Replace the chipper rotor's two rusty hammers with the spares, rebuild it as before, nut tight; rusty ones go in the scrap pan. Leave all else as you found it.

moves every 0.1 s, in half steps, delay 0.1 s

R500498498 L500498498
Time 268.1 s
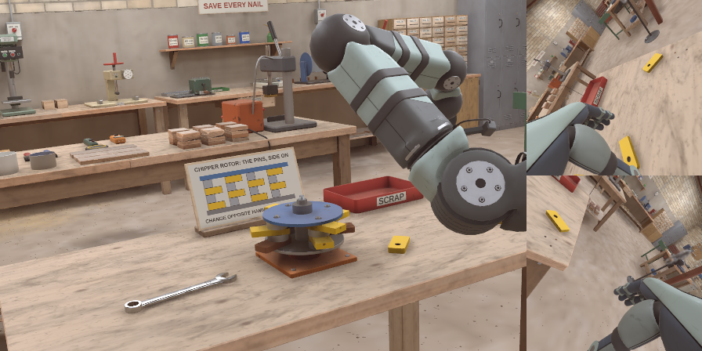C513 R701581534500600500513500599081t513490603i518589604m503590605r489590602e727509452 L585576540500600500487500401081t513510603i518411604m503411605r489410602e530504479

R500494498 L500496498
R500486498e498488502 L500486498e500488502
R500472498e499474504 L500472498e500474502
R500460498e499462504 L500460498e500462502
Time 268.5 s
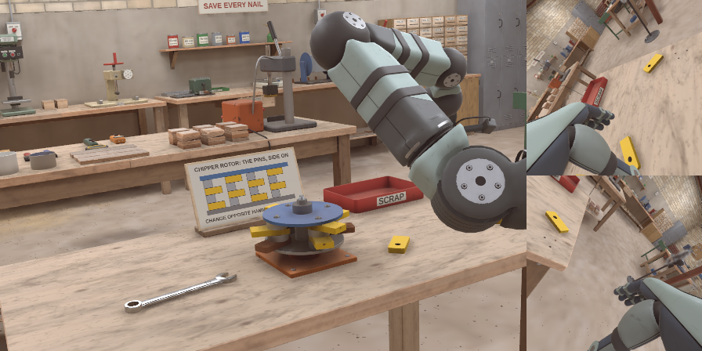C513 R701579535500600500513500599081t513490603i518589604m503590605r489590602e727508451 L585574540500600500487500401081t513510603i518411604m503411605r489410602e530503479

R499452496e498456502 L499452496e502458500
R497448496e498454500 L499448496e502456498
R498450498e498456502 L500450498e502456500
R500456498e499458504 L498456498e502458502
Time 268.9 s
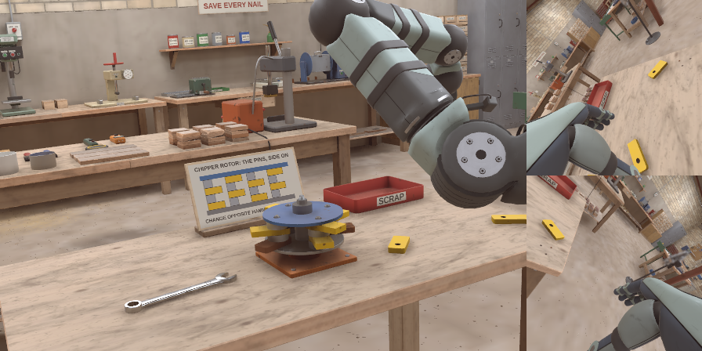C513 R701569534500600500513500599081t513490603i518589604m503590605r489590602e727499451 L585563540500600500487500401081t513510603i518411604m503411605r489410602e530494479

R500458498e499458504 L498458498e501460504
R500458498e498458502 L500458498e501460504
R500458498e498458502 L500458498e502458502
R500458498e498460502 L500458498e502458502
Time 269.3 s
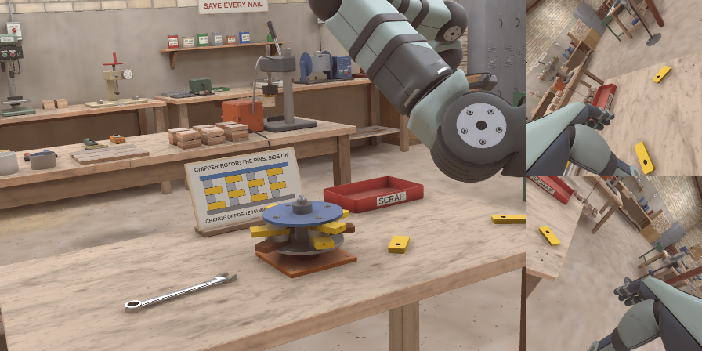C513 R701560535500600500513500599081t513490603i518589604m503590605r489590602e726490451 L585554540500600500487500401081t513510603i518411604m503411605r489410602e530485479

R500458498e499460504 L500460498e501460504
R500458498e499460504 L500458498e501460504
R500458498e499460504 L499458496e500460502
R497460496e498460502 L499458496e500460502
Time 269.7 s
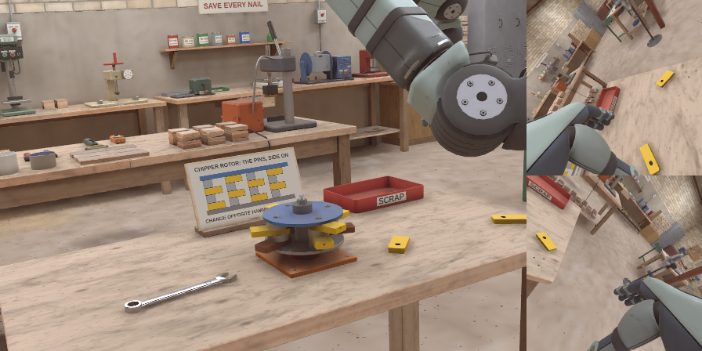C513 R701551535500600500513500599081t513490603i518589604m503590605r489590602e726481451 L585545540500600500487500401081t513510603i518411604m503411605r489410602e530476479

R497460496e499460504 L500462498e501460504
R500464498e501462506 L498466498e501462506
R500474498e501468508 L498474498e501468508
R500488498 Le501482506
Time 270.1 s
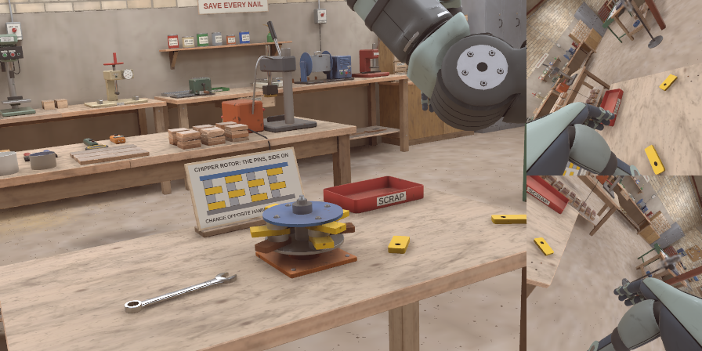C513 R701543535500600500513500599081t513490603i518589604m503590605r489590602e727473451 L585538540500600500487500401081t513510603i518411604m503411605r489410602e530467479

hold
hold
hold
hold
hold
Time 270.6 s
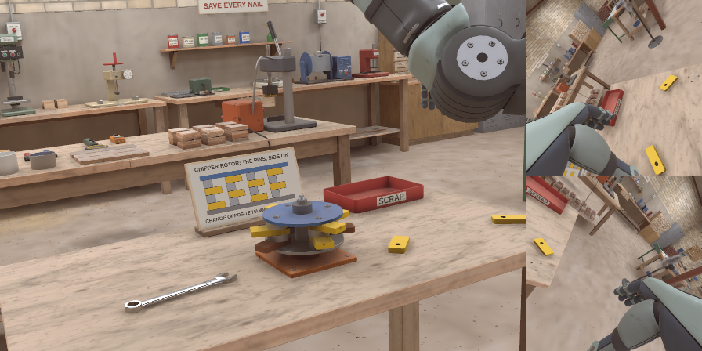C513 R701543535500600500513500599081t513490603i518589604m503590605r489590602e727470452 L585537540500600500487500401081t513510603i518411604m503411605r489410602e530465479

B502500505
B508501514
B515503526
B521505538
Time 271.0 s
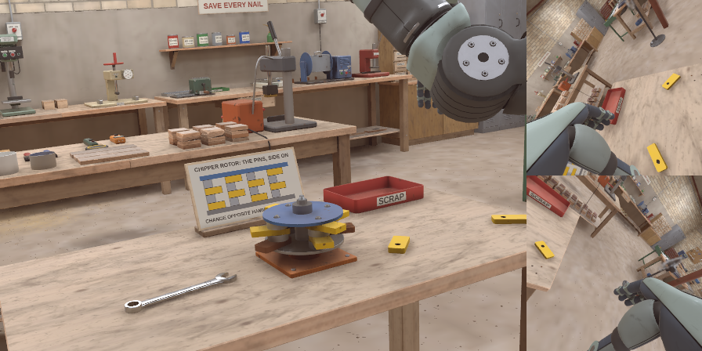C513 R698542538500600500511500599081t513490603i518589604m503590605r489590602e726470455 L582536540500600501490501401081t513510603i518411604m503411605r489410602e529465479

B526506549
B531507558
B535509566
B539510572
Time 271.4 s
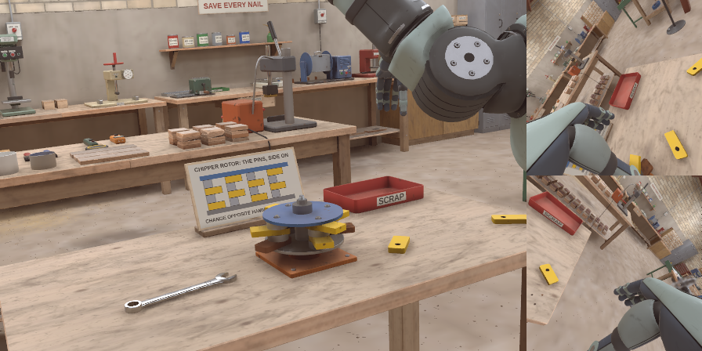C513 R677543562500600500495500600081t513490603i518589604m503590605r489590602e718470481 L562537547500600500505500400081t513510603i518411604m503411605r489410602e520465477

B541510575
B542510578
B541511578
B540511577
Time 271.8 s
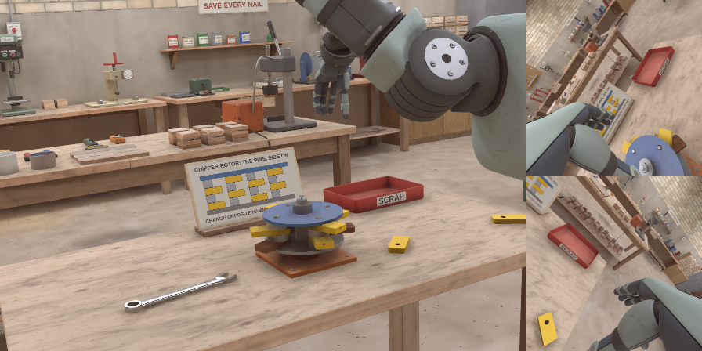C513 R640543589500600500473500596081t513490603i518589604m503590605r489590602e699470519 L531537548500600500528500404081t513510603i518411604m503411605r489410602e506465471

B539510573
B536509568
B532508560
B528506551
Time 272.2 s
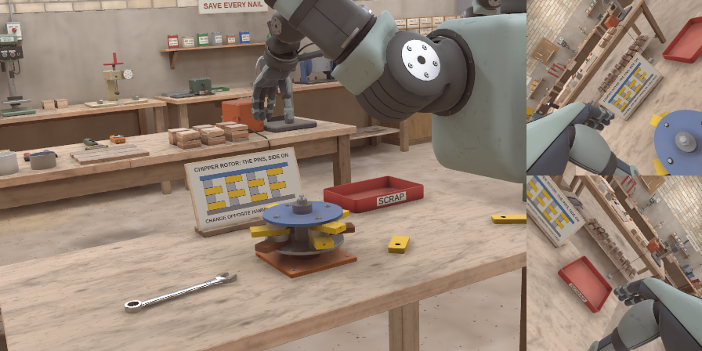C513 R599543606501600500453500588081t513490603i518589604m503590605r489590602e673470551 L502537543500600500547500412081t513510603i518411604m503411605r489410602e494465462

B523504542
B516503531
B510502519
hold
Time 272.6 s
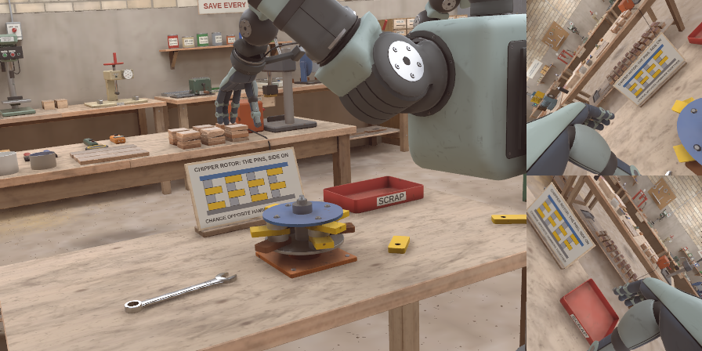C513 R577543612501600500443501582081t513490603i518589604m503590605r489590602e654470567 L487537538500600500557500418081t513510603i518411604m503411605r489410602e488465456

hold
hold
hold
hold
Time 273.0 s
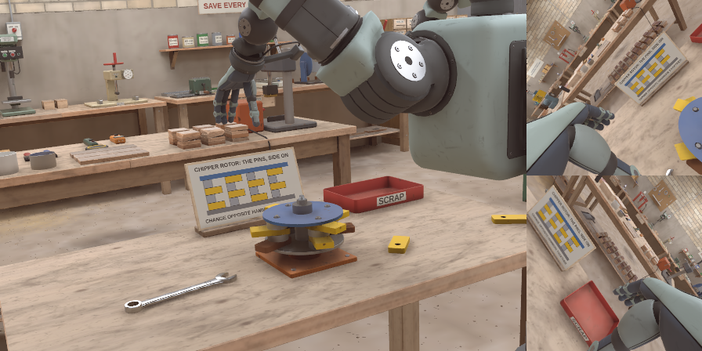C513 R577542612500600500443500582081t513490603i518589604m503590605r489590602e652470568 L488537537500600500558501418081t513510603i518411604m503411605r489410602e488465455

hold
hold
hold
hold
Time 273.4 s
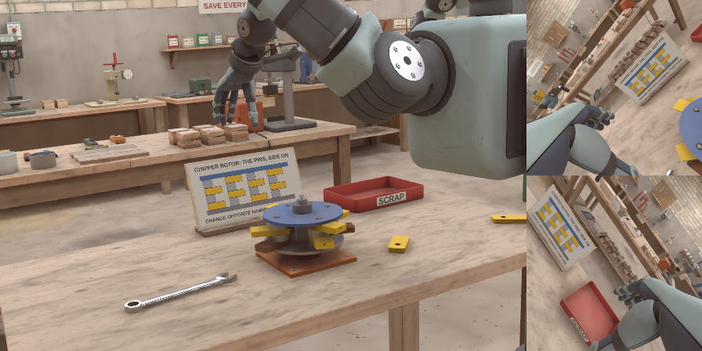C513 R576543612501600500443500582081t513490603i518589604m503590605r489590602e651470569 L487537538500600500558500418081t513510603i518411604m503411605r489410602e488465456

hold
Li499500500m500507500r500502500
Li497500500m500525495r500521501
Li496500500m501544478r501546487
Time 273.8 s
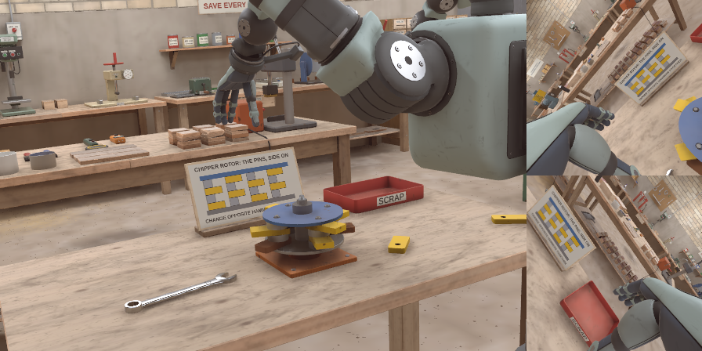C513 R576542612500600500443500582081t513490603i518589604m503590605r489590602e652470569 L487537538500600500558500418081t513510603i517411604m503415605r489412602e488465455

Li496500500m502543461r502550465
Lm501526464r502533455
Lm500509480
Lm501502492
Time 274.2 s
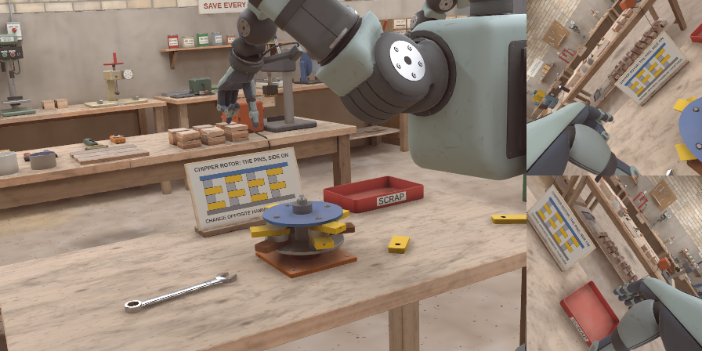C513 R576542612500600500443500582081t513490603i518589604m503590605r489590602e652470569 L487537538500600500558500418061t513510603i513412604m505463567r491466564e488465455

Lr500500495
L504504499500502500500t500498501i500501501
L513516506500512500500t500497501i500503501
L526534512500526500500t500490503i500510503m500500499r500499498
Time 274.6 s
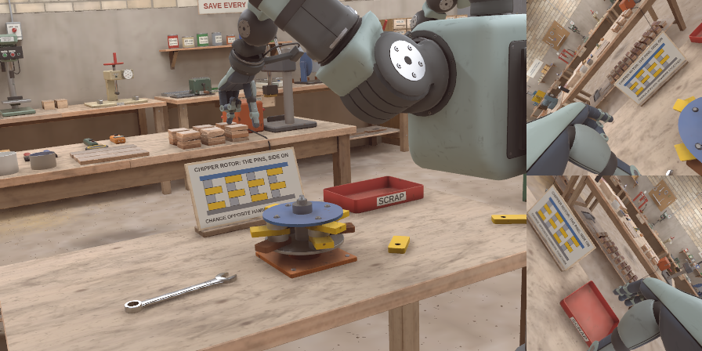C513 R576542612500600500443500582081t513490603i518589604m503590605r489590602e652470569 L488538538500600500556500417059t513510603i513413605m506464562r492467555e488465456

L540554519500540500500t500498501i500502501m499500500r500499500
L549568524500550500500t500497500i500503499r500500501
L556576527500554500500t500496497i500503495m500500501
L558576528502556498500t500492493i500507491
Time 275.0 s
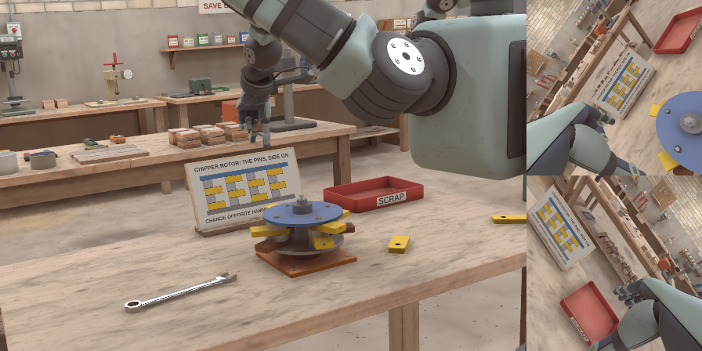C513 R576542612500600500443500582081t513490603i518589604m503590605r489590602e652470569 L497550543499600500528500404050t513504605i513420606m505464562r492466555e483470460

L558576528502556498500t500490488i500508488
L556576527502554500500t500490488i500509490
L553576525500552500500t500490492i500509494
L549572524500548500500t501490496i501509498e490556557
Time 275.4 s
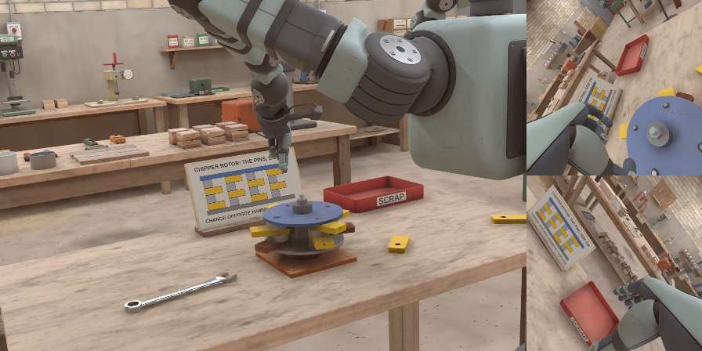C513 R576542612500600500443500582081t513490603i518589604m503590605r489590602e652470569 L508567550500600500488500401031t513491593i513431593m505464563r492466556e479480470

L533560516502534500500t500496500i501503499m500500499r500500499e491548542
L517544507502518500500t501490498i502510497m500500498r500500498e495534527
L508520499500508500500t500499500i500502500m500499500r500500499
L503506495t500499500m500500501r500500501
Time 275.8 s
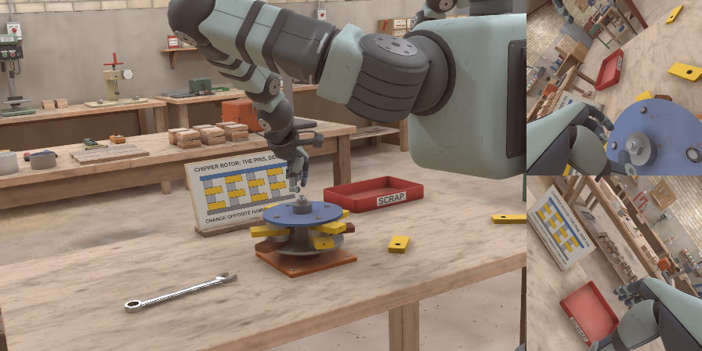C513 R576542612500600500443500582081t513490603i518589604m503590605r489590602e652470569 L515579553500600500467500406017t514482591i514441590m505464561r492466555e477489480

Lt500502500i500498501r500500501
L500498498t500496498i501506498m500500499r500500499
Lt500499500i499500500m499500500r500500501
Li499498500m499500500r500500501
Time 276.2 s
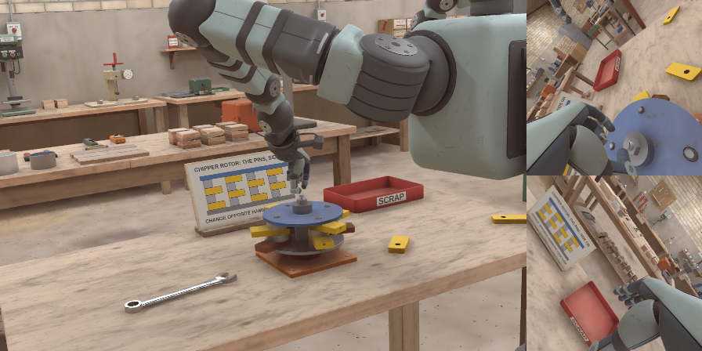C513 R576542612500600500443500582081t513490603i518589604m503590605r489590602e652470569 L515579553500600500466500406015t514481590i515443590m505463562r492466555e477490480

Lt500502501i499496501m500500501r500500501
L502496498
hold
hold
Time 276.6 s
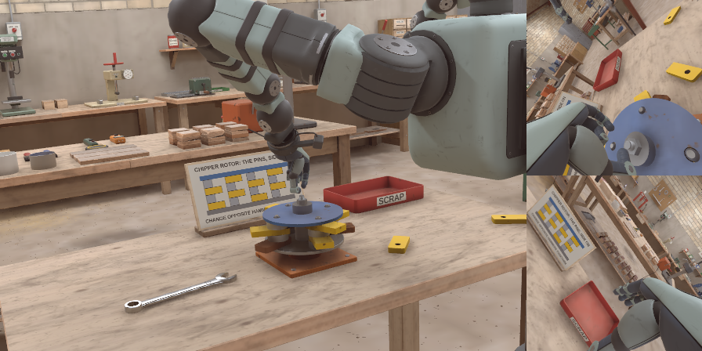C513 R576542612500600500443500582081t513490603i518589604m503590605r489590602e652470569 L515578553500600500466500406018t514482591i514439591m505463563r492466556e477489480

L499500496500502500500
L499500496502510500500
L499500496502518500500
L499502496500524500500
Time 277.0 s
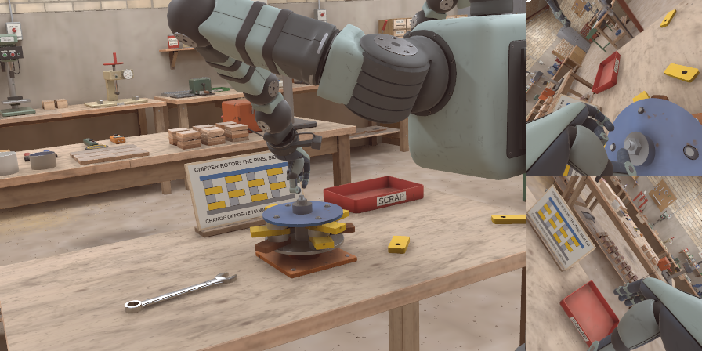C513 R576542612500600500443500582081t513490603i518589604m503590605r489590602e652470569 L515579553500600500462500408018t514482591i514439591m505463563r492466556e477490480

L501502496500526500500
L502502498500526500500
L501502496500526500500
L501500496500526500500
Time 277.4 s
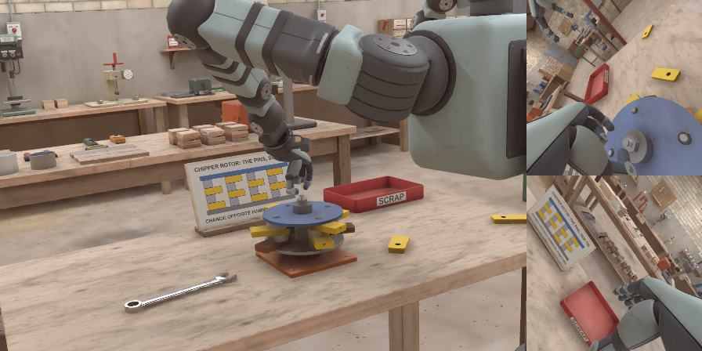C513 R576542612500600500443500582081t513490603i518589604m503590605r489590602e652470569 L515579552500600500445500417018t514482591i514439591m505463563r492466556e477490480

L501500496500526500500
L501502496500526500500
L501502496500526500500
L501502496500526500500
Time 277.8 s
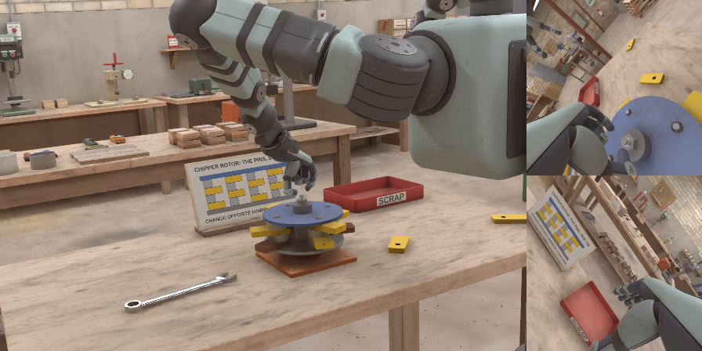C513 R576542612500600500443500582081t513490603i518589604m503590605r489590602e652470569 L515580552500600500430500429018t514482591i514439591m505463563r492466556e477491481

L501502496500526500500
L501502496500528500500
L499502496500526500500t500499500
L501504496500524500500i500501500
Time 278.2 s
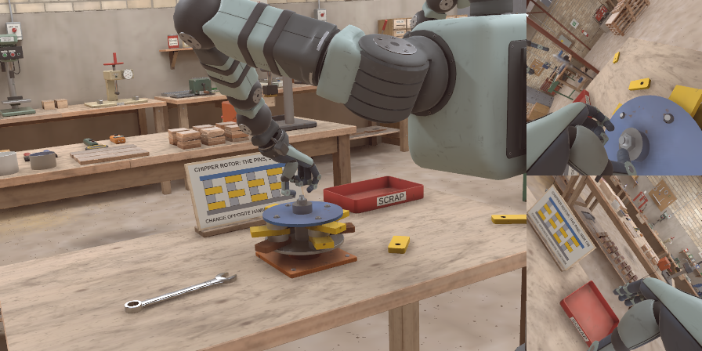C513 R576542612500600500443500582081t513490603i518589604m503590605r489590602e652470569 L515580552500600500417500445018t514482591i514439591m505463563r492466556e479491484

L501508496500520500500t500498500
L502518498500512500500i500502500m500500499
L500524498t501495498i501505498m500500498r500500498
L500516498t500498500i500502500m500500499r500500499
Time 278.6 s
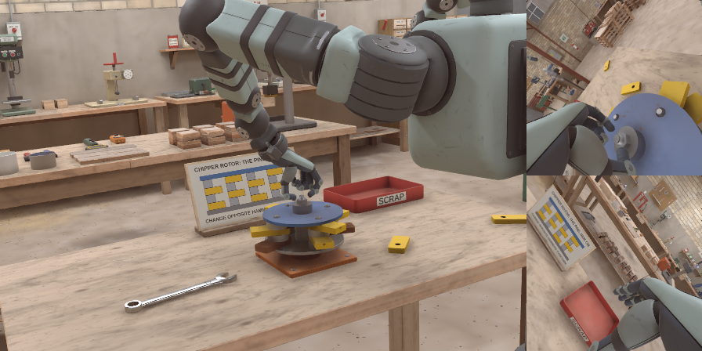C513 R576542612500600500443500582081t513490603i518589604m503590605r489590602e652470569 L515583551500600500411500455016t514480591i514440591m505463562r492466556e480492487

Lt500497500i500504501m500500501
L502500498i500503501m500500501r500500501
Lt500498500i500504500
Lt500497500i500504500
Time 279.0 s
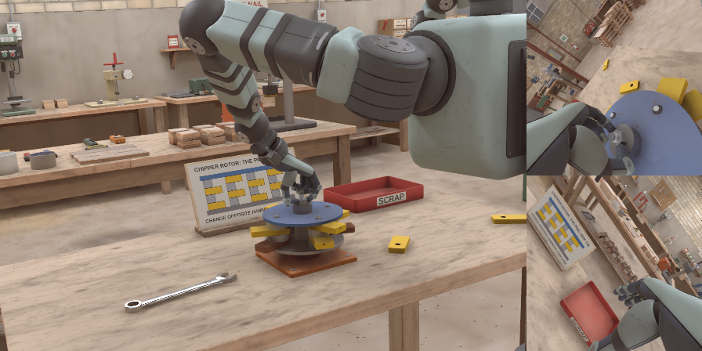C513 R576542612500600500443500582081t513490603i518589604m503590605r489590602e652470569 L515585551500600500411500455010t514477591i514445592m505464562r492466555e480493488

Lt500498499i500503499
Lt501492496i502508496m500500498r500500498
Lt502486493i503513492m500500497
Lt502485493i503514492r500500497
Lt502484493i502515492m500500497
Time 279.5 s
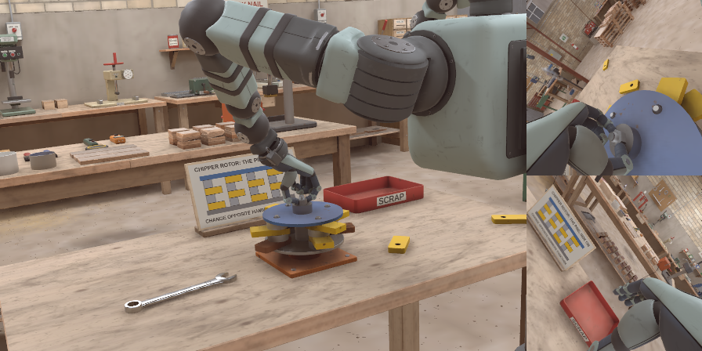C513 R576542612500600500443500582081t513490603i518589604m503590605r489590602e652470569 L515585552500600500411500455007t515475590i516448591m505463560r492466554e480493488

L501498496500492500500t502485493r500500498
L500498498500476500500i503514492m500500497r500500498e487510482
L500498498500444500500t502487494i502513493r500500498
L499500496500412500500i502512494m500500497r500500498
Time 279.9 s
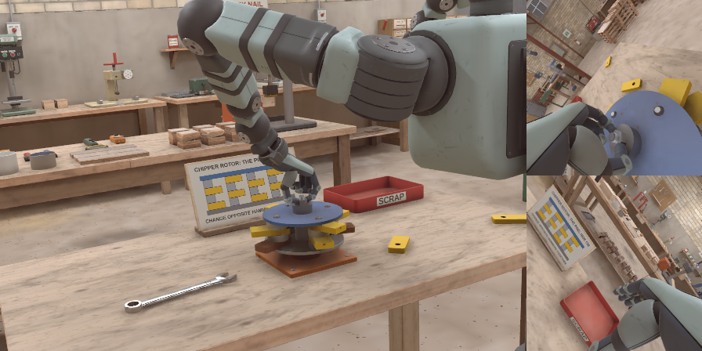C513 R576542612500600500443500582081t513490603i518589604m503590605r489590602e652470569 L515585551500600500415500448007t514475590i515448591m505463557r492466552e479494486

L499500496500396500500t501488494i502511494r500500498
L501500496500394500500t501489495m500500498r500499498
L501500496500402500500i502510495m500499498r500499498e512492520
L502500498500410500500t502490495e522494543
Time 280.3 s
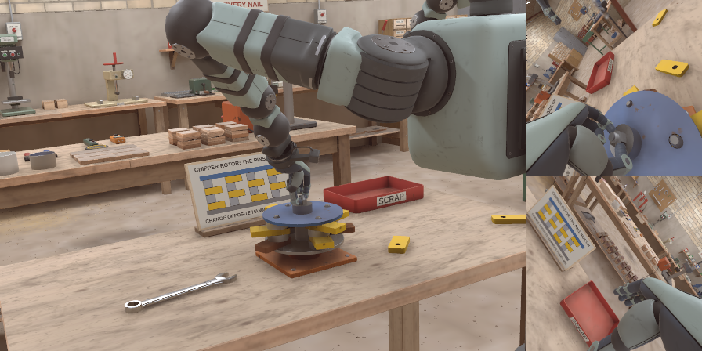C513 R576542612500600500443500582081t513490603i518589604m503590605r489590602e652470569 L514585551500600500469500405007t514475591i515448592m505463554r492466549e476493481

L502500498498414500500r500499499
L504500497498418500500i502509495r500499499
L504500497498422502500t501492496i501508496e573486593
L504500497500440502500t500496499i500503499
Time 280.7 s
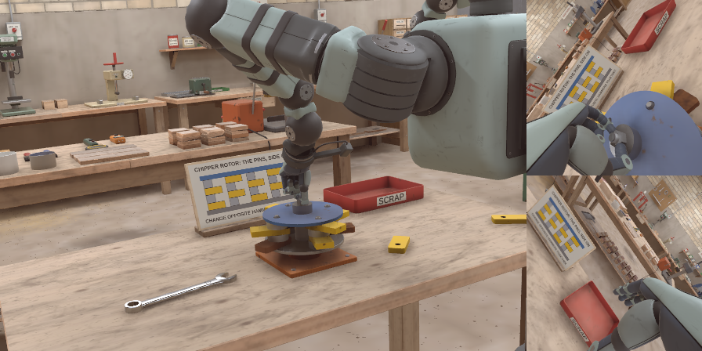C513 R576542612501600500443500582081t513490603i518589604m503590605r489590602e652470569 L514585551501600500532499405008t514475590i515448591m505462553r492465547e484490493

L504498499500462502500t499500500i500500501r500501501
L502498500500482500500t500501500i500499500
L500500498t501501500
Lt501501499i500499499
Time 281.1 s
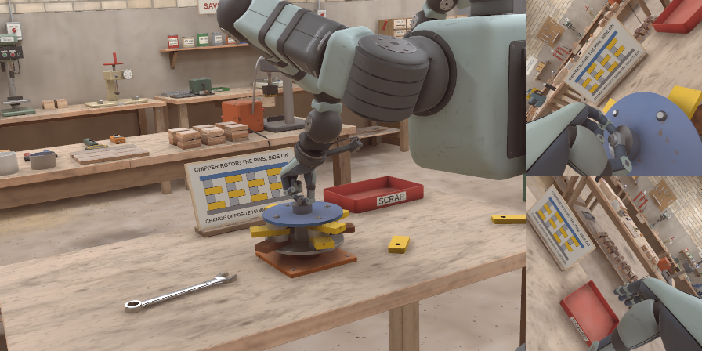C513 R577542612500600500443500582081t513490603i518589604m503590605r489590602e652470569 L515585551500600501559500420009t513476591i515447592m505462553r492465548e494489503

Lt501503500i500497500
Lt500505501i499496500
Lt500505501
Lt500502500i499497500m500501503r500500502
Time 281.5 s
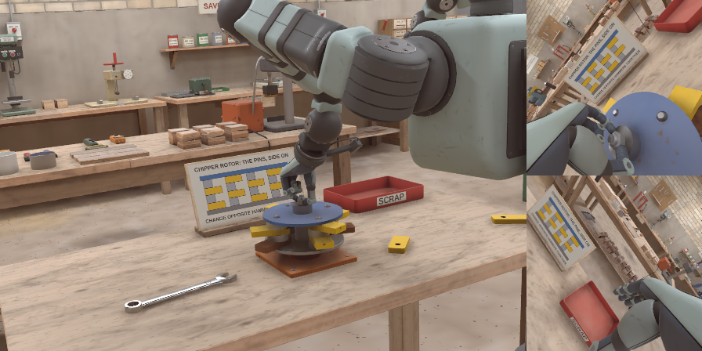C513 R576542612500600500443500582081t513490603i518589604m503590605r489590602e652470569 L515585551500600500560500420013t514479591i515444592m505462553r492465548e494489504

L501500494t500499499i500498500m500500505r500501505
Lm500500505
Lm500500505r500501505
Lm500500504r500500503
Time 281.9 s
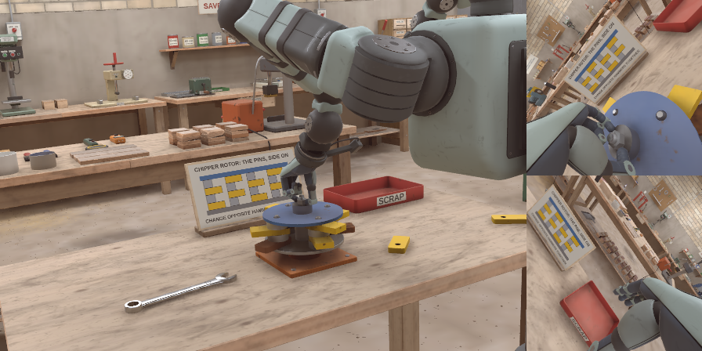C513 R576542612500600500443500582081t513490603i518589604m503590605r489590602e652470569 L515585550500600500560500420016t513481590i514441592m505463557r492466552e494489504

Lt501500500m500500503
L498498498500508500500t500502500i499498500m500500502
L496498499500528500500
L495500497500548500500i500498500e452500446
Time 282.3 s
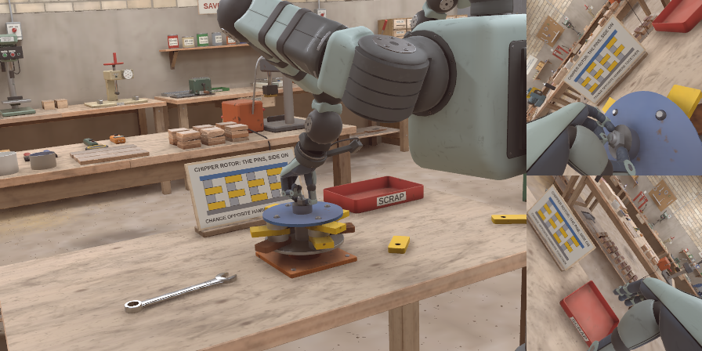C513 R577542612500600500443500582081t513490603i518589604m503590605r489590602e652470569 L515585551500600500558500418016t514481590i514441592m505463561r492466555e493489503

L497500496500568500500i500499500e456486435
L500498498500580500500e469474438
L502498500502592498500e481474453
L505498503502600498500
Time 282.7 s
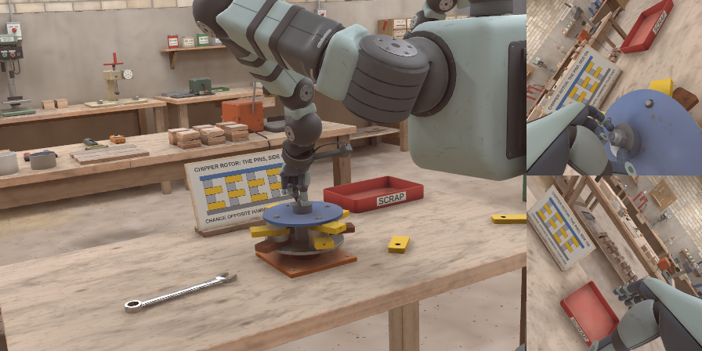C513 R576542612500600500443500582081t513490603i518589604m503590605r489590602e652470568 L514585550500600499516499401019t513482590i514439591m505463562r492466555e485486491

L505498503502606500500
L504498501502608500500
L502498502502606498500
L504498499500606498500t500499500i500501500
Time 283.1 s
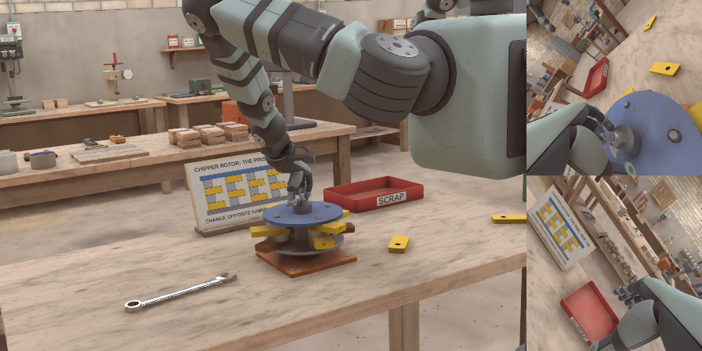C513 R576542612500600500443500582081t513490603i518589604m503590605r489590602e652470569 L515585551500600500444500417019t513482590i514439592m505463562r492466555e482486487

L506500497500606500500
L506498497500604500500t501495499i501505498m500500499r500500499
L506500497500588500500t500498500i500502500m500500501r500500501
L504498497500566498500t500497499i500503499m500501500r500500499
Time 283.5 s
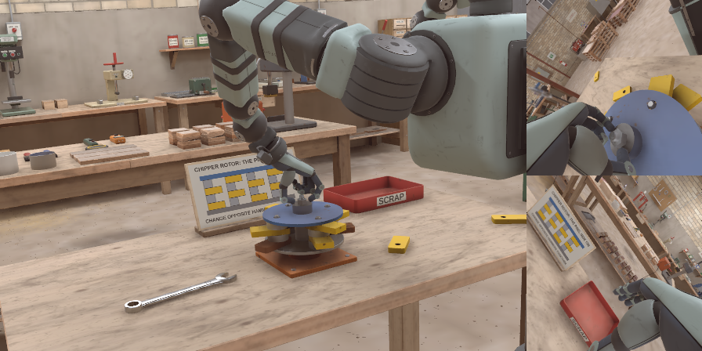C513 R576542612500600500443500582081t513490603i518589604m503590605r489590602e652470569 L515585552500600500402500481016t514481590i514441591m505463562r492466555e489488498

L501498494500538498500t500501501i500499501m500500501r500500501
L499498494500514500500
hold
hold
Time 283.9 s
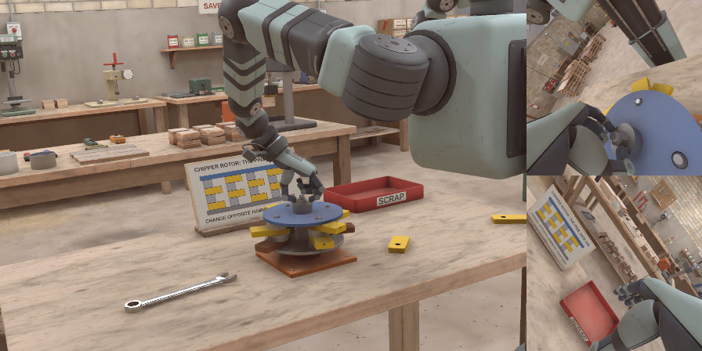C513 R576542612500600500443500582081t513490603i518589604m503590605r489590602e652470569 L515585552500600500401500513014t514479590i514442591m505463562r492466555e494490504

L501500496500486500500t500499500i500501500
L503502493500474500500t500495500i500504500
L501500494500472500500i500505500
L499498496500468500500i501505500
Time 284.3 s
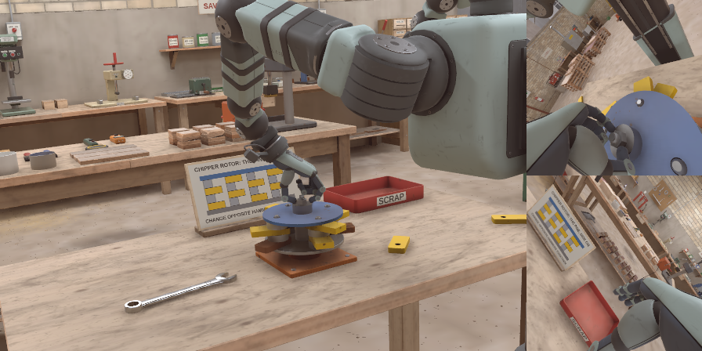C513 R576542612500600500443500582081t513490603i518589604m503590605r489590602e652470569 L516585551500600500400500504013t514479591i514443591m505463563r492466556e493489502

L500498498500438500500t500500499i500501499e464498456
L500498498500402502500t501495497i501505497m500500498r500500498
L497498496500386500500t502490495i502509495m500500497
L497496496500382500500t502488495i502510495r500500497
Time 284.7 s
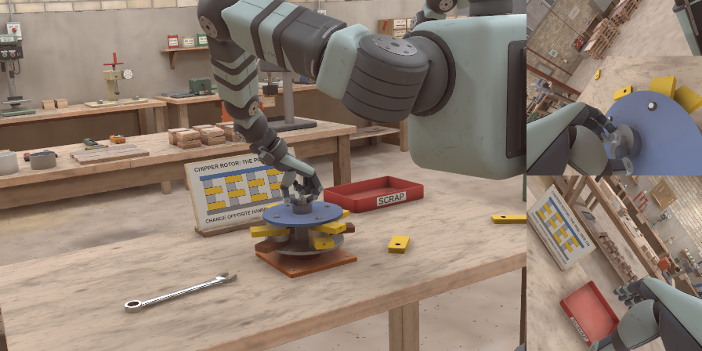C513 R576543612500600500443500582081t513490603i518589604m503590605r489590602e652470568 L515585551500600500409500459010t513477590i515447591m505463562r492466555e486487493

L499498496500382500500t502487494i502512494m500500497
L499498496500384502500t502487494r500500498e504488497
L499498496500396502500i502513494m500500497r500500498e516492520
L499498496500410500500r500500498
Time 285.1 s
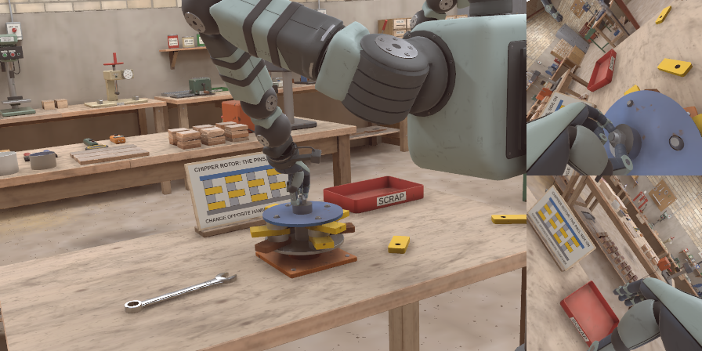C513 R576542612500600500443500582081t513490603i518589604m503590605r489590602e652470568 L514585551500600500472500404008t514475590i515447591m505463558r492466552e483485486

L501500496500418500500
L501500496498420500500m500500498r500500498e570484577
L501500496498422502500
L501500496500418502500
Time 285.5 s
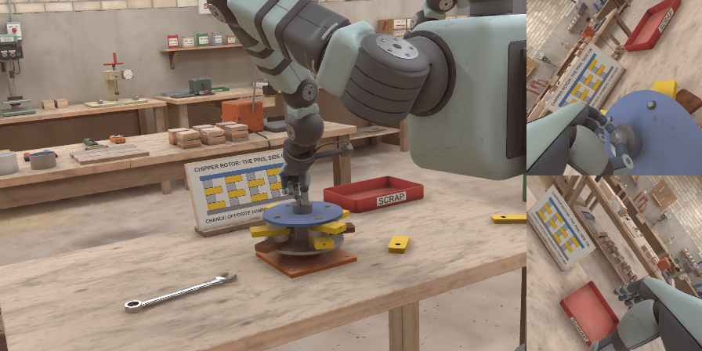C513 R576542612500600500443500582081t513490603i518589604m503590605r489590602e652470568 L514585551501600500535500406008t515475591i515447591m505463556r492466550e493481498

L501502496500410502500t500487494m500500498r500499498
L499502496498400500500
L499502496498392500500
L499502494498386502500t500489495i502510495m500499499r500499499e569532545
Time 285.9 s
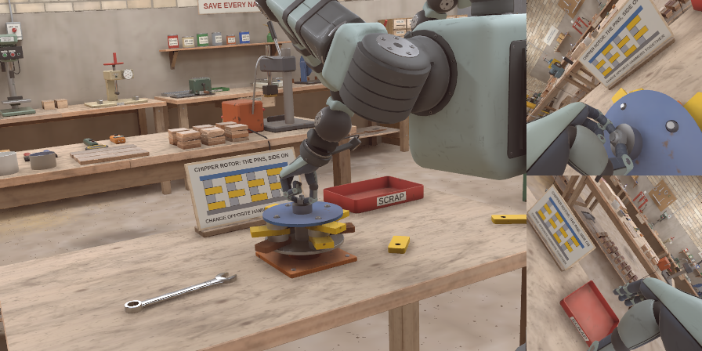C513 R577542612500600500443500582081t513490603i518589604m503590605r489590602e652470569 L514585550500600500585500447008t515476591i515448591m505463554r492465548e512482513

L499502496500412502500t501495498i501504498r500499500
L497502496500450500500t501500500i500499500m500500501r500500501e529516517
L497502496500496500500t501500500r500501501
L495502497498534500500t501501500i500499500
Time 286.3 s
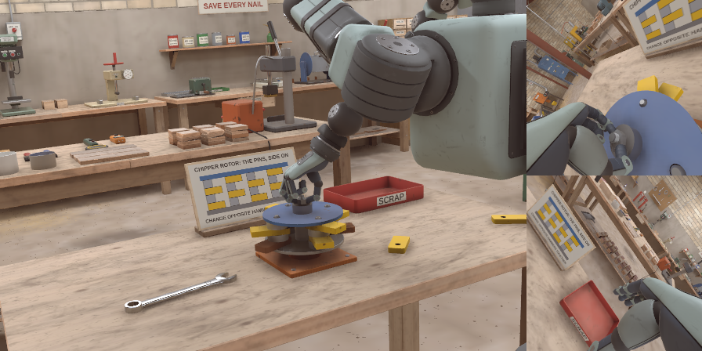C513 R577543612500600500443500582081t513490603i518589604m503590605r489590602e651470569 L515585550500600501600500505009t514476591i515448591m505462553r492465548e522487519

L496500499498572500500t500501500i500499500
L496500499500598498500t499503500i499497500
L498500498500604498500t499506499i499493500m500501501r500500501e438472458
L500498498500598500500t498507499i499493500m500501504r500501504
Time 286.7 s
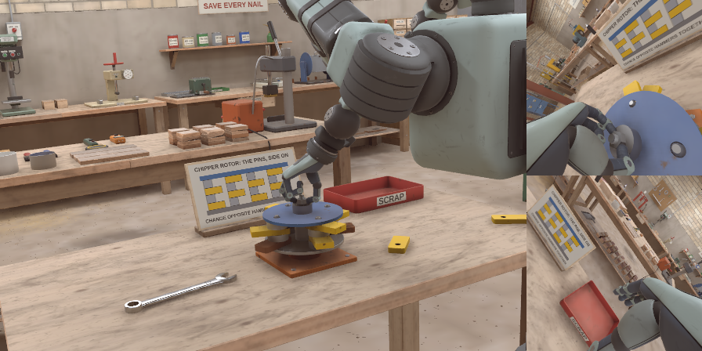C513 R577543612500600500443500582081t513490603i518589604m503590605r489590602e651470569 L514585550500600500592500460011t515478591i515446591m505463554r492465548e518482515

L500498500500594500500m500500505r500501505e423482443
L500498500500590500500t500501500m500500505r500501505e441474441
L502498500500590500500t501498500m500500504r500500503e467470451
L502498502502590498500m500500503r500500502e473482460
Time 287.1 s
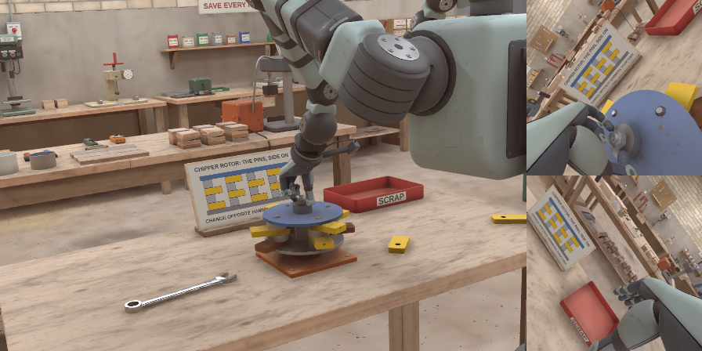C513 R576542612500600500443500582081t513490603i518589604m503590605r489590602e651470569 L514585550500600499545500411021t513485590i514439591m505464559r492467553e504476504

L502496502502592498500
L502498502502596498500
L500500500500604498500
L500500500500612500500
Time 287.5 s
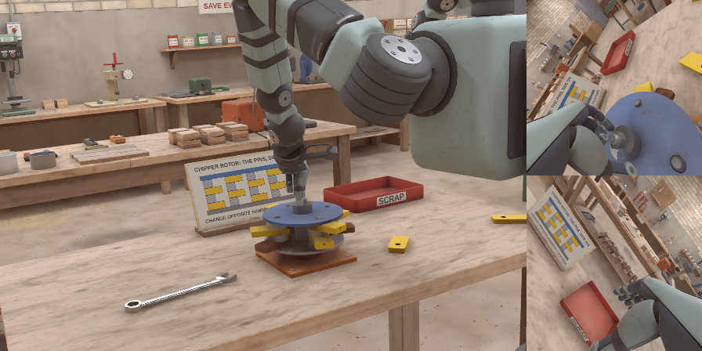C513 R577542612500600500443500582081t513490603i518589604m503590605r489590602e652471568 L515585551500600500479500402019t514483590i514439591m505464562r492467555e496476496

L504500499502616500500
L506500497502616500500t500498500i500502500
L505500495500614500500
L505500493500608500500t500501500i500500501
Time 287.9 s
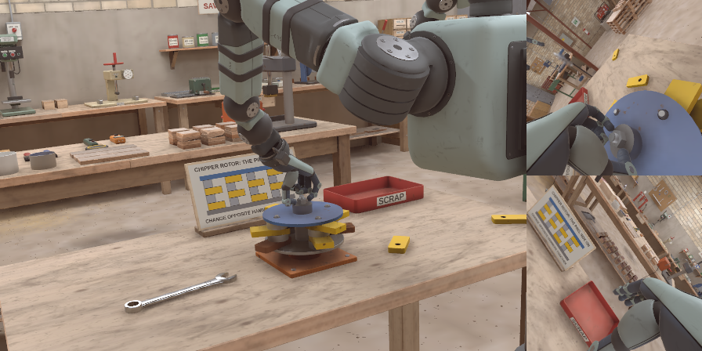C513 R576542612500600500443500582081t513490603i518589604m503590605r489590602e652471568 L515585552500600500413500450018t514482590i514439591m505464562r492467555e494482499

L503498493500586498500t500498500i500502500
L501498494500556498500t500496500i500505500
L501500494498518500500t501492500i501505500
L501500496498478500500t500496500i500505500
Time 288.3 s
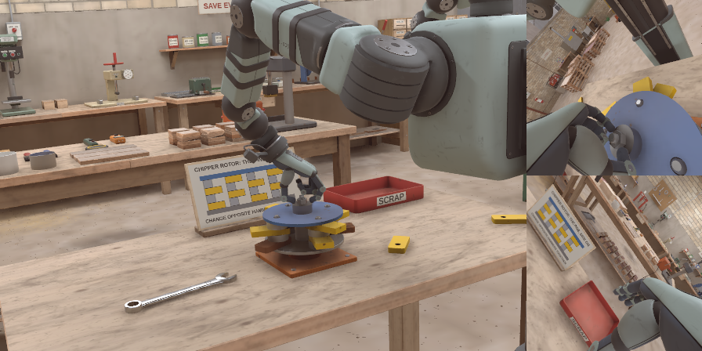C513 R576543612500600500443500582081t513490603i518589604m503590605r489590602e652471568 L515585551501600500401500511015t514480590i514442591m505464562r492467555e500488508

L500498498500428500500t500498500i500505500
L498498498500394502500t500500499i501503499
L497496496500380502500t501494497i501506496m500500498r500499498
L497496496500378500500t502489495i502510494m500500497r500500497
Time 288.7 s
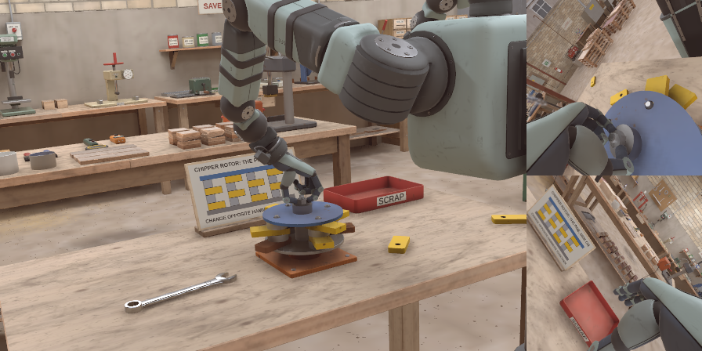C513 R576542612500600500443500582081t513490603i518589604m503590605r489590602e652471568 L515585551500600500405500468010t514477591i515447592m505464562r492467555e496484502

L497498496500378500500e488472466
L497498496500380500500t502487495i503513494m500500497r500500498
L499498496500388502500r500500498
L499498494500396502500t501487494m500500497r500500498e539484526
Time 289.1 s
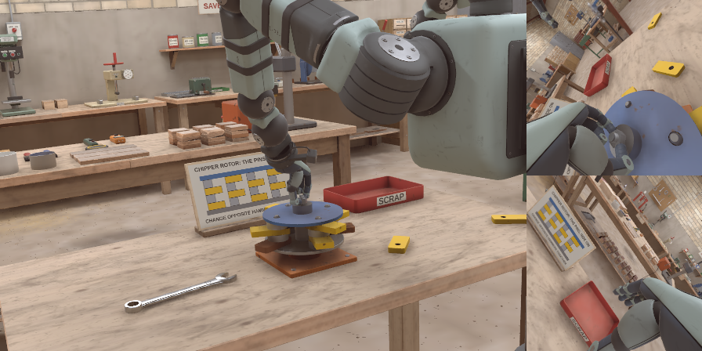C513 R576542612500600500443500582081t513490603i518589604m503590605r489590602e652470569 L514585551500600499466500406008t515476590i516447591m505463559r492466552e494477495

L501500494500406500500r500500498e528504530
L501500496500412500500e523522539
L501500496500416502500t503487494m500500498r500499498e547522557
L501500496500412502500
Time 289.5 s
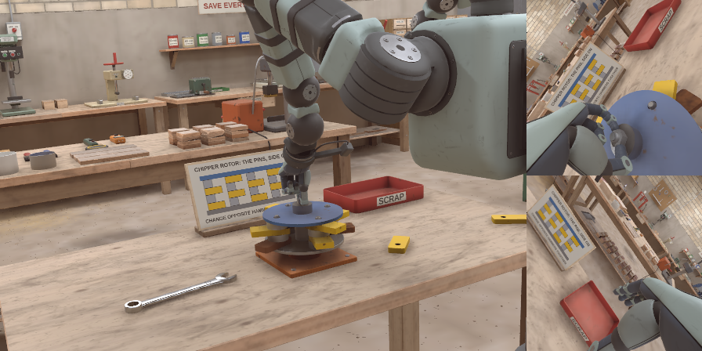C513 R577542612500600500443500582081t513490603i518589604m503590605r489590602e652470569 L514585551500600500535499406008t513476591i520447592m505463556r492466550e500476501

L501502496500408502500
L499502496500402502500i497512493m500499498r500499499
L499502496500390500500t503488494r500499499
L499502496498396500500t502492497i499508496m500500499
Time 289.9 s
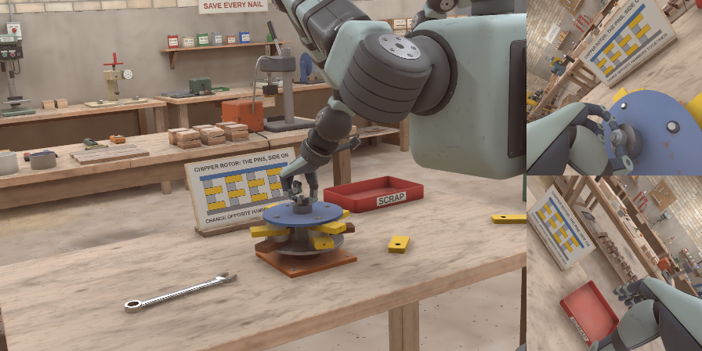C513 R577542612500600500443500582081t513490603i518589604m503590605r489590602e651470569 L514585550500600500586500448008t514476591i518447592m505463554r492465548e517479513

L499502494498430500500t499499500i504501500m500501501r500501500
L497502496500464500500t498501500i504499501r500501501
L497502496500484500500i502498500
L497500496t499501500i501498500
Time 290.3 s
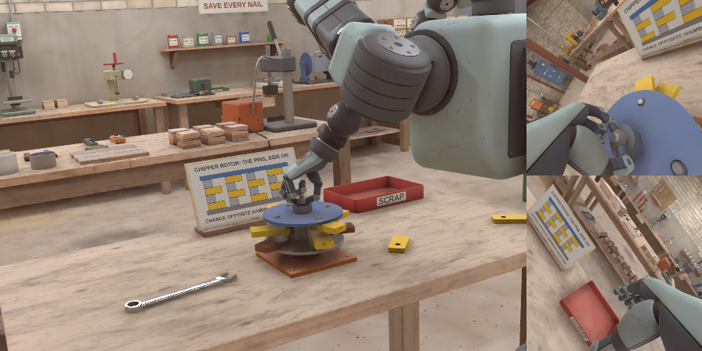C513 R577542612500600500443500582081t513490603i518589604m503590605r489590602e651470569 L514585550500600500600500499009t515477591i518448592m505463554r492465548e523485518

Lt500501500i502498500
Lt499504500i500495500m500500502r500500501
Lt499504500i500495500
L500500498500502500500t499502499i499498500r500500501
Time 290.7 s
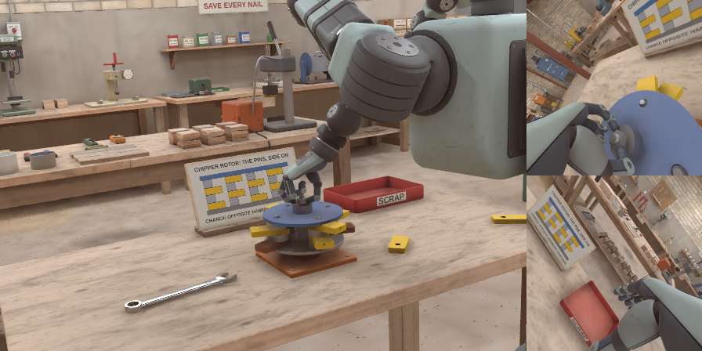C513 R576542612500600500443500582081t513490603i518589604m503590605r489590602e651470569 L514585550500600500600500502013t514479591i520445592m505464554r492465549e524485519

L502498498500518500500t500502499i498497500m500500502r500501502
L502496498500540500500i497497500m500500504r500501504
L500496498500570500500i497497500m500500505r500500505e470478479
L498498500502596498500i497498500m500500504r500500504
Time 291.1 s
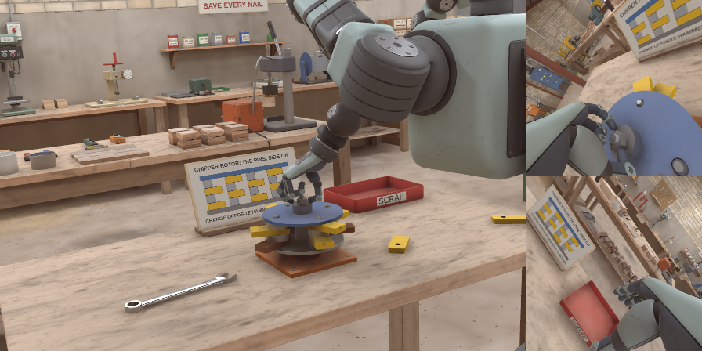C513 R576543612500600500443500582081t513490603i518589604m503590605r489590602e651470569 L514585550500600500599500488018t513483590i518440592m505464558r492466551e523483517

L498500500502602498500
L498500498502598500500i498500500m500500501
L500500500500592500500m500500501e440474448
L500498500500590500500e465466451
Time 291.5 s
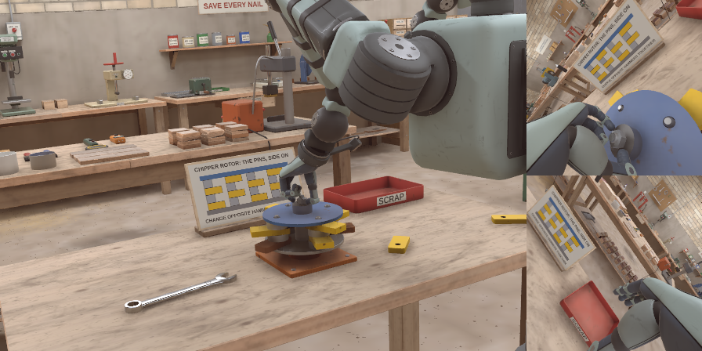C513 R576542612500600500443500582081t513490603i518589604m503590605r489590602e651470569 L514585550500600500567500426019t513483590i515439592m505464561r492466555e510478509

L502496502502588500500e475474460
L504496501502590498500e457496461
L504496501502594498500
L502498500502598498500t500498501i500503500
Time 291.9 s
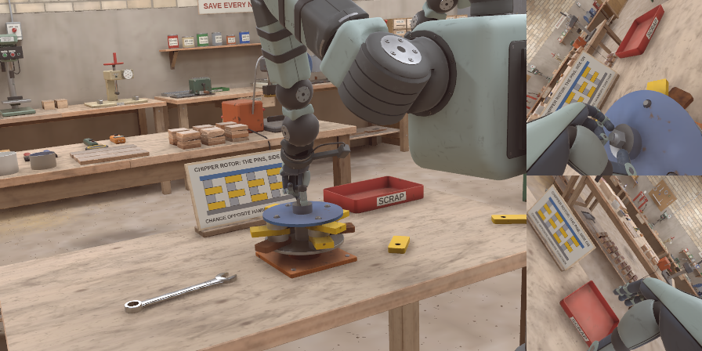C513 R577542612500600500443500582081t513490603i518589604m503590605r489590602e652470569 L514585551500600499508499400019t513483590i514439592m505464562r492466555e503473500

L502500500502606498500t500498500i500503499
L502500500500606500500t501500500i500501500
L504498499500588500500t501497500i501503500
L504498499500558500500t501494500i501505500
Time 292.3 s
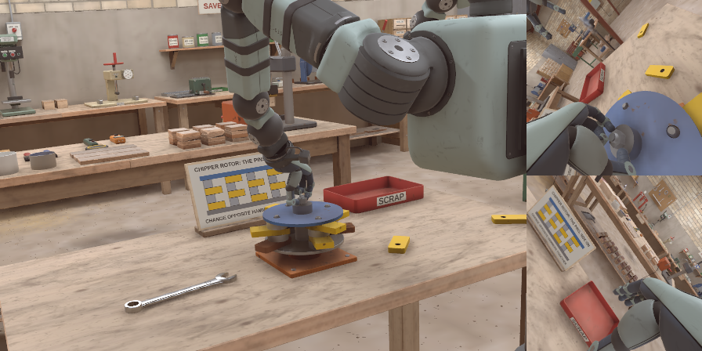C513 R576542612500600500443500582081t513490603i518589604m503590605r489590602e652470569 L515585551500600500438500422017t514482590i514441591m505464562r492466555e495478497

L504500497500520500500t500496500
L501500496500480500500t500497500i500505500
L499498496500436500500t500501499i500501499
R499498496 L497498496500404500500t500496498i500505498m500500498r500500499
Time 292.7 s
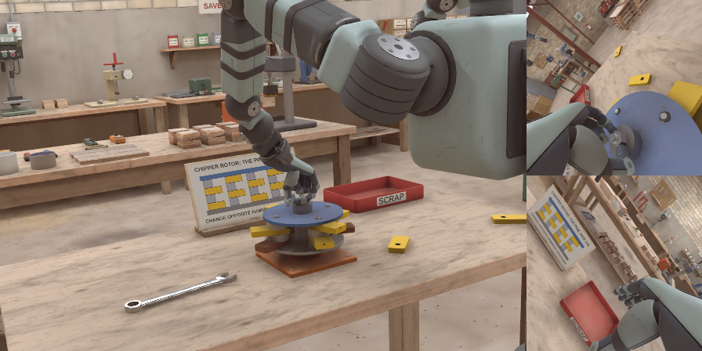C513 R576543612500600500443500582081t513490603i518589604m503590605r489590602e652470568 L515585551500600500425500434010t514478591i515446591m505464562r492466555e495480498

L497498496500390500500t501491496i502509495m500500497r500500497
L497498496500392502500t501488496i502510495
L499498494500402502500t501489496i502512494m500500497e537488524
L499500494500408502500t501487495i502513494m500500497r500500498e523506526
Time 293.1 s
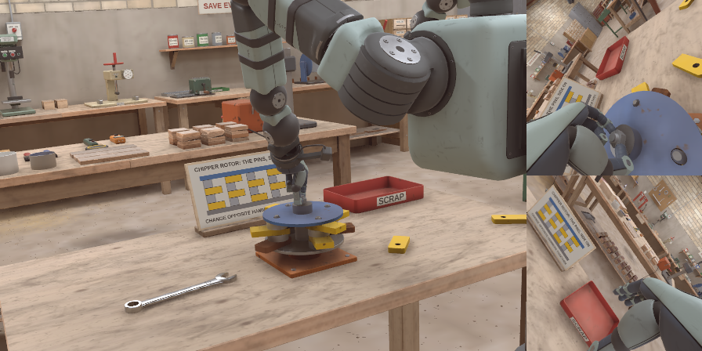C513 R576542612500600500443500582081t513490603i518589604m503590605r489590602e652470568 L514585551500600499490499401008t514476590i515447591m505464560r492466553e499474498

L499500494500412500500r500500498e523522539
L499500496500414500500i503514493m500500497r500500498e551520556
L499500496500412500500r500500498
L501500496498402502500
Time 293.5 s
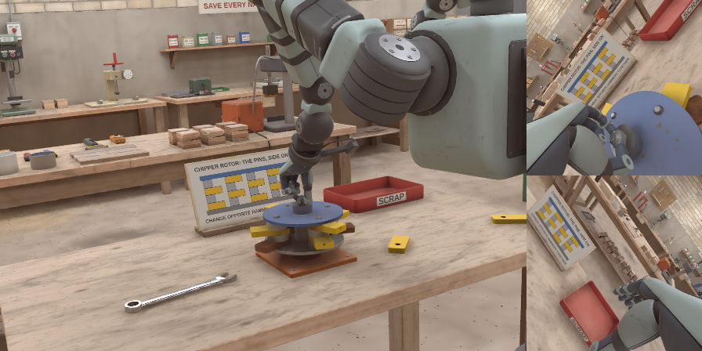C513 R576542612500600500443500582081t513490603i518589604m503590605r489590602e651470569 L514585550501600500552500415008t515476591i515448591m505464556r492466550e506476505

L501502496498394502500i499512493m500499498r500499498
L502502498500388502500t502488494
L501502496500396500500t502492496i499509495m500500499
L499502496498428500500t500498499i501503499m500501501r500501501
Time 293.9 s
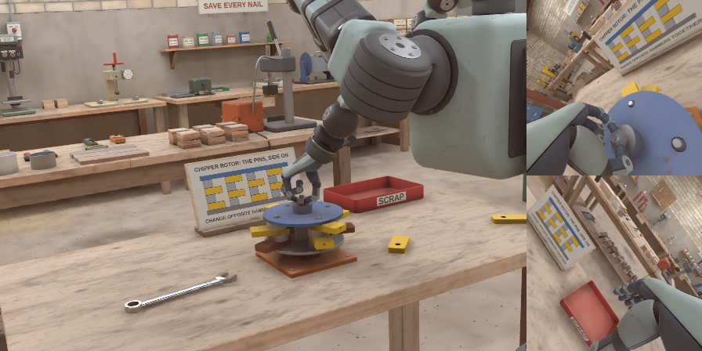C513 R577542612500600500443500582081t513490603i518589604m503590605r489590602e651470569 L514584550500600500596500474008t514476591i516448592m505463554r492466548e523481516

L499500496498466500500t499501500i503500500
L497500496500508500500i502499500
L498502498500546500500t499502500i501498500e484488489
L498500498500582498500i501498500
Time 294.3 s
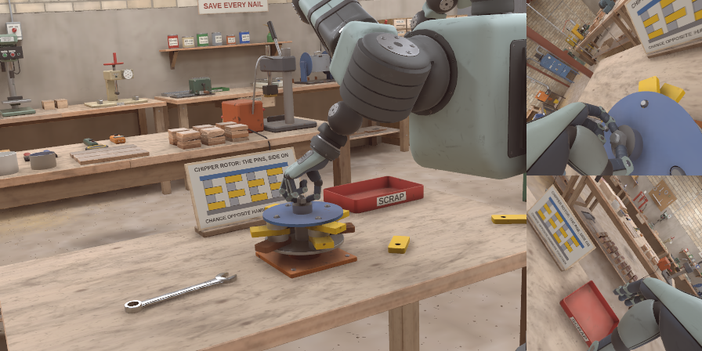C513 R576543612500600500443500582081t513490603i518589604m503590605r489590602e651470569 L515584550500600500600500501009t514477591i518448592m505464555r492466549e526484518

L498498498500602498500t500504500i501495500m500500501r500500501
L498498498500602500500t500507500i499492500m500500504r500500503
L500500500502596500500t500507500i497494500m500500505r500500504
L500500502502592498500t500502500i496496500m500500505r500500504e425480446
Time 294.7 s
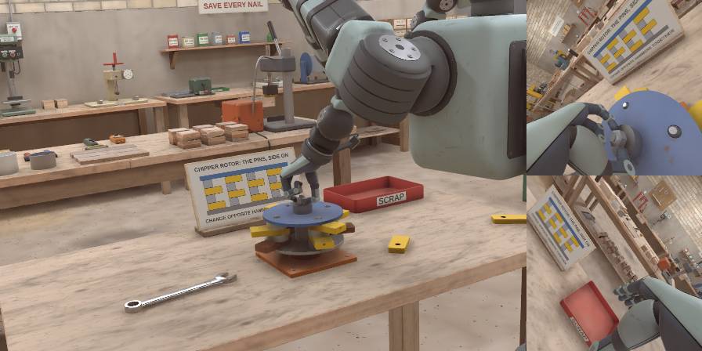C513 R576542612500600500443500582081t513490603i518589604m503590605r489590602e651470569 L514585550500600499579500439016t513482591i519442592m505464556r492467550e517478512

L500500500500588500500t500499500i497499500m500499504r500500503e449474450
L500496500500588500500i498500500r500500502e468478459
L502496502502588500500t500498500i498500500e454496459
L503496504502590498500
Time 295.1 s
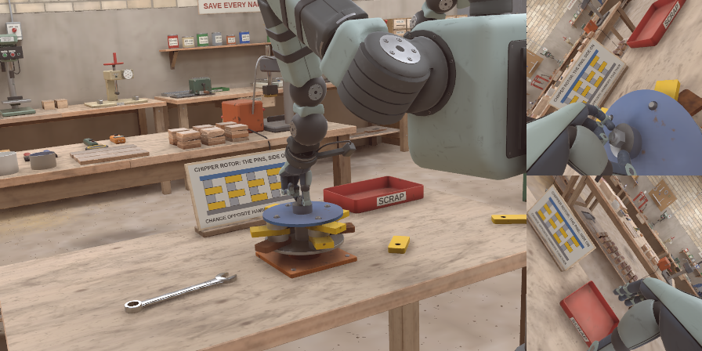C513 R576543612500600500443500582081t513490603i518589604m503590605r489590602e652470569 L514585550500600499525499403020t513484591i515439592m505463562r492467554e506473502

L502498502500596498500
L500500500500606498500r500500501
L502500500502612500500
L504500499502614500500
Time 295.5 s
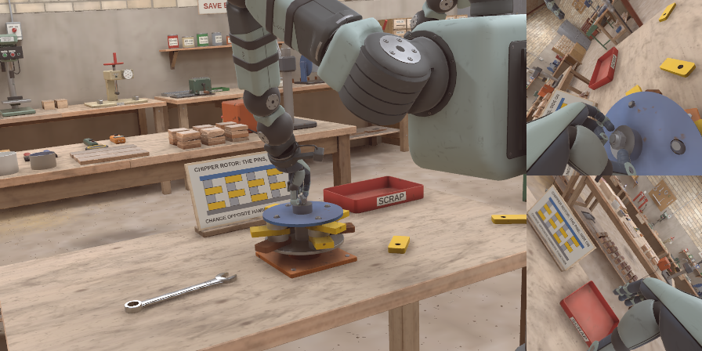C513 R576542612500600500443500582081t513490603i518589604m503590605r489590602e652471569 L515585551500600499456499410019t513482591i514439592m505463562r492467555e495476496

L506500497500616500500t501498500i501502500
L507498495500616498500t501497499i501503499r500500499
L505498493500604498500t501500500i500501500r500499500
L503500493500582500500t500497500i500503500
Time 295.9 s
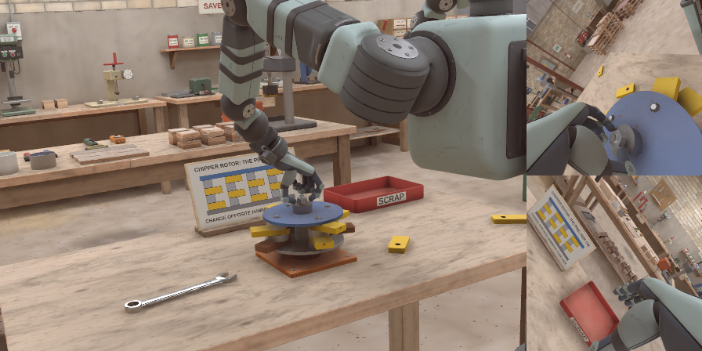C513 R576542612500600500443500582081t513490603i518589604m503590605r489590602e652470569 L515585551500600500403500474017t514481591i514440591m505463562r492467556e497484503

L501500494500550500500t500497500i500504500
L501498496500510500500t500496500i500505500
L499498496500466500500t500497500i500505500
L498498498500420500500t500500499i500501500
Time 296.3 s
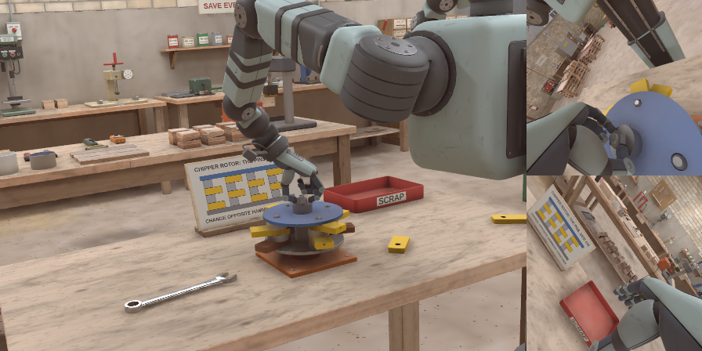C513 R576543612500600500443500582081t513490603i518589604m503590605r489590602e652470568 L516585551500600500401500512012t514478591i514444591m505463562r492466556e501488509

L498498498500390500500t501497498i501504498m500500499r500500499
L497498496500380500500t501492496i501508496m500500497r500500497
L497498496500380500500t502488495i502510494
L497498496500378500500i502509495m500500497
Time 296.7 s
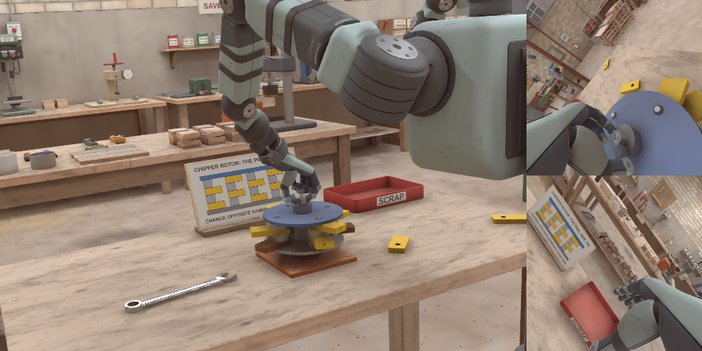C513 R576542612500600500443500582081t513490603i518589604m503590605r489590602e652470568 L515585551500600500417500444009t514477590i515448590m506463561r492466555e495481499

L499496496500382502500t502487495i502512495m500500497r500500498
L499498496498390502500r500500498e537474514
L499498496500398500500m500500497r500500498e535488524
L499500496500404500500t502487494r500500498e524506530
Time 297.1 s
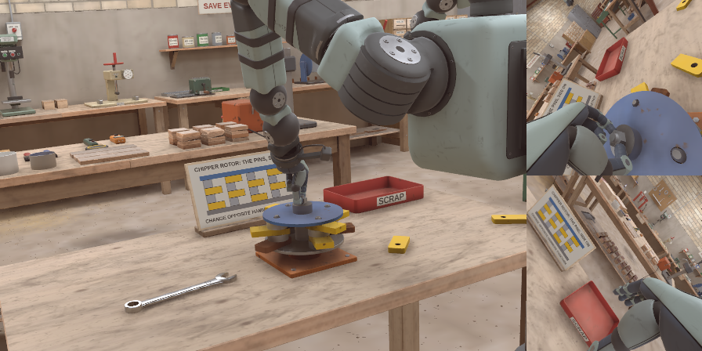C513 R576542612500600500443500582081t513490603i518589604m503590605r489590602e652470569 L514585551500600499488499401008t514476590i515448591m506463557r492466552e499474497

L499500496500408500500e521526541
L499500494500410502500t502489495i502510495m500500498r500500498e536534553
L499500494500408502500r500499498
L499500496498406502500t502490495i502509495m500499498
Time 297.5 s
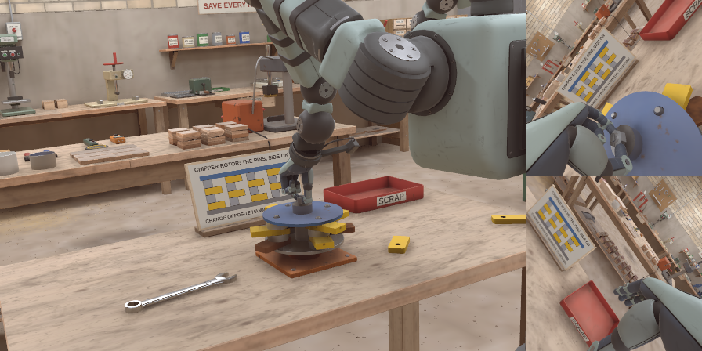C513 R576543612500600500443500582081t513490603i518589604m503590605r489590602e651470569 L514584550500600500554500416008t514476591i515448591m506463555r492466550e505477505

L499500496498398500500t501491496r500499498
L499500496500388500500t501492497i501507497
L499500496500408502500t500496499i500503499r500500499
L499500496500444502500t501500500i499500500m500501501r500500501
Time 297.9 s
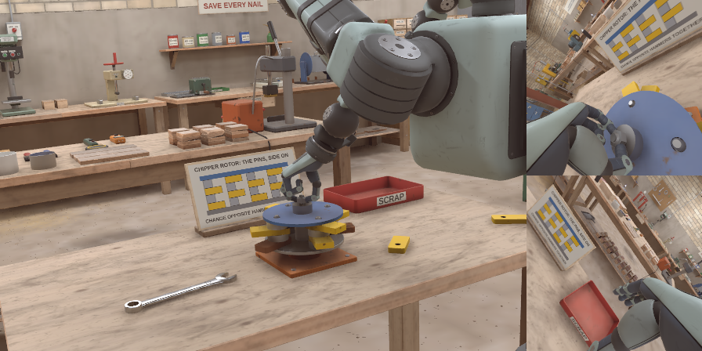C513 R577542612500600500443500582081t513490603i518589604m503590605r489590602e651470568 L514584550500600500597500475008t514476591i515448591m506462553r492464547e520482516

L499500496500474500500t501501500i500499500
hold
Lt500501500i500499500
Lt500502500i500498500
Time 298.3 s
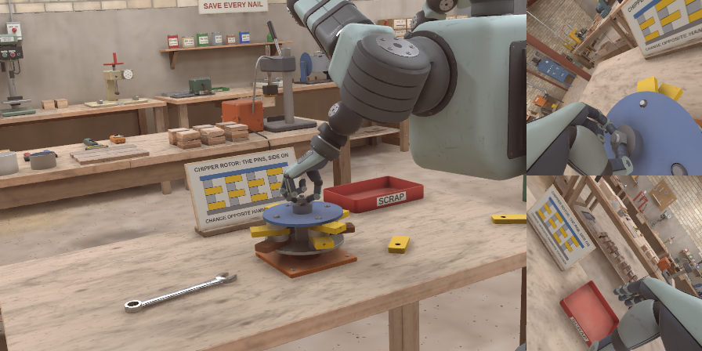C513 R576543612500600500443500582081t513490603i518589604m503590605r489590602e651470568 L515584550499600500600501501009t514477591i515447592m506463554r492464548e523485518

Lt500505500i500496500
Lt500505499
L499500496t500503499i500496500m500500501r500501501
L499500496500504500500t500500499i499497500m500500505r500501504
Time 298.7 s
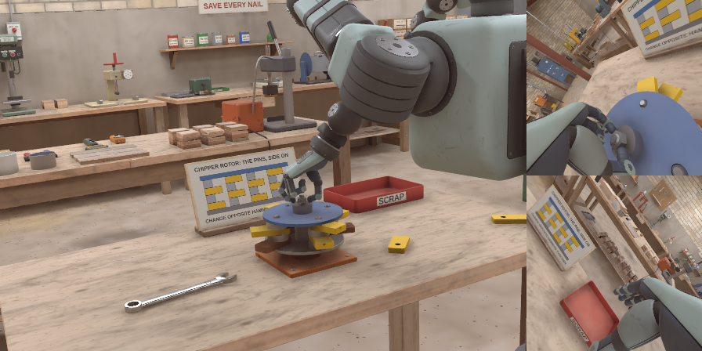C513 R576543612500600500443500582081t513490603i518589604m503590605r489590602e651470568 L514584550499600500600501501015t514481591i515444592m506463554r492464548e523485518

L499500496500522500500t500501500i499496500r500501505e485496495
L500498498502546498500m500500505r500501505
L498498500502576498500m500500504
L498500500500598500500m500500503r500500502
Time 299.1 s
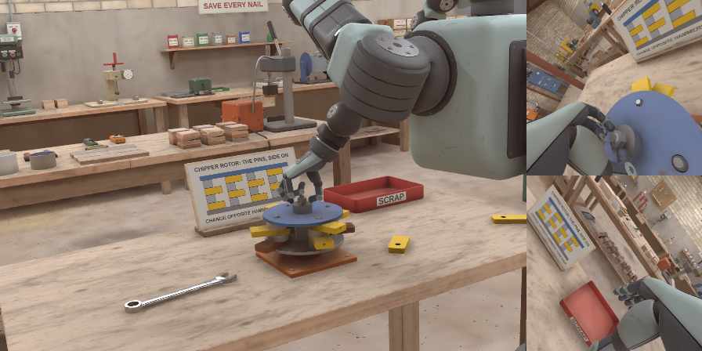C513 R576542612500600500443500582081t513490603i518589604m503590605r489590602e651470569 L514584550500600500599500484019t514483590i514440592m506463559r492466553e521484517

L498500498500604500500t500499500m500500502
L500498498502600498500r500500501e435468444
L500498500502594498500e454464445
L500498500500590500500e467468453
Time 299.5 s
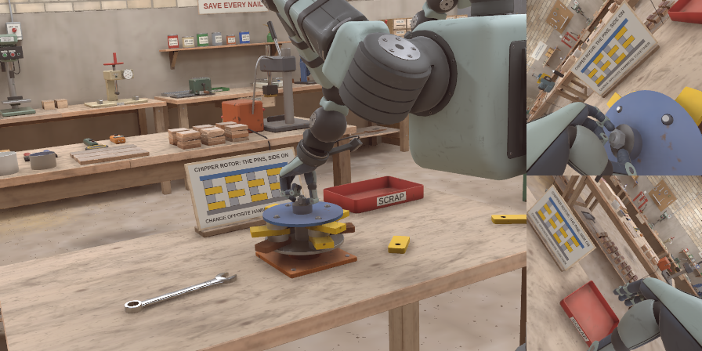C513 R576542612500600500443500582081t513490603i518589604m503590605r489590602e651470569 L514585550500600499563499422019t514483590i514439592m506463562r492466555e509477508

L500496502502590500500e464484460
L501496504502592500500
L500496502502594498500
L500500500500600498500
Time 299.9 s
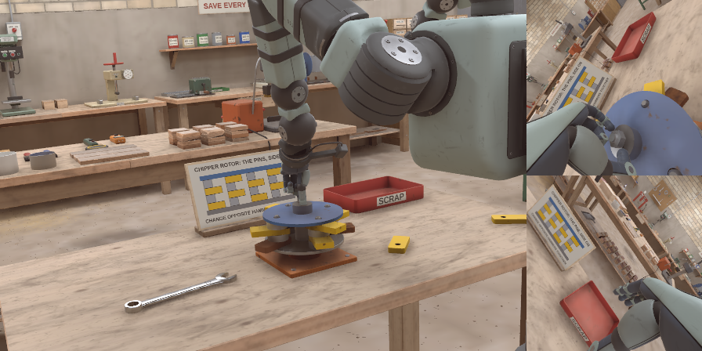C513 R577542612500600500443500582081t513490603i518589604m503590605r489590602e652471569 L515584551499600500501500400019t514482590i514439592m506463562r492466555e501473499

L502500500500608498500
L504500499502612500500
L506498497502612500500t500499500i500501500
L506498497500612500500
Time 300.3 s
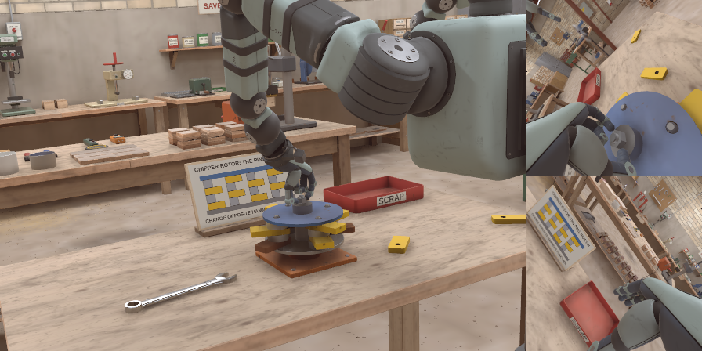C513 R576542612500600500443500582081t513490603i518589604m503590605r489590602e652471569 L515584551500600500431500428019t514482590i514439592m506463562r492466555e494479497

L505500495500610500500t500495499i500505498m500500499r500500499
L503500493500592498500t500498500i500502500m500500501r500500501
L503500493500568498500t501496500i501504500r500500501
Li501504501
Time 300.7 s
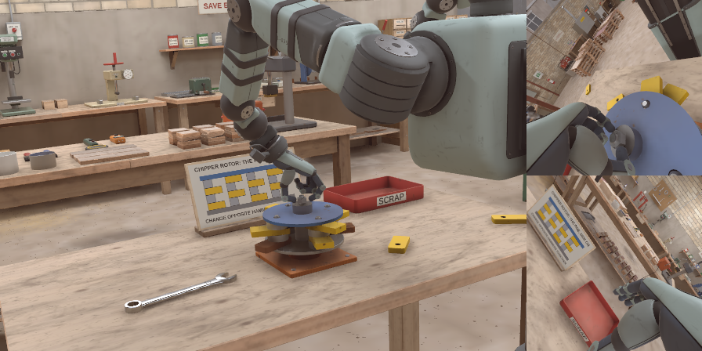C513 R576543612500600500443500582081t513490603i518589604m503590605r489590602e652470568 L515584551500600500400500497014t514479590i514442591m506463562r492466555e499486506

L501498496500494500500
L499498496500446500500t500502500i500503500
L498498498498406502500t500497499i500503498m500500499r500500499
L498498498498384500500t501492497i501507496m500500497r500500497
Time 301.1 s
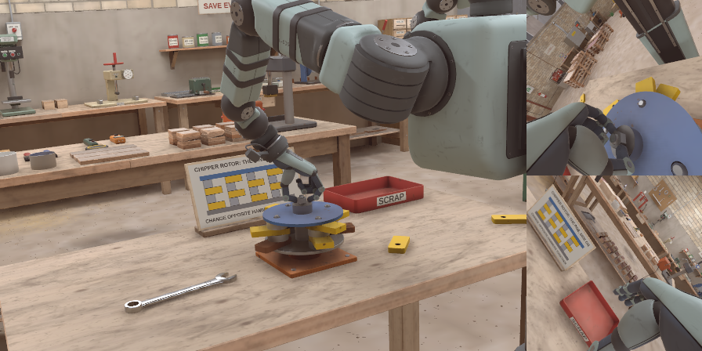C513 R576543612500600500443500582081t513490603i518589604m503590605r489590602e652470568 L516585551500600500400500495011t514478590i515446592m506463563r492466556e499486506

L498496498500380500500t501486495i502512494
L497496496500380502500m500500497
L497498496500380502500t502486494m500500497r500500498
L497498496500386502500i503513494r500500498
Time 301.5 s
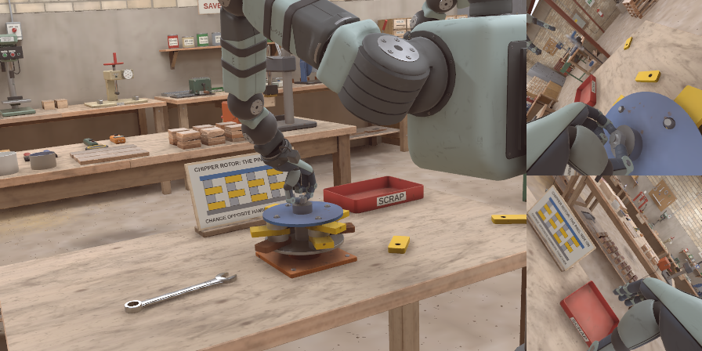C513 R576542612500600500443500582081t513490603i518589604m503590605r489590602e652470568 L515584551500600499440500420009t514476590i515447591m506463560r492466553e495477497

L499498494500396500500m500500497r500500498e540480521
L499500494500404500500r500500498e533496527
L501500496500408500500e524514534
L503500495500410502500t502487494m500500498r500500498e524532546
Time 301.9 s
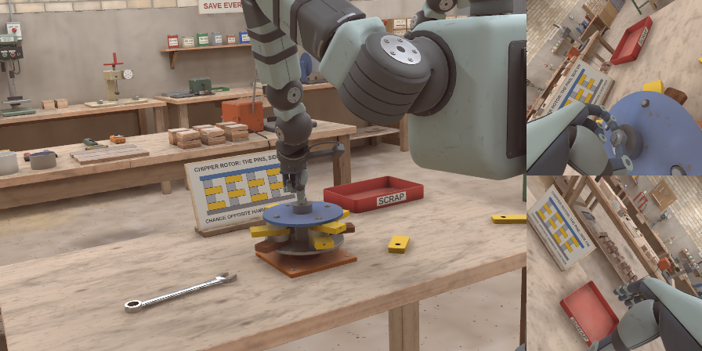C513 R576542612500600500443500582081t513490603i518589604m503590605r489590602e652470569 L514584551500600500514500401008t514476591i520448592m506463556r492466551e501473499

L503500495498410502500e545534559
L501500496498408500500t502488494i497512493m500500498r500499498
L501502496498404500500t503488494i497511494m500499498
L501502496498394502500t502489494
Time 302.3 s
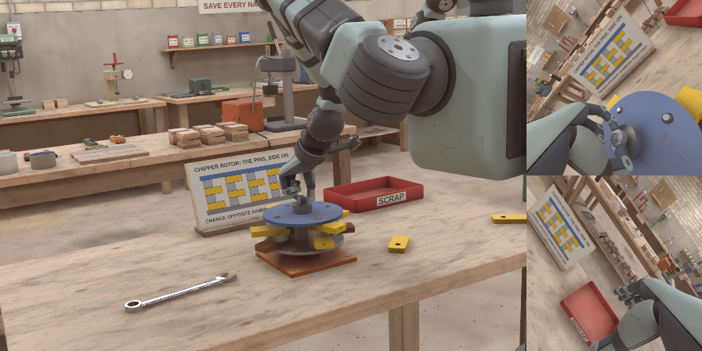C513 R576542612500600500443500582081t513490603i518589604m503590605r489590602e651470569 L514584550501600500572499431008t514476591i518448592m506463554r492466549e511478509

L501500496500390502500t501492496i501508496
L501500496500418502500t499497499i501503499m500501501
L499500496500458500500t499501500i501500500
L499500496500504498500i501499500
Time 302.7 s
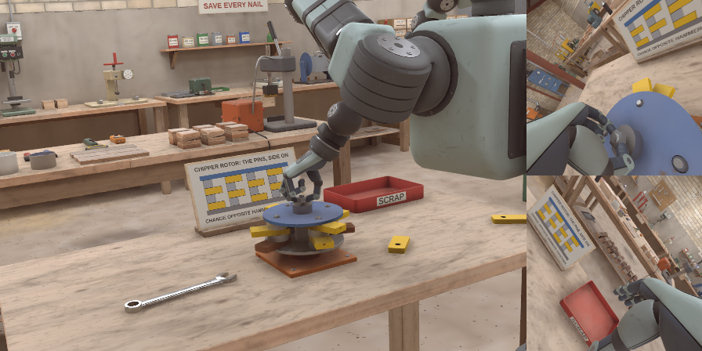C513 R577542612500600500443500582081t513490603i518589604m503590605r489590602e651470569 L515584550499600500600501495008t516476591i515448592m506462553r492465548e523484518

L498500498500544498500t499501500e479486487
L498500498500580500500t499502500i500498500
L498500498502602500500t499504500i500496500
L498498498502604498500t499507500i499492500m500500502r500501502
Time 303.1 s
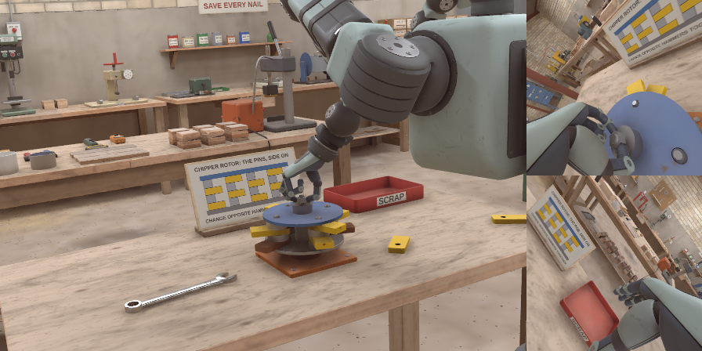C513 R576542612500600500443500582081t513490603i518589604m503590605r489590602e651470569 L514584550500600499595500469011t515478591i516447592m506463554r492465548e520482516

L500498500500598498500m500500505r500501505e421478443
L500500500500594500500t500502500i499496500m500500505e441472443
L500498500502590500500t500499500i499499500m500500505r500500505e465468451
L502496502502590498500m500500504e475476462
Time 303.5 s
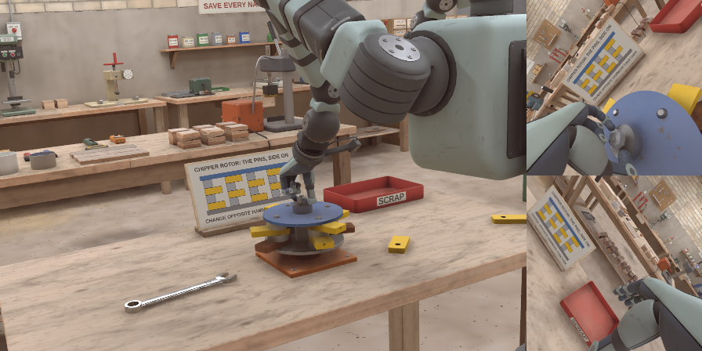C513 R576542612500600500443500582081t513490603i518589604m503590605r489590602e651470569 L514585550500600499549499413020t514484591i515439592m506463558r492466552e506476505

L502496502502592498500i499500500
L502496502502592500500
L500500500500598500500
L502500500500608498500
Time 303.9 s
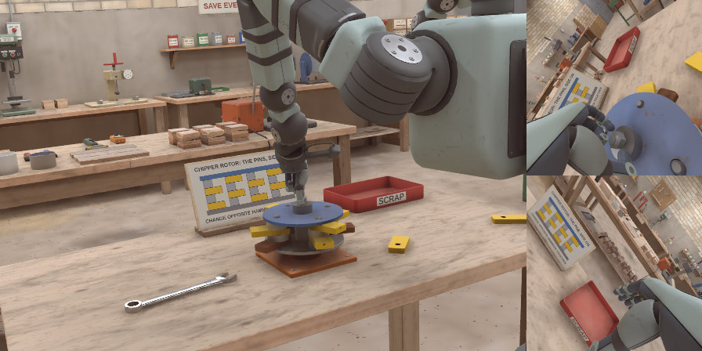C513 R577542612500600500443500582081t513490603i518589604m503590605r489590602e652470569 L515584551500600500485500401019t514483591i514439592m506464562r492466555e498474496

L504500499502614498500
L506500497502616500500
L505500495500616500500t500498500
L505498495500616500500t500496499i501504499
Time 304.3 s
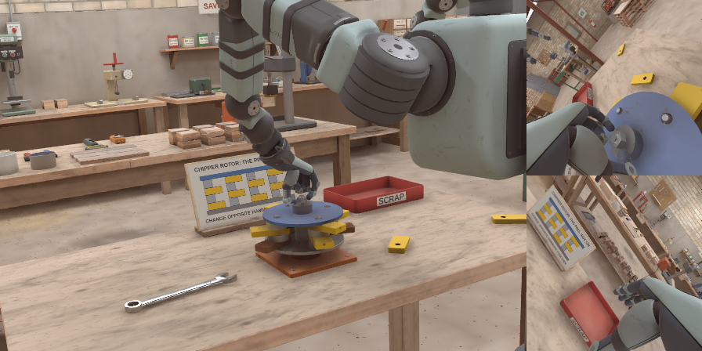C513 R576542612500600500443500582081t513490603i518589604m503590605r489590602e652470569 L515584551500600500418500443019t514483591i514439592m506464562r492466555e495480499

L503500495500602500500t500499500i500502500
L503500493500578500500t500496500i500504500
L503498493500544500500i500505500
L501498496498508500500
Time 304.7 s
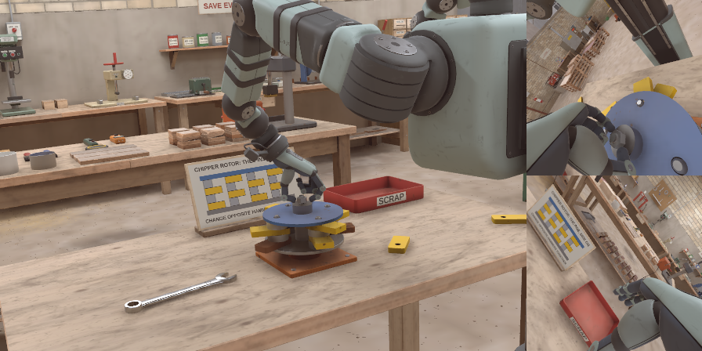C513 R576543612500600500443500582081t513490603i518589604m503590605r489590602e652470569 L516584551500600501401500513015t514480591i514442591m506464562r492466555e501488509

L499500496498462500500t501497500i501505500
L497500496500416500500t500499499i500502499
L497498496500388500500t501494497i501506497m500500498r500500498
L497496496500378500500t501489495i502509495m500500497
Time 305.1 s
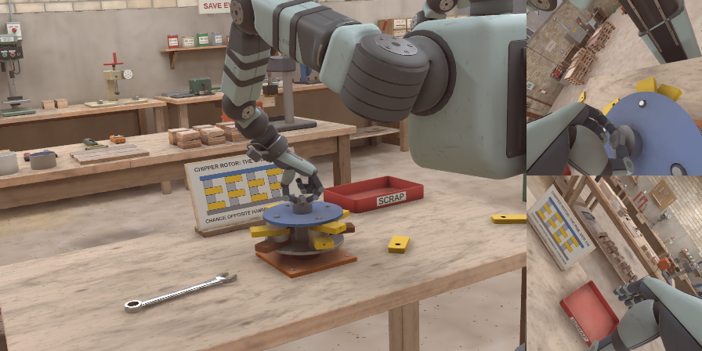C513 R576543612500600500443500582081t513490603i518589604m503590605r489590602e652470569 L515585551500600500401500490010t514478591i515447591m506464562r492466555e498485506

L498496498500378500500t502489495i502510495r500500498
L497496496500380502500t502487495i502513494m500500497r500500498
L497494496500384502500r500500498
L497496496500388502500m500500497r500500498
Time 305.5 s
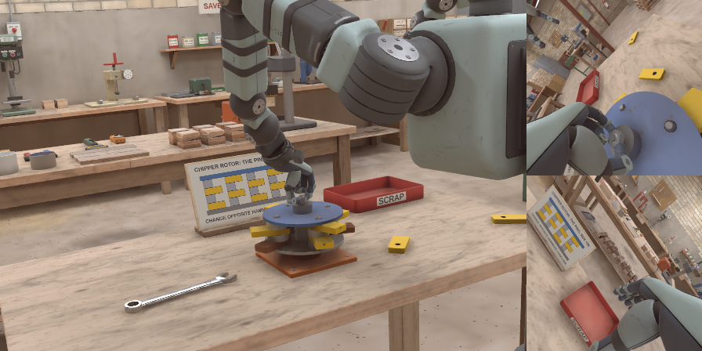C513 R576542612500600500443500582081t513490603i518589604m503590605r489590602e652470569 L515585551500600499446499416007t514475590i515448591m506463559r492466553e495477496

L499496496500394502500r500500498e538484522
L499498496500402502500t501489495i502511494m500500497r500500498e525502526
L499498496502408500500t501490496i502511495r500500498e521520537
L499498496502410500500t501491496i502510495m500500498r500499498e533530551
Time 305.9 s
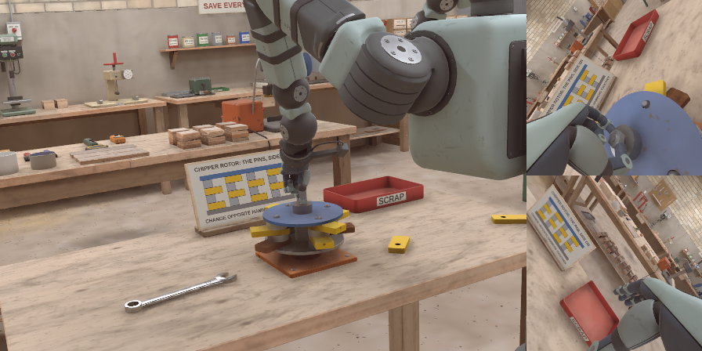C513 R577543612500600500443500582081t513490603i518589604m503590605r489590602e652470569 L514584551500600499521499402006t514475590i515448591m506463555r492466550e501474499

L499498496500408502500m500499498e560528563
L499498494498404502500t501493497i502508496r500499499
L499498494498396502500t501494497i501506497r500499499
L499498494500388502500t501495498i501505498
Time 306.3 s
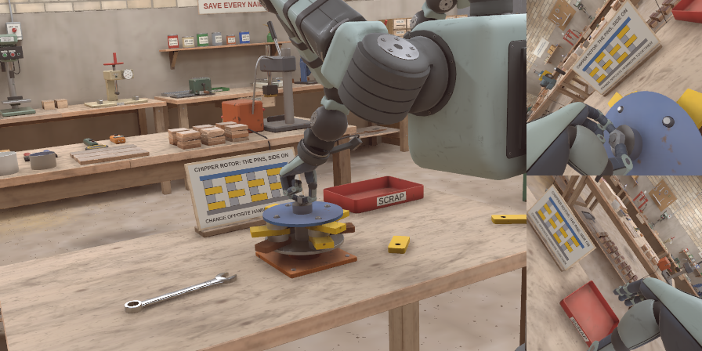C513 R576542612500600500443500582081t513490603i518589604m503590605r489590602e651470569 L514584550500600499577499436007t514475591i515448591m506463553r492465548e513479511

L499498494502414502500t500498499i500502499
L499498494502452500500t499500500i500501500r500501501
L497500494500480500500t500501500i500500499
L497500496i500499500
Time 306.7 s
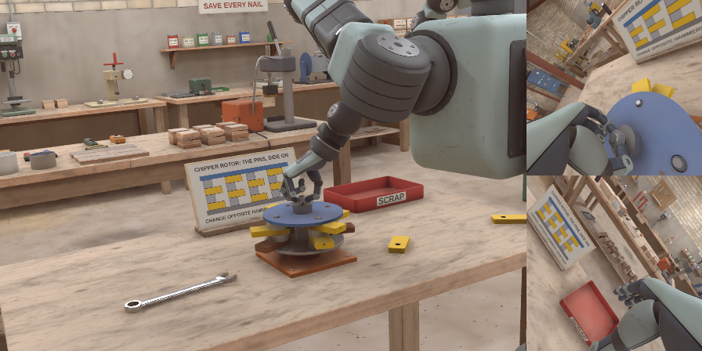C513 R577543612500600500443500582081t513490603i518589604m503590605r489590602e651470569 L515584550500600500600500492009t514476591i515447592m506462553r492464548e522484517

Lt500501500
Lt499503500i499497500
Lt499505500i499495500
Lt499505499
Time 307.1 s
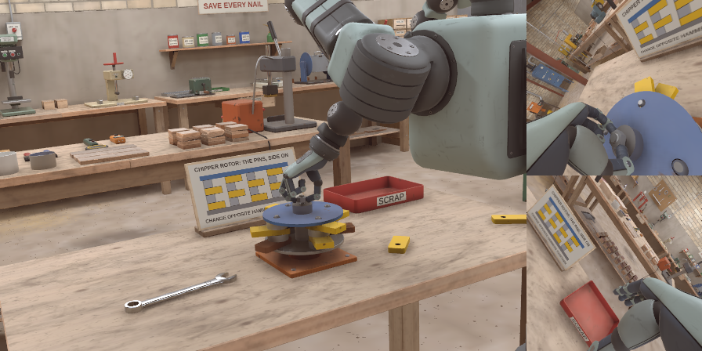C513 R576542612500600500443500582081t513490603i518589604m503590605r489590602e651470569 L514584550500600500600500495011t514478591i515446592m506462553r492465548e523484518

L499498496500506500500t500501500i500498500m500501503r500500502
L499498496500528500500t500502500i500496500m500501506r500501504
L500498498502554500500t500501500m500502506r500501505
L498498498502586498500t500501500m500500505r500501504e454476470
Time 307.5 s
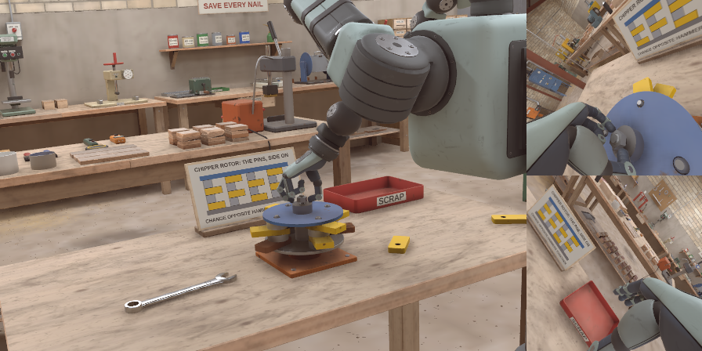C513 R576543612500600500443500582081t513490603i518589604m503590605r489590602e651470569 L514584550500600500599500486017t513482591i514441592m506463555r492466550e522483517

L498498498500606498500m500500504r500500503
L498498498500604500500e425474444
L498498500502594500500e447468444
L502498502502590500500r500500501e467466451
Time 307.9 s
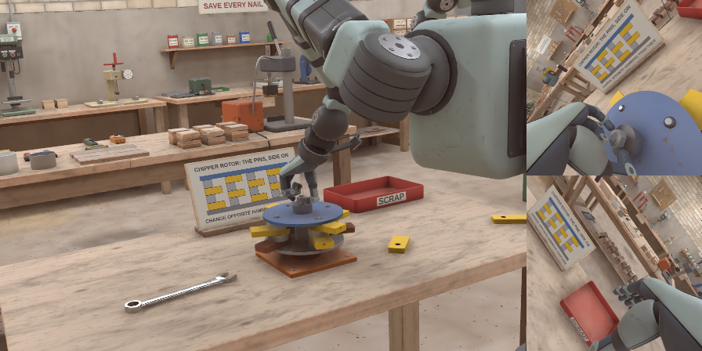C513 R576543612500600500443500582081t513490603i518589604m503590605r489590602e651470569 L514584550500600499567500426019t513483591i514439592m506464561r492466555e510477508

L504498501500590500500e473474460
L502496502500590498500e457496461
L500496502502596498500
L500498500502604498500
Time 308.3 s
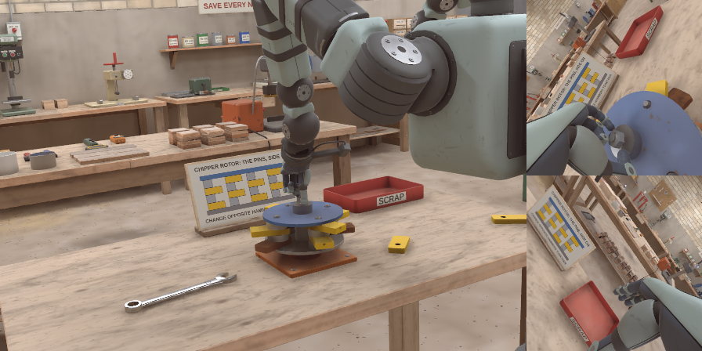C513 R577542612500600500443500582081t513490603i518589604m503590605r489590602e652470569 L515584551499600499508499400019t513483591i514439592m506464562r492466556e503472499

L500500500502612498500
L504500499500618500500
L506500499502622500500
L506500497500622500500
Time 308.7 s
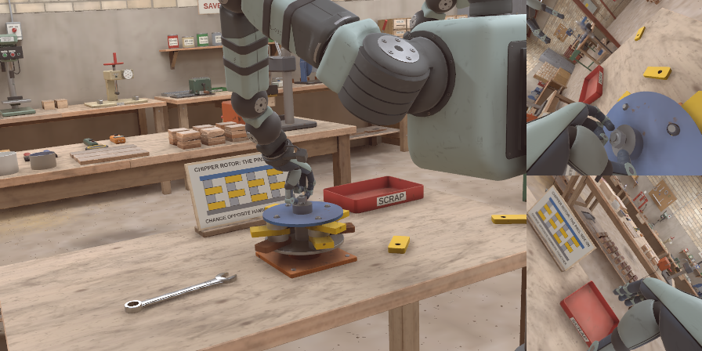C513 R576542612501600500443500582081t513490603i518589604m503590605r489590602e652470569 L515584551500600500433500425019t513483591i514439592m506464562r492466556e494478497

L505500495500620500500t501499500i500501500
L505498493500620500500t501495499i500504499r500500499
L503498491500608498500t501498500i500501500r499500500
L503500493498584498500t500496500i500504500r499500500
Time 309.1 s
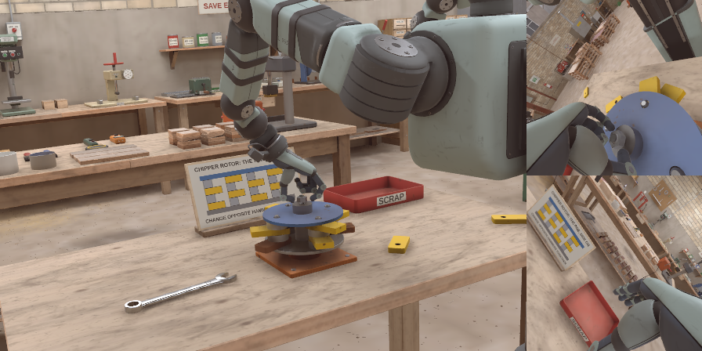C513 R576543612500600500443500582081t513490603i518589604m503590605r489590602e652470568 L515584551500600501400500506017t514482591i514440591m506464562r492466555e500487508

L501500494498546500500t500497500i500505500r500500501
L501498494500508500500r501500500
L499498496500462500500t500498500i500505500
L498500498500416500500t500500499i500502499
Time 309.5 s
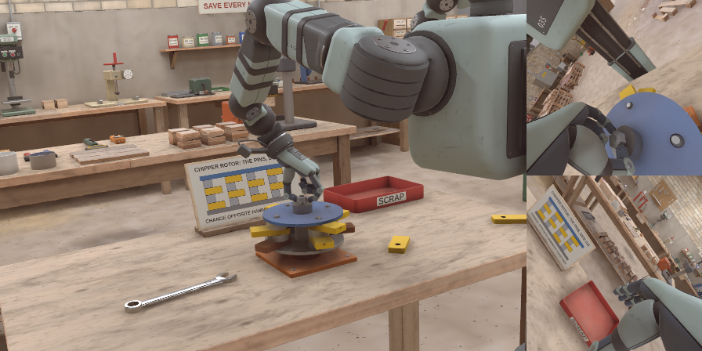C513 R577543612500600500443500582081t513490603i518589604m503590605r489590602e652470568 L516584551500600500409500542011t514478591i514445591m506464562r492466556e505491513

L498498498500388500500t501495497i501505497m500500498r500500498
L498498498500378502500t501490496i502509495m500500497r500500497
L498496498500378502500t501488496i502510495
L498496498500380500500t501487495i502512495m500500497r500500498e475464450
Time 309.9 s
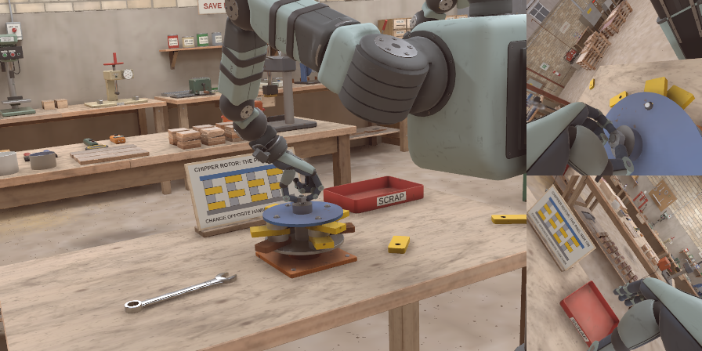C513 R576542612500600500443500582081t513490603i518589604m503590605r489590602e652470568 L515584551500600500404500471009t514477590i515447590m506464560r492466554e497483503

L497496496500380500500i502513494m500500497r500500498
L497498496500380502500t502487494r500500498
L497498494500386502500m500500497r500500498
L497498494500396500500r500500498e543482523
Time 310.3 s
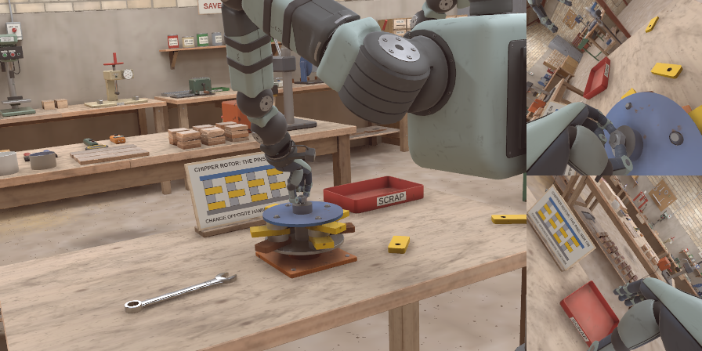C513 R576542612500600500443500582081t513490603i518589604m503590605r489590602e652470569 L515584551500600500463500407008t514476590i515448591m506464557r492466551e495476495

L499500494498404500500e531500527
L499500494498408500500t501488494i502512494m500499498r500499498e525518536
L497498494500410502500t501490495e527532550
L497498494500408502500t501490496i502510495e545534561
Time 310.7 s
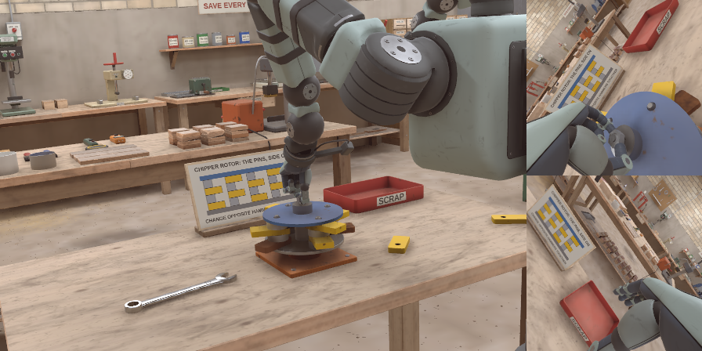C513 R577543612500600500443500582081t513490603i518589604m503590605r489590602e652471569 L514584551501600500535499406006t514475590i515448591m506463554r492466549e502475501

L499498494500402502500t501491496m500499499r499499499
L499498494500400502500t500492497i501508497
L499498494500424502500t500497499i500503499r500500499
L497498494500458500500t500500499i500500499m500501501r501501501
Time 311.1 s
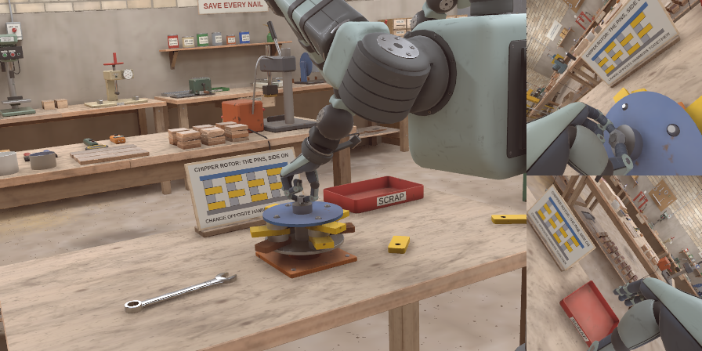C513 R577543612500600500443500582081t513490603i518589604m503590605r489590602e651470569 L514584550500600500587500451007t515475590i515448591m506462552r491465548e515481513

L497498494500502500500t500501500i500500499
L495498497500540500500e473494484
L496498499500570500500t500501500i500499500
L498500500502588498500t500503500i500498500
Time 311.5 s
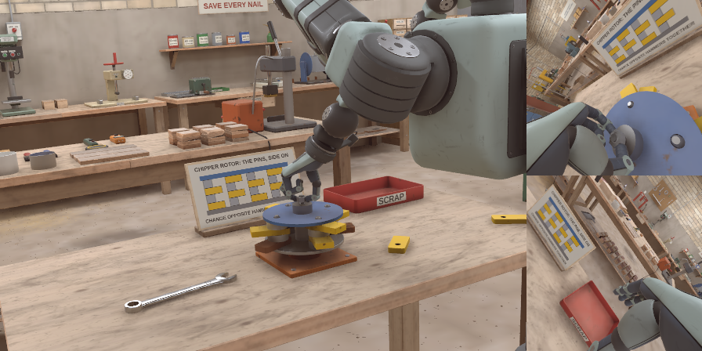C513 R576543612500600500443500582081t513490603i518589604m503590605r489590602e651470569 L514584550500600500589500454009t515477591i515447591m506463553r492466548e516481514

L500500500502596498500t499507499i499493500m500500502r500500502e435472440
L500498500502594500500t498508500i499493500m500500505r500500504e460462444
L502496502502590500500t499504500r500501505e478466455
L503496504502590500500t500500501m499500505r499500504e464488458
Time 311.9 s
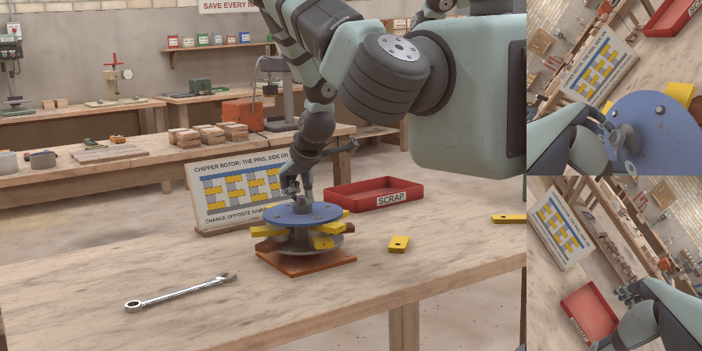C513 R576542612500600500443500582081t513490603i518589604m503590605r489590602e651470569 L514585550500600499542499409018t514483590i514441591m506463555r492466550e504475503

L503494504502592498500t500498500m499500504r499500503
L502496502502598498500m500500504
L500498500502608498500
L502500498502614498500m500500501
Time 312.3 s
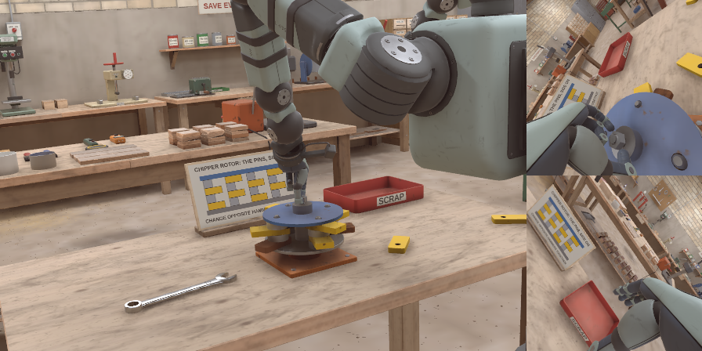C513 R577542612500600500443500582081t513490603i518589604m503590605r489590602e652471569 L515584551499600499476499403019t514483591i514439591m505463561r491466555e495475495

L504498497502616498500
L506498497502616500500
L506498497500616500500
L505500495500614500500
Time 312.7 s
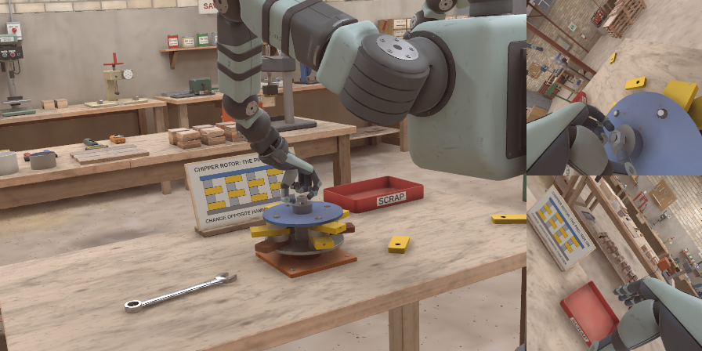C513 R576542612500600500443500582081t513490603i518589604m503590605r489590602e652471569 L515584551500600501411500454019t514482590i514439591m505463562r491466555e494482499

L505500493500614500500t500496499i500504499m500500499
L503500491500602498500t500499500i500501500m501500500
L501500492498580500500t501496500i501504500m500500501
L501498494498544500500t501497501i501504501m500500501
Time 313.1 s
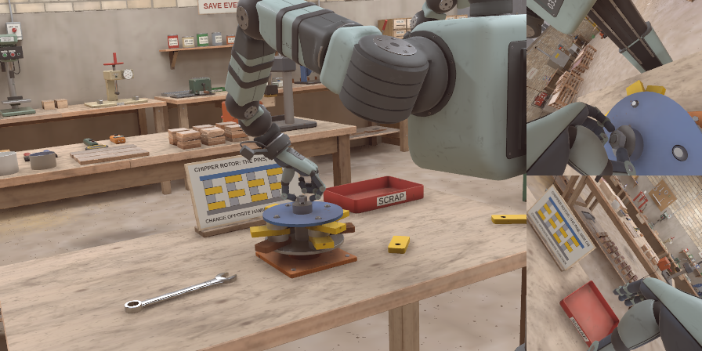C513 R576543612500600500443500582081t513490603i518589604m503590605r489590602e652470568 L516584551500600501406500534016t514480590i514441591m505463562r491466555e503490511

L501498496500506500500
L499498496500462500500t500497500i500504500
L498500498500416500500t500500499i500502499
L498500498500388500500t500495497i500506497m500500498r500500499
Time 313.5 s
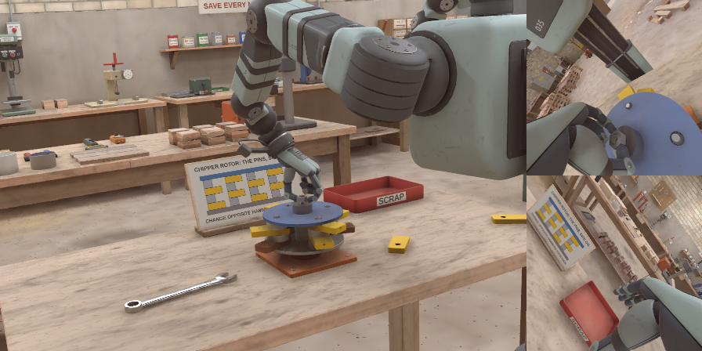C513 R577543612500600500443500582081t513490603i518589604m503590605r489590602e652470568 L516584551500600500409500541011t514478591i515445592m505463563r491466555e505490512

L498498498500378500500t501490495i502509495m500500497r500500497
L497496496500378500500t502488495i502510495
L498496498500378502500t502488496i502511495m500500497e469464442
L498496498500378502500t502488496i502512495r500500498
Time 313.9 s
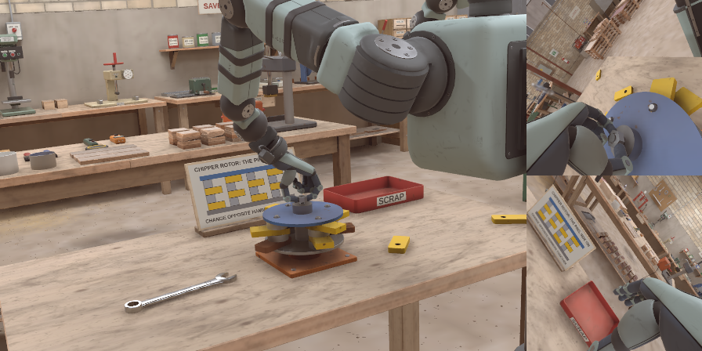C513 R576542612500600500443500582081t513490603i518589604m503590605r489590602e652471568 L515584551500600500409500458007t514476589i515448590m505463560r491466553e495482500

L497496496500378500500m500500497r500500498
L497496496500384500500t502487495r500500498
L497498496500394502500t503488495m500500497r500499498e538478522
L499500494500402502500t503489495r500499498e532494529
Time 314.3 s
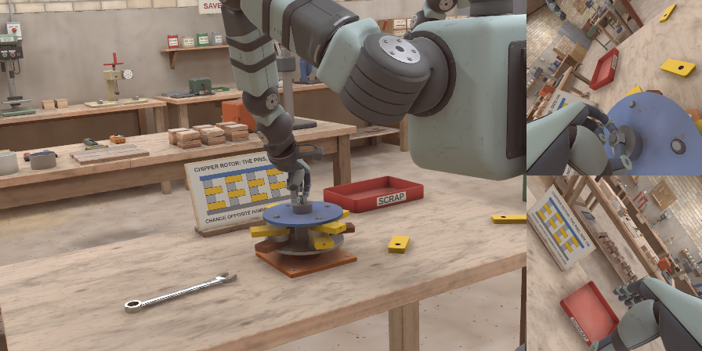C513 R576542612500600500443500582081t513490603i518589604m503590605r489590602e652471568 L515584551500600500475500403007t513475590i517448591m505463557r491466550e495475494

L499500494500408500500t502490495i500510495m500500498r500499498e522514535
L499500494500410500500m500500498r500499498e525530548
L499500494498408500500t502491496i500509495m500499498e550530564
L499498494498406500500t502492497r500499499
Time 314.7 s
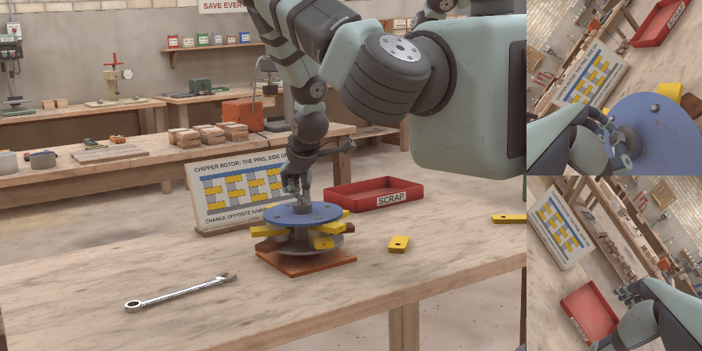C513 R576543612500600500443500582081t513490603i518589604m503590605r489590602e652470569 L514584550500600500543500410006t514475590i515448591m505463554r491465548e501477502

L499498494500406502500t501494498i501506498
L497498494500426502500t500498499i500503499
L497498494500454502500t499500500i500500501m500501501r500501500
L497498494500478500500i500500499
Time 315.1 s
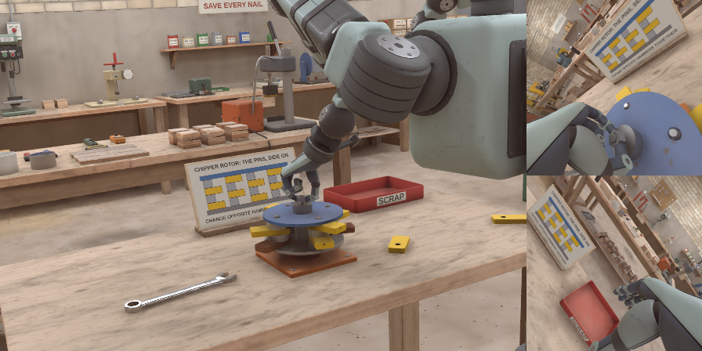C513 R577543612500600500443500582081t513490603i518589604m503590605r489590602e651470569 L515584550500600500588500453007t514475590i515448592m505462553r491464547e515481513

Lt500501499i500499499
Lt500501499
L498500498t500502500i500498500
Lt499504500i499496500
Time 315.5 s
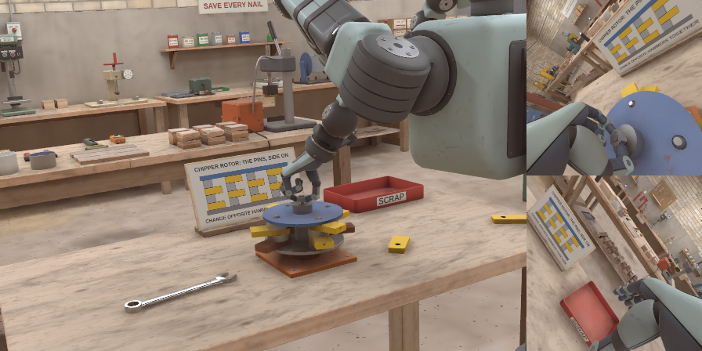C513 R576542612500600500443500582081t513490603i518589604m503590605r489590602e651470569 L514584550500600500592500461009t514477590i515447591m505463554r491465547e517481514

Lt499505499
Li500498500
L500498498502510500500t500502500i500497500m500500503r500501504
L500500498502534500500t500501501i499496501m500500505
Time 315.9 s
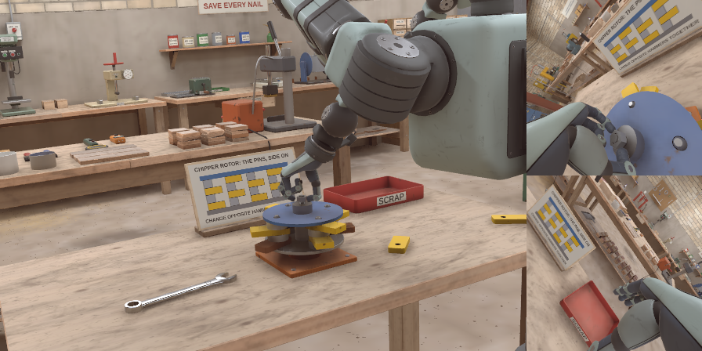C513 R576543612500600500443500582081t513490603i518589604m503590605r489590602e651470569 L514584550500600499592500461016t513482590i514443591m505463554r491465547e517481514

L500500498500558500500i499496500m500500505r500500505e455492473
L500500498500578500500m500500505r500500505
L500498500500590498500i500499500e431478441
L500498500502592498500m500500503e451466440
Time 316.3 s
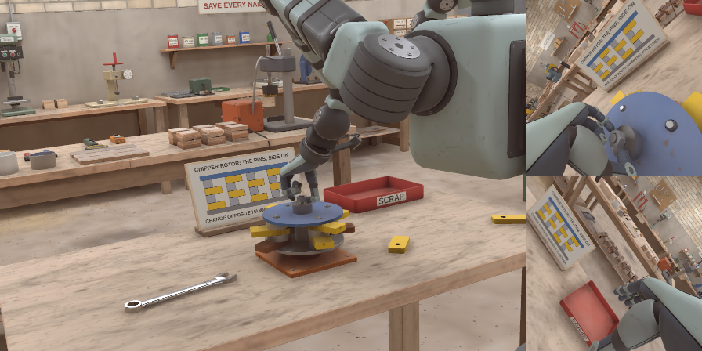C513 R577543612500600500443500582081t513490603i518589604m503590605r489590602e651470569 L514584550500600499571500429019t513483590i514439591m505464560r491466553e508479509

L500498500502590500500e471468450
L502496502502592500500e480480465
L502496502500598498500
L502496502502604498500t500498500i500502500
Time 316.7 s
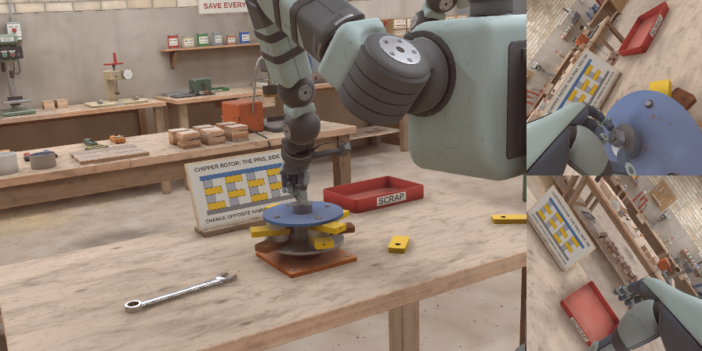C513 R576542612500600500443500582081t513490603i518589604m503590605r489590602e652470569 L514584551500600499511500401019t513483591i514439592m505464562r491466555e501473499

L502498500502610498500
L502500498502612500500t501494498i501506498m500500498r500500499
L504498497502594500500t500498500i500502500m500499500r500501501
L504498497500566500500t501497500i501504500m500500501
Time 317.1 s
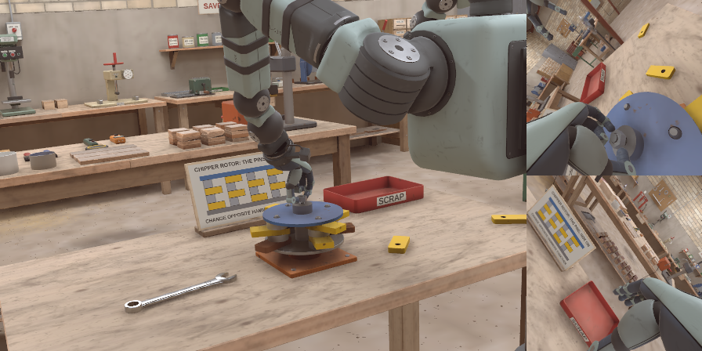C513 R576542612500600500443500582081t513490603i518589604m503590605r489590602e652470569 L515584551500600500437500422015t514480590i514441591m505464562r491466555e493478495

L504500497498528500500i500504501m500500501
L502500498500488500500t500498500
L499498496500440500500t500497500i500504500
L497498496500402500500t500498499i500502499m500500499r500500499
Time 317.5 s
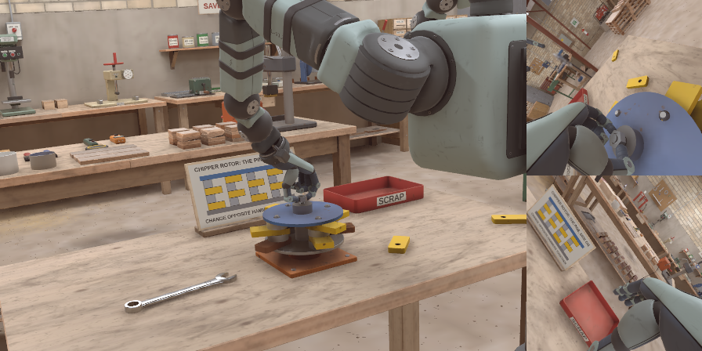C513 R576543612500600500443500582081t513490603i518589604m503590605r489590602e652470569 L515584551500600500421500439010t514478590i515446592m505463563r491467556e494480497

L497498494500388500500t501493497i501506496m500500497r500500498
L497498496500388502500t501489495i502511494r500500497
L497498496500396502500i502512494m500500497
L499498496500406502500t502488496i503513494m500500497r500500498e543494535
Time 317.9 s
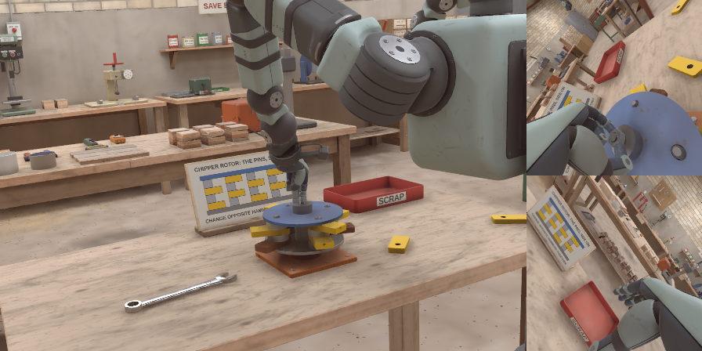C513 R576542612500600500443500582081t513490603i518589604m503590605r489590602e652470568 L514584551500600499485499401007t514475589i515447591m505463560r491467554e497474496

L499498496500410500500t502488495r500500498e522518535
L497498496502408500500m500500497r500500498e520536545
L499500496502408500500t502489495i498511494r500500498e547536559
L502500498500400500500i497510495m500500497r500500498
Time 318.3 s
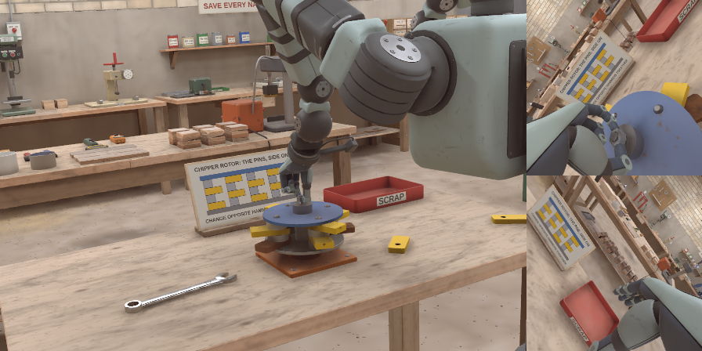C513 R576542612500600500443500582081t513490603i518589604m503590605r489590602e651470569 L514584550500600500551500414006t514475590i520449591m505463557r491467551e505476504

L501500496498390502500t502490496i498509496r500499498
L499498494500410502500t502491496i502508496m500500498r500499498
L497500496500446500500m500499498
L497502494500476500500t501493497i501507496r500499499
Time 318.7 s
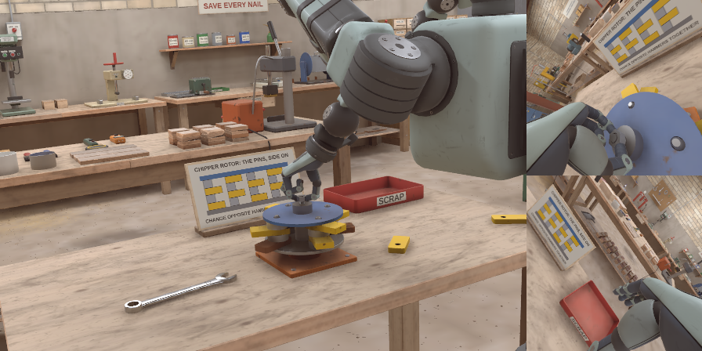C513 R577543612500600500443500582081t513490603i518589604m503590605r489590602e651470569 L515584550500600500594500467006t514475590i515449592m505463554r491466549e519481515

L497500496500492500500r500499499
Li501506497
L498498498r500499499
L497496496
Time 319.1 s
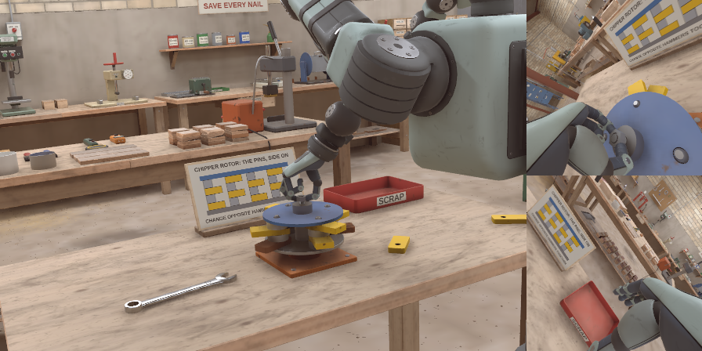C513 R576542612500600500443500582081t513490603i518589604m503590605r489590602e651470569 L514584550500600500597500478007t515475590i515449591m505462553r491465548e521482516

L497494496i501507497
hold
hold
L498478498
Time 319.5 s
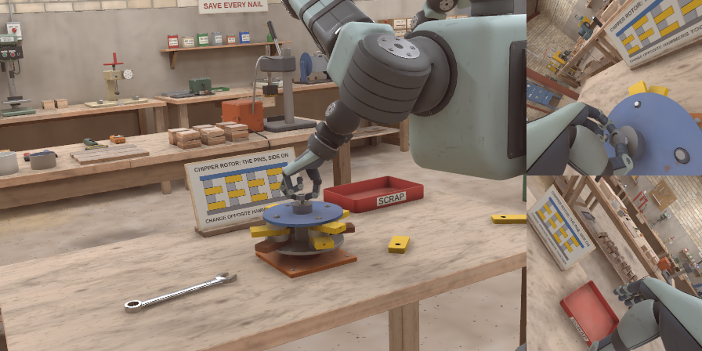C513 R576542612500600500443500582081t513490603i518589604m503590605r489590602e651470569 L514583550500600500597500478007t515475590i516449592m505462552r491464547e521482516

L498458498
L493448497
L489454494500504500500e483472475
L466470490500512500500
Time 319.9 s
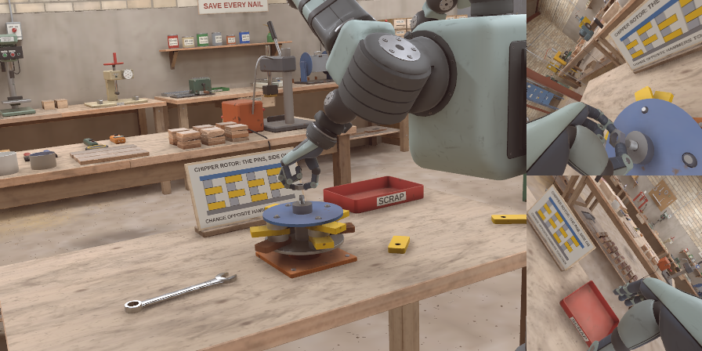C513 R576543612500600500443500582081t513490603i518589604m503590605r489590602e651470569 L514576550500600500597500478007t515475590i515448592m505462552r491464547e520476512

L438490485500518500500
L413512481500524500500
L401528479500530500500
L398540477500532498500
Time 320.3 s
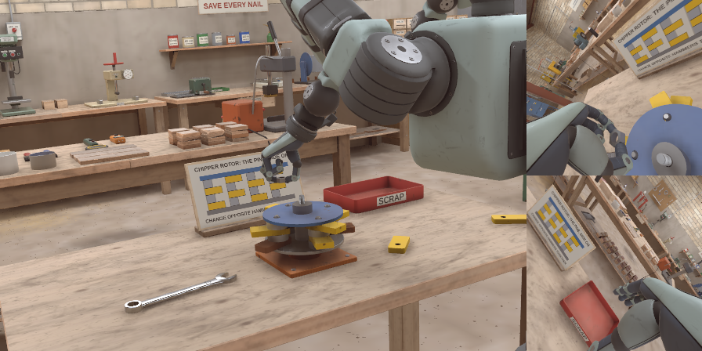C513 R577542612500600500443500582081t513490603i518589604m503590605r489590602e651470569 L502573548499600500594500466007t515475590i515448592m505462552r491464547e509473505

L400546477502530500500
L402548477502530500500
L403546479500530500500
L403546479500530500500t501494498
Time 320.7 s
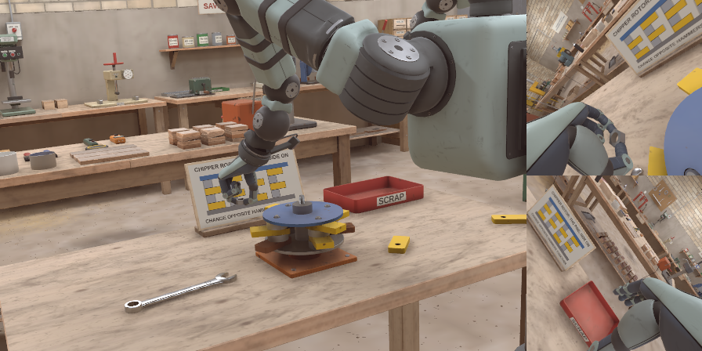C513 R576542612500600500443500582081t513490603i518589604m503590605r489590602e652471568 L480583544500600500584500445007t515475590i515448592m505462552r491464547e491479493

L401548479500532502500
L401548479500532502500
L403546479502532500500
L405546480502532500500
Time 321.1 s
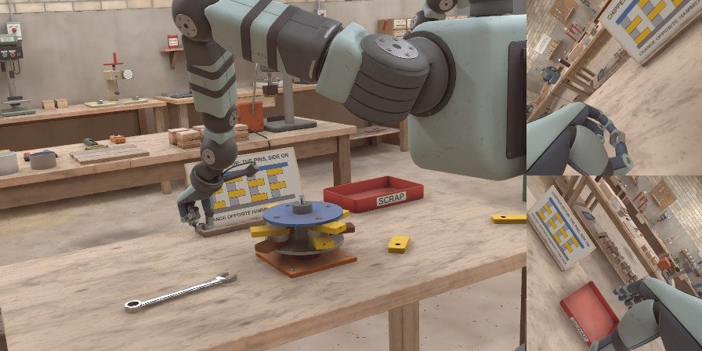C513 R576542612500600500443500582081t513490603i518589604m503590605r489590602e652471568 L459594540500600500570500428007t515475590i515449592m505462552r491464547e478489480

L405546480502530500500
L407546482500530500500
L414546483500528502500t500494498i501506497
L441548488502520502500
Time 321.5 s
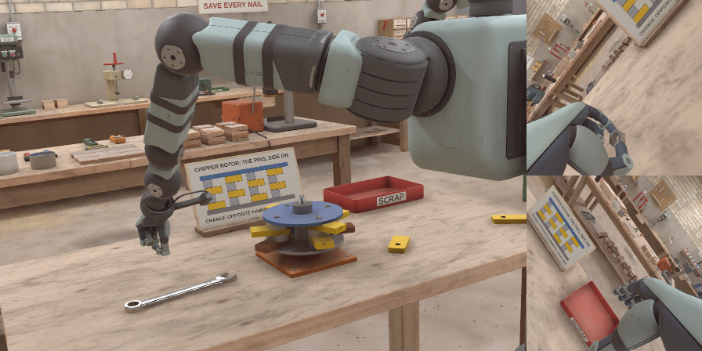C513 R576542612500600500443500582081t513490603i518589604m503590605r489590602e652471568 L438604536501600500552499414007t515475590i515449592m505462552r491464547e472501475

L470548493502510500500
L491536497
L502524500t500495498i500505497
L504510499500500502500t500498499i500502499
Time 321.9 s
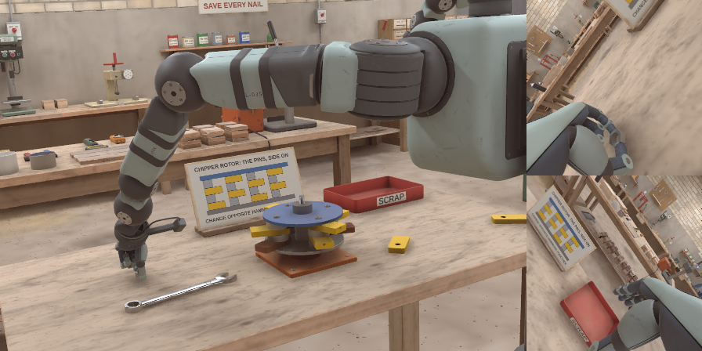C513 R576542612501600500443500582081t513490603i518589604m503590605r489590602e652471568 L429614534501600500543500410007t515475590i516448592m505462552r491464547e471514477

Lt500501500i501500500
Li501499500
L502500500t500501500i500499500
Lt500501500
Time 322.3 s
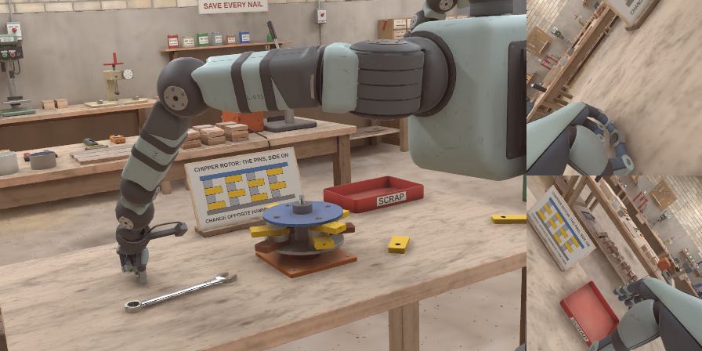C513 R576542612500600500443500582081t513490603i518589604m503590605r489590602e652471568 L429616534500600500543500410009t515476591i516447592m505462552r491464547e471516477

Lt500504500i500497500
Lt499508500i499491500m500501503r500501502
Lt499509499i498486500m500500505r500502505
Lt498511500i497487500m500500505r500502506
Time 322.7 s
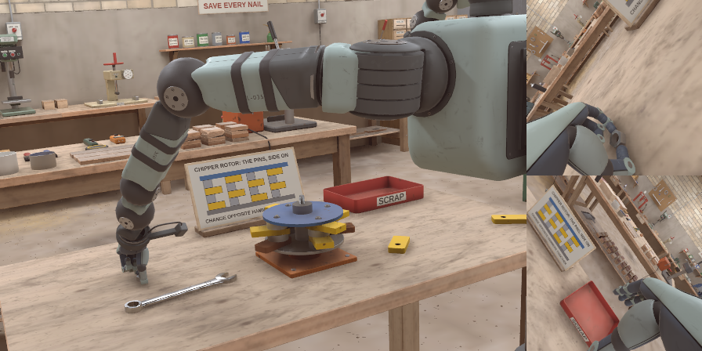C513 R576542612500600500443500582081t513490603i518589604m503590605r489590602e652471568 L429616534500600500543500410014t514480590i516444591m505463553r491464547e471516477

Lt499506500i497490500m500500505
Lt500500501m500500504r500500504
Lt500497500i500501500m500501504
Lt500495500i501506500m500500502r500500501
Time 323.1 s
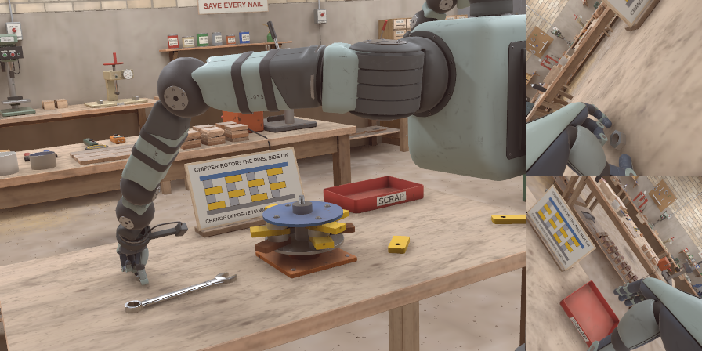C513 R576542612500600500443500582081t513490603i518589604m503590605r489590602e652471568 L429616534500600500543500410029t513488590i513431591m505463560r491466554e471516477

Lt500491498i501512498m500500498r500500498
Lt501487497i502515496m500500497
Lt501489497r500500498
Lt500506501i499494502m500500503r500500502
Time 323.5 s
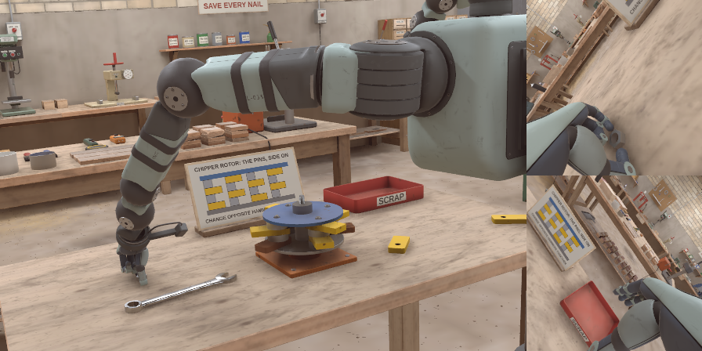C513 R576542612500600500443500582081t513490603i518589604m503590605r489590602e652471568 L429616534500600500543500410014t513479589i514442589m505463559r491466553e471516477

Lt500511502i498489504
hold
Lt500504501
hold
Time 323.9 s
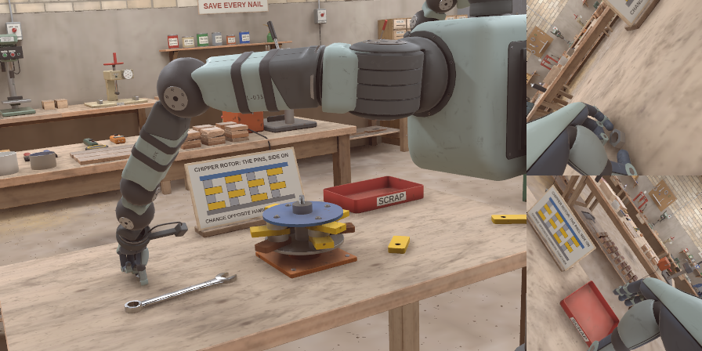C513 R576542612500600500443500582081t513490603i518589604m503590605r489590602e652471568 L429616534500600500543500410022t514485590i514437591m505463562r491466555e471516477

Rr500499500 Li500498501
Ri501500500m501500500r500483501
Ri502500500r501456489
Rm502500500r502447464
Rr502465456 Li499498501
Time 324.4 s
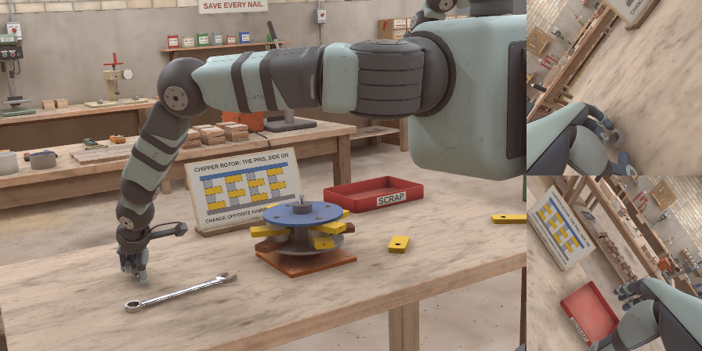C513 R576542612500600500443500582081t513490603i519589604m504590605r490569602e652471568 L429616534500600500543500410024t514486591i514436591m505463562r491466555e471516477

Rr501488466
hold
Rr500500495
R499500496t500501500i500499500m500499500 L502496498
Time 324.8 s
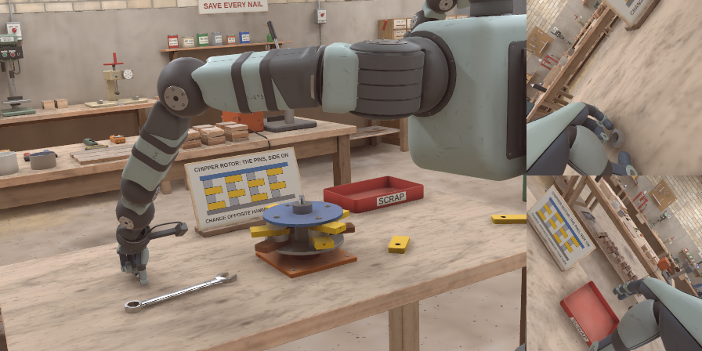C513 R576542612500600500443500582081t513489603i520589604m505590605r491534557e652471568 L429616534500600500543500410024t514486591i513436591m505463562r491466555e471516477

R487508482500498500500 L500482498
R470516467500494500500i500498501m500498500 L500466500
R450526448500492500500t500501501m500498500 L502452500i500501500e500462486
R437534432500490500500t500503501i500497501 L502444498
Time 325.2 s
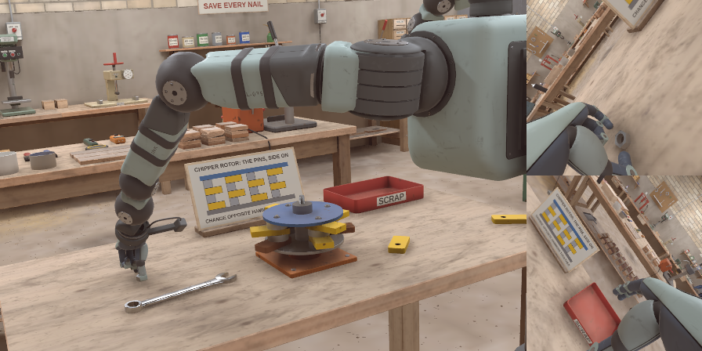C513 R573544609500600500441500581081t513491603i520588605m505589605r491534556e649470569 L429612534500600500543500410024t514486591i513434592m505463562r491466555e471513476

R432536425500488500500t500505501i500499500 L502442498i500501499
R430538425500488500500t500511502i500497501m500497500r500500499 L502444498
R430538427500488500500t500500501i500499500m500499500 L502448500
R432538427500488502500t500501500i500496500m500496500 L500458500
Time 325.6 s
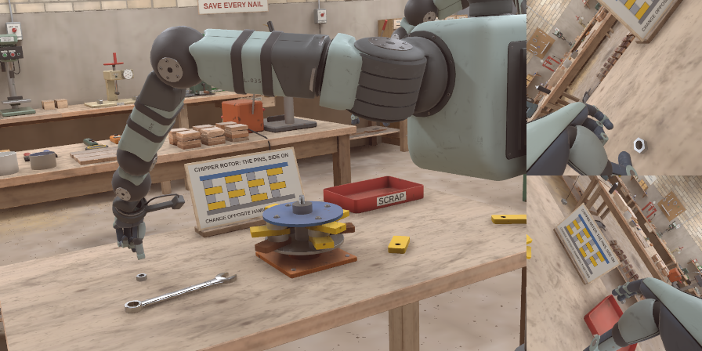C513 R558552594501600500435501576078t513495605i520585605m505587605r491534556e633467570 L429601534500600500543500410024t514486591i513435591m505463562r491466555e471503473

R432538427500488502500t500499499i500498499m500496500e408510498 L502476500
R432538425500488500500i501501499m500495500r500500501e406514494
R430536427500488500500t500502499i501503498m500496500
R430536427500488502500t500502499i501501498m500496500 L502498500
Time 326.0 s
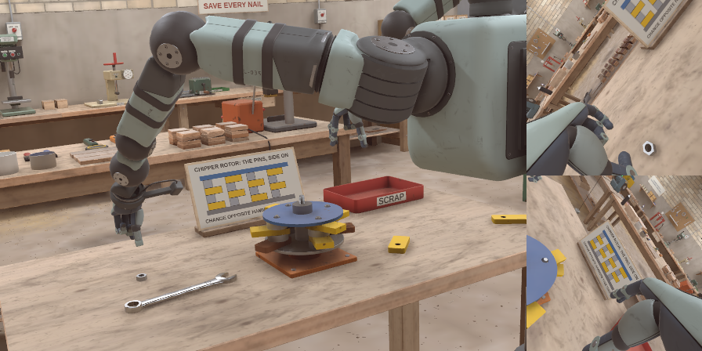C513 R543561578501600500428500570071t513497605i519579607m505582605r491534555e613468569 L429595534500600500543500410024t514486591i513435591m505463562r491466555e472499471

R432538427500488502500t500504500i500500499m500497500
R435538428500488500500t500508501i500502499m500496500r500500499 L504496499
R435536428500488500500t500502500i500504499m500499500
R437534432500490502500t500503500i500499499m500497500
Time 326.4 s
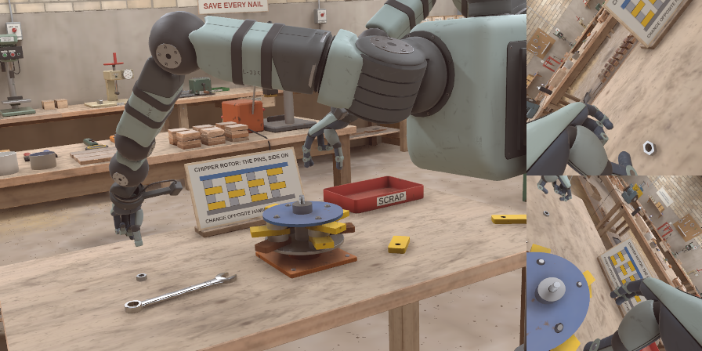C513 R527569563501600500422500563065t513501605i520580606m505578605r491534556e593472563 L429595534500600500543500410024t514486591i513435591m505463562r491466555e472499471

R447528444500492502500
R464520460500494500500t500501500i500496500r500500501
R484510478498496500500i500495500e481520497
Rt500505500i500498500m500497500r501500500
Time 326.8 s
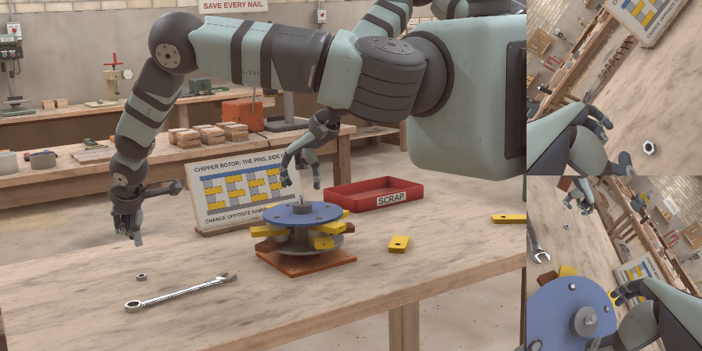C513 R515575551501600500418500558060t513504605i520579605m505575605r491534555e580478556 L429595534500600500543500410024t514486591i513435591m505463562r491466555e472499471

R504498501t499500500m500499500r501500500
Rt500501500i500499500r500500499
Rt500498500m500501500r499500500
Rm500501500
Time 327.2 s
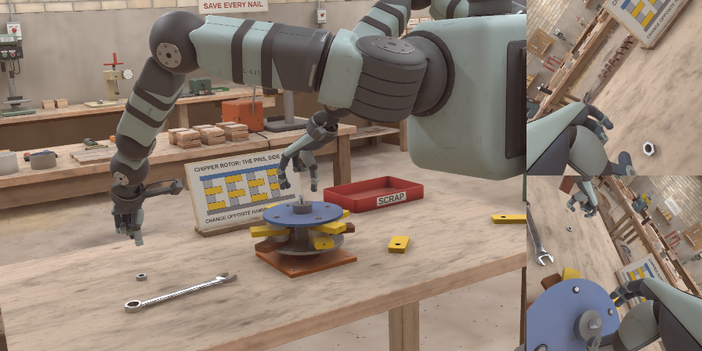C513 R515576550500600500418500557057t512505605i520576605m505573605r492534555e580479556 L429595534500600500543500410024t514486591i513435591m505463562r491466555e472499472

R504498499
L504496499
hold
R504498499
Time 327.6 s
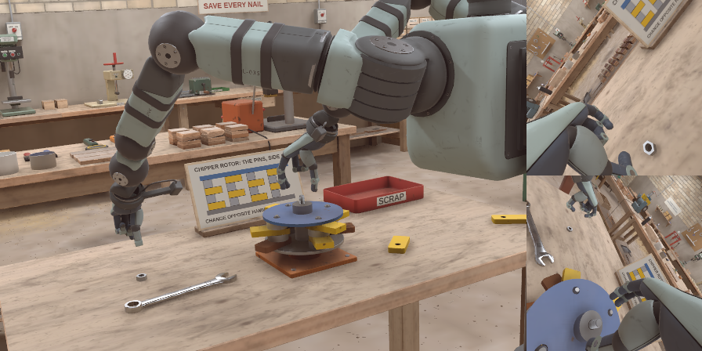C513 R514576550500600500418500557058t513505605i520575605m505574605r491534555e580479556 L429595534500600500543500410024t514486591i513435591m505463562r491466555e472499471

hold
hold
R504512499
R506524501t500501500i500499500m500499500
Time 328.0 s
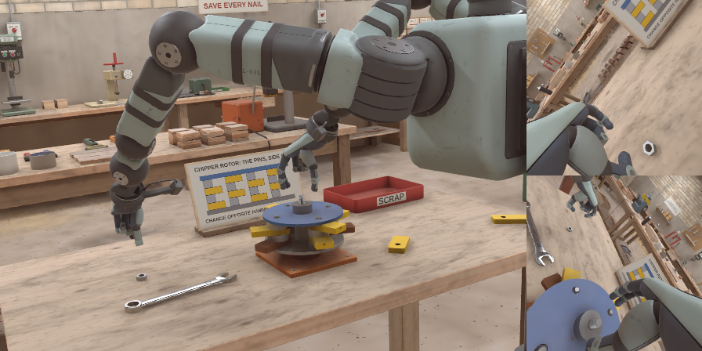C513 R515576550500600500418500557058t513505605i520575605m505574605r491534555e580479556 L429595534500600500543500410024t514486591i513435591m505463562r491466555e472499471

R506534501t500504500i500498500m500498500
R504540501t500501500i500499500m500499500
R504540501t500502500i500498500m500498500
R502532500t500499500i500499500m500499500 L504498499
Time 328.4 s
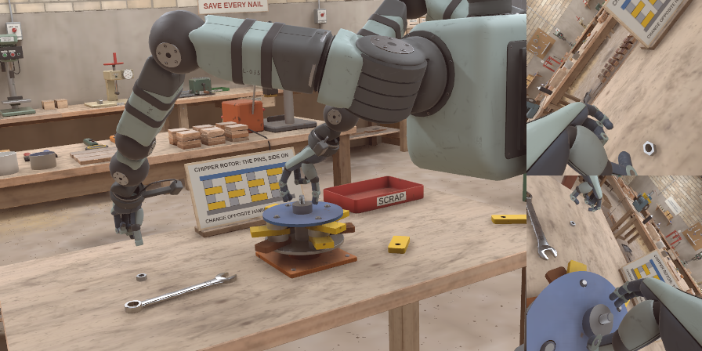C513 R515584550500600500418501557054t513507605i520574605m505573605r491534555e577483557 L429595534500600500543500410024t514486591i513435591m505463562r491466555e472499471

R502518500
Rm500501500
hold
Rt500501500i500498500m500498500
Rt500504500i500495500m500495500
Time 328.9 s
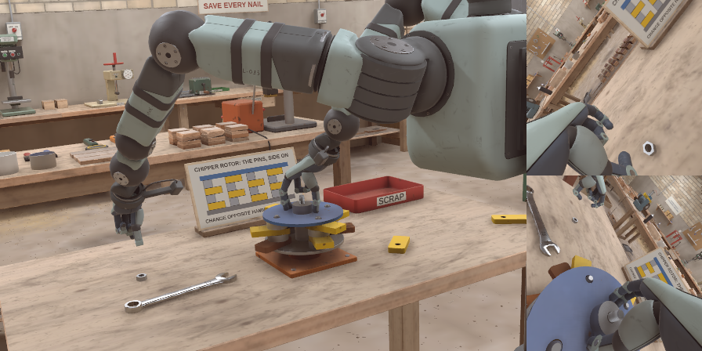C513 R515587550500600500418500557054t513506605i520573605m505573605r491534555e575486557 L429595534500600500543500410024t514486591i513435591m505463562r491466555e472499471

Ri500495500
Rt500504500i500495500m500495500
Rt500504500i500495500m500495500
Rt500504500i500495500m500495500
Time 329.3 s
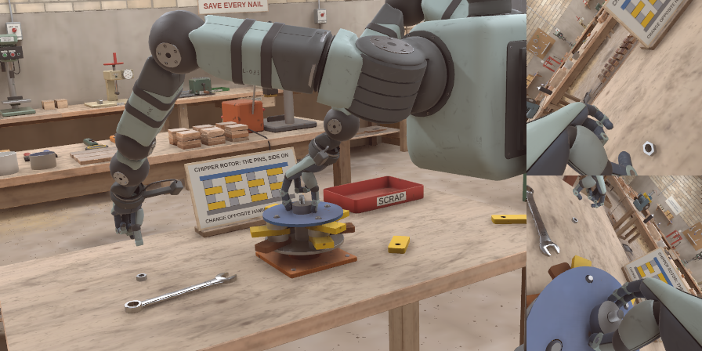C513 R515587550500600500418500557044t513510605i520567605m505567605r491534555e575486557 L429595534500600500543500410024t514486591i513435591m505463562r491466555e472499471

Rt500504500i500495500m500495500
Rt500504500i500495500m500495500
Rt500499500i500495500m500495500
Rt500501500i500499500m500499500
Rt501514498i499494499m500495498r500500499
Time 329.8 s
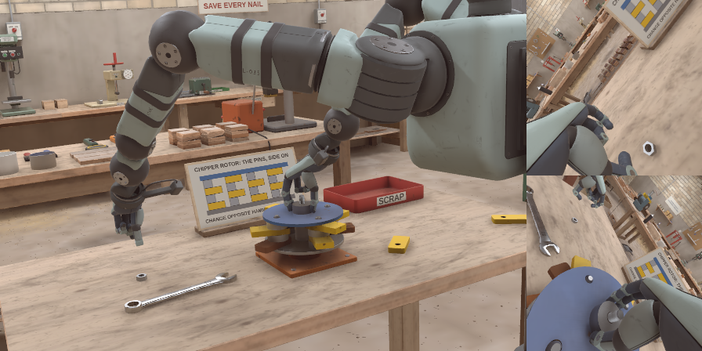C513 R515587550500600500418500557037t513512605i520561606m505561606r491534555e575486558 L429595534500600500543500410024t514486591i513435591m505463562r491466555e472499471

Rt502528493i499488497m500490496r500500497
Rt503535488i498484495m500485494
Ri498483495
Rt503534488i498481495m499483494r500500498
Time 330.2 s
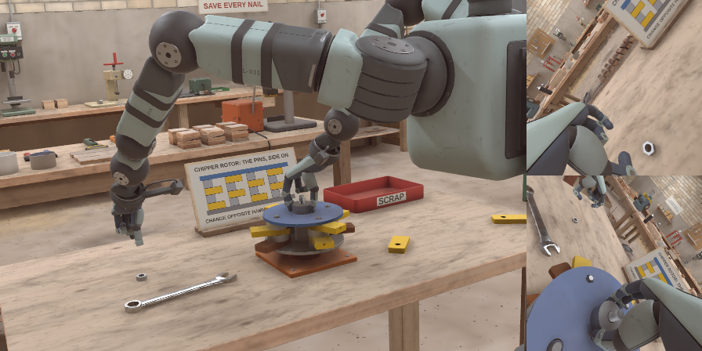C513 R515587550500600500418500557033t513515604i520561605m506560605r491534552e575486558 L429595534500600500543500410024t514486591i513435591m505463562r491466555e472499471

Rr500500498
Rr500500498
Ri497483495r500501498
R504492499
R504482499r500501498
R502466500
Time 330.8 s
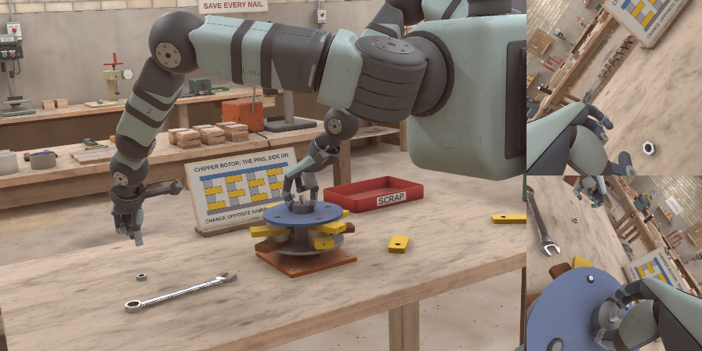C513 R515587550501600500418501557032t513516605i521560605m505560605r491535549e576486557 L429595534500600500543500410024t514486591i513435591m505463562r491466555e472499471

R502448500
R504438499m500482493r500501498 L506494497
R506436501
R514436508
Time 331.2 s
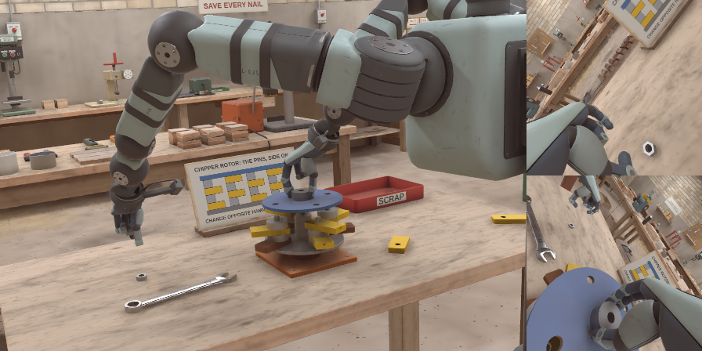C513 R515578550500600500418500557032t513516605i521560605m504560606r491536547e578481557 L429595534500600500543500410024t514486591i513435591m505463562r491466555e472498471

R525448518
R549470536
R572492552
R584502562e569506557
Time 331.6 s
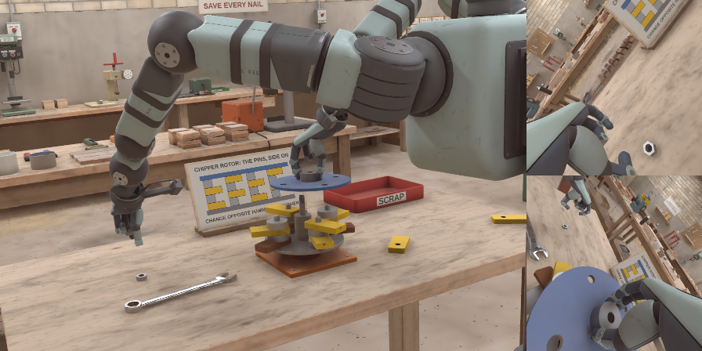C513 R522571556500600500418500557032t513516605i521560605m504560606r491536547e586474559 L429595534500600500543500410024t514486591i513435591m505463562r491466555e472498471

R586508562e578514561
R584520562e575520554
R580528559
R579534557
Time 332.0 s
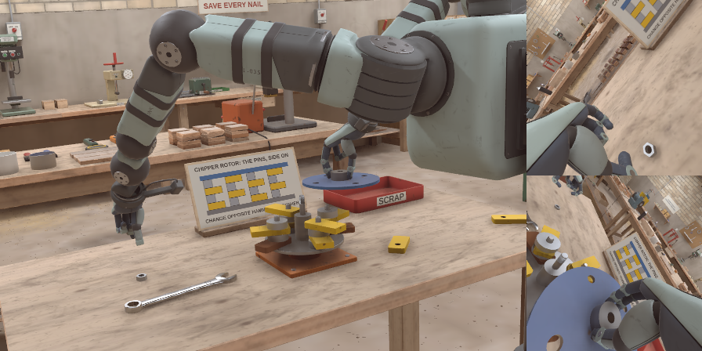C513 R540576570500600500418500557032t513516605i521560605m504560606r491536547e603476572 L429595535500600500543500410024t514486591i513435591m505463562r491466555e472498471

R579538557
R579542557
R578540559
R578540559
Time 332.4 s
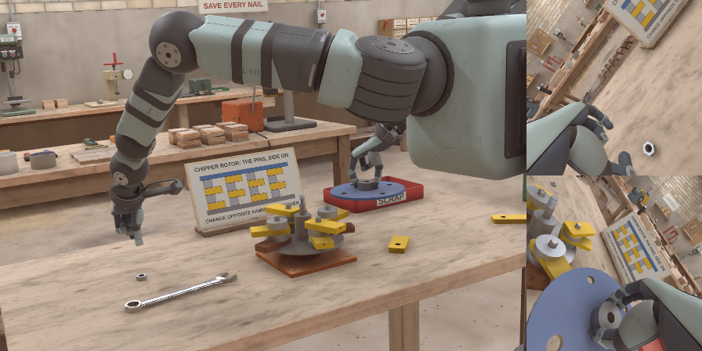C513 R556586582501600500418501557032t513516605i521560605m504560606r491536547e621484581 L429595535500600500543500410024t514486591i513435591m505463562r491466555e472499471

R577540557
R577540555500498500500
R575538556
R570536553e567548498
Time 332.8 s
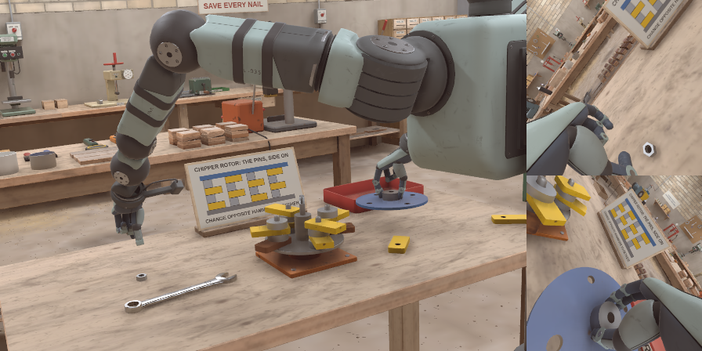C513 R573596595501600499418501557032t513516605i521560605m504560606r491536547e639493585 L429595535500600500543500410024t514486591i513435591m505463562r491466555e472499471

R561536544e548540498
R537536528e514532501
R516536509e491530508
R502526500e483524509
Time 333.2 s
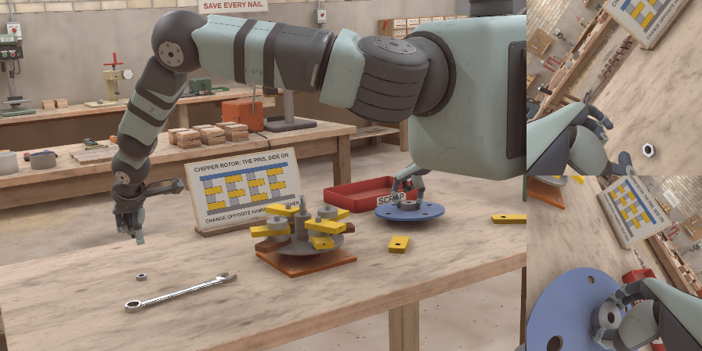C513 R584607604501600499418501557032t513516605i521560605m504560606r491536547e650502584 L430595535500600500543500410024t514486591i513435591m505463562r491466555e472499471

R499520496502500502500t501526492i498487496m500486494e485516507
R499508496t500509498i499495499m500495498
Rt500499500i500501500m500501500
hold
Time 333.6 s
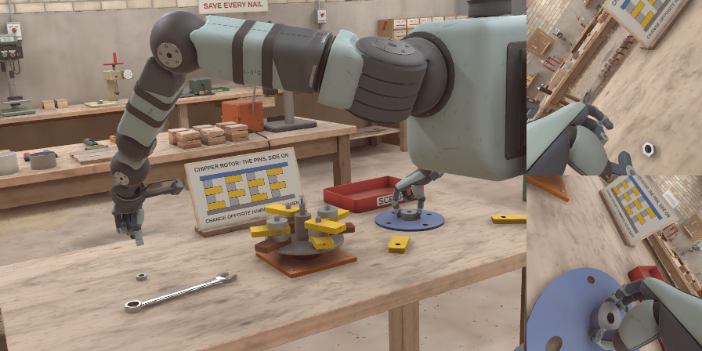C513 R584611604500600500418500557033t513514605i521560605m504560606r491536547e648506586 L429595535500600500543500410024t514486591i513435591m505463562r491466555e472499471

Ri500501500m500501500
Rt500501500i500501500m500501500
Rt500498500i500503500m500503500
Rt500495500i500506500m500506500r500499502
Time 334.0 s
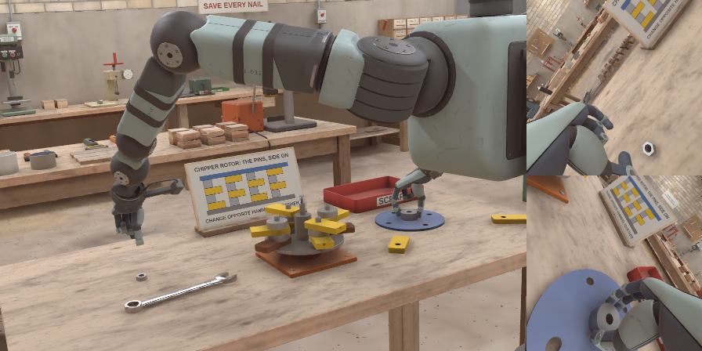C513 R584611604500600500418500557037t513513605i521562606m504563606r491536547e648506585 L429595534500600500543500410024t514486591i513435591m505463562r491466555e472499471

Rt500493499i499509499m501508499r500499504
Rt500492500i499510500m501509499r500500505
Rt500495500r500499505
Rr500499504
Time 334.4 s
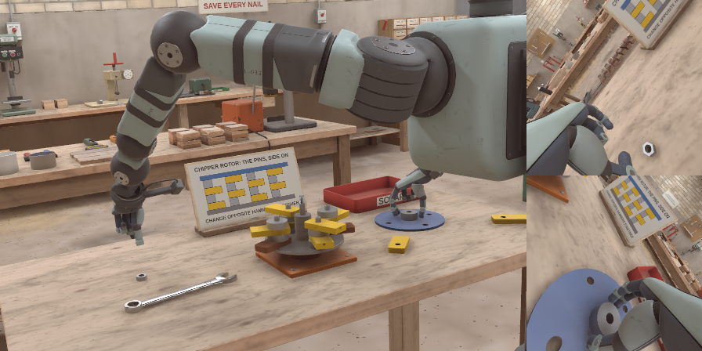C513 R584611604500600500418500557054t513505604i520572605m505572605r491535551e648506585 L429595534500600500543500410024t514486591i513435591m505463562r491466555e472499471

Rt499500500m500501500r500499503
hold
Rr500500501
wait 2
R502478498
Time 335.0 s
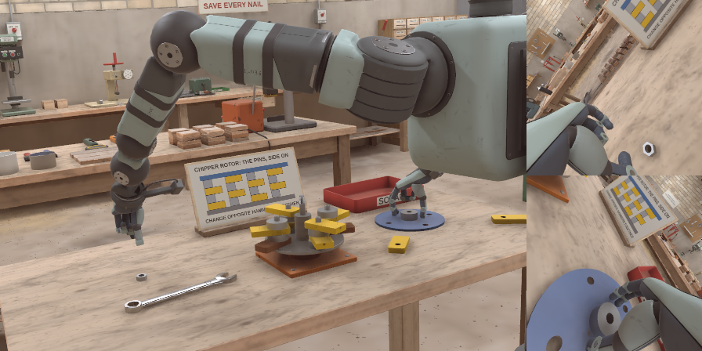C513 R584611604500600500418500557057t512505604i520574606m505574605r491534555e648506585 L429595534500600500543500410024t514486591i513435591m505463562r491466555e472499471

R499456496
R490444488
R475444474498502500500
R452454458500504500500
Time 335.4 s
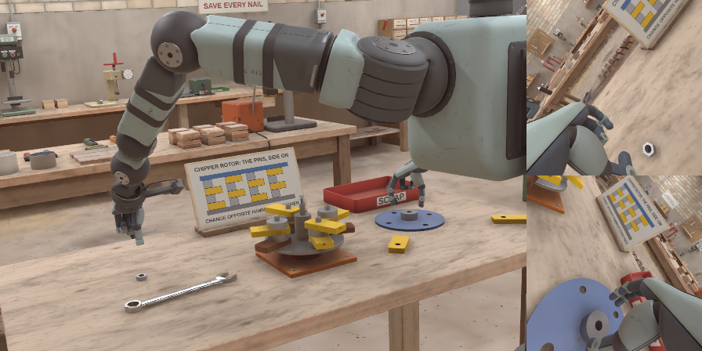C513 R582602602500600500418500557057t512505604i520574606m505574605r491534555e650501584 L429595535500600500543500410024t514486591i513435591m505463562r491466555e472499471

R435466442500506498500
R425472434500506498500e414474509
R425472434500506500500t500499500i500501500m500501500e405476503
R427472434500506500500e395472494
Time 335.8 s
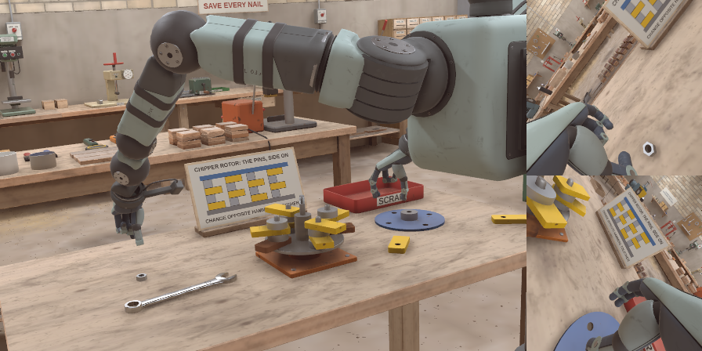C513 R568595590500600500420501560057t512505604i520574606m505574605r491534555e638494585 L429595535500600500543500410024t514486591i513435591m505463562r491466555e472499471

R429472433500506500500
R427472434500506500500
R428472436500506500500i500501500m500501500
R428472436500506500500
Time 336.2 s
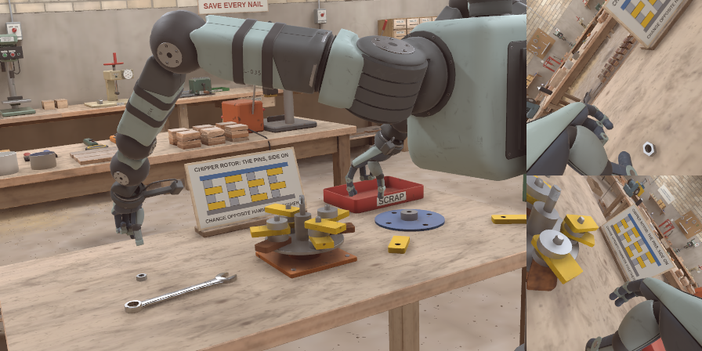C513 R552589577501600500423500563058t512504605i520575606m505575605r491534555e615487582 L429595534500600500543500410024t514486591i513435591m505463562r491466555e472499471

R428472436500506500500t500499500
R430474435500506502500
R434480439500506502500e424496450
R449494452
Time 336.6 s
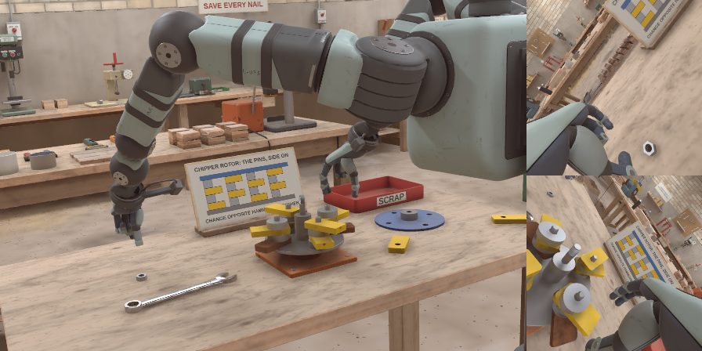C513 R536583563500600500425500566059t512503605i520575606m505575605r491534555e593482570 L429595534500600500543500410024t514486591i513435591m505463562r491466555e472499471

R466508467498504500500
R485508484
hold
R504500499
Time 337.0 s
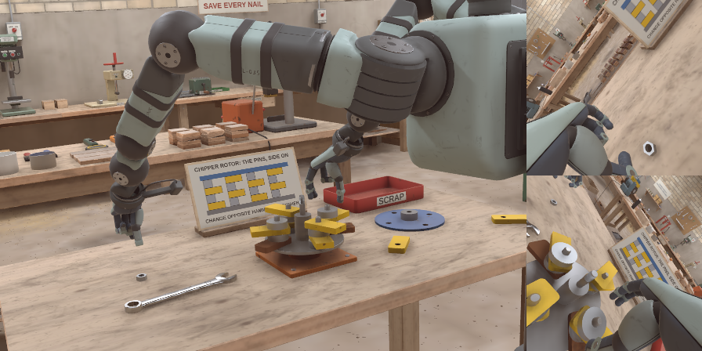C513 R529584557500600500427500568060t512503605i520575606m505575605r491534555e583484564 L429595534500600500543500410024t514486591i513435591m505463562r491466555e472499472

hold
hold
hold
R504514501
R504530501t500501500m500498500
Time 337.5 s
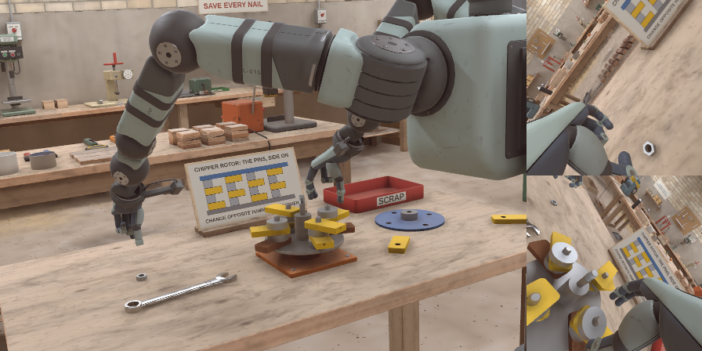C513 R529584557500600500427500568060t512503605i520575606m505575605r491534555e583484564 L429595534500600500543500410024t514486591i513435591m505463562r491466555e472499472

R502538502t500502500m500499500
R502536502t501509500i500497500m500496500r500500499
R504522499t500501500i500498500m500499500r500500501
Rt500505500i500498500m500497500r501500500
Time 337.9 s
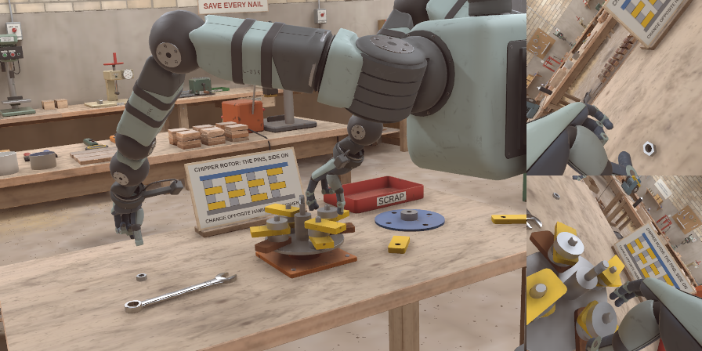C513 R529592558500600500427500568056t513506605i520575606m505574605r491534555e581489565 L429595534500600500543500410024t514486591i513435591m505463562r491466555e472499472

Rt500497500m500501500r500500501
Rt500501500m500498500
Rt500503500i500496500m500495500
hold
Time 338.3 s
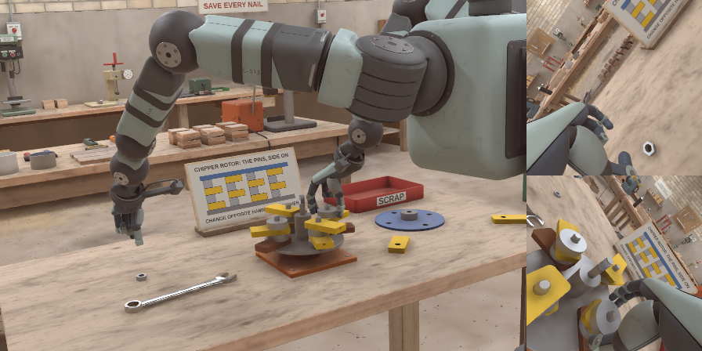C513 R529593557500600500427500568053t513507605i520573606m505572605r491534555e580490565 L429595534500600500543500410024t514486591i513435591m505463562r491466555e472499472

Rt500504500i500496500m500495500
Rt500504500i500496500m500495500
Rt500499500i500496500m500495500
Ri500495500m500495500
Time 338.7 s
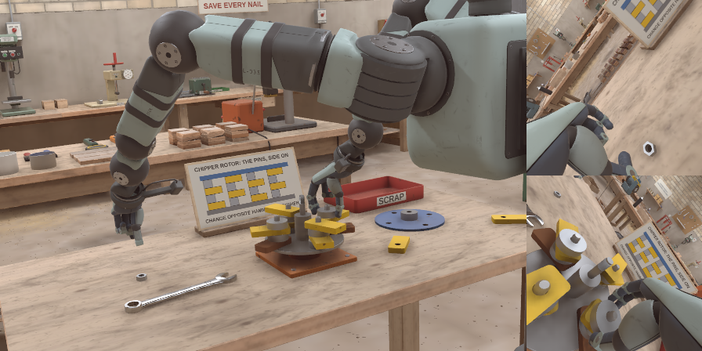C513 R529593557500600500427500568043t513511605i520568606m505566605r491534555e580490565 L429595534500600500543500410024t514486591i513435591m505463562r491466555e472499472

Ri500495500m500499500
Ri500494500m500501500
Ri500494500
Rt500505499i500497499m500497499
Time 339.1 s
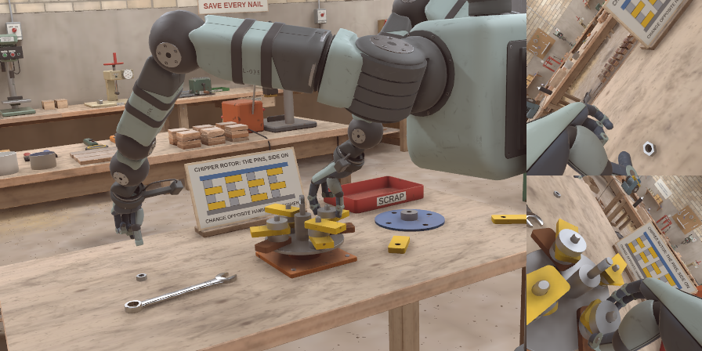C513 R529593557500600500427500568041t513509605i520563606m505563606r491534555e580490565 L429595534500600500543500410024t514486591i513435591m505463562r491466555e472499472

Rt501514498i499494498m500492498r500500498
Rt501521497i499491498m500490497
Rt501519497i499490498r500500497
Rt501520497i499489498m500490498
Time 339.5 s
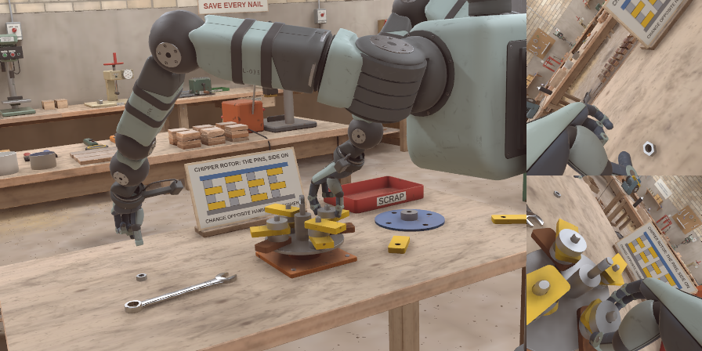C513 R529593557500600500427500568037t513512604i520562605m505561605r491534554e580490565 L429595534500600500543500410024t514486591i513435591m505463562r491466555e472499472

Rr500500498
Rr500500498
hold
Rm500491497r500500498
R502496500
R502480500r500501498
R504460499
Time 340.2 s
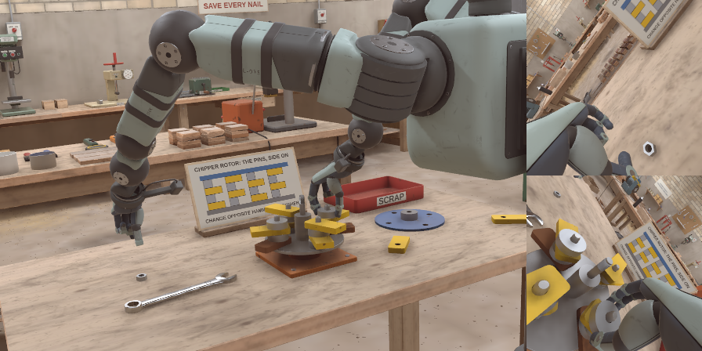C513 R529592557500600500427500568037t512511605i520561605m505561605r491534550e580490565 L429595534500600500543500410024t514486591i513435591m505463562r491466555e472499472

R506450499
R509450505r500501498
R522464522t502523495i498488497m500490496
R538484542t502525495i498487497m499488496
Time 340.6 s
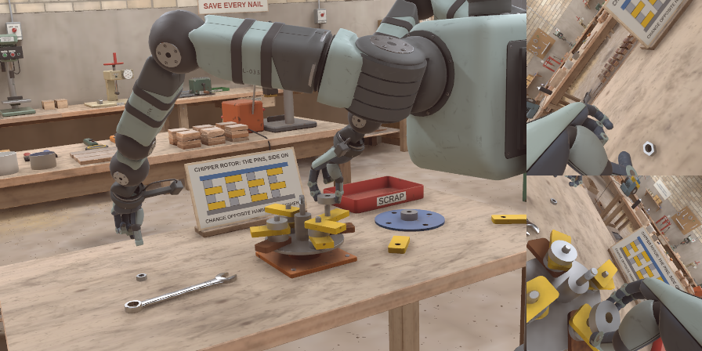C513 R529584558500600500427500568037t512511605i520561605m505561605r491535548e584483564 L429595534500600500543500410024t514486591i513435591m505463562r491466555e472498471

R552510562t503528493i498485496m499487495e560512550
R561532570e567530559
R559554567m500488496
R551566556
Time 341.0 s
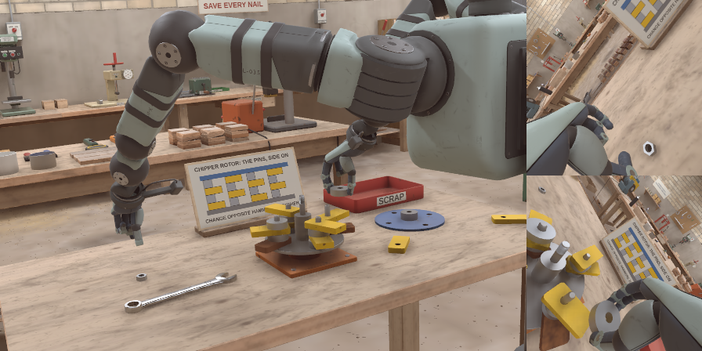C513 R539585570500600500427500568036t513512604i520561605m504560605r491536547e597484574 L429595534500600500543500410024t514486591i513435591m505463562r491466555e472499472

R540578544
R530584533
R520576521
R510562510
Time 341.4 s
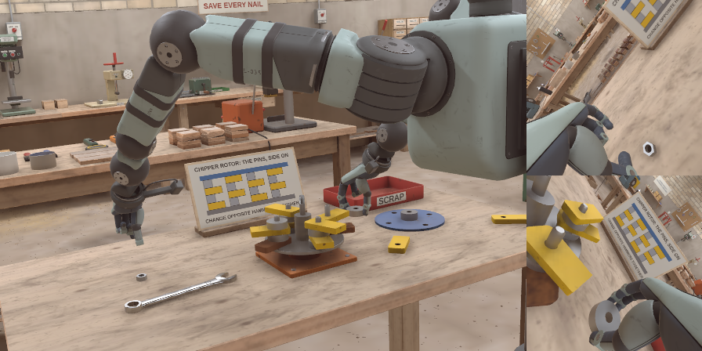C513 R548602580500600500427500568036t513512605i520561605m504560605r491536547e604496582 L429595534500600500543500410024t514486591i513435591m505463562r491466555e472499471

R504542501t501527493
R504526497t500521496i499489498m500491497
R502510498t500507499i500496499m500497499
Rt501500500i500501500m500501500
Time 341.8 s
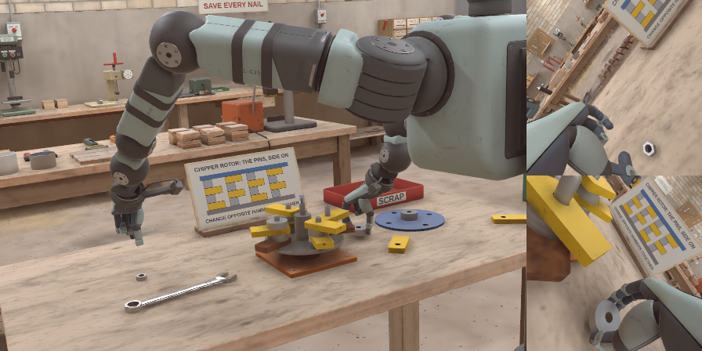C513 R549612581500600500427500568036t513512605i520561605m504560605r491536547e602504583 L429595534500600500543500410024t514486591i513435591m505463562r491466555e472499471

Rt500499500
Ri500501500
Rt500499500m500501500
Rt500498500i500503500m500503500
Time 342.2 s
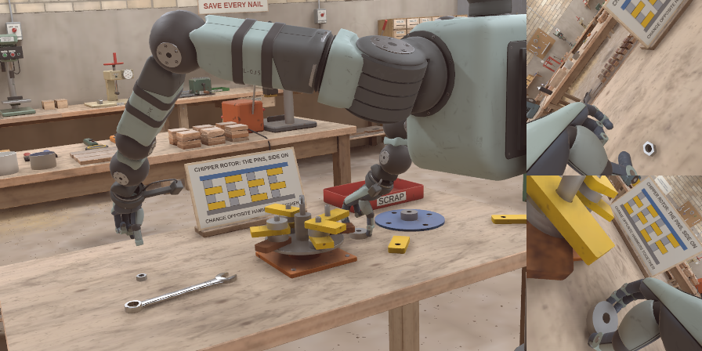C513 R549612581500600500427500568040t513509605i520563605m504562605r491536547e602505583 L429595534500600500543500410024t514486591i513435591m505463562r491466555e472499471

Rt500495500i500507500m500507500r500499502
Rt500494500i500510500m500510500r500498505
Ri500509500m501509500r500498506
Rt500498500m501506500
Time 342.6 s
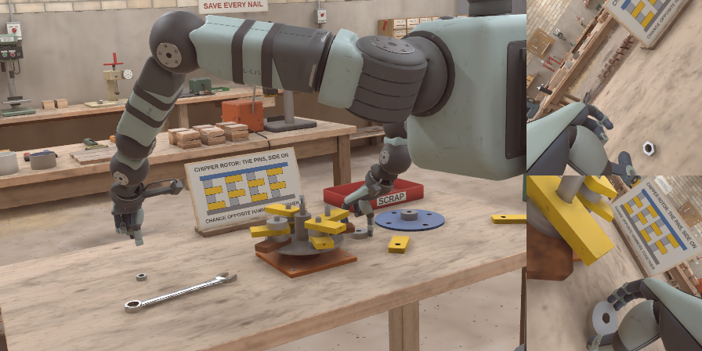C513 R549612581500600500427500568051t513505605i520569606m504568605r491535549e602505583 L429595534500600500543500410024t514486591i513435591m505463562r491466555e472499471

Rr500500504
hold
hold
R504476499t500501500
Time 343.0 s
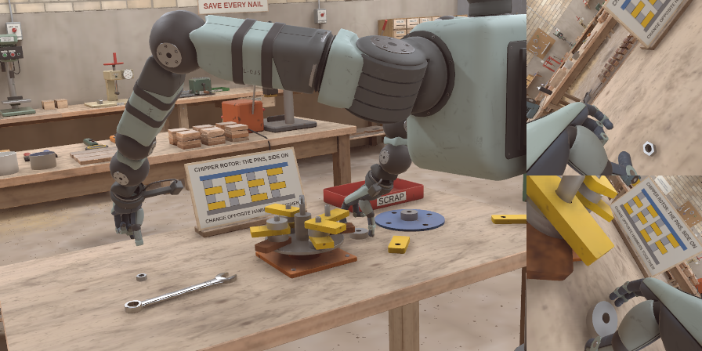C513 R549612581500600500427500568059t513503605i520575606m505574605r491534555e602505583 L429595534500600500543500410024t514486591i513435591m505463562r491466555e472499471

R501450496i500499500e516464499
R491428485t500504500m500498500
R481418471t500501500m500499500
R468416455t500502500m500499500
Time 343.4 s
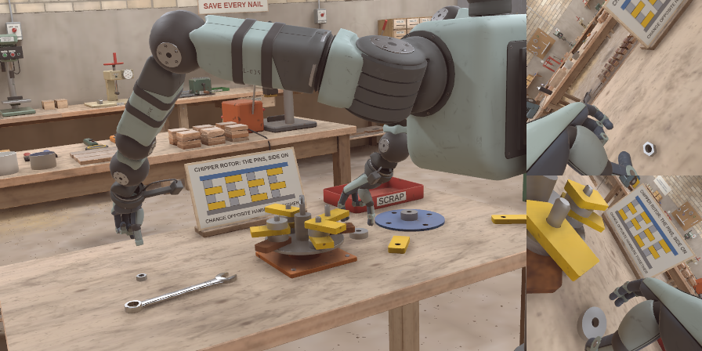C513 R548603580500600500427500568057t513504605i520574606m505574605r491534555e604498582 L429595534500600500543500410024t514486591i513435591m505463562r491466555e472499471

R457422443t499500500i500499500
R450432434t500503500m500498500
R447446432t500508500i500497500m500496500r500500498
R458476445t500499500i500501500m500499500r501500500
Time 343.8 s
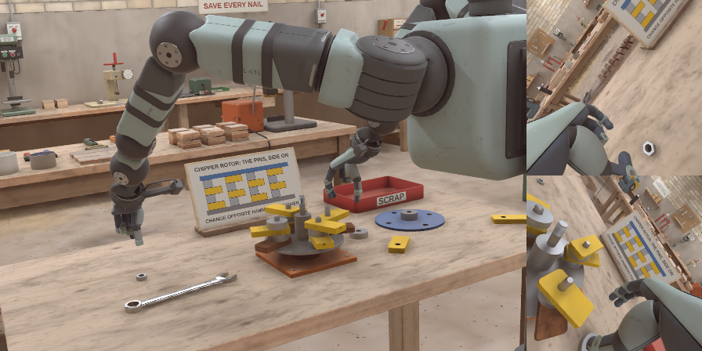C513 R539587569500600500427500568054t513506605i520573606m505573605r491534555e595485574 L429595534500600500543500410024t514486591i513435591m505463562r491466555e472499471

R473504462t500504500i500497500m500497500
R489532482t500497500i500499500m500501500r500500501
R499550494t500499500i500499500m500501500
R504556501i500499500m500501500e482550511
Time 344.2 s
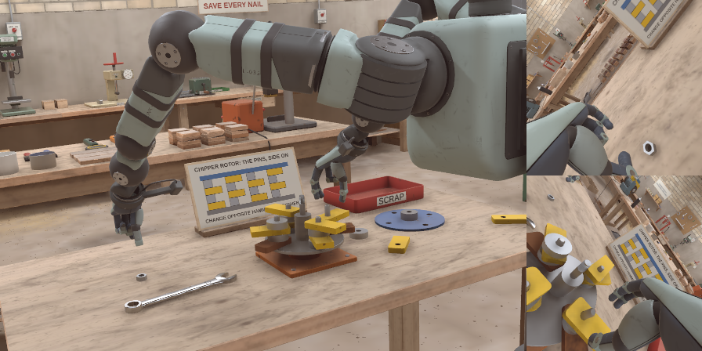C513 R531586560500600500427500568048t513510605i520571606m505570605r492534555e586485567 L429595534500600500543500410024t514486591i513435591m505463562r491466555e472499472

R504548499e486546511
R502526500
R502508498
hold
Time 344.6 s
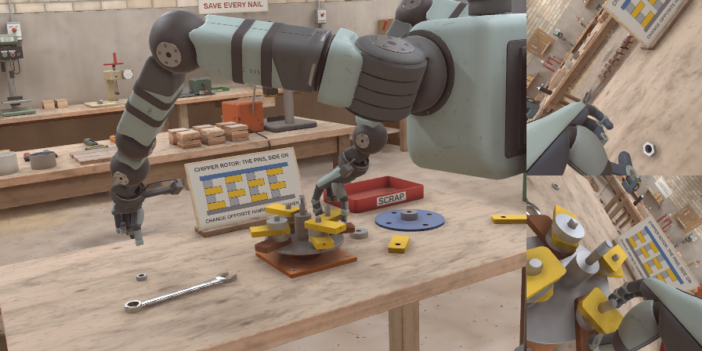C513 R532596560500600500427500568050t513508605i520570606m505571605r491534555e583493569 L429595535500600500543500410024t514486591i513435591m505463562r491466555e472498472

R504498499t500501500i500499500m500498500
Rt500504500i500495500m500495500
Rm500495500
Rt500504500i500495500m500495500
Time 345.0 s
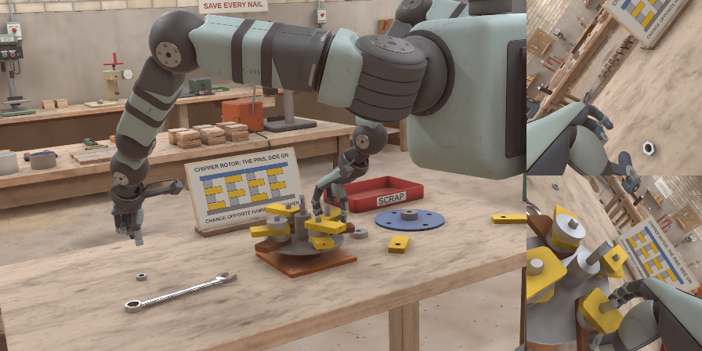C513 R532596560500600500427500568047t513509605i520569606m505569605r491534555e583493569 L429595534500600500543500410024t514486591i513435591m505463562r491466555e472498472

Rt500504500i500495500m500495500
Rt500504500i500494500m500495500
Rt500504500i500494500m500495500
Rt500505500i500494500m500495500
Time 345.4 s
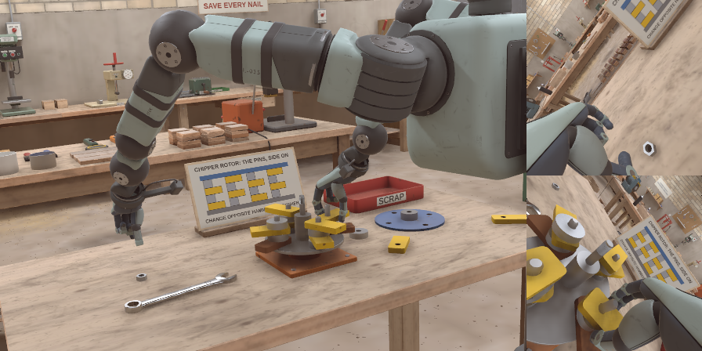C513 R532596560500600500427500568036t513514605i520562606m505563605r491534555e583493569 L429595534500600500543500410024t514486591i513435591m505463562r491466555e472499472

Rt499500500i500499500m500497500
Rt500510498i499494498m500496498
Rt501520495i499489497m500492497r500500498
Rt502528491i499486496m499488495
Rt502526492r500500497
Rt502519495i499488497m500490497
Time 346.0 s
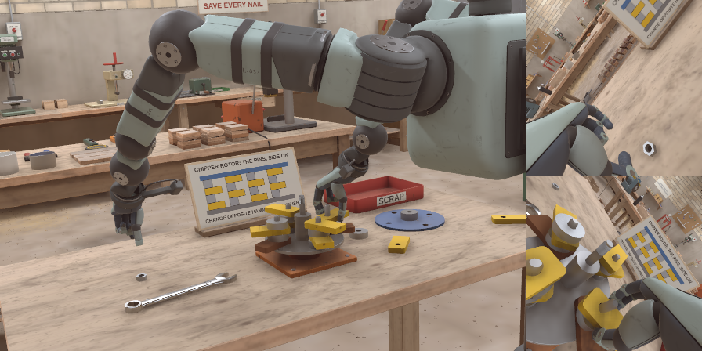C513 R532596560500600500427500568030t513517604i520558605m505560605r491534553e583493569 L429595534500600500543500410024t514486591i513435591m505463562r491466555e472498472

Ri499491498r500500498
Rm500489497r500500498
Rr500500498
R502496500
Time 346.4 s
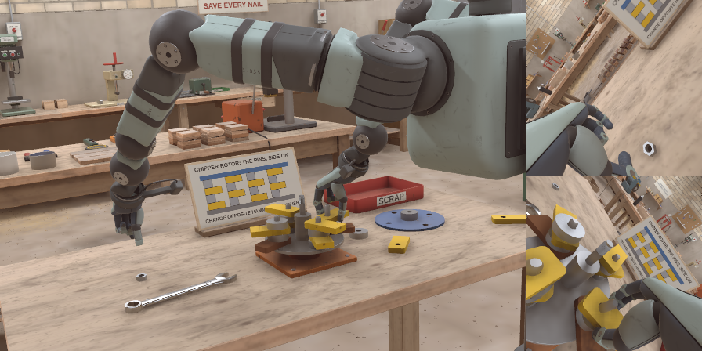C513 R532596560500600500427500568030t513517604i520558605m506560605r491534551e583493569 L429595534500600500543500410024t514486591i513435591m505463562r491466555e472498472

R502478500r500501498
R502458498
R502444498t502522495i499491498m499488496r500501498
R504442499t502525493i499490497m499487495
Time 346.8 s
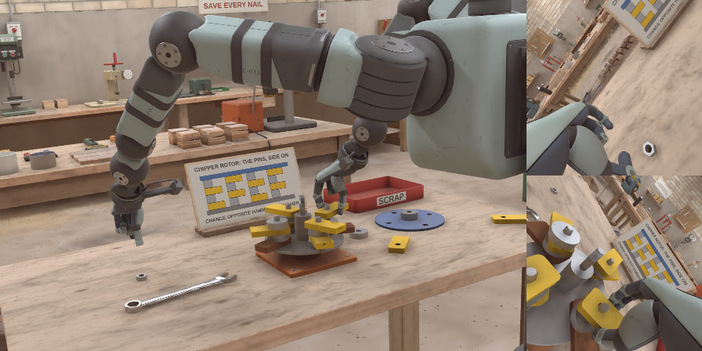C513 R532591560500600500427500568029t513516604i520557605m506560605r491535549e584490568 L429595535500600500543500410024t514486591i513435591m505463562r491466555e472499472

R502450510t502527492i498489497m499486495r500501499
R503464526r500501499
R500490557
R501514585
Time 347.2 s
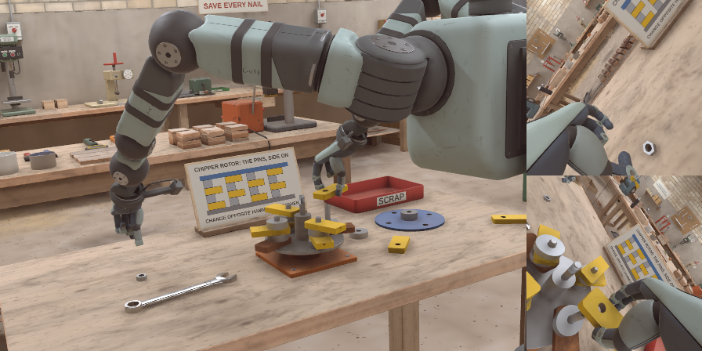C513 R531582564500600500427500568029t513517604i519557605m505559605r491536547e589483568 L429595534500600500543500410024t514486591i513435591m505463562r491466555e472498472

R501538595
R500552593
R502560589e518564535
R501560585
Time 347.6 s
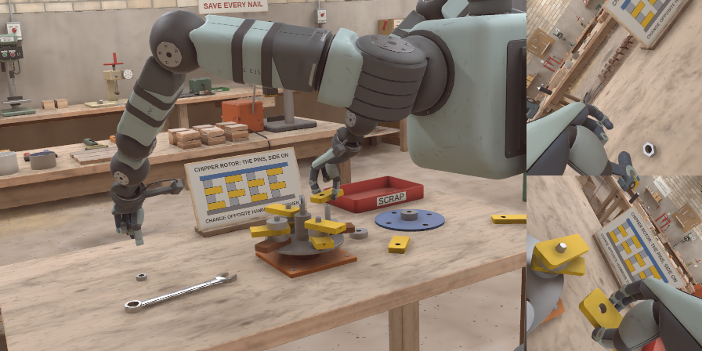C513 R531592584500600500427501568029t513517605i520558605m504559605r491536547e595490576 L429595535500600500543500410024t514486591i513435591m505463562r491466555e472499472

R501558585
R500556579
R502556555
R503552526
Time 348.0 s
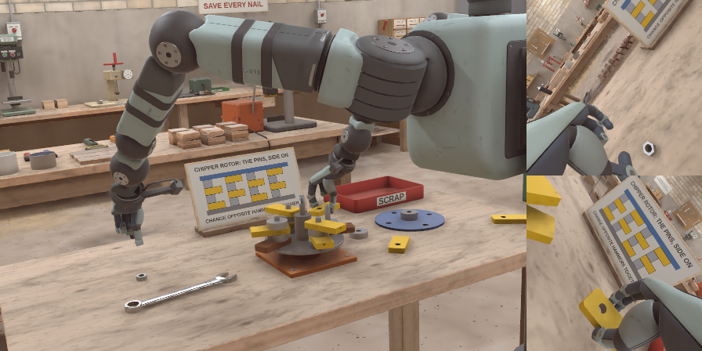C513 R530605602501600500427501568029t513517605i520558605m504559605r491536547e597503581 L429595534500600500543500410024t514486591i513435591m505463562r491466555e472498471

R501538506
R502524500t501521494i499490497m500490496
Rt500507499i500497499m500497499
R504500497t500499500i500501500m500501500
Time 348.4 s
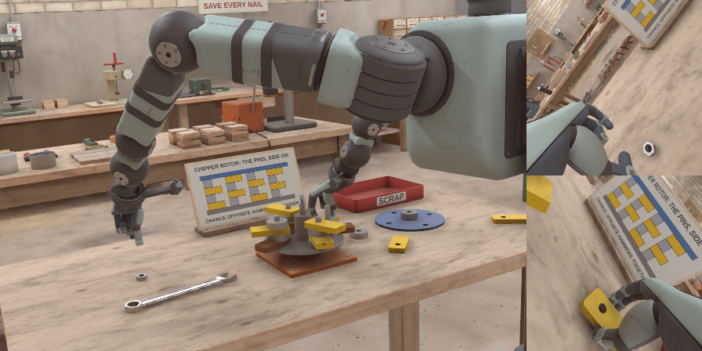C513 R530613604500600500427501568030t513516605i520558605m504559605r491536547e595510581 L429595534500600500543500410024t514486591i513435591m505463562r491466555e472498471

hold
Ri499500500m500501500
Rt500500499i500501500m500501500
Rt500498500i500503500m500503500
Rt500495500i500508500m500506500r500499502
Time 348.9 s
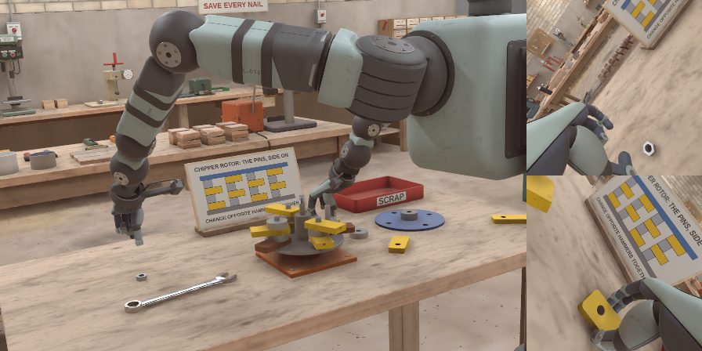C513 R530613604500600500427500568034t513514605i520560606m504561606r491536547e595511581 L429595534500600500543500410024t514486591i513435591m505463562r491466555e472499471

Rt500492500i500510500m501509500r500498505
R504500499t500494500i500509500m501508500r500498506
Rt500497500i500505500r500499505
Rr500500504
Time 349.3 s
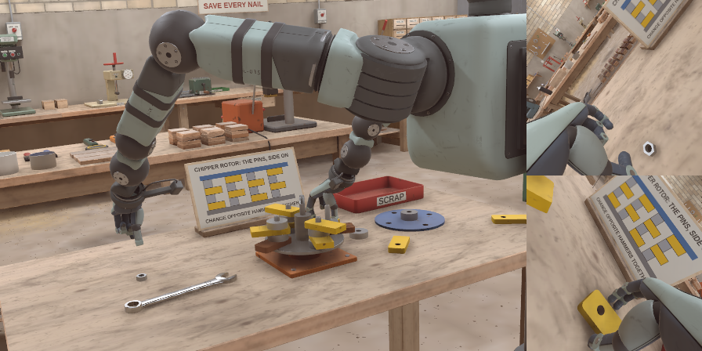C513 R530613604500600500427500568050t513507604i520570606m505570606r491534551e595511581 L429595534500600500543500410024t514486591i513435591m505463562r491466555e472499471

hold
hold
R502474498500498500500
R501452496500494500500
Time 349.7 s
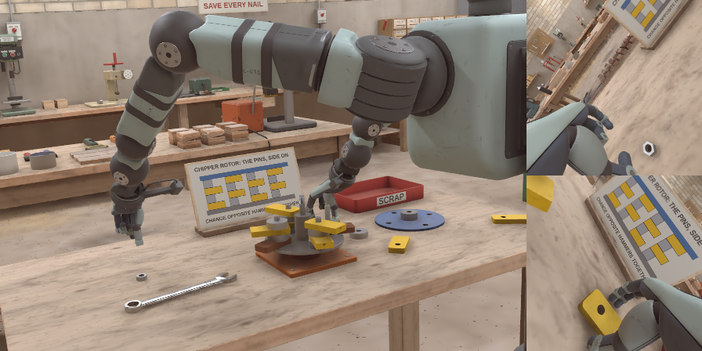C513 R530613604500600500427500568052t513507604i520572606m505572606r491534555e595511581 L429595534500600500543500410024t514486591i513435591m505463562r491466555e472499471

R501444486500480502500
R503450473500462500500t500499500m500501500
R504458465500446500500
R503466459500436500500i500501500m500502500e525478506
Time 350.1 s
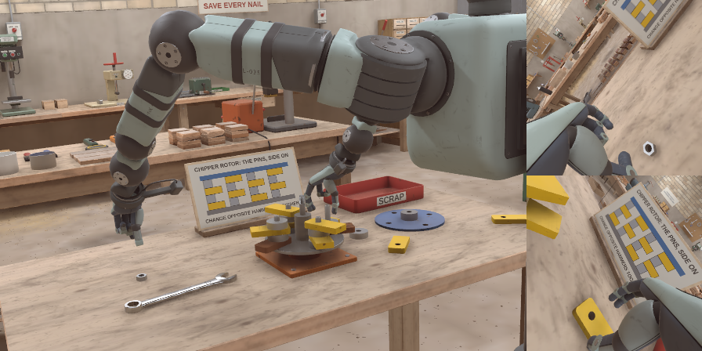C513 R530603601500600500418500557053t513507604i520572606m505572606r491534555e599502581 L429595534500600500543500410024t514486591i513435591m505463562r491466555e472499471

R502470455500432500500
R500470455500432500500t500499500i500502500
R500470455500432500500
R502470455500432500500t500498500m500501500
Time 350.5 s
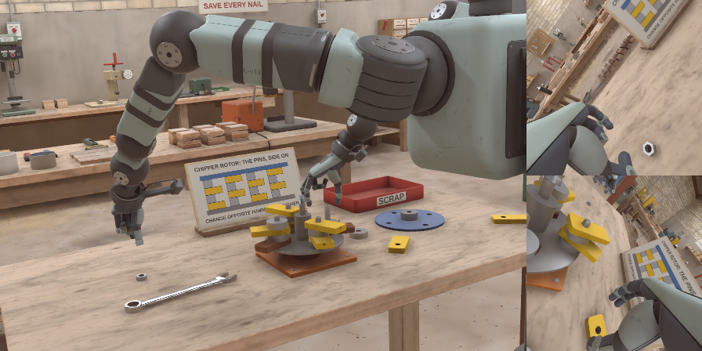C513 R530596592500600500401500511055t513506605i520573606m505573606r491534555e603496582 L429595534500600500543500410024t514486591i513435591m505463562r491466555e472499471

R502470455498432500500t500499500
R502470455498434500500t500499500i500501500
R502470455500434500500t500499500m500501500
R502470455500432500500i500501500
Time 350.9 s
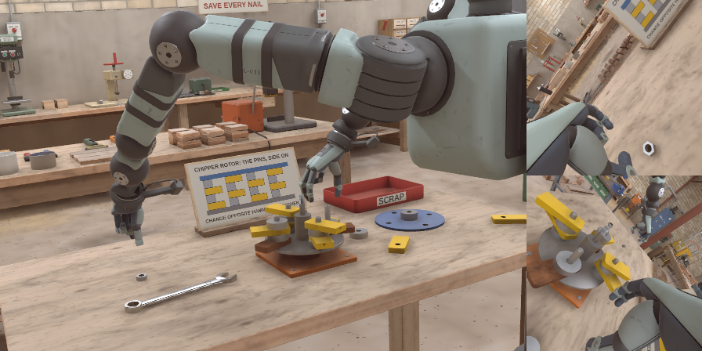C513 R530590582500600500408500462057t513505605i520574606m505574606r491534555e602492580 L429595534500600500543500410024t514486591i513435591m505463562r491466555e472499471

R500470455500432500500t500499500
R502474455500434500500
R502480455500434500500
R502484455500434500500
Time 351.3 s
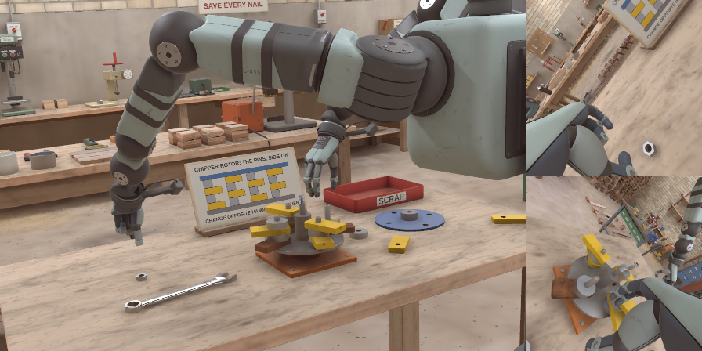C513 R529584573500600500437500422058t513504605i520575606m505575606r491534555e595490576 L429595534500600500543500410024t514486591i513435591m505463562r491466555e472499471

R502490455500432500500
R503494457500434498500
R503498459500438498500
R501502461500444500500
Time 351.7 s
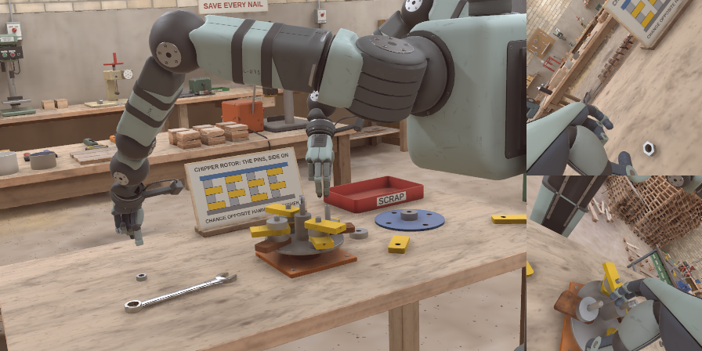C513 R529582563500600500483500402059t513504605i520575606m505575606r491534555e585491569 L429595534500600500543500410024t514486591i513435591m505463562r491466555e472499471

R501520473500462500500
R504540487500482500500t500501500m500499500
R505554495498494500500t500502500
R504558499t500507500i500498500m500497499r500500499
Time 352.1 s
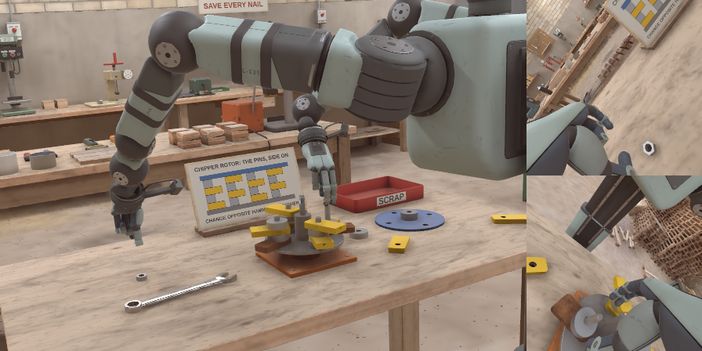C513 R529586557500600500512500401058t513504605i520575606m505575606r491534555e577495564 L429595534500600500543500410024t514486591i513435591m505463562r491466555e472498471

R502556502t500501500i500499500m500499500r500500501
R502548500t500504500i500499500m500497500r500499500
R504528497t500501500i500501500m500499500r500500501
Rt500504500i500497500m500495500
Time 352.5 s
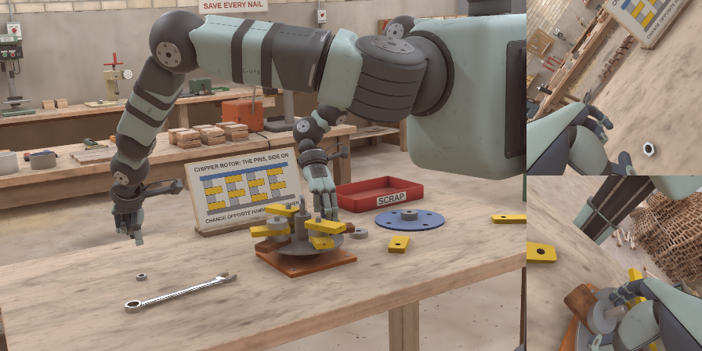C513 R529598558500600499513499401053t513507605i520574606m505573605r491534555e575504565 L429595535500600500543500410024t514486591i513435591m505463562r491466555e472498471

R504498499t500504500m500495500
Rt500504500m500495500
Rt500504500i500497500m500495500
Rt500504500i500496500m500495500
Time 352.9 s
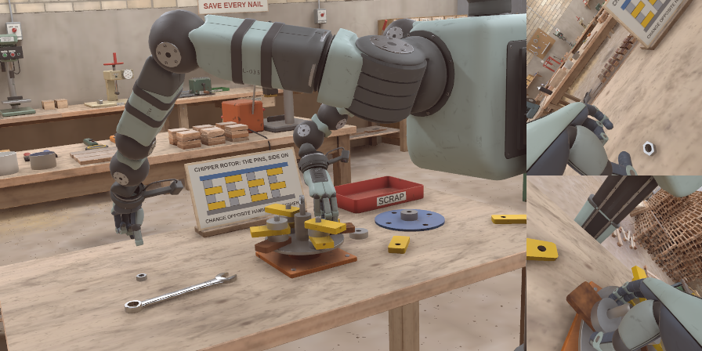C513 R529599557500600500513499401045t513512605i520571606m505567605r491534556e575505565 L429595534500600500543500410024t514486591i513435591m505463562r491466555e472498471

Rt500504500m500501500
Rt500499500i500496500
Ri500495500
Rt500501500i500499500m500499500
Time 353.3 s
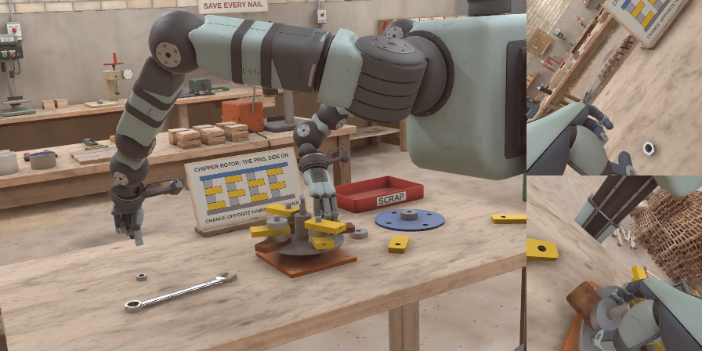C513 R529599557500600499513499401041t513513605i520567606m505567605r491534556e575505565 L429595534500600500543500410024t514486591i513435591m505463562r491466555e472498471

Rt501512498i500495499m500494499r500500498
Rt501522495i499490498m500489497
Rt502523494i499488498m500489497r500500497
Rt501517496i499490498m500492498
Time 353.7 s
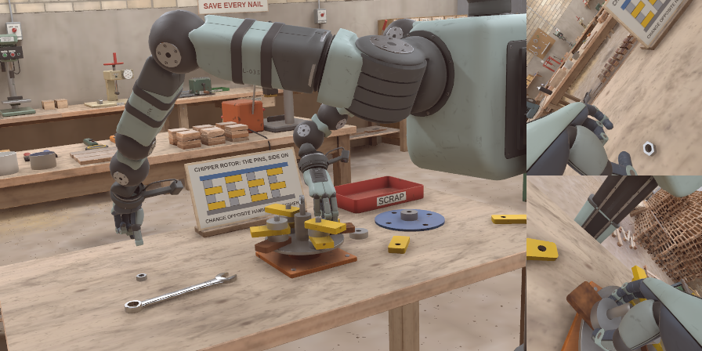C513 R529599557500600499513499401037t513516604i520566605m505565605r491534554e575505565 L429595534500600500543500410024t514486591i513435591m505463562r491466555e472498471

Rr500500498
Rr500500498
Rr500500498
hold
R504494499i499491499r500500498
R504476499
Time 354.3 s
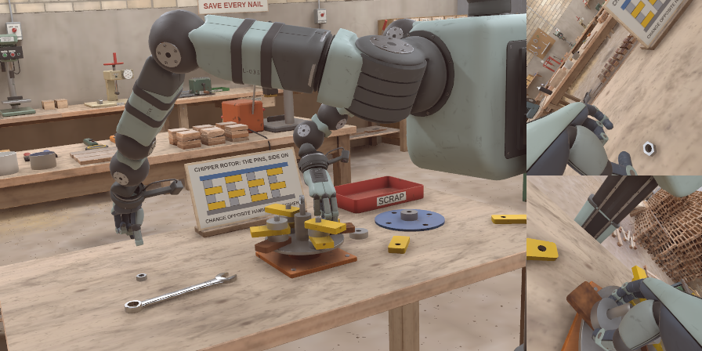C513 R529599557500600499513499401037t513516604i520566605m505565605r491534551e575505565 L429595534500600500543500410024t514486591i513435591m505463562r491466555e472498471

R504456499
R504444499r500501498
R504438499t502518496i499489498m500491498
R506440497t503520495i499488498m500490497
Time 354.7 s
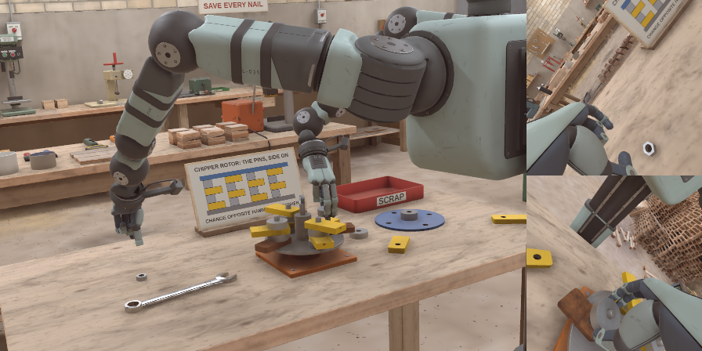C513 R529590557500600500513500401036t512516604i520566605m505565605r491535548e576499565 L429595534500600500543500410024t514486591i513435591m505463562r491466555e472498471

R512448490500502500500t503523494i498487498m500489497r500501499
R530470472500510500500t503524493i498486498m500488497e523456502
R549492453500516500500m500489497r500501499e529454503
R564516436500520500500
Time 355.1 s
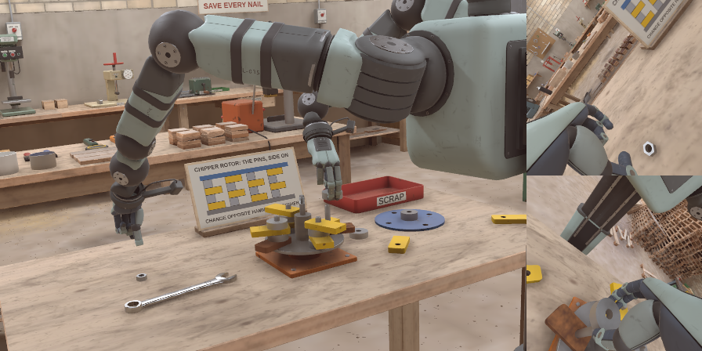C513 R533582554500600500508500400036t513516604i520565605m505564605r491536547e580489564 L429595534500600500543500410024t514486591i513435591m505463562r491466555e472498471

R571536429500524500500
R567556431498526500500
R562570438498522500500
R557578443500520500500
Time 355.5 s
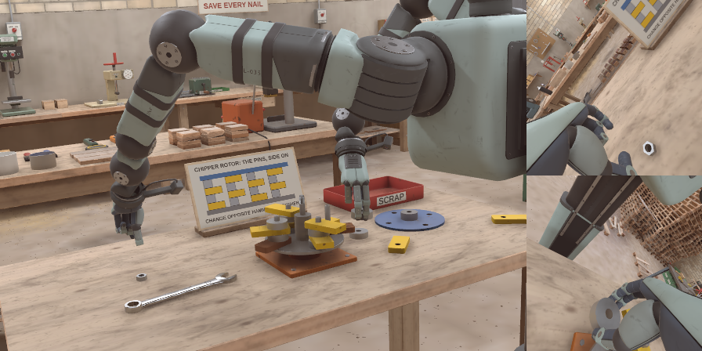C513 R546591539500600499490499400036t513517604i520566606m505564605r491536547e584483564 L429595534500600500543500410024t514486591i513435591m505463562r491466555e472499471

R552576448500518500500
R538570463500514500500
R523560480500508500500
R509544492
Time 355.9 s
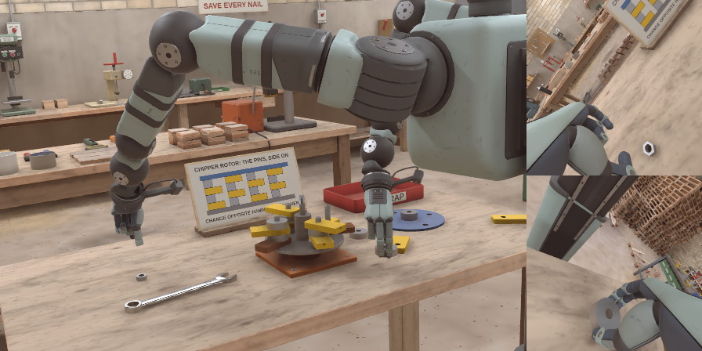C513 R555607530500600500479500402036t513517604i520566606m505564605r491536547e581493567 L429595534500600500543500410024t514486591i513435591m505463562r491466555e472499471

R504528497t501519496i499490498m500492498
R502512500t500506499i500496499m500497499
Rt500499500i500501500m500501500
hold
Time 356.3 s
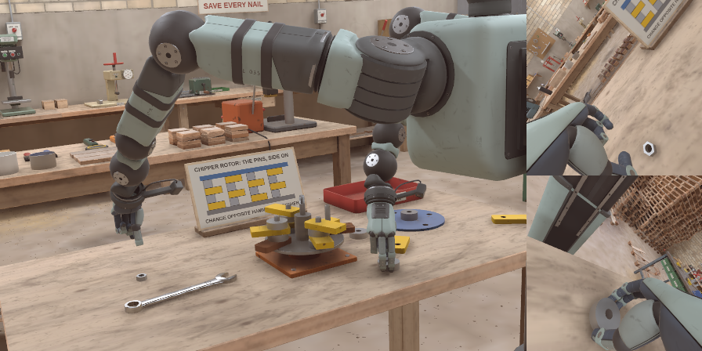C513 R556613529500600500478500402037t513515604i520566605m505565605r491536547e579499568 L429595534500600500543500410024t514486591i513435591m505463562r491466555e472499471

R504498499i500501500m500501500
Rt501500500i500501500m500501500
Rt500498500i500503500m500503500
Rt500492500i500506500m500506500r500499502
Rt500489500i500508500m500509500r500499504
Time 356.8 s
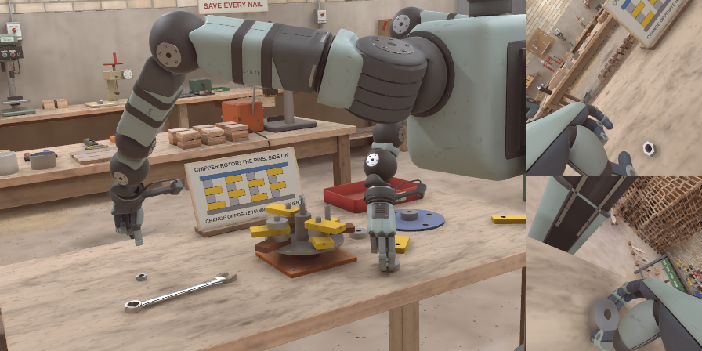C513 R556613529500600500478500402043t513513604i520569606m505568605r491536547e579499568 L429595534500600500543500410024t514486591i513435591m505463562r491466555e472499471

Rt500492500r500499504
Ri499502500m500503500r500499505
Rr500499504
Ri500499500r500499504
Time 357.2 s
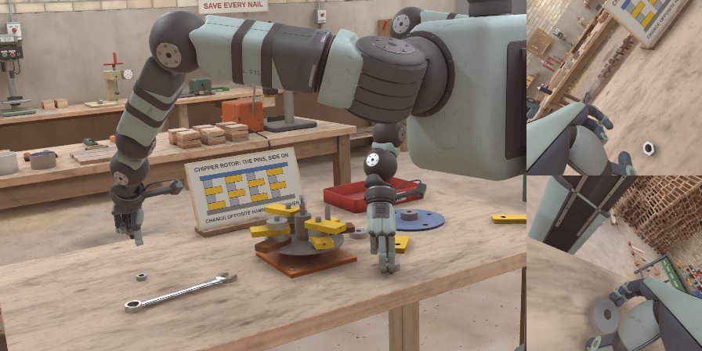C513 R556613529500600500478500402059t513504605i520576606m505575605r491534552e579499568 L429595534500600500543500410024t514486591i513435591m505463562r491466555e472499471

hold
hold
R502476500
R500452502t500501500i500499500
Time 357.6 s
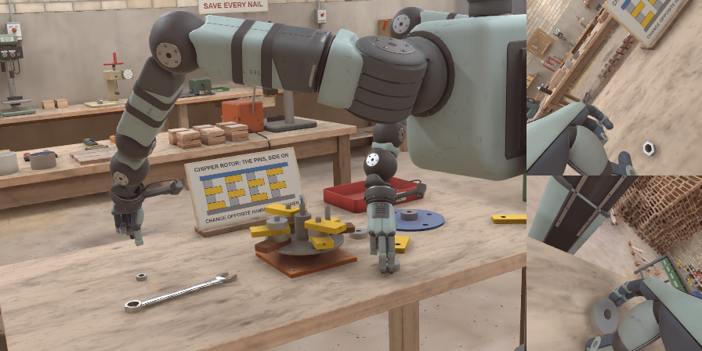C513 R556612529501600500478500402058t513504604i520575606m505575605r491534555e579499568 L429595534500600500543500410024t514486591i513435591m505463562r491466555e472499471

R488436514500494500500
R475428529500488500500m500499500
R459426546500484500500t500504500i500499500m500498500
R451428555500480500500t500508500i500497500m500496500r500500498
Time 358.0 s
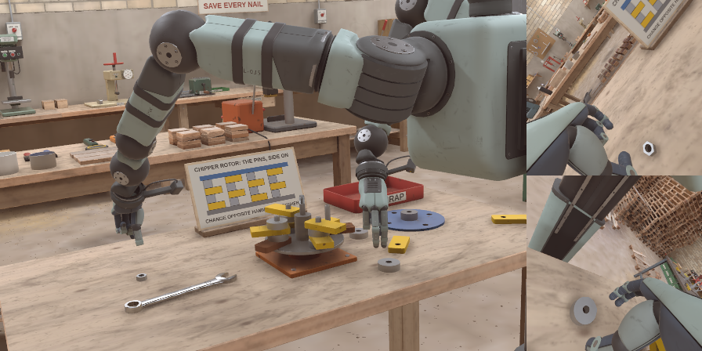C513 R552598534500600500484500401057t513505604i520574606m505574605r491534555e582488566 L429595534500600500543500410024t514486591i513435591m505463562r491466555e472499471

R447432558500478500500t500501500i499500500m500499500r500500501
R446436560500478500500i500499500r500500501
R442450565500476500500
R441468567500476502500
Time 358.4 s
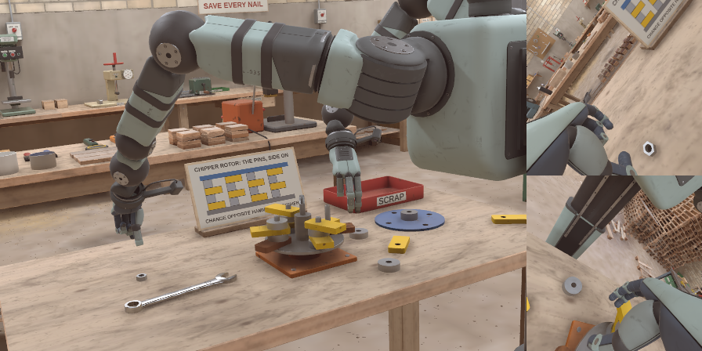C513 R539584547500600500500500400053t513507605i520573606m505573605r491534556e583483563 L429595534500600500543500410024t514486591i513435591m505463562r491466555e472499471

R453496553500480502500
R470518536500488500500i500499500m500499500
R489540516
R499552504502498500500t500501500
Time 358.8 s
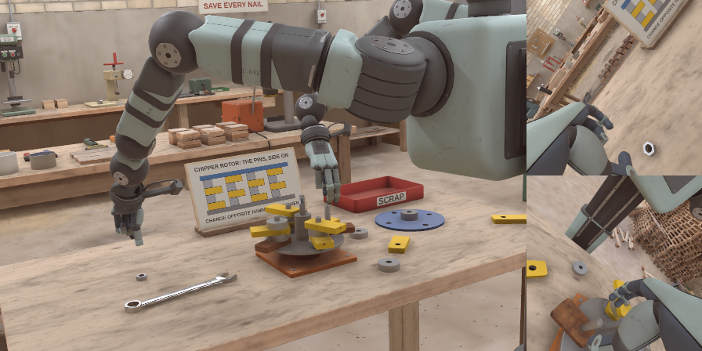C513 R530585557500600499512499401053t513506604i520572606m505572605r491534556e579492565 L429595534500600500543500410024t514486591i513435591m505463562r491466555e472499471

R504558499t500504500i500499500m500498500r500500499
R504558499t500501500m500499500r501500500
R502554500t500503500i500498500m500498500r500500499
R502544500t500499500i500499500m500499500r500500501
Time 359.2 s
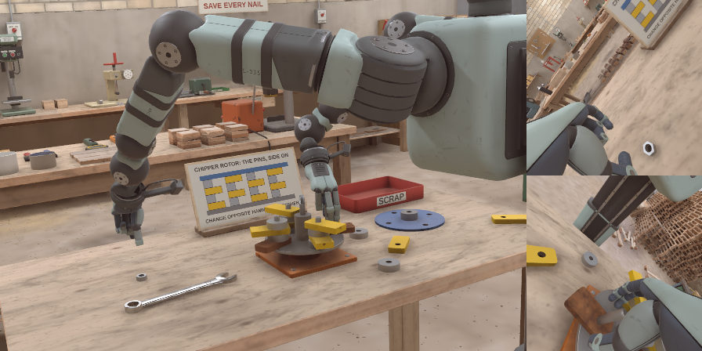C513 R530598557501600500513500401050t513509605i520571605m505571605r492534555e575502565 L429595534500600500543500410024t514486591i513435591m505463562r491466555e472498471

R504526499
hold
Rm500501500
Rt500502500i500499500m500499500r500500499
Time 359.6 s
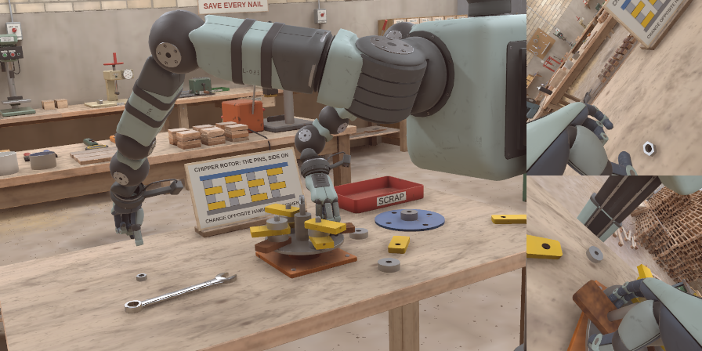C513 R530602557500600500513500401049t513508605i520570605m505570605r492534556e574507565 L429595534500600500543500410024t514486591i513435591m505463562r491466555e472498471

Rt500505500i500495500m500495500
hold
Rt500505500m500495500
Rt500504500i500495500m500495500
Rt500504500i500495500m500495500
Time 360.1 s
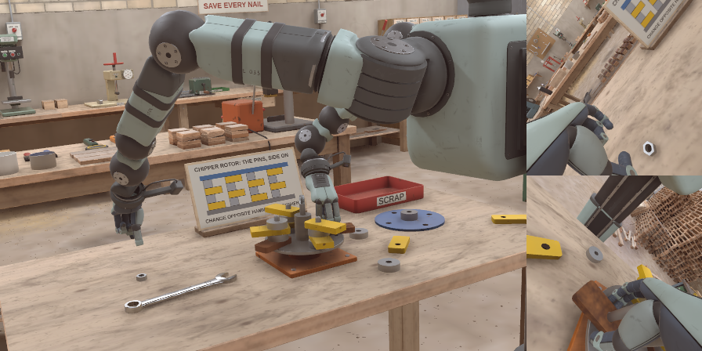C513 R530602557500600500513500401042t513512605i520567605m505565605r492534555e574507565 L429595534500600500543500410024t514486591i513435591m505463562r491466555e472499471

Rt500504500i500495500m500496500
Rt500504500i500494500m500501500
Rt500504500i500494500
Rt500505500i500499500
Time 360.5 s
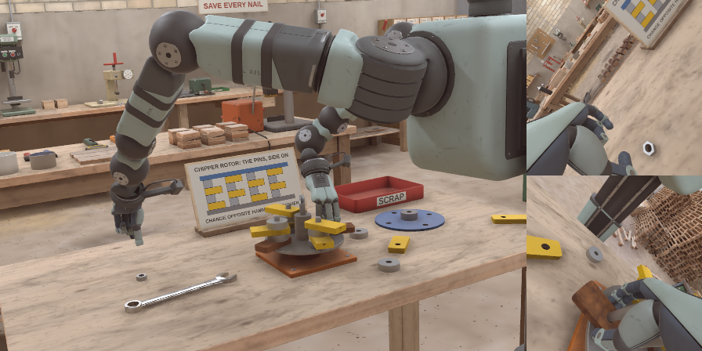C513 R530602557500600500513500401034t513516605i520564606m505562605r492534555e574507565 L429595534500600500543500410024t514486591i513435591m505463562r491466555e472499471

Rt499500500i500498500m500499500
Rt500510498i499493499m500495499r500500499
Rt501519495i499487497m500490497r500500498
Rt502525492i498483496m500488496r500500497
Rm500488496
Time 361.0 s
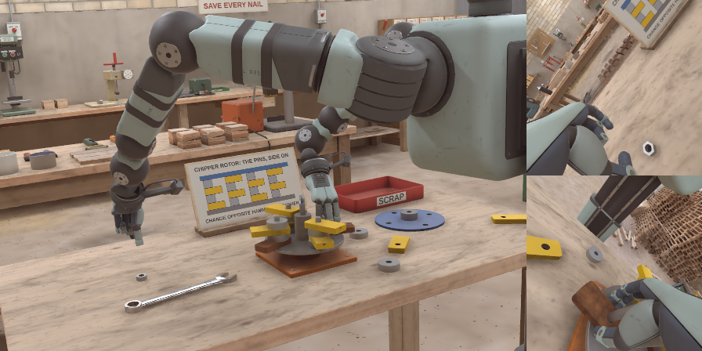C513 R530602557500600500513500401030t513520604i520563606m505562605r492534554e574507565 L429595534500600500543500410024t514486591i513435591m505463562r491466555e472499471

Rt502525491i498484496m500487496r500500498
Rr500500498
Rr500500498
Rr500500498
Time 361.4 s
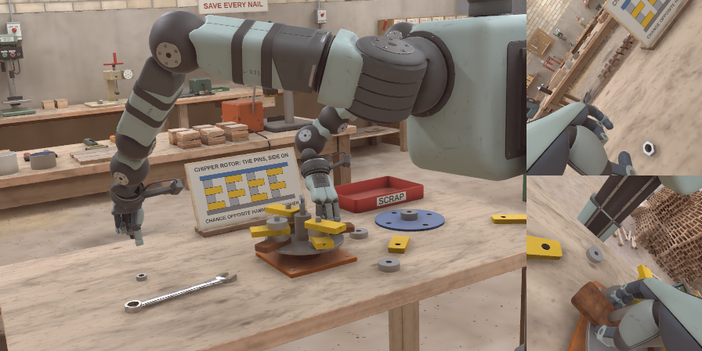C513 R530602557501600500513500401028t513521604i520562605m506561605r492534551e574507565 L429595534500600500543500410024t514486591i513435591m505463562r491466555e472499471

R504498499
R502488500501500496500t503524492r500501498
R502474500501500492500
R502456500501500494500
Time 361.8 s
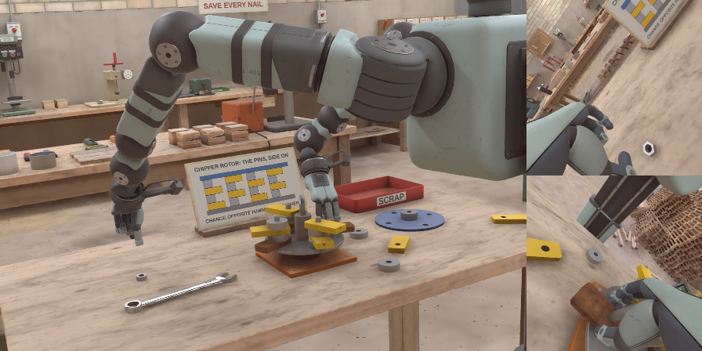C513 R530601557503600500513500401028t513520604i520561605m506561605r492534549e574507564 L429595535500600500543500410024t514486591i513435591m505463562r491466555e472499471

R502444500
R502438500r500501499
R504438501
R505444503500502500500
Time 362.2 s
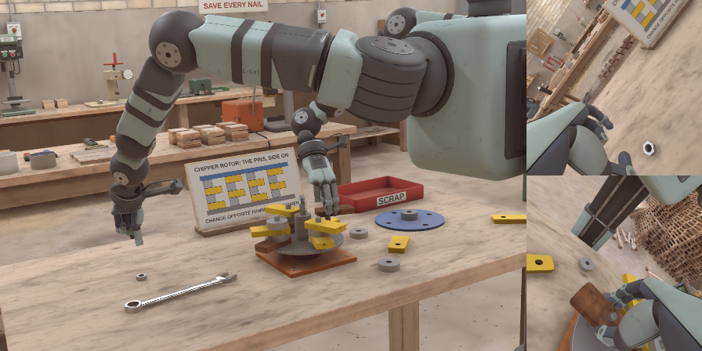C513 R530590557505600501513500401028t513520604i520561605m506561605r492535548e575500564 L429595534500600500543500410024t514486591i513435591m505463562r491466555e472498471

R506450509500508500500
R515468530500522500500
R524486553500538500500
R533502573500554500500
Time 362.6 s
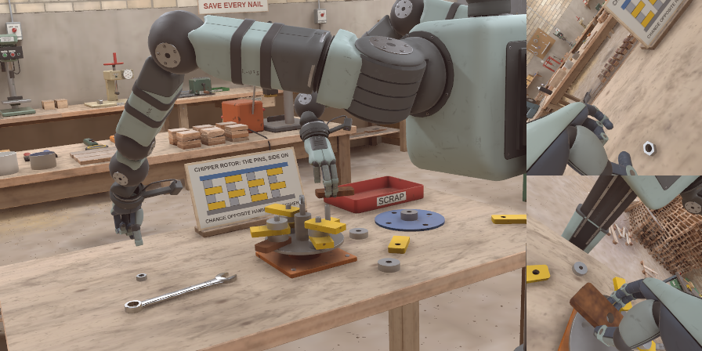C513 R531582562505600500501500400028t513520604i520561605m506560605r492536547e580492566 L429595534500600500543500410024t514486591i513435591m505463562r491466555e472499471

R538510587500564500500
R538514591498568500500e575518556
R538514591500570500500e576520552
R538514589500568500500
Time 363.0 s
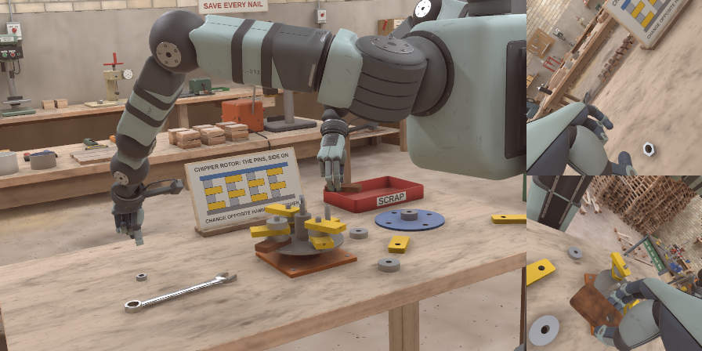C513 R538585581504600497456500410028t513520604i520561605m506560605r492536547e594493576 L429595535500600500543500410024t514486591i513435591m505463562r491466555e472498471

R536514589500568500500t504525491m499488496
R536514591500568500500
R538514591500568500500
R536514591502568502500
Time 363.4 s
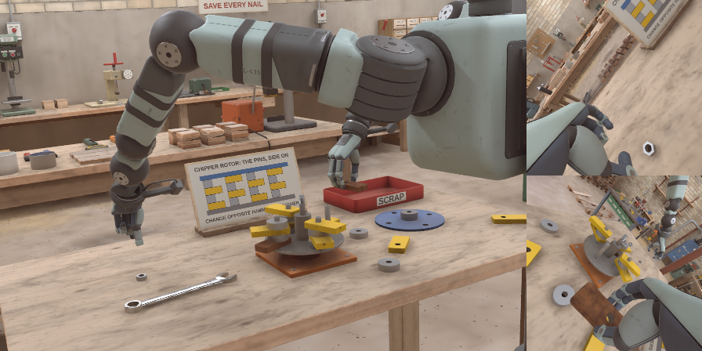C513 R546588600503600495417500444028t514520604i520561605m505560605r492536547e609497584 L429595534500600500543500410024t514486591i513435591m505463562r491466555e472499471

R536514591502568500500
R536514589500568500500
R536514589500568500500
R536514589500568500500
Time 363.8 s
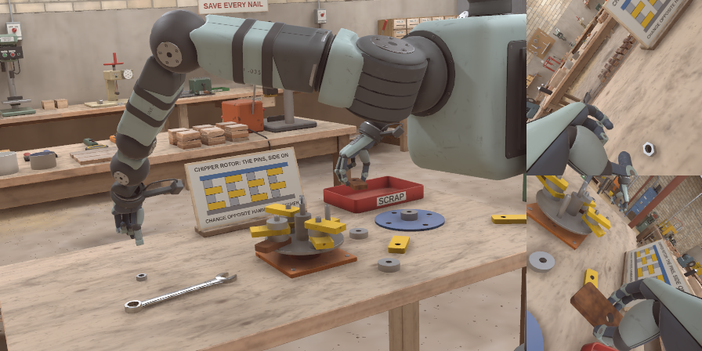C513 R554592620501600495400500492028t514520604i520561605m505560605r492536547e619501587 L429595535500600500543500410024t514486591i513435591m505463562r491466555e472499471

R536514589500568500500
R536512589502568500500
R535512585502564500500
R528510566500552502500
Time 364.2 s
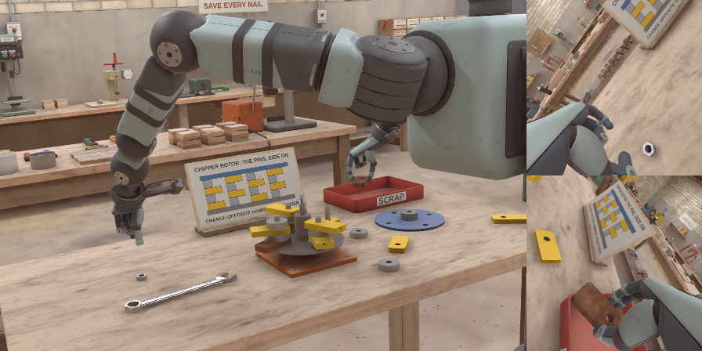C513 R561596640498600495409501541028t514520604i520561605m505560605r492536547e623506588 L429595535500600500543500410024t514486591i513435591m505463562r491466555e472499471

R520506545500536502500
R510500523502520500500
hold
hold
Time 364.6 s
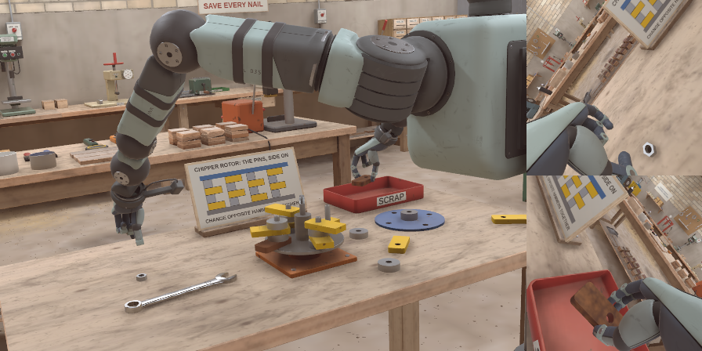C513 R565598649497600496421500561028t514520604i520561605m505560605r492536547e623510588 L429595535500600500543500410024t514486591i513435591m505463562r491466555e472499471

hold
hold
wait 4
R500514488
R497534482500498500500t502525491
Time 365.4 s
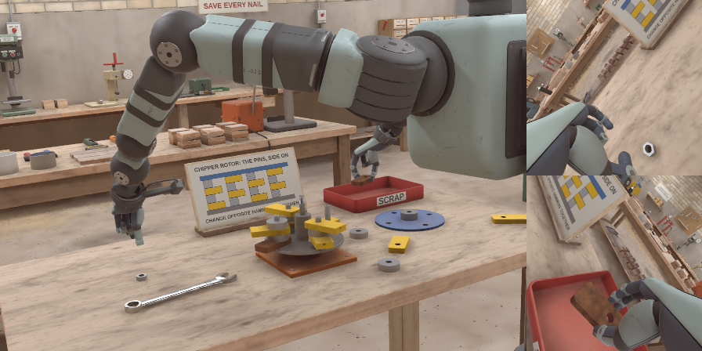C513 R564598649497600497421500561028t514520604i520561605m505560605r492536547e623510588 L429595535500600500543500410024t514486591i513435591m505463562r491466555e472499471

R498552486
R499554494
R501546496
R503530495t501519494i499489497m499491497
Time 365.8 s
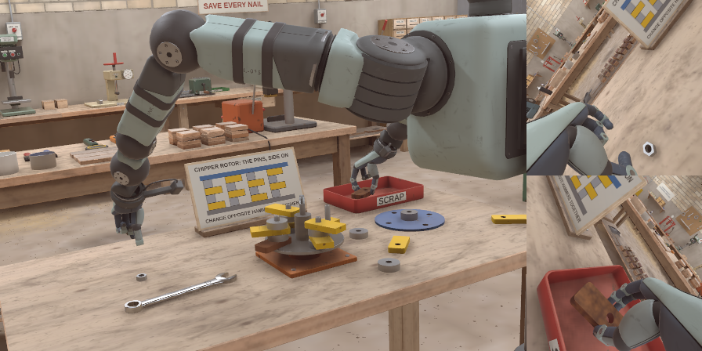C513 R564608647497600496420500560028t514520604i520561605m505560605r492536547e620517588 L429595535500600500543500410024t514486591i513435591m505463562r491466555e472499471

R504512497t500507498i500496499m500497499
Rt501500500i500501500m501500500
R502496498t501500500m500501500
Rt501500500i500501500m500501500
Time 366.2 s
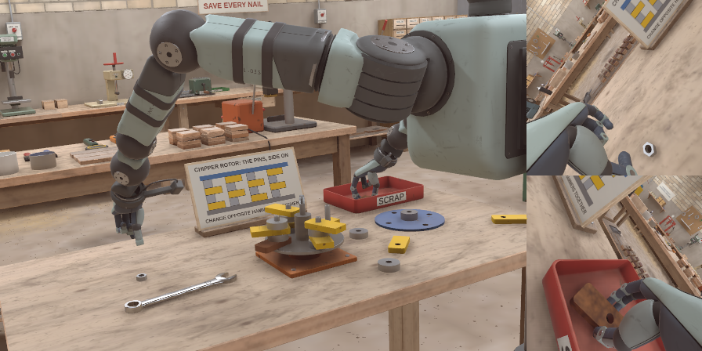C513 R564612647497600496420500560030t513518604i520562605m505561605r492536547e619521588 L429595535500600500543500410024t514486591i513435591m505463562r491466555e472498471

Ri500501500m500501500
Rt500498500i500503500m500503500
Rt500492500i500506500m500507500r500499502
Rt499488500i500509500m500509500r500499504
Rt499491500m500508500r500498505
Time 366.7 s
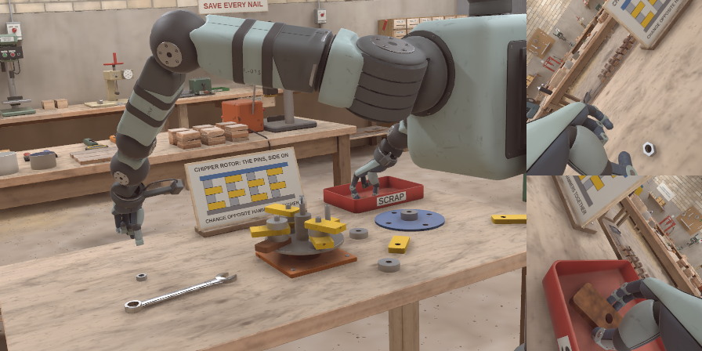C513 R564612647497600496420500560038t514515604i520566605m505565605r492535548e619521588 L429595534500600500543500410024t514486591i513435591m505463562r491466555e472499471

Rt499496500i500503500m500504500r500499505
Rm500501500r500499504
Rr500500503
hold
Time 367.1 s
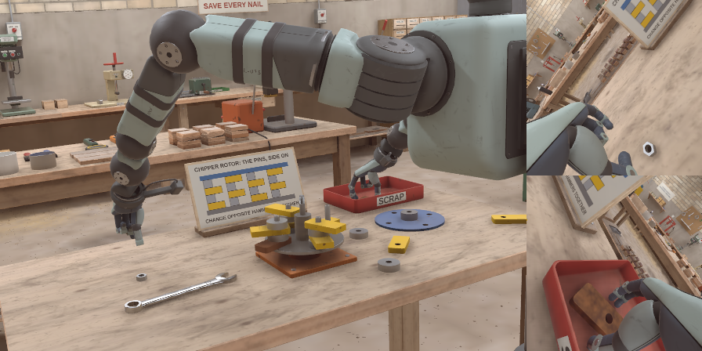C513 R564612647497600496420500560053t513507605i520572605m506572605r492534554e619521588 L429595534500600500543500410024t514486591i513435591m505463562r491466555e472499471

hold
R502476498
R504452497500498500500
R507434495500496500500e523454502
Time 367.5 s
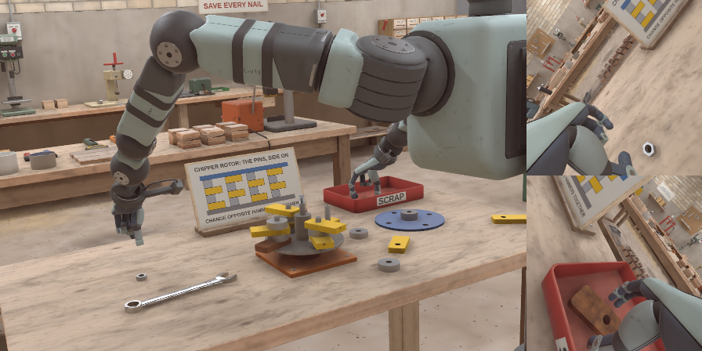C513 R564609647497600496420500560053t512507605i520572605m506572605r492534555e620519588 L429595535500600500543500410024t514486591i513435591m505463562r491466555e472499471

R514432487500490500500
R538454471500472502500
R563484454500454500500
R579500443502442500500
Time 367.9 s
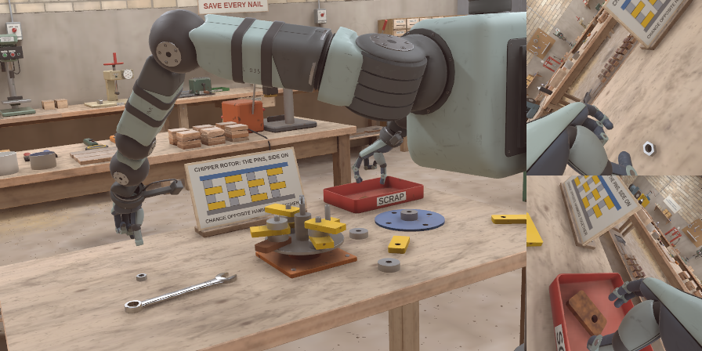C513 R569598642498600496412500548053t512507605i520572605m506572605r492534555e627509589 L429595534500600500543500410024t514486591i513435591m505463562r491466555e471498471

R583506441502436502500
R585508438500436502500
R585508438500436500500
R583508439502436500500
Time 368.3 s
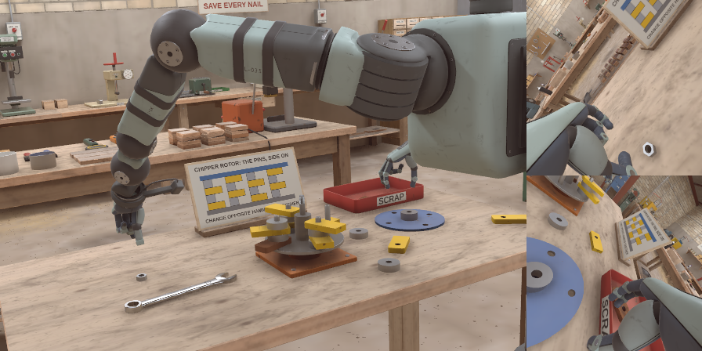C513 R587599630498600497400499504053t512507605i520572605m506572605r492534555e640505587 L429595535500600500543500410024t514486591i513435591m505463562r491466555e471498472

R583508439502436500500
R585508438500436500500
R585508438500434502500
R583508439502434502500
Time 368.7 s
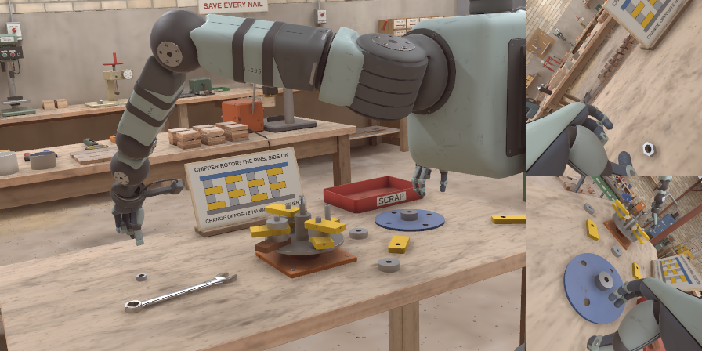C513 R605602617500600497410499457053t512507605i520572605m506572605r492534555e644503586 L429595535500600500543500410024t514486591i513435591m505463562r491466555e471498472

R582508437502436500500
R582508437502436500500
R583508439502436500500t500499500i500501500m500501500e468486502
R581508439502436500500e460486501
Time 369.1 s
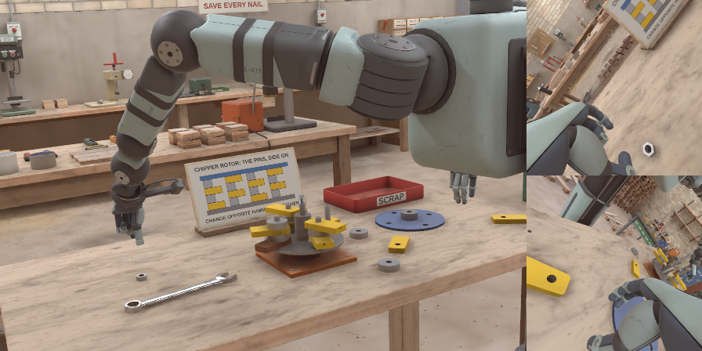C513 R622603604500600499440499420053t512507605i520572605m506572605r492534555e641499586 L429595535500600500543500410024t514486591i513435591m505463562r491466555e471499472

R577508442502440500500
R563506454502452500500
R547504465500466500500
R525502481500480500500
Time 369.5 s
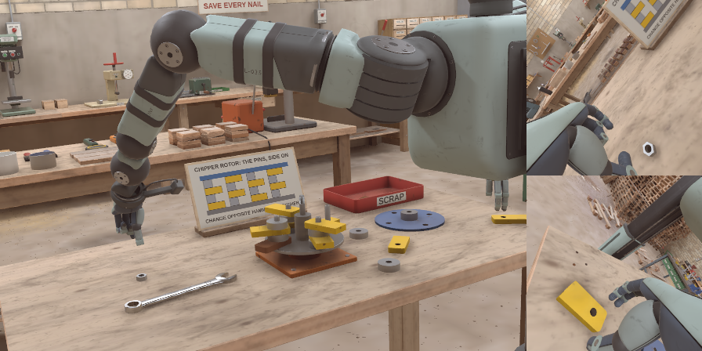C513 R637605593500600500476500403054t512506605i520573605m506573605r492534555e632496586 L429595534500600500543500410024t514486591i513435591m505463562r491466555e472499471

R509500492
hold
hold
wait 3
R500500498
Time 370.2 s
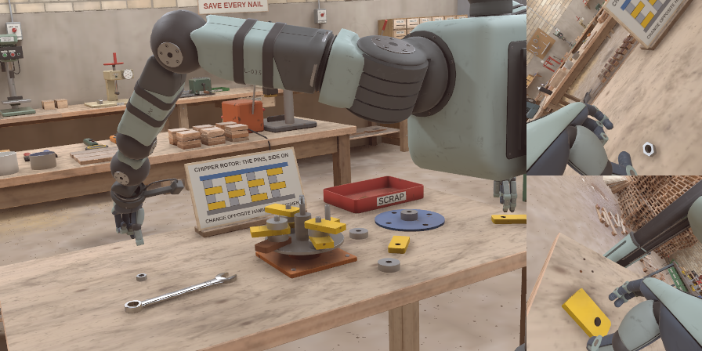C513 R639605592500600500481500402054t512506605i520573605m506573605r492534555e629496586 L429595535500600500543500410024t514486591i513435591m505463562r491466555e472499471

hold
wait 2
R499514494
R496530491t500502500i500499500m500498500
R499540492t500503500i499499500
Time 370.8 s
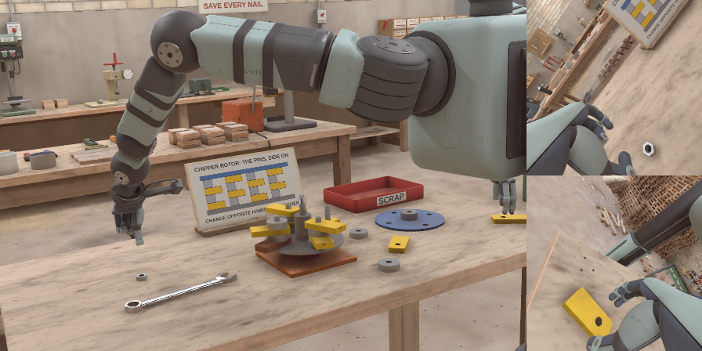C513 R639607591500600500481500402054t512506605i520573605m506573605r492534555e629497586 L429595534500600500543500410024t514486591i513435591m505463562r491466555e472499471

R501538496500498500500t501510500i499495500m500495500r500500498
R500524498t500501500i500499500m500499500r499500500
Rr500500501
Rt499496500i500501500r500500501
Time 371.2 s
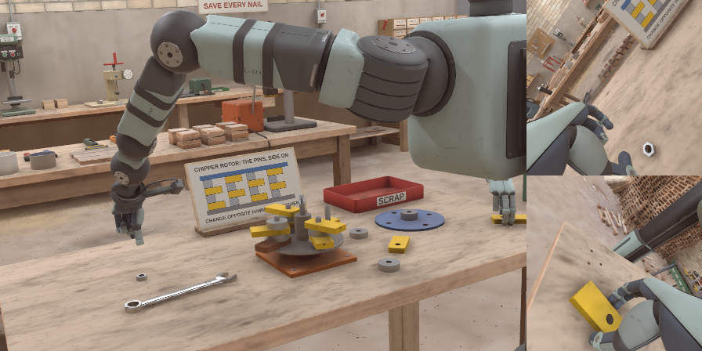C513 R638613591500600500482500402046t513511605i520569605m506569605r491534555e628503588 L429595535500600500543500410024t514486591i513435591m505463562r491466555e472499471

Rt499503500i500497500m500496500
Rt499504500i500495500m500495500
hold
Rt499505500i500495500m500495500
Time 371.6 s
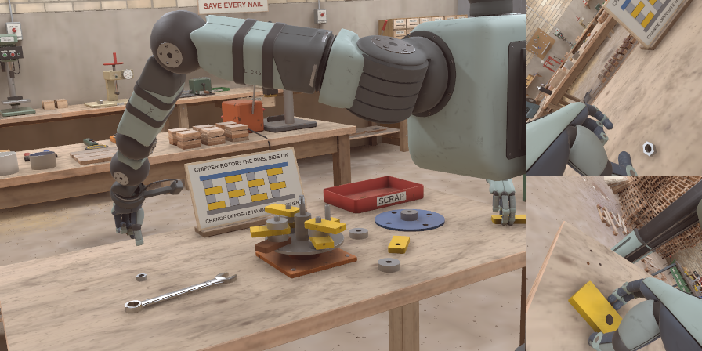C513 R638613590500600500482500402044t513510605i520568605m505566605r492534556e628503588 L429595534500600500543500410024t514486591i513435591m505463562r491466555e472499472

Ri500495500m500495500
Ri500495500m500495500
Rt500505500i500494500m500495500
Rm500495500
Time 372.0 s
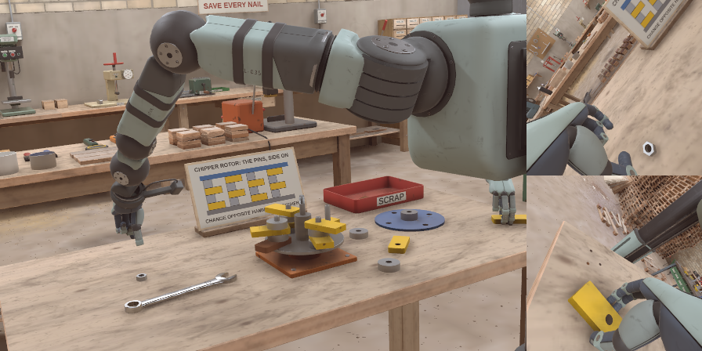C513 R638613590500600500482500402038t513512605i520565606m505560605r492534556e628503588 L429595534500600500543500410024t514486591i513435591m505463562r491466555e472499472

Rt500505500i500494500m500495500
Rt500506500i499494500m500501500
Rt500501500i499493500m500501500
Ri499492500
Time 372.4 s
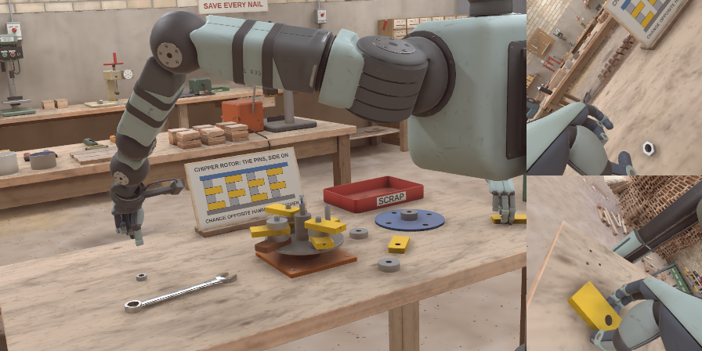C513 R638613590500600500482500402034t513514605i520561606m506559605r492534556e628503588 L429595534500600500543500410024t514486591i513435591m505463562r491466555e472499472

R502504500i500491499
Ri500490499
Rt500508499i499493498m500497499
Rt501519496i498490497m499493497r500500498
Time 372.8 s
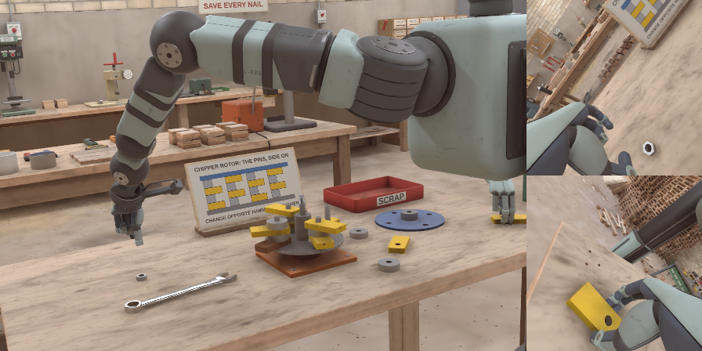C513 R638613590500600499482499402033t513513605i521558607m506559605r492534556e628503588 L429595534500600500543500410024t514486591i513435591m505463562r491466555e472499472

Rt502528492i498486495m499489496
Rt503529491i498484495m499488496r500500497
Ri498483495
Rt503527492r500500498
Rr500500498
hold
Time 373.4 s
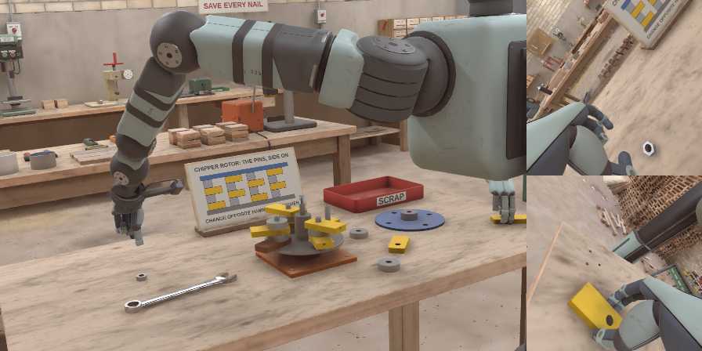C513 R638613590500600499482499402028t512517604i520558606m505557605r492534551e628503588 L429595534500600500543500410024t514486591i513435591m505463562r491466555e472499472

Rr500500498
R502496502502500498500
R502482502499500492500r500501498
R494468499497500492500
R480458491499498496500
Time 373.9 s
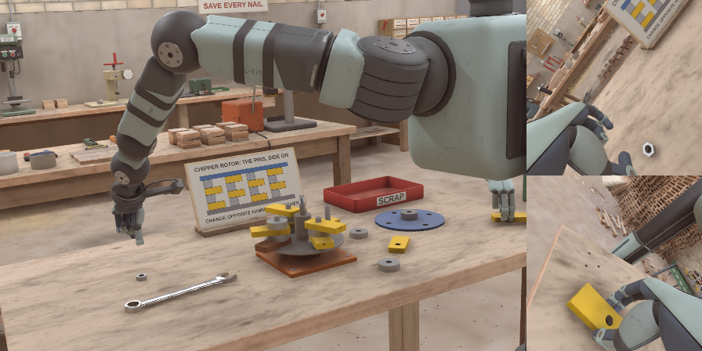C513 R638611591504600498482499402028t512516604i520557606m505557605r492534549e627502588 L429595535500600500543500410024t514486591i513435591m505463562r491466555e472499471

R454458482500496498500t503525493i498484495m500490496r500501498
R424462473500494500500t503527491i498483494m500488495
R403468466500492500500r500501499
R396472466500492500500
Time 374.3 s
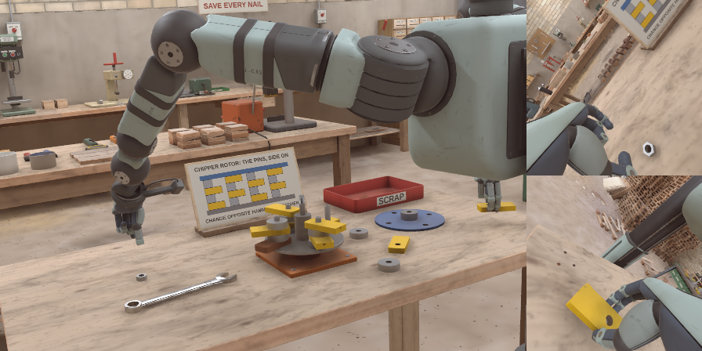C513 R626604587504600498485499401028t512516604i521557606m505557605r491536547e620494585 L429595534500600500543500410024t514486591i513435591m505463562r491466555e472499471

R396472466500492500500i497484495
R401472467500492500500
R401470467500490500500e459476477
R400472465500490500500i498488496
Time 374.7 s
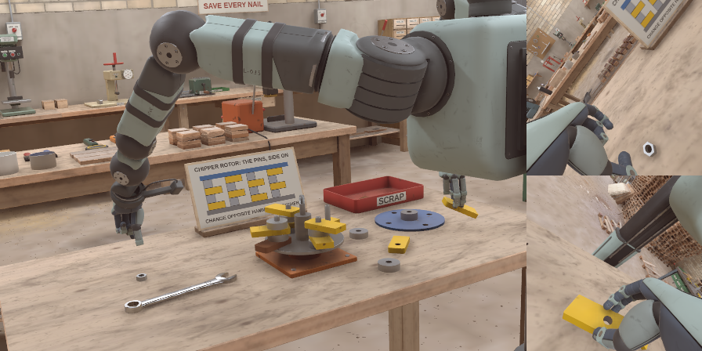C513 R604598580505600499492499400025t512517604i520553605m505557605r491536547e608487580 L429595535500600500543500410024t514486591i513435591m505463562r491466555e472499471

R398472465500492502500
R399472467500492502500
R399470469500492502500
R401472467500492500500
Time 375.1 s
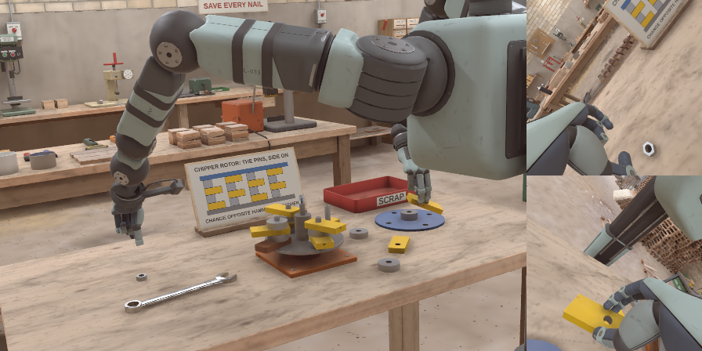C513 R581592573505600499498499400025t513518604i520554605m505558605r491536547e599483574 L429595534500600500543500410024t514486591i513435591m505463562r491466555e472499471

R401472467500492500500
R401472467500492500500
R401472467500492502500
R401472467500492502500
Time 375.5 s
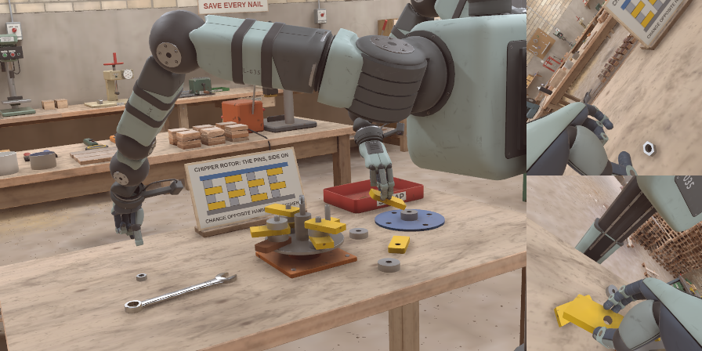C513 R559587566505600499505499400025t513518604i520554605m505558605r491536547e591483569 L429595534500600500543500410024t514486591i513435591m505463562r491466555e472499471

R401474469500490500500t503526492m499486494
R403478468500490500500
R414488473
R435502479500496500500
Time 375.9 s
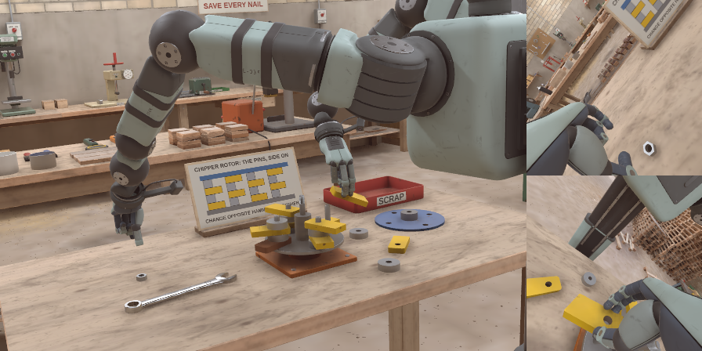C513 R537582559505600500511499401025t513518604i520554605m505558605r491536547e582488566 L429595534500600500543500410024t514486591i513435591m505463562r491466555e472499471

R463506486
R486502492500498502500
R502498498
hold
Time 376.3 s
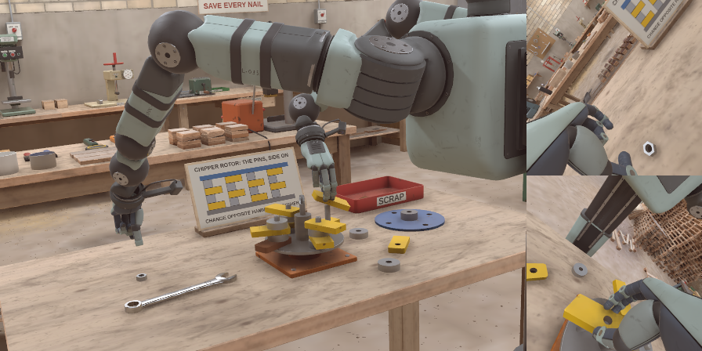C513 R529584557505600500513499401025t513518604i520554605m505558605r491536547e577494564 L429595534500600500543500410024t514486591i513435591m505463562r491466555e472498471

hold
hold
hold
R504498501
hold
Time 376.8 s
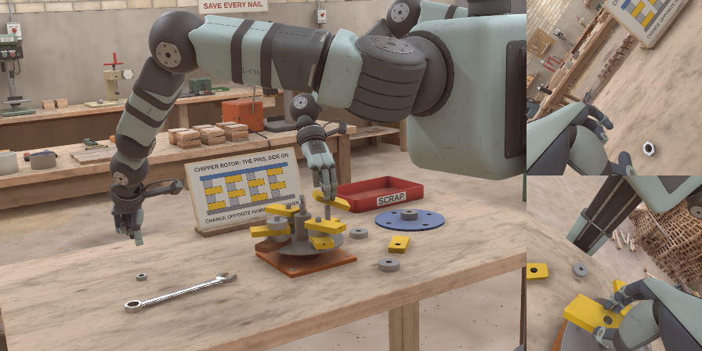C513 R529584557505600500513499401025t513518604i520554605m505558605r491536547e577494564 L429595534500600500543500410024t514486591i513435591m505463562r491466555e472498471

hold
R504496499
hold
R504494499
R504480499
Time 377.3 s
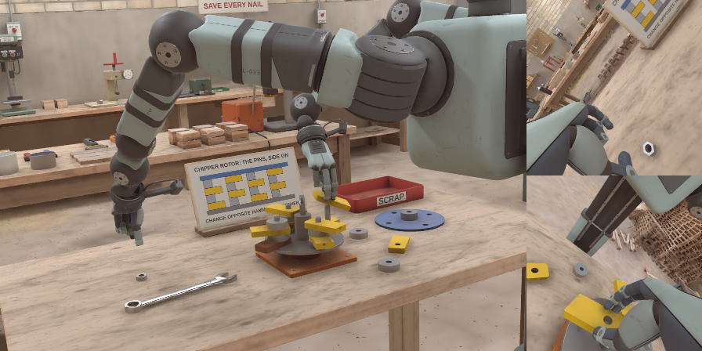C513 R530584557505600500513499401025t513518604i520554605m505558605r491536547e577494564 L429595534500600500543500410024t514486591i513435591m505463562r491466555e472498471

R506466497t501526492i498488496
R513466496500500498500
R525476492499502494500
R546502486496504489500
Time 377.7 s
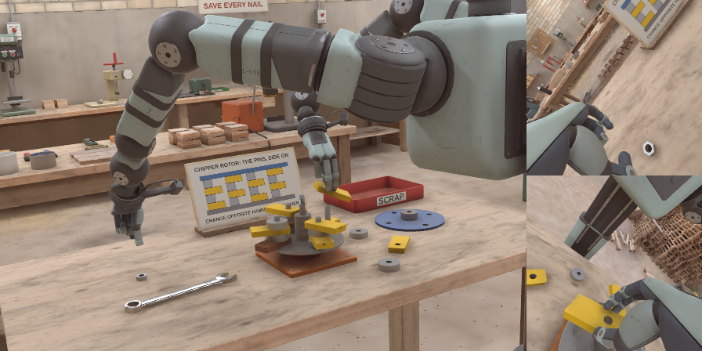C513 R531578557506600500513499401025t512518604i520554605m504558605r491536547e579490564 L429595534500600500543500410024t514486591i513435591m505463562r491466555e472498471

R568526480495504483500
R581542476495506481500
R587546472494506479500m500485493
R588548470494506479500e504516513
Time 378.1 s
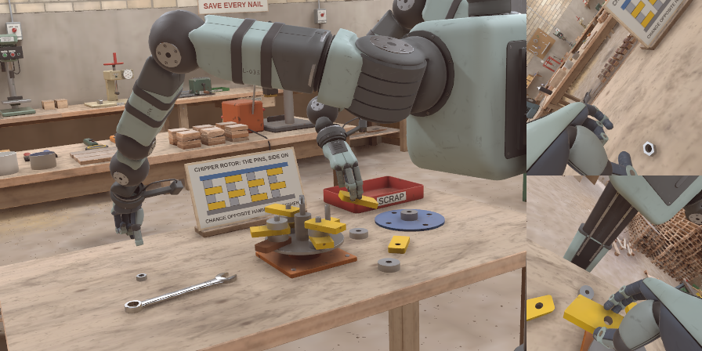C513 R546584552518598495509494401025t512518604i520554605m504558605r491536547e581488564 L429595534500600500543500410024t514486591i513435591m505463562r491466555e472498471

R588548470496506478500
R588548472496506478500
R589548474494506477500
R585548475494506479500
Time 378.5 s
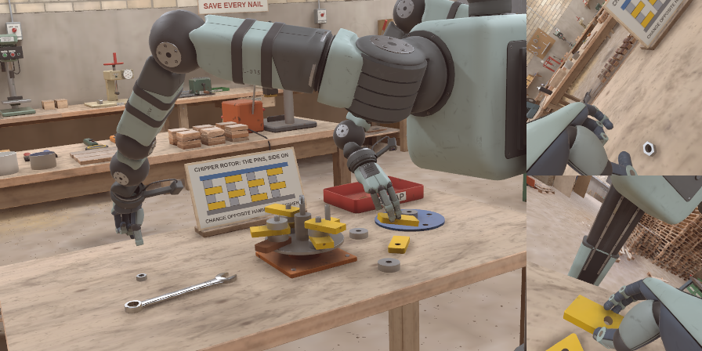C513 R565595546533594491503489401025t512518604i519554605m504557605r491536547e581491566 L429595534500600500543500410024t514486591i513435591m505463562r491466555e472499471

R579546476495506481500
R558546482498504486500
R534544488499502492500
R513536496499502496500
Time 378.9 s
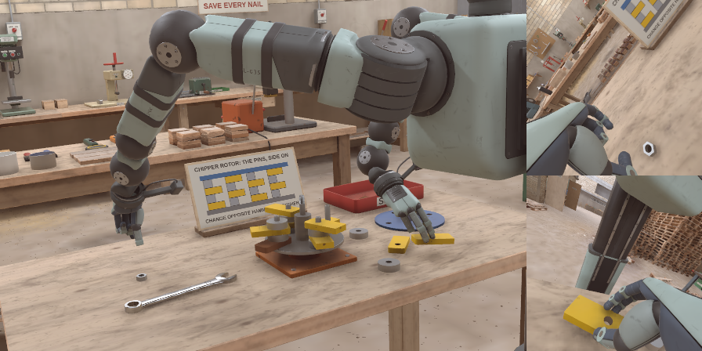C513 R579605542544589486497486401025t512518604i519554605m504557605r491536547e580499569 L429595534500600500543500410024t514486591i513435591m505463562r491466555e472499471

R506526499
R502518500
R502514500t502520495i499492497m500489495
Rt501507499i500497499m500496499
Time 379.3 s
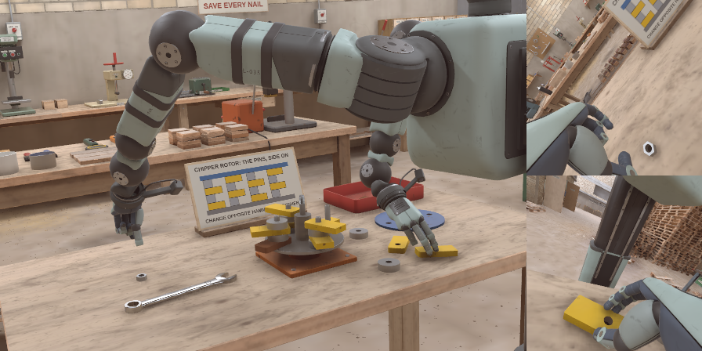C513 R580611541545588485497485401025t512517604i519554605m504557605r491536547e579506569 L429595534500600500543500410024t514486591i513435591m505463562r491466555e472499471

Rt500499500i500501500m500501500
hold
Ri500502500
Rt500499500m500500499
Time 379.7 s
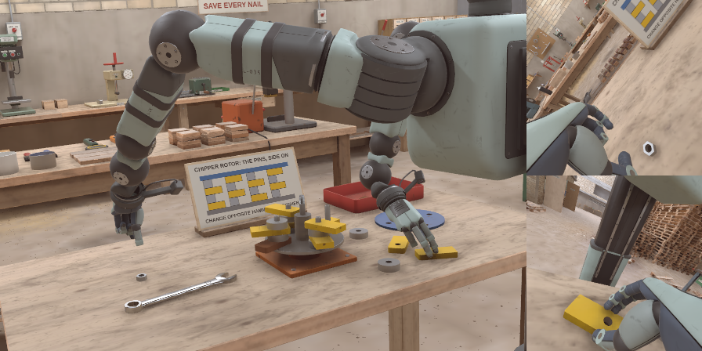C513 R580612541545588486497486401029t512515604i520555605m504559605r491536547e579507569 L429595534500600500543500410024t514486591i513435591m505463562r491466555e472499471

Rt500498500i500504500m500503500
Rt501495500i500508500m500507500r500499502
Rt501492500i500512500m500510500r500499504
Rt501492500i500513500m501510500r500499504
R504500499t500496500m501506500r500499505
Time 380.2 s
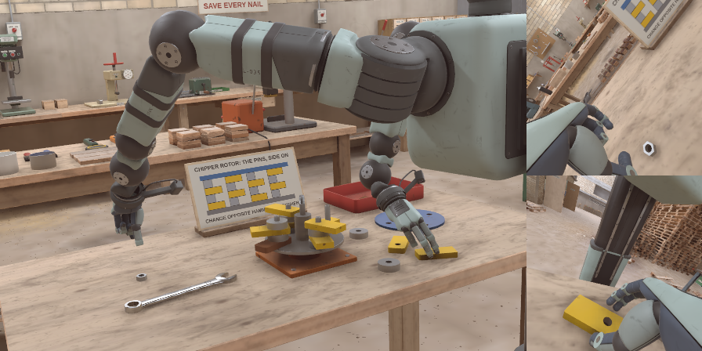C513 R580612541545588486497485401044t512509604i520565605m504568605r492535550e579507569 L429595534500600500543500410024t514486591i513435591m505463562r491466555e472499471

Rt500499500r500499504
Rr500499503
Rr500500502
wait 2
R502498500501500506500
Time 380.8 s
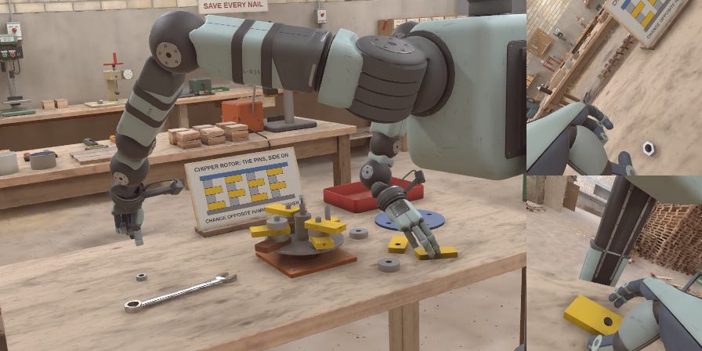C513 R580612541545588486497485401052t512507604i520571605m505572605r492534555e579507569 L429595534500600500543500410024t514486591i513435591m505463562r491466555e472499471

R504498499504498509500
R504498499504498513500
R504498497504498513500
R506496499502500514500
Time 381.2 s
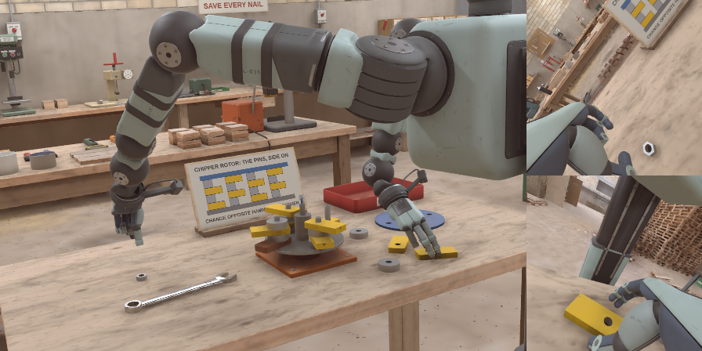C513 R580612541540591488498487401052t512507604i520571605m505572605r492534555e579504569 L429595534500600500543500410024t514486591i513435591m505463562r491466555e472499471

R506496499502500514500
R504498499504498511500
R504498499504498511500
R504498499504498513500
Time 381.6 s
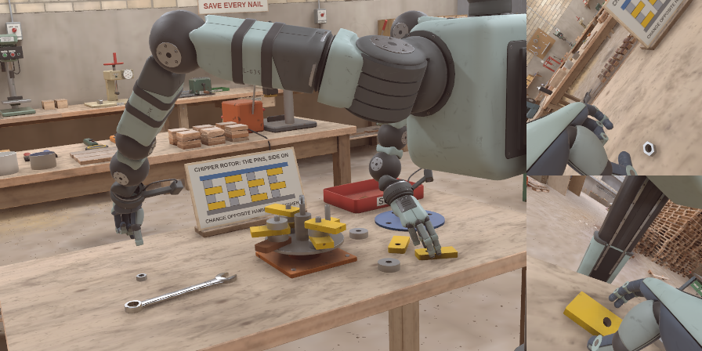C513 R580611541532594490500490401052t512507604i520571605m505572605r492534555e580501569 L429595534500600500543500410024t514486591i513435591m505463562r491466555e472499471

R506498499502500514500i500501500
R506498499502500514500
R504498499504498513500
R504498499504498511500
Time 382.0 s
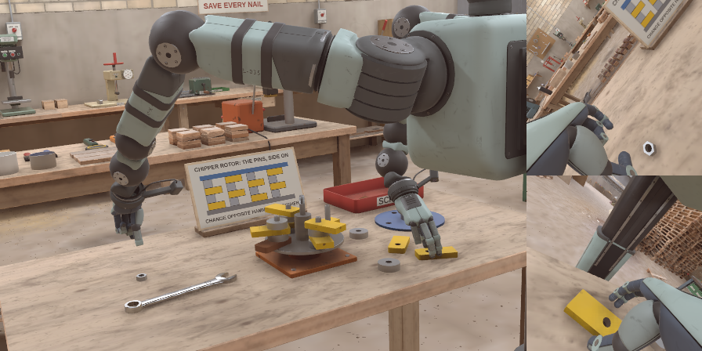C513 R580611541522597493501492400052t512507604i520572605m505572605r492534555e581498569 L429595534500600500543500410024t514486591i513435591m505463562r491466555e472499471

R506498499504498511500t500499500m500501500
R506498499502500514500
R504498499502500514500
R504498499504498513500
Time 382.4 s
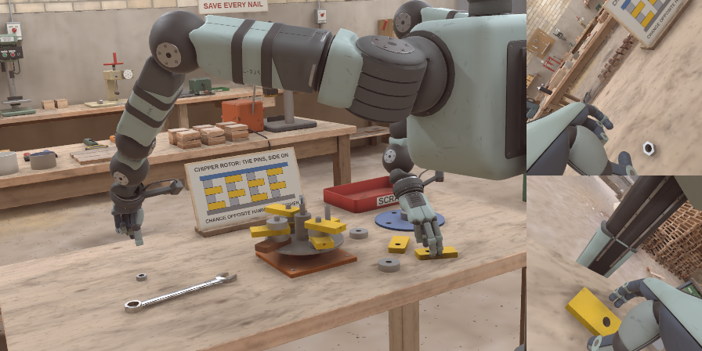C513 R581611541513599496503495400053t512506604i520572605m505572605r492534555e582496569 L429595534500600500543500410024t514486591i513435591m505463562r491466555e472499471

R506498499504498513500
R506498497504498511500
R504500499502500512500t500502500i500498500m500498500
R504506499501500508500t500505500
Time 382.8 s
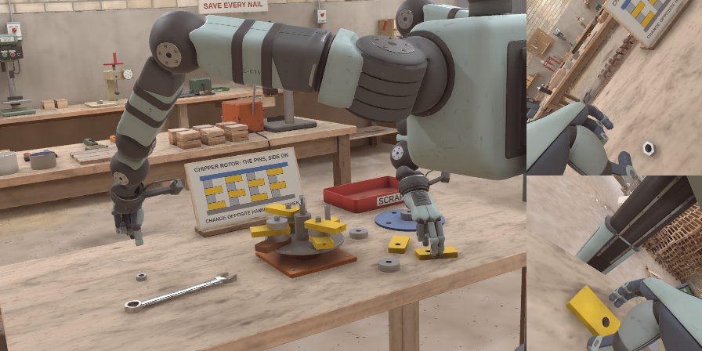C513 R581611541504600499505499400054t512506604i520572605m505572605r492534555e583494569 L429595534500600500543500410024t514486591i513435591m505463562r491466555e472499471

R504512499501500504500t500502500m500499500
R504510499
hold
hold
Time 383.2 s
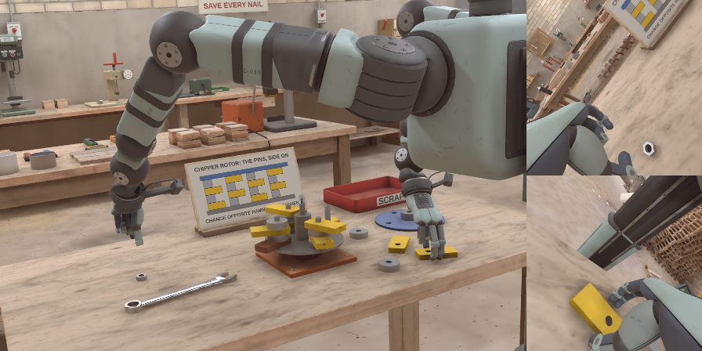C513 R581613541500600500505500400049t512509604i520570605m505571605r492534555e583496570 L429595534500600500543500410024t514486591i513435591m505463562r491466555e472499471

Rt500502500i500498500m500498500
Rt500505500i500495500m500495500
hold
Rt500504500i500495500m500495500
Rt500504500i500495500m500495500
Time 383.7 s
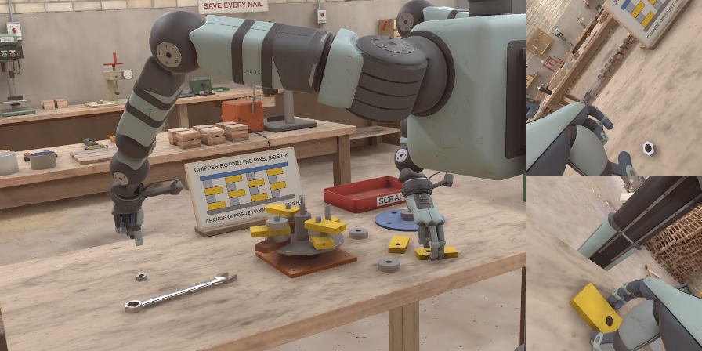C513 R581613541500600500505500400042t512512604i520567605m505567605r492534555e583496570 L429595534500600500543500410024t514486591i513435591m505463562r491466555e472499471

Rt500504500i500495500m500495500
Rt500504500i500495500m500495500
Rt500504500i500495500m500495500
Rt500499500i501500500m500495500
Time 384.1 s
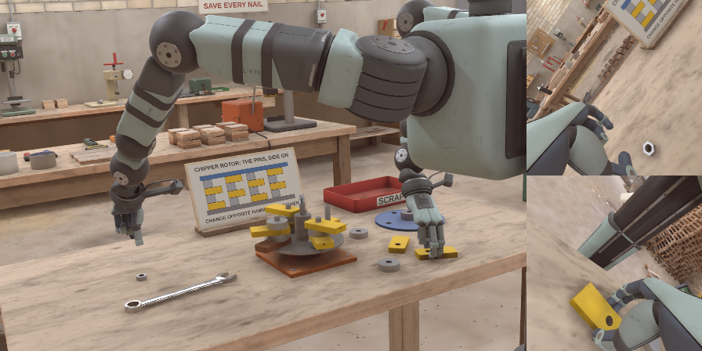C513 R581613541500600500505500400033t512516604i520561605m505561605r492534555e583496570 L429595534500600500543500410024t514486591i513435591m505463562r491466555e472499471

R502500500t501505499i500497499m500498499
Rt501516496i499493498m500494497r500500498
Rt502526493i498488497m500491496
Rt502527492i499488497m500489496r500500497
Ri499486497m499488496
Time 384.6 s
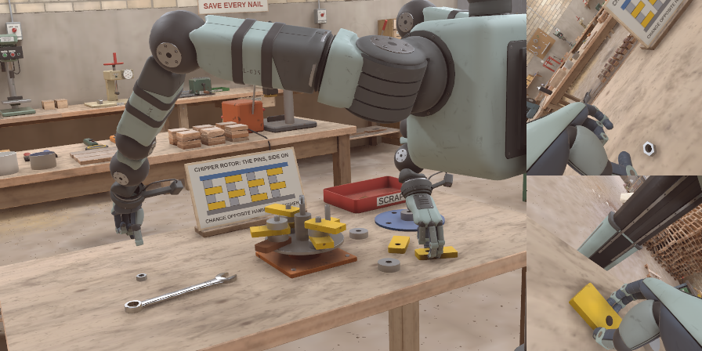C513 R581613542500600500505500400029t512518604i520560605m505559605r492534554e583496570 L429595534500600500543500410024t514486591i513435591m505463562r491466555e472499471

Rr500500498
Rr500500498
Rr500500498
R502498500
R502488500501500496500r500501498
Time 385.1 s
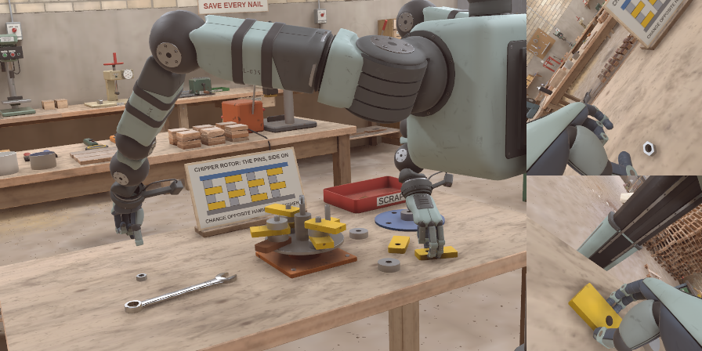C513 R581613541500600500505500400028t512518604i520559605m504559605r492534550e583496570 L429595534500600500543500410024t514486591i513435591m505463562r491466555e472499471

R502476500503500491500
R496462499501500494500
R484454503r500501498
R461448511500498500500
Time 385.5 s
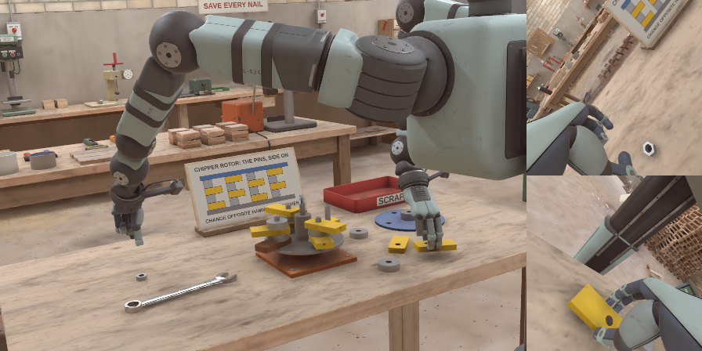C513 R580607542504600500505500400028t512518604i520559606m504559605r492535549e583491568 L429595534500600500543500410024t514486591i513435591m505463562r491466555e472499471

R438448519
R423448524500498500500
R419448524500498500500
R419448524500496500500
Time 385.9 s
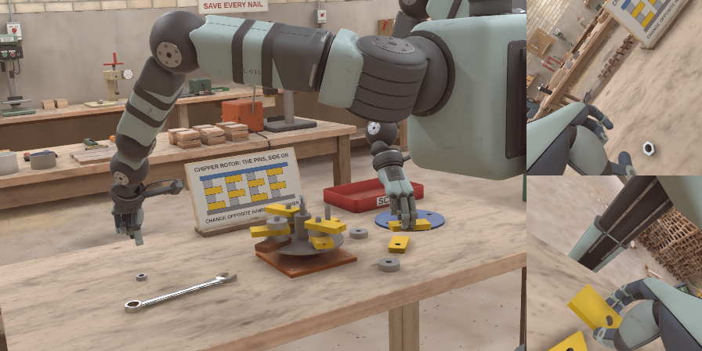C513 R566596546505600501506500400028t512518604i520559606m504559605r492536547e583484564 L429595534500600500543500410024t514486591i513435591m505463562r491466555e472499471

R421448524
R421448522500498502500
R421448524500498502500
R419460524
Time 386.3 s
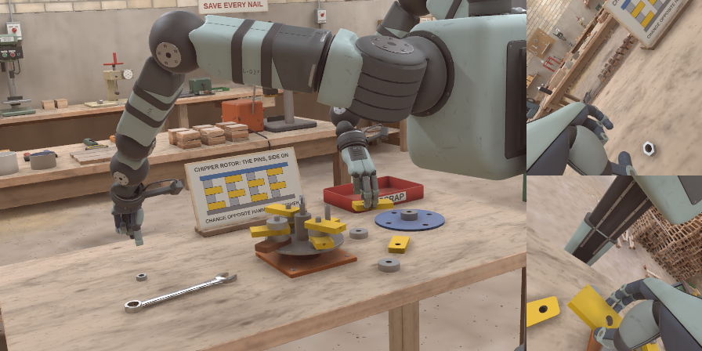C513 R548586551504600501508500400028t512518604i520559606m504559605r492536547e583482562 L429595534500600500543500410024t514486591i513435591m505463562r491466555e472499471

R421476524500498500500
R436496519
R458508514500498500500
R481506505
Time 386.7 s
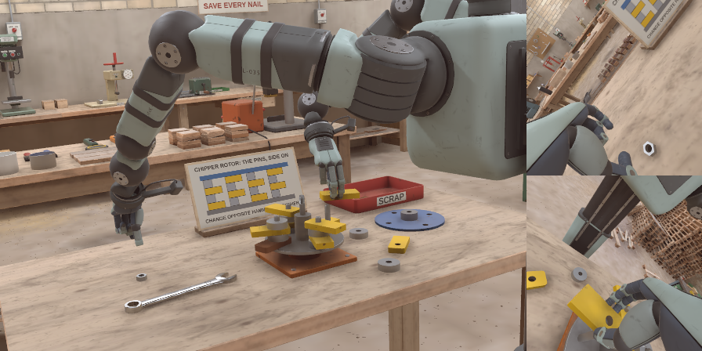C513 R532582556505600500510500400028t512518604i520559606m504559605r492536547e579489563 L429595534500600500543500410024t514486591i513435591m505463562r491466555e472499471

R498500500
hold
hold
hold
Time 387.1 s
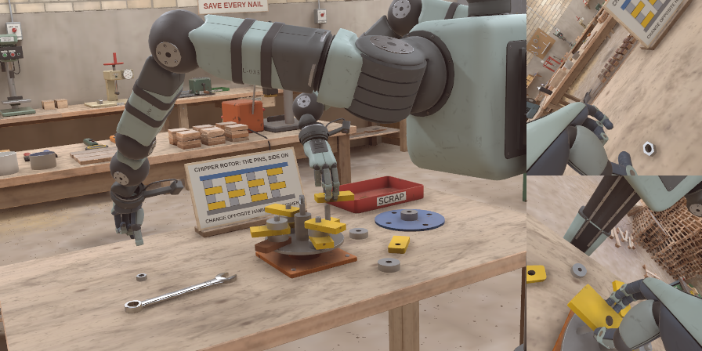C513 R530583557504600500510500401028t512518604i520559606m504559605r492536547e578492564 L429595534500600500543500410024t514486591i513435591m505463562r491466555e472498471

R502504500501500496500
R502508498501500492500
R502510498501500492500t504526492i498486496
R502508498501500496500
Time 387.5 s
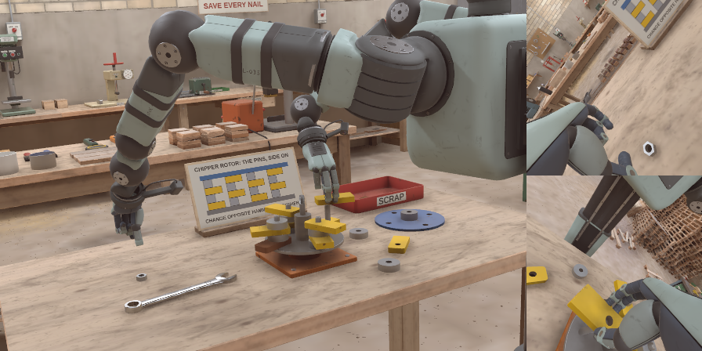C513 R530585557508600501510500401028t512518604i520559606m504559605r492536547e577494563 L429595534500600500543500410024t514486591i513435591m505463562r491466555e472499471

R504508499502500498500
R506508499
R506510499
R504508499
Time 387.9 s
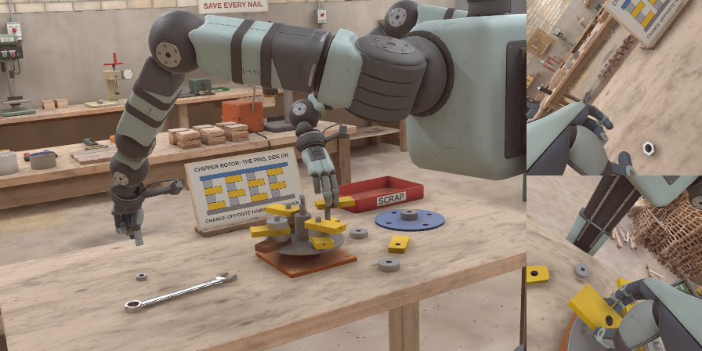C513 R530587557510599501510500401028t512518604i520559606m504558605r492536547e576496563 L429595534500600500543500410024t514486591i513435591m505463562r491466555e472498471

hold
hold
Rm501490497
hold
hold
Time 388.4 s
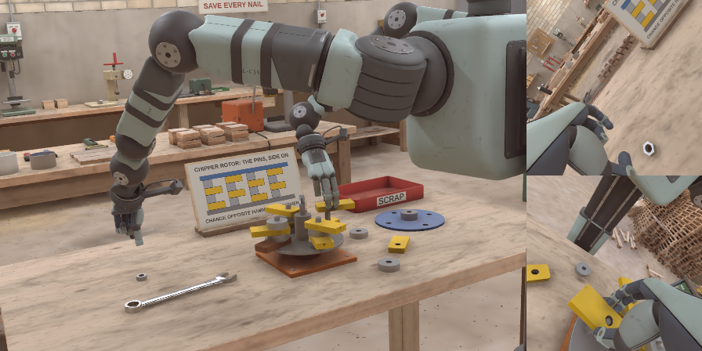C513 R530588557510599501510500401028t512518604i520559606m505559605r492536547e575497563 L429595534500600500543500410024t514486591i513435591m505463562r491466555e472498471

hold
R506496497
hold
hold
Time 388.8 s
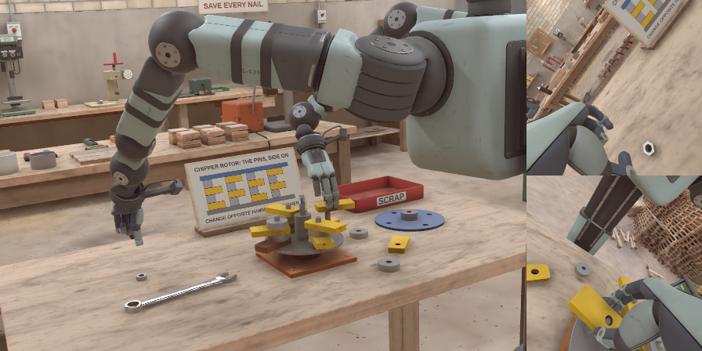C513 R530588557510600501510500401028t512518604i520559606m506559605r492536547e575497563 L429595534500600500543500410024t514486591i513435591m505463562r491466555e472498471

R506510497
R506524497
R504534497
R504538497
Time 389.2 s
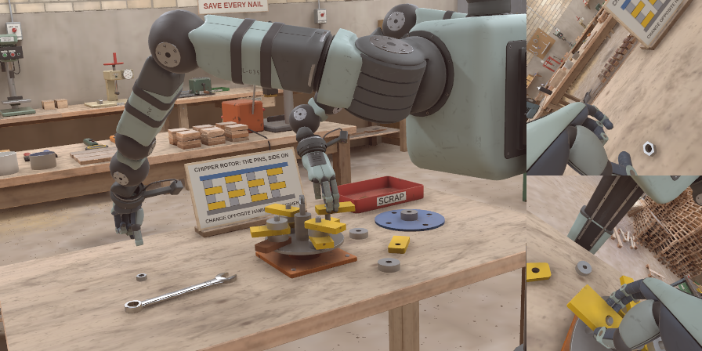C513 R530590557510600501510500400028t512518604i520559605m506559605r492536547e575498563 L429595534500600500543500410024t514486591i513435591m505463562r491466555e472498471

R506540497
R506536499
R504528497
R504520497t503520494i498489497m499492497
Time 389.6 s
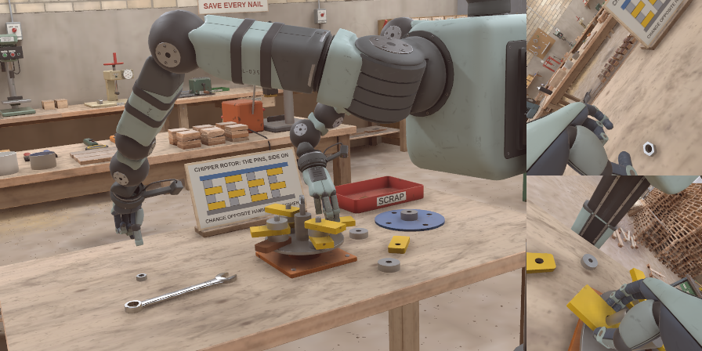C513 R530599557510600501510500401028t512518604i520559605m506559605r492536547e573505563 L429595534500600500543500410024t514486591i513435591m505463562r491466555e472498471

R506510499t501507499i499496499m500497499
Rt500499500i500501500m500501500
R504500499
Ri500501500m500501500
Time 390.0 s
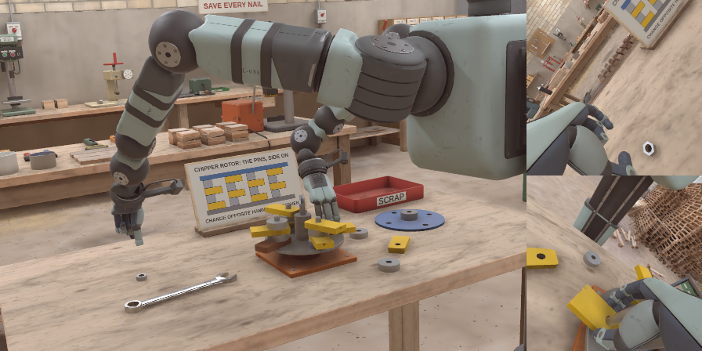C513 R531601556510600501510500401031t512516605i520560605m505559605r492536547e573507563 L429595534500600500543500410024t514486591i513435591m505463562r491466555e472498471

Rt501500500i500501500m500501500
Rt501498500i500503500m500503500
Rt501494500i500506500m500507500r500499502
Rt501491500i500509500m500510500r500499504
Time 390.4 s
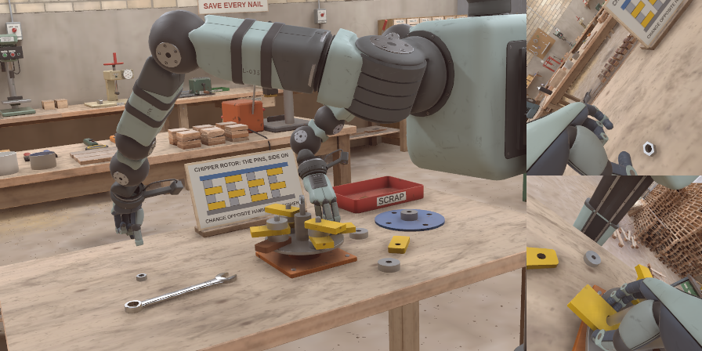C513 R531602556510599501510500401035t512514604i520562606m505562605r492536547e573508563 L429595534500600500543500410024t514486591i513435591m505463562r491466555e472498471

Ri500508500r500499504
Rt500496500r500499505
Rt500499500r500499504
Rr500499504
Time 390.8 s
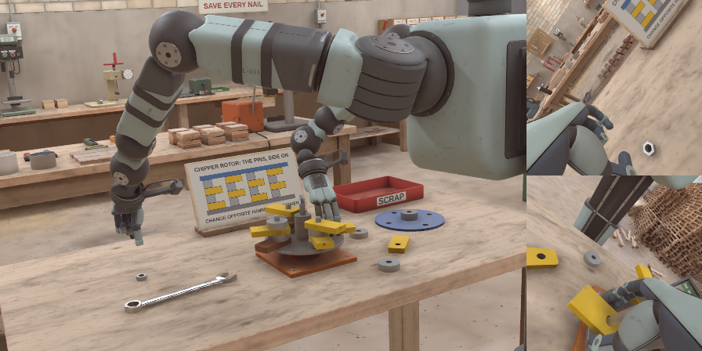C513 R531602556510599501510500401052t513507605i520571606m505571605r492534553e573508563 L429595534500600500543500410024t514486591i513435591m505463562r491466555e472498471

Rr500500502
hold
hold
R504474499
R504448499
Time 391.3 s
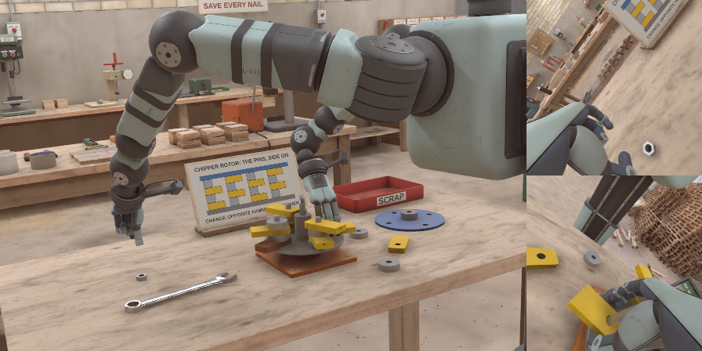C513 R531601556510599501510500401052t513507605i520571606m505571605r492534555e573508563 L429595534500600500543500410024t514486591i513435591m505463562r491466555e472498471

R504428497
R507420495i500501500m500501500
R518428485
R531452470498498502500t500498500i500502500m500502500
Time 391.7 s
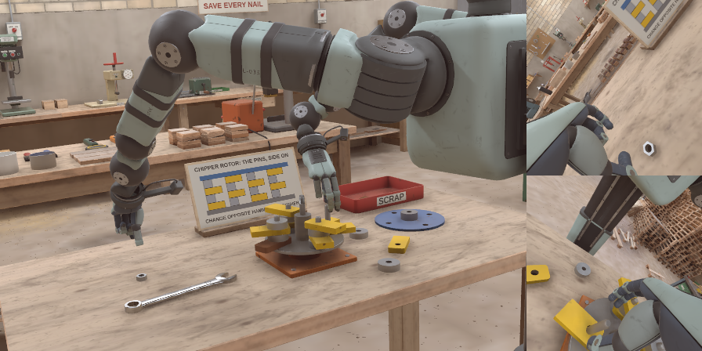C513 R531586556510600502510501401052t513507605i520572606m505572605r492534555e575497563 L429595534500600500543500410024t514486591i513435591m505463562r491466555e472498471

R548490451497498505500e521452494
R562528436497498507500m500502500
R565554434499498508500i500502500
R562566438499498508500t500498500m500502500
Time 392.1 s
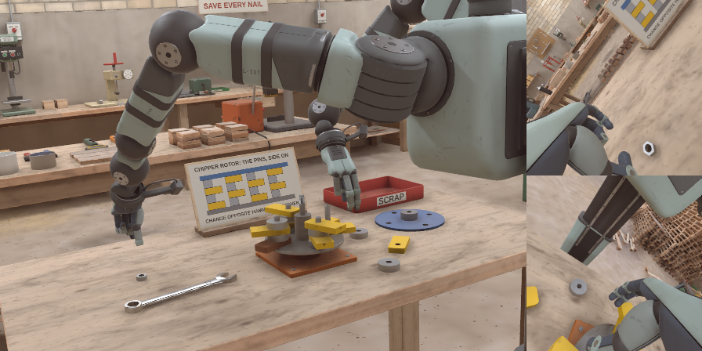C513 R541587545506600500511500401056t513505605i520573606m506574605r492534555e579485561 L429595534500600500543500410024t514486591i513435591m505463562r491466555e472499471

R561570441499500506500
R559568443499500504500i500501500
R547554453499498504500e492532510
R535538467499498504500e499528514
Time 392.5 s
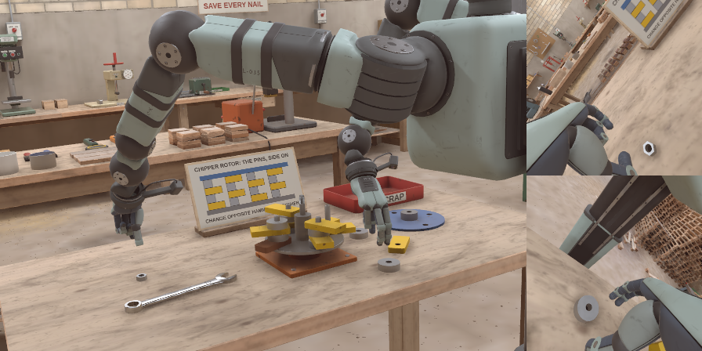C513 R553601532502600500512500401059t513503605i520575606m506575605r492534555e575488558 L429595534500600500543500410024t514486591i513435591m505463562r491466555e472499471

R521520482e502518512
hold
hold
hold
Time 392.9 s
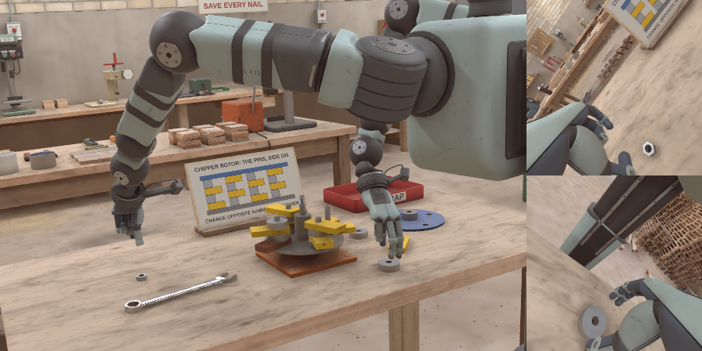C513 R556605529500600500513500401059t513503605i520575606m506575605r492534555e575492561 L429595534500600500543500410024t514486591i513435591m505463562r491466555e472499471

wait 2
R500500500
hold
R502500500
hold
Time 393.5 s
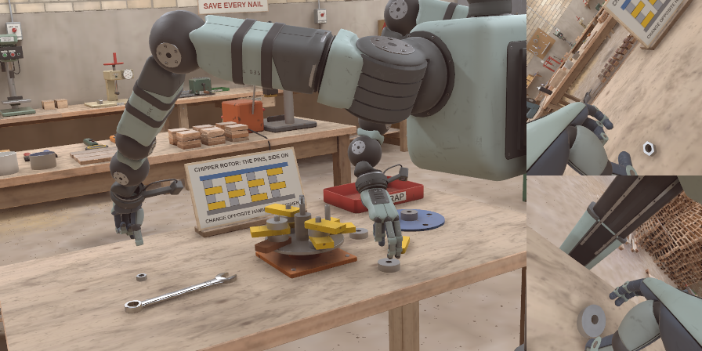C513 R556605529500600500513500401059t513503605i520575606m506575605r492534555e575492561 L429595534500600500543500410024t514486591i513435591m505463562r491466555e472499471

hold
R504514497
R505528495t500501500m500499501
R506536497t500503500m500499500
R504534499t500509500i499497500m500496500r500500499
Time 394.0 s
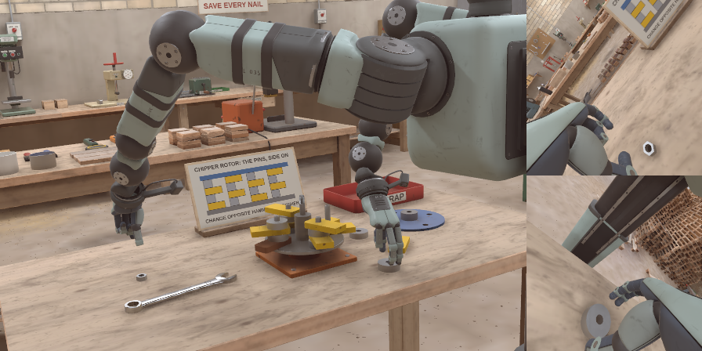C513 R556609529500600500512500401059t513504605i520575606m506575605r492534555e574495561 L429595534500600500543500410024t514486591i513435591m505463562r491466555e472499471

R504522499t500501500i500498500m500499500r500500501
hold
Rr500500501
Rt500501500m500498500
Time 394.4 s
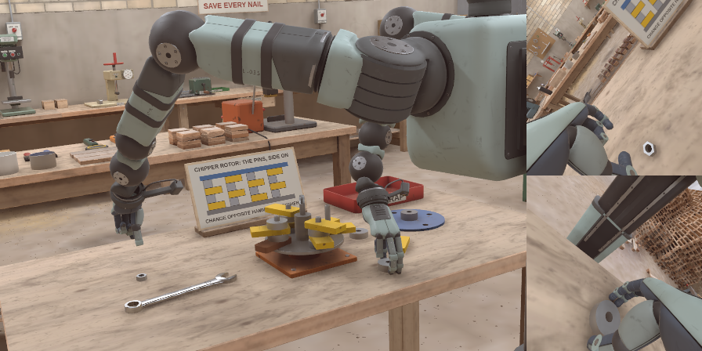C513 R556613529500600500513500401055t512506605i520573606m506573605r492534556e573499561 L429595534500600500543500410024t514486591i513435591m505463562r491466555e472499471

Rt500504500i500496500m500495500
hold
Rt500504500m500495500
Rt500504500i500496500m500495500
Rt500504500i500496500m500495500
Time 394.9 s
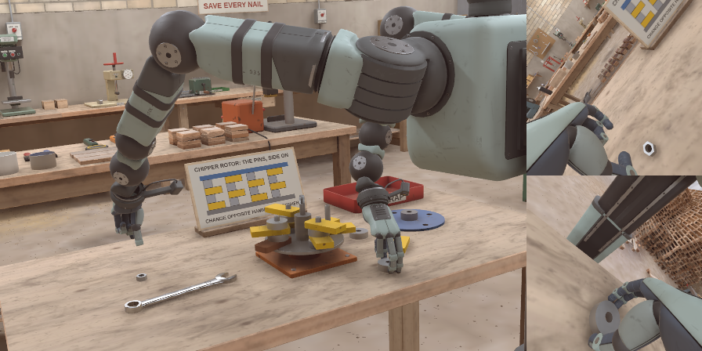C513 R556613529500600500513500401047t513510605i520570606m506568605r492534556e573499561 L429595534500600500543500410024t514486591i513435591m505463562r491466555e472499471

Rt500504500i500495500m500495500
Rt500499500i500494500m500495500
Ri500494500m500500499
Ri500494500
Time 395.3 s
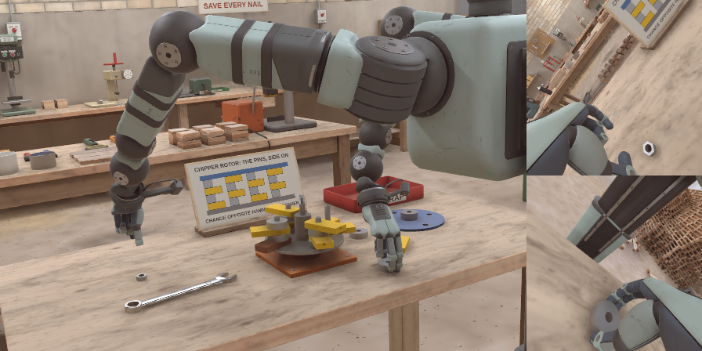C513 R556613529500600500513500401040t513512605i520564606m506564606r492534556e573499561 L429595534500600500543500410024t514486591i513435591m505463562r491466555e472499471

Rt500506499i499498499m500497499r500500499
Rt501516498i499494499m500492499r500500498
Rt501518497i499494498m500491498r500500497
Rt501518497i499491498m499491498
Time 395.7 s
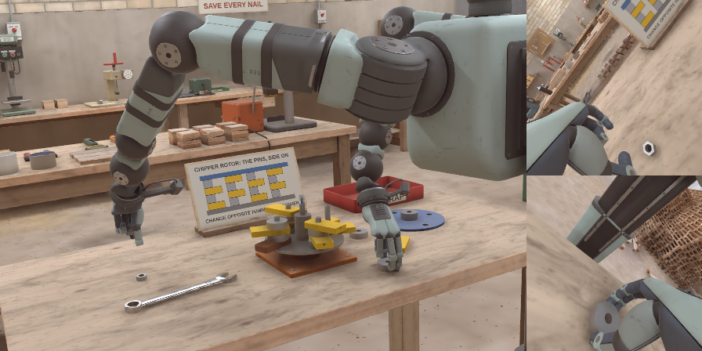C513 R556613529500600500513500401037t513512604i520562606m506562605r492534555e573499561 L429595534500600500543500410024t514486591i513435591m505463562r491466555e472499471

Rt501519497i499491498r500500498
Rt501520496m500490497r500500498
Ri499491498r500500498
R502496500t502521496i499490498m500490497r500500498
R502478500r500500498
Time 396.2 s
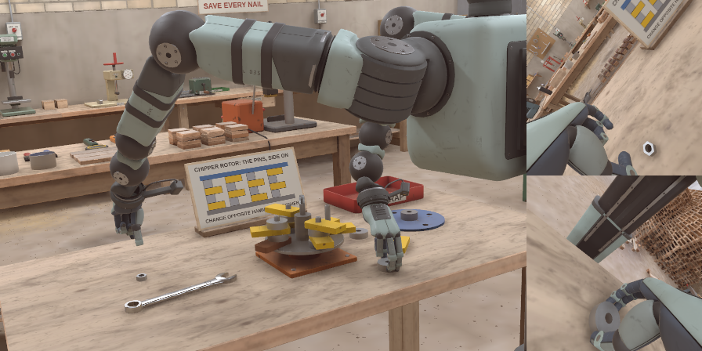C513 R556613529500600500513500401037t513512604i520561605m506562605r492534552e573499561 L429595534500600500543500410024t514486591i513435591m505463562r491466555e472499471

R498460502t502522496m499489497r500500498
R488446514t501523495r500501498
R476436527t501524494i498489497m500488496r500501498
R461428541t502526493i498487497m500487495
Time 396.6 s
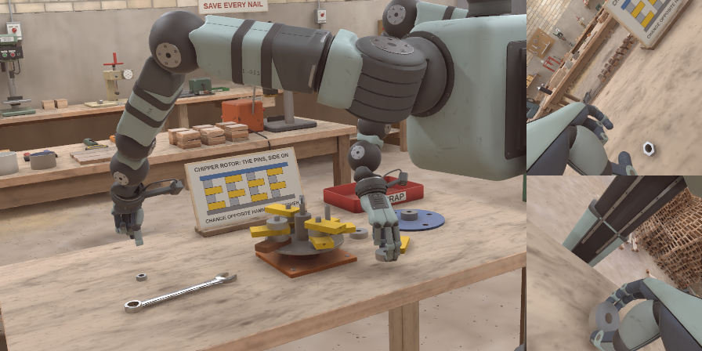C513 R555606530500600500513500401036t513513605i520561605m505562605r492534549e575493561 L429595534500600500543500410024t514486591i513435591m505463562r491466555e472499471

R451424553r500501499
R445422558r500501499
R445426558
R440442563
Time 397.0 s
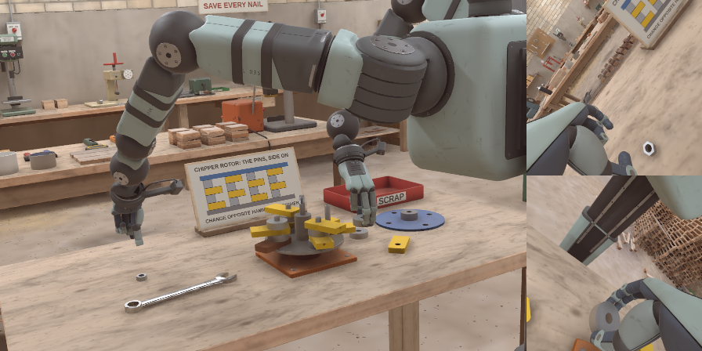C513 R545590541500600500512500401036t513513604i520561605m505562605r492536547e580485561 L429595534500600500543500410024t514486591i513435591m505463562r491466555e472499471

R439462566
R451488555
R466506538
R483508519
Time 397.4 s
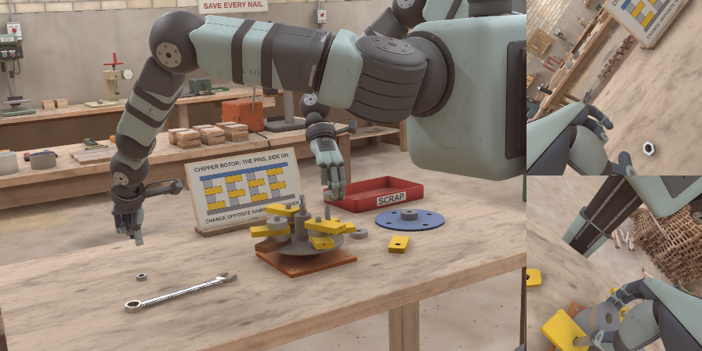C513 R532582554500600499513499401036t513513604i520561605m505562605r492536547e580489564 L429595534500600500543500410024t514486591i513435591m505463562r491466555e472499471

hold
hold
hold
hold
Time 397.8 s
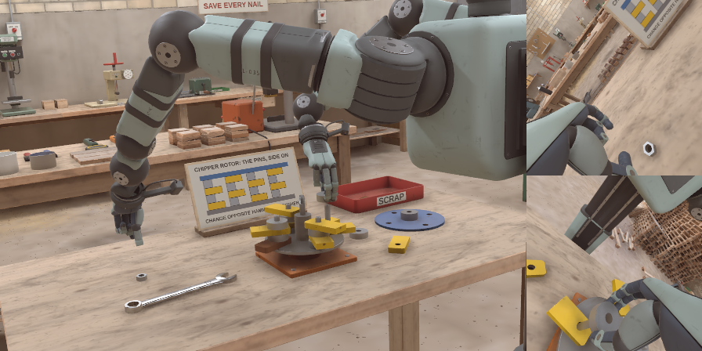C513 R529583557500600499512499401036t513513604i520561605m505562605r492536547e579492565 L429595534500600500543500410024t514486591i513435591m505463562r491466555e472498471

hold
R502502500
R504506499500500502500
R504508497
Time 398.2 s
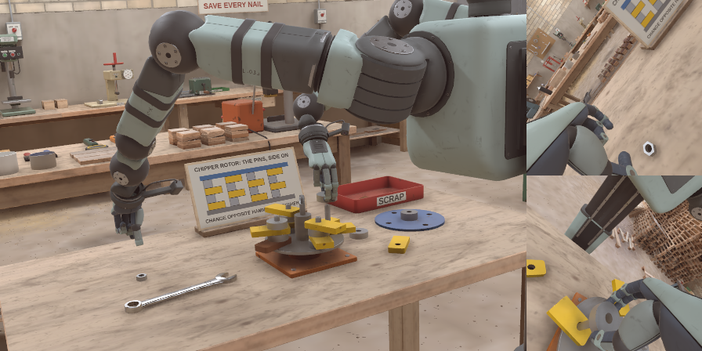C513 R529584557500600500512499401036t513513604i520561605m505562605r492536547e579493565 L429595534500600500543500410024t514486591i513435591m505463562r491466555e472499471

R506508497498500502500
R504510499
R504510499
R502510500
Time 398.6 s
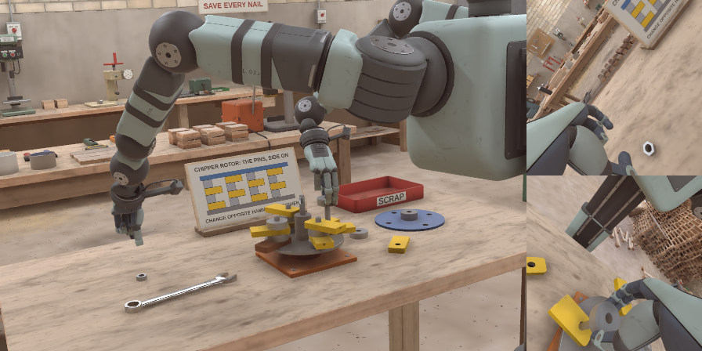C513 R529586556499600499512499401036t513513604i520561605m505562605r492536547e579494565 L429595534500600500543500410024t514486591i513435591m505463562r491466555e472499471

R504508499t501526493
R504504497
R504500497
hold
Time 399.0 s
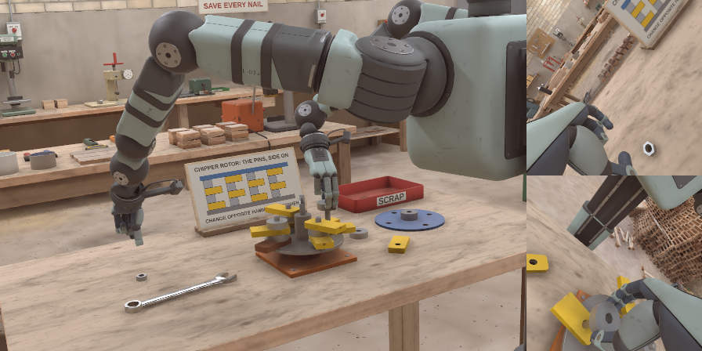C513 R529588557499600499512499401036t512513604i520561605m505562605r492536547e578495565 L429595534500600500543500410024t514486591i513435591m505463562r491466555e472499471

hold
hold
R504512499
R504528499
R502538500
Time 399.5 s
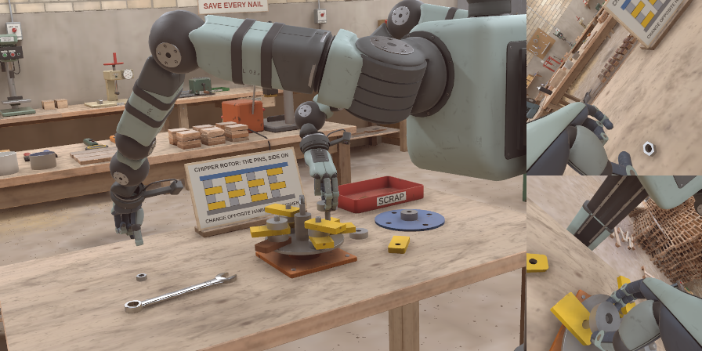C513 R529589556499600499512499401036t512513604i520561605m505562605r492536547e578496565 L429595534500600500543500410024t514486591i513435591m505463562r491466555e472499471

R502540500
R504532499
R504520499t501520496i499491498m500490497
R504510499t500507499i500497499m500496499
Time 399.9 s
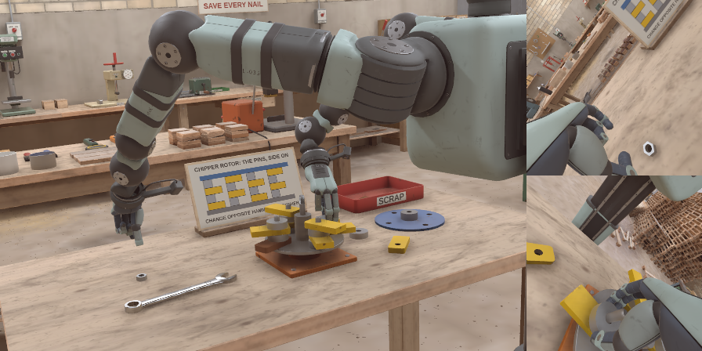C513 R529598557499600499512499401036t512513604i520561605m505562605r492536547e576503565 L429595534500600500543500410024t514486591i513435591m505463562r491466555e472499471

Rt500499500i500501500m500501500
hold
Ri500501500m500501500
Rt500499500i500501500
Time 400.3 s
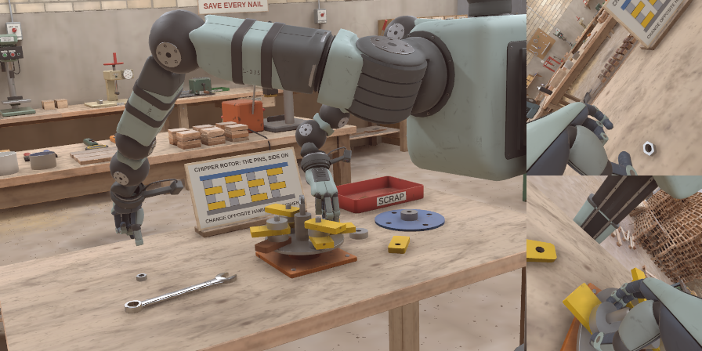C513 R529599556499600499512499401040t512511604i520563605m505564605r492536547e575504565 L429595534500600500543500410024t514486591i513435591m505463562r491466555e472499471

Rt500498500i500503500m500503500
Rt500495500i500507500m500507500r500499502
Rt500493500i500510500m500510500r500499504
Rr500499504
Rt501497500i500505500r500499505
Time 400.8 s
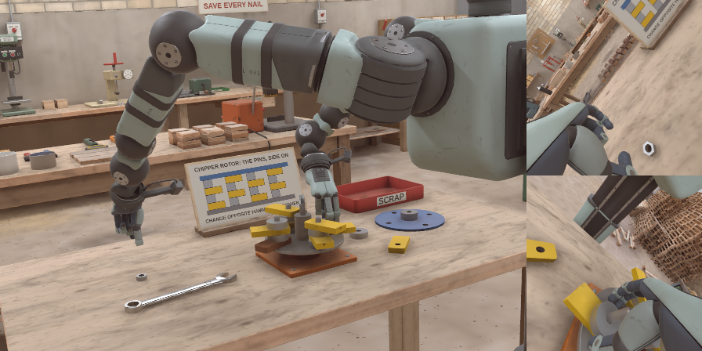C513 R529599557499600499512499401054t512505604i520571605m505572605r492535550e575504565 L429595534500600500543500410024t514486591i513435591m505463562r491466555e472499471

Rr500499504
Rr500499504
Rr500500502
Rt500501500
hold
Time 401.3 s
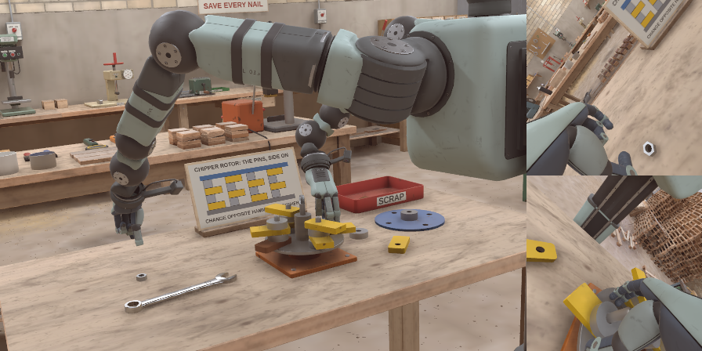C513 R529599557499600499512499401058t513504604i520574605m505574605r492534555e575504565 L429595534500600500543500410024t514486591i513435591m505463562r491466555e472499471

hold
R504476497
R504450497
R502428500
R504422501500504500500
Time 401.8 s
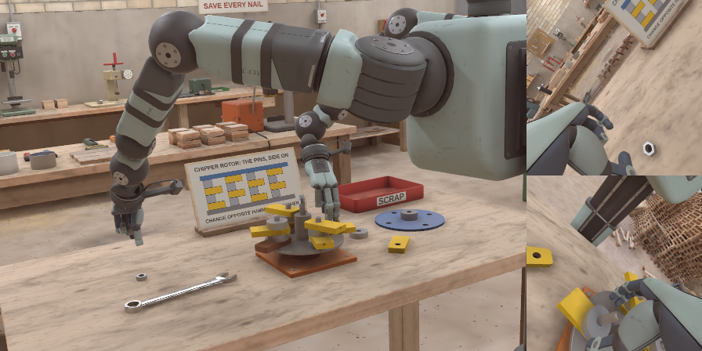C513 R529592556499600499512499401058t513504604i520574605m505574605r492534555e576500565 L429595534500600500543500410024t514486591i513435591m505463562r491466555e472499471

R504438511500518500500
R504462522500534500500
R504486534500550500500
R503498540500560500500t500501500i500499500m500499500e550500540
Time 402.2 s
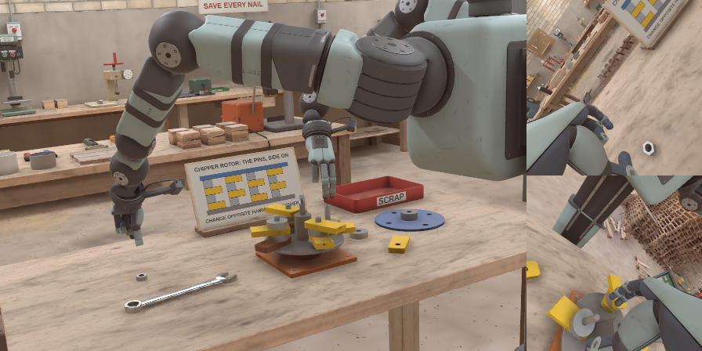C513 R529581560499600500495500400058t513504604i520574605m505574605r492534555e582490567 L429595534500600500543500410024t514486591i513435591m505463562r491466555e472499471

R505504542500564500500e552502540
R505506542500566500500
R503512542500566500500
R503518542500564502500
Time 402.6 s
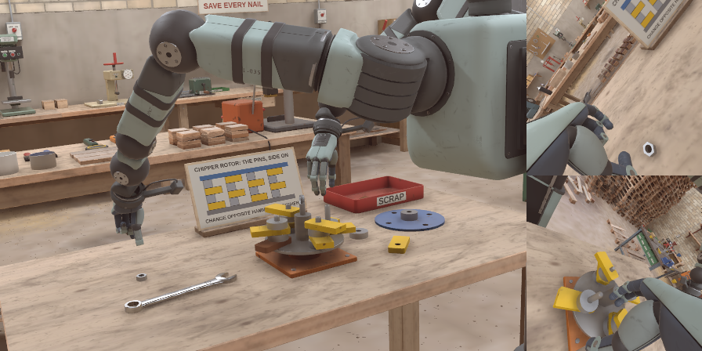C513 R530582569499600500449500414057t513505604i520574605m505574605r492534555e593489574 L429595535500600500543500410024t514486591i513435591m505463562r491466555e472498471

R503524542500564500500
R503526542500564500500
R503528542500564500500
R503528542500564500500
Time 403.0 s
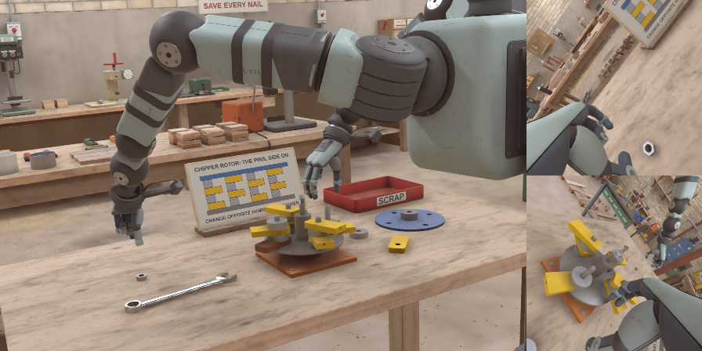C513 R530588578500600500415500447056t513505604i520574605m505574605r492534555e600491579 L429595534500600500543500410024t514486591i513435591m505463562r491466555e472499471

R503528542500564502500
R503530542500564502500
R503530542500564500500
R503528542500564500500t500501500
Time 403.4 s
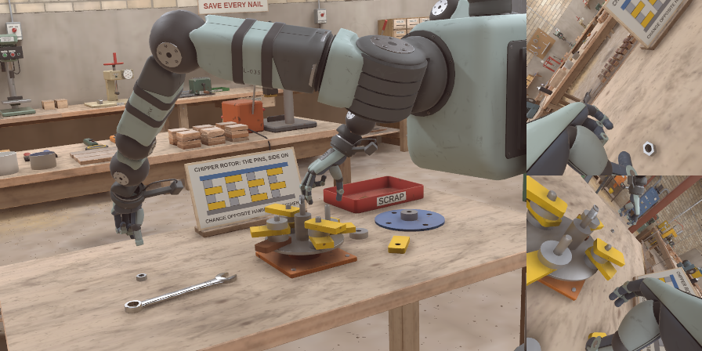C513 R530594588500600500400500493056t513505604i520574605m505574605r492534555e604495582 L429595534500600500543500410024t514486591i513435591m505463562r491466555e472499471

R503528542500564500500i500499500m500499500e495526505
R503528542500564500500e489532504
R501528542500564500500
R503528538500562500500
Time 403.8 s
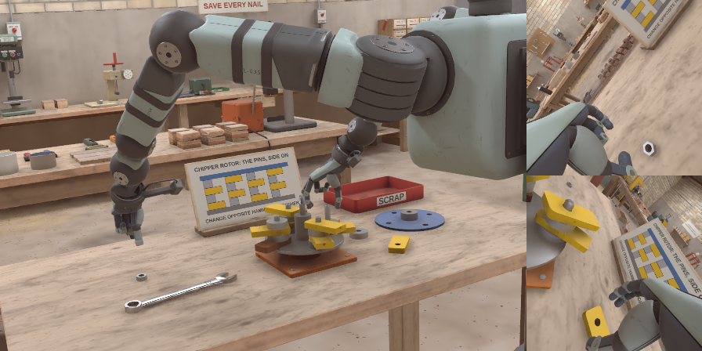C513 R530601597500600500408500540055t513505604i520573605m505573605r492534555e603500583 L429595534500600500543500410024t514486591i513435591m505463562r491466555e472499471

R504522532500550500500
R502514522500536500500
R502506512500518500500
hold
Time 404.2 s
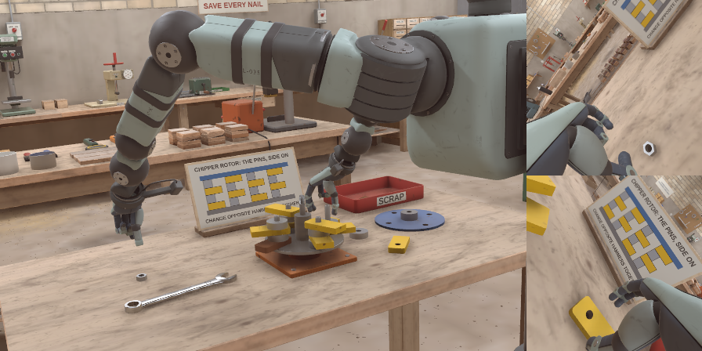C513 R530605603500600500426500567055t513505604i520573605m505573605r492534555e598505582 L429595534500600500543500410024t514486591i513435591m505463562r491466555e472499471

hold
hold
hold
R504514497500508500500t500501500
R506530497500514500500t500503500i500498500m500498500
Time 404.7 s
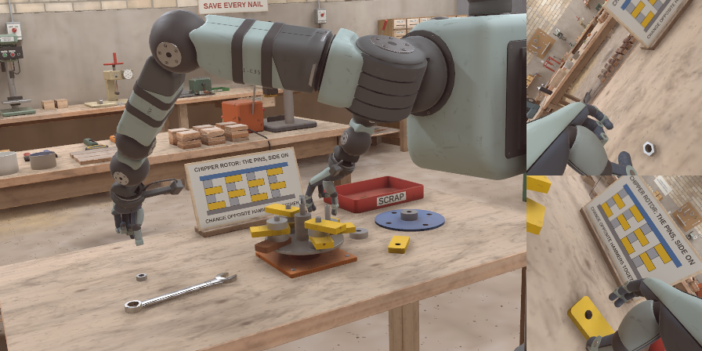C513 R530605604500600500427500568055t513505604i520573605m505573605r492534555e598505581 L429595534500600500543500410024t514486591i513435591m505463562r491466555e472499471

R506538497500510500500t500504500
R504534499t500510500i499495500m500495500r500500499
R504522499t500502500i500499500m500499500r500500501
Rt499498500r500500501
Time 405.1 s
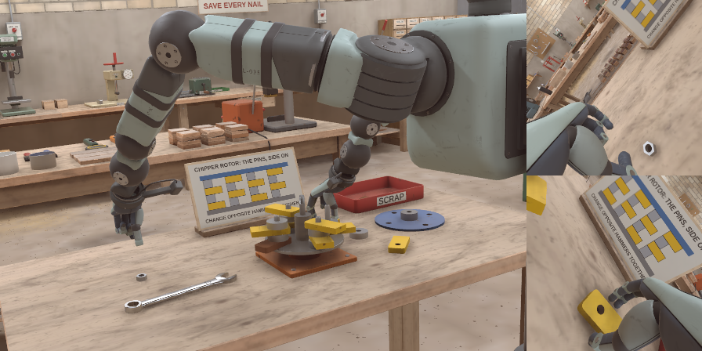C513 R531613603500600500431500572045t513512604i520569605m505569605r492534555e595511581 L429595534500600500543500410024t514486591i513435591m505463562r491466555e472499471

hold
Rt500502500i500498500m500498500
R502498500t500505500i500495500m500495500
hold
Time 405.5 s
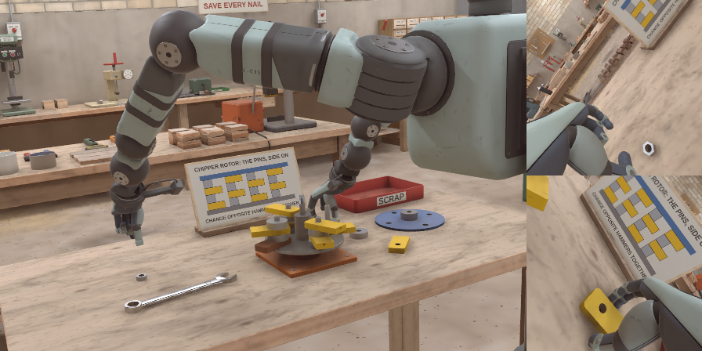C513 R531614603500600500431500572046t513510604i520569605m505569605r492534556e595511581 L429595534500600500543500410024t514486591i513435591m505463562r491466555e472499471

Rt500505500i500495500m500495500
Rt500504500i500495500m500495500
Rt500504500i500495500m500495500
Rt500504500i500495500m500500501
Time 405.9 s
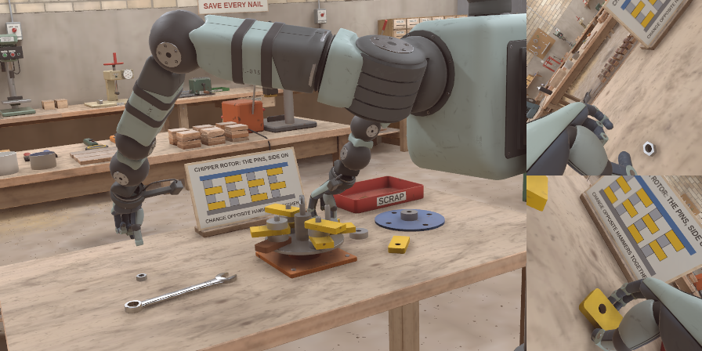C513 R531614603500600500431500572035t513516604i520563605m505563605r492534556e595511581 L429595534500600500543500410024t514486591i513435591m505463562r491466555e472499471

Rt500499500i500497500m500501500
Rt500509498i499496499m500495498r500500499
Rt501519495i499492498m500490497r500500497
Rt502520495i499491498
Ri499491498m500491498
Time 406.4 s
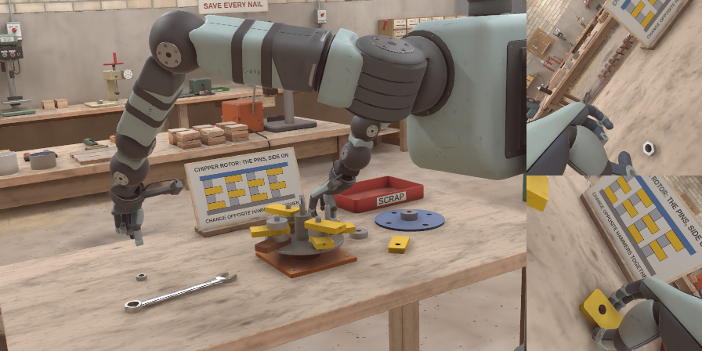C513 R531614603500600500431500572031t513517604i520560605m505561605r492534555e595511581 L429595534500600500543500410024t514486591i513435591m505463562r491466555e472499471

Rt501519495i499490498m499490497r500500498
Rr500500498
Rt501520495r500500498
R502496500m500490497r500500498
R504480497r500500498
R503464493r500500498
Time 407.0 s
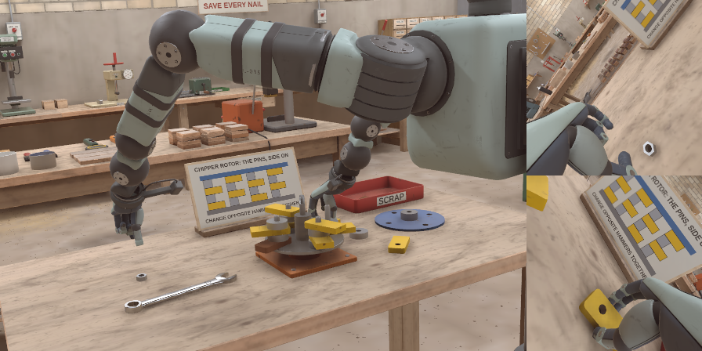C513 R531614603500600500431500572030t513518604i520560605m505561605r492534551e595511581 L429595534500600500543500410024t514486591i513435591m505463562r491466555e472499471

R501450484t502523493i498489497m500489496r500501498
R503446469t502524493i498488497m500488496r500501498
R505440446500498500500t502526492i498487497m500487496e508460497
R506438428500496500500r500501499e503456491
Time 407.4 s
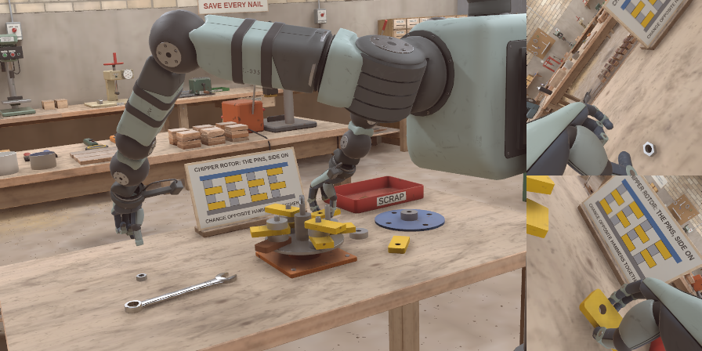C513 R531605600500600500431500572030t513518604i520560605m505561605r492535548e596504581 L429595534500600500543500410024t514486591i513435591m505463562r491466555e472498471

R506438420500494500500
R506438418500494500500r500501499
R506438418500496500500
R504440418500496500500
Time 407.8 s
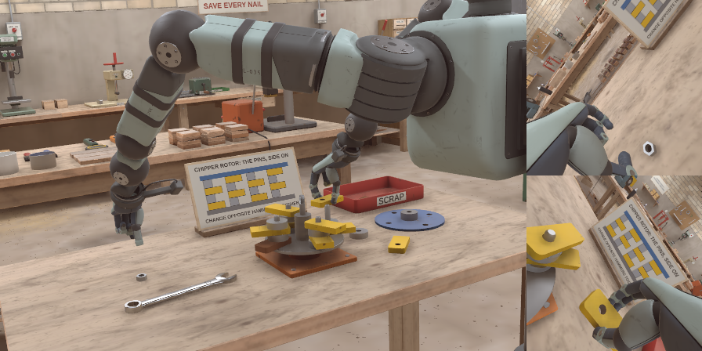C513 R531592584500600500428500570030t513518604i520560605m506561605r492536547e597493578 L429595534500600500543500410024t514486591i513435591m505463562r491466555e472499471

R505454416500494498500
R505472416500494498500
R504492430
R504506453500498500500
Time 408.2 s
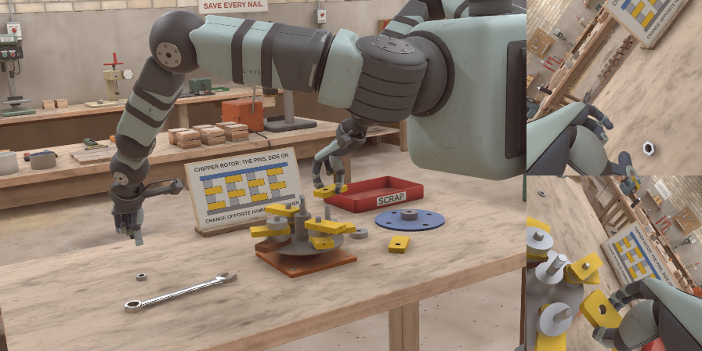C513 R532582566500600500426500567030t513518604i519560605m506561605r492536547e592484571 L429595534500600500543500410024t514486591i513435591m505463562r491466555e472499471

R504508477e487514498
Re497512505
R504498499
hold
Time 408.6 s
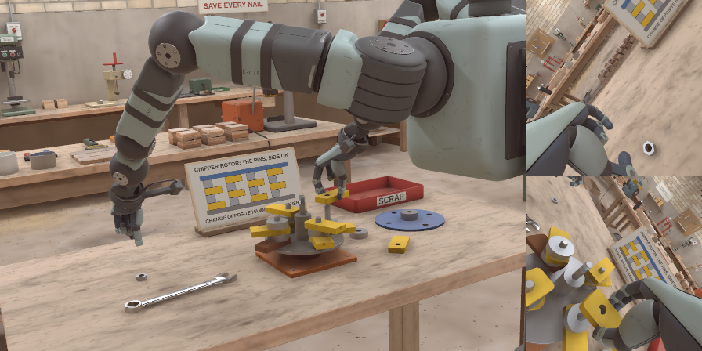C513 R532584560500600500425500566030t513518604i519560605m506561605r492536547e588485569 L429595534500600500543500410024t514486591i513435591m505463562r491466555e472499472

hold
hold
hold
hold
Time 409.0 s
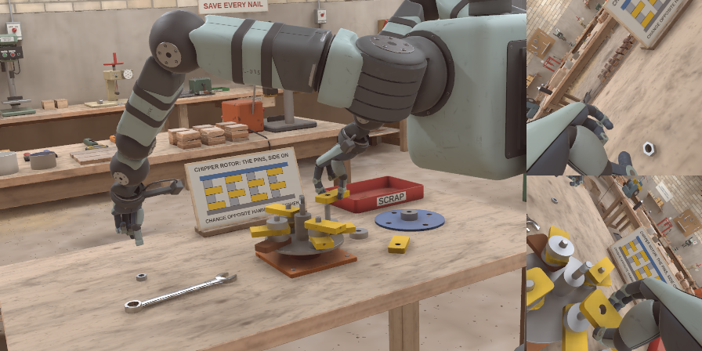C513 R532584559500600500425500566030t513518604i519560605m506561605r492536547e588485569 L429595534500600500543500410024t514486591i513435591m505463562r491466555e472499471

R504498499
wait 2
R502498498500498500500
R502504498500496500500
R502508500500494500500
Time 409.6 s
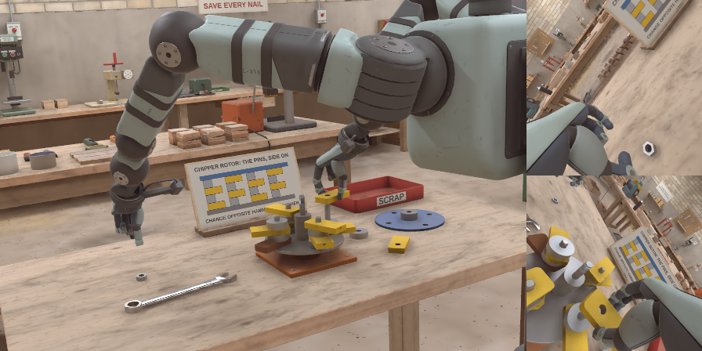C513 R532584559501600500425500566030t513518604i519560605m506561605r492536547e588485569 L429595534500600500543500410024t514486591i513435591m505463562r491466555e472499471

R502508500
R502508500
R502508498500500500500
R502508498
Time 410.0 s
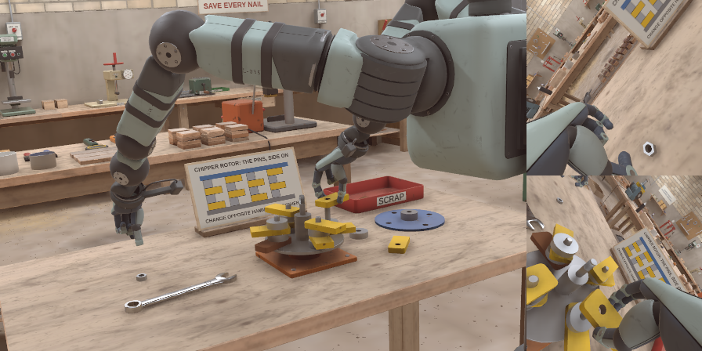C513 R532586559501600500423501564030t513518604i519560605m506561605r492536547e588487570 L429595534500600500543500410024t514486591i513435591m505463562r491466555e472499471

R502506500
hold
hold
hold
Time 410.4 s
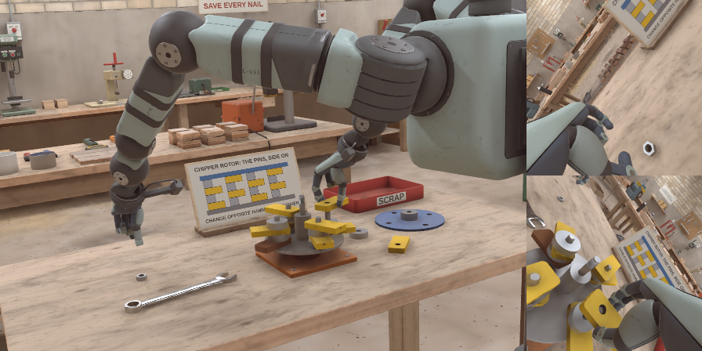C513 R531588559501600500423501564030t513518604i519560605m506561605r492536547e587488570 L429595534500600500543500410024t514486591i513435591m505463562r491466555e472499471

hold
R504516499
R504532499
R504534499
R502526500t502520495i500490498m499490497
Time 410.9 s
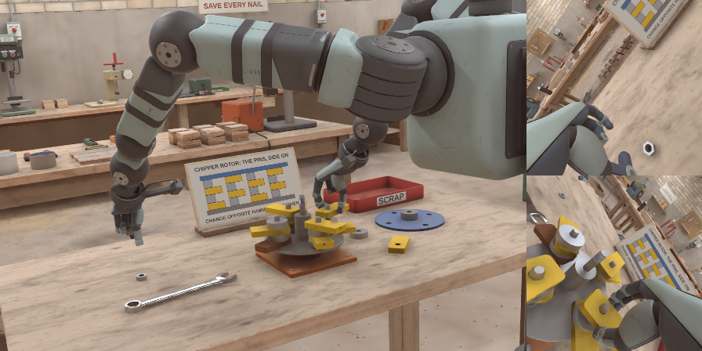C513 R532593559501600500423501564030t513518604i519560605m506561605r492536547e586491570 L429595534500600500543500410024t514486591i513435591m505463562r491466555e472499471

R502512498t500507499i500497499m500497499
R504502497t500499500i499500500m500501500
Ri499501500
Ri500501500m500501500
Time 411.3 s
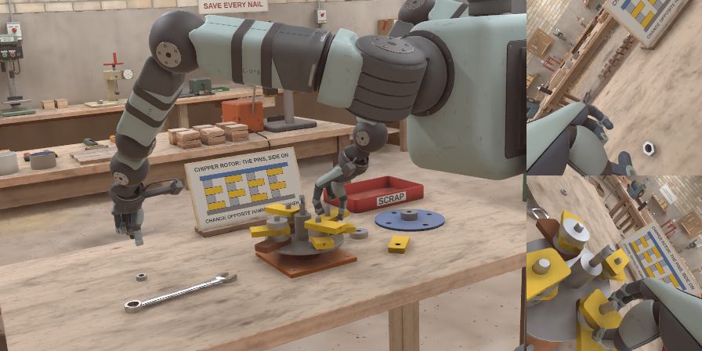C513 R531595559501600500423501564033t513516605i520561606m505562605r492536547e585494570 L429595534500600500543500410024t514486591i513435591m505463562r491466555e472498471

Rt500500499i500501500m500501500
Rt500498500i500503500m500503500
Rt500493500i500507500m500506500r500499502
Rt500491500i500509500m500509500r500499504
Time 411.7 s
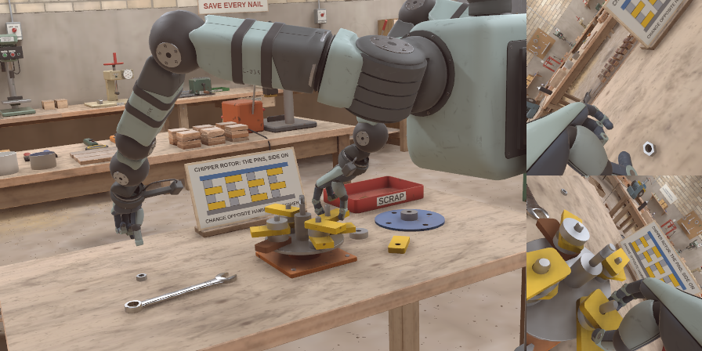C513 R531595559501600500423501564037t513515604i519563606m505565605r492536547e585494570 L429595534500600500543500410024t514486591i513435591m505463562r491466555e472499472

Rm500506500r500499504
Rr500499505
Rt500499500r500499504
Rr500499504
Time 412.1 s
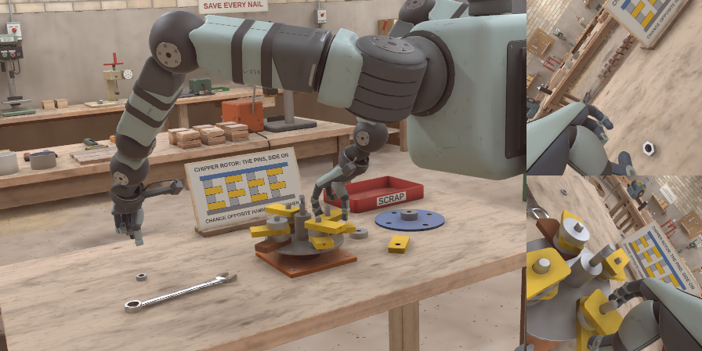C513 R532595559501600500423501564052t512507604i520571606m505571605r492534552e585494570 L429595534500600500543500410024t514486591i513435591m505463562r491466555e472499472

hold
hold
R504476499
R504454499
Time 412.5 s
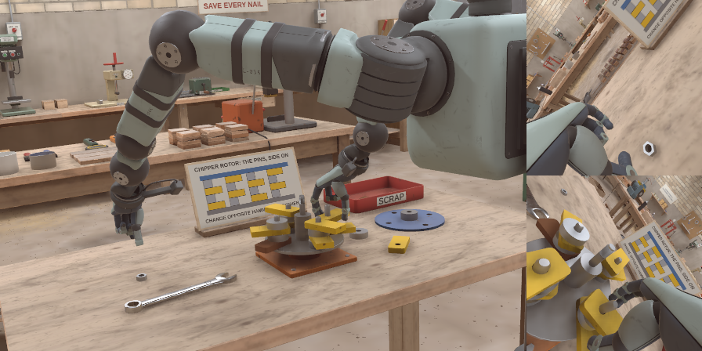C513 R532595559501600500423501564052t512507604i520571606m505571605r492534555e585494570 L429595534500600500543500410024t514486591i513435591m505463562r491466555e472499472

R504438501
R512440508t500499500i500502500m500502500
R530470529500502500500t500498500
R546508553500504500500
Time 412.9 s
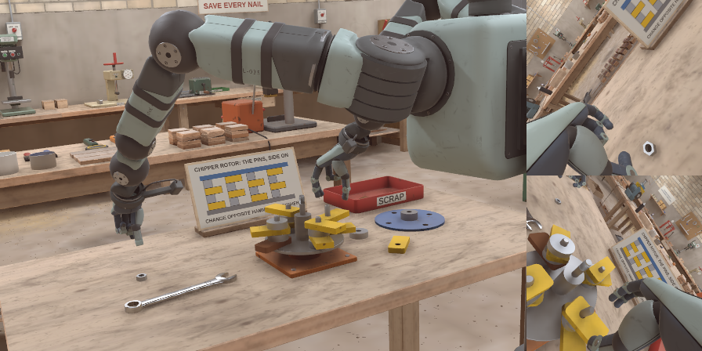C513 R533583561501600500423500564053t512507604i520572606m505572605r492534555e589485570 L429595534500600500543500410024t514486591i513435591m505463562r491466555e472499471

R552538566500504500500t500497500i500503500m500502500e555536549
R552556564500504502500t500499500i500502500
R548570554500504502500t500498500i500502500m500502500
R541576546500504502500
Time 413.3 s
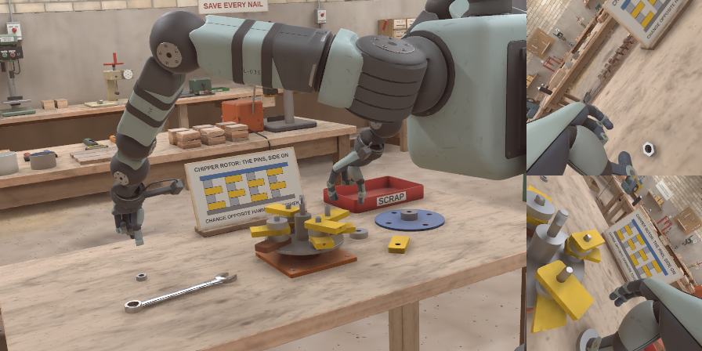C513 R543592574500600500425500566058t512504604i520575606m506574605r492534555e601490578 L429595535500600500543500410024t514486591i513435591m505463562r491466555e472499472

R530564533
R520546523
R512524510
hold
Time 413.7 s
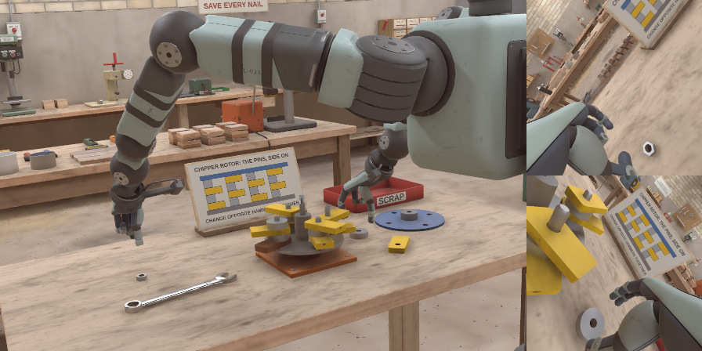C513 R549605581500600500426500567059t512503604i520575606m506575605r492534555e606500584 L429595534500600500543500410024t514486591i513435591m505463562r491466555e472499471

hold
hold
R501512496
R501528496t500502500m500498500
R501536496i500501500m500499500
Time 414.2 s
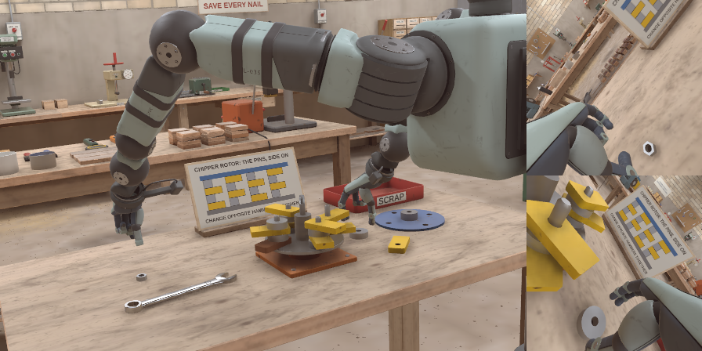C513 R549606581500600500426500567060t512503604i520575606m506575605r492534555e606502584 L429595534500600500543500410024t514486591i513435591m505463562r491466555e472499471

R502534498t501508500i500498500m500497499r500500499
R502522498t500501500i500498500m500499500r500500501
Rt500499500
Rr500500501
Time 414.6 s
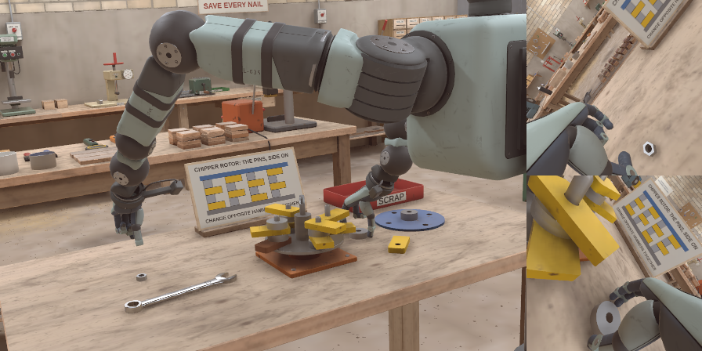C513 R549613580500600500426500567053t513508604i520574606m505573605r492534555e604507584 L429595534500600500543500410024t514486591i513435591m505463562r491466555e472499471

R504498499t500502500m500498500
Rt500505500i500497500m500495500
Rt500505500m500495500
Rt500505500i500497500m500495500
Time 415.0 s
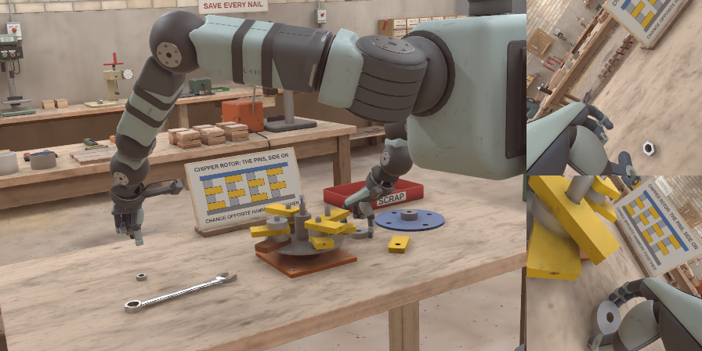C513 R549613580500600500426500567050t513509604i520572606m505570605r492534556e604507584 L429595534500600500543500410024t514486591i513435591m505463562r491466555e472499471

Rt500504500i500496500m500495500
Rt500504500m500495500
Rt500504500i500496500m500495500
Rt500499500i500495500m500500499
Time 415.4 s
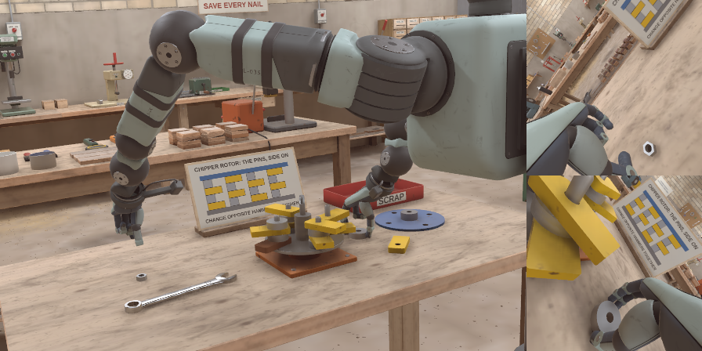C513 R549613580500600500426500567042t513512604i520568606m505566606r492534556e604507584 L429595534500600500543500410024t514486591i513435591m505463562r491466555e472499471

Ri500495500
Ri500495500
Rt500501500i500499500
Rt501512499i500495499m500495500r500500498
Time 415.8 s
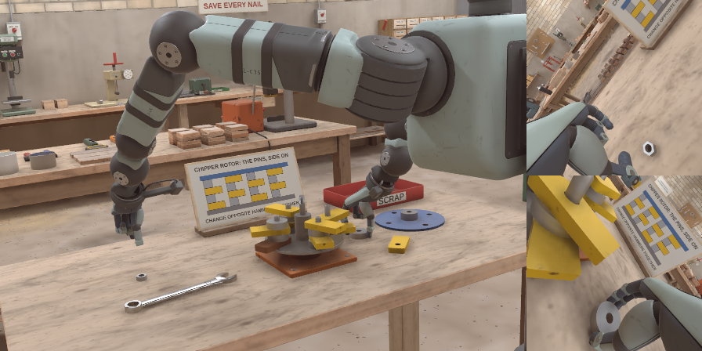C513 R549613580500600500426500567041t513511604i520564606m505566605r492534556e604507584 L429595534500600500543500410024t514486591i513435591m505463562r491466555e472499471

Rt501522496i499490498m500490498
Rt502528493i499487497m499488497r500500497
R502498500t502526493i499487497
Rt502527492i499485496m500486496r500500498
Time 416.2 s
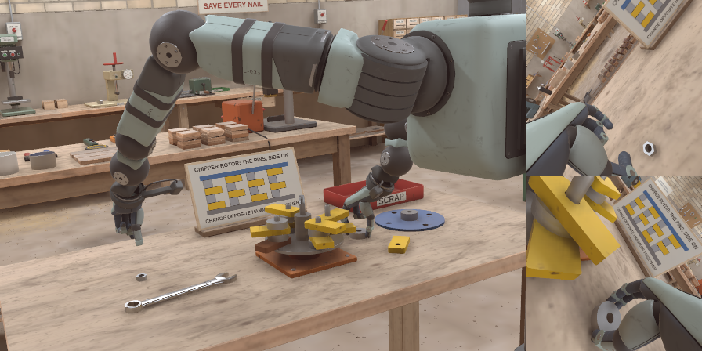C513 R549613580500600500426500567036t512515604i520563605m505564605r492534553e604507584 L429595534500600500543500410024t514486591i513435591m505463562r491466555e472499471

Rt502526493m500486496r500500498
Rr500500498
hold
R502496500t503527492i498486497r500500498
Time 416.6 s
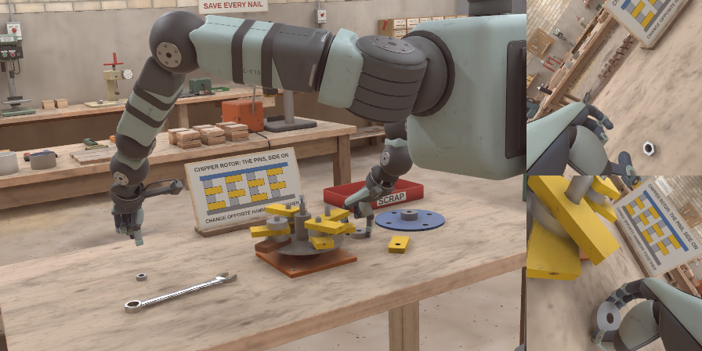C513 R549613580500600500426500567036t512514604i521562605m505564605r492534551e604507584 L429595534500600500543500410024t514486591i513435591m505463562r491466555e472499471

R502480500
R502460498
R498442490r500501498e507458495
R491428483e500454490
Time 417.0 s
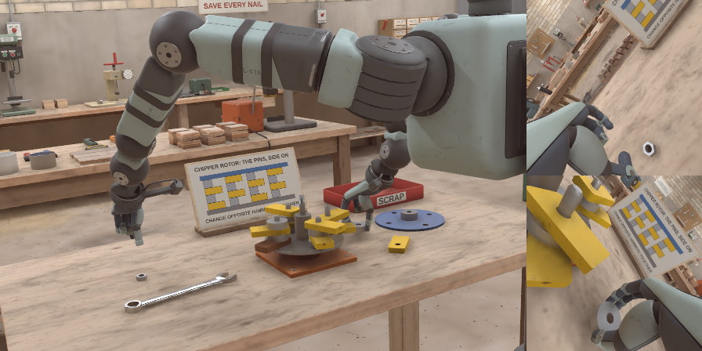C513 R549608580500600500426500567036t512514604i521562605m505564605r492534549e605504584 L429595535500600500543500410024t514486591i513435591m505463562r491466555e472499471

R481416475e491444481
R474410466e483434473
R463418454t504527493r500501499e465442464
R455432441
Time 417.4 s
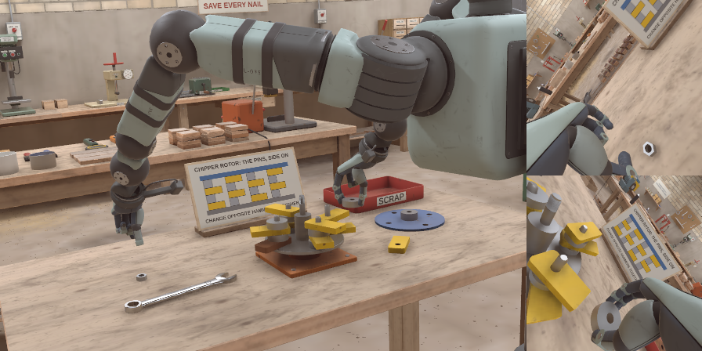C513 R544590574500600500426500567036t512514604i521562605m505564605r492535548e604491580 L429595534500600500543500410024t514486591i513435591m505463562r491466555e472499471

R447452432
R443470431
R453492443500502500500
R470506459
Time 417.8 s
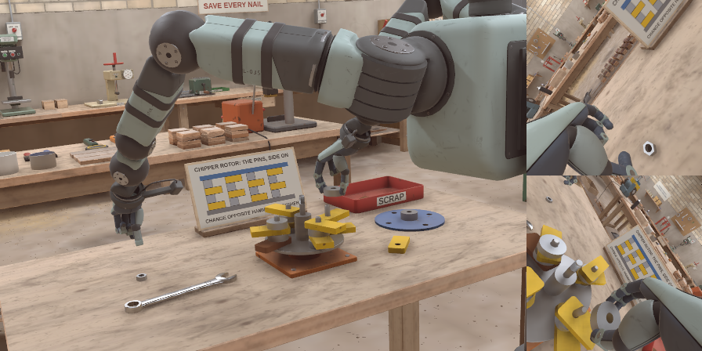C513 R531581560500600500426500567036t514514604i520562605m505563605r492536547e590483570 L429595534500600500543500410024t514486591i513435591m505463562r491466555e472499471

R488508480
hold
hold
hold
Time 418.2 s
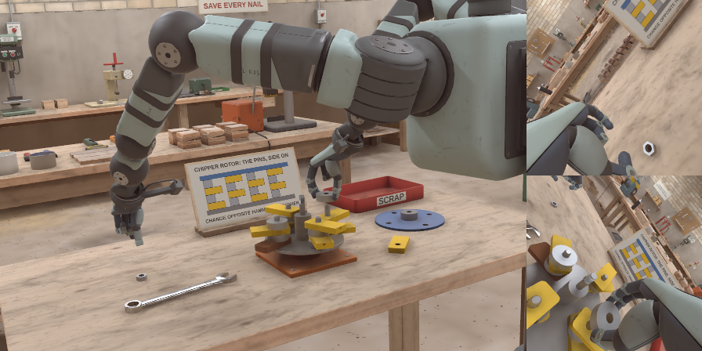C513 R529583557500600500427500568036t514514605i520562605m505563605r492536547e584484565 L429595534500600500543500410024t514486591i513435591m505463562r491466555e472499472

hold
hold
R502500498
R504504499502500498500t501527492r500501500
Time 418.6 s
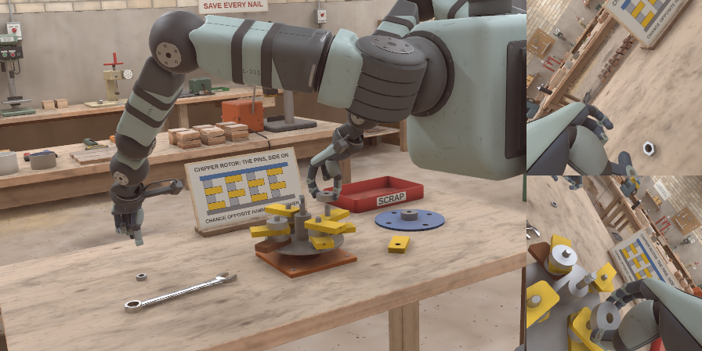C513 R529583557500600500427500568036t514514605i520562605m505563605r492536547e584484565 L429595534500600500543500410024t514486591i513435591m505463562r491466555e472499471

R504508499503500495500
R502510500
R502510500
R504510499
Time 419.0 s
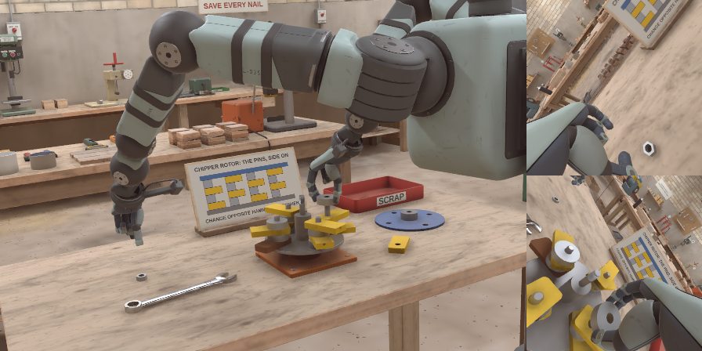C513 R528585557502600501426501568036t512514604i520562605m505564605r492536547e582486564 L429595534500600500543500410024t514486591i513435591m505463562r491466555e472499471

R504510499
R504508499
R504504499
hold
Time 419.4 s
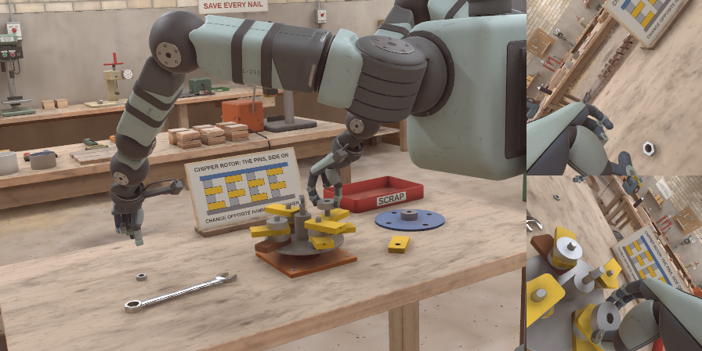C513 R529587557502600501426501568036t512514604i520562605m505564605r492536547e581487565 L429595534500600500543500410024t514486591i513435591m505463562r491466555e472499471

hold
R502508500
R502520500
R502520500
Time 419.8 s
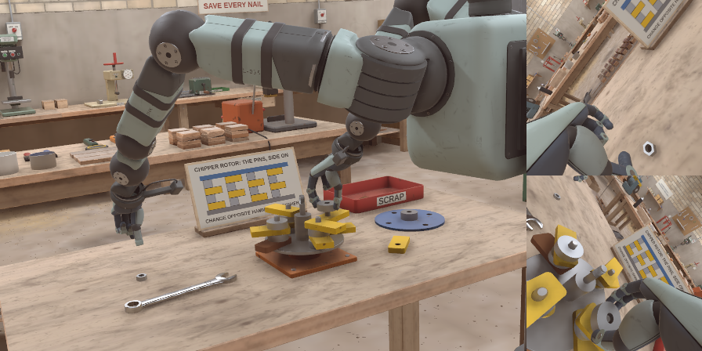C513 R529589557502600501426500568036t512514604i520562605m505564605r492536547e581488565 L429595534500600500543500410024t514486591i513435591m505463562r491466555e472499471

R502514500t502521495i498489498m500490497
R504506497t501507499i499496499m500496499
Rt500499500i500501500m500501500
R504498499
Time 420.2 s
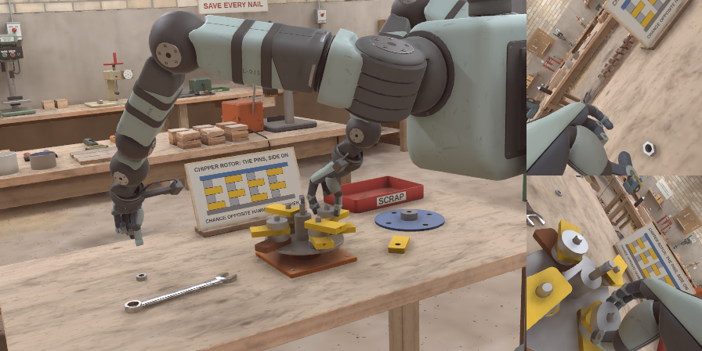C513 R529592557502600501426500568038t513513604i520563605m505564605r492536547e580491565 L429595534500600500543500410024t514486591i513435591m505463562r491466555e472499471

Ri500501500m500501500
Rt500501500i500501500m500501500
Rt500498500i500503500m500503500
Rt500494500i500506500m500507500r500499502
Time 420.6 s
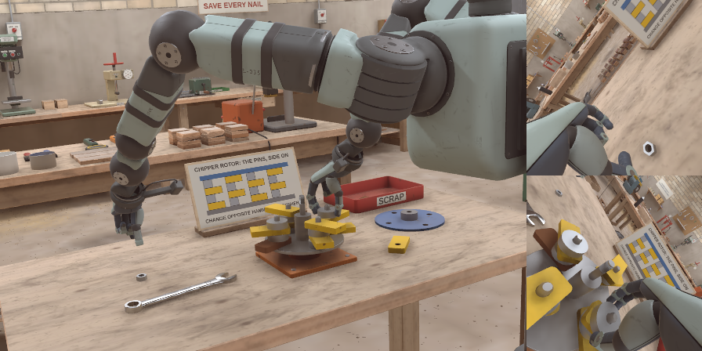C513 R529592557502600501426501568041t512511604i520564605m505566605r492536547e580491565 L429595534500600500543500410024t514486591i513435591m505463562r491466555e472499471

Rt500491500i500509500m500509500r500498505
Rt500493500i500508500m500508500r500498506
Rt500497500m500503500r500499505
Rr500499504
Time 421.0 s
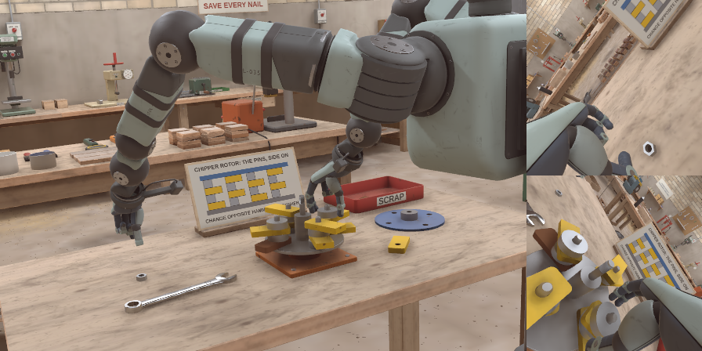C513 R529592557502600501426501568058t512504605i520574605m505575605r492534552e580491565 L429595534500600500543500410024t514486591i513435591m505463562r491466555e472499471

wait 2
Lt500500501i500499502
Lt500503506i500494508m499500509
Lt501512512i503485513m499492527
Lt501520512i503479510m499468540
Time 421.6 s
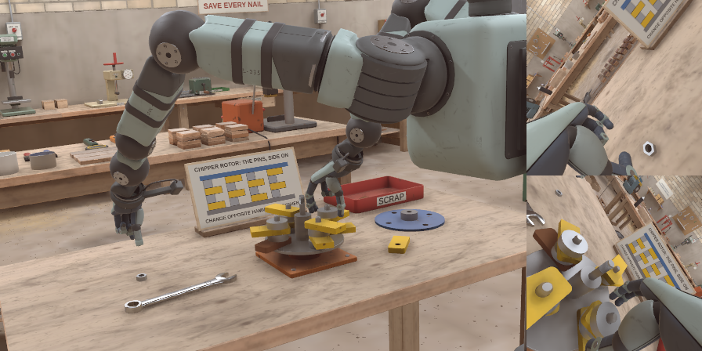C513 R529592557502600501426501568059t512503605i520575605m505575605r492533555e580491565 L429595534500600500543500410026t514486593i513433595m505464564r491466555e472499471

Lt499520507i504485505m501450532
Lt499512501i505492500m501456515
Lt499506499
Lm500491499
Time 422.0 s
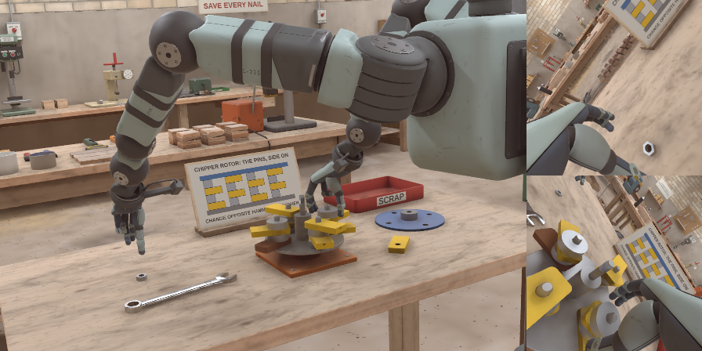C513 R529592557502600501426501568059t512503605i520575605m505575605r492533555e580491565 L429595534500600500543500410080t513508604i518412605m505420606r491466555e472499471

hold
R502488498e505498503 L514496500t499500500i500501500m500500499
R504466497e513482502 L533492502500504500500
R511450504e523468504 L558484506500506500500t500497501i500502501m500502500
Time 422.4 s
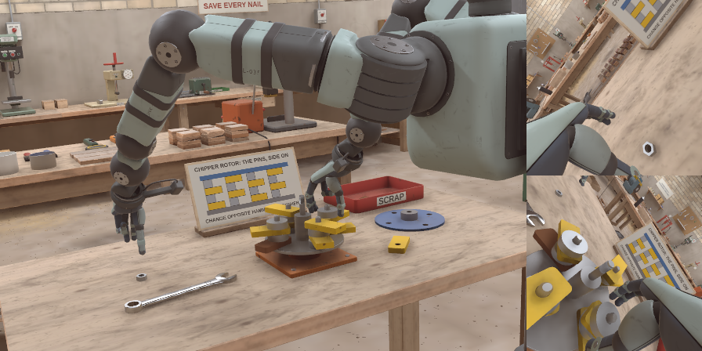C513 R528591556502600501426501568059t512503605i520575605m505575605r492533555e580491565 L430595534500600500543500410081t513510603i520411604m505411605r491466555e472498471

R521444513 L581480508500510500500
R540464530 L595476512500512500500i500504501m500504501
R563498548 L599476511500512500500i500502500m500501500
R576522560498500502500 L599478511500512500500t500493502i500504501m500504500r500500499e512468500
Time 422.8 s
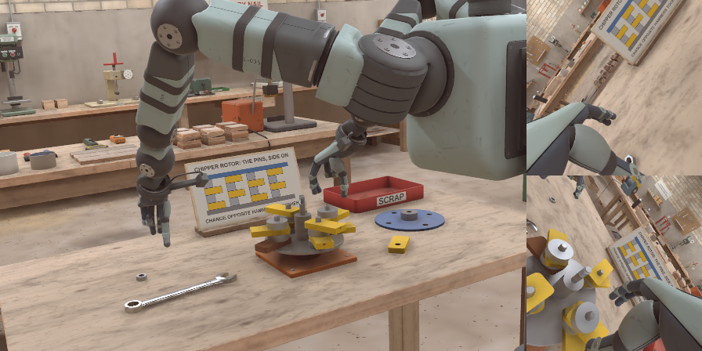C513 R532581560502600502427500568059t512503605i520575605m505575605r492533555e588483567 L445592536500600500537500407081t513508604i520414605m505414605r491466555e474491471

R580532563 L600478513500512500500t500499500i500501500m500501500r500500501e513472504
R580534561498500502500 L600478513500512500500t500497500i500504500m500504500e516472511
R578534559 L601478509500512500500t500498499m500504500r500500501e519472517
R568528553 L601476509500512500500t500496500i500503500m500505500e522472520
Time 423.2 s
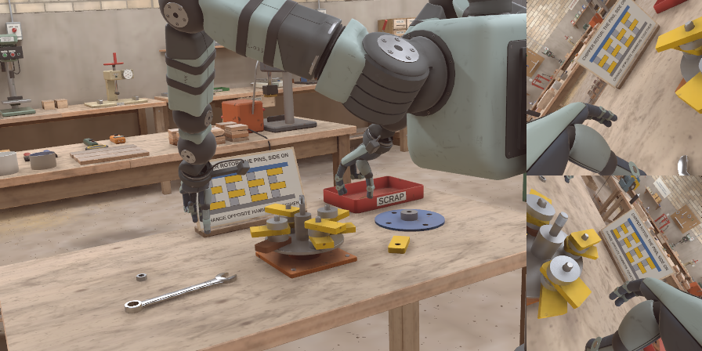C513 R549588573501600500427500568059t512503605i520575605m505575605r492533555e605487579 L466587539500600501528501404075t513504605i520418606m505416605r491466556e477483471

R554520539 L601476510500512500500t500496500i500503500m500504500e523474526
R532512523 L597478509500512500500t500495500i500504500m500505500
R514504510 L595482510500512498500t500498500i500501500m500501500
R502500502500500500500 L581492508500512498500t500493500i500502500m500504500r500500499
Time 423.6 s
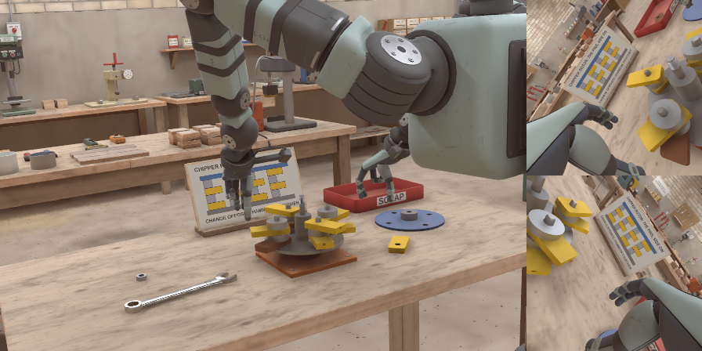C513 R560592582500600500427500568059t512503605i520575605m505575605r492533555e621492584 L487583541500600501520501402064t513499605i520422606m505422605r491466556e482477476

L560504506500508500500t499500500i500500499m500501500
L537510502500504500500t500497500i500501500m500502500
Lt500501500i500501500m501500500
Lt500501500
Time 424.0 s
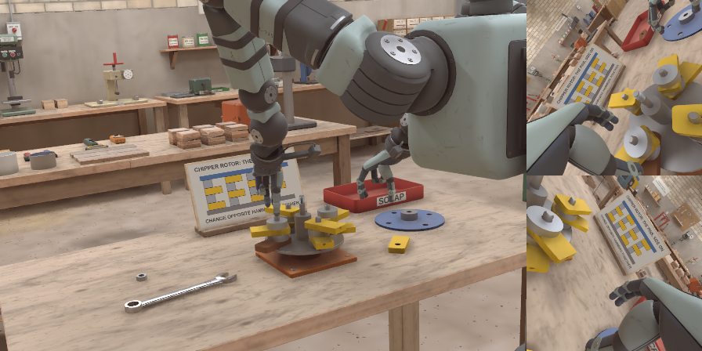C513 R560593582500600500427500568059t512503605i520575605m505575605r492533555e622492585 L501583542500600500514500401059t513496605i520424605m505425605r491466555e486476483

Lm500499500r500500501
hold
hold
hold
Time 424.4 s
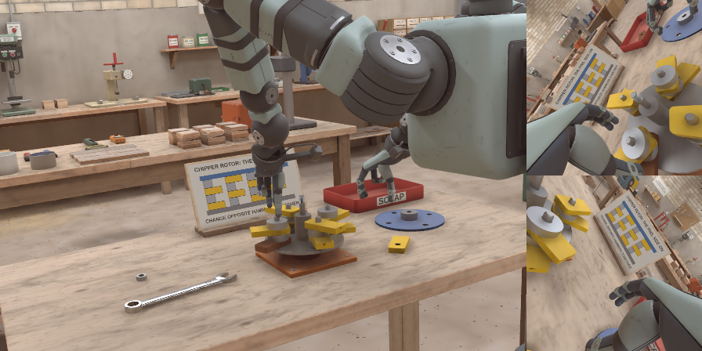C513 R560592582500600500427500568059t512503605i520575605m505575605r492533555e622492585 L501583542500600500513500401060t513497605i520424605m505424605r491466556e486476483

L500500500
hold
hold
hold
L503514504t500499500i500501500m500501500
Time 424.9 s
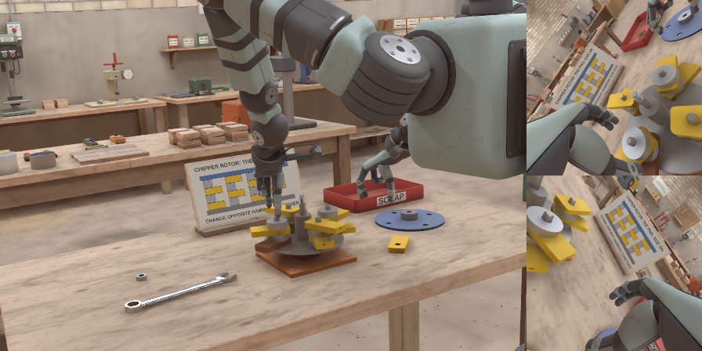C513 R560593582500600500427500568059t512503605i520575605m505575605r492533555e622492585 L501583543500600500514500401060t513497605i520424605m505424605r491466556e486476483

L503528508t500494500i500503500m500504500r500500498
L503538506t500498500i500502500m500502500r500500499
L500536502t500494500i500504500m500504500
L500524498t500502500i501500500m500499500r500500501
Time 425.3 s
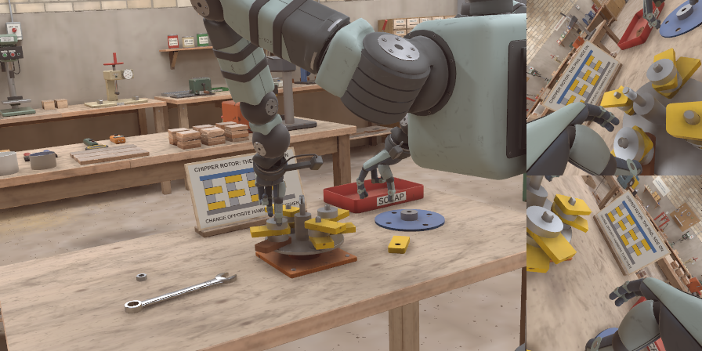C513 R560593582500600500427500568059t512503605i520575605m505575605r492533555e622492585 L501589544500600500514500401054t513493605i520427605m505427605r491466555e485480486

Li500499500m500499500
hold
Lt500500499i500502500m500502500
L502498500t500497500i500505500m500505500
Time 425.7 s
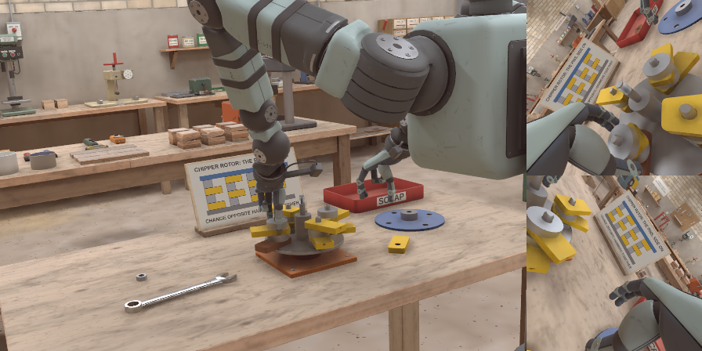C513 R560592582500600500427500568059t512503605i520575605m505575605r492533555e622492585 L501592544500600500514500401056t513495605i520427605m505426605r491466556e484483488

Lt500496500
Lt500495500i500505500m500505500
Lt500496500i500505500m500505500
Lt500496500i500505500m500505500
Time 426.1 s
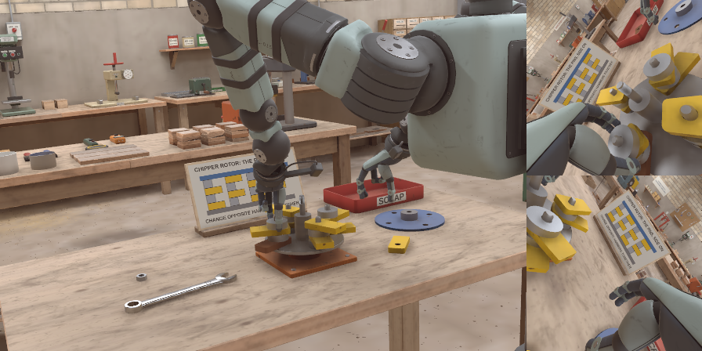C513 R560593582500600500427500568059t512503605i520575605m505575605r492533555e622492585 L501592544500600500514500401046t513491605i520433605m505432605r491466556e485483488

Lt500501500i500505500m500505500
Li500505500m500505500
Li500500499m500505500
Li500499500m500505500
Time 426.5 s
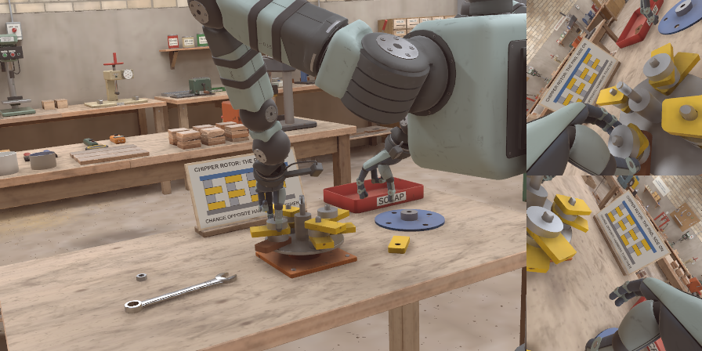C513 R560593582500600500427500568059t512503605i520575605m505575605r492533555e622492585 L501591544500600500514500401041t513491605i520438605m505438606r491466556e485483488

Lt500493500i500503500m500502499
Lt501483498i499509499m500506497r500500498
Lt501479497i499511498m500509497
Lt501481497m500509497r500500497
Lt501481497i499511498m500511497
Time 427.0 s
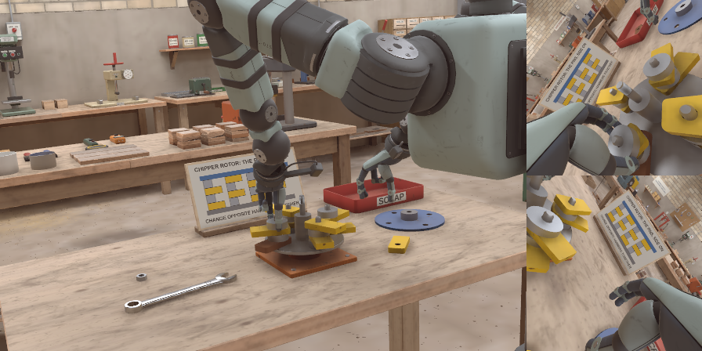C513 R560593582500600500427500568059t512503605i520575605m505575605r492533555e622492585 L501592544500600500513500401037t513489605i520438605m505439605r491466554e485483488

Lr500500498
Lr500500498
Lt501480496r500500498
hold
Lr500499498
L504498497
hold
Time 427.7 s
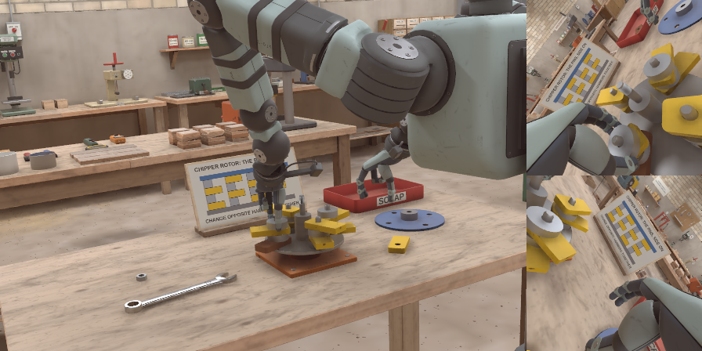C513 R560593582500600500427500568059t512503605i520575605m505575605r492533555e622492585 L501592544500600500514500401037t512489605i520439605m505440605r491465550e484483488

Lr500499498
Lt502479496i499511497
Lt503478495i499512497m500511496
L501488496t503474494i498514496m499513495r500499499
L503470495t503472493m499514495
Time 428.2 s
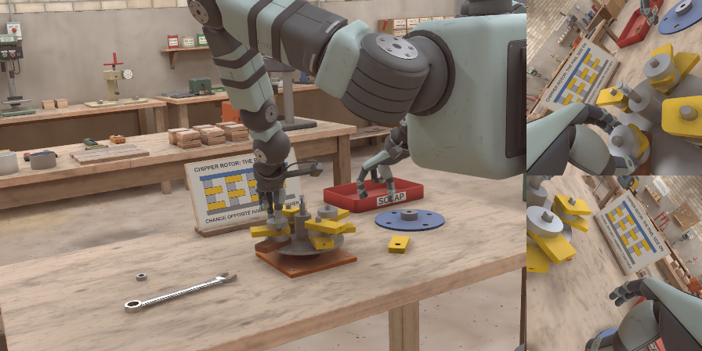C513 R560593582500600500427500568059t512503605i520575605m505575605r492533555e622492585 L501591544500600500514500401036t512488604i520439605m505440605r491464547e485483488

L502456498i498515496
L500450498t503473493
L488456502
L471468509
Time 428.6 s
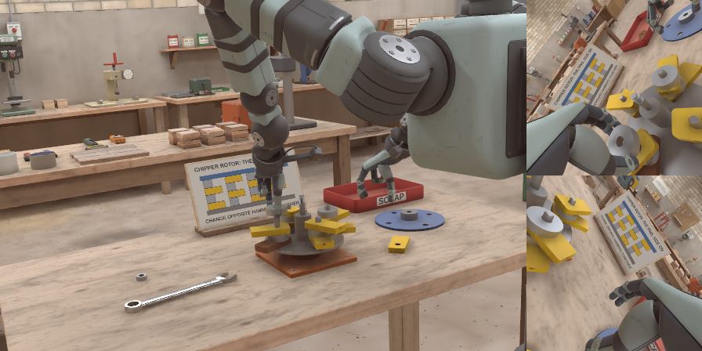C513 R560592582500600500427500568059t512503605i520575605m505575605r492533555e622492585 L501583544500600500513500401036t513488604i520439605m504440605r491463547e486477484

L448492515
L425516523
L413534526
L415546525
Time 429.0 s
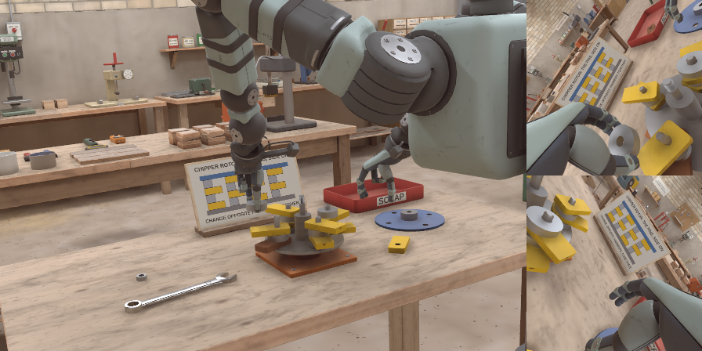C513 R560593582500600500427500568059t512503605i520575605m505575605r492533555e622492585 L488583548500600500514500401036t514488604i520439605m504440605r491463547e485477481

L425556521t500473493
L432564520
L440568519
L446570516
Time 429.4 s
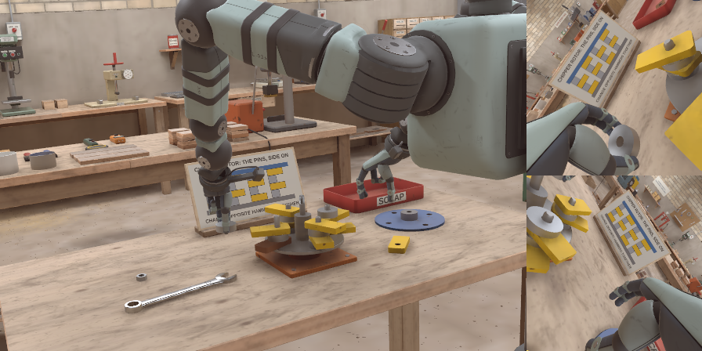C513 R560592582500600500427500568059t512503605i520575605m505575605r492533555e622492585 L472596553500600500514500401036t513488604i520439605m504440605r491463547e480490485

L461566511
L481558505e495564515
L494544501e498548511
L500528498e499532504
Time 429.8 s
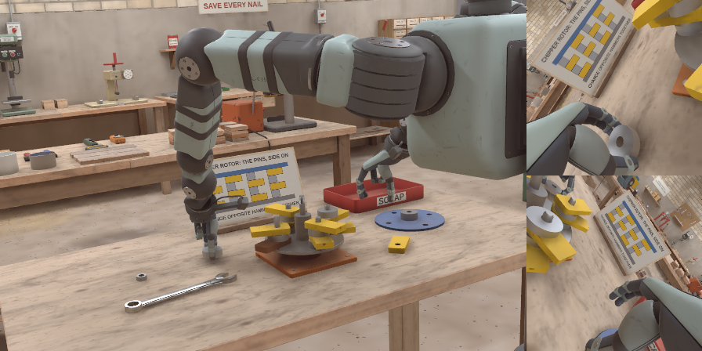C513 R560593582501600500427500568059t512503605i520575605m505575605r492533555e622492585 L464610556500600500513500401036t512488604i520439605m504440605r491463547e478505490

L504514499t501486498i499508498m500507498e501520506
Lt500499500i500499500m500500501
Lt501500500m500499500
Lt500499500i500498500m500498500
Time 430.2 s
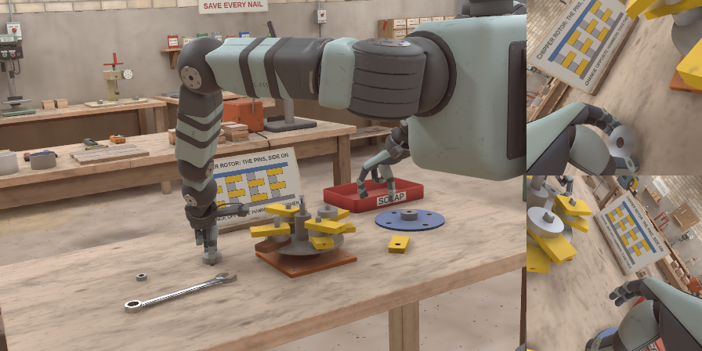C513 R561592582500600500427500568059t512503605i520575605m505575605r492533555e622492584 L464612556500600501514501401038t512491604i520439605m504441605r491463547e478508490

Lt500499500
Lt500499500i500497500m500498500
Lt500503500i500493501m500493501
Lt500506500i500488500m501487500r500501504
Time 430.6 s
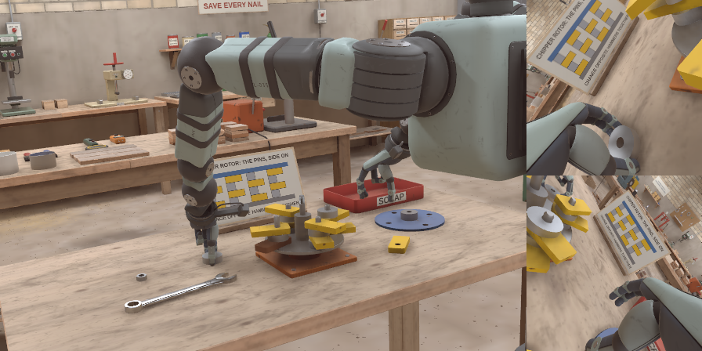C513 R560592582500600500427500568059t512503605i520575605m505575605r492533555e622492585 L464612556500600501514501401041t512491604i520438605m504439605r491463547e478508490

Lt501509500i500484500m501483500
L501506496t501506500i500484499m501484499r500501504
Li500488499m501488500r500501504
Lt500501500i500497500r500501504
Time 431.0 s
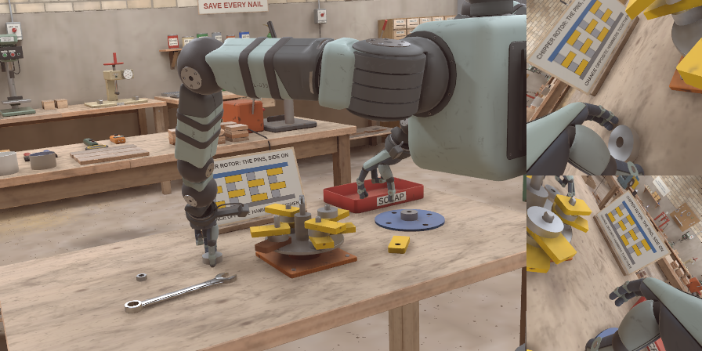C513 R560592582500600500427500568059t512503605i520575605m505575605r492533555e622492585 L464612556500600501514501401064t513498604i520421605m505422604r491465551e478509490

Lt500497501i500503501m500500501r500501504
Lt500488500i500509501m500506501r500501501
Lt501479499i500513501m500512500r500500498
Lt501471496i499515500m500516499
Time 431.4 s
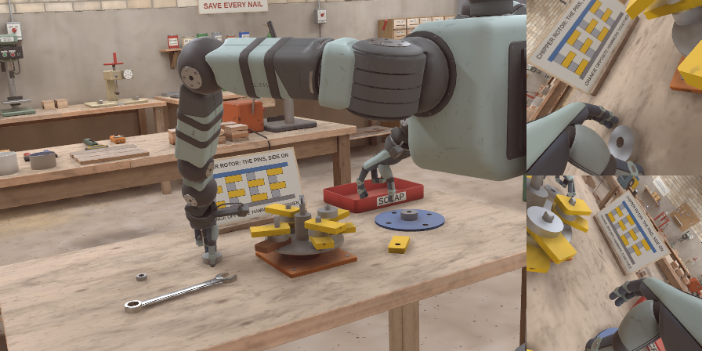C513 R560592582500600500427500568059t512503605i520575605m505575605r492533555e622492585 L464612556500600501514501401060t513495605i520425606m505422605r491466555e478509490

Lt501477496i499511499m500513498r500500498
L501494496t500489498i500510499m500508499r500500498
L503472493t499500500i500506499m500504500r500500498
L511446494t500499500i500503500m500501500r500500499
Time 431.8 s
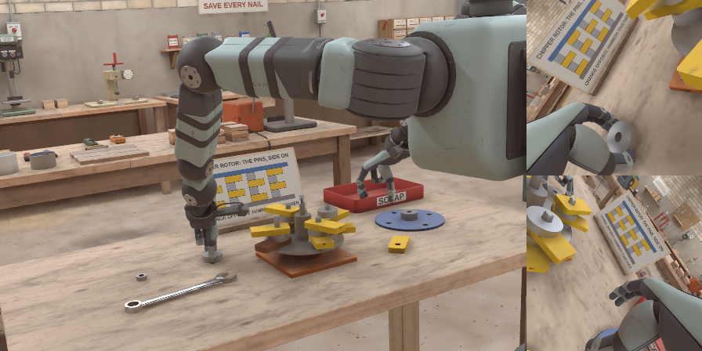C513 R560593582500600500427500568059t512503605i520575605m505575605r492533555e622492585 L464612556500600500514500401038t513482604i520432606m505433604r491466552e477508490

L528426489t500498500i500499500m500499500r500500501
L547418481
L561418477i500499500m500499500
L570428473498502500500t500503500i500498500m500498500r500500502
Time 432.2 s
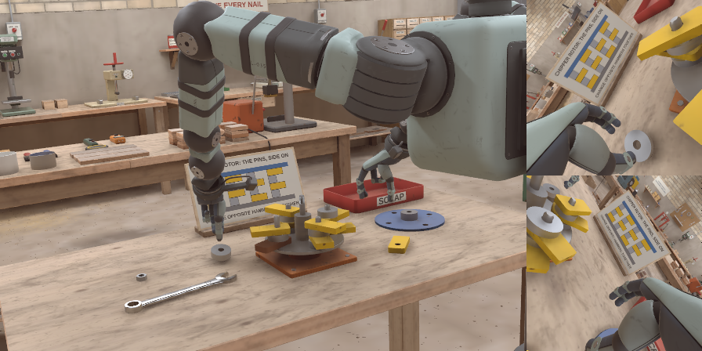C513 R560592582500600500427500568059t512503605i520575605m505575605r492533555e622492584 L471596553500600501514501401038t513482604i520431605m505432605r491466552e478495486

L576438470t500510500i500494500m500494500
L582448469t500508500i500497500m500497500r500500502
L587456466t500508500i500495500m500495501r500500502e520454484
L576474470i500498500m500498501
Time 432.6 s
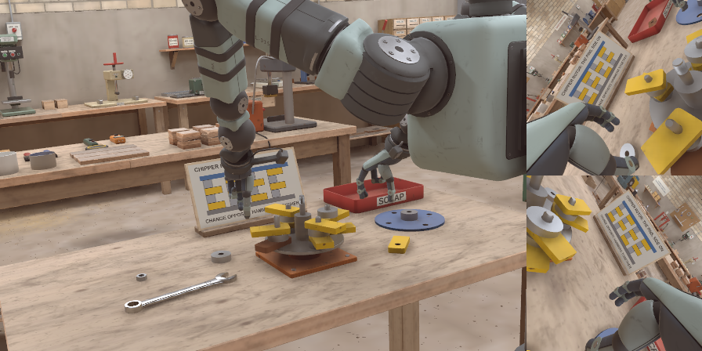C513 R560593582500600500427500568059t512503605i520575605m505575605r492533555e622492584 L488584547500600500513500401049t513489604i520427606m505428605r491466554e483480481

L553500478
L528528489t500501500i500502500m500502500
L509548496i500503500m500503500
L502554500t500499500i500502500m500503500
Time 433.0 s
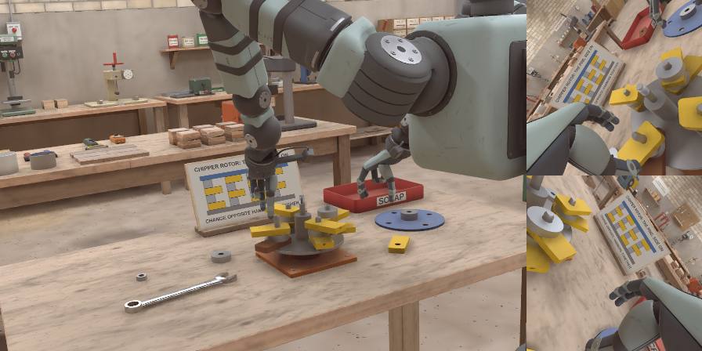C513 R561592582500600500427500568059t512503605i520575605m505575605r492533555e622492585 L498586543500600500513500401054t513493604i520426606m505427605r491466555e485478482

L500550498t500497500i500499500m500501500
L501534496t500493500i500502500m500503499r500500499
L501514496t500500501m500501500r500501500
L502502498t500502500
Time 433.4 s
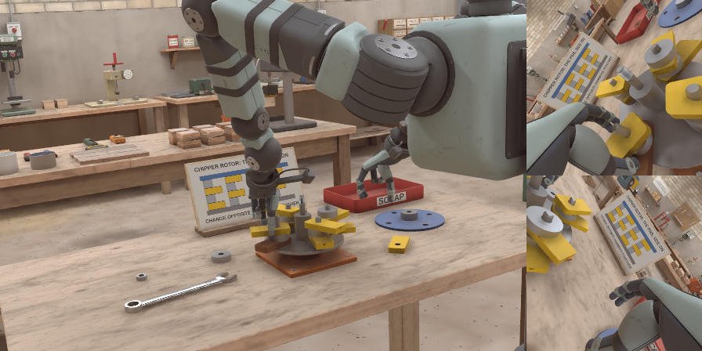C513 R560593582500600500427500568059t512503605i520575605m505575605r492533555e622492585 L497595543500600500513499401048t513489604i520428606m505430605r491466555e482486487

Lr500500501
Lt500496500i500502500m500504500
Li500505500m500505500
Lt500495500m500505500
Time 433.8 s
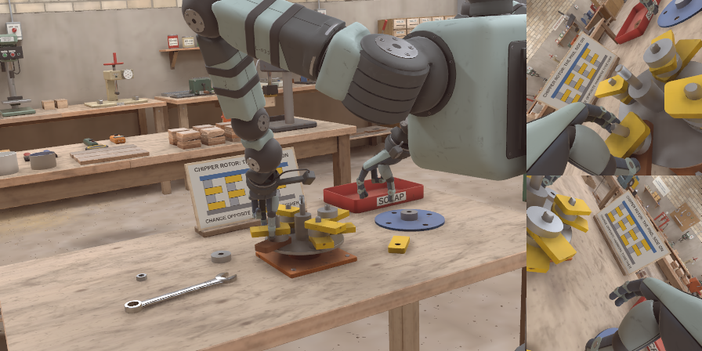C513 R560592582500600500427500568059t512503605i520575605m505575605r492533555e622492585 L497595543500600500513500401046t513490605i520430606m505432605r491466556e482486487

Lt500496500i500505500m500505500
Lt500496500i500505500m500505500
Lt500496500i500506500m500505500
Lt500496500i500506500m500505500
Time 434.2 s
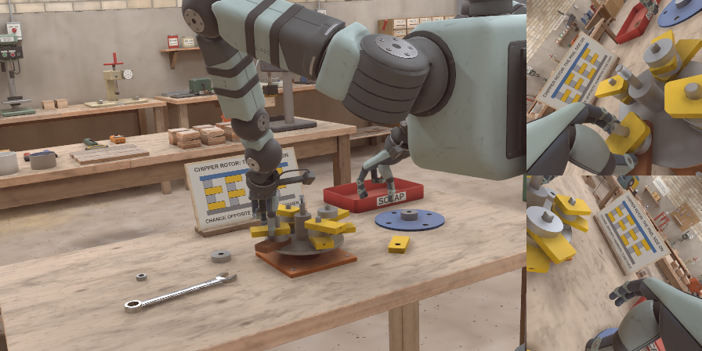C513 R560593582500600500427500568059t512503605i520575605m505575605r492533555e622492585 L497595543500600500513500401035t513485605i520437606m505438606r491466556e482486487

Lt500499500i500501500m500501500
Lt501489498i499505499m500505498r500500498
Lt501479494i499510497m500509496
Lt502473491i499513496m499513495r500500497
hold
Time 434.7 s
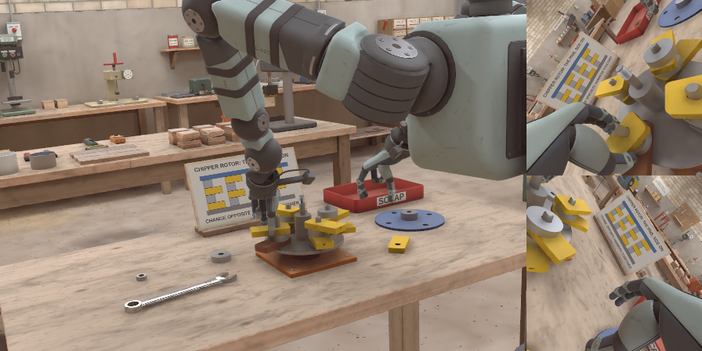C513 R560593582500600500427500568059t512503605i520575605m505575605r492533555e622492585 L497595543500600500513500401031t513483605i520439605m505439605r491466554e482486487

Lt502474492i499512497m499515495r500500498
Lr500500498
Lr500500498
hold
Lr500500498
L502488500
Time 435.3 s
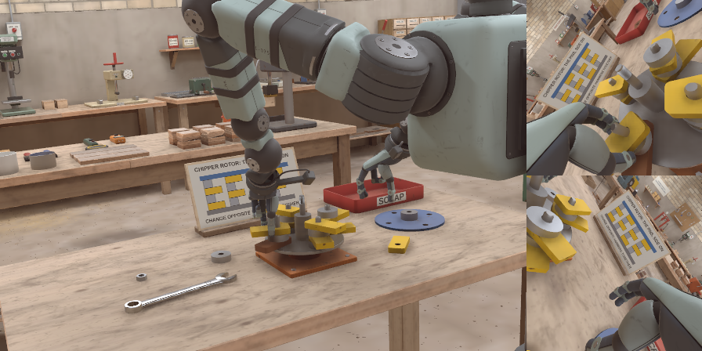C513 R560593582500600500427500568059t512503605i520575605m505575605r492533555e622492585 L497595543500600500513500401029t513482604i520441605m505439605r491466551e482486487

L502470500
L502450500r500499498
L502440500
L501444494502502500500
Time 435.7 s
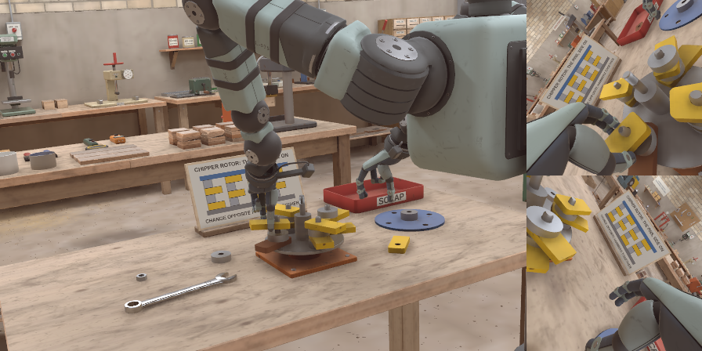C513 R560593582501600500427500568059t512503605i520575605m505575605r492533555e622492585 L497590543500600500513500401029t513482604i520443605m505440605r491466549e483482485

L500452486500504500500
L491472463500510500500i498510498r500499499
L484496432500518500500
L482522412500522500500
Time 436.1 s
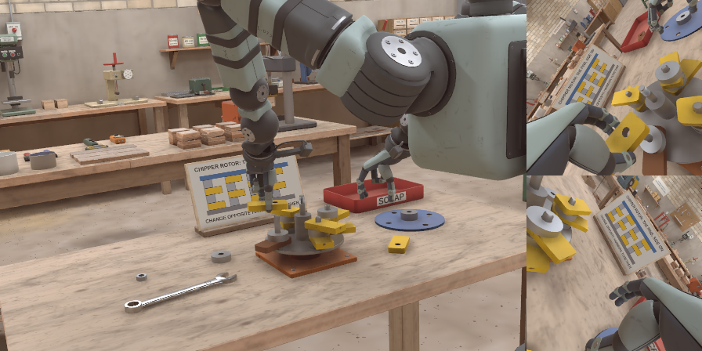C513 R561593582500600500427500568059t512503605i520575605m505575605r492533555e622492585 L497581540500600500509500400029t513482604i521441605m504440605r491465547e484475476

L484546411500522500500
L485562417500522500500e456562437
L486570421500522500500
L487572425500520500500
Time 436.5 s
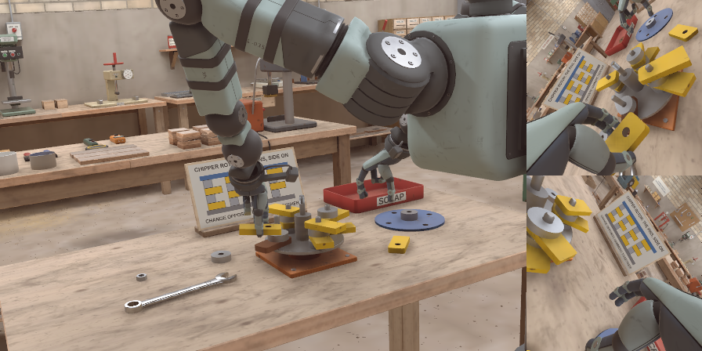C513 R560592582500600500427500568059t512503605i520575605m505575605r492533555e622492585 L493590522500600500493500400029t513482604i520441605m504440605r491464547e475483460

L487572429500520500500
L492566445500516500500
L496558468
L500546488
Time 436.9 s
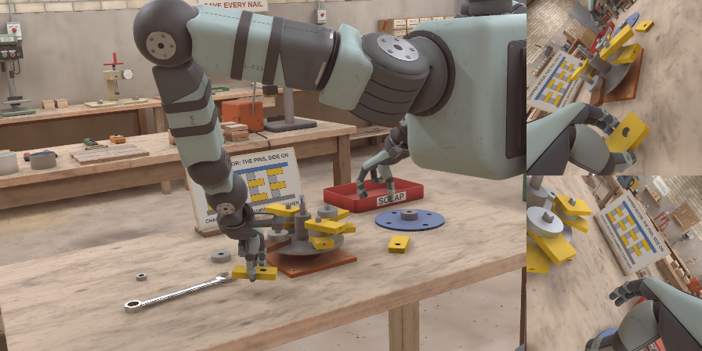C513 R560592582501600500427500568059t512503605i520575605m505575605r492533555e622492585 L489606508501600500479500402029t513482604i520441605m504440605r491464547e470497452

L502532498
L504516501500502502500t500486497i499506499m501507498
L504508497t500499500i500499500m500499500
L502508498498500500500t500499500
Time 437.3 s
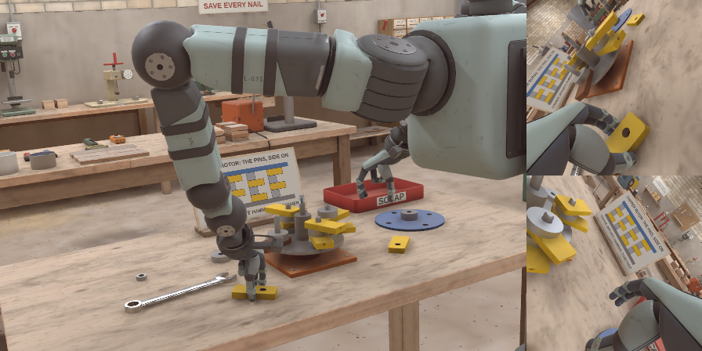C513 R560592582500600500427500568059t512503605i520575605m505575605r492533555e622492585 L489613506500600501478501403030t513483604i520442605m504440605r491464547e468503454

Lt501500500i500498500m500499500
Lt501500500i500498500m500499500
Lt501500500i500497500m500498500
Lt501504500i500493501m500493501
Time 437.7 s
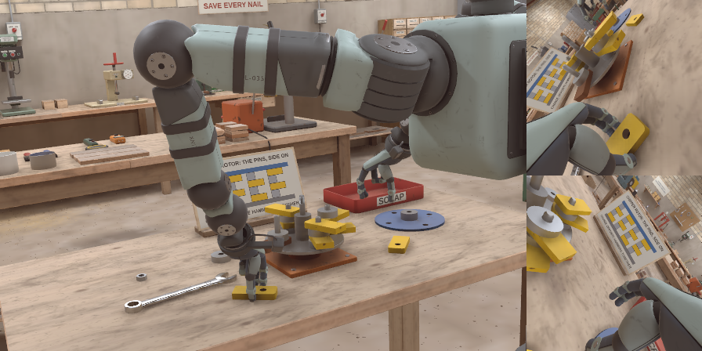C513 R560593582500600500427500568059t512503605i520575605m505575605r492533555e622492585 L489613507500600500478500403033t512485604i520440605m504439605r491464547e468503454

Lt501508500i500489500m500489500r500501504
Lt501512500i500485500m501485500
Lt501512500i500484500m501486500r500501504
Lt500510500i500487500m501489500r500501505
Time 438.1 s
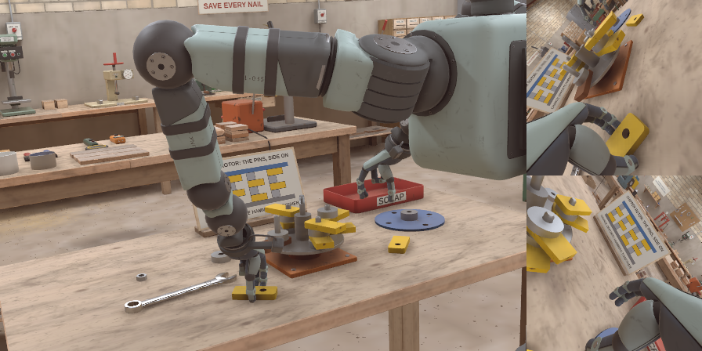C513 R560592582500600500427500568059t512503605i520575605m505575605r492533555e622492585 L489613507500600500478500403044t513489604i520433605m504431605r491465550e468503454

Li500492499m501493500
Lt500505500m501496501
Lt499500500i500503500m500503501r500500502
Lt499498500i500507501m500505501
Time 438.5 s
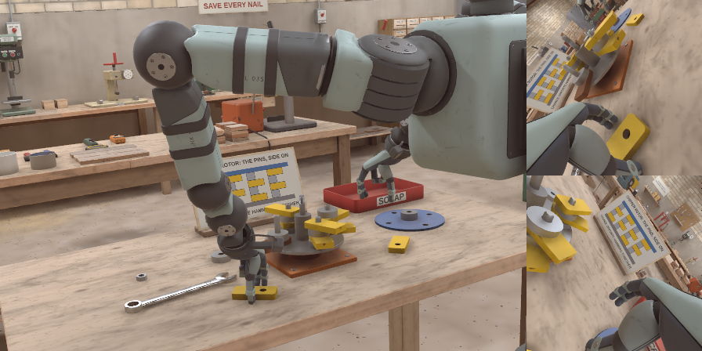C513 R560593582500600500427500568059t512503605i520575605m505575605r492533555e622492585 L489613507500600500478500403062t513496604i520421604m505422604r491466554e468503454

Lt499497500i500507501
hold
L501496494
L501474494t500498500i500501500m500502500
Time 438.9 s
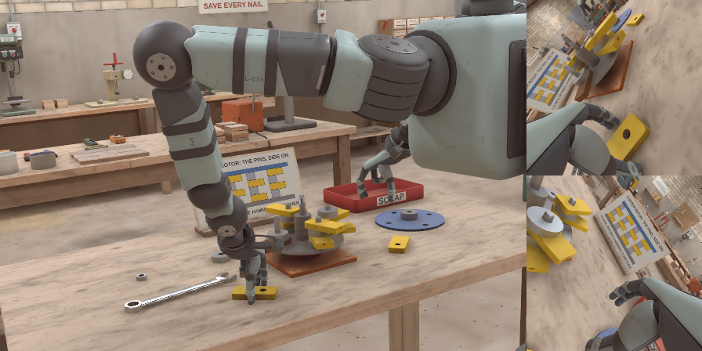C513 R560592582500600500427500568059t512503605i520575605m505575605r492533555e622492585 L489613507500600501478501403059t513496604i520427605m505423605r491466556e468503454

L503448508500498500500t500491500i500504500m500503500r500500499
L510430525500494500500t500499500i500499500r501500500
L518422544498488500500t500502500i500498500m500501500e519440513
L523422559498484500500
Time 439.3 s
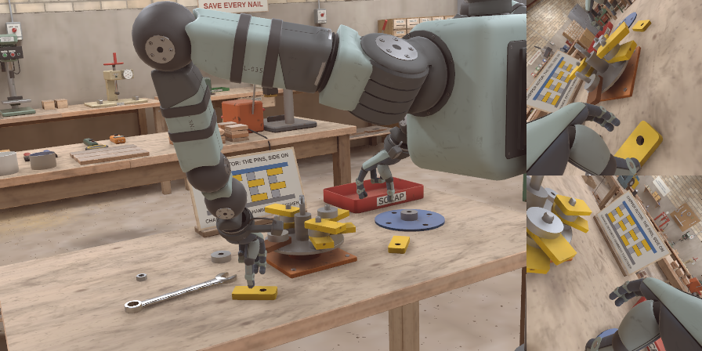C513 R560592582501600500427500568059t512503605i520575605m505575605r492533555e622492585 L490604509500600500480501402050t513490604i520429605m505427605r492466555e470495453

L524426569500482500500t500504500i500498500m500498500
L523428571500480500500i500498500r499500500
L525436575500480500500t500502500i500498500m500498500
L528450580500478500500
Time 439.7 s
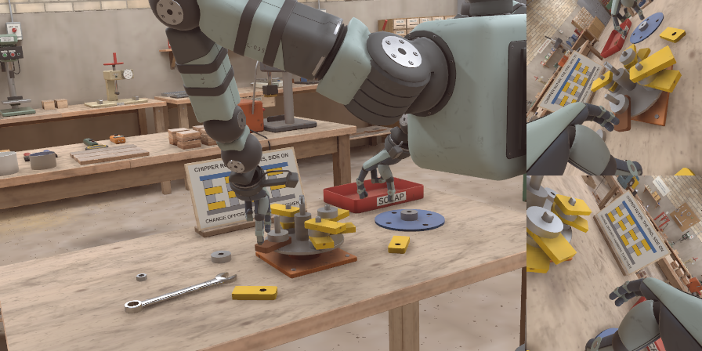C513 R560592582501600500427500568059t512503605i520575605m505575605r492533555e622492585 L494588523500600500493500400057t513495604i520426605m505426605r492466556e476482461

L529472582500478500500t500501500
L526492577500480500500
L520514555502484500500
L511534528
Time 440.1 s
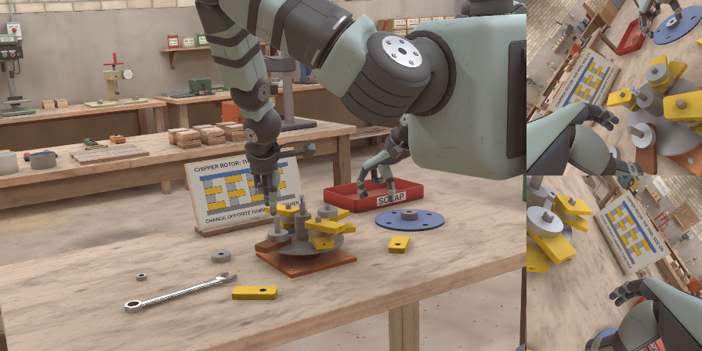C513 R560592582500600500427500568059t512503605i520575605m505575605r492533555e622492585 L500581540500600499508499400059t513496604i520425605m505425605r491466556e485474478

L503548508502496500500t500499500i500501500m500501500
L500554500
L499554496500500500500t500498500
L502550498t500493500i500503500m500503500r500500499
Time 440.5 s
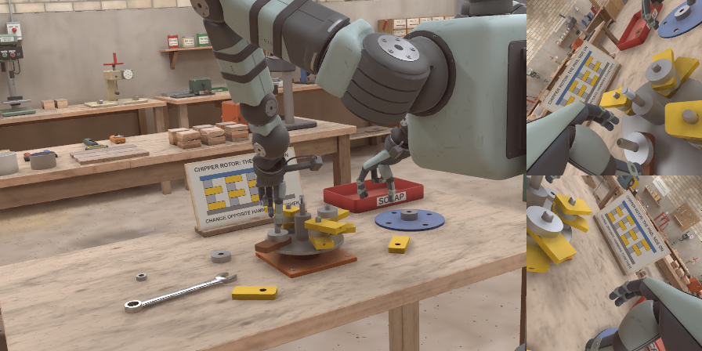C513 R560592582500600500427500568059t512503605i520575605m505575605r492533555e622492585 L501590544500600500512500401058t513496604i520425605m505425605r491466556e485482487

L502536498t500499500i500501500m500501500r501500500
Lt500501500
hold
hold
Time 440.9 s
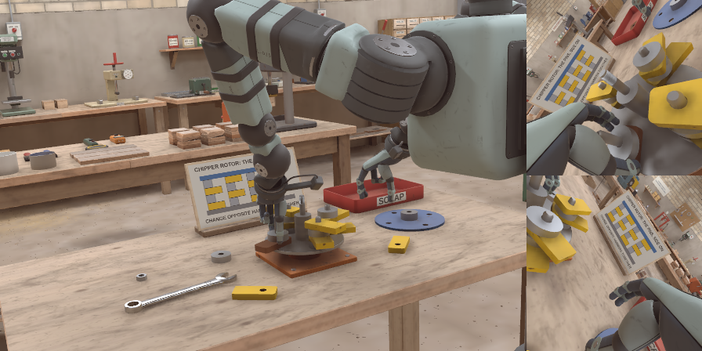C513 R560593582500600500427500568059t512503605i520575605m505575605r492533555e622492585 L501598544500600500512500401054t513493605i520427605m505427605r492466555e483488490

Lt500496500i500503500m500504500r499500500
Lt500495500i500505500m500505500
Li500505500m500505500
Lt500496500i500505500m500505500
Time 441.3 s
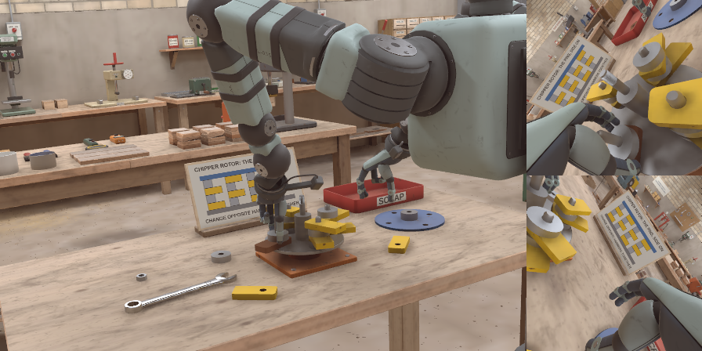C513 R560592582500600500427500568059t512503605i520575605m505575605r492533555e622492585 L501598544500600500512500401050t513492605i520429605m505430605r491466555e483488490

Lt500496500i500505500m500505500
Lt500496500i500505500m500505500
Lt500501500i500502500m500505500
L502500498t500499500i500501500m500501500
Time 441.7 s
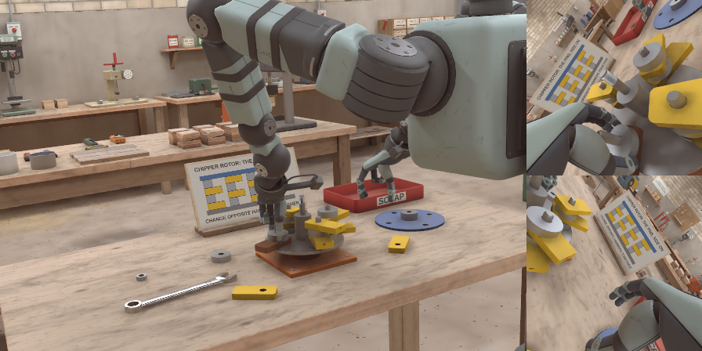C513 R560593582500600500427500568059t512503605i520575605m505575605r492533555e622492585 L501598544500600500512500401040t513488605i520435605m505436605r491466555e483488490

Lt501489499i499505499m500504499r500500499
Lt502478496i499510499m500508498r500500497
Lt502472493i499514497m500512496
Lt502474493
Lt502473493i499515497m499514496r500500498
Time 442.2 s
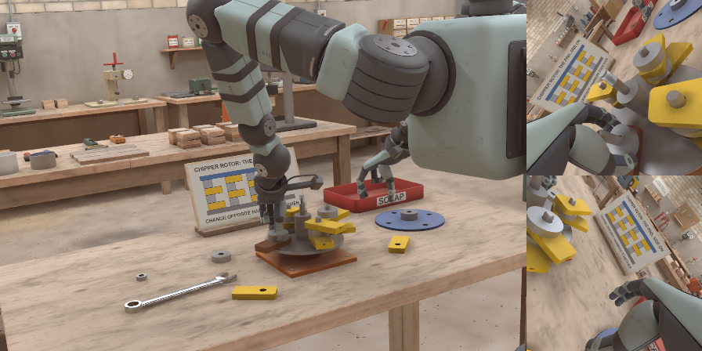C513 R560592582500600500427500568059t512503605i520575605m505575605r492533555e622492585 L501598544500600500512500401036t513485604i520436605m505437605r491466553e483488490

Lr500500498
Lt502473492r500500498
Lm500513496r500500498
hold
L502490498t503473492r500499498
L502472500
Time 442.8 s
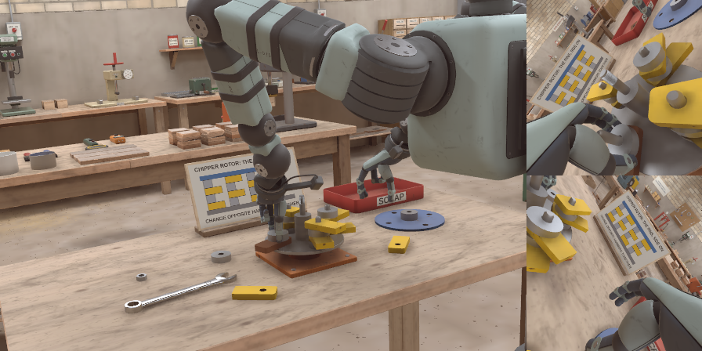C513 R560593582500600500427500568059t512503605i520575605m505575605r492533555e622492585 L501598544500600500512500401036t512485604i520437605m505438605r491466550e483488490

L502452500
L502442500i498514497r500499498
L502442500
L500444502
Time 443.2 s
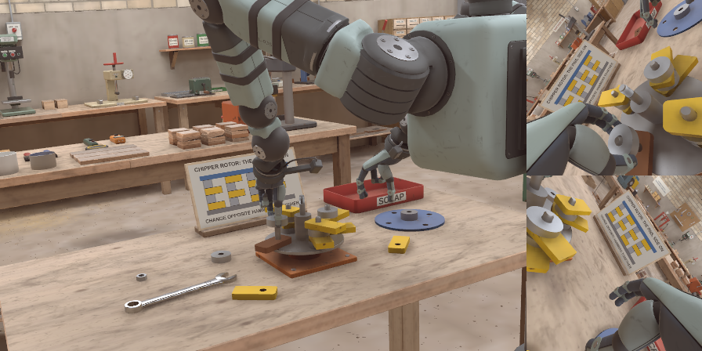C513 R560592582500600500427500568059t512503605i520575605m505575605r492533555e622492585 L501588544500600500512500401036t512486604i520437605m505438605r491465547e485481487

L492454512500504500500
L480470526500508500500
L468490546500514500500e493516507
L453508569500522500500e486538525
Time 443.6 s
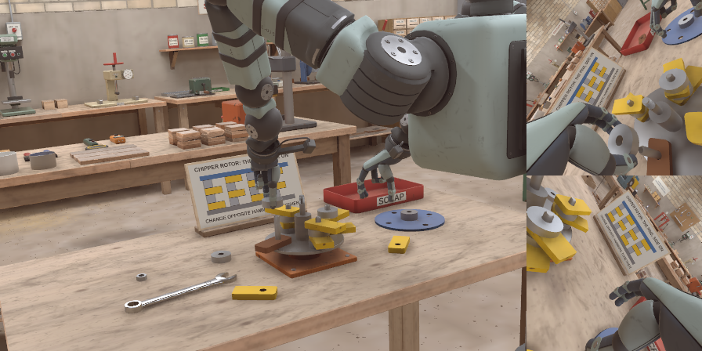C513 R561592582500600500427500568059t512503605i520575605m505575605r492533555e622492585 L498580548500600500508500400036t513485604i520437605m505438605r491464547e487475483

L445524579500526500500
L447534576500524500500
L455548567502522500500
L461562558502518500500
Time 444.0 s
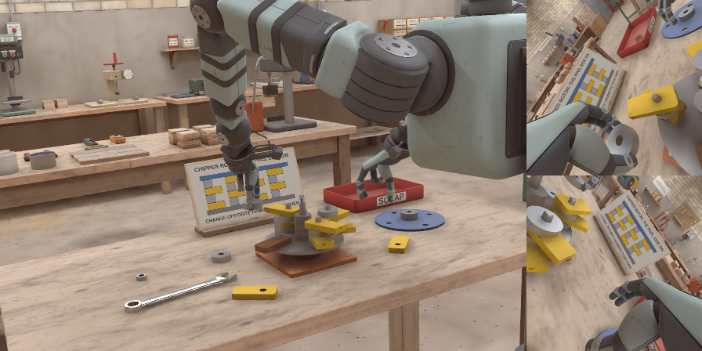C513 R560593582501600500427500568059t512503605i520575605m505575605r492533555e622492585 L487586564501600499490499400036t513485604i520437605m505438605r491464547e485485491

L466574547502514502500
L471580542502514502500
L477576530500510500500
L487564517500506500500
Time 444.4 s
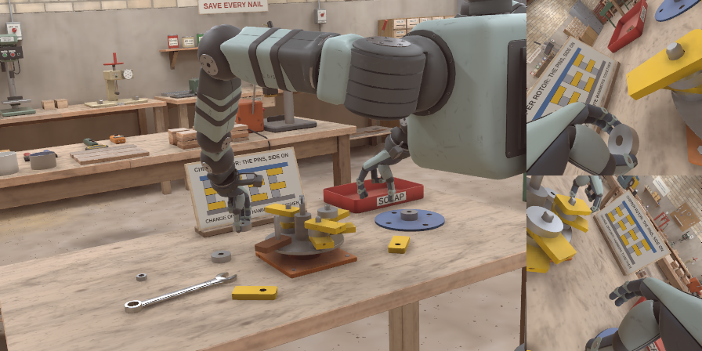C513 R560593582500600500427500568059t512503605i520575605m505575605r492533555e622492585 L480603575501600500479500402036t513485604i520437605m505438605r491464547e485504500

L497546505502502502500
L500530500
L502514498t501486498i499507499m500507498
L501506496t500499500i500499500m500500501
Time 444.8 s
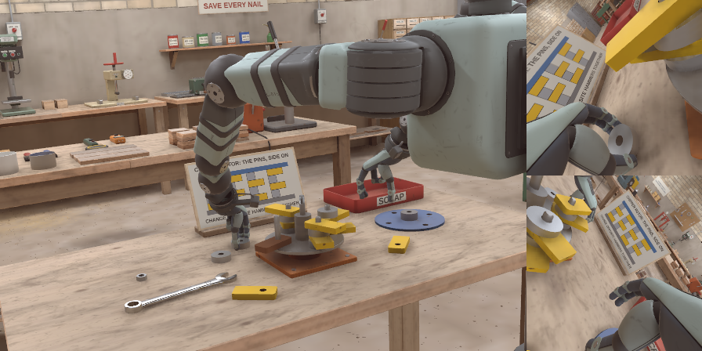C513 R560592582500600500427500568059t512503605i520575605m505575605r492533555e622492585 L479612577501600500477500403036t513486604i520437605m505438605r491464547e487516503

Lt500501500m500499500
Li500499500m500499500
Li500499500m500499500
Lt500501500m500498500
Lt500505500i500495500m500494500
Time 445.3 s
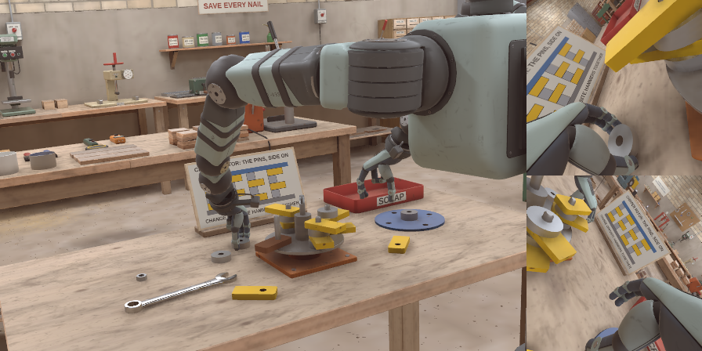C513 R561593582500600500427500568059t512503605i520575605m505575605r492533555e622492585 L479612577500600501477501403039t513488604i520435605m505436605r491464547e487516504

Lt500509500i500490500m500490500r500501504
Lt500512500i499486500m500486500r500502506
Lt500512500i499487499m501488500r500501507
Lm501490500
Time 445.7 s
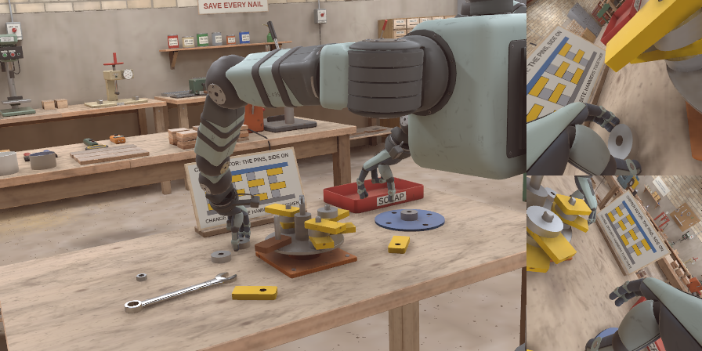C513 R561593582500600500427500568059t512503605i520575605m505575605r492533555e622492585 L479612577500600501477501403058t513495605i520424606m505426605r491466551e487517504

Lt500506499i500501500r500500503
L501504496t500499500i500505501m500500501
Lt500494501m500503501
Lt500484501i500507501m500508501r500500498
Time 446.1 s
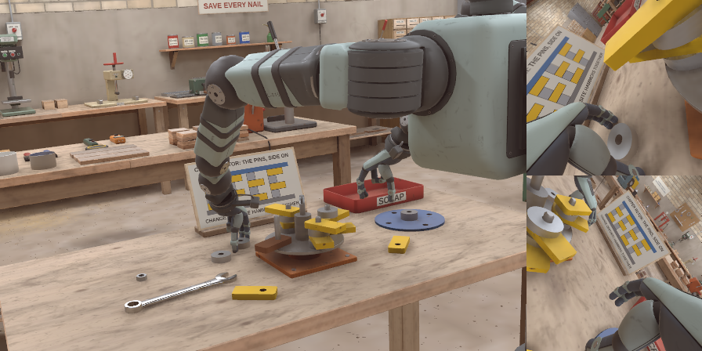C513 R560592582500600500427500568059t512503605i520575605m505575605r492533555e622492585 L479612577500600501477501403065t513500604i520423605m506422605r491466555e487517504

Lt501474499i500511500m500513499
Lt502472497i500512500m500514498r500500497
R490496492t500501500 L501494496i500510499
R475488482 L500474498t501486496i500510498m500510499r500500498
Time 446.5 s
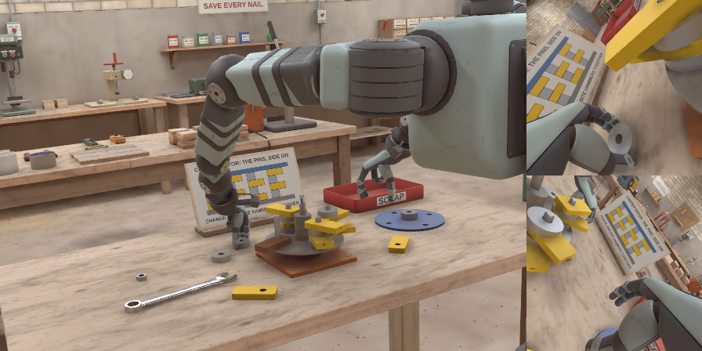C513 R560592582500600500427500568059t512503605i520575605m505575605r492533555e622492585 L479612577500600500477500403038t513483605i520432606m505434604r491466552e487516504

R454476468t500502500i499499500m500499500 L486452492t500496499i500506499m500507500r500500498
R434466451t500501500e420478474 L464442480t499504500i500501500m500502501r500500498
R422460441t500502500i500499500m500499500 L441446468r500499499
R418460439t500501500 L422456459r500499501
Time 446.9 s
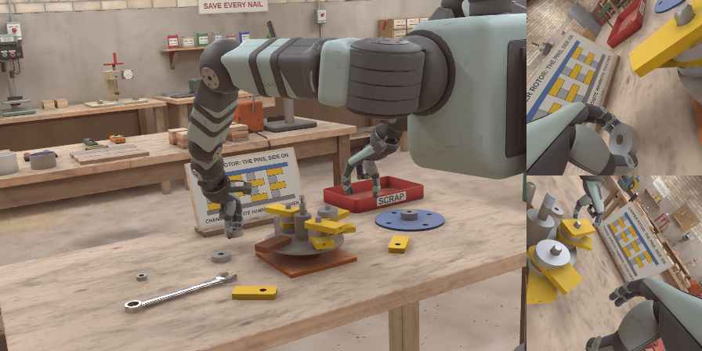C513 R549587575500600500427500568057t512505605i520574605m505574605r492533555e610488581 L474603575500600500477500403040t513486604i520434605m506435605r491466550e485510501

R419460441t500502500m500499500 L413464455t500509500i500492500m500491500r500500503
R419460443500502500500t501500500 L411468457t500503500i500498500m500496500r500500505
R424464447t500501500i500499500 L427474464t500505500i500496500m500494500r500501504
R453478466t500499500 L462484478t500505500i500496500m500495500
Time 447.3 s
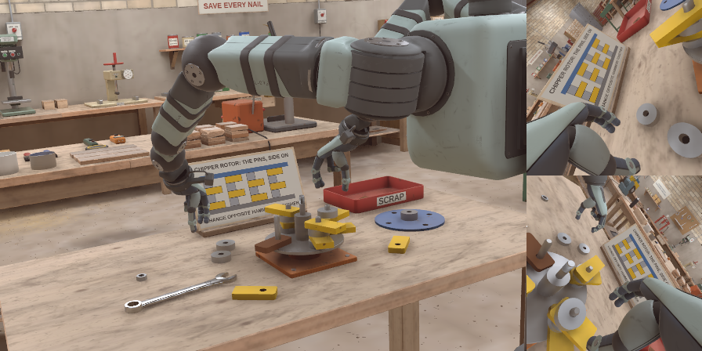C513 R531579562500600500427500568055t513506605i520574605m505573605r492533555e592482570 L455596566500600500478500403049t512491605i520430606m506430605r491466554e479507493

R487492486t499500500
hold
R507498503 L507498503
hold
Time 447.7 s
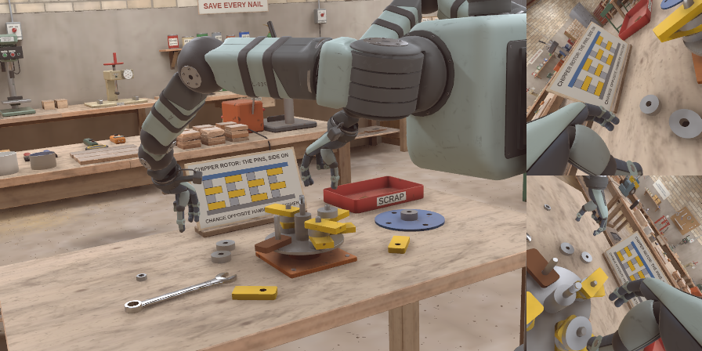C513 R527577559500600500427500568055t512506605i520573605m505573605r492533555e587481565 L452594564500600500477500403058t512496605i520426606m506426605r491466555e478508491

hold
R476490480t501500500 L488494490
R451482464 L479488485
R430484449 L484490489
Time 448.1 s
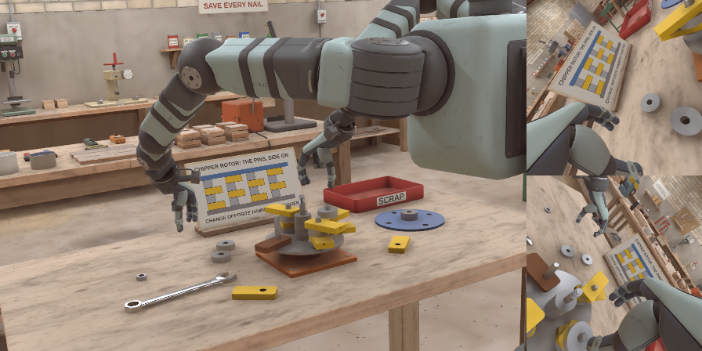C513 R523576557500600500427500568055t512506605i520573605m505573605r492533555e585481564 L450594563500600500477500403058t512496605i520425606m506425605r491466555e478509491

R423496443
R425518446
R435536455e443560463 L504498499
R453542466e456570483
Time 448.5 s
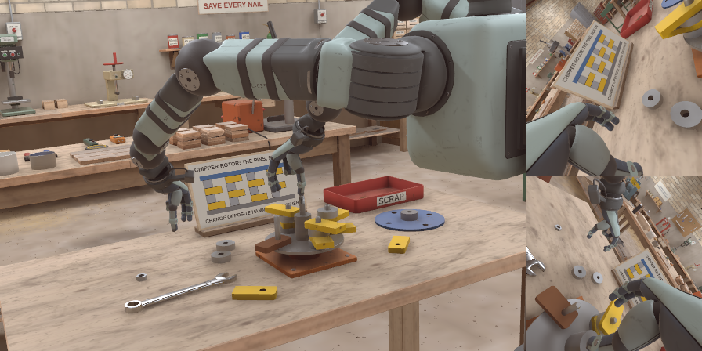C513 R507577546501600500427500568055t513506605i520573605m505573605r492533555e573484552 L448593562501600500477500403058t512496605i520425606m506425605r491466555e477509490

R472536479e472558493
R488520490e485536497
R497506496e496514499
hold
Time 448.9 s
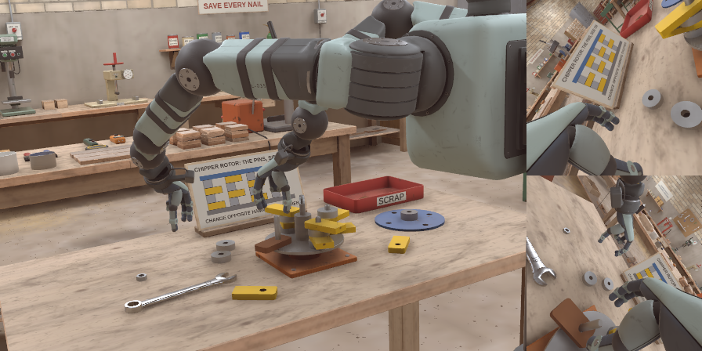C513 R500584542500600500427500568055t513506605i520573605m505573605r492533555e566495550 L448593563501600500477500403058t512496605i520425606m506425605r491466555e477509490

hold
R504498499
hold
L504498501
R504498501 L506498501
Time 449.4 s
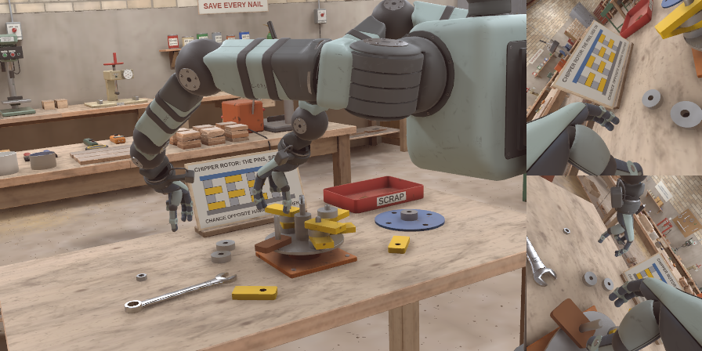C513 R500584542500600500427500568055t513506605i520573605m505573605r492533555e566495549 L448593562500600500477500403058t512496605i520425606m506425605r491466555e477509490

hold
hold
hold
R504512497e497522509
R504526497t500501500i500499500m500499500e497540515
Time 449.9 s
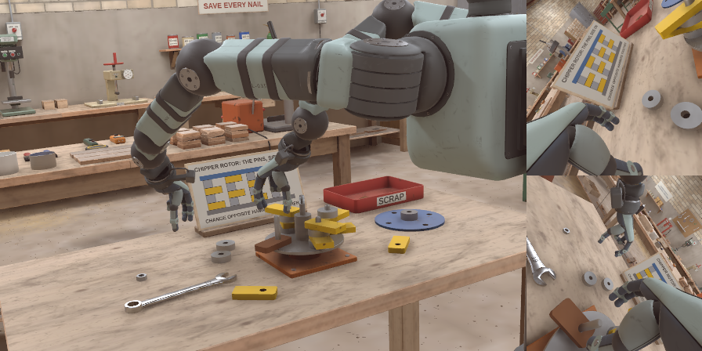C513 R501584542500600500427500568055t513506605i520573605m505573605r492533555e566495550 L448593563500600500477500403058t512496605i520425606m506425605r491466555e478509490

R504540499t500504500i500498500m500498500e497550515
R504546499t500501500i500499500m500499500e496556513
R504548499t500503500i500499500m500498500e495548505
R504546499t499500500i500499500e497548505
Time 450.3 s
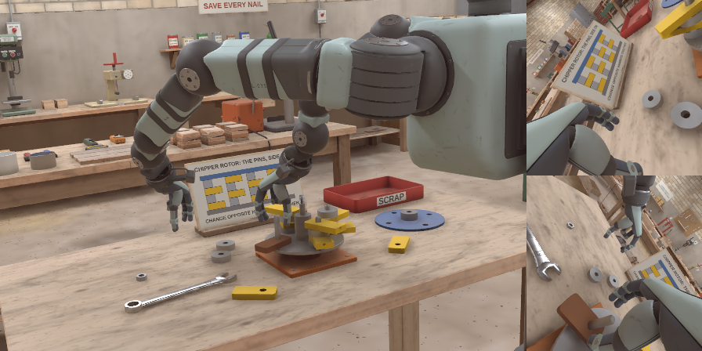C513 R501592542500600500427500568051t513508605i520572605m505572605r492533555e566505553 L448593563500600500477500403058t512496605i520425606m506425605r491466555e478509490

R504542497e499550506 L504496497
R504534499t500499500e501546508
R502518500e501530506
Re500512502
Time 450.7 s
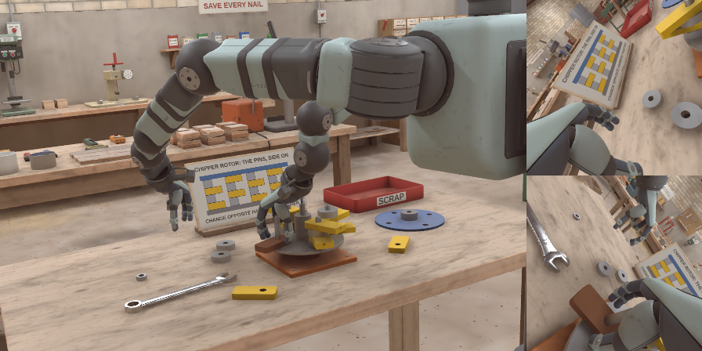C513 R501601542500600500427500568050t512508605i520571605m505571605r492533555e565514554 L448593563500600500477500403058t512496605i520425606m506425605r491466555e478509490

R504498499
Rt500501500i500498500m500498500
Rt500505500i500495500m500495500
Rm500495500
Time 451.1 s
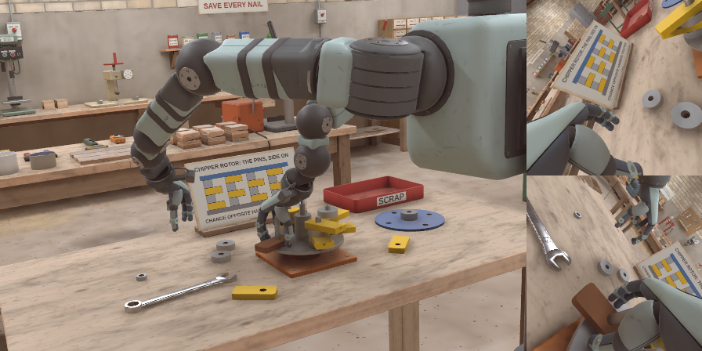C513 R501602542500600500427500568050t513508605i520570605m505570605r492533555e566516554 L448593563500600500477500403058t512496605i520425606m506425605r491466555e477509490

Rt500505500i500495500m500495500
Rt500504500i500495500m500495500
Rt500504500i500495500m500495500
Rt500504500i500495500m500495500
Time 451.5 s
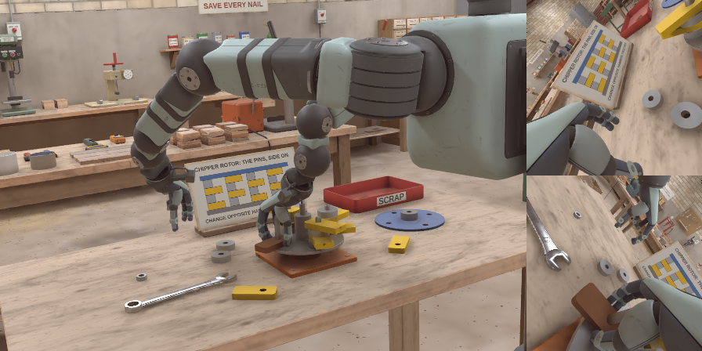C513 R501602542500600500427500568038t513514605i520564605m505564605r492533555e566516554 L448593563500600500477500403058t512496605i520425606m506425605r491466555e477509490

Rt500504500i500495500m500495500
Rt500504500i500499500m500499500
Rt500505499i500497499m500498499
Rt501515496i499492498m500493497r500501498
Rt502524493i498487497m500488496r500500497
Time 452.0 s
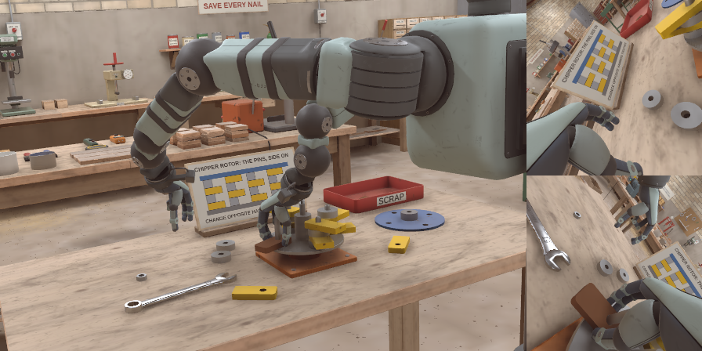C513 R501602542500600500427500568032t513517605i520561606m505561606r492533555e566516554 L448593563501600500477500403058t512496605i520425606m506425605r491466555e477509490

Rt502525492i498486496m500487495
Rt502525492i498485496m499486495r500500498
Rr500500498
Rt503525492r500500498
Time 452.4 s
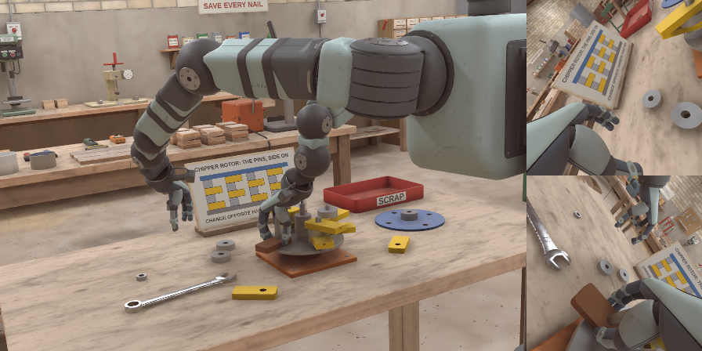C513 R501602542500600500427500568028t512519604i520560605m505559605r492534552e566516554 L448593563500600500477500403058t512496605i520425606m506425605r491466555e477509490

Rm500487496r500500498
R504496499
R504482499496500503500r500500498
R504464499493500505500
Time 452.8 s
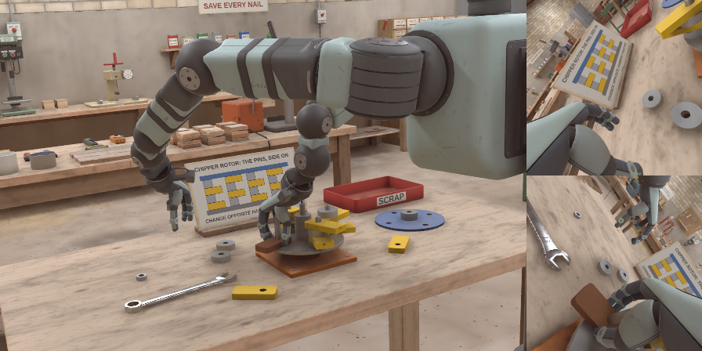C513 R501602542500600500427500568028t512519604i520560605m505559605r492534550e566516554 L448593563500600500477500403058t512496605i520425606m506425605r491466555e477509490

R504448499495500505500
R504440499r500501499
R504436497
R504434497
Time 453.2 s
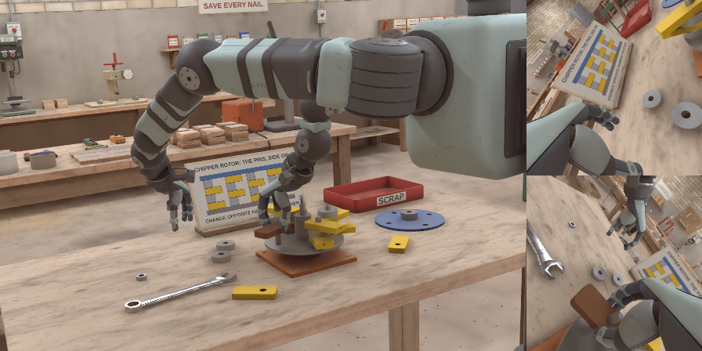C513 R501593542498600497427500568028t513519604i520560605m505559605r492534548e568510557 L448593563500600500477500403058t512496605i520425606m506425605r491466555e477509490

R506436501
R512438512502502500500r500501499
R529446538504506497500
R545454559503508495500e535458528
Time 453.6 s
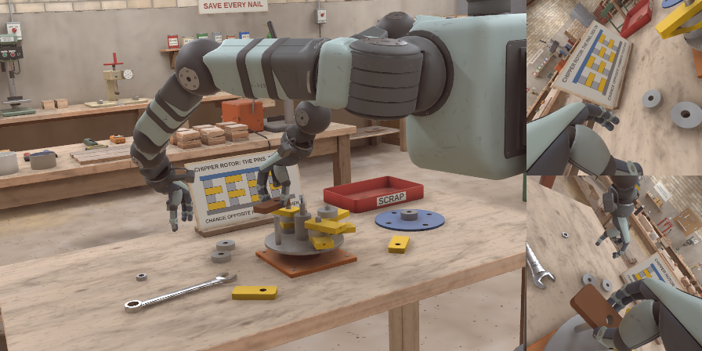C513 R502580543498600498427500569028t513518604i520560605m505559605r492535548e570501558 L448593563501600500477500403058t512496605i520425606m506425605r491466555e477509490

R558470577502510498500e550464544
R564486588500512500500
R567500592500512500500
R567506592500510500500
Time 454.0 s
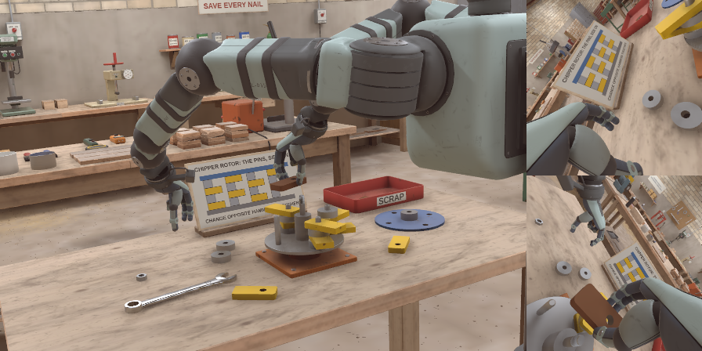C513 R512573558500600499432500574028t513518604i520560605m505559605r492536547e581493567 L448593563501600500477500403058t512496605i520425606m506425605r491466555e478509490

R564512588500510502500
R564516588500512500500e572518548
R566520588500512500500
R566520588500512502500
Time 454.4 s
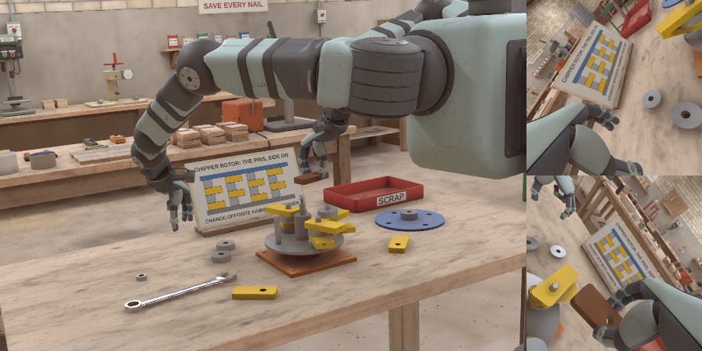C513 R526576578499600499439500579028t513518604i520560605m505559605r492536547e596495578 L448593563501600500477500403058t512496605i520425606m506425605r491466555e477509490

R566522588500512502500
R564520588498510500500
R564520588498510500500
R564520588500512502500e568528518
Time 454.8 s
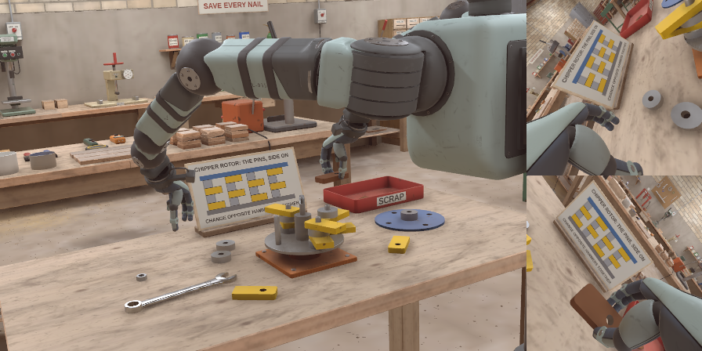C513 R540581597499600499446500584028t513518604i520560605m505559605r492536547e612498585 L448593563500600500477500403058t512496605i520425606m506425605r491466555e477509490

R564520588500512502500
R564520588500512502500
R564518586500510502500
R562518587500510502500
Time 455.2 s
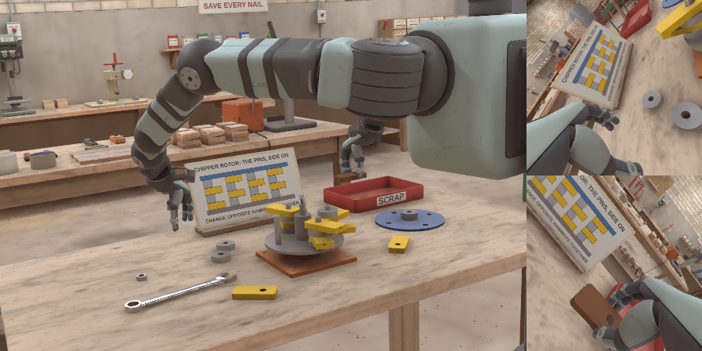C513 R553587617498600499453500588028t513518604i520560605m505559605r492536547e626503588 L449593563500600500477500403058t512496605i520425606m506425605r491466555e477509490

R562518587500512502500
R564520586500512500500
R564520586500512500500
R562518588500512502500e507530503
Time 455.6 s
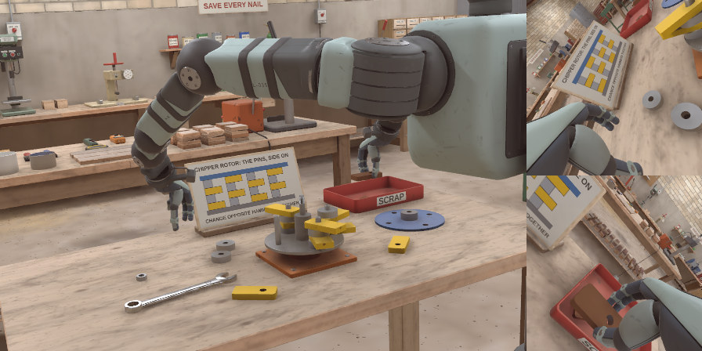C513 R567592636497600498461500592028t513518604i520560605m505559605r492536547e633506588 L449593563500600500477500403058t512496605i520425606m506425605r491466555e477509490

R562518587500510502500e499536504
R561518583500510502500
R548514565500508502500
R534508545502506500500
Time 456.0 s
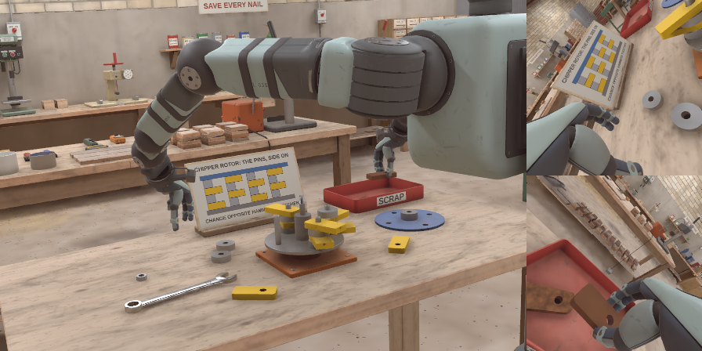C513 R580597655497600498468501595028t513518604i520560605m505559605r492536547e634513589 L449593563500600500477500403058t512496605i520425606m506425605r491466555e477509490

R518500521502504500500
hold
hold
hold
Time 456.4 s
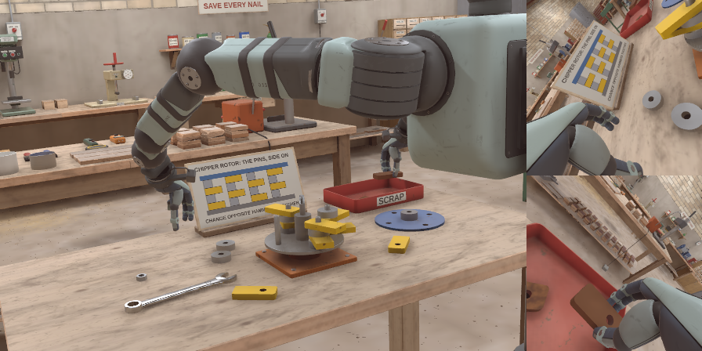C513 R585598661496600499471500596028t513518604i520560605m505559605r492536547e632515589 L449593563500600500477500403058t512496605i520425606m506425605r491466555e477509490

hold
hold
R499496496
R497496494
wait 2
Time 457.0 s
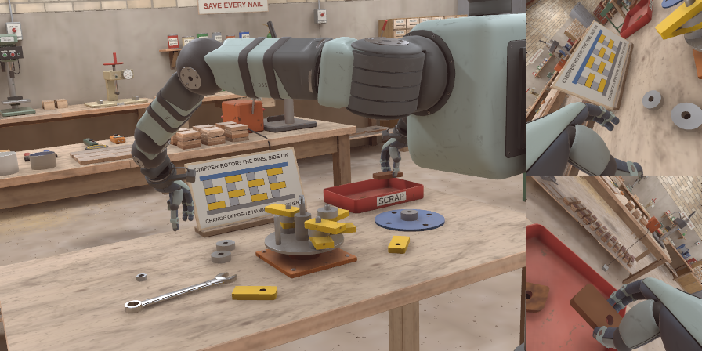C513 R584598661496600499471500596028t513518604i520560605m505559605r492536547e632515589 L449593563500600500477500403058t512496605i520425606m506425605r491466555e477509490

hold
R499516492
R498536490
R499550492
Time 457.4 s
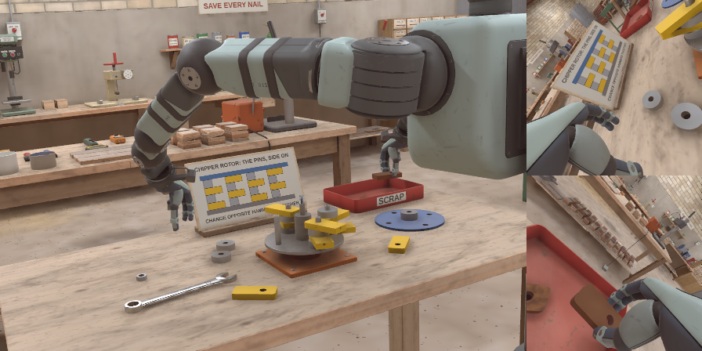C513 R584599661496600499471500596028t513518604i520560605m505559605r492536547e632516589 L449593563500600500477500403058t512496605i520425606m506425605r491466555e477509490

R499552496
R499544494
R501530496t501520495i499490498m500490497
R501512496t500507499i500496499m500497499
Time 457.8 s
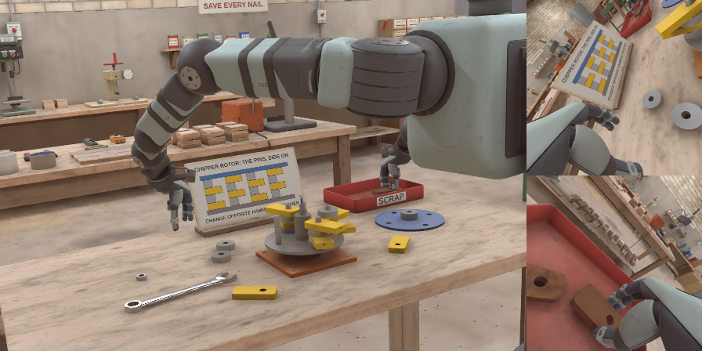C513 R584611660496600499471500596028t513518604i520560605m505559605r492536547e628523589 L449593563500600500477500403058t512496605i520425606m506425605r491466555e477509490

Rt500499500i500501500m500501500
hold
Ri500501500m500501500
Rt500500499i500501500
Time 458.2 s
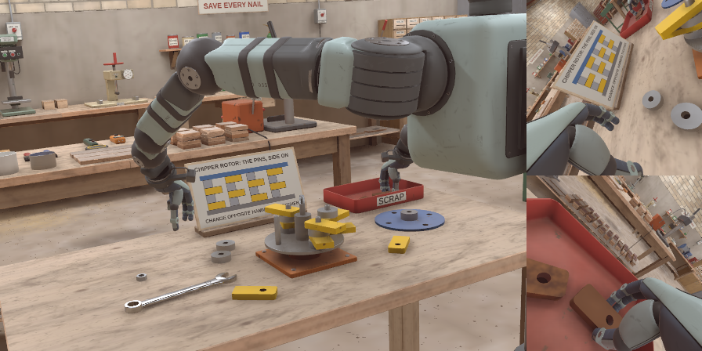C513 R584612660496600499471500596032t513516605i520561605m505561606r492536547e628524588 L449593563500600500477500403058t512496605i520425606m506425605r491466555e477509490

Rt500498500i500503500m500503500
Rt500494500i500506500m500507500r500499502
Rt500491500i500509500m500509500r500499504
Ri500508500m500508500r500499504
Ri500504500r500499505
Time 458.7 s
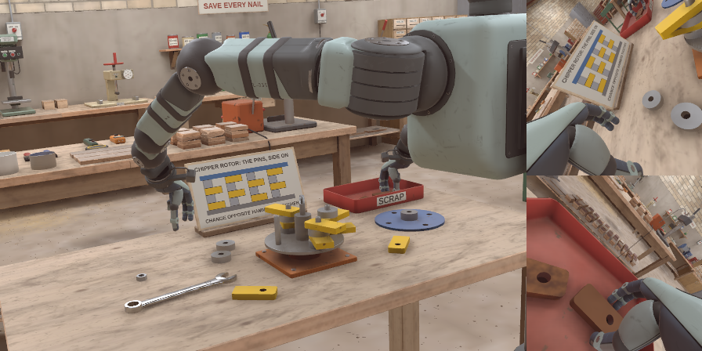C513 R584612660496600499471500596047t512509604i520569605m505568606r492535550e628524588 L449593563500600500477500403058t512496605i520425606m506425605r491466555e477509490

Rr500499505
hold
hold
hold
R502484498
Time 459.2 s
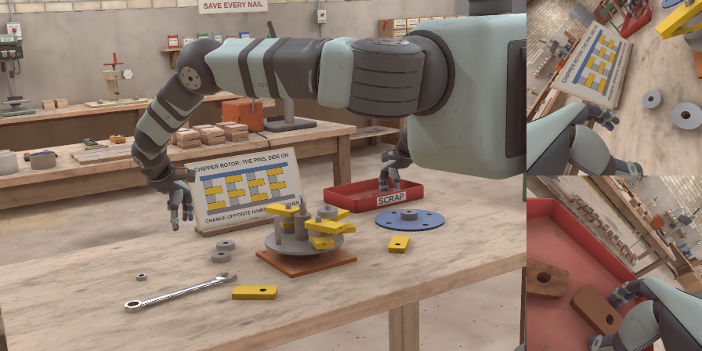C513 R584612660496600499471500596052t512507604i520571605m505571606r492534555e628524588 L449593563500600500477500403058t512496605i520425606m506425605r491466555e477509490

R502468498
R502452498
R501444496
R501450496
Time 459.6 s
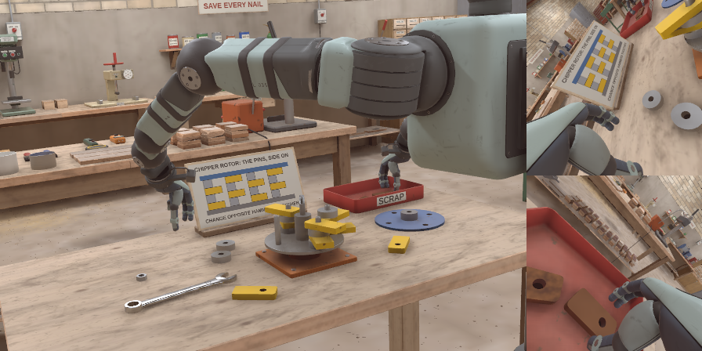C513 R584607660496600499471500596052t512507604i520571605m505572606r492534555e630520589 L449593563500600500477500403058t512496605i520425606m506425605r491466555e477509490

R501464496
R501480496
hold
hold
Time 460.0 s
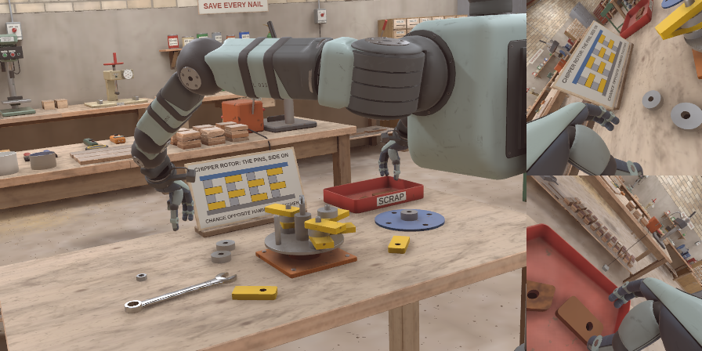C513 R584599660496600499471500596052t512507604i520571605m505572606r492534555e632515589 L449593563500600500477500403058t512496605i520425606m506425605r491466555e477509490

R500498498
hold
B500501500
B498509500
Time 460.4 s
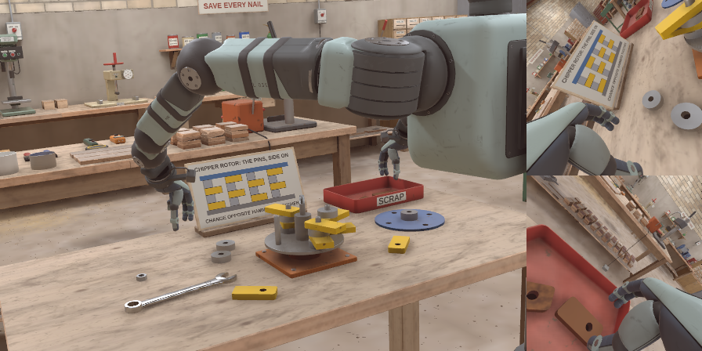C513 R584599660496600499471500596052t512507604i520571605m505572606r492534555e632515589 L449593563500600500477500403058t512496605i520425606m506425605r491466555e477509490

B496524499
B494538499
B493546499
B492546500
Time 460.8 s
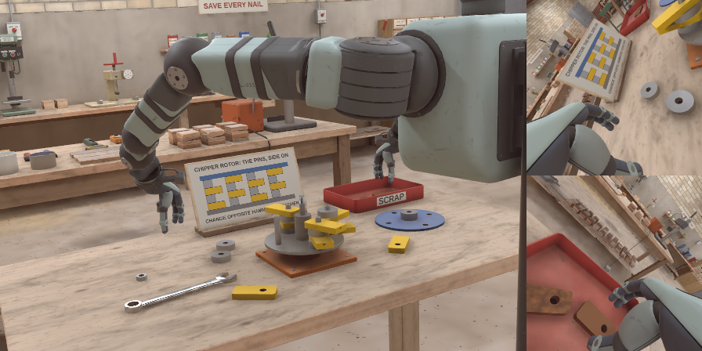C513 R577599653496600499471500596052t512507604i520571605m505572606r492534555e626514582 L441593556500600500477500403058t512496605i520425606m506425605r491466555e471509484

B494537499
B497521499
hold
hold
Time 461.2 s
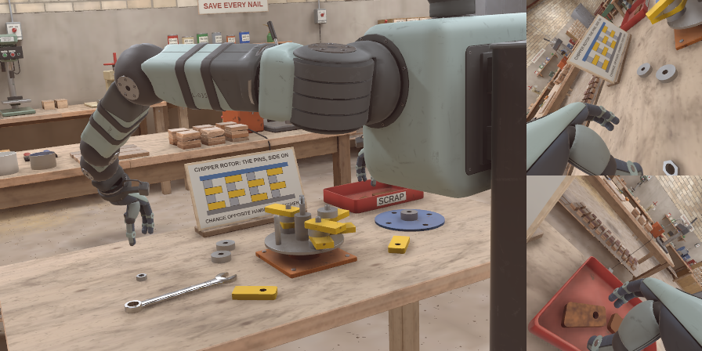C513 R565598641497600499471500596052t512507604i520571605m505572606r492534555e614515571 L429594544501600501477501403058t512496605i520425606m506425605r491466555e460509473

hold
hold
hold
hold
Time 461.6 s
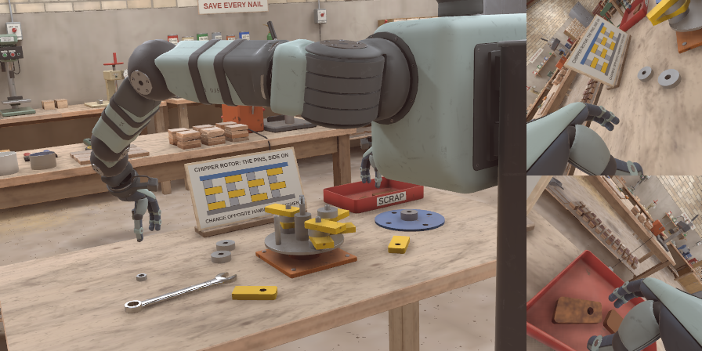C513 R568599644496600499472500596052t512507604i520571605m505572606r492534555e615515572 L432593547500600500477500403058t512496605i520425606m506425605r491466555e460509474

hold
hold
hold
hold
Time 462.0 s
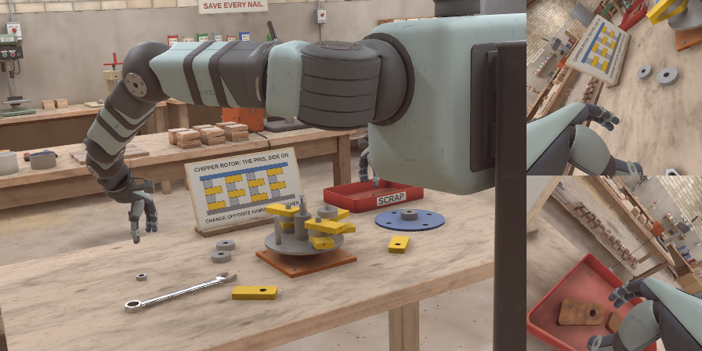C513 R567599643496600499472500596052t512507604i520571605m505572606r492534555e615515571 L431593546500600500477500403058t512496605i520425606m506425605r491466555e460509473

R501498473500492500500
R500500445502484500500
R501504416502476500500
R502506398502470500500
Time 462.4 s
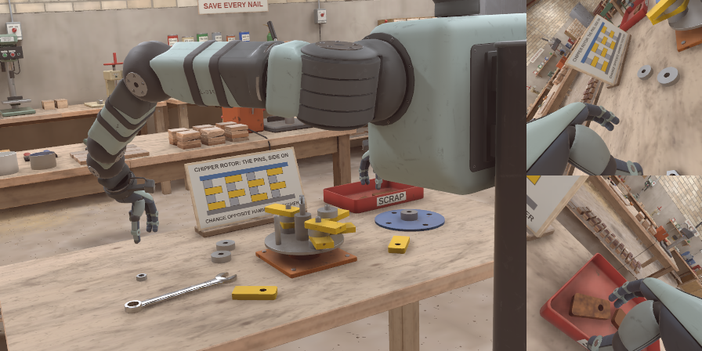C513 R567599636497600499464499593052t512507604i520571605m505572606r492534555e619513571 L431593546500600500477500403058t512496605i520425606m506425605r491466555e460509474

R503506390500466500500
R502508388500464498500i500501500
R501508388500464498500e550504485
R501508388502464500500e544508486
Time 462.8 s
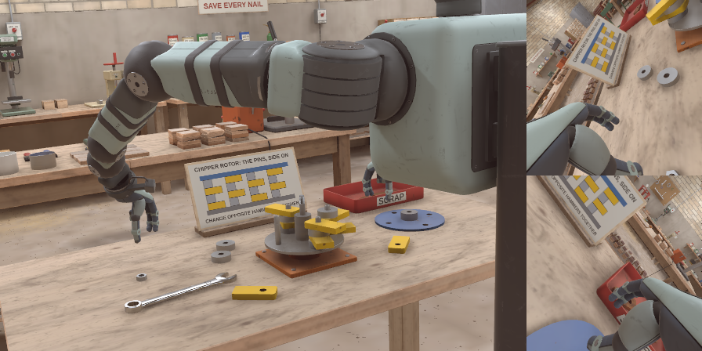C513 R567601612498600499442499581052t512507604i520572605m505572606r492534555e633510568 L432593546500600500477500403058t512496605i520425606m506425605r491466555e460509474

R502508388502466500500e540504485
R502508388500466500500m500501500e534506486
R501508390500466498500e530512487
R501508390500464498500e523514490
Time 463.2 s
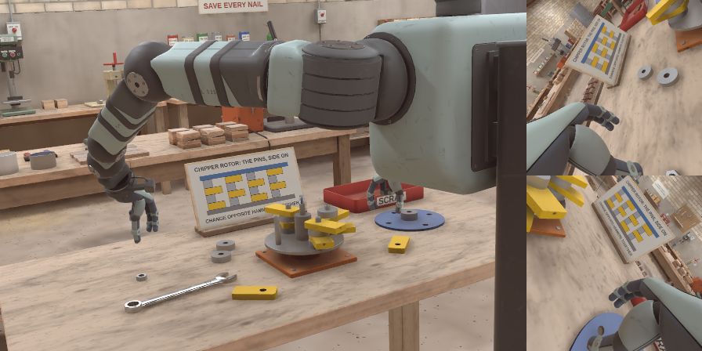C513 R567603589499600500423499564053t512506604i520572605m505572606r492534555e643511564 L431593546500600500477500403058t512496605i520425606m506425605r491466555e460509474

R501508390500464500500e519510491
R502508394500468500500
R503506414500474500500
R503504438500480500500
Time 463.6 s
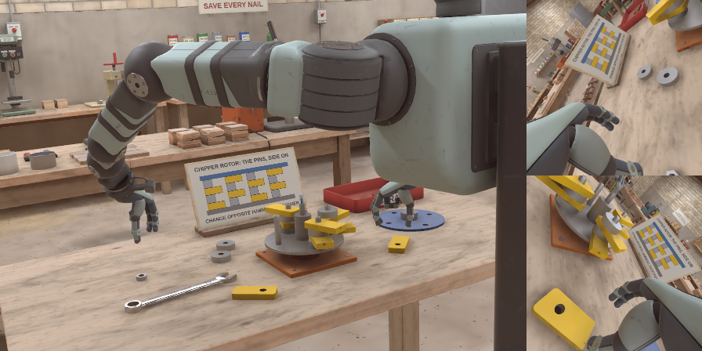C513 R567605566499600500410500543053t512506604i520572605m505572606r492534555e648514562 L431593546500600500477500403058t512496605i520425606m506425605r491466555e460509474

R500502467
R500500488
hold
hold
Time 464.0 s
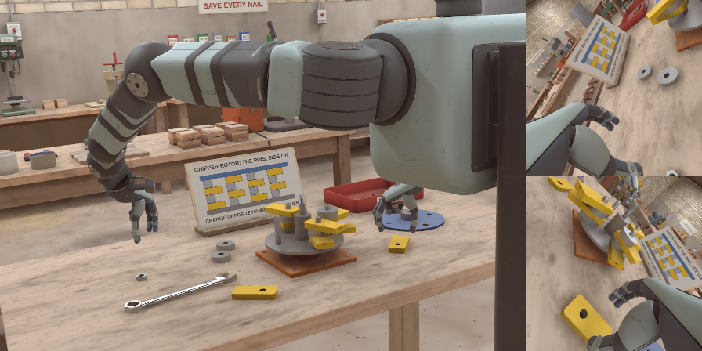C513 R567605560499600500407499537053t512506604i520572605m505572606r492534555e648515561 L431593546500600500477500403058t512496605i520425606m506425605r491466555e460509474

hold
hold
R502500500
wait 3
R502512489500498500500
R505526483t500502500i500499500m500498500
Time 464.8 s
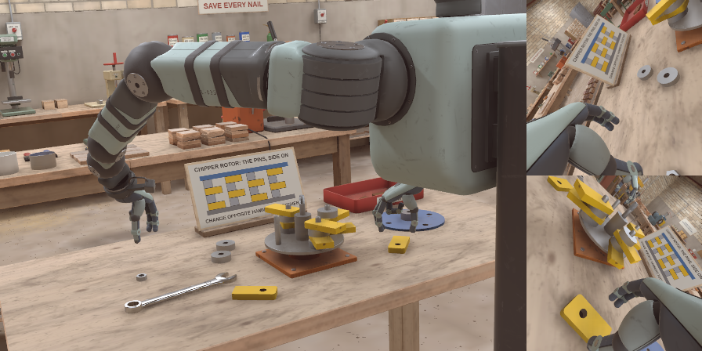C513 R567605561499600500407500537053t512506604i520572605m505572606r492534555e648515561 L431593546500600500477500403058t512496605i520425606m506425605r491466555e460509474

R503534485t500505501
R503534491t501509500i500496500m500496499r500500498
R501524496502500500500t500499500i500499500m500499500r500500501
Rt500497500m500501500r500500501
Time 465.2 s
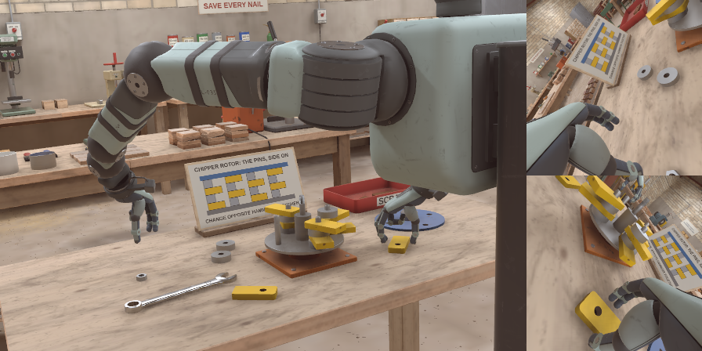C513 R568612558500600499407500537047t513511605i520571605m505570605r492534555e646518563 L431593546500600500477500403058t512496605i520425606m506425605r491466555e460509474

hold
Rt500502500i500498500m500498500
Rt500505500i500495500m500495500
Rm500495500
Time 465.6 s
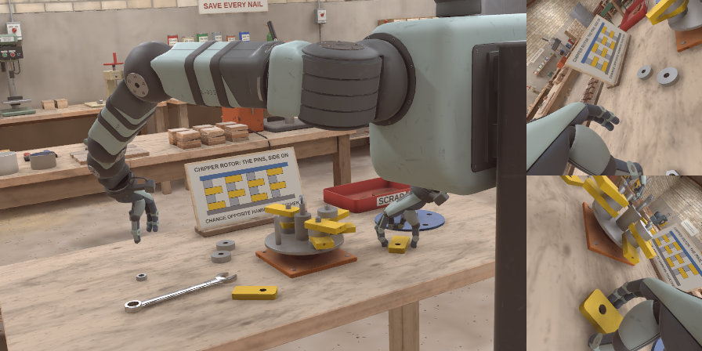C513 R568613558500600500407500536047t513510605i520569605m505569605r492534556e645518563 L431593546500600500477500403058t512496605i520425606m506425605r491466555e460509474

Rt500504500i500495500m500495500
Rt500504500i500495500m500495500
Rt500504500i500495500m500495500
Rt500504500i500494500m500495500
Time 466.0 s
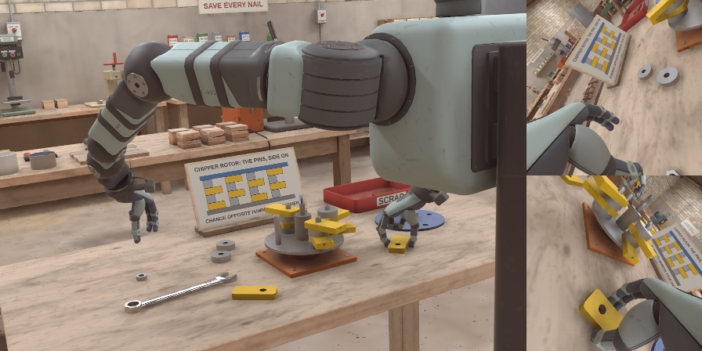C513 R568613558500600500407500537036t513515605i520563606m505563605r492534556e645518563 L431593546500600500477500403058t512496605i520425606m506425605r491466555e460509474

Rt500504500i500494500m500500499
Rt500505499i500498499m500498499
Rt501515497i499494499m500493498r500500498
Rt502524493i498489497m500488497
Rt502526492i498487497m500487496r500500497
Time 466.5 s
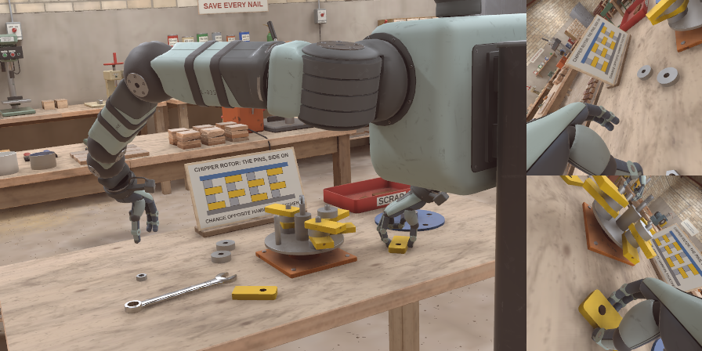C513 R568613558500600500407500536031t513517605i520560605m505562605r492534555e645518563 L431593546500600500477500403058t512496605i520425606m506425605r491466555e460509474

Rt502527491i498486496m500486495
Rr500500498
Ri499486496r500500498
Rr500500498
hold
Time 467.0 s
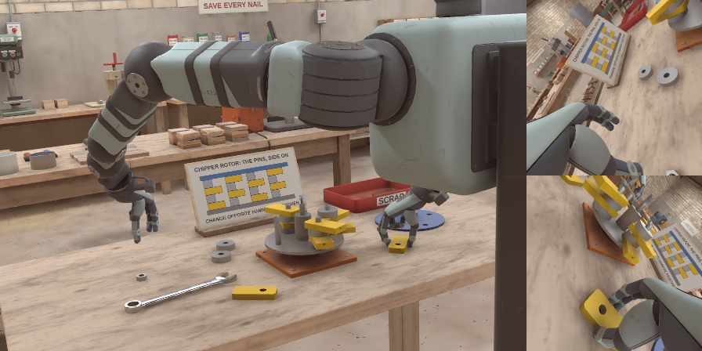C513 R568613558500600500407500537029t513518604i520559605m506561605r492534552e645518563 L431593546500600500477500403058t512496605i520425606m506425605r491466555e460509474

R500496498r500500498
R500480498500498500500
R498460498500496500500
R487442494500490500500r500501498
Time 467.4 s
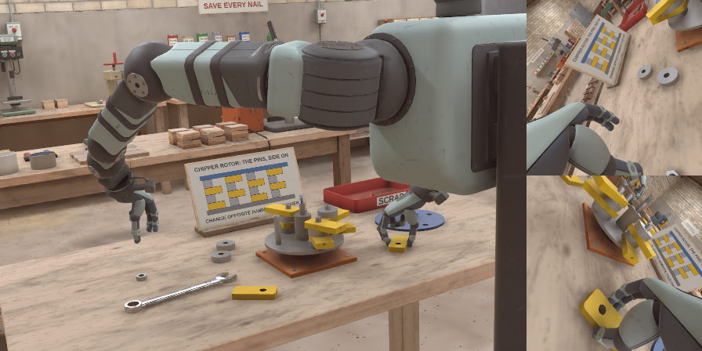C513 R568612558500600500407500536029t513518604i521559605m506561605r492534549e645518563 L431593546500600500477500403058t512496605i520425606m506425605r491466555e460509474

R470432491500480500500
R453422486500466500500e473458511
R438418483500456500500
R428420482500450500500t503526491r499501499
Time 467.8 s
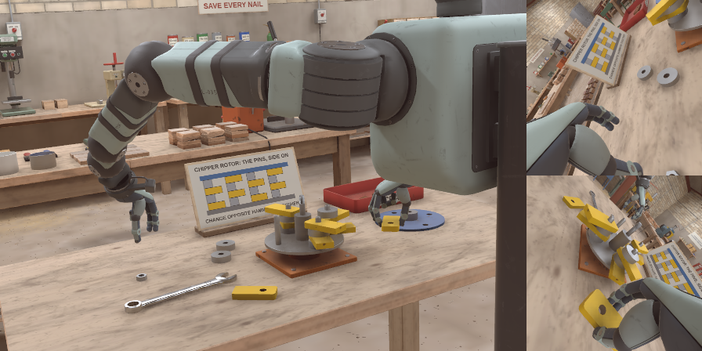C513 R562598557499600500402499522029t513518604i521559605m506561605r492535548e645510563 L432593546500600500477500403058t512496605i520425606m506425605r491466555e460509474

R422428481500444500500
R415434478500440500500
R411440477500438500500
R409444478500436500500
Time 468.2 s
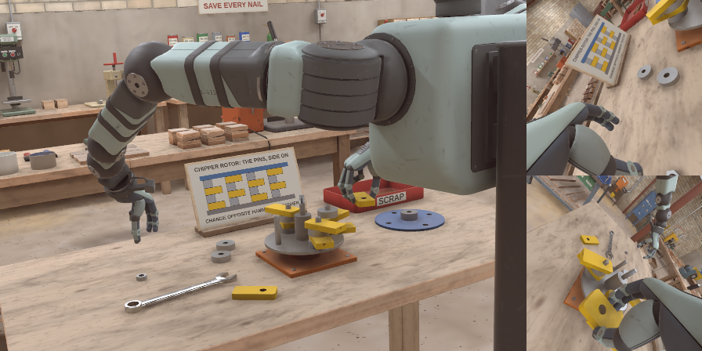C513 R545583553500600500402500481029t513518604i521559605m506561605r491536547e629498567 L431593546500600500477500403058t512496605i520425606m506425605r491466555e460509474

R409450478500434500500
R406468476500434500500
R404486476500432502500
R404496476500430502500
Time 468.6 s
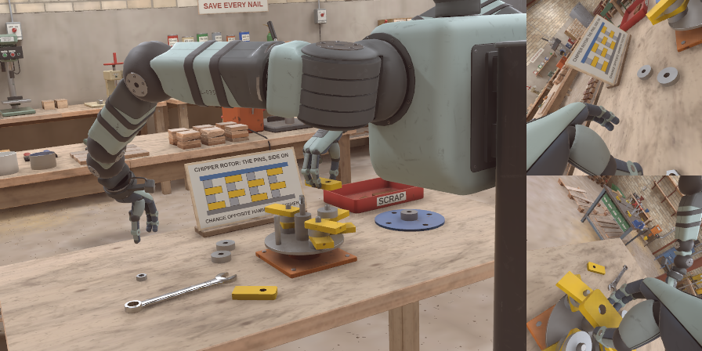C513 R525574549501600500422500437029t513518604i521559605m506561605r491536547e604491567 L431593546500600500477500403058t512496605i520425606m506425605r491466555e460509474

R406502476500432500500
R417516478500440500500
R432530482500450502500
R455538488500466502500
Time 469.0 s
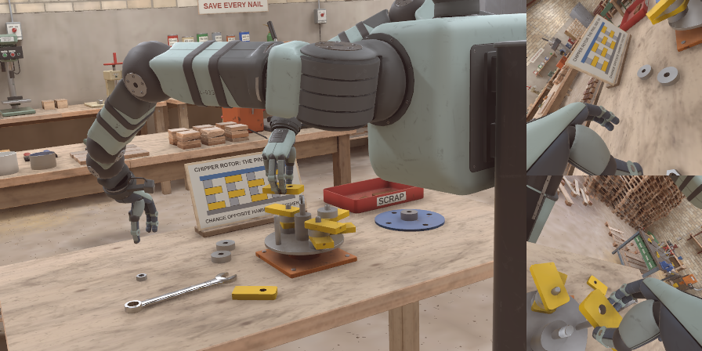C513 R504576545501600499461500408029t513518604i521559605m506561605r491536547e574494558 L431593546500600500477500403058t512496605i520425606m506425605r491466555e460509474

R479536494500482502500
R496522499
R502506500500498500500
hold
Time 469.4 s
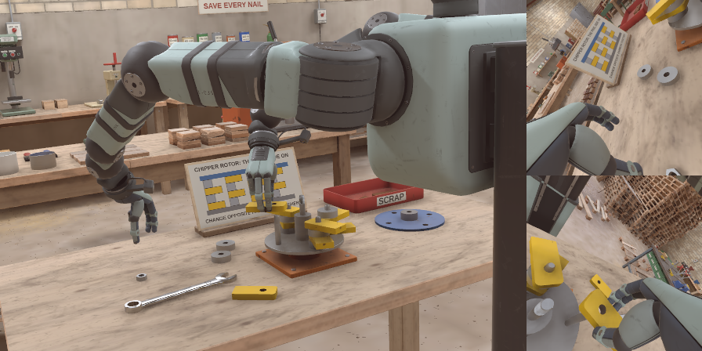C513 R497583543500600499478499402029t513518604i521559605m506561605r491536547e563502552 L431593546501600500477500403058t512496605i520425606m506425605r491466555e460509474

hold
hold
hold
R506496501
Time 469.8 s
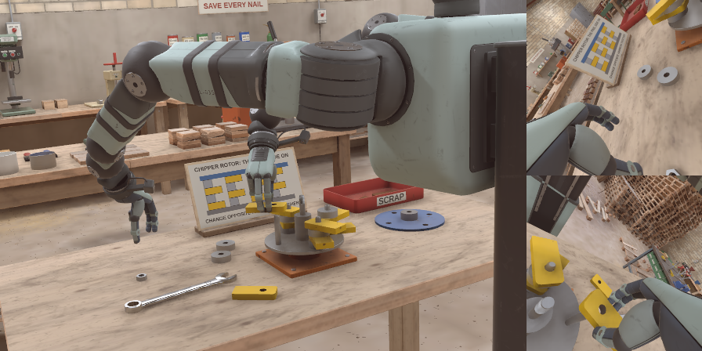C513 R497583543500600499478499402029t513518604i521559605m506561605r491536547e562502552 L431593546501600500477500403058t512496605i520425606m506425605r491466555e460509474

hold
hold
hold
R504498499
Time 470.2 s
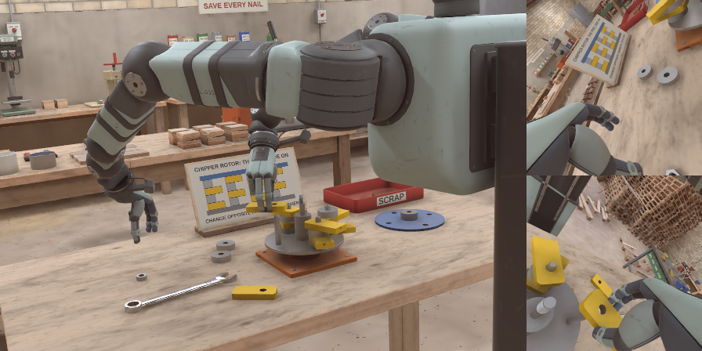C513 R497583543500600499478499402029t513518604i521559605m506561605r491536547e562502552 L431593546500600500477500403058t512496605i520425606m506425605r491466555e460509474

R506502499
R508506501500498502500
R508508501501498504500
R508508501t504526491r500501500
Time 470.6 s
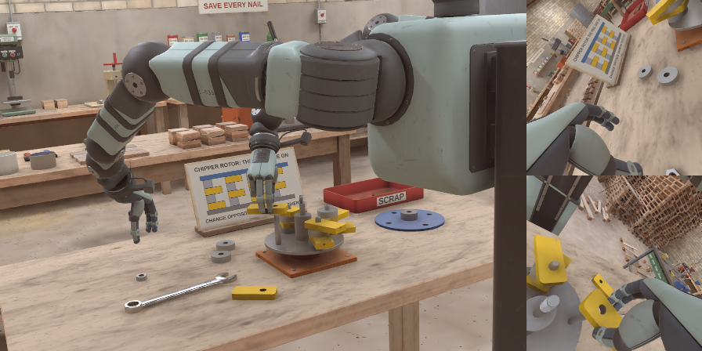C513 R498584543499600499479499402029t513518604i521559605m506561605r491536547e563502552 L431593546501600500477500403058t512496605i520425606m506425605r491466555e460509474

R506508499
R504508499
R504508499
R504508499
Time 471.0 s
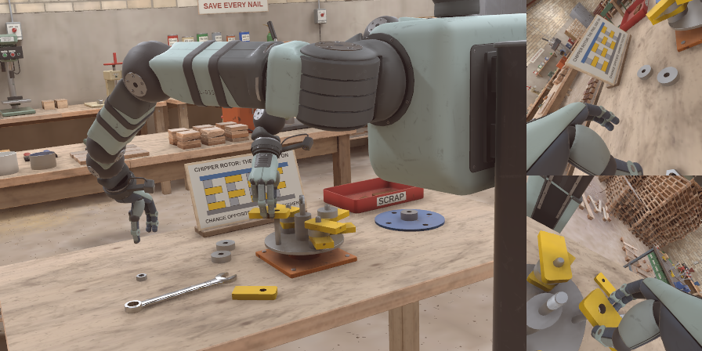C513 R498587543499600499479499402029t515518604i521559605m506560605r491536547e563503552 L431593546501600500477500403058t512496605i520425606m506425605r491466555e460509474

R504506499
R504502499
Rt501527492m498487496
R504498497
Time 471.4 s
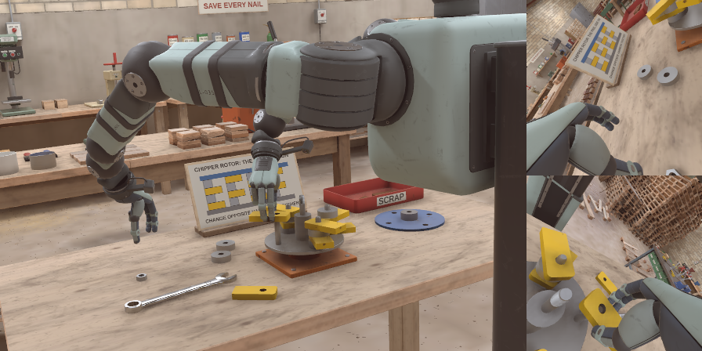C513 R498588544499600499479499402029t515518604i521559605m506560605r491537547e562505552 L431593546501600500477500403058t512496605i520425606m506425605r491466555e460509474

hold
hold
R504510499
R504524499
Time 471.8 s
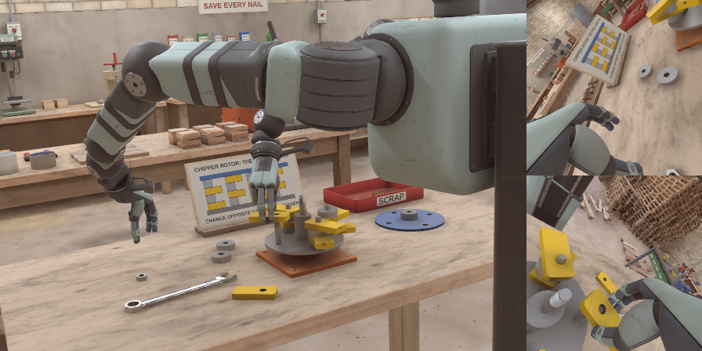C513 R498589543499600499479499402029t515518605i520559605m504560605r491537547e562505552 L431593546501600500477500403058t512496605i520425606m506425605r491466555e460509474

R504534499t500527491
R504536499
R504536499
R504532499
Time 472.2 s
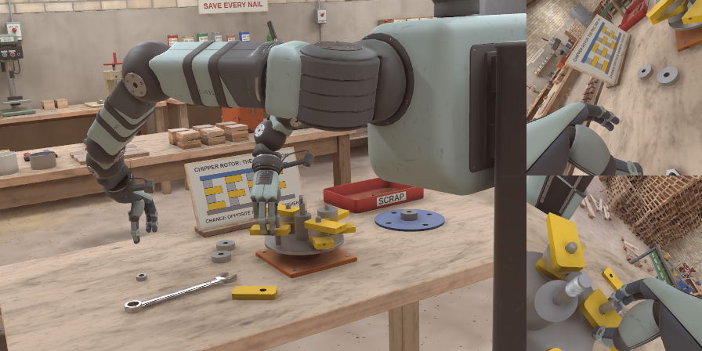C513 R498597544499600499479499402029t514518605i520559605m504560605r491537547e561510552 L431593546501600500477500403058t512496605i520425606m506425605r491466555e460509474

R504524499
R504518497t500521494i499490497m500490497
R504508497t500507499i500496499m500496499
R504502499t500499500i500501500m500501500
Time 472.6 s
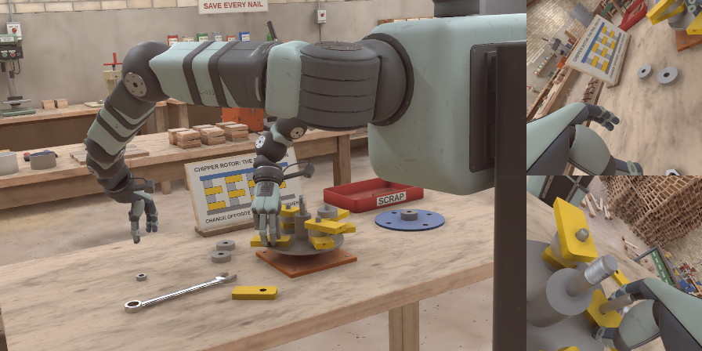C513 R498602543499600499479499402030t513518605i520559605m504560605r491537547e560515551 L431593546500600500477500403058t512496605i520425606m506425605r491466555e460509474

hold
R504500499i500501500m500501500
Rt500499500i500501500m500501500
Rt500497500i500503500m500503500
Rt500493500i500507500m500507500r500499502
Rt500489500i500509500m500509500r501498505
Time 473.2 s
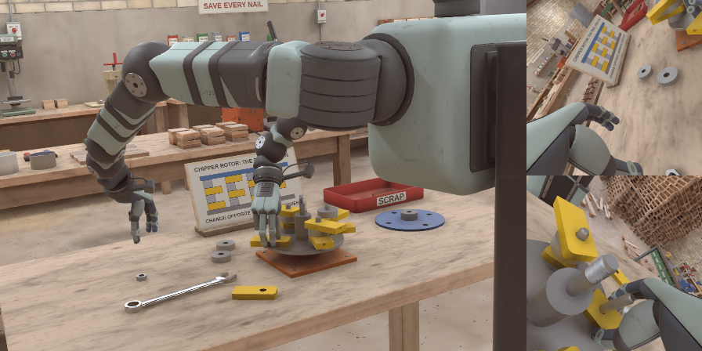C513 R498602543499600499479499402035t513515605i520562605m504563606r491537547e560515551 L431593546501600500477500403058t512496605i520425606m506425605r491466555e460509474

Rt499488499i500508500m501507500r501498505
Rt499490499i500504500r500498505
Rm501501500r500499504
Rt500501500r500500503
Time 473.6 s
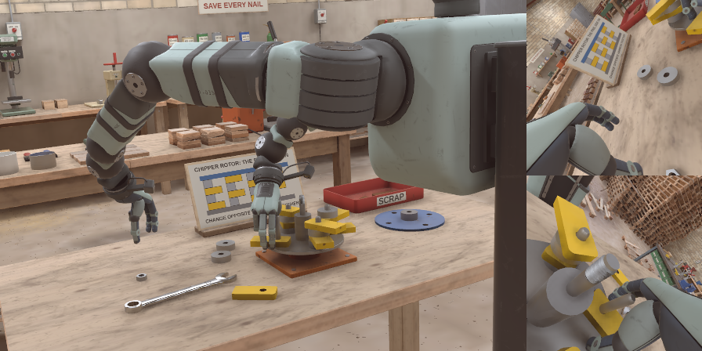C513 R498602543499600499479499402055t513504604i520571605m505572606r492534552e560515551 L431593546501600500477500403058t512496605i520425606m506425605r491466555e460509474

Rt500504501
Rt500505501
hold
Rt500503500
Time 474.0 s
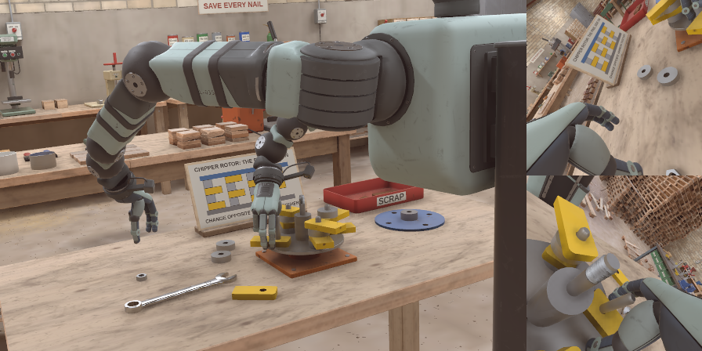C513 R498602543499600499479499402055t513505605i520571605m505572606r492534555e560515551 L431593546500600500477500403058t512496605i520425606m506425605r491466555e460509474

R504496499t500503500
R504476499
R504450499t500501500
R504428497
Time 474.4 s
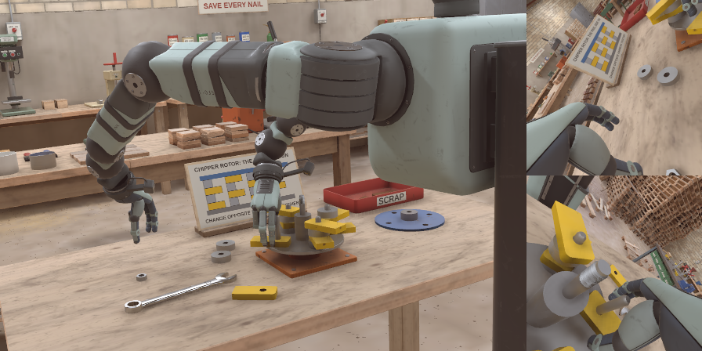C513 R498599544499600499479499402051t513508605i520571605m505572606r492534555e560513551 L431593546501600500477500403058t512496605i520425606m506425605r491466555e460509474

R506414499t500499500 L508498499
R515410503500504500500e526444512 L522502510500496500500
R528416509500512500500e545448523 L543508525500492500500
R555438523500528500500 L566512541500486500500
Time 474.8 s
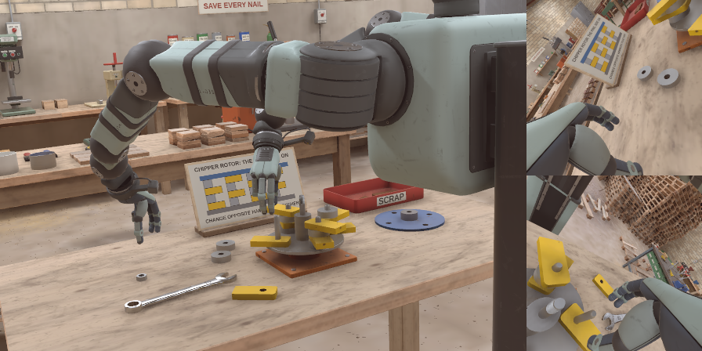C513 R500581544499600500477499403052t513507605i520571605m505572606r492534555e565501553 L434594548501600500479500402058t512496605i520425606m506425605r491466555e460508474

R580460537500542500500 L584516552500482502500
R597478544500550500500 L593520557500480502500
R601494543498552500500 L593520557500482500500
R599506541498554500500 L591522555500482500500
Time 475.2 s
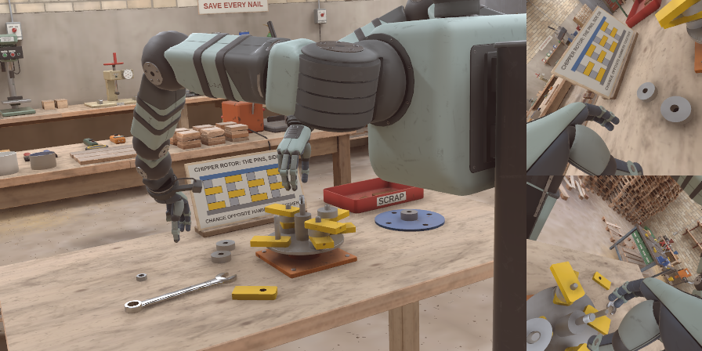C513 R517574552499600501448500415052t513507605i520571605m505572606r492534555e586491563 L451598559500600500492500400058t512496605i520425606m506425605r491466555e466505482

R597516542500554498500e620514523 L589522553500480500500t500501500i500499500m500499500
R594528540500550498500 L591522553500480500500
R592538541500550500500 L586520552500482502500
R591544541500550500500 L568516543500486502500
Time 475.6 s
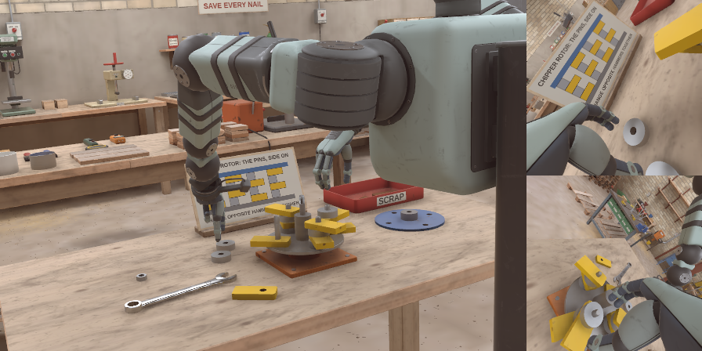C513 R537579561499600500419499441052t513507605i520571605m505572606r492534555e613493568 L470603571500600500506500400060t512497605i520425606m506425605r491466555e476507492

R590546539498548498500 L548510528500490500500
R588546537498548498500 L525504514
R582544536500546500500 L506502501500498500500
R566534527500538500500
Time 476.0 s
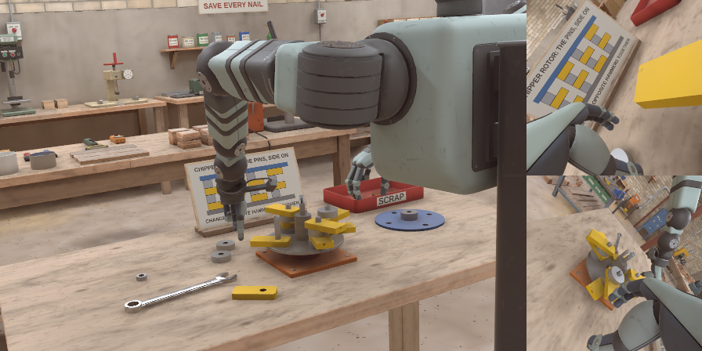C513 R557589570499600499403499475052t513507605i520571605m505572606r492534555e635500566 L479606577500600500512500401060t512497605i520425606m506425605r491466555e483510499

R548524520500528498500e544528484
R524512510
R506504501502504500500
L500498498
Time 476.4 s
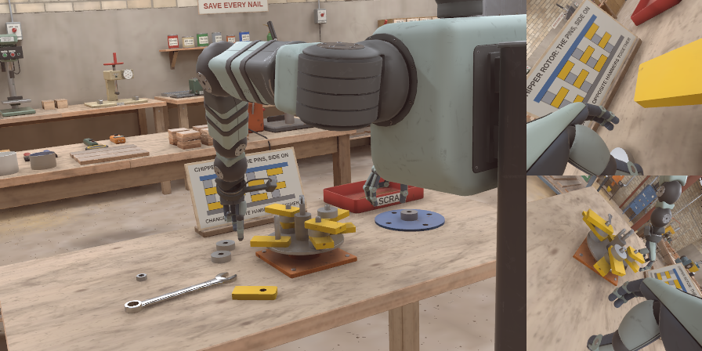C513 R565593574500600499400500491052t513507605i520571605m505572606r492534555e646506562 L479606577500600500513500401060t512497605i520425606m506425605r491466555e484511499

R499498496
hold
hold
R499498496 L499498494
R497496496 L497498494
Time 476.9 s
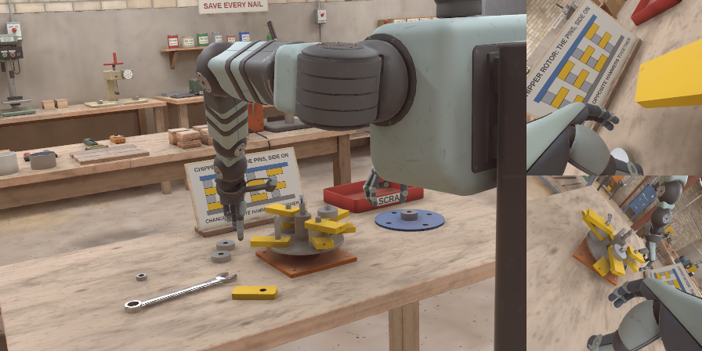C513 R565593574500600500400500491052t513507605i520571605m505572606r492534555e646506562 L479606577500600500512500401060t512497605i520425606m506425605r491466555e484511499

hold
R497498496 L497498496
hold
hold
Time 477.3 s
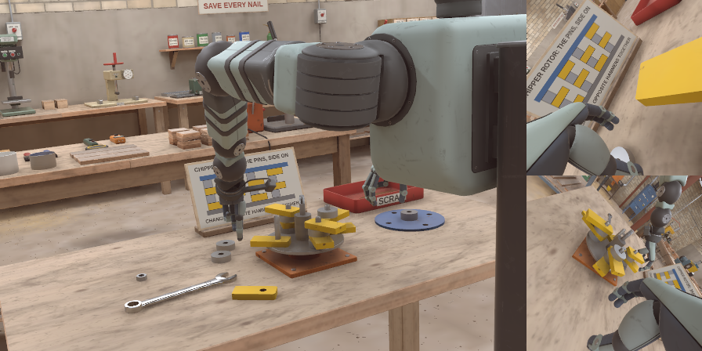C513 R565593574500600500400500491052t513507605i520571605m505572606r492534555e646506562 L479606577500600500512500401060t512497605i520425606m506425605r491466555e483510498

L483498493
L464498490
L457498487
L461498489
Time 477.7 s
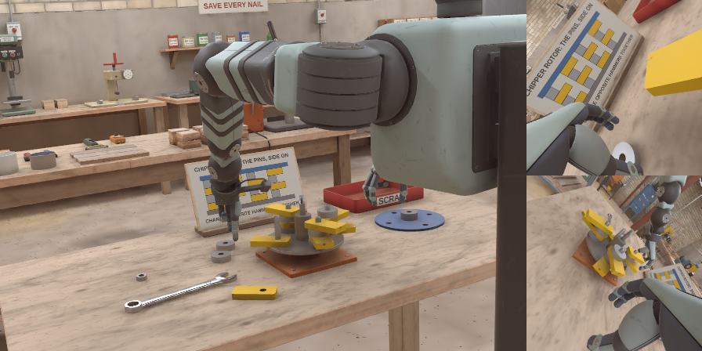C513 R565593574500600500400500491052t513507605i520571605m505572606r492534555e646506562 L475605576500600500513500401060t512497605i520425606m506425605r491466555e482511497

L477496494
L493498495
hold
hold
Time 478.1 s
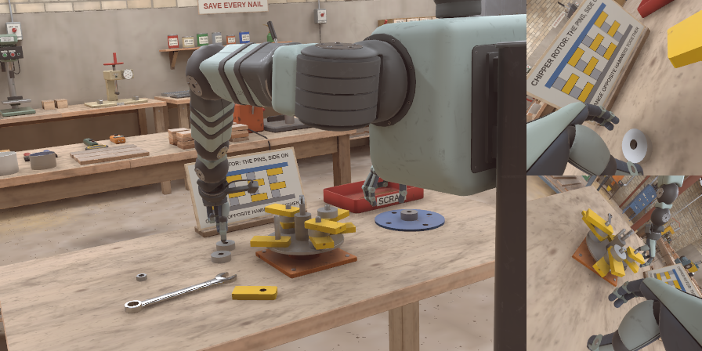C513 R565593574500600500400500491052t513507605i520571605m505572606r492534555e646506562 L470605575500600500512500401060t512497605i520425606m506425605r491466555e480511496

L503510495
L505524495t500499500m500502500
L503532495t500498500m500501500
L501530496t501491500i499503500m499504500r500500499
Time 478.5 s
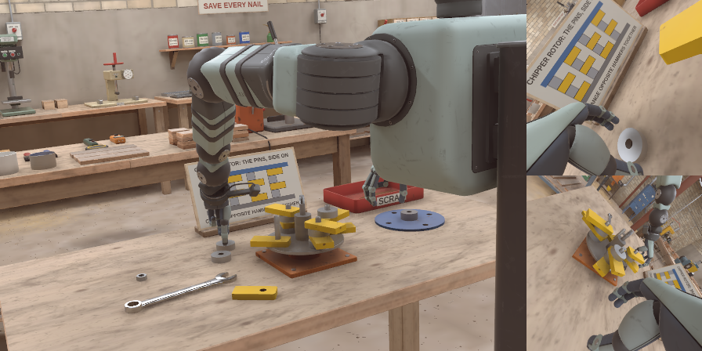C513 R565593574500600500400500491052t513507605i520571605m505572606r492534555e646506562 L470608575500600500512500401060t512497605i520425606m506425605r491466555e480513497

L501518496t500499500i500502500m500501500r501500500
Lt500495500i500502500m500503500
Lt500503500m500499500r500500501
Lt500499500m500502500
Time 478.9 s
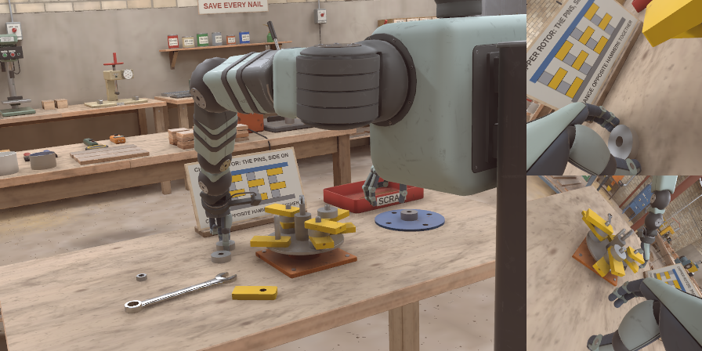C513 R565593574500600500400500491052t513507605i520571605m505572606r492534555e646506562 L470612575500600500512500401052t513492605i520427606m505428605r492466555e481517497

Lt500497500i500503500m500505500
hold
Lt500496500i500503500m500505500
Lt500496500i500504500m500505500
Lt500496500m500505500
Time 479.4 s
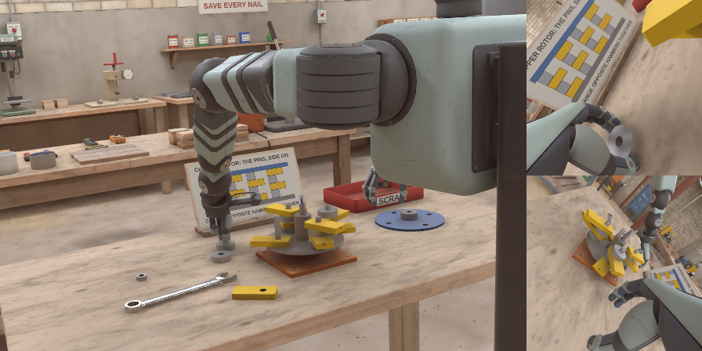C513 R565593574500600500400500491052t513507605i520571605m505572606r492534555e646506562 L470612575500600500512500401046t513489605i520429606m505432605r492466556e481517497

Lt500501500i500504500m500505500
Li500504500m500501500
Li500505500
Li500505500m500499500
Li500505500
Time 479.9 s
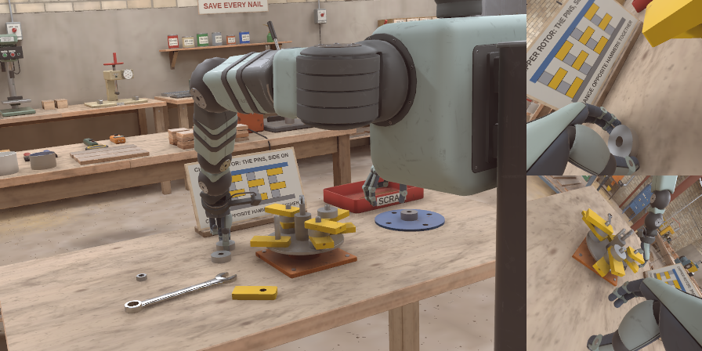C513 R565593574500600500400500491052t513507605i520571605m505572606r492534555e646506562 L470612575500600500512500401043t513489605i520433606m505435605r492466556e481517497

Li500506500
Li500507500
Lt500490499i499506499m500505499r500500499
Lt501480497i499509498m500509498r500500497
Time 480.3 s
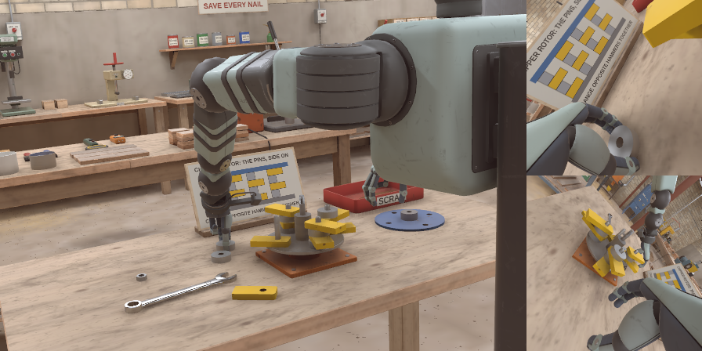C513 R565593574500600500400500491052t513507605i520571605m505572606r492534555e646506562 L470612575500600500513500401041t513490605i520437606m505435605r492466556e481517497

Lt502472493i498513496m499513496
Li498514496
Lt502473493i498516496m500514496r500500498
Lr500500498
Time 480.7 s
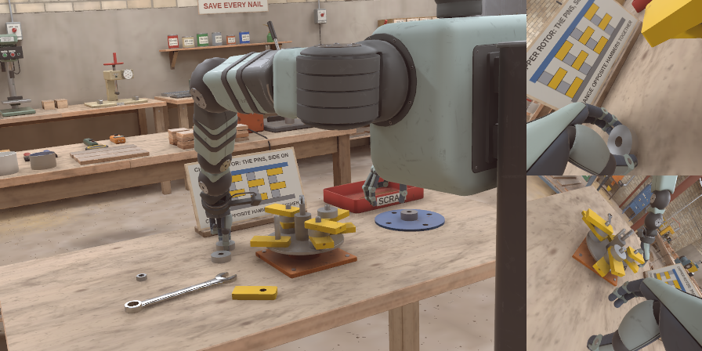C513 R565593574500600500400500491052t513507605i520571605m505572606r492534555e646506562 L471612574500600500512500401036t513486604i520437605m504437605r492466553e481517497

Lr500500498
hold
L499496496r500500498
L501482496
L503464495
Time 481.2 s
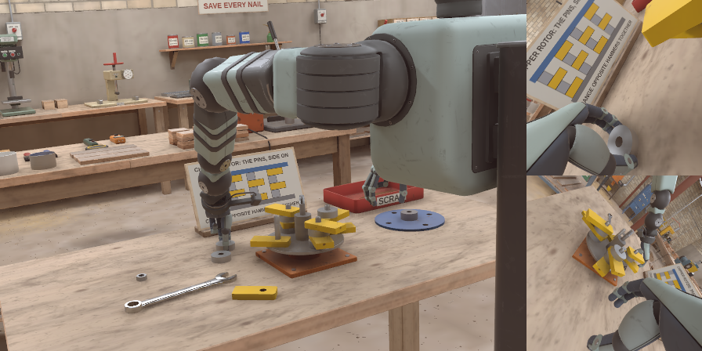C513 R565593574500600500400500491052t513507605i520571605m505572606r492534555e646506562 L470612574500600500512500401036t513486605i520438605m505437605r492466550e481517497

L510450488r500499498
L520446476e488448488
L536440461e484434476
L550436449e489424473
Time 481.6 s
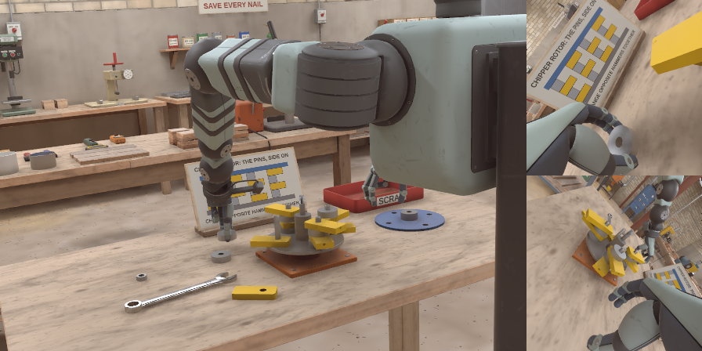C513 R565593574500600500400500491052t513507605i520571605m505572606r492534555e646506562 L473604572500600500512500401036t513486605i520438605m505437605r492466548e479507495

L557436443r500499499e497424474
L557436441e506426475
L557436441e507430472
L559440441
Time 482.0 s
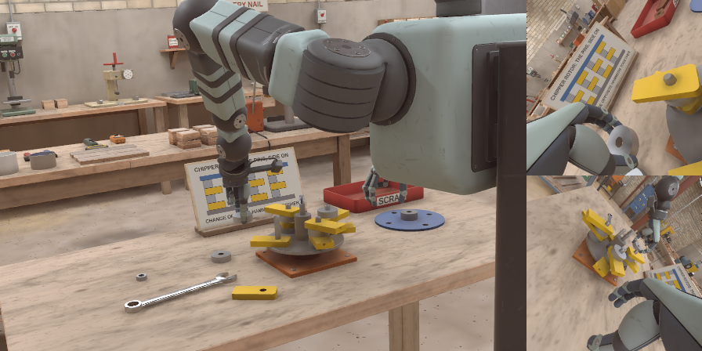C513 R565593574500600500400500491052t513507605i520571605m505572606r492534555e646506562 L484590561500600500512500401036t513486605i520438605m505437605r491465547e478490489

L560456439
L560476437
L550494449
L534506463
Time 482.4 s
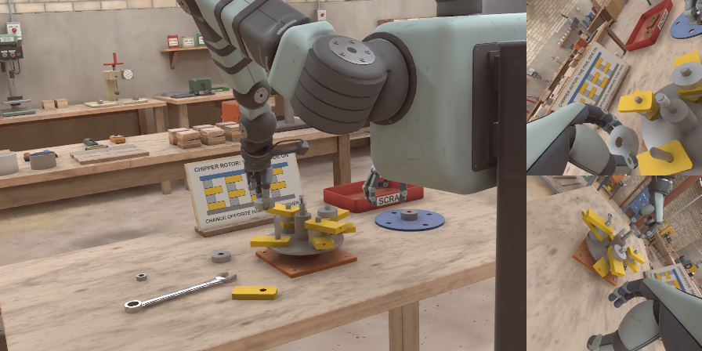C513 R565593574500600500400500491052t513507605i520571605m505572606r492534555e646505562 L497581548500600500512500401036t513486605i520438605m505437605r491464547e480478483

L515508481
L505504493
hold
hold
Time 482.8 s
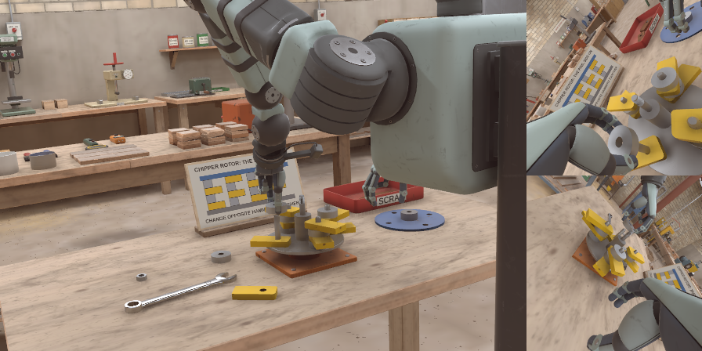C513 R565593574500600500400500491052t513507605i520571605m505572606r492534555e645505562 L501583544500600500512500401036t513486605i520438605m505437605r491464547e482477484

hold
L500502498498500502500
L500508500496500503500
L502510500
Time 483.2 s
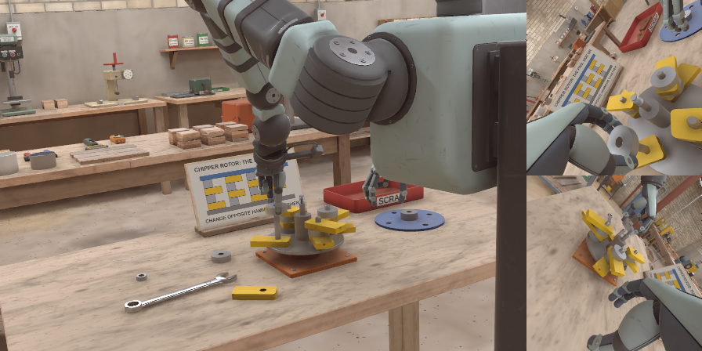C513 R565593574500600500400500491052t513507605i520571605m505572606r492534555e646505562 L501583544499600499512499401036t513486605i520438605m505437605r491464547e482478485

R500498498 L500510498
L499510496500500502500
L499510496
L499508496
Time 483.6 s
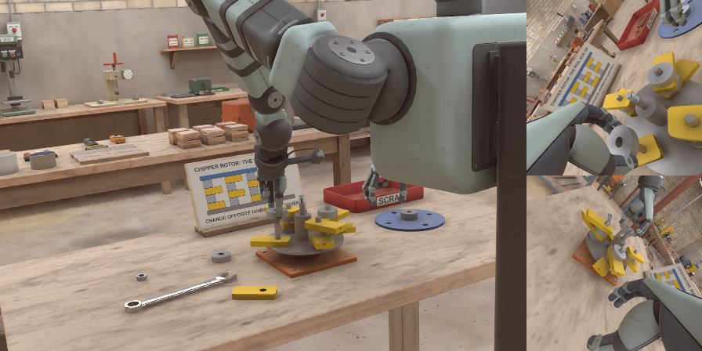C513 R565593574500600500400500491052t513507605i520571605m505572606r492534555e646505562 L502586544498600498512498401036t512486605i520438605m505437605r491464547e483479486

hold
hold
hold
L499512496
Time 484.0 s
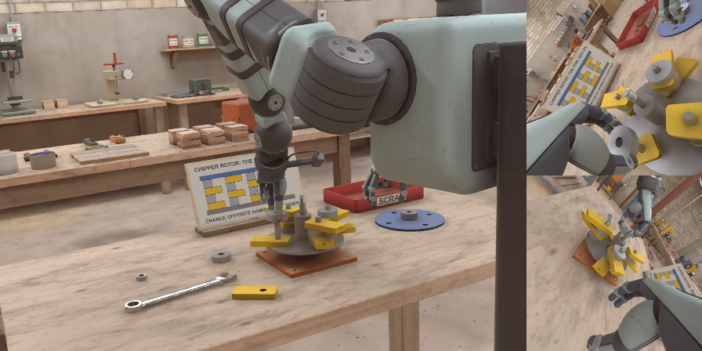C513 R565593574500600500400500491052t513507605i520571605m505572606r492534555e646505562 L501587544498600498512498401036t512486605i520438605m505437605r491464547e483480487

L499528496
L501540496
L502540498
L502532498
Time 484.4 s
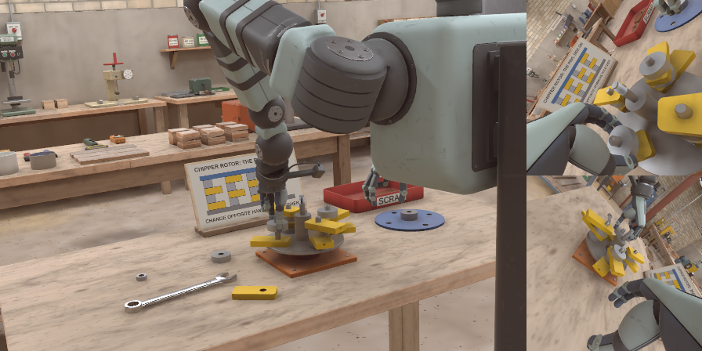C513 R565593574500600500400500491052t513507605i520571605m505572606r492534555e646505562 L501593544498600498513498401036t512486605i520438605m505437605r491464547e482484489

L501522496t502479495i498511498m500510497
Lt501493499i499504499m500504499
L499502496t500501500i500499500m500499500
hold
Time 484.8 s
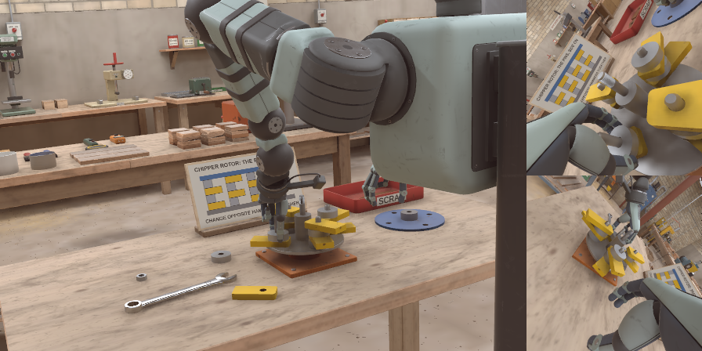C513 R565593574500600500400500491052t513507605i520571605m505572606r492534555e646505562 L502598544498600498512499401038t512487605i520437605m505437605r491464547e482489492

hold
Lt500501500i500499500m500499500
Lt500503500i500497500m500497500
Lt500506500i500493500m500493500r500501502
Lt500507500i500491500m500491500r500501504
Li500492500r500501506
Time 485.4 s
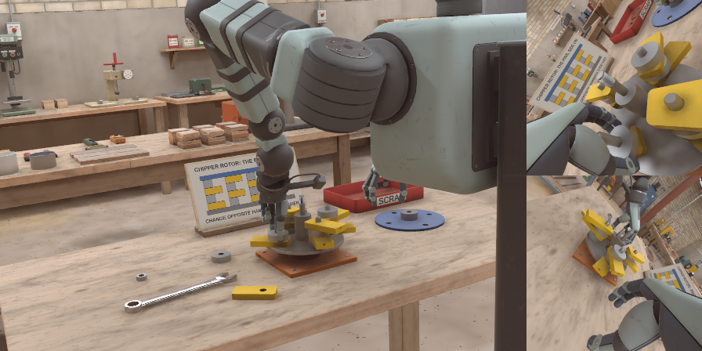C513 R565593574500600500400500491052t513507605i520571605m505572606r492534555e646505562 L502598544498600498512498401046t512491605i520433605m505432605r492465547e482489492

hold
Lr500501504
hold
Lr500500502
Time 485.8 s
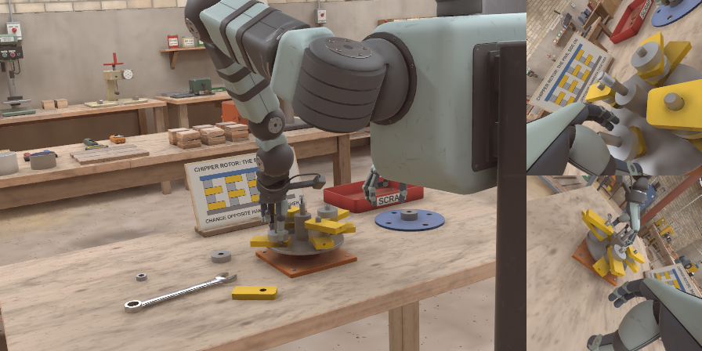C513 R565593574500600500400500491052t513507605i520571605m505572606r492534555e646505562 L501598544498600498512498401059t512496605i520425605m505425605r492466554e482489492

hold
hold
L500474498
L500448498
L499428496
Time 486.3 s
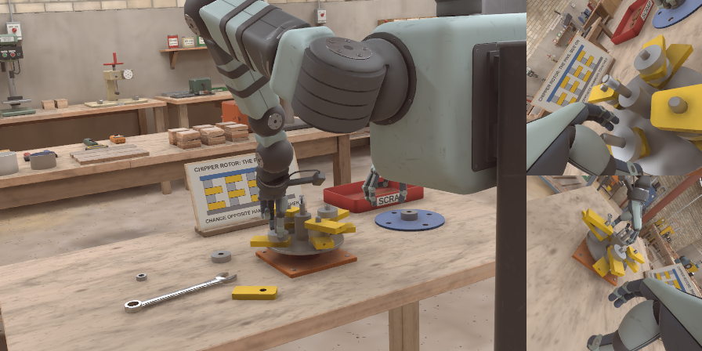C513 R565593574500600500400500491052t513507605i520571605m505572606r492534555e646505562 L501594544498600498513498401059t512497605i520425605m505425605r492466555e482487491

L498424488500502500500t501499500i499501500m500501500
L489442463500510500500t501497500m500502500
L478472435500518498500t501492500i499504500m500504500r500500498e452480433
L471504416502522498500t500501500i501500500m500501500r500500501e430508427
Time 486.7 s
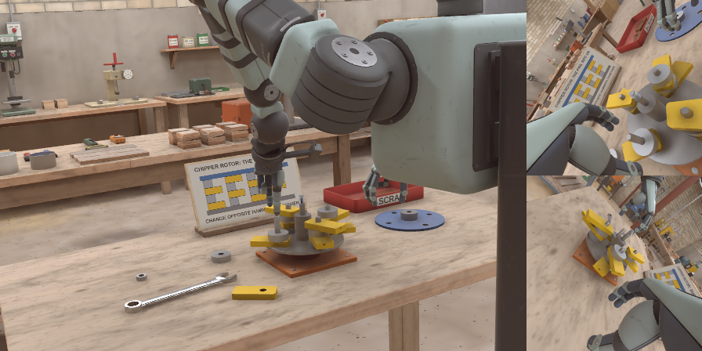C513 R565593574499600500400499491052t513507605i520571605m505572606r492534555e646505562 L500581539498600498507498400056t513495605i520426605m505427605r492466555e482476483

L470530410502524498500t500501500i501500500r500500501
L472554413502522498500
L476570421500522498500i500501500
L477576427500520500500
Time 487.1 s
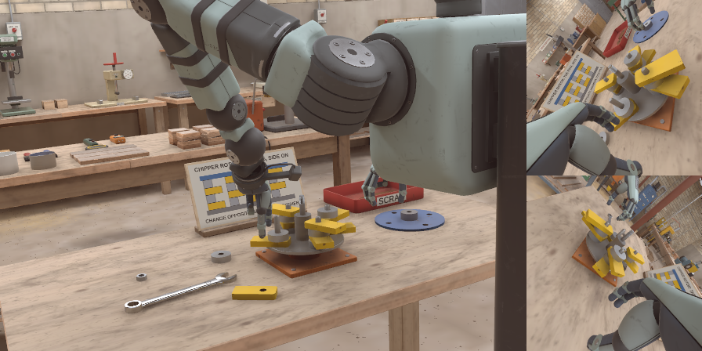C513 R565593574500600500400500491052t513507605i520571605m505572606r492534555e645505562 L494589521499600500491500400055t513494605i520427605m505427605r492466556e466481468

L478576431502520500500
L481562440502516500500
L486544456500512500500
L494522477
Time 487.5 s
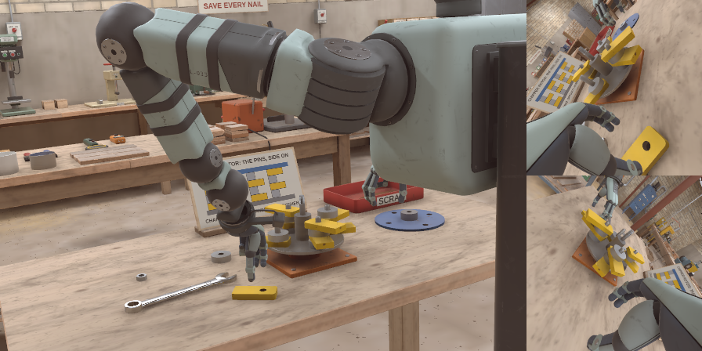C513 R565593574500600500400500491052t513507605i520571605m505572606r492534555e646506562 L489604508500600500478500402055t513494605i520428605m505427605r492466556e456496458

hold
hold
hold
hold
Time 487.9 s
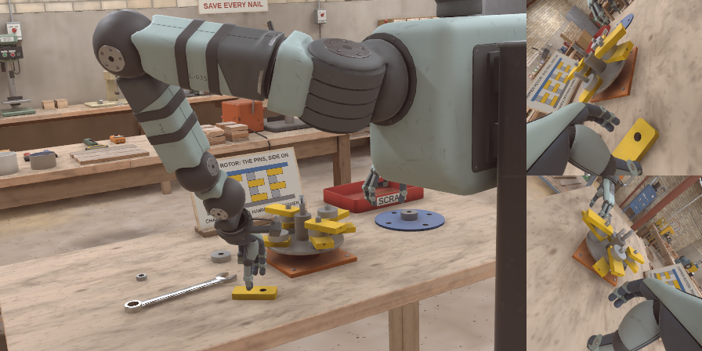C513 R565593574500600500400500491052t513507605i520571605m505572606r492534555e646506562 L489606506500600500477500403055t513494605i520428605m505427605r492466556e454498457

hold
L500500498
L500500500
hold
hold
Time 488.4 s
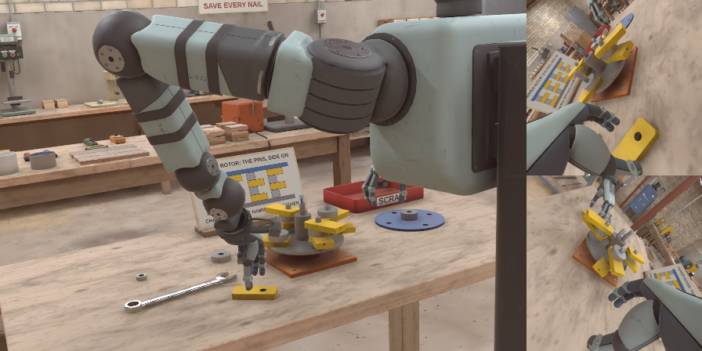C513 R565593574500600500400500491052t513507605i520571605m505572606r492534555e646506562 L489606507500600500477500403055t513494605i520428605m505427605r492466556e455498457

hold
L502510498500494500500t500499500m500501500
L502522498500488500500t500494500i499503500m500503500r500500499
L500530498500490500500t500498500i500502500m500502500r500501500
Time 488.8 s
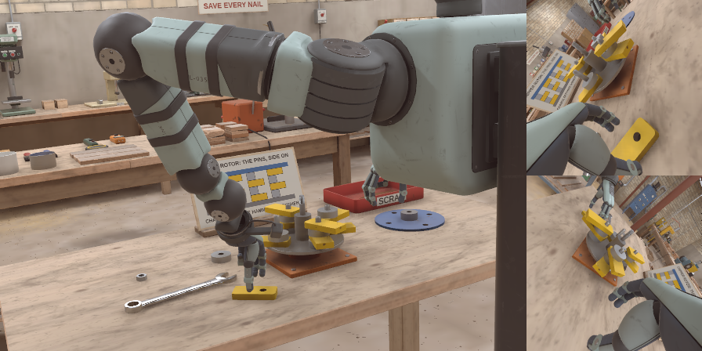C513 R565593574500600500400500491052t513507605i520571605m505572606r492534555e646506562 L489607507500600500480500402054t513494605i520428605m505428605r492466556e455499457

L500532498t500495500i500503500m500503500r500500499
L500520498t500501500i500500499m500500501r500500501
L502506498i500499500m500499500r500499500
L502500498i500499500m500499500r500500501
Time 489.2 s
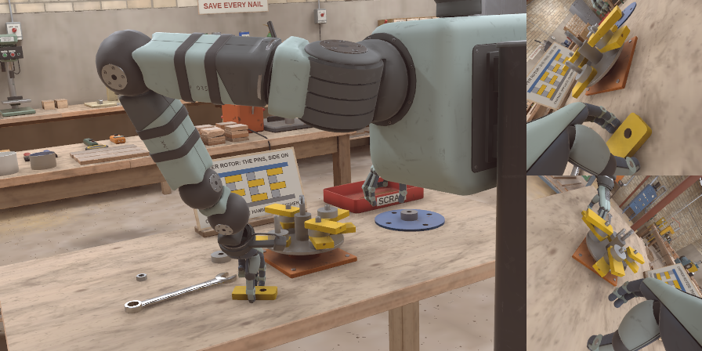C513 R565593574500600500400500491052t513507605i520571605m505572606r492534555e646506562 L489612507500600500483500402048t513490605i520430605m505431605r492466556e454505459

Lt500499500i500502500m500502500
Lt500496500i500505500m500505500
Li500505500
Lt500496500i500505500m500505500r500500499
Lt500496500i500505500m500505500
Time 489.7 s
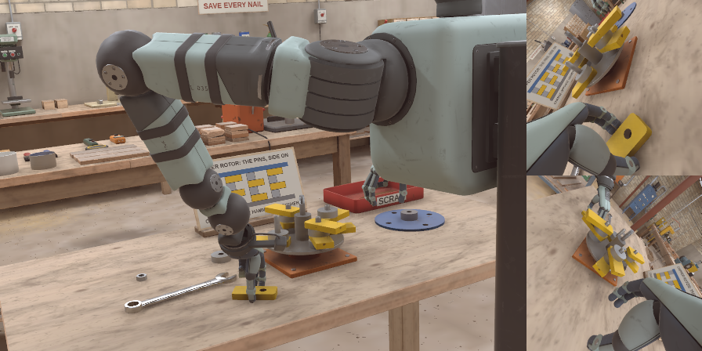C513 R565593574500600500400500491052t513507605i520571605m505572606r492534555e646506562 L489612507500600500483500402043t513489605i520433605m505433605r492466556e454505460

Lt500496500i500505500m500505500
Lt500496500i500505500m500505500
Lt500495500i500505500m500505500
Lt500499500i499500500m500500501
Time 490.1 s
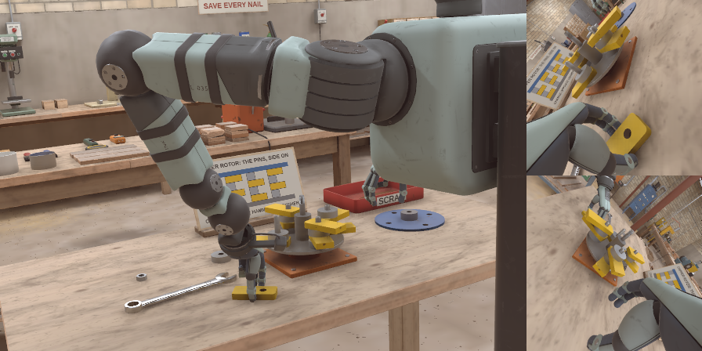C513 R565593574500600500400500491052t513507605i520571605m505572606r492534555e646506562 L489612507500600500483500402034t513485605i520439605m505439605r492466555e454505460

Lt500490498i499504499m500504499r500500499
Lt501479495i499509498m500508497r500500498
Lt502472491i499513496m500512495r500500497
Lt502474492i499513497
Lt502473491i499514496m499514495r500500498
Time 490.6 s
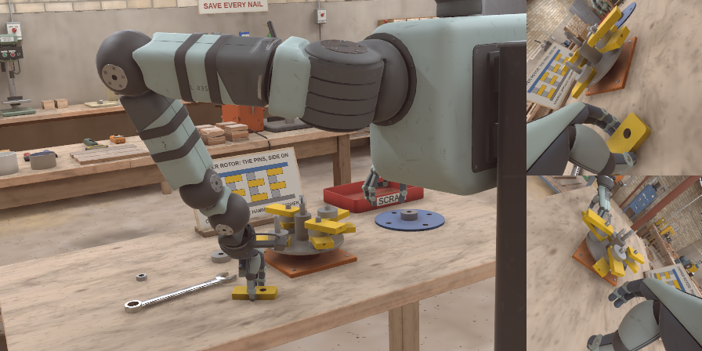C513 R565593574500600500400500491052t513507605i520571605m505572606r492534555e646506562 L489612507500600500483500402031t513483604i520440605m506440605r492466553e454505460

Lt502477493i499512497m499512496r500500498
Lt501482495i498510498m499510497r500500498
Lr500500498
L500496498m500510497r500500498
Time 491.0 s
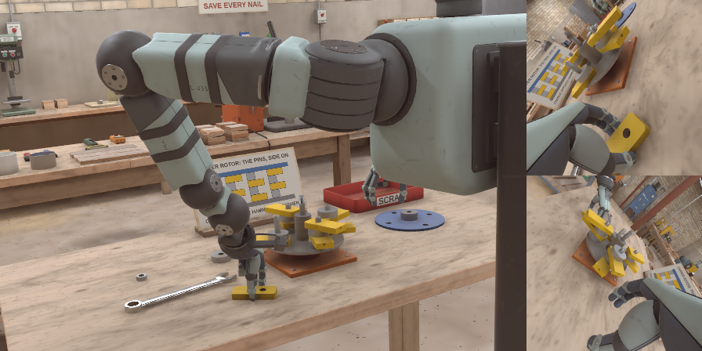C513 R565593574500600500400500491052t513507605i520571605m505572606r492534555e646506562 L489612507500600500483500402030t513483604i521441605m505440605r492466551e454505460

L500480500t501481495i499509498r500499498
L501460504502498500500
L505444517502494500500t501478494i499511497m500511496r500499499
L510434535500492500500t502476493i498512497m500513496r500499499e518444511
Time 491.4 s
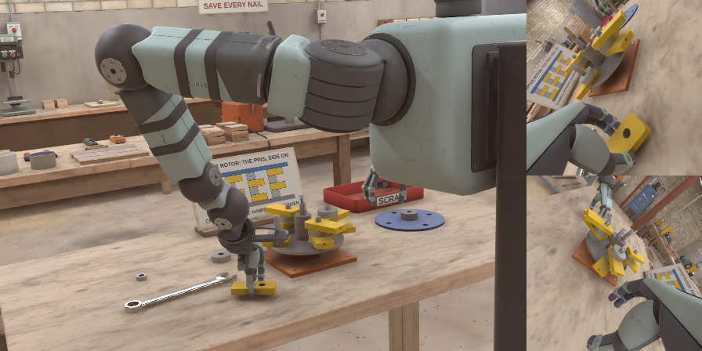C513 R565593574500600500400500491052t513507605i520571605m505572606r492534555e646506562 L489609507500600500483500401030t513483604i520441605m505440605r492465548e454501459

L514426556500488500500t502473491i498513496m500514495e532434533
L516422570500484500500r500499499e547428549
L518422576500482500500t502473492e558426553
L518424578500480500500e564432550
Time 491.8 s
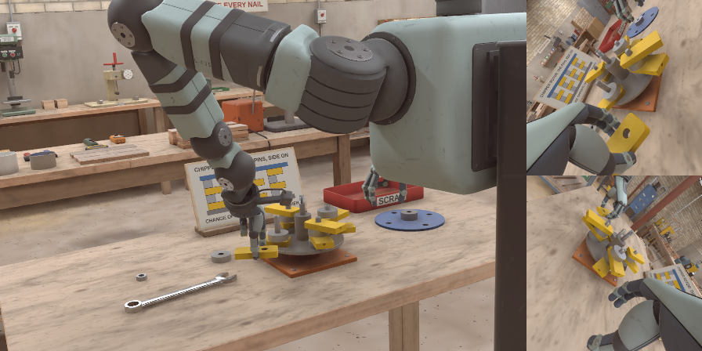C513 R565593574500600500400500491052t513507605i520571605m505572606r492534555e645505562 L491594518500600500492500400030t513483604i520441605m505440605r492464547e461488464

L521438582500478500500e565450556
L521460584500478500500
L517486572500482500500
L513504551500488500500
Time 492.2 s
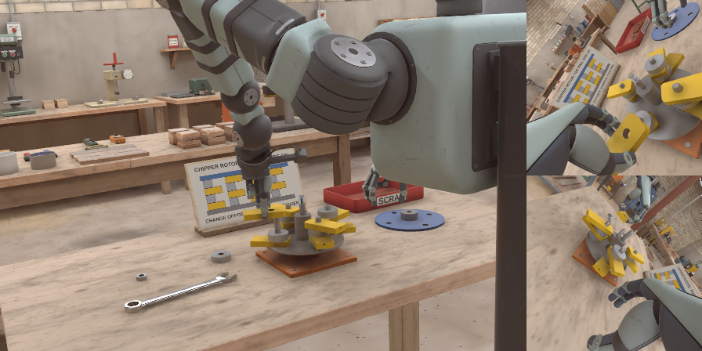C513 R565593574500600500400500491052t513507605i520571605m505572606r492534555e646505562 L496581536500600500507500400030t513483604i520441605m505440605r492464547e474477476

L506506523500494500500
L501502504
hold
hold
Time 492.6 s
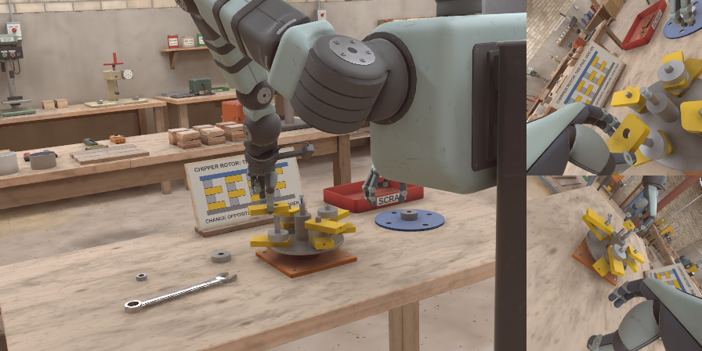C513 R565593574500600500400500491052t513507605i520571605m505572606r492534555e645505562 L497583544500600499513499401030t513483604i520441605m505440605r492464547e479478482

hold
hold
L500500498500502500500
L499504496500506500500
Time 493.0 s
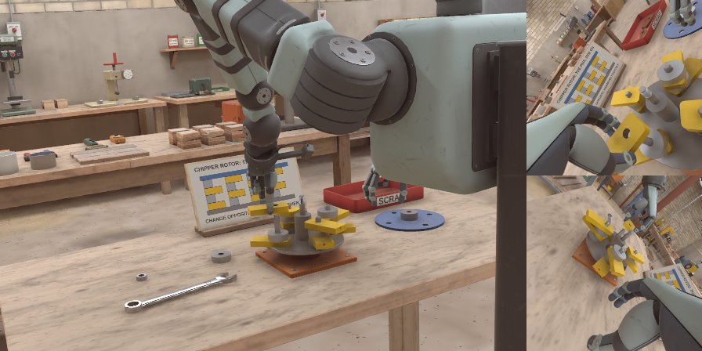C513 R565593574500600500400500491052t513507605i520571605m505572606r492534555e646505562 L497583543500600499513499401030t513483604i520441605m505440605r492464547e479478482

L499506496500506500500
L499508496500506500500
L501508496
L501508496
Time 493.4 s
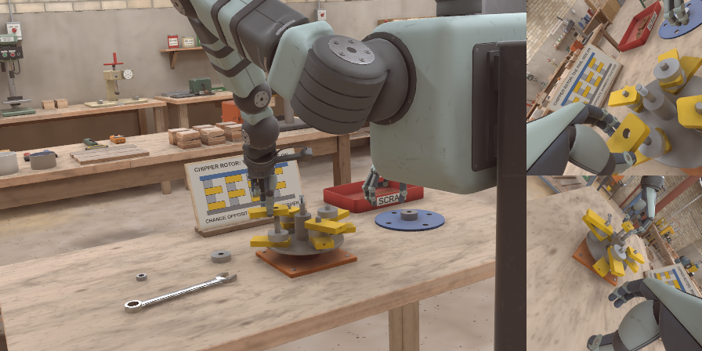C513 R565593574500600500400500491052t513507605i520571605m505572606r492534555e646505562 L497584543500600499508499400030t513483604i520441605m505440605r492464547e478479482

L502508498
L500508498
hold
L499500496
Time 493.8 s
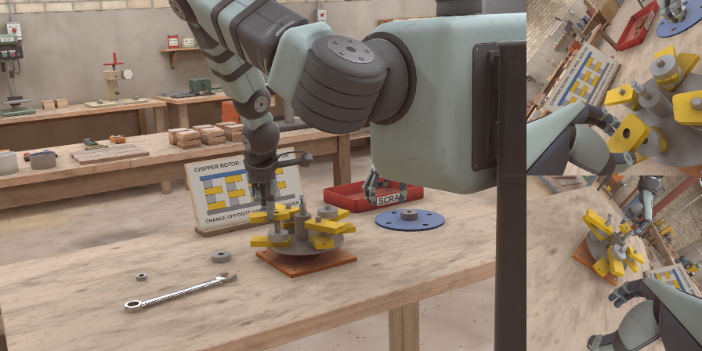C513 R565593574500600500400500491052t513507605i520571605m505572606r492534555e646505562 L497587543500600499508499400030t513483604i520441605m505440605r492464547e477481483

hold
hold
hold
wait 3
L499514496
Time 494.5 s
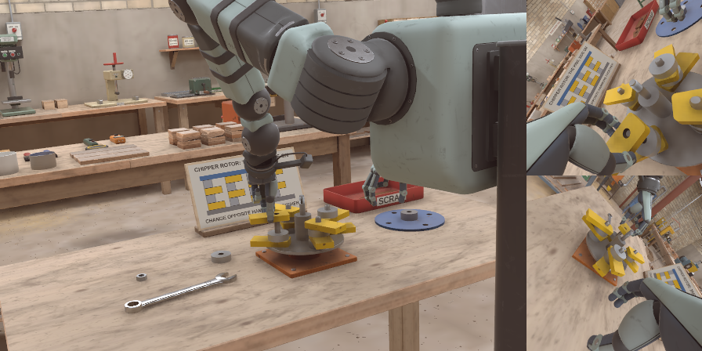C513 R565593574500600500400500491052t513507605i520571605m505572606r492534555e646505562 L497587543500600499508499400030t513483604i520441605m505440605r492464547e477482483

L499532496
L499534496
L499526496t501480495i498510498m500511497
L499514496t500493499i499503499m500504499
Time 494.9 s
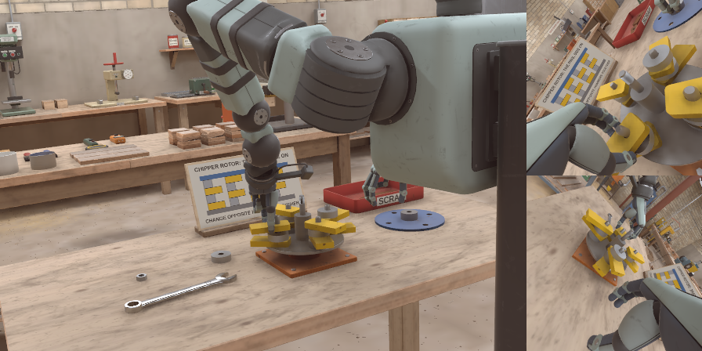C513 R565593574500600500400500491052t513507605i520571605m505572606r492534555e646505562 L497593543500600499508499400030t513483604i520441605m505440605r492464547e477486486

Lt500501500i500499500m500499500
hold
Lm500499500
Lt499500500i500499500m500499500
Lt499503500i500497500m500497500
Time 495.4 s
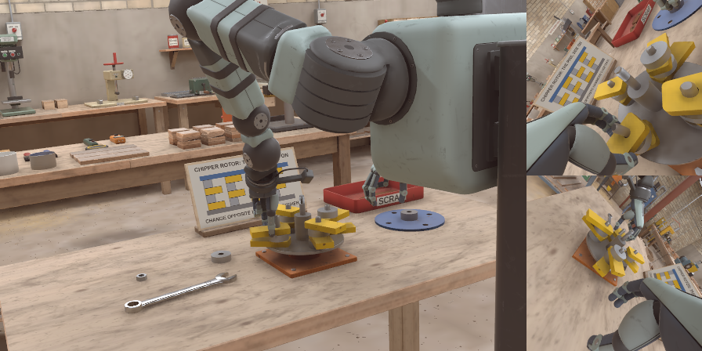C513 R565593574500600500400500491052t513507605i520571605m505572606r492534555e646505562 L497594543500600499508499400034t514485605i520439605m505438605r492464547e477487486

Lt499507500i500493500m500493500r500501502
Lt500509500i500490500m500491500r500502505
Lt500506500r500502506
Li500496500r500501505
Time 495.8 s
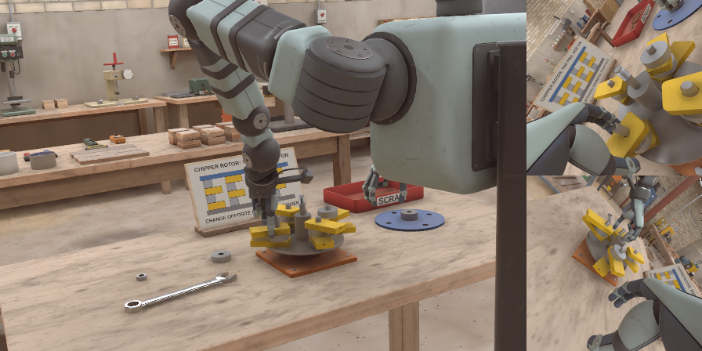C513 R565593574500600500400500491052t513507605i520571605m505572606r492534555e645505562 L497594543500600499508499400049t513492605i520430605m505431605r492466550e477487486

Lr500500504
hold
hold
L500478498
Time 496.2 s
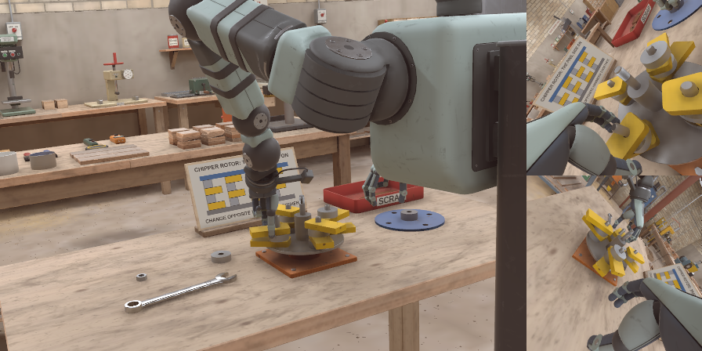C513 R565593574500600500400500491052t513507605i520571605m505572606r492534555e645505562 L497594543500600499508499400053t513494605i520428605m505429605r492466555e477487486

L500456498
L498440498
L490438500t500501500i500499500m501498500
L465464508
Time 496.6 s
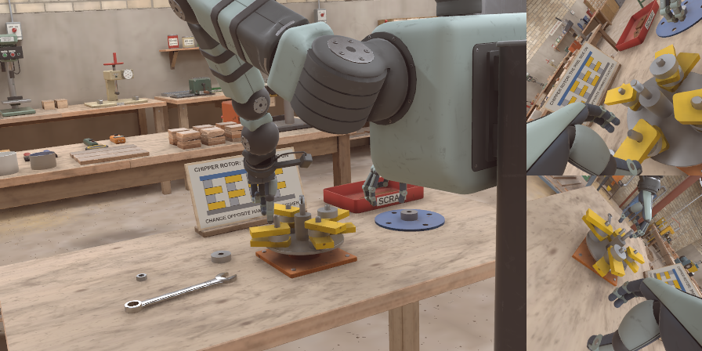C513 R565593574500600500400500491052t513507605i520571605m505572606r492534555e646505562 L497585543500600499508499400053t513494605i520428605m505429605r492466555e478481483

L440496519502498500500i500498500
L423524526t500502500i499498500m500498500
L418538529500498500500e468552502
L421550526500496500500t500502500i500498500m500498500e471562509
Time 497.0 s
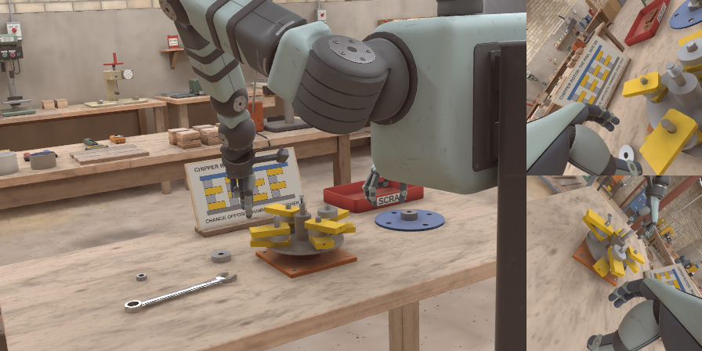C513 R565593574500600500400500491052t513507605i520571605m505572606r492534555e645505562 L484585548500600499509499400056t513495605i520426605m506426605r492466555e474481480

L429558523
L436564519502498500500
L444566518
L456554514
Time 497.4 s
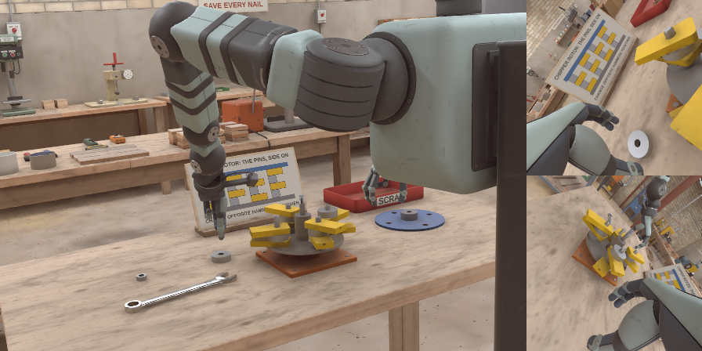C513 R565593574500600500400500491052t513507605i520571605m505572606r492534555e646505562 L469598554500600499511499401059t513496605i520425605m506425605r492466555e469495482

L471538507
L486518502
hold
L500498498
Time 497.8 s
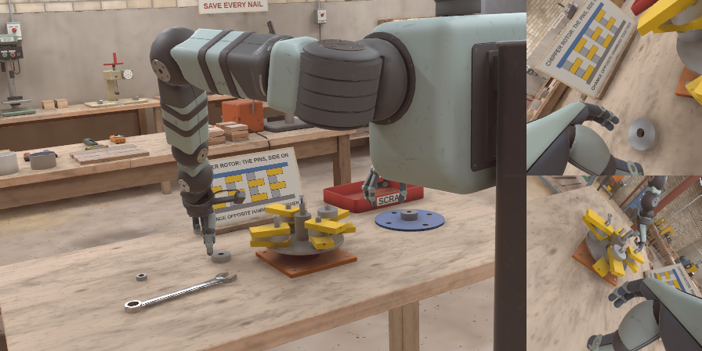C513 R565593574500600500400500491052t513507605i520571605m505572606r492534555e646505562 L464606556500600500511500401059t513496605i520425605m506425605r492466555e468504484

hold
L502500498500498500500
L512498498
L522494500
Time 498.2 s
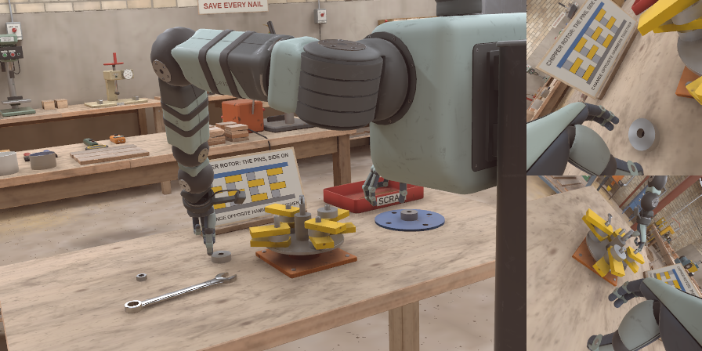C513 R565593574500600500400500491052t513507605i520571605m505572606r492534555e646505562 L464606556500600500512500401059t513496605i520425605m506425605r492466555e468504485

L525492502
L525494502
L514496500
hold
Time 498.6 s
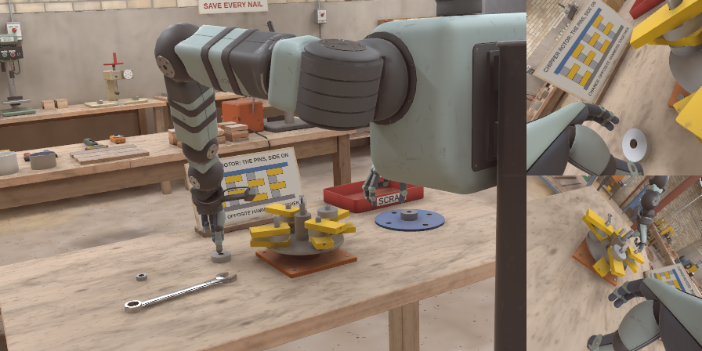C513 R565593574500600500400500491052t513507605i520571605m505572606r492534555e646505562 L469605557500600500512500401059t513496605i520425605m506425605r492466555e470503486

hold
L500512498
L502526498t500499500i500502500m500502500
L502536498t500498500
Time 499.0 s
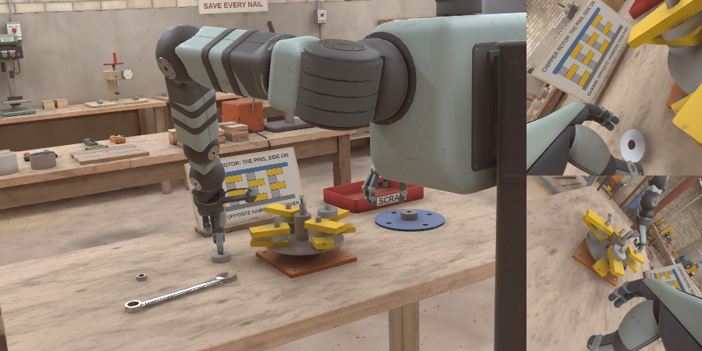C513 R565593574500600500400500491052t513507605i520571605m505572606r492534555e646505562 L469606557500600500512500401059t513496605i520425605m506425605r492466555e470503486

L500532498t500492500i499505500m500504499r500500499
L501520496t500501500i500501500m500501500r500501500
Lt500501500i500499500m500499500
Lr500500501
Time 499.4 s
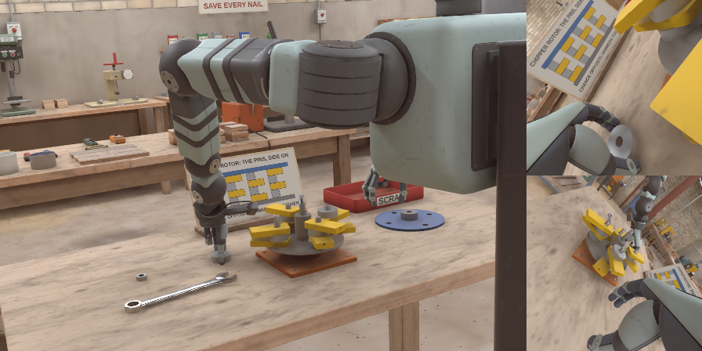C513 R565593574500600500400500491052t513507605i520571605m505572606r492534555e646505562 L469612557500600500512500401053t513493605i520428605m506428605r492466555e471509488

Lt500499500i500502500m500502500
Lt500496500i500505500m500505500
Li500505500
Lt500496500i500505500m500505500
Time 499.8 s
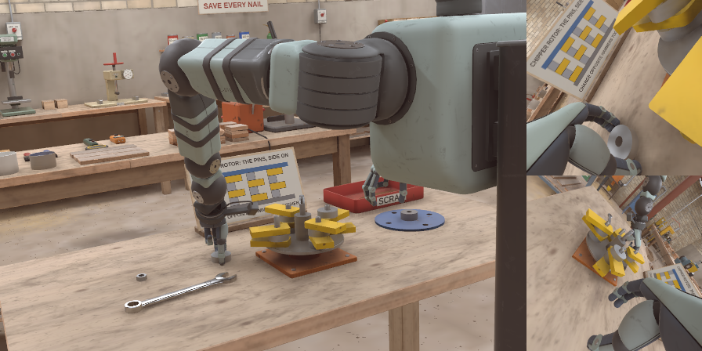C513 R565593574500600500400500491052t513507605i520571605m505572606r492534555e646505562 L469612556500600500512500401050t513492605i520430605m505430605r492466556e471509488

Lt500497500i500505500m500505500
Lt500496500i500505500m500505500
Li500505500m500505500
Lt500496500i500505500m500505500
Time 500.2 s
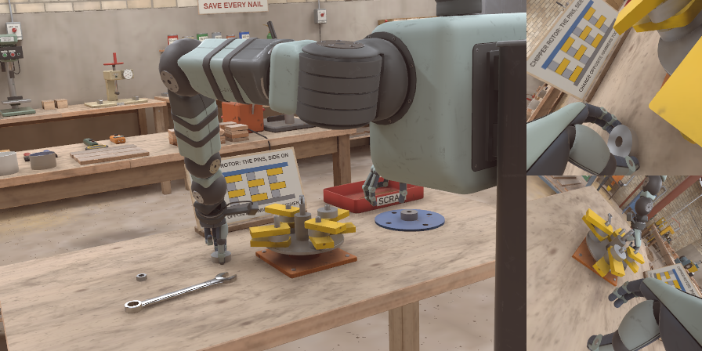C513 R565593574500600500400500491052t513507605i520571605m505572606r492534555e646505562 L469612557500600500512500401040t513489605i520436605m505436605r492466556e471509488

Li500502500m500502500
Lt501485497i499506499m500506498r500500498
Lt502475494i499510498m499510497
Lt502473493i499512497m499511496r500500497
Lt502472493i499515497m499514496
Lt501473493r500500498
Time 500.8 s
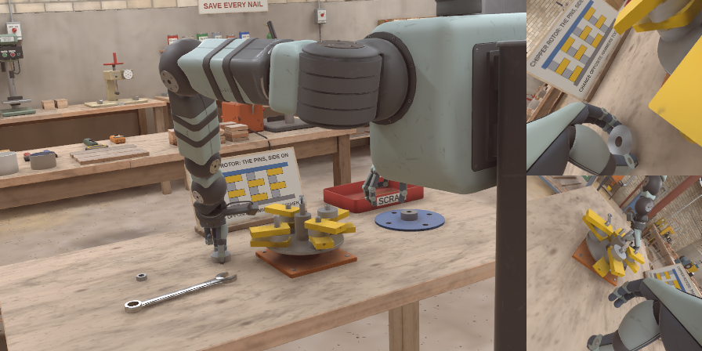C513 R565593574500600500400500491052t513507605i520571605m505572606r492534555e646505562 L469612556500600500512500401036t513486604i520438605m505437605r492466553e471509488

Lr500500498
Lr500500498
hold
L500496498t502472492r500500498
L500480498
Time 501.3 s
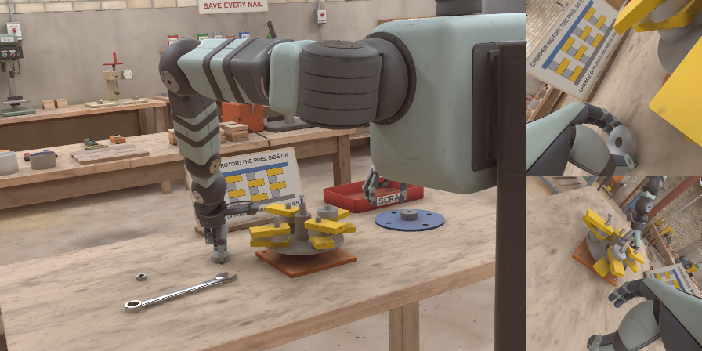C513 R565593574500600500400500491052t513507605i520571605m505572606r492534555e646505562 L469612556500600500512500401036t513486605i521439605m504438605r492466551e470509488

L504460497
L511440494r500499498
L522428488
L537416481
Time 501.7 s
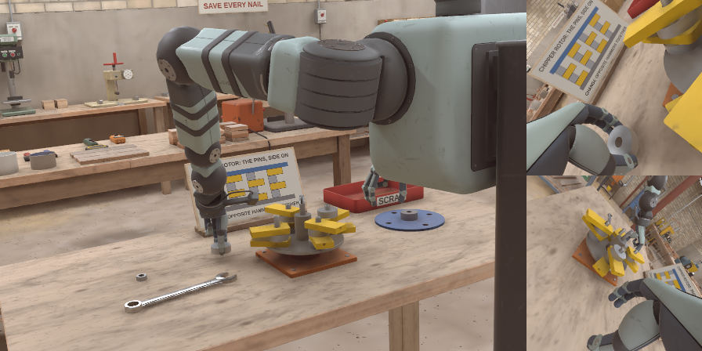C513 R565593574500600500400500491052t513507605i520571605m505572606r492534555e646505562 L470605556500600500512500401036t513486605i521438606m504437605r492466549e470502486

L551412477e510428478
L564420472i498514496m501514495r500499499
L574432469
L583450465
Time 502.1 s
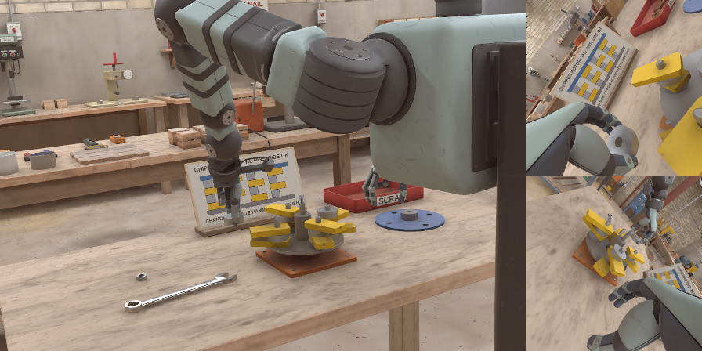C513 R565593574500600500400500491052t513507605i520571605m505572606r492534555e646505562 L481588552500600500512500401036t513486605i521438606m505437605r492465547e473486481

L587468462
L571490467
L549506477
L522508488
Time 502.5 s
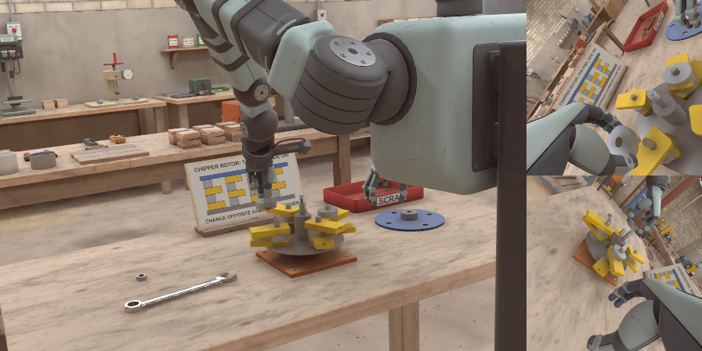C513 R565593574500600500400500491052t513507605i520571605m505572606r492534555e646505562 L498581545500600500512500401036t513486605i521439605m506437605r492464547e479477482

hold
hold
L499498496
hold
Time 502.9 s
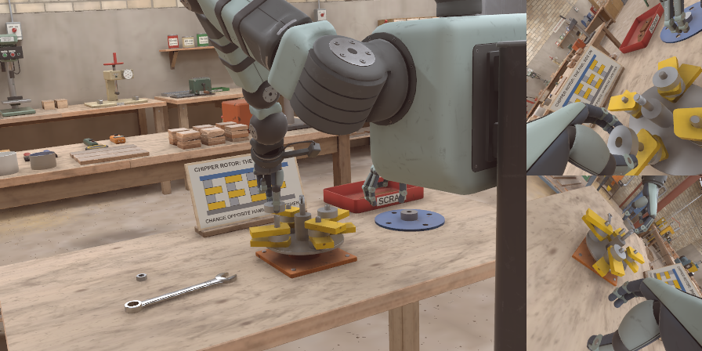C513 R565593574500600500400500491052t513507605i520571605m505572606r492534555e645505562 L501582544500600500512500401036t513486605i521439605m506437605r492464547e480478483

L502502498
L504508499
L502510500500500502500
L502510498
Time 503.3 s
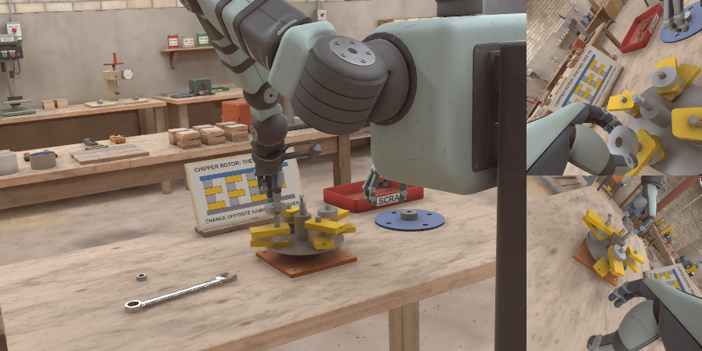C513 R565593574500600500400500491052t513507605i520571605m505572606r492534555e646505562 L501583544500600500512500401036t513486605i521439605m506437605r492464547e480478484

L501510496t503472492
L501510496
L500508498
L500508498
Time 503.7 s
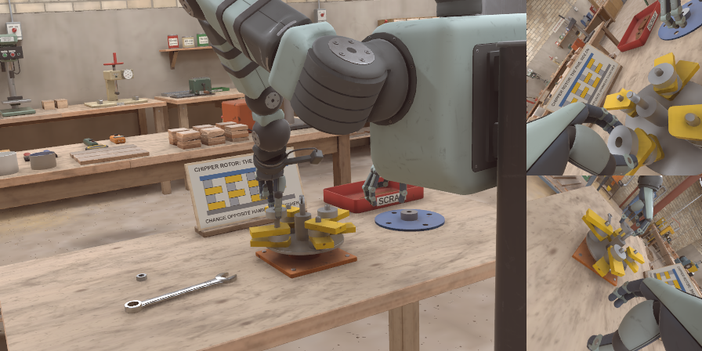C513 R565593574500600500400500491052t513507605i520571605m505572606r492534555e646505562 L501586544499600500512500401036t513486605i521439605m506437605r492464547e481480485

hold
hold
hold
L499508496
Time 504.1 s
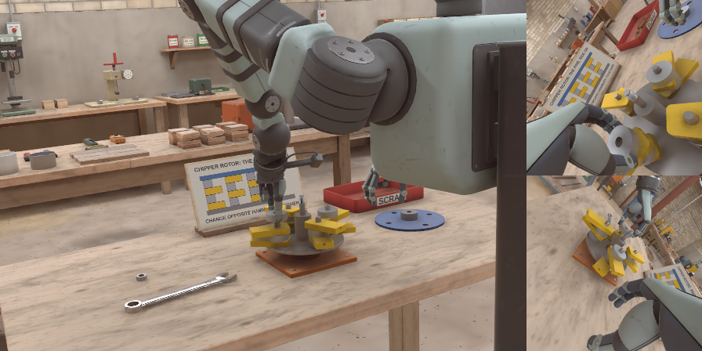C513 R565593574500600500400500491052t513507605i520571605m505572606r492534555e646505562 L501587544499600500512500401036t513486605i521439605m506437605r492464547e481481486

L499520496
L500520498
L500514498t503479495i498511498m499511497
Lt501493499i499504499m500504499
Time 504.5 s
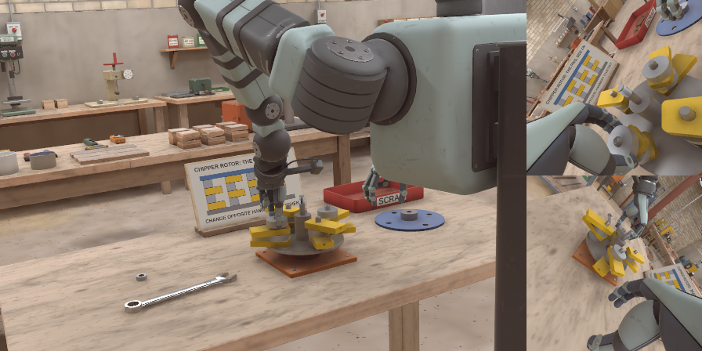C513 R565593574500600500400500491052t513507605i520571605m505572606r492534555e646505562 L501591544499600500512500401036t513486605i521439605m506437605r492464547e480484487

L499500496t499500500i500499500m500499500
Lt499500500
Lt499500500i500499500m500499500
Li500499500m500499500
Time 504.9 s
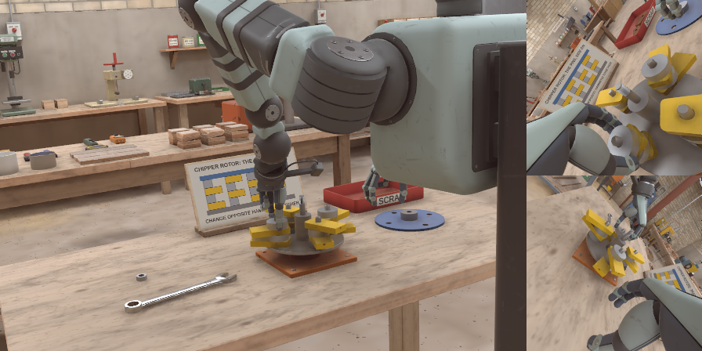C513 R565593574500600500400500491052t513507605i520571605m505572606r492534555e646505562 L501591544499600500512500401040t513489605i521437605m506436605r492464547e480484488

Lt500502500i500497500m500497500
Lt500505500i500494500m500494500r500501502
Lt500508500i500491500m500491500r500502505
Li499492500m500492500r500502505
Lt500503500r500501505
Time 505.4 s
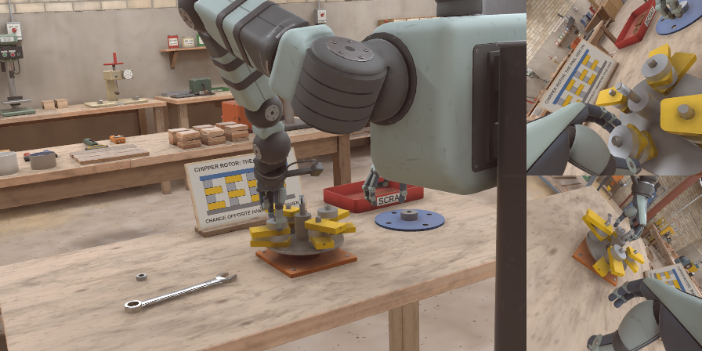C513 R565593574500600500400500491052t513507605i520571605m505572606r492534555e646505562 L501591544499600500512500401050t513493605i521431605m506430605r492465549e480484488

Lr500500504
Li500499500r500500503
hold
hold
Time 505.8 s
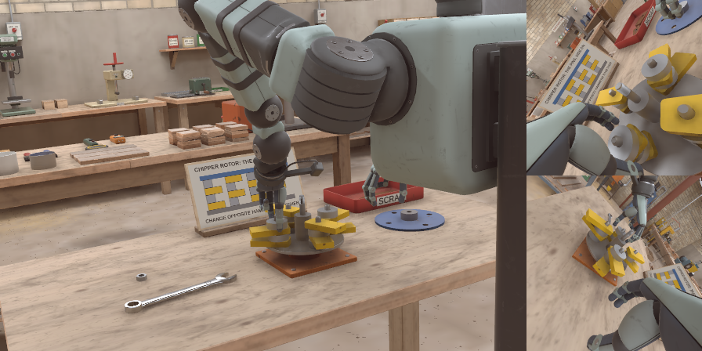C513 R565593574500600500400500491052t513507605i520571605m505572606r492534555e646505562 L501591544499600500512500401058t513496605i520426605m506425605r492466555e480484488

R513504516500514500500t500499500 L500478498
R527512540500530500500t500498500i500502500m500501500 L497458496
R544522563500544500500 L489448494e493466471
R553528580500556500500t500498500m500502500 L472452493e483472462
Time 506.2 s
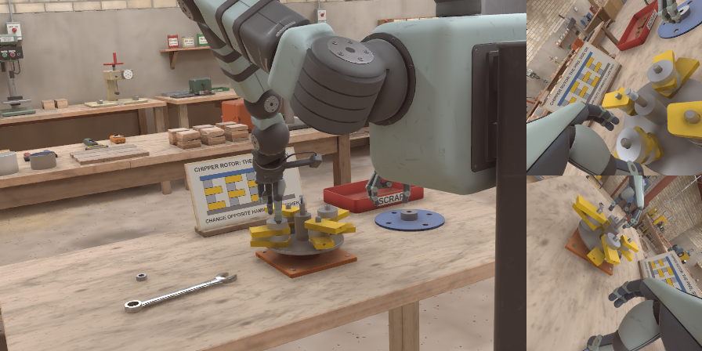C513 R569595580500600500400500506054t512506605i520572605m505572606r492534555e648507561 L501586544499600500512500401059t513496605i520426605m506425605r492466555e481481486

R556530588500562500500i500501500 L443476488e466492457
R553528584500560500500i500501500 L414504483
R542522568500548500500t500499500 L399518479
R529514548502534500500 L397520480
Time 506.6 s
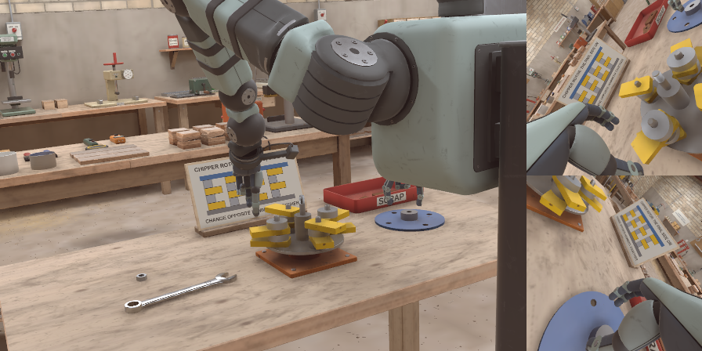C513 R581602598499600499412500547056t512505605i520574605m505574606r492534555e652511559 L487582541499600500512500401059t513496605i520426605m506425605r492466555e474479477

R516506524502518500500 L401518479
L403518479
R502498498 L403518479
L401518479
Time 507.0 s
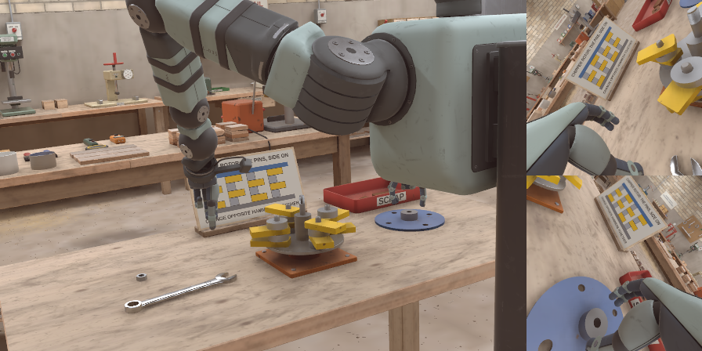C513 R584603603499600500418499557057t512504605i520574605m505574606r492534555e652512559 L466587538499600500512500401059t513496605i520426605m506425605r492466555e465484468

L401518479
L401520479
L403518481
L407516480
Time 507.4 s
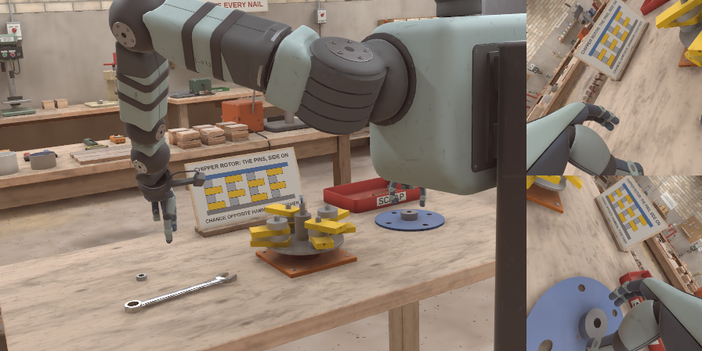C513 R584603603499600500418499557057t512504605i520574605m505574606r492534555e652512559 L444591534500600499512500401059t513496605i520426605m506425605r492466555e459490463

L426512485
L449510489
L477504494
L493500495
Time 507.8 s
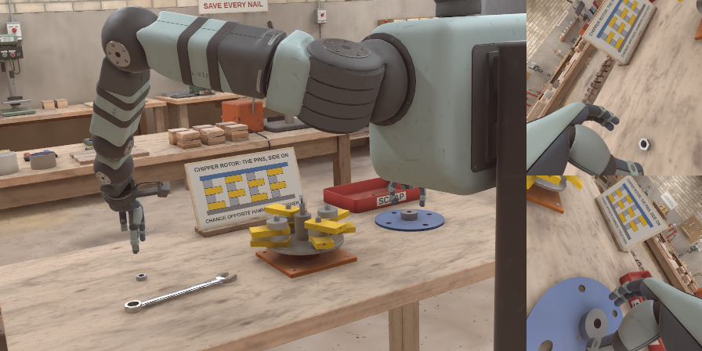C513 R583603603499600500418499557057t512504605i520574605m505574606r492534555e652512559 L430594531500600500512500401059t513496605i520426605m506425605r492466555e457497462

hold
L502498498
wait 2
L502498500
L502498502
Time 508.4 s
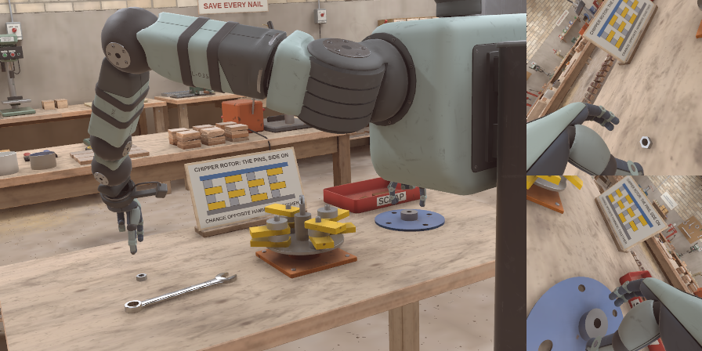C513 R584603603499600500418499557057t512504605i520574605m505574606r492534555e652512559 L430594531499600500512500401059t513496605i520426605m506425605r492466555e456497461

hold
L502498498500500498500
hold
hold
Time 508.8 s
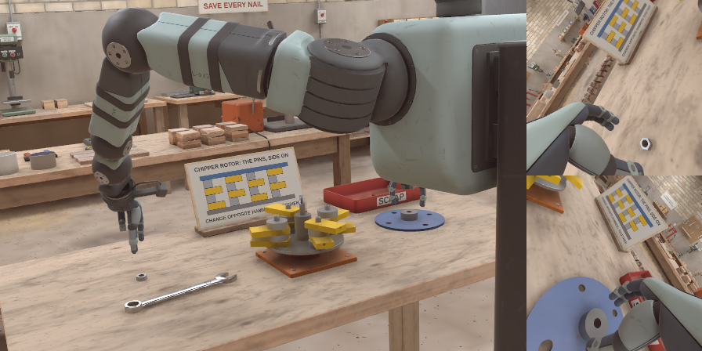C513 R584603603499600500418499557057t512504605i520574605m505574606r492534555e652512559 L430593532500600500512499401059t513496605i520426605m506425605r492466555e456497462

R502514500
R504528499t500501500i499499500m500499500
R504538499t500502500
R502536500t501509500i499496500m500495499r500500499
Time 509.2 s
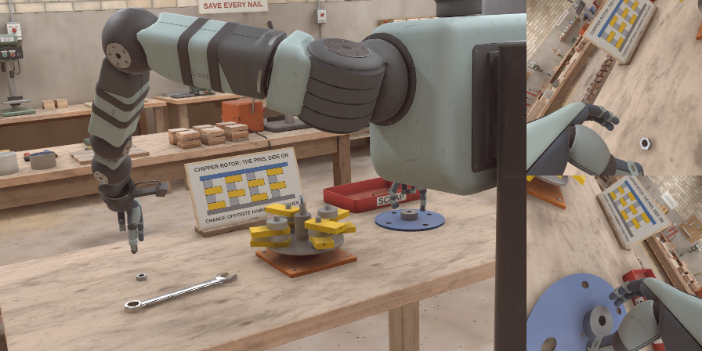C513 R584607603499600500418499557056t512505605i520574605m505574606r492534555e651513560 L430593532500600500512499401059t513496605i520426605m506425605r492466555e456497462

R502522498t500499500i500501500m500499500r500500501
Rt500499500i501500500
Rm500502500r500500501
Rt500501500i500499500m500498500
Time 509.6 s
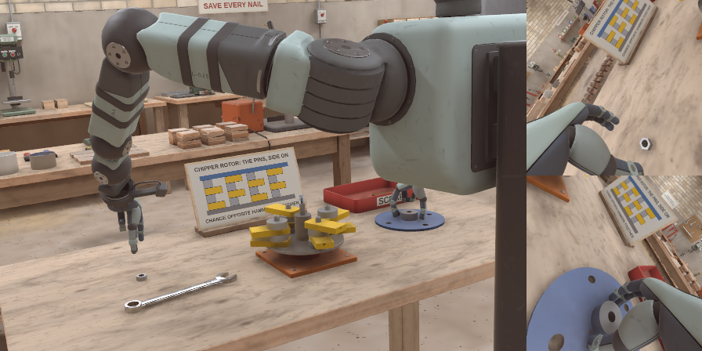C513 R584612604499600500418499557053t513507605i520573606m505572606r492534556e648514561 L430593532500600499512499401059t513496605i520426605m506425605r492466555e456497462

Rt500503500i500496500m500495500
Rt500504500i500495500
Rm500495500
Rt500504500i500495500m500495500
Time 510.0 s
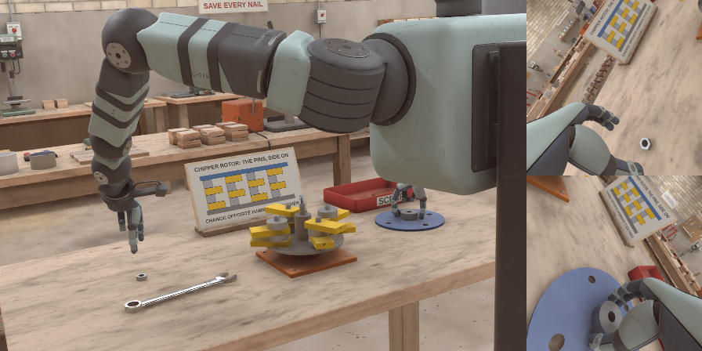C513 R584611603499600500418499557046t513509605i520569606m505568606r492534556e648514561 L430593532500600500512499401059t513496605i520426605m506425605r492466555e456497462

Rt500504500i500495500m500494500
Rt500504500i500495500m500494500
Rt500504500i500494500m500499500
Rt500504500i500494500
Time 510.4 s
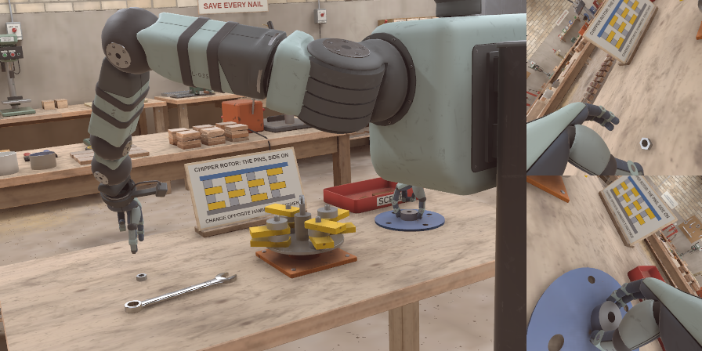C513 R584611604499600500418499557037t513513605i520563606m505563606r492534556e648514561 L430593532500600499512499401059t513496605i520426605m506425605r492466555e456497462

Rt500505500i500499500
Rt501512498i499494499m500492498r500500499
Rt502523494i498488497m499486496r500500497
Rt502528491i498484496m499483494
Ri498484496m499483494
Rt503530489i498483495m500482493r500500498
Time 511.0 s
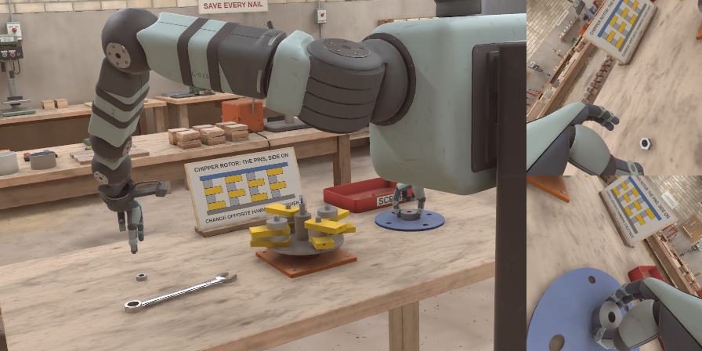C513 R584611603499600500418499557032t513517605i521561606m505562606r492534553e648514561 L430593532500600500512499401059t513496605i520426605m506425605r492466555e456497462

Rt503531488r500500498
Rr500500498
Rr500500498
R502490498
R502480498r500500498
R498464498500500500500
R489448494 L501498496
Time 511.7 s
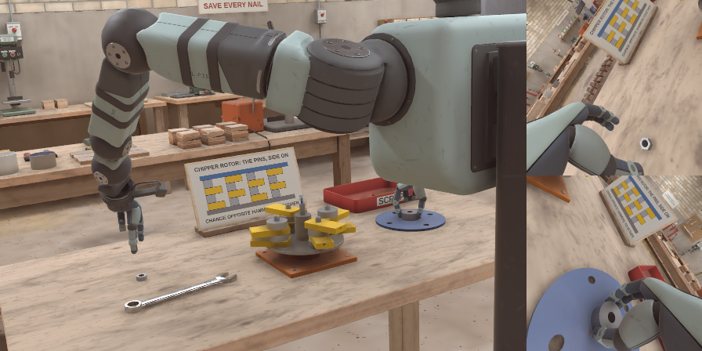C513 R585611603500600500418500557031t513517604i521560605m505562606r492534550e649514561 L430594532500600499512499401059t513496605i520426605m506425605r492466555e456497462

R469440475r500501498
R450432456e498486500
R431430445 Le498508498
R424434440500498500500
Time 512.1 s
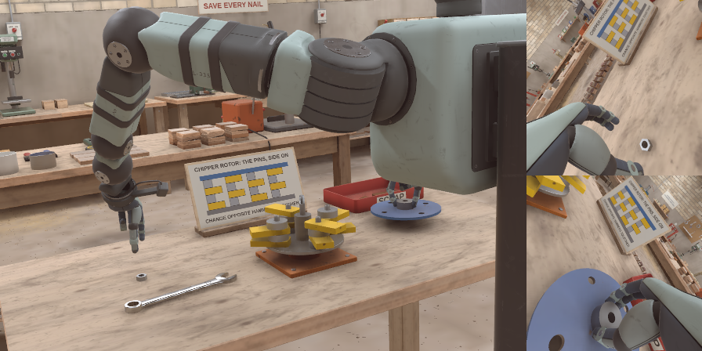C513 R579601599500600500418500557031t513517604i521560605m505562606r492535547e651511559 L430593532500600499512499401059t513496605i520426605m506425605r492466555e456497462

R421438435i497484495r500501500
R421436435
R421438435
R423440434500498500500
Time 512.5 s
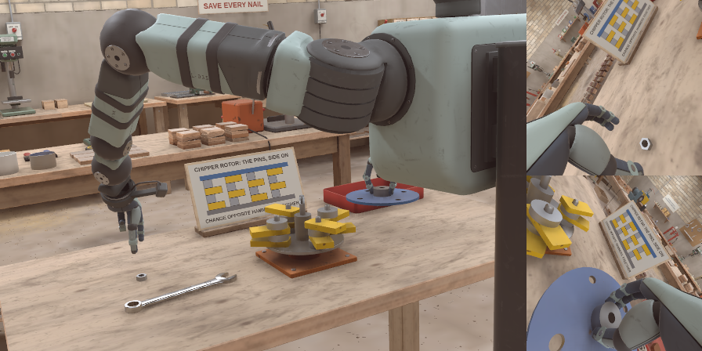C513 R562589587500600500417500556031t513517604i521560605m505562606r492536547e644505563 L430594532500600499512499401059t513496605i520426605m506425605r492466555e456498461

R423442434
R423444434500498500500
R421446435
R419450433502498502500e396458498
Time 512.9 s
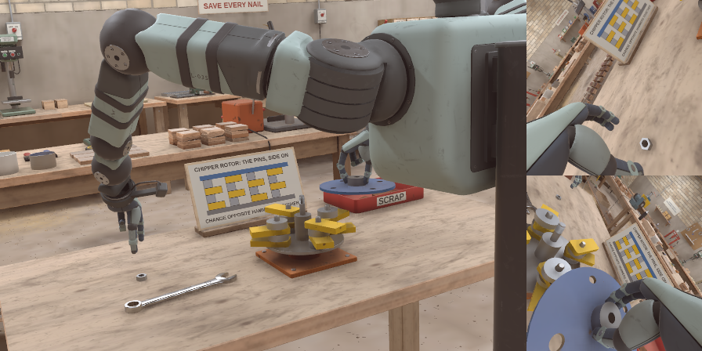C513 R546579573500600500416500555031t513517604i521560605m505562606r492536547e627494566 L430594532500600499512499401059t513496605i520426605m506425605r492466555e456498461

R419464431e391470493
R419478431e386476486
R423486434e388482477
R431492441500498500500e402490475
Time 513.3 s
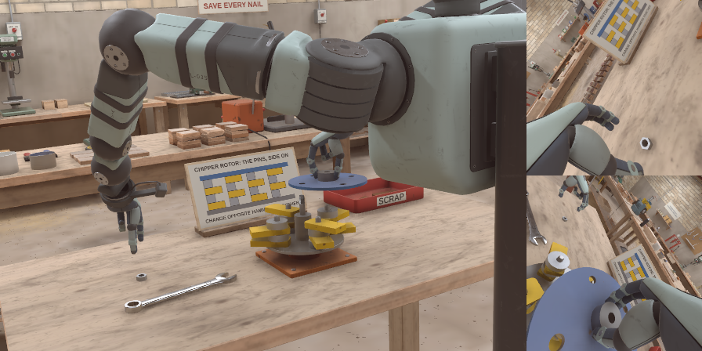C513 R528572559499600501416499554031t513517604i521560605m505562606r492536547e604486565 L430594532500600499512499401059t513496605i520426605m506425605r492466555e456498461

R449500454e427498478
R468502471e451504484
R487498486e479504494
Re494504499
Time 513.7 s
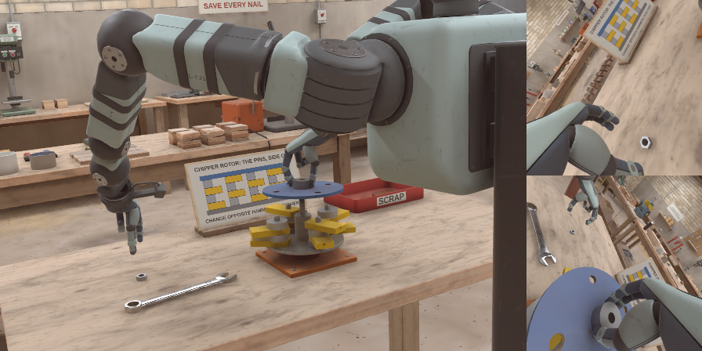C513 R515574549500600500415500553031t513517604i521560605m505562606r492536547e587485561 L429594531501600500512500401059t513496605i520426605m506425605r492466555e456498461

hold
hold
hold
hold
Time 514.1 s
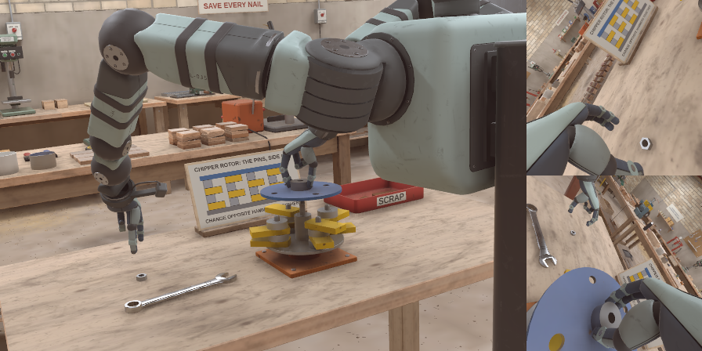C513 R515574549499600500415499553031t513517604i521560605m505562606r492536547e586486561 L430594532500600499512499401059t513496605i520426605m506425605r492466555e456498461

R504492499
R506492499
hold
hold
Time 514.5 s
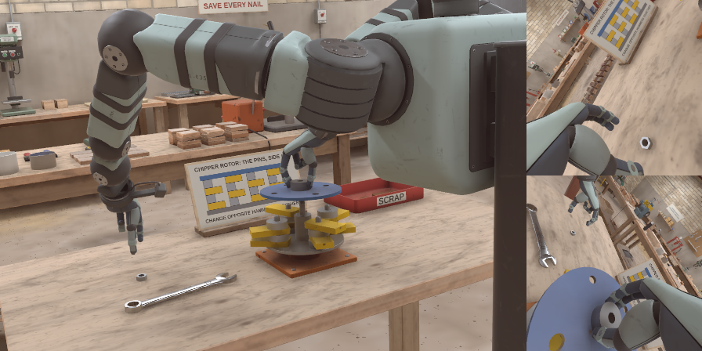C513 R515574549499600500415499553031t513517604i521560605m505562606r492536547e587486561 L429594532500600500512499401059t513496605i520426605m506425605r492466555e456498461

hold
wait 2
R504492499
R504492499502498500500
R504494499504498499500
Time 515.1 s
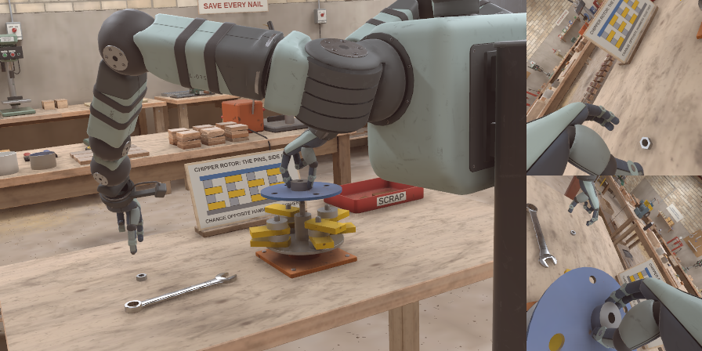C513 R515574549499600500415499553031t513517604i521560605m505562606r492536547e587486561 L429594532500600500512499401059t513496605i520426605m506425605r492466555e456498461

hold
R504492497502500502500
R504492497502500502500
R504494499504500499500
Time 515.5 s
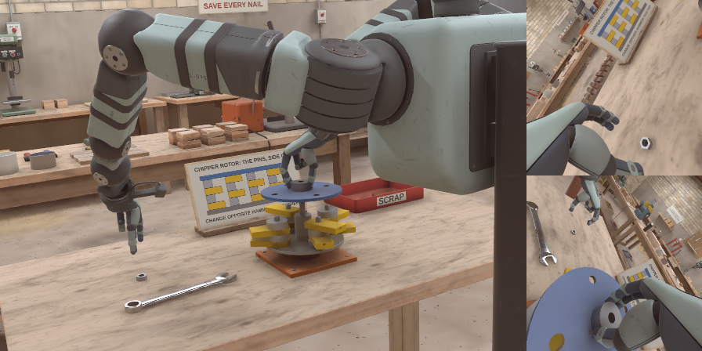C513 R515574549500600502415498552031t513517604i521560605m505562606r492536547e586486561 L429594532500600500512499401059t513496605i520426605m506425605r492466555e456498461

hold
R504492497502498500500
R504494497502498500500
R506498499
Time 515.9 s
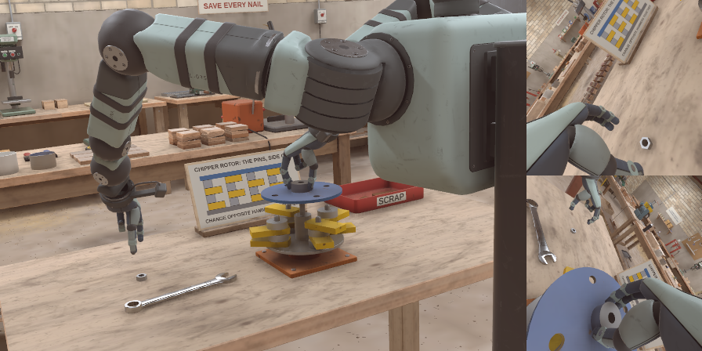C513 R515575549500600504414498552031t513517604i521560605m505562606r492536547e585486560 L429594532500600500512499401059t513496605i520426605m506425605r492466555e456498461

R504500499502500500500
R504502497
R504502497
R504502497
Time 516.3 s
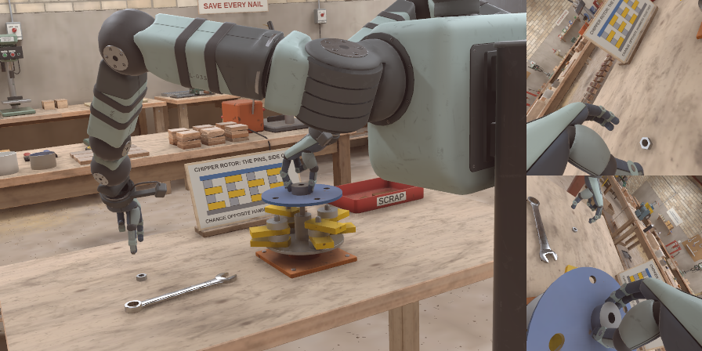C513 R515577549500600505414498551031t513517604i521560605m505562606r492536547e584487560 L430594532500600500512499401059t513496605i520426605m506425605r492466555e456498461

R504502499
R504504499
R504504497
R504502497
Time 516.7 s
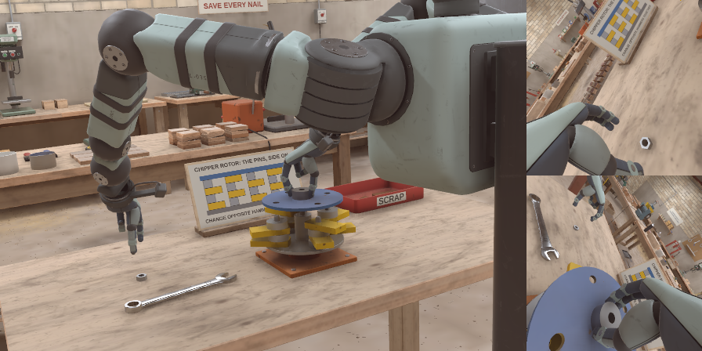C513 R515579550501600505414498551031t513517604i521560605m505562606r492536547e584488561 L429594532500600500512499401059t513496605i520426605m506425605r492466555e456498461

R502502498
R504502499
R504502497
R504502497
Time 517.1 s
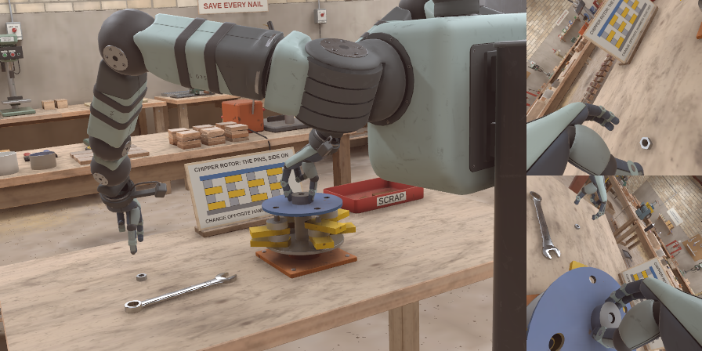C513 R515582549500600505414498551031t513517604i521560605m505562606r492536547e583490561 L429594532500600500512499401059t513496605i520426605m506425605r492466555e456498461

R504504497
R504504499
R502502500
R504498497
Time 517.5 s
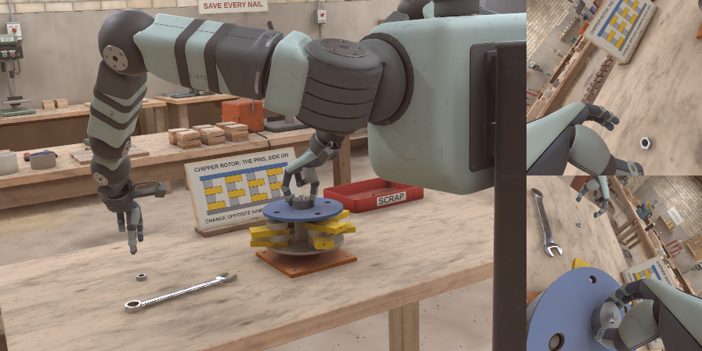C513 R515584549500600505414498551031t513517604i521560605m505562606r492536547e582492561 L429594532500600500512499401059t513496605i520426605m506425605r492466555e456498461

R504494497
hold
hold
R504492497
R504498499
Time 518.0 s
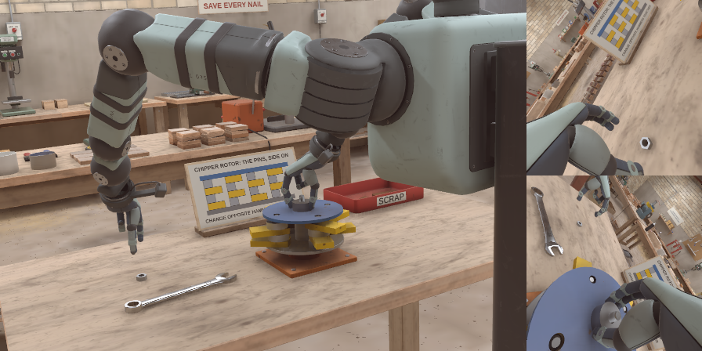C513 R515585549500600505414498551031t513517604i521560605m505562606r492536547e582492562 L429594532500600500512499401059t513496605i520426605m506425605r492466555e456498461

R504508499t502524493i497487497m500487496
R504506499t500508499i499496499m500495499
Rt500500499i500501500m500501500
R504498497500500500500t500500499
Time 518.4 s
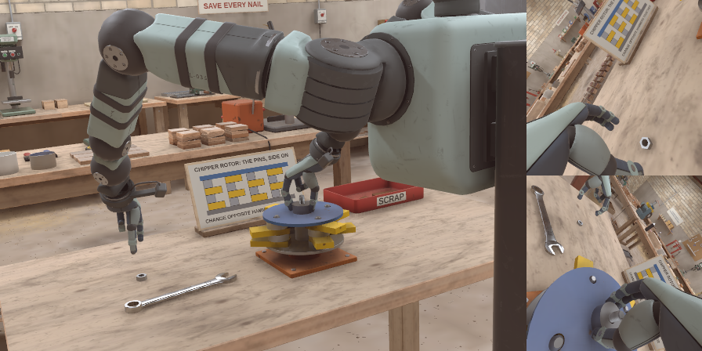C513 R515586549500600505414497551032t513516605i520560605m505562606r492536547e581494562 L430594531500600500512500401059t513496605i520426605m506425605r492466555e456498461

Rt500500499i500501500m500501500
R504500499i500501500m500501500
Rt500498501i500503500m500503500
Rt500493500i500506500m500506499r500499502
Rt500491500i500509500m500508499r500499504
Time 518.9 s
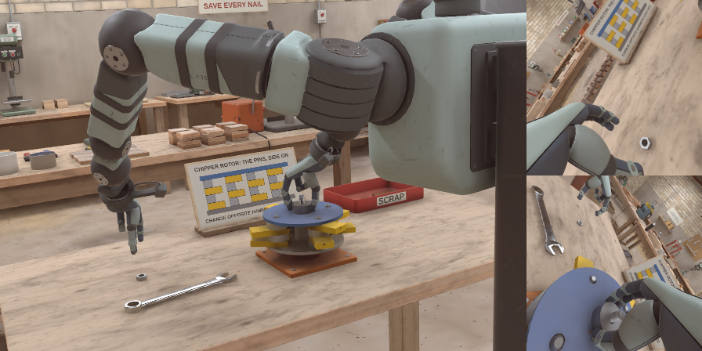C513 R515586549500600505414497551037t513514604i521563605m505565606r492536547e581494562 L430594531500600500512500401059t513496605i520426605m506425605r492466555e456498461

Rt500491500i499510500m500509500r500499504
Rt500495500i499506500m500506500r500499505
Rt500498500m500502500r500499504
Rm500499500r500499503
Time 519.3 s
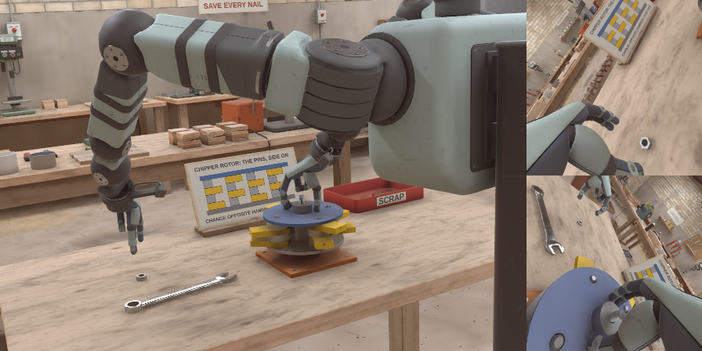C513 R515587549500600505414497551056t513505604i520573605m505575605r492534552e581494562 L430594532500600500512500401059t513496605i520426605m506425605r492466555e456498461

Rr500500502
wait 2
Li500499500m499501500
Lt499503500i498495500m499511497
Lt500508500i496490500m499529484
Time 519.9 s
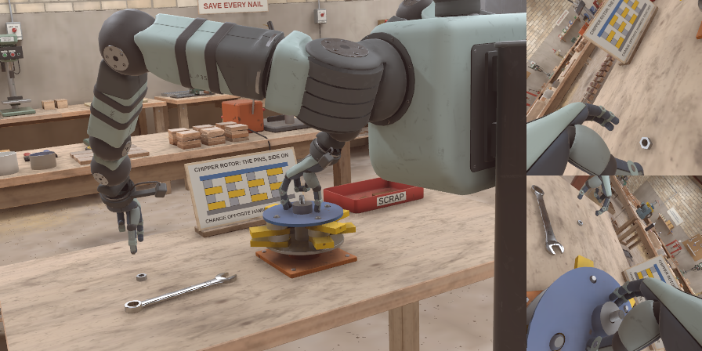C513 R515587549500600505414497551056t513504604i520573605m505574605r492534555e581494562 L430594532500600500512500401059t513496605i520425605m505426605r492466555e456498461

Lt500512499i495489499m500534469
Lt500511498i495491498m500525466
Lm501511476
Lt500503499
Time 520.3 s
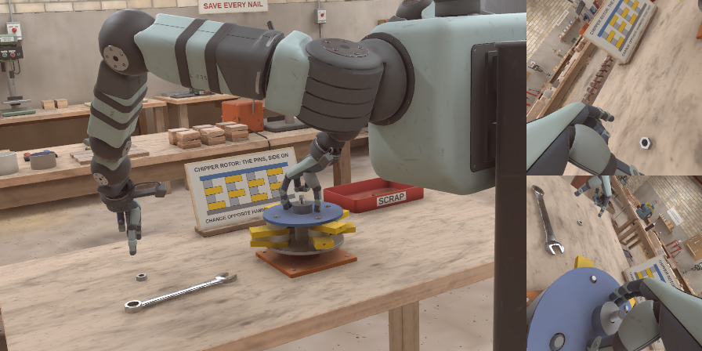C513 R515587549500600505414497551056t513504604i520573605m505574605r492534555e581494562 L430594531500600500512500401059t513509604i514412604m505462572r492466555e456498461

Lm500501495
Lm500500496
hold
hold
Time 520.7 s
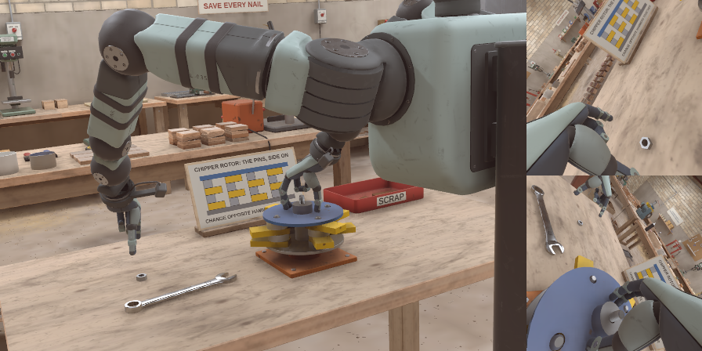C513 R515587549500600505414497551056t513504604i520573605m505574605r492534555e581494562 L430594531500600500512500401060t513510603i513411604m505464563r492466555e456498461

hold
R504476499 L502512502500496500500t500493501i499507501
R504454499 L501530504500490502500t500491502i499509502
R508440501 L501548506500484502500t500483503i500517503m500500498r500500499
R517438505 L501558508500482500500t500497499i500503498m500499500r500500501
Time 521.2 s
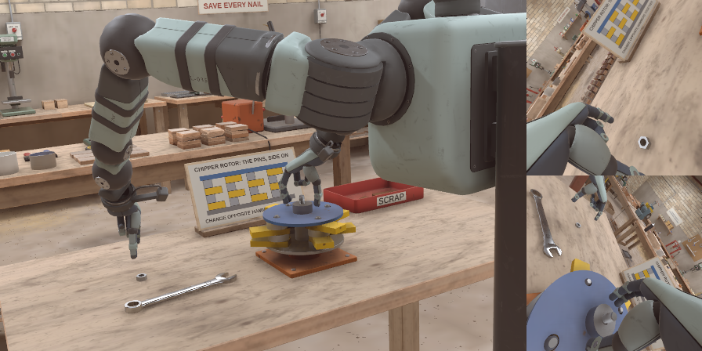C513 R515582549500600505414497551056t513504604i520573605m505574605r492534555e583490561 L429597532500600500515500401052t513505604i512417605m505464562r492466555e456500462

R542456519498500500500 L499550508500484500500t500498495i500503493
R567484533 L501534506500488500500t500497489i500502489m500500501r500500501
R585510542498500500500 L503516504t500493488i500507488
R589526543498500500500e605536532 L504504501502498502500t500490490i500508492
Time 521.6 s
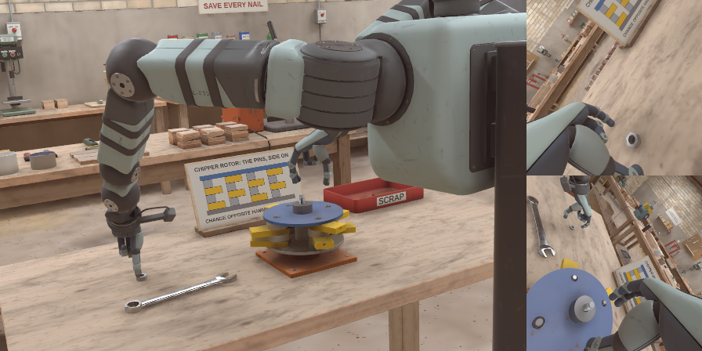C513 R523573553500600504414498551056t513504604i520573605m505574605r492534555e595484562 L429608534501600499526499404040t513497601i513426600m505463562r492466556e456508466

R587536542496500501500e608550528 Lt501490494i501509496
R584540540e611554517 Lt500493499i500501500
R584542540498500500500 Lt500493498i501507498m500500498r500500498
R584542540498500500500 Lt500500499i500502500m501500500r500500499
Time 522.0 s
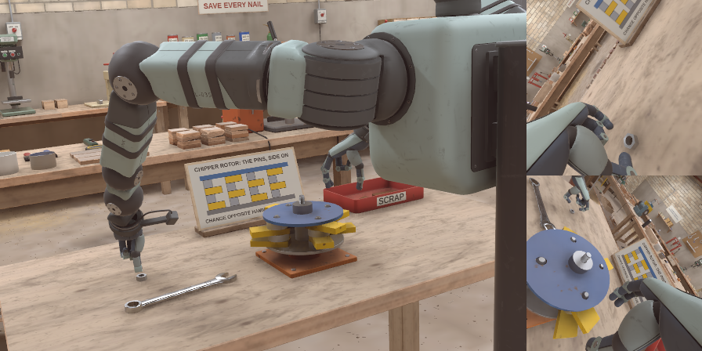C513 R541580563500600502414499552056t513504604i520573605m505574605r492534555e618493568 L429608534500600500527500404024t513486591i513435592m505463562r492466556e456509466

R582542540498500500500 Lt500499500i500504500m500500501r500500501
R578538539498500500500 Lm500500501r500500501
R562530532 Lt500498500i500501500
R544522521 Lt501496499i501505498m500500499r500500499
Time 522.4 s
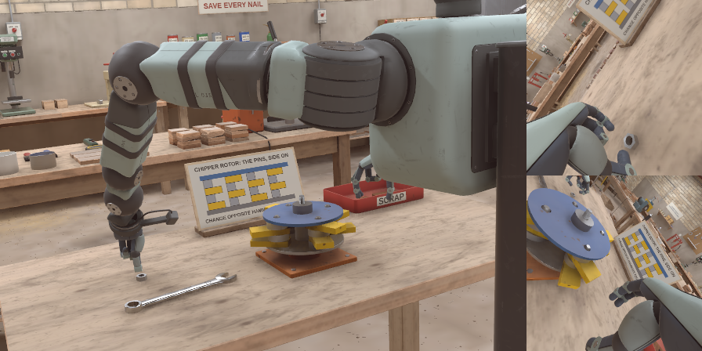C513 R559589571500600501415499552056t513504604i520573605m505574605r492534555e641504564 L429608534500600500527500404020t513483591i514439592m505464563r492466556e456509466

R522510510 Lt500499500i500500499m499500500r500499500
Li500499500m499500500r500499500
R500498498 Lt500501500m500500501r500500501
Lm501500500
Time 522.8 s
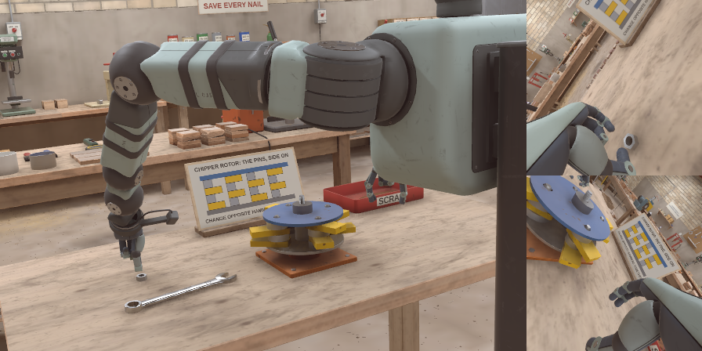C513 R565592574500600500414500552056t513504604i520573605m505574605r492534555e647507561 L429608534500600500527500404017t513481591i514440591m505464562r492466555e456509466

Lr500501500
hold
L502504500500496500500
L502516502500488500500
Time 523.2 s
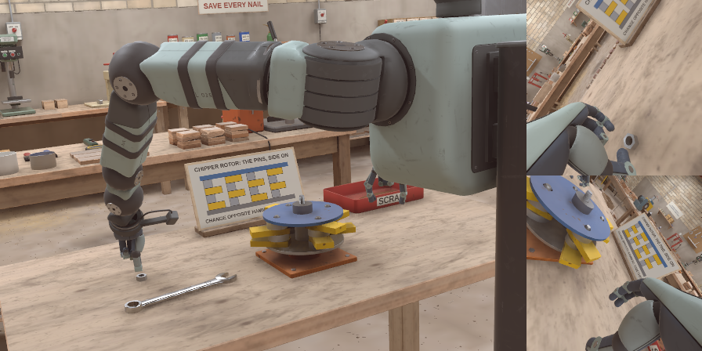C513 R565592574500600500414500552056t513504604i520573605m505574605r492534555e647507561 L429608534500600500527500404018t514482590i514439591m506463562r492467556e456509466

L504526501500486500500
L504530499500490500500t500497499i500503499m500500499r500500499
L502524500t500499500i500501500m499500500r500499500
Lt500498500i500502500
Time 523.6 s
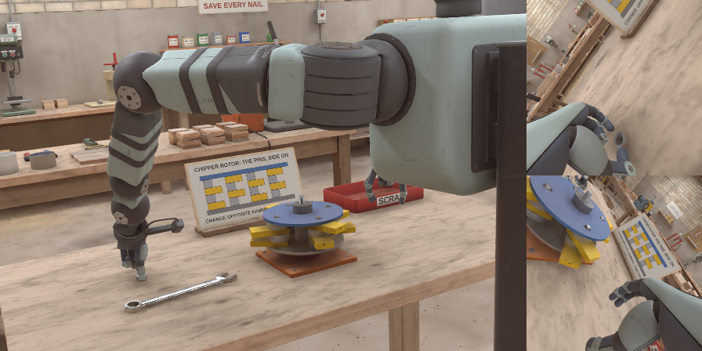C513 R565592574500600500414500552056t513504604i520573605m505574605r492534555e647507562 L429614535500600500535500406016t514481590i514441591m506463562r492467555e457512468

Lt501494499i501506499m500500498r500500498
Lt501500500i500501500m501500500r500501500
Lt500501501i500499501m500500501r500500501
L502500498r500500501
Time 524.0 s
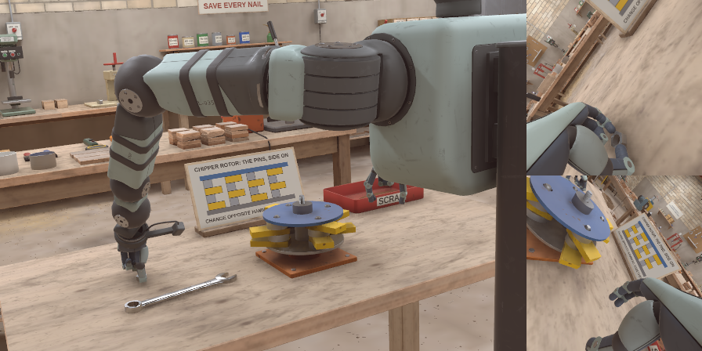C513 R565592574500600500414500552056t513504604i520573605m505574605r492534555e647507562 L429615535500600500535500406012t514478590i514443591m505464561r492467555e457514469

L500504498
L500506498
L502506498
L502506498
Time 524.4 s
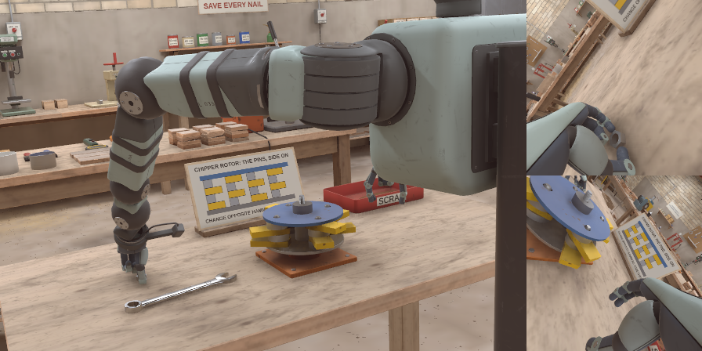C513 R565592574500600500414500552056t513504604i520573605m505574605r492534555e647507562 L429616535500600500535500406015t514480591i514442591m505464562r492466555e457515469

L502498498
hold
hold
hold
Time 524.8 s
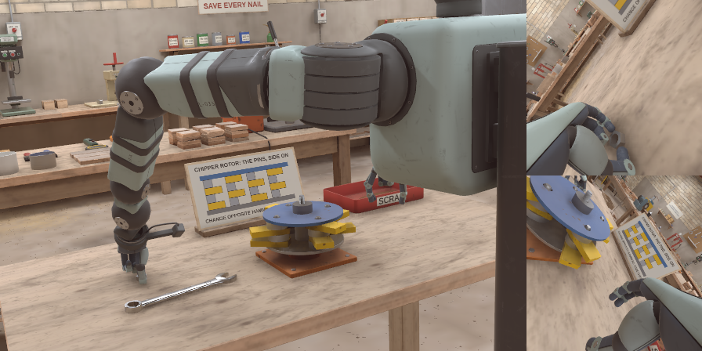C513 R565592574500600500414500552056t513504604i520573605m505574605r492534555e647507562 L429616535500600500535500406015t514480591i514442591m505464562r492466555e457515469

hold
Li499499500
Lt500497500i500502500
Lt501495500i501505500
L501498496
Lt500497500i500505500
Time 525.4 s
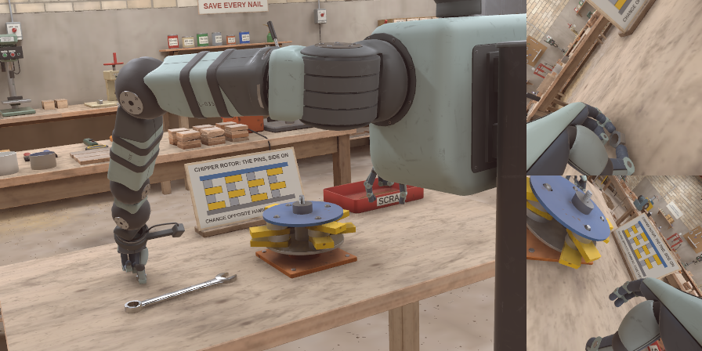C513 R565592574500600500414500552056t513504604i520573605m505574605r492534555e647507562 L429616535500600500535500406010t514477591i515444592m505464562r492466555e457514469

Li500505500
L502500498t500502499i500501499
Lt500499498i501503498m500500498r500500499
L500502498t501496497i501504497m500500497r500500497
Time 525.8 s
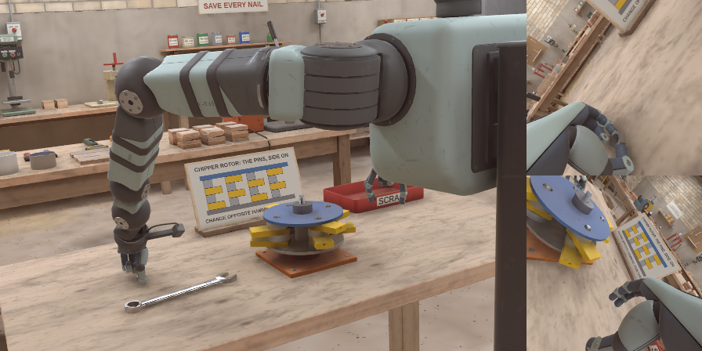C513 R565592574500600500414500552056t513504604i520573605m505574605r492534555e647507562 L429616534500600500535500406009t514477591i515447591m505464562r492466555e457514469

hold
L502500500t500495499i500505499m500500497
Lr500500498
L502502498m500500497r500500498
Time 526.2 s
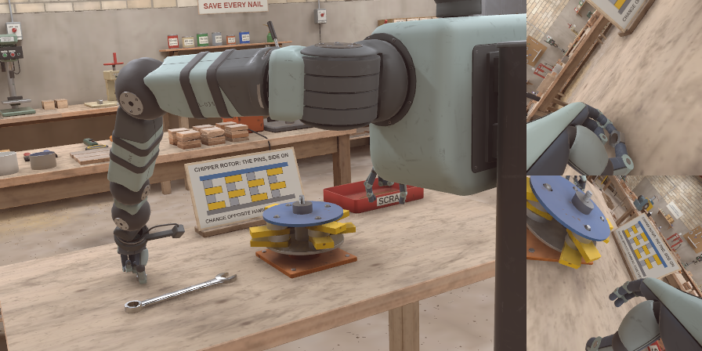C513 R565592574500600500414500552056t513504604i520573605m505574605r492534555e647507562 L429616535500600500535500406007t515476590i515448591m505464559r492466552e457515469

Lt500495498r500500498
hold
Li501505498m500500498r500500498
hold
Lm500500498r500499498
L502496498
L502482498m500499498r500499499
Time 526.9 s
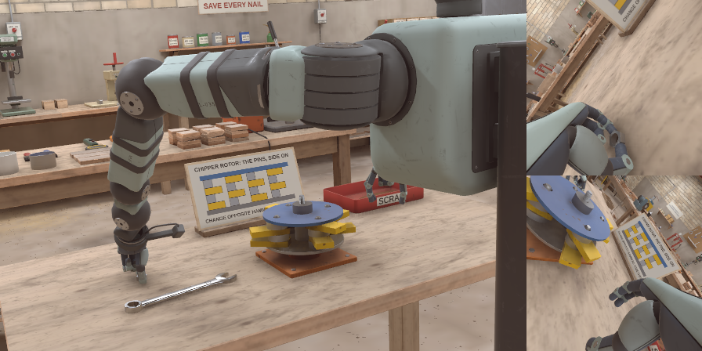C513 R565592574500600500414500552056t513504604i520573605m505574605r492534555e647507562 L429616535500600501535500406007t515476590i515448591m505464555r492466549e457515469

L504466499
L516456499500496500500
L531452503500492500500r500499499
L558454508500486500500
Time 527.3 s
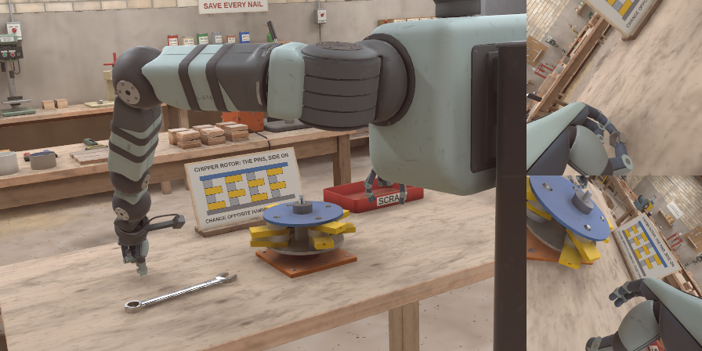C513 R565592574500600500414500552056t513504604i520573605m505574605r492534555e647507562 L431610535500600500536500407008t515475590i515448591m505463553r492465548e457509468

L582456514500480500500
L593456518498478500500
L593454518498478500500
L592454516500476500500
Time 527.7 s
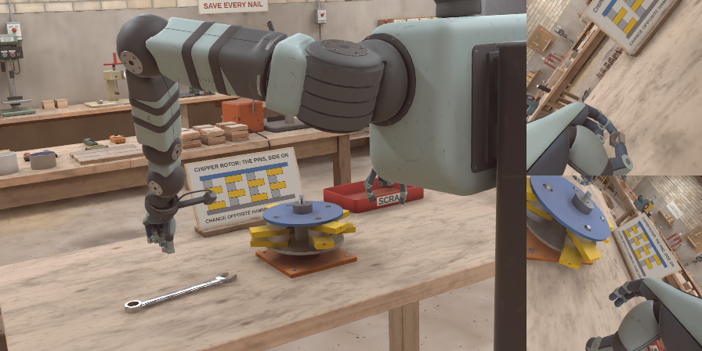C513 R565592574500600500414500552056t513504604i520573605m505574605r492534555e647507562 L446601538500600500548500412008t515475590i515448591m505463553r492464547e460498471

L594456516500476500500
L594456516500478500500e545472547
L592456516500478500500
L592456516500476500500
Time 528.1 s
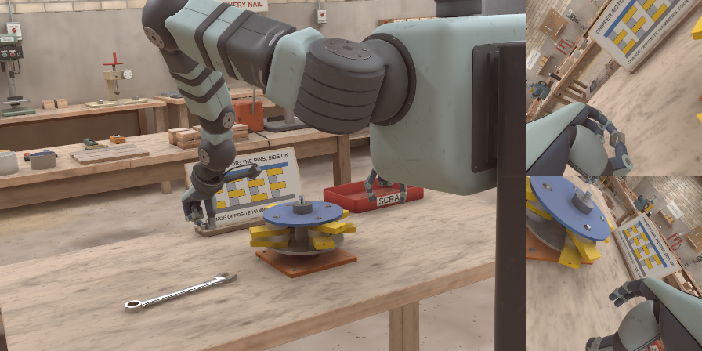C513 R565592574500600500414500552056t513504604i520573605m505574605r492534555e647507562 L466591541500600500562500422008t515475590i515448591m505463553r492464547e469490479

L592456516500476500500
L592456516500476500500
L592456514500476500500
L592458514500476500500
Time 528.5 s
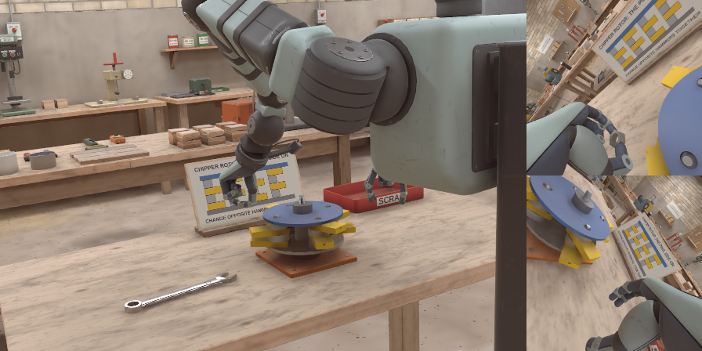C513 R565593574500600500414500552056t513504604i520573605m505574605r492534555e647507562 L486582545500600500574500433008t515475590i515448591m505463553r492464547e484484490

L592462514500476500500
L590480515500478498500
L582500514500480498500
L558520508500484500500
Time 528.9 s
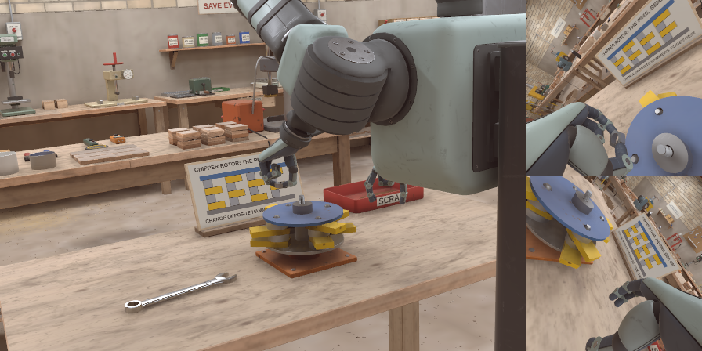C513 R565592574500600500414499552056t513504604i520573605m505574605r492534555e647507562 L506575549500600500585500447008t515475590i515448591m505463553r492464547e502481498

L533528504500492500500
L512520500
L502506498
hold
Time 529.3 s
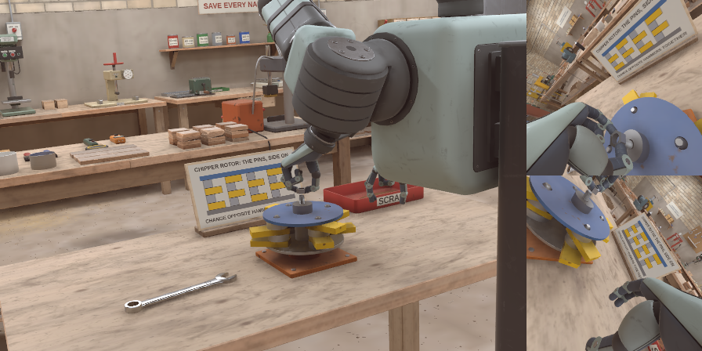C513 R565593574500600500415499552056t513504604i520573605m505574605r492534555e647507562 L515579551500600500589500454008t515475590i515448591m505463553r492464547e511486503

L501498496500500500500
hold
L499500496
L497502494504500499500
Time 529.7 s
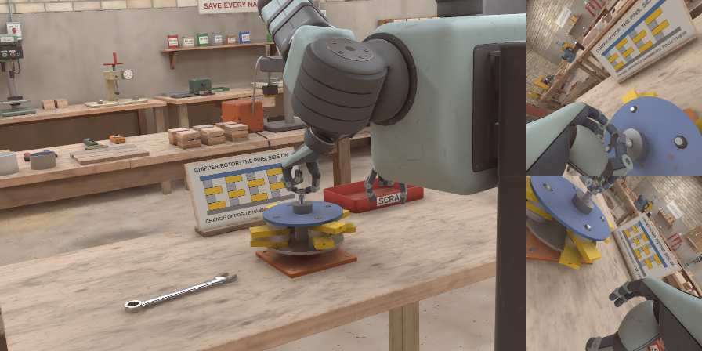C513 R565592574500600500414500552056t513504604i520573605m505574605r492534555e647507562 L515580551500600500589500454008t515475590i515448591m505463553r492464547e511486503

L497504492508500499500
L497508492
L497510494
L500510498
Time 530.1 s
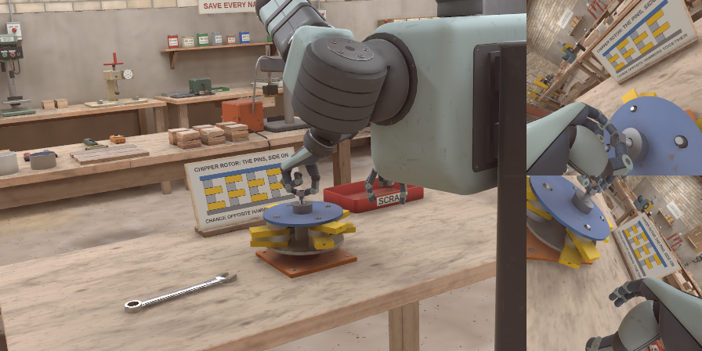C513 R565592574500600500414500552056t513504604i520573605m505574605r492534555e647507562 L514581550501600503589501454008t515475590i515448591m505463553r492464547e510487503

L500510498
L499510496
L499508496
hold
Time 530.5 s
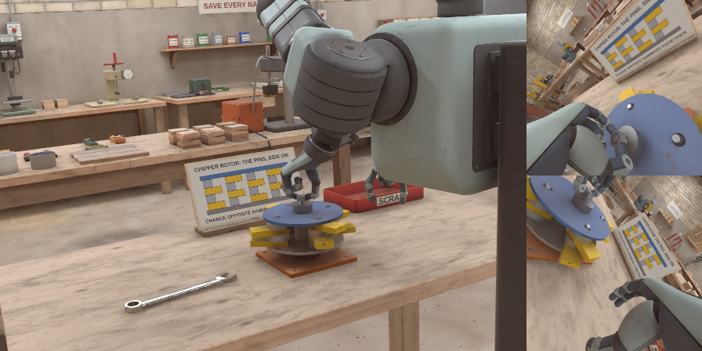C513 R565593574500600500414500552056t513504604i520573605m505574605r492534555e647507562 L514583550501600503589501454008t515475590i515448591m505463553r492464547e510488504

L499498496
hold
hold
hold
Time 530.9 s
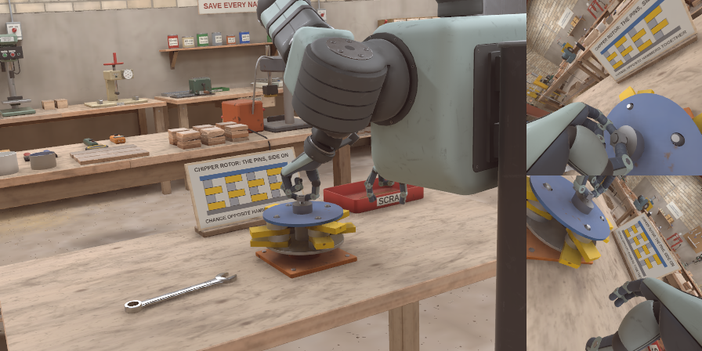C513 R565593574500600500414500552056t513504604i520573605m505574605r492534555e647507562 L514583550501600503589501454008t515475590i515448591m505463553r492464547e510488504

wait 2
L497500496498510502500t501493497i501508496
L495502497494526503500t501491497i502510495
L495504497494562501500t501489496i502511495
L496504499498598498500
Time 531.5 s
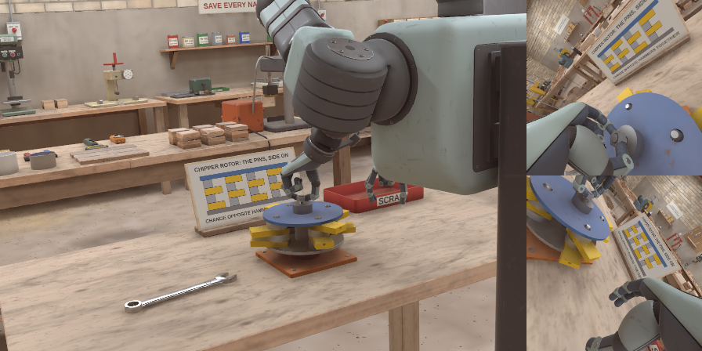C513 R565592574500600500414499552056t513504604i520573605m505574605r492534555e647507562 L514583550499600501584501446008t515475590i515448591m505463553r492464547e509487503

L498502498500608498500
L500502498502602500500
L500502498502598500500
L502502498500598500500e416518452
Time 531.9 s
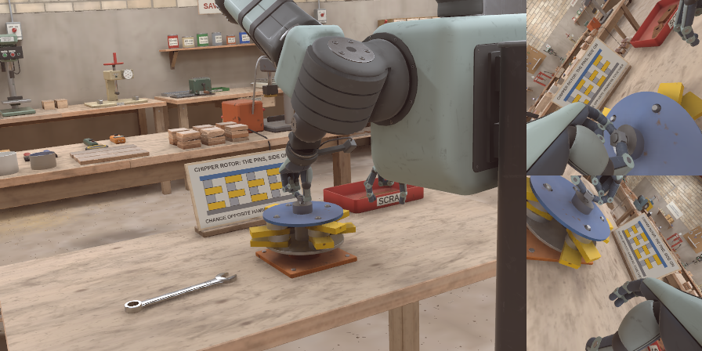C513 R565592574500600500414500552056t513504604i520573605m505574605r492534555e647507562 L514583551500600500528500404008t516475590i515448591m505463553r492464547e491482494

L502504500500600500500
L504504497500610498500t499491496i502510495
L504504497502618498500
L504504497502622498500
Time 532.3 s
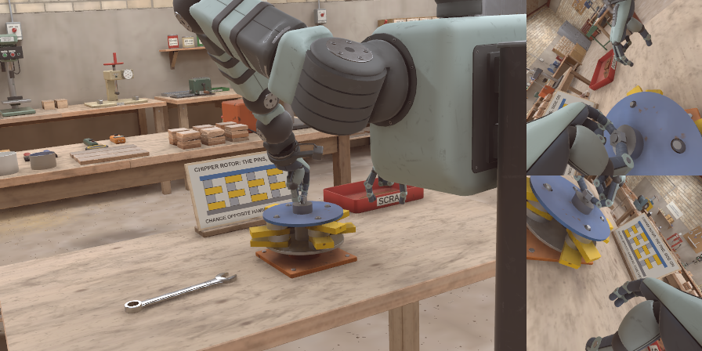C513 R565592574500600500414500552056t513504604i520573605m505574605r492534555e647507562 L514583551500600500455500411008t515475590i515448591m505463553r492464547e478485486

L503504495502624500500
L505504493500624500500
L505504493500624500500
L503504491500624498500
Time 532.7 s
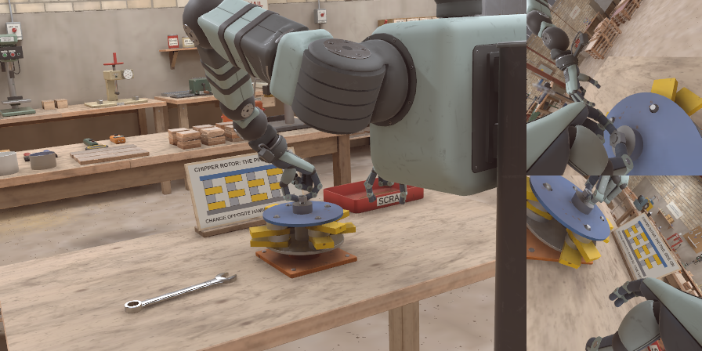C513 R565592574500600500414500552056t513504604i520573605m505574605r492534555e647507562 L515584551500600500402500479008t515475590i515448591m505463553r492464547e483492493

L503504491500616498500t500493497i501508496
L503502491500582500500t500498499i500503499
L501502492500542500500t500501500i501500500
L501502494500496500500i500499500
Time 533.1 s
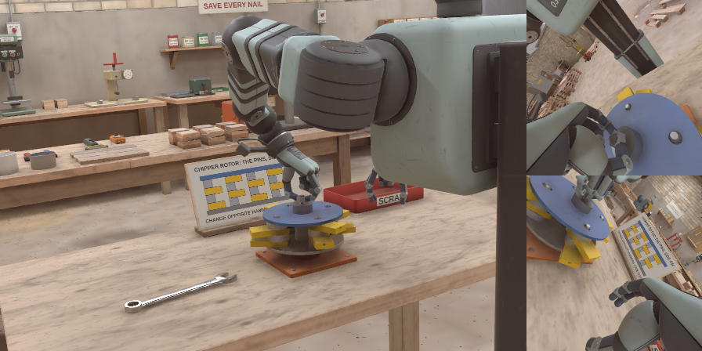C513 R565593574500600500415500552056t513504604i520573605m505574605r492534555e647507562 L516584551500600500416500554008t514476590i515448591m505463553r492464547e496501504

L501502494500458500500t500501500i500499500
L499500496500424500500t500501500i500498500
L500498498500400500500t500503500i500497500
L498498498500388500500t500507500i499493500m500501503r500501502e431460445
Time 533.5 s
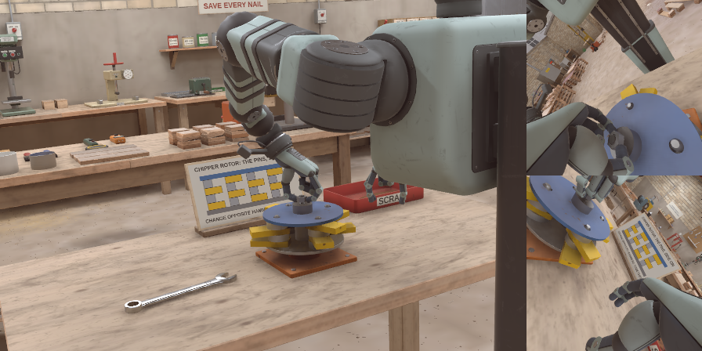C513 R565593574500600500414500552056t513504604i520573605m505574605r492534555e647507562 L515584551500600499405500531010t514477591i515447591m505463553r492464547e491498501

L498496498500386500500t500508500i499493500m500501506r500501504
L496496499500386502500t500504500i499495500m500501506r500501504
L498498500500386502500t500499500m500500505r500501505
L498498500502386502500m500500504r500501504e485480474
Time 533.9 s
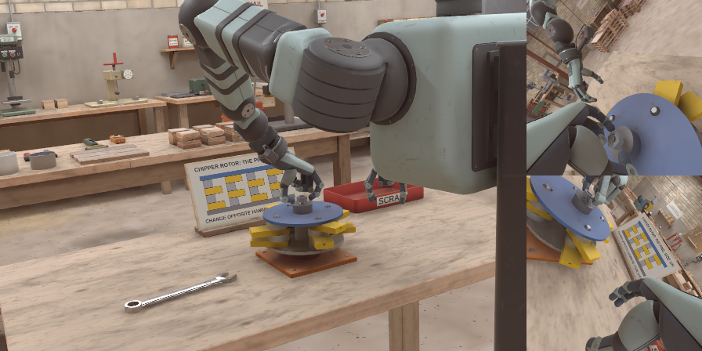C513 R565592574500600500414500552056t513504604i520573605m505574605r492534555e647506562 L515584551500600499413500450021t514485591i514439591m505464558r492465550e479489489

L496498499502388502500r500501504
L495498497500392500500r500500502
L497498496500398500500
L497500496500402502500
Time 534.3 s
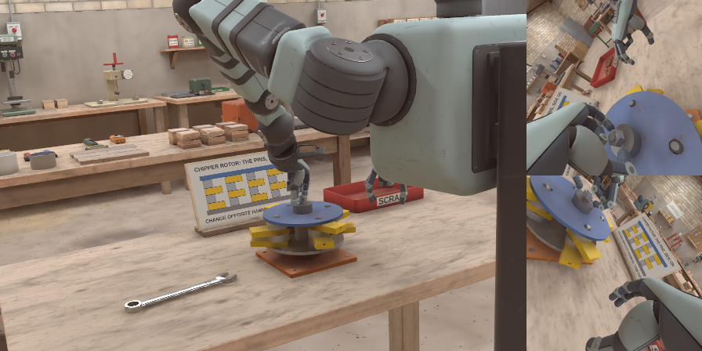C513 R565592574500600500414500552056t513504604i520573605m505574605r492534555e647507562 L514584551500600499478500403019t514483591i514439591m505464562r492466555e480485487

L498498498500404502500
L500498498500402502500t500498500i500502500
L499500496500394502500t500497499i500503499
L499500494500396502500t499500500i500501500m500500501e584538548
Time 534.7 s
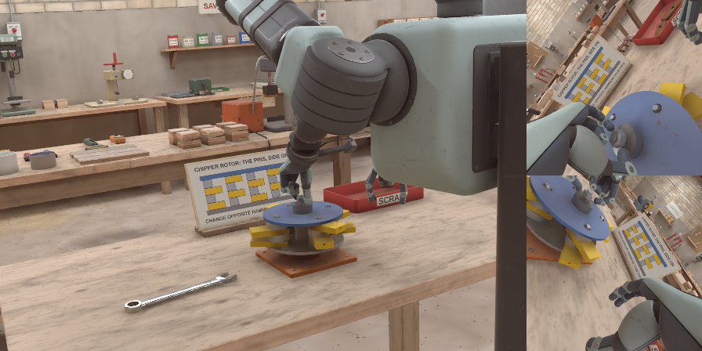C513 R565592574500600500414500552056t513504604i520573605m505574605r492534555e647507562 L514584550500600500547500412018t514482591i514439591m505464562r492466555e497483497

L499498494500414502500t500497500i500503500
L499500494500444500500t500497501i500504501
L499500496500484500500t501496500i501505500
L499500496500528500500t501497500i501505500
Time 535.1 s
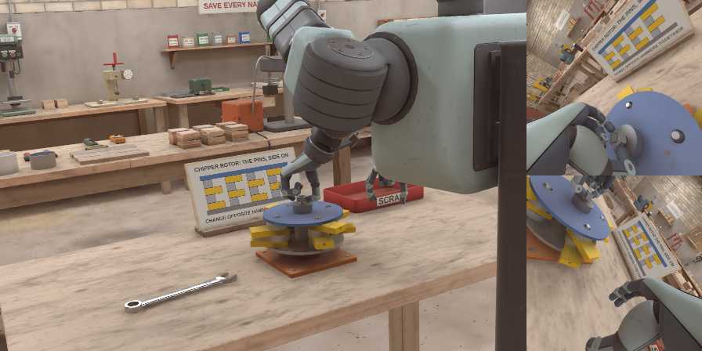C513 R565593574500600500414499552056t513504604i520573605m505574605r492534555e647506562 L514584550500600500589500455013t514479591i514443591m505464563r492466555e510489505

L498500498500576500500t500497500i500504500
L498498500502604500500t500499500i500503500
L498498498502606498500t500498498i501504498m500500499
L500498500500600498500t500492496i502509495m500500497r500500498
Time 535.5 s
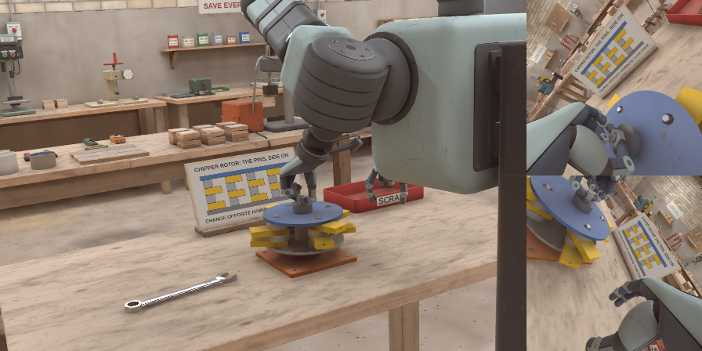C513 R565592574500600500414499552056t513504604i520573605m505574605r492534555e647506562 L514584550499600500560500420009t515477591i515447592m505464563r492466555e501484500

L502498500502598500500t501488494i503512493e405506446
L504498501502598498500t501490496m500500497r500500497
L504496499502602498500t501492498i501509497m500500497
L506496499502610500500t501495499i499507498r500500498
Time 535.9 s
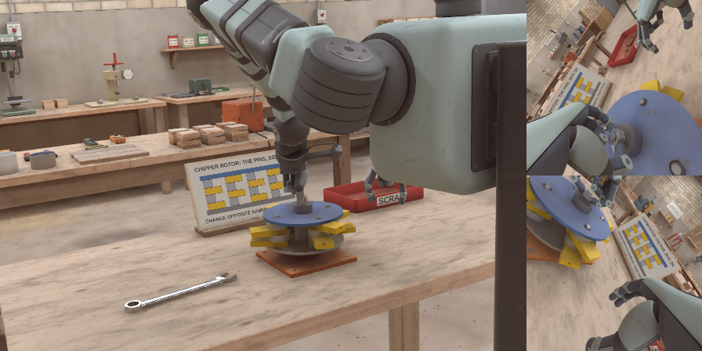C513 R564593574500600500414500552056t513504604i520573605m505574605r492534555e647507562 L514584551500600500492500400006t514475589i517448591m505464560r492466553e482484489

L508498497502618500500t501496499i498506498m500500497r500500498
L506498497502622498500t502494498i500507497r500500498
L505500495500624498500t502494497i501507496m500500497r500500498
L505500495500622500500t501493497r500500498
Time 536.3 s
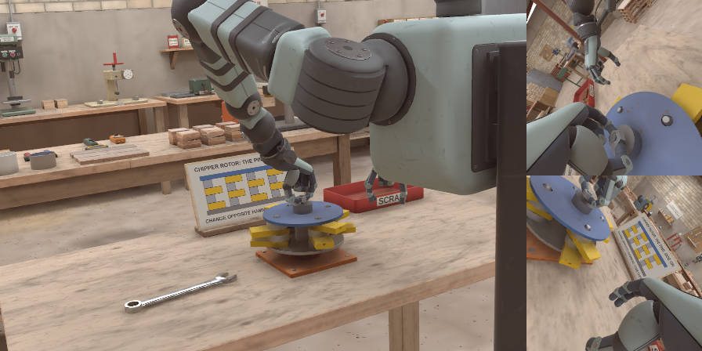C513 R565592574500600500414500552056t513504604i520573605m505574605r492534555e647507562 L515584551500600500420500440007t514476591i515448592m505464556r492466551e478489488

L505498493500622500500t501493497i502508496m500499498r500499498
L504498489500622500500t501492497
L502498489500606498500t501495498i501505498
L502498489500570498500t500499500i499501500m500501501r500501501
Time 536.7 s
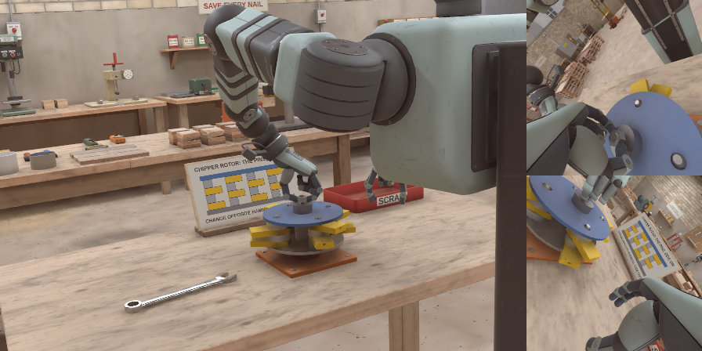C513 R565593574500600500414500552056t513504604i520573605m505574605r492534555e647507562 L515584551500600500403500526007t515475590i516448591m505463554r492465548e490497500

L500498490500534500500t500501500i499500500
L500498490498512500500i500499500
L501500492498502500500t500501499i500499499
Lt500501499i500499499
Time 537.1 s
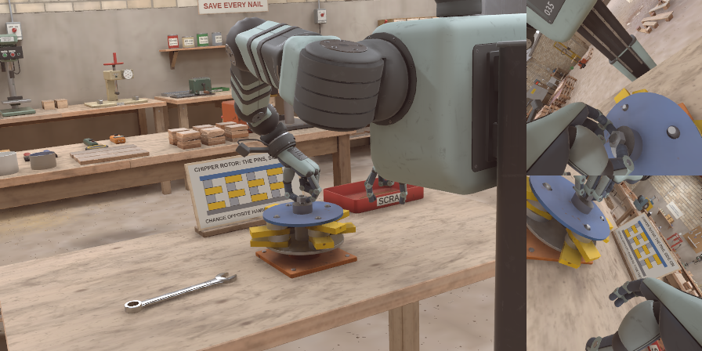C513 R565592574500600500414499552056t513504604i520573605m505574605r492534555e647507562 L516584551501600500418501557009t515477591i515447592m505464554r492466549e496502504

Lt499504499i499496499
Lt499505500
L499498496500496500500t500502500i500499500
L500498498500478502500t500503500i500496500m500500502r500500502
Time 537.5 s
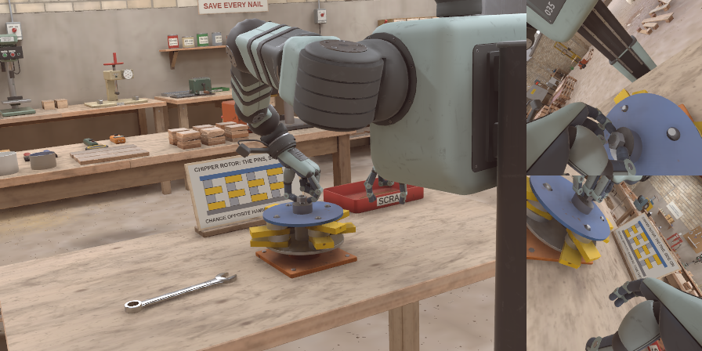C513 R565592574500600500414500552056t513504604i520573605m505574605r492534555e647507562 L516584550501600499418501557015t514481590i514444591m505464554r492466549e497502504

L498498500500454502500t500501500i500495500m500500505r500500504
L498498500500426500500i499496500m500500505r500500505
L498498498502402500500m500499505e433464453
L496496499502390500500r500500502
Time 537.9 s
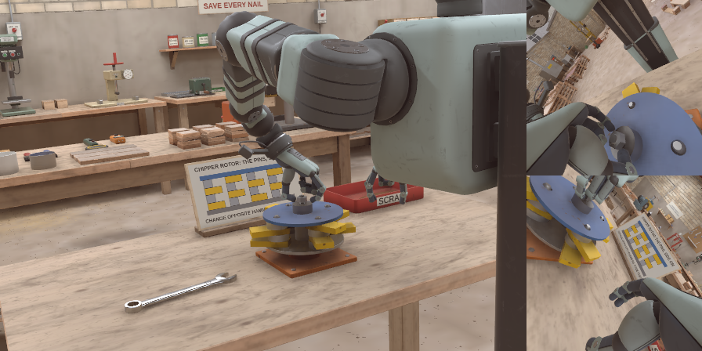C513 R565593574500600500414500552056t513504604i520573605m505574605r492534555e647507562 L516584551500600499404500528019t514483590i514439591m505464559r492466553e491498501

L495496497500388500500r500500501
L498498498500388500500m500500501r500500501
L498498498500388502500m500500501
L496498499500388502500
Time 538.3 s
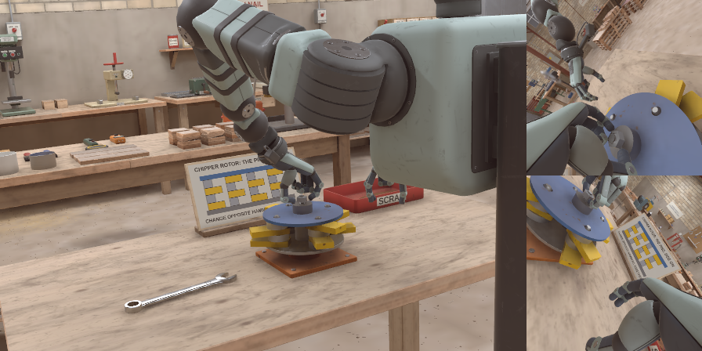C513 R565592574500600500414500552056t513504604i520573605m505574605r492534555e647507561 L515584551501600499414500448019t514483590i514439591m505463562r492466555e478490489

L498498498502390502500t500499500i500501500e503484495
L497500496502394500500
L495498497500400500500t500494499i501505499m500500499r500500499
L498498498500412502500t500497500i500503500m500500501r500500501
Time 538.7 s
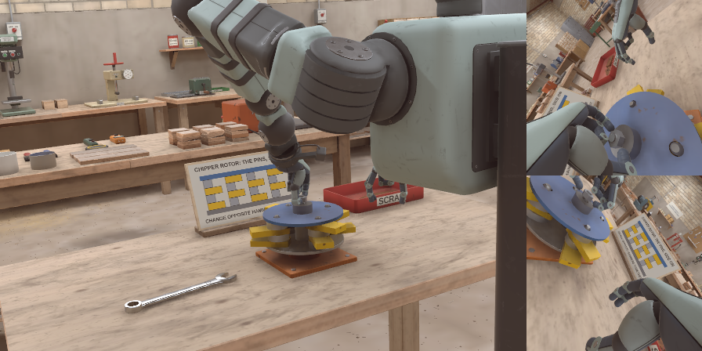C513 R565592574500600500414500552056t513504604i520573605m505574605r492534555e647507562 L514584551500600500478500402018t514482590i514440591m505463562r492466555e479486487

L500498498502430502500t500496501i500504501m500500501
L500498498502460500500t500498501i500504501r500500501
L498498498500494500500t500498500i500505500
L497500496500532500500t500497500
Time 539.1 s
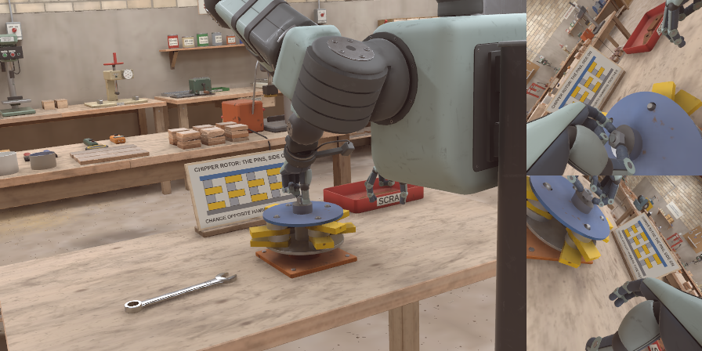C513 R565593574500600500415499552056t513504604i520573605m505574605r492534555e647507562 L514584551500600501528501404012t514478591i514444592m505463563r492466556e490484494

L497500496500568500500t500499500i500501500
L500500498500590498500t500497498i501504498m500500499r500500499
L502498500500602498500t501492496i502509495m500500497r500500497e445524467
L504498501502606500500t501488494i503513493
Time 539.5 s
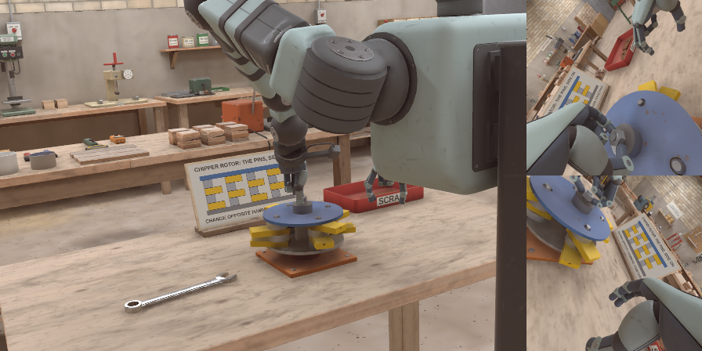C513 R565592574500600500414500552056t513504604i520573605m505574605r492534555e647506562 L514584551500600500486500401009t514476591i515447592m505463563r492466556e481484488

L506498499502606500500m500500497
L506498497502606500500t501488495i501513494m500500497r500500498
L508498497500606498500t502488495r500500498
L505496495500606498500m500500497r500500498
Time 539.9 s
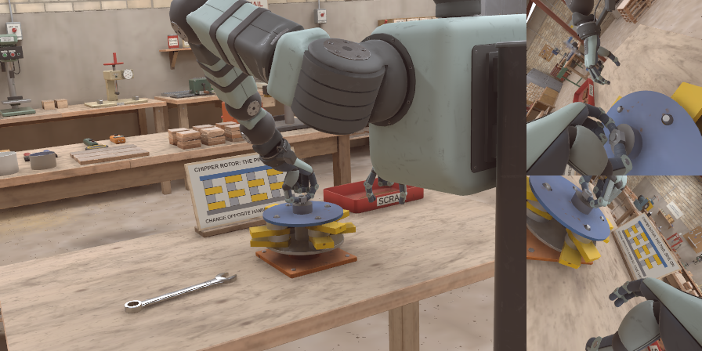C513 R565593574500600500414500552056t513504604i520573605m505574605r492534555e647507562 L515585551500600500421500439006t514475590i516449591m505463559r492466553e478489488

L505498495500606500500t502489495i502510495r500500498
L505498493500606500500t502490496m500500497r500500498
L505498493500606500500t502491497i502509496r500500498
L503498491500606500500t501492497i502508496m500500498r500499498
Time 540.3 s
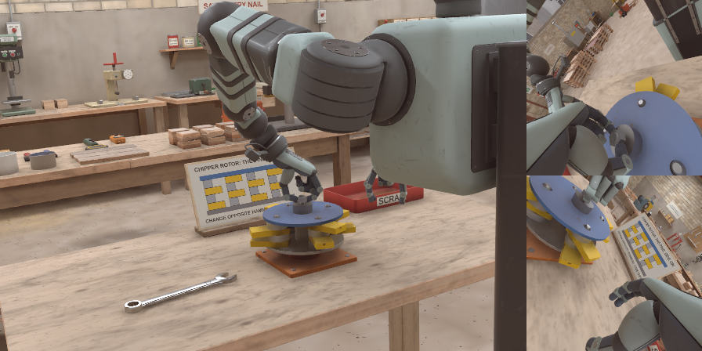C513 R565593574500600500414500552056t513504604i520573605m505574605r492534555e647507561 L515584551500600500401500513007t515475590i515449591m505463556r492466550e488496498

L503498491500604500500t500493497m500499498
L501498492500588500500t500496498i500504498m500500499
L499498492500556500500t500499500i499501500m500500501r500501501
L499498492498516500500t500501500i499500500
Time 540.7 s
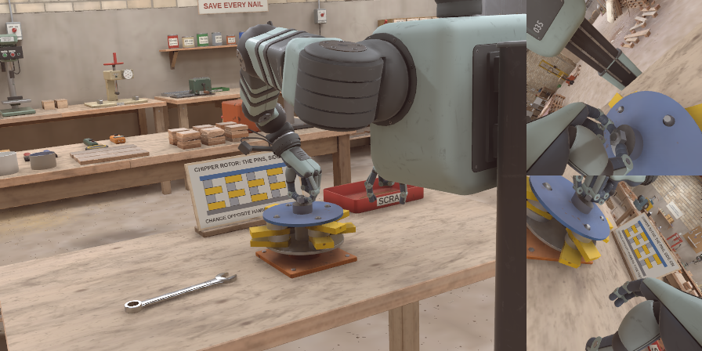C513 R565593574500600500415500552056t513504604i520573605m505574605r492534555e647507562 L516584551500600500435500576007t515475591i516449592m505463553r492465548e502505507

L499498494498476500500
L499500496500440500500t500501499i500500499
L500500498500410502500t500501499i500499499
L498498498500392502500t500505500i500495499
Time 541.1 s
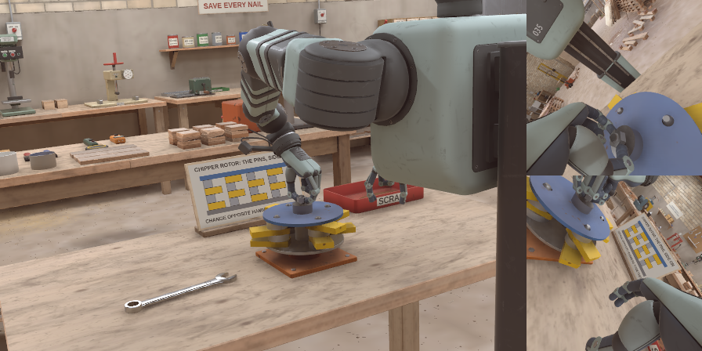C513 R565593574500600500414499552056t513504604i520573605m505574605r492534555e647507562 L516584551500600499427501568009t515477591i515448592m505463554r492466549e500504506

L498496498500386500500t499508500i499490500m500501504r500500503e419454445
L498496498502384500500t499508500i499490500m500500505r500500504
L496498499502386500500t499502500i499495500m500500505r500500504
L498498498500386500500t500498500i499500500m500500504r500500503
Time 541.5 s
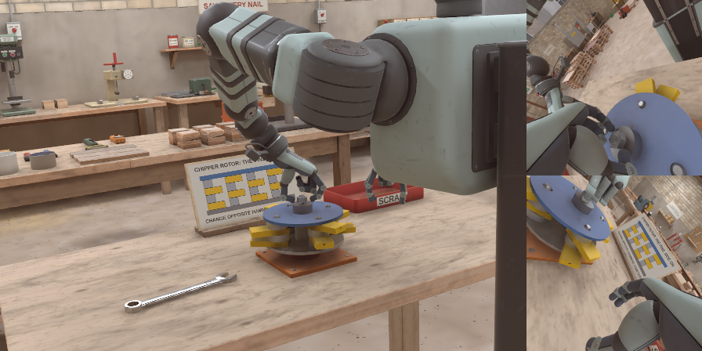C513 R565592574500600500414500552056t513504604i520573605m505574605r492534555e647507562 L516584551500600500400500493021t514485591i514439591m505464558r492467552e484494495

L498498498500386500500i500502500m500500503r500500502
L498498498500386502500i500501500
L495500497500384502500
L495498497500388502500r500500501
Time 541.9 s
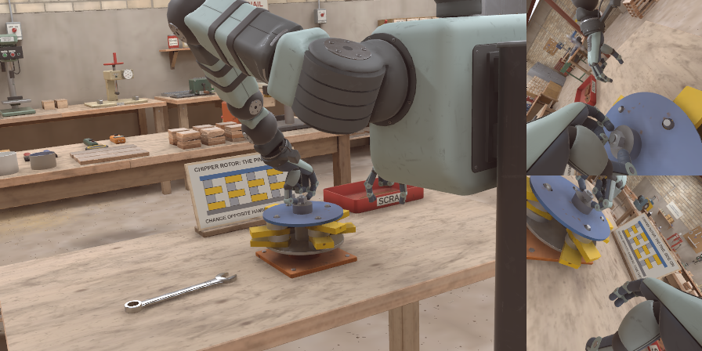C513 R565592574500600500414500552056t513504604i520573605m505574605r492534555e647507562 L515584551500600499439500420019t514483591i514439591m505464562r492467555e476488486

L497498496502396500500
L498498498502402502500t500499500i500502500
L499500496500404502500i500501500
L500498498500404500500t500495499i501506499m500500499r500499499
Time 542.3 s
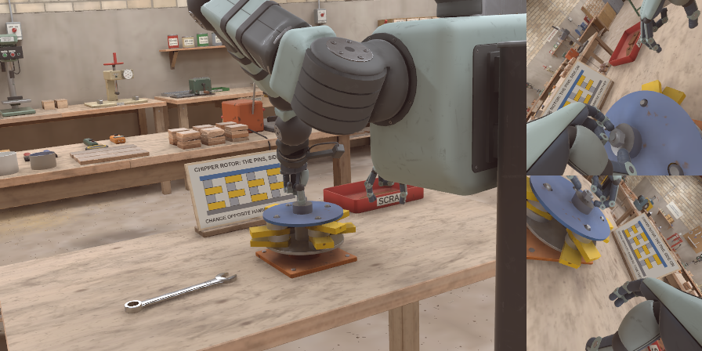C513 R565592574500600500414500552056t513504604i520573605m505574605r492534555e647507562 L514584550500600500513500401019t514482591i514439591m505463562r492467556e486484492

L500498498500414500500t500497500i500503500m500500501r500499500e577520547
L499498496500428502500t500496500i500505500
L497500494500458502500i500504501m500500501
L497500496500494500500t501498500i501505500r500501500
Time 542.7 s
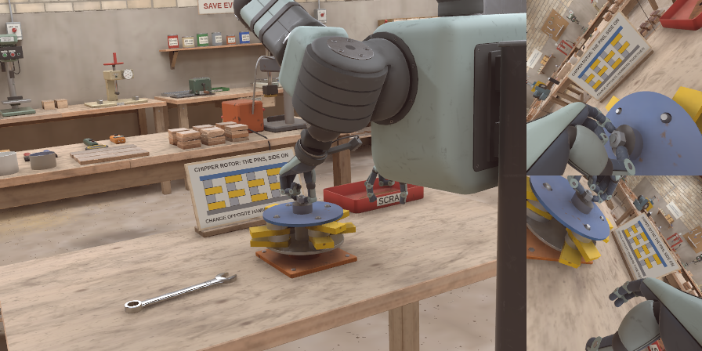C513 R565592574500600500414499552056t513504604i520573605m505574605r492534555e647506562 L514584550500600500568500427013t514479590i514443591m505464562r492466555e502486501

L497500496500538500500t500498500
L498500498500574500500t500499499i500502499m500500499
L500500498500594498500t500494498i501506497m500500498r500500498
L500498500502598498500t501489495i502511494m500500497e400502442
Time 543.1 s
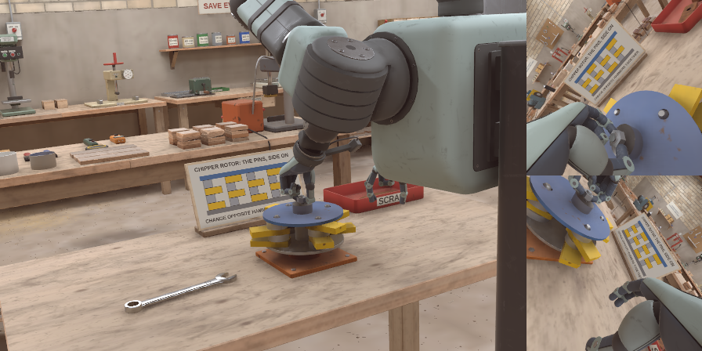C513 R565592574500600500414499552056t513504604i520573605m505574605r492534555e647506562 L514584550500600500551500414009t514477591i515447592m505464562r492467555e497485498

L502498500502598498500t501489495i502511494m500500497r500500497
L504498499502604500500t501487495i502513494m500500497
L504498499502612500500m500500497r500500498
L506498499502618498500r500500498
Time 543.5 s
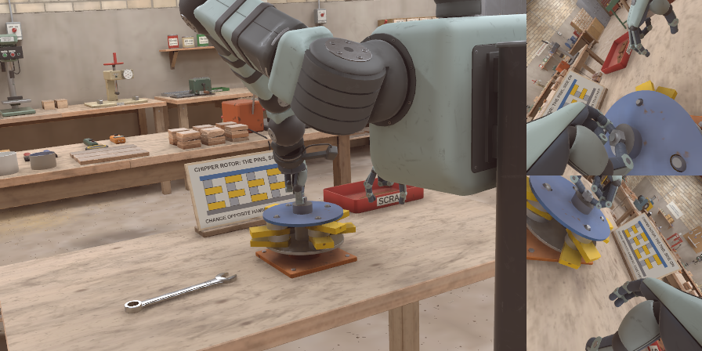C513 R565592574500600500414500552056t513504604i520573605m505574605r492534555e647507562 L514585551500600500480500402007t515475590i515448591m505463559r492466552e479486488

L506498499500620498500t501489495i502512494m500500497r500500498
L506498497502622498500t501490495i502511494r500500498
L506498497502622500500t501491496i502509495m500500498r500500498
L505498495500622500500t501492497i502508496m500500498r500499498
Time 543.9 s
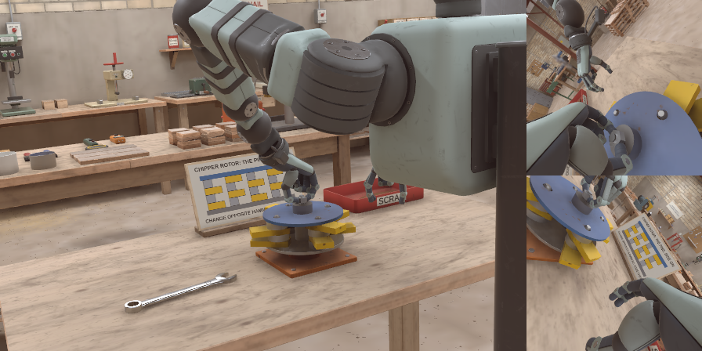C513 R565592574500600500414500552056t513504604i520573605m505574605r492534555e647507562 L515584551501600500412500453007t514475590i515449591m505463555r492466550e479490490

L505498493500620500500t501493497m500499498
L505498493500620500500i501507496r500499499
L503498491500620500500t501494497r500499499
L503498491500596500500t500497499i500503499
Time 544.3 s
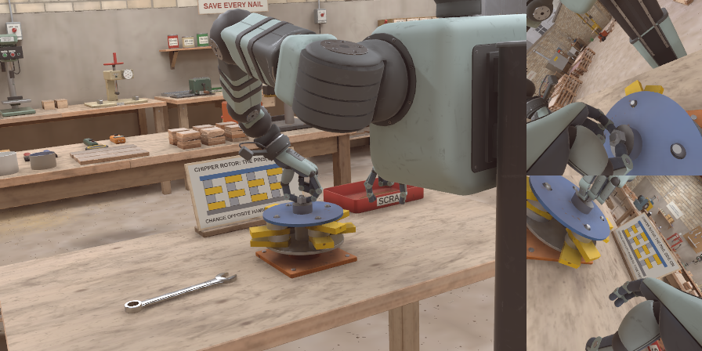C513 R565593574500600500414500552056t513504604i520573605m505574605r492534555e647507561 L516584551500600500408500539007t515475590i515449592m505463553r492465548e493499502

L501498494498558500500t499500500i501500500m500501501r500501500
L501498494498526500500t499501500r500501501
L501498494500508500500i501500500
Lt499501499i500500499
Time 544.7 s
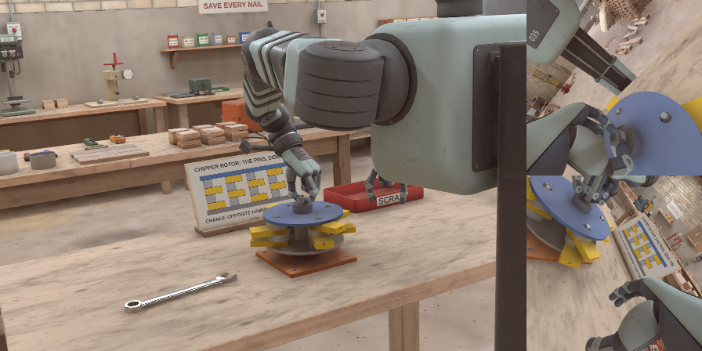C513 R565592574500600500414499552056t513504604i520573605m505574605r492534555e647507562 L516584551501600499438501578009t515476591i515447592m505463554r492466548e502506507

Lt499501499i500499499
Lt499505500i499494499r500500501
Lt499506501i499493500m500500504r500500504
Lt499504500i499496500m500500505r500501505
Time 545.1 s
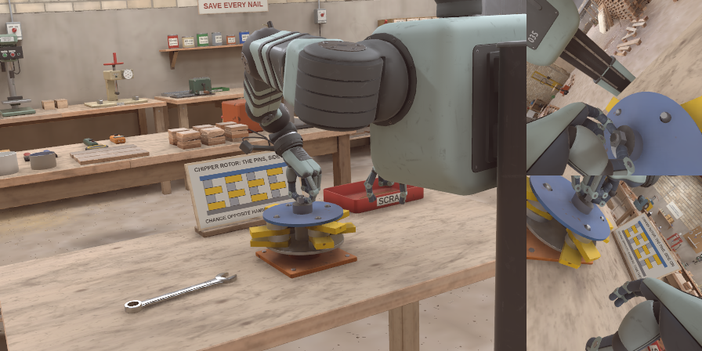C513 R565592574500600500414500552056t513504604i520573605m505574605r492534555e647507562 L516584551501600499438501579012t514479590i515445591m505463554r492466549e503506507

L499500494t500500499m500500505r500500505
L497500492t500497499m500500505r500500503
L497498494
Lr500500501
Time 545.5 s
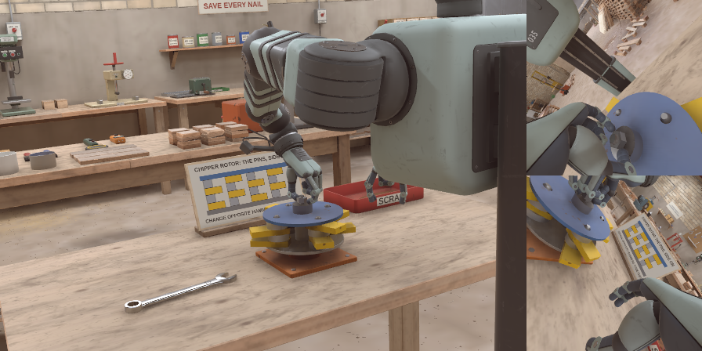C513 R565592574500600500414499552056t513504604i520573605m505574605r492534555e647507562 L516584550500600499438501579017t514482590i514441591m505464560r492466554e502506507

hold
L501498496500494500500t500502500i499498500
L502498498500474500500
L500498498500448500500
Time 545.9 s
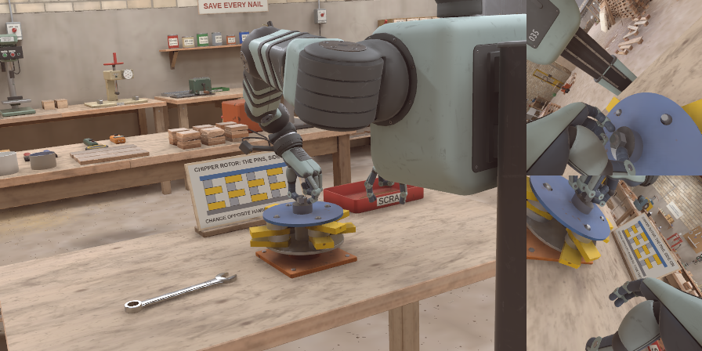C513 R565593574500600500414500552056t513504604i520573605m505574605r492534555e647507562 L516584550500600499435501576016t514481590i514440591m505464562r492466555e502506507

L498498498500416500500i500499500
L498498498500394502500
L498498498500384500500e421454445
L498498498500384500500
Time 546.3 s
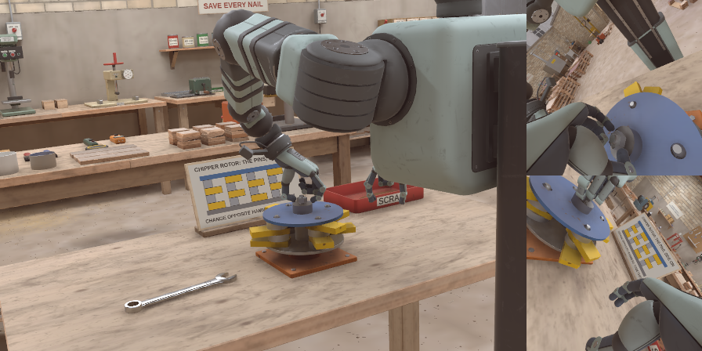C513 R565592574500600500414500552056t513504604i520573605m505574605r492534555e647507562 L516584551500600499402500521018t514482590i514439592m505464562r492466555e491498501

L498498498500384502500
L498498498502384502500
L498498498502382500500e464480458
L497498496500382500500
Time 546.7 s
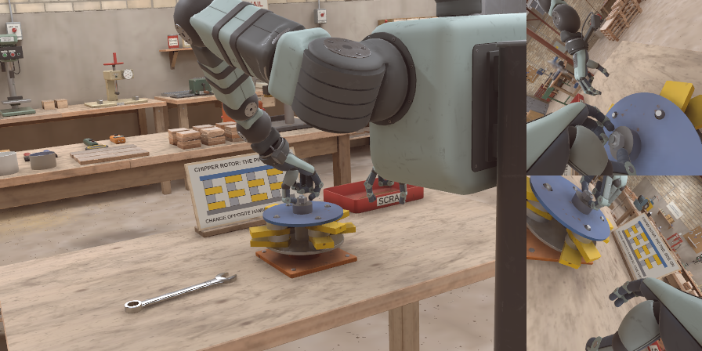C513 R565592574500600500414500552056t513504604i520573605m505574605r492534555e647507562 L515584551500600500421500439018t514482590i514439592m505464562r492466555e478490489

L495500497500386500500
L495498497500390502500e532484521
L497500496500394502500
L498498498502398502500
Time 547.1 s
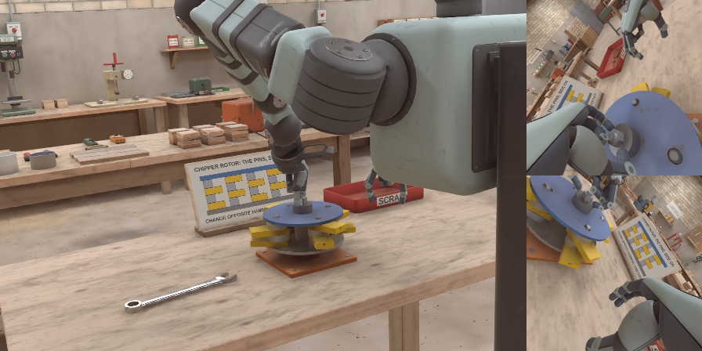C513 R565592574500600500414500552056t513504604i520573605m505574605r492534555e647507562 L514584550500600499492499400018t514482590i514439592m505464562r492466555e479486487

L500498498502400502500i500501500
L500498498500400502500t500496500i500504499m500500499r500500499
L499498496500404500500t500498500i500502500m500500501r500500501
L499498496500418502500t501496500i501505500
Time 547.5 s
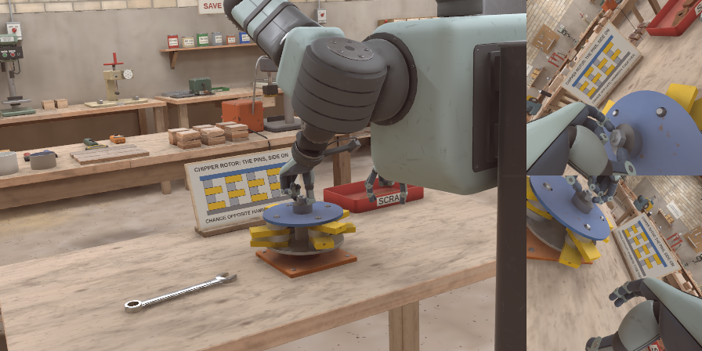C513 R565593574500600500415500552056t513504604i520573605m505574605r492534555e647507562 L514584550500600500560500420016t514480590i514441591m505464562r492466555e497485499

L499500496500446502500i501504500m500500501r500500501
L499500496500484500500t501497500i501505500
L497500496500524500500i500505500
L498500498500568500500t500498500
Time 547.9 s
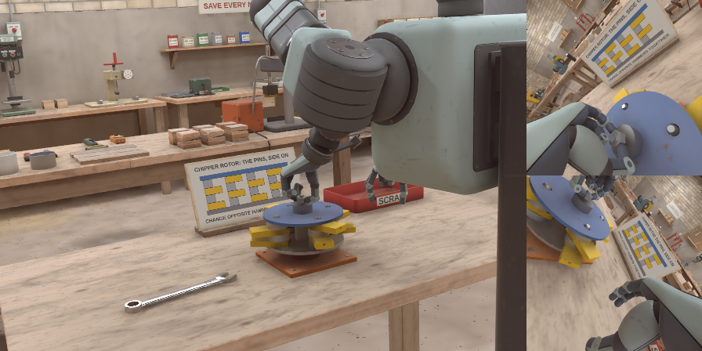C513 R565593574500600500414499552056t513504604i520573605m505574605r492534555e647507562 L514584550500600500580500440010t515477590i515446591m505464563r492466556e507489503

L500500498500596498500t500501500i499500500e409480455
L500500498500602498500t500496498i501505497m500500498r500500498
L500498500502600500500t500491496i502510494m500500497
L504498499502600500500t501488495i503513493r500500497
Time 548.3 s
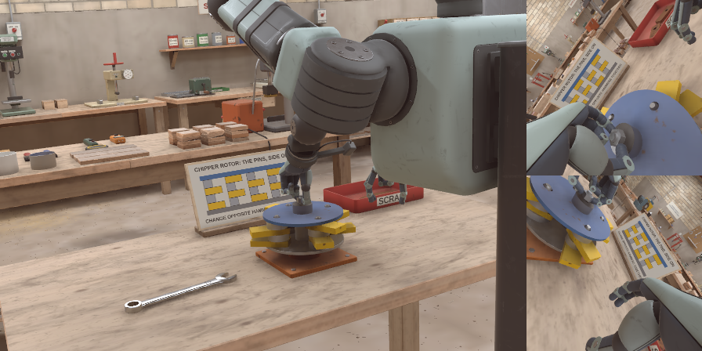C513 R565592574500600500414500552056t513504604i520573605m505574605r492534555e647507562 L514585550500600500526500403008t515476590i515447591m505464562r492466555e491485495

L506498499502600498500t500490496i502511495m500500497
L508496499500604498500t501489496i502512494m500500497r500500498
L508496499502612500500r500500498e474526490
L508498499502620500500t502488495i502513494m500500497r500500498e494530511
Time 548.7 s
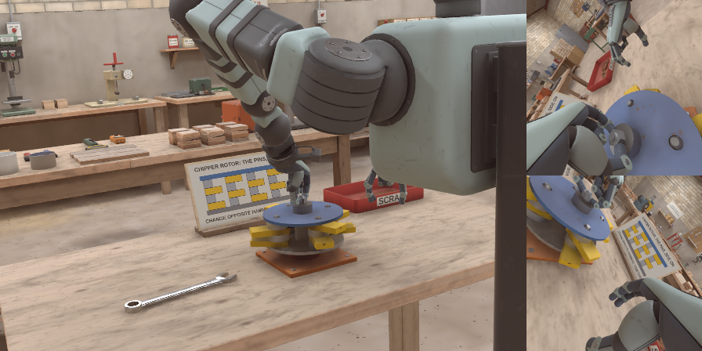C513 R565593574500600500414500552056t513504604i520573605m505574605r492534555e647507561 L514585551500600499453499412007t514475590i516448591m505464558r492466552e477487486

L506498497502622498500i501512494r500500498
L507498495500622498500t503489496i501511495m500500497r500500498
L507498495500622500500t503490496i502510495r500500498
L505498493500622500500t502491496i502509495m500499498r500499498
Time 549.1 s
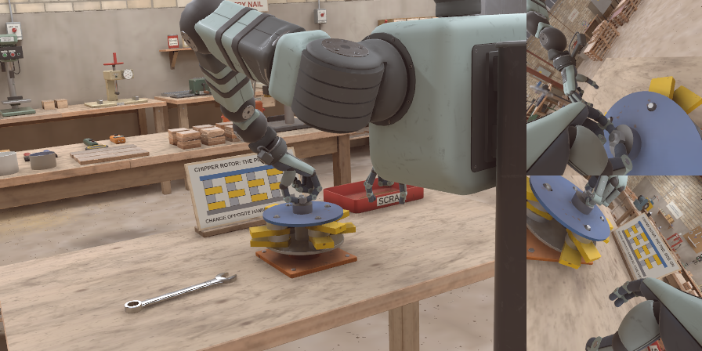C513 R565592574500600500414500552056t513504604i520573605m505574605r492534555e647507562 L515585551500600500402500481007t514475590i515449592m505464555r492466550e480493492

L505498491500622500500t501492497i501508496
L505498491500610500500t501495498i501506498
L503496491500574500500t500499500i500502500m500501501r500501501
Lt499500500i501500500
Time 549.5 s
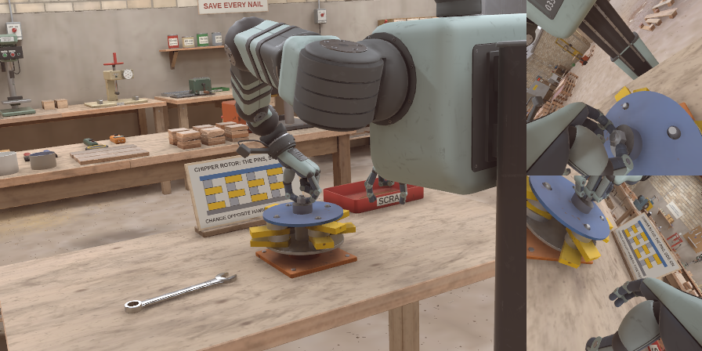C513 R565593574500600500414500552056t513504604i520573605m505574605r492534555e647507562 L516585551500600500420500560008t515476591i515449592m505463553r492465548e496501504

L501498494498486500500t499500499i500499499
L499500494498448500500t499501499
L499500496500414500500i500499499
L499500496500392500500t500504501i500496500
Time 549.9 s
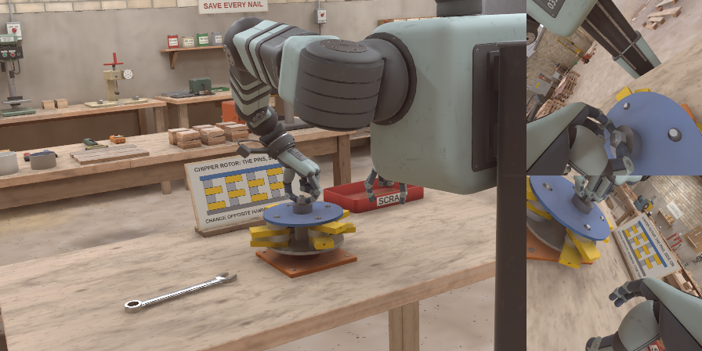C513 R565593574500600500414500552056t513504604i520573605m505574605r492534555e647507562 L516585551501600500411501545009t514477591i515447592m505464554r492466549e495501504

L497498496500384500500t500508500i499492500m500500503r500500502e425462442
L497498496500384500500t500508500m500500505r500500504
L498498498500384502500t500504499i499495500m500500505r500500505
L498498498500386502500t500499500i499498500m500500505e462480458
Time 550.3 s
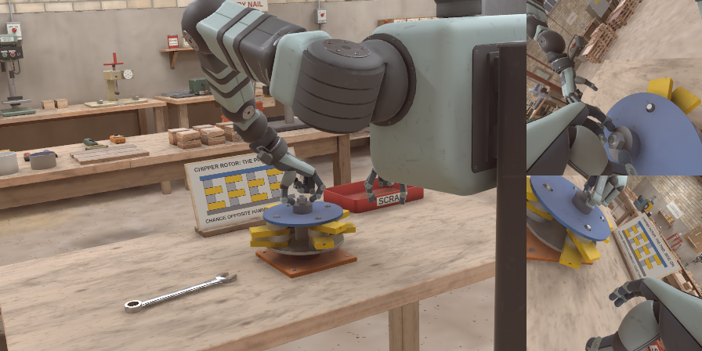C513 R565592574500600500414500552056t513504604i520573605m505574605r492534555e647507562 L515585551501600500407501463021t514485591i515440592m505464558r492466552e480493492

L496498499500386500500t500497500r500500502
L495498497500386500500r500500501
L495498497500392500500r500500501
L497498496500398502500
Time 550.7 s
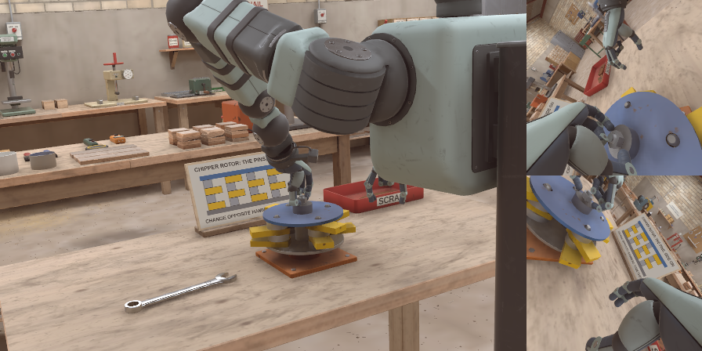C513 R565592574500600500414500552056t513504604i520573605m505574605r492534555e647507562 L515585550501600499466500406019t514483591i514439591m505464562r492466555e476488486

L498498498500402502500e563490546
L500498498502404502500
L499498496500400502500t500497500i500502500
L497498496500394502500t500497499i500504499
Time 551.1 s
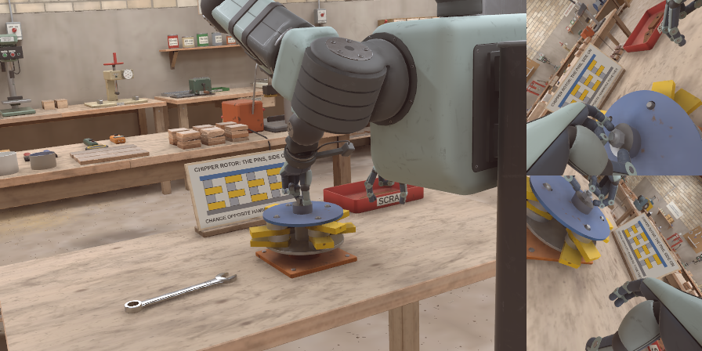C513 R565593574500600500414500552056t513504604i520573605m505574605r492534555e647507562 L514585550500600500536500407019t514482591i514439591m505464562r492466555e488485494

L499498496500400502500t500498500i500502500
L501500496500418500500t500497500i500504500
L499500496500450500500i500504500
L497500494500488500500t501497500i501505500
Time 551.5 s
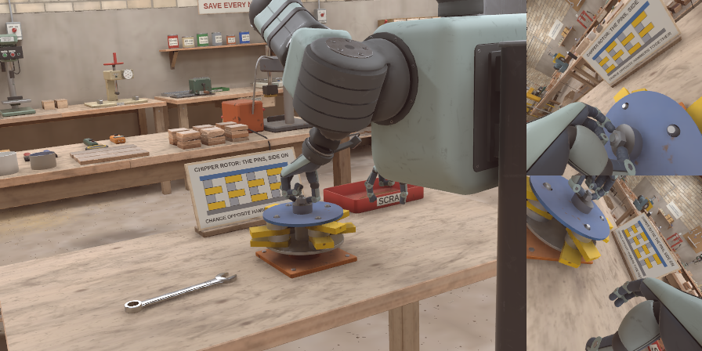C513 R565593574500600500415499552056t513504604i520573605m505574605r492534555e647507562 L515584550500600500585500448013t514479591i514443591m505464562r492466555e507490504

L497500496500532500500t501497500i501505500
L498500498500578500500t500497500
L500500498500604500500t500500499i499500500e405476454
L500498498502606498500t500497498i501504498m500499499r500500499
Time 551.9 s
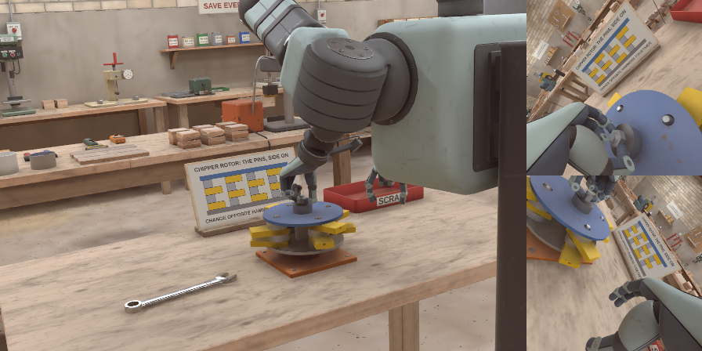C513 R565592574500600500414499552056t513504604i520573605m505574605r492534555e647506562 L514585550500600500563500422009t515477591i515447592m505464562r492466555e502487502

L500500500502602498500t500492496i502510495m500500498r500500497
L504498501502598498500t501488495i503513493m500500497
L506498499502598500500t501490496i502511494
L508498499502602500500t501493498i501508497m500500497r500500498
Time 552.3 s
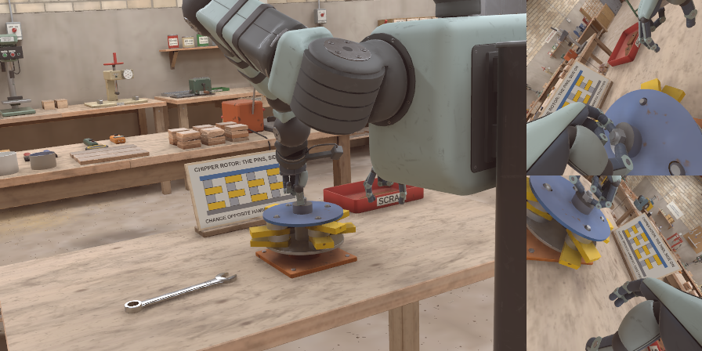C513 R564593574500600500414500552056t513504604i520573605m505574605r492534555e647507562 L514585551500600500494500400007t514475590i516448591m505464559r492466553e482486490

L508498499502612498500i500509496r500500498
L508498497500620498500t502491497i501510496m500500497r500500498
L506498497502622500500t501493497i501508496r500500498
L506498497502622500500t502492497i502509496m500500497r500500498
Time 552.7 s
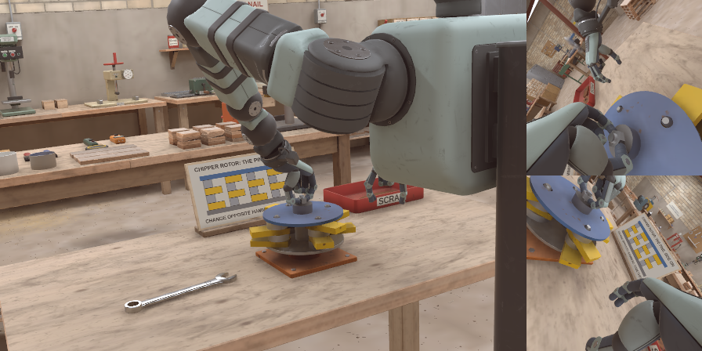C513 R565592574500600500414500552056t513504604i520573605m505574605r492534555e647507561 L515585551500600500422500437007t514475590i515448591m505464556r492466551e476489487

L505498495500622500500r500499498
L505498493500622500500t501491496i502509495r500499498
L505498493500622498500m500499499
L505498491500604498500t500495498i500505498
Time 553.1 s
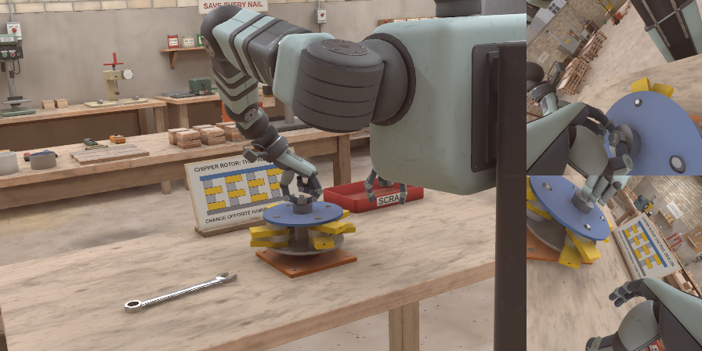C513 R565593574500600500414500552056t513504604i520573605m505574605r492534555e647507562 L516585551500600500402500522007t515475590i516449591m505464554r492465548e487496498

L503496491500566500500t500499500i500501500m500500501r500501501
L501496494500532500500t500501500i500499500m500501501
L501498494
Lt500501499i500499499
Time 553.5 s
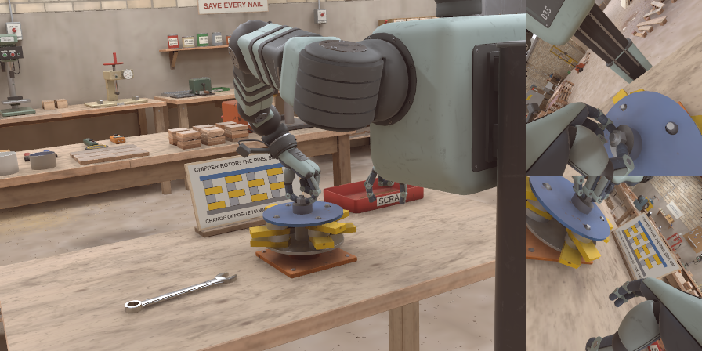C513 R565592574500600500414499552056t513504604i520573605m505574605r492534555e647507562 L516585551501600500421501562009t515477591i516447592m505464554r492466549e497503505

hold
Lt499505501i499495500
Lt499505501i499494500m500500503r500500503
Lt498505500m500500505r500500504
L499498496500496502500t499501499i499498500m500500505r500500505
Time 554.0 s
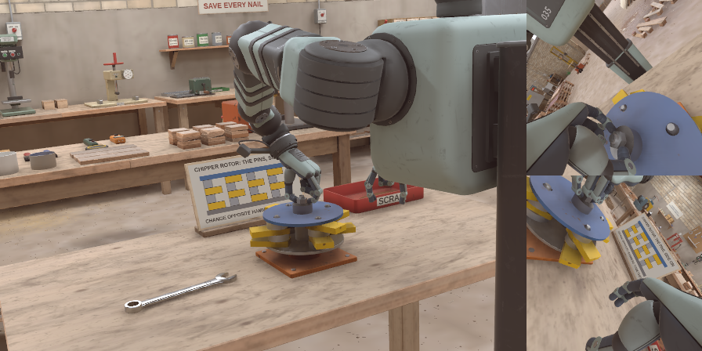C513 R565592574500600500414499552056t513504604i520573605m505574605r492534555e647507562 L516585551501600500421501561015t515481591i515443592m505464555r492466549e498503505

L499498496500478502500t499501499i499497500m500500505r500500504
L499500496500452500500t500500499
L500500498500424500500m500499502
L498498498500402500500t500499500e429468454
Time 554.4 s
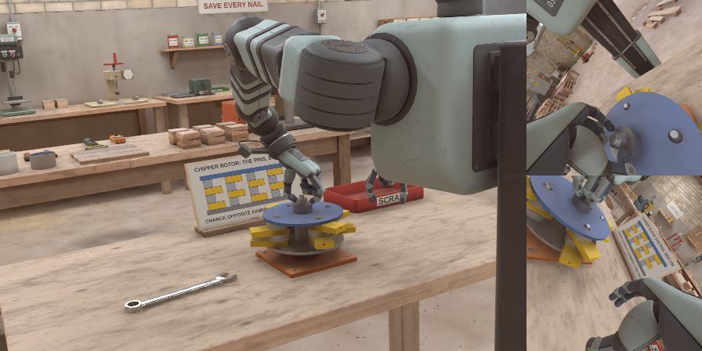C513 R565593574500600500414499552056t513504604i520573605m505574605r492534555e647507562 L516585551500600500411500546019t513483590i514439591m505464561r492467555e494500503

L498498498500392500500
L495498497500392500500
L498498498500392500500
L498498498500390502500
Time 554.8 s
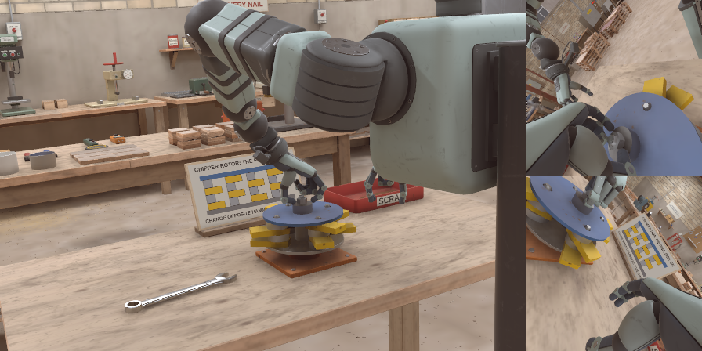C513 R565592574500600500414500552056t513504604i520573605m505574605r492534555e647506562 L516585551501600499404500473019t513482590i514439592m505463562r492466555e480493492

L498498498500390502500
L495498497502390502500t500498500i500502500
L495500497502392502500e516488507
L497500496502396500500t501494499i501505498m500500498r500500499
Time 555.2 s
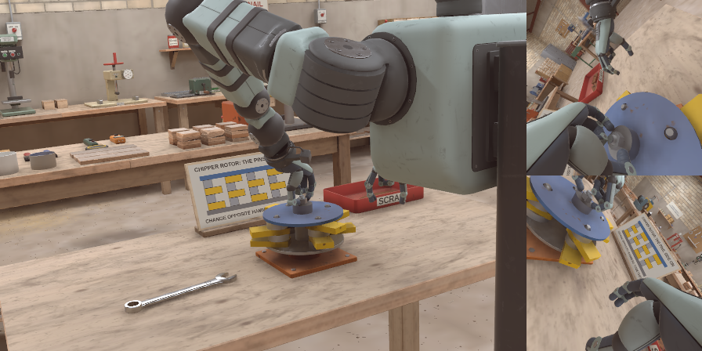C513 R565592574500600500414500552056t513504604i520573605m505574605r492534555e647507562 L515585551500600499454500411019t514482590i514439591m505463562r492466555e476488486

L498498498502414500500t501491497i501509496m500500497r500500497
L498496500502436502500t501487496i502512495
L500498498500472502500t501489496i502510496m500500497
L500498498500508500500t501490497i501508498r500500498
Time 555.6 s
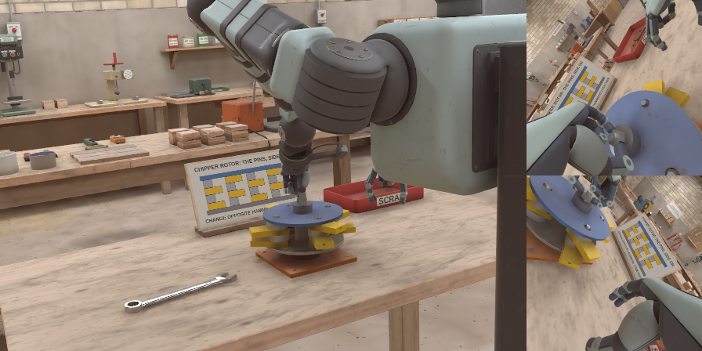C513 R565592574500600500414499552056t513504604i520573605m505574605r492534555e647507562 L514585551500600501515501401008t514475589i515446589m505463559r492466553e484486492

L500500498500548498500t502490496i502509497m500500497r500500498
L500502500500578498500t502489495i502511496r500500498
L502502500500598500500t502488495i502512495m500500498r500500498e450524468
L504502501500612500500m500500498r500500498
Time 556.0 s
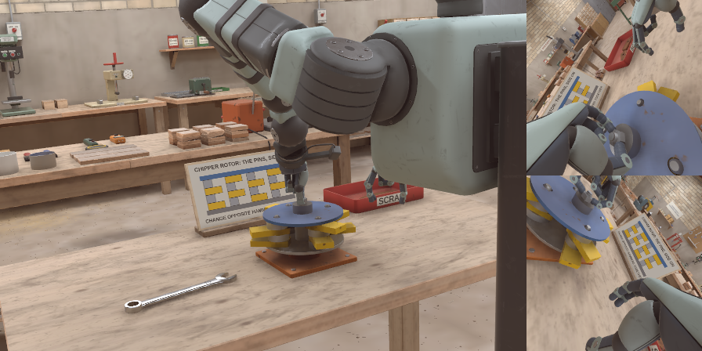C513 R565592574500600500414499552056t513504604i520573605m505574605r492534555e647507562 L514585551500600500487500401007t515474589i515446590m505463556r492466550e479486488

L506502501500618500500
L506502499502620498500m500500498r500499499
L508504499502620498500
L508504497500620500500
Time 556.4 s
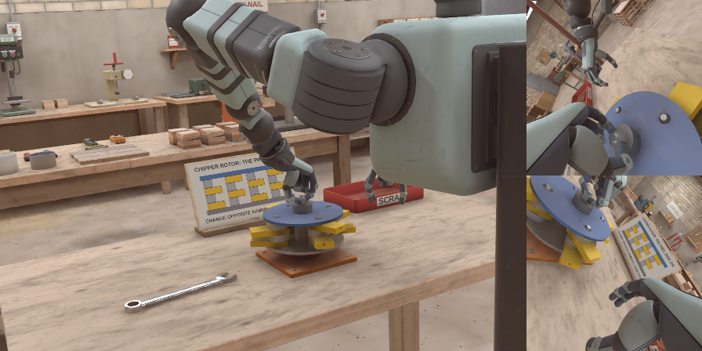C513 R565592574500600500414500552056t513504604i520573605m505574605r492534555e647507562 L515584551500600500418500443007t515474590i515447591m506463554r492466549e476491488

L507502495500618500500m500499499r500499499
L507502495500618500500
L507502493500620500500
L506502491500620500500
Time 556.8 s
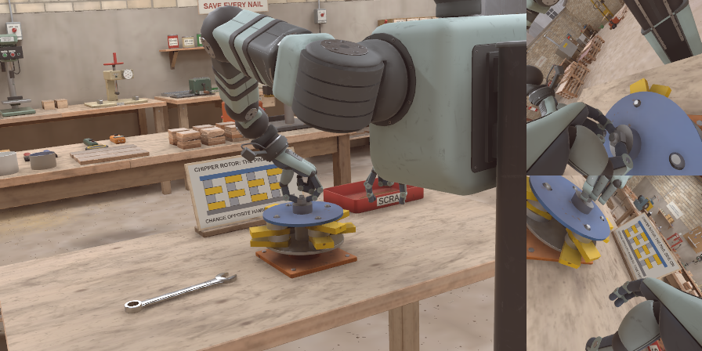C513 R565593574500600500414500552056t513504604i520573605m505574605r492534555e647507562 L515584551500600500403500525008t515475590i515447590m505462553r492465548e489498500

L505502491500600500500t500493497i501506497
L505502491500562500500t500499500i500501500
L505502493500516500500t500501500i500499500
L503502493498476500500
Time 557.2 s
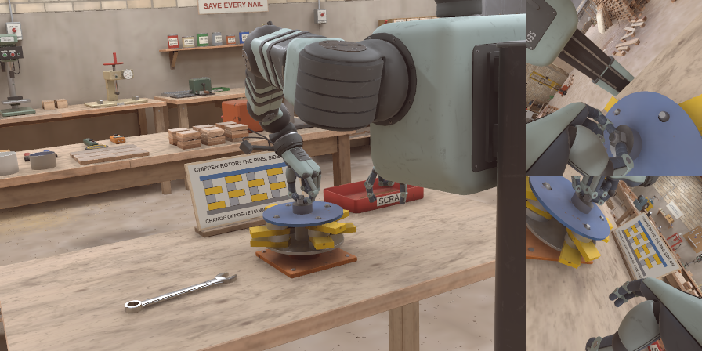C513 R565593574500600500415500552056t513504604i520573605m505574605r492534555e647507562 L516585551500600500441500581008t516475590i515448590m505462553r492465547e504505507

L501502494498438500500t500501500i500498500
L499500496500408500500i500498500
L499500496500390500500t499505500i499495500m500500501r500500501
L499498496500384500500t499507501i499494501m500501504r500501504e415462446
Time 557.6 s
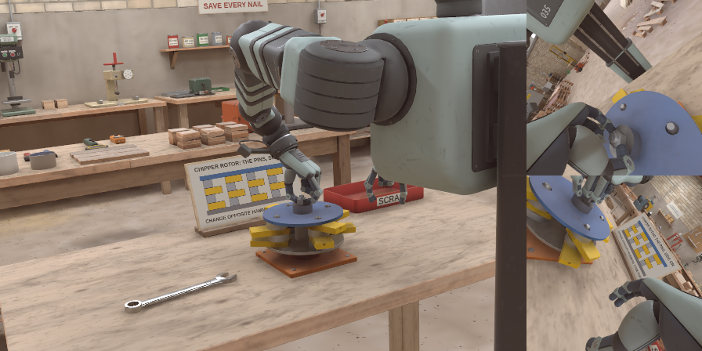C513 R565593574500600500414500552056t513504604i520573605m505574605r492534555e647507562 L516585551500600500415500553011t515477591i515446591m505462553r492465547e496501504

L497498496500382500500t499507501i499495501m500500505r500501505
L495498497500384500500t499505500m500500505r500501505
L497498496500384500500t500502499m500500505r500501504
L498498498500384500500t500500499i500499500m500501504
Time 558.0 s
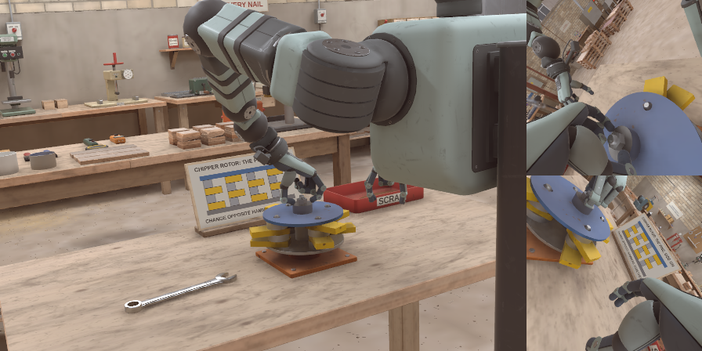C513 R565592574500600500414499552056t513504604i520573605m505574605r492534555e647507562 L515585551500600500404500470021t513484591i514440591m505462558r492466552e479493491

L496498499500386500500t501498500m500501503r500500502
L496500499500386500500t500498500e501486494
L495500497500390502500m500500502
L497498496500396502500t500499500
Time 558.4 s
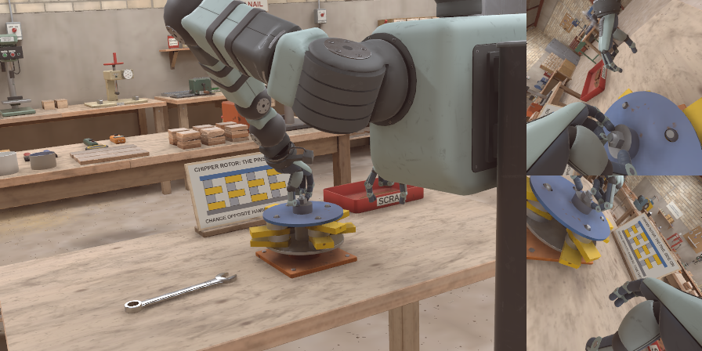C513 R565592574500600500414500552056t513504604i520573605m505574605r492534555e647507562 L515585551501600499459500409020t514484590i514439591m505463562r492466555e475489486

L497498496500402502500t500498500i500502500
L500500498500404502500m500500499
L500500498500404502500t501494499i501506498m500500498r500500499
L499498496500414502500t500499500i500501500m500500499r499500500e578522549
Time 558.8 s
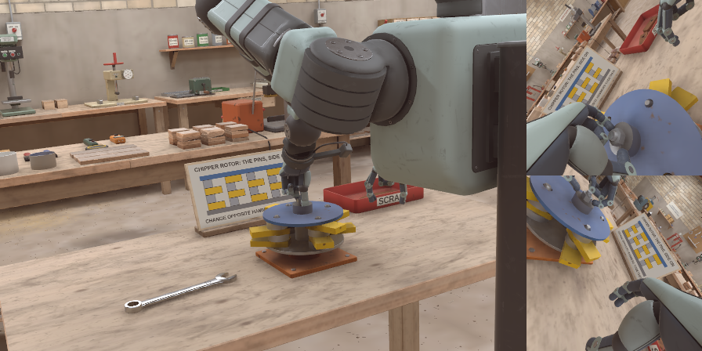C513 R565592574500600500414500552056t513504604i520573605m505574605r492534555e647507562 L514585550500600500531500405018t514482590i514440591m505463563r492466555e489486495

L499498496502430502500t500497501i500503501r500500501
Lt500498500i500504501m500500501r500500501
L499500496500500500500t501497500
L500500498498540500500t501497500i501504500
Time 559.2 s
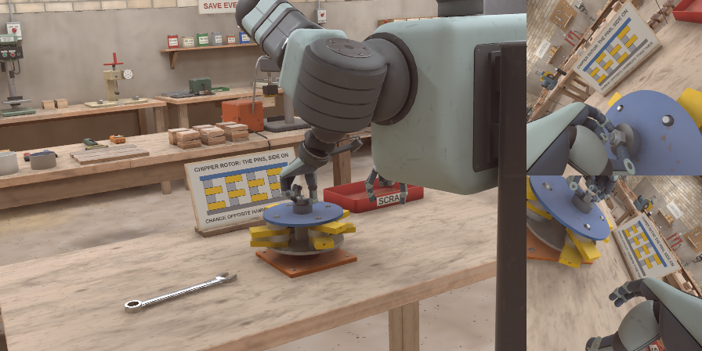C513 R565593574500600500415499552056t513504604i520573605m505574605r492534555e647507562 L514585550500600501572501430012t514478591i514444592m505463562r492466556e501489502

L500500500500574500500t500497500
L500500498500592498500t500499500i500501500
L500500498500596498500t500496498i501505498m500500499r500500499
L500500500502596500500t501491496i502510495m500500497r500500497
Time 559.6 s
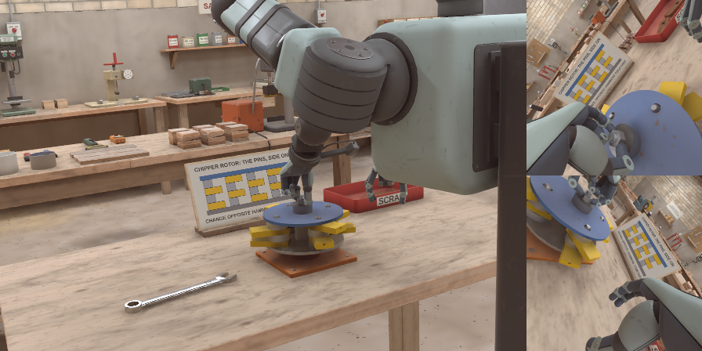C513 R565592574500600500414499552056t513504604i520573605m505574605r492534555e647507562 L514585550500600500534500406009t515476591i515446592m505463562r492466556e489486495

L502500500502602500500t501488494i503513493
L504498499500610498500i502512493m500500497e449524466
L506498499500618498500t501488495i501513494m500500497r500500498
L508498497502622498500r500500498
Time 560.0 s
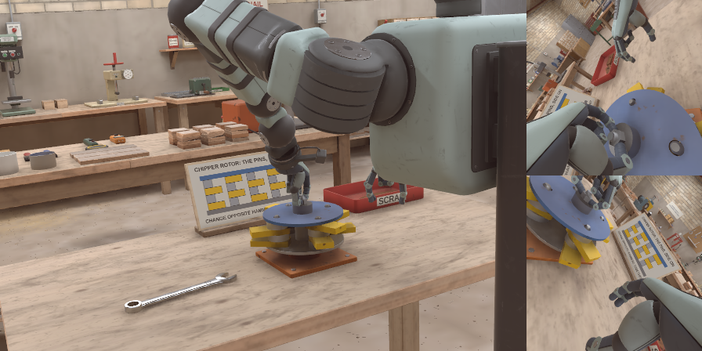C513 R565593574500600500414500552056t513504604i520573605m505574605r492534555e647507562 L514585551500600499461499408006t514475590i517448591m506463559r492466553e475489486

L508498497502622500500m500500497r500500498
L508498497502622500500t502489495i502511494r500500498
L507498495500622500500t501490495i501510495m500500498r500500498
L505498493500622500500t501493497i501507497m500500498r500500498
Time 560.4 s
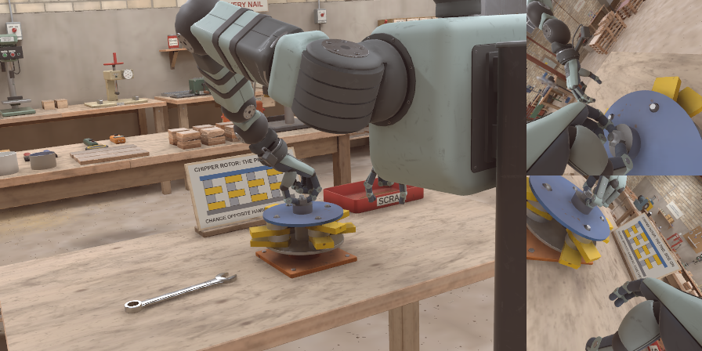C513 R565592574500600500414500552056t513504604i520573605m505574605r492534555e647507562 L515585551500600500404500473007t515475590i515449592m506463556r492466551e480494492

L505498491500622500500t500494498i501505498m500500498r500499498
L505498491500622500500t499495498
L502498489500598500500t499497499i500503499
L503498491500558500500t500500499i500501500m500500501r500501501
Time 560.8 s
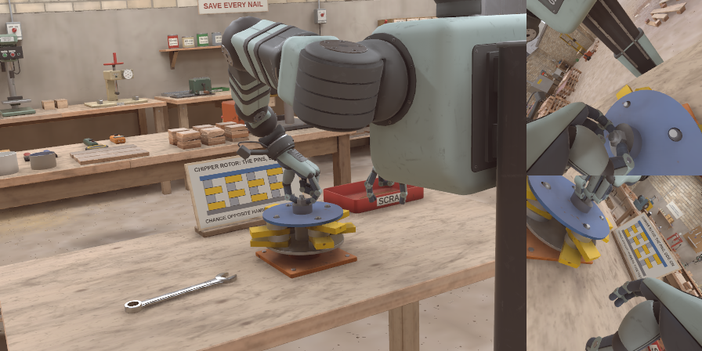C513 R565593574500600500415500552056t513504604i520573605m505574605r492534555e647507561 L516585551500600500419501559007t516476591i515448592m506463554r492465548e497503504

L501498494500526500500t500500499i500500499
L501500494t500500499i500499499
Lt499501499
Li500499500
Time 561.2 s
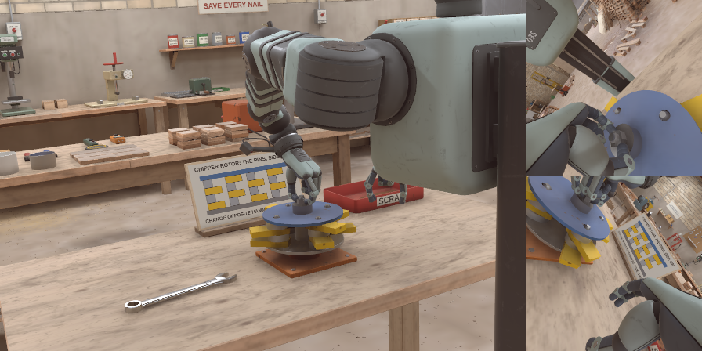C513 R565592574500600500414500552056t513504604i520573605m505574605r492534555e647507562 L516585551501600499439501579009t516477591i515447592m506463554r492466549e503506507

Lt498505500i499494500m500500501r500500501
Lt498505500m500500504r500500503
Li499494500m500500505r500500504
L499498496500492500500m500500505r500500504
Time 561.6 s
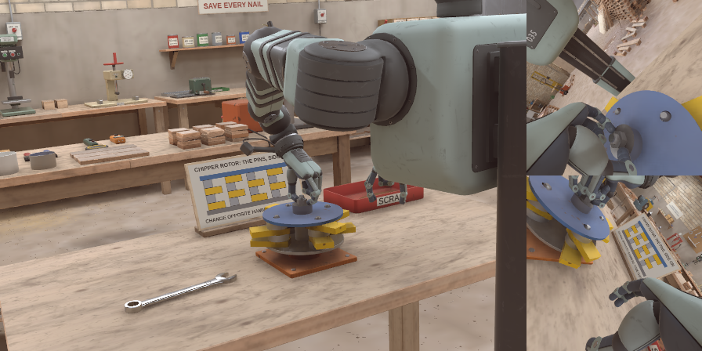C513 R565592574500600500414499552056t513504604i520573605m505574605r492534555e647507562 L516585550500600499438501579017t514482590i514442591m506463557r492466551e503506507

L499498496500472500500i500497500m500500504r500500503
L497500496500444500500r500500502
L497500496500414500500i500499500
L498500498500394500500t500499500
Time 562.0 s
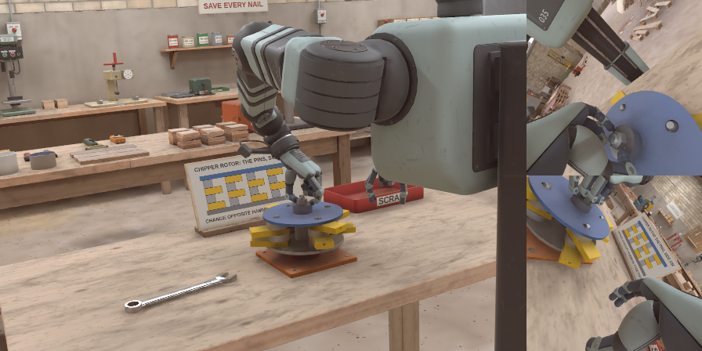C513 R565593574500600500414499552056t513504604i520573605m505574605r492534555e647507562 L516585551500600499418501558019t514483590i514439591m506463562r492467555e499503505

L498498498500386502500e417462446
L498498498500384502500
L496498499502386500500
L496498499502386500500m500500501
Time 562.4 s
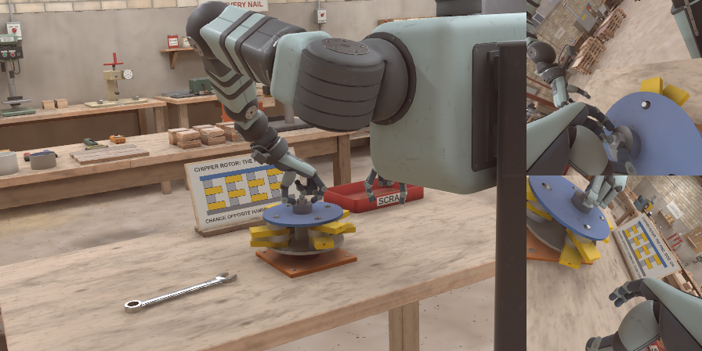C513 R565592574500600500414500552056t513504604i520573605m505574605r492534555e647506562 L516585551500600499403500477019t514482590i514439591m506463562r492466555e482495494

L495500497500384500500
L495500497500384500500
L497500496500386502500
L497500496500388502500m499500500
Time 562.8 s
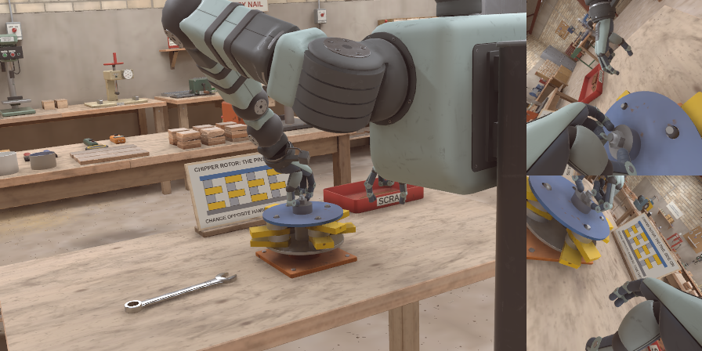C513 R565592574500600500414500552056t513504604i520573605m505574605r492534555e647507562 L515585551501600500453500412019t514482590i514439591m506463563r492466555e474490485

L497500496500394502500e554490541
L499500496500400502500t500499500i500501500
L499500496500404502500
L500500498500404502500t500495499i500505499m501500499r500500499
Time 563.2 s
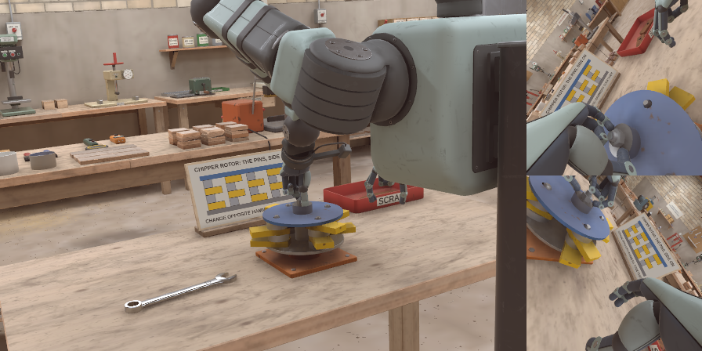C513 R565593574500600500415500552056t513504604i520573605m505574605r492534555e647507562 L514585550500600500528500404018t514482590i514439591m505463562r492466555e484487492

L499500496500410502500t500491497i501509497m501500497r500500498
L501500496500424502500t501489497i502510496r500500497
L501500496500446500500t500504501i500500501m500500501r500500501
L499498496502472500500t500503501i499499502
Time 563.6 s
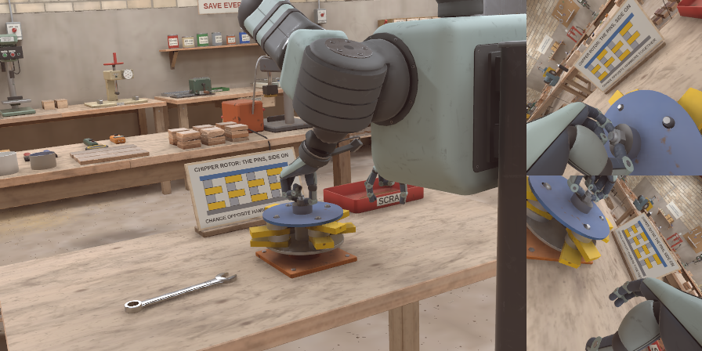C513 R565592574500600500414499552056t513504604i520573605m505574605r492534555e647507562 L514585550499600500577500436008t514476589i515447589m505463560r492466553e502490503

L497500496500492500500t501497499i500504499m500500501r500499501
L499500496t501488496i502511495m500500497r500500498
Lt502486495i503513494m500500497
Lt501487495i502513495m500500497r500500498
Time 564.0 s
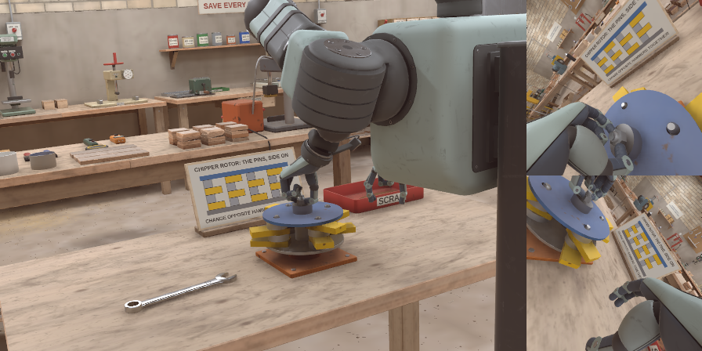C513 R565592574500600500414500552056t513504604i520573605m505574605r492534555e647507562 L514585550500600500581500442008t514476589i515448590m505463560r492466553e505491504

Lt502486494i502513494m500500497r500500498
Li502514493r500500498
Lm500500497r500500498
Lt502488494i501513493r500500498
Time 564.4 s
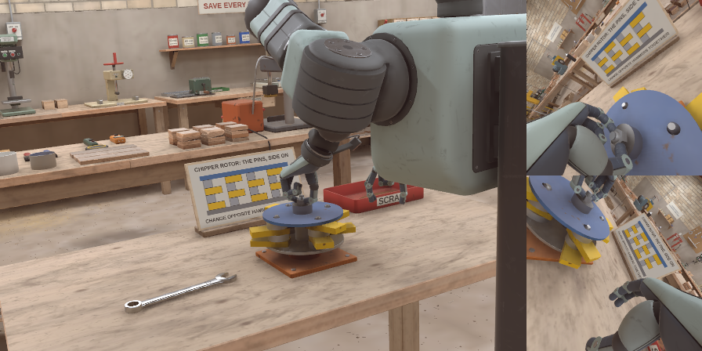C513 R565592574500600500414499552056t513504604i520573605m505574605r492534555e647507562 L514585550500600500581501442007t514475590i515448591m505463557r492466551e505491504

L500500498t501488494m500500498r500499498
L500500498500506500500t501489495i502512494m500500498r500499498
L500500500500516500500i502511494m500499498
L500500500500538500500r500499499
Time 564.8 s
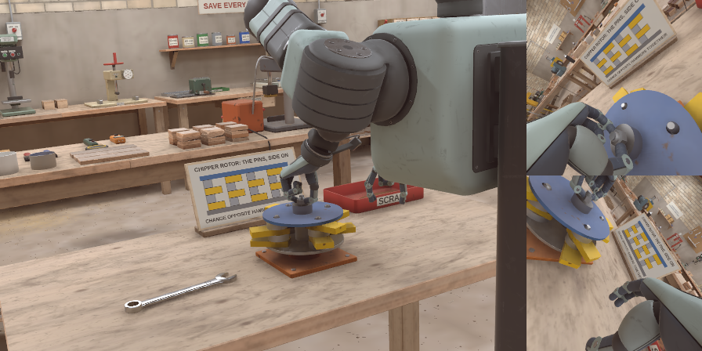C513 R565592574500600500414500552056t513504604i520573605m505574605r492534555e647507562 L514585550499600500580500439007t515475590i515448591m505463554r492465548e505491504

L500502500500572498500t501490495i502510495r500499499e432488469
L502502500502594498500
L502500500502598498500t502490496r500499499
L502500500500596500500
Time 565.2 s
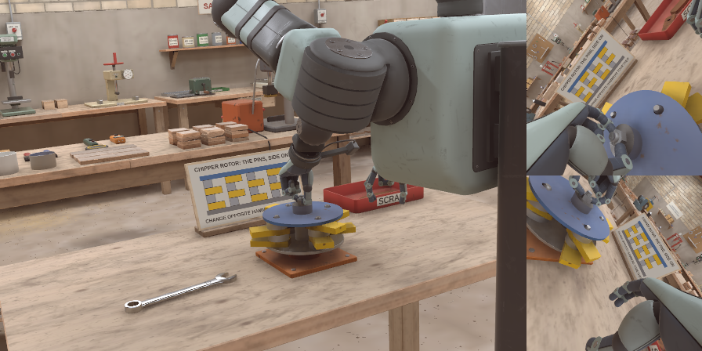C513 R565592574500600500414500552056t513504604i520573605m505574605r492534555e647507562 L514585550500600500538500407008t514475590i515448591m505462553r492464547e492488497

L504500499500598500500
L506500499502600500500
L506500499502602498500e456524471
L506500497502600500500
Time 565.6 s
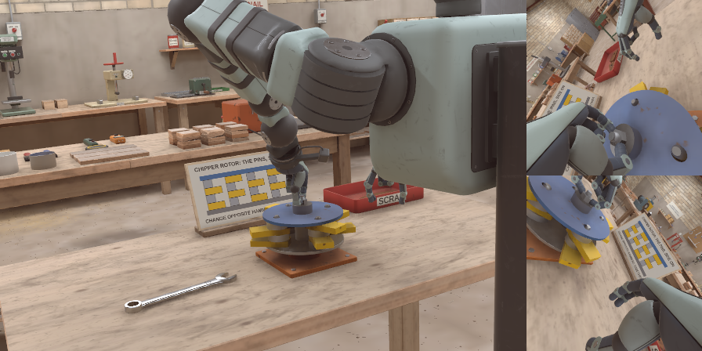C513 R565593574500600500414500552056t513504604i520573605m505574605r492534555e647507562 L514585551500600500467500406008t514475590i515448591m505462553r492464547e476488487

L506500497502582500500
L505500495500562500500
L505500495500554500500t502491496
L507500495500552500500
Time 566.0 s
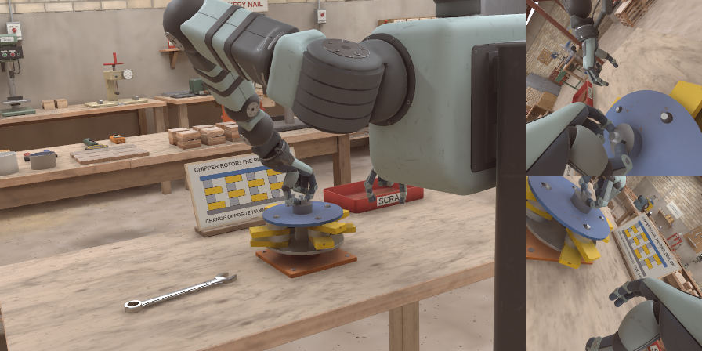C513 R565593574500600500414500552056t513504604i520573605m505574605r492534555e647507562 L515585551501600500422501438008t514475590i515448591m505462553r492464547e474491486

L507500495500552500500
L507500493500552500500t501491496
L505500493500552500500
L505500493500552500500
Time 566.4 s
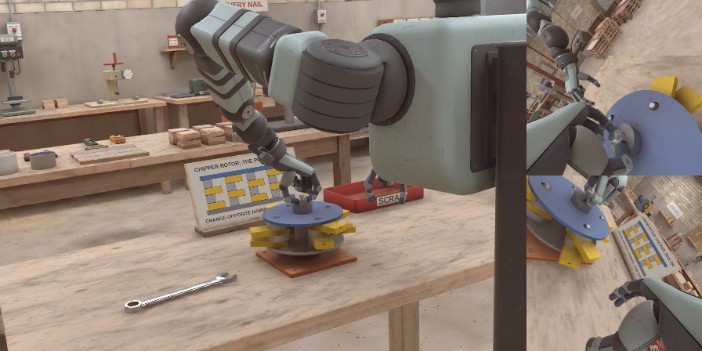C513 R565593574500600500414500552056t513504604i520573605m505574605r492534555e647507561 L515585552501600501404501472008t514475590i515448591m505462553r492464547e478493491

L505500493500552502500
L505502491498552502500
L505502491498552500500
L505502491500548500500
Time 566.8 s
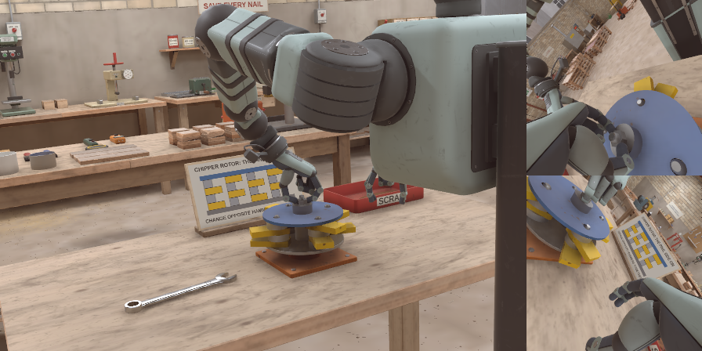C513 R565593574500600500414500552056t513504604i520573605m505574605r492534555e647507561 L515585551501600500401501510009t515476591i515448592m505462553r492464547e485496497

L505502493500536500500
L503502493498524500500
L503502493498518500500
L503502493500516502500
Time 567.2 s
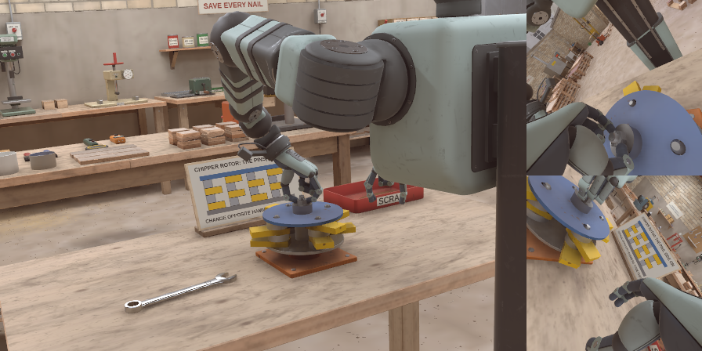C513 R565593574500600500414500552056t513504604i520573605m505574605r492534555e647507562 L516585551501600500406501534009t515476591i515448592m505462553r492464547e490499501

L503502493500516502500
L503502491500518500500
L503502491500528500500
L503502491498534500500
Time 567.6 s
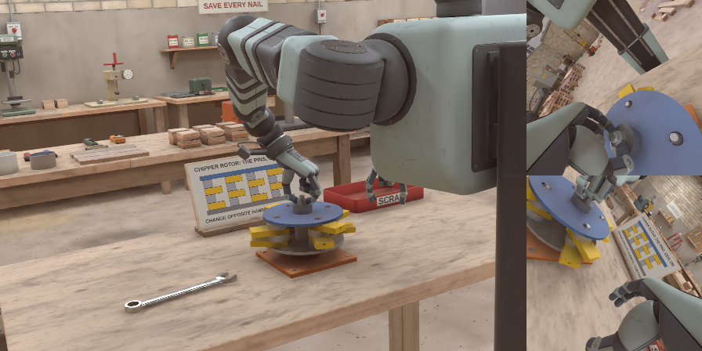C513 R565593574500600500414500552056t513504604i520573605m505574605r492534555e647507562 L516585551501600500412501547009t515476591i515448592m505462553r492464547e493500502

L503502491498524502500
hold
hold
hold
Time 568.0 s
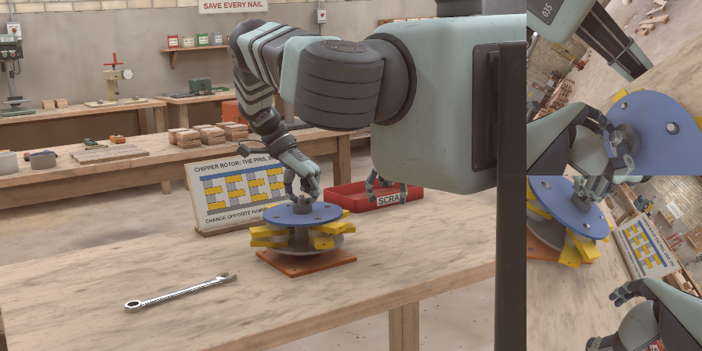C513 R565593574500600500414500552056t513504604i520573605m505574605r492534555e647507562 L516585551500600500419500559009t516476591i515448592m505462553r492464547e497502504

L499498494500500500500
Lt498490495
hold
hold
hold
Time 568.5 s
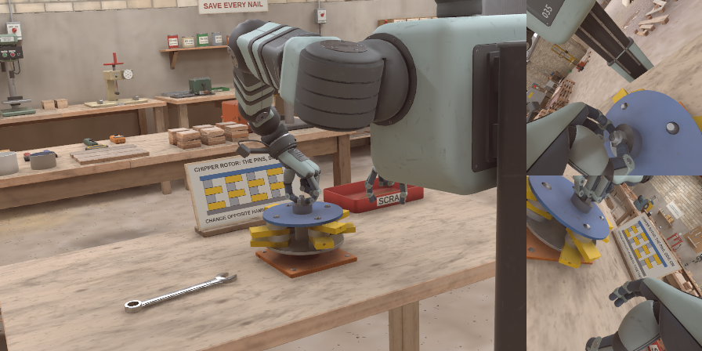C513 R565593574500600500414500552056t513504604i520573605m505574605r492534555e647507562 L516585551501600500420501560009t516476591i515448592m505462553r492464547e497502504

L499498496500500500500
hold
hold
hold
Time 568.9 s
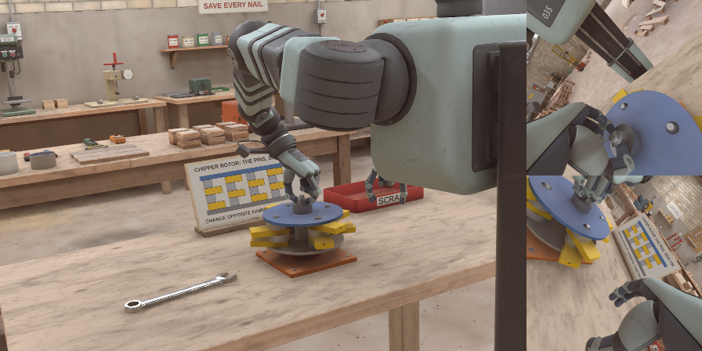C513 R565592574500600500414499552056t513504604i520573605m505574605r492534555e647507562 L516585551501600500420501560009t516476591i515448592m505462553r492464547e497503504

L501498494t498494498i501507497
L501500494500498502500t500499500i500501500
L503502493500496502500t500501500i500499500
L503502493
Lt500501500i500499500
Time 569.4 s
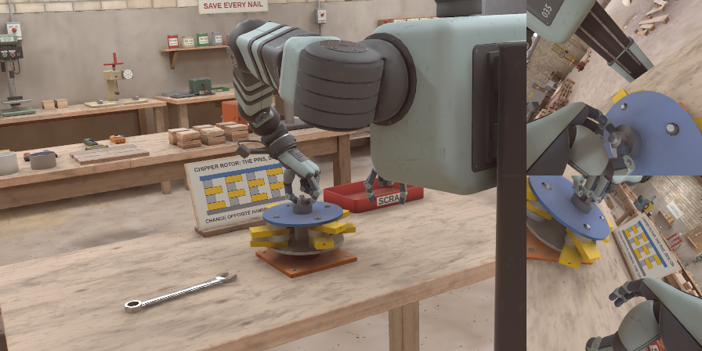C513 R565592574500600500414500552056t513504604i520573605m505574605r492534555e647507562 L516585551501600500419501559011t516478591i515447592m505462553r492464547e497502504

Lt500501500i500498500
Lt500505501i500496500
Lt499508501i499493500m500501504r500501503
Lt498508501m500501506r500501504
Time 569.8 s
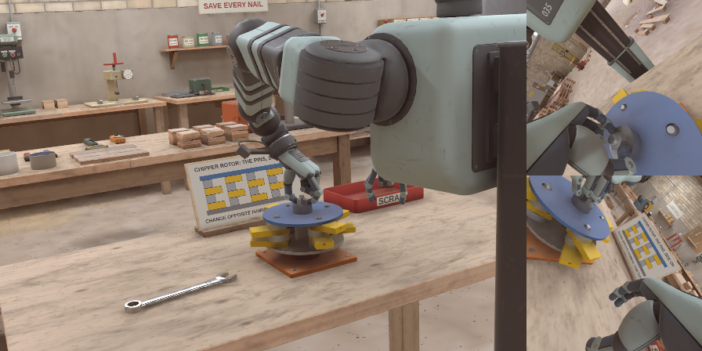C513 R565592574500600500414499552056t513504604i520573605m505574605r492534555e647507562 L516585550501600500419501559015t516480591i515444592m505462553r492464547e497502504

Lt497506499m500501506r500501504
Lm500500505r500501505
Lm500500504r500501504
Lt499500499r500501504
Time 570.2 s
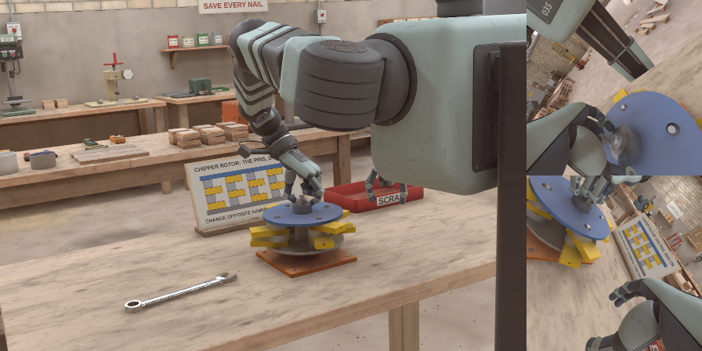C513 R565593574500600500414500552056t513504604i520573605m505574605r492534555e647507562 L516585551500600500419500559023t513487590i514439592m505463560r492465553e497502504

L499498496t500499499
L499496496t501499500
Lt502497500
Lt502497501
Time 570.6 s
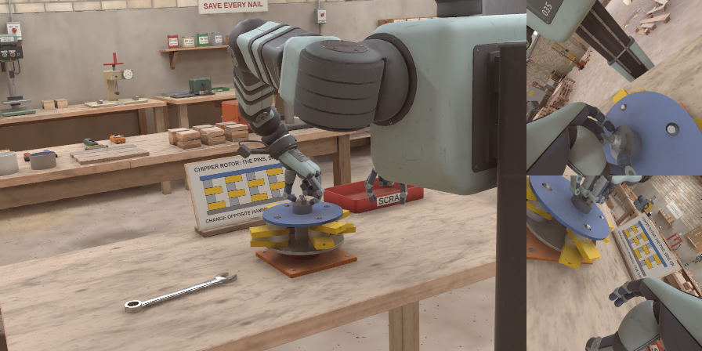C513 R565592574500600500414500552056t513504604i520573605m505574605r492534555e647507562 L516585551500600500419500558022t513486590i514439592m505463562r492466555e497502504

Lt500497501
hold
hold
R500474498 L499474496
R499448496 L499450496
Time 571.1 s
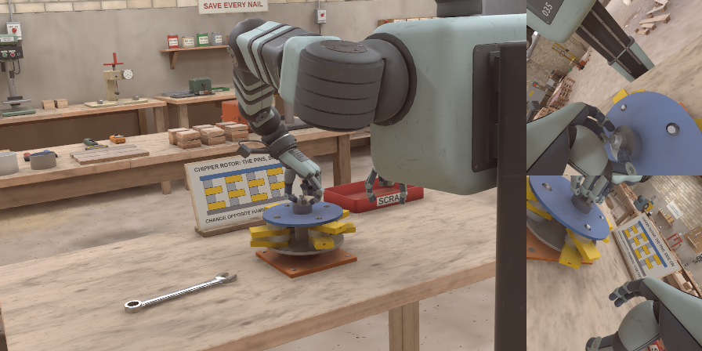C513 R565592574500600500414500552056t513504604i520573605m505574605r492534555e647507562 L516585551500600500419500558019t514483591i514439592m505463562r492466556e497502504

R501438496 L499440496
R501444496 L501446496
R499466496 L499466496
R500488498
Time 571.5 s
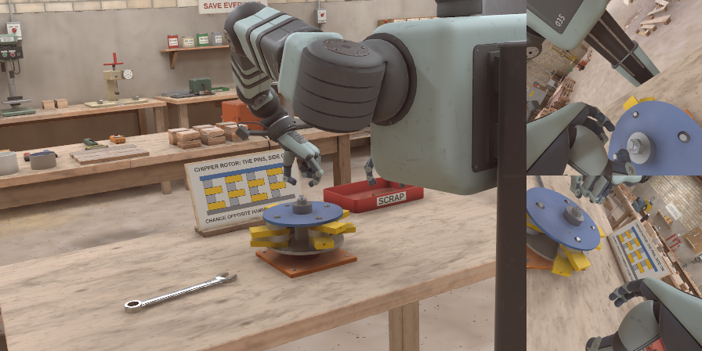C513 R565581574499600501414499552056t513504604i520573605m505574605r492534555e650502559 L516574550500600500419500558019t514483591i514439592m505463562r492466556e496495502

L500498498
hold
hold
hold
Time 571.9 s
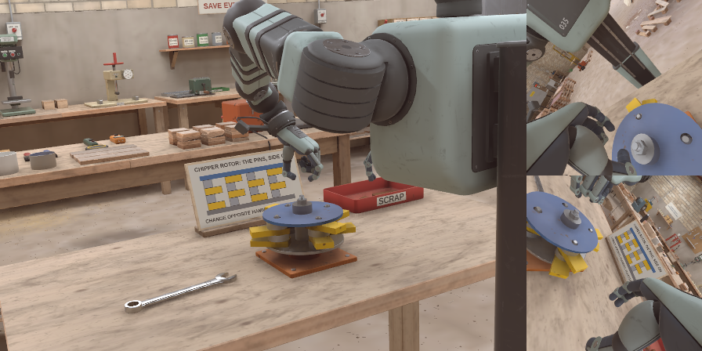C513 R565580575500600500414499552056t513504604i520573605m505574605r492534555e650502559 L516572551500600500419501559019t514483591i514439592m505463562r492466556e496494502

R499498494
R497498494
hold
hold
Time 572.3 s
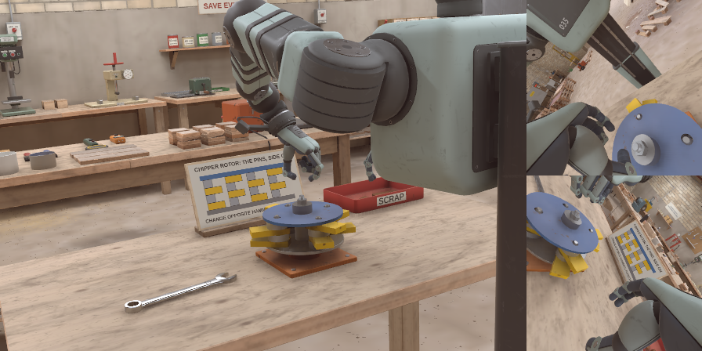C513 R565580574500600500415499552056t513504604i520573605m505574605r492534555e650502559 L516572550500600500419500559019t514483591i514439592m505463562r492466556e496494502

hold
B501501501
B506507510
B516518525
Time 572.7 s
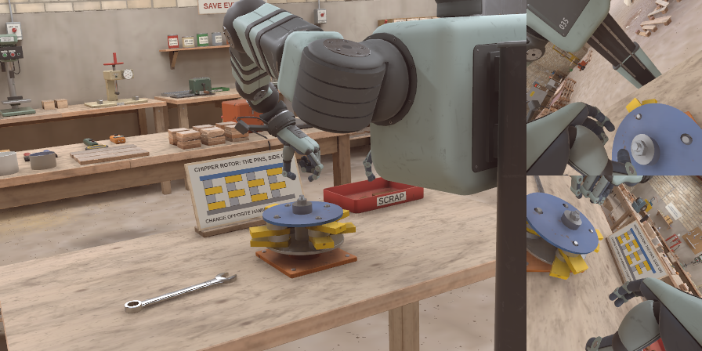C513 R564580574499600500414499552056t513504604i520573605m505574605r492534555e649502559 L516572550500600500419500558019t514483591i514439592m505463562r492466556e496494502

B526530540
L481504497500500498500 B531536547
B530536547
B524529538
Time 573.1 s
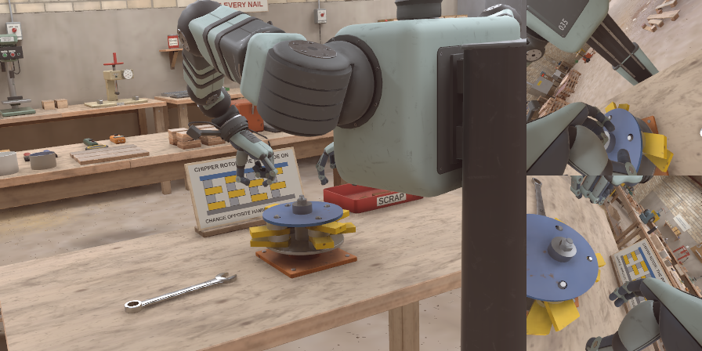C513 R532580573500600500409500541056t513504604i520573605m505574605r492534555e622501568 L487573544501600500412501548019t514483591i514439592m505463562r492466556e477494494

B514516522
R524494496
hold
hold
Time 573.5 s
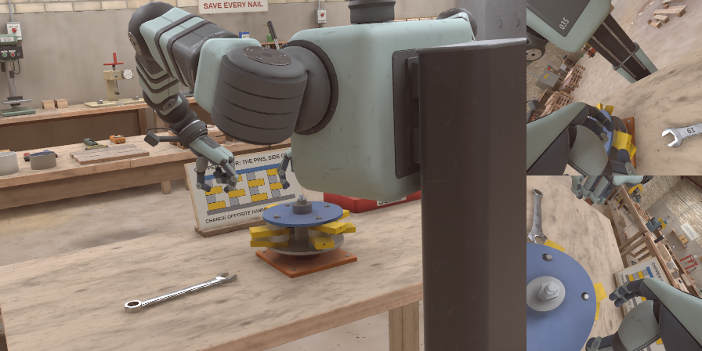C513 R518580570500600501407500536056t513504604i520573605m505574605r492534555e605502571 L474572539501600500410501543019t514483591i514439592m505463562r492466556e464493487

hold
hold
hold
hold
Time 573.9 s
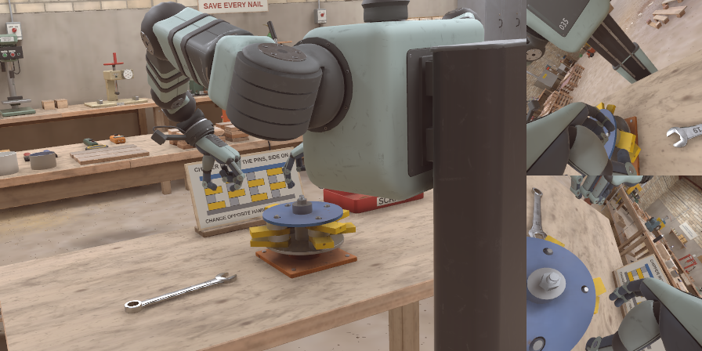C513 R518580571500600500407500536056t513504604i520573605m505574605r492534555e605501571 L475573540501600500410501543019t514483591i514439592m505463562r492466556e464494488

hold
hold
hold
Li500499501
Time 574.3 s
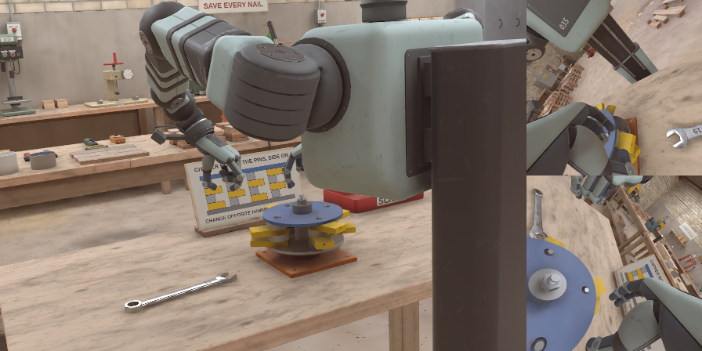C513 R519580571499600500407499536056t513504604i520573605m505574605r492534555e605502571 L476572539500600500410500544019t514483591i514439592m505463562r492466556e464494488

Lt501504506i499493507
Lt501514512i498483512
Lt501523512i499478510
Lt499523506i500483505
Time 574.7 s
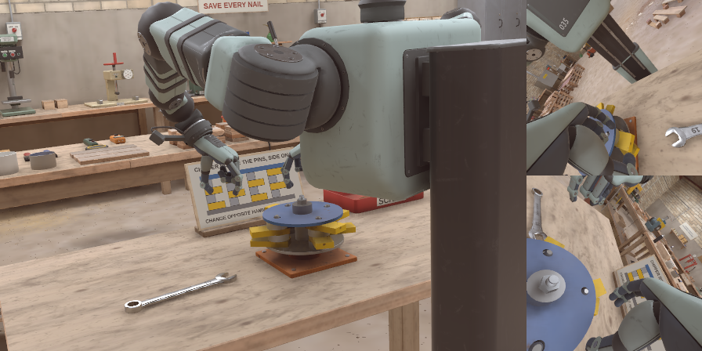C513 R518580571500600500407500536056t513504604i520573605m505574605r492534555e605501571 L475573539501600500410501543034t515491600i512426602m505463562r492466556e464494488

Lt498514501i501492501
Li501495499
Lt499502499
hold
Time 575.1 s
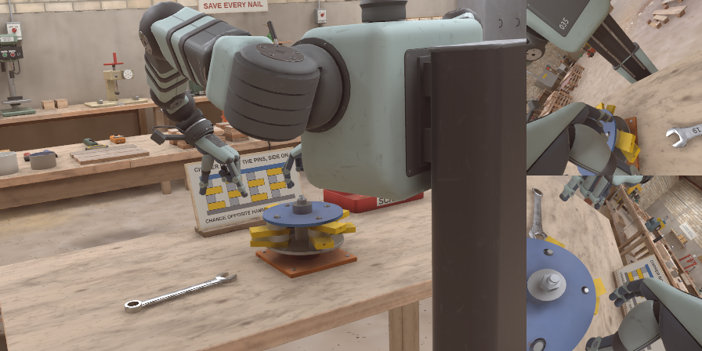C513 R519580571500600500407499536056t513504604i520573605m505574605r492534555e605502571 L475572539500600500410500544059t513509604i513412604m505463562r492466556e464494488

hold
Lt500501500
hold
hold
R499498496500498500500 L499500494500498500500t500497501i500501501
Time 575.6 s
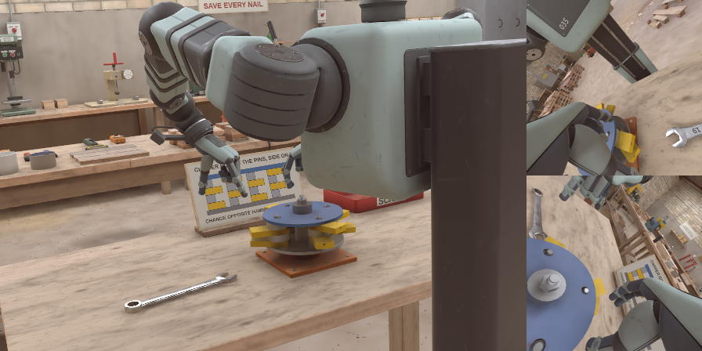C513 R519580571500600500407499536056t513504604i520573605m505574605r492534555e605502571 L475572539500600500410501543061t513511603i513412604m505463562r492466556e464494488

R492496489500486500500 L494504489500486500500t500498500i500501500
R483496483500472500500 L487508484500472500500t500499500i500502500
R473494472500456500500 L480512477500454500500t500497501i500503501
R465494465502444500500 L474516470500442500500t500493502i500507502
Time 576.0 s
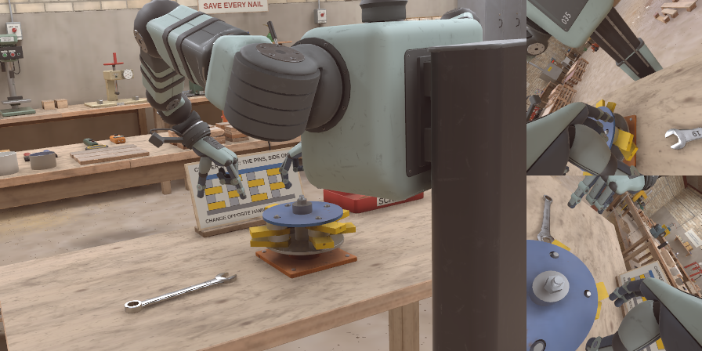C513 R517580570500600500403500526056t513504604i520573605m505574605r492534555e604501572 L474574538500600499406501534057t513508604i513414604m505463562r492466556e461493486

R461492462502438500500 L472518466500436500500t500484502i500516502m500500498r500500498
R461492462500436500500i500501500 L472518468500434500500t500496500i500503500m500500501r500501500
R463494464500436500500 L472520468500434500500t500499499i500500499m500500501r500500501
R463494464500438500500 L472520470500436502500t500501499i500499499r500500501
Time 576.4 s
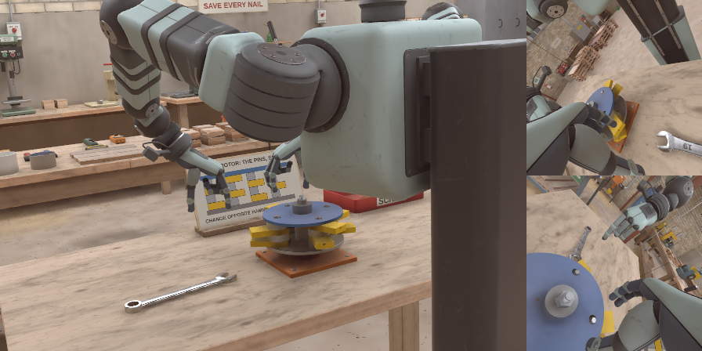C513 R509579562500600500402500482057t513504604i520574605m505574605r492534555e595498574 L468578532501600500401501489040t513497606i513426607m505463561r492466555e452488475

R463498464500438500500 L472520470500436502500t500498499
R463502464500436500500m500501500e419496504 L472518468500436500500t500495500i500504500
R461506462500436500500e413498499 L472520468500436500500t500493500i500504500e465504441
R461508462500438500500 L472522468500434502500i500505500
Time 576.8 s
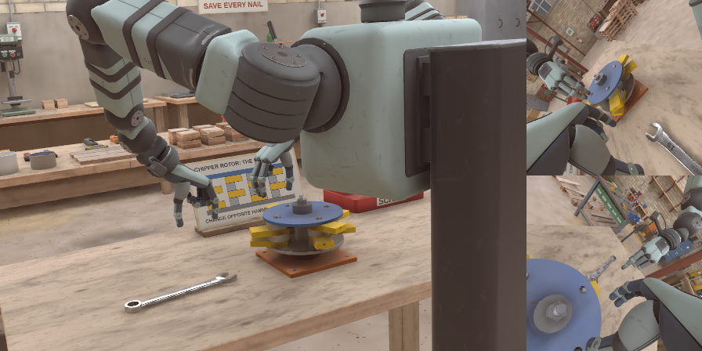C513 R501579555500600500421500439057t513504604i520574605m505574605r492534555e580495575 L462582526500600500417500444041t513497604i513425606m505463563r492466556e444486463

R461508462500438500500 L472522468500434502500t500493500i500507500
R463508464500436500500 L472520470500436500500t500492500i500509500
R463508464500436500500 L472520470500436500500t500491500i500510500
R463512464500438500500 L472522470500436502500t500497500i500504500m500500499
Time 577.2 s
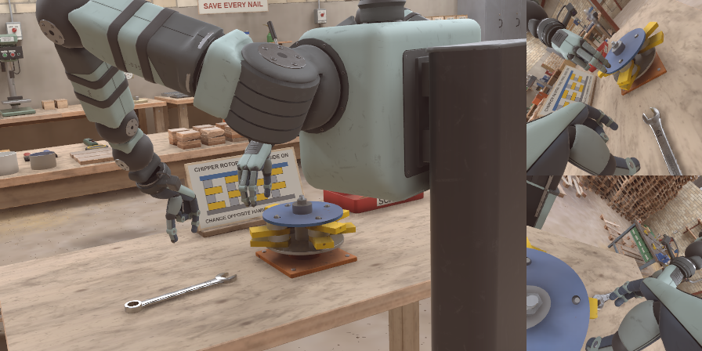C513 R492581548500600500457500410057t513504604i520574605m505574605r492534555e559493572 L456587520501600500453500412028t513489605i513433606m505463563r492466556e438487452

R463518464500438500500 L475522472500436502500t501488498i501513497m500500498r500500498
R465526465500438500500 L474522470500434502500t499500500i500503500m499500500r500500499
R465538465500436500500 L472522470500434502500t499498500i499504500m500500501r500500501
R463552466500436502500 L473522472500436500500t499498501m500500501r500500501
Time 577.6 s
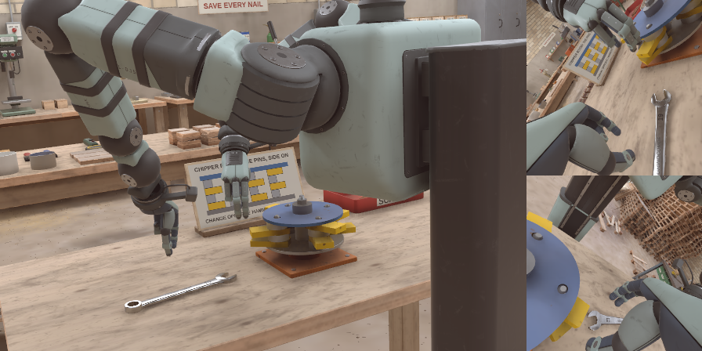C513 R484585540500600500503500400057t513504604i520574605m505574605r492534555e537494562 L450592514500600500500500400014t513480604i514444604m505463561r492466554e436489447

R463566466502438502500 L475522472500436500500t500496500e496518511
R466574467502442500500 L475524472500434500500t500498500i500502500
R473562472500452500500 L475524472500434502500t501491498i502510498m500500499r500500499
R482544481500466502500 L475524474498436502500t500497500i500502500m500499500r500499500
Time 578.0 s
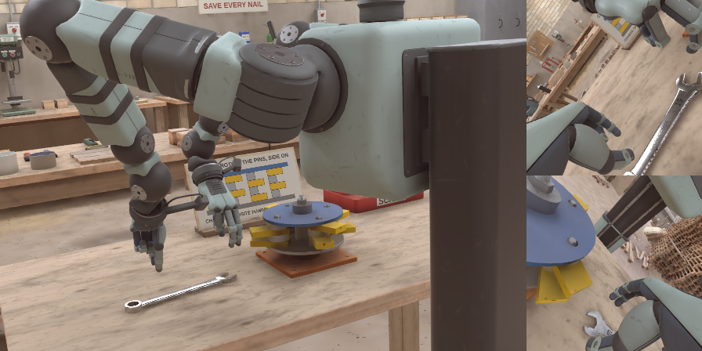C513 R475598533501600500548500412057t513504604i520574605m505574605r492534555e517505545 L443597508501600500547500412012t513479605i512444605m505464562r492466556e435492448

R494522491500482502500 L477522476498436500500t500500501i500498500m500500501r500500501
L479520475500436500500t500503501i499495501m500500501r500500501
L482516479500448500500
L487512484500464502500
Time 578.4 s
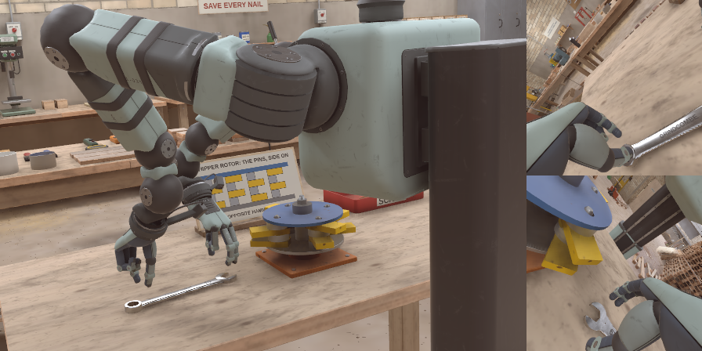C513 R473605530500600499562499421057t513504604i520574605m505574605r492534555e512513537 L437603502500600500582500443010t513476605i513445605m505463563r492466556e438496459

L494506491500480502500
hold
hold
L502498500
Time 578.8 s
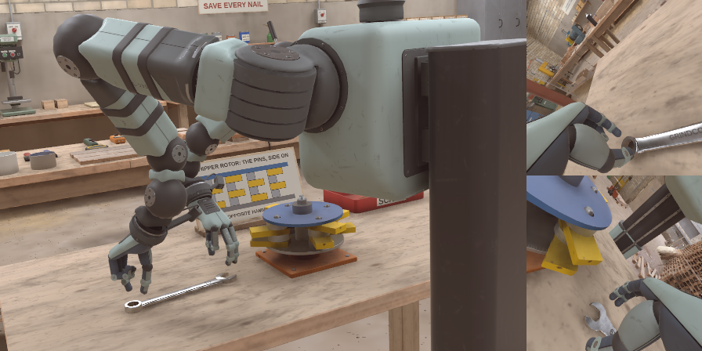C513 R473604530500600500561500421057t513504604i520574605m505574605r492534555e512512537 L435604500500600500591500458011t513477605i513445605m505463563r492466556e440498463

hold
hold
R505500503
L502498502
hold
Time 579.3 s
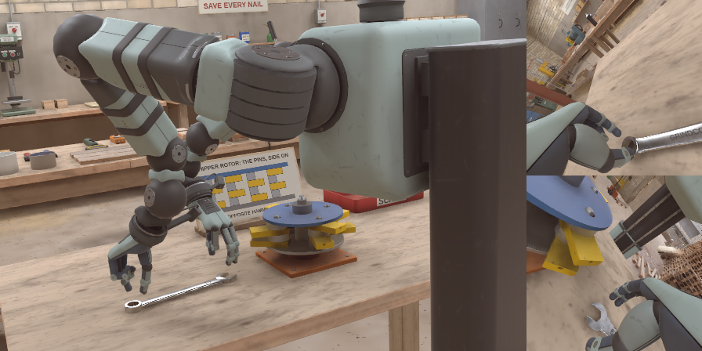C513 R473605531500600500561500421057t513504604i520574605m505574605r492534555e512512538 L435604500500600500590500457011t513477605i513445605m505463563r492466556e440498463

R504498501 L504498501
hold
hold
R506500497498500502500 L505508493503500506500t500497500i500501500
R508502497495500505500 L507518484506500513500t500492498i500506498m500500499r500500499
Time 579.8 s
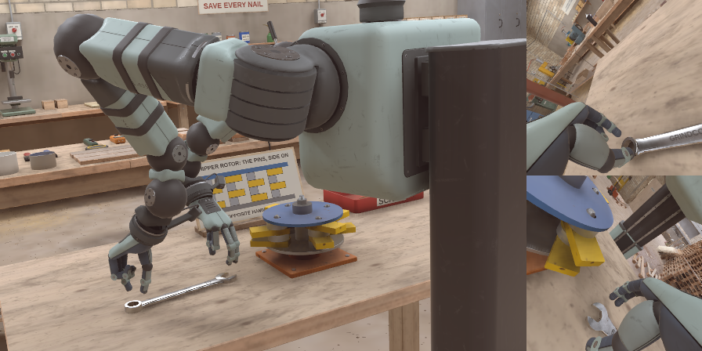C513 R473605531500600500561500421057t513504604i520574605m505574605r492534555e512513538 L435604500499600501590501457011t513477605i513445605m505463563r492466556e440498463

R508504499491500506500 L509524482507500515500t500497500i500501500
R508504499491500506500 L508522488506500513500t500497499i500502500
R508504499491500506500 L507522493503500508500t500492497i501507498m500500498r500500498
R508504499491500506500 L503522495t500501500i500501500m500500501r500500501
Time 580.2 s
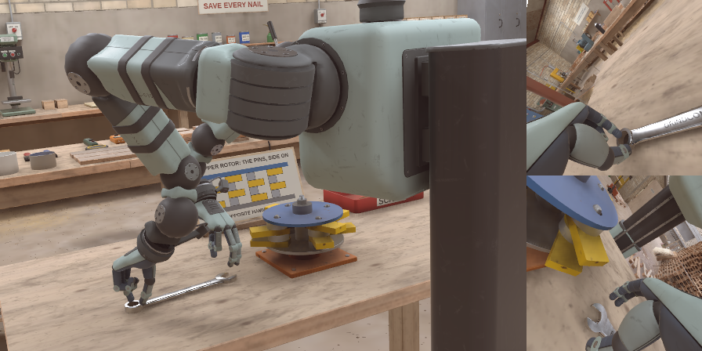C513 R474606530496600494561497421057t513504604i520574605m505574605r492534555e513513541 L436610498490599505590511458004t513472604i513448605m505463562r492466555e441505468

R508504497491500508500 Lm500500501r500500501
R508504497491500508500
R508504497491500506500 L504498501
R510506498491500506500 Lt500502501
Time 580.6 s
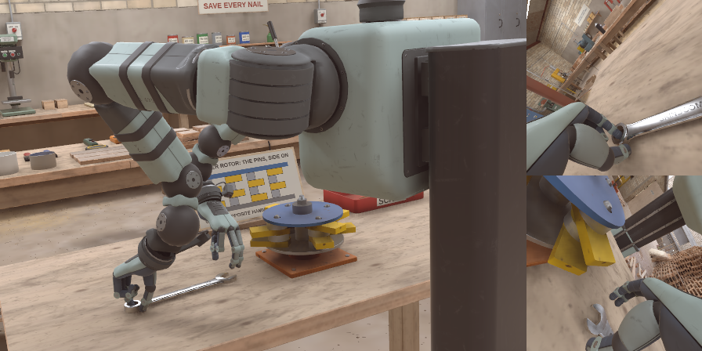C513 R475607530491599487561495421057t513504604i520574605m505574605r492534555e516513544 L436612497490599505590512458004t513473604i513448605m505463562r492466556e441508469

R508504499491500506500 L504500499
R508504499491500506500
R508504497491500506500
R508504497493500505500
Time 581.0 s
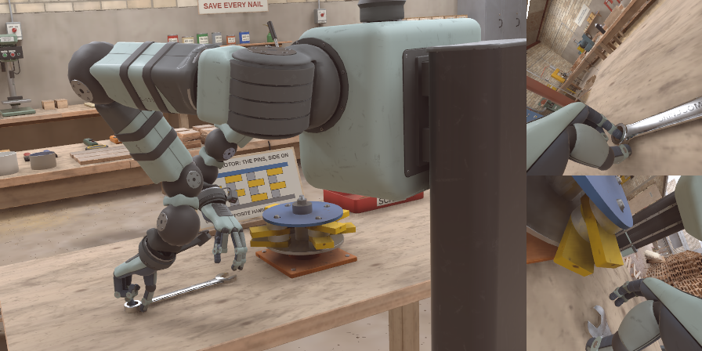C513 R476608529487597480562492422057t513504604i520574605m505574605r492534555e518515547 L436612497490599505590512458004t513473604i513448605m505463562r492466556e441508469

Lt500502500
hold
Lt500503500
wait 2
Lt500503501
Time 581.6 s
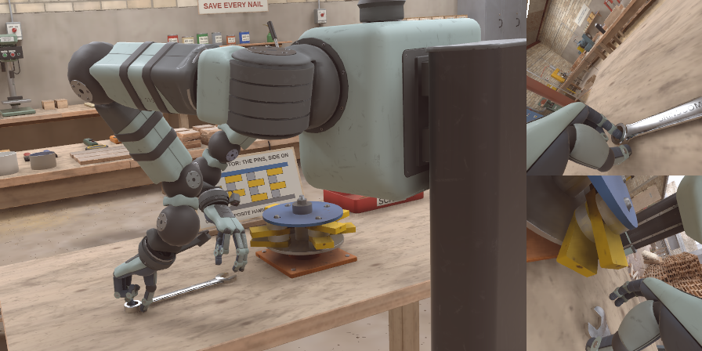C513 R476608529486597478562491422057t513504604i520574605m505574605r492534555e519515548 L436612497490599505590512458005t513473604i513448605m505463562r492466556e441508469

hold
R502498498
hold
hold
hold
Lt499504501
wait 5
Lt500498500i500502500
Lt500496500i500503500
Lt500495500i500504500
Lt500495500i500504500
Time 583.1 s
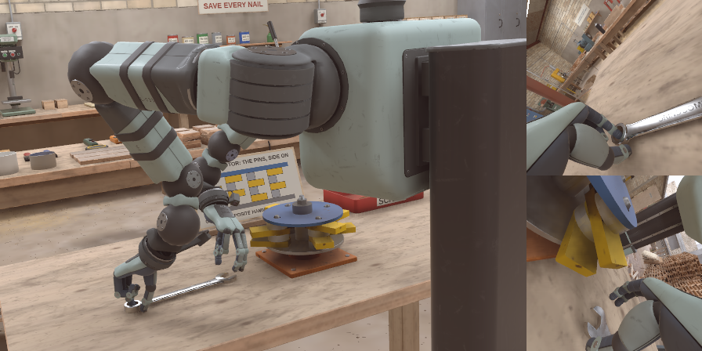C513 R476608529486597478562491422057t513504604i520574605m505574605r492534555e519515548 L436612497490599505590512458003t513472605i513450605m505463562r492466556e441508469

Lt500495500i501504500
Lt500495500i501504500
Lt501495498i501505498
Lt502484493i503516493m500500498r500500498
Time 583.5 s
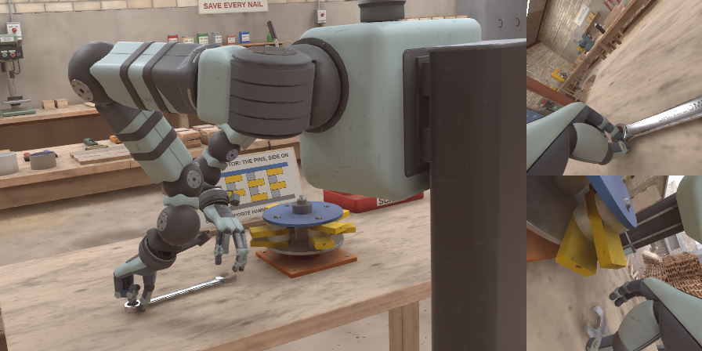C513 R476608529486597478562491422057t513504604i520574605m505574605r492534555e519515548 L436612497490599505590511458000t513468605i514453606m505463562r492466556e441508469

Lt504474486i505525486m500500497
Lt504472485i503526484r500500497
Lt504477488i500523486m500500497
Lt506485493i501516492r500500498
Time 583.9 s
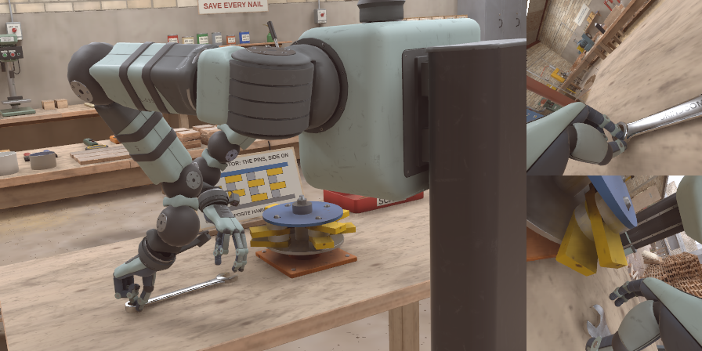C513 R476608529486597478562491422057t513504604i520574605m505574605r492534555e519515548 L436612497490599505590511458000t510464603i516456605m505463560r492466553e441508469

Lt508486494i502514493m500500497r500500498
Lr500500498
Lm500500497r500500498
R504504497 L504494501496500503500t508483493i503515493r500500498
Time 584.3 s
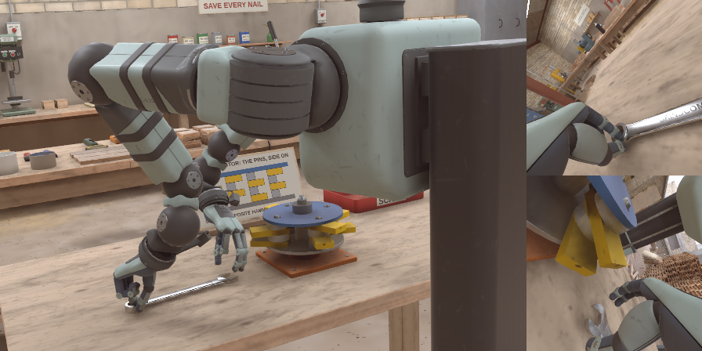C513 R476608529486597478562491422057t513504604i520574605m505574605r492534555e519515548 L436612497490599505590512458000t510465603i514456604m505463557r492466551e441508469

R503510495 L507482503493500507500
R503514493i500499500m500499500 L507472507490500510500t509482492m500500498r500499498
R503516493 L509466506486500513500t509481492i503516492m500499498
R505512493 L509462506484500513500t509480491i503518491
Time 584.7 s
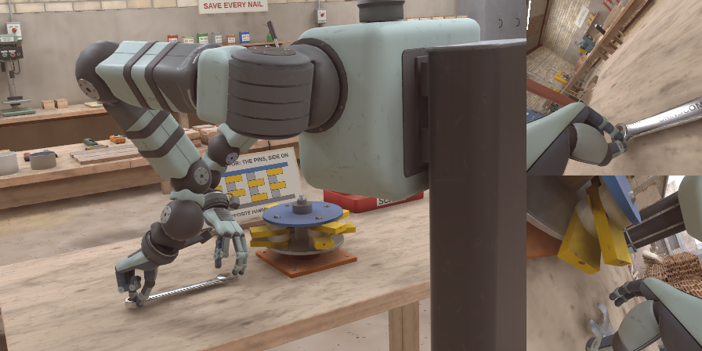C513 R476610528486597478562491422057t513504604i520574605m505574605r492534555e518517548 L436609498486599501589513457000t510465603i514456604m506463554r492466549e444507473

L509462506484500515500t510477489i504520489r500499499e545474545
L507466507486500513500t510475486i504523486e550472544
L507470507486500511500t510474486i504525485e545474535
R502498500 L507478503489500508500e528484521
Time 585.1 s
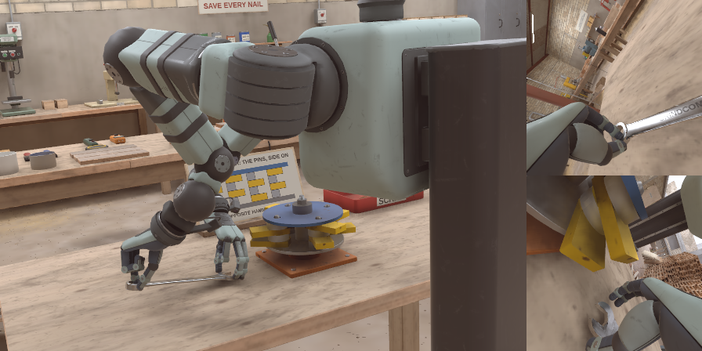C513 R476612527486597478562491422057t513504604i520573605m505574605r492534555e518518547 L437602499476597490588517455000t510465603i515456604m506462553r492464547e453502482

Li505524486e512494510
L502498498
hold
Lt512474485
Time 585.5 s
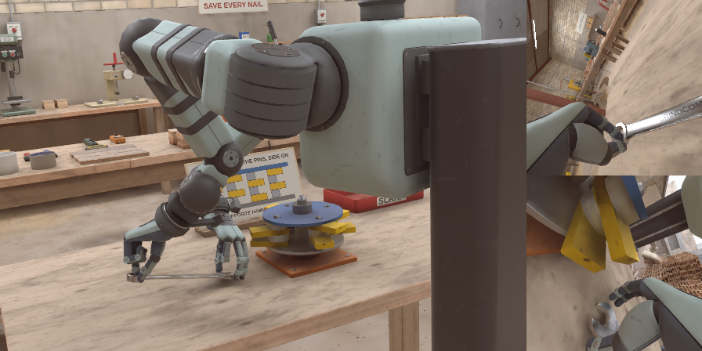C513 R476612527486597478562491422056t513504604i520573605m505574605r492534555e518518547 L438599499473595485587518454000t510465603i514456604m506462553r492464547e457500485

R502500500
R503502504498500500500
R503502504498500498500
L502498500
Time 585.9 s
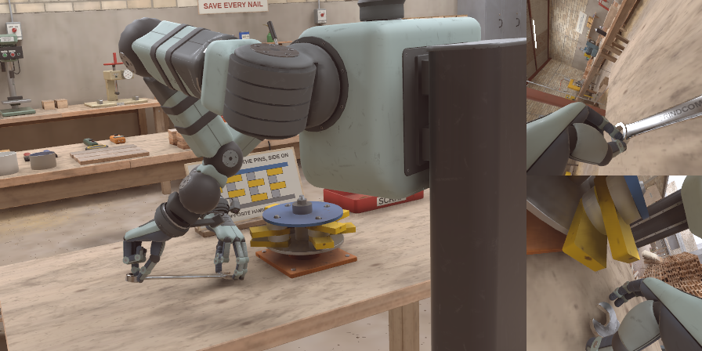C513 R476612528486596478562491422056t513504604i520573605m505574605r492534555e518519547 L438599499473595485587518454000t510465603i514456604m506462553r492464547e457500485

hold
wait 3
R502500498 Lt513474485i505523486
hold
R502502498
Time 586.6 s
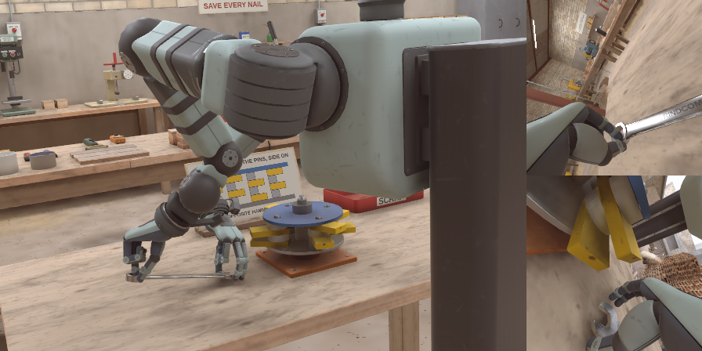C513 R476613528486596477562490422057t513504604i520573605m505574605r492534555e518520547 L438599500473595485587518454000t510465603i514456604m506462553r492464547e457500485

hold
Rt500501501
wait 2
R504502497 Lt514474485
Rt499500500
hold
Rt500501500i500497500m500496500
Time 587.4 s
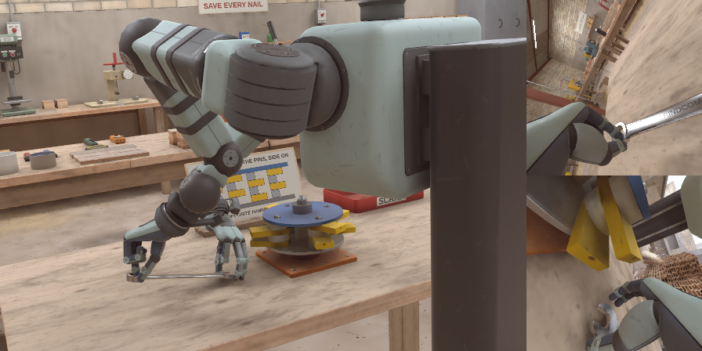C513 R476613528486596478562491422056t513505605i520573605m505574605r492534555e518519547 L438599500473595485587518454000t511465603i514456604m506462553r492464547e457500485

Rt500503500i500496500m500495500
Ri500495500m500495500
Ri500495500m500495500
Rt500503500i500495500m500495500
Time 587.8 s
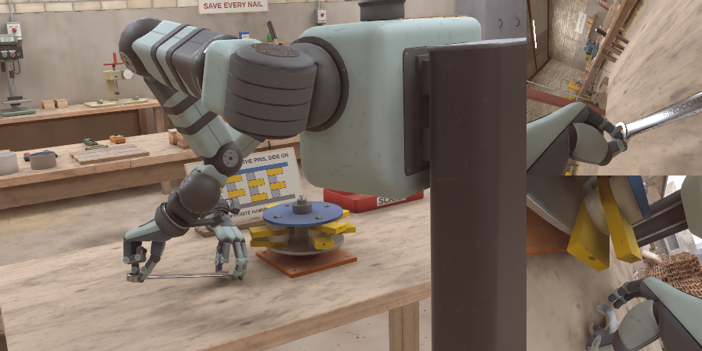C513 R476613528486596478562491422051t513505605i520570605m505569605r492534555e518519547 L438599500473595485587518454000t511465603i514455604m506462553r492464547e457500485

Ri500495500m500495500
Rt500504500i500495500m500495500
Ri500495500m500495500 Lt514473484
Rt500504500i500495500m500495500
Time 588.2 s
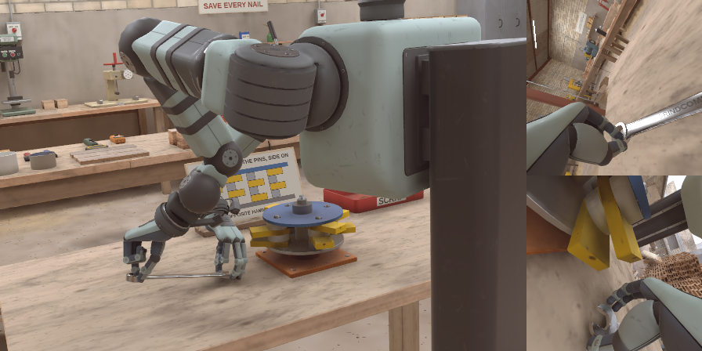C513 R476613528486596478562491422045t512506605i520563605m505563605r492534555e518519547 L438599500473595485587518454000t511465603i514456604m506462553r492464547e457500485

Rt500504500i500494500m500494500
Rt501500500i500494500m500494500
Rt501505500i500497499m500497499
Rt501519498i499493498m500493497r500500498
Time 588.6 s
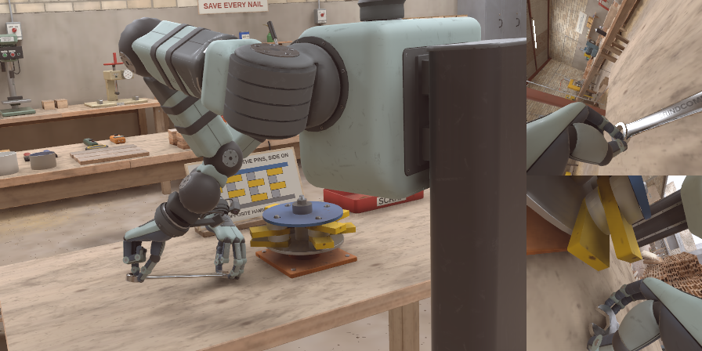C513 R476613528486596477562491422039t512506605i520558606m505558606r492534555e518520547 L438599499473595485587518454000t511465603i514455604m506462553r492464547e457500485

Rt502531494i498489496m499489495 Lt515473484
Rt503535492i498487496m499487494r500500497
Rt503535491i498484495m499484493
Rm500484494r500500498
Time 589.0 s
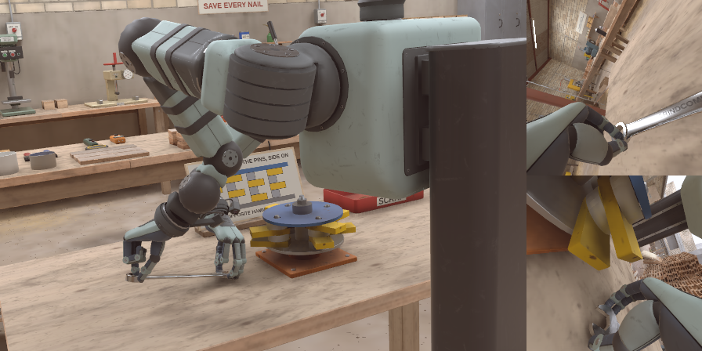C513 R476613528486596478562491422036t512508604i519557605m505557605r492534553e518520547 L438599500473595485587518454000t512465603i514455604m506462553r492464547e457500485

Rr500500498
Rr500500498
R504492497 L502488500
R504474497m499484493r500500498 L502472500e516468501
R502458498 L502458500e529448503
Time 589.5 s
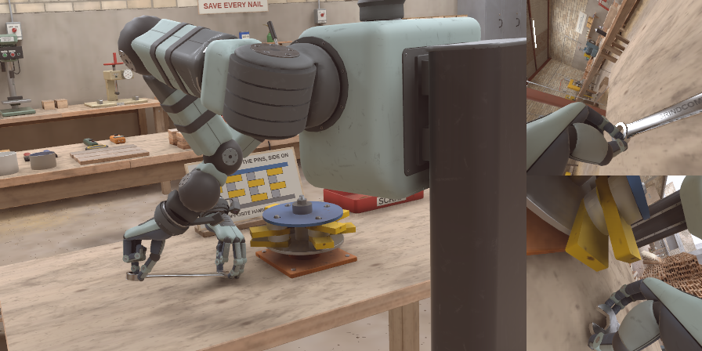C513 R476612528486596477562490422036t513509604i520557605m505557606r492534550e518519547 L438598500473595486587518454000t512465603i514455604m506462553r492464547e457499484

R504450499t502530493i498485495m499485494r500501498 L504450497e530442499
R504448499t501524496i499488497m500488496 L504448497e523444490
R502448498500498500500 L502450498
R502448498t502528494i499486496m500486494r500501499 L500450498
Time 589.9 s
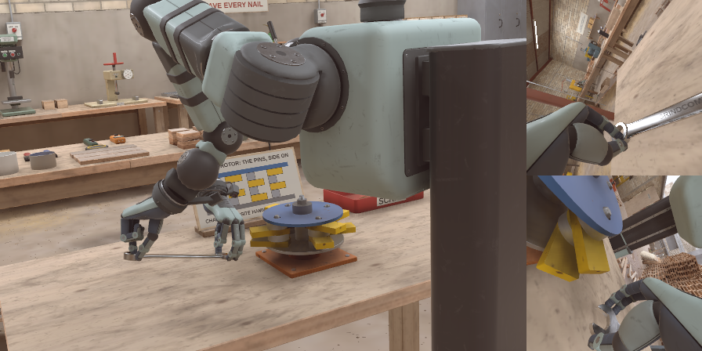C513 R476602528486596477562490422036t512508604i520558605m505557606r492535548e519511549 L438588500473595486587518454000t512465603i514455604m506462553r492464547e463487484

R502448498t502531493i498484495m500485494 L500450498
R504450497t502534492i498483495m500484493 L502450500
R504450497 L502448500
R504450499 L504448499
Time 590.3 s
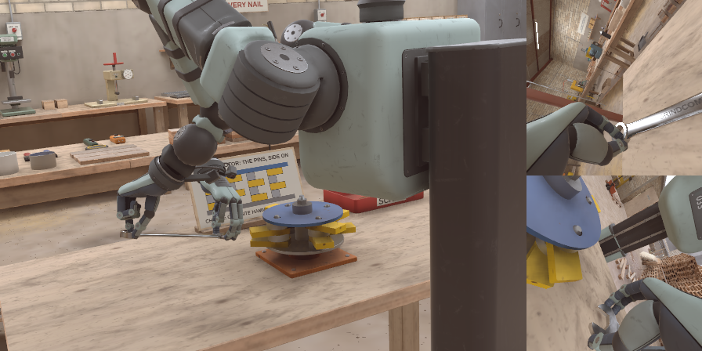C513 R476591528487596477562490422036t513508604i521557606m505557605r492536547e521503550 L438577499473595486587518454000t512465603i514455604m506462553r492464547e464477479

R504448499 L502450498
R504448497 L502450498
R502450498 L500448500
R502452500 L502452500
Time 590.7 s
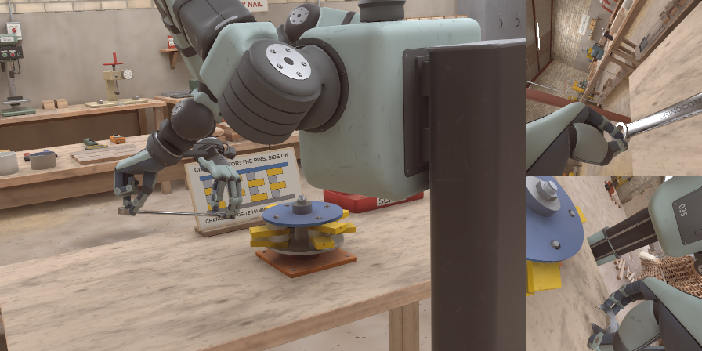C513 R476580528487596477562490422036t513508604i521557606m506557605r492536547e524495550 L438566499473595486587518454000t512465603i514456604m506462553r492464547e466468471

R502456500 L502456498
R504468499 L502466498
R504484497
hold
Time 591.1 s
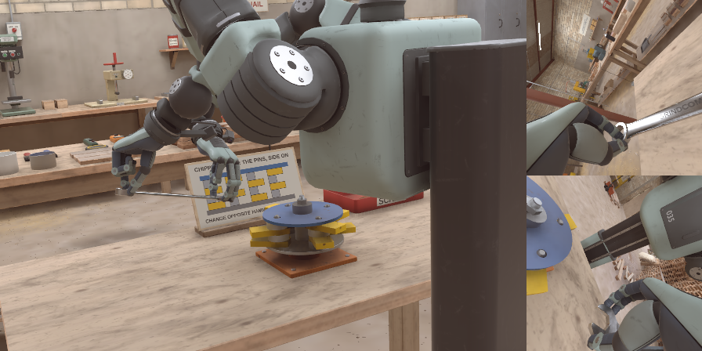C513 R476573528486596477562490422036t513508604i521557606m506557605r492536547e526490550 L438558499473595486587518454000t512465603i515456604m506462553r492464547e468461464

hold
hold
L502498500
hold
R504498499 B500493496
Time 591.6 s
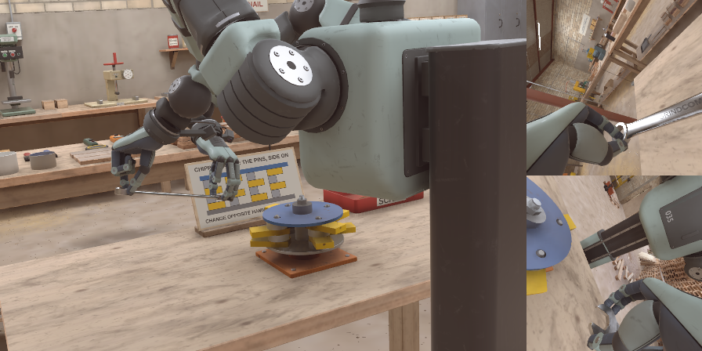C513 R476573528487596477562490422036t513508604i521557606m506557605r492536547e526490550 L438559499473595485587518454000t512465603i515456604m506462553r492464547e468461464

B500480489
B499466482
B498455476
B498446471
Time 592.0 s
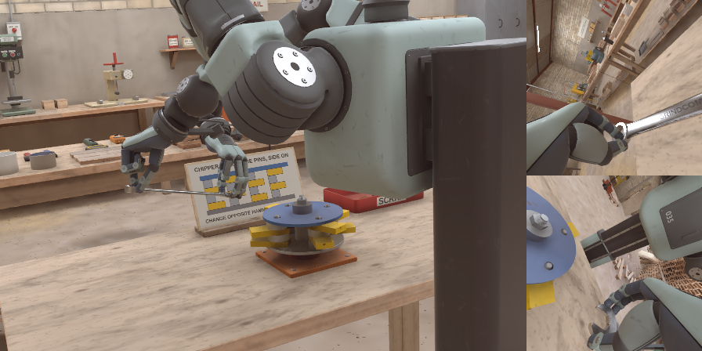C513 R482573534487597478560490420036t513508604i521557606m506557605r492536547e535490557 L443559507473595487586517452000t512465603i515456604m506462553r492464547e474461472

B498442469
B497443469
B497449472
R496498491 B498457476
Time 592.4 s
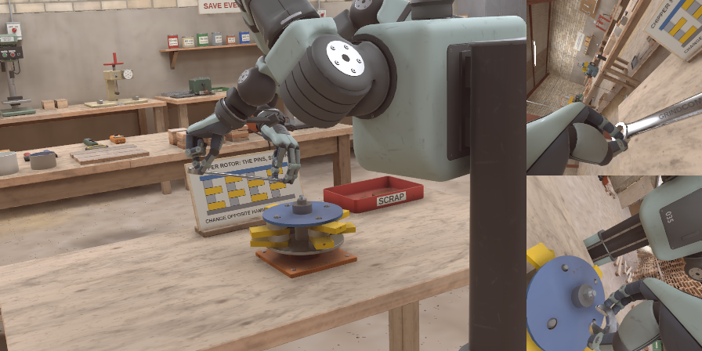C513 R510573558484596479552490415036t513508604i521557606m506557605r492536547e562489574 L469558534471595488581518444000t512465603i515456604m506462553r492464547e493461495

B499468482
B500481489
hold
hold
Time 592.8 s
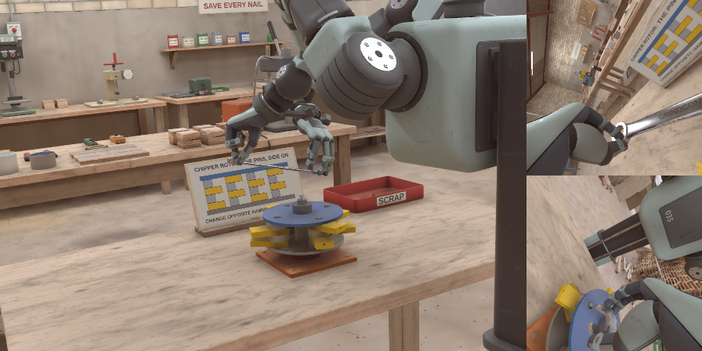C513 R527573570482596479547490413036t513508604i521557606m506557605r492536547e579490583 L484558548470595490578518440000t512465603i515456604m506462553r492464547e506461508

hold
hold
L509496503500500502500
hold
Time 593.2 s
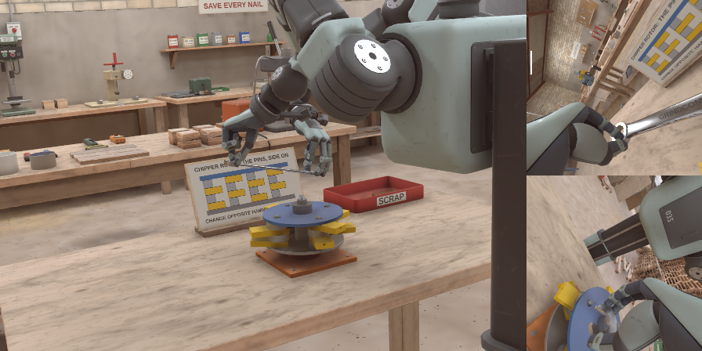C513 R524573568483597480547490413036t513508604i521557606m506557605r492536547e579490583 L482559547471595491578518440000t512465603i515456604m506462553r492464547e506461508

hold
hold
hold
hold
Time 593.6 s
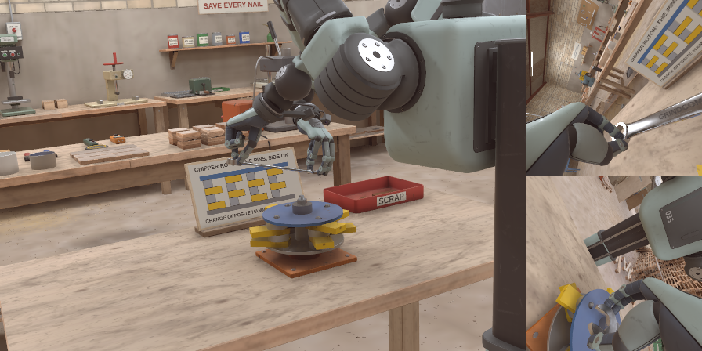C513 R526573569483596480547490412036t513508604i521557606m506557605r492536547e579490583 L483558548470595490578518440000t512465603i515456604m506462553r492464547e506461508

R502494498503500495500 L499504496505500495500
R502492498509500492500 L499510496509500492500
R501490496512500490500 L497514494510500490500
R499490494512500488500 L497516492512500490500
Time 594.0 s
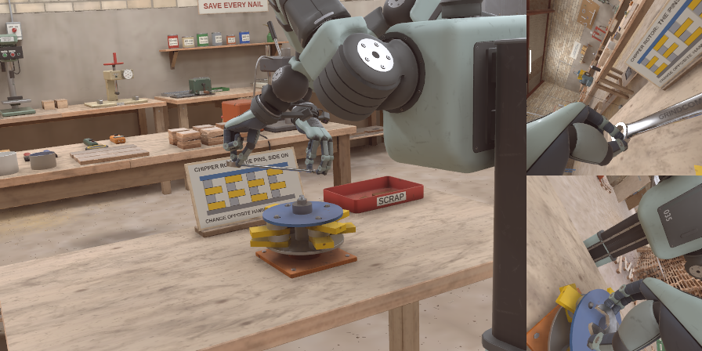C513 R526572569486597482547491412036t513508604i521557606m506557605r492536547e578489581 L483560548473596493578518440000t512465603i515455604m506462553r492464547e504462507

R499488494512500488500 L497516492512500488500
R499488494512500490500 L497516494512500488500
R499488496512500490500 L499516496512500488500
R499490496510500490500 L500514498512502490500
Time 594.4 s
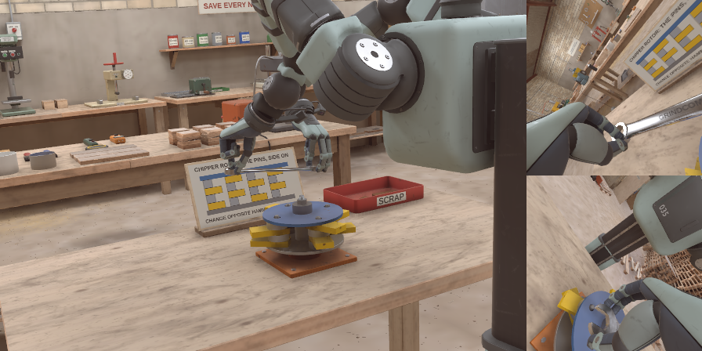C513 R525570569494599491546495411036t513508605i521557606m506557605r492536547e575486577 L482564547482598502579516441000t512465603i514455604m506462553r492464547e497464503

R499494492508504490500t500534492i497483494m499485494 L496512501508504490500
R494496491507508493500 L490512502507506493500
R492498487504510497500 L483508505503510495500
R489500484500512500500 L479504508502514500500
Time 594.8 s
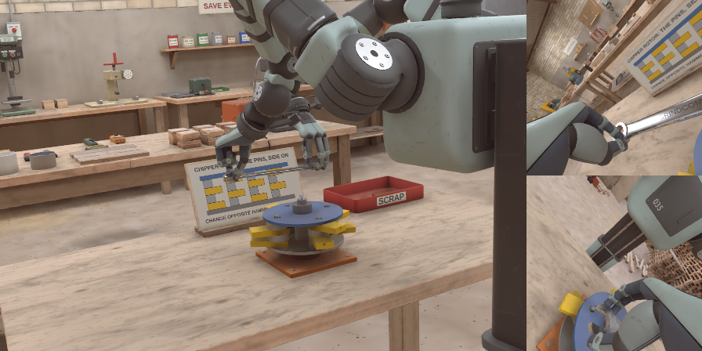C513 R525569568502600498542498409036t513508604i521557606m506557605r492536547e572485573 L480567547489599509579514440000t512465603i514455604m506462553r492464547e489467498

R487502482500514500500 L479502508502516500500
R489504482500516500500 L479502508500516500500
R487504482500516500500 L479502508500516500500
R487502482500516500500 L481502507500516500500
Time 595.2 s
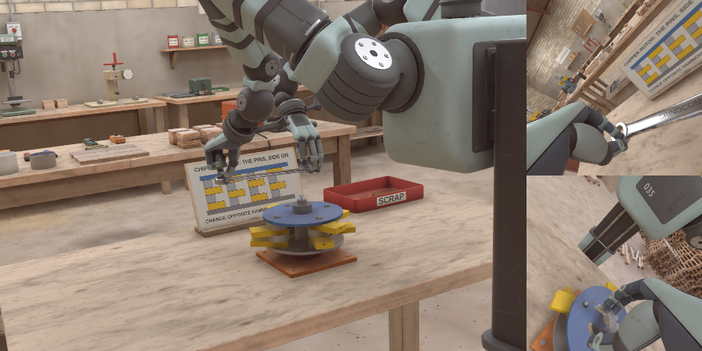C513 R521570565502600498532498405036t513508604i521557606m506557605r492536547e572487574 L475568549491599510572514431000t512465603i514455604m506462553r492464547e480471489

R489502484500514500500 L481502509500514500500
R489502482500514502500 L481502509500514500500
R489504484500516502500 L483504509500516500500
R487502484500516500500 L483502509502516500500e476528468
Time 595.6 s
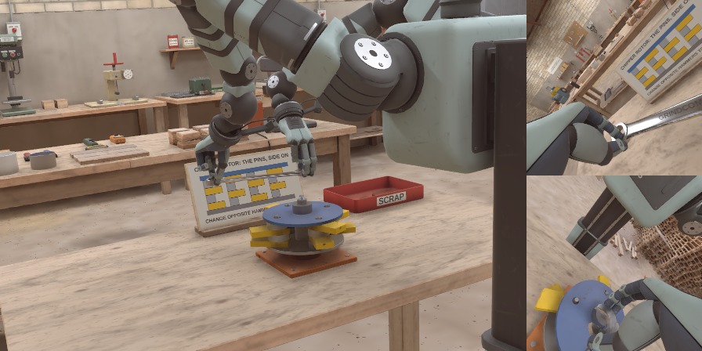C513 R518571561502600498521498402036t513508605i521557606m506557605r492536547e572488576 L470569551492599511563513424000t512465603i514455604m506462553r492464547e474475481

R487502484500514500500 L483502509502516502500e479528473
R487502482500514500500 L485502509500516502500e484524480
R489504482500516500500 L486502511500516500500e487520484
R489502484500516502500 L488502510500516500500
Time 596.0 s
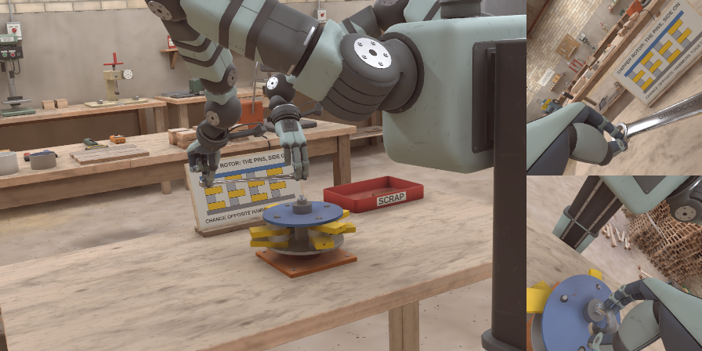C513 R515572558502600498510498400036t513508604i521557606m506557605r492536547e572490577 L466570553493599513553514417000t512465603i514455604m506462553r492464547e470480475

R489502484500516502500 L488502510500516500500
R489502484498514500500 L490502510500514500500
R489504484498514500500 L490502510500514500500
R487504484500516500500 L490504510500516500500
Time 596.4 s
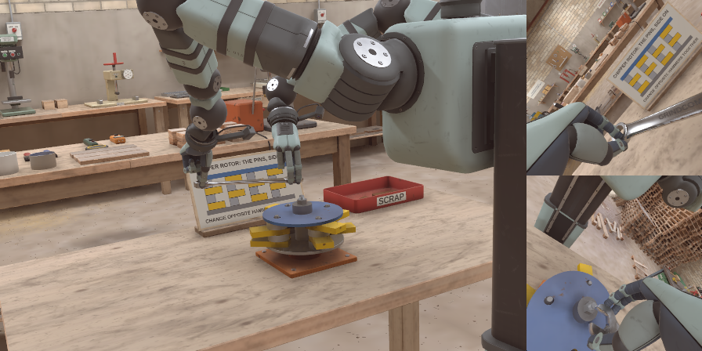C513 R511573555501600498498498400036t513508604i521557606m506557605r492536547e573491578 L462571556495599513543514411000t512465603i514455604m506462553r492464547e468483472

R487502484500516500500 L490502510500516500500
R487502482500514502500 L492502510502514500500
R489506484500514502500 L494506509502514500500
R489510484500514500500 L493510507500514500500
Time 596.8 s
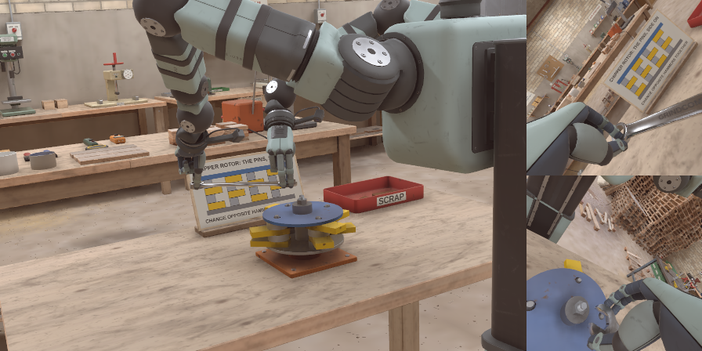C513 R508574551501600498486498401036t513508604i521557606m506557605r492536547e573493579 L459572558497599514533514406000t512465603i514455604m506462553r492464547e467485471

R490516488500512500500 L495516507500514500500
R492520489500510500500 L497520505500510502500
R497514494 L500514502
L504502501500502500500
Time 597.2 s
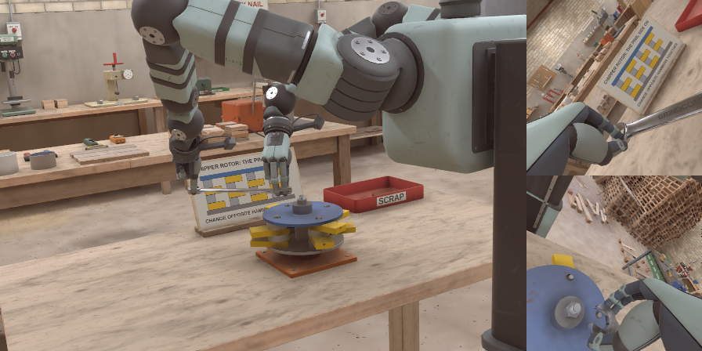C513 R505577549501600497476498403036t513508604i521557606m506557605r492536547e572496579 L457576560498599514523514404000t512465603i514455604m506462553r492464547e466488473

hold
hold
R508506497503502504500 L508504501502500502500
R511516496503504506500e508512513 L511510504503502504500
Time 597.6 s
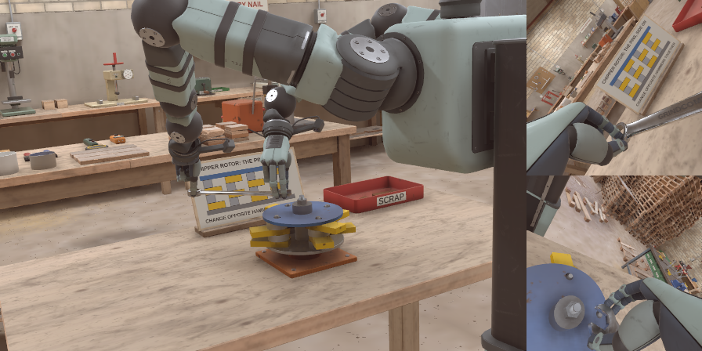C513 R505578548501600497476498403036t513508604i521557606m506557605r492536547e571496579 L457576560498599514522514403000t512465603i514455604m506462553r492464547e466489473

R514520498503504506500 L513510506503504506500
R514520498503504506500 L513508506503504506500
L511504502503502504500
R506502497
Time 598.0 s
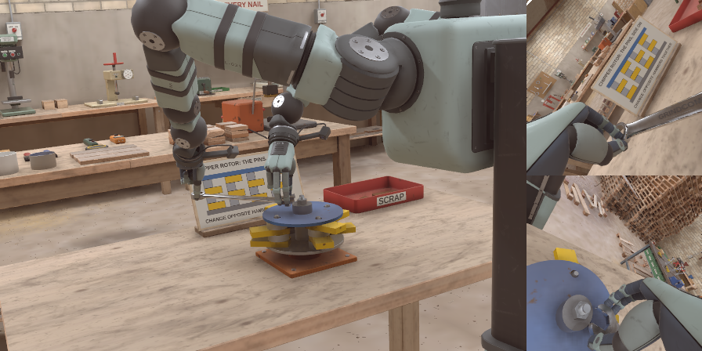C513 R507582548497600500472499404036t512508604i521557606m506557605r492536547e574498582 L459579561495599516519517403000t512465603i514455604m506462553r492464547e465490475

hold
hold
hold
hold
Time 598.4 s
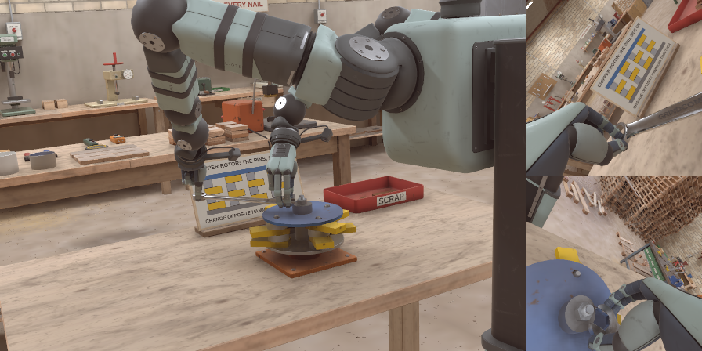C513 R507583548497600500472499404036t512508604i521557606m506557605r492536547e574498582 L459579561495598517518517403000t512465603i514455604m506462553r492464547e465490475

L504498501
R506500501 L504498501
L504496501
hold
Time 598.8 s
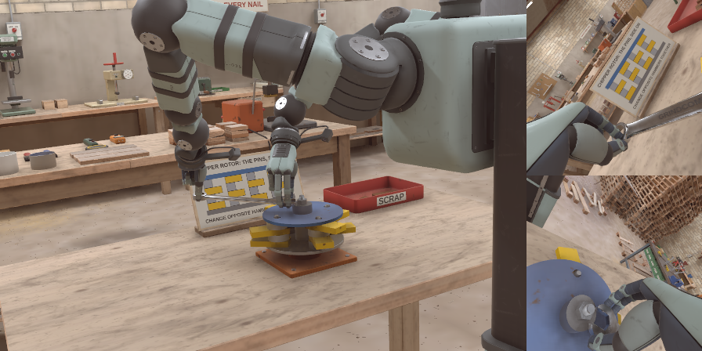C513 R507583548497600500472499404036t512508604i521556606m506557605r492536547e574498582 L460579562495598517518517403000t512465603i514455604m506462553r492464547e465490475

hold
hold
R510496498500500498500 L508502501500500498500
R514496500499500496500 L514504501499500496500
R514496498499498496500 L513502496497498496500
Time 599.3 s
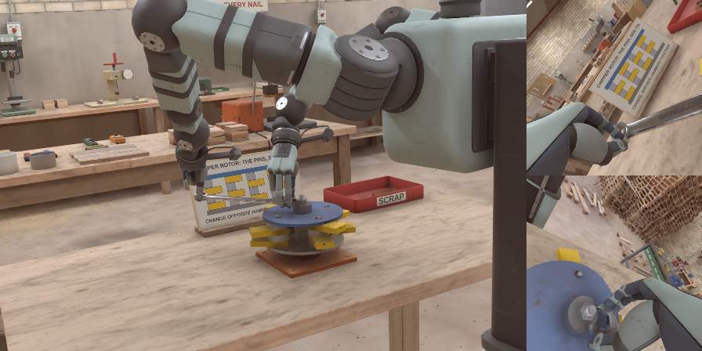C513 R508583548498600500472499404036t512508604i521557606m506557605r492536547e574498582 L460580562496599516518517403000t512465603i515455604m506462553r492464547e465490475

R509498494500494498500 L507498484498494498500
R507498493500488500500 L503498473500488500500
R505498491500482500500 L502498467502484500500
R505496491500480500500 L502496467500484500500
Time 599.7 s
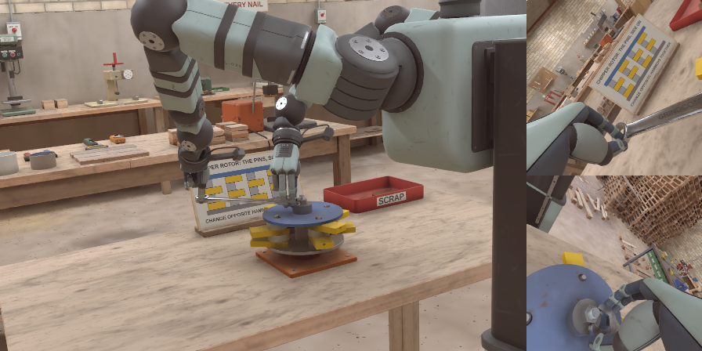C513 R510583548499600500477499403036t512508604i521556605m506557605r492536547e574498581 L461580558496599515524516404000t512465603i514455604m506462553r492464547e465490474

R505496491498482502500 L504496467500484500500
R505498493498482502500 L507498468500482502500
R505498493500482500500 L507498468500482500500
R505498493500482500500 L508498466500482500500
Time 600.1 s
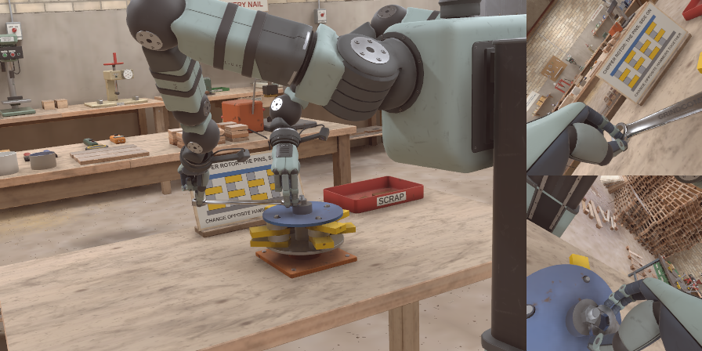C513 R510583547499600499490499401036t512507605i521556605m506556605r492536547e571497579 L461580552494599515536516408000t512465603i514455604m506462553r492464547e465490468

R507498493500480500500 L510496466500482500500e499504482
R507496493500480500500 L513496469500484500500
R507498495500482500500 L513496471500484500500
L511496482
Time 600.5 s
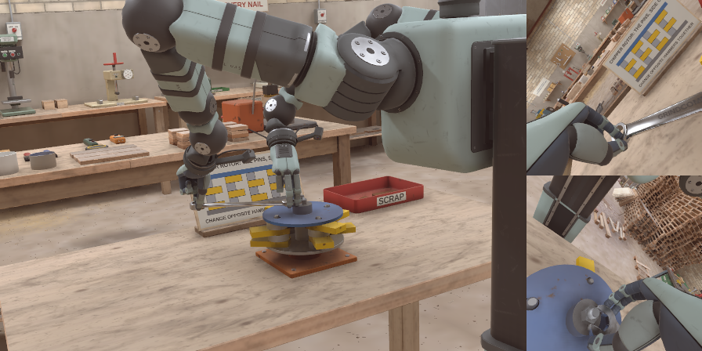C513 R510583546500600499503499400036t512507605i521556605m506556605r492536547e569497576 L461580545492599514547516413000t512465603i514455604m506462553r492464547e465490464

hold
R501496496500498502500
hold
hold
R506498497500498500500t502536491i497484494m499487494 L510500498500498498500
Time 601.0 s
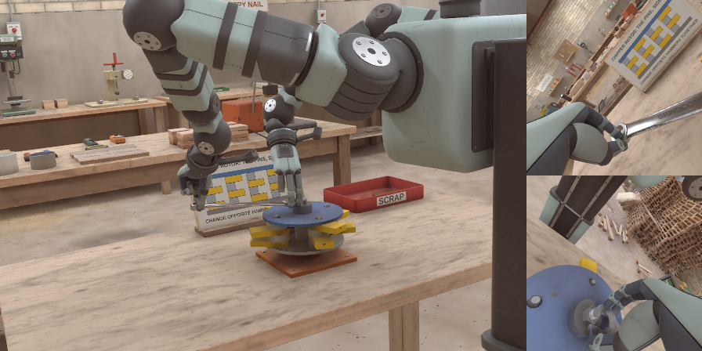C513 R511583546500600499506499400036t512507605i521556605m506556605r492536547e568496575 L462580543492599514550516415000t512465603i514455604m506462553r492464547e465490463

R510498498500496498500 L514502500
R512498500500496498500 L516502499502496498500
R513498502500496498500 L518502499501496496500
R513496502500496498500 L518504499
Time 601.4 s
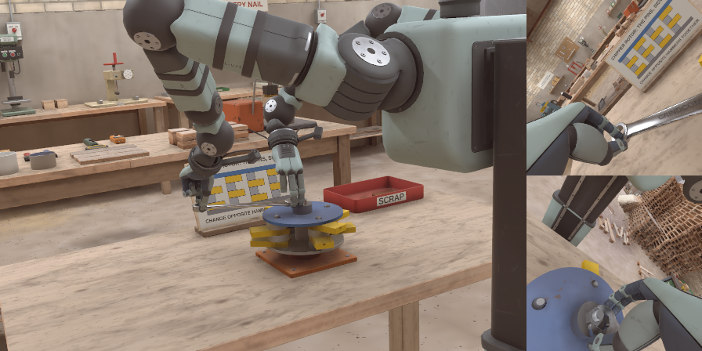C513 R512583547501600499508499400036t513507605i520556605m505556605r492536547e568496575 L463581543493599514552516416000t512465603i514455604m506462553r492464547e465490464

R513496502502496498500 L518504499500498498500
R511498502 L516502499500498498500
R508498501500498500500 L512500500500498498500
hold
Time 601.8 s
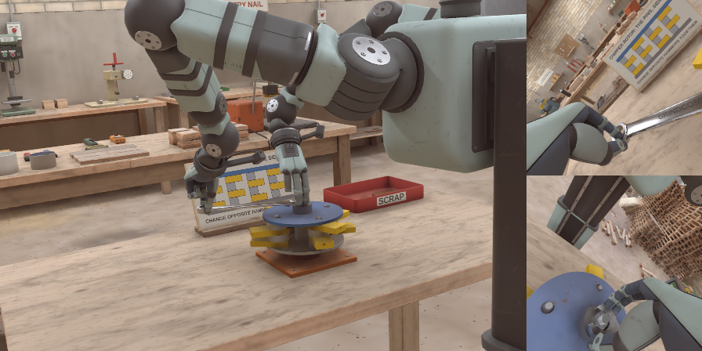C513 R515583548503600500510499400036t513507605i520556605m505556605r492536547e568495575 L465582543494599514554515417000t512465603i514455604m506462553r492464547e465490465

R502498500500498500500
hold
hold
R502498498500510502500 L505498517502510500500
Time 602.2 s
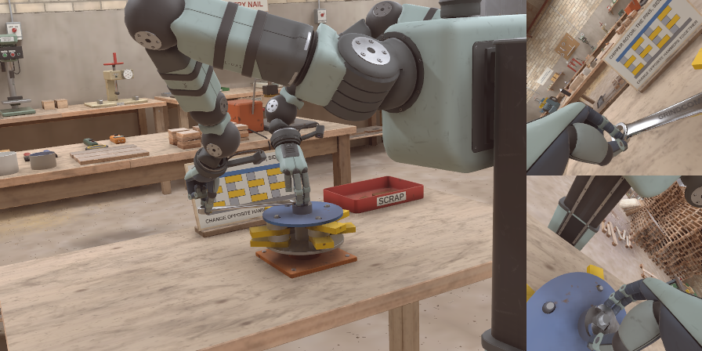C513 R515583548503600499510499401036t513508605i520556605m505556605r492536547e568495575 L466582543494599514554514417000t512465603i514455604m506462553r492464547e465489466

R502498500500520502500 L502498536502520500500
R500498500500526500500 L502498546500526498500
R500498500500528500500 L505496550500528500500
R500498500500528502500 L509496549500530500500
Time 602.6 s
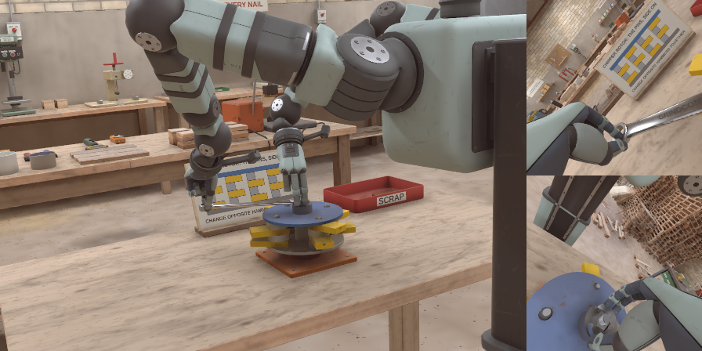C513 R514583548503600499496499400036t513508605i520556605m505556605r492536547e571495578 L465582550497599514542514410000t512465603i514455604m506462553r492464547e465490468

R502498500500528502500 L511498551500530500500
R502498500500528500500e523514524 L513498551502530500500
R500498500500530500500 L515496552502530500500
R502498500500530500500 L519496551502530500500
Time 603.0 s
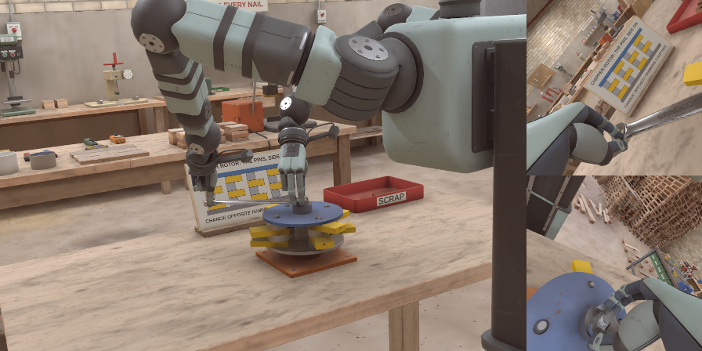C513 R514583548503600499475499403036t512507605i520556605m505556605r492536547e576497583 L466582560500599515522514404000t512465603i514455604m506462553r492464547e465491475

R502498500500528502500 L521496551502530500500
R502498500500526502500 L522496545500528500500
R502498500500522500500 L521496539500524500500
R502498500500512500500 L519494525502514498500
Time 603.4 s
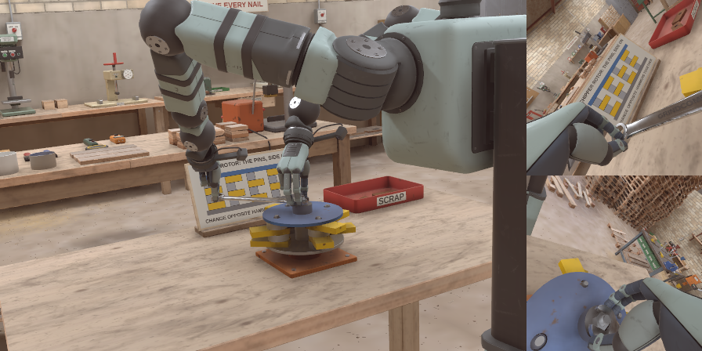C513 R514583548502600498456499410036t512507605i520556605m505556605r492536547e580498587 L469582569502599514503514401000t512465603i514456604m506462553r492464547e466492483

R502498500500504500500
L509496505502502500500
hold
R504498499500502502500 L511496506500502500500
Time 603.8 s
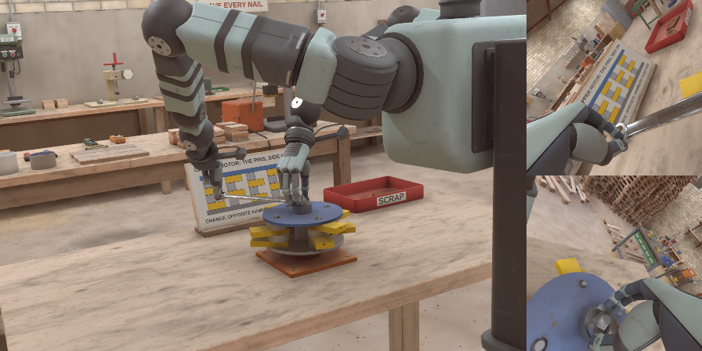C513 R514583548502600498453499412036t512507605i520556605m505556605r492536547e581498587 L469582571503599514499514401000t512465603i514456604m506462553r492464547e467492486

R502498500500510502500 L517496517500510500500
R502498500500516500500 L524496532502520500500
R502498502500522500500 L529496539502526500500
R502498502500526500500 L534496541500526500500
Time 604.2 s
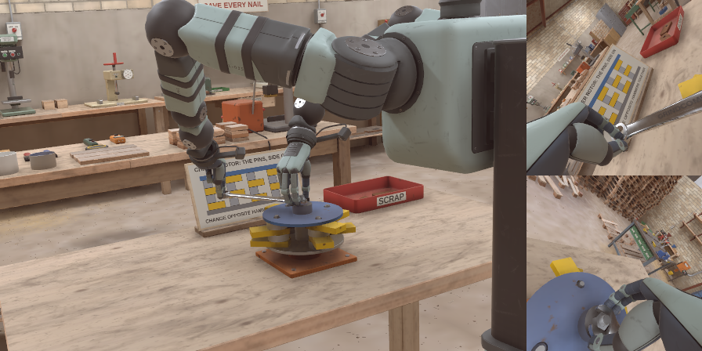C513 R514583549502600498445499416036t512507605i520556605m505556605r492536547e583498588 L471582575504599514490514402000t512465603i514456604m506462553r492464547e468493489

R504498501500528500500 L538496542500528500500
R504498501500526500500 L540496542502528498500
R504498501500526502500 L541496539502528498500
R504498501500526502500 L545494539502530500500
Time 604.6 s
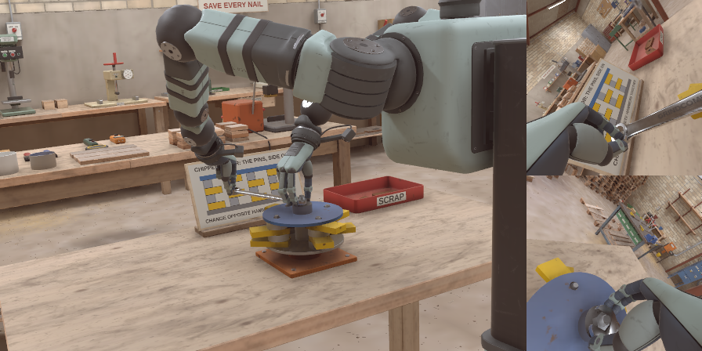C513 R513583549502600498430500429036t511508604i520556605m505556605r492536547e586498590 L476582583507599512471514405000t512466604i514456604m506462553r492464547e470495497

R504498501500526500500 L547494538502530500500
R504498501500528500500 L551496536502528498500i505522488
R504498501500528500500 L553496533500528498500
R504498501500526500500 L554496531502530500500
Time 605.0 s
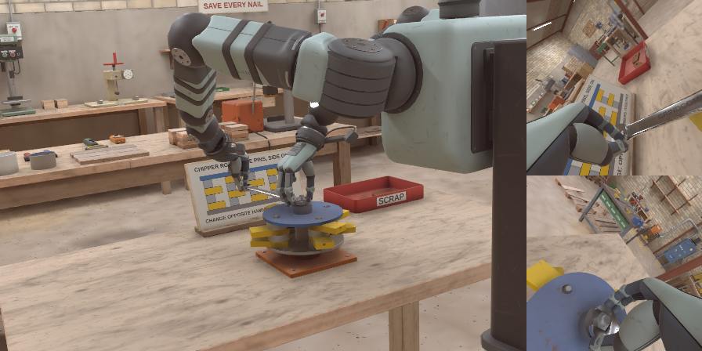C513 R513583549501600497417499445036t511508604i520556605m505557605r492536547e588498591 L483582589510599511454514413000t511466604i514457604m506462553r492464547e474498505

R504498501500524500500t505535492m500486495 L552496527502528500500
R506498501500520500500 L549496522502524498500i505520489
R506498501500512502500 L537496514500514498500
hold
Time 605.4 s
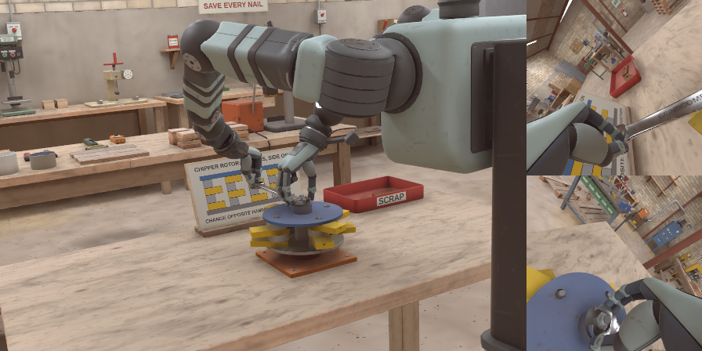C513 R513583550501600497409499459036t511508604i520556605m506557606r492536547e589498592 L490582594511599509439514422000t511467604i514458604m506462553r492464547e477501512

R506498499500500500500
hold
hold
Rt506535491i497483494 L521496502
R506500499500502500500 L525496504502506500500
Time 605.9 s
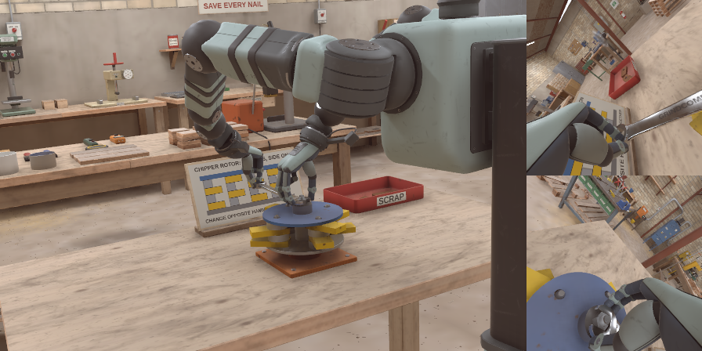C513 R513583550500600497409499459036t511508604i521556605m507557606r492536547e589498592 L490582594511599509439514422000t511467604i514458604m506462553r492464547e478501512

R506500499500506500500 L527496505502508500500
R506498499500508500500 L530496507500510498500
R506498499500508500500 L532496507500510498500
R506498499500506500500e498512502 L532496507502510498500
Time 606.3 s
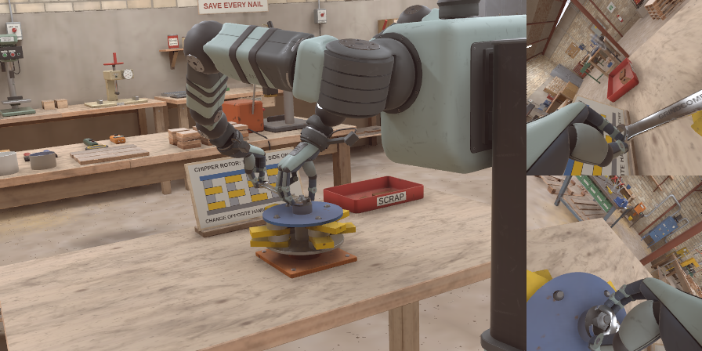C513 R513583550500600497407499463036t511508604i520556605m507557606r492536547e589498592 L492582595511599508436514425000t511467604i514458604m506462553r492464547e479501513

R506498499500506500500e498510502 L532496507502508498500
R506498499500508500500 L532496507500508498500
R506498499500508500500 L531496505500510500500
R506498499500506502500t507535491 L531496505502510500500
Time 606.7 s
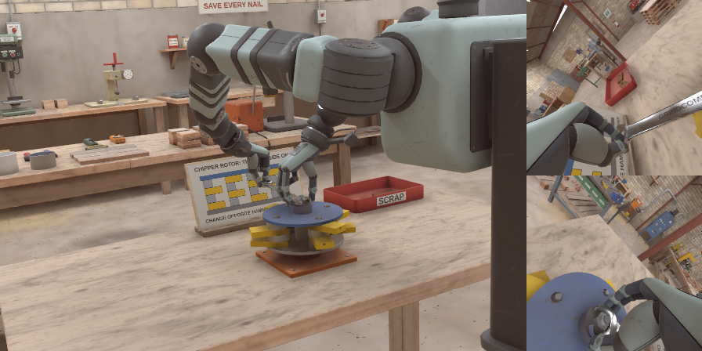C513 R513583550500600497405499468036t511508604i520556605m507557606r492536547e589499592 L494582596512599508432514428000t511467604i514458604m506462553r492464547e480502515

R506498501500506502500 L531496505502510498500
R506500501500508500500 L533496504500510498500
R506500499500508500500 L533496504500510498500
R506498499500508500500 L533496504500510498500
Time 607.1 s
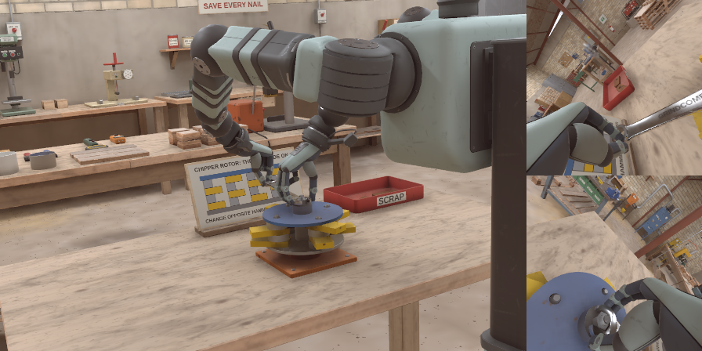C513 R513583550500600497404499472036t512508604i520556605m507557606r492536547e589499592 L496582597512599507428514432000t511467604i514458604m506462553r492464547e481503517

R506498499500508500500 L533498504500510498500
R506500499500508500500 L533498502502508498500
R506498499500508500500 L533496502502508498500t515469482i504518489
R506498499500508500500 L533496502500510500500
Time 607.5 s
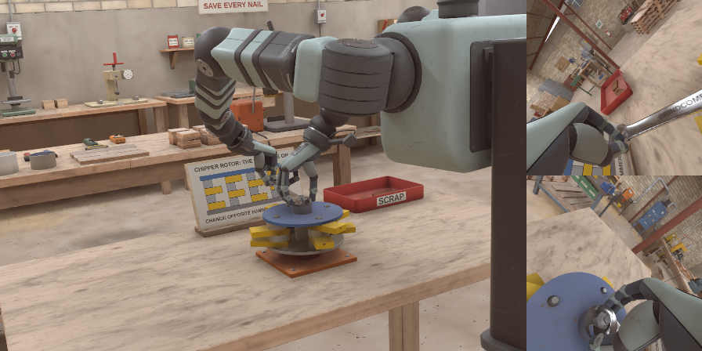C513 R513583550500600497403499477036t512508604i520556605m507557606r492536547e589498592 L498582598513599507425514435000t511468604i514458604m506462553r492464547e483504518

R506500499500508500500t508535491m498485494 L535496502500510500500
R506498499500506500500 L535496502500510498500
R506498499500506500500 L533496500500510498500
R506498499500500500500 L506496497500498500500
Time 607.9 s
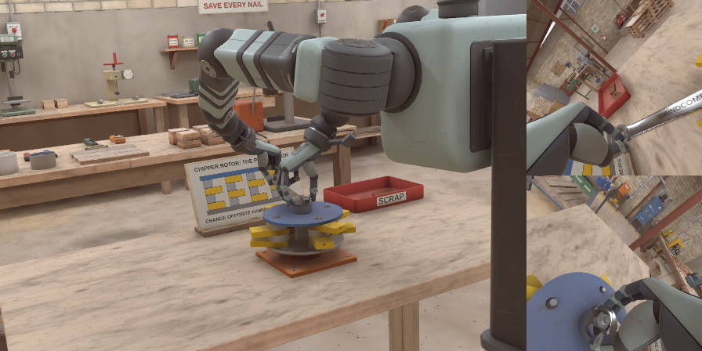C513 R513583550500600497402499482036t512508604i520556605m506557606r492536547e588498592 L501582599512599506422514439000t511468604i514458603m506462553r492464547e484504520

R506496499 Lt505471485i504522487
hold
L512496500500502500500i505523486
L510498500
hold
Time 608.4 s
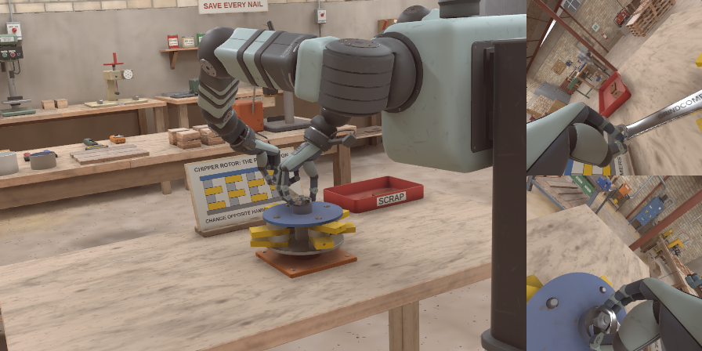C513 R513583550500600497402499481036t512508604i520556605m505557606r492536547e588498591 L500582598512599506423513438000t509467603i515458604m506462553r492464547e484504519

hold
L512496500
R504498499500502500500 L514496501502504500500
R504498499500504500500 L516496501
R504498499500506500500 L518496501500506500500t508472486
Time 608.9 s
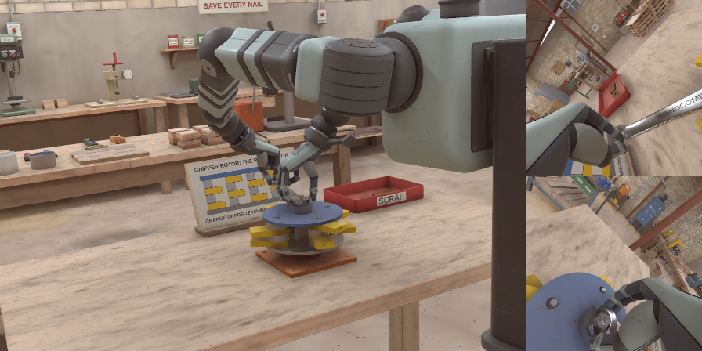C513 R513583550500600497402499481036t512508604i520556605m505557606r492536547e588498591 L500582598512599506423513438000t509467603i514458604m506462553r492464547e484504520

R504498501500506500500 L519496503
L521498502500506500500
R504498501500506502500 L523496502502506498500
L525496502502508498500t509471485
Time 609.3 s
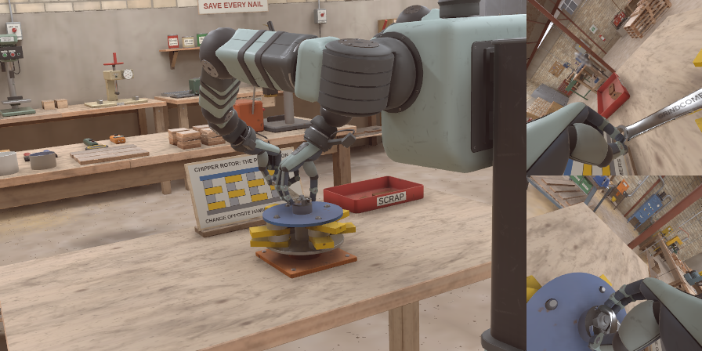C513 R513583550500600497401499483036t512508604i520556605m506557606r492536547e588498591 L501582599511599506421513440000t509468604i514459603m506462553r492464547e485504520

R504498501500506500500 L525498502
R504498501500506500500 L527498501500506500500
R504498501500506500500 L529496501500508500500t509469484i504519487
R504498501500506500500t510535491m499484493 L531496501500508498500
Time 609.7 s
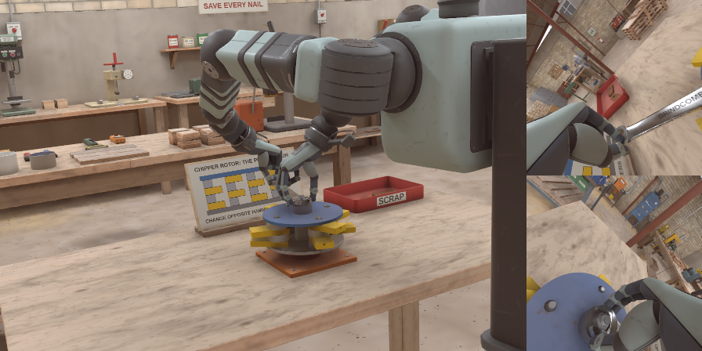C513 R513583550500600497401499486036t511508604i520556605m506557606r492536547e588498591 L501582599512599506420513441000t509470604i515460603m506462553r492464547e485505521

R504498501500506500500 L531498501500508498500
R504498501500506500500 L533498500500508498500t507468484i504519488
R504498501500506502500 L535496500
R506496499500500502500 L506496499500498500500
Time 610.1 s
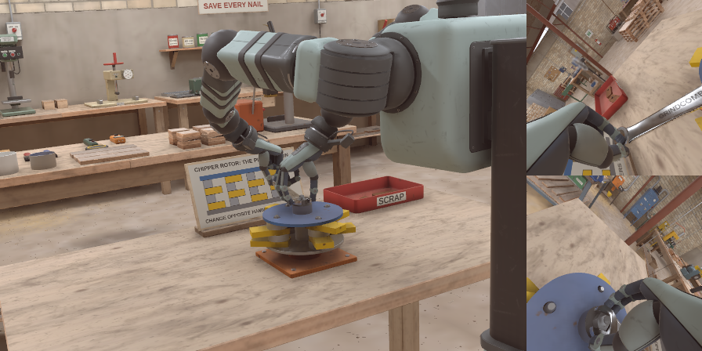C513 R513583550500600496401500489036t511508604i520556605m506557606r492536547e587498591 L501582599511599506418512444000t509471605i515462602m506462553r492464547e486505522

R506496501500500500500
R506498501
hold
hold
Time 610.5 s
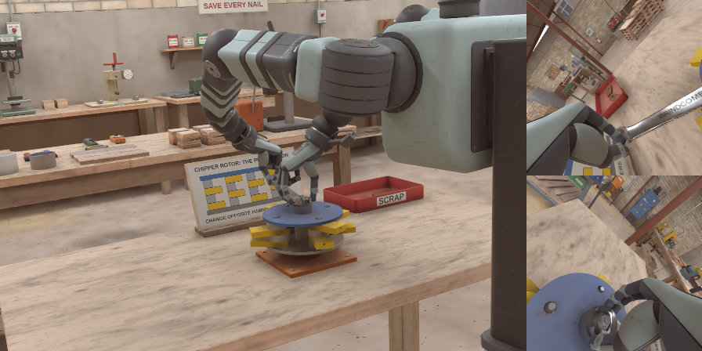C513 R513583550500600497401499488036t512508604i520556605m506558606r492536547e588498591 L501582599511599505419512442000t510470604i515461603m506462553r492464547e486505521

hold
R504498501500498500500 L501498494502496500500
R502498502500492502500 L490498490502490500500
R502498502500492502500 L490498492500492500500t506470485i504521486
Lt506472486i505522485
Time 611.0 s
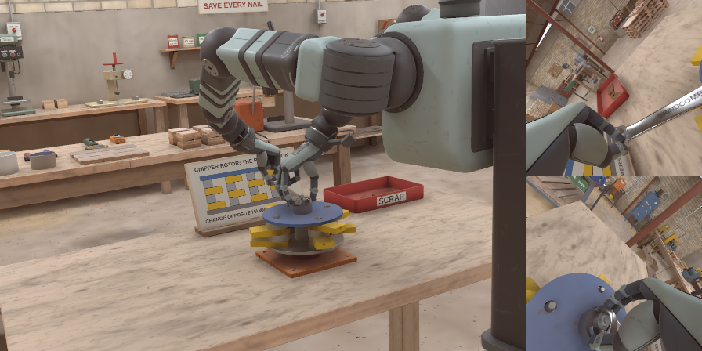C513 R513583550499600496401499485036t513508604i520556605m506558606r492536547e588498591 L500582598511599507421512439000t509468604i515459603m506462553r492464547e484504520

L499498496
R502498502
L502496498500500500500
R503494504 L502494498t507473487
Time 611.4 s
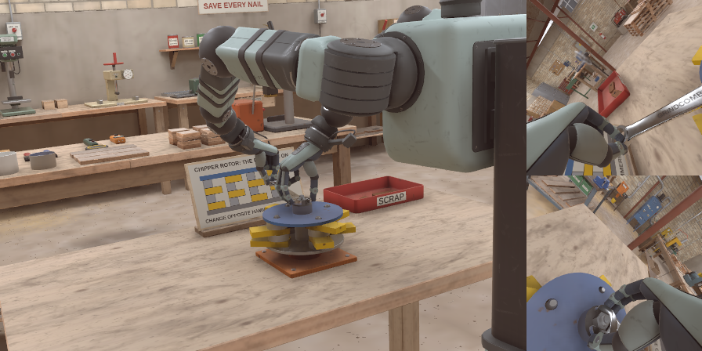C513 R513583550499600496402498483036t513508604i520556605m506558606r492536547e588498591 L499582598511599506422512438000t509468604i514458603m506462553r492464547e484504519

R501488504 L502490500
R501486504 L500486500
R501488504 L502488500
L502492498
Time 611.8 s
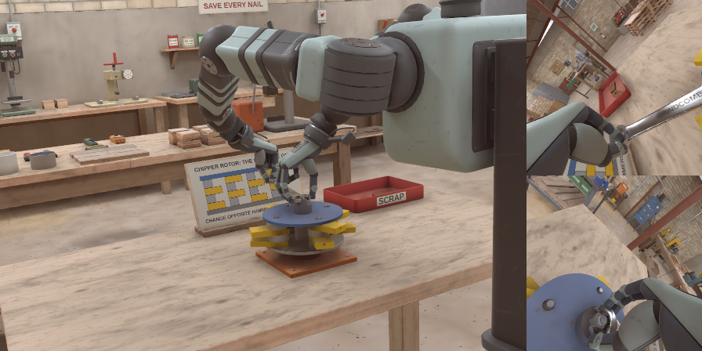C513 R513581551499600496402499483036t513508604i520556605m506558606r492536547e588497591 L499580599511599506422512438000t509467604i514458603m506462553r492464547e484503519

hold
L502498498
Lt506474487
hold
R502492500 L504494497
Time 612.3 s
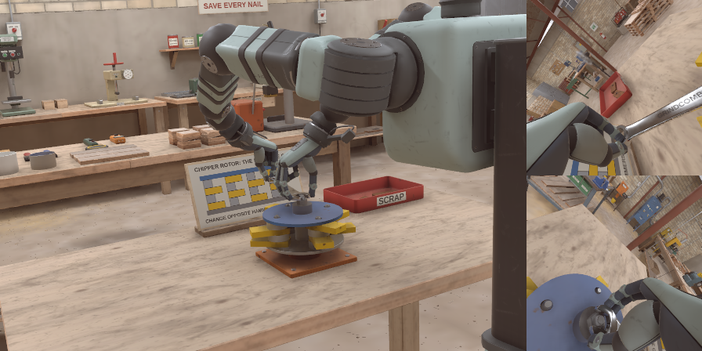C513 R513580551499600496401499483036t513508604i520556605m506558606r492536547e588497591 L498579599511599506422512438000t509467604i514458603m506462553r492464547e484503519

R502478500 L504480497
R504466499 L501466496
R504464499 L501462496
R504468499502502498500 L501468496
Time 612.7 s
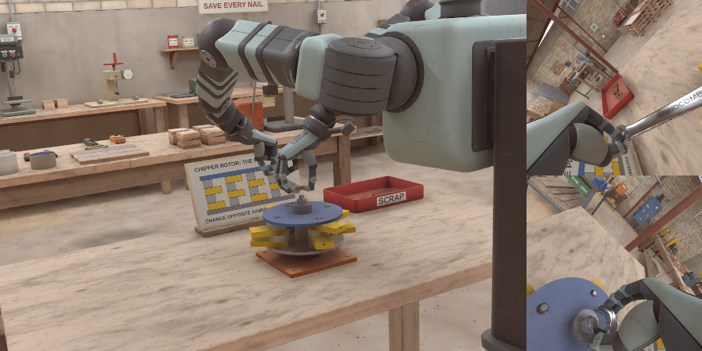C513 R513576551499600496401498483036t513508604i520556605m506558606r492536547e589494591 L498575599510599506422512438000t509467604i514458603m506462553r492464547e484500519

R502480500 L502480498
hold
hold
Lt506475488i505524484
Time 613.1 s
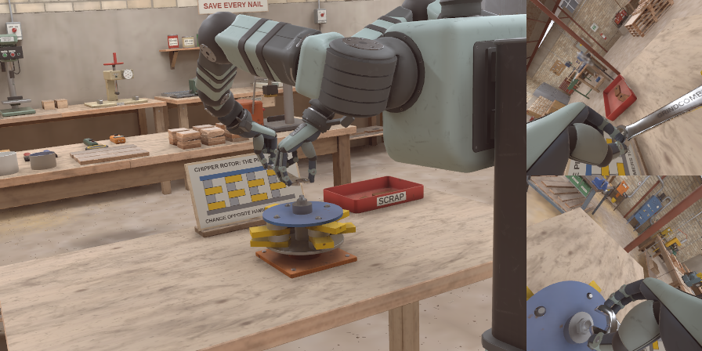C513 R513573551500600497401499483036t513508604i520556605m506558606r492536547e590490590 L498572599511599506422512438000t509467604i514458603m506462553r492464547e484498518

B500502501
B500509506
B500522513
B500536521
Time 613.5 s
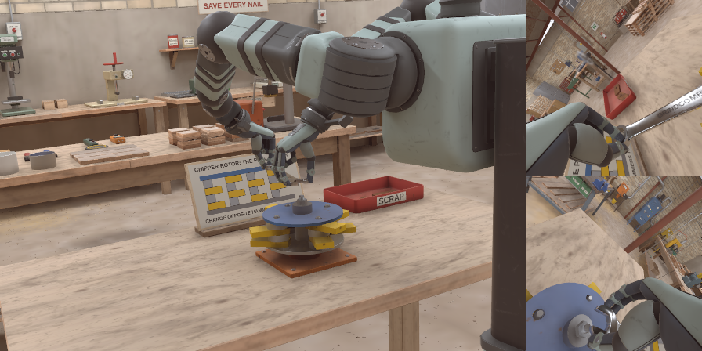C513 R511572550500600497402499482036t513508604i520556605m506558606r492536547e588490589 L496572597510599506423512437000t509467604i515458603m506462553r492464547e483498516

B500547527
B499553531
R497498494500502500500 B499556533
B499554532
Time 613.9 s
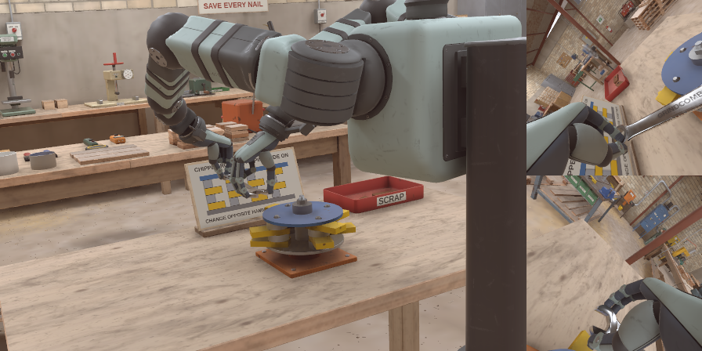C513 R488573530501600497404500474036t513508604i520556605m506558606r492536547e565490577 L469572576510599507429512431000t509467604i515458603m506462553r492464547e465498497

B500549529
B500540523
B500528517
B500514509
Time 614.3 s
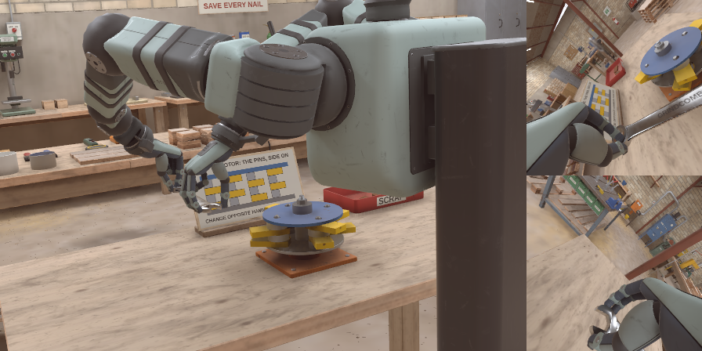C513 R469573509501600497406499466036t513508604i520556605m506558606r492536547e540491563 L446572554510599508434513426000t509467604i515458603m506462553r492464547e448498474

Lt505475489i505525483
hold
hold
Lt505475488i505525482
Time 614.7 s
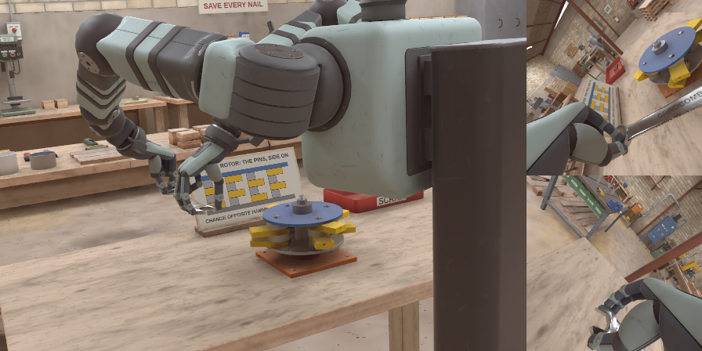C513 R468572509500600496406499465036t513508604i520556605m506558606r492536547e536491561 L445572553509599508435512425000t509468604i515459603m506462553r492464547e445498471

hold
hold
hold
hold
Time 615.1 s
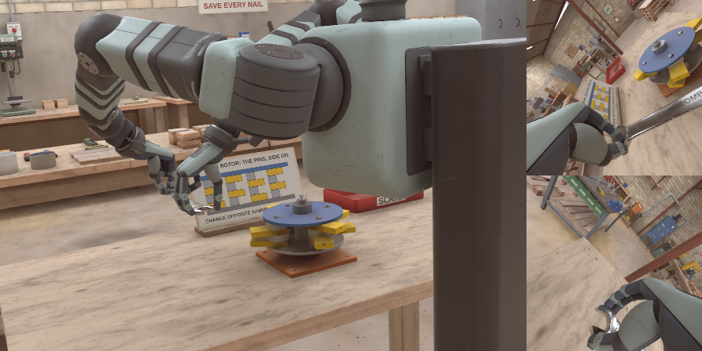C513 R467573508501600497406499465036t513508604i520556605m506558606r492536547e536491560 L444572552509599508435512425000t509468604i515459603m506462553r492464547e445498470

hold
R504496499500500500500 L504496499
R502486500500498500500 L502486498500498500500
R502478500500498500500 L497478494500496500500
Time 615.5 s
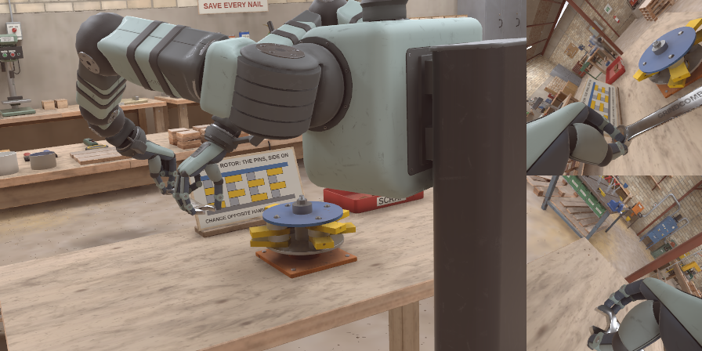C513 R467572508501600497407499464036t513508604i520556605m506558606r492536547e536491560 L445572552509599508435512425000t509468604i515459603m506462553r492464547e445498470

R504482501500494500500 L491482494500494500500
R505492503500490500500 L488492492500490500500
R505502505500488500500 L484502491500486500500
R505510505498488502500 L482508489500484500500
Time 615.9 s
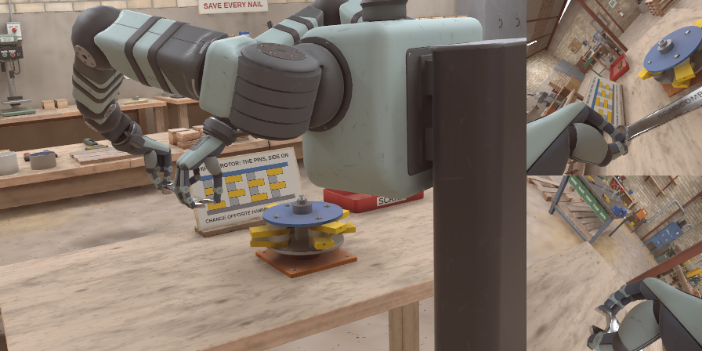C513 R468570508501600497409499458036t513508604i520556605m506557606r492536547e537489561 L442569551509599508440512421000t509468604i515459603m506462553r492464547e444495468

R503512506498486502500 L482510489500484500500
R503510506500486500500 L481510487500484502500
R505510505500486500500 L483510487500484502500
R505510503500486500500t506535491i497483494 L485510484500486500500
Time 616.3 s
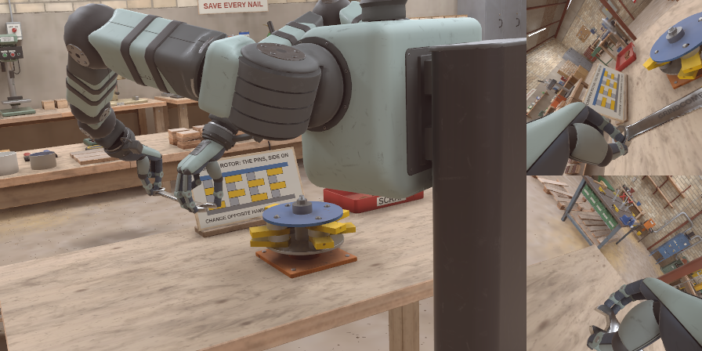C513 R468572510501600496415499448036t513508604i520556605m506557606r492536547e538491562 L437572549507599509450512414000t509468604i515459603m506462553r492464547e443495466

R505510505500486500500 L485510486500486500500
R505510505500486500500 L485510486500484500500
R505510505500486500500 L485510484500484500500
R503510506500486500500 L487510484500484500500
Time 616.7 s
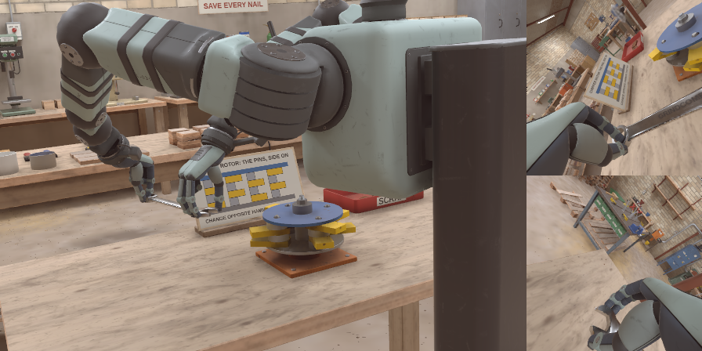C513 R468575511502600496421499438036t513508604i520556605m506557606r492536547e538493563 L434574547506599510461512409000t509468604i515459603m506462553r492464547e441494463

R505510505500486502500 L487510482500484500500
R505510505500486502500 L489510482500486500500
R505510505500486500500 L489508484500486500500
R503510506500484500500 L489508484500484500500
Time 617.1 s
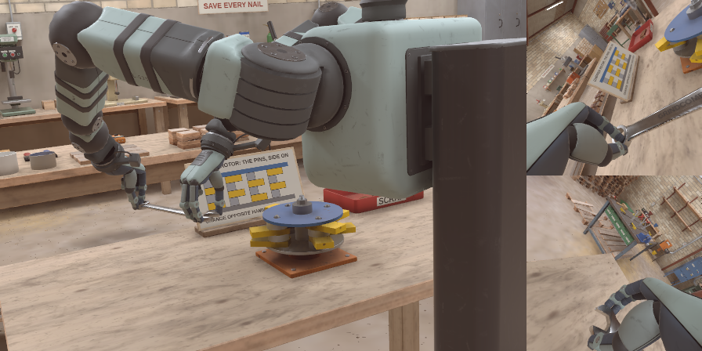C513 R469578512502600497429499429036t513508604i520556605m506557606r492536547e538495563 L430577544505599511472512405000t509468604i515459603m506462553r492464547e440494460

R503508506500484500500 L491510481500484500500
R505510505500486500500 L493510481500484500500
R503510506500486500500 L493510481500484502500
R503510506500486500500 L493510481500486502500
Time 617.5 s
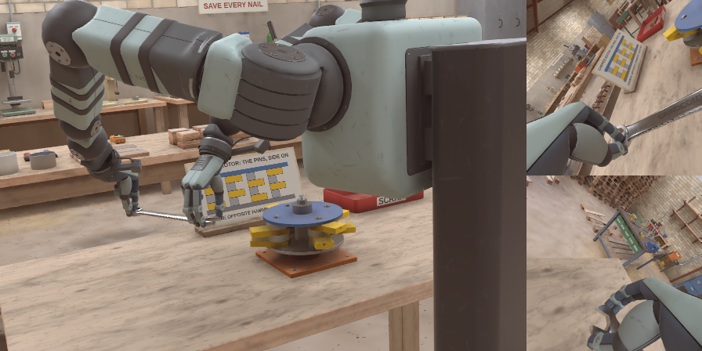C513 R469580513502600497439499421036t513508604i520556605m506557606r492536547e537496563 L427579540504599511484512402000t509468604i515459603m506462553r492464547e439494457

R505510505500486502500 L494510479500486500500
R505510505500486502500e494512499 L494510479500484500500
R503510506500486500500e494512499 L496510478500484500500t505476489i505525482
R503510506500486500500e491514497 L497510480500484500500
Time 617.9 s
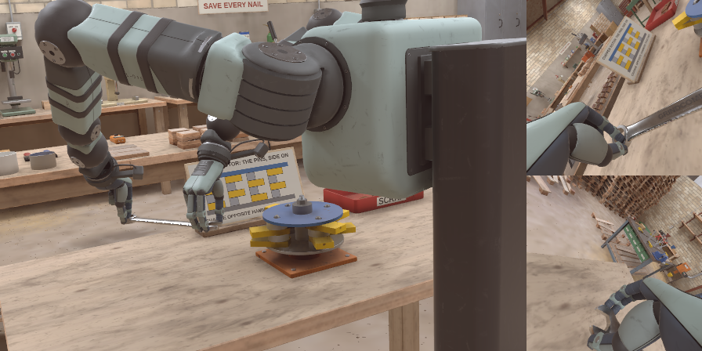C513 R470583514502600497448499414036t513508604i520556605m506557606r492536547e535498562 L425582536502599512496512401000t509468604i515459603m506462553r492464547e438493453

R503510508500486500500 L497510480500486500500
R503510506500486500500 L498510478500486500500
R503508506500486500500 L500510478500484500500
R503508506500486502500 L500510478500484500500
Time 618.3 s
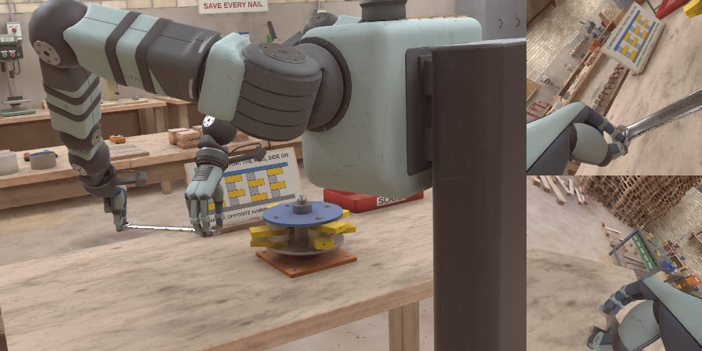C513 R470585515503600497459499409036t513508604i520556605m506557606r492536547e533499562 L423585532501599512507512401000t509468604i515459603m506462553r492464547e437493450

R505510505500486502500t505535491m499483492 L502510479500486500500
R503510506500486500500 L502510479500486500500
R503510508500486500500 L502510479500484500500
R503510506500486502500 L504510479500484500500e494510487
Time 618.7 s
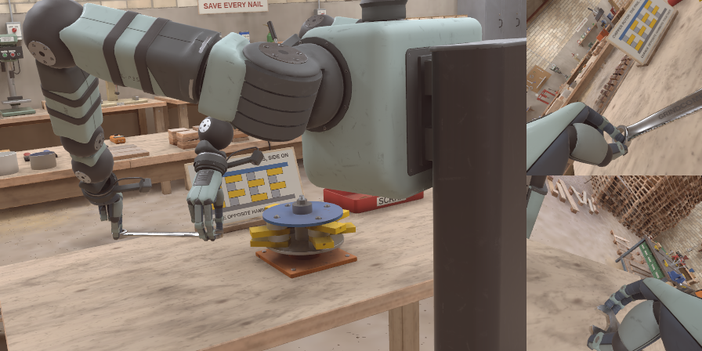C513 R471588516504600497470498405036t513508604i520556605m506557605r492536547e531500560 L422587528499599512519512403000t509468604i515459603m506462553r492464547e436493448

R505508505500486502500 L506510479500484500500i506526481
R505508505502486500500 L506510477500486500500
R503510506502484500500 L506510477500486500500
R503510506500484500500 L506510479500484500500
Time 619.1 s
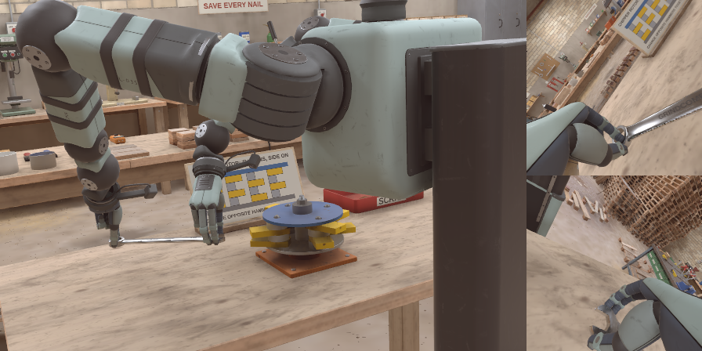C513 R472590518504600498482499402036t513508604i520556605m506557605r492536547e529501558 L422590523498599512530512405000t509468604i515459603m506462553r492464547e435494445

R503510506500486500500 L509512480500484500500
R505510505500486502500 L511512480500486500500
R505510505500486502500 L510510478500486500500
R503508504500486500500t504535492i498484495m499484493 L512510478500484500500
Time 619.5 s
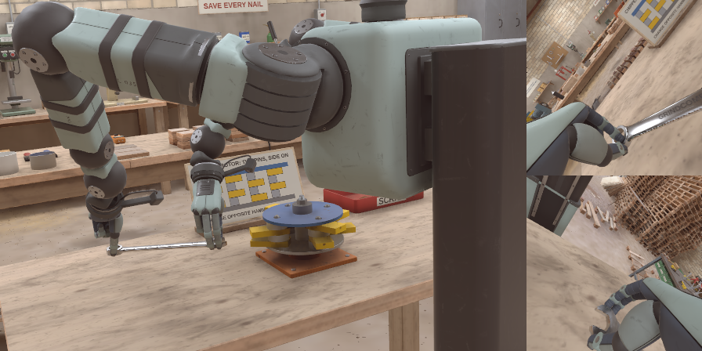C513 R472593519504600499494499400036t513508604i520556605m506557605r492536547e526502556 L422592519496599511541512410000t509468604i515459603m506462553r492464547e434495443

R503508506500484500500 L513510479500484500500
R503510506500484502500 L513510479500484500500
R503510506500486502500 L513510481500484500500
R505510505500486500500 L515512481500486500500
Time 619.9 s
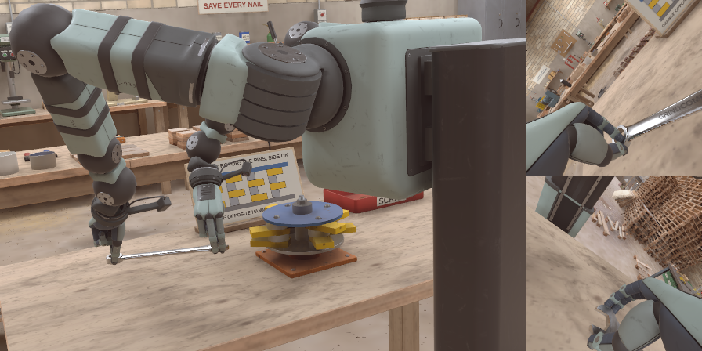C513 R473596520504600499506499400036t513508605i520557606m507557605r492536547e523503553 L424595514495599511552512416000t509468604i515459603m506462553r492464547e434495442

R505508503500484500500 L517510483500486498500
R503508504500484500500 L517510481500484498500
R505510503500486500500 L517510481500484500500
R505510505500486502500 L519510480500486500500
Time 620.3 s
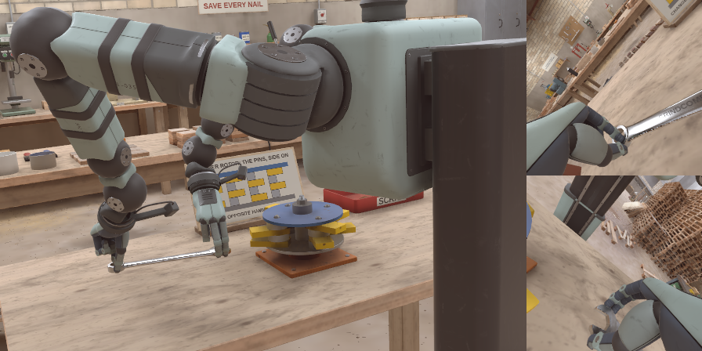C513 R473598522504600500517499402036t513508605i520557606m507557605r492536547e520505550 L425598510494599510562511423000t509468604i515459603m506462553r492464547e434497442

R505510505500484502500 L519510482500486500500
R503510506500484500500 L520510484500484500500
R505510503500484500500 L522512484500484500500
R505508503500484502500 L522512484500484500500
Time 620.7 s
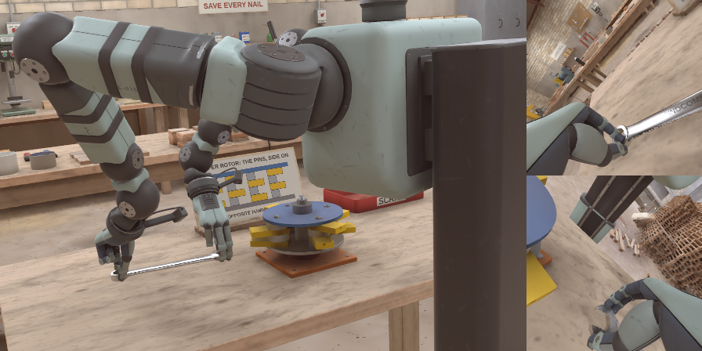C513 R474601523504600500529499404036t513508605i520557606m507557605r492536547e518507547 L428600506493599509571512431000t509468604i515459603m506462553r492464547e433498444

R505510503500486502500 L524510484500484500500
R505510503500486500500 L524510484500486500500
R503510504500484500500 L524510486500486500500
R503510504500484500500 L524510486502484500500
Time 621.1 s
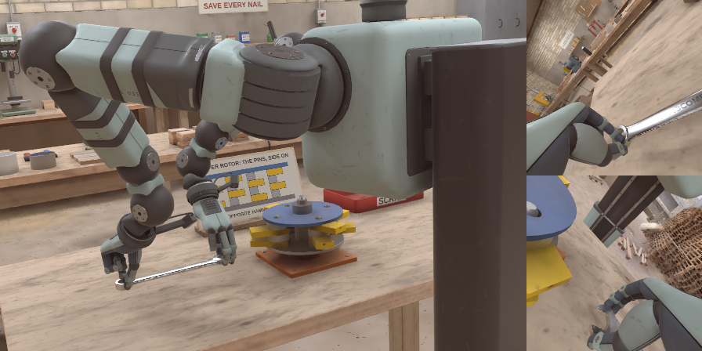C513 R475603524504600501540499408036t513508605i520557606m507557605r492536547e516508544 L431603502491599508579512439000t509468604i515459603m506462553r492464547e434501447

R503510504498484502500 L524512486502484500500
R505512503498486502500 L525512490500486500500
R504518501500490500500 L521518494500490500500t505477490i506526480e502532524
R504526499500494500500 L518526497500494500500
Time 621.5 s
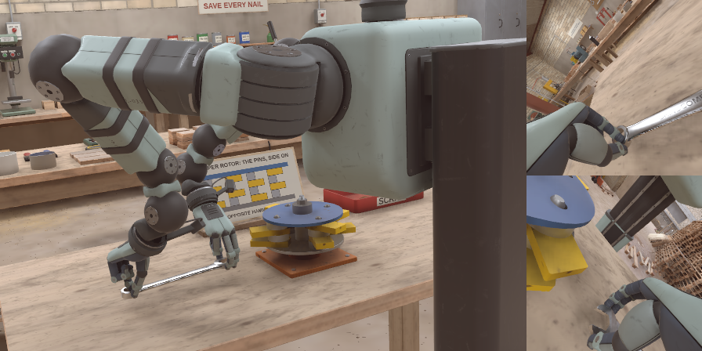C513 R476606526504600501550499413036t513508605i520557606m507557605r492536547e514511541 L434606498491599507585512448000t509468604i515459603m506462553r492464547e434505452

R500530498 L512530498
R499530496500498502500 L508530501
R501518496 L509518503
hold
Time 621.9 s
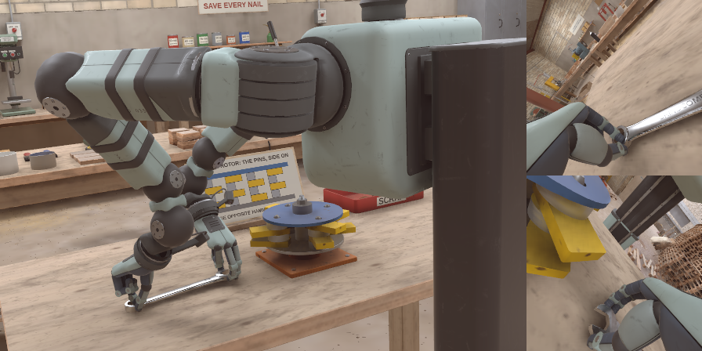C513 R476613526504600501553499415036t514508605i520557606m507557605r492536547e512517539 L435612498490599507586512450000t509469604i515460603m506462553r492464547e434511455

R502498498500502500500
hold
hold
R499498496
R499500496t502535491
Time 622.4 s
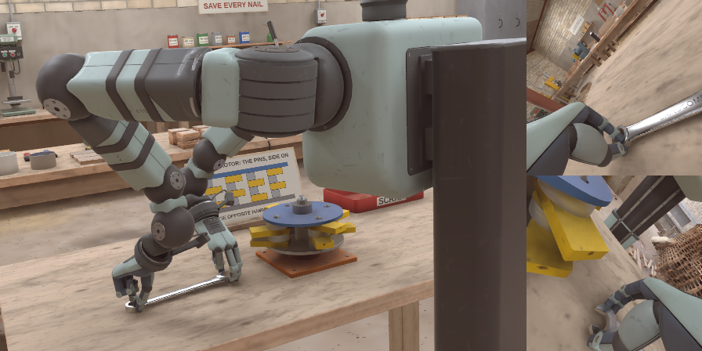C513 R476613526504600501552499415036t514508605i520557606m507557605r492536547e512518538 L435612498490599507586512450000t509469604i515460603m506462553r492464547e435511455

hold
R499500496
R499500496
R501500496
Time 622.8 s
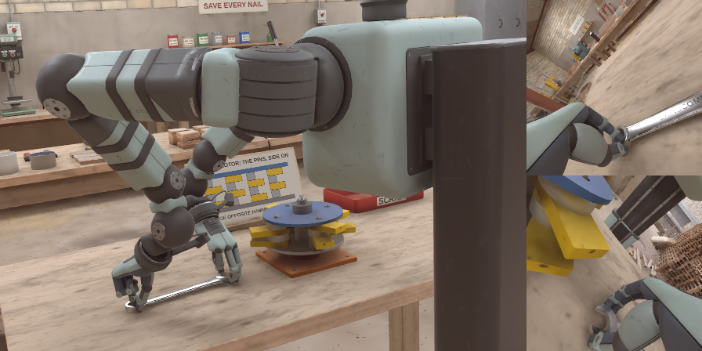C513 R476614526504600501552499415036t513508605i520557606m507557605r492536547e512518538 L435612498490599507586512450000t509469604i515460603m506462553r492464547e435511455

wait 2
Rt501518498i499492498m499491497 L507502503t503487496i503514492
Rt500499500i500499500m500499500 Lt501500500i500501500
Ri500501500m500501500 Lt500501500i500499500
hold
Rt500501500i500502500m500502500 Lt500501500i500500499
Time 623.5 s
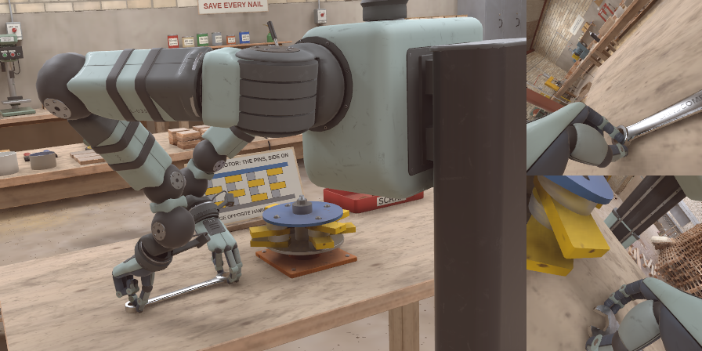C513 R476614526504600501552499415040t513505605i521558606m507558605r492536547e512518538 L436612498490599507586512450000t508470604i514457604m506462553r492464547e435511455

R502500498m500502500 Lt501502500
Rt500497499i500506499m500506500 L506502501t501505500i500498499
Rt499497499i500513499m499513500r500499504 Lt501506500
R504500499t499495500i499516500m499518500r500498505 Li500498500
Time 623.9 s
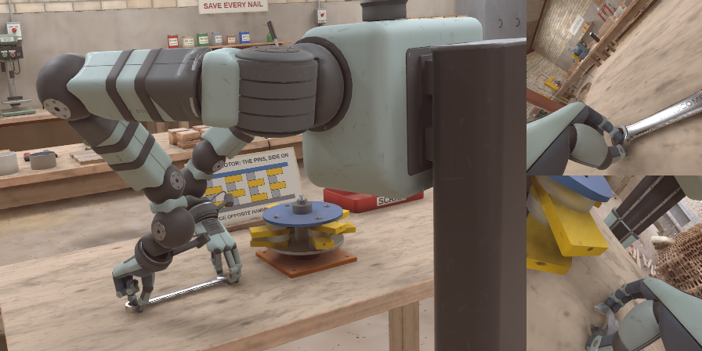C513 R475614525504600501552499415045t514504604i521562605m507561605r492536547e512518538 L436612498490599507586512450000t508470604i514455603m506462553r492464547e435511455

Rm498519499r500498506 Lt501506501
Rt500499500i499505500m498515499r500499504 Lt501506501i500501500
Rt500502500r500500503
R504492499i500501500m500500501r500500502 L504494501
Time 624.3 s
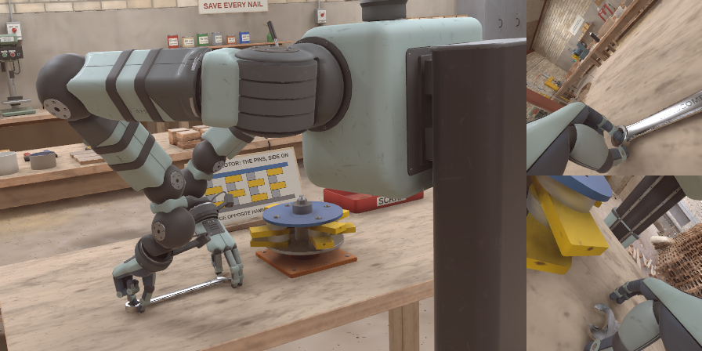C513 R475614525504600501552499415066t513500604i520575605m505582604r492534554e512518538 L436612498490599507586512450002t509473603i514455603m506462553r492464547e435511455

R504478499t500511501i500496500m501492501r500500501 L504482501t500505501i500501500
R502460500t501519500i500491500m501487501r500500498 L504462501t500501501
R504444499t501524498i499488500m500486499 L504444501t501499500i499497501m500501504r500501503
R504426499t500494500i500503500m500501500r500500501 L504426501t502497500i499495502m500501503r500501504
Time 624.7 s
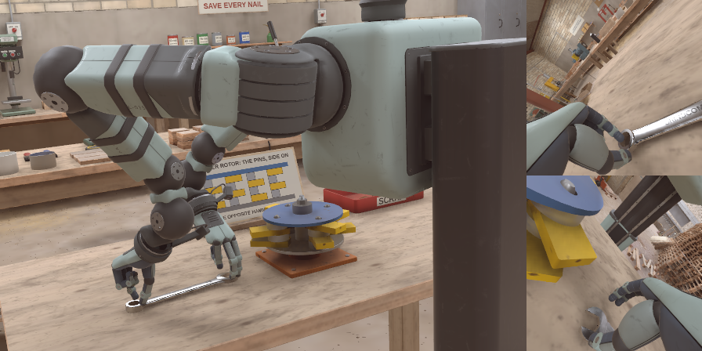C513 R475608525504600501552499415045t513514605i520569605m505573605r492534554e513514539 L436607498491599507586512450006t509477605i514456603m506462553r492464547e435509454

R504408499t499491500i501502500m500499500 L504408499t503497500i499494502m500501506r500501505
R504410499t499486501i501506500m500503501 L504408499r500501505
R504426499t500492500i500504500m500502501 L502426502i500497501r500501504
R504454499m500503500 L502454502m500499503e505472485
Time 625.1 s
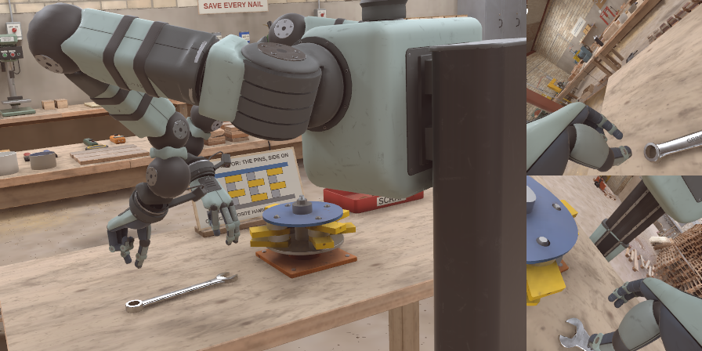C513 R475590525504600501552499415052t512508605i520571606m505572605r492534555e515500541 L436589498491599508586512450005t512474605i513449605m506464559r492466553e436495450

R502480502 L502480500m500500502
L502496500r500500501
Lm500500502
R504500499
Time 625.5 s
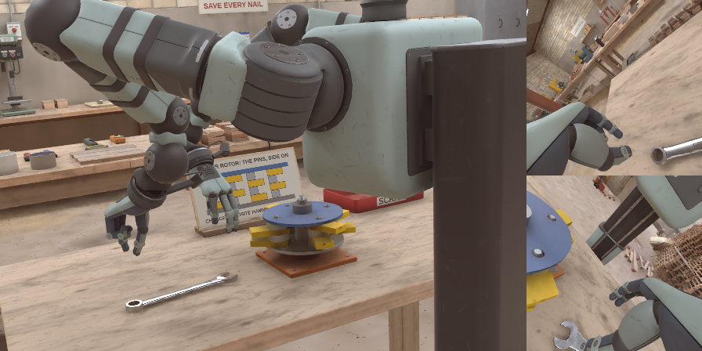C513 R475586526504600501552499414058t513504605i520574606m505575605r492534556e517496541 L436585498491599507586512450006t512474605i513448605m506464561r492466555e437491448

Li499500500
hold
R504498497
L504500499
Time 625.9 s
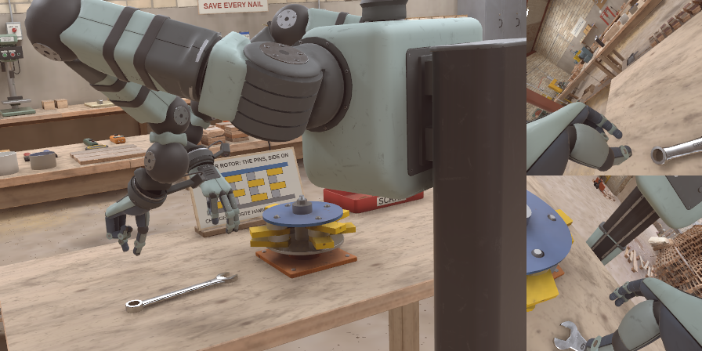C513 R476586525504600501552499414058t513504605i520574606m505575605r492534556e517496541 L436585498491599507586512450006t512474605i513448605m506463563r492466556e437491448

hold
hold
L504498499
R506496499 L506496497t501501500i500499500
R513486492 L512484490t501505500i500495500
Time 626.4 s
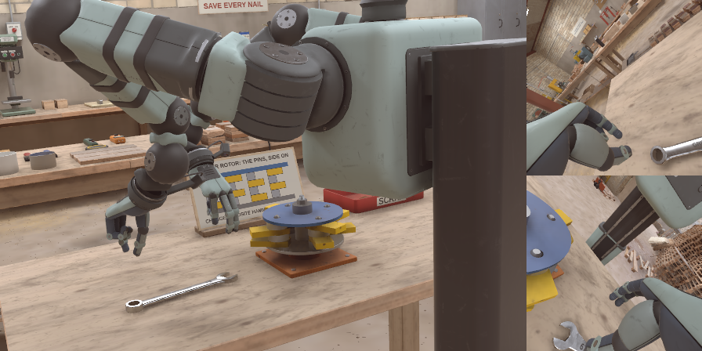C513 R476586525504600501552499414058t513504605i520574606m505575605r492534556e517495541 L436585498491599507586512450006t512474605i513448605m506463563r492466556e437491448

R521474482 L521472482t501501500i500499500
R526468477 L527468479t500503500i500496500
R526468477 L527468479t500501500i500499500
R527468479 L527468479t500505500i500495500e519464507
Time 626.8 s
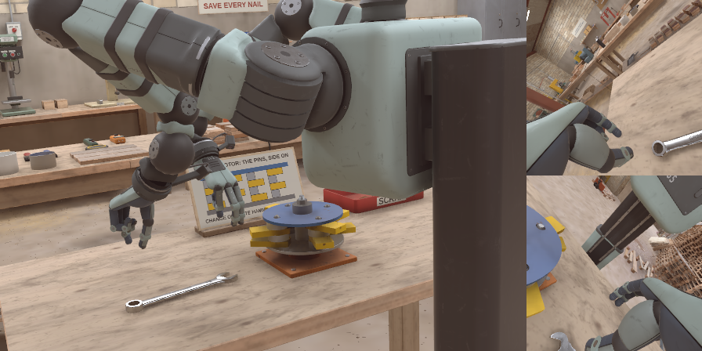C513 R479581521504600501552499414058t513504605i520574606m505575605r492534556e519490541 L440580494490599508586512450010t513477605i513445605m506463563r492466556e438487448

R523470482 L523470482t500507500i500493500e526456510
R516482489 L516480487t500510500i500490500
R507494495 Lt500509500i500492500
Lt500506500
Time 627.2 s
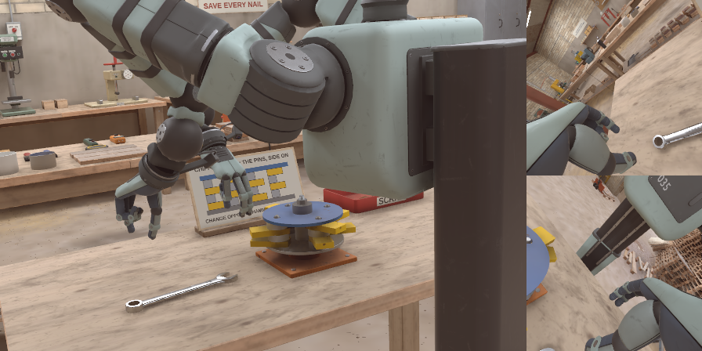C513 R483576518504600501552499414058t513504605i520574606m505575605r492534556e522484542 L443575491490599508586512450023t513485605i513436606m506463563r492466556e443479450

hold
hold
hold
hold
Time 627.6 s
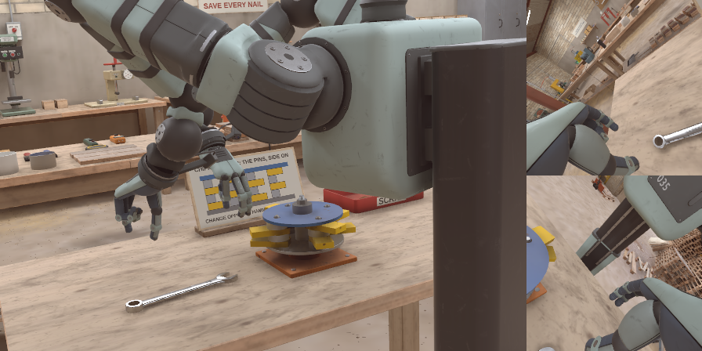C513 R482576518504600501552499414058t513504605i520574606m505575605r492534556e522484542 L443575491491599507586512450028t513489605i513433605m506463563r492466556e443479450

hold
hold
hold
hold
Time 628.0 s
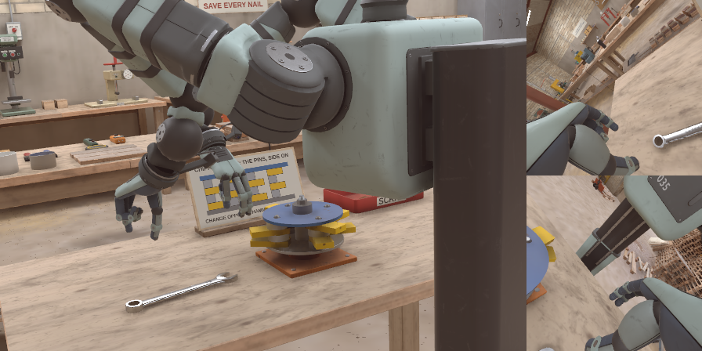C513 R483576518504600501552499414058t513504605i520574606m505575605r492534556e522484542 L443575491490599507586512450028t513489605i513433605m506463563r492466556e443479450

hold
hold
hold
hold
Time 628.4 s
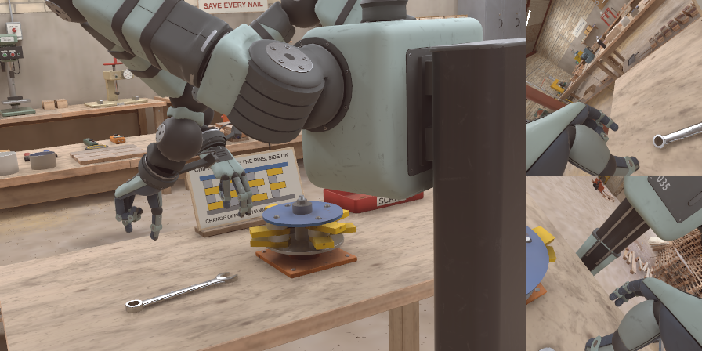C513 R483576518504600501552499414058t513504605i520574606m505575605r492534556e522484542 L443575491491599507586512450028t513489605i513433605m506463563r492466556e443479450

done
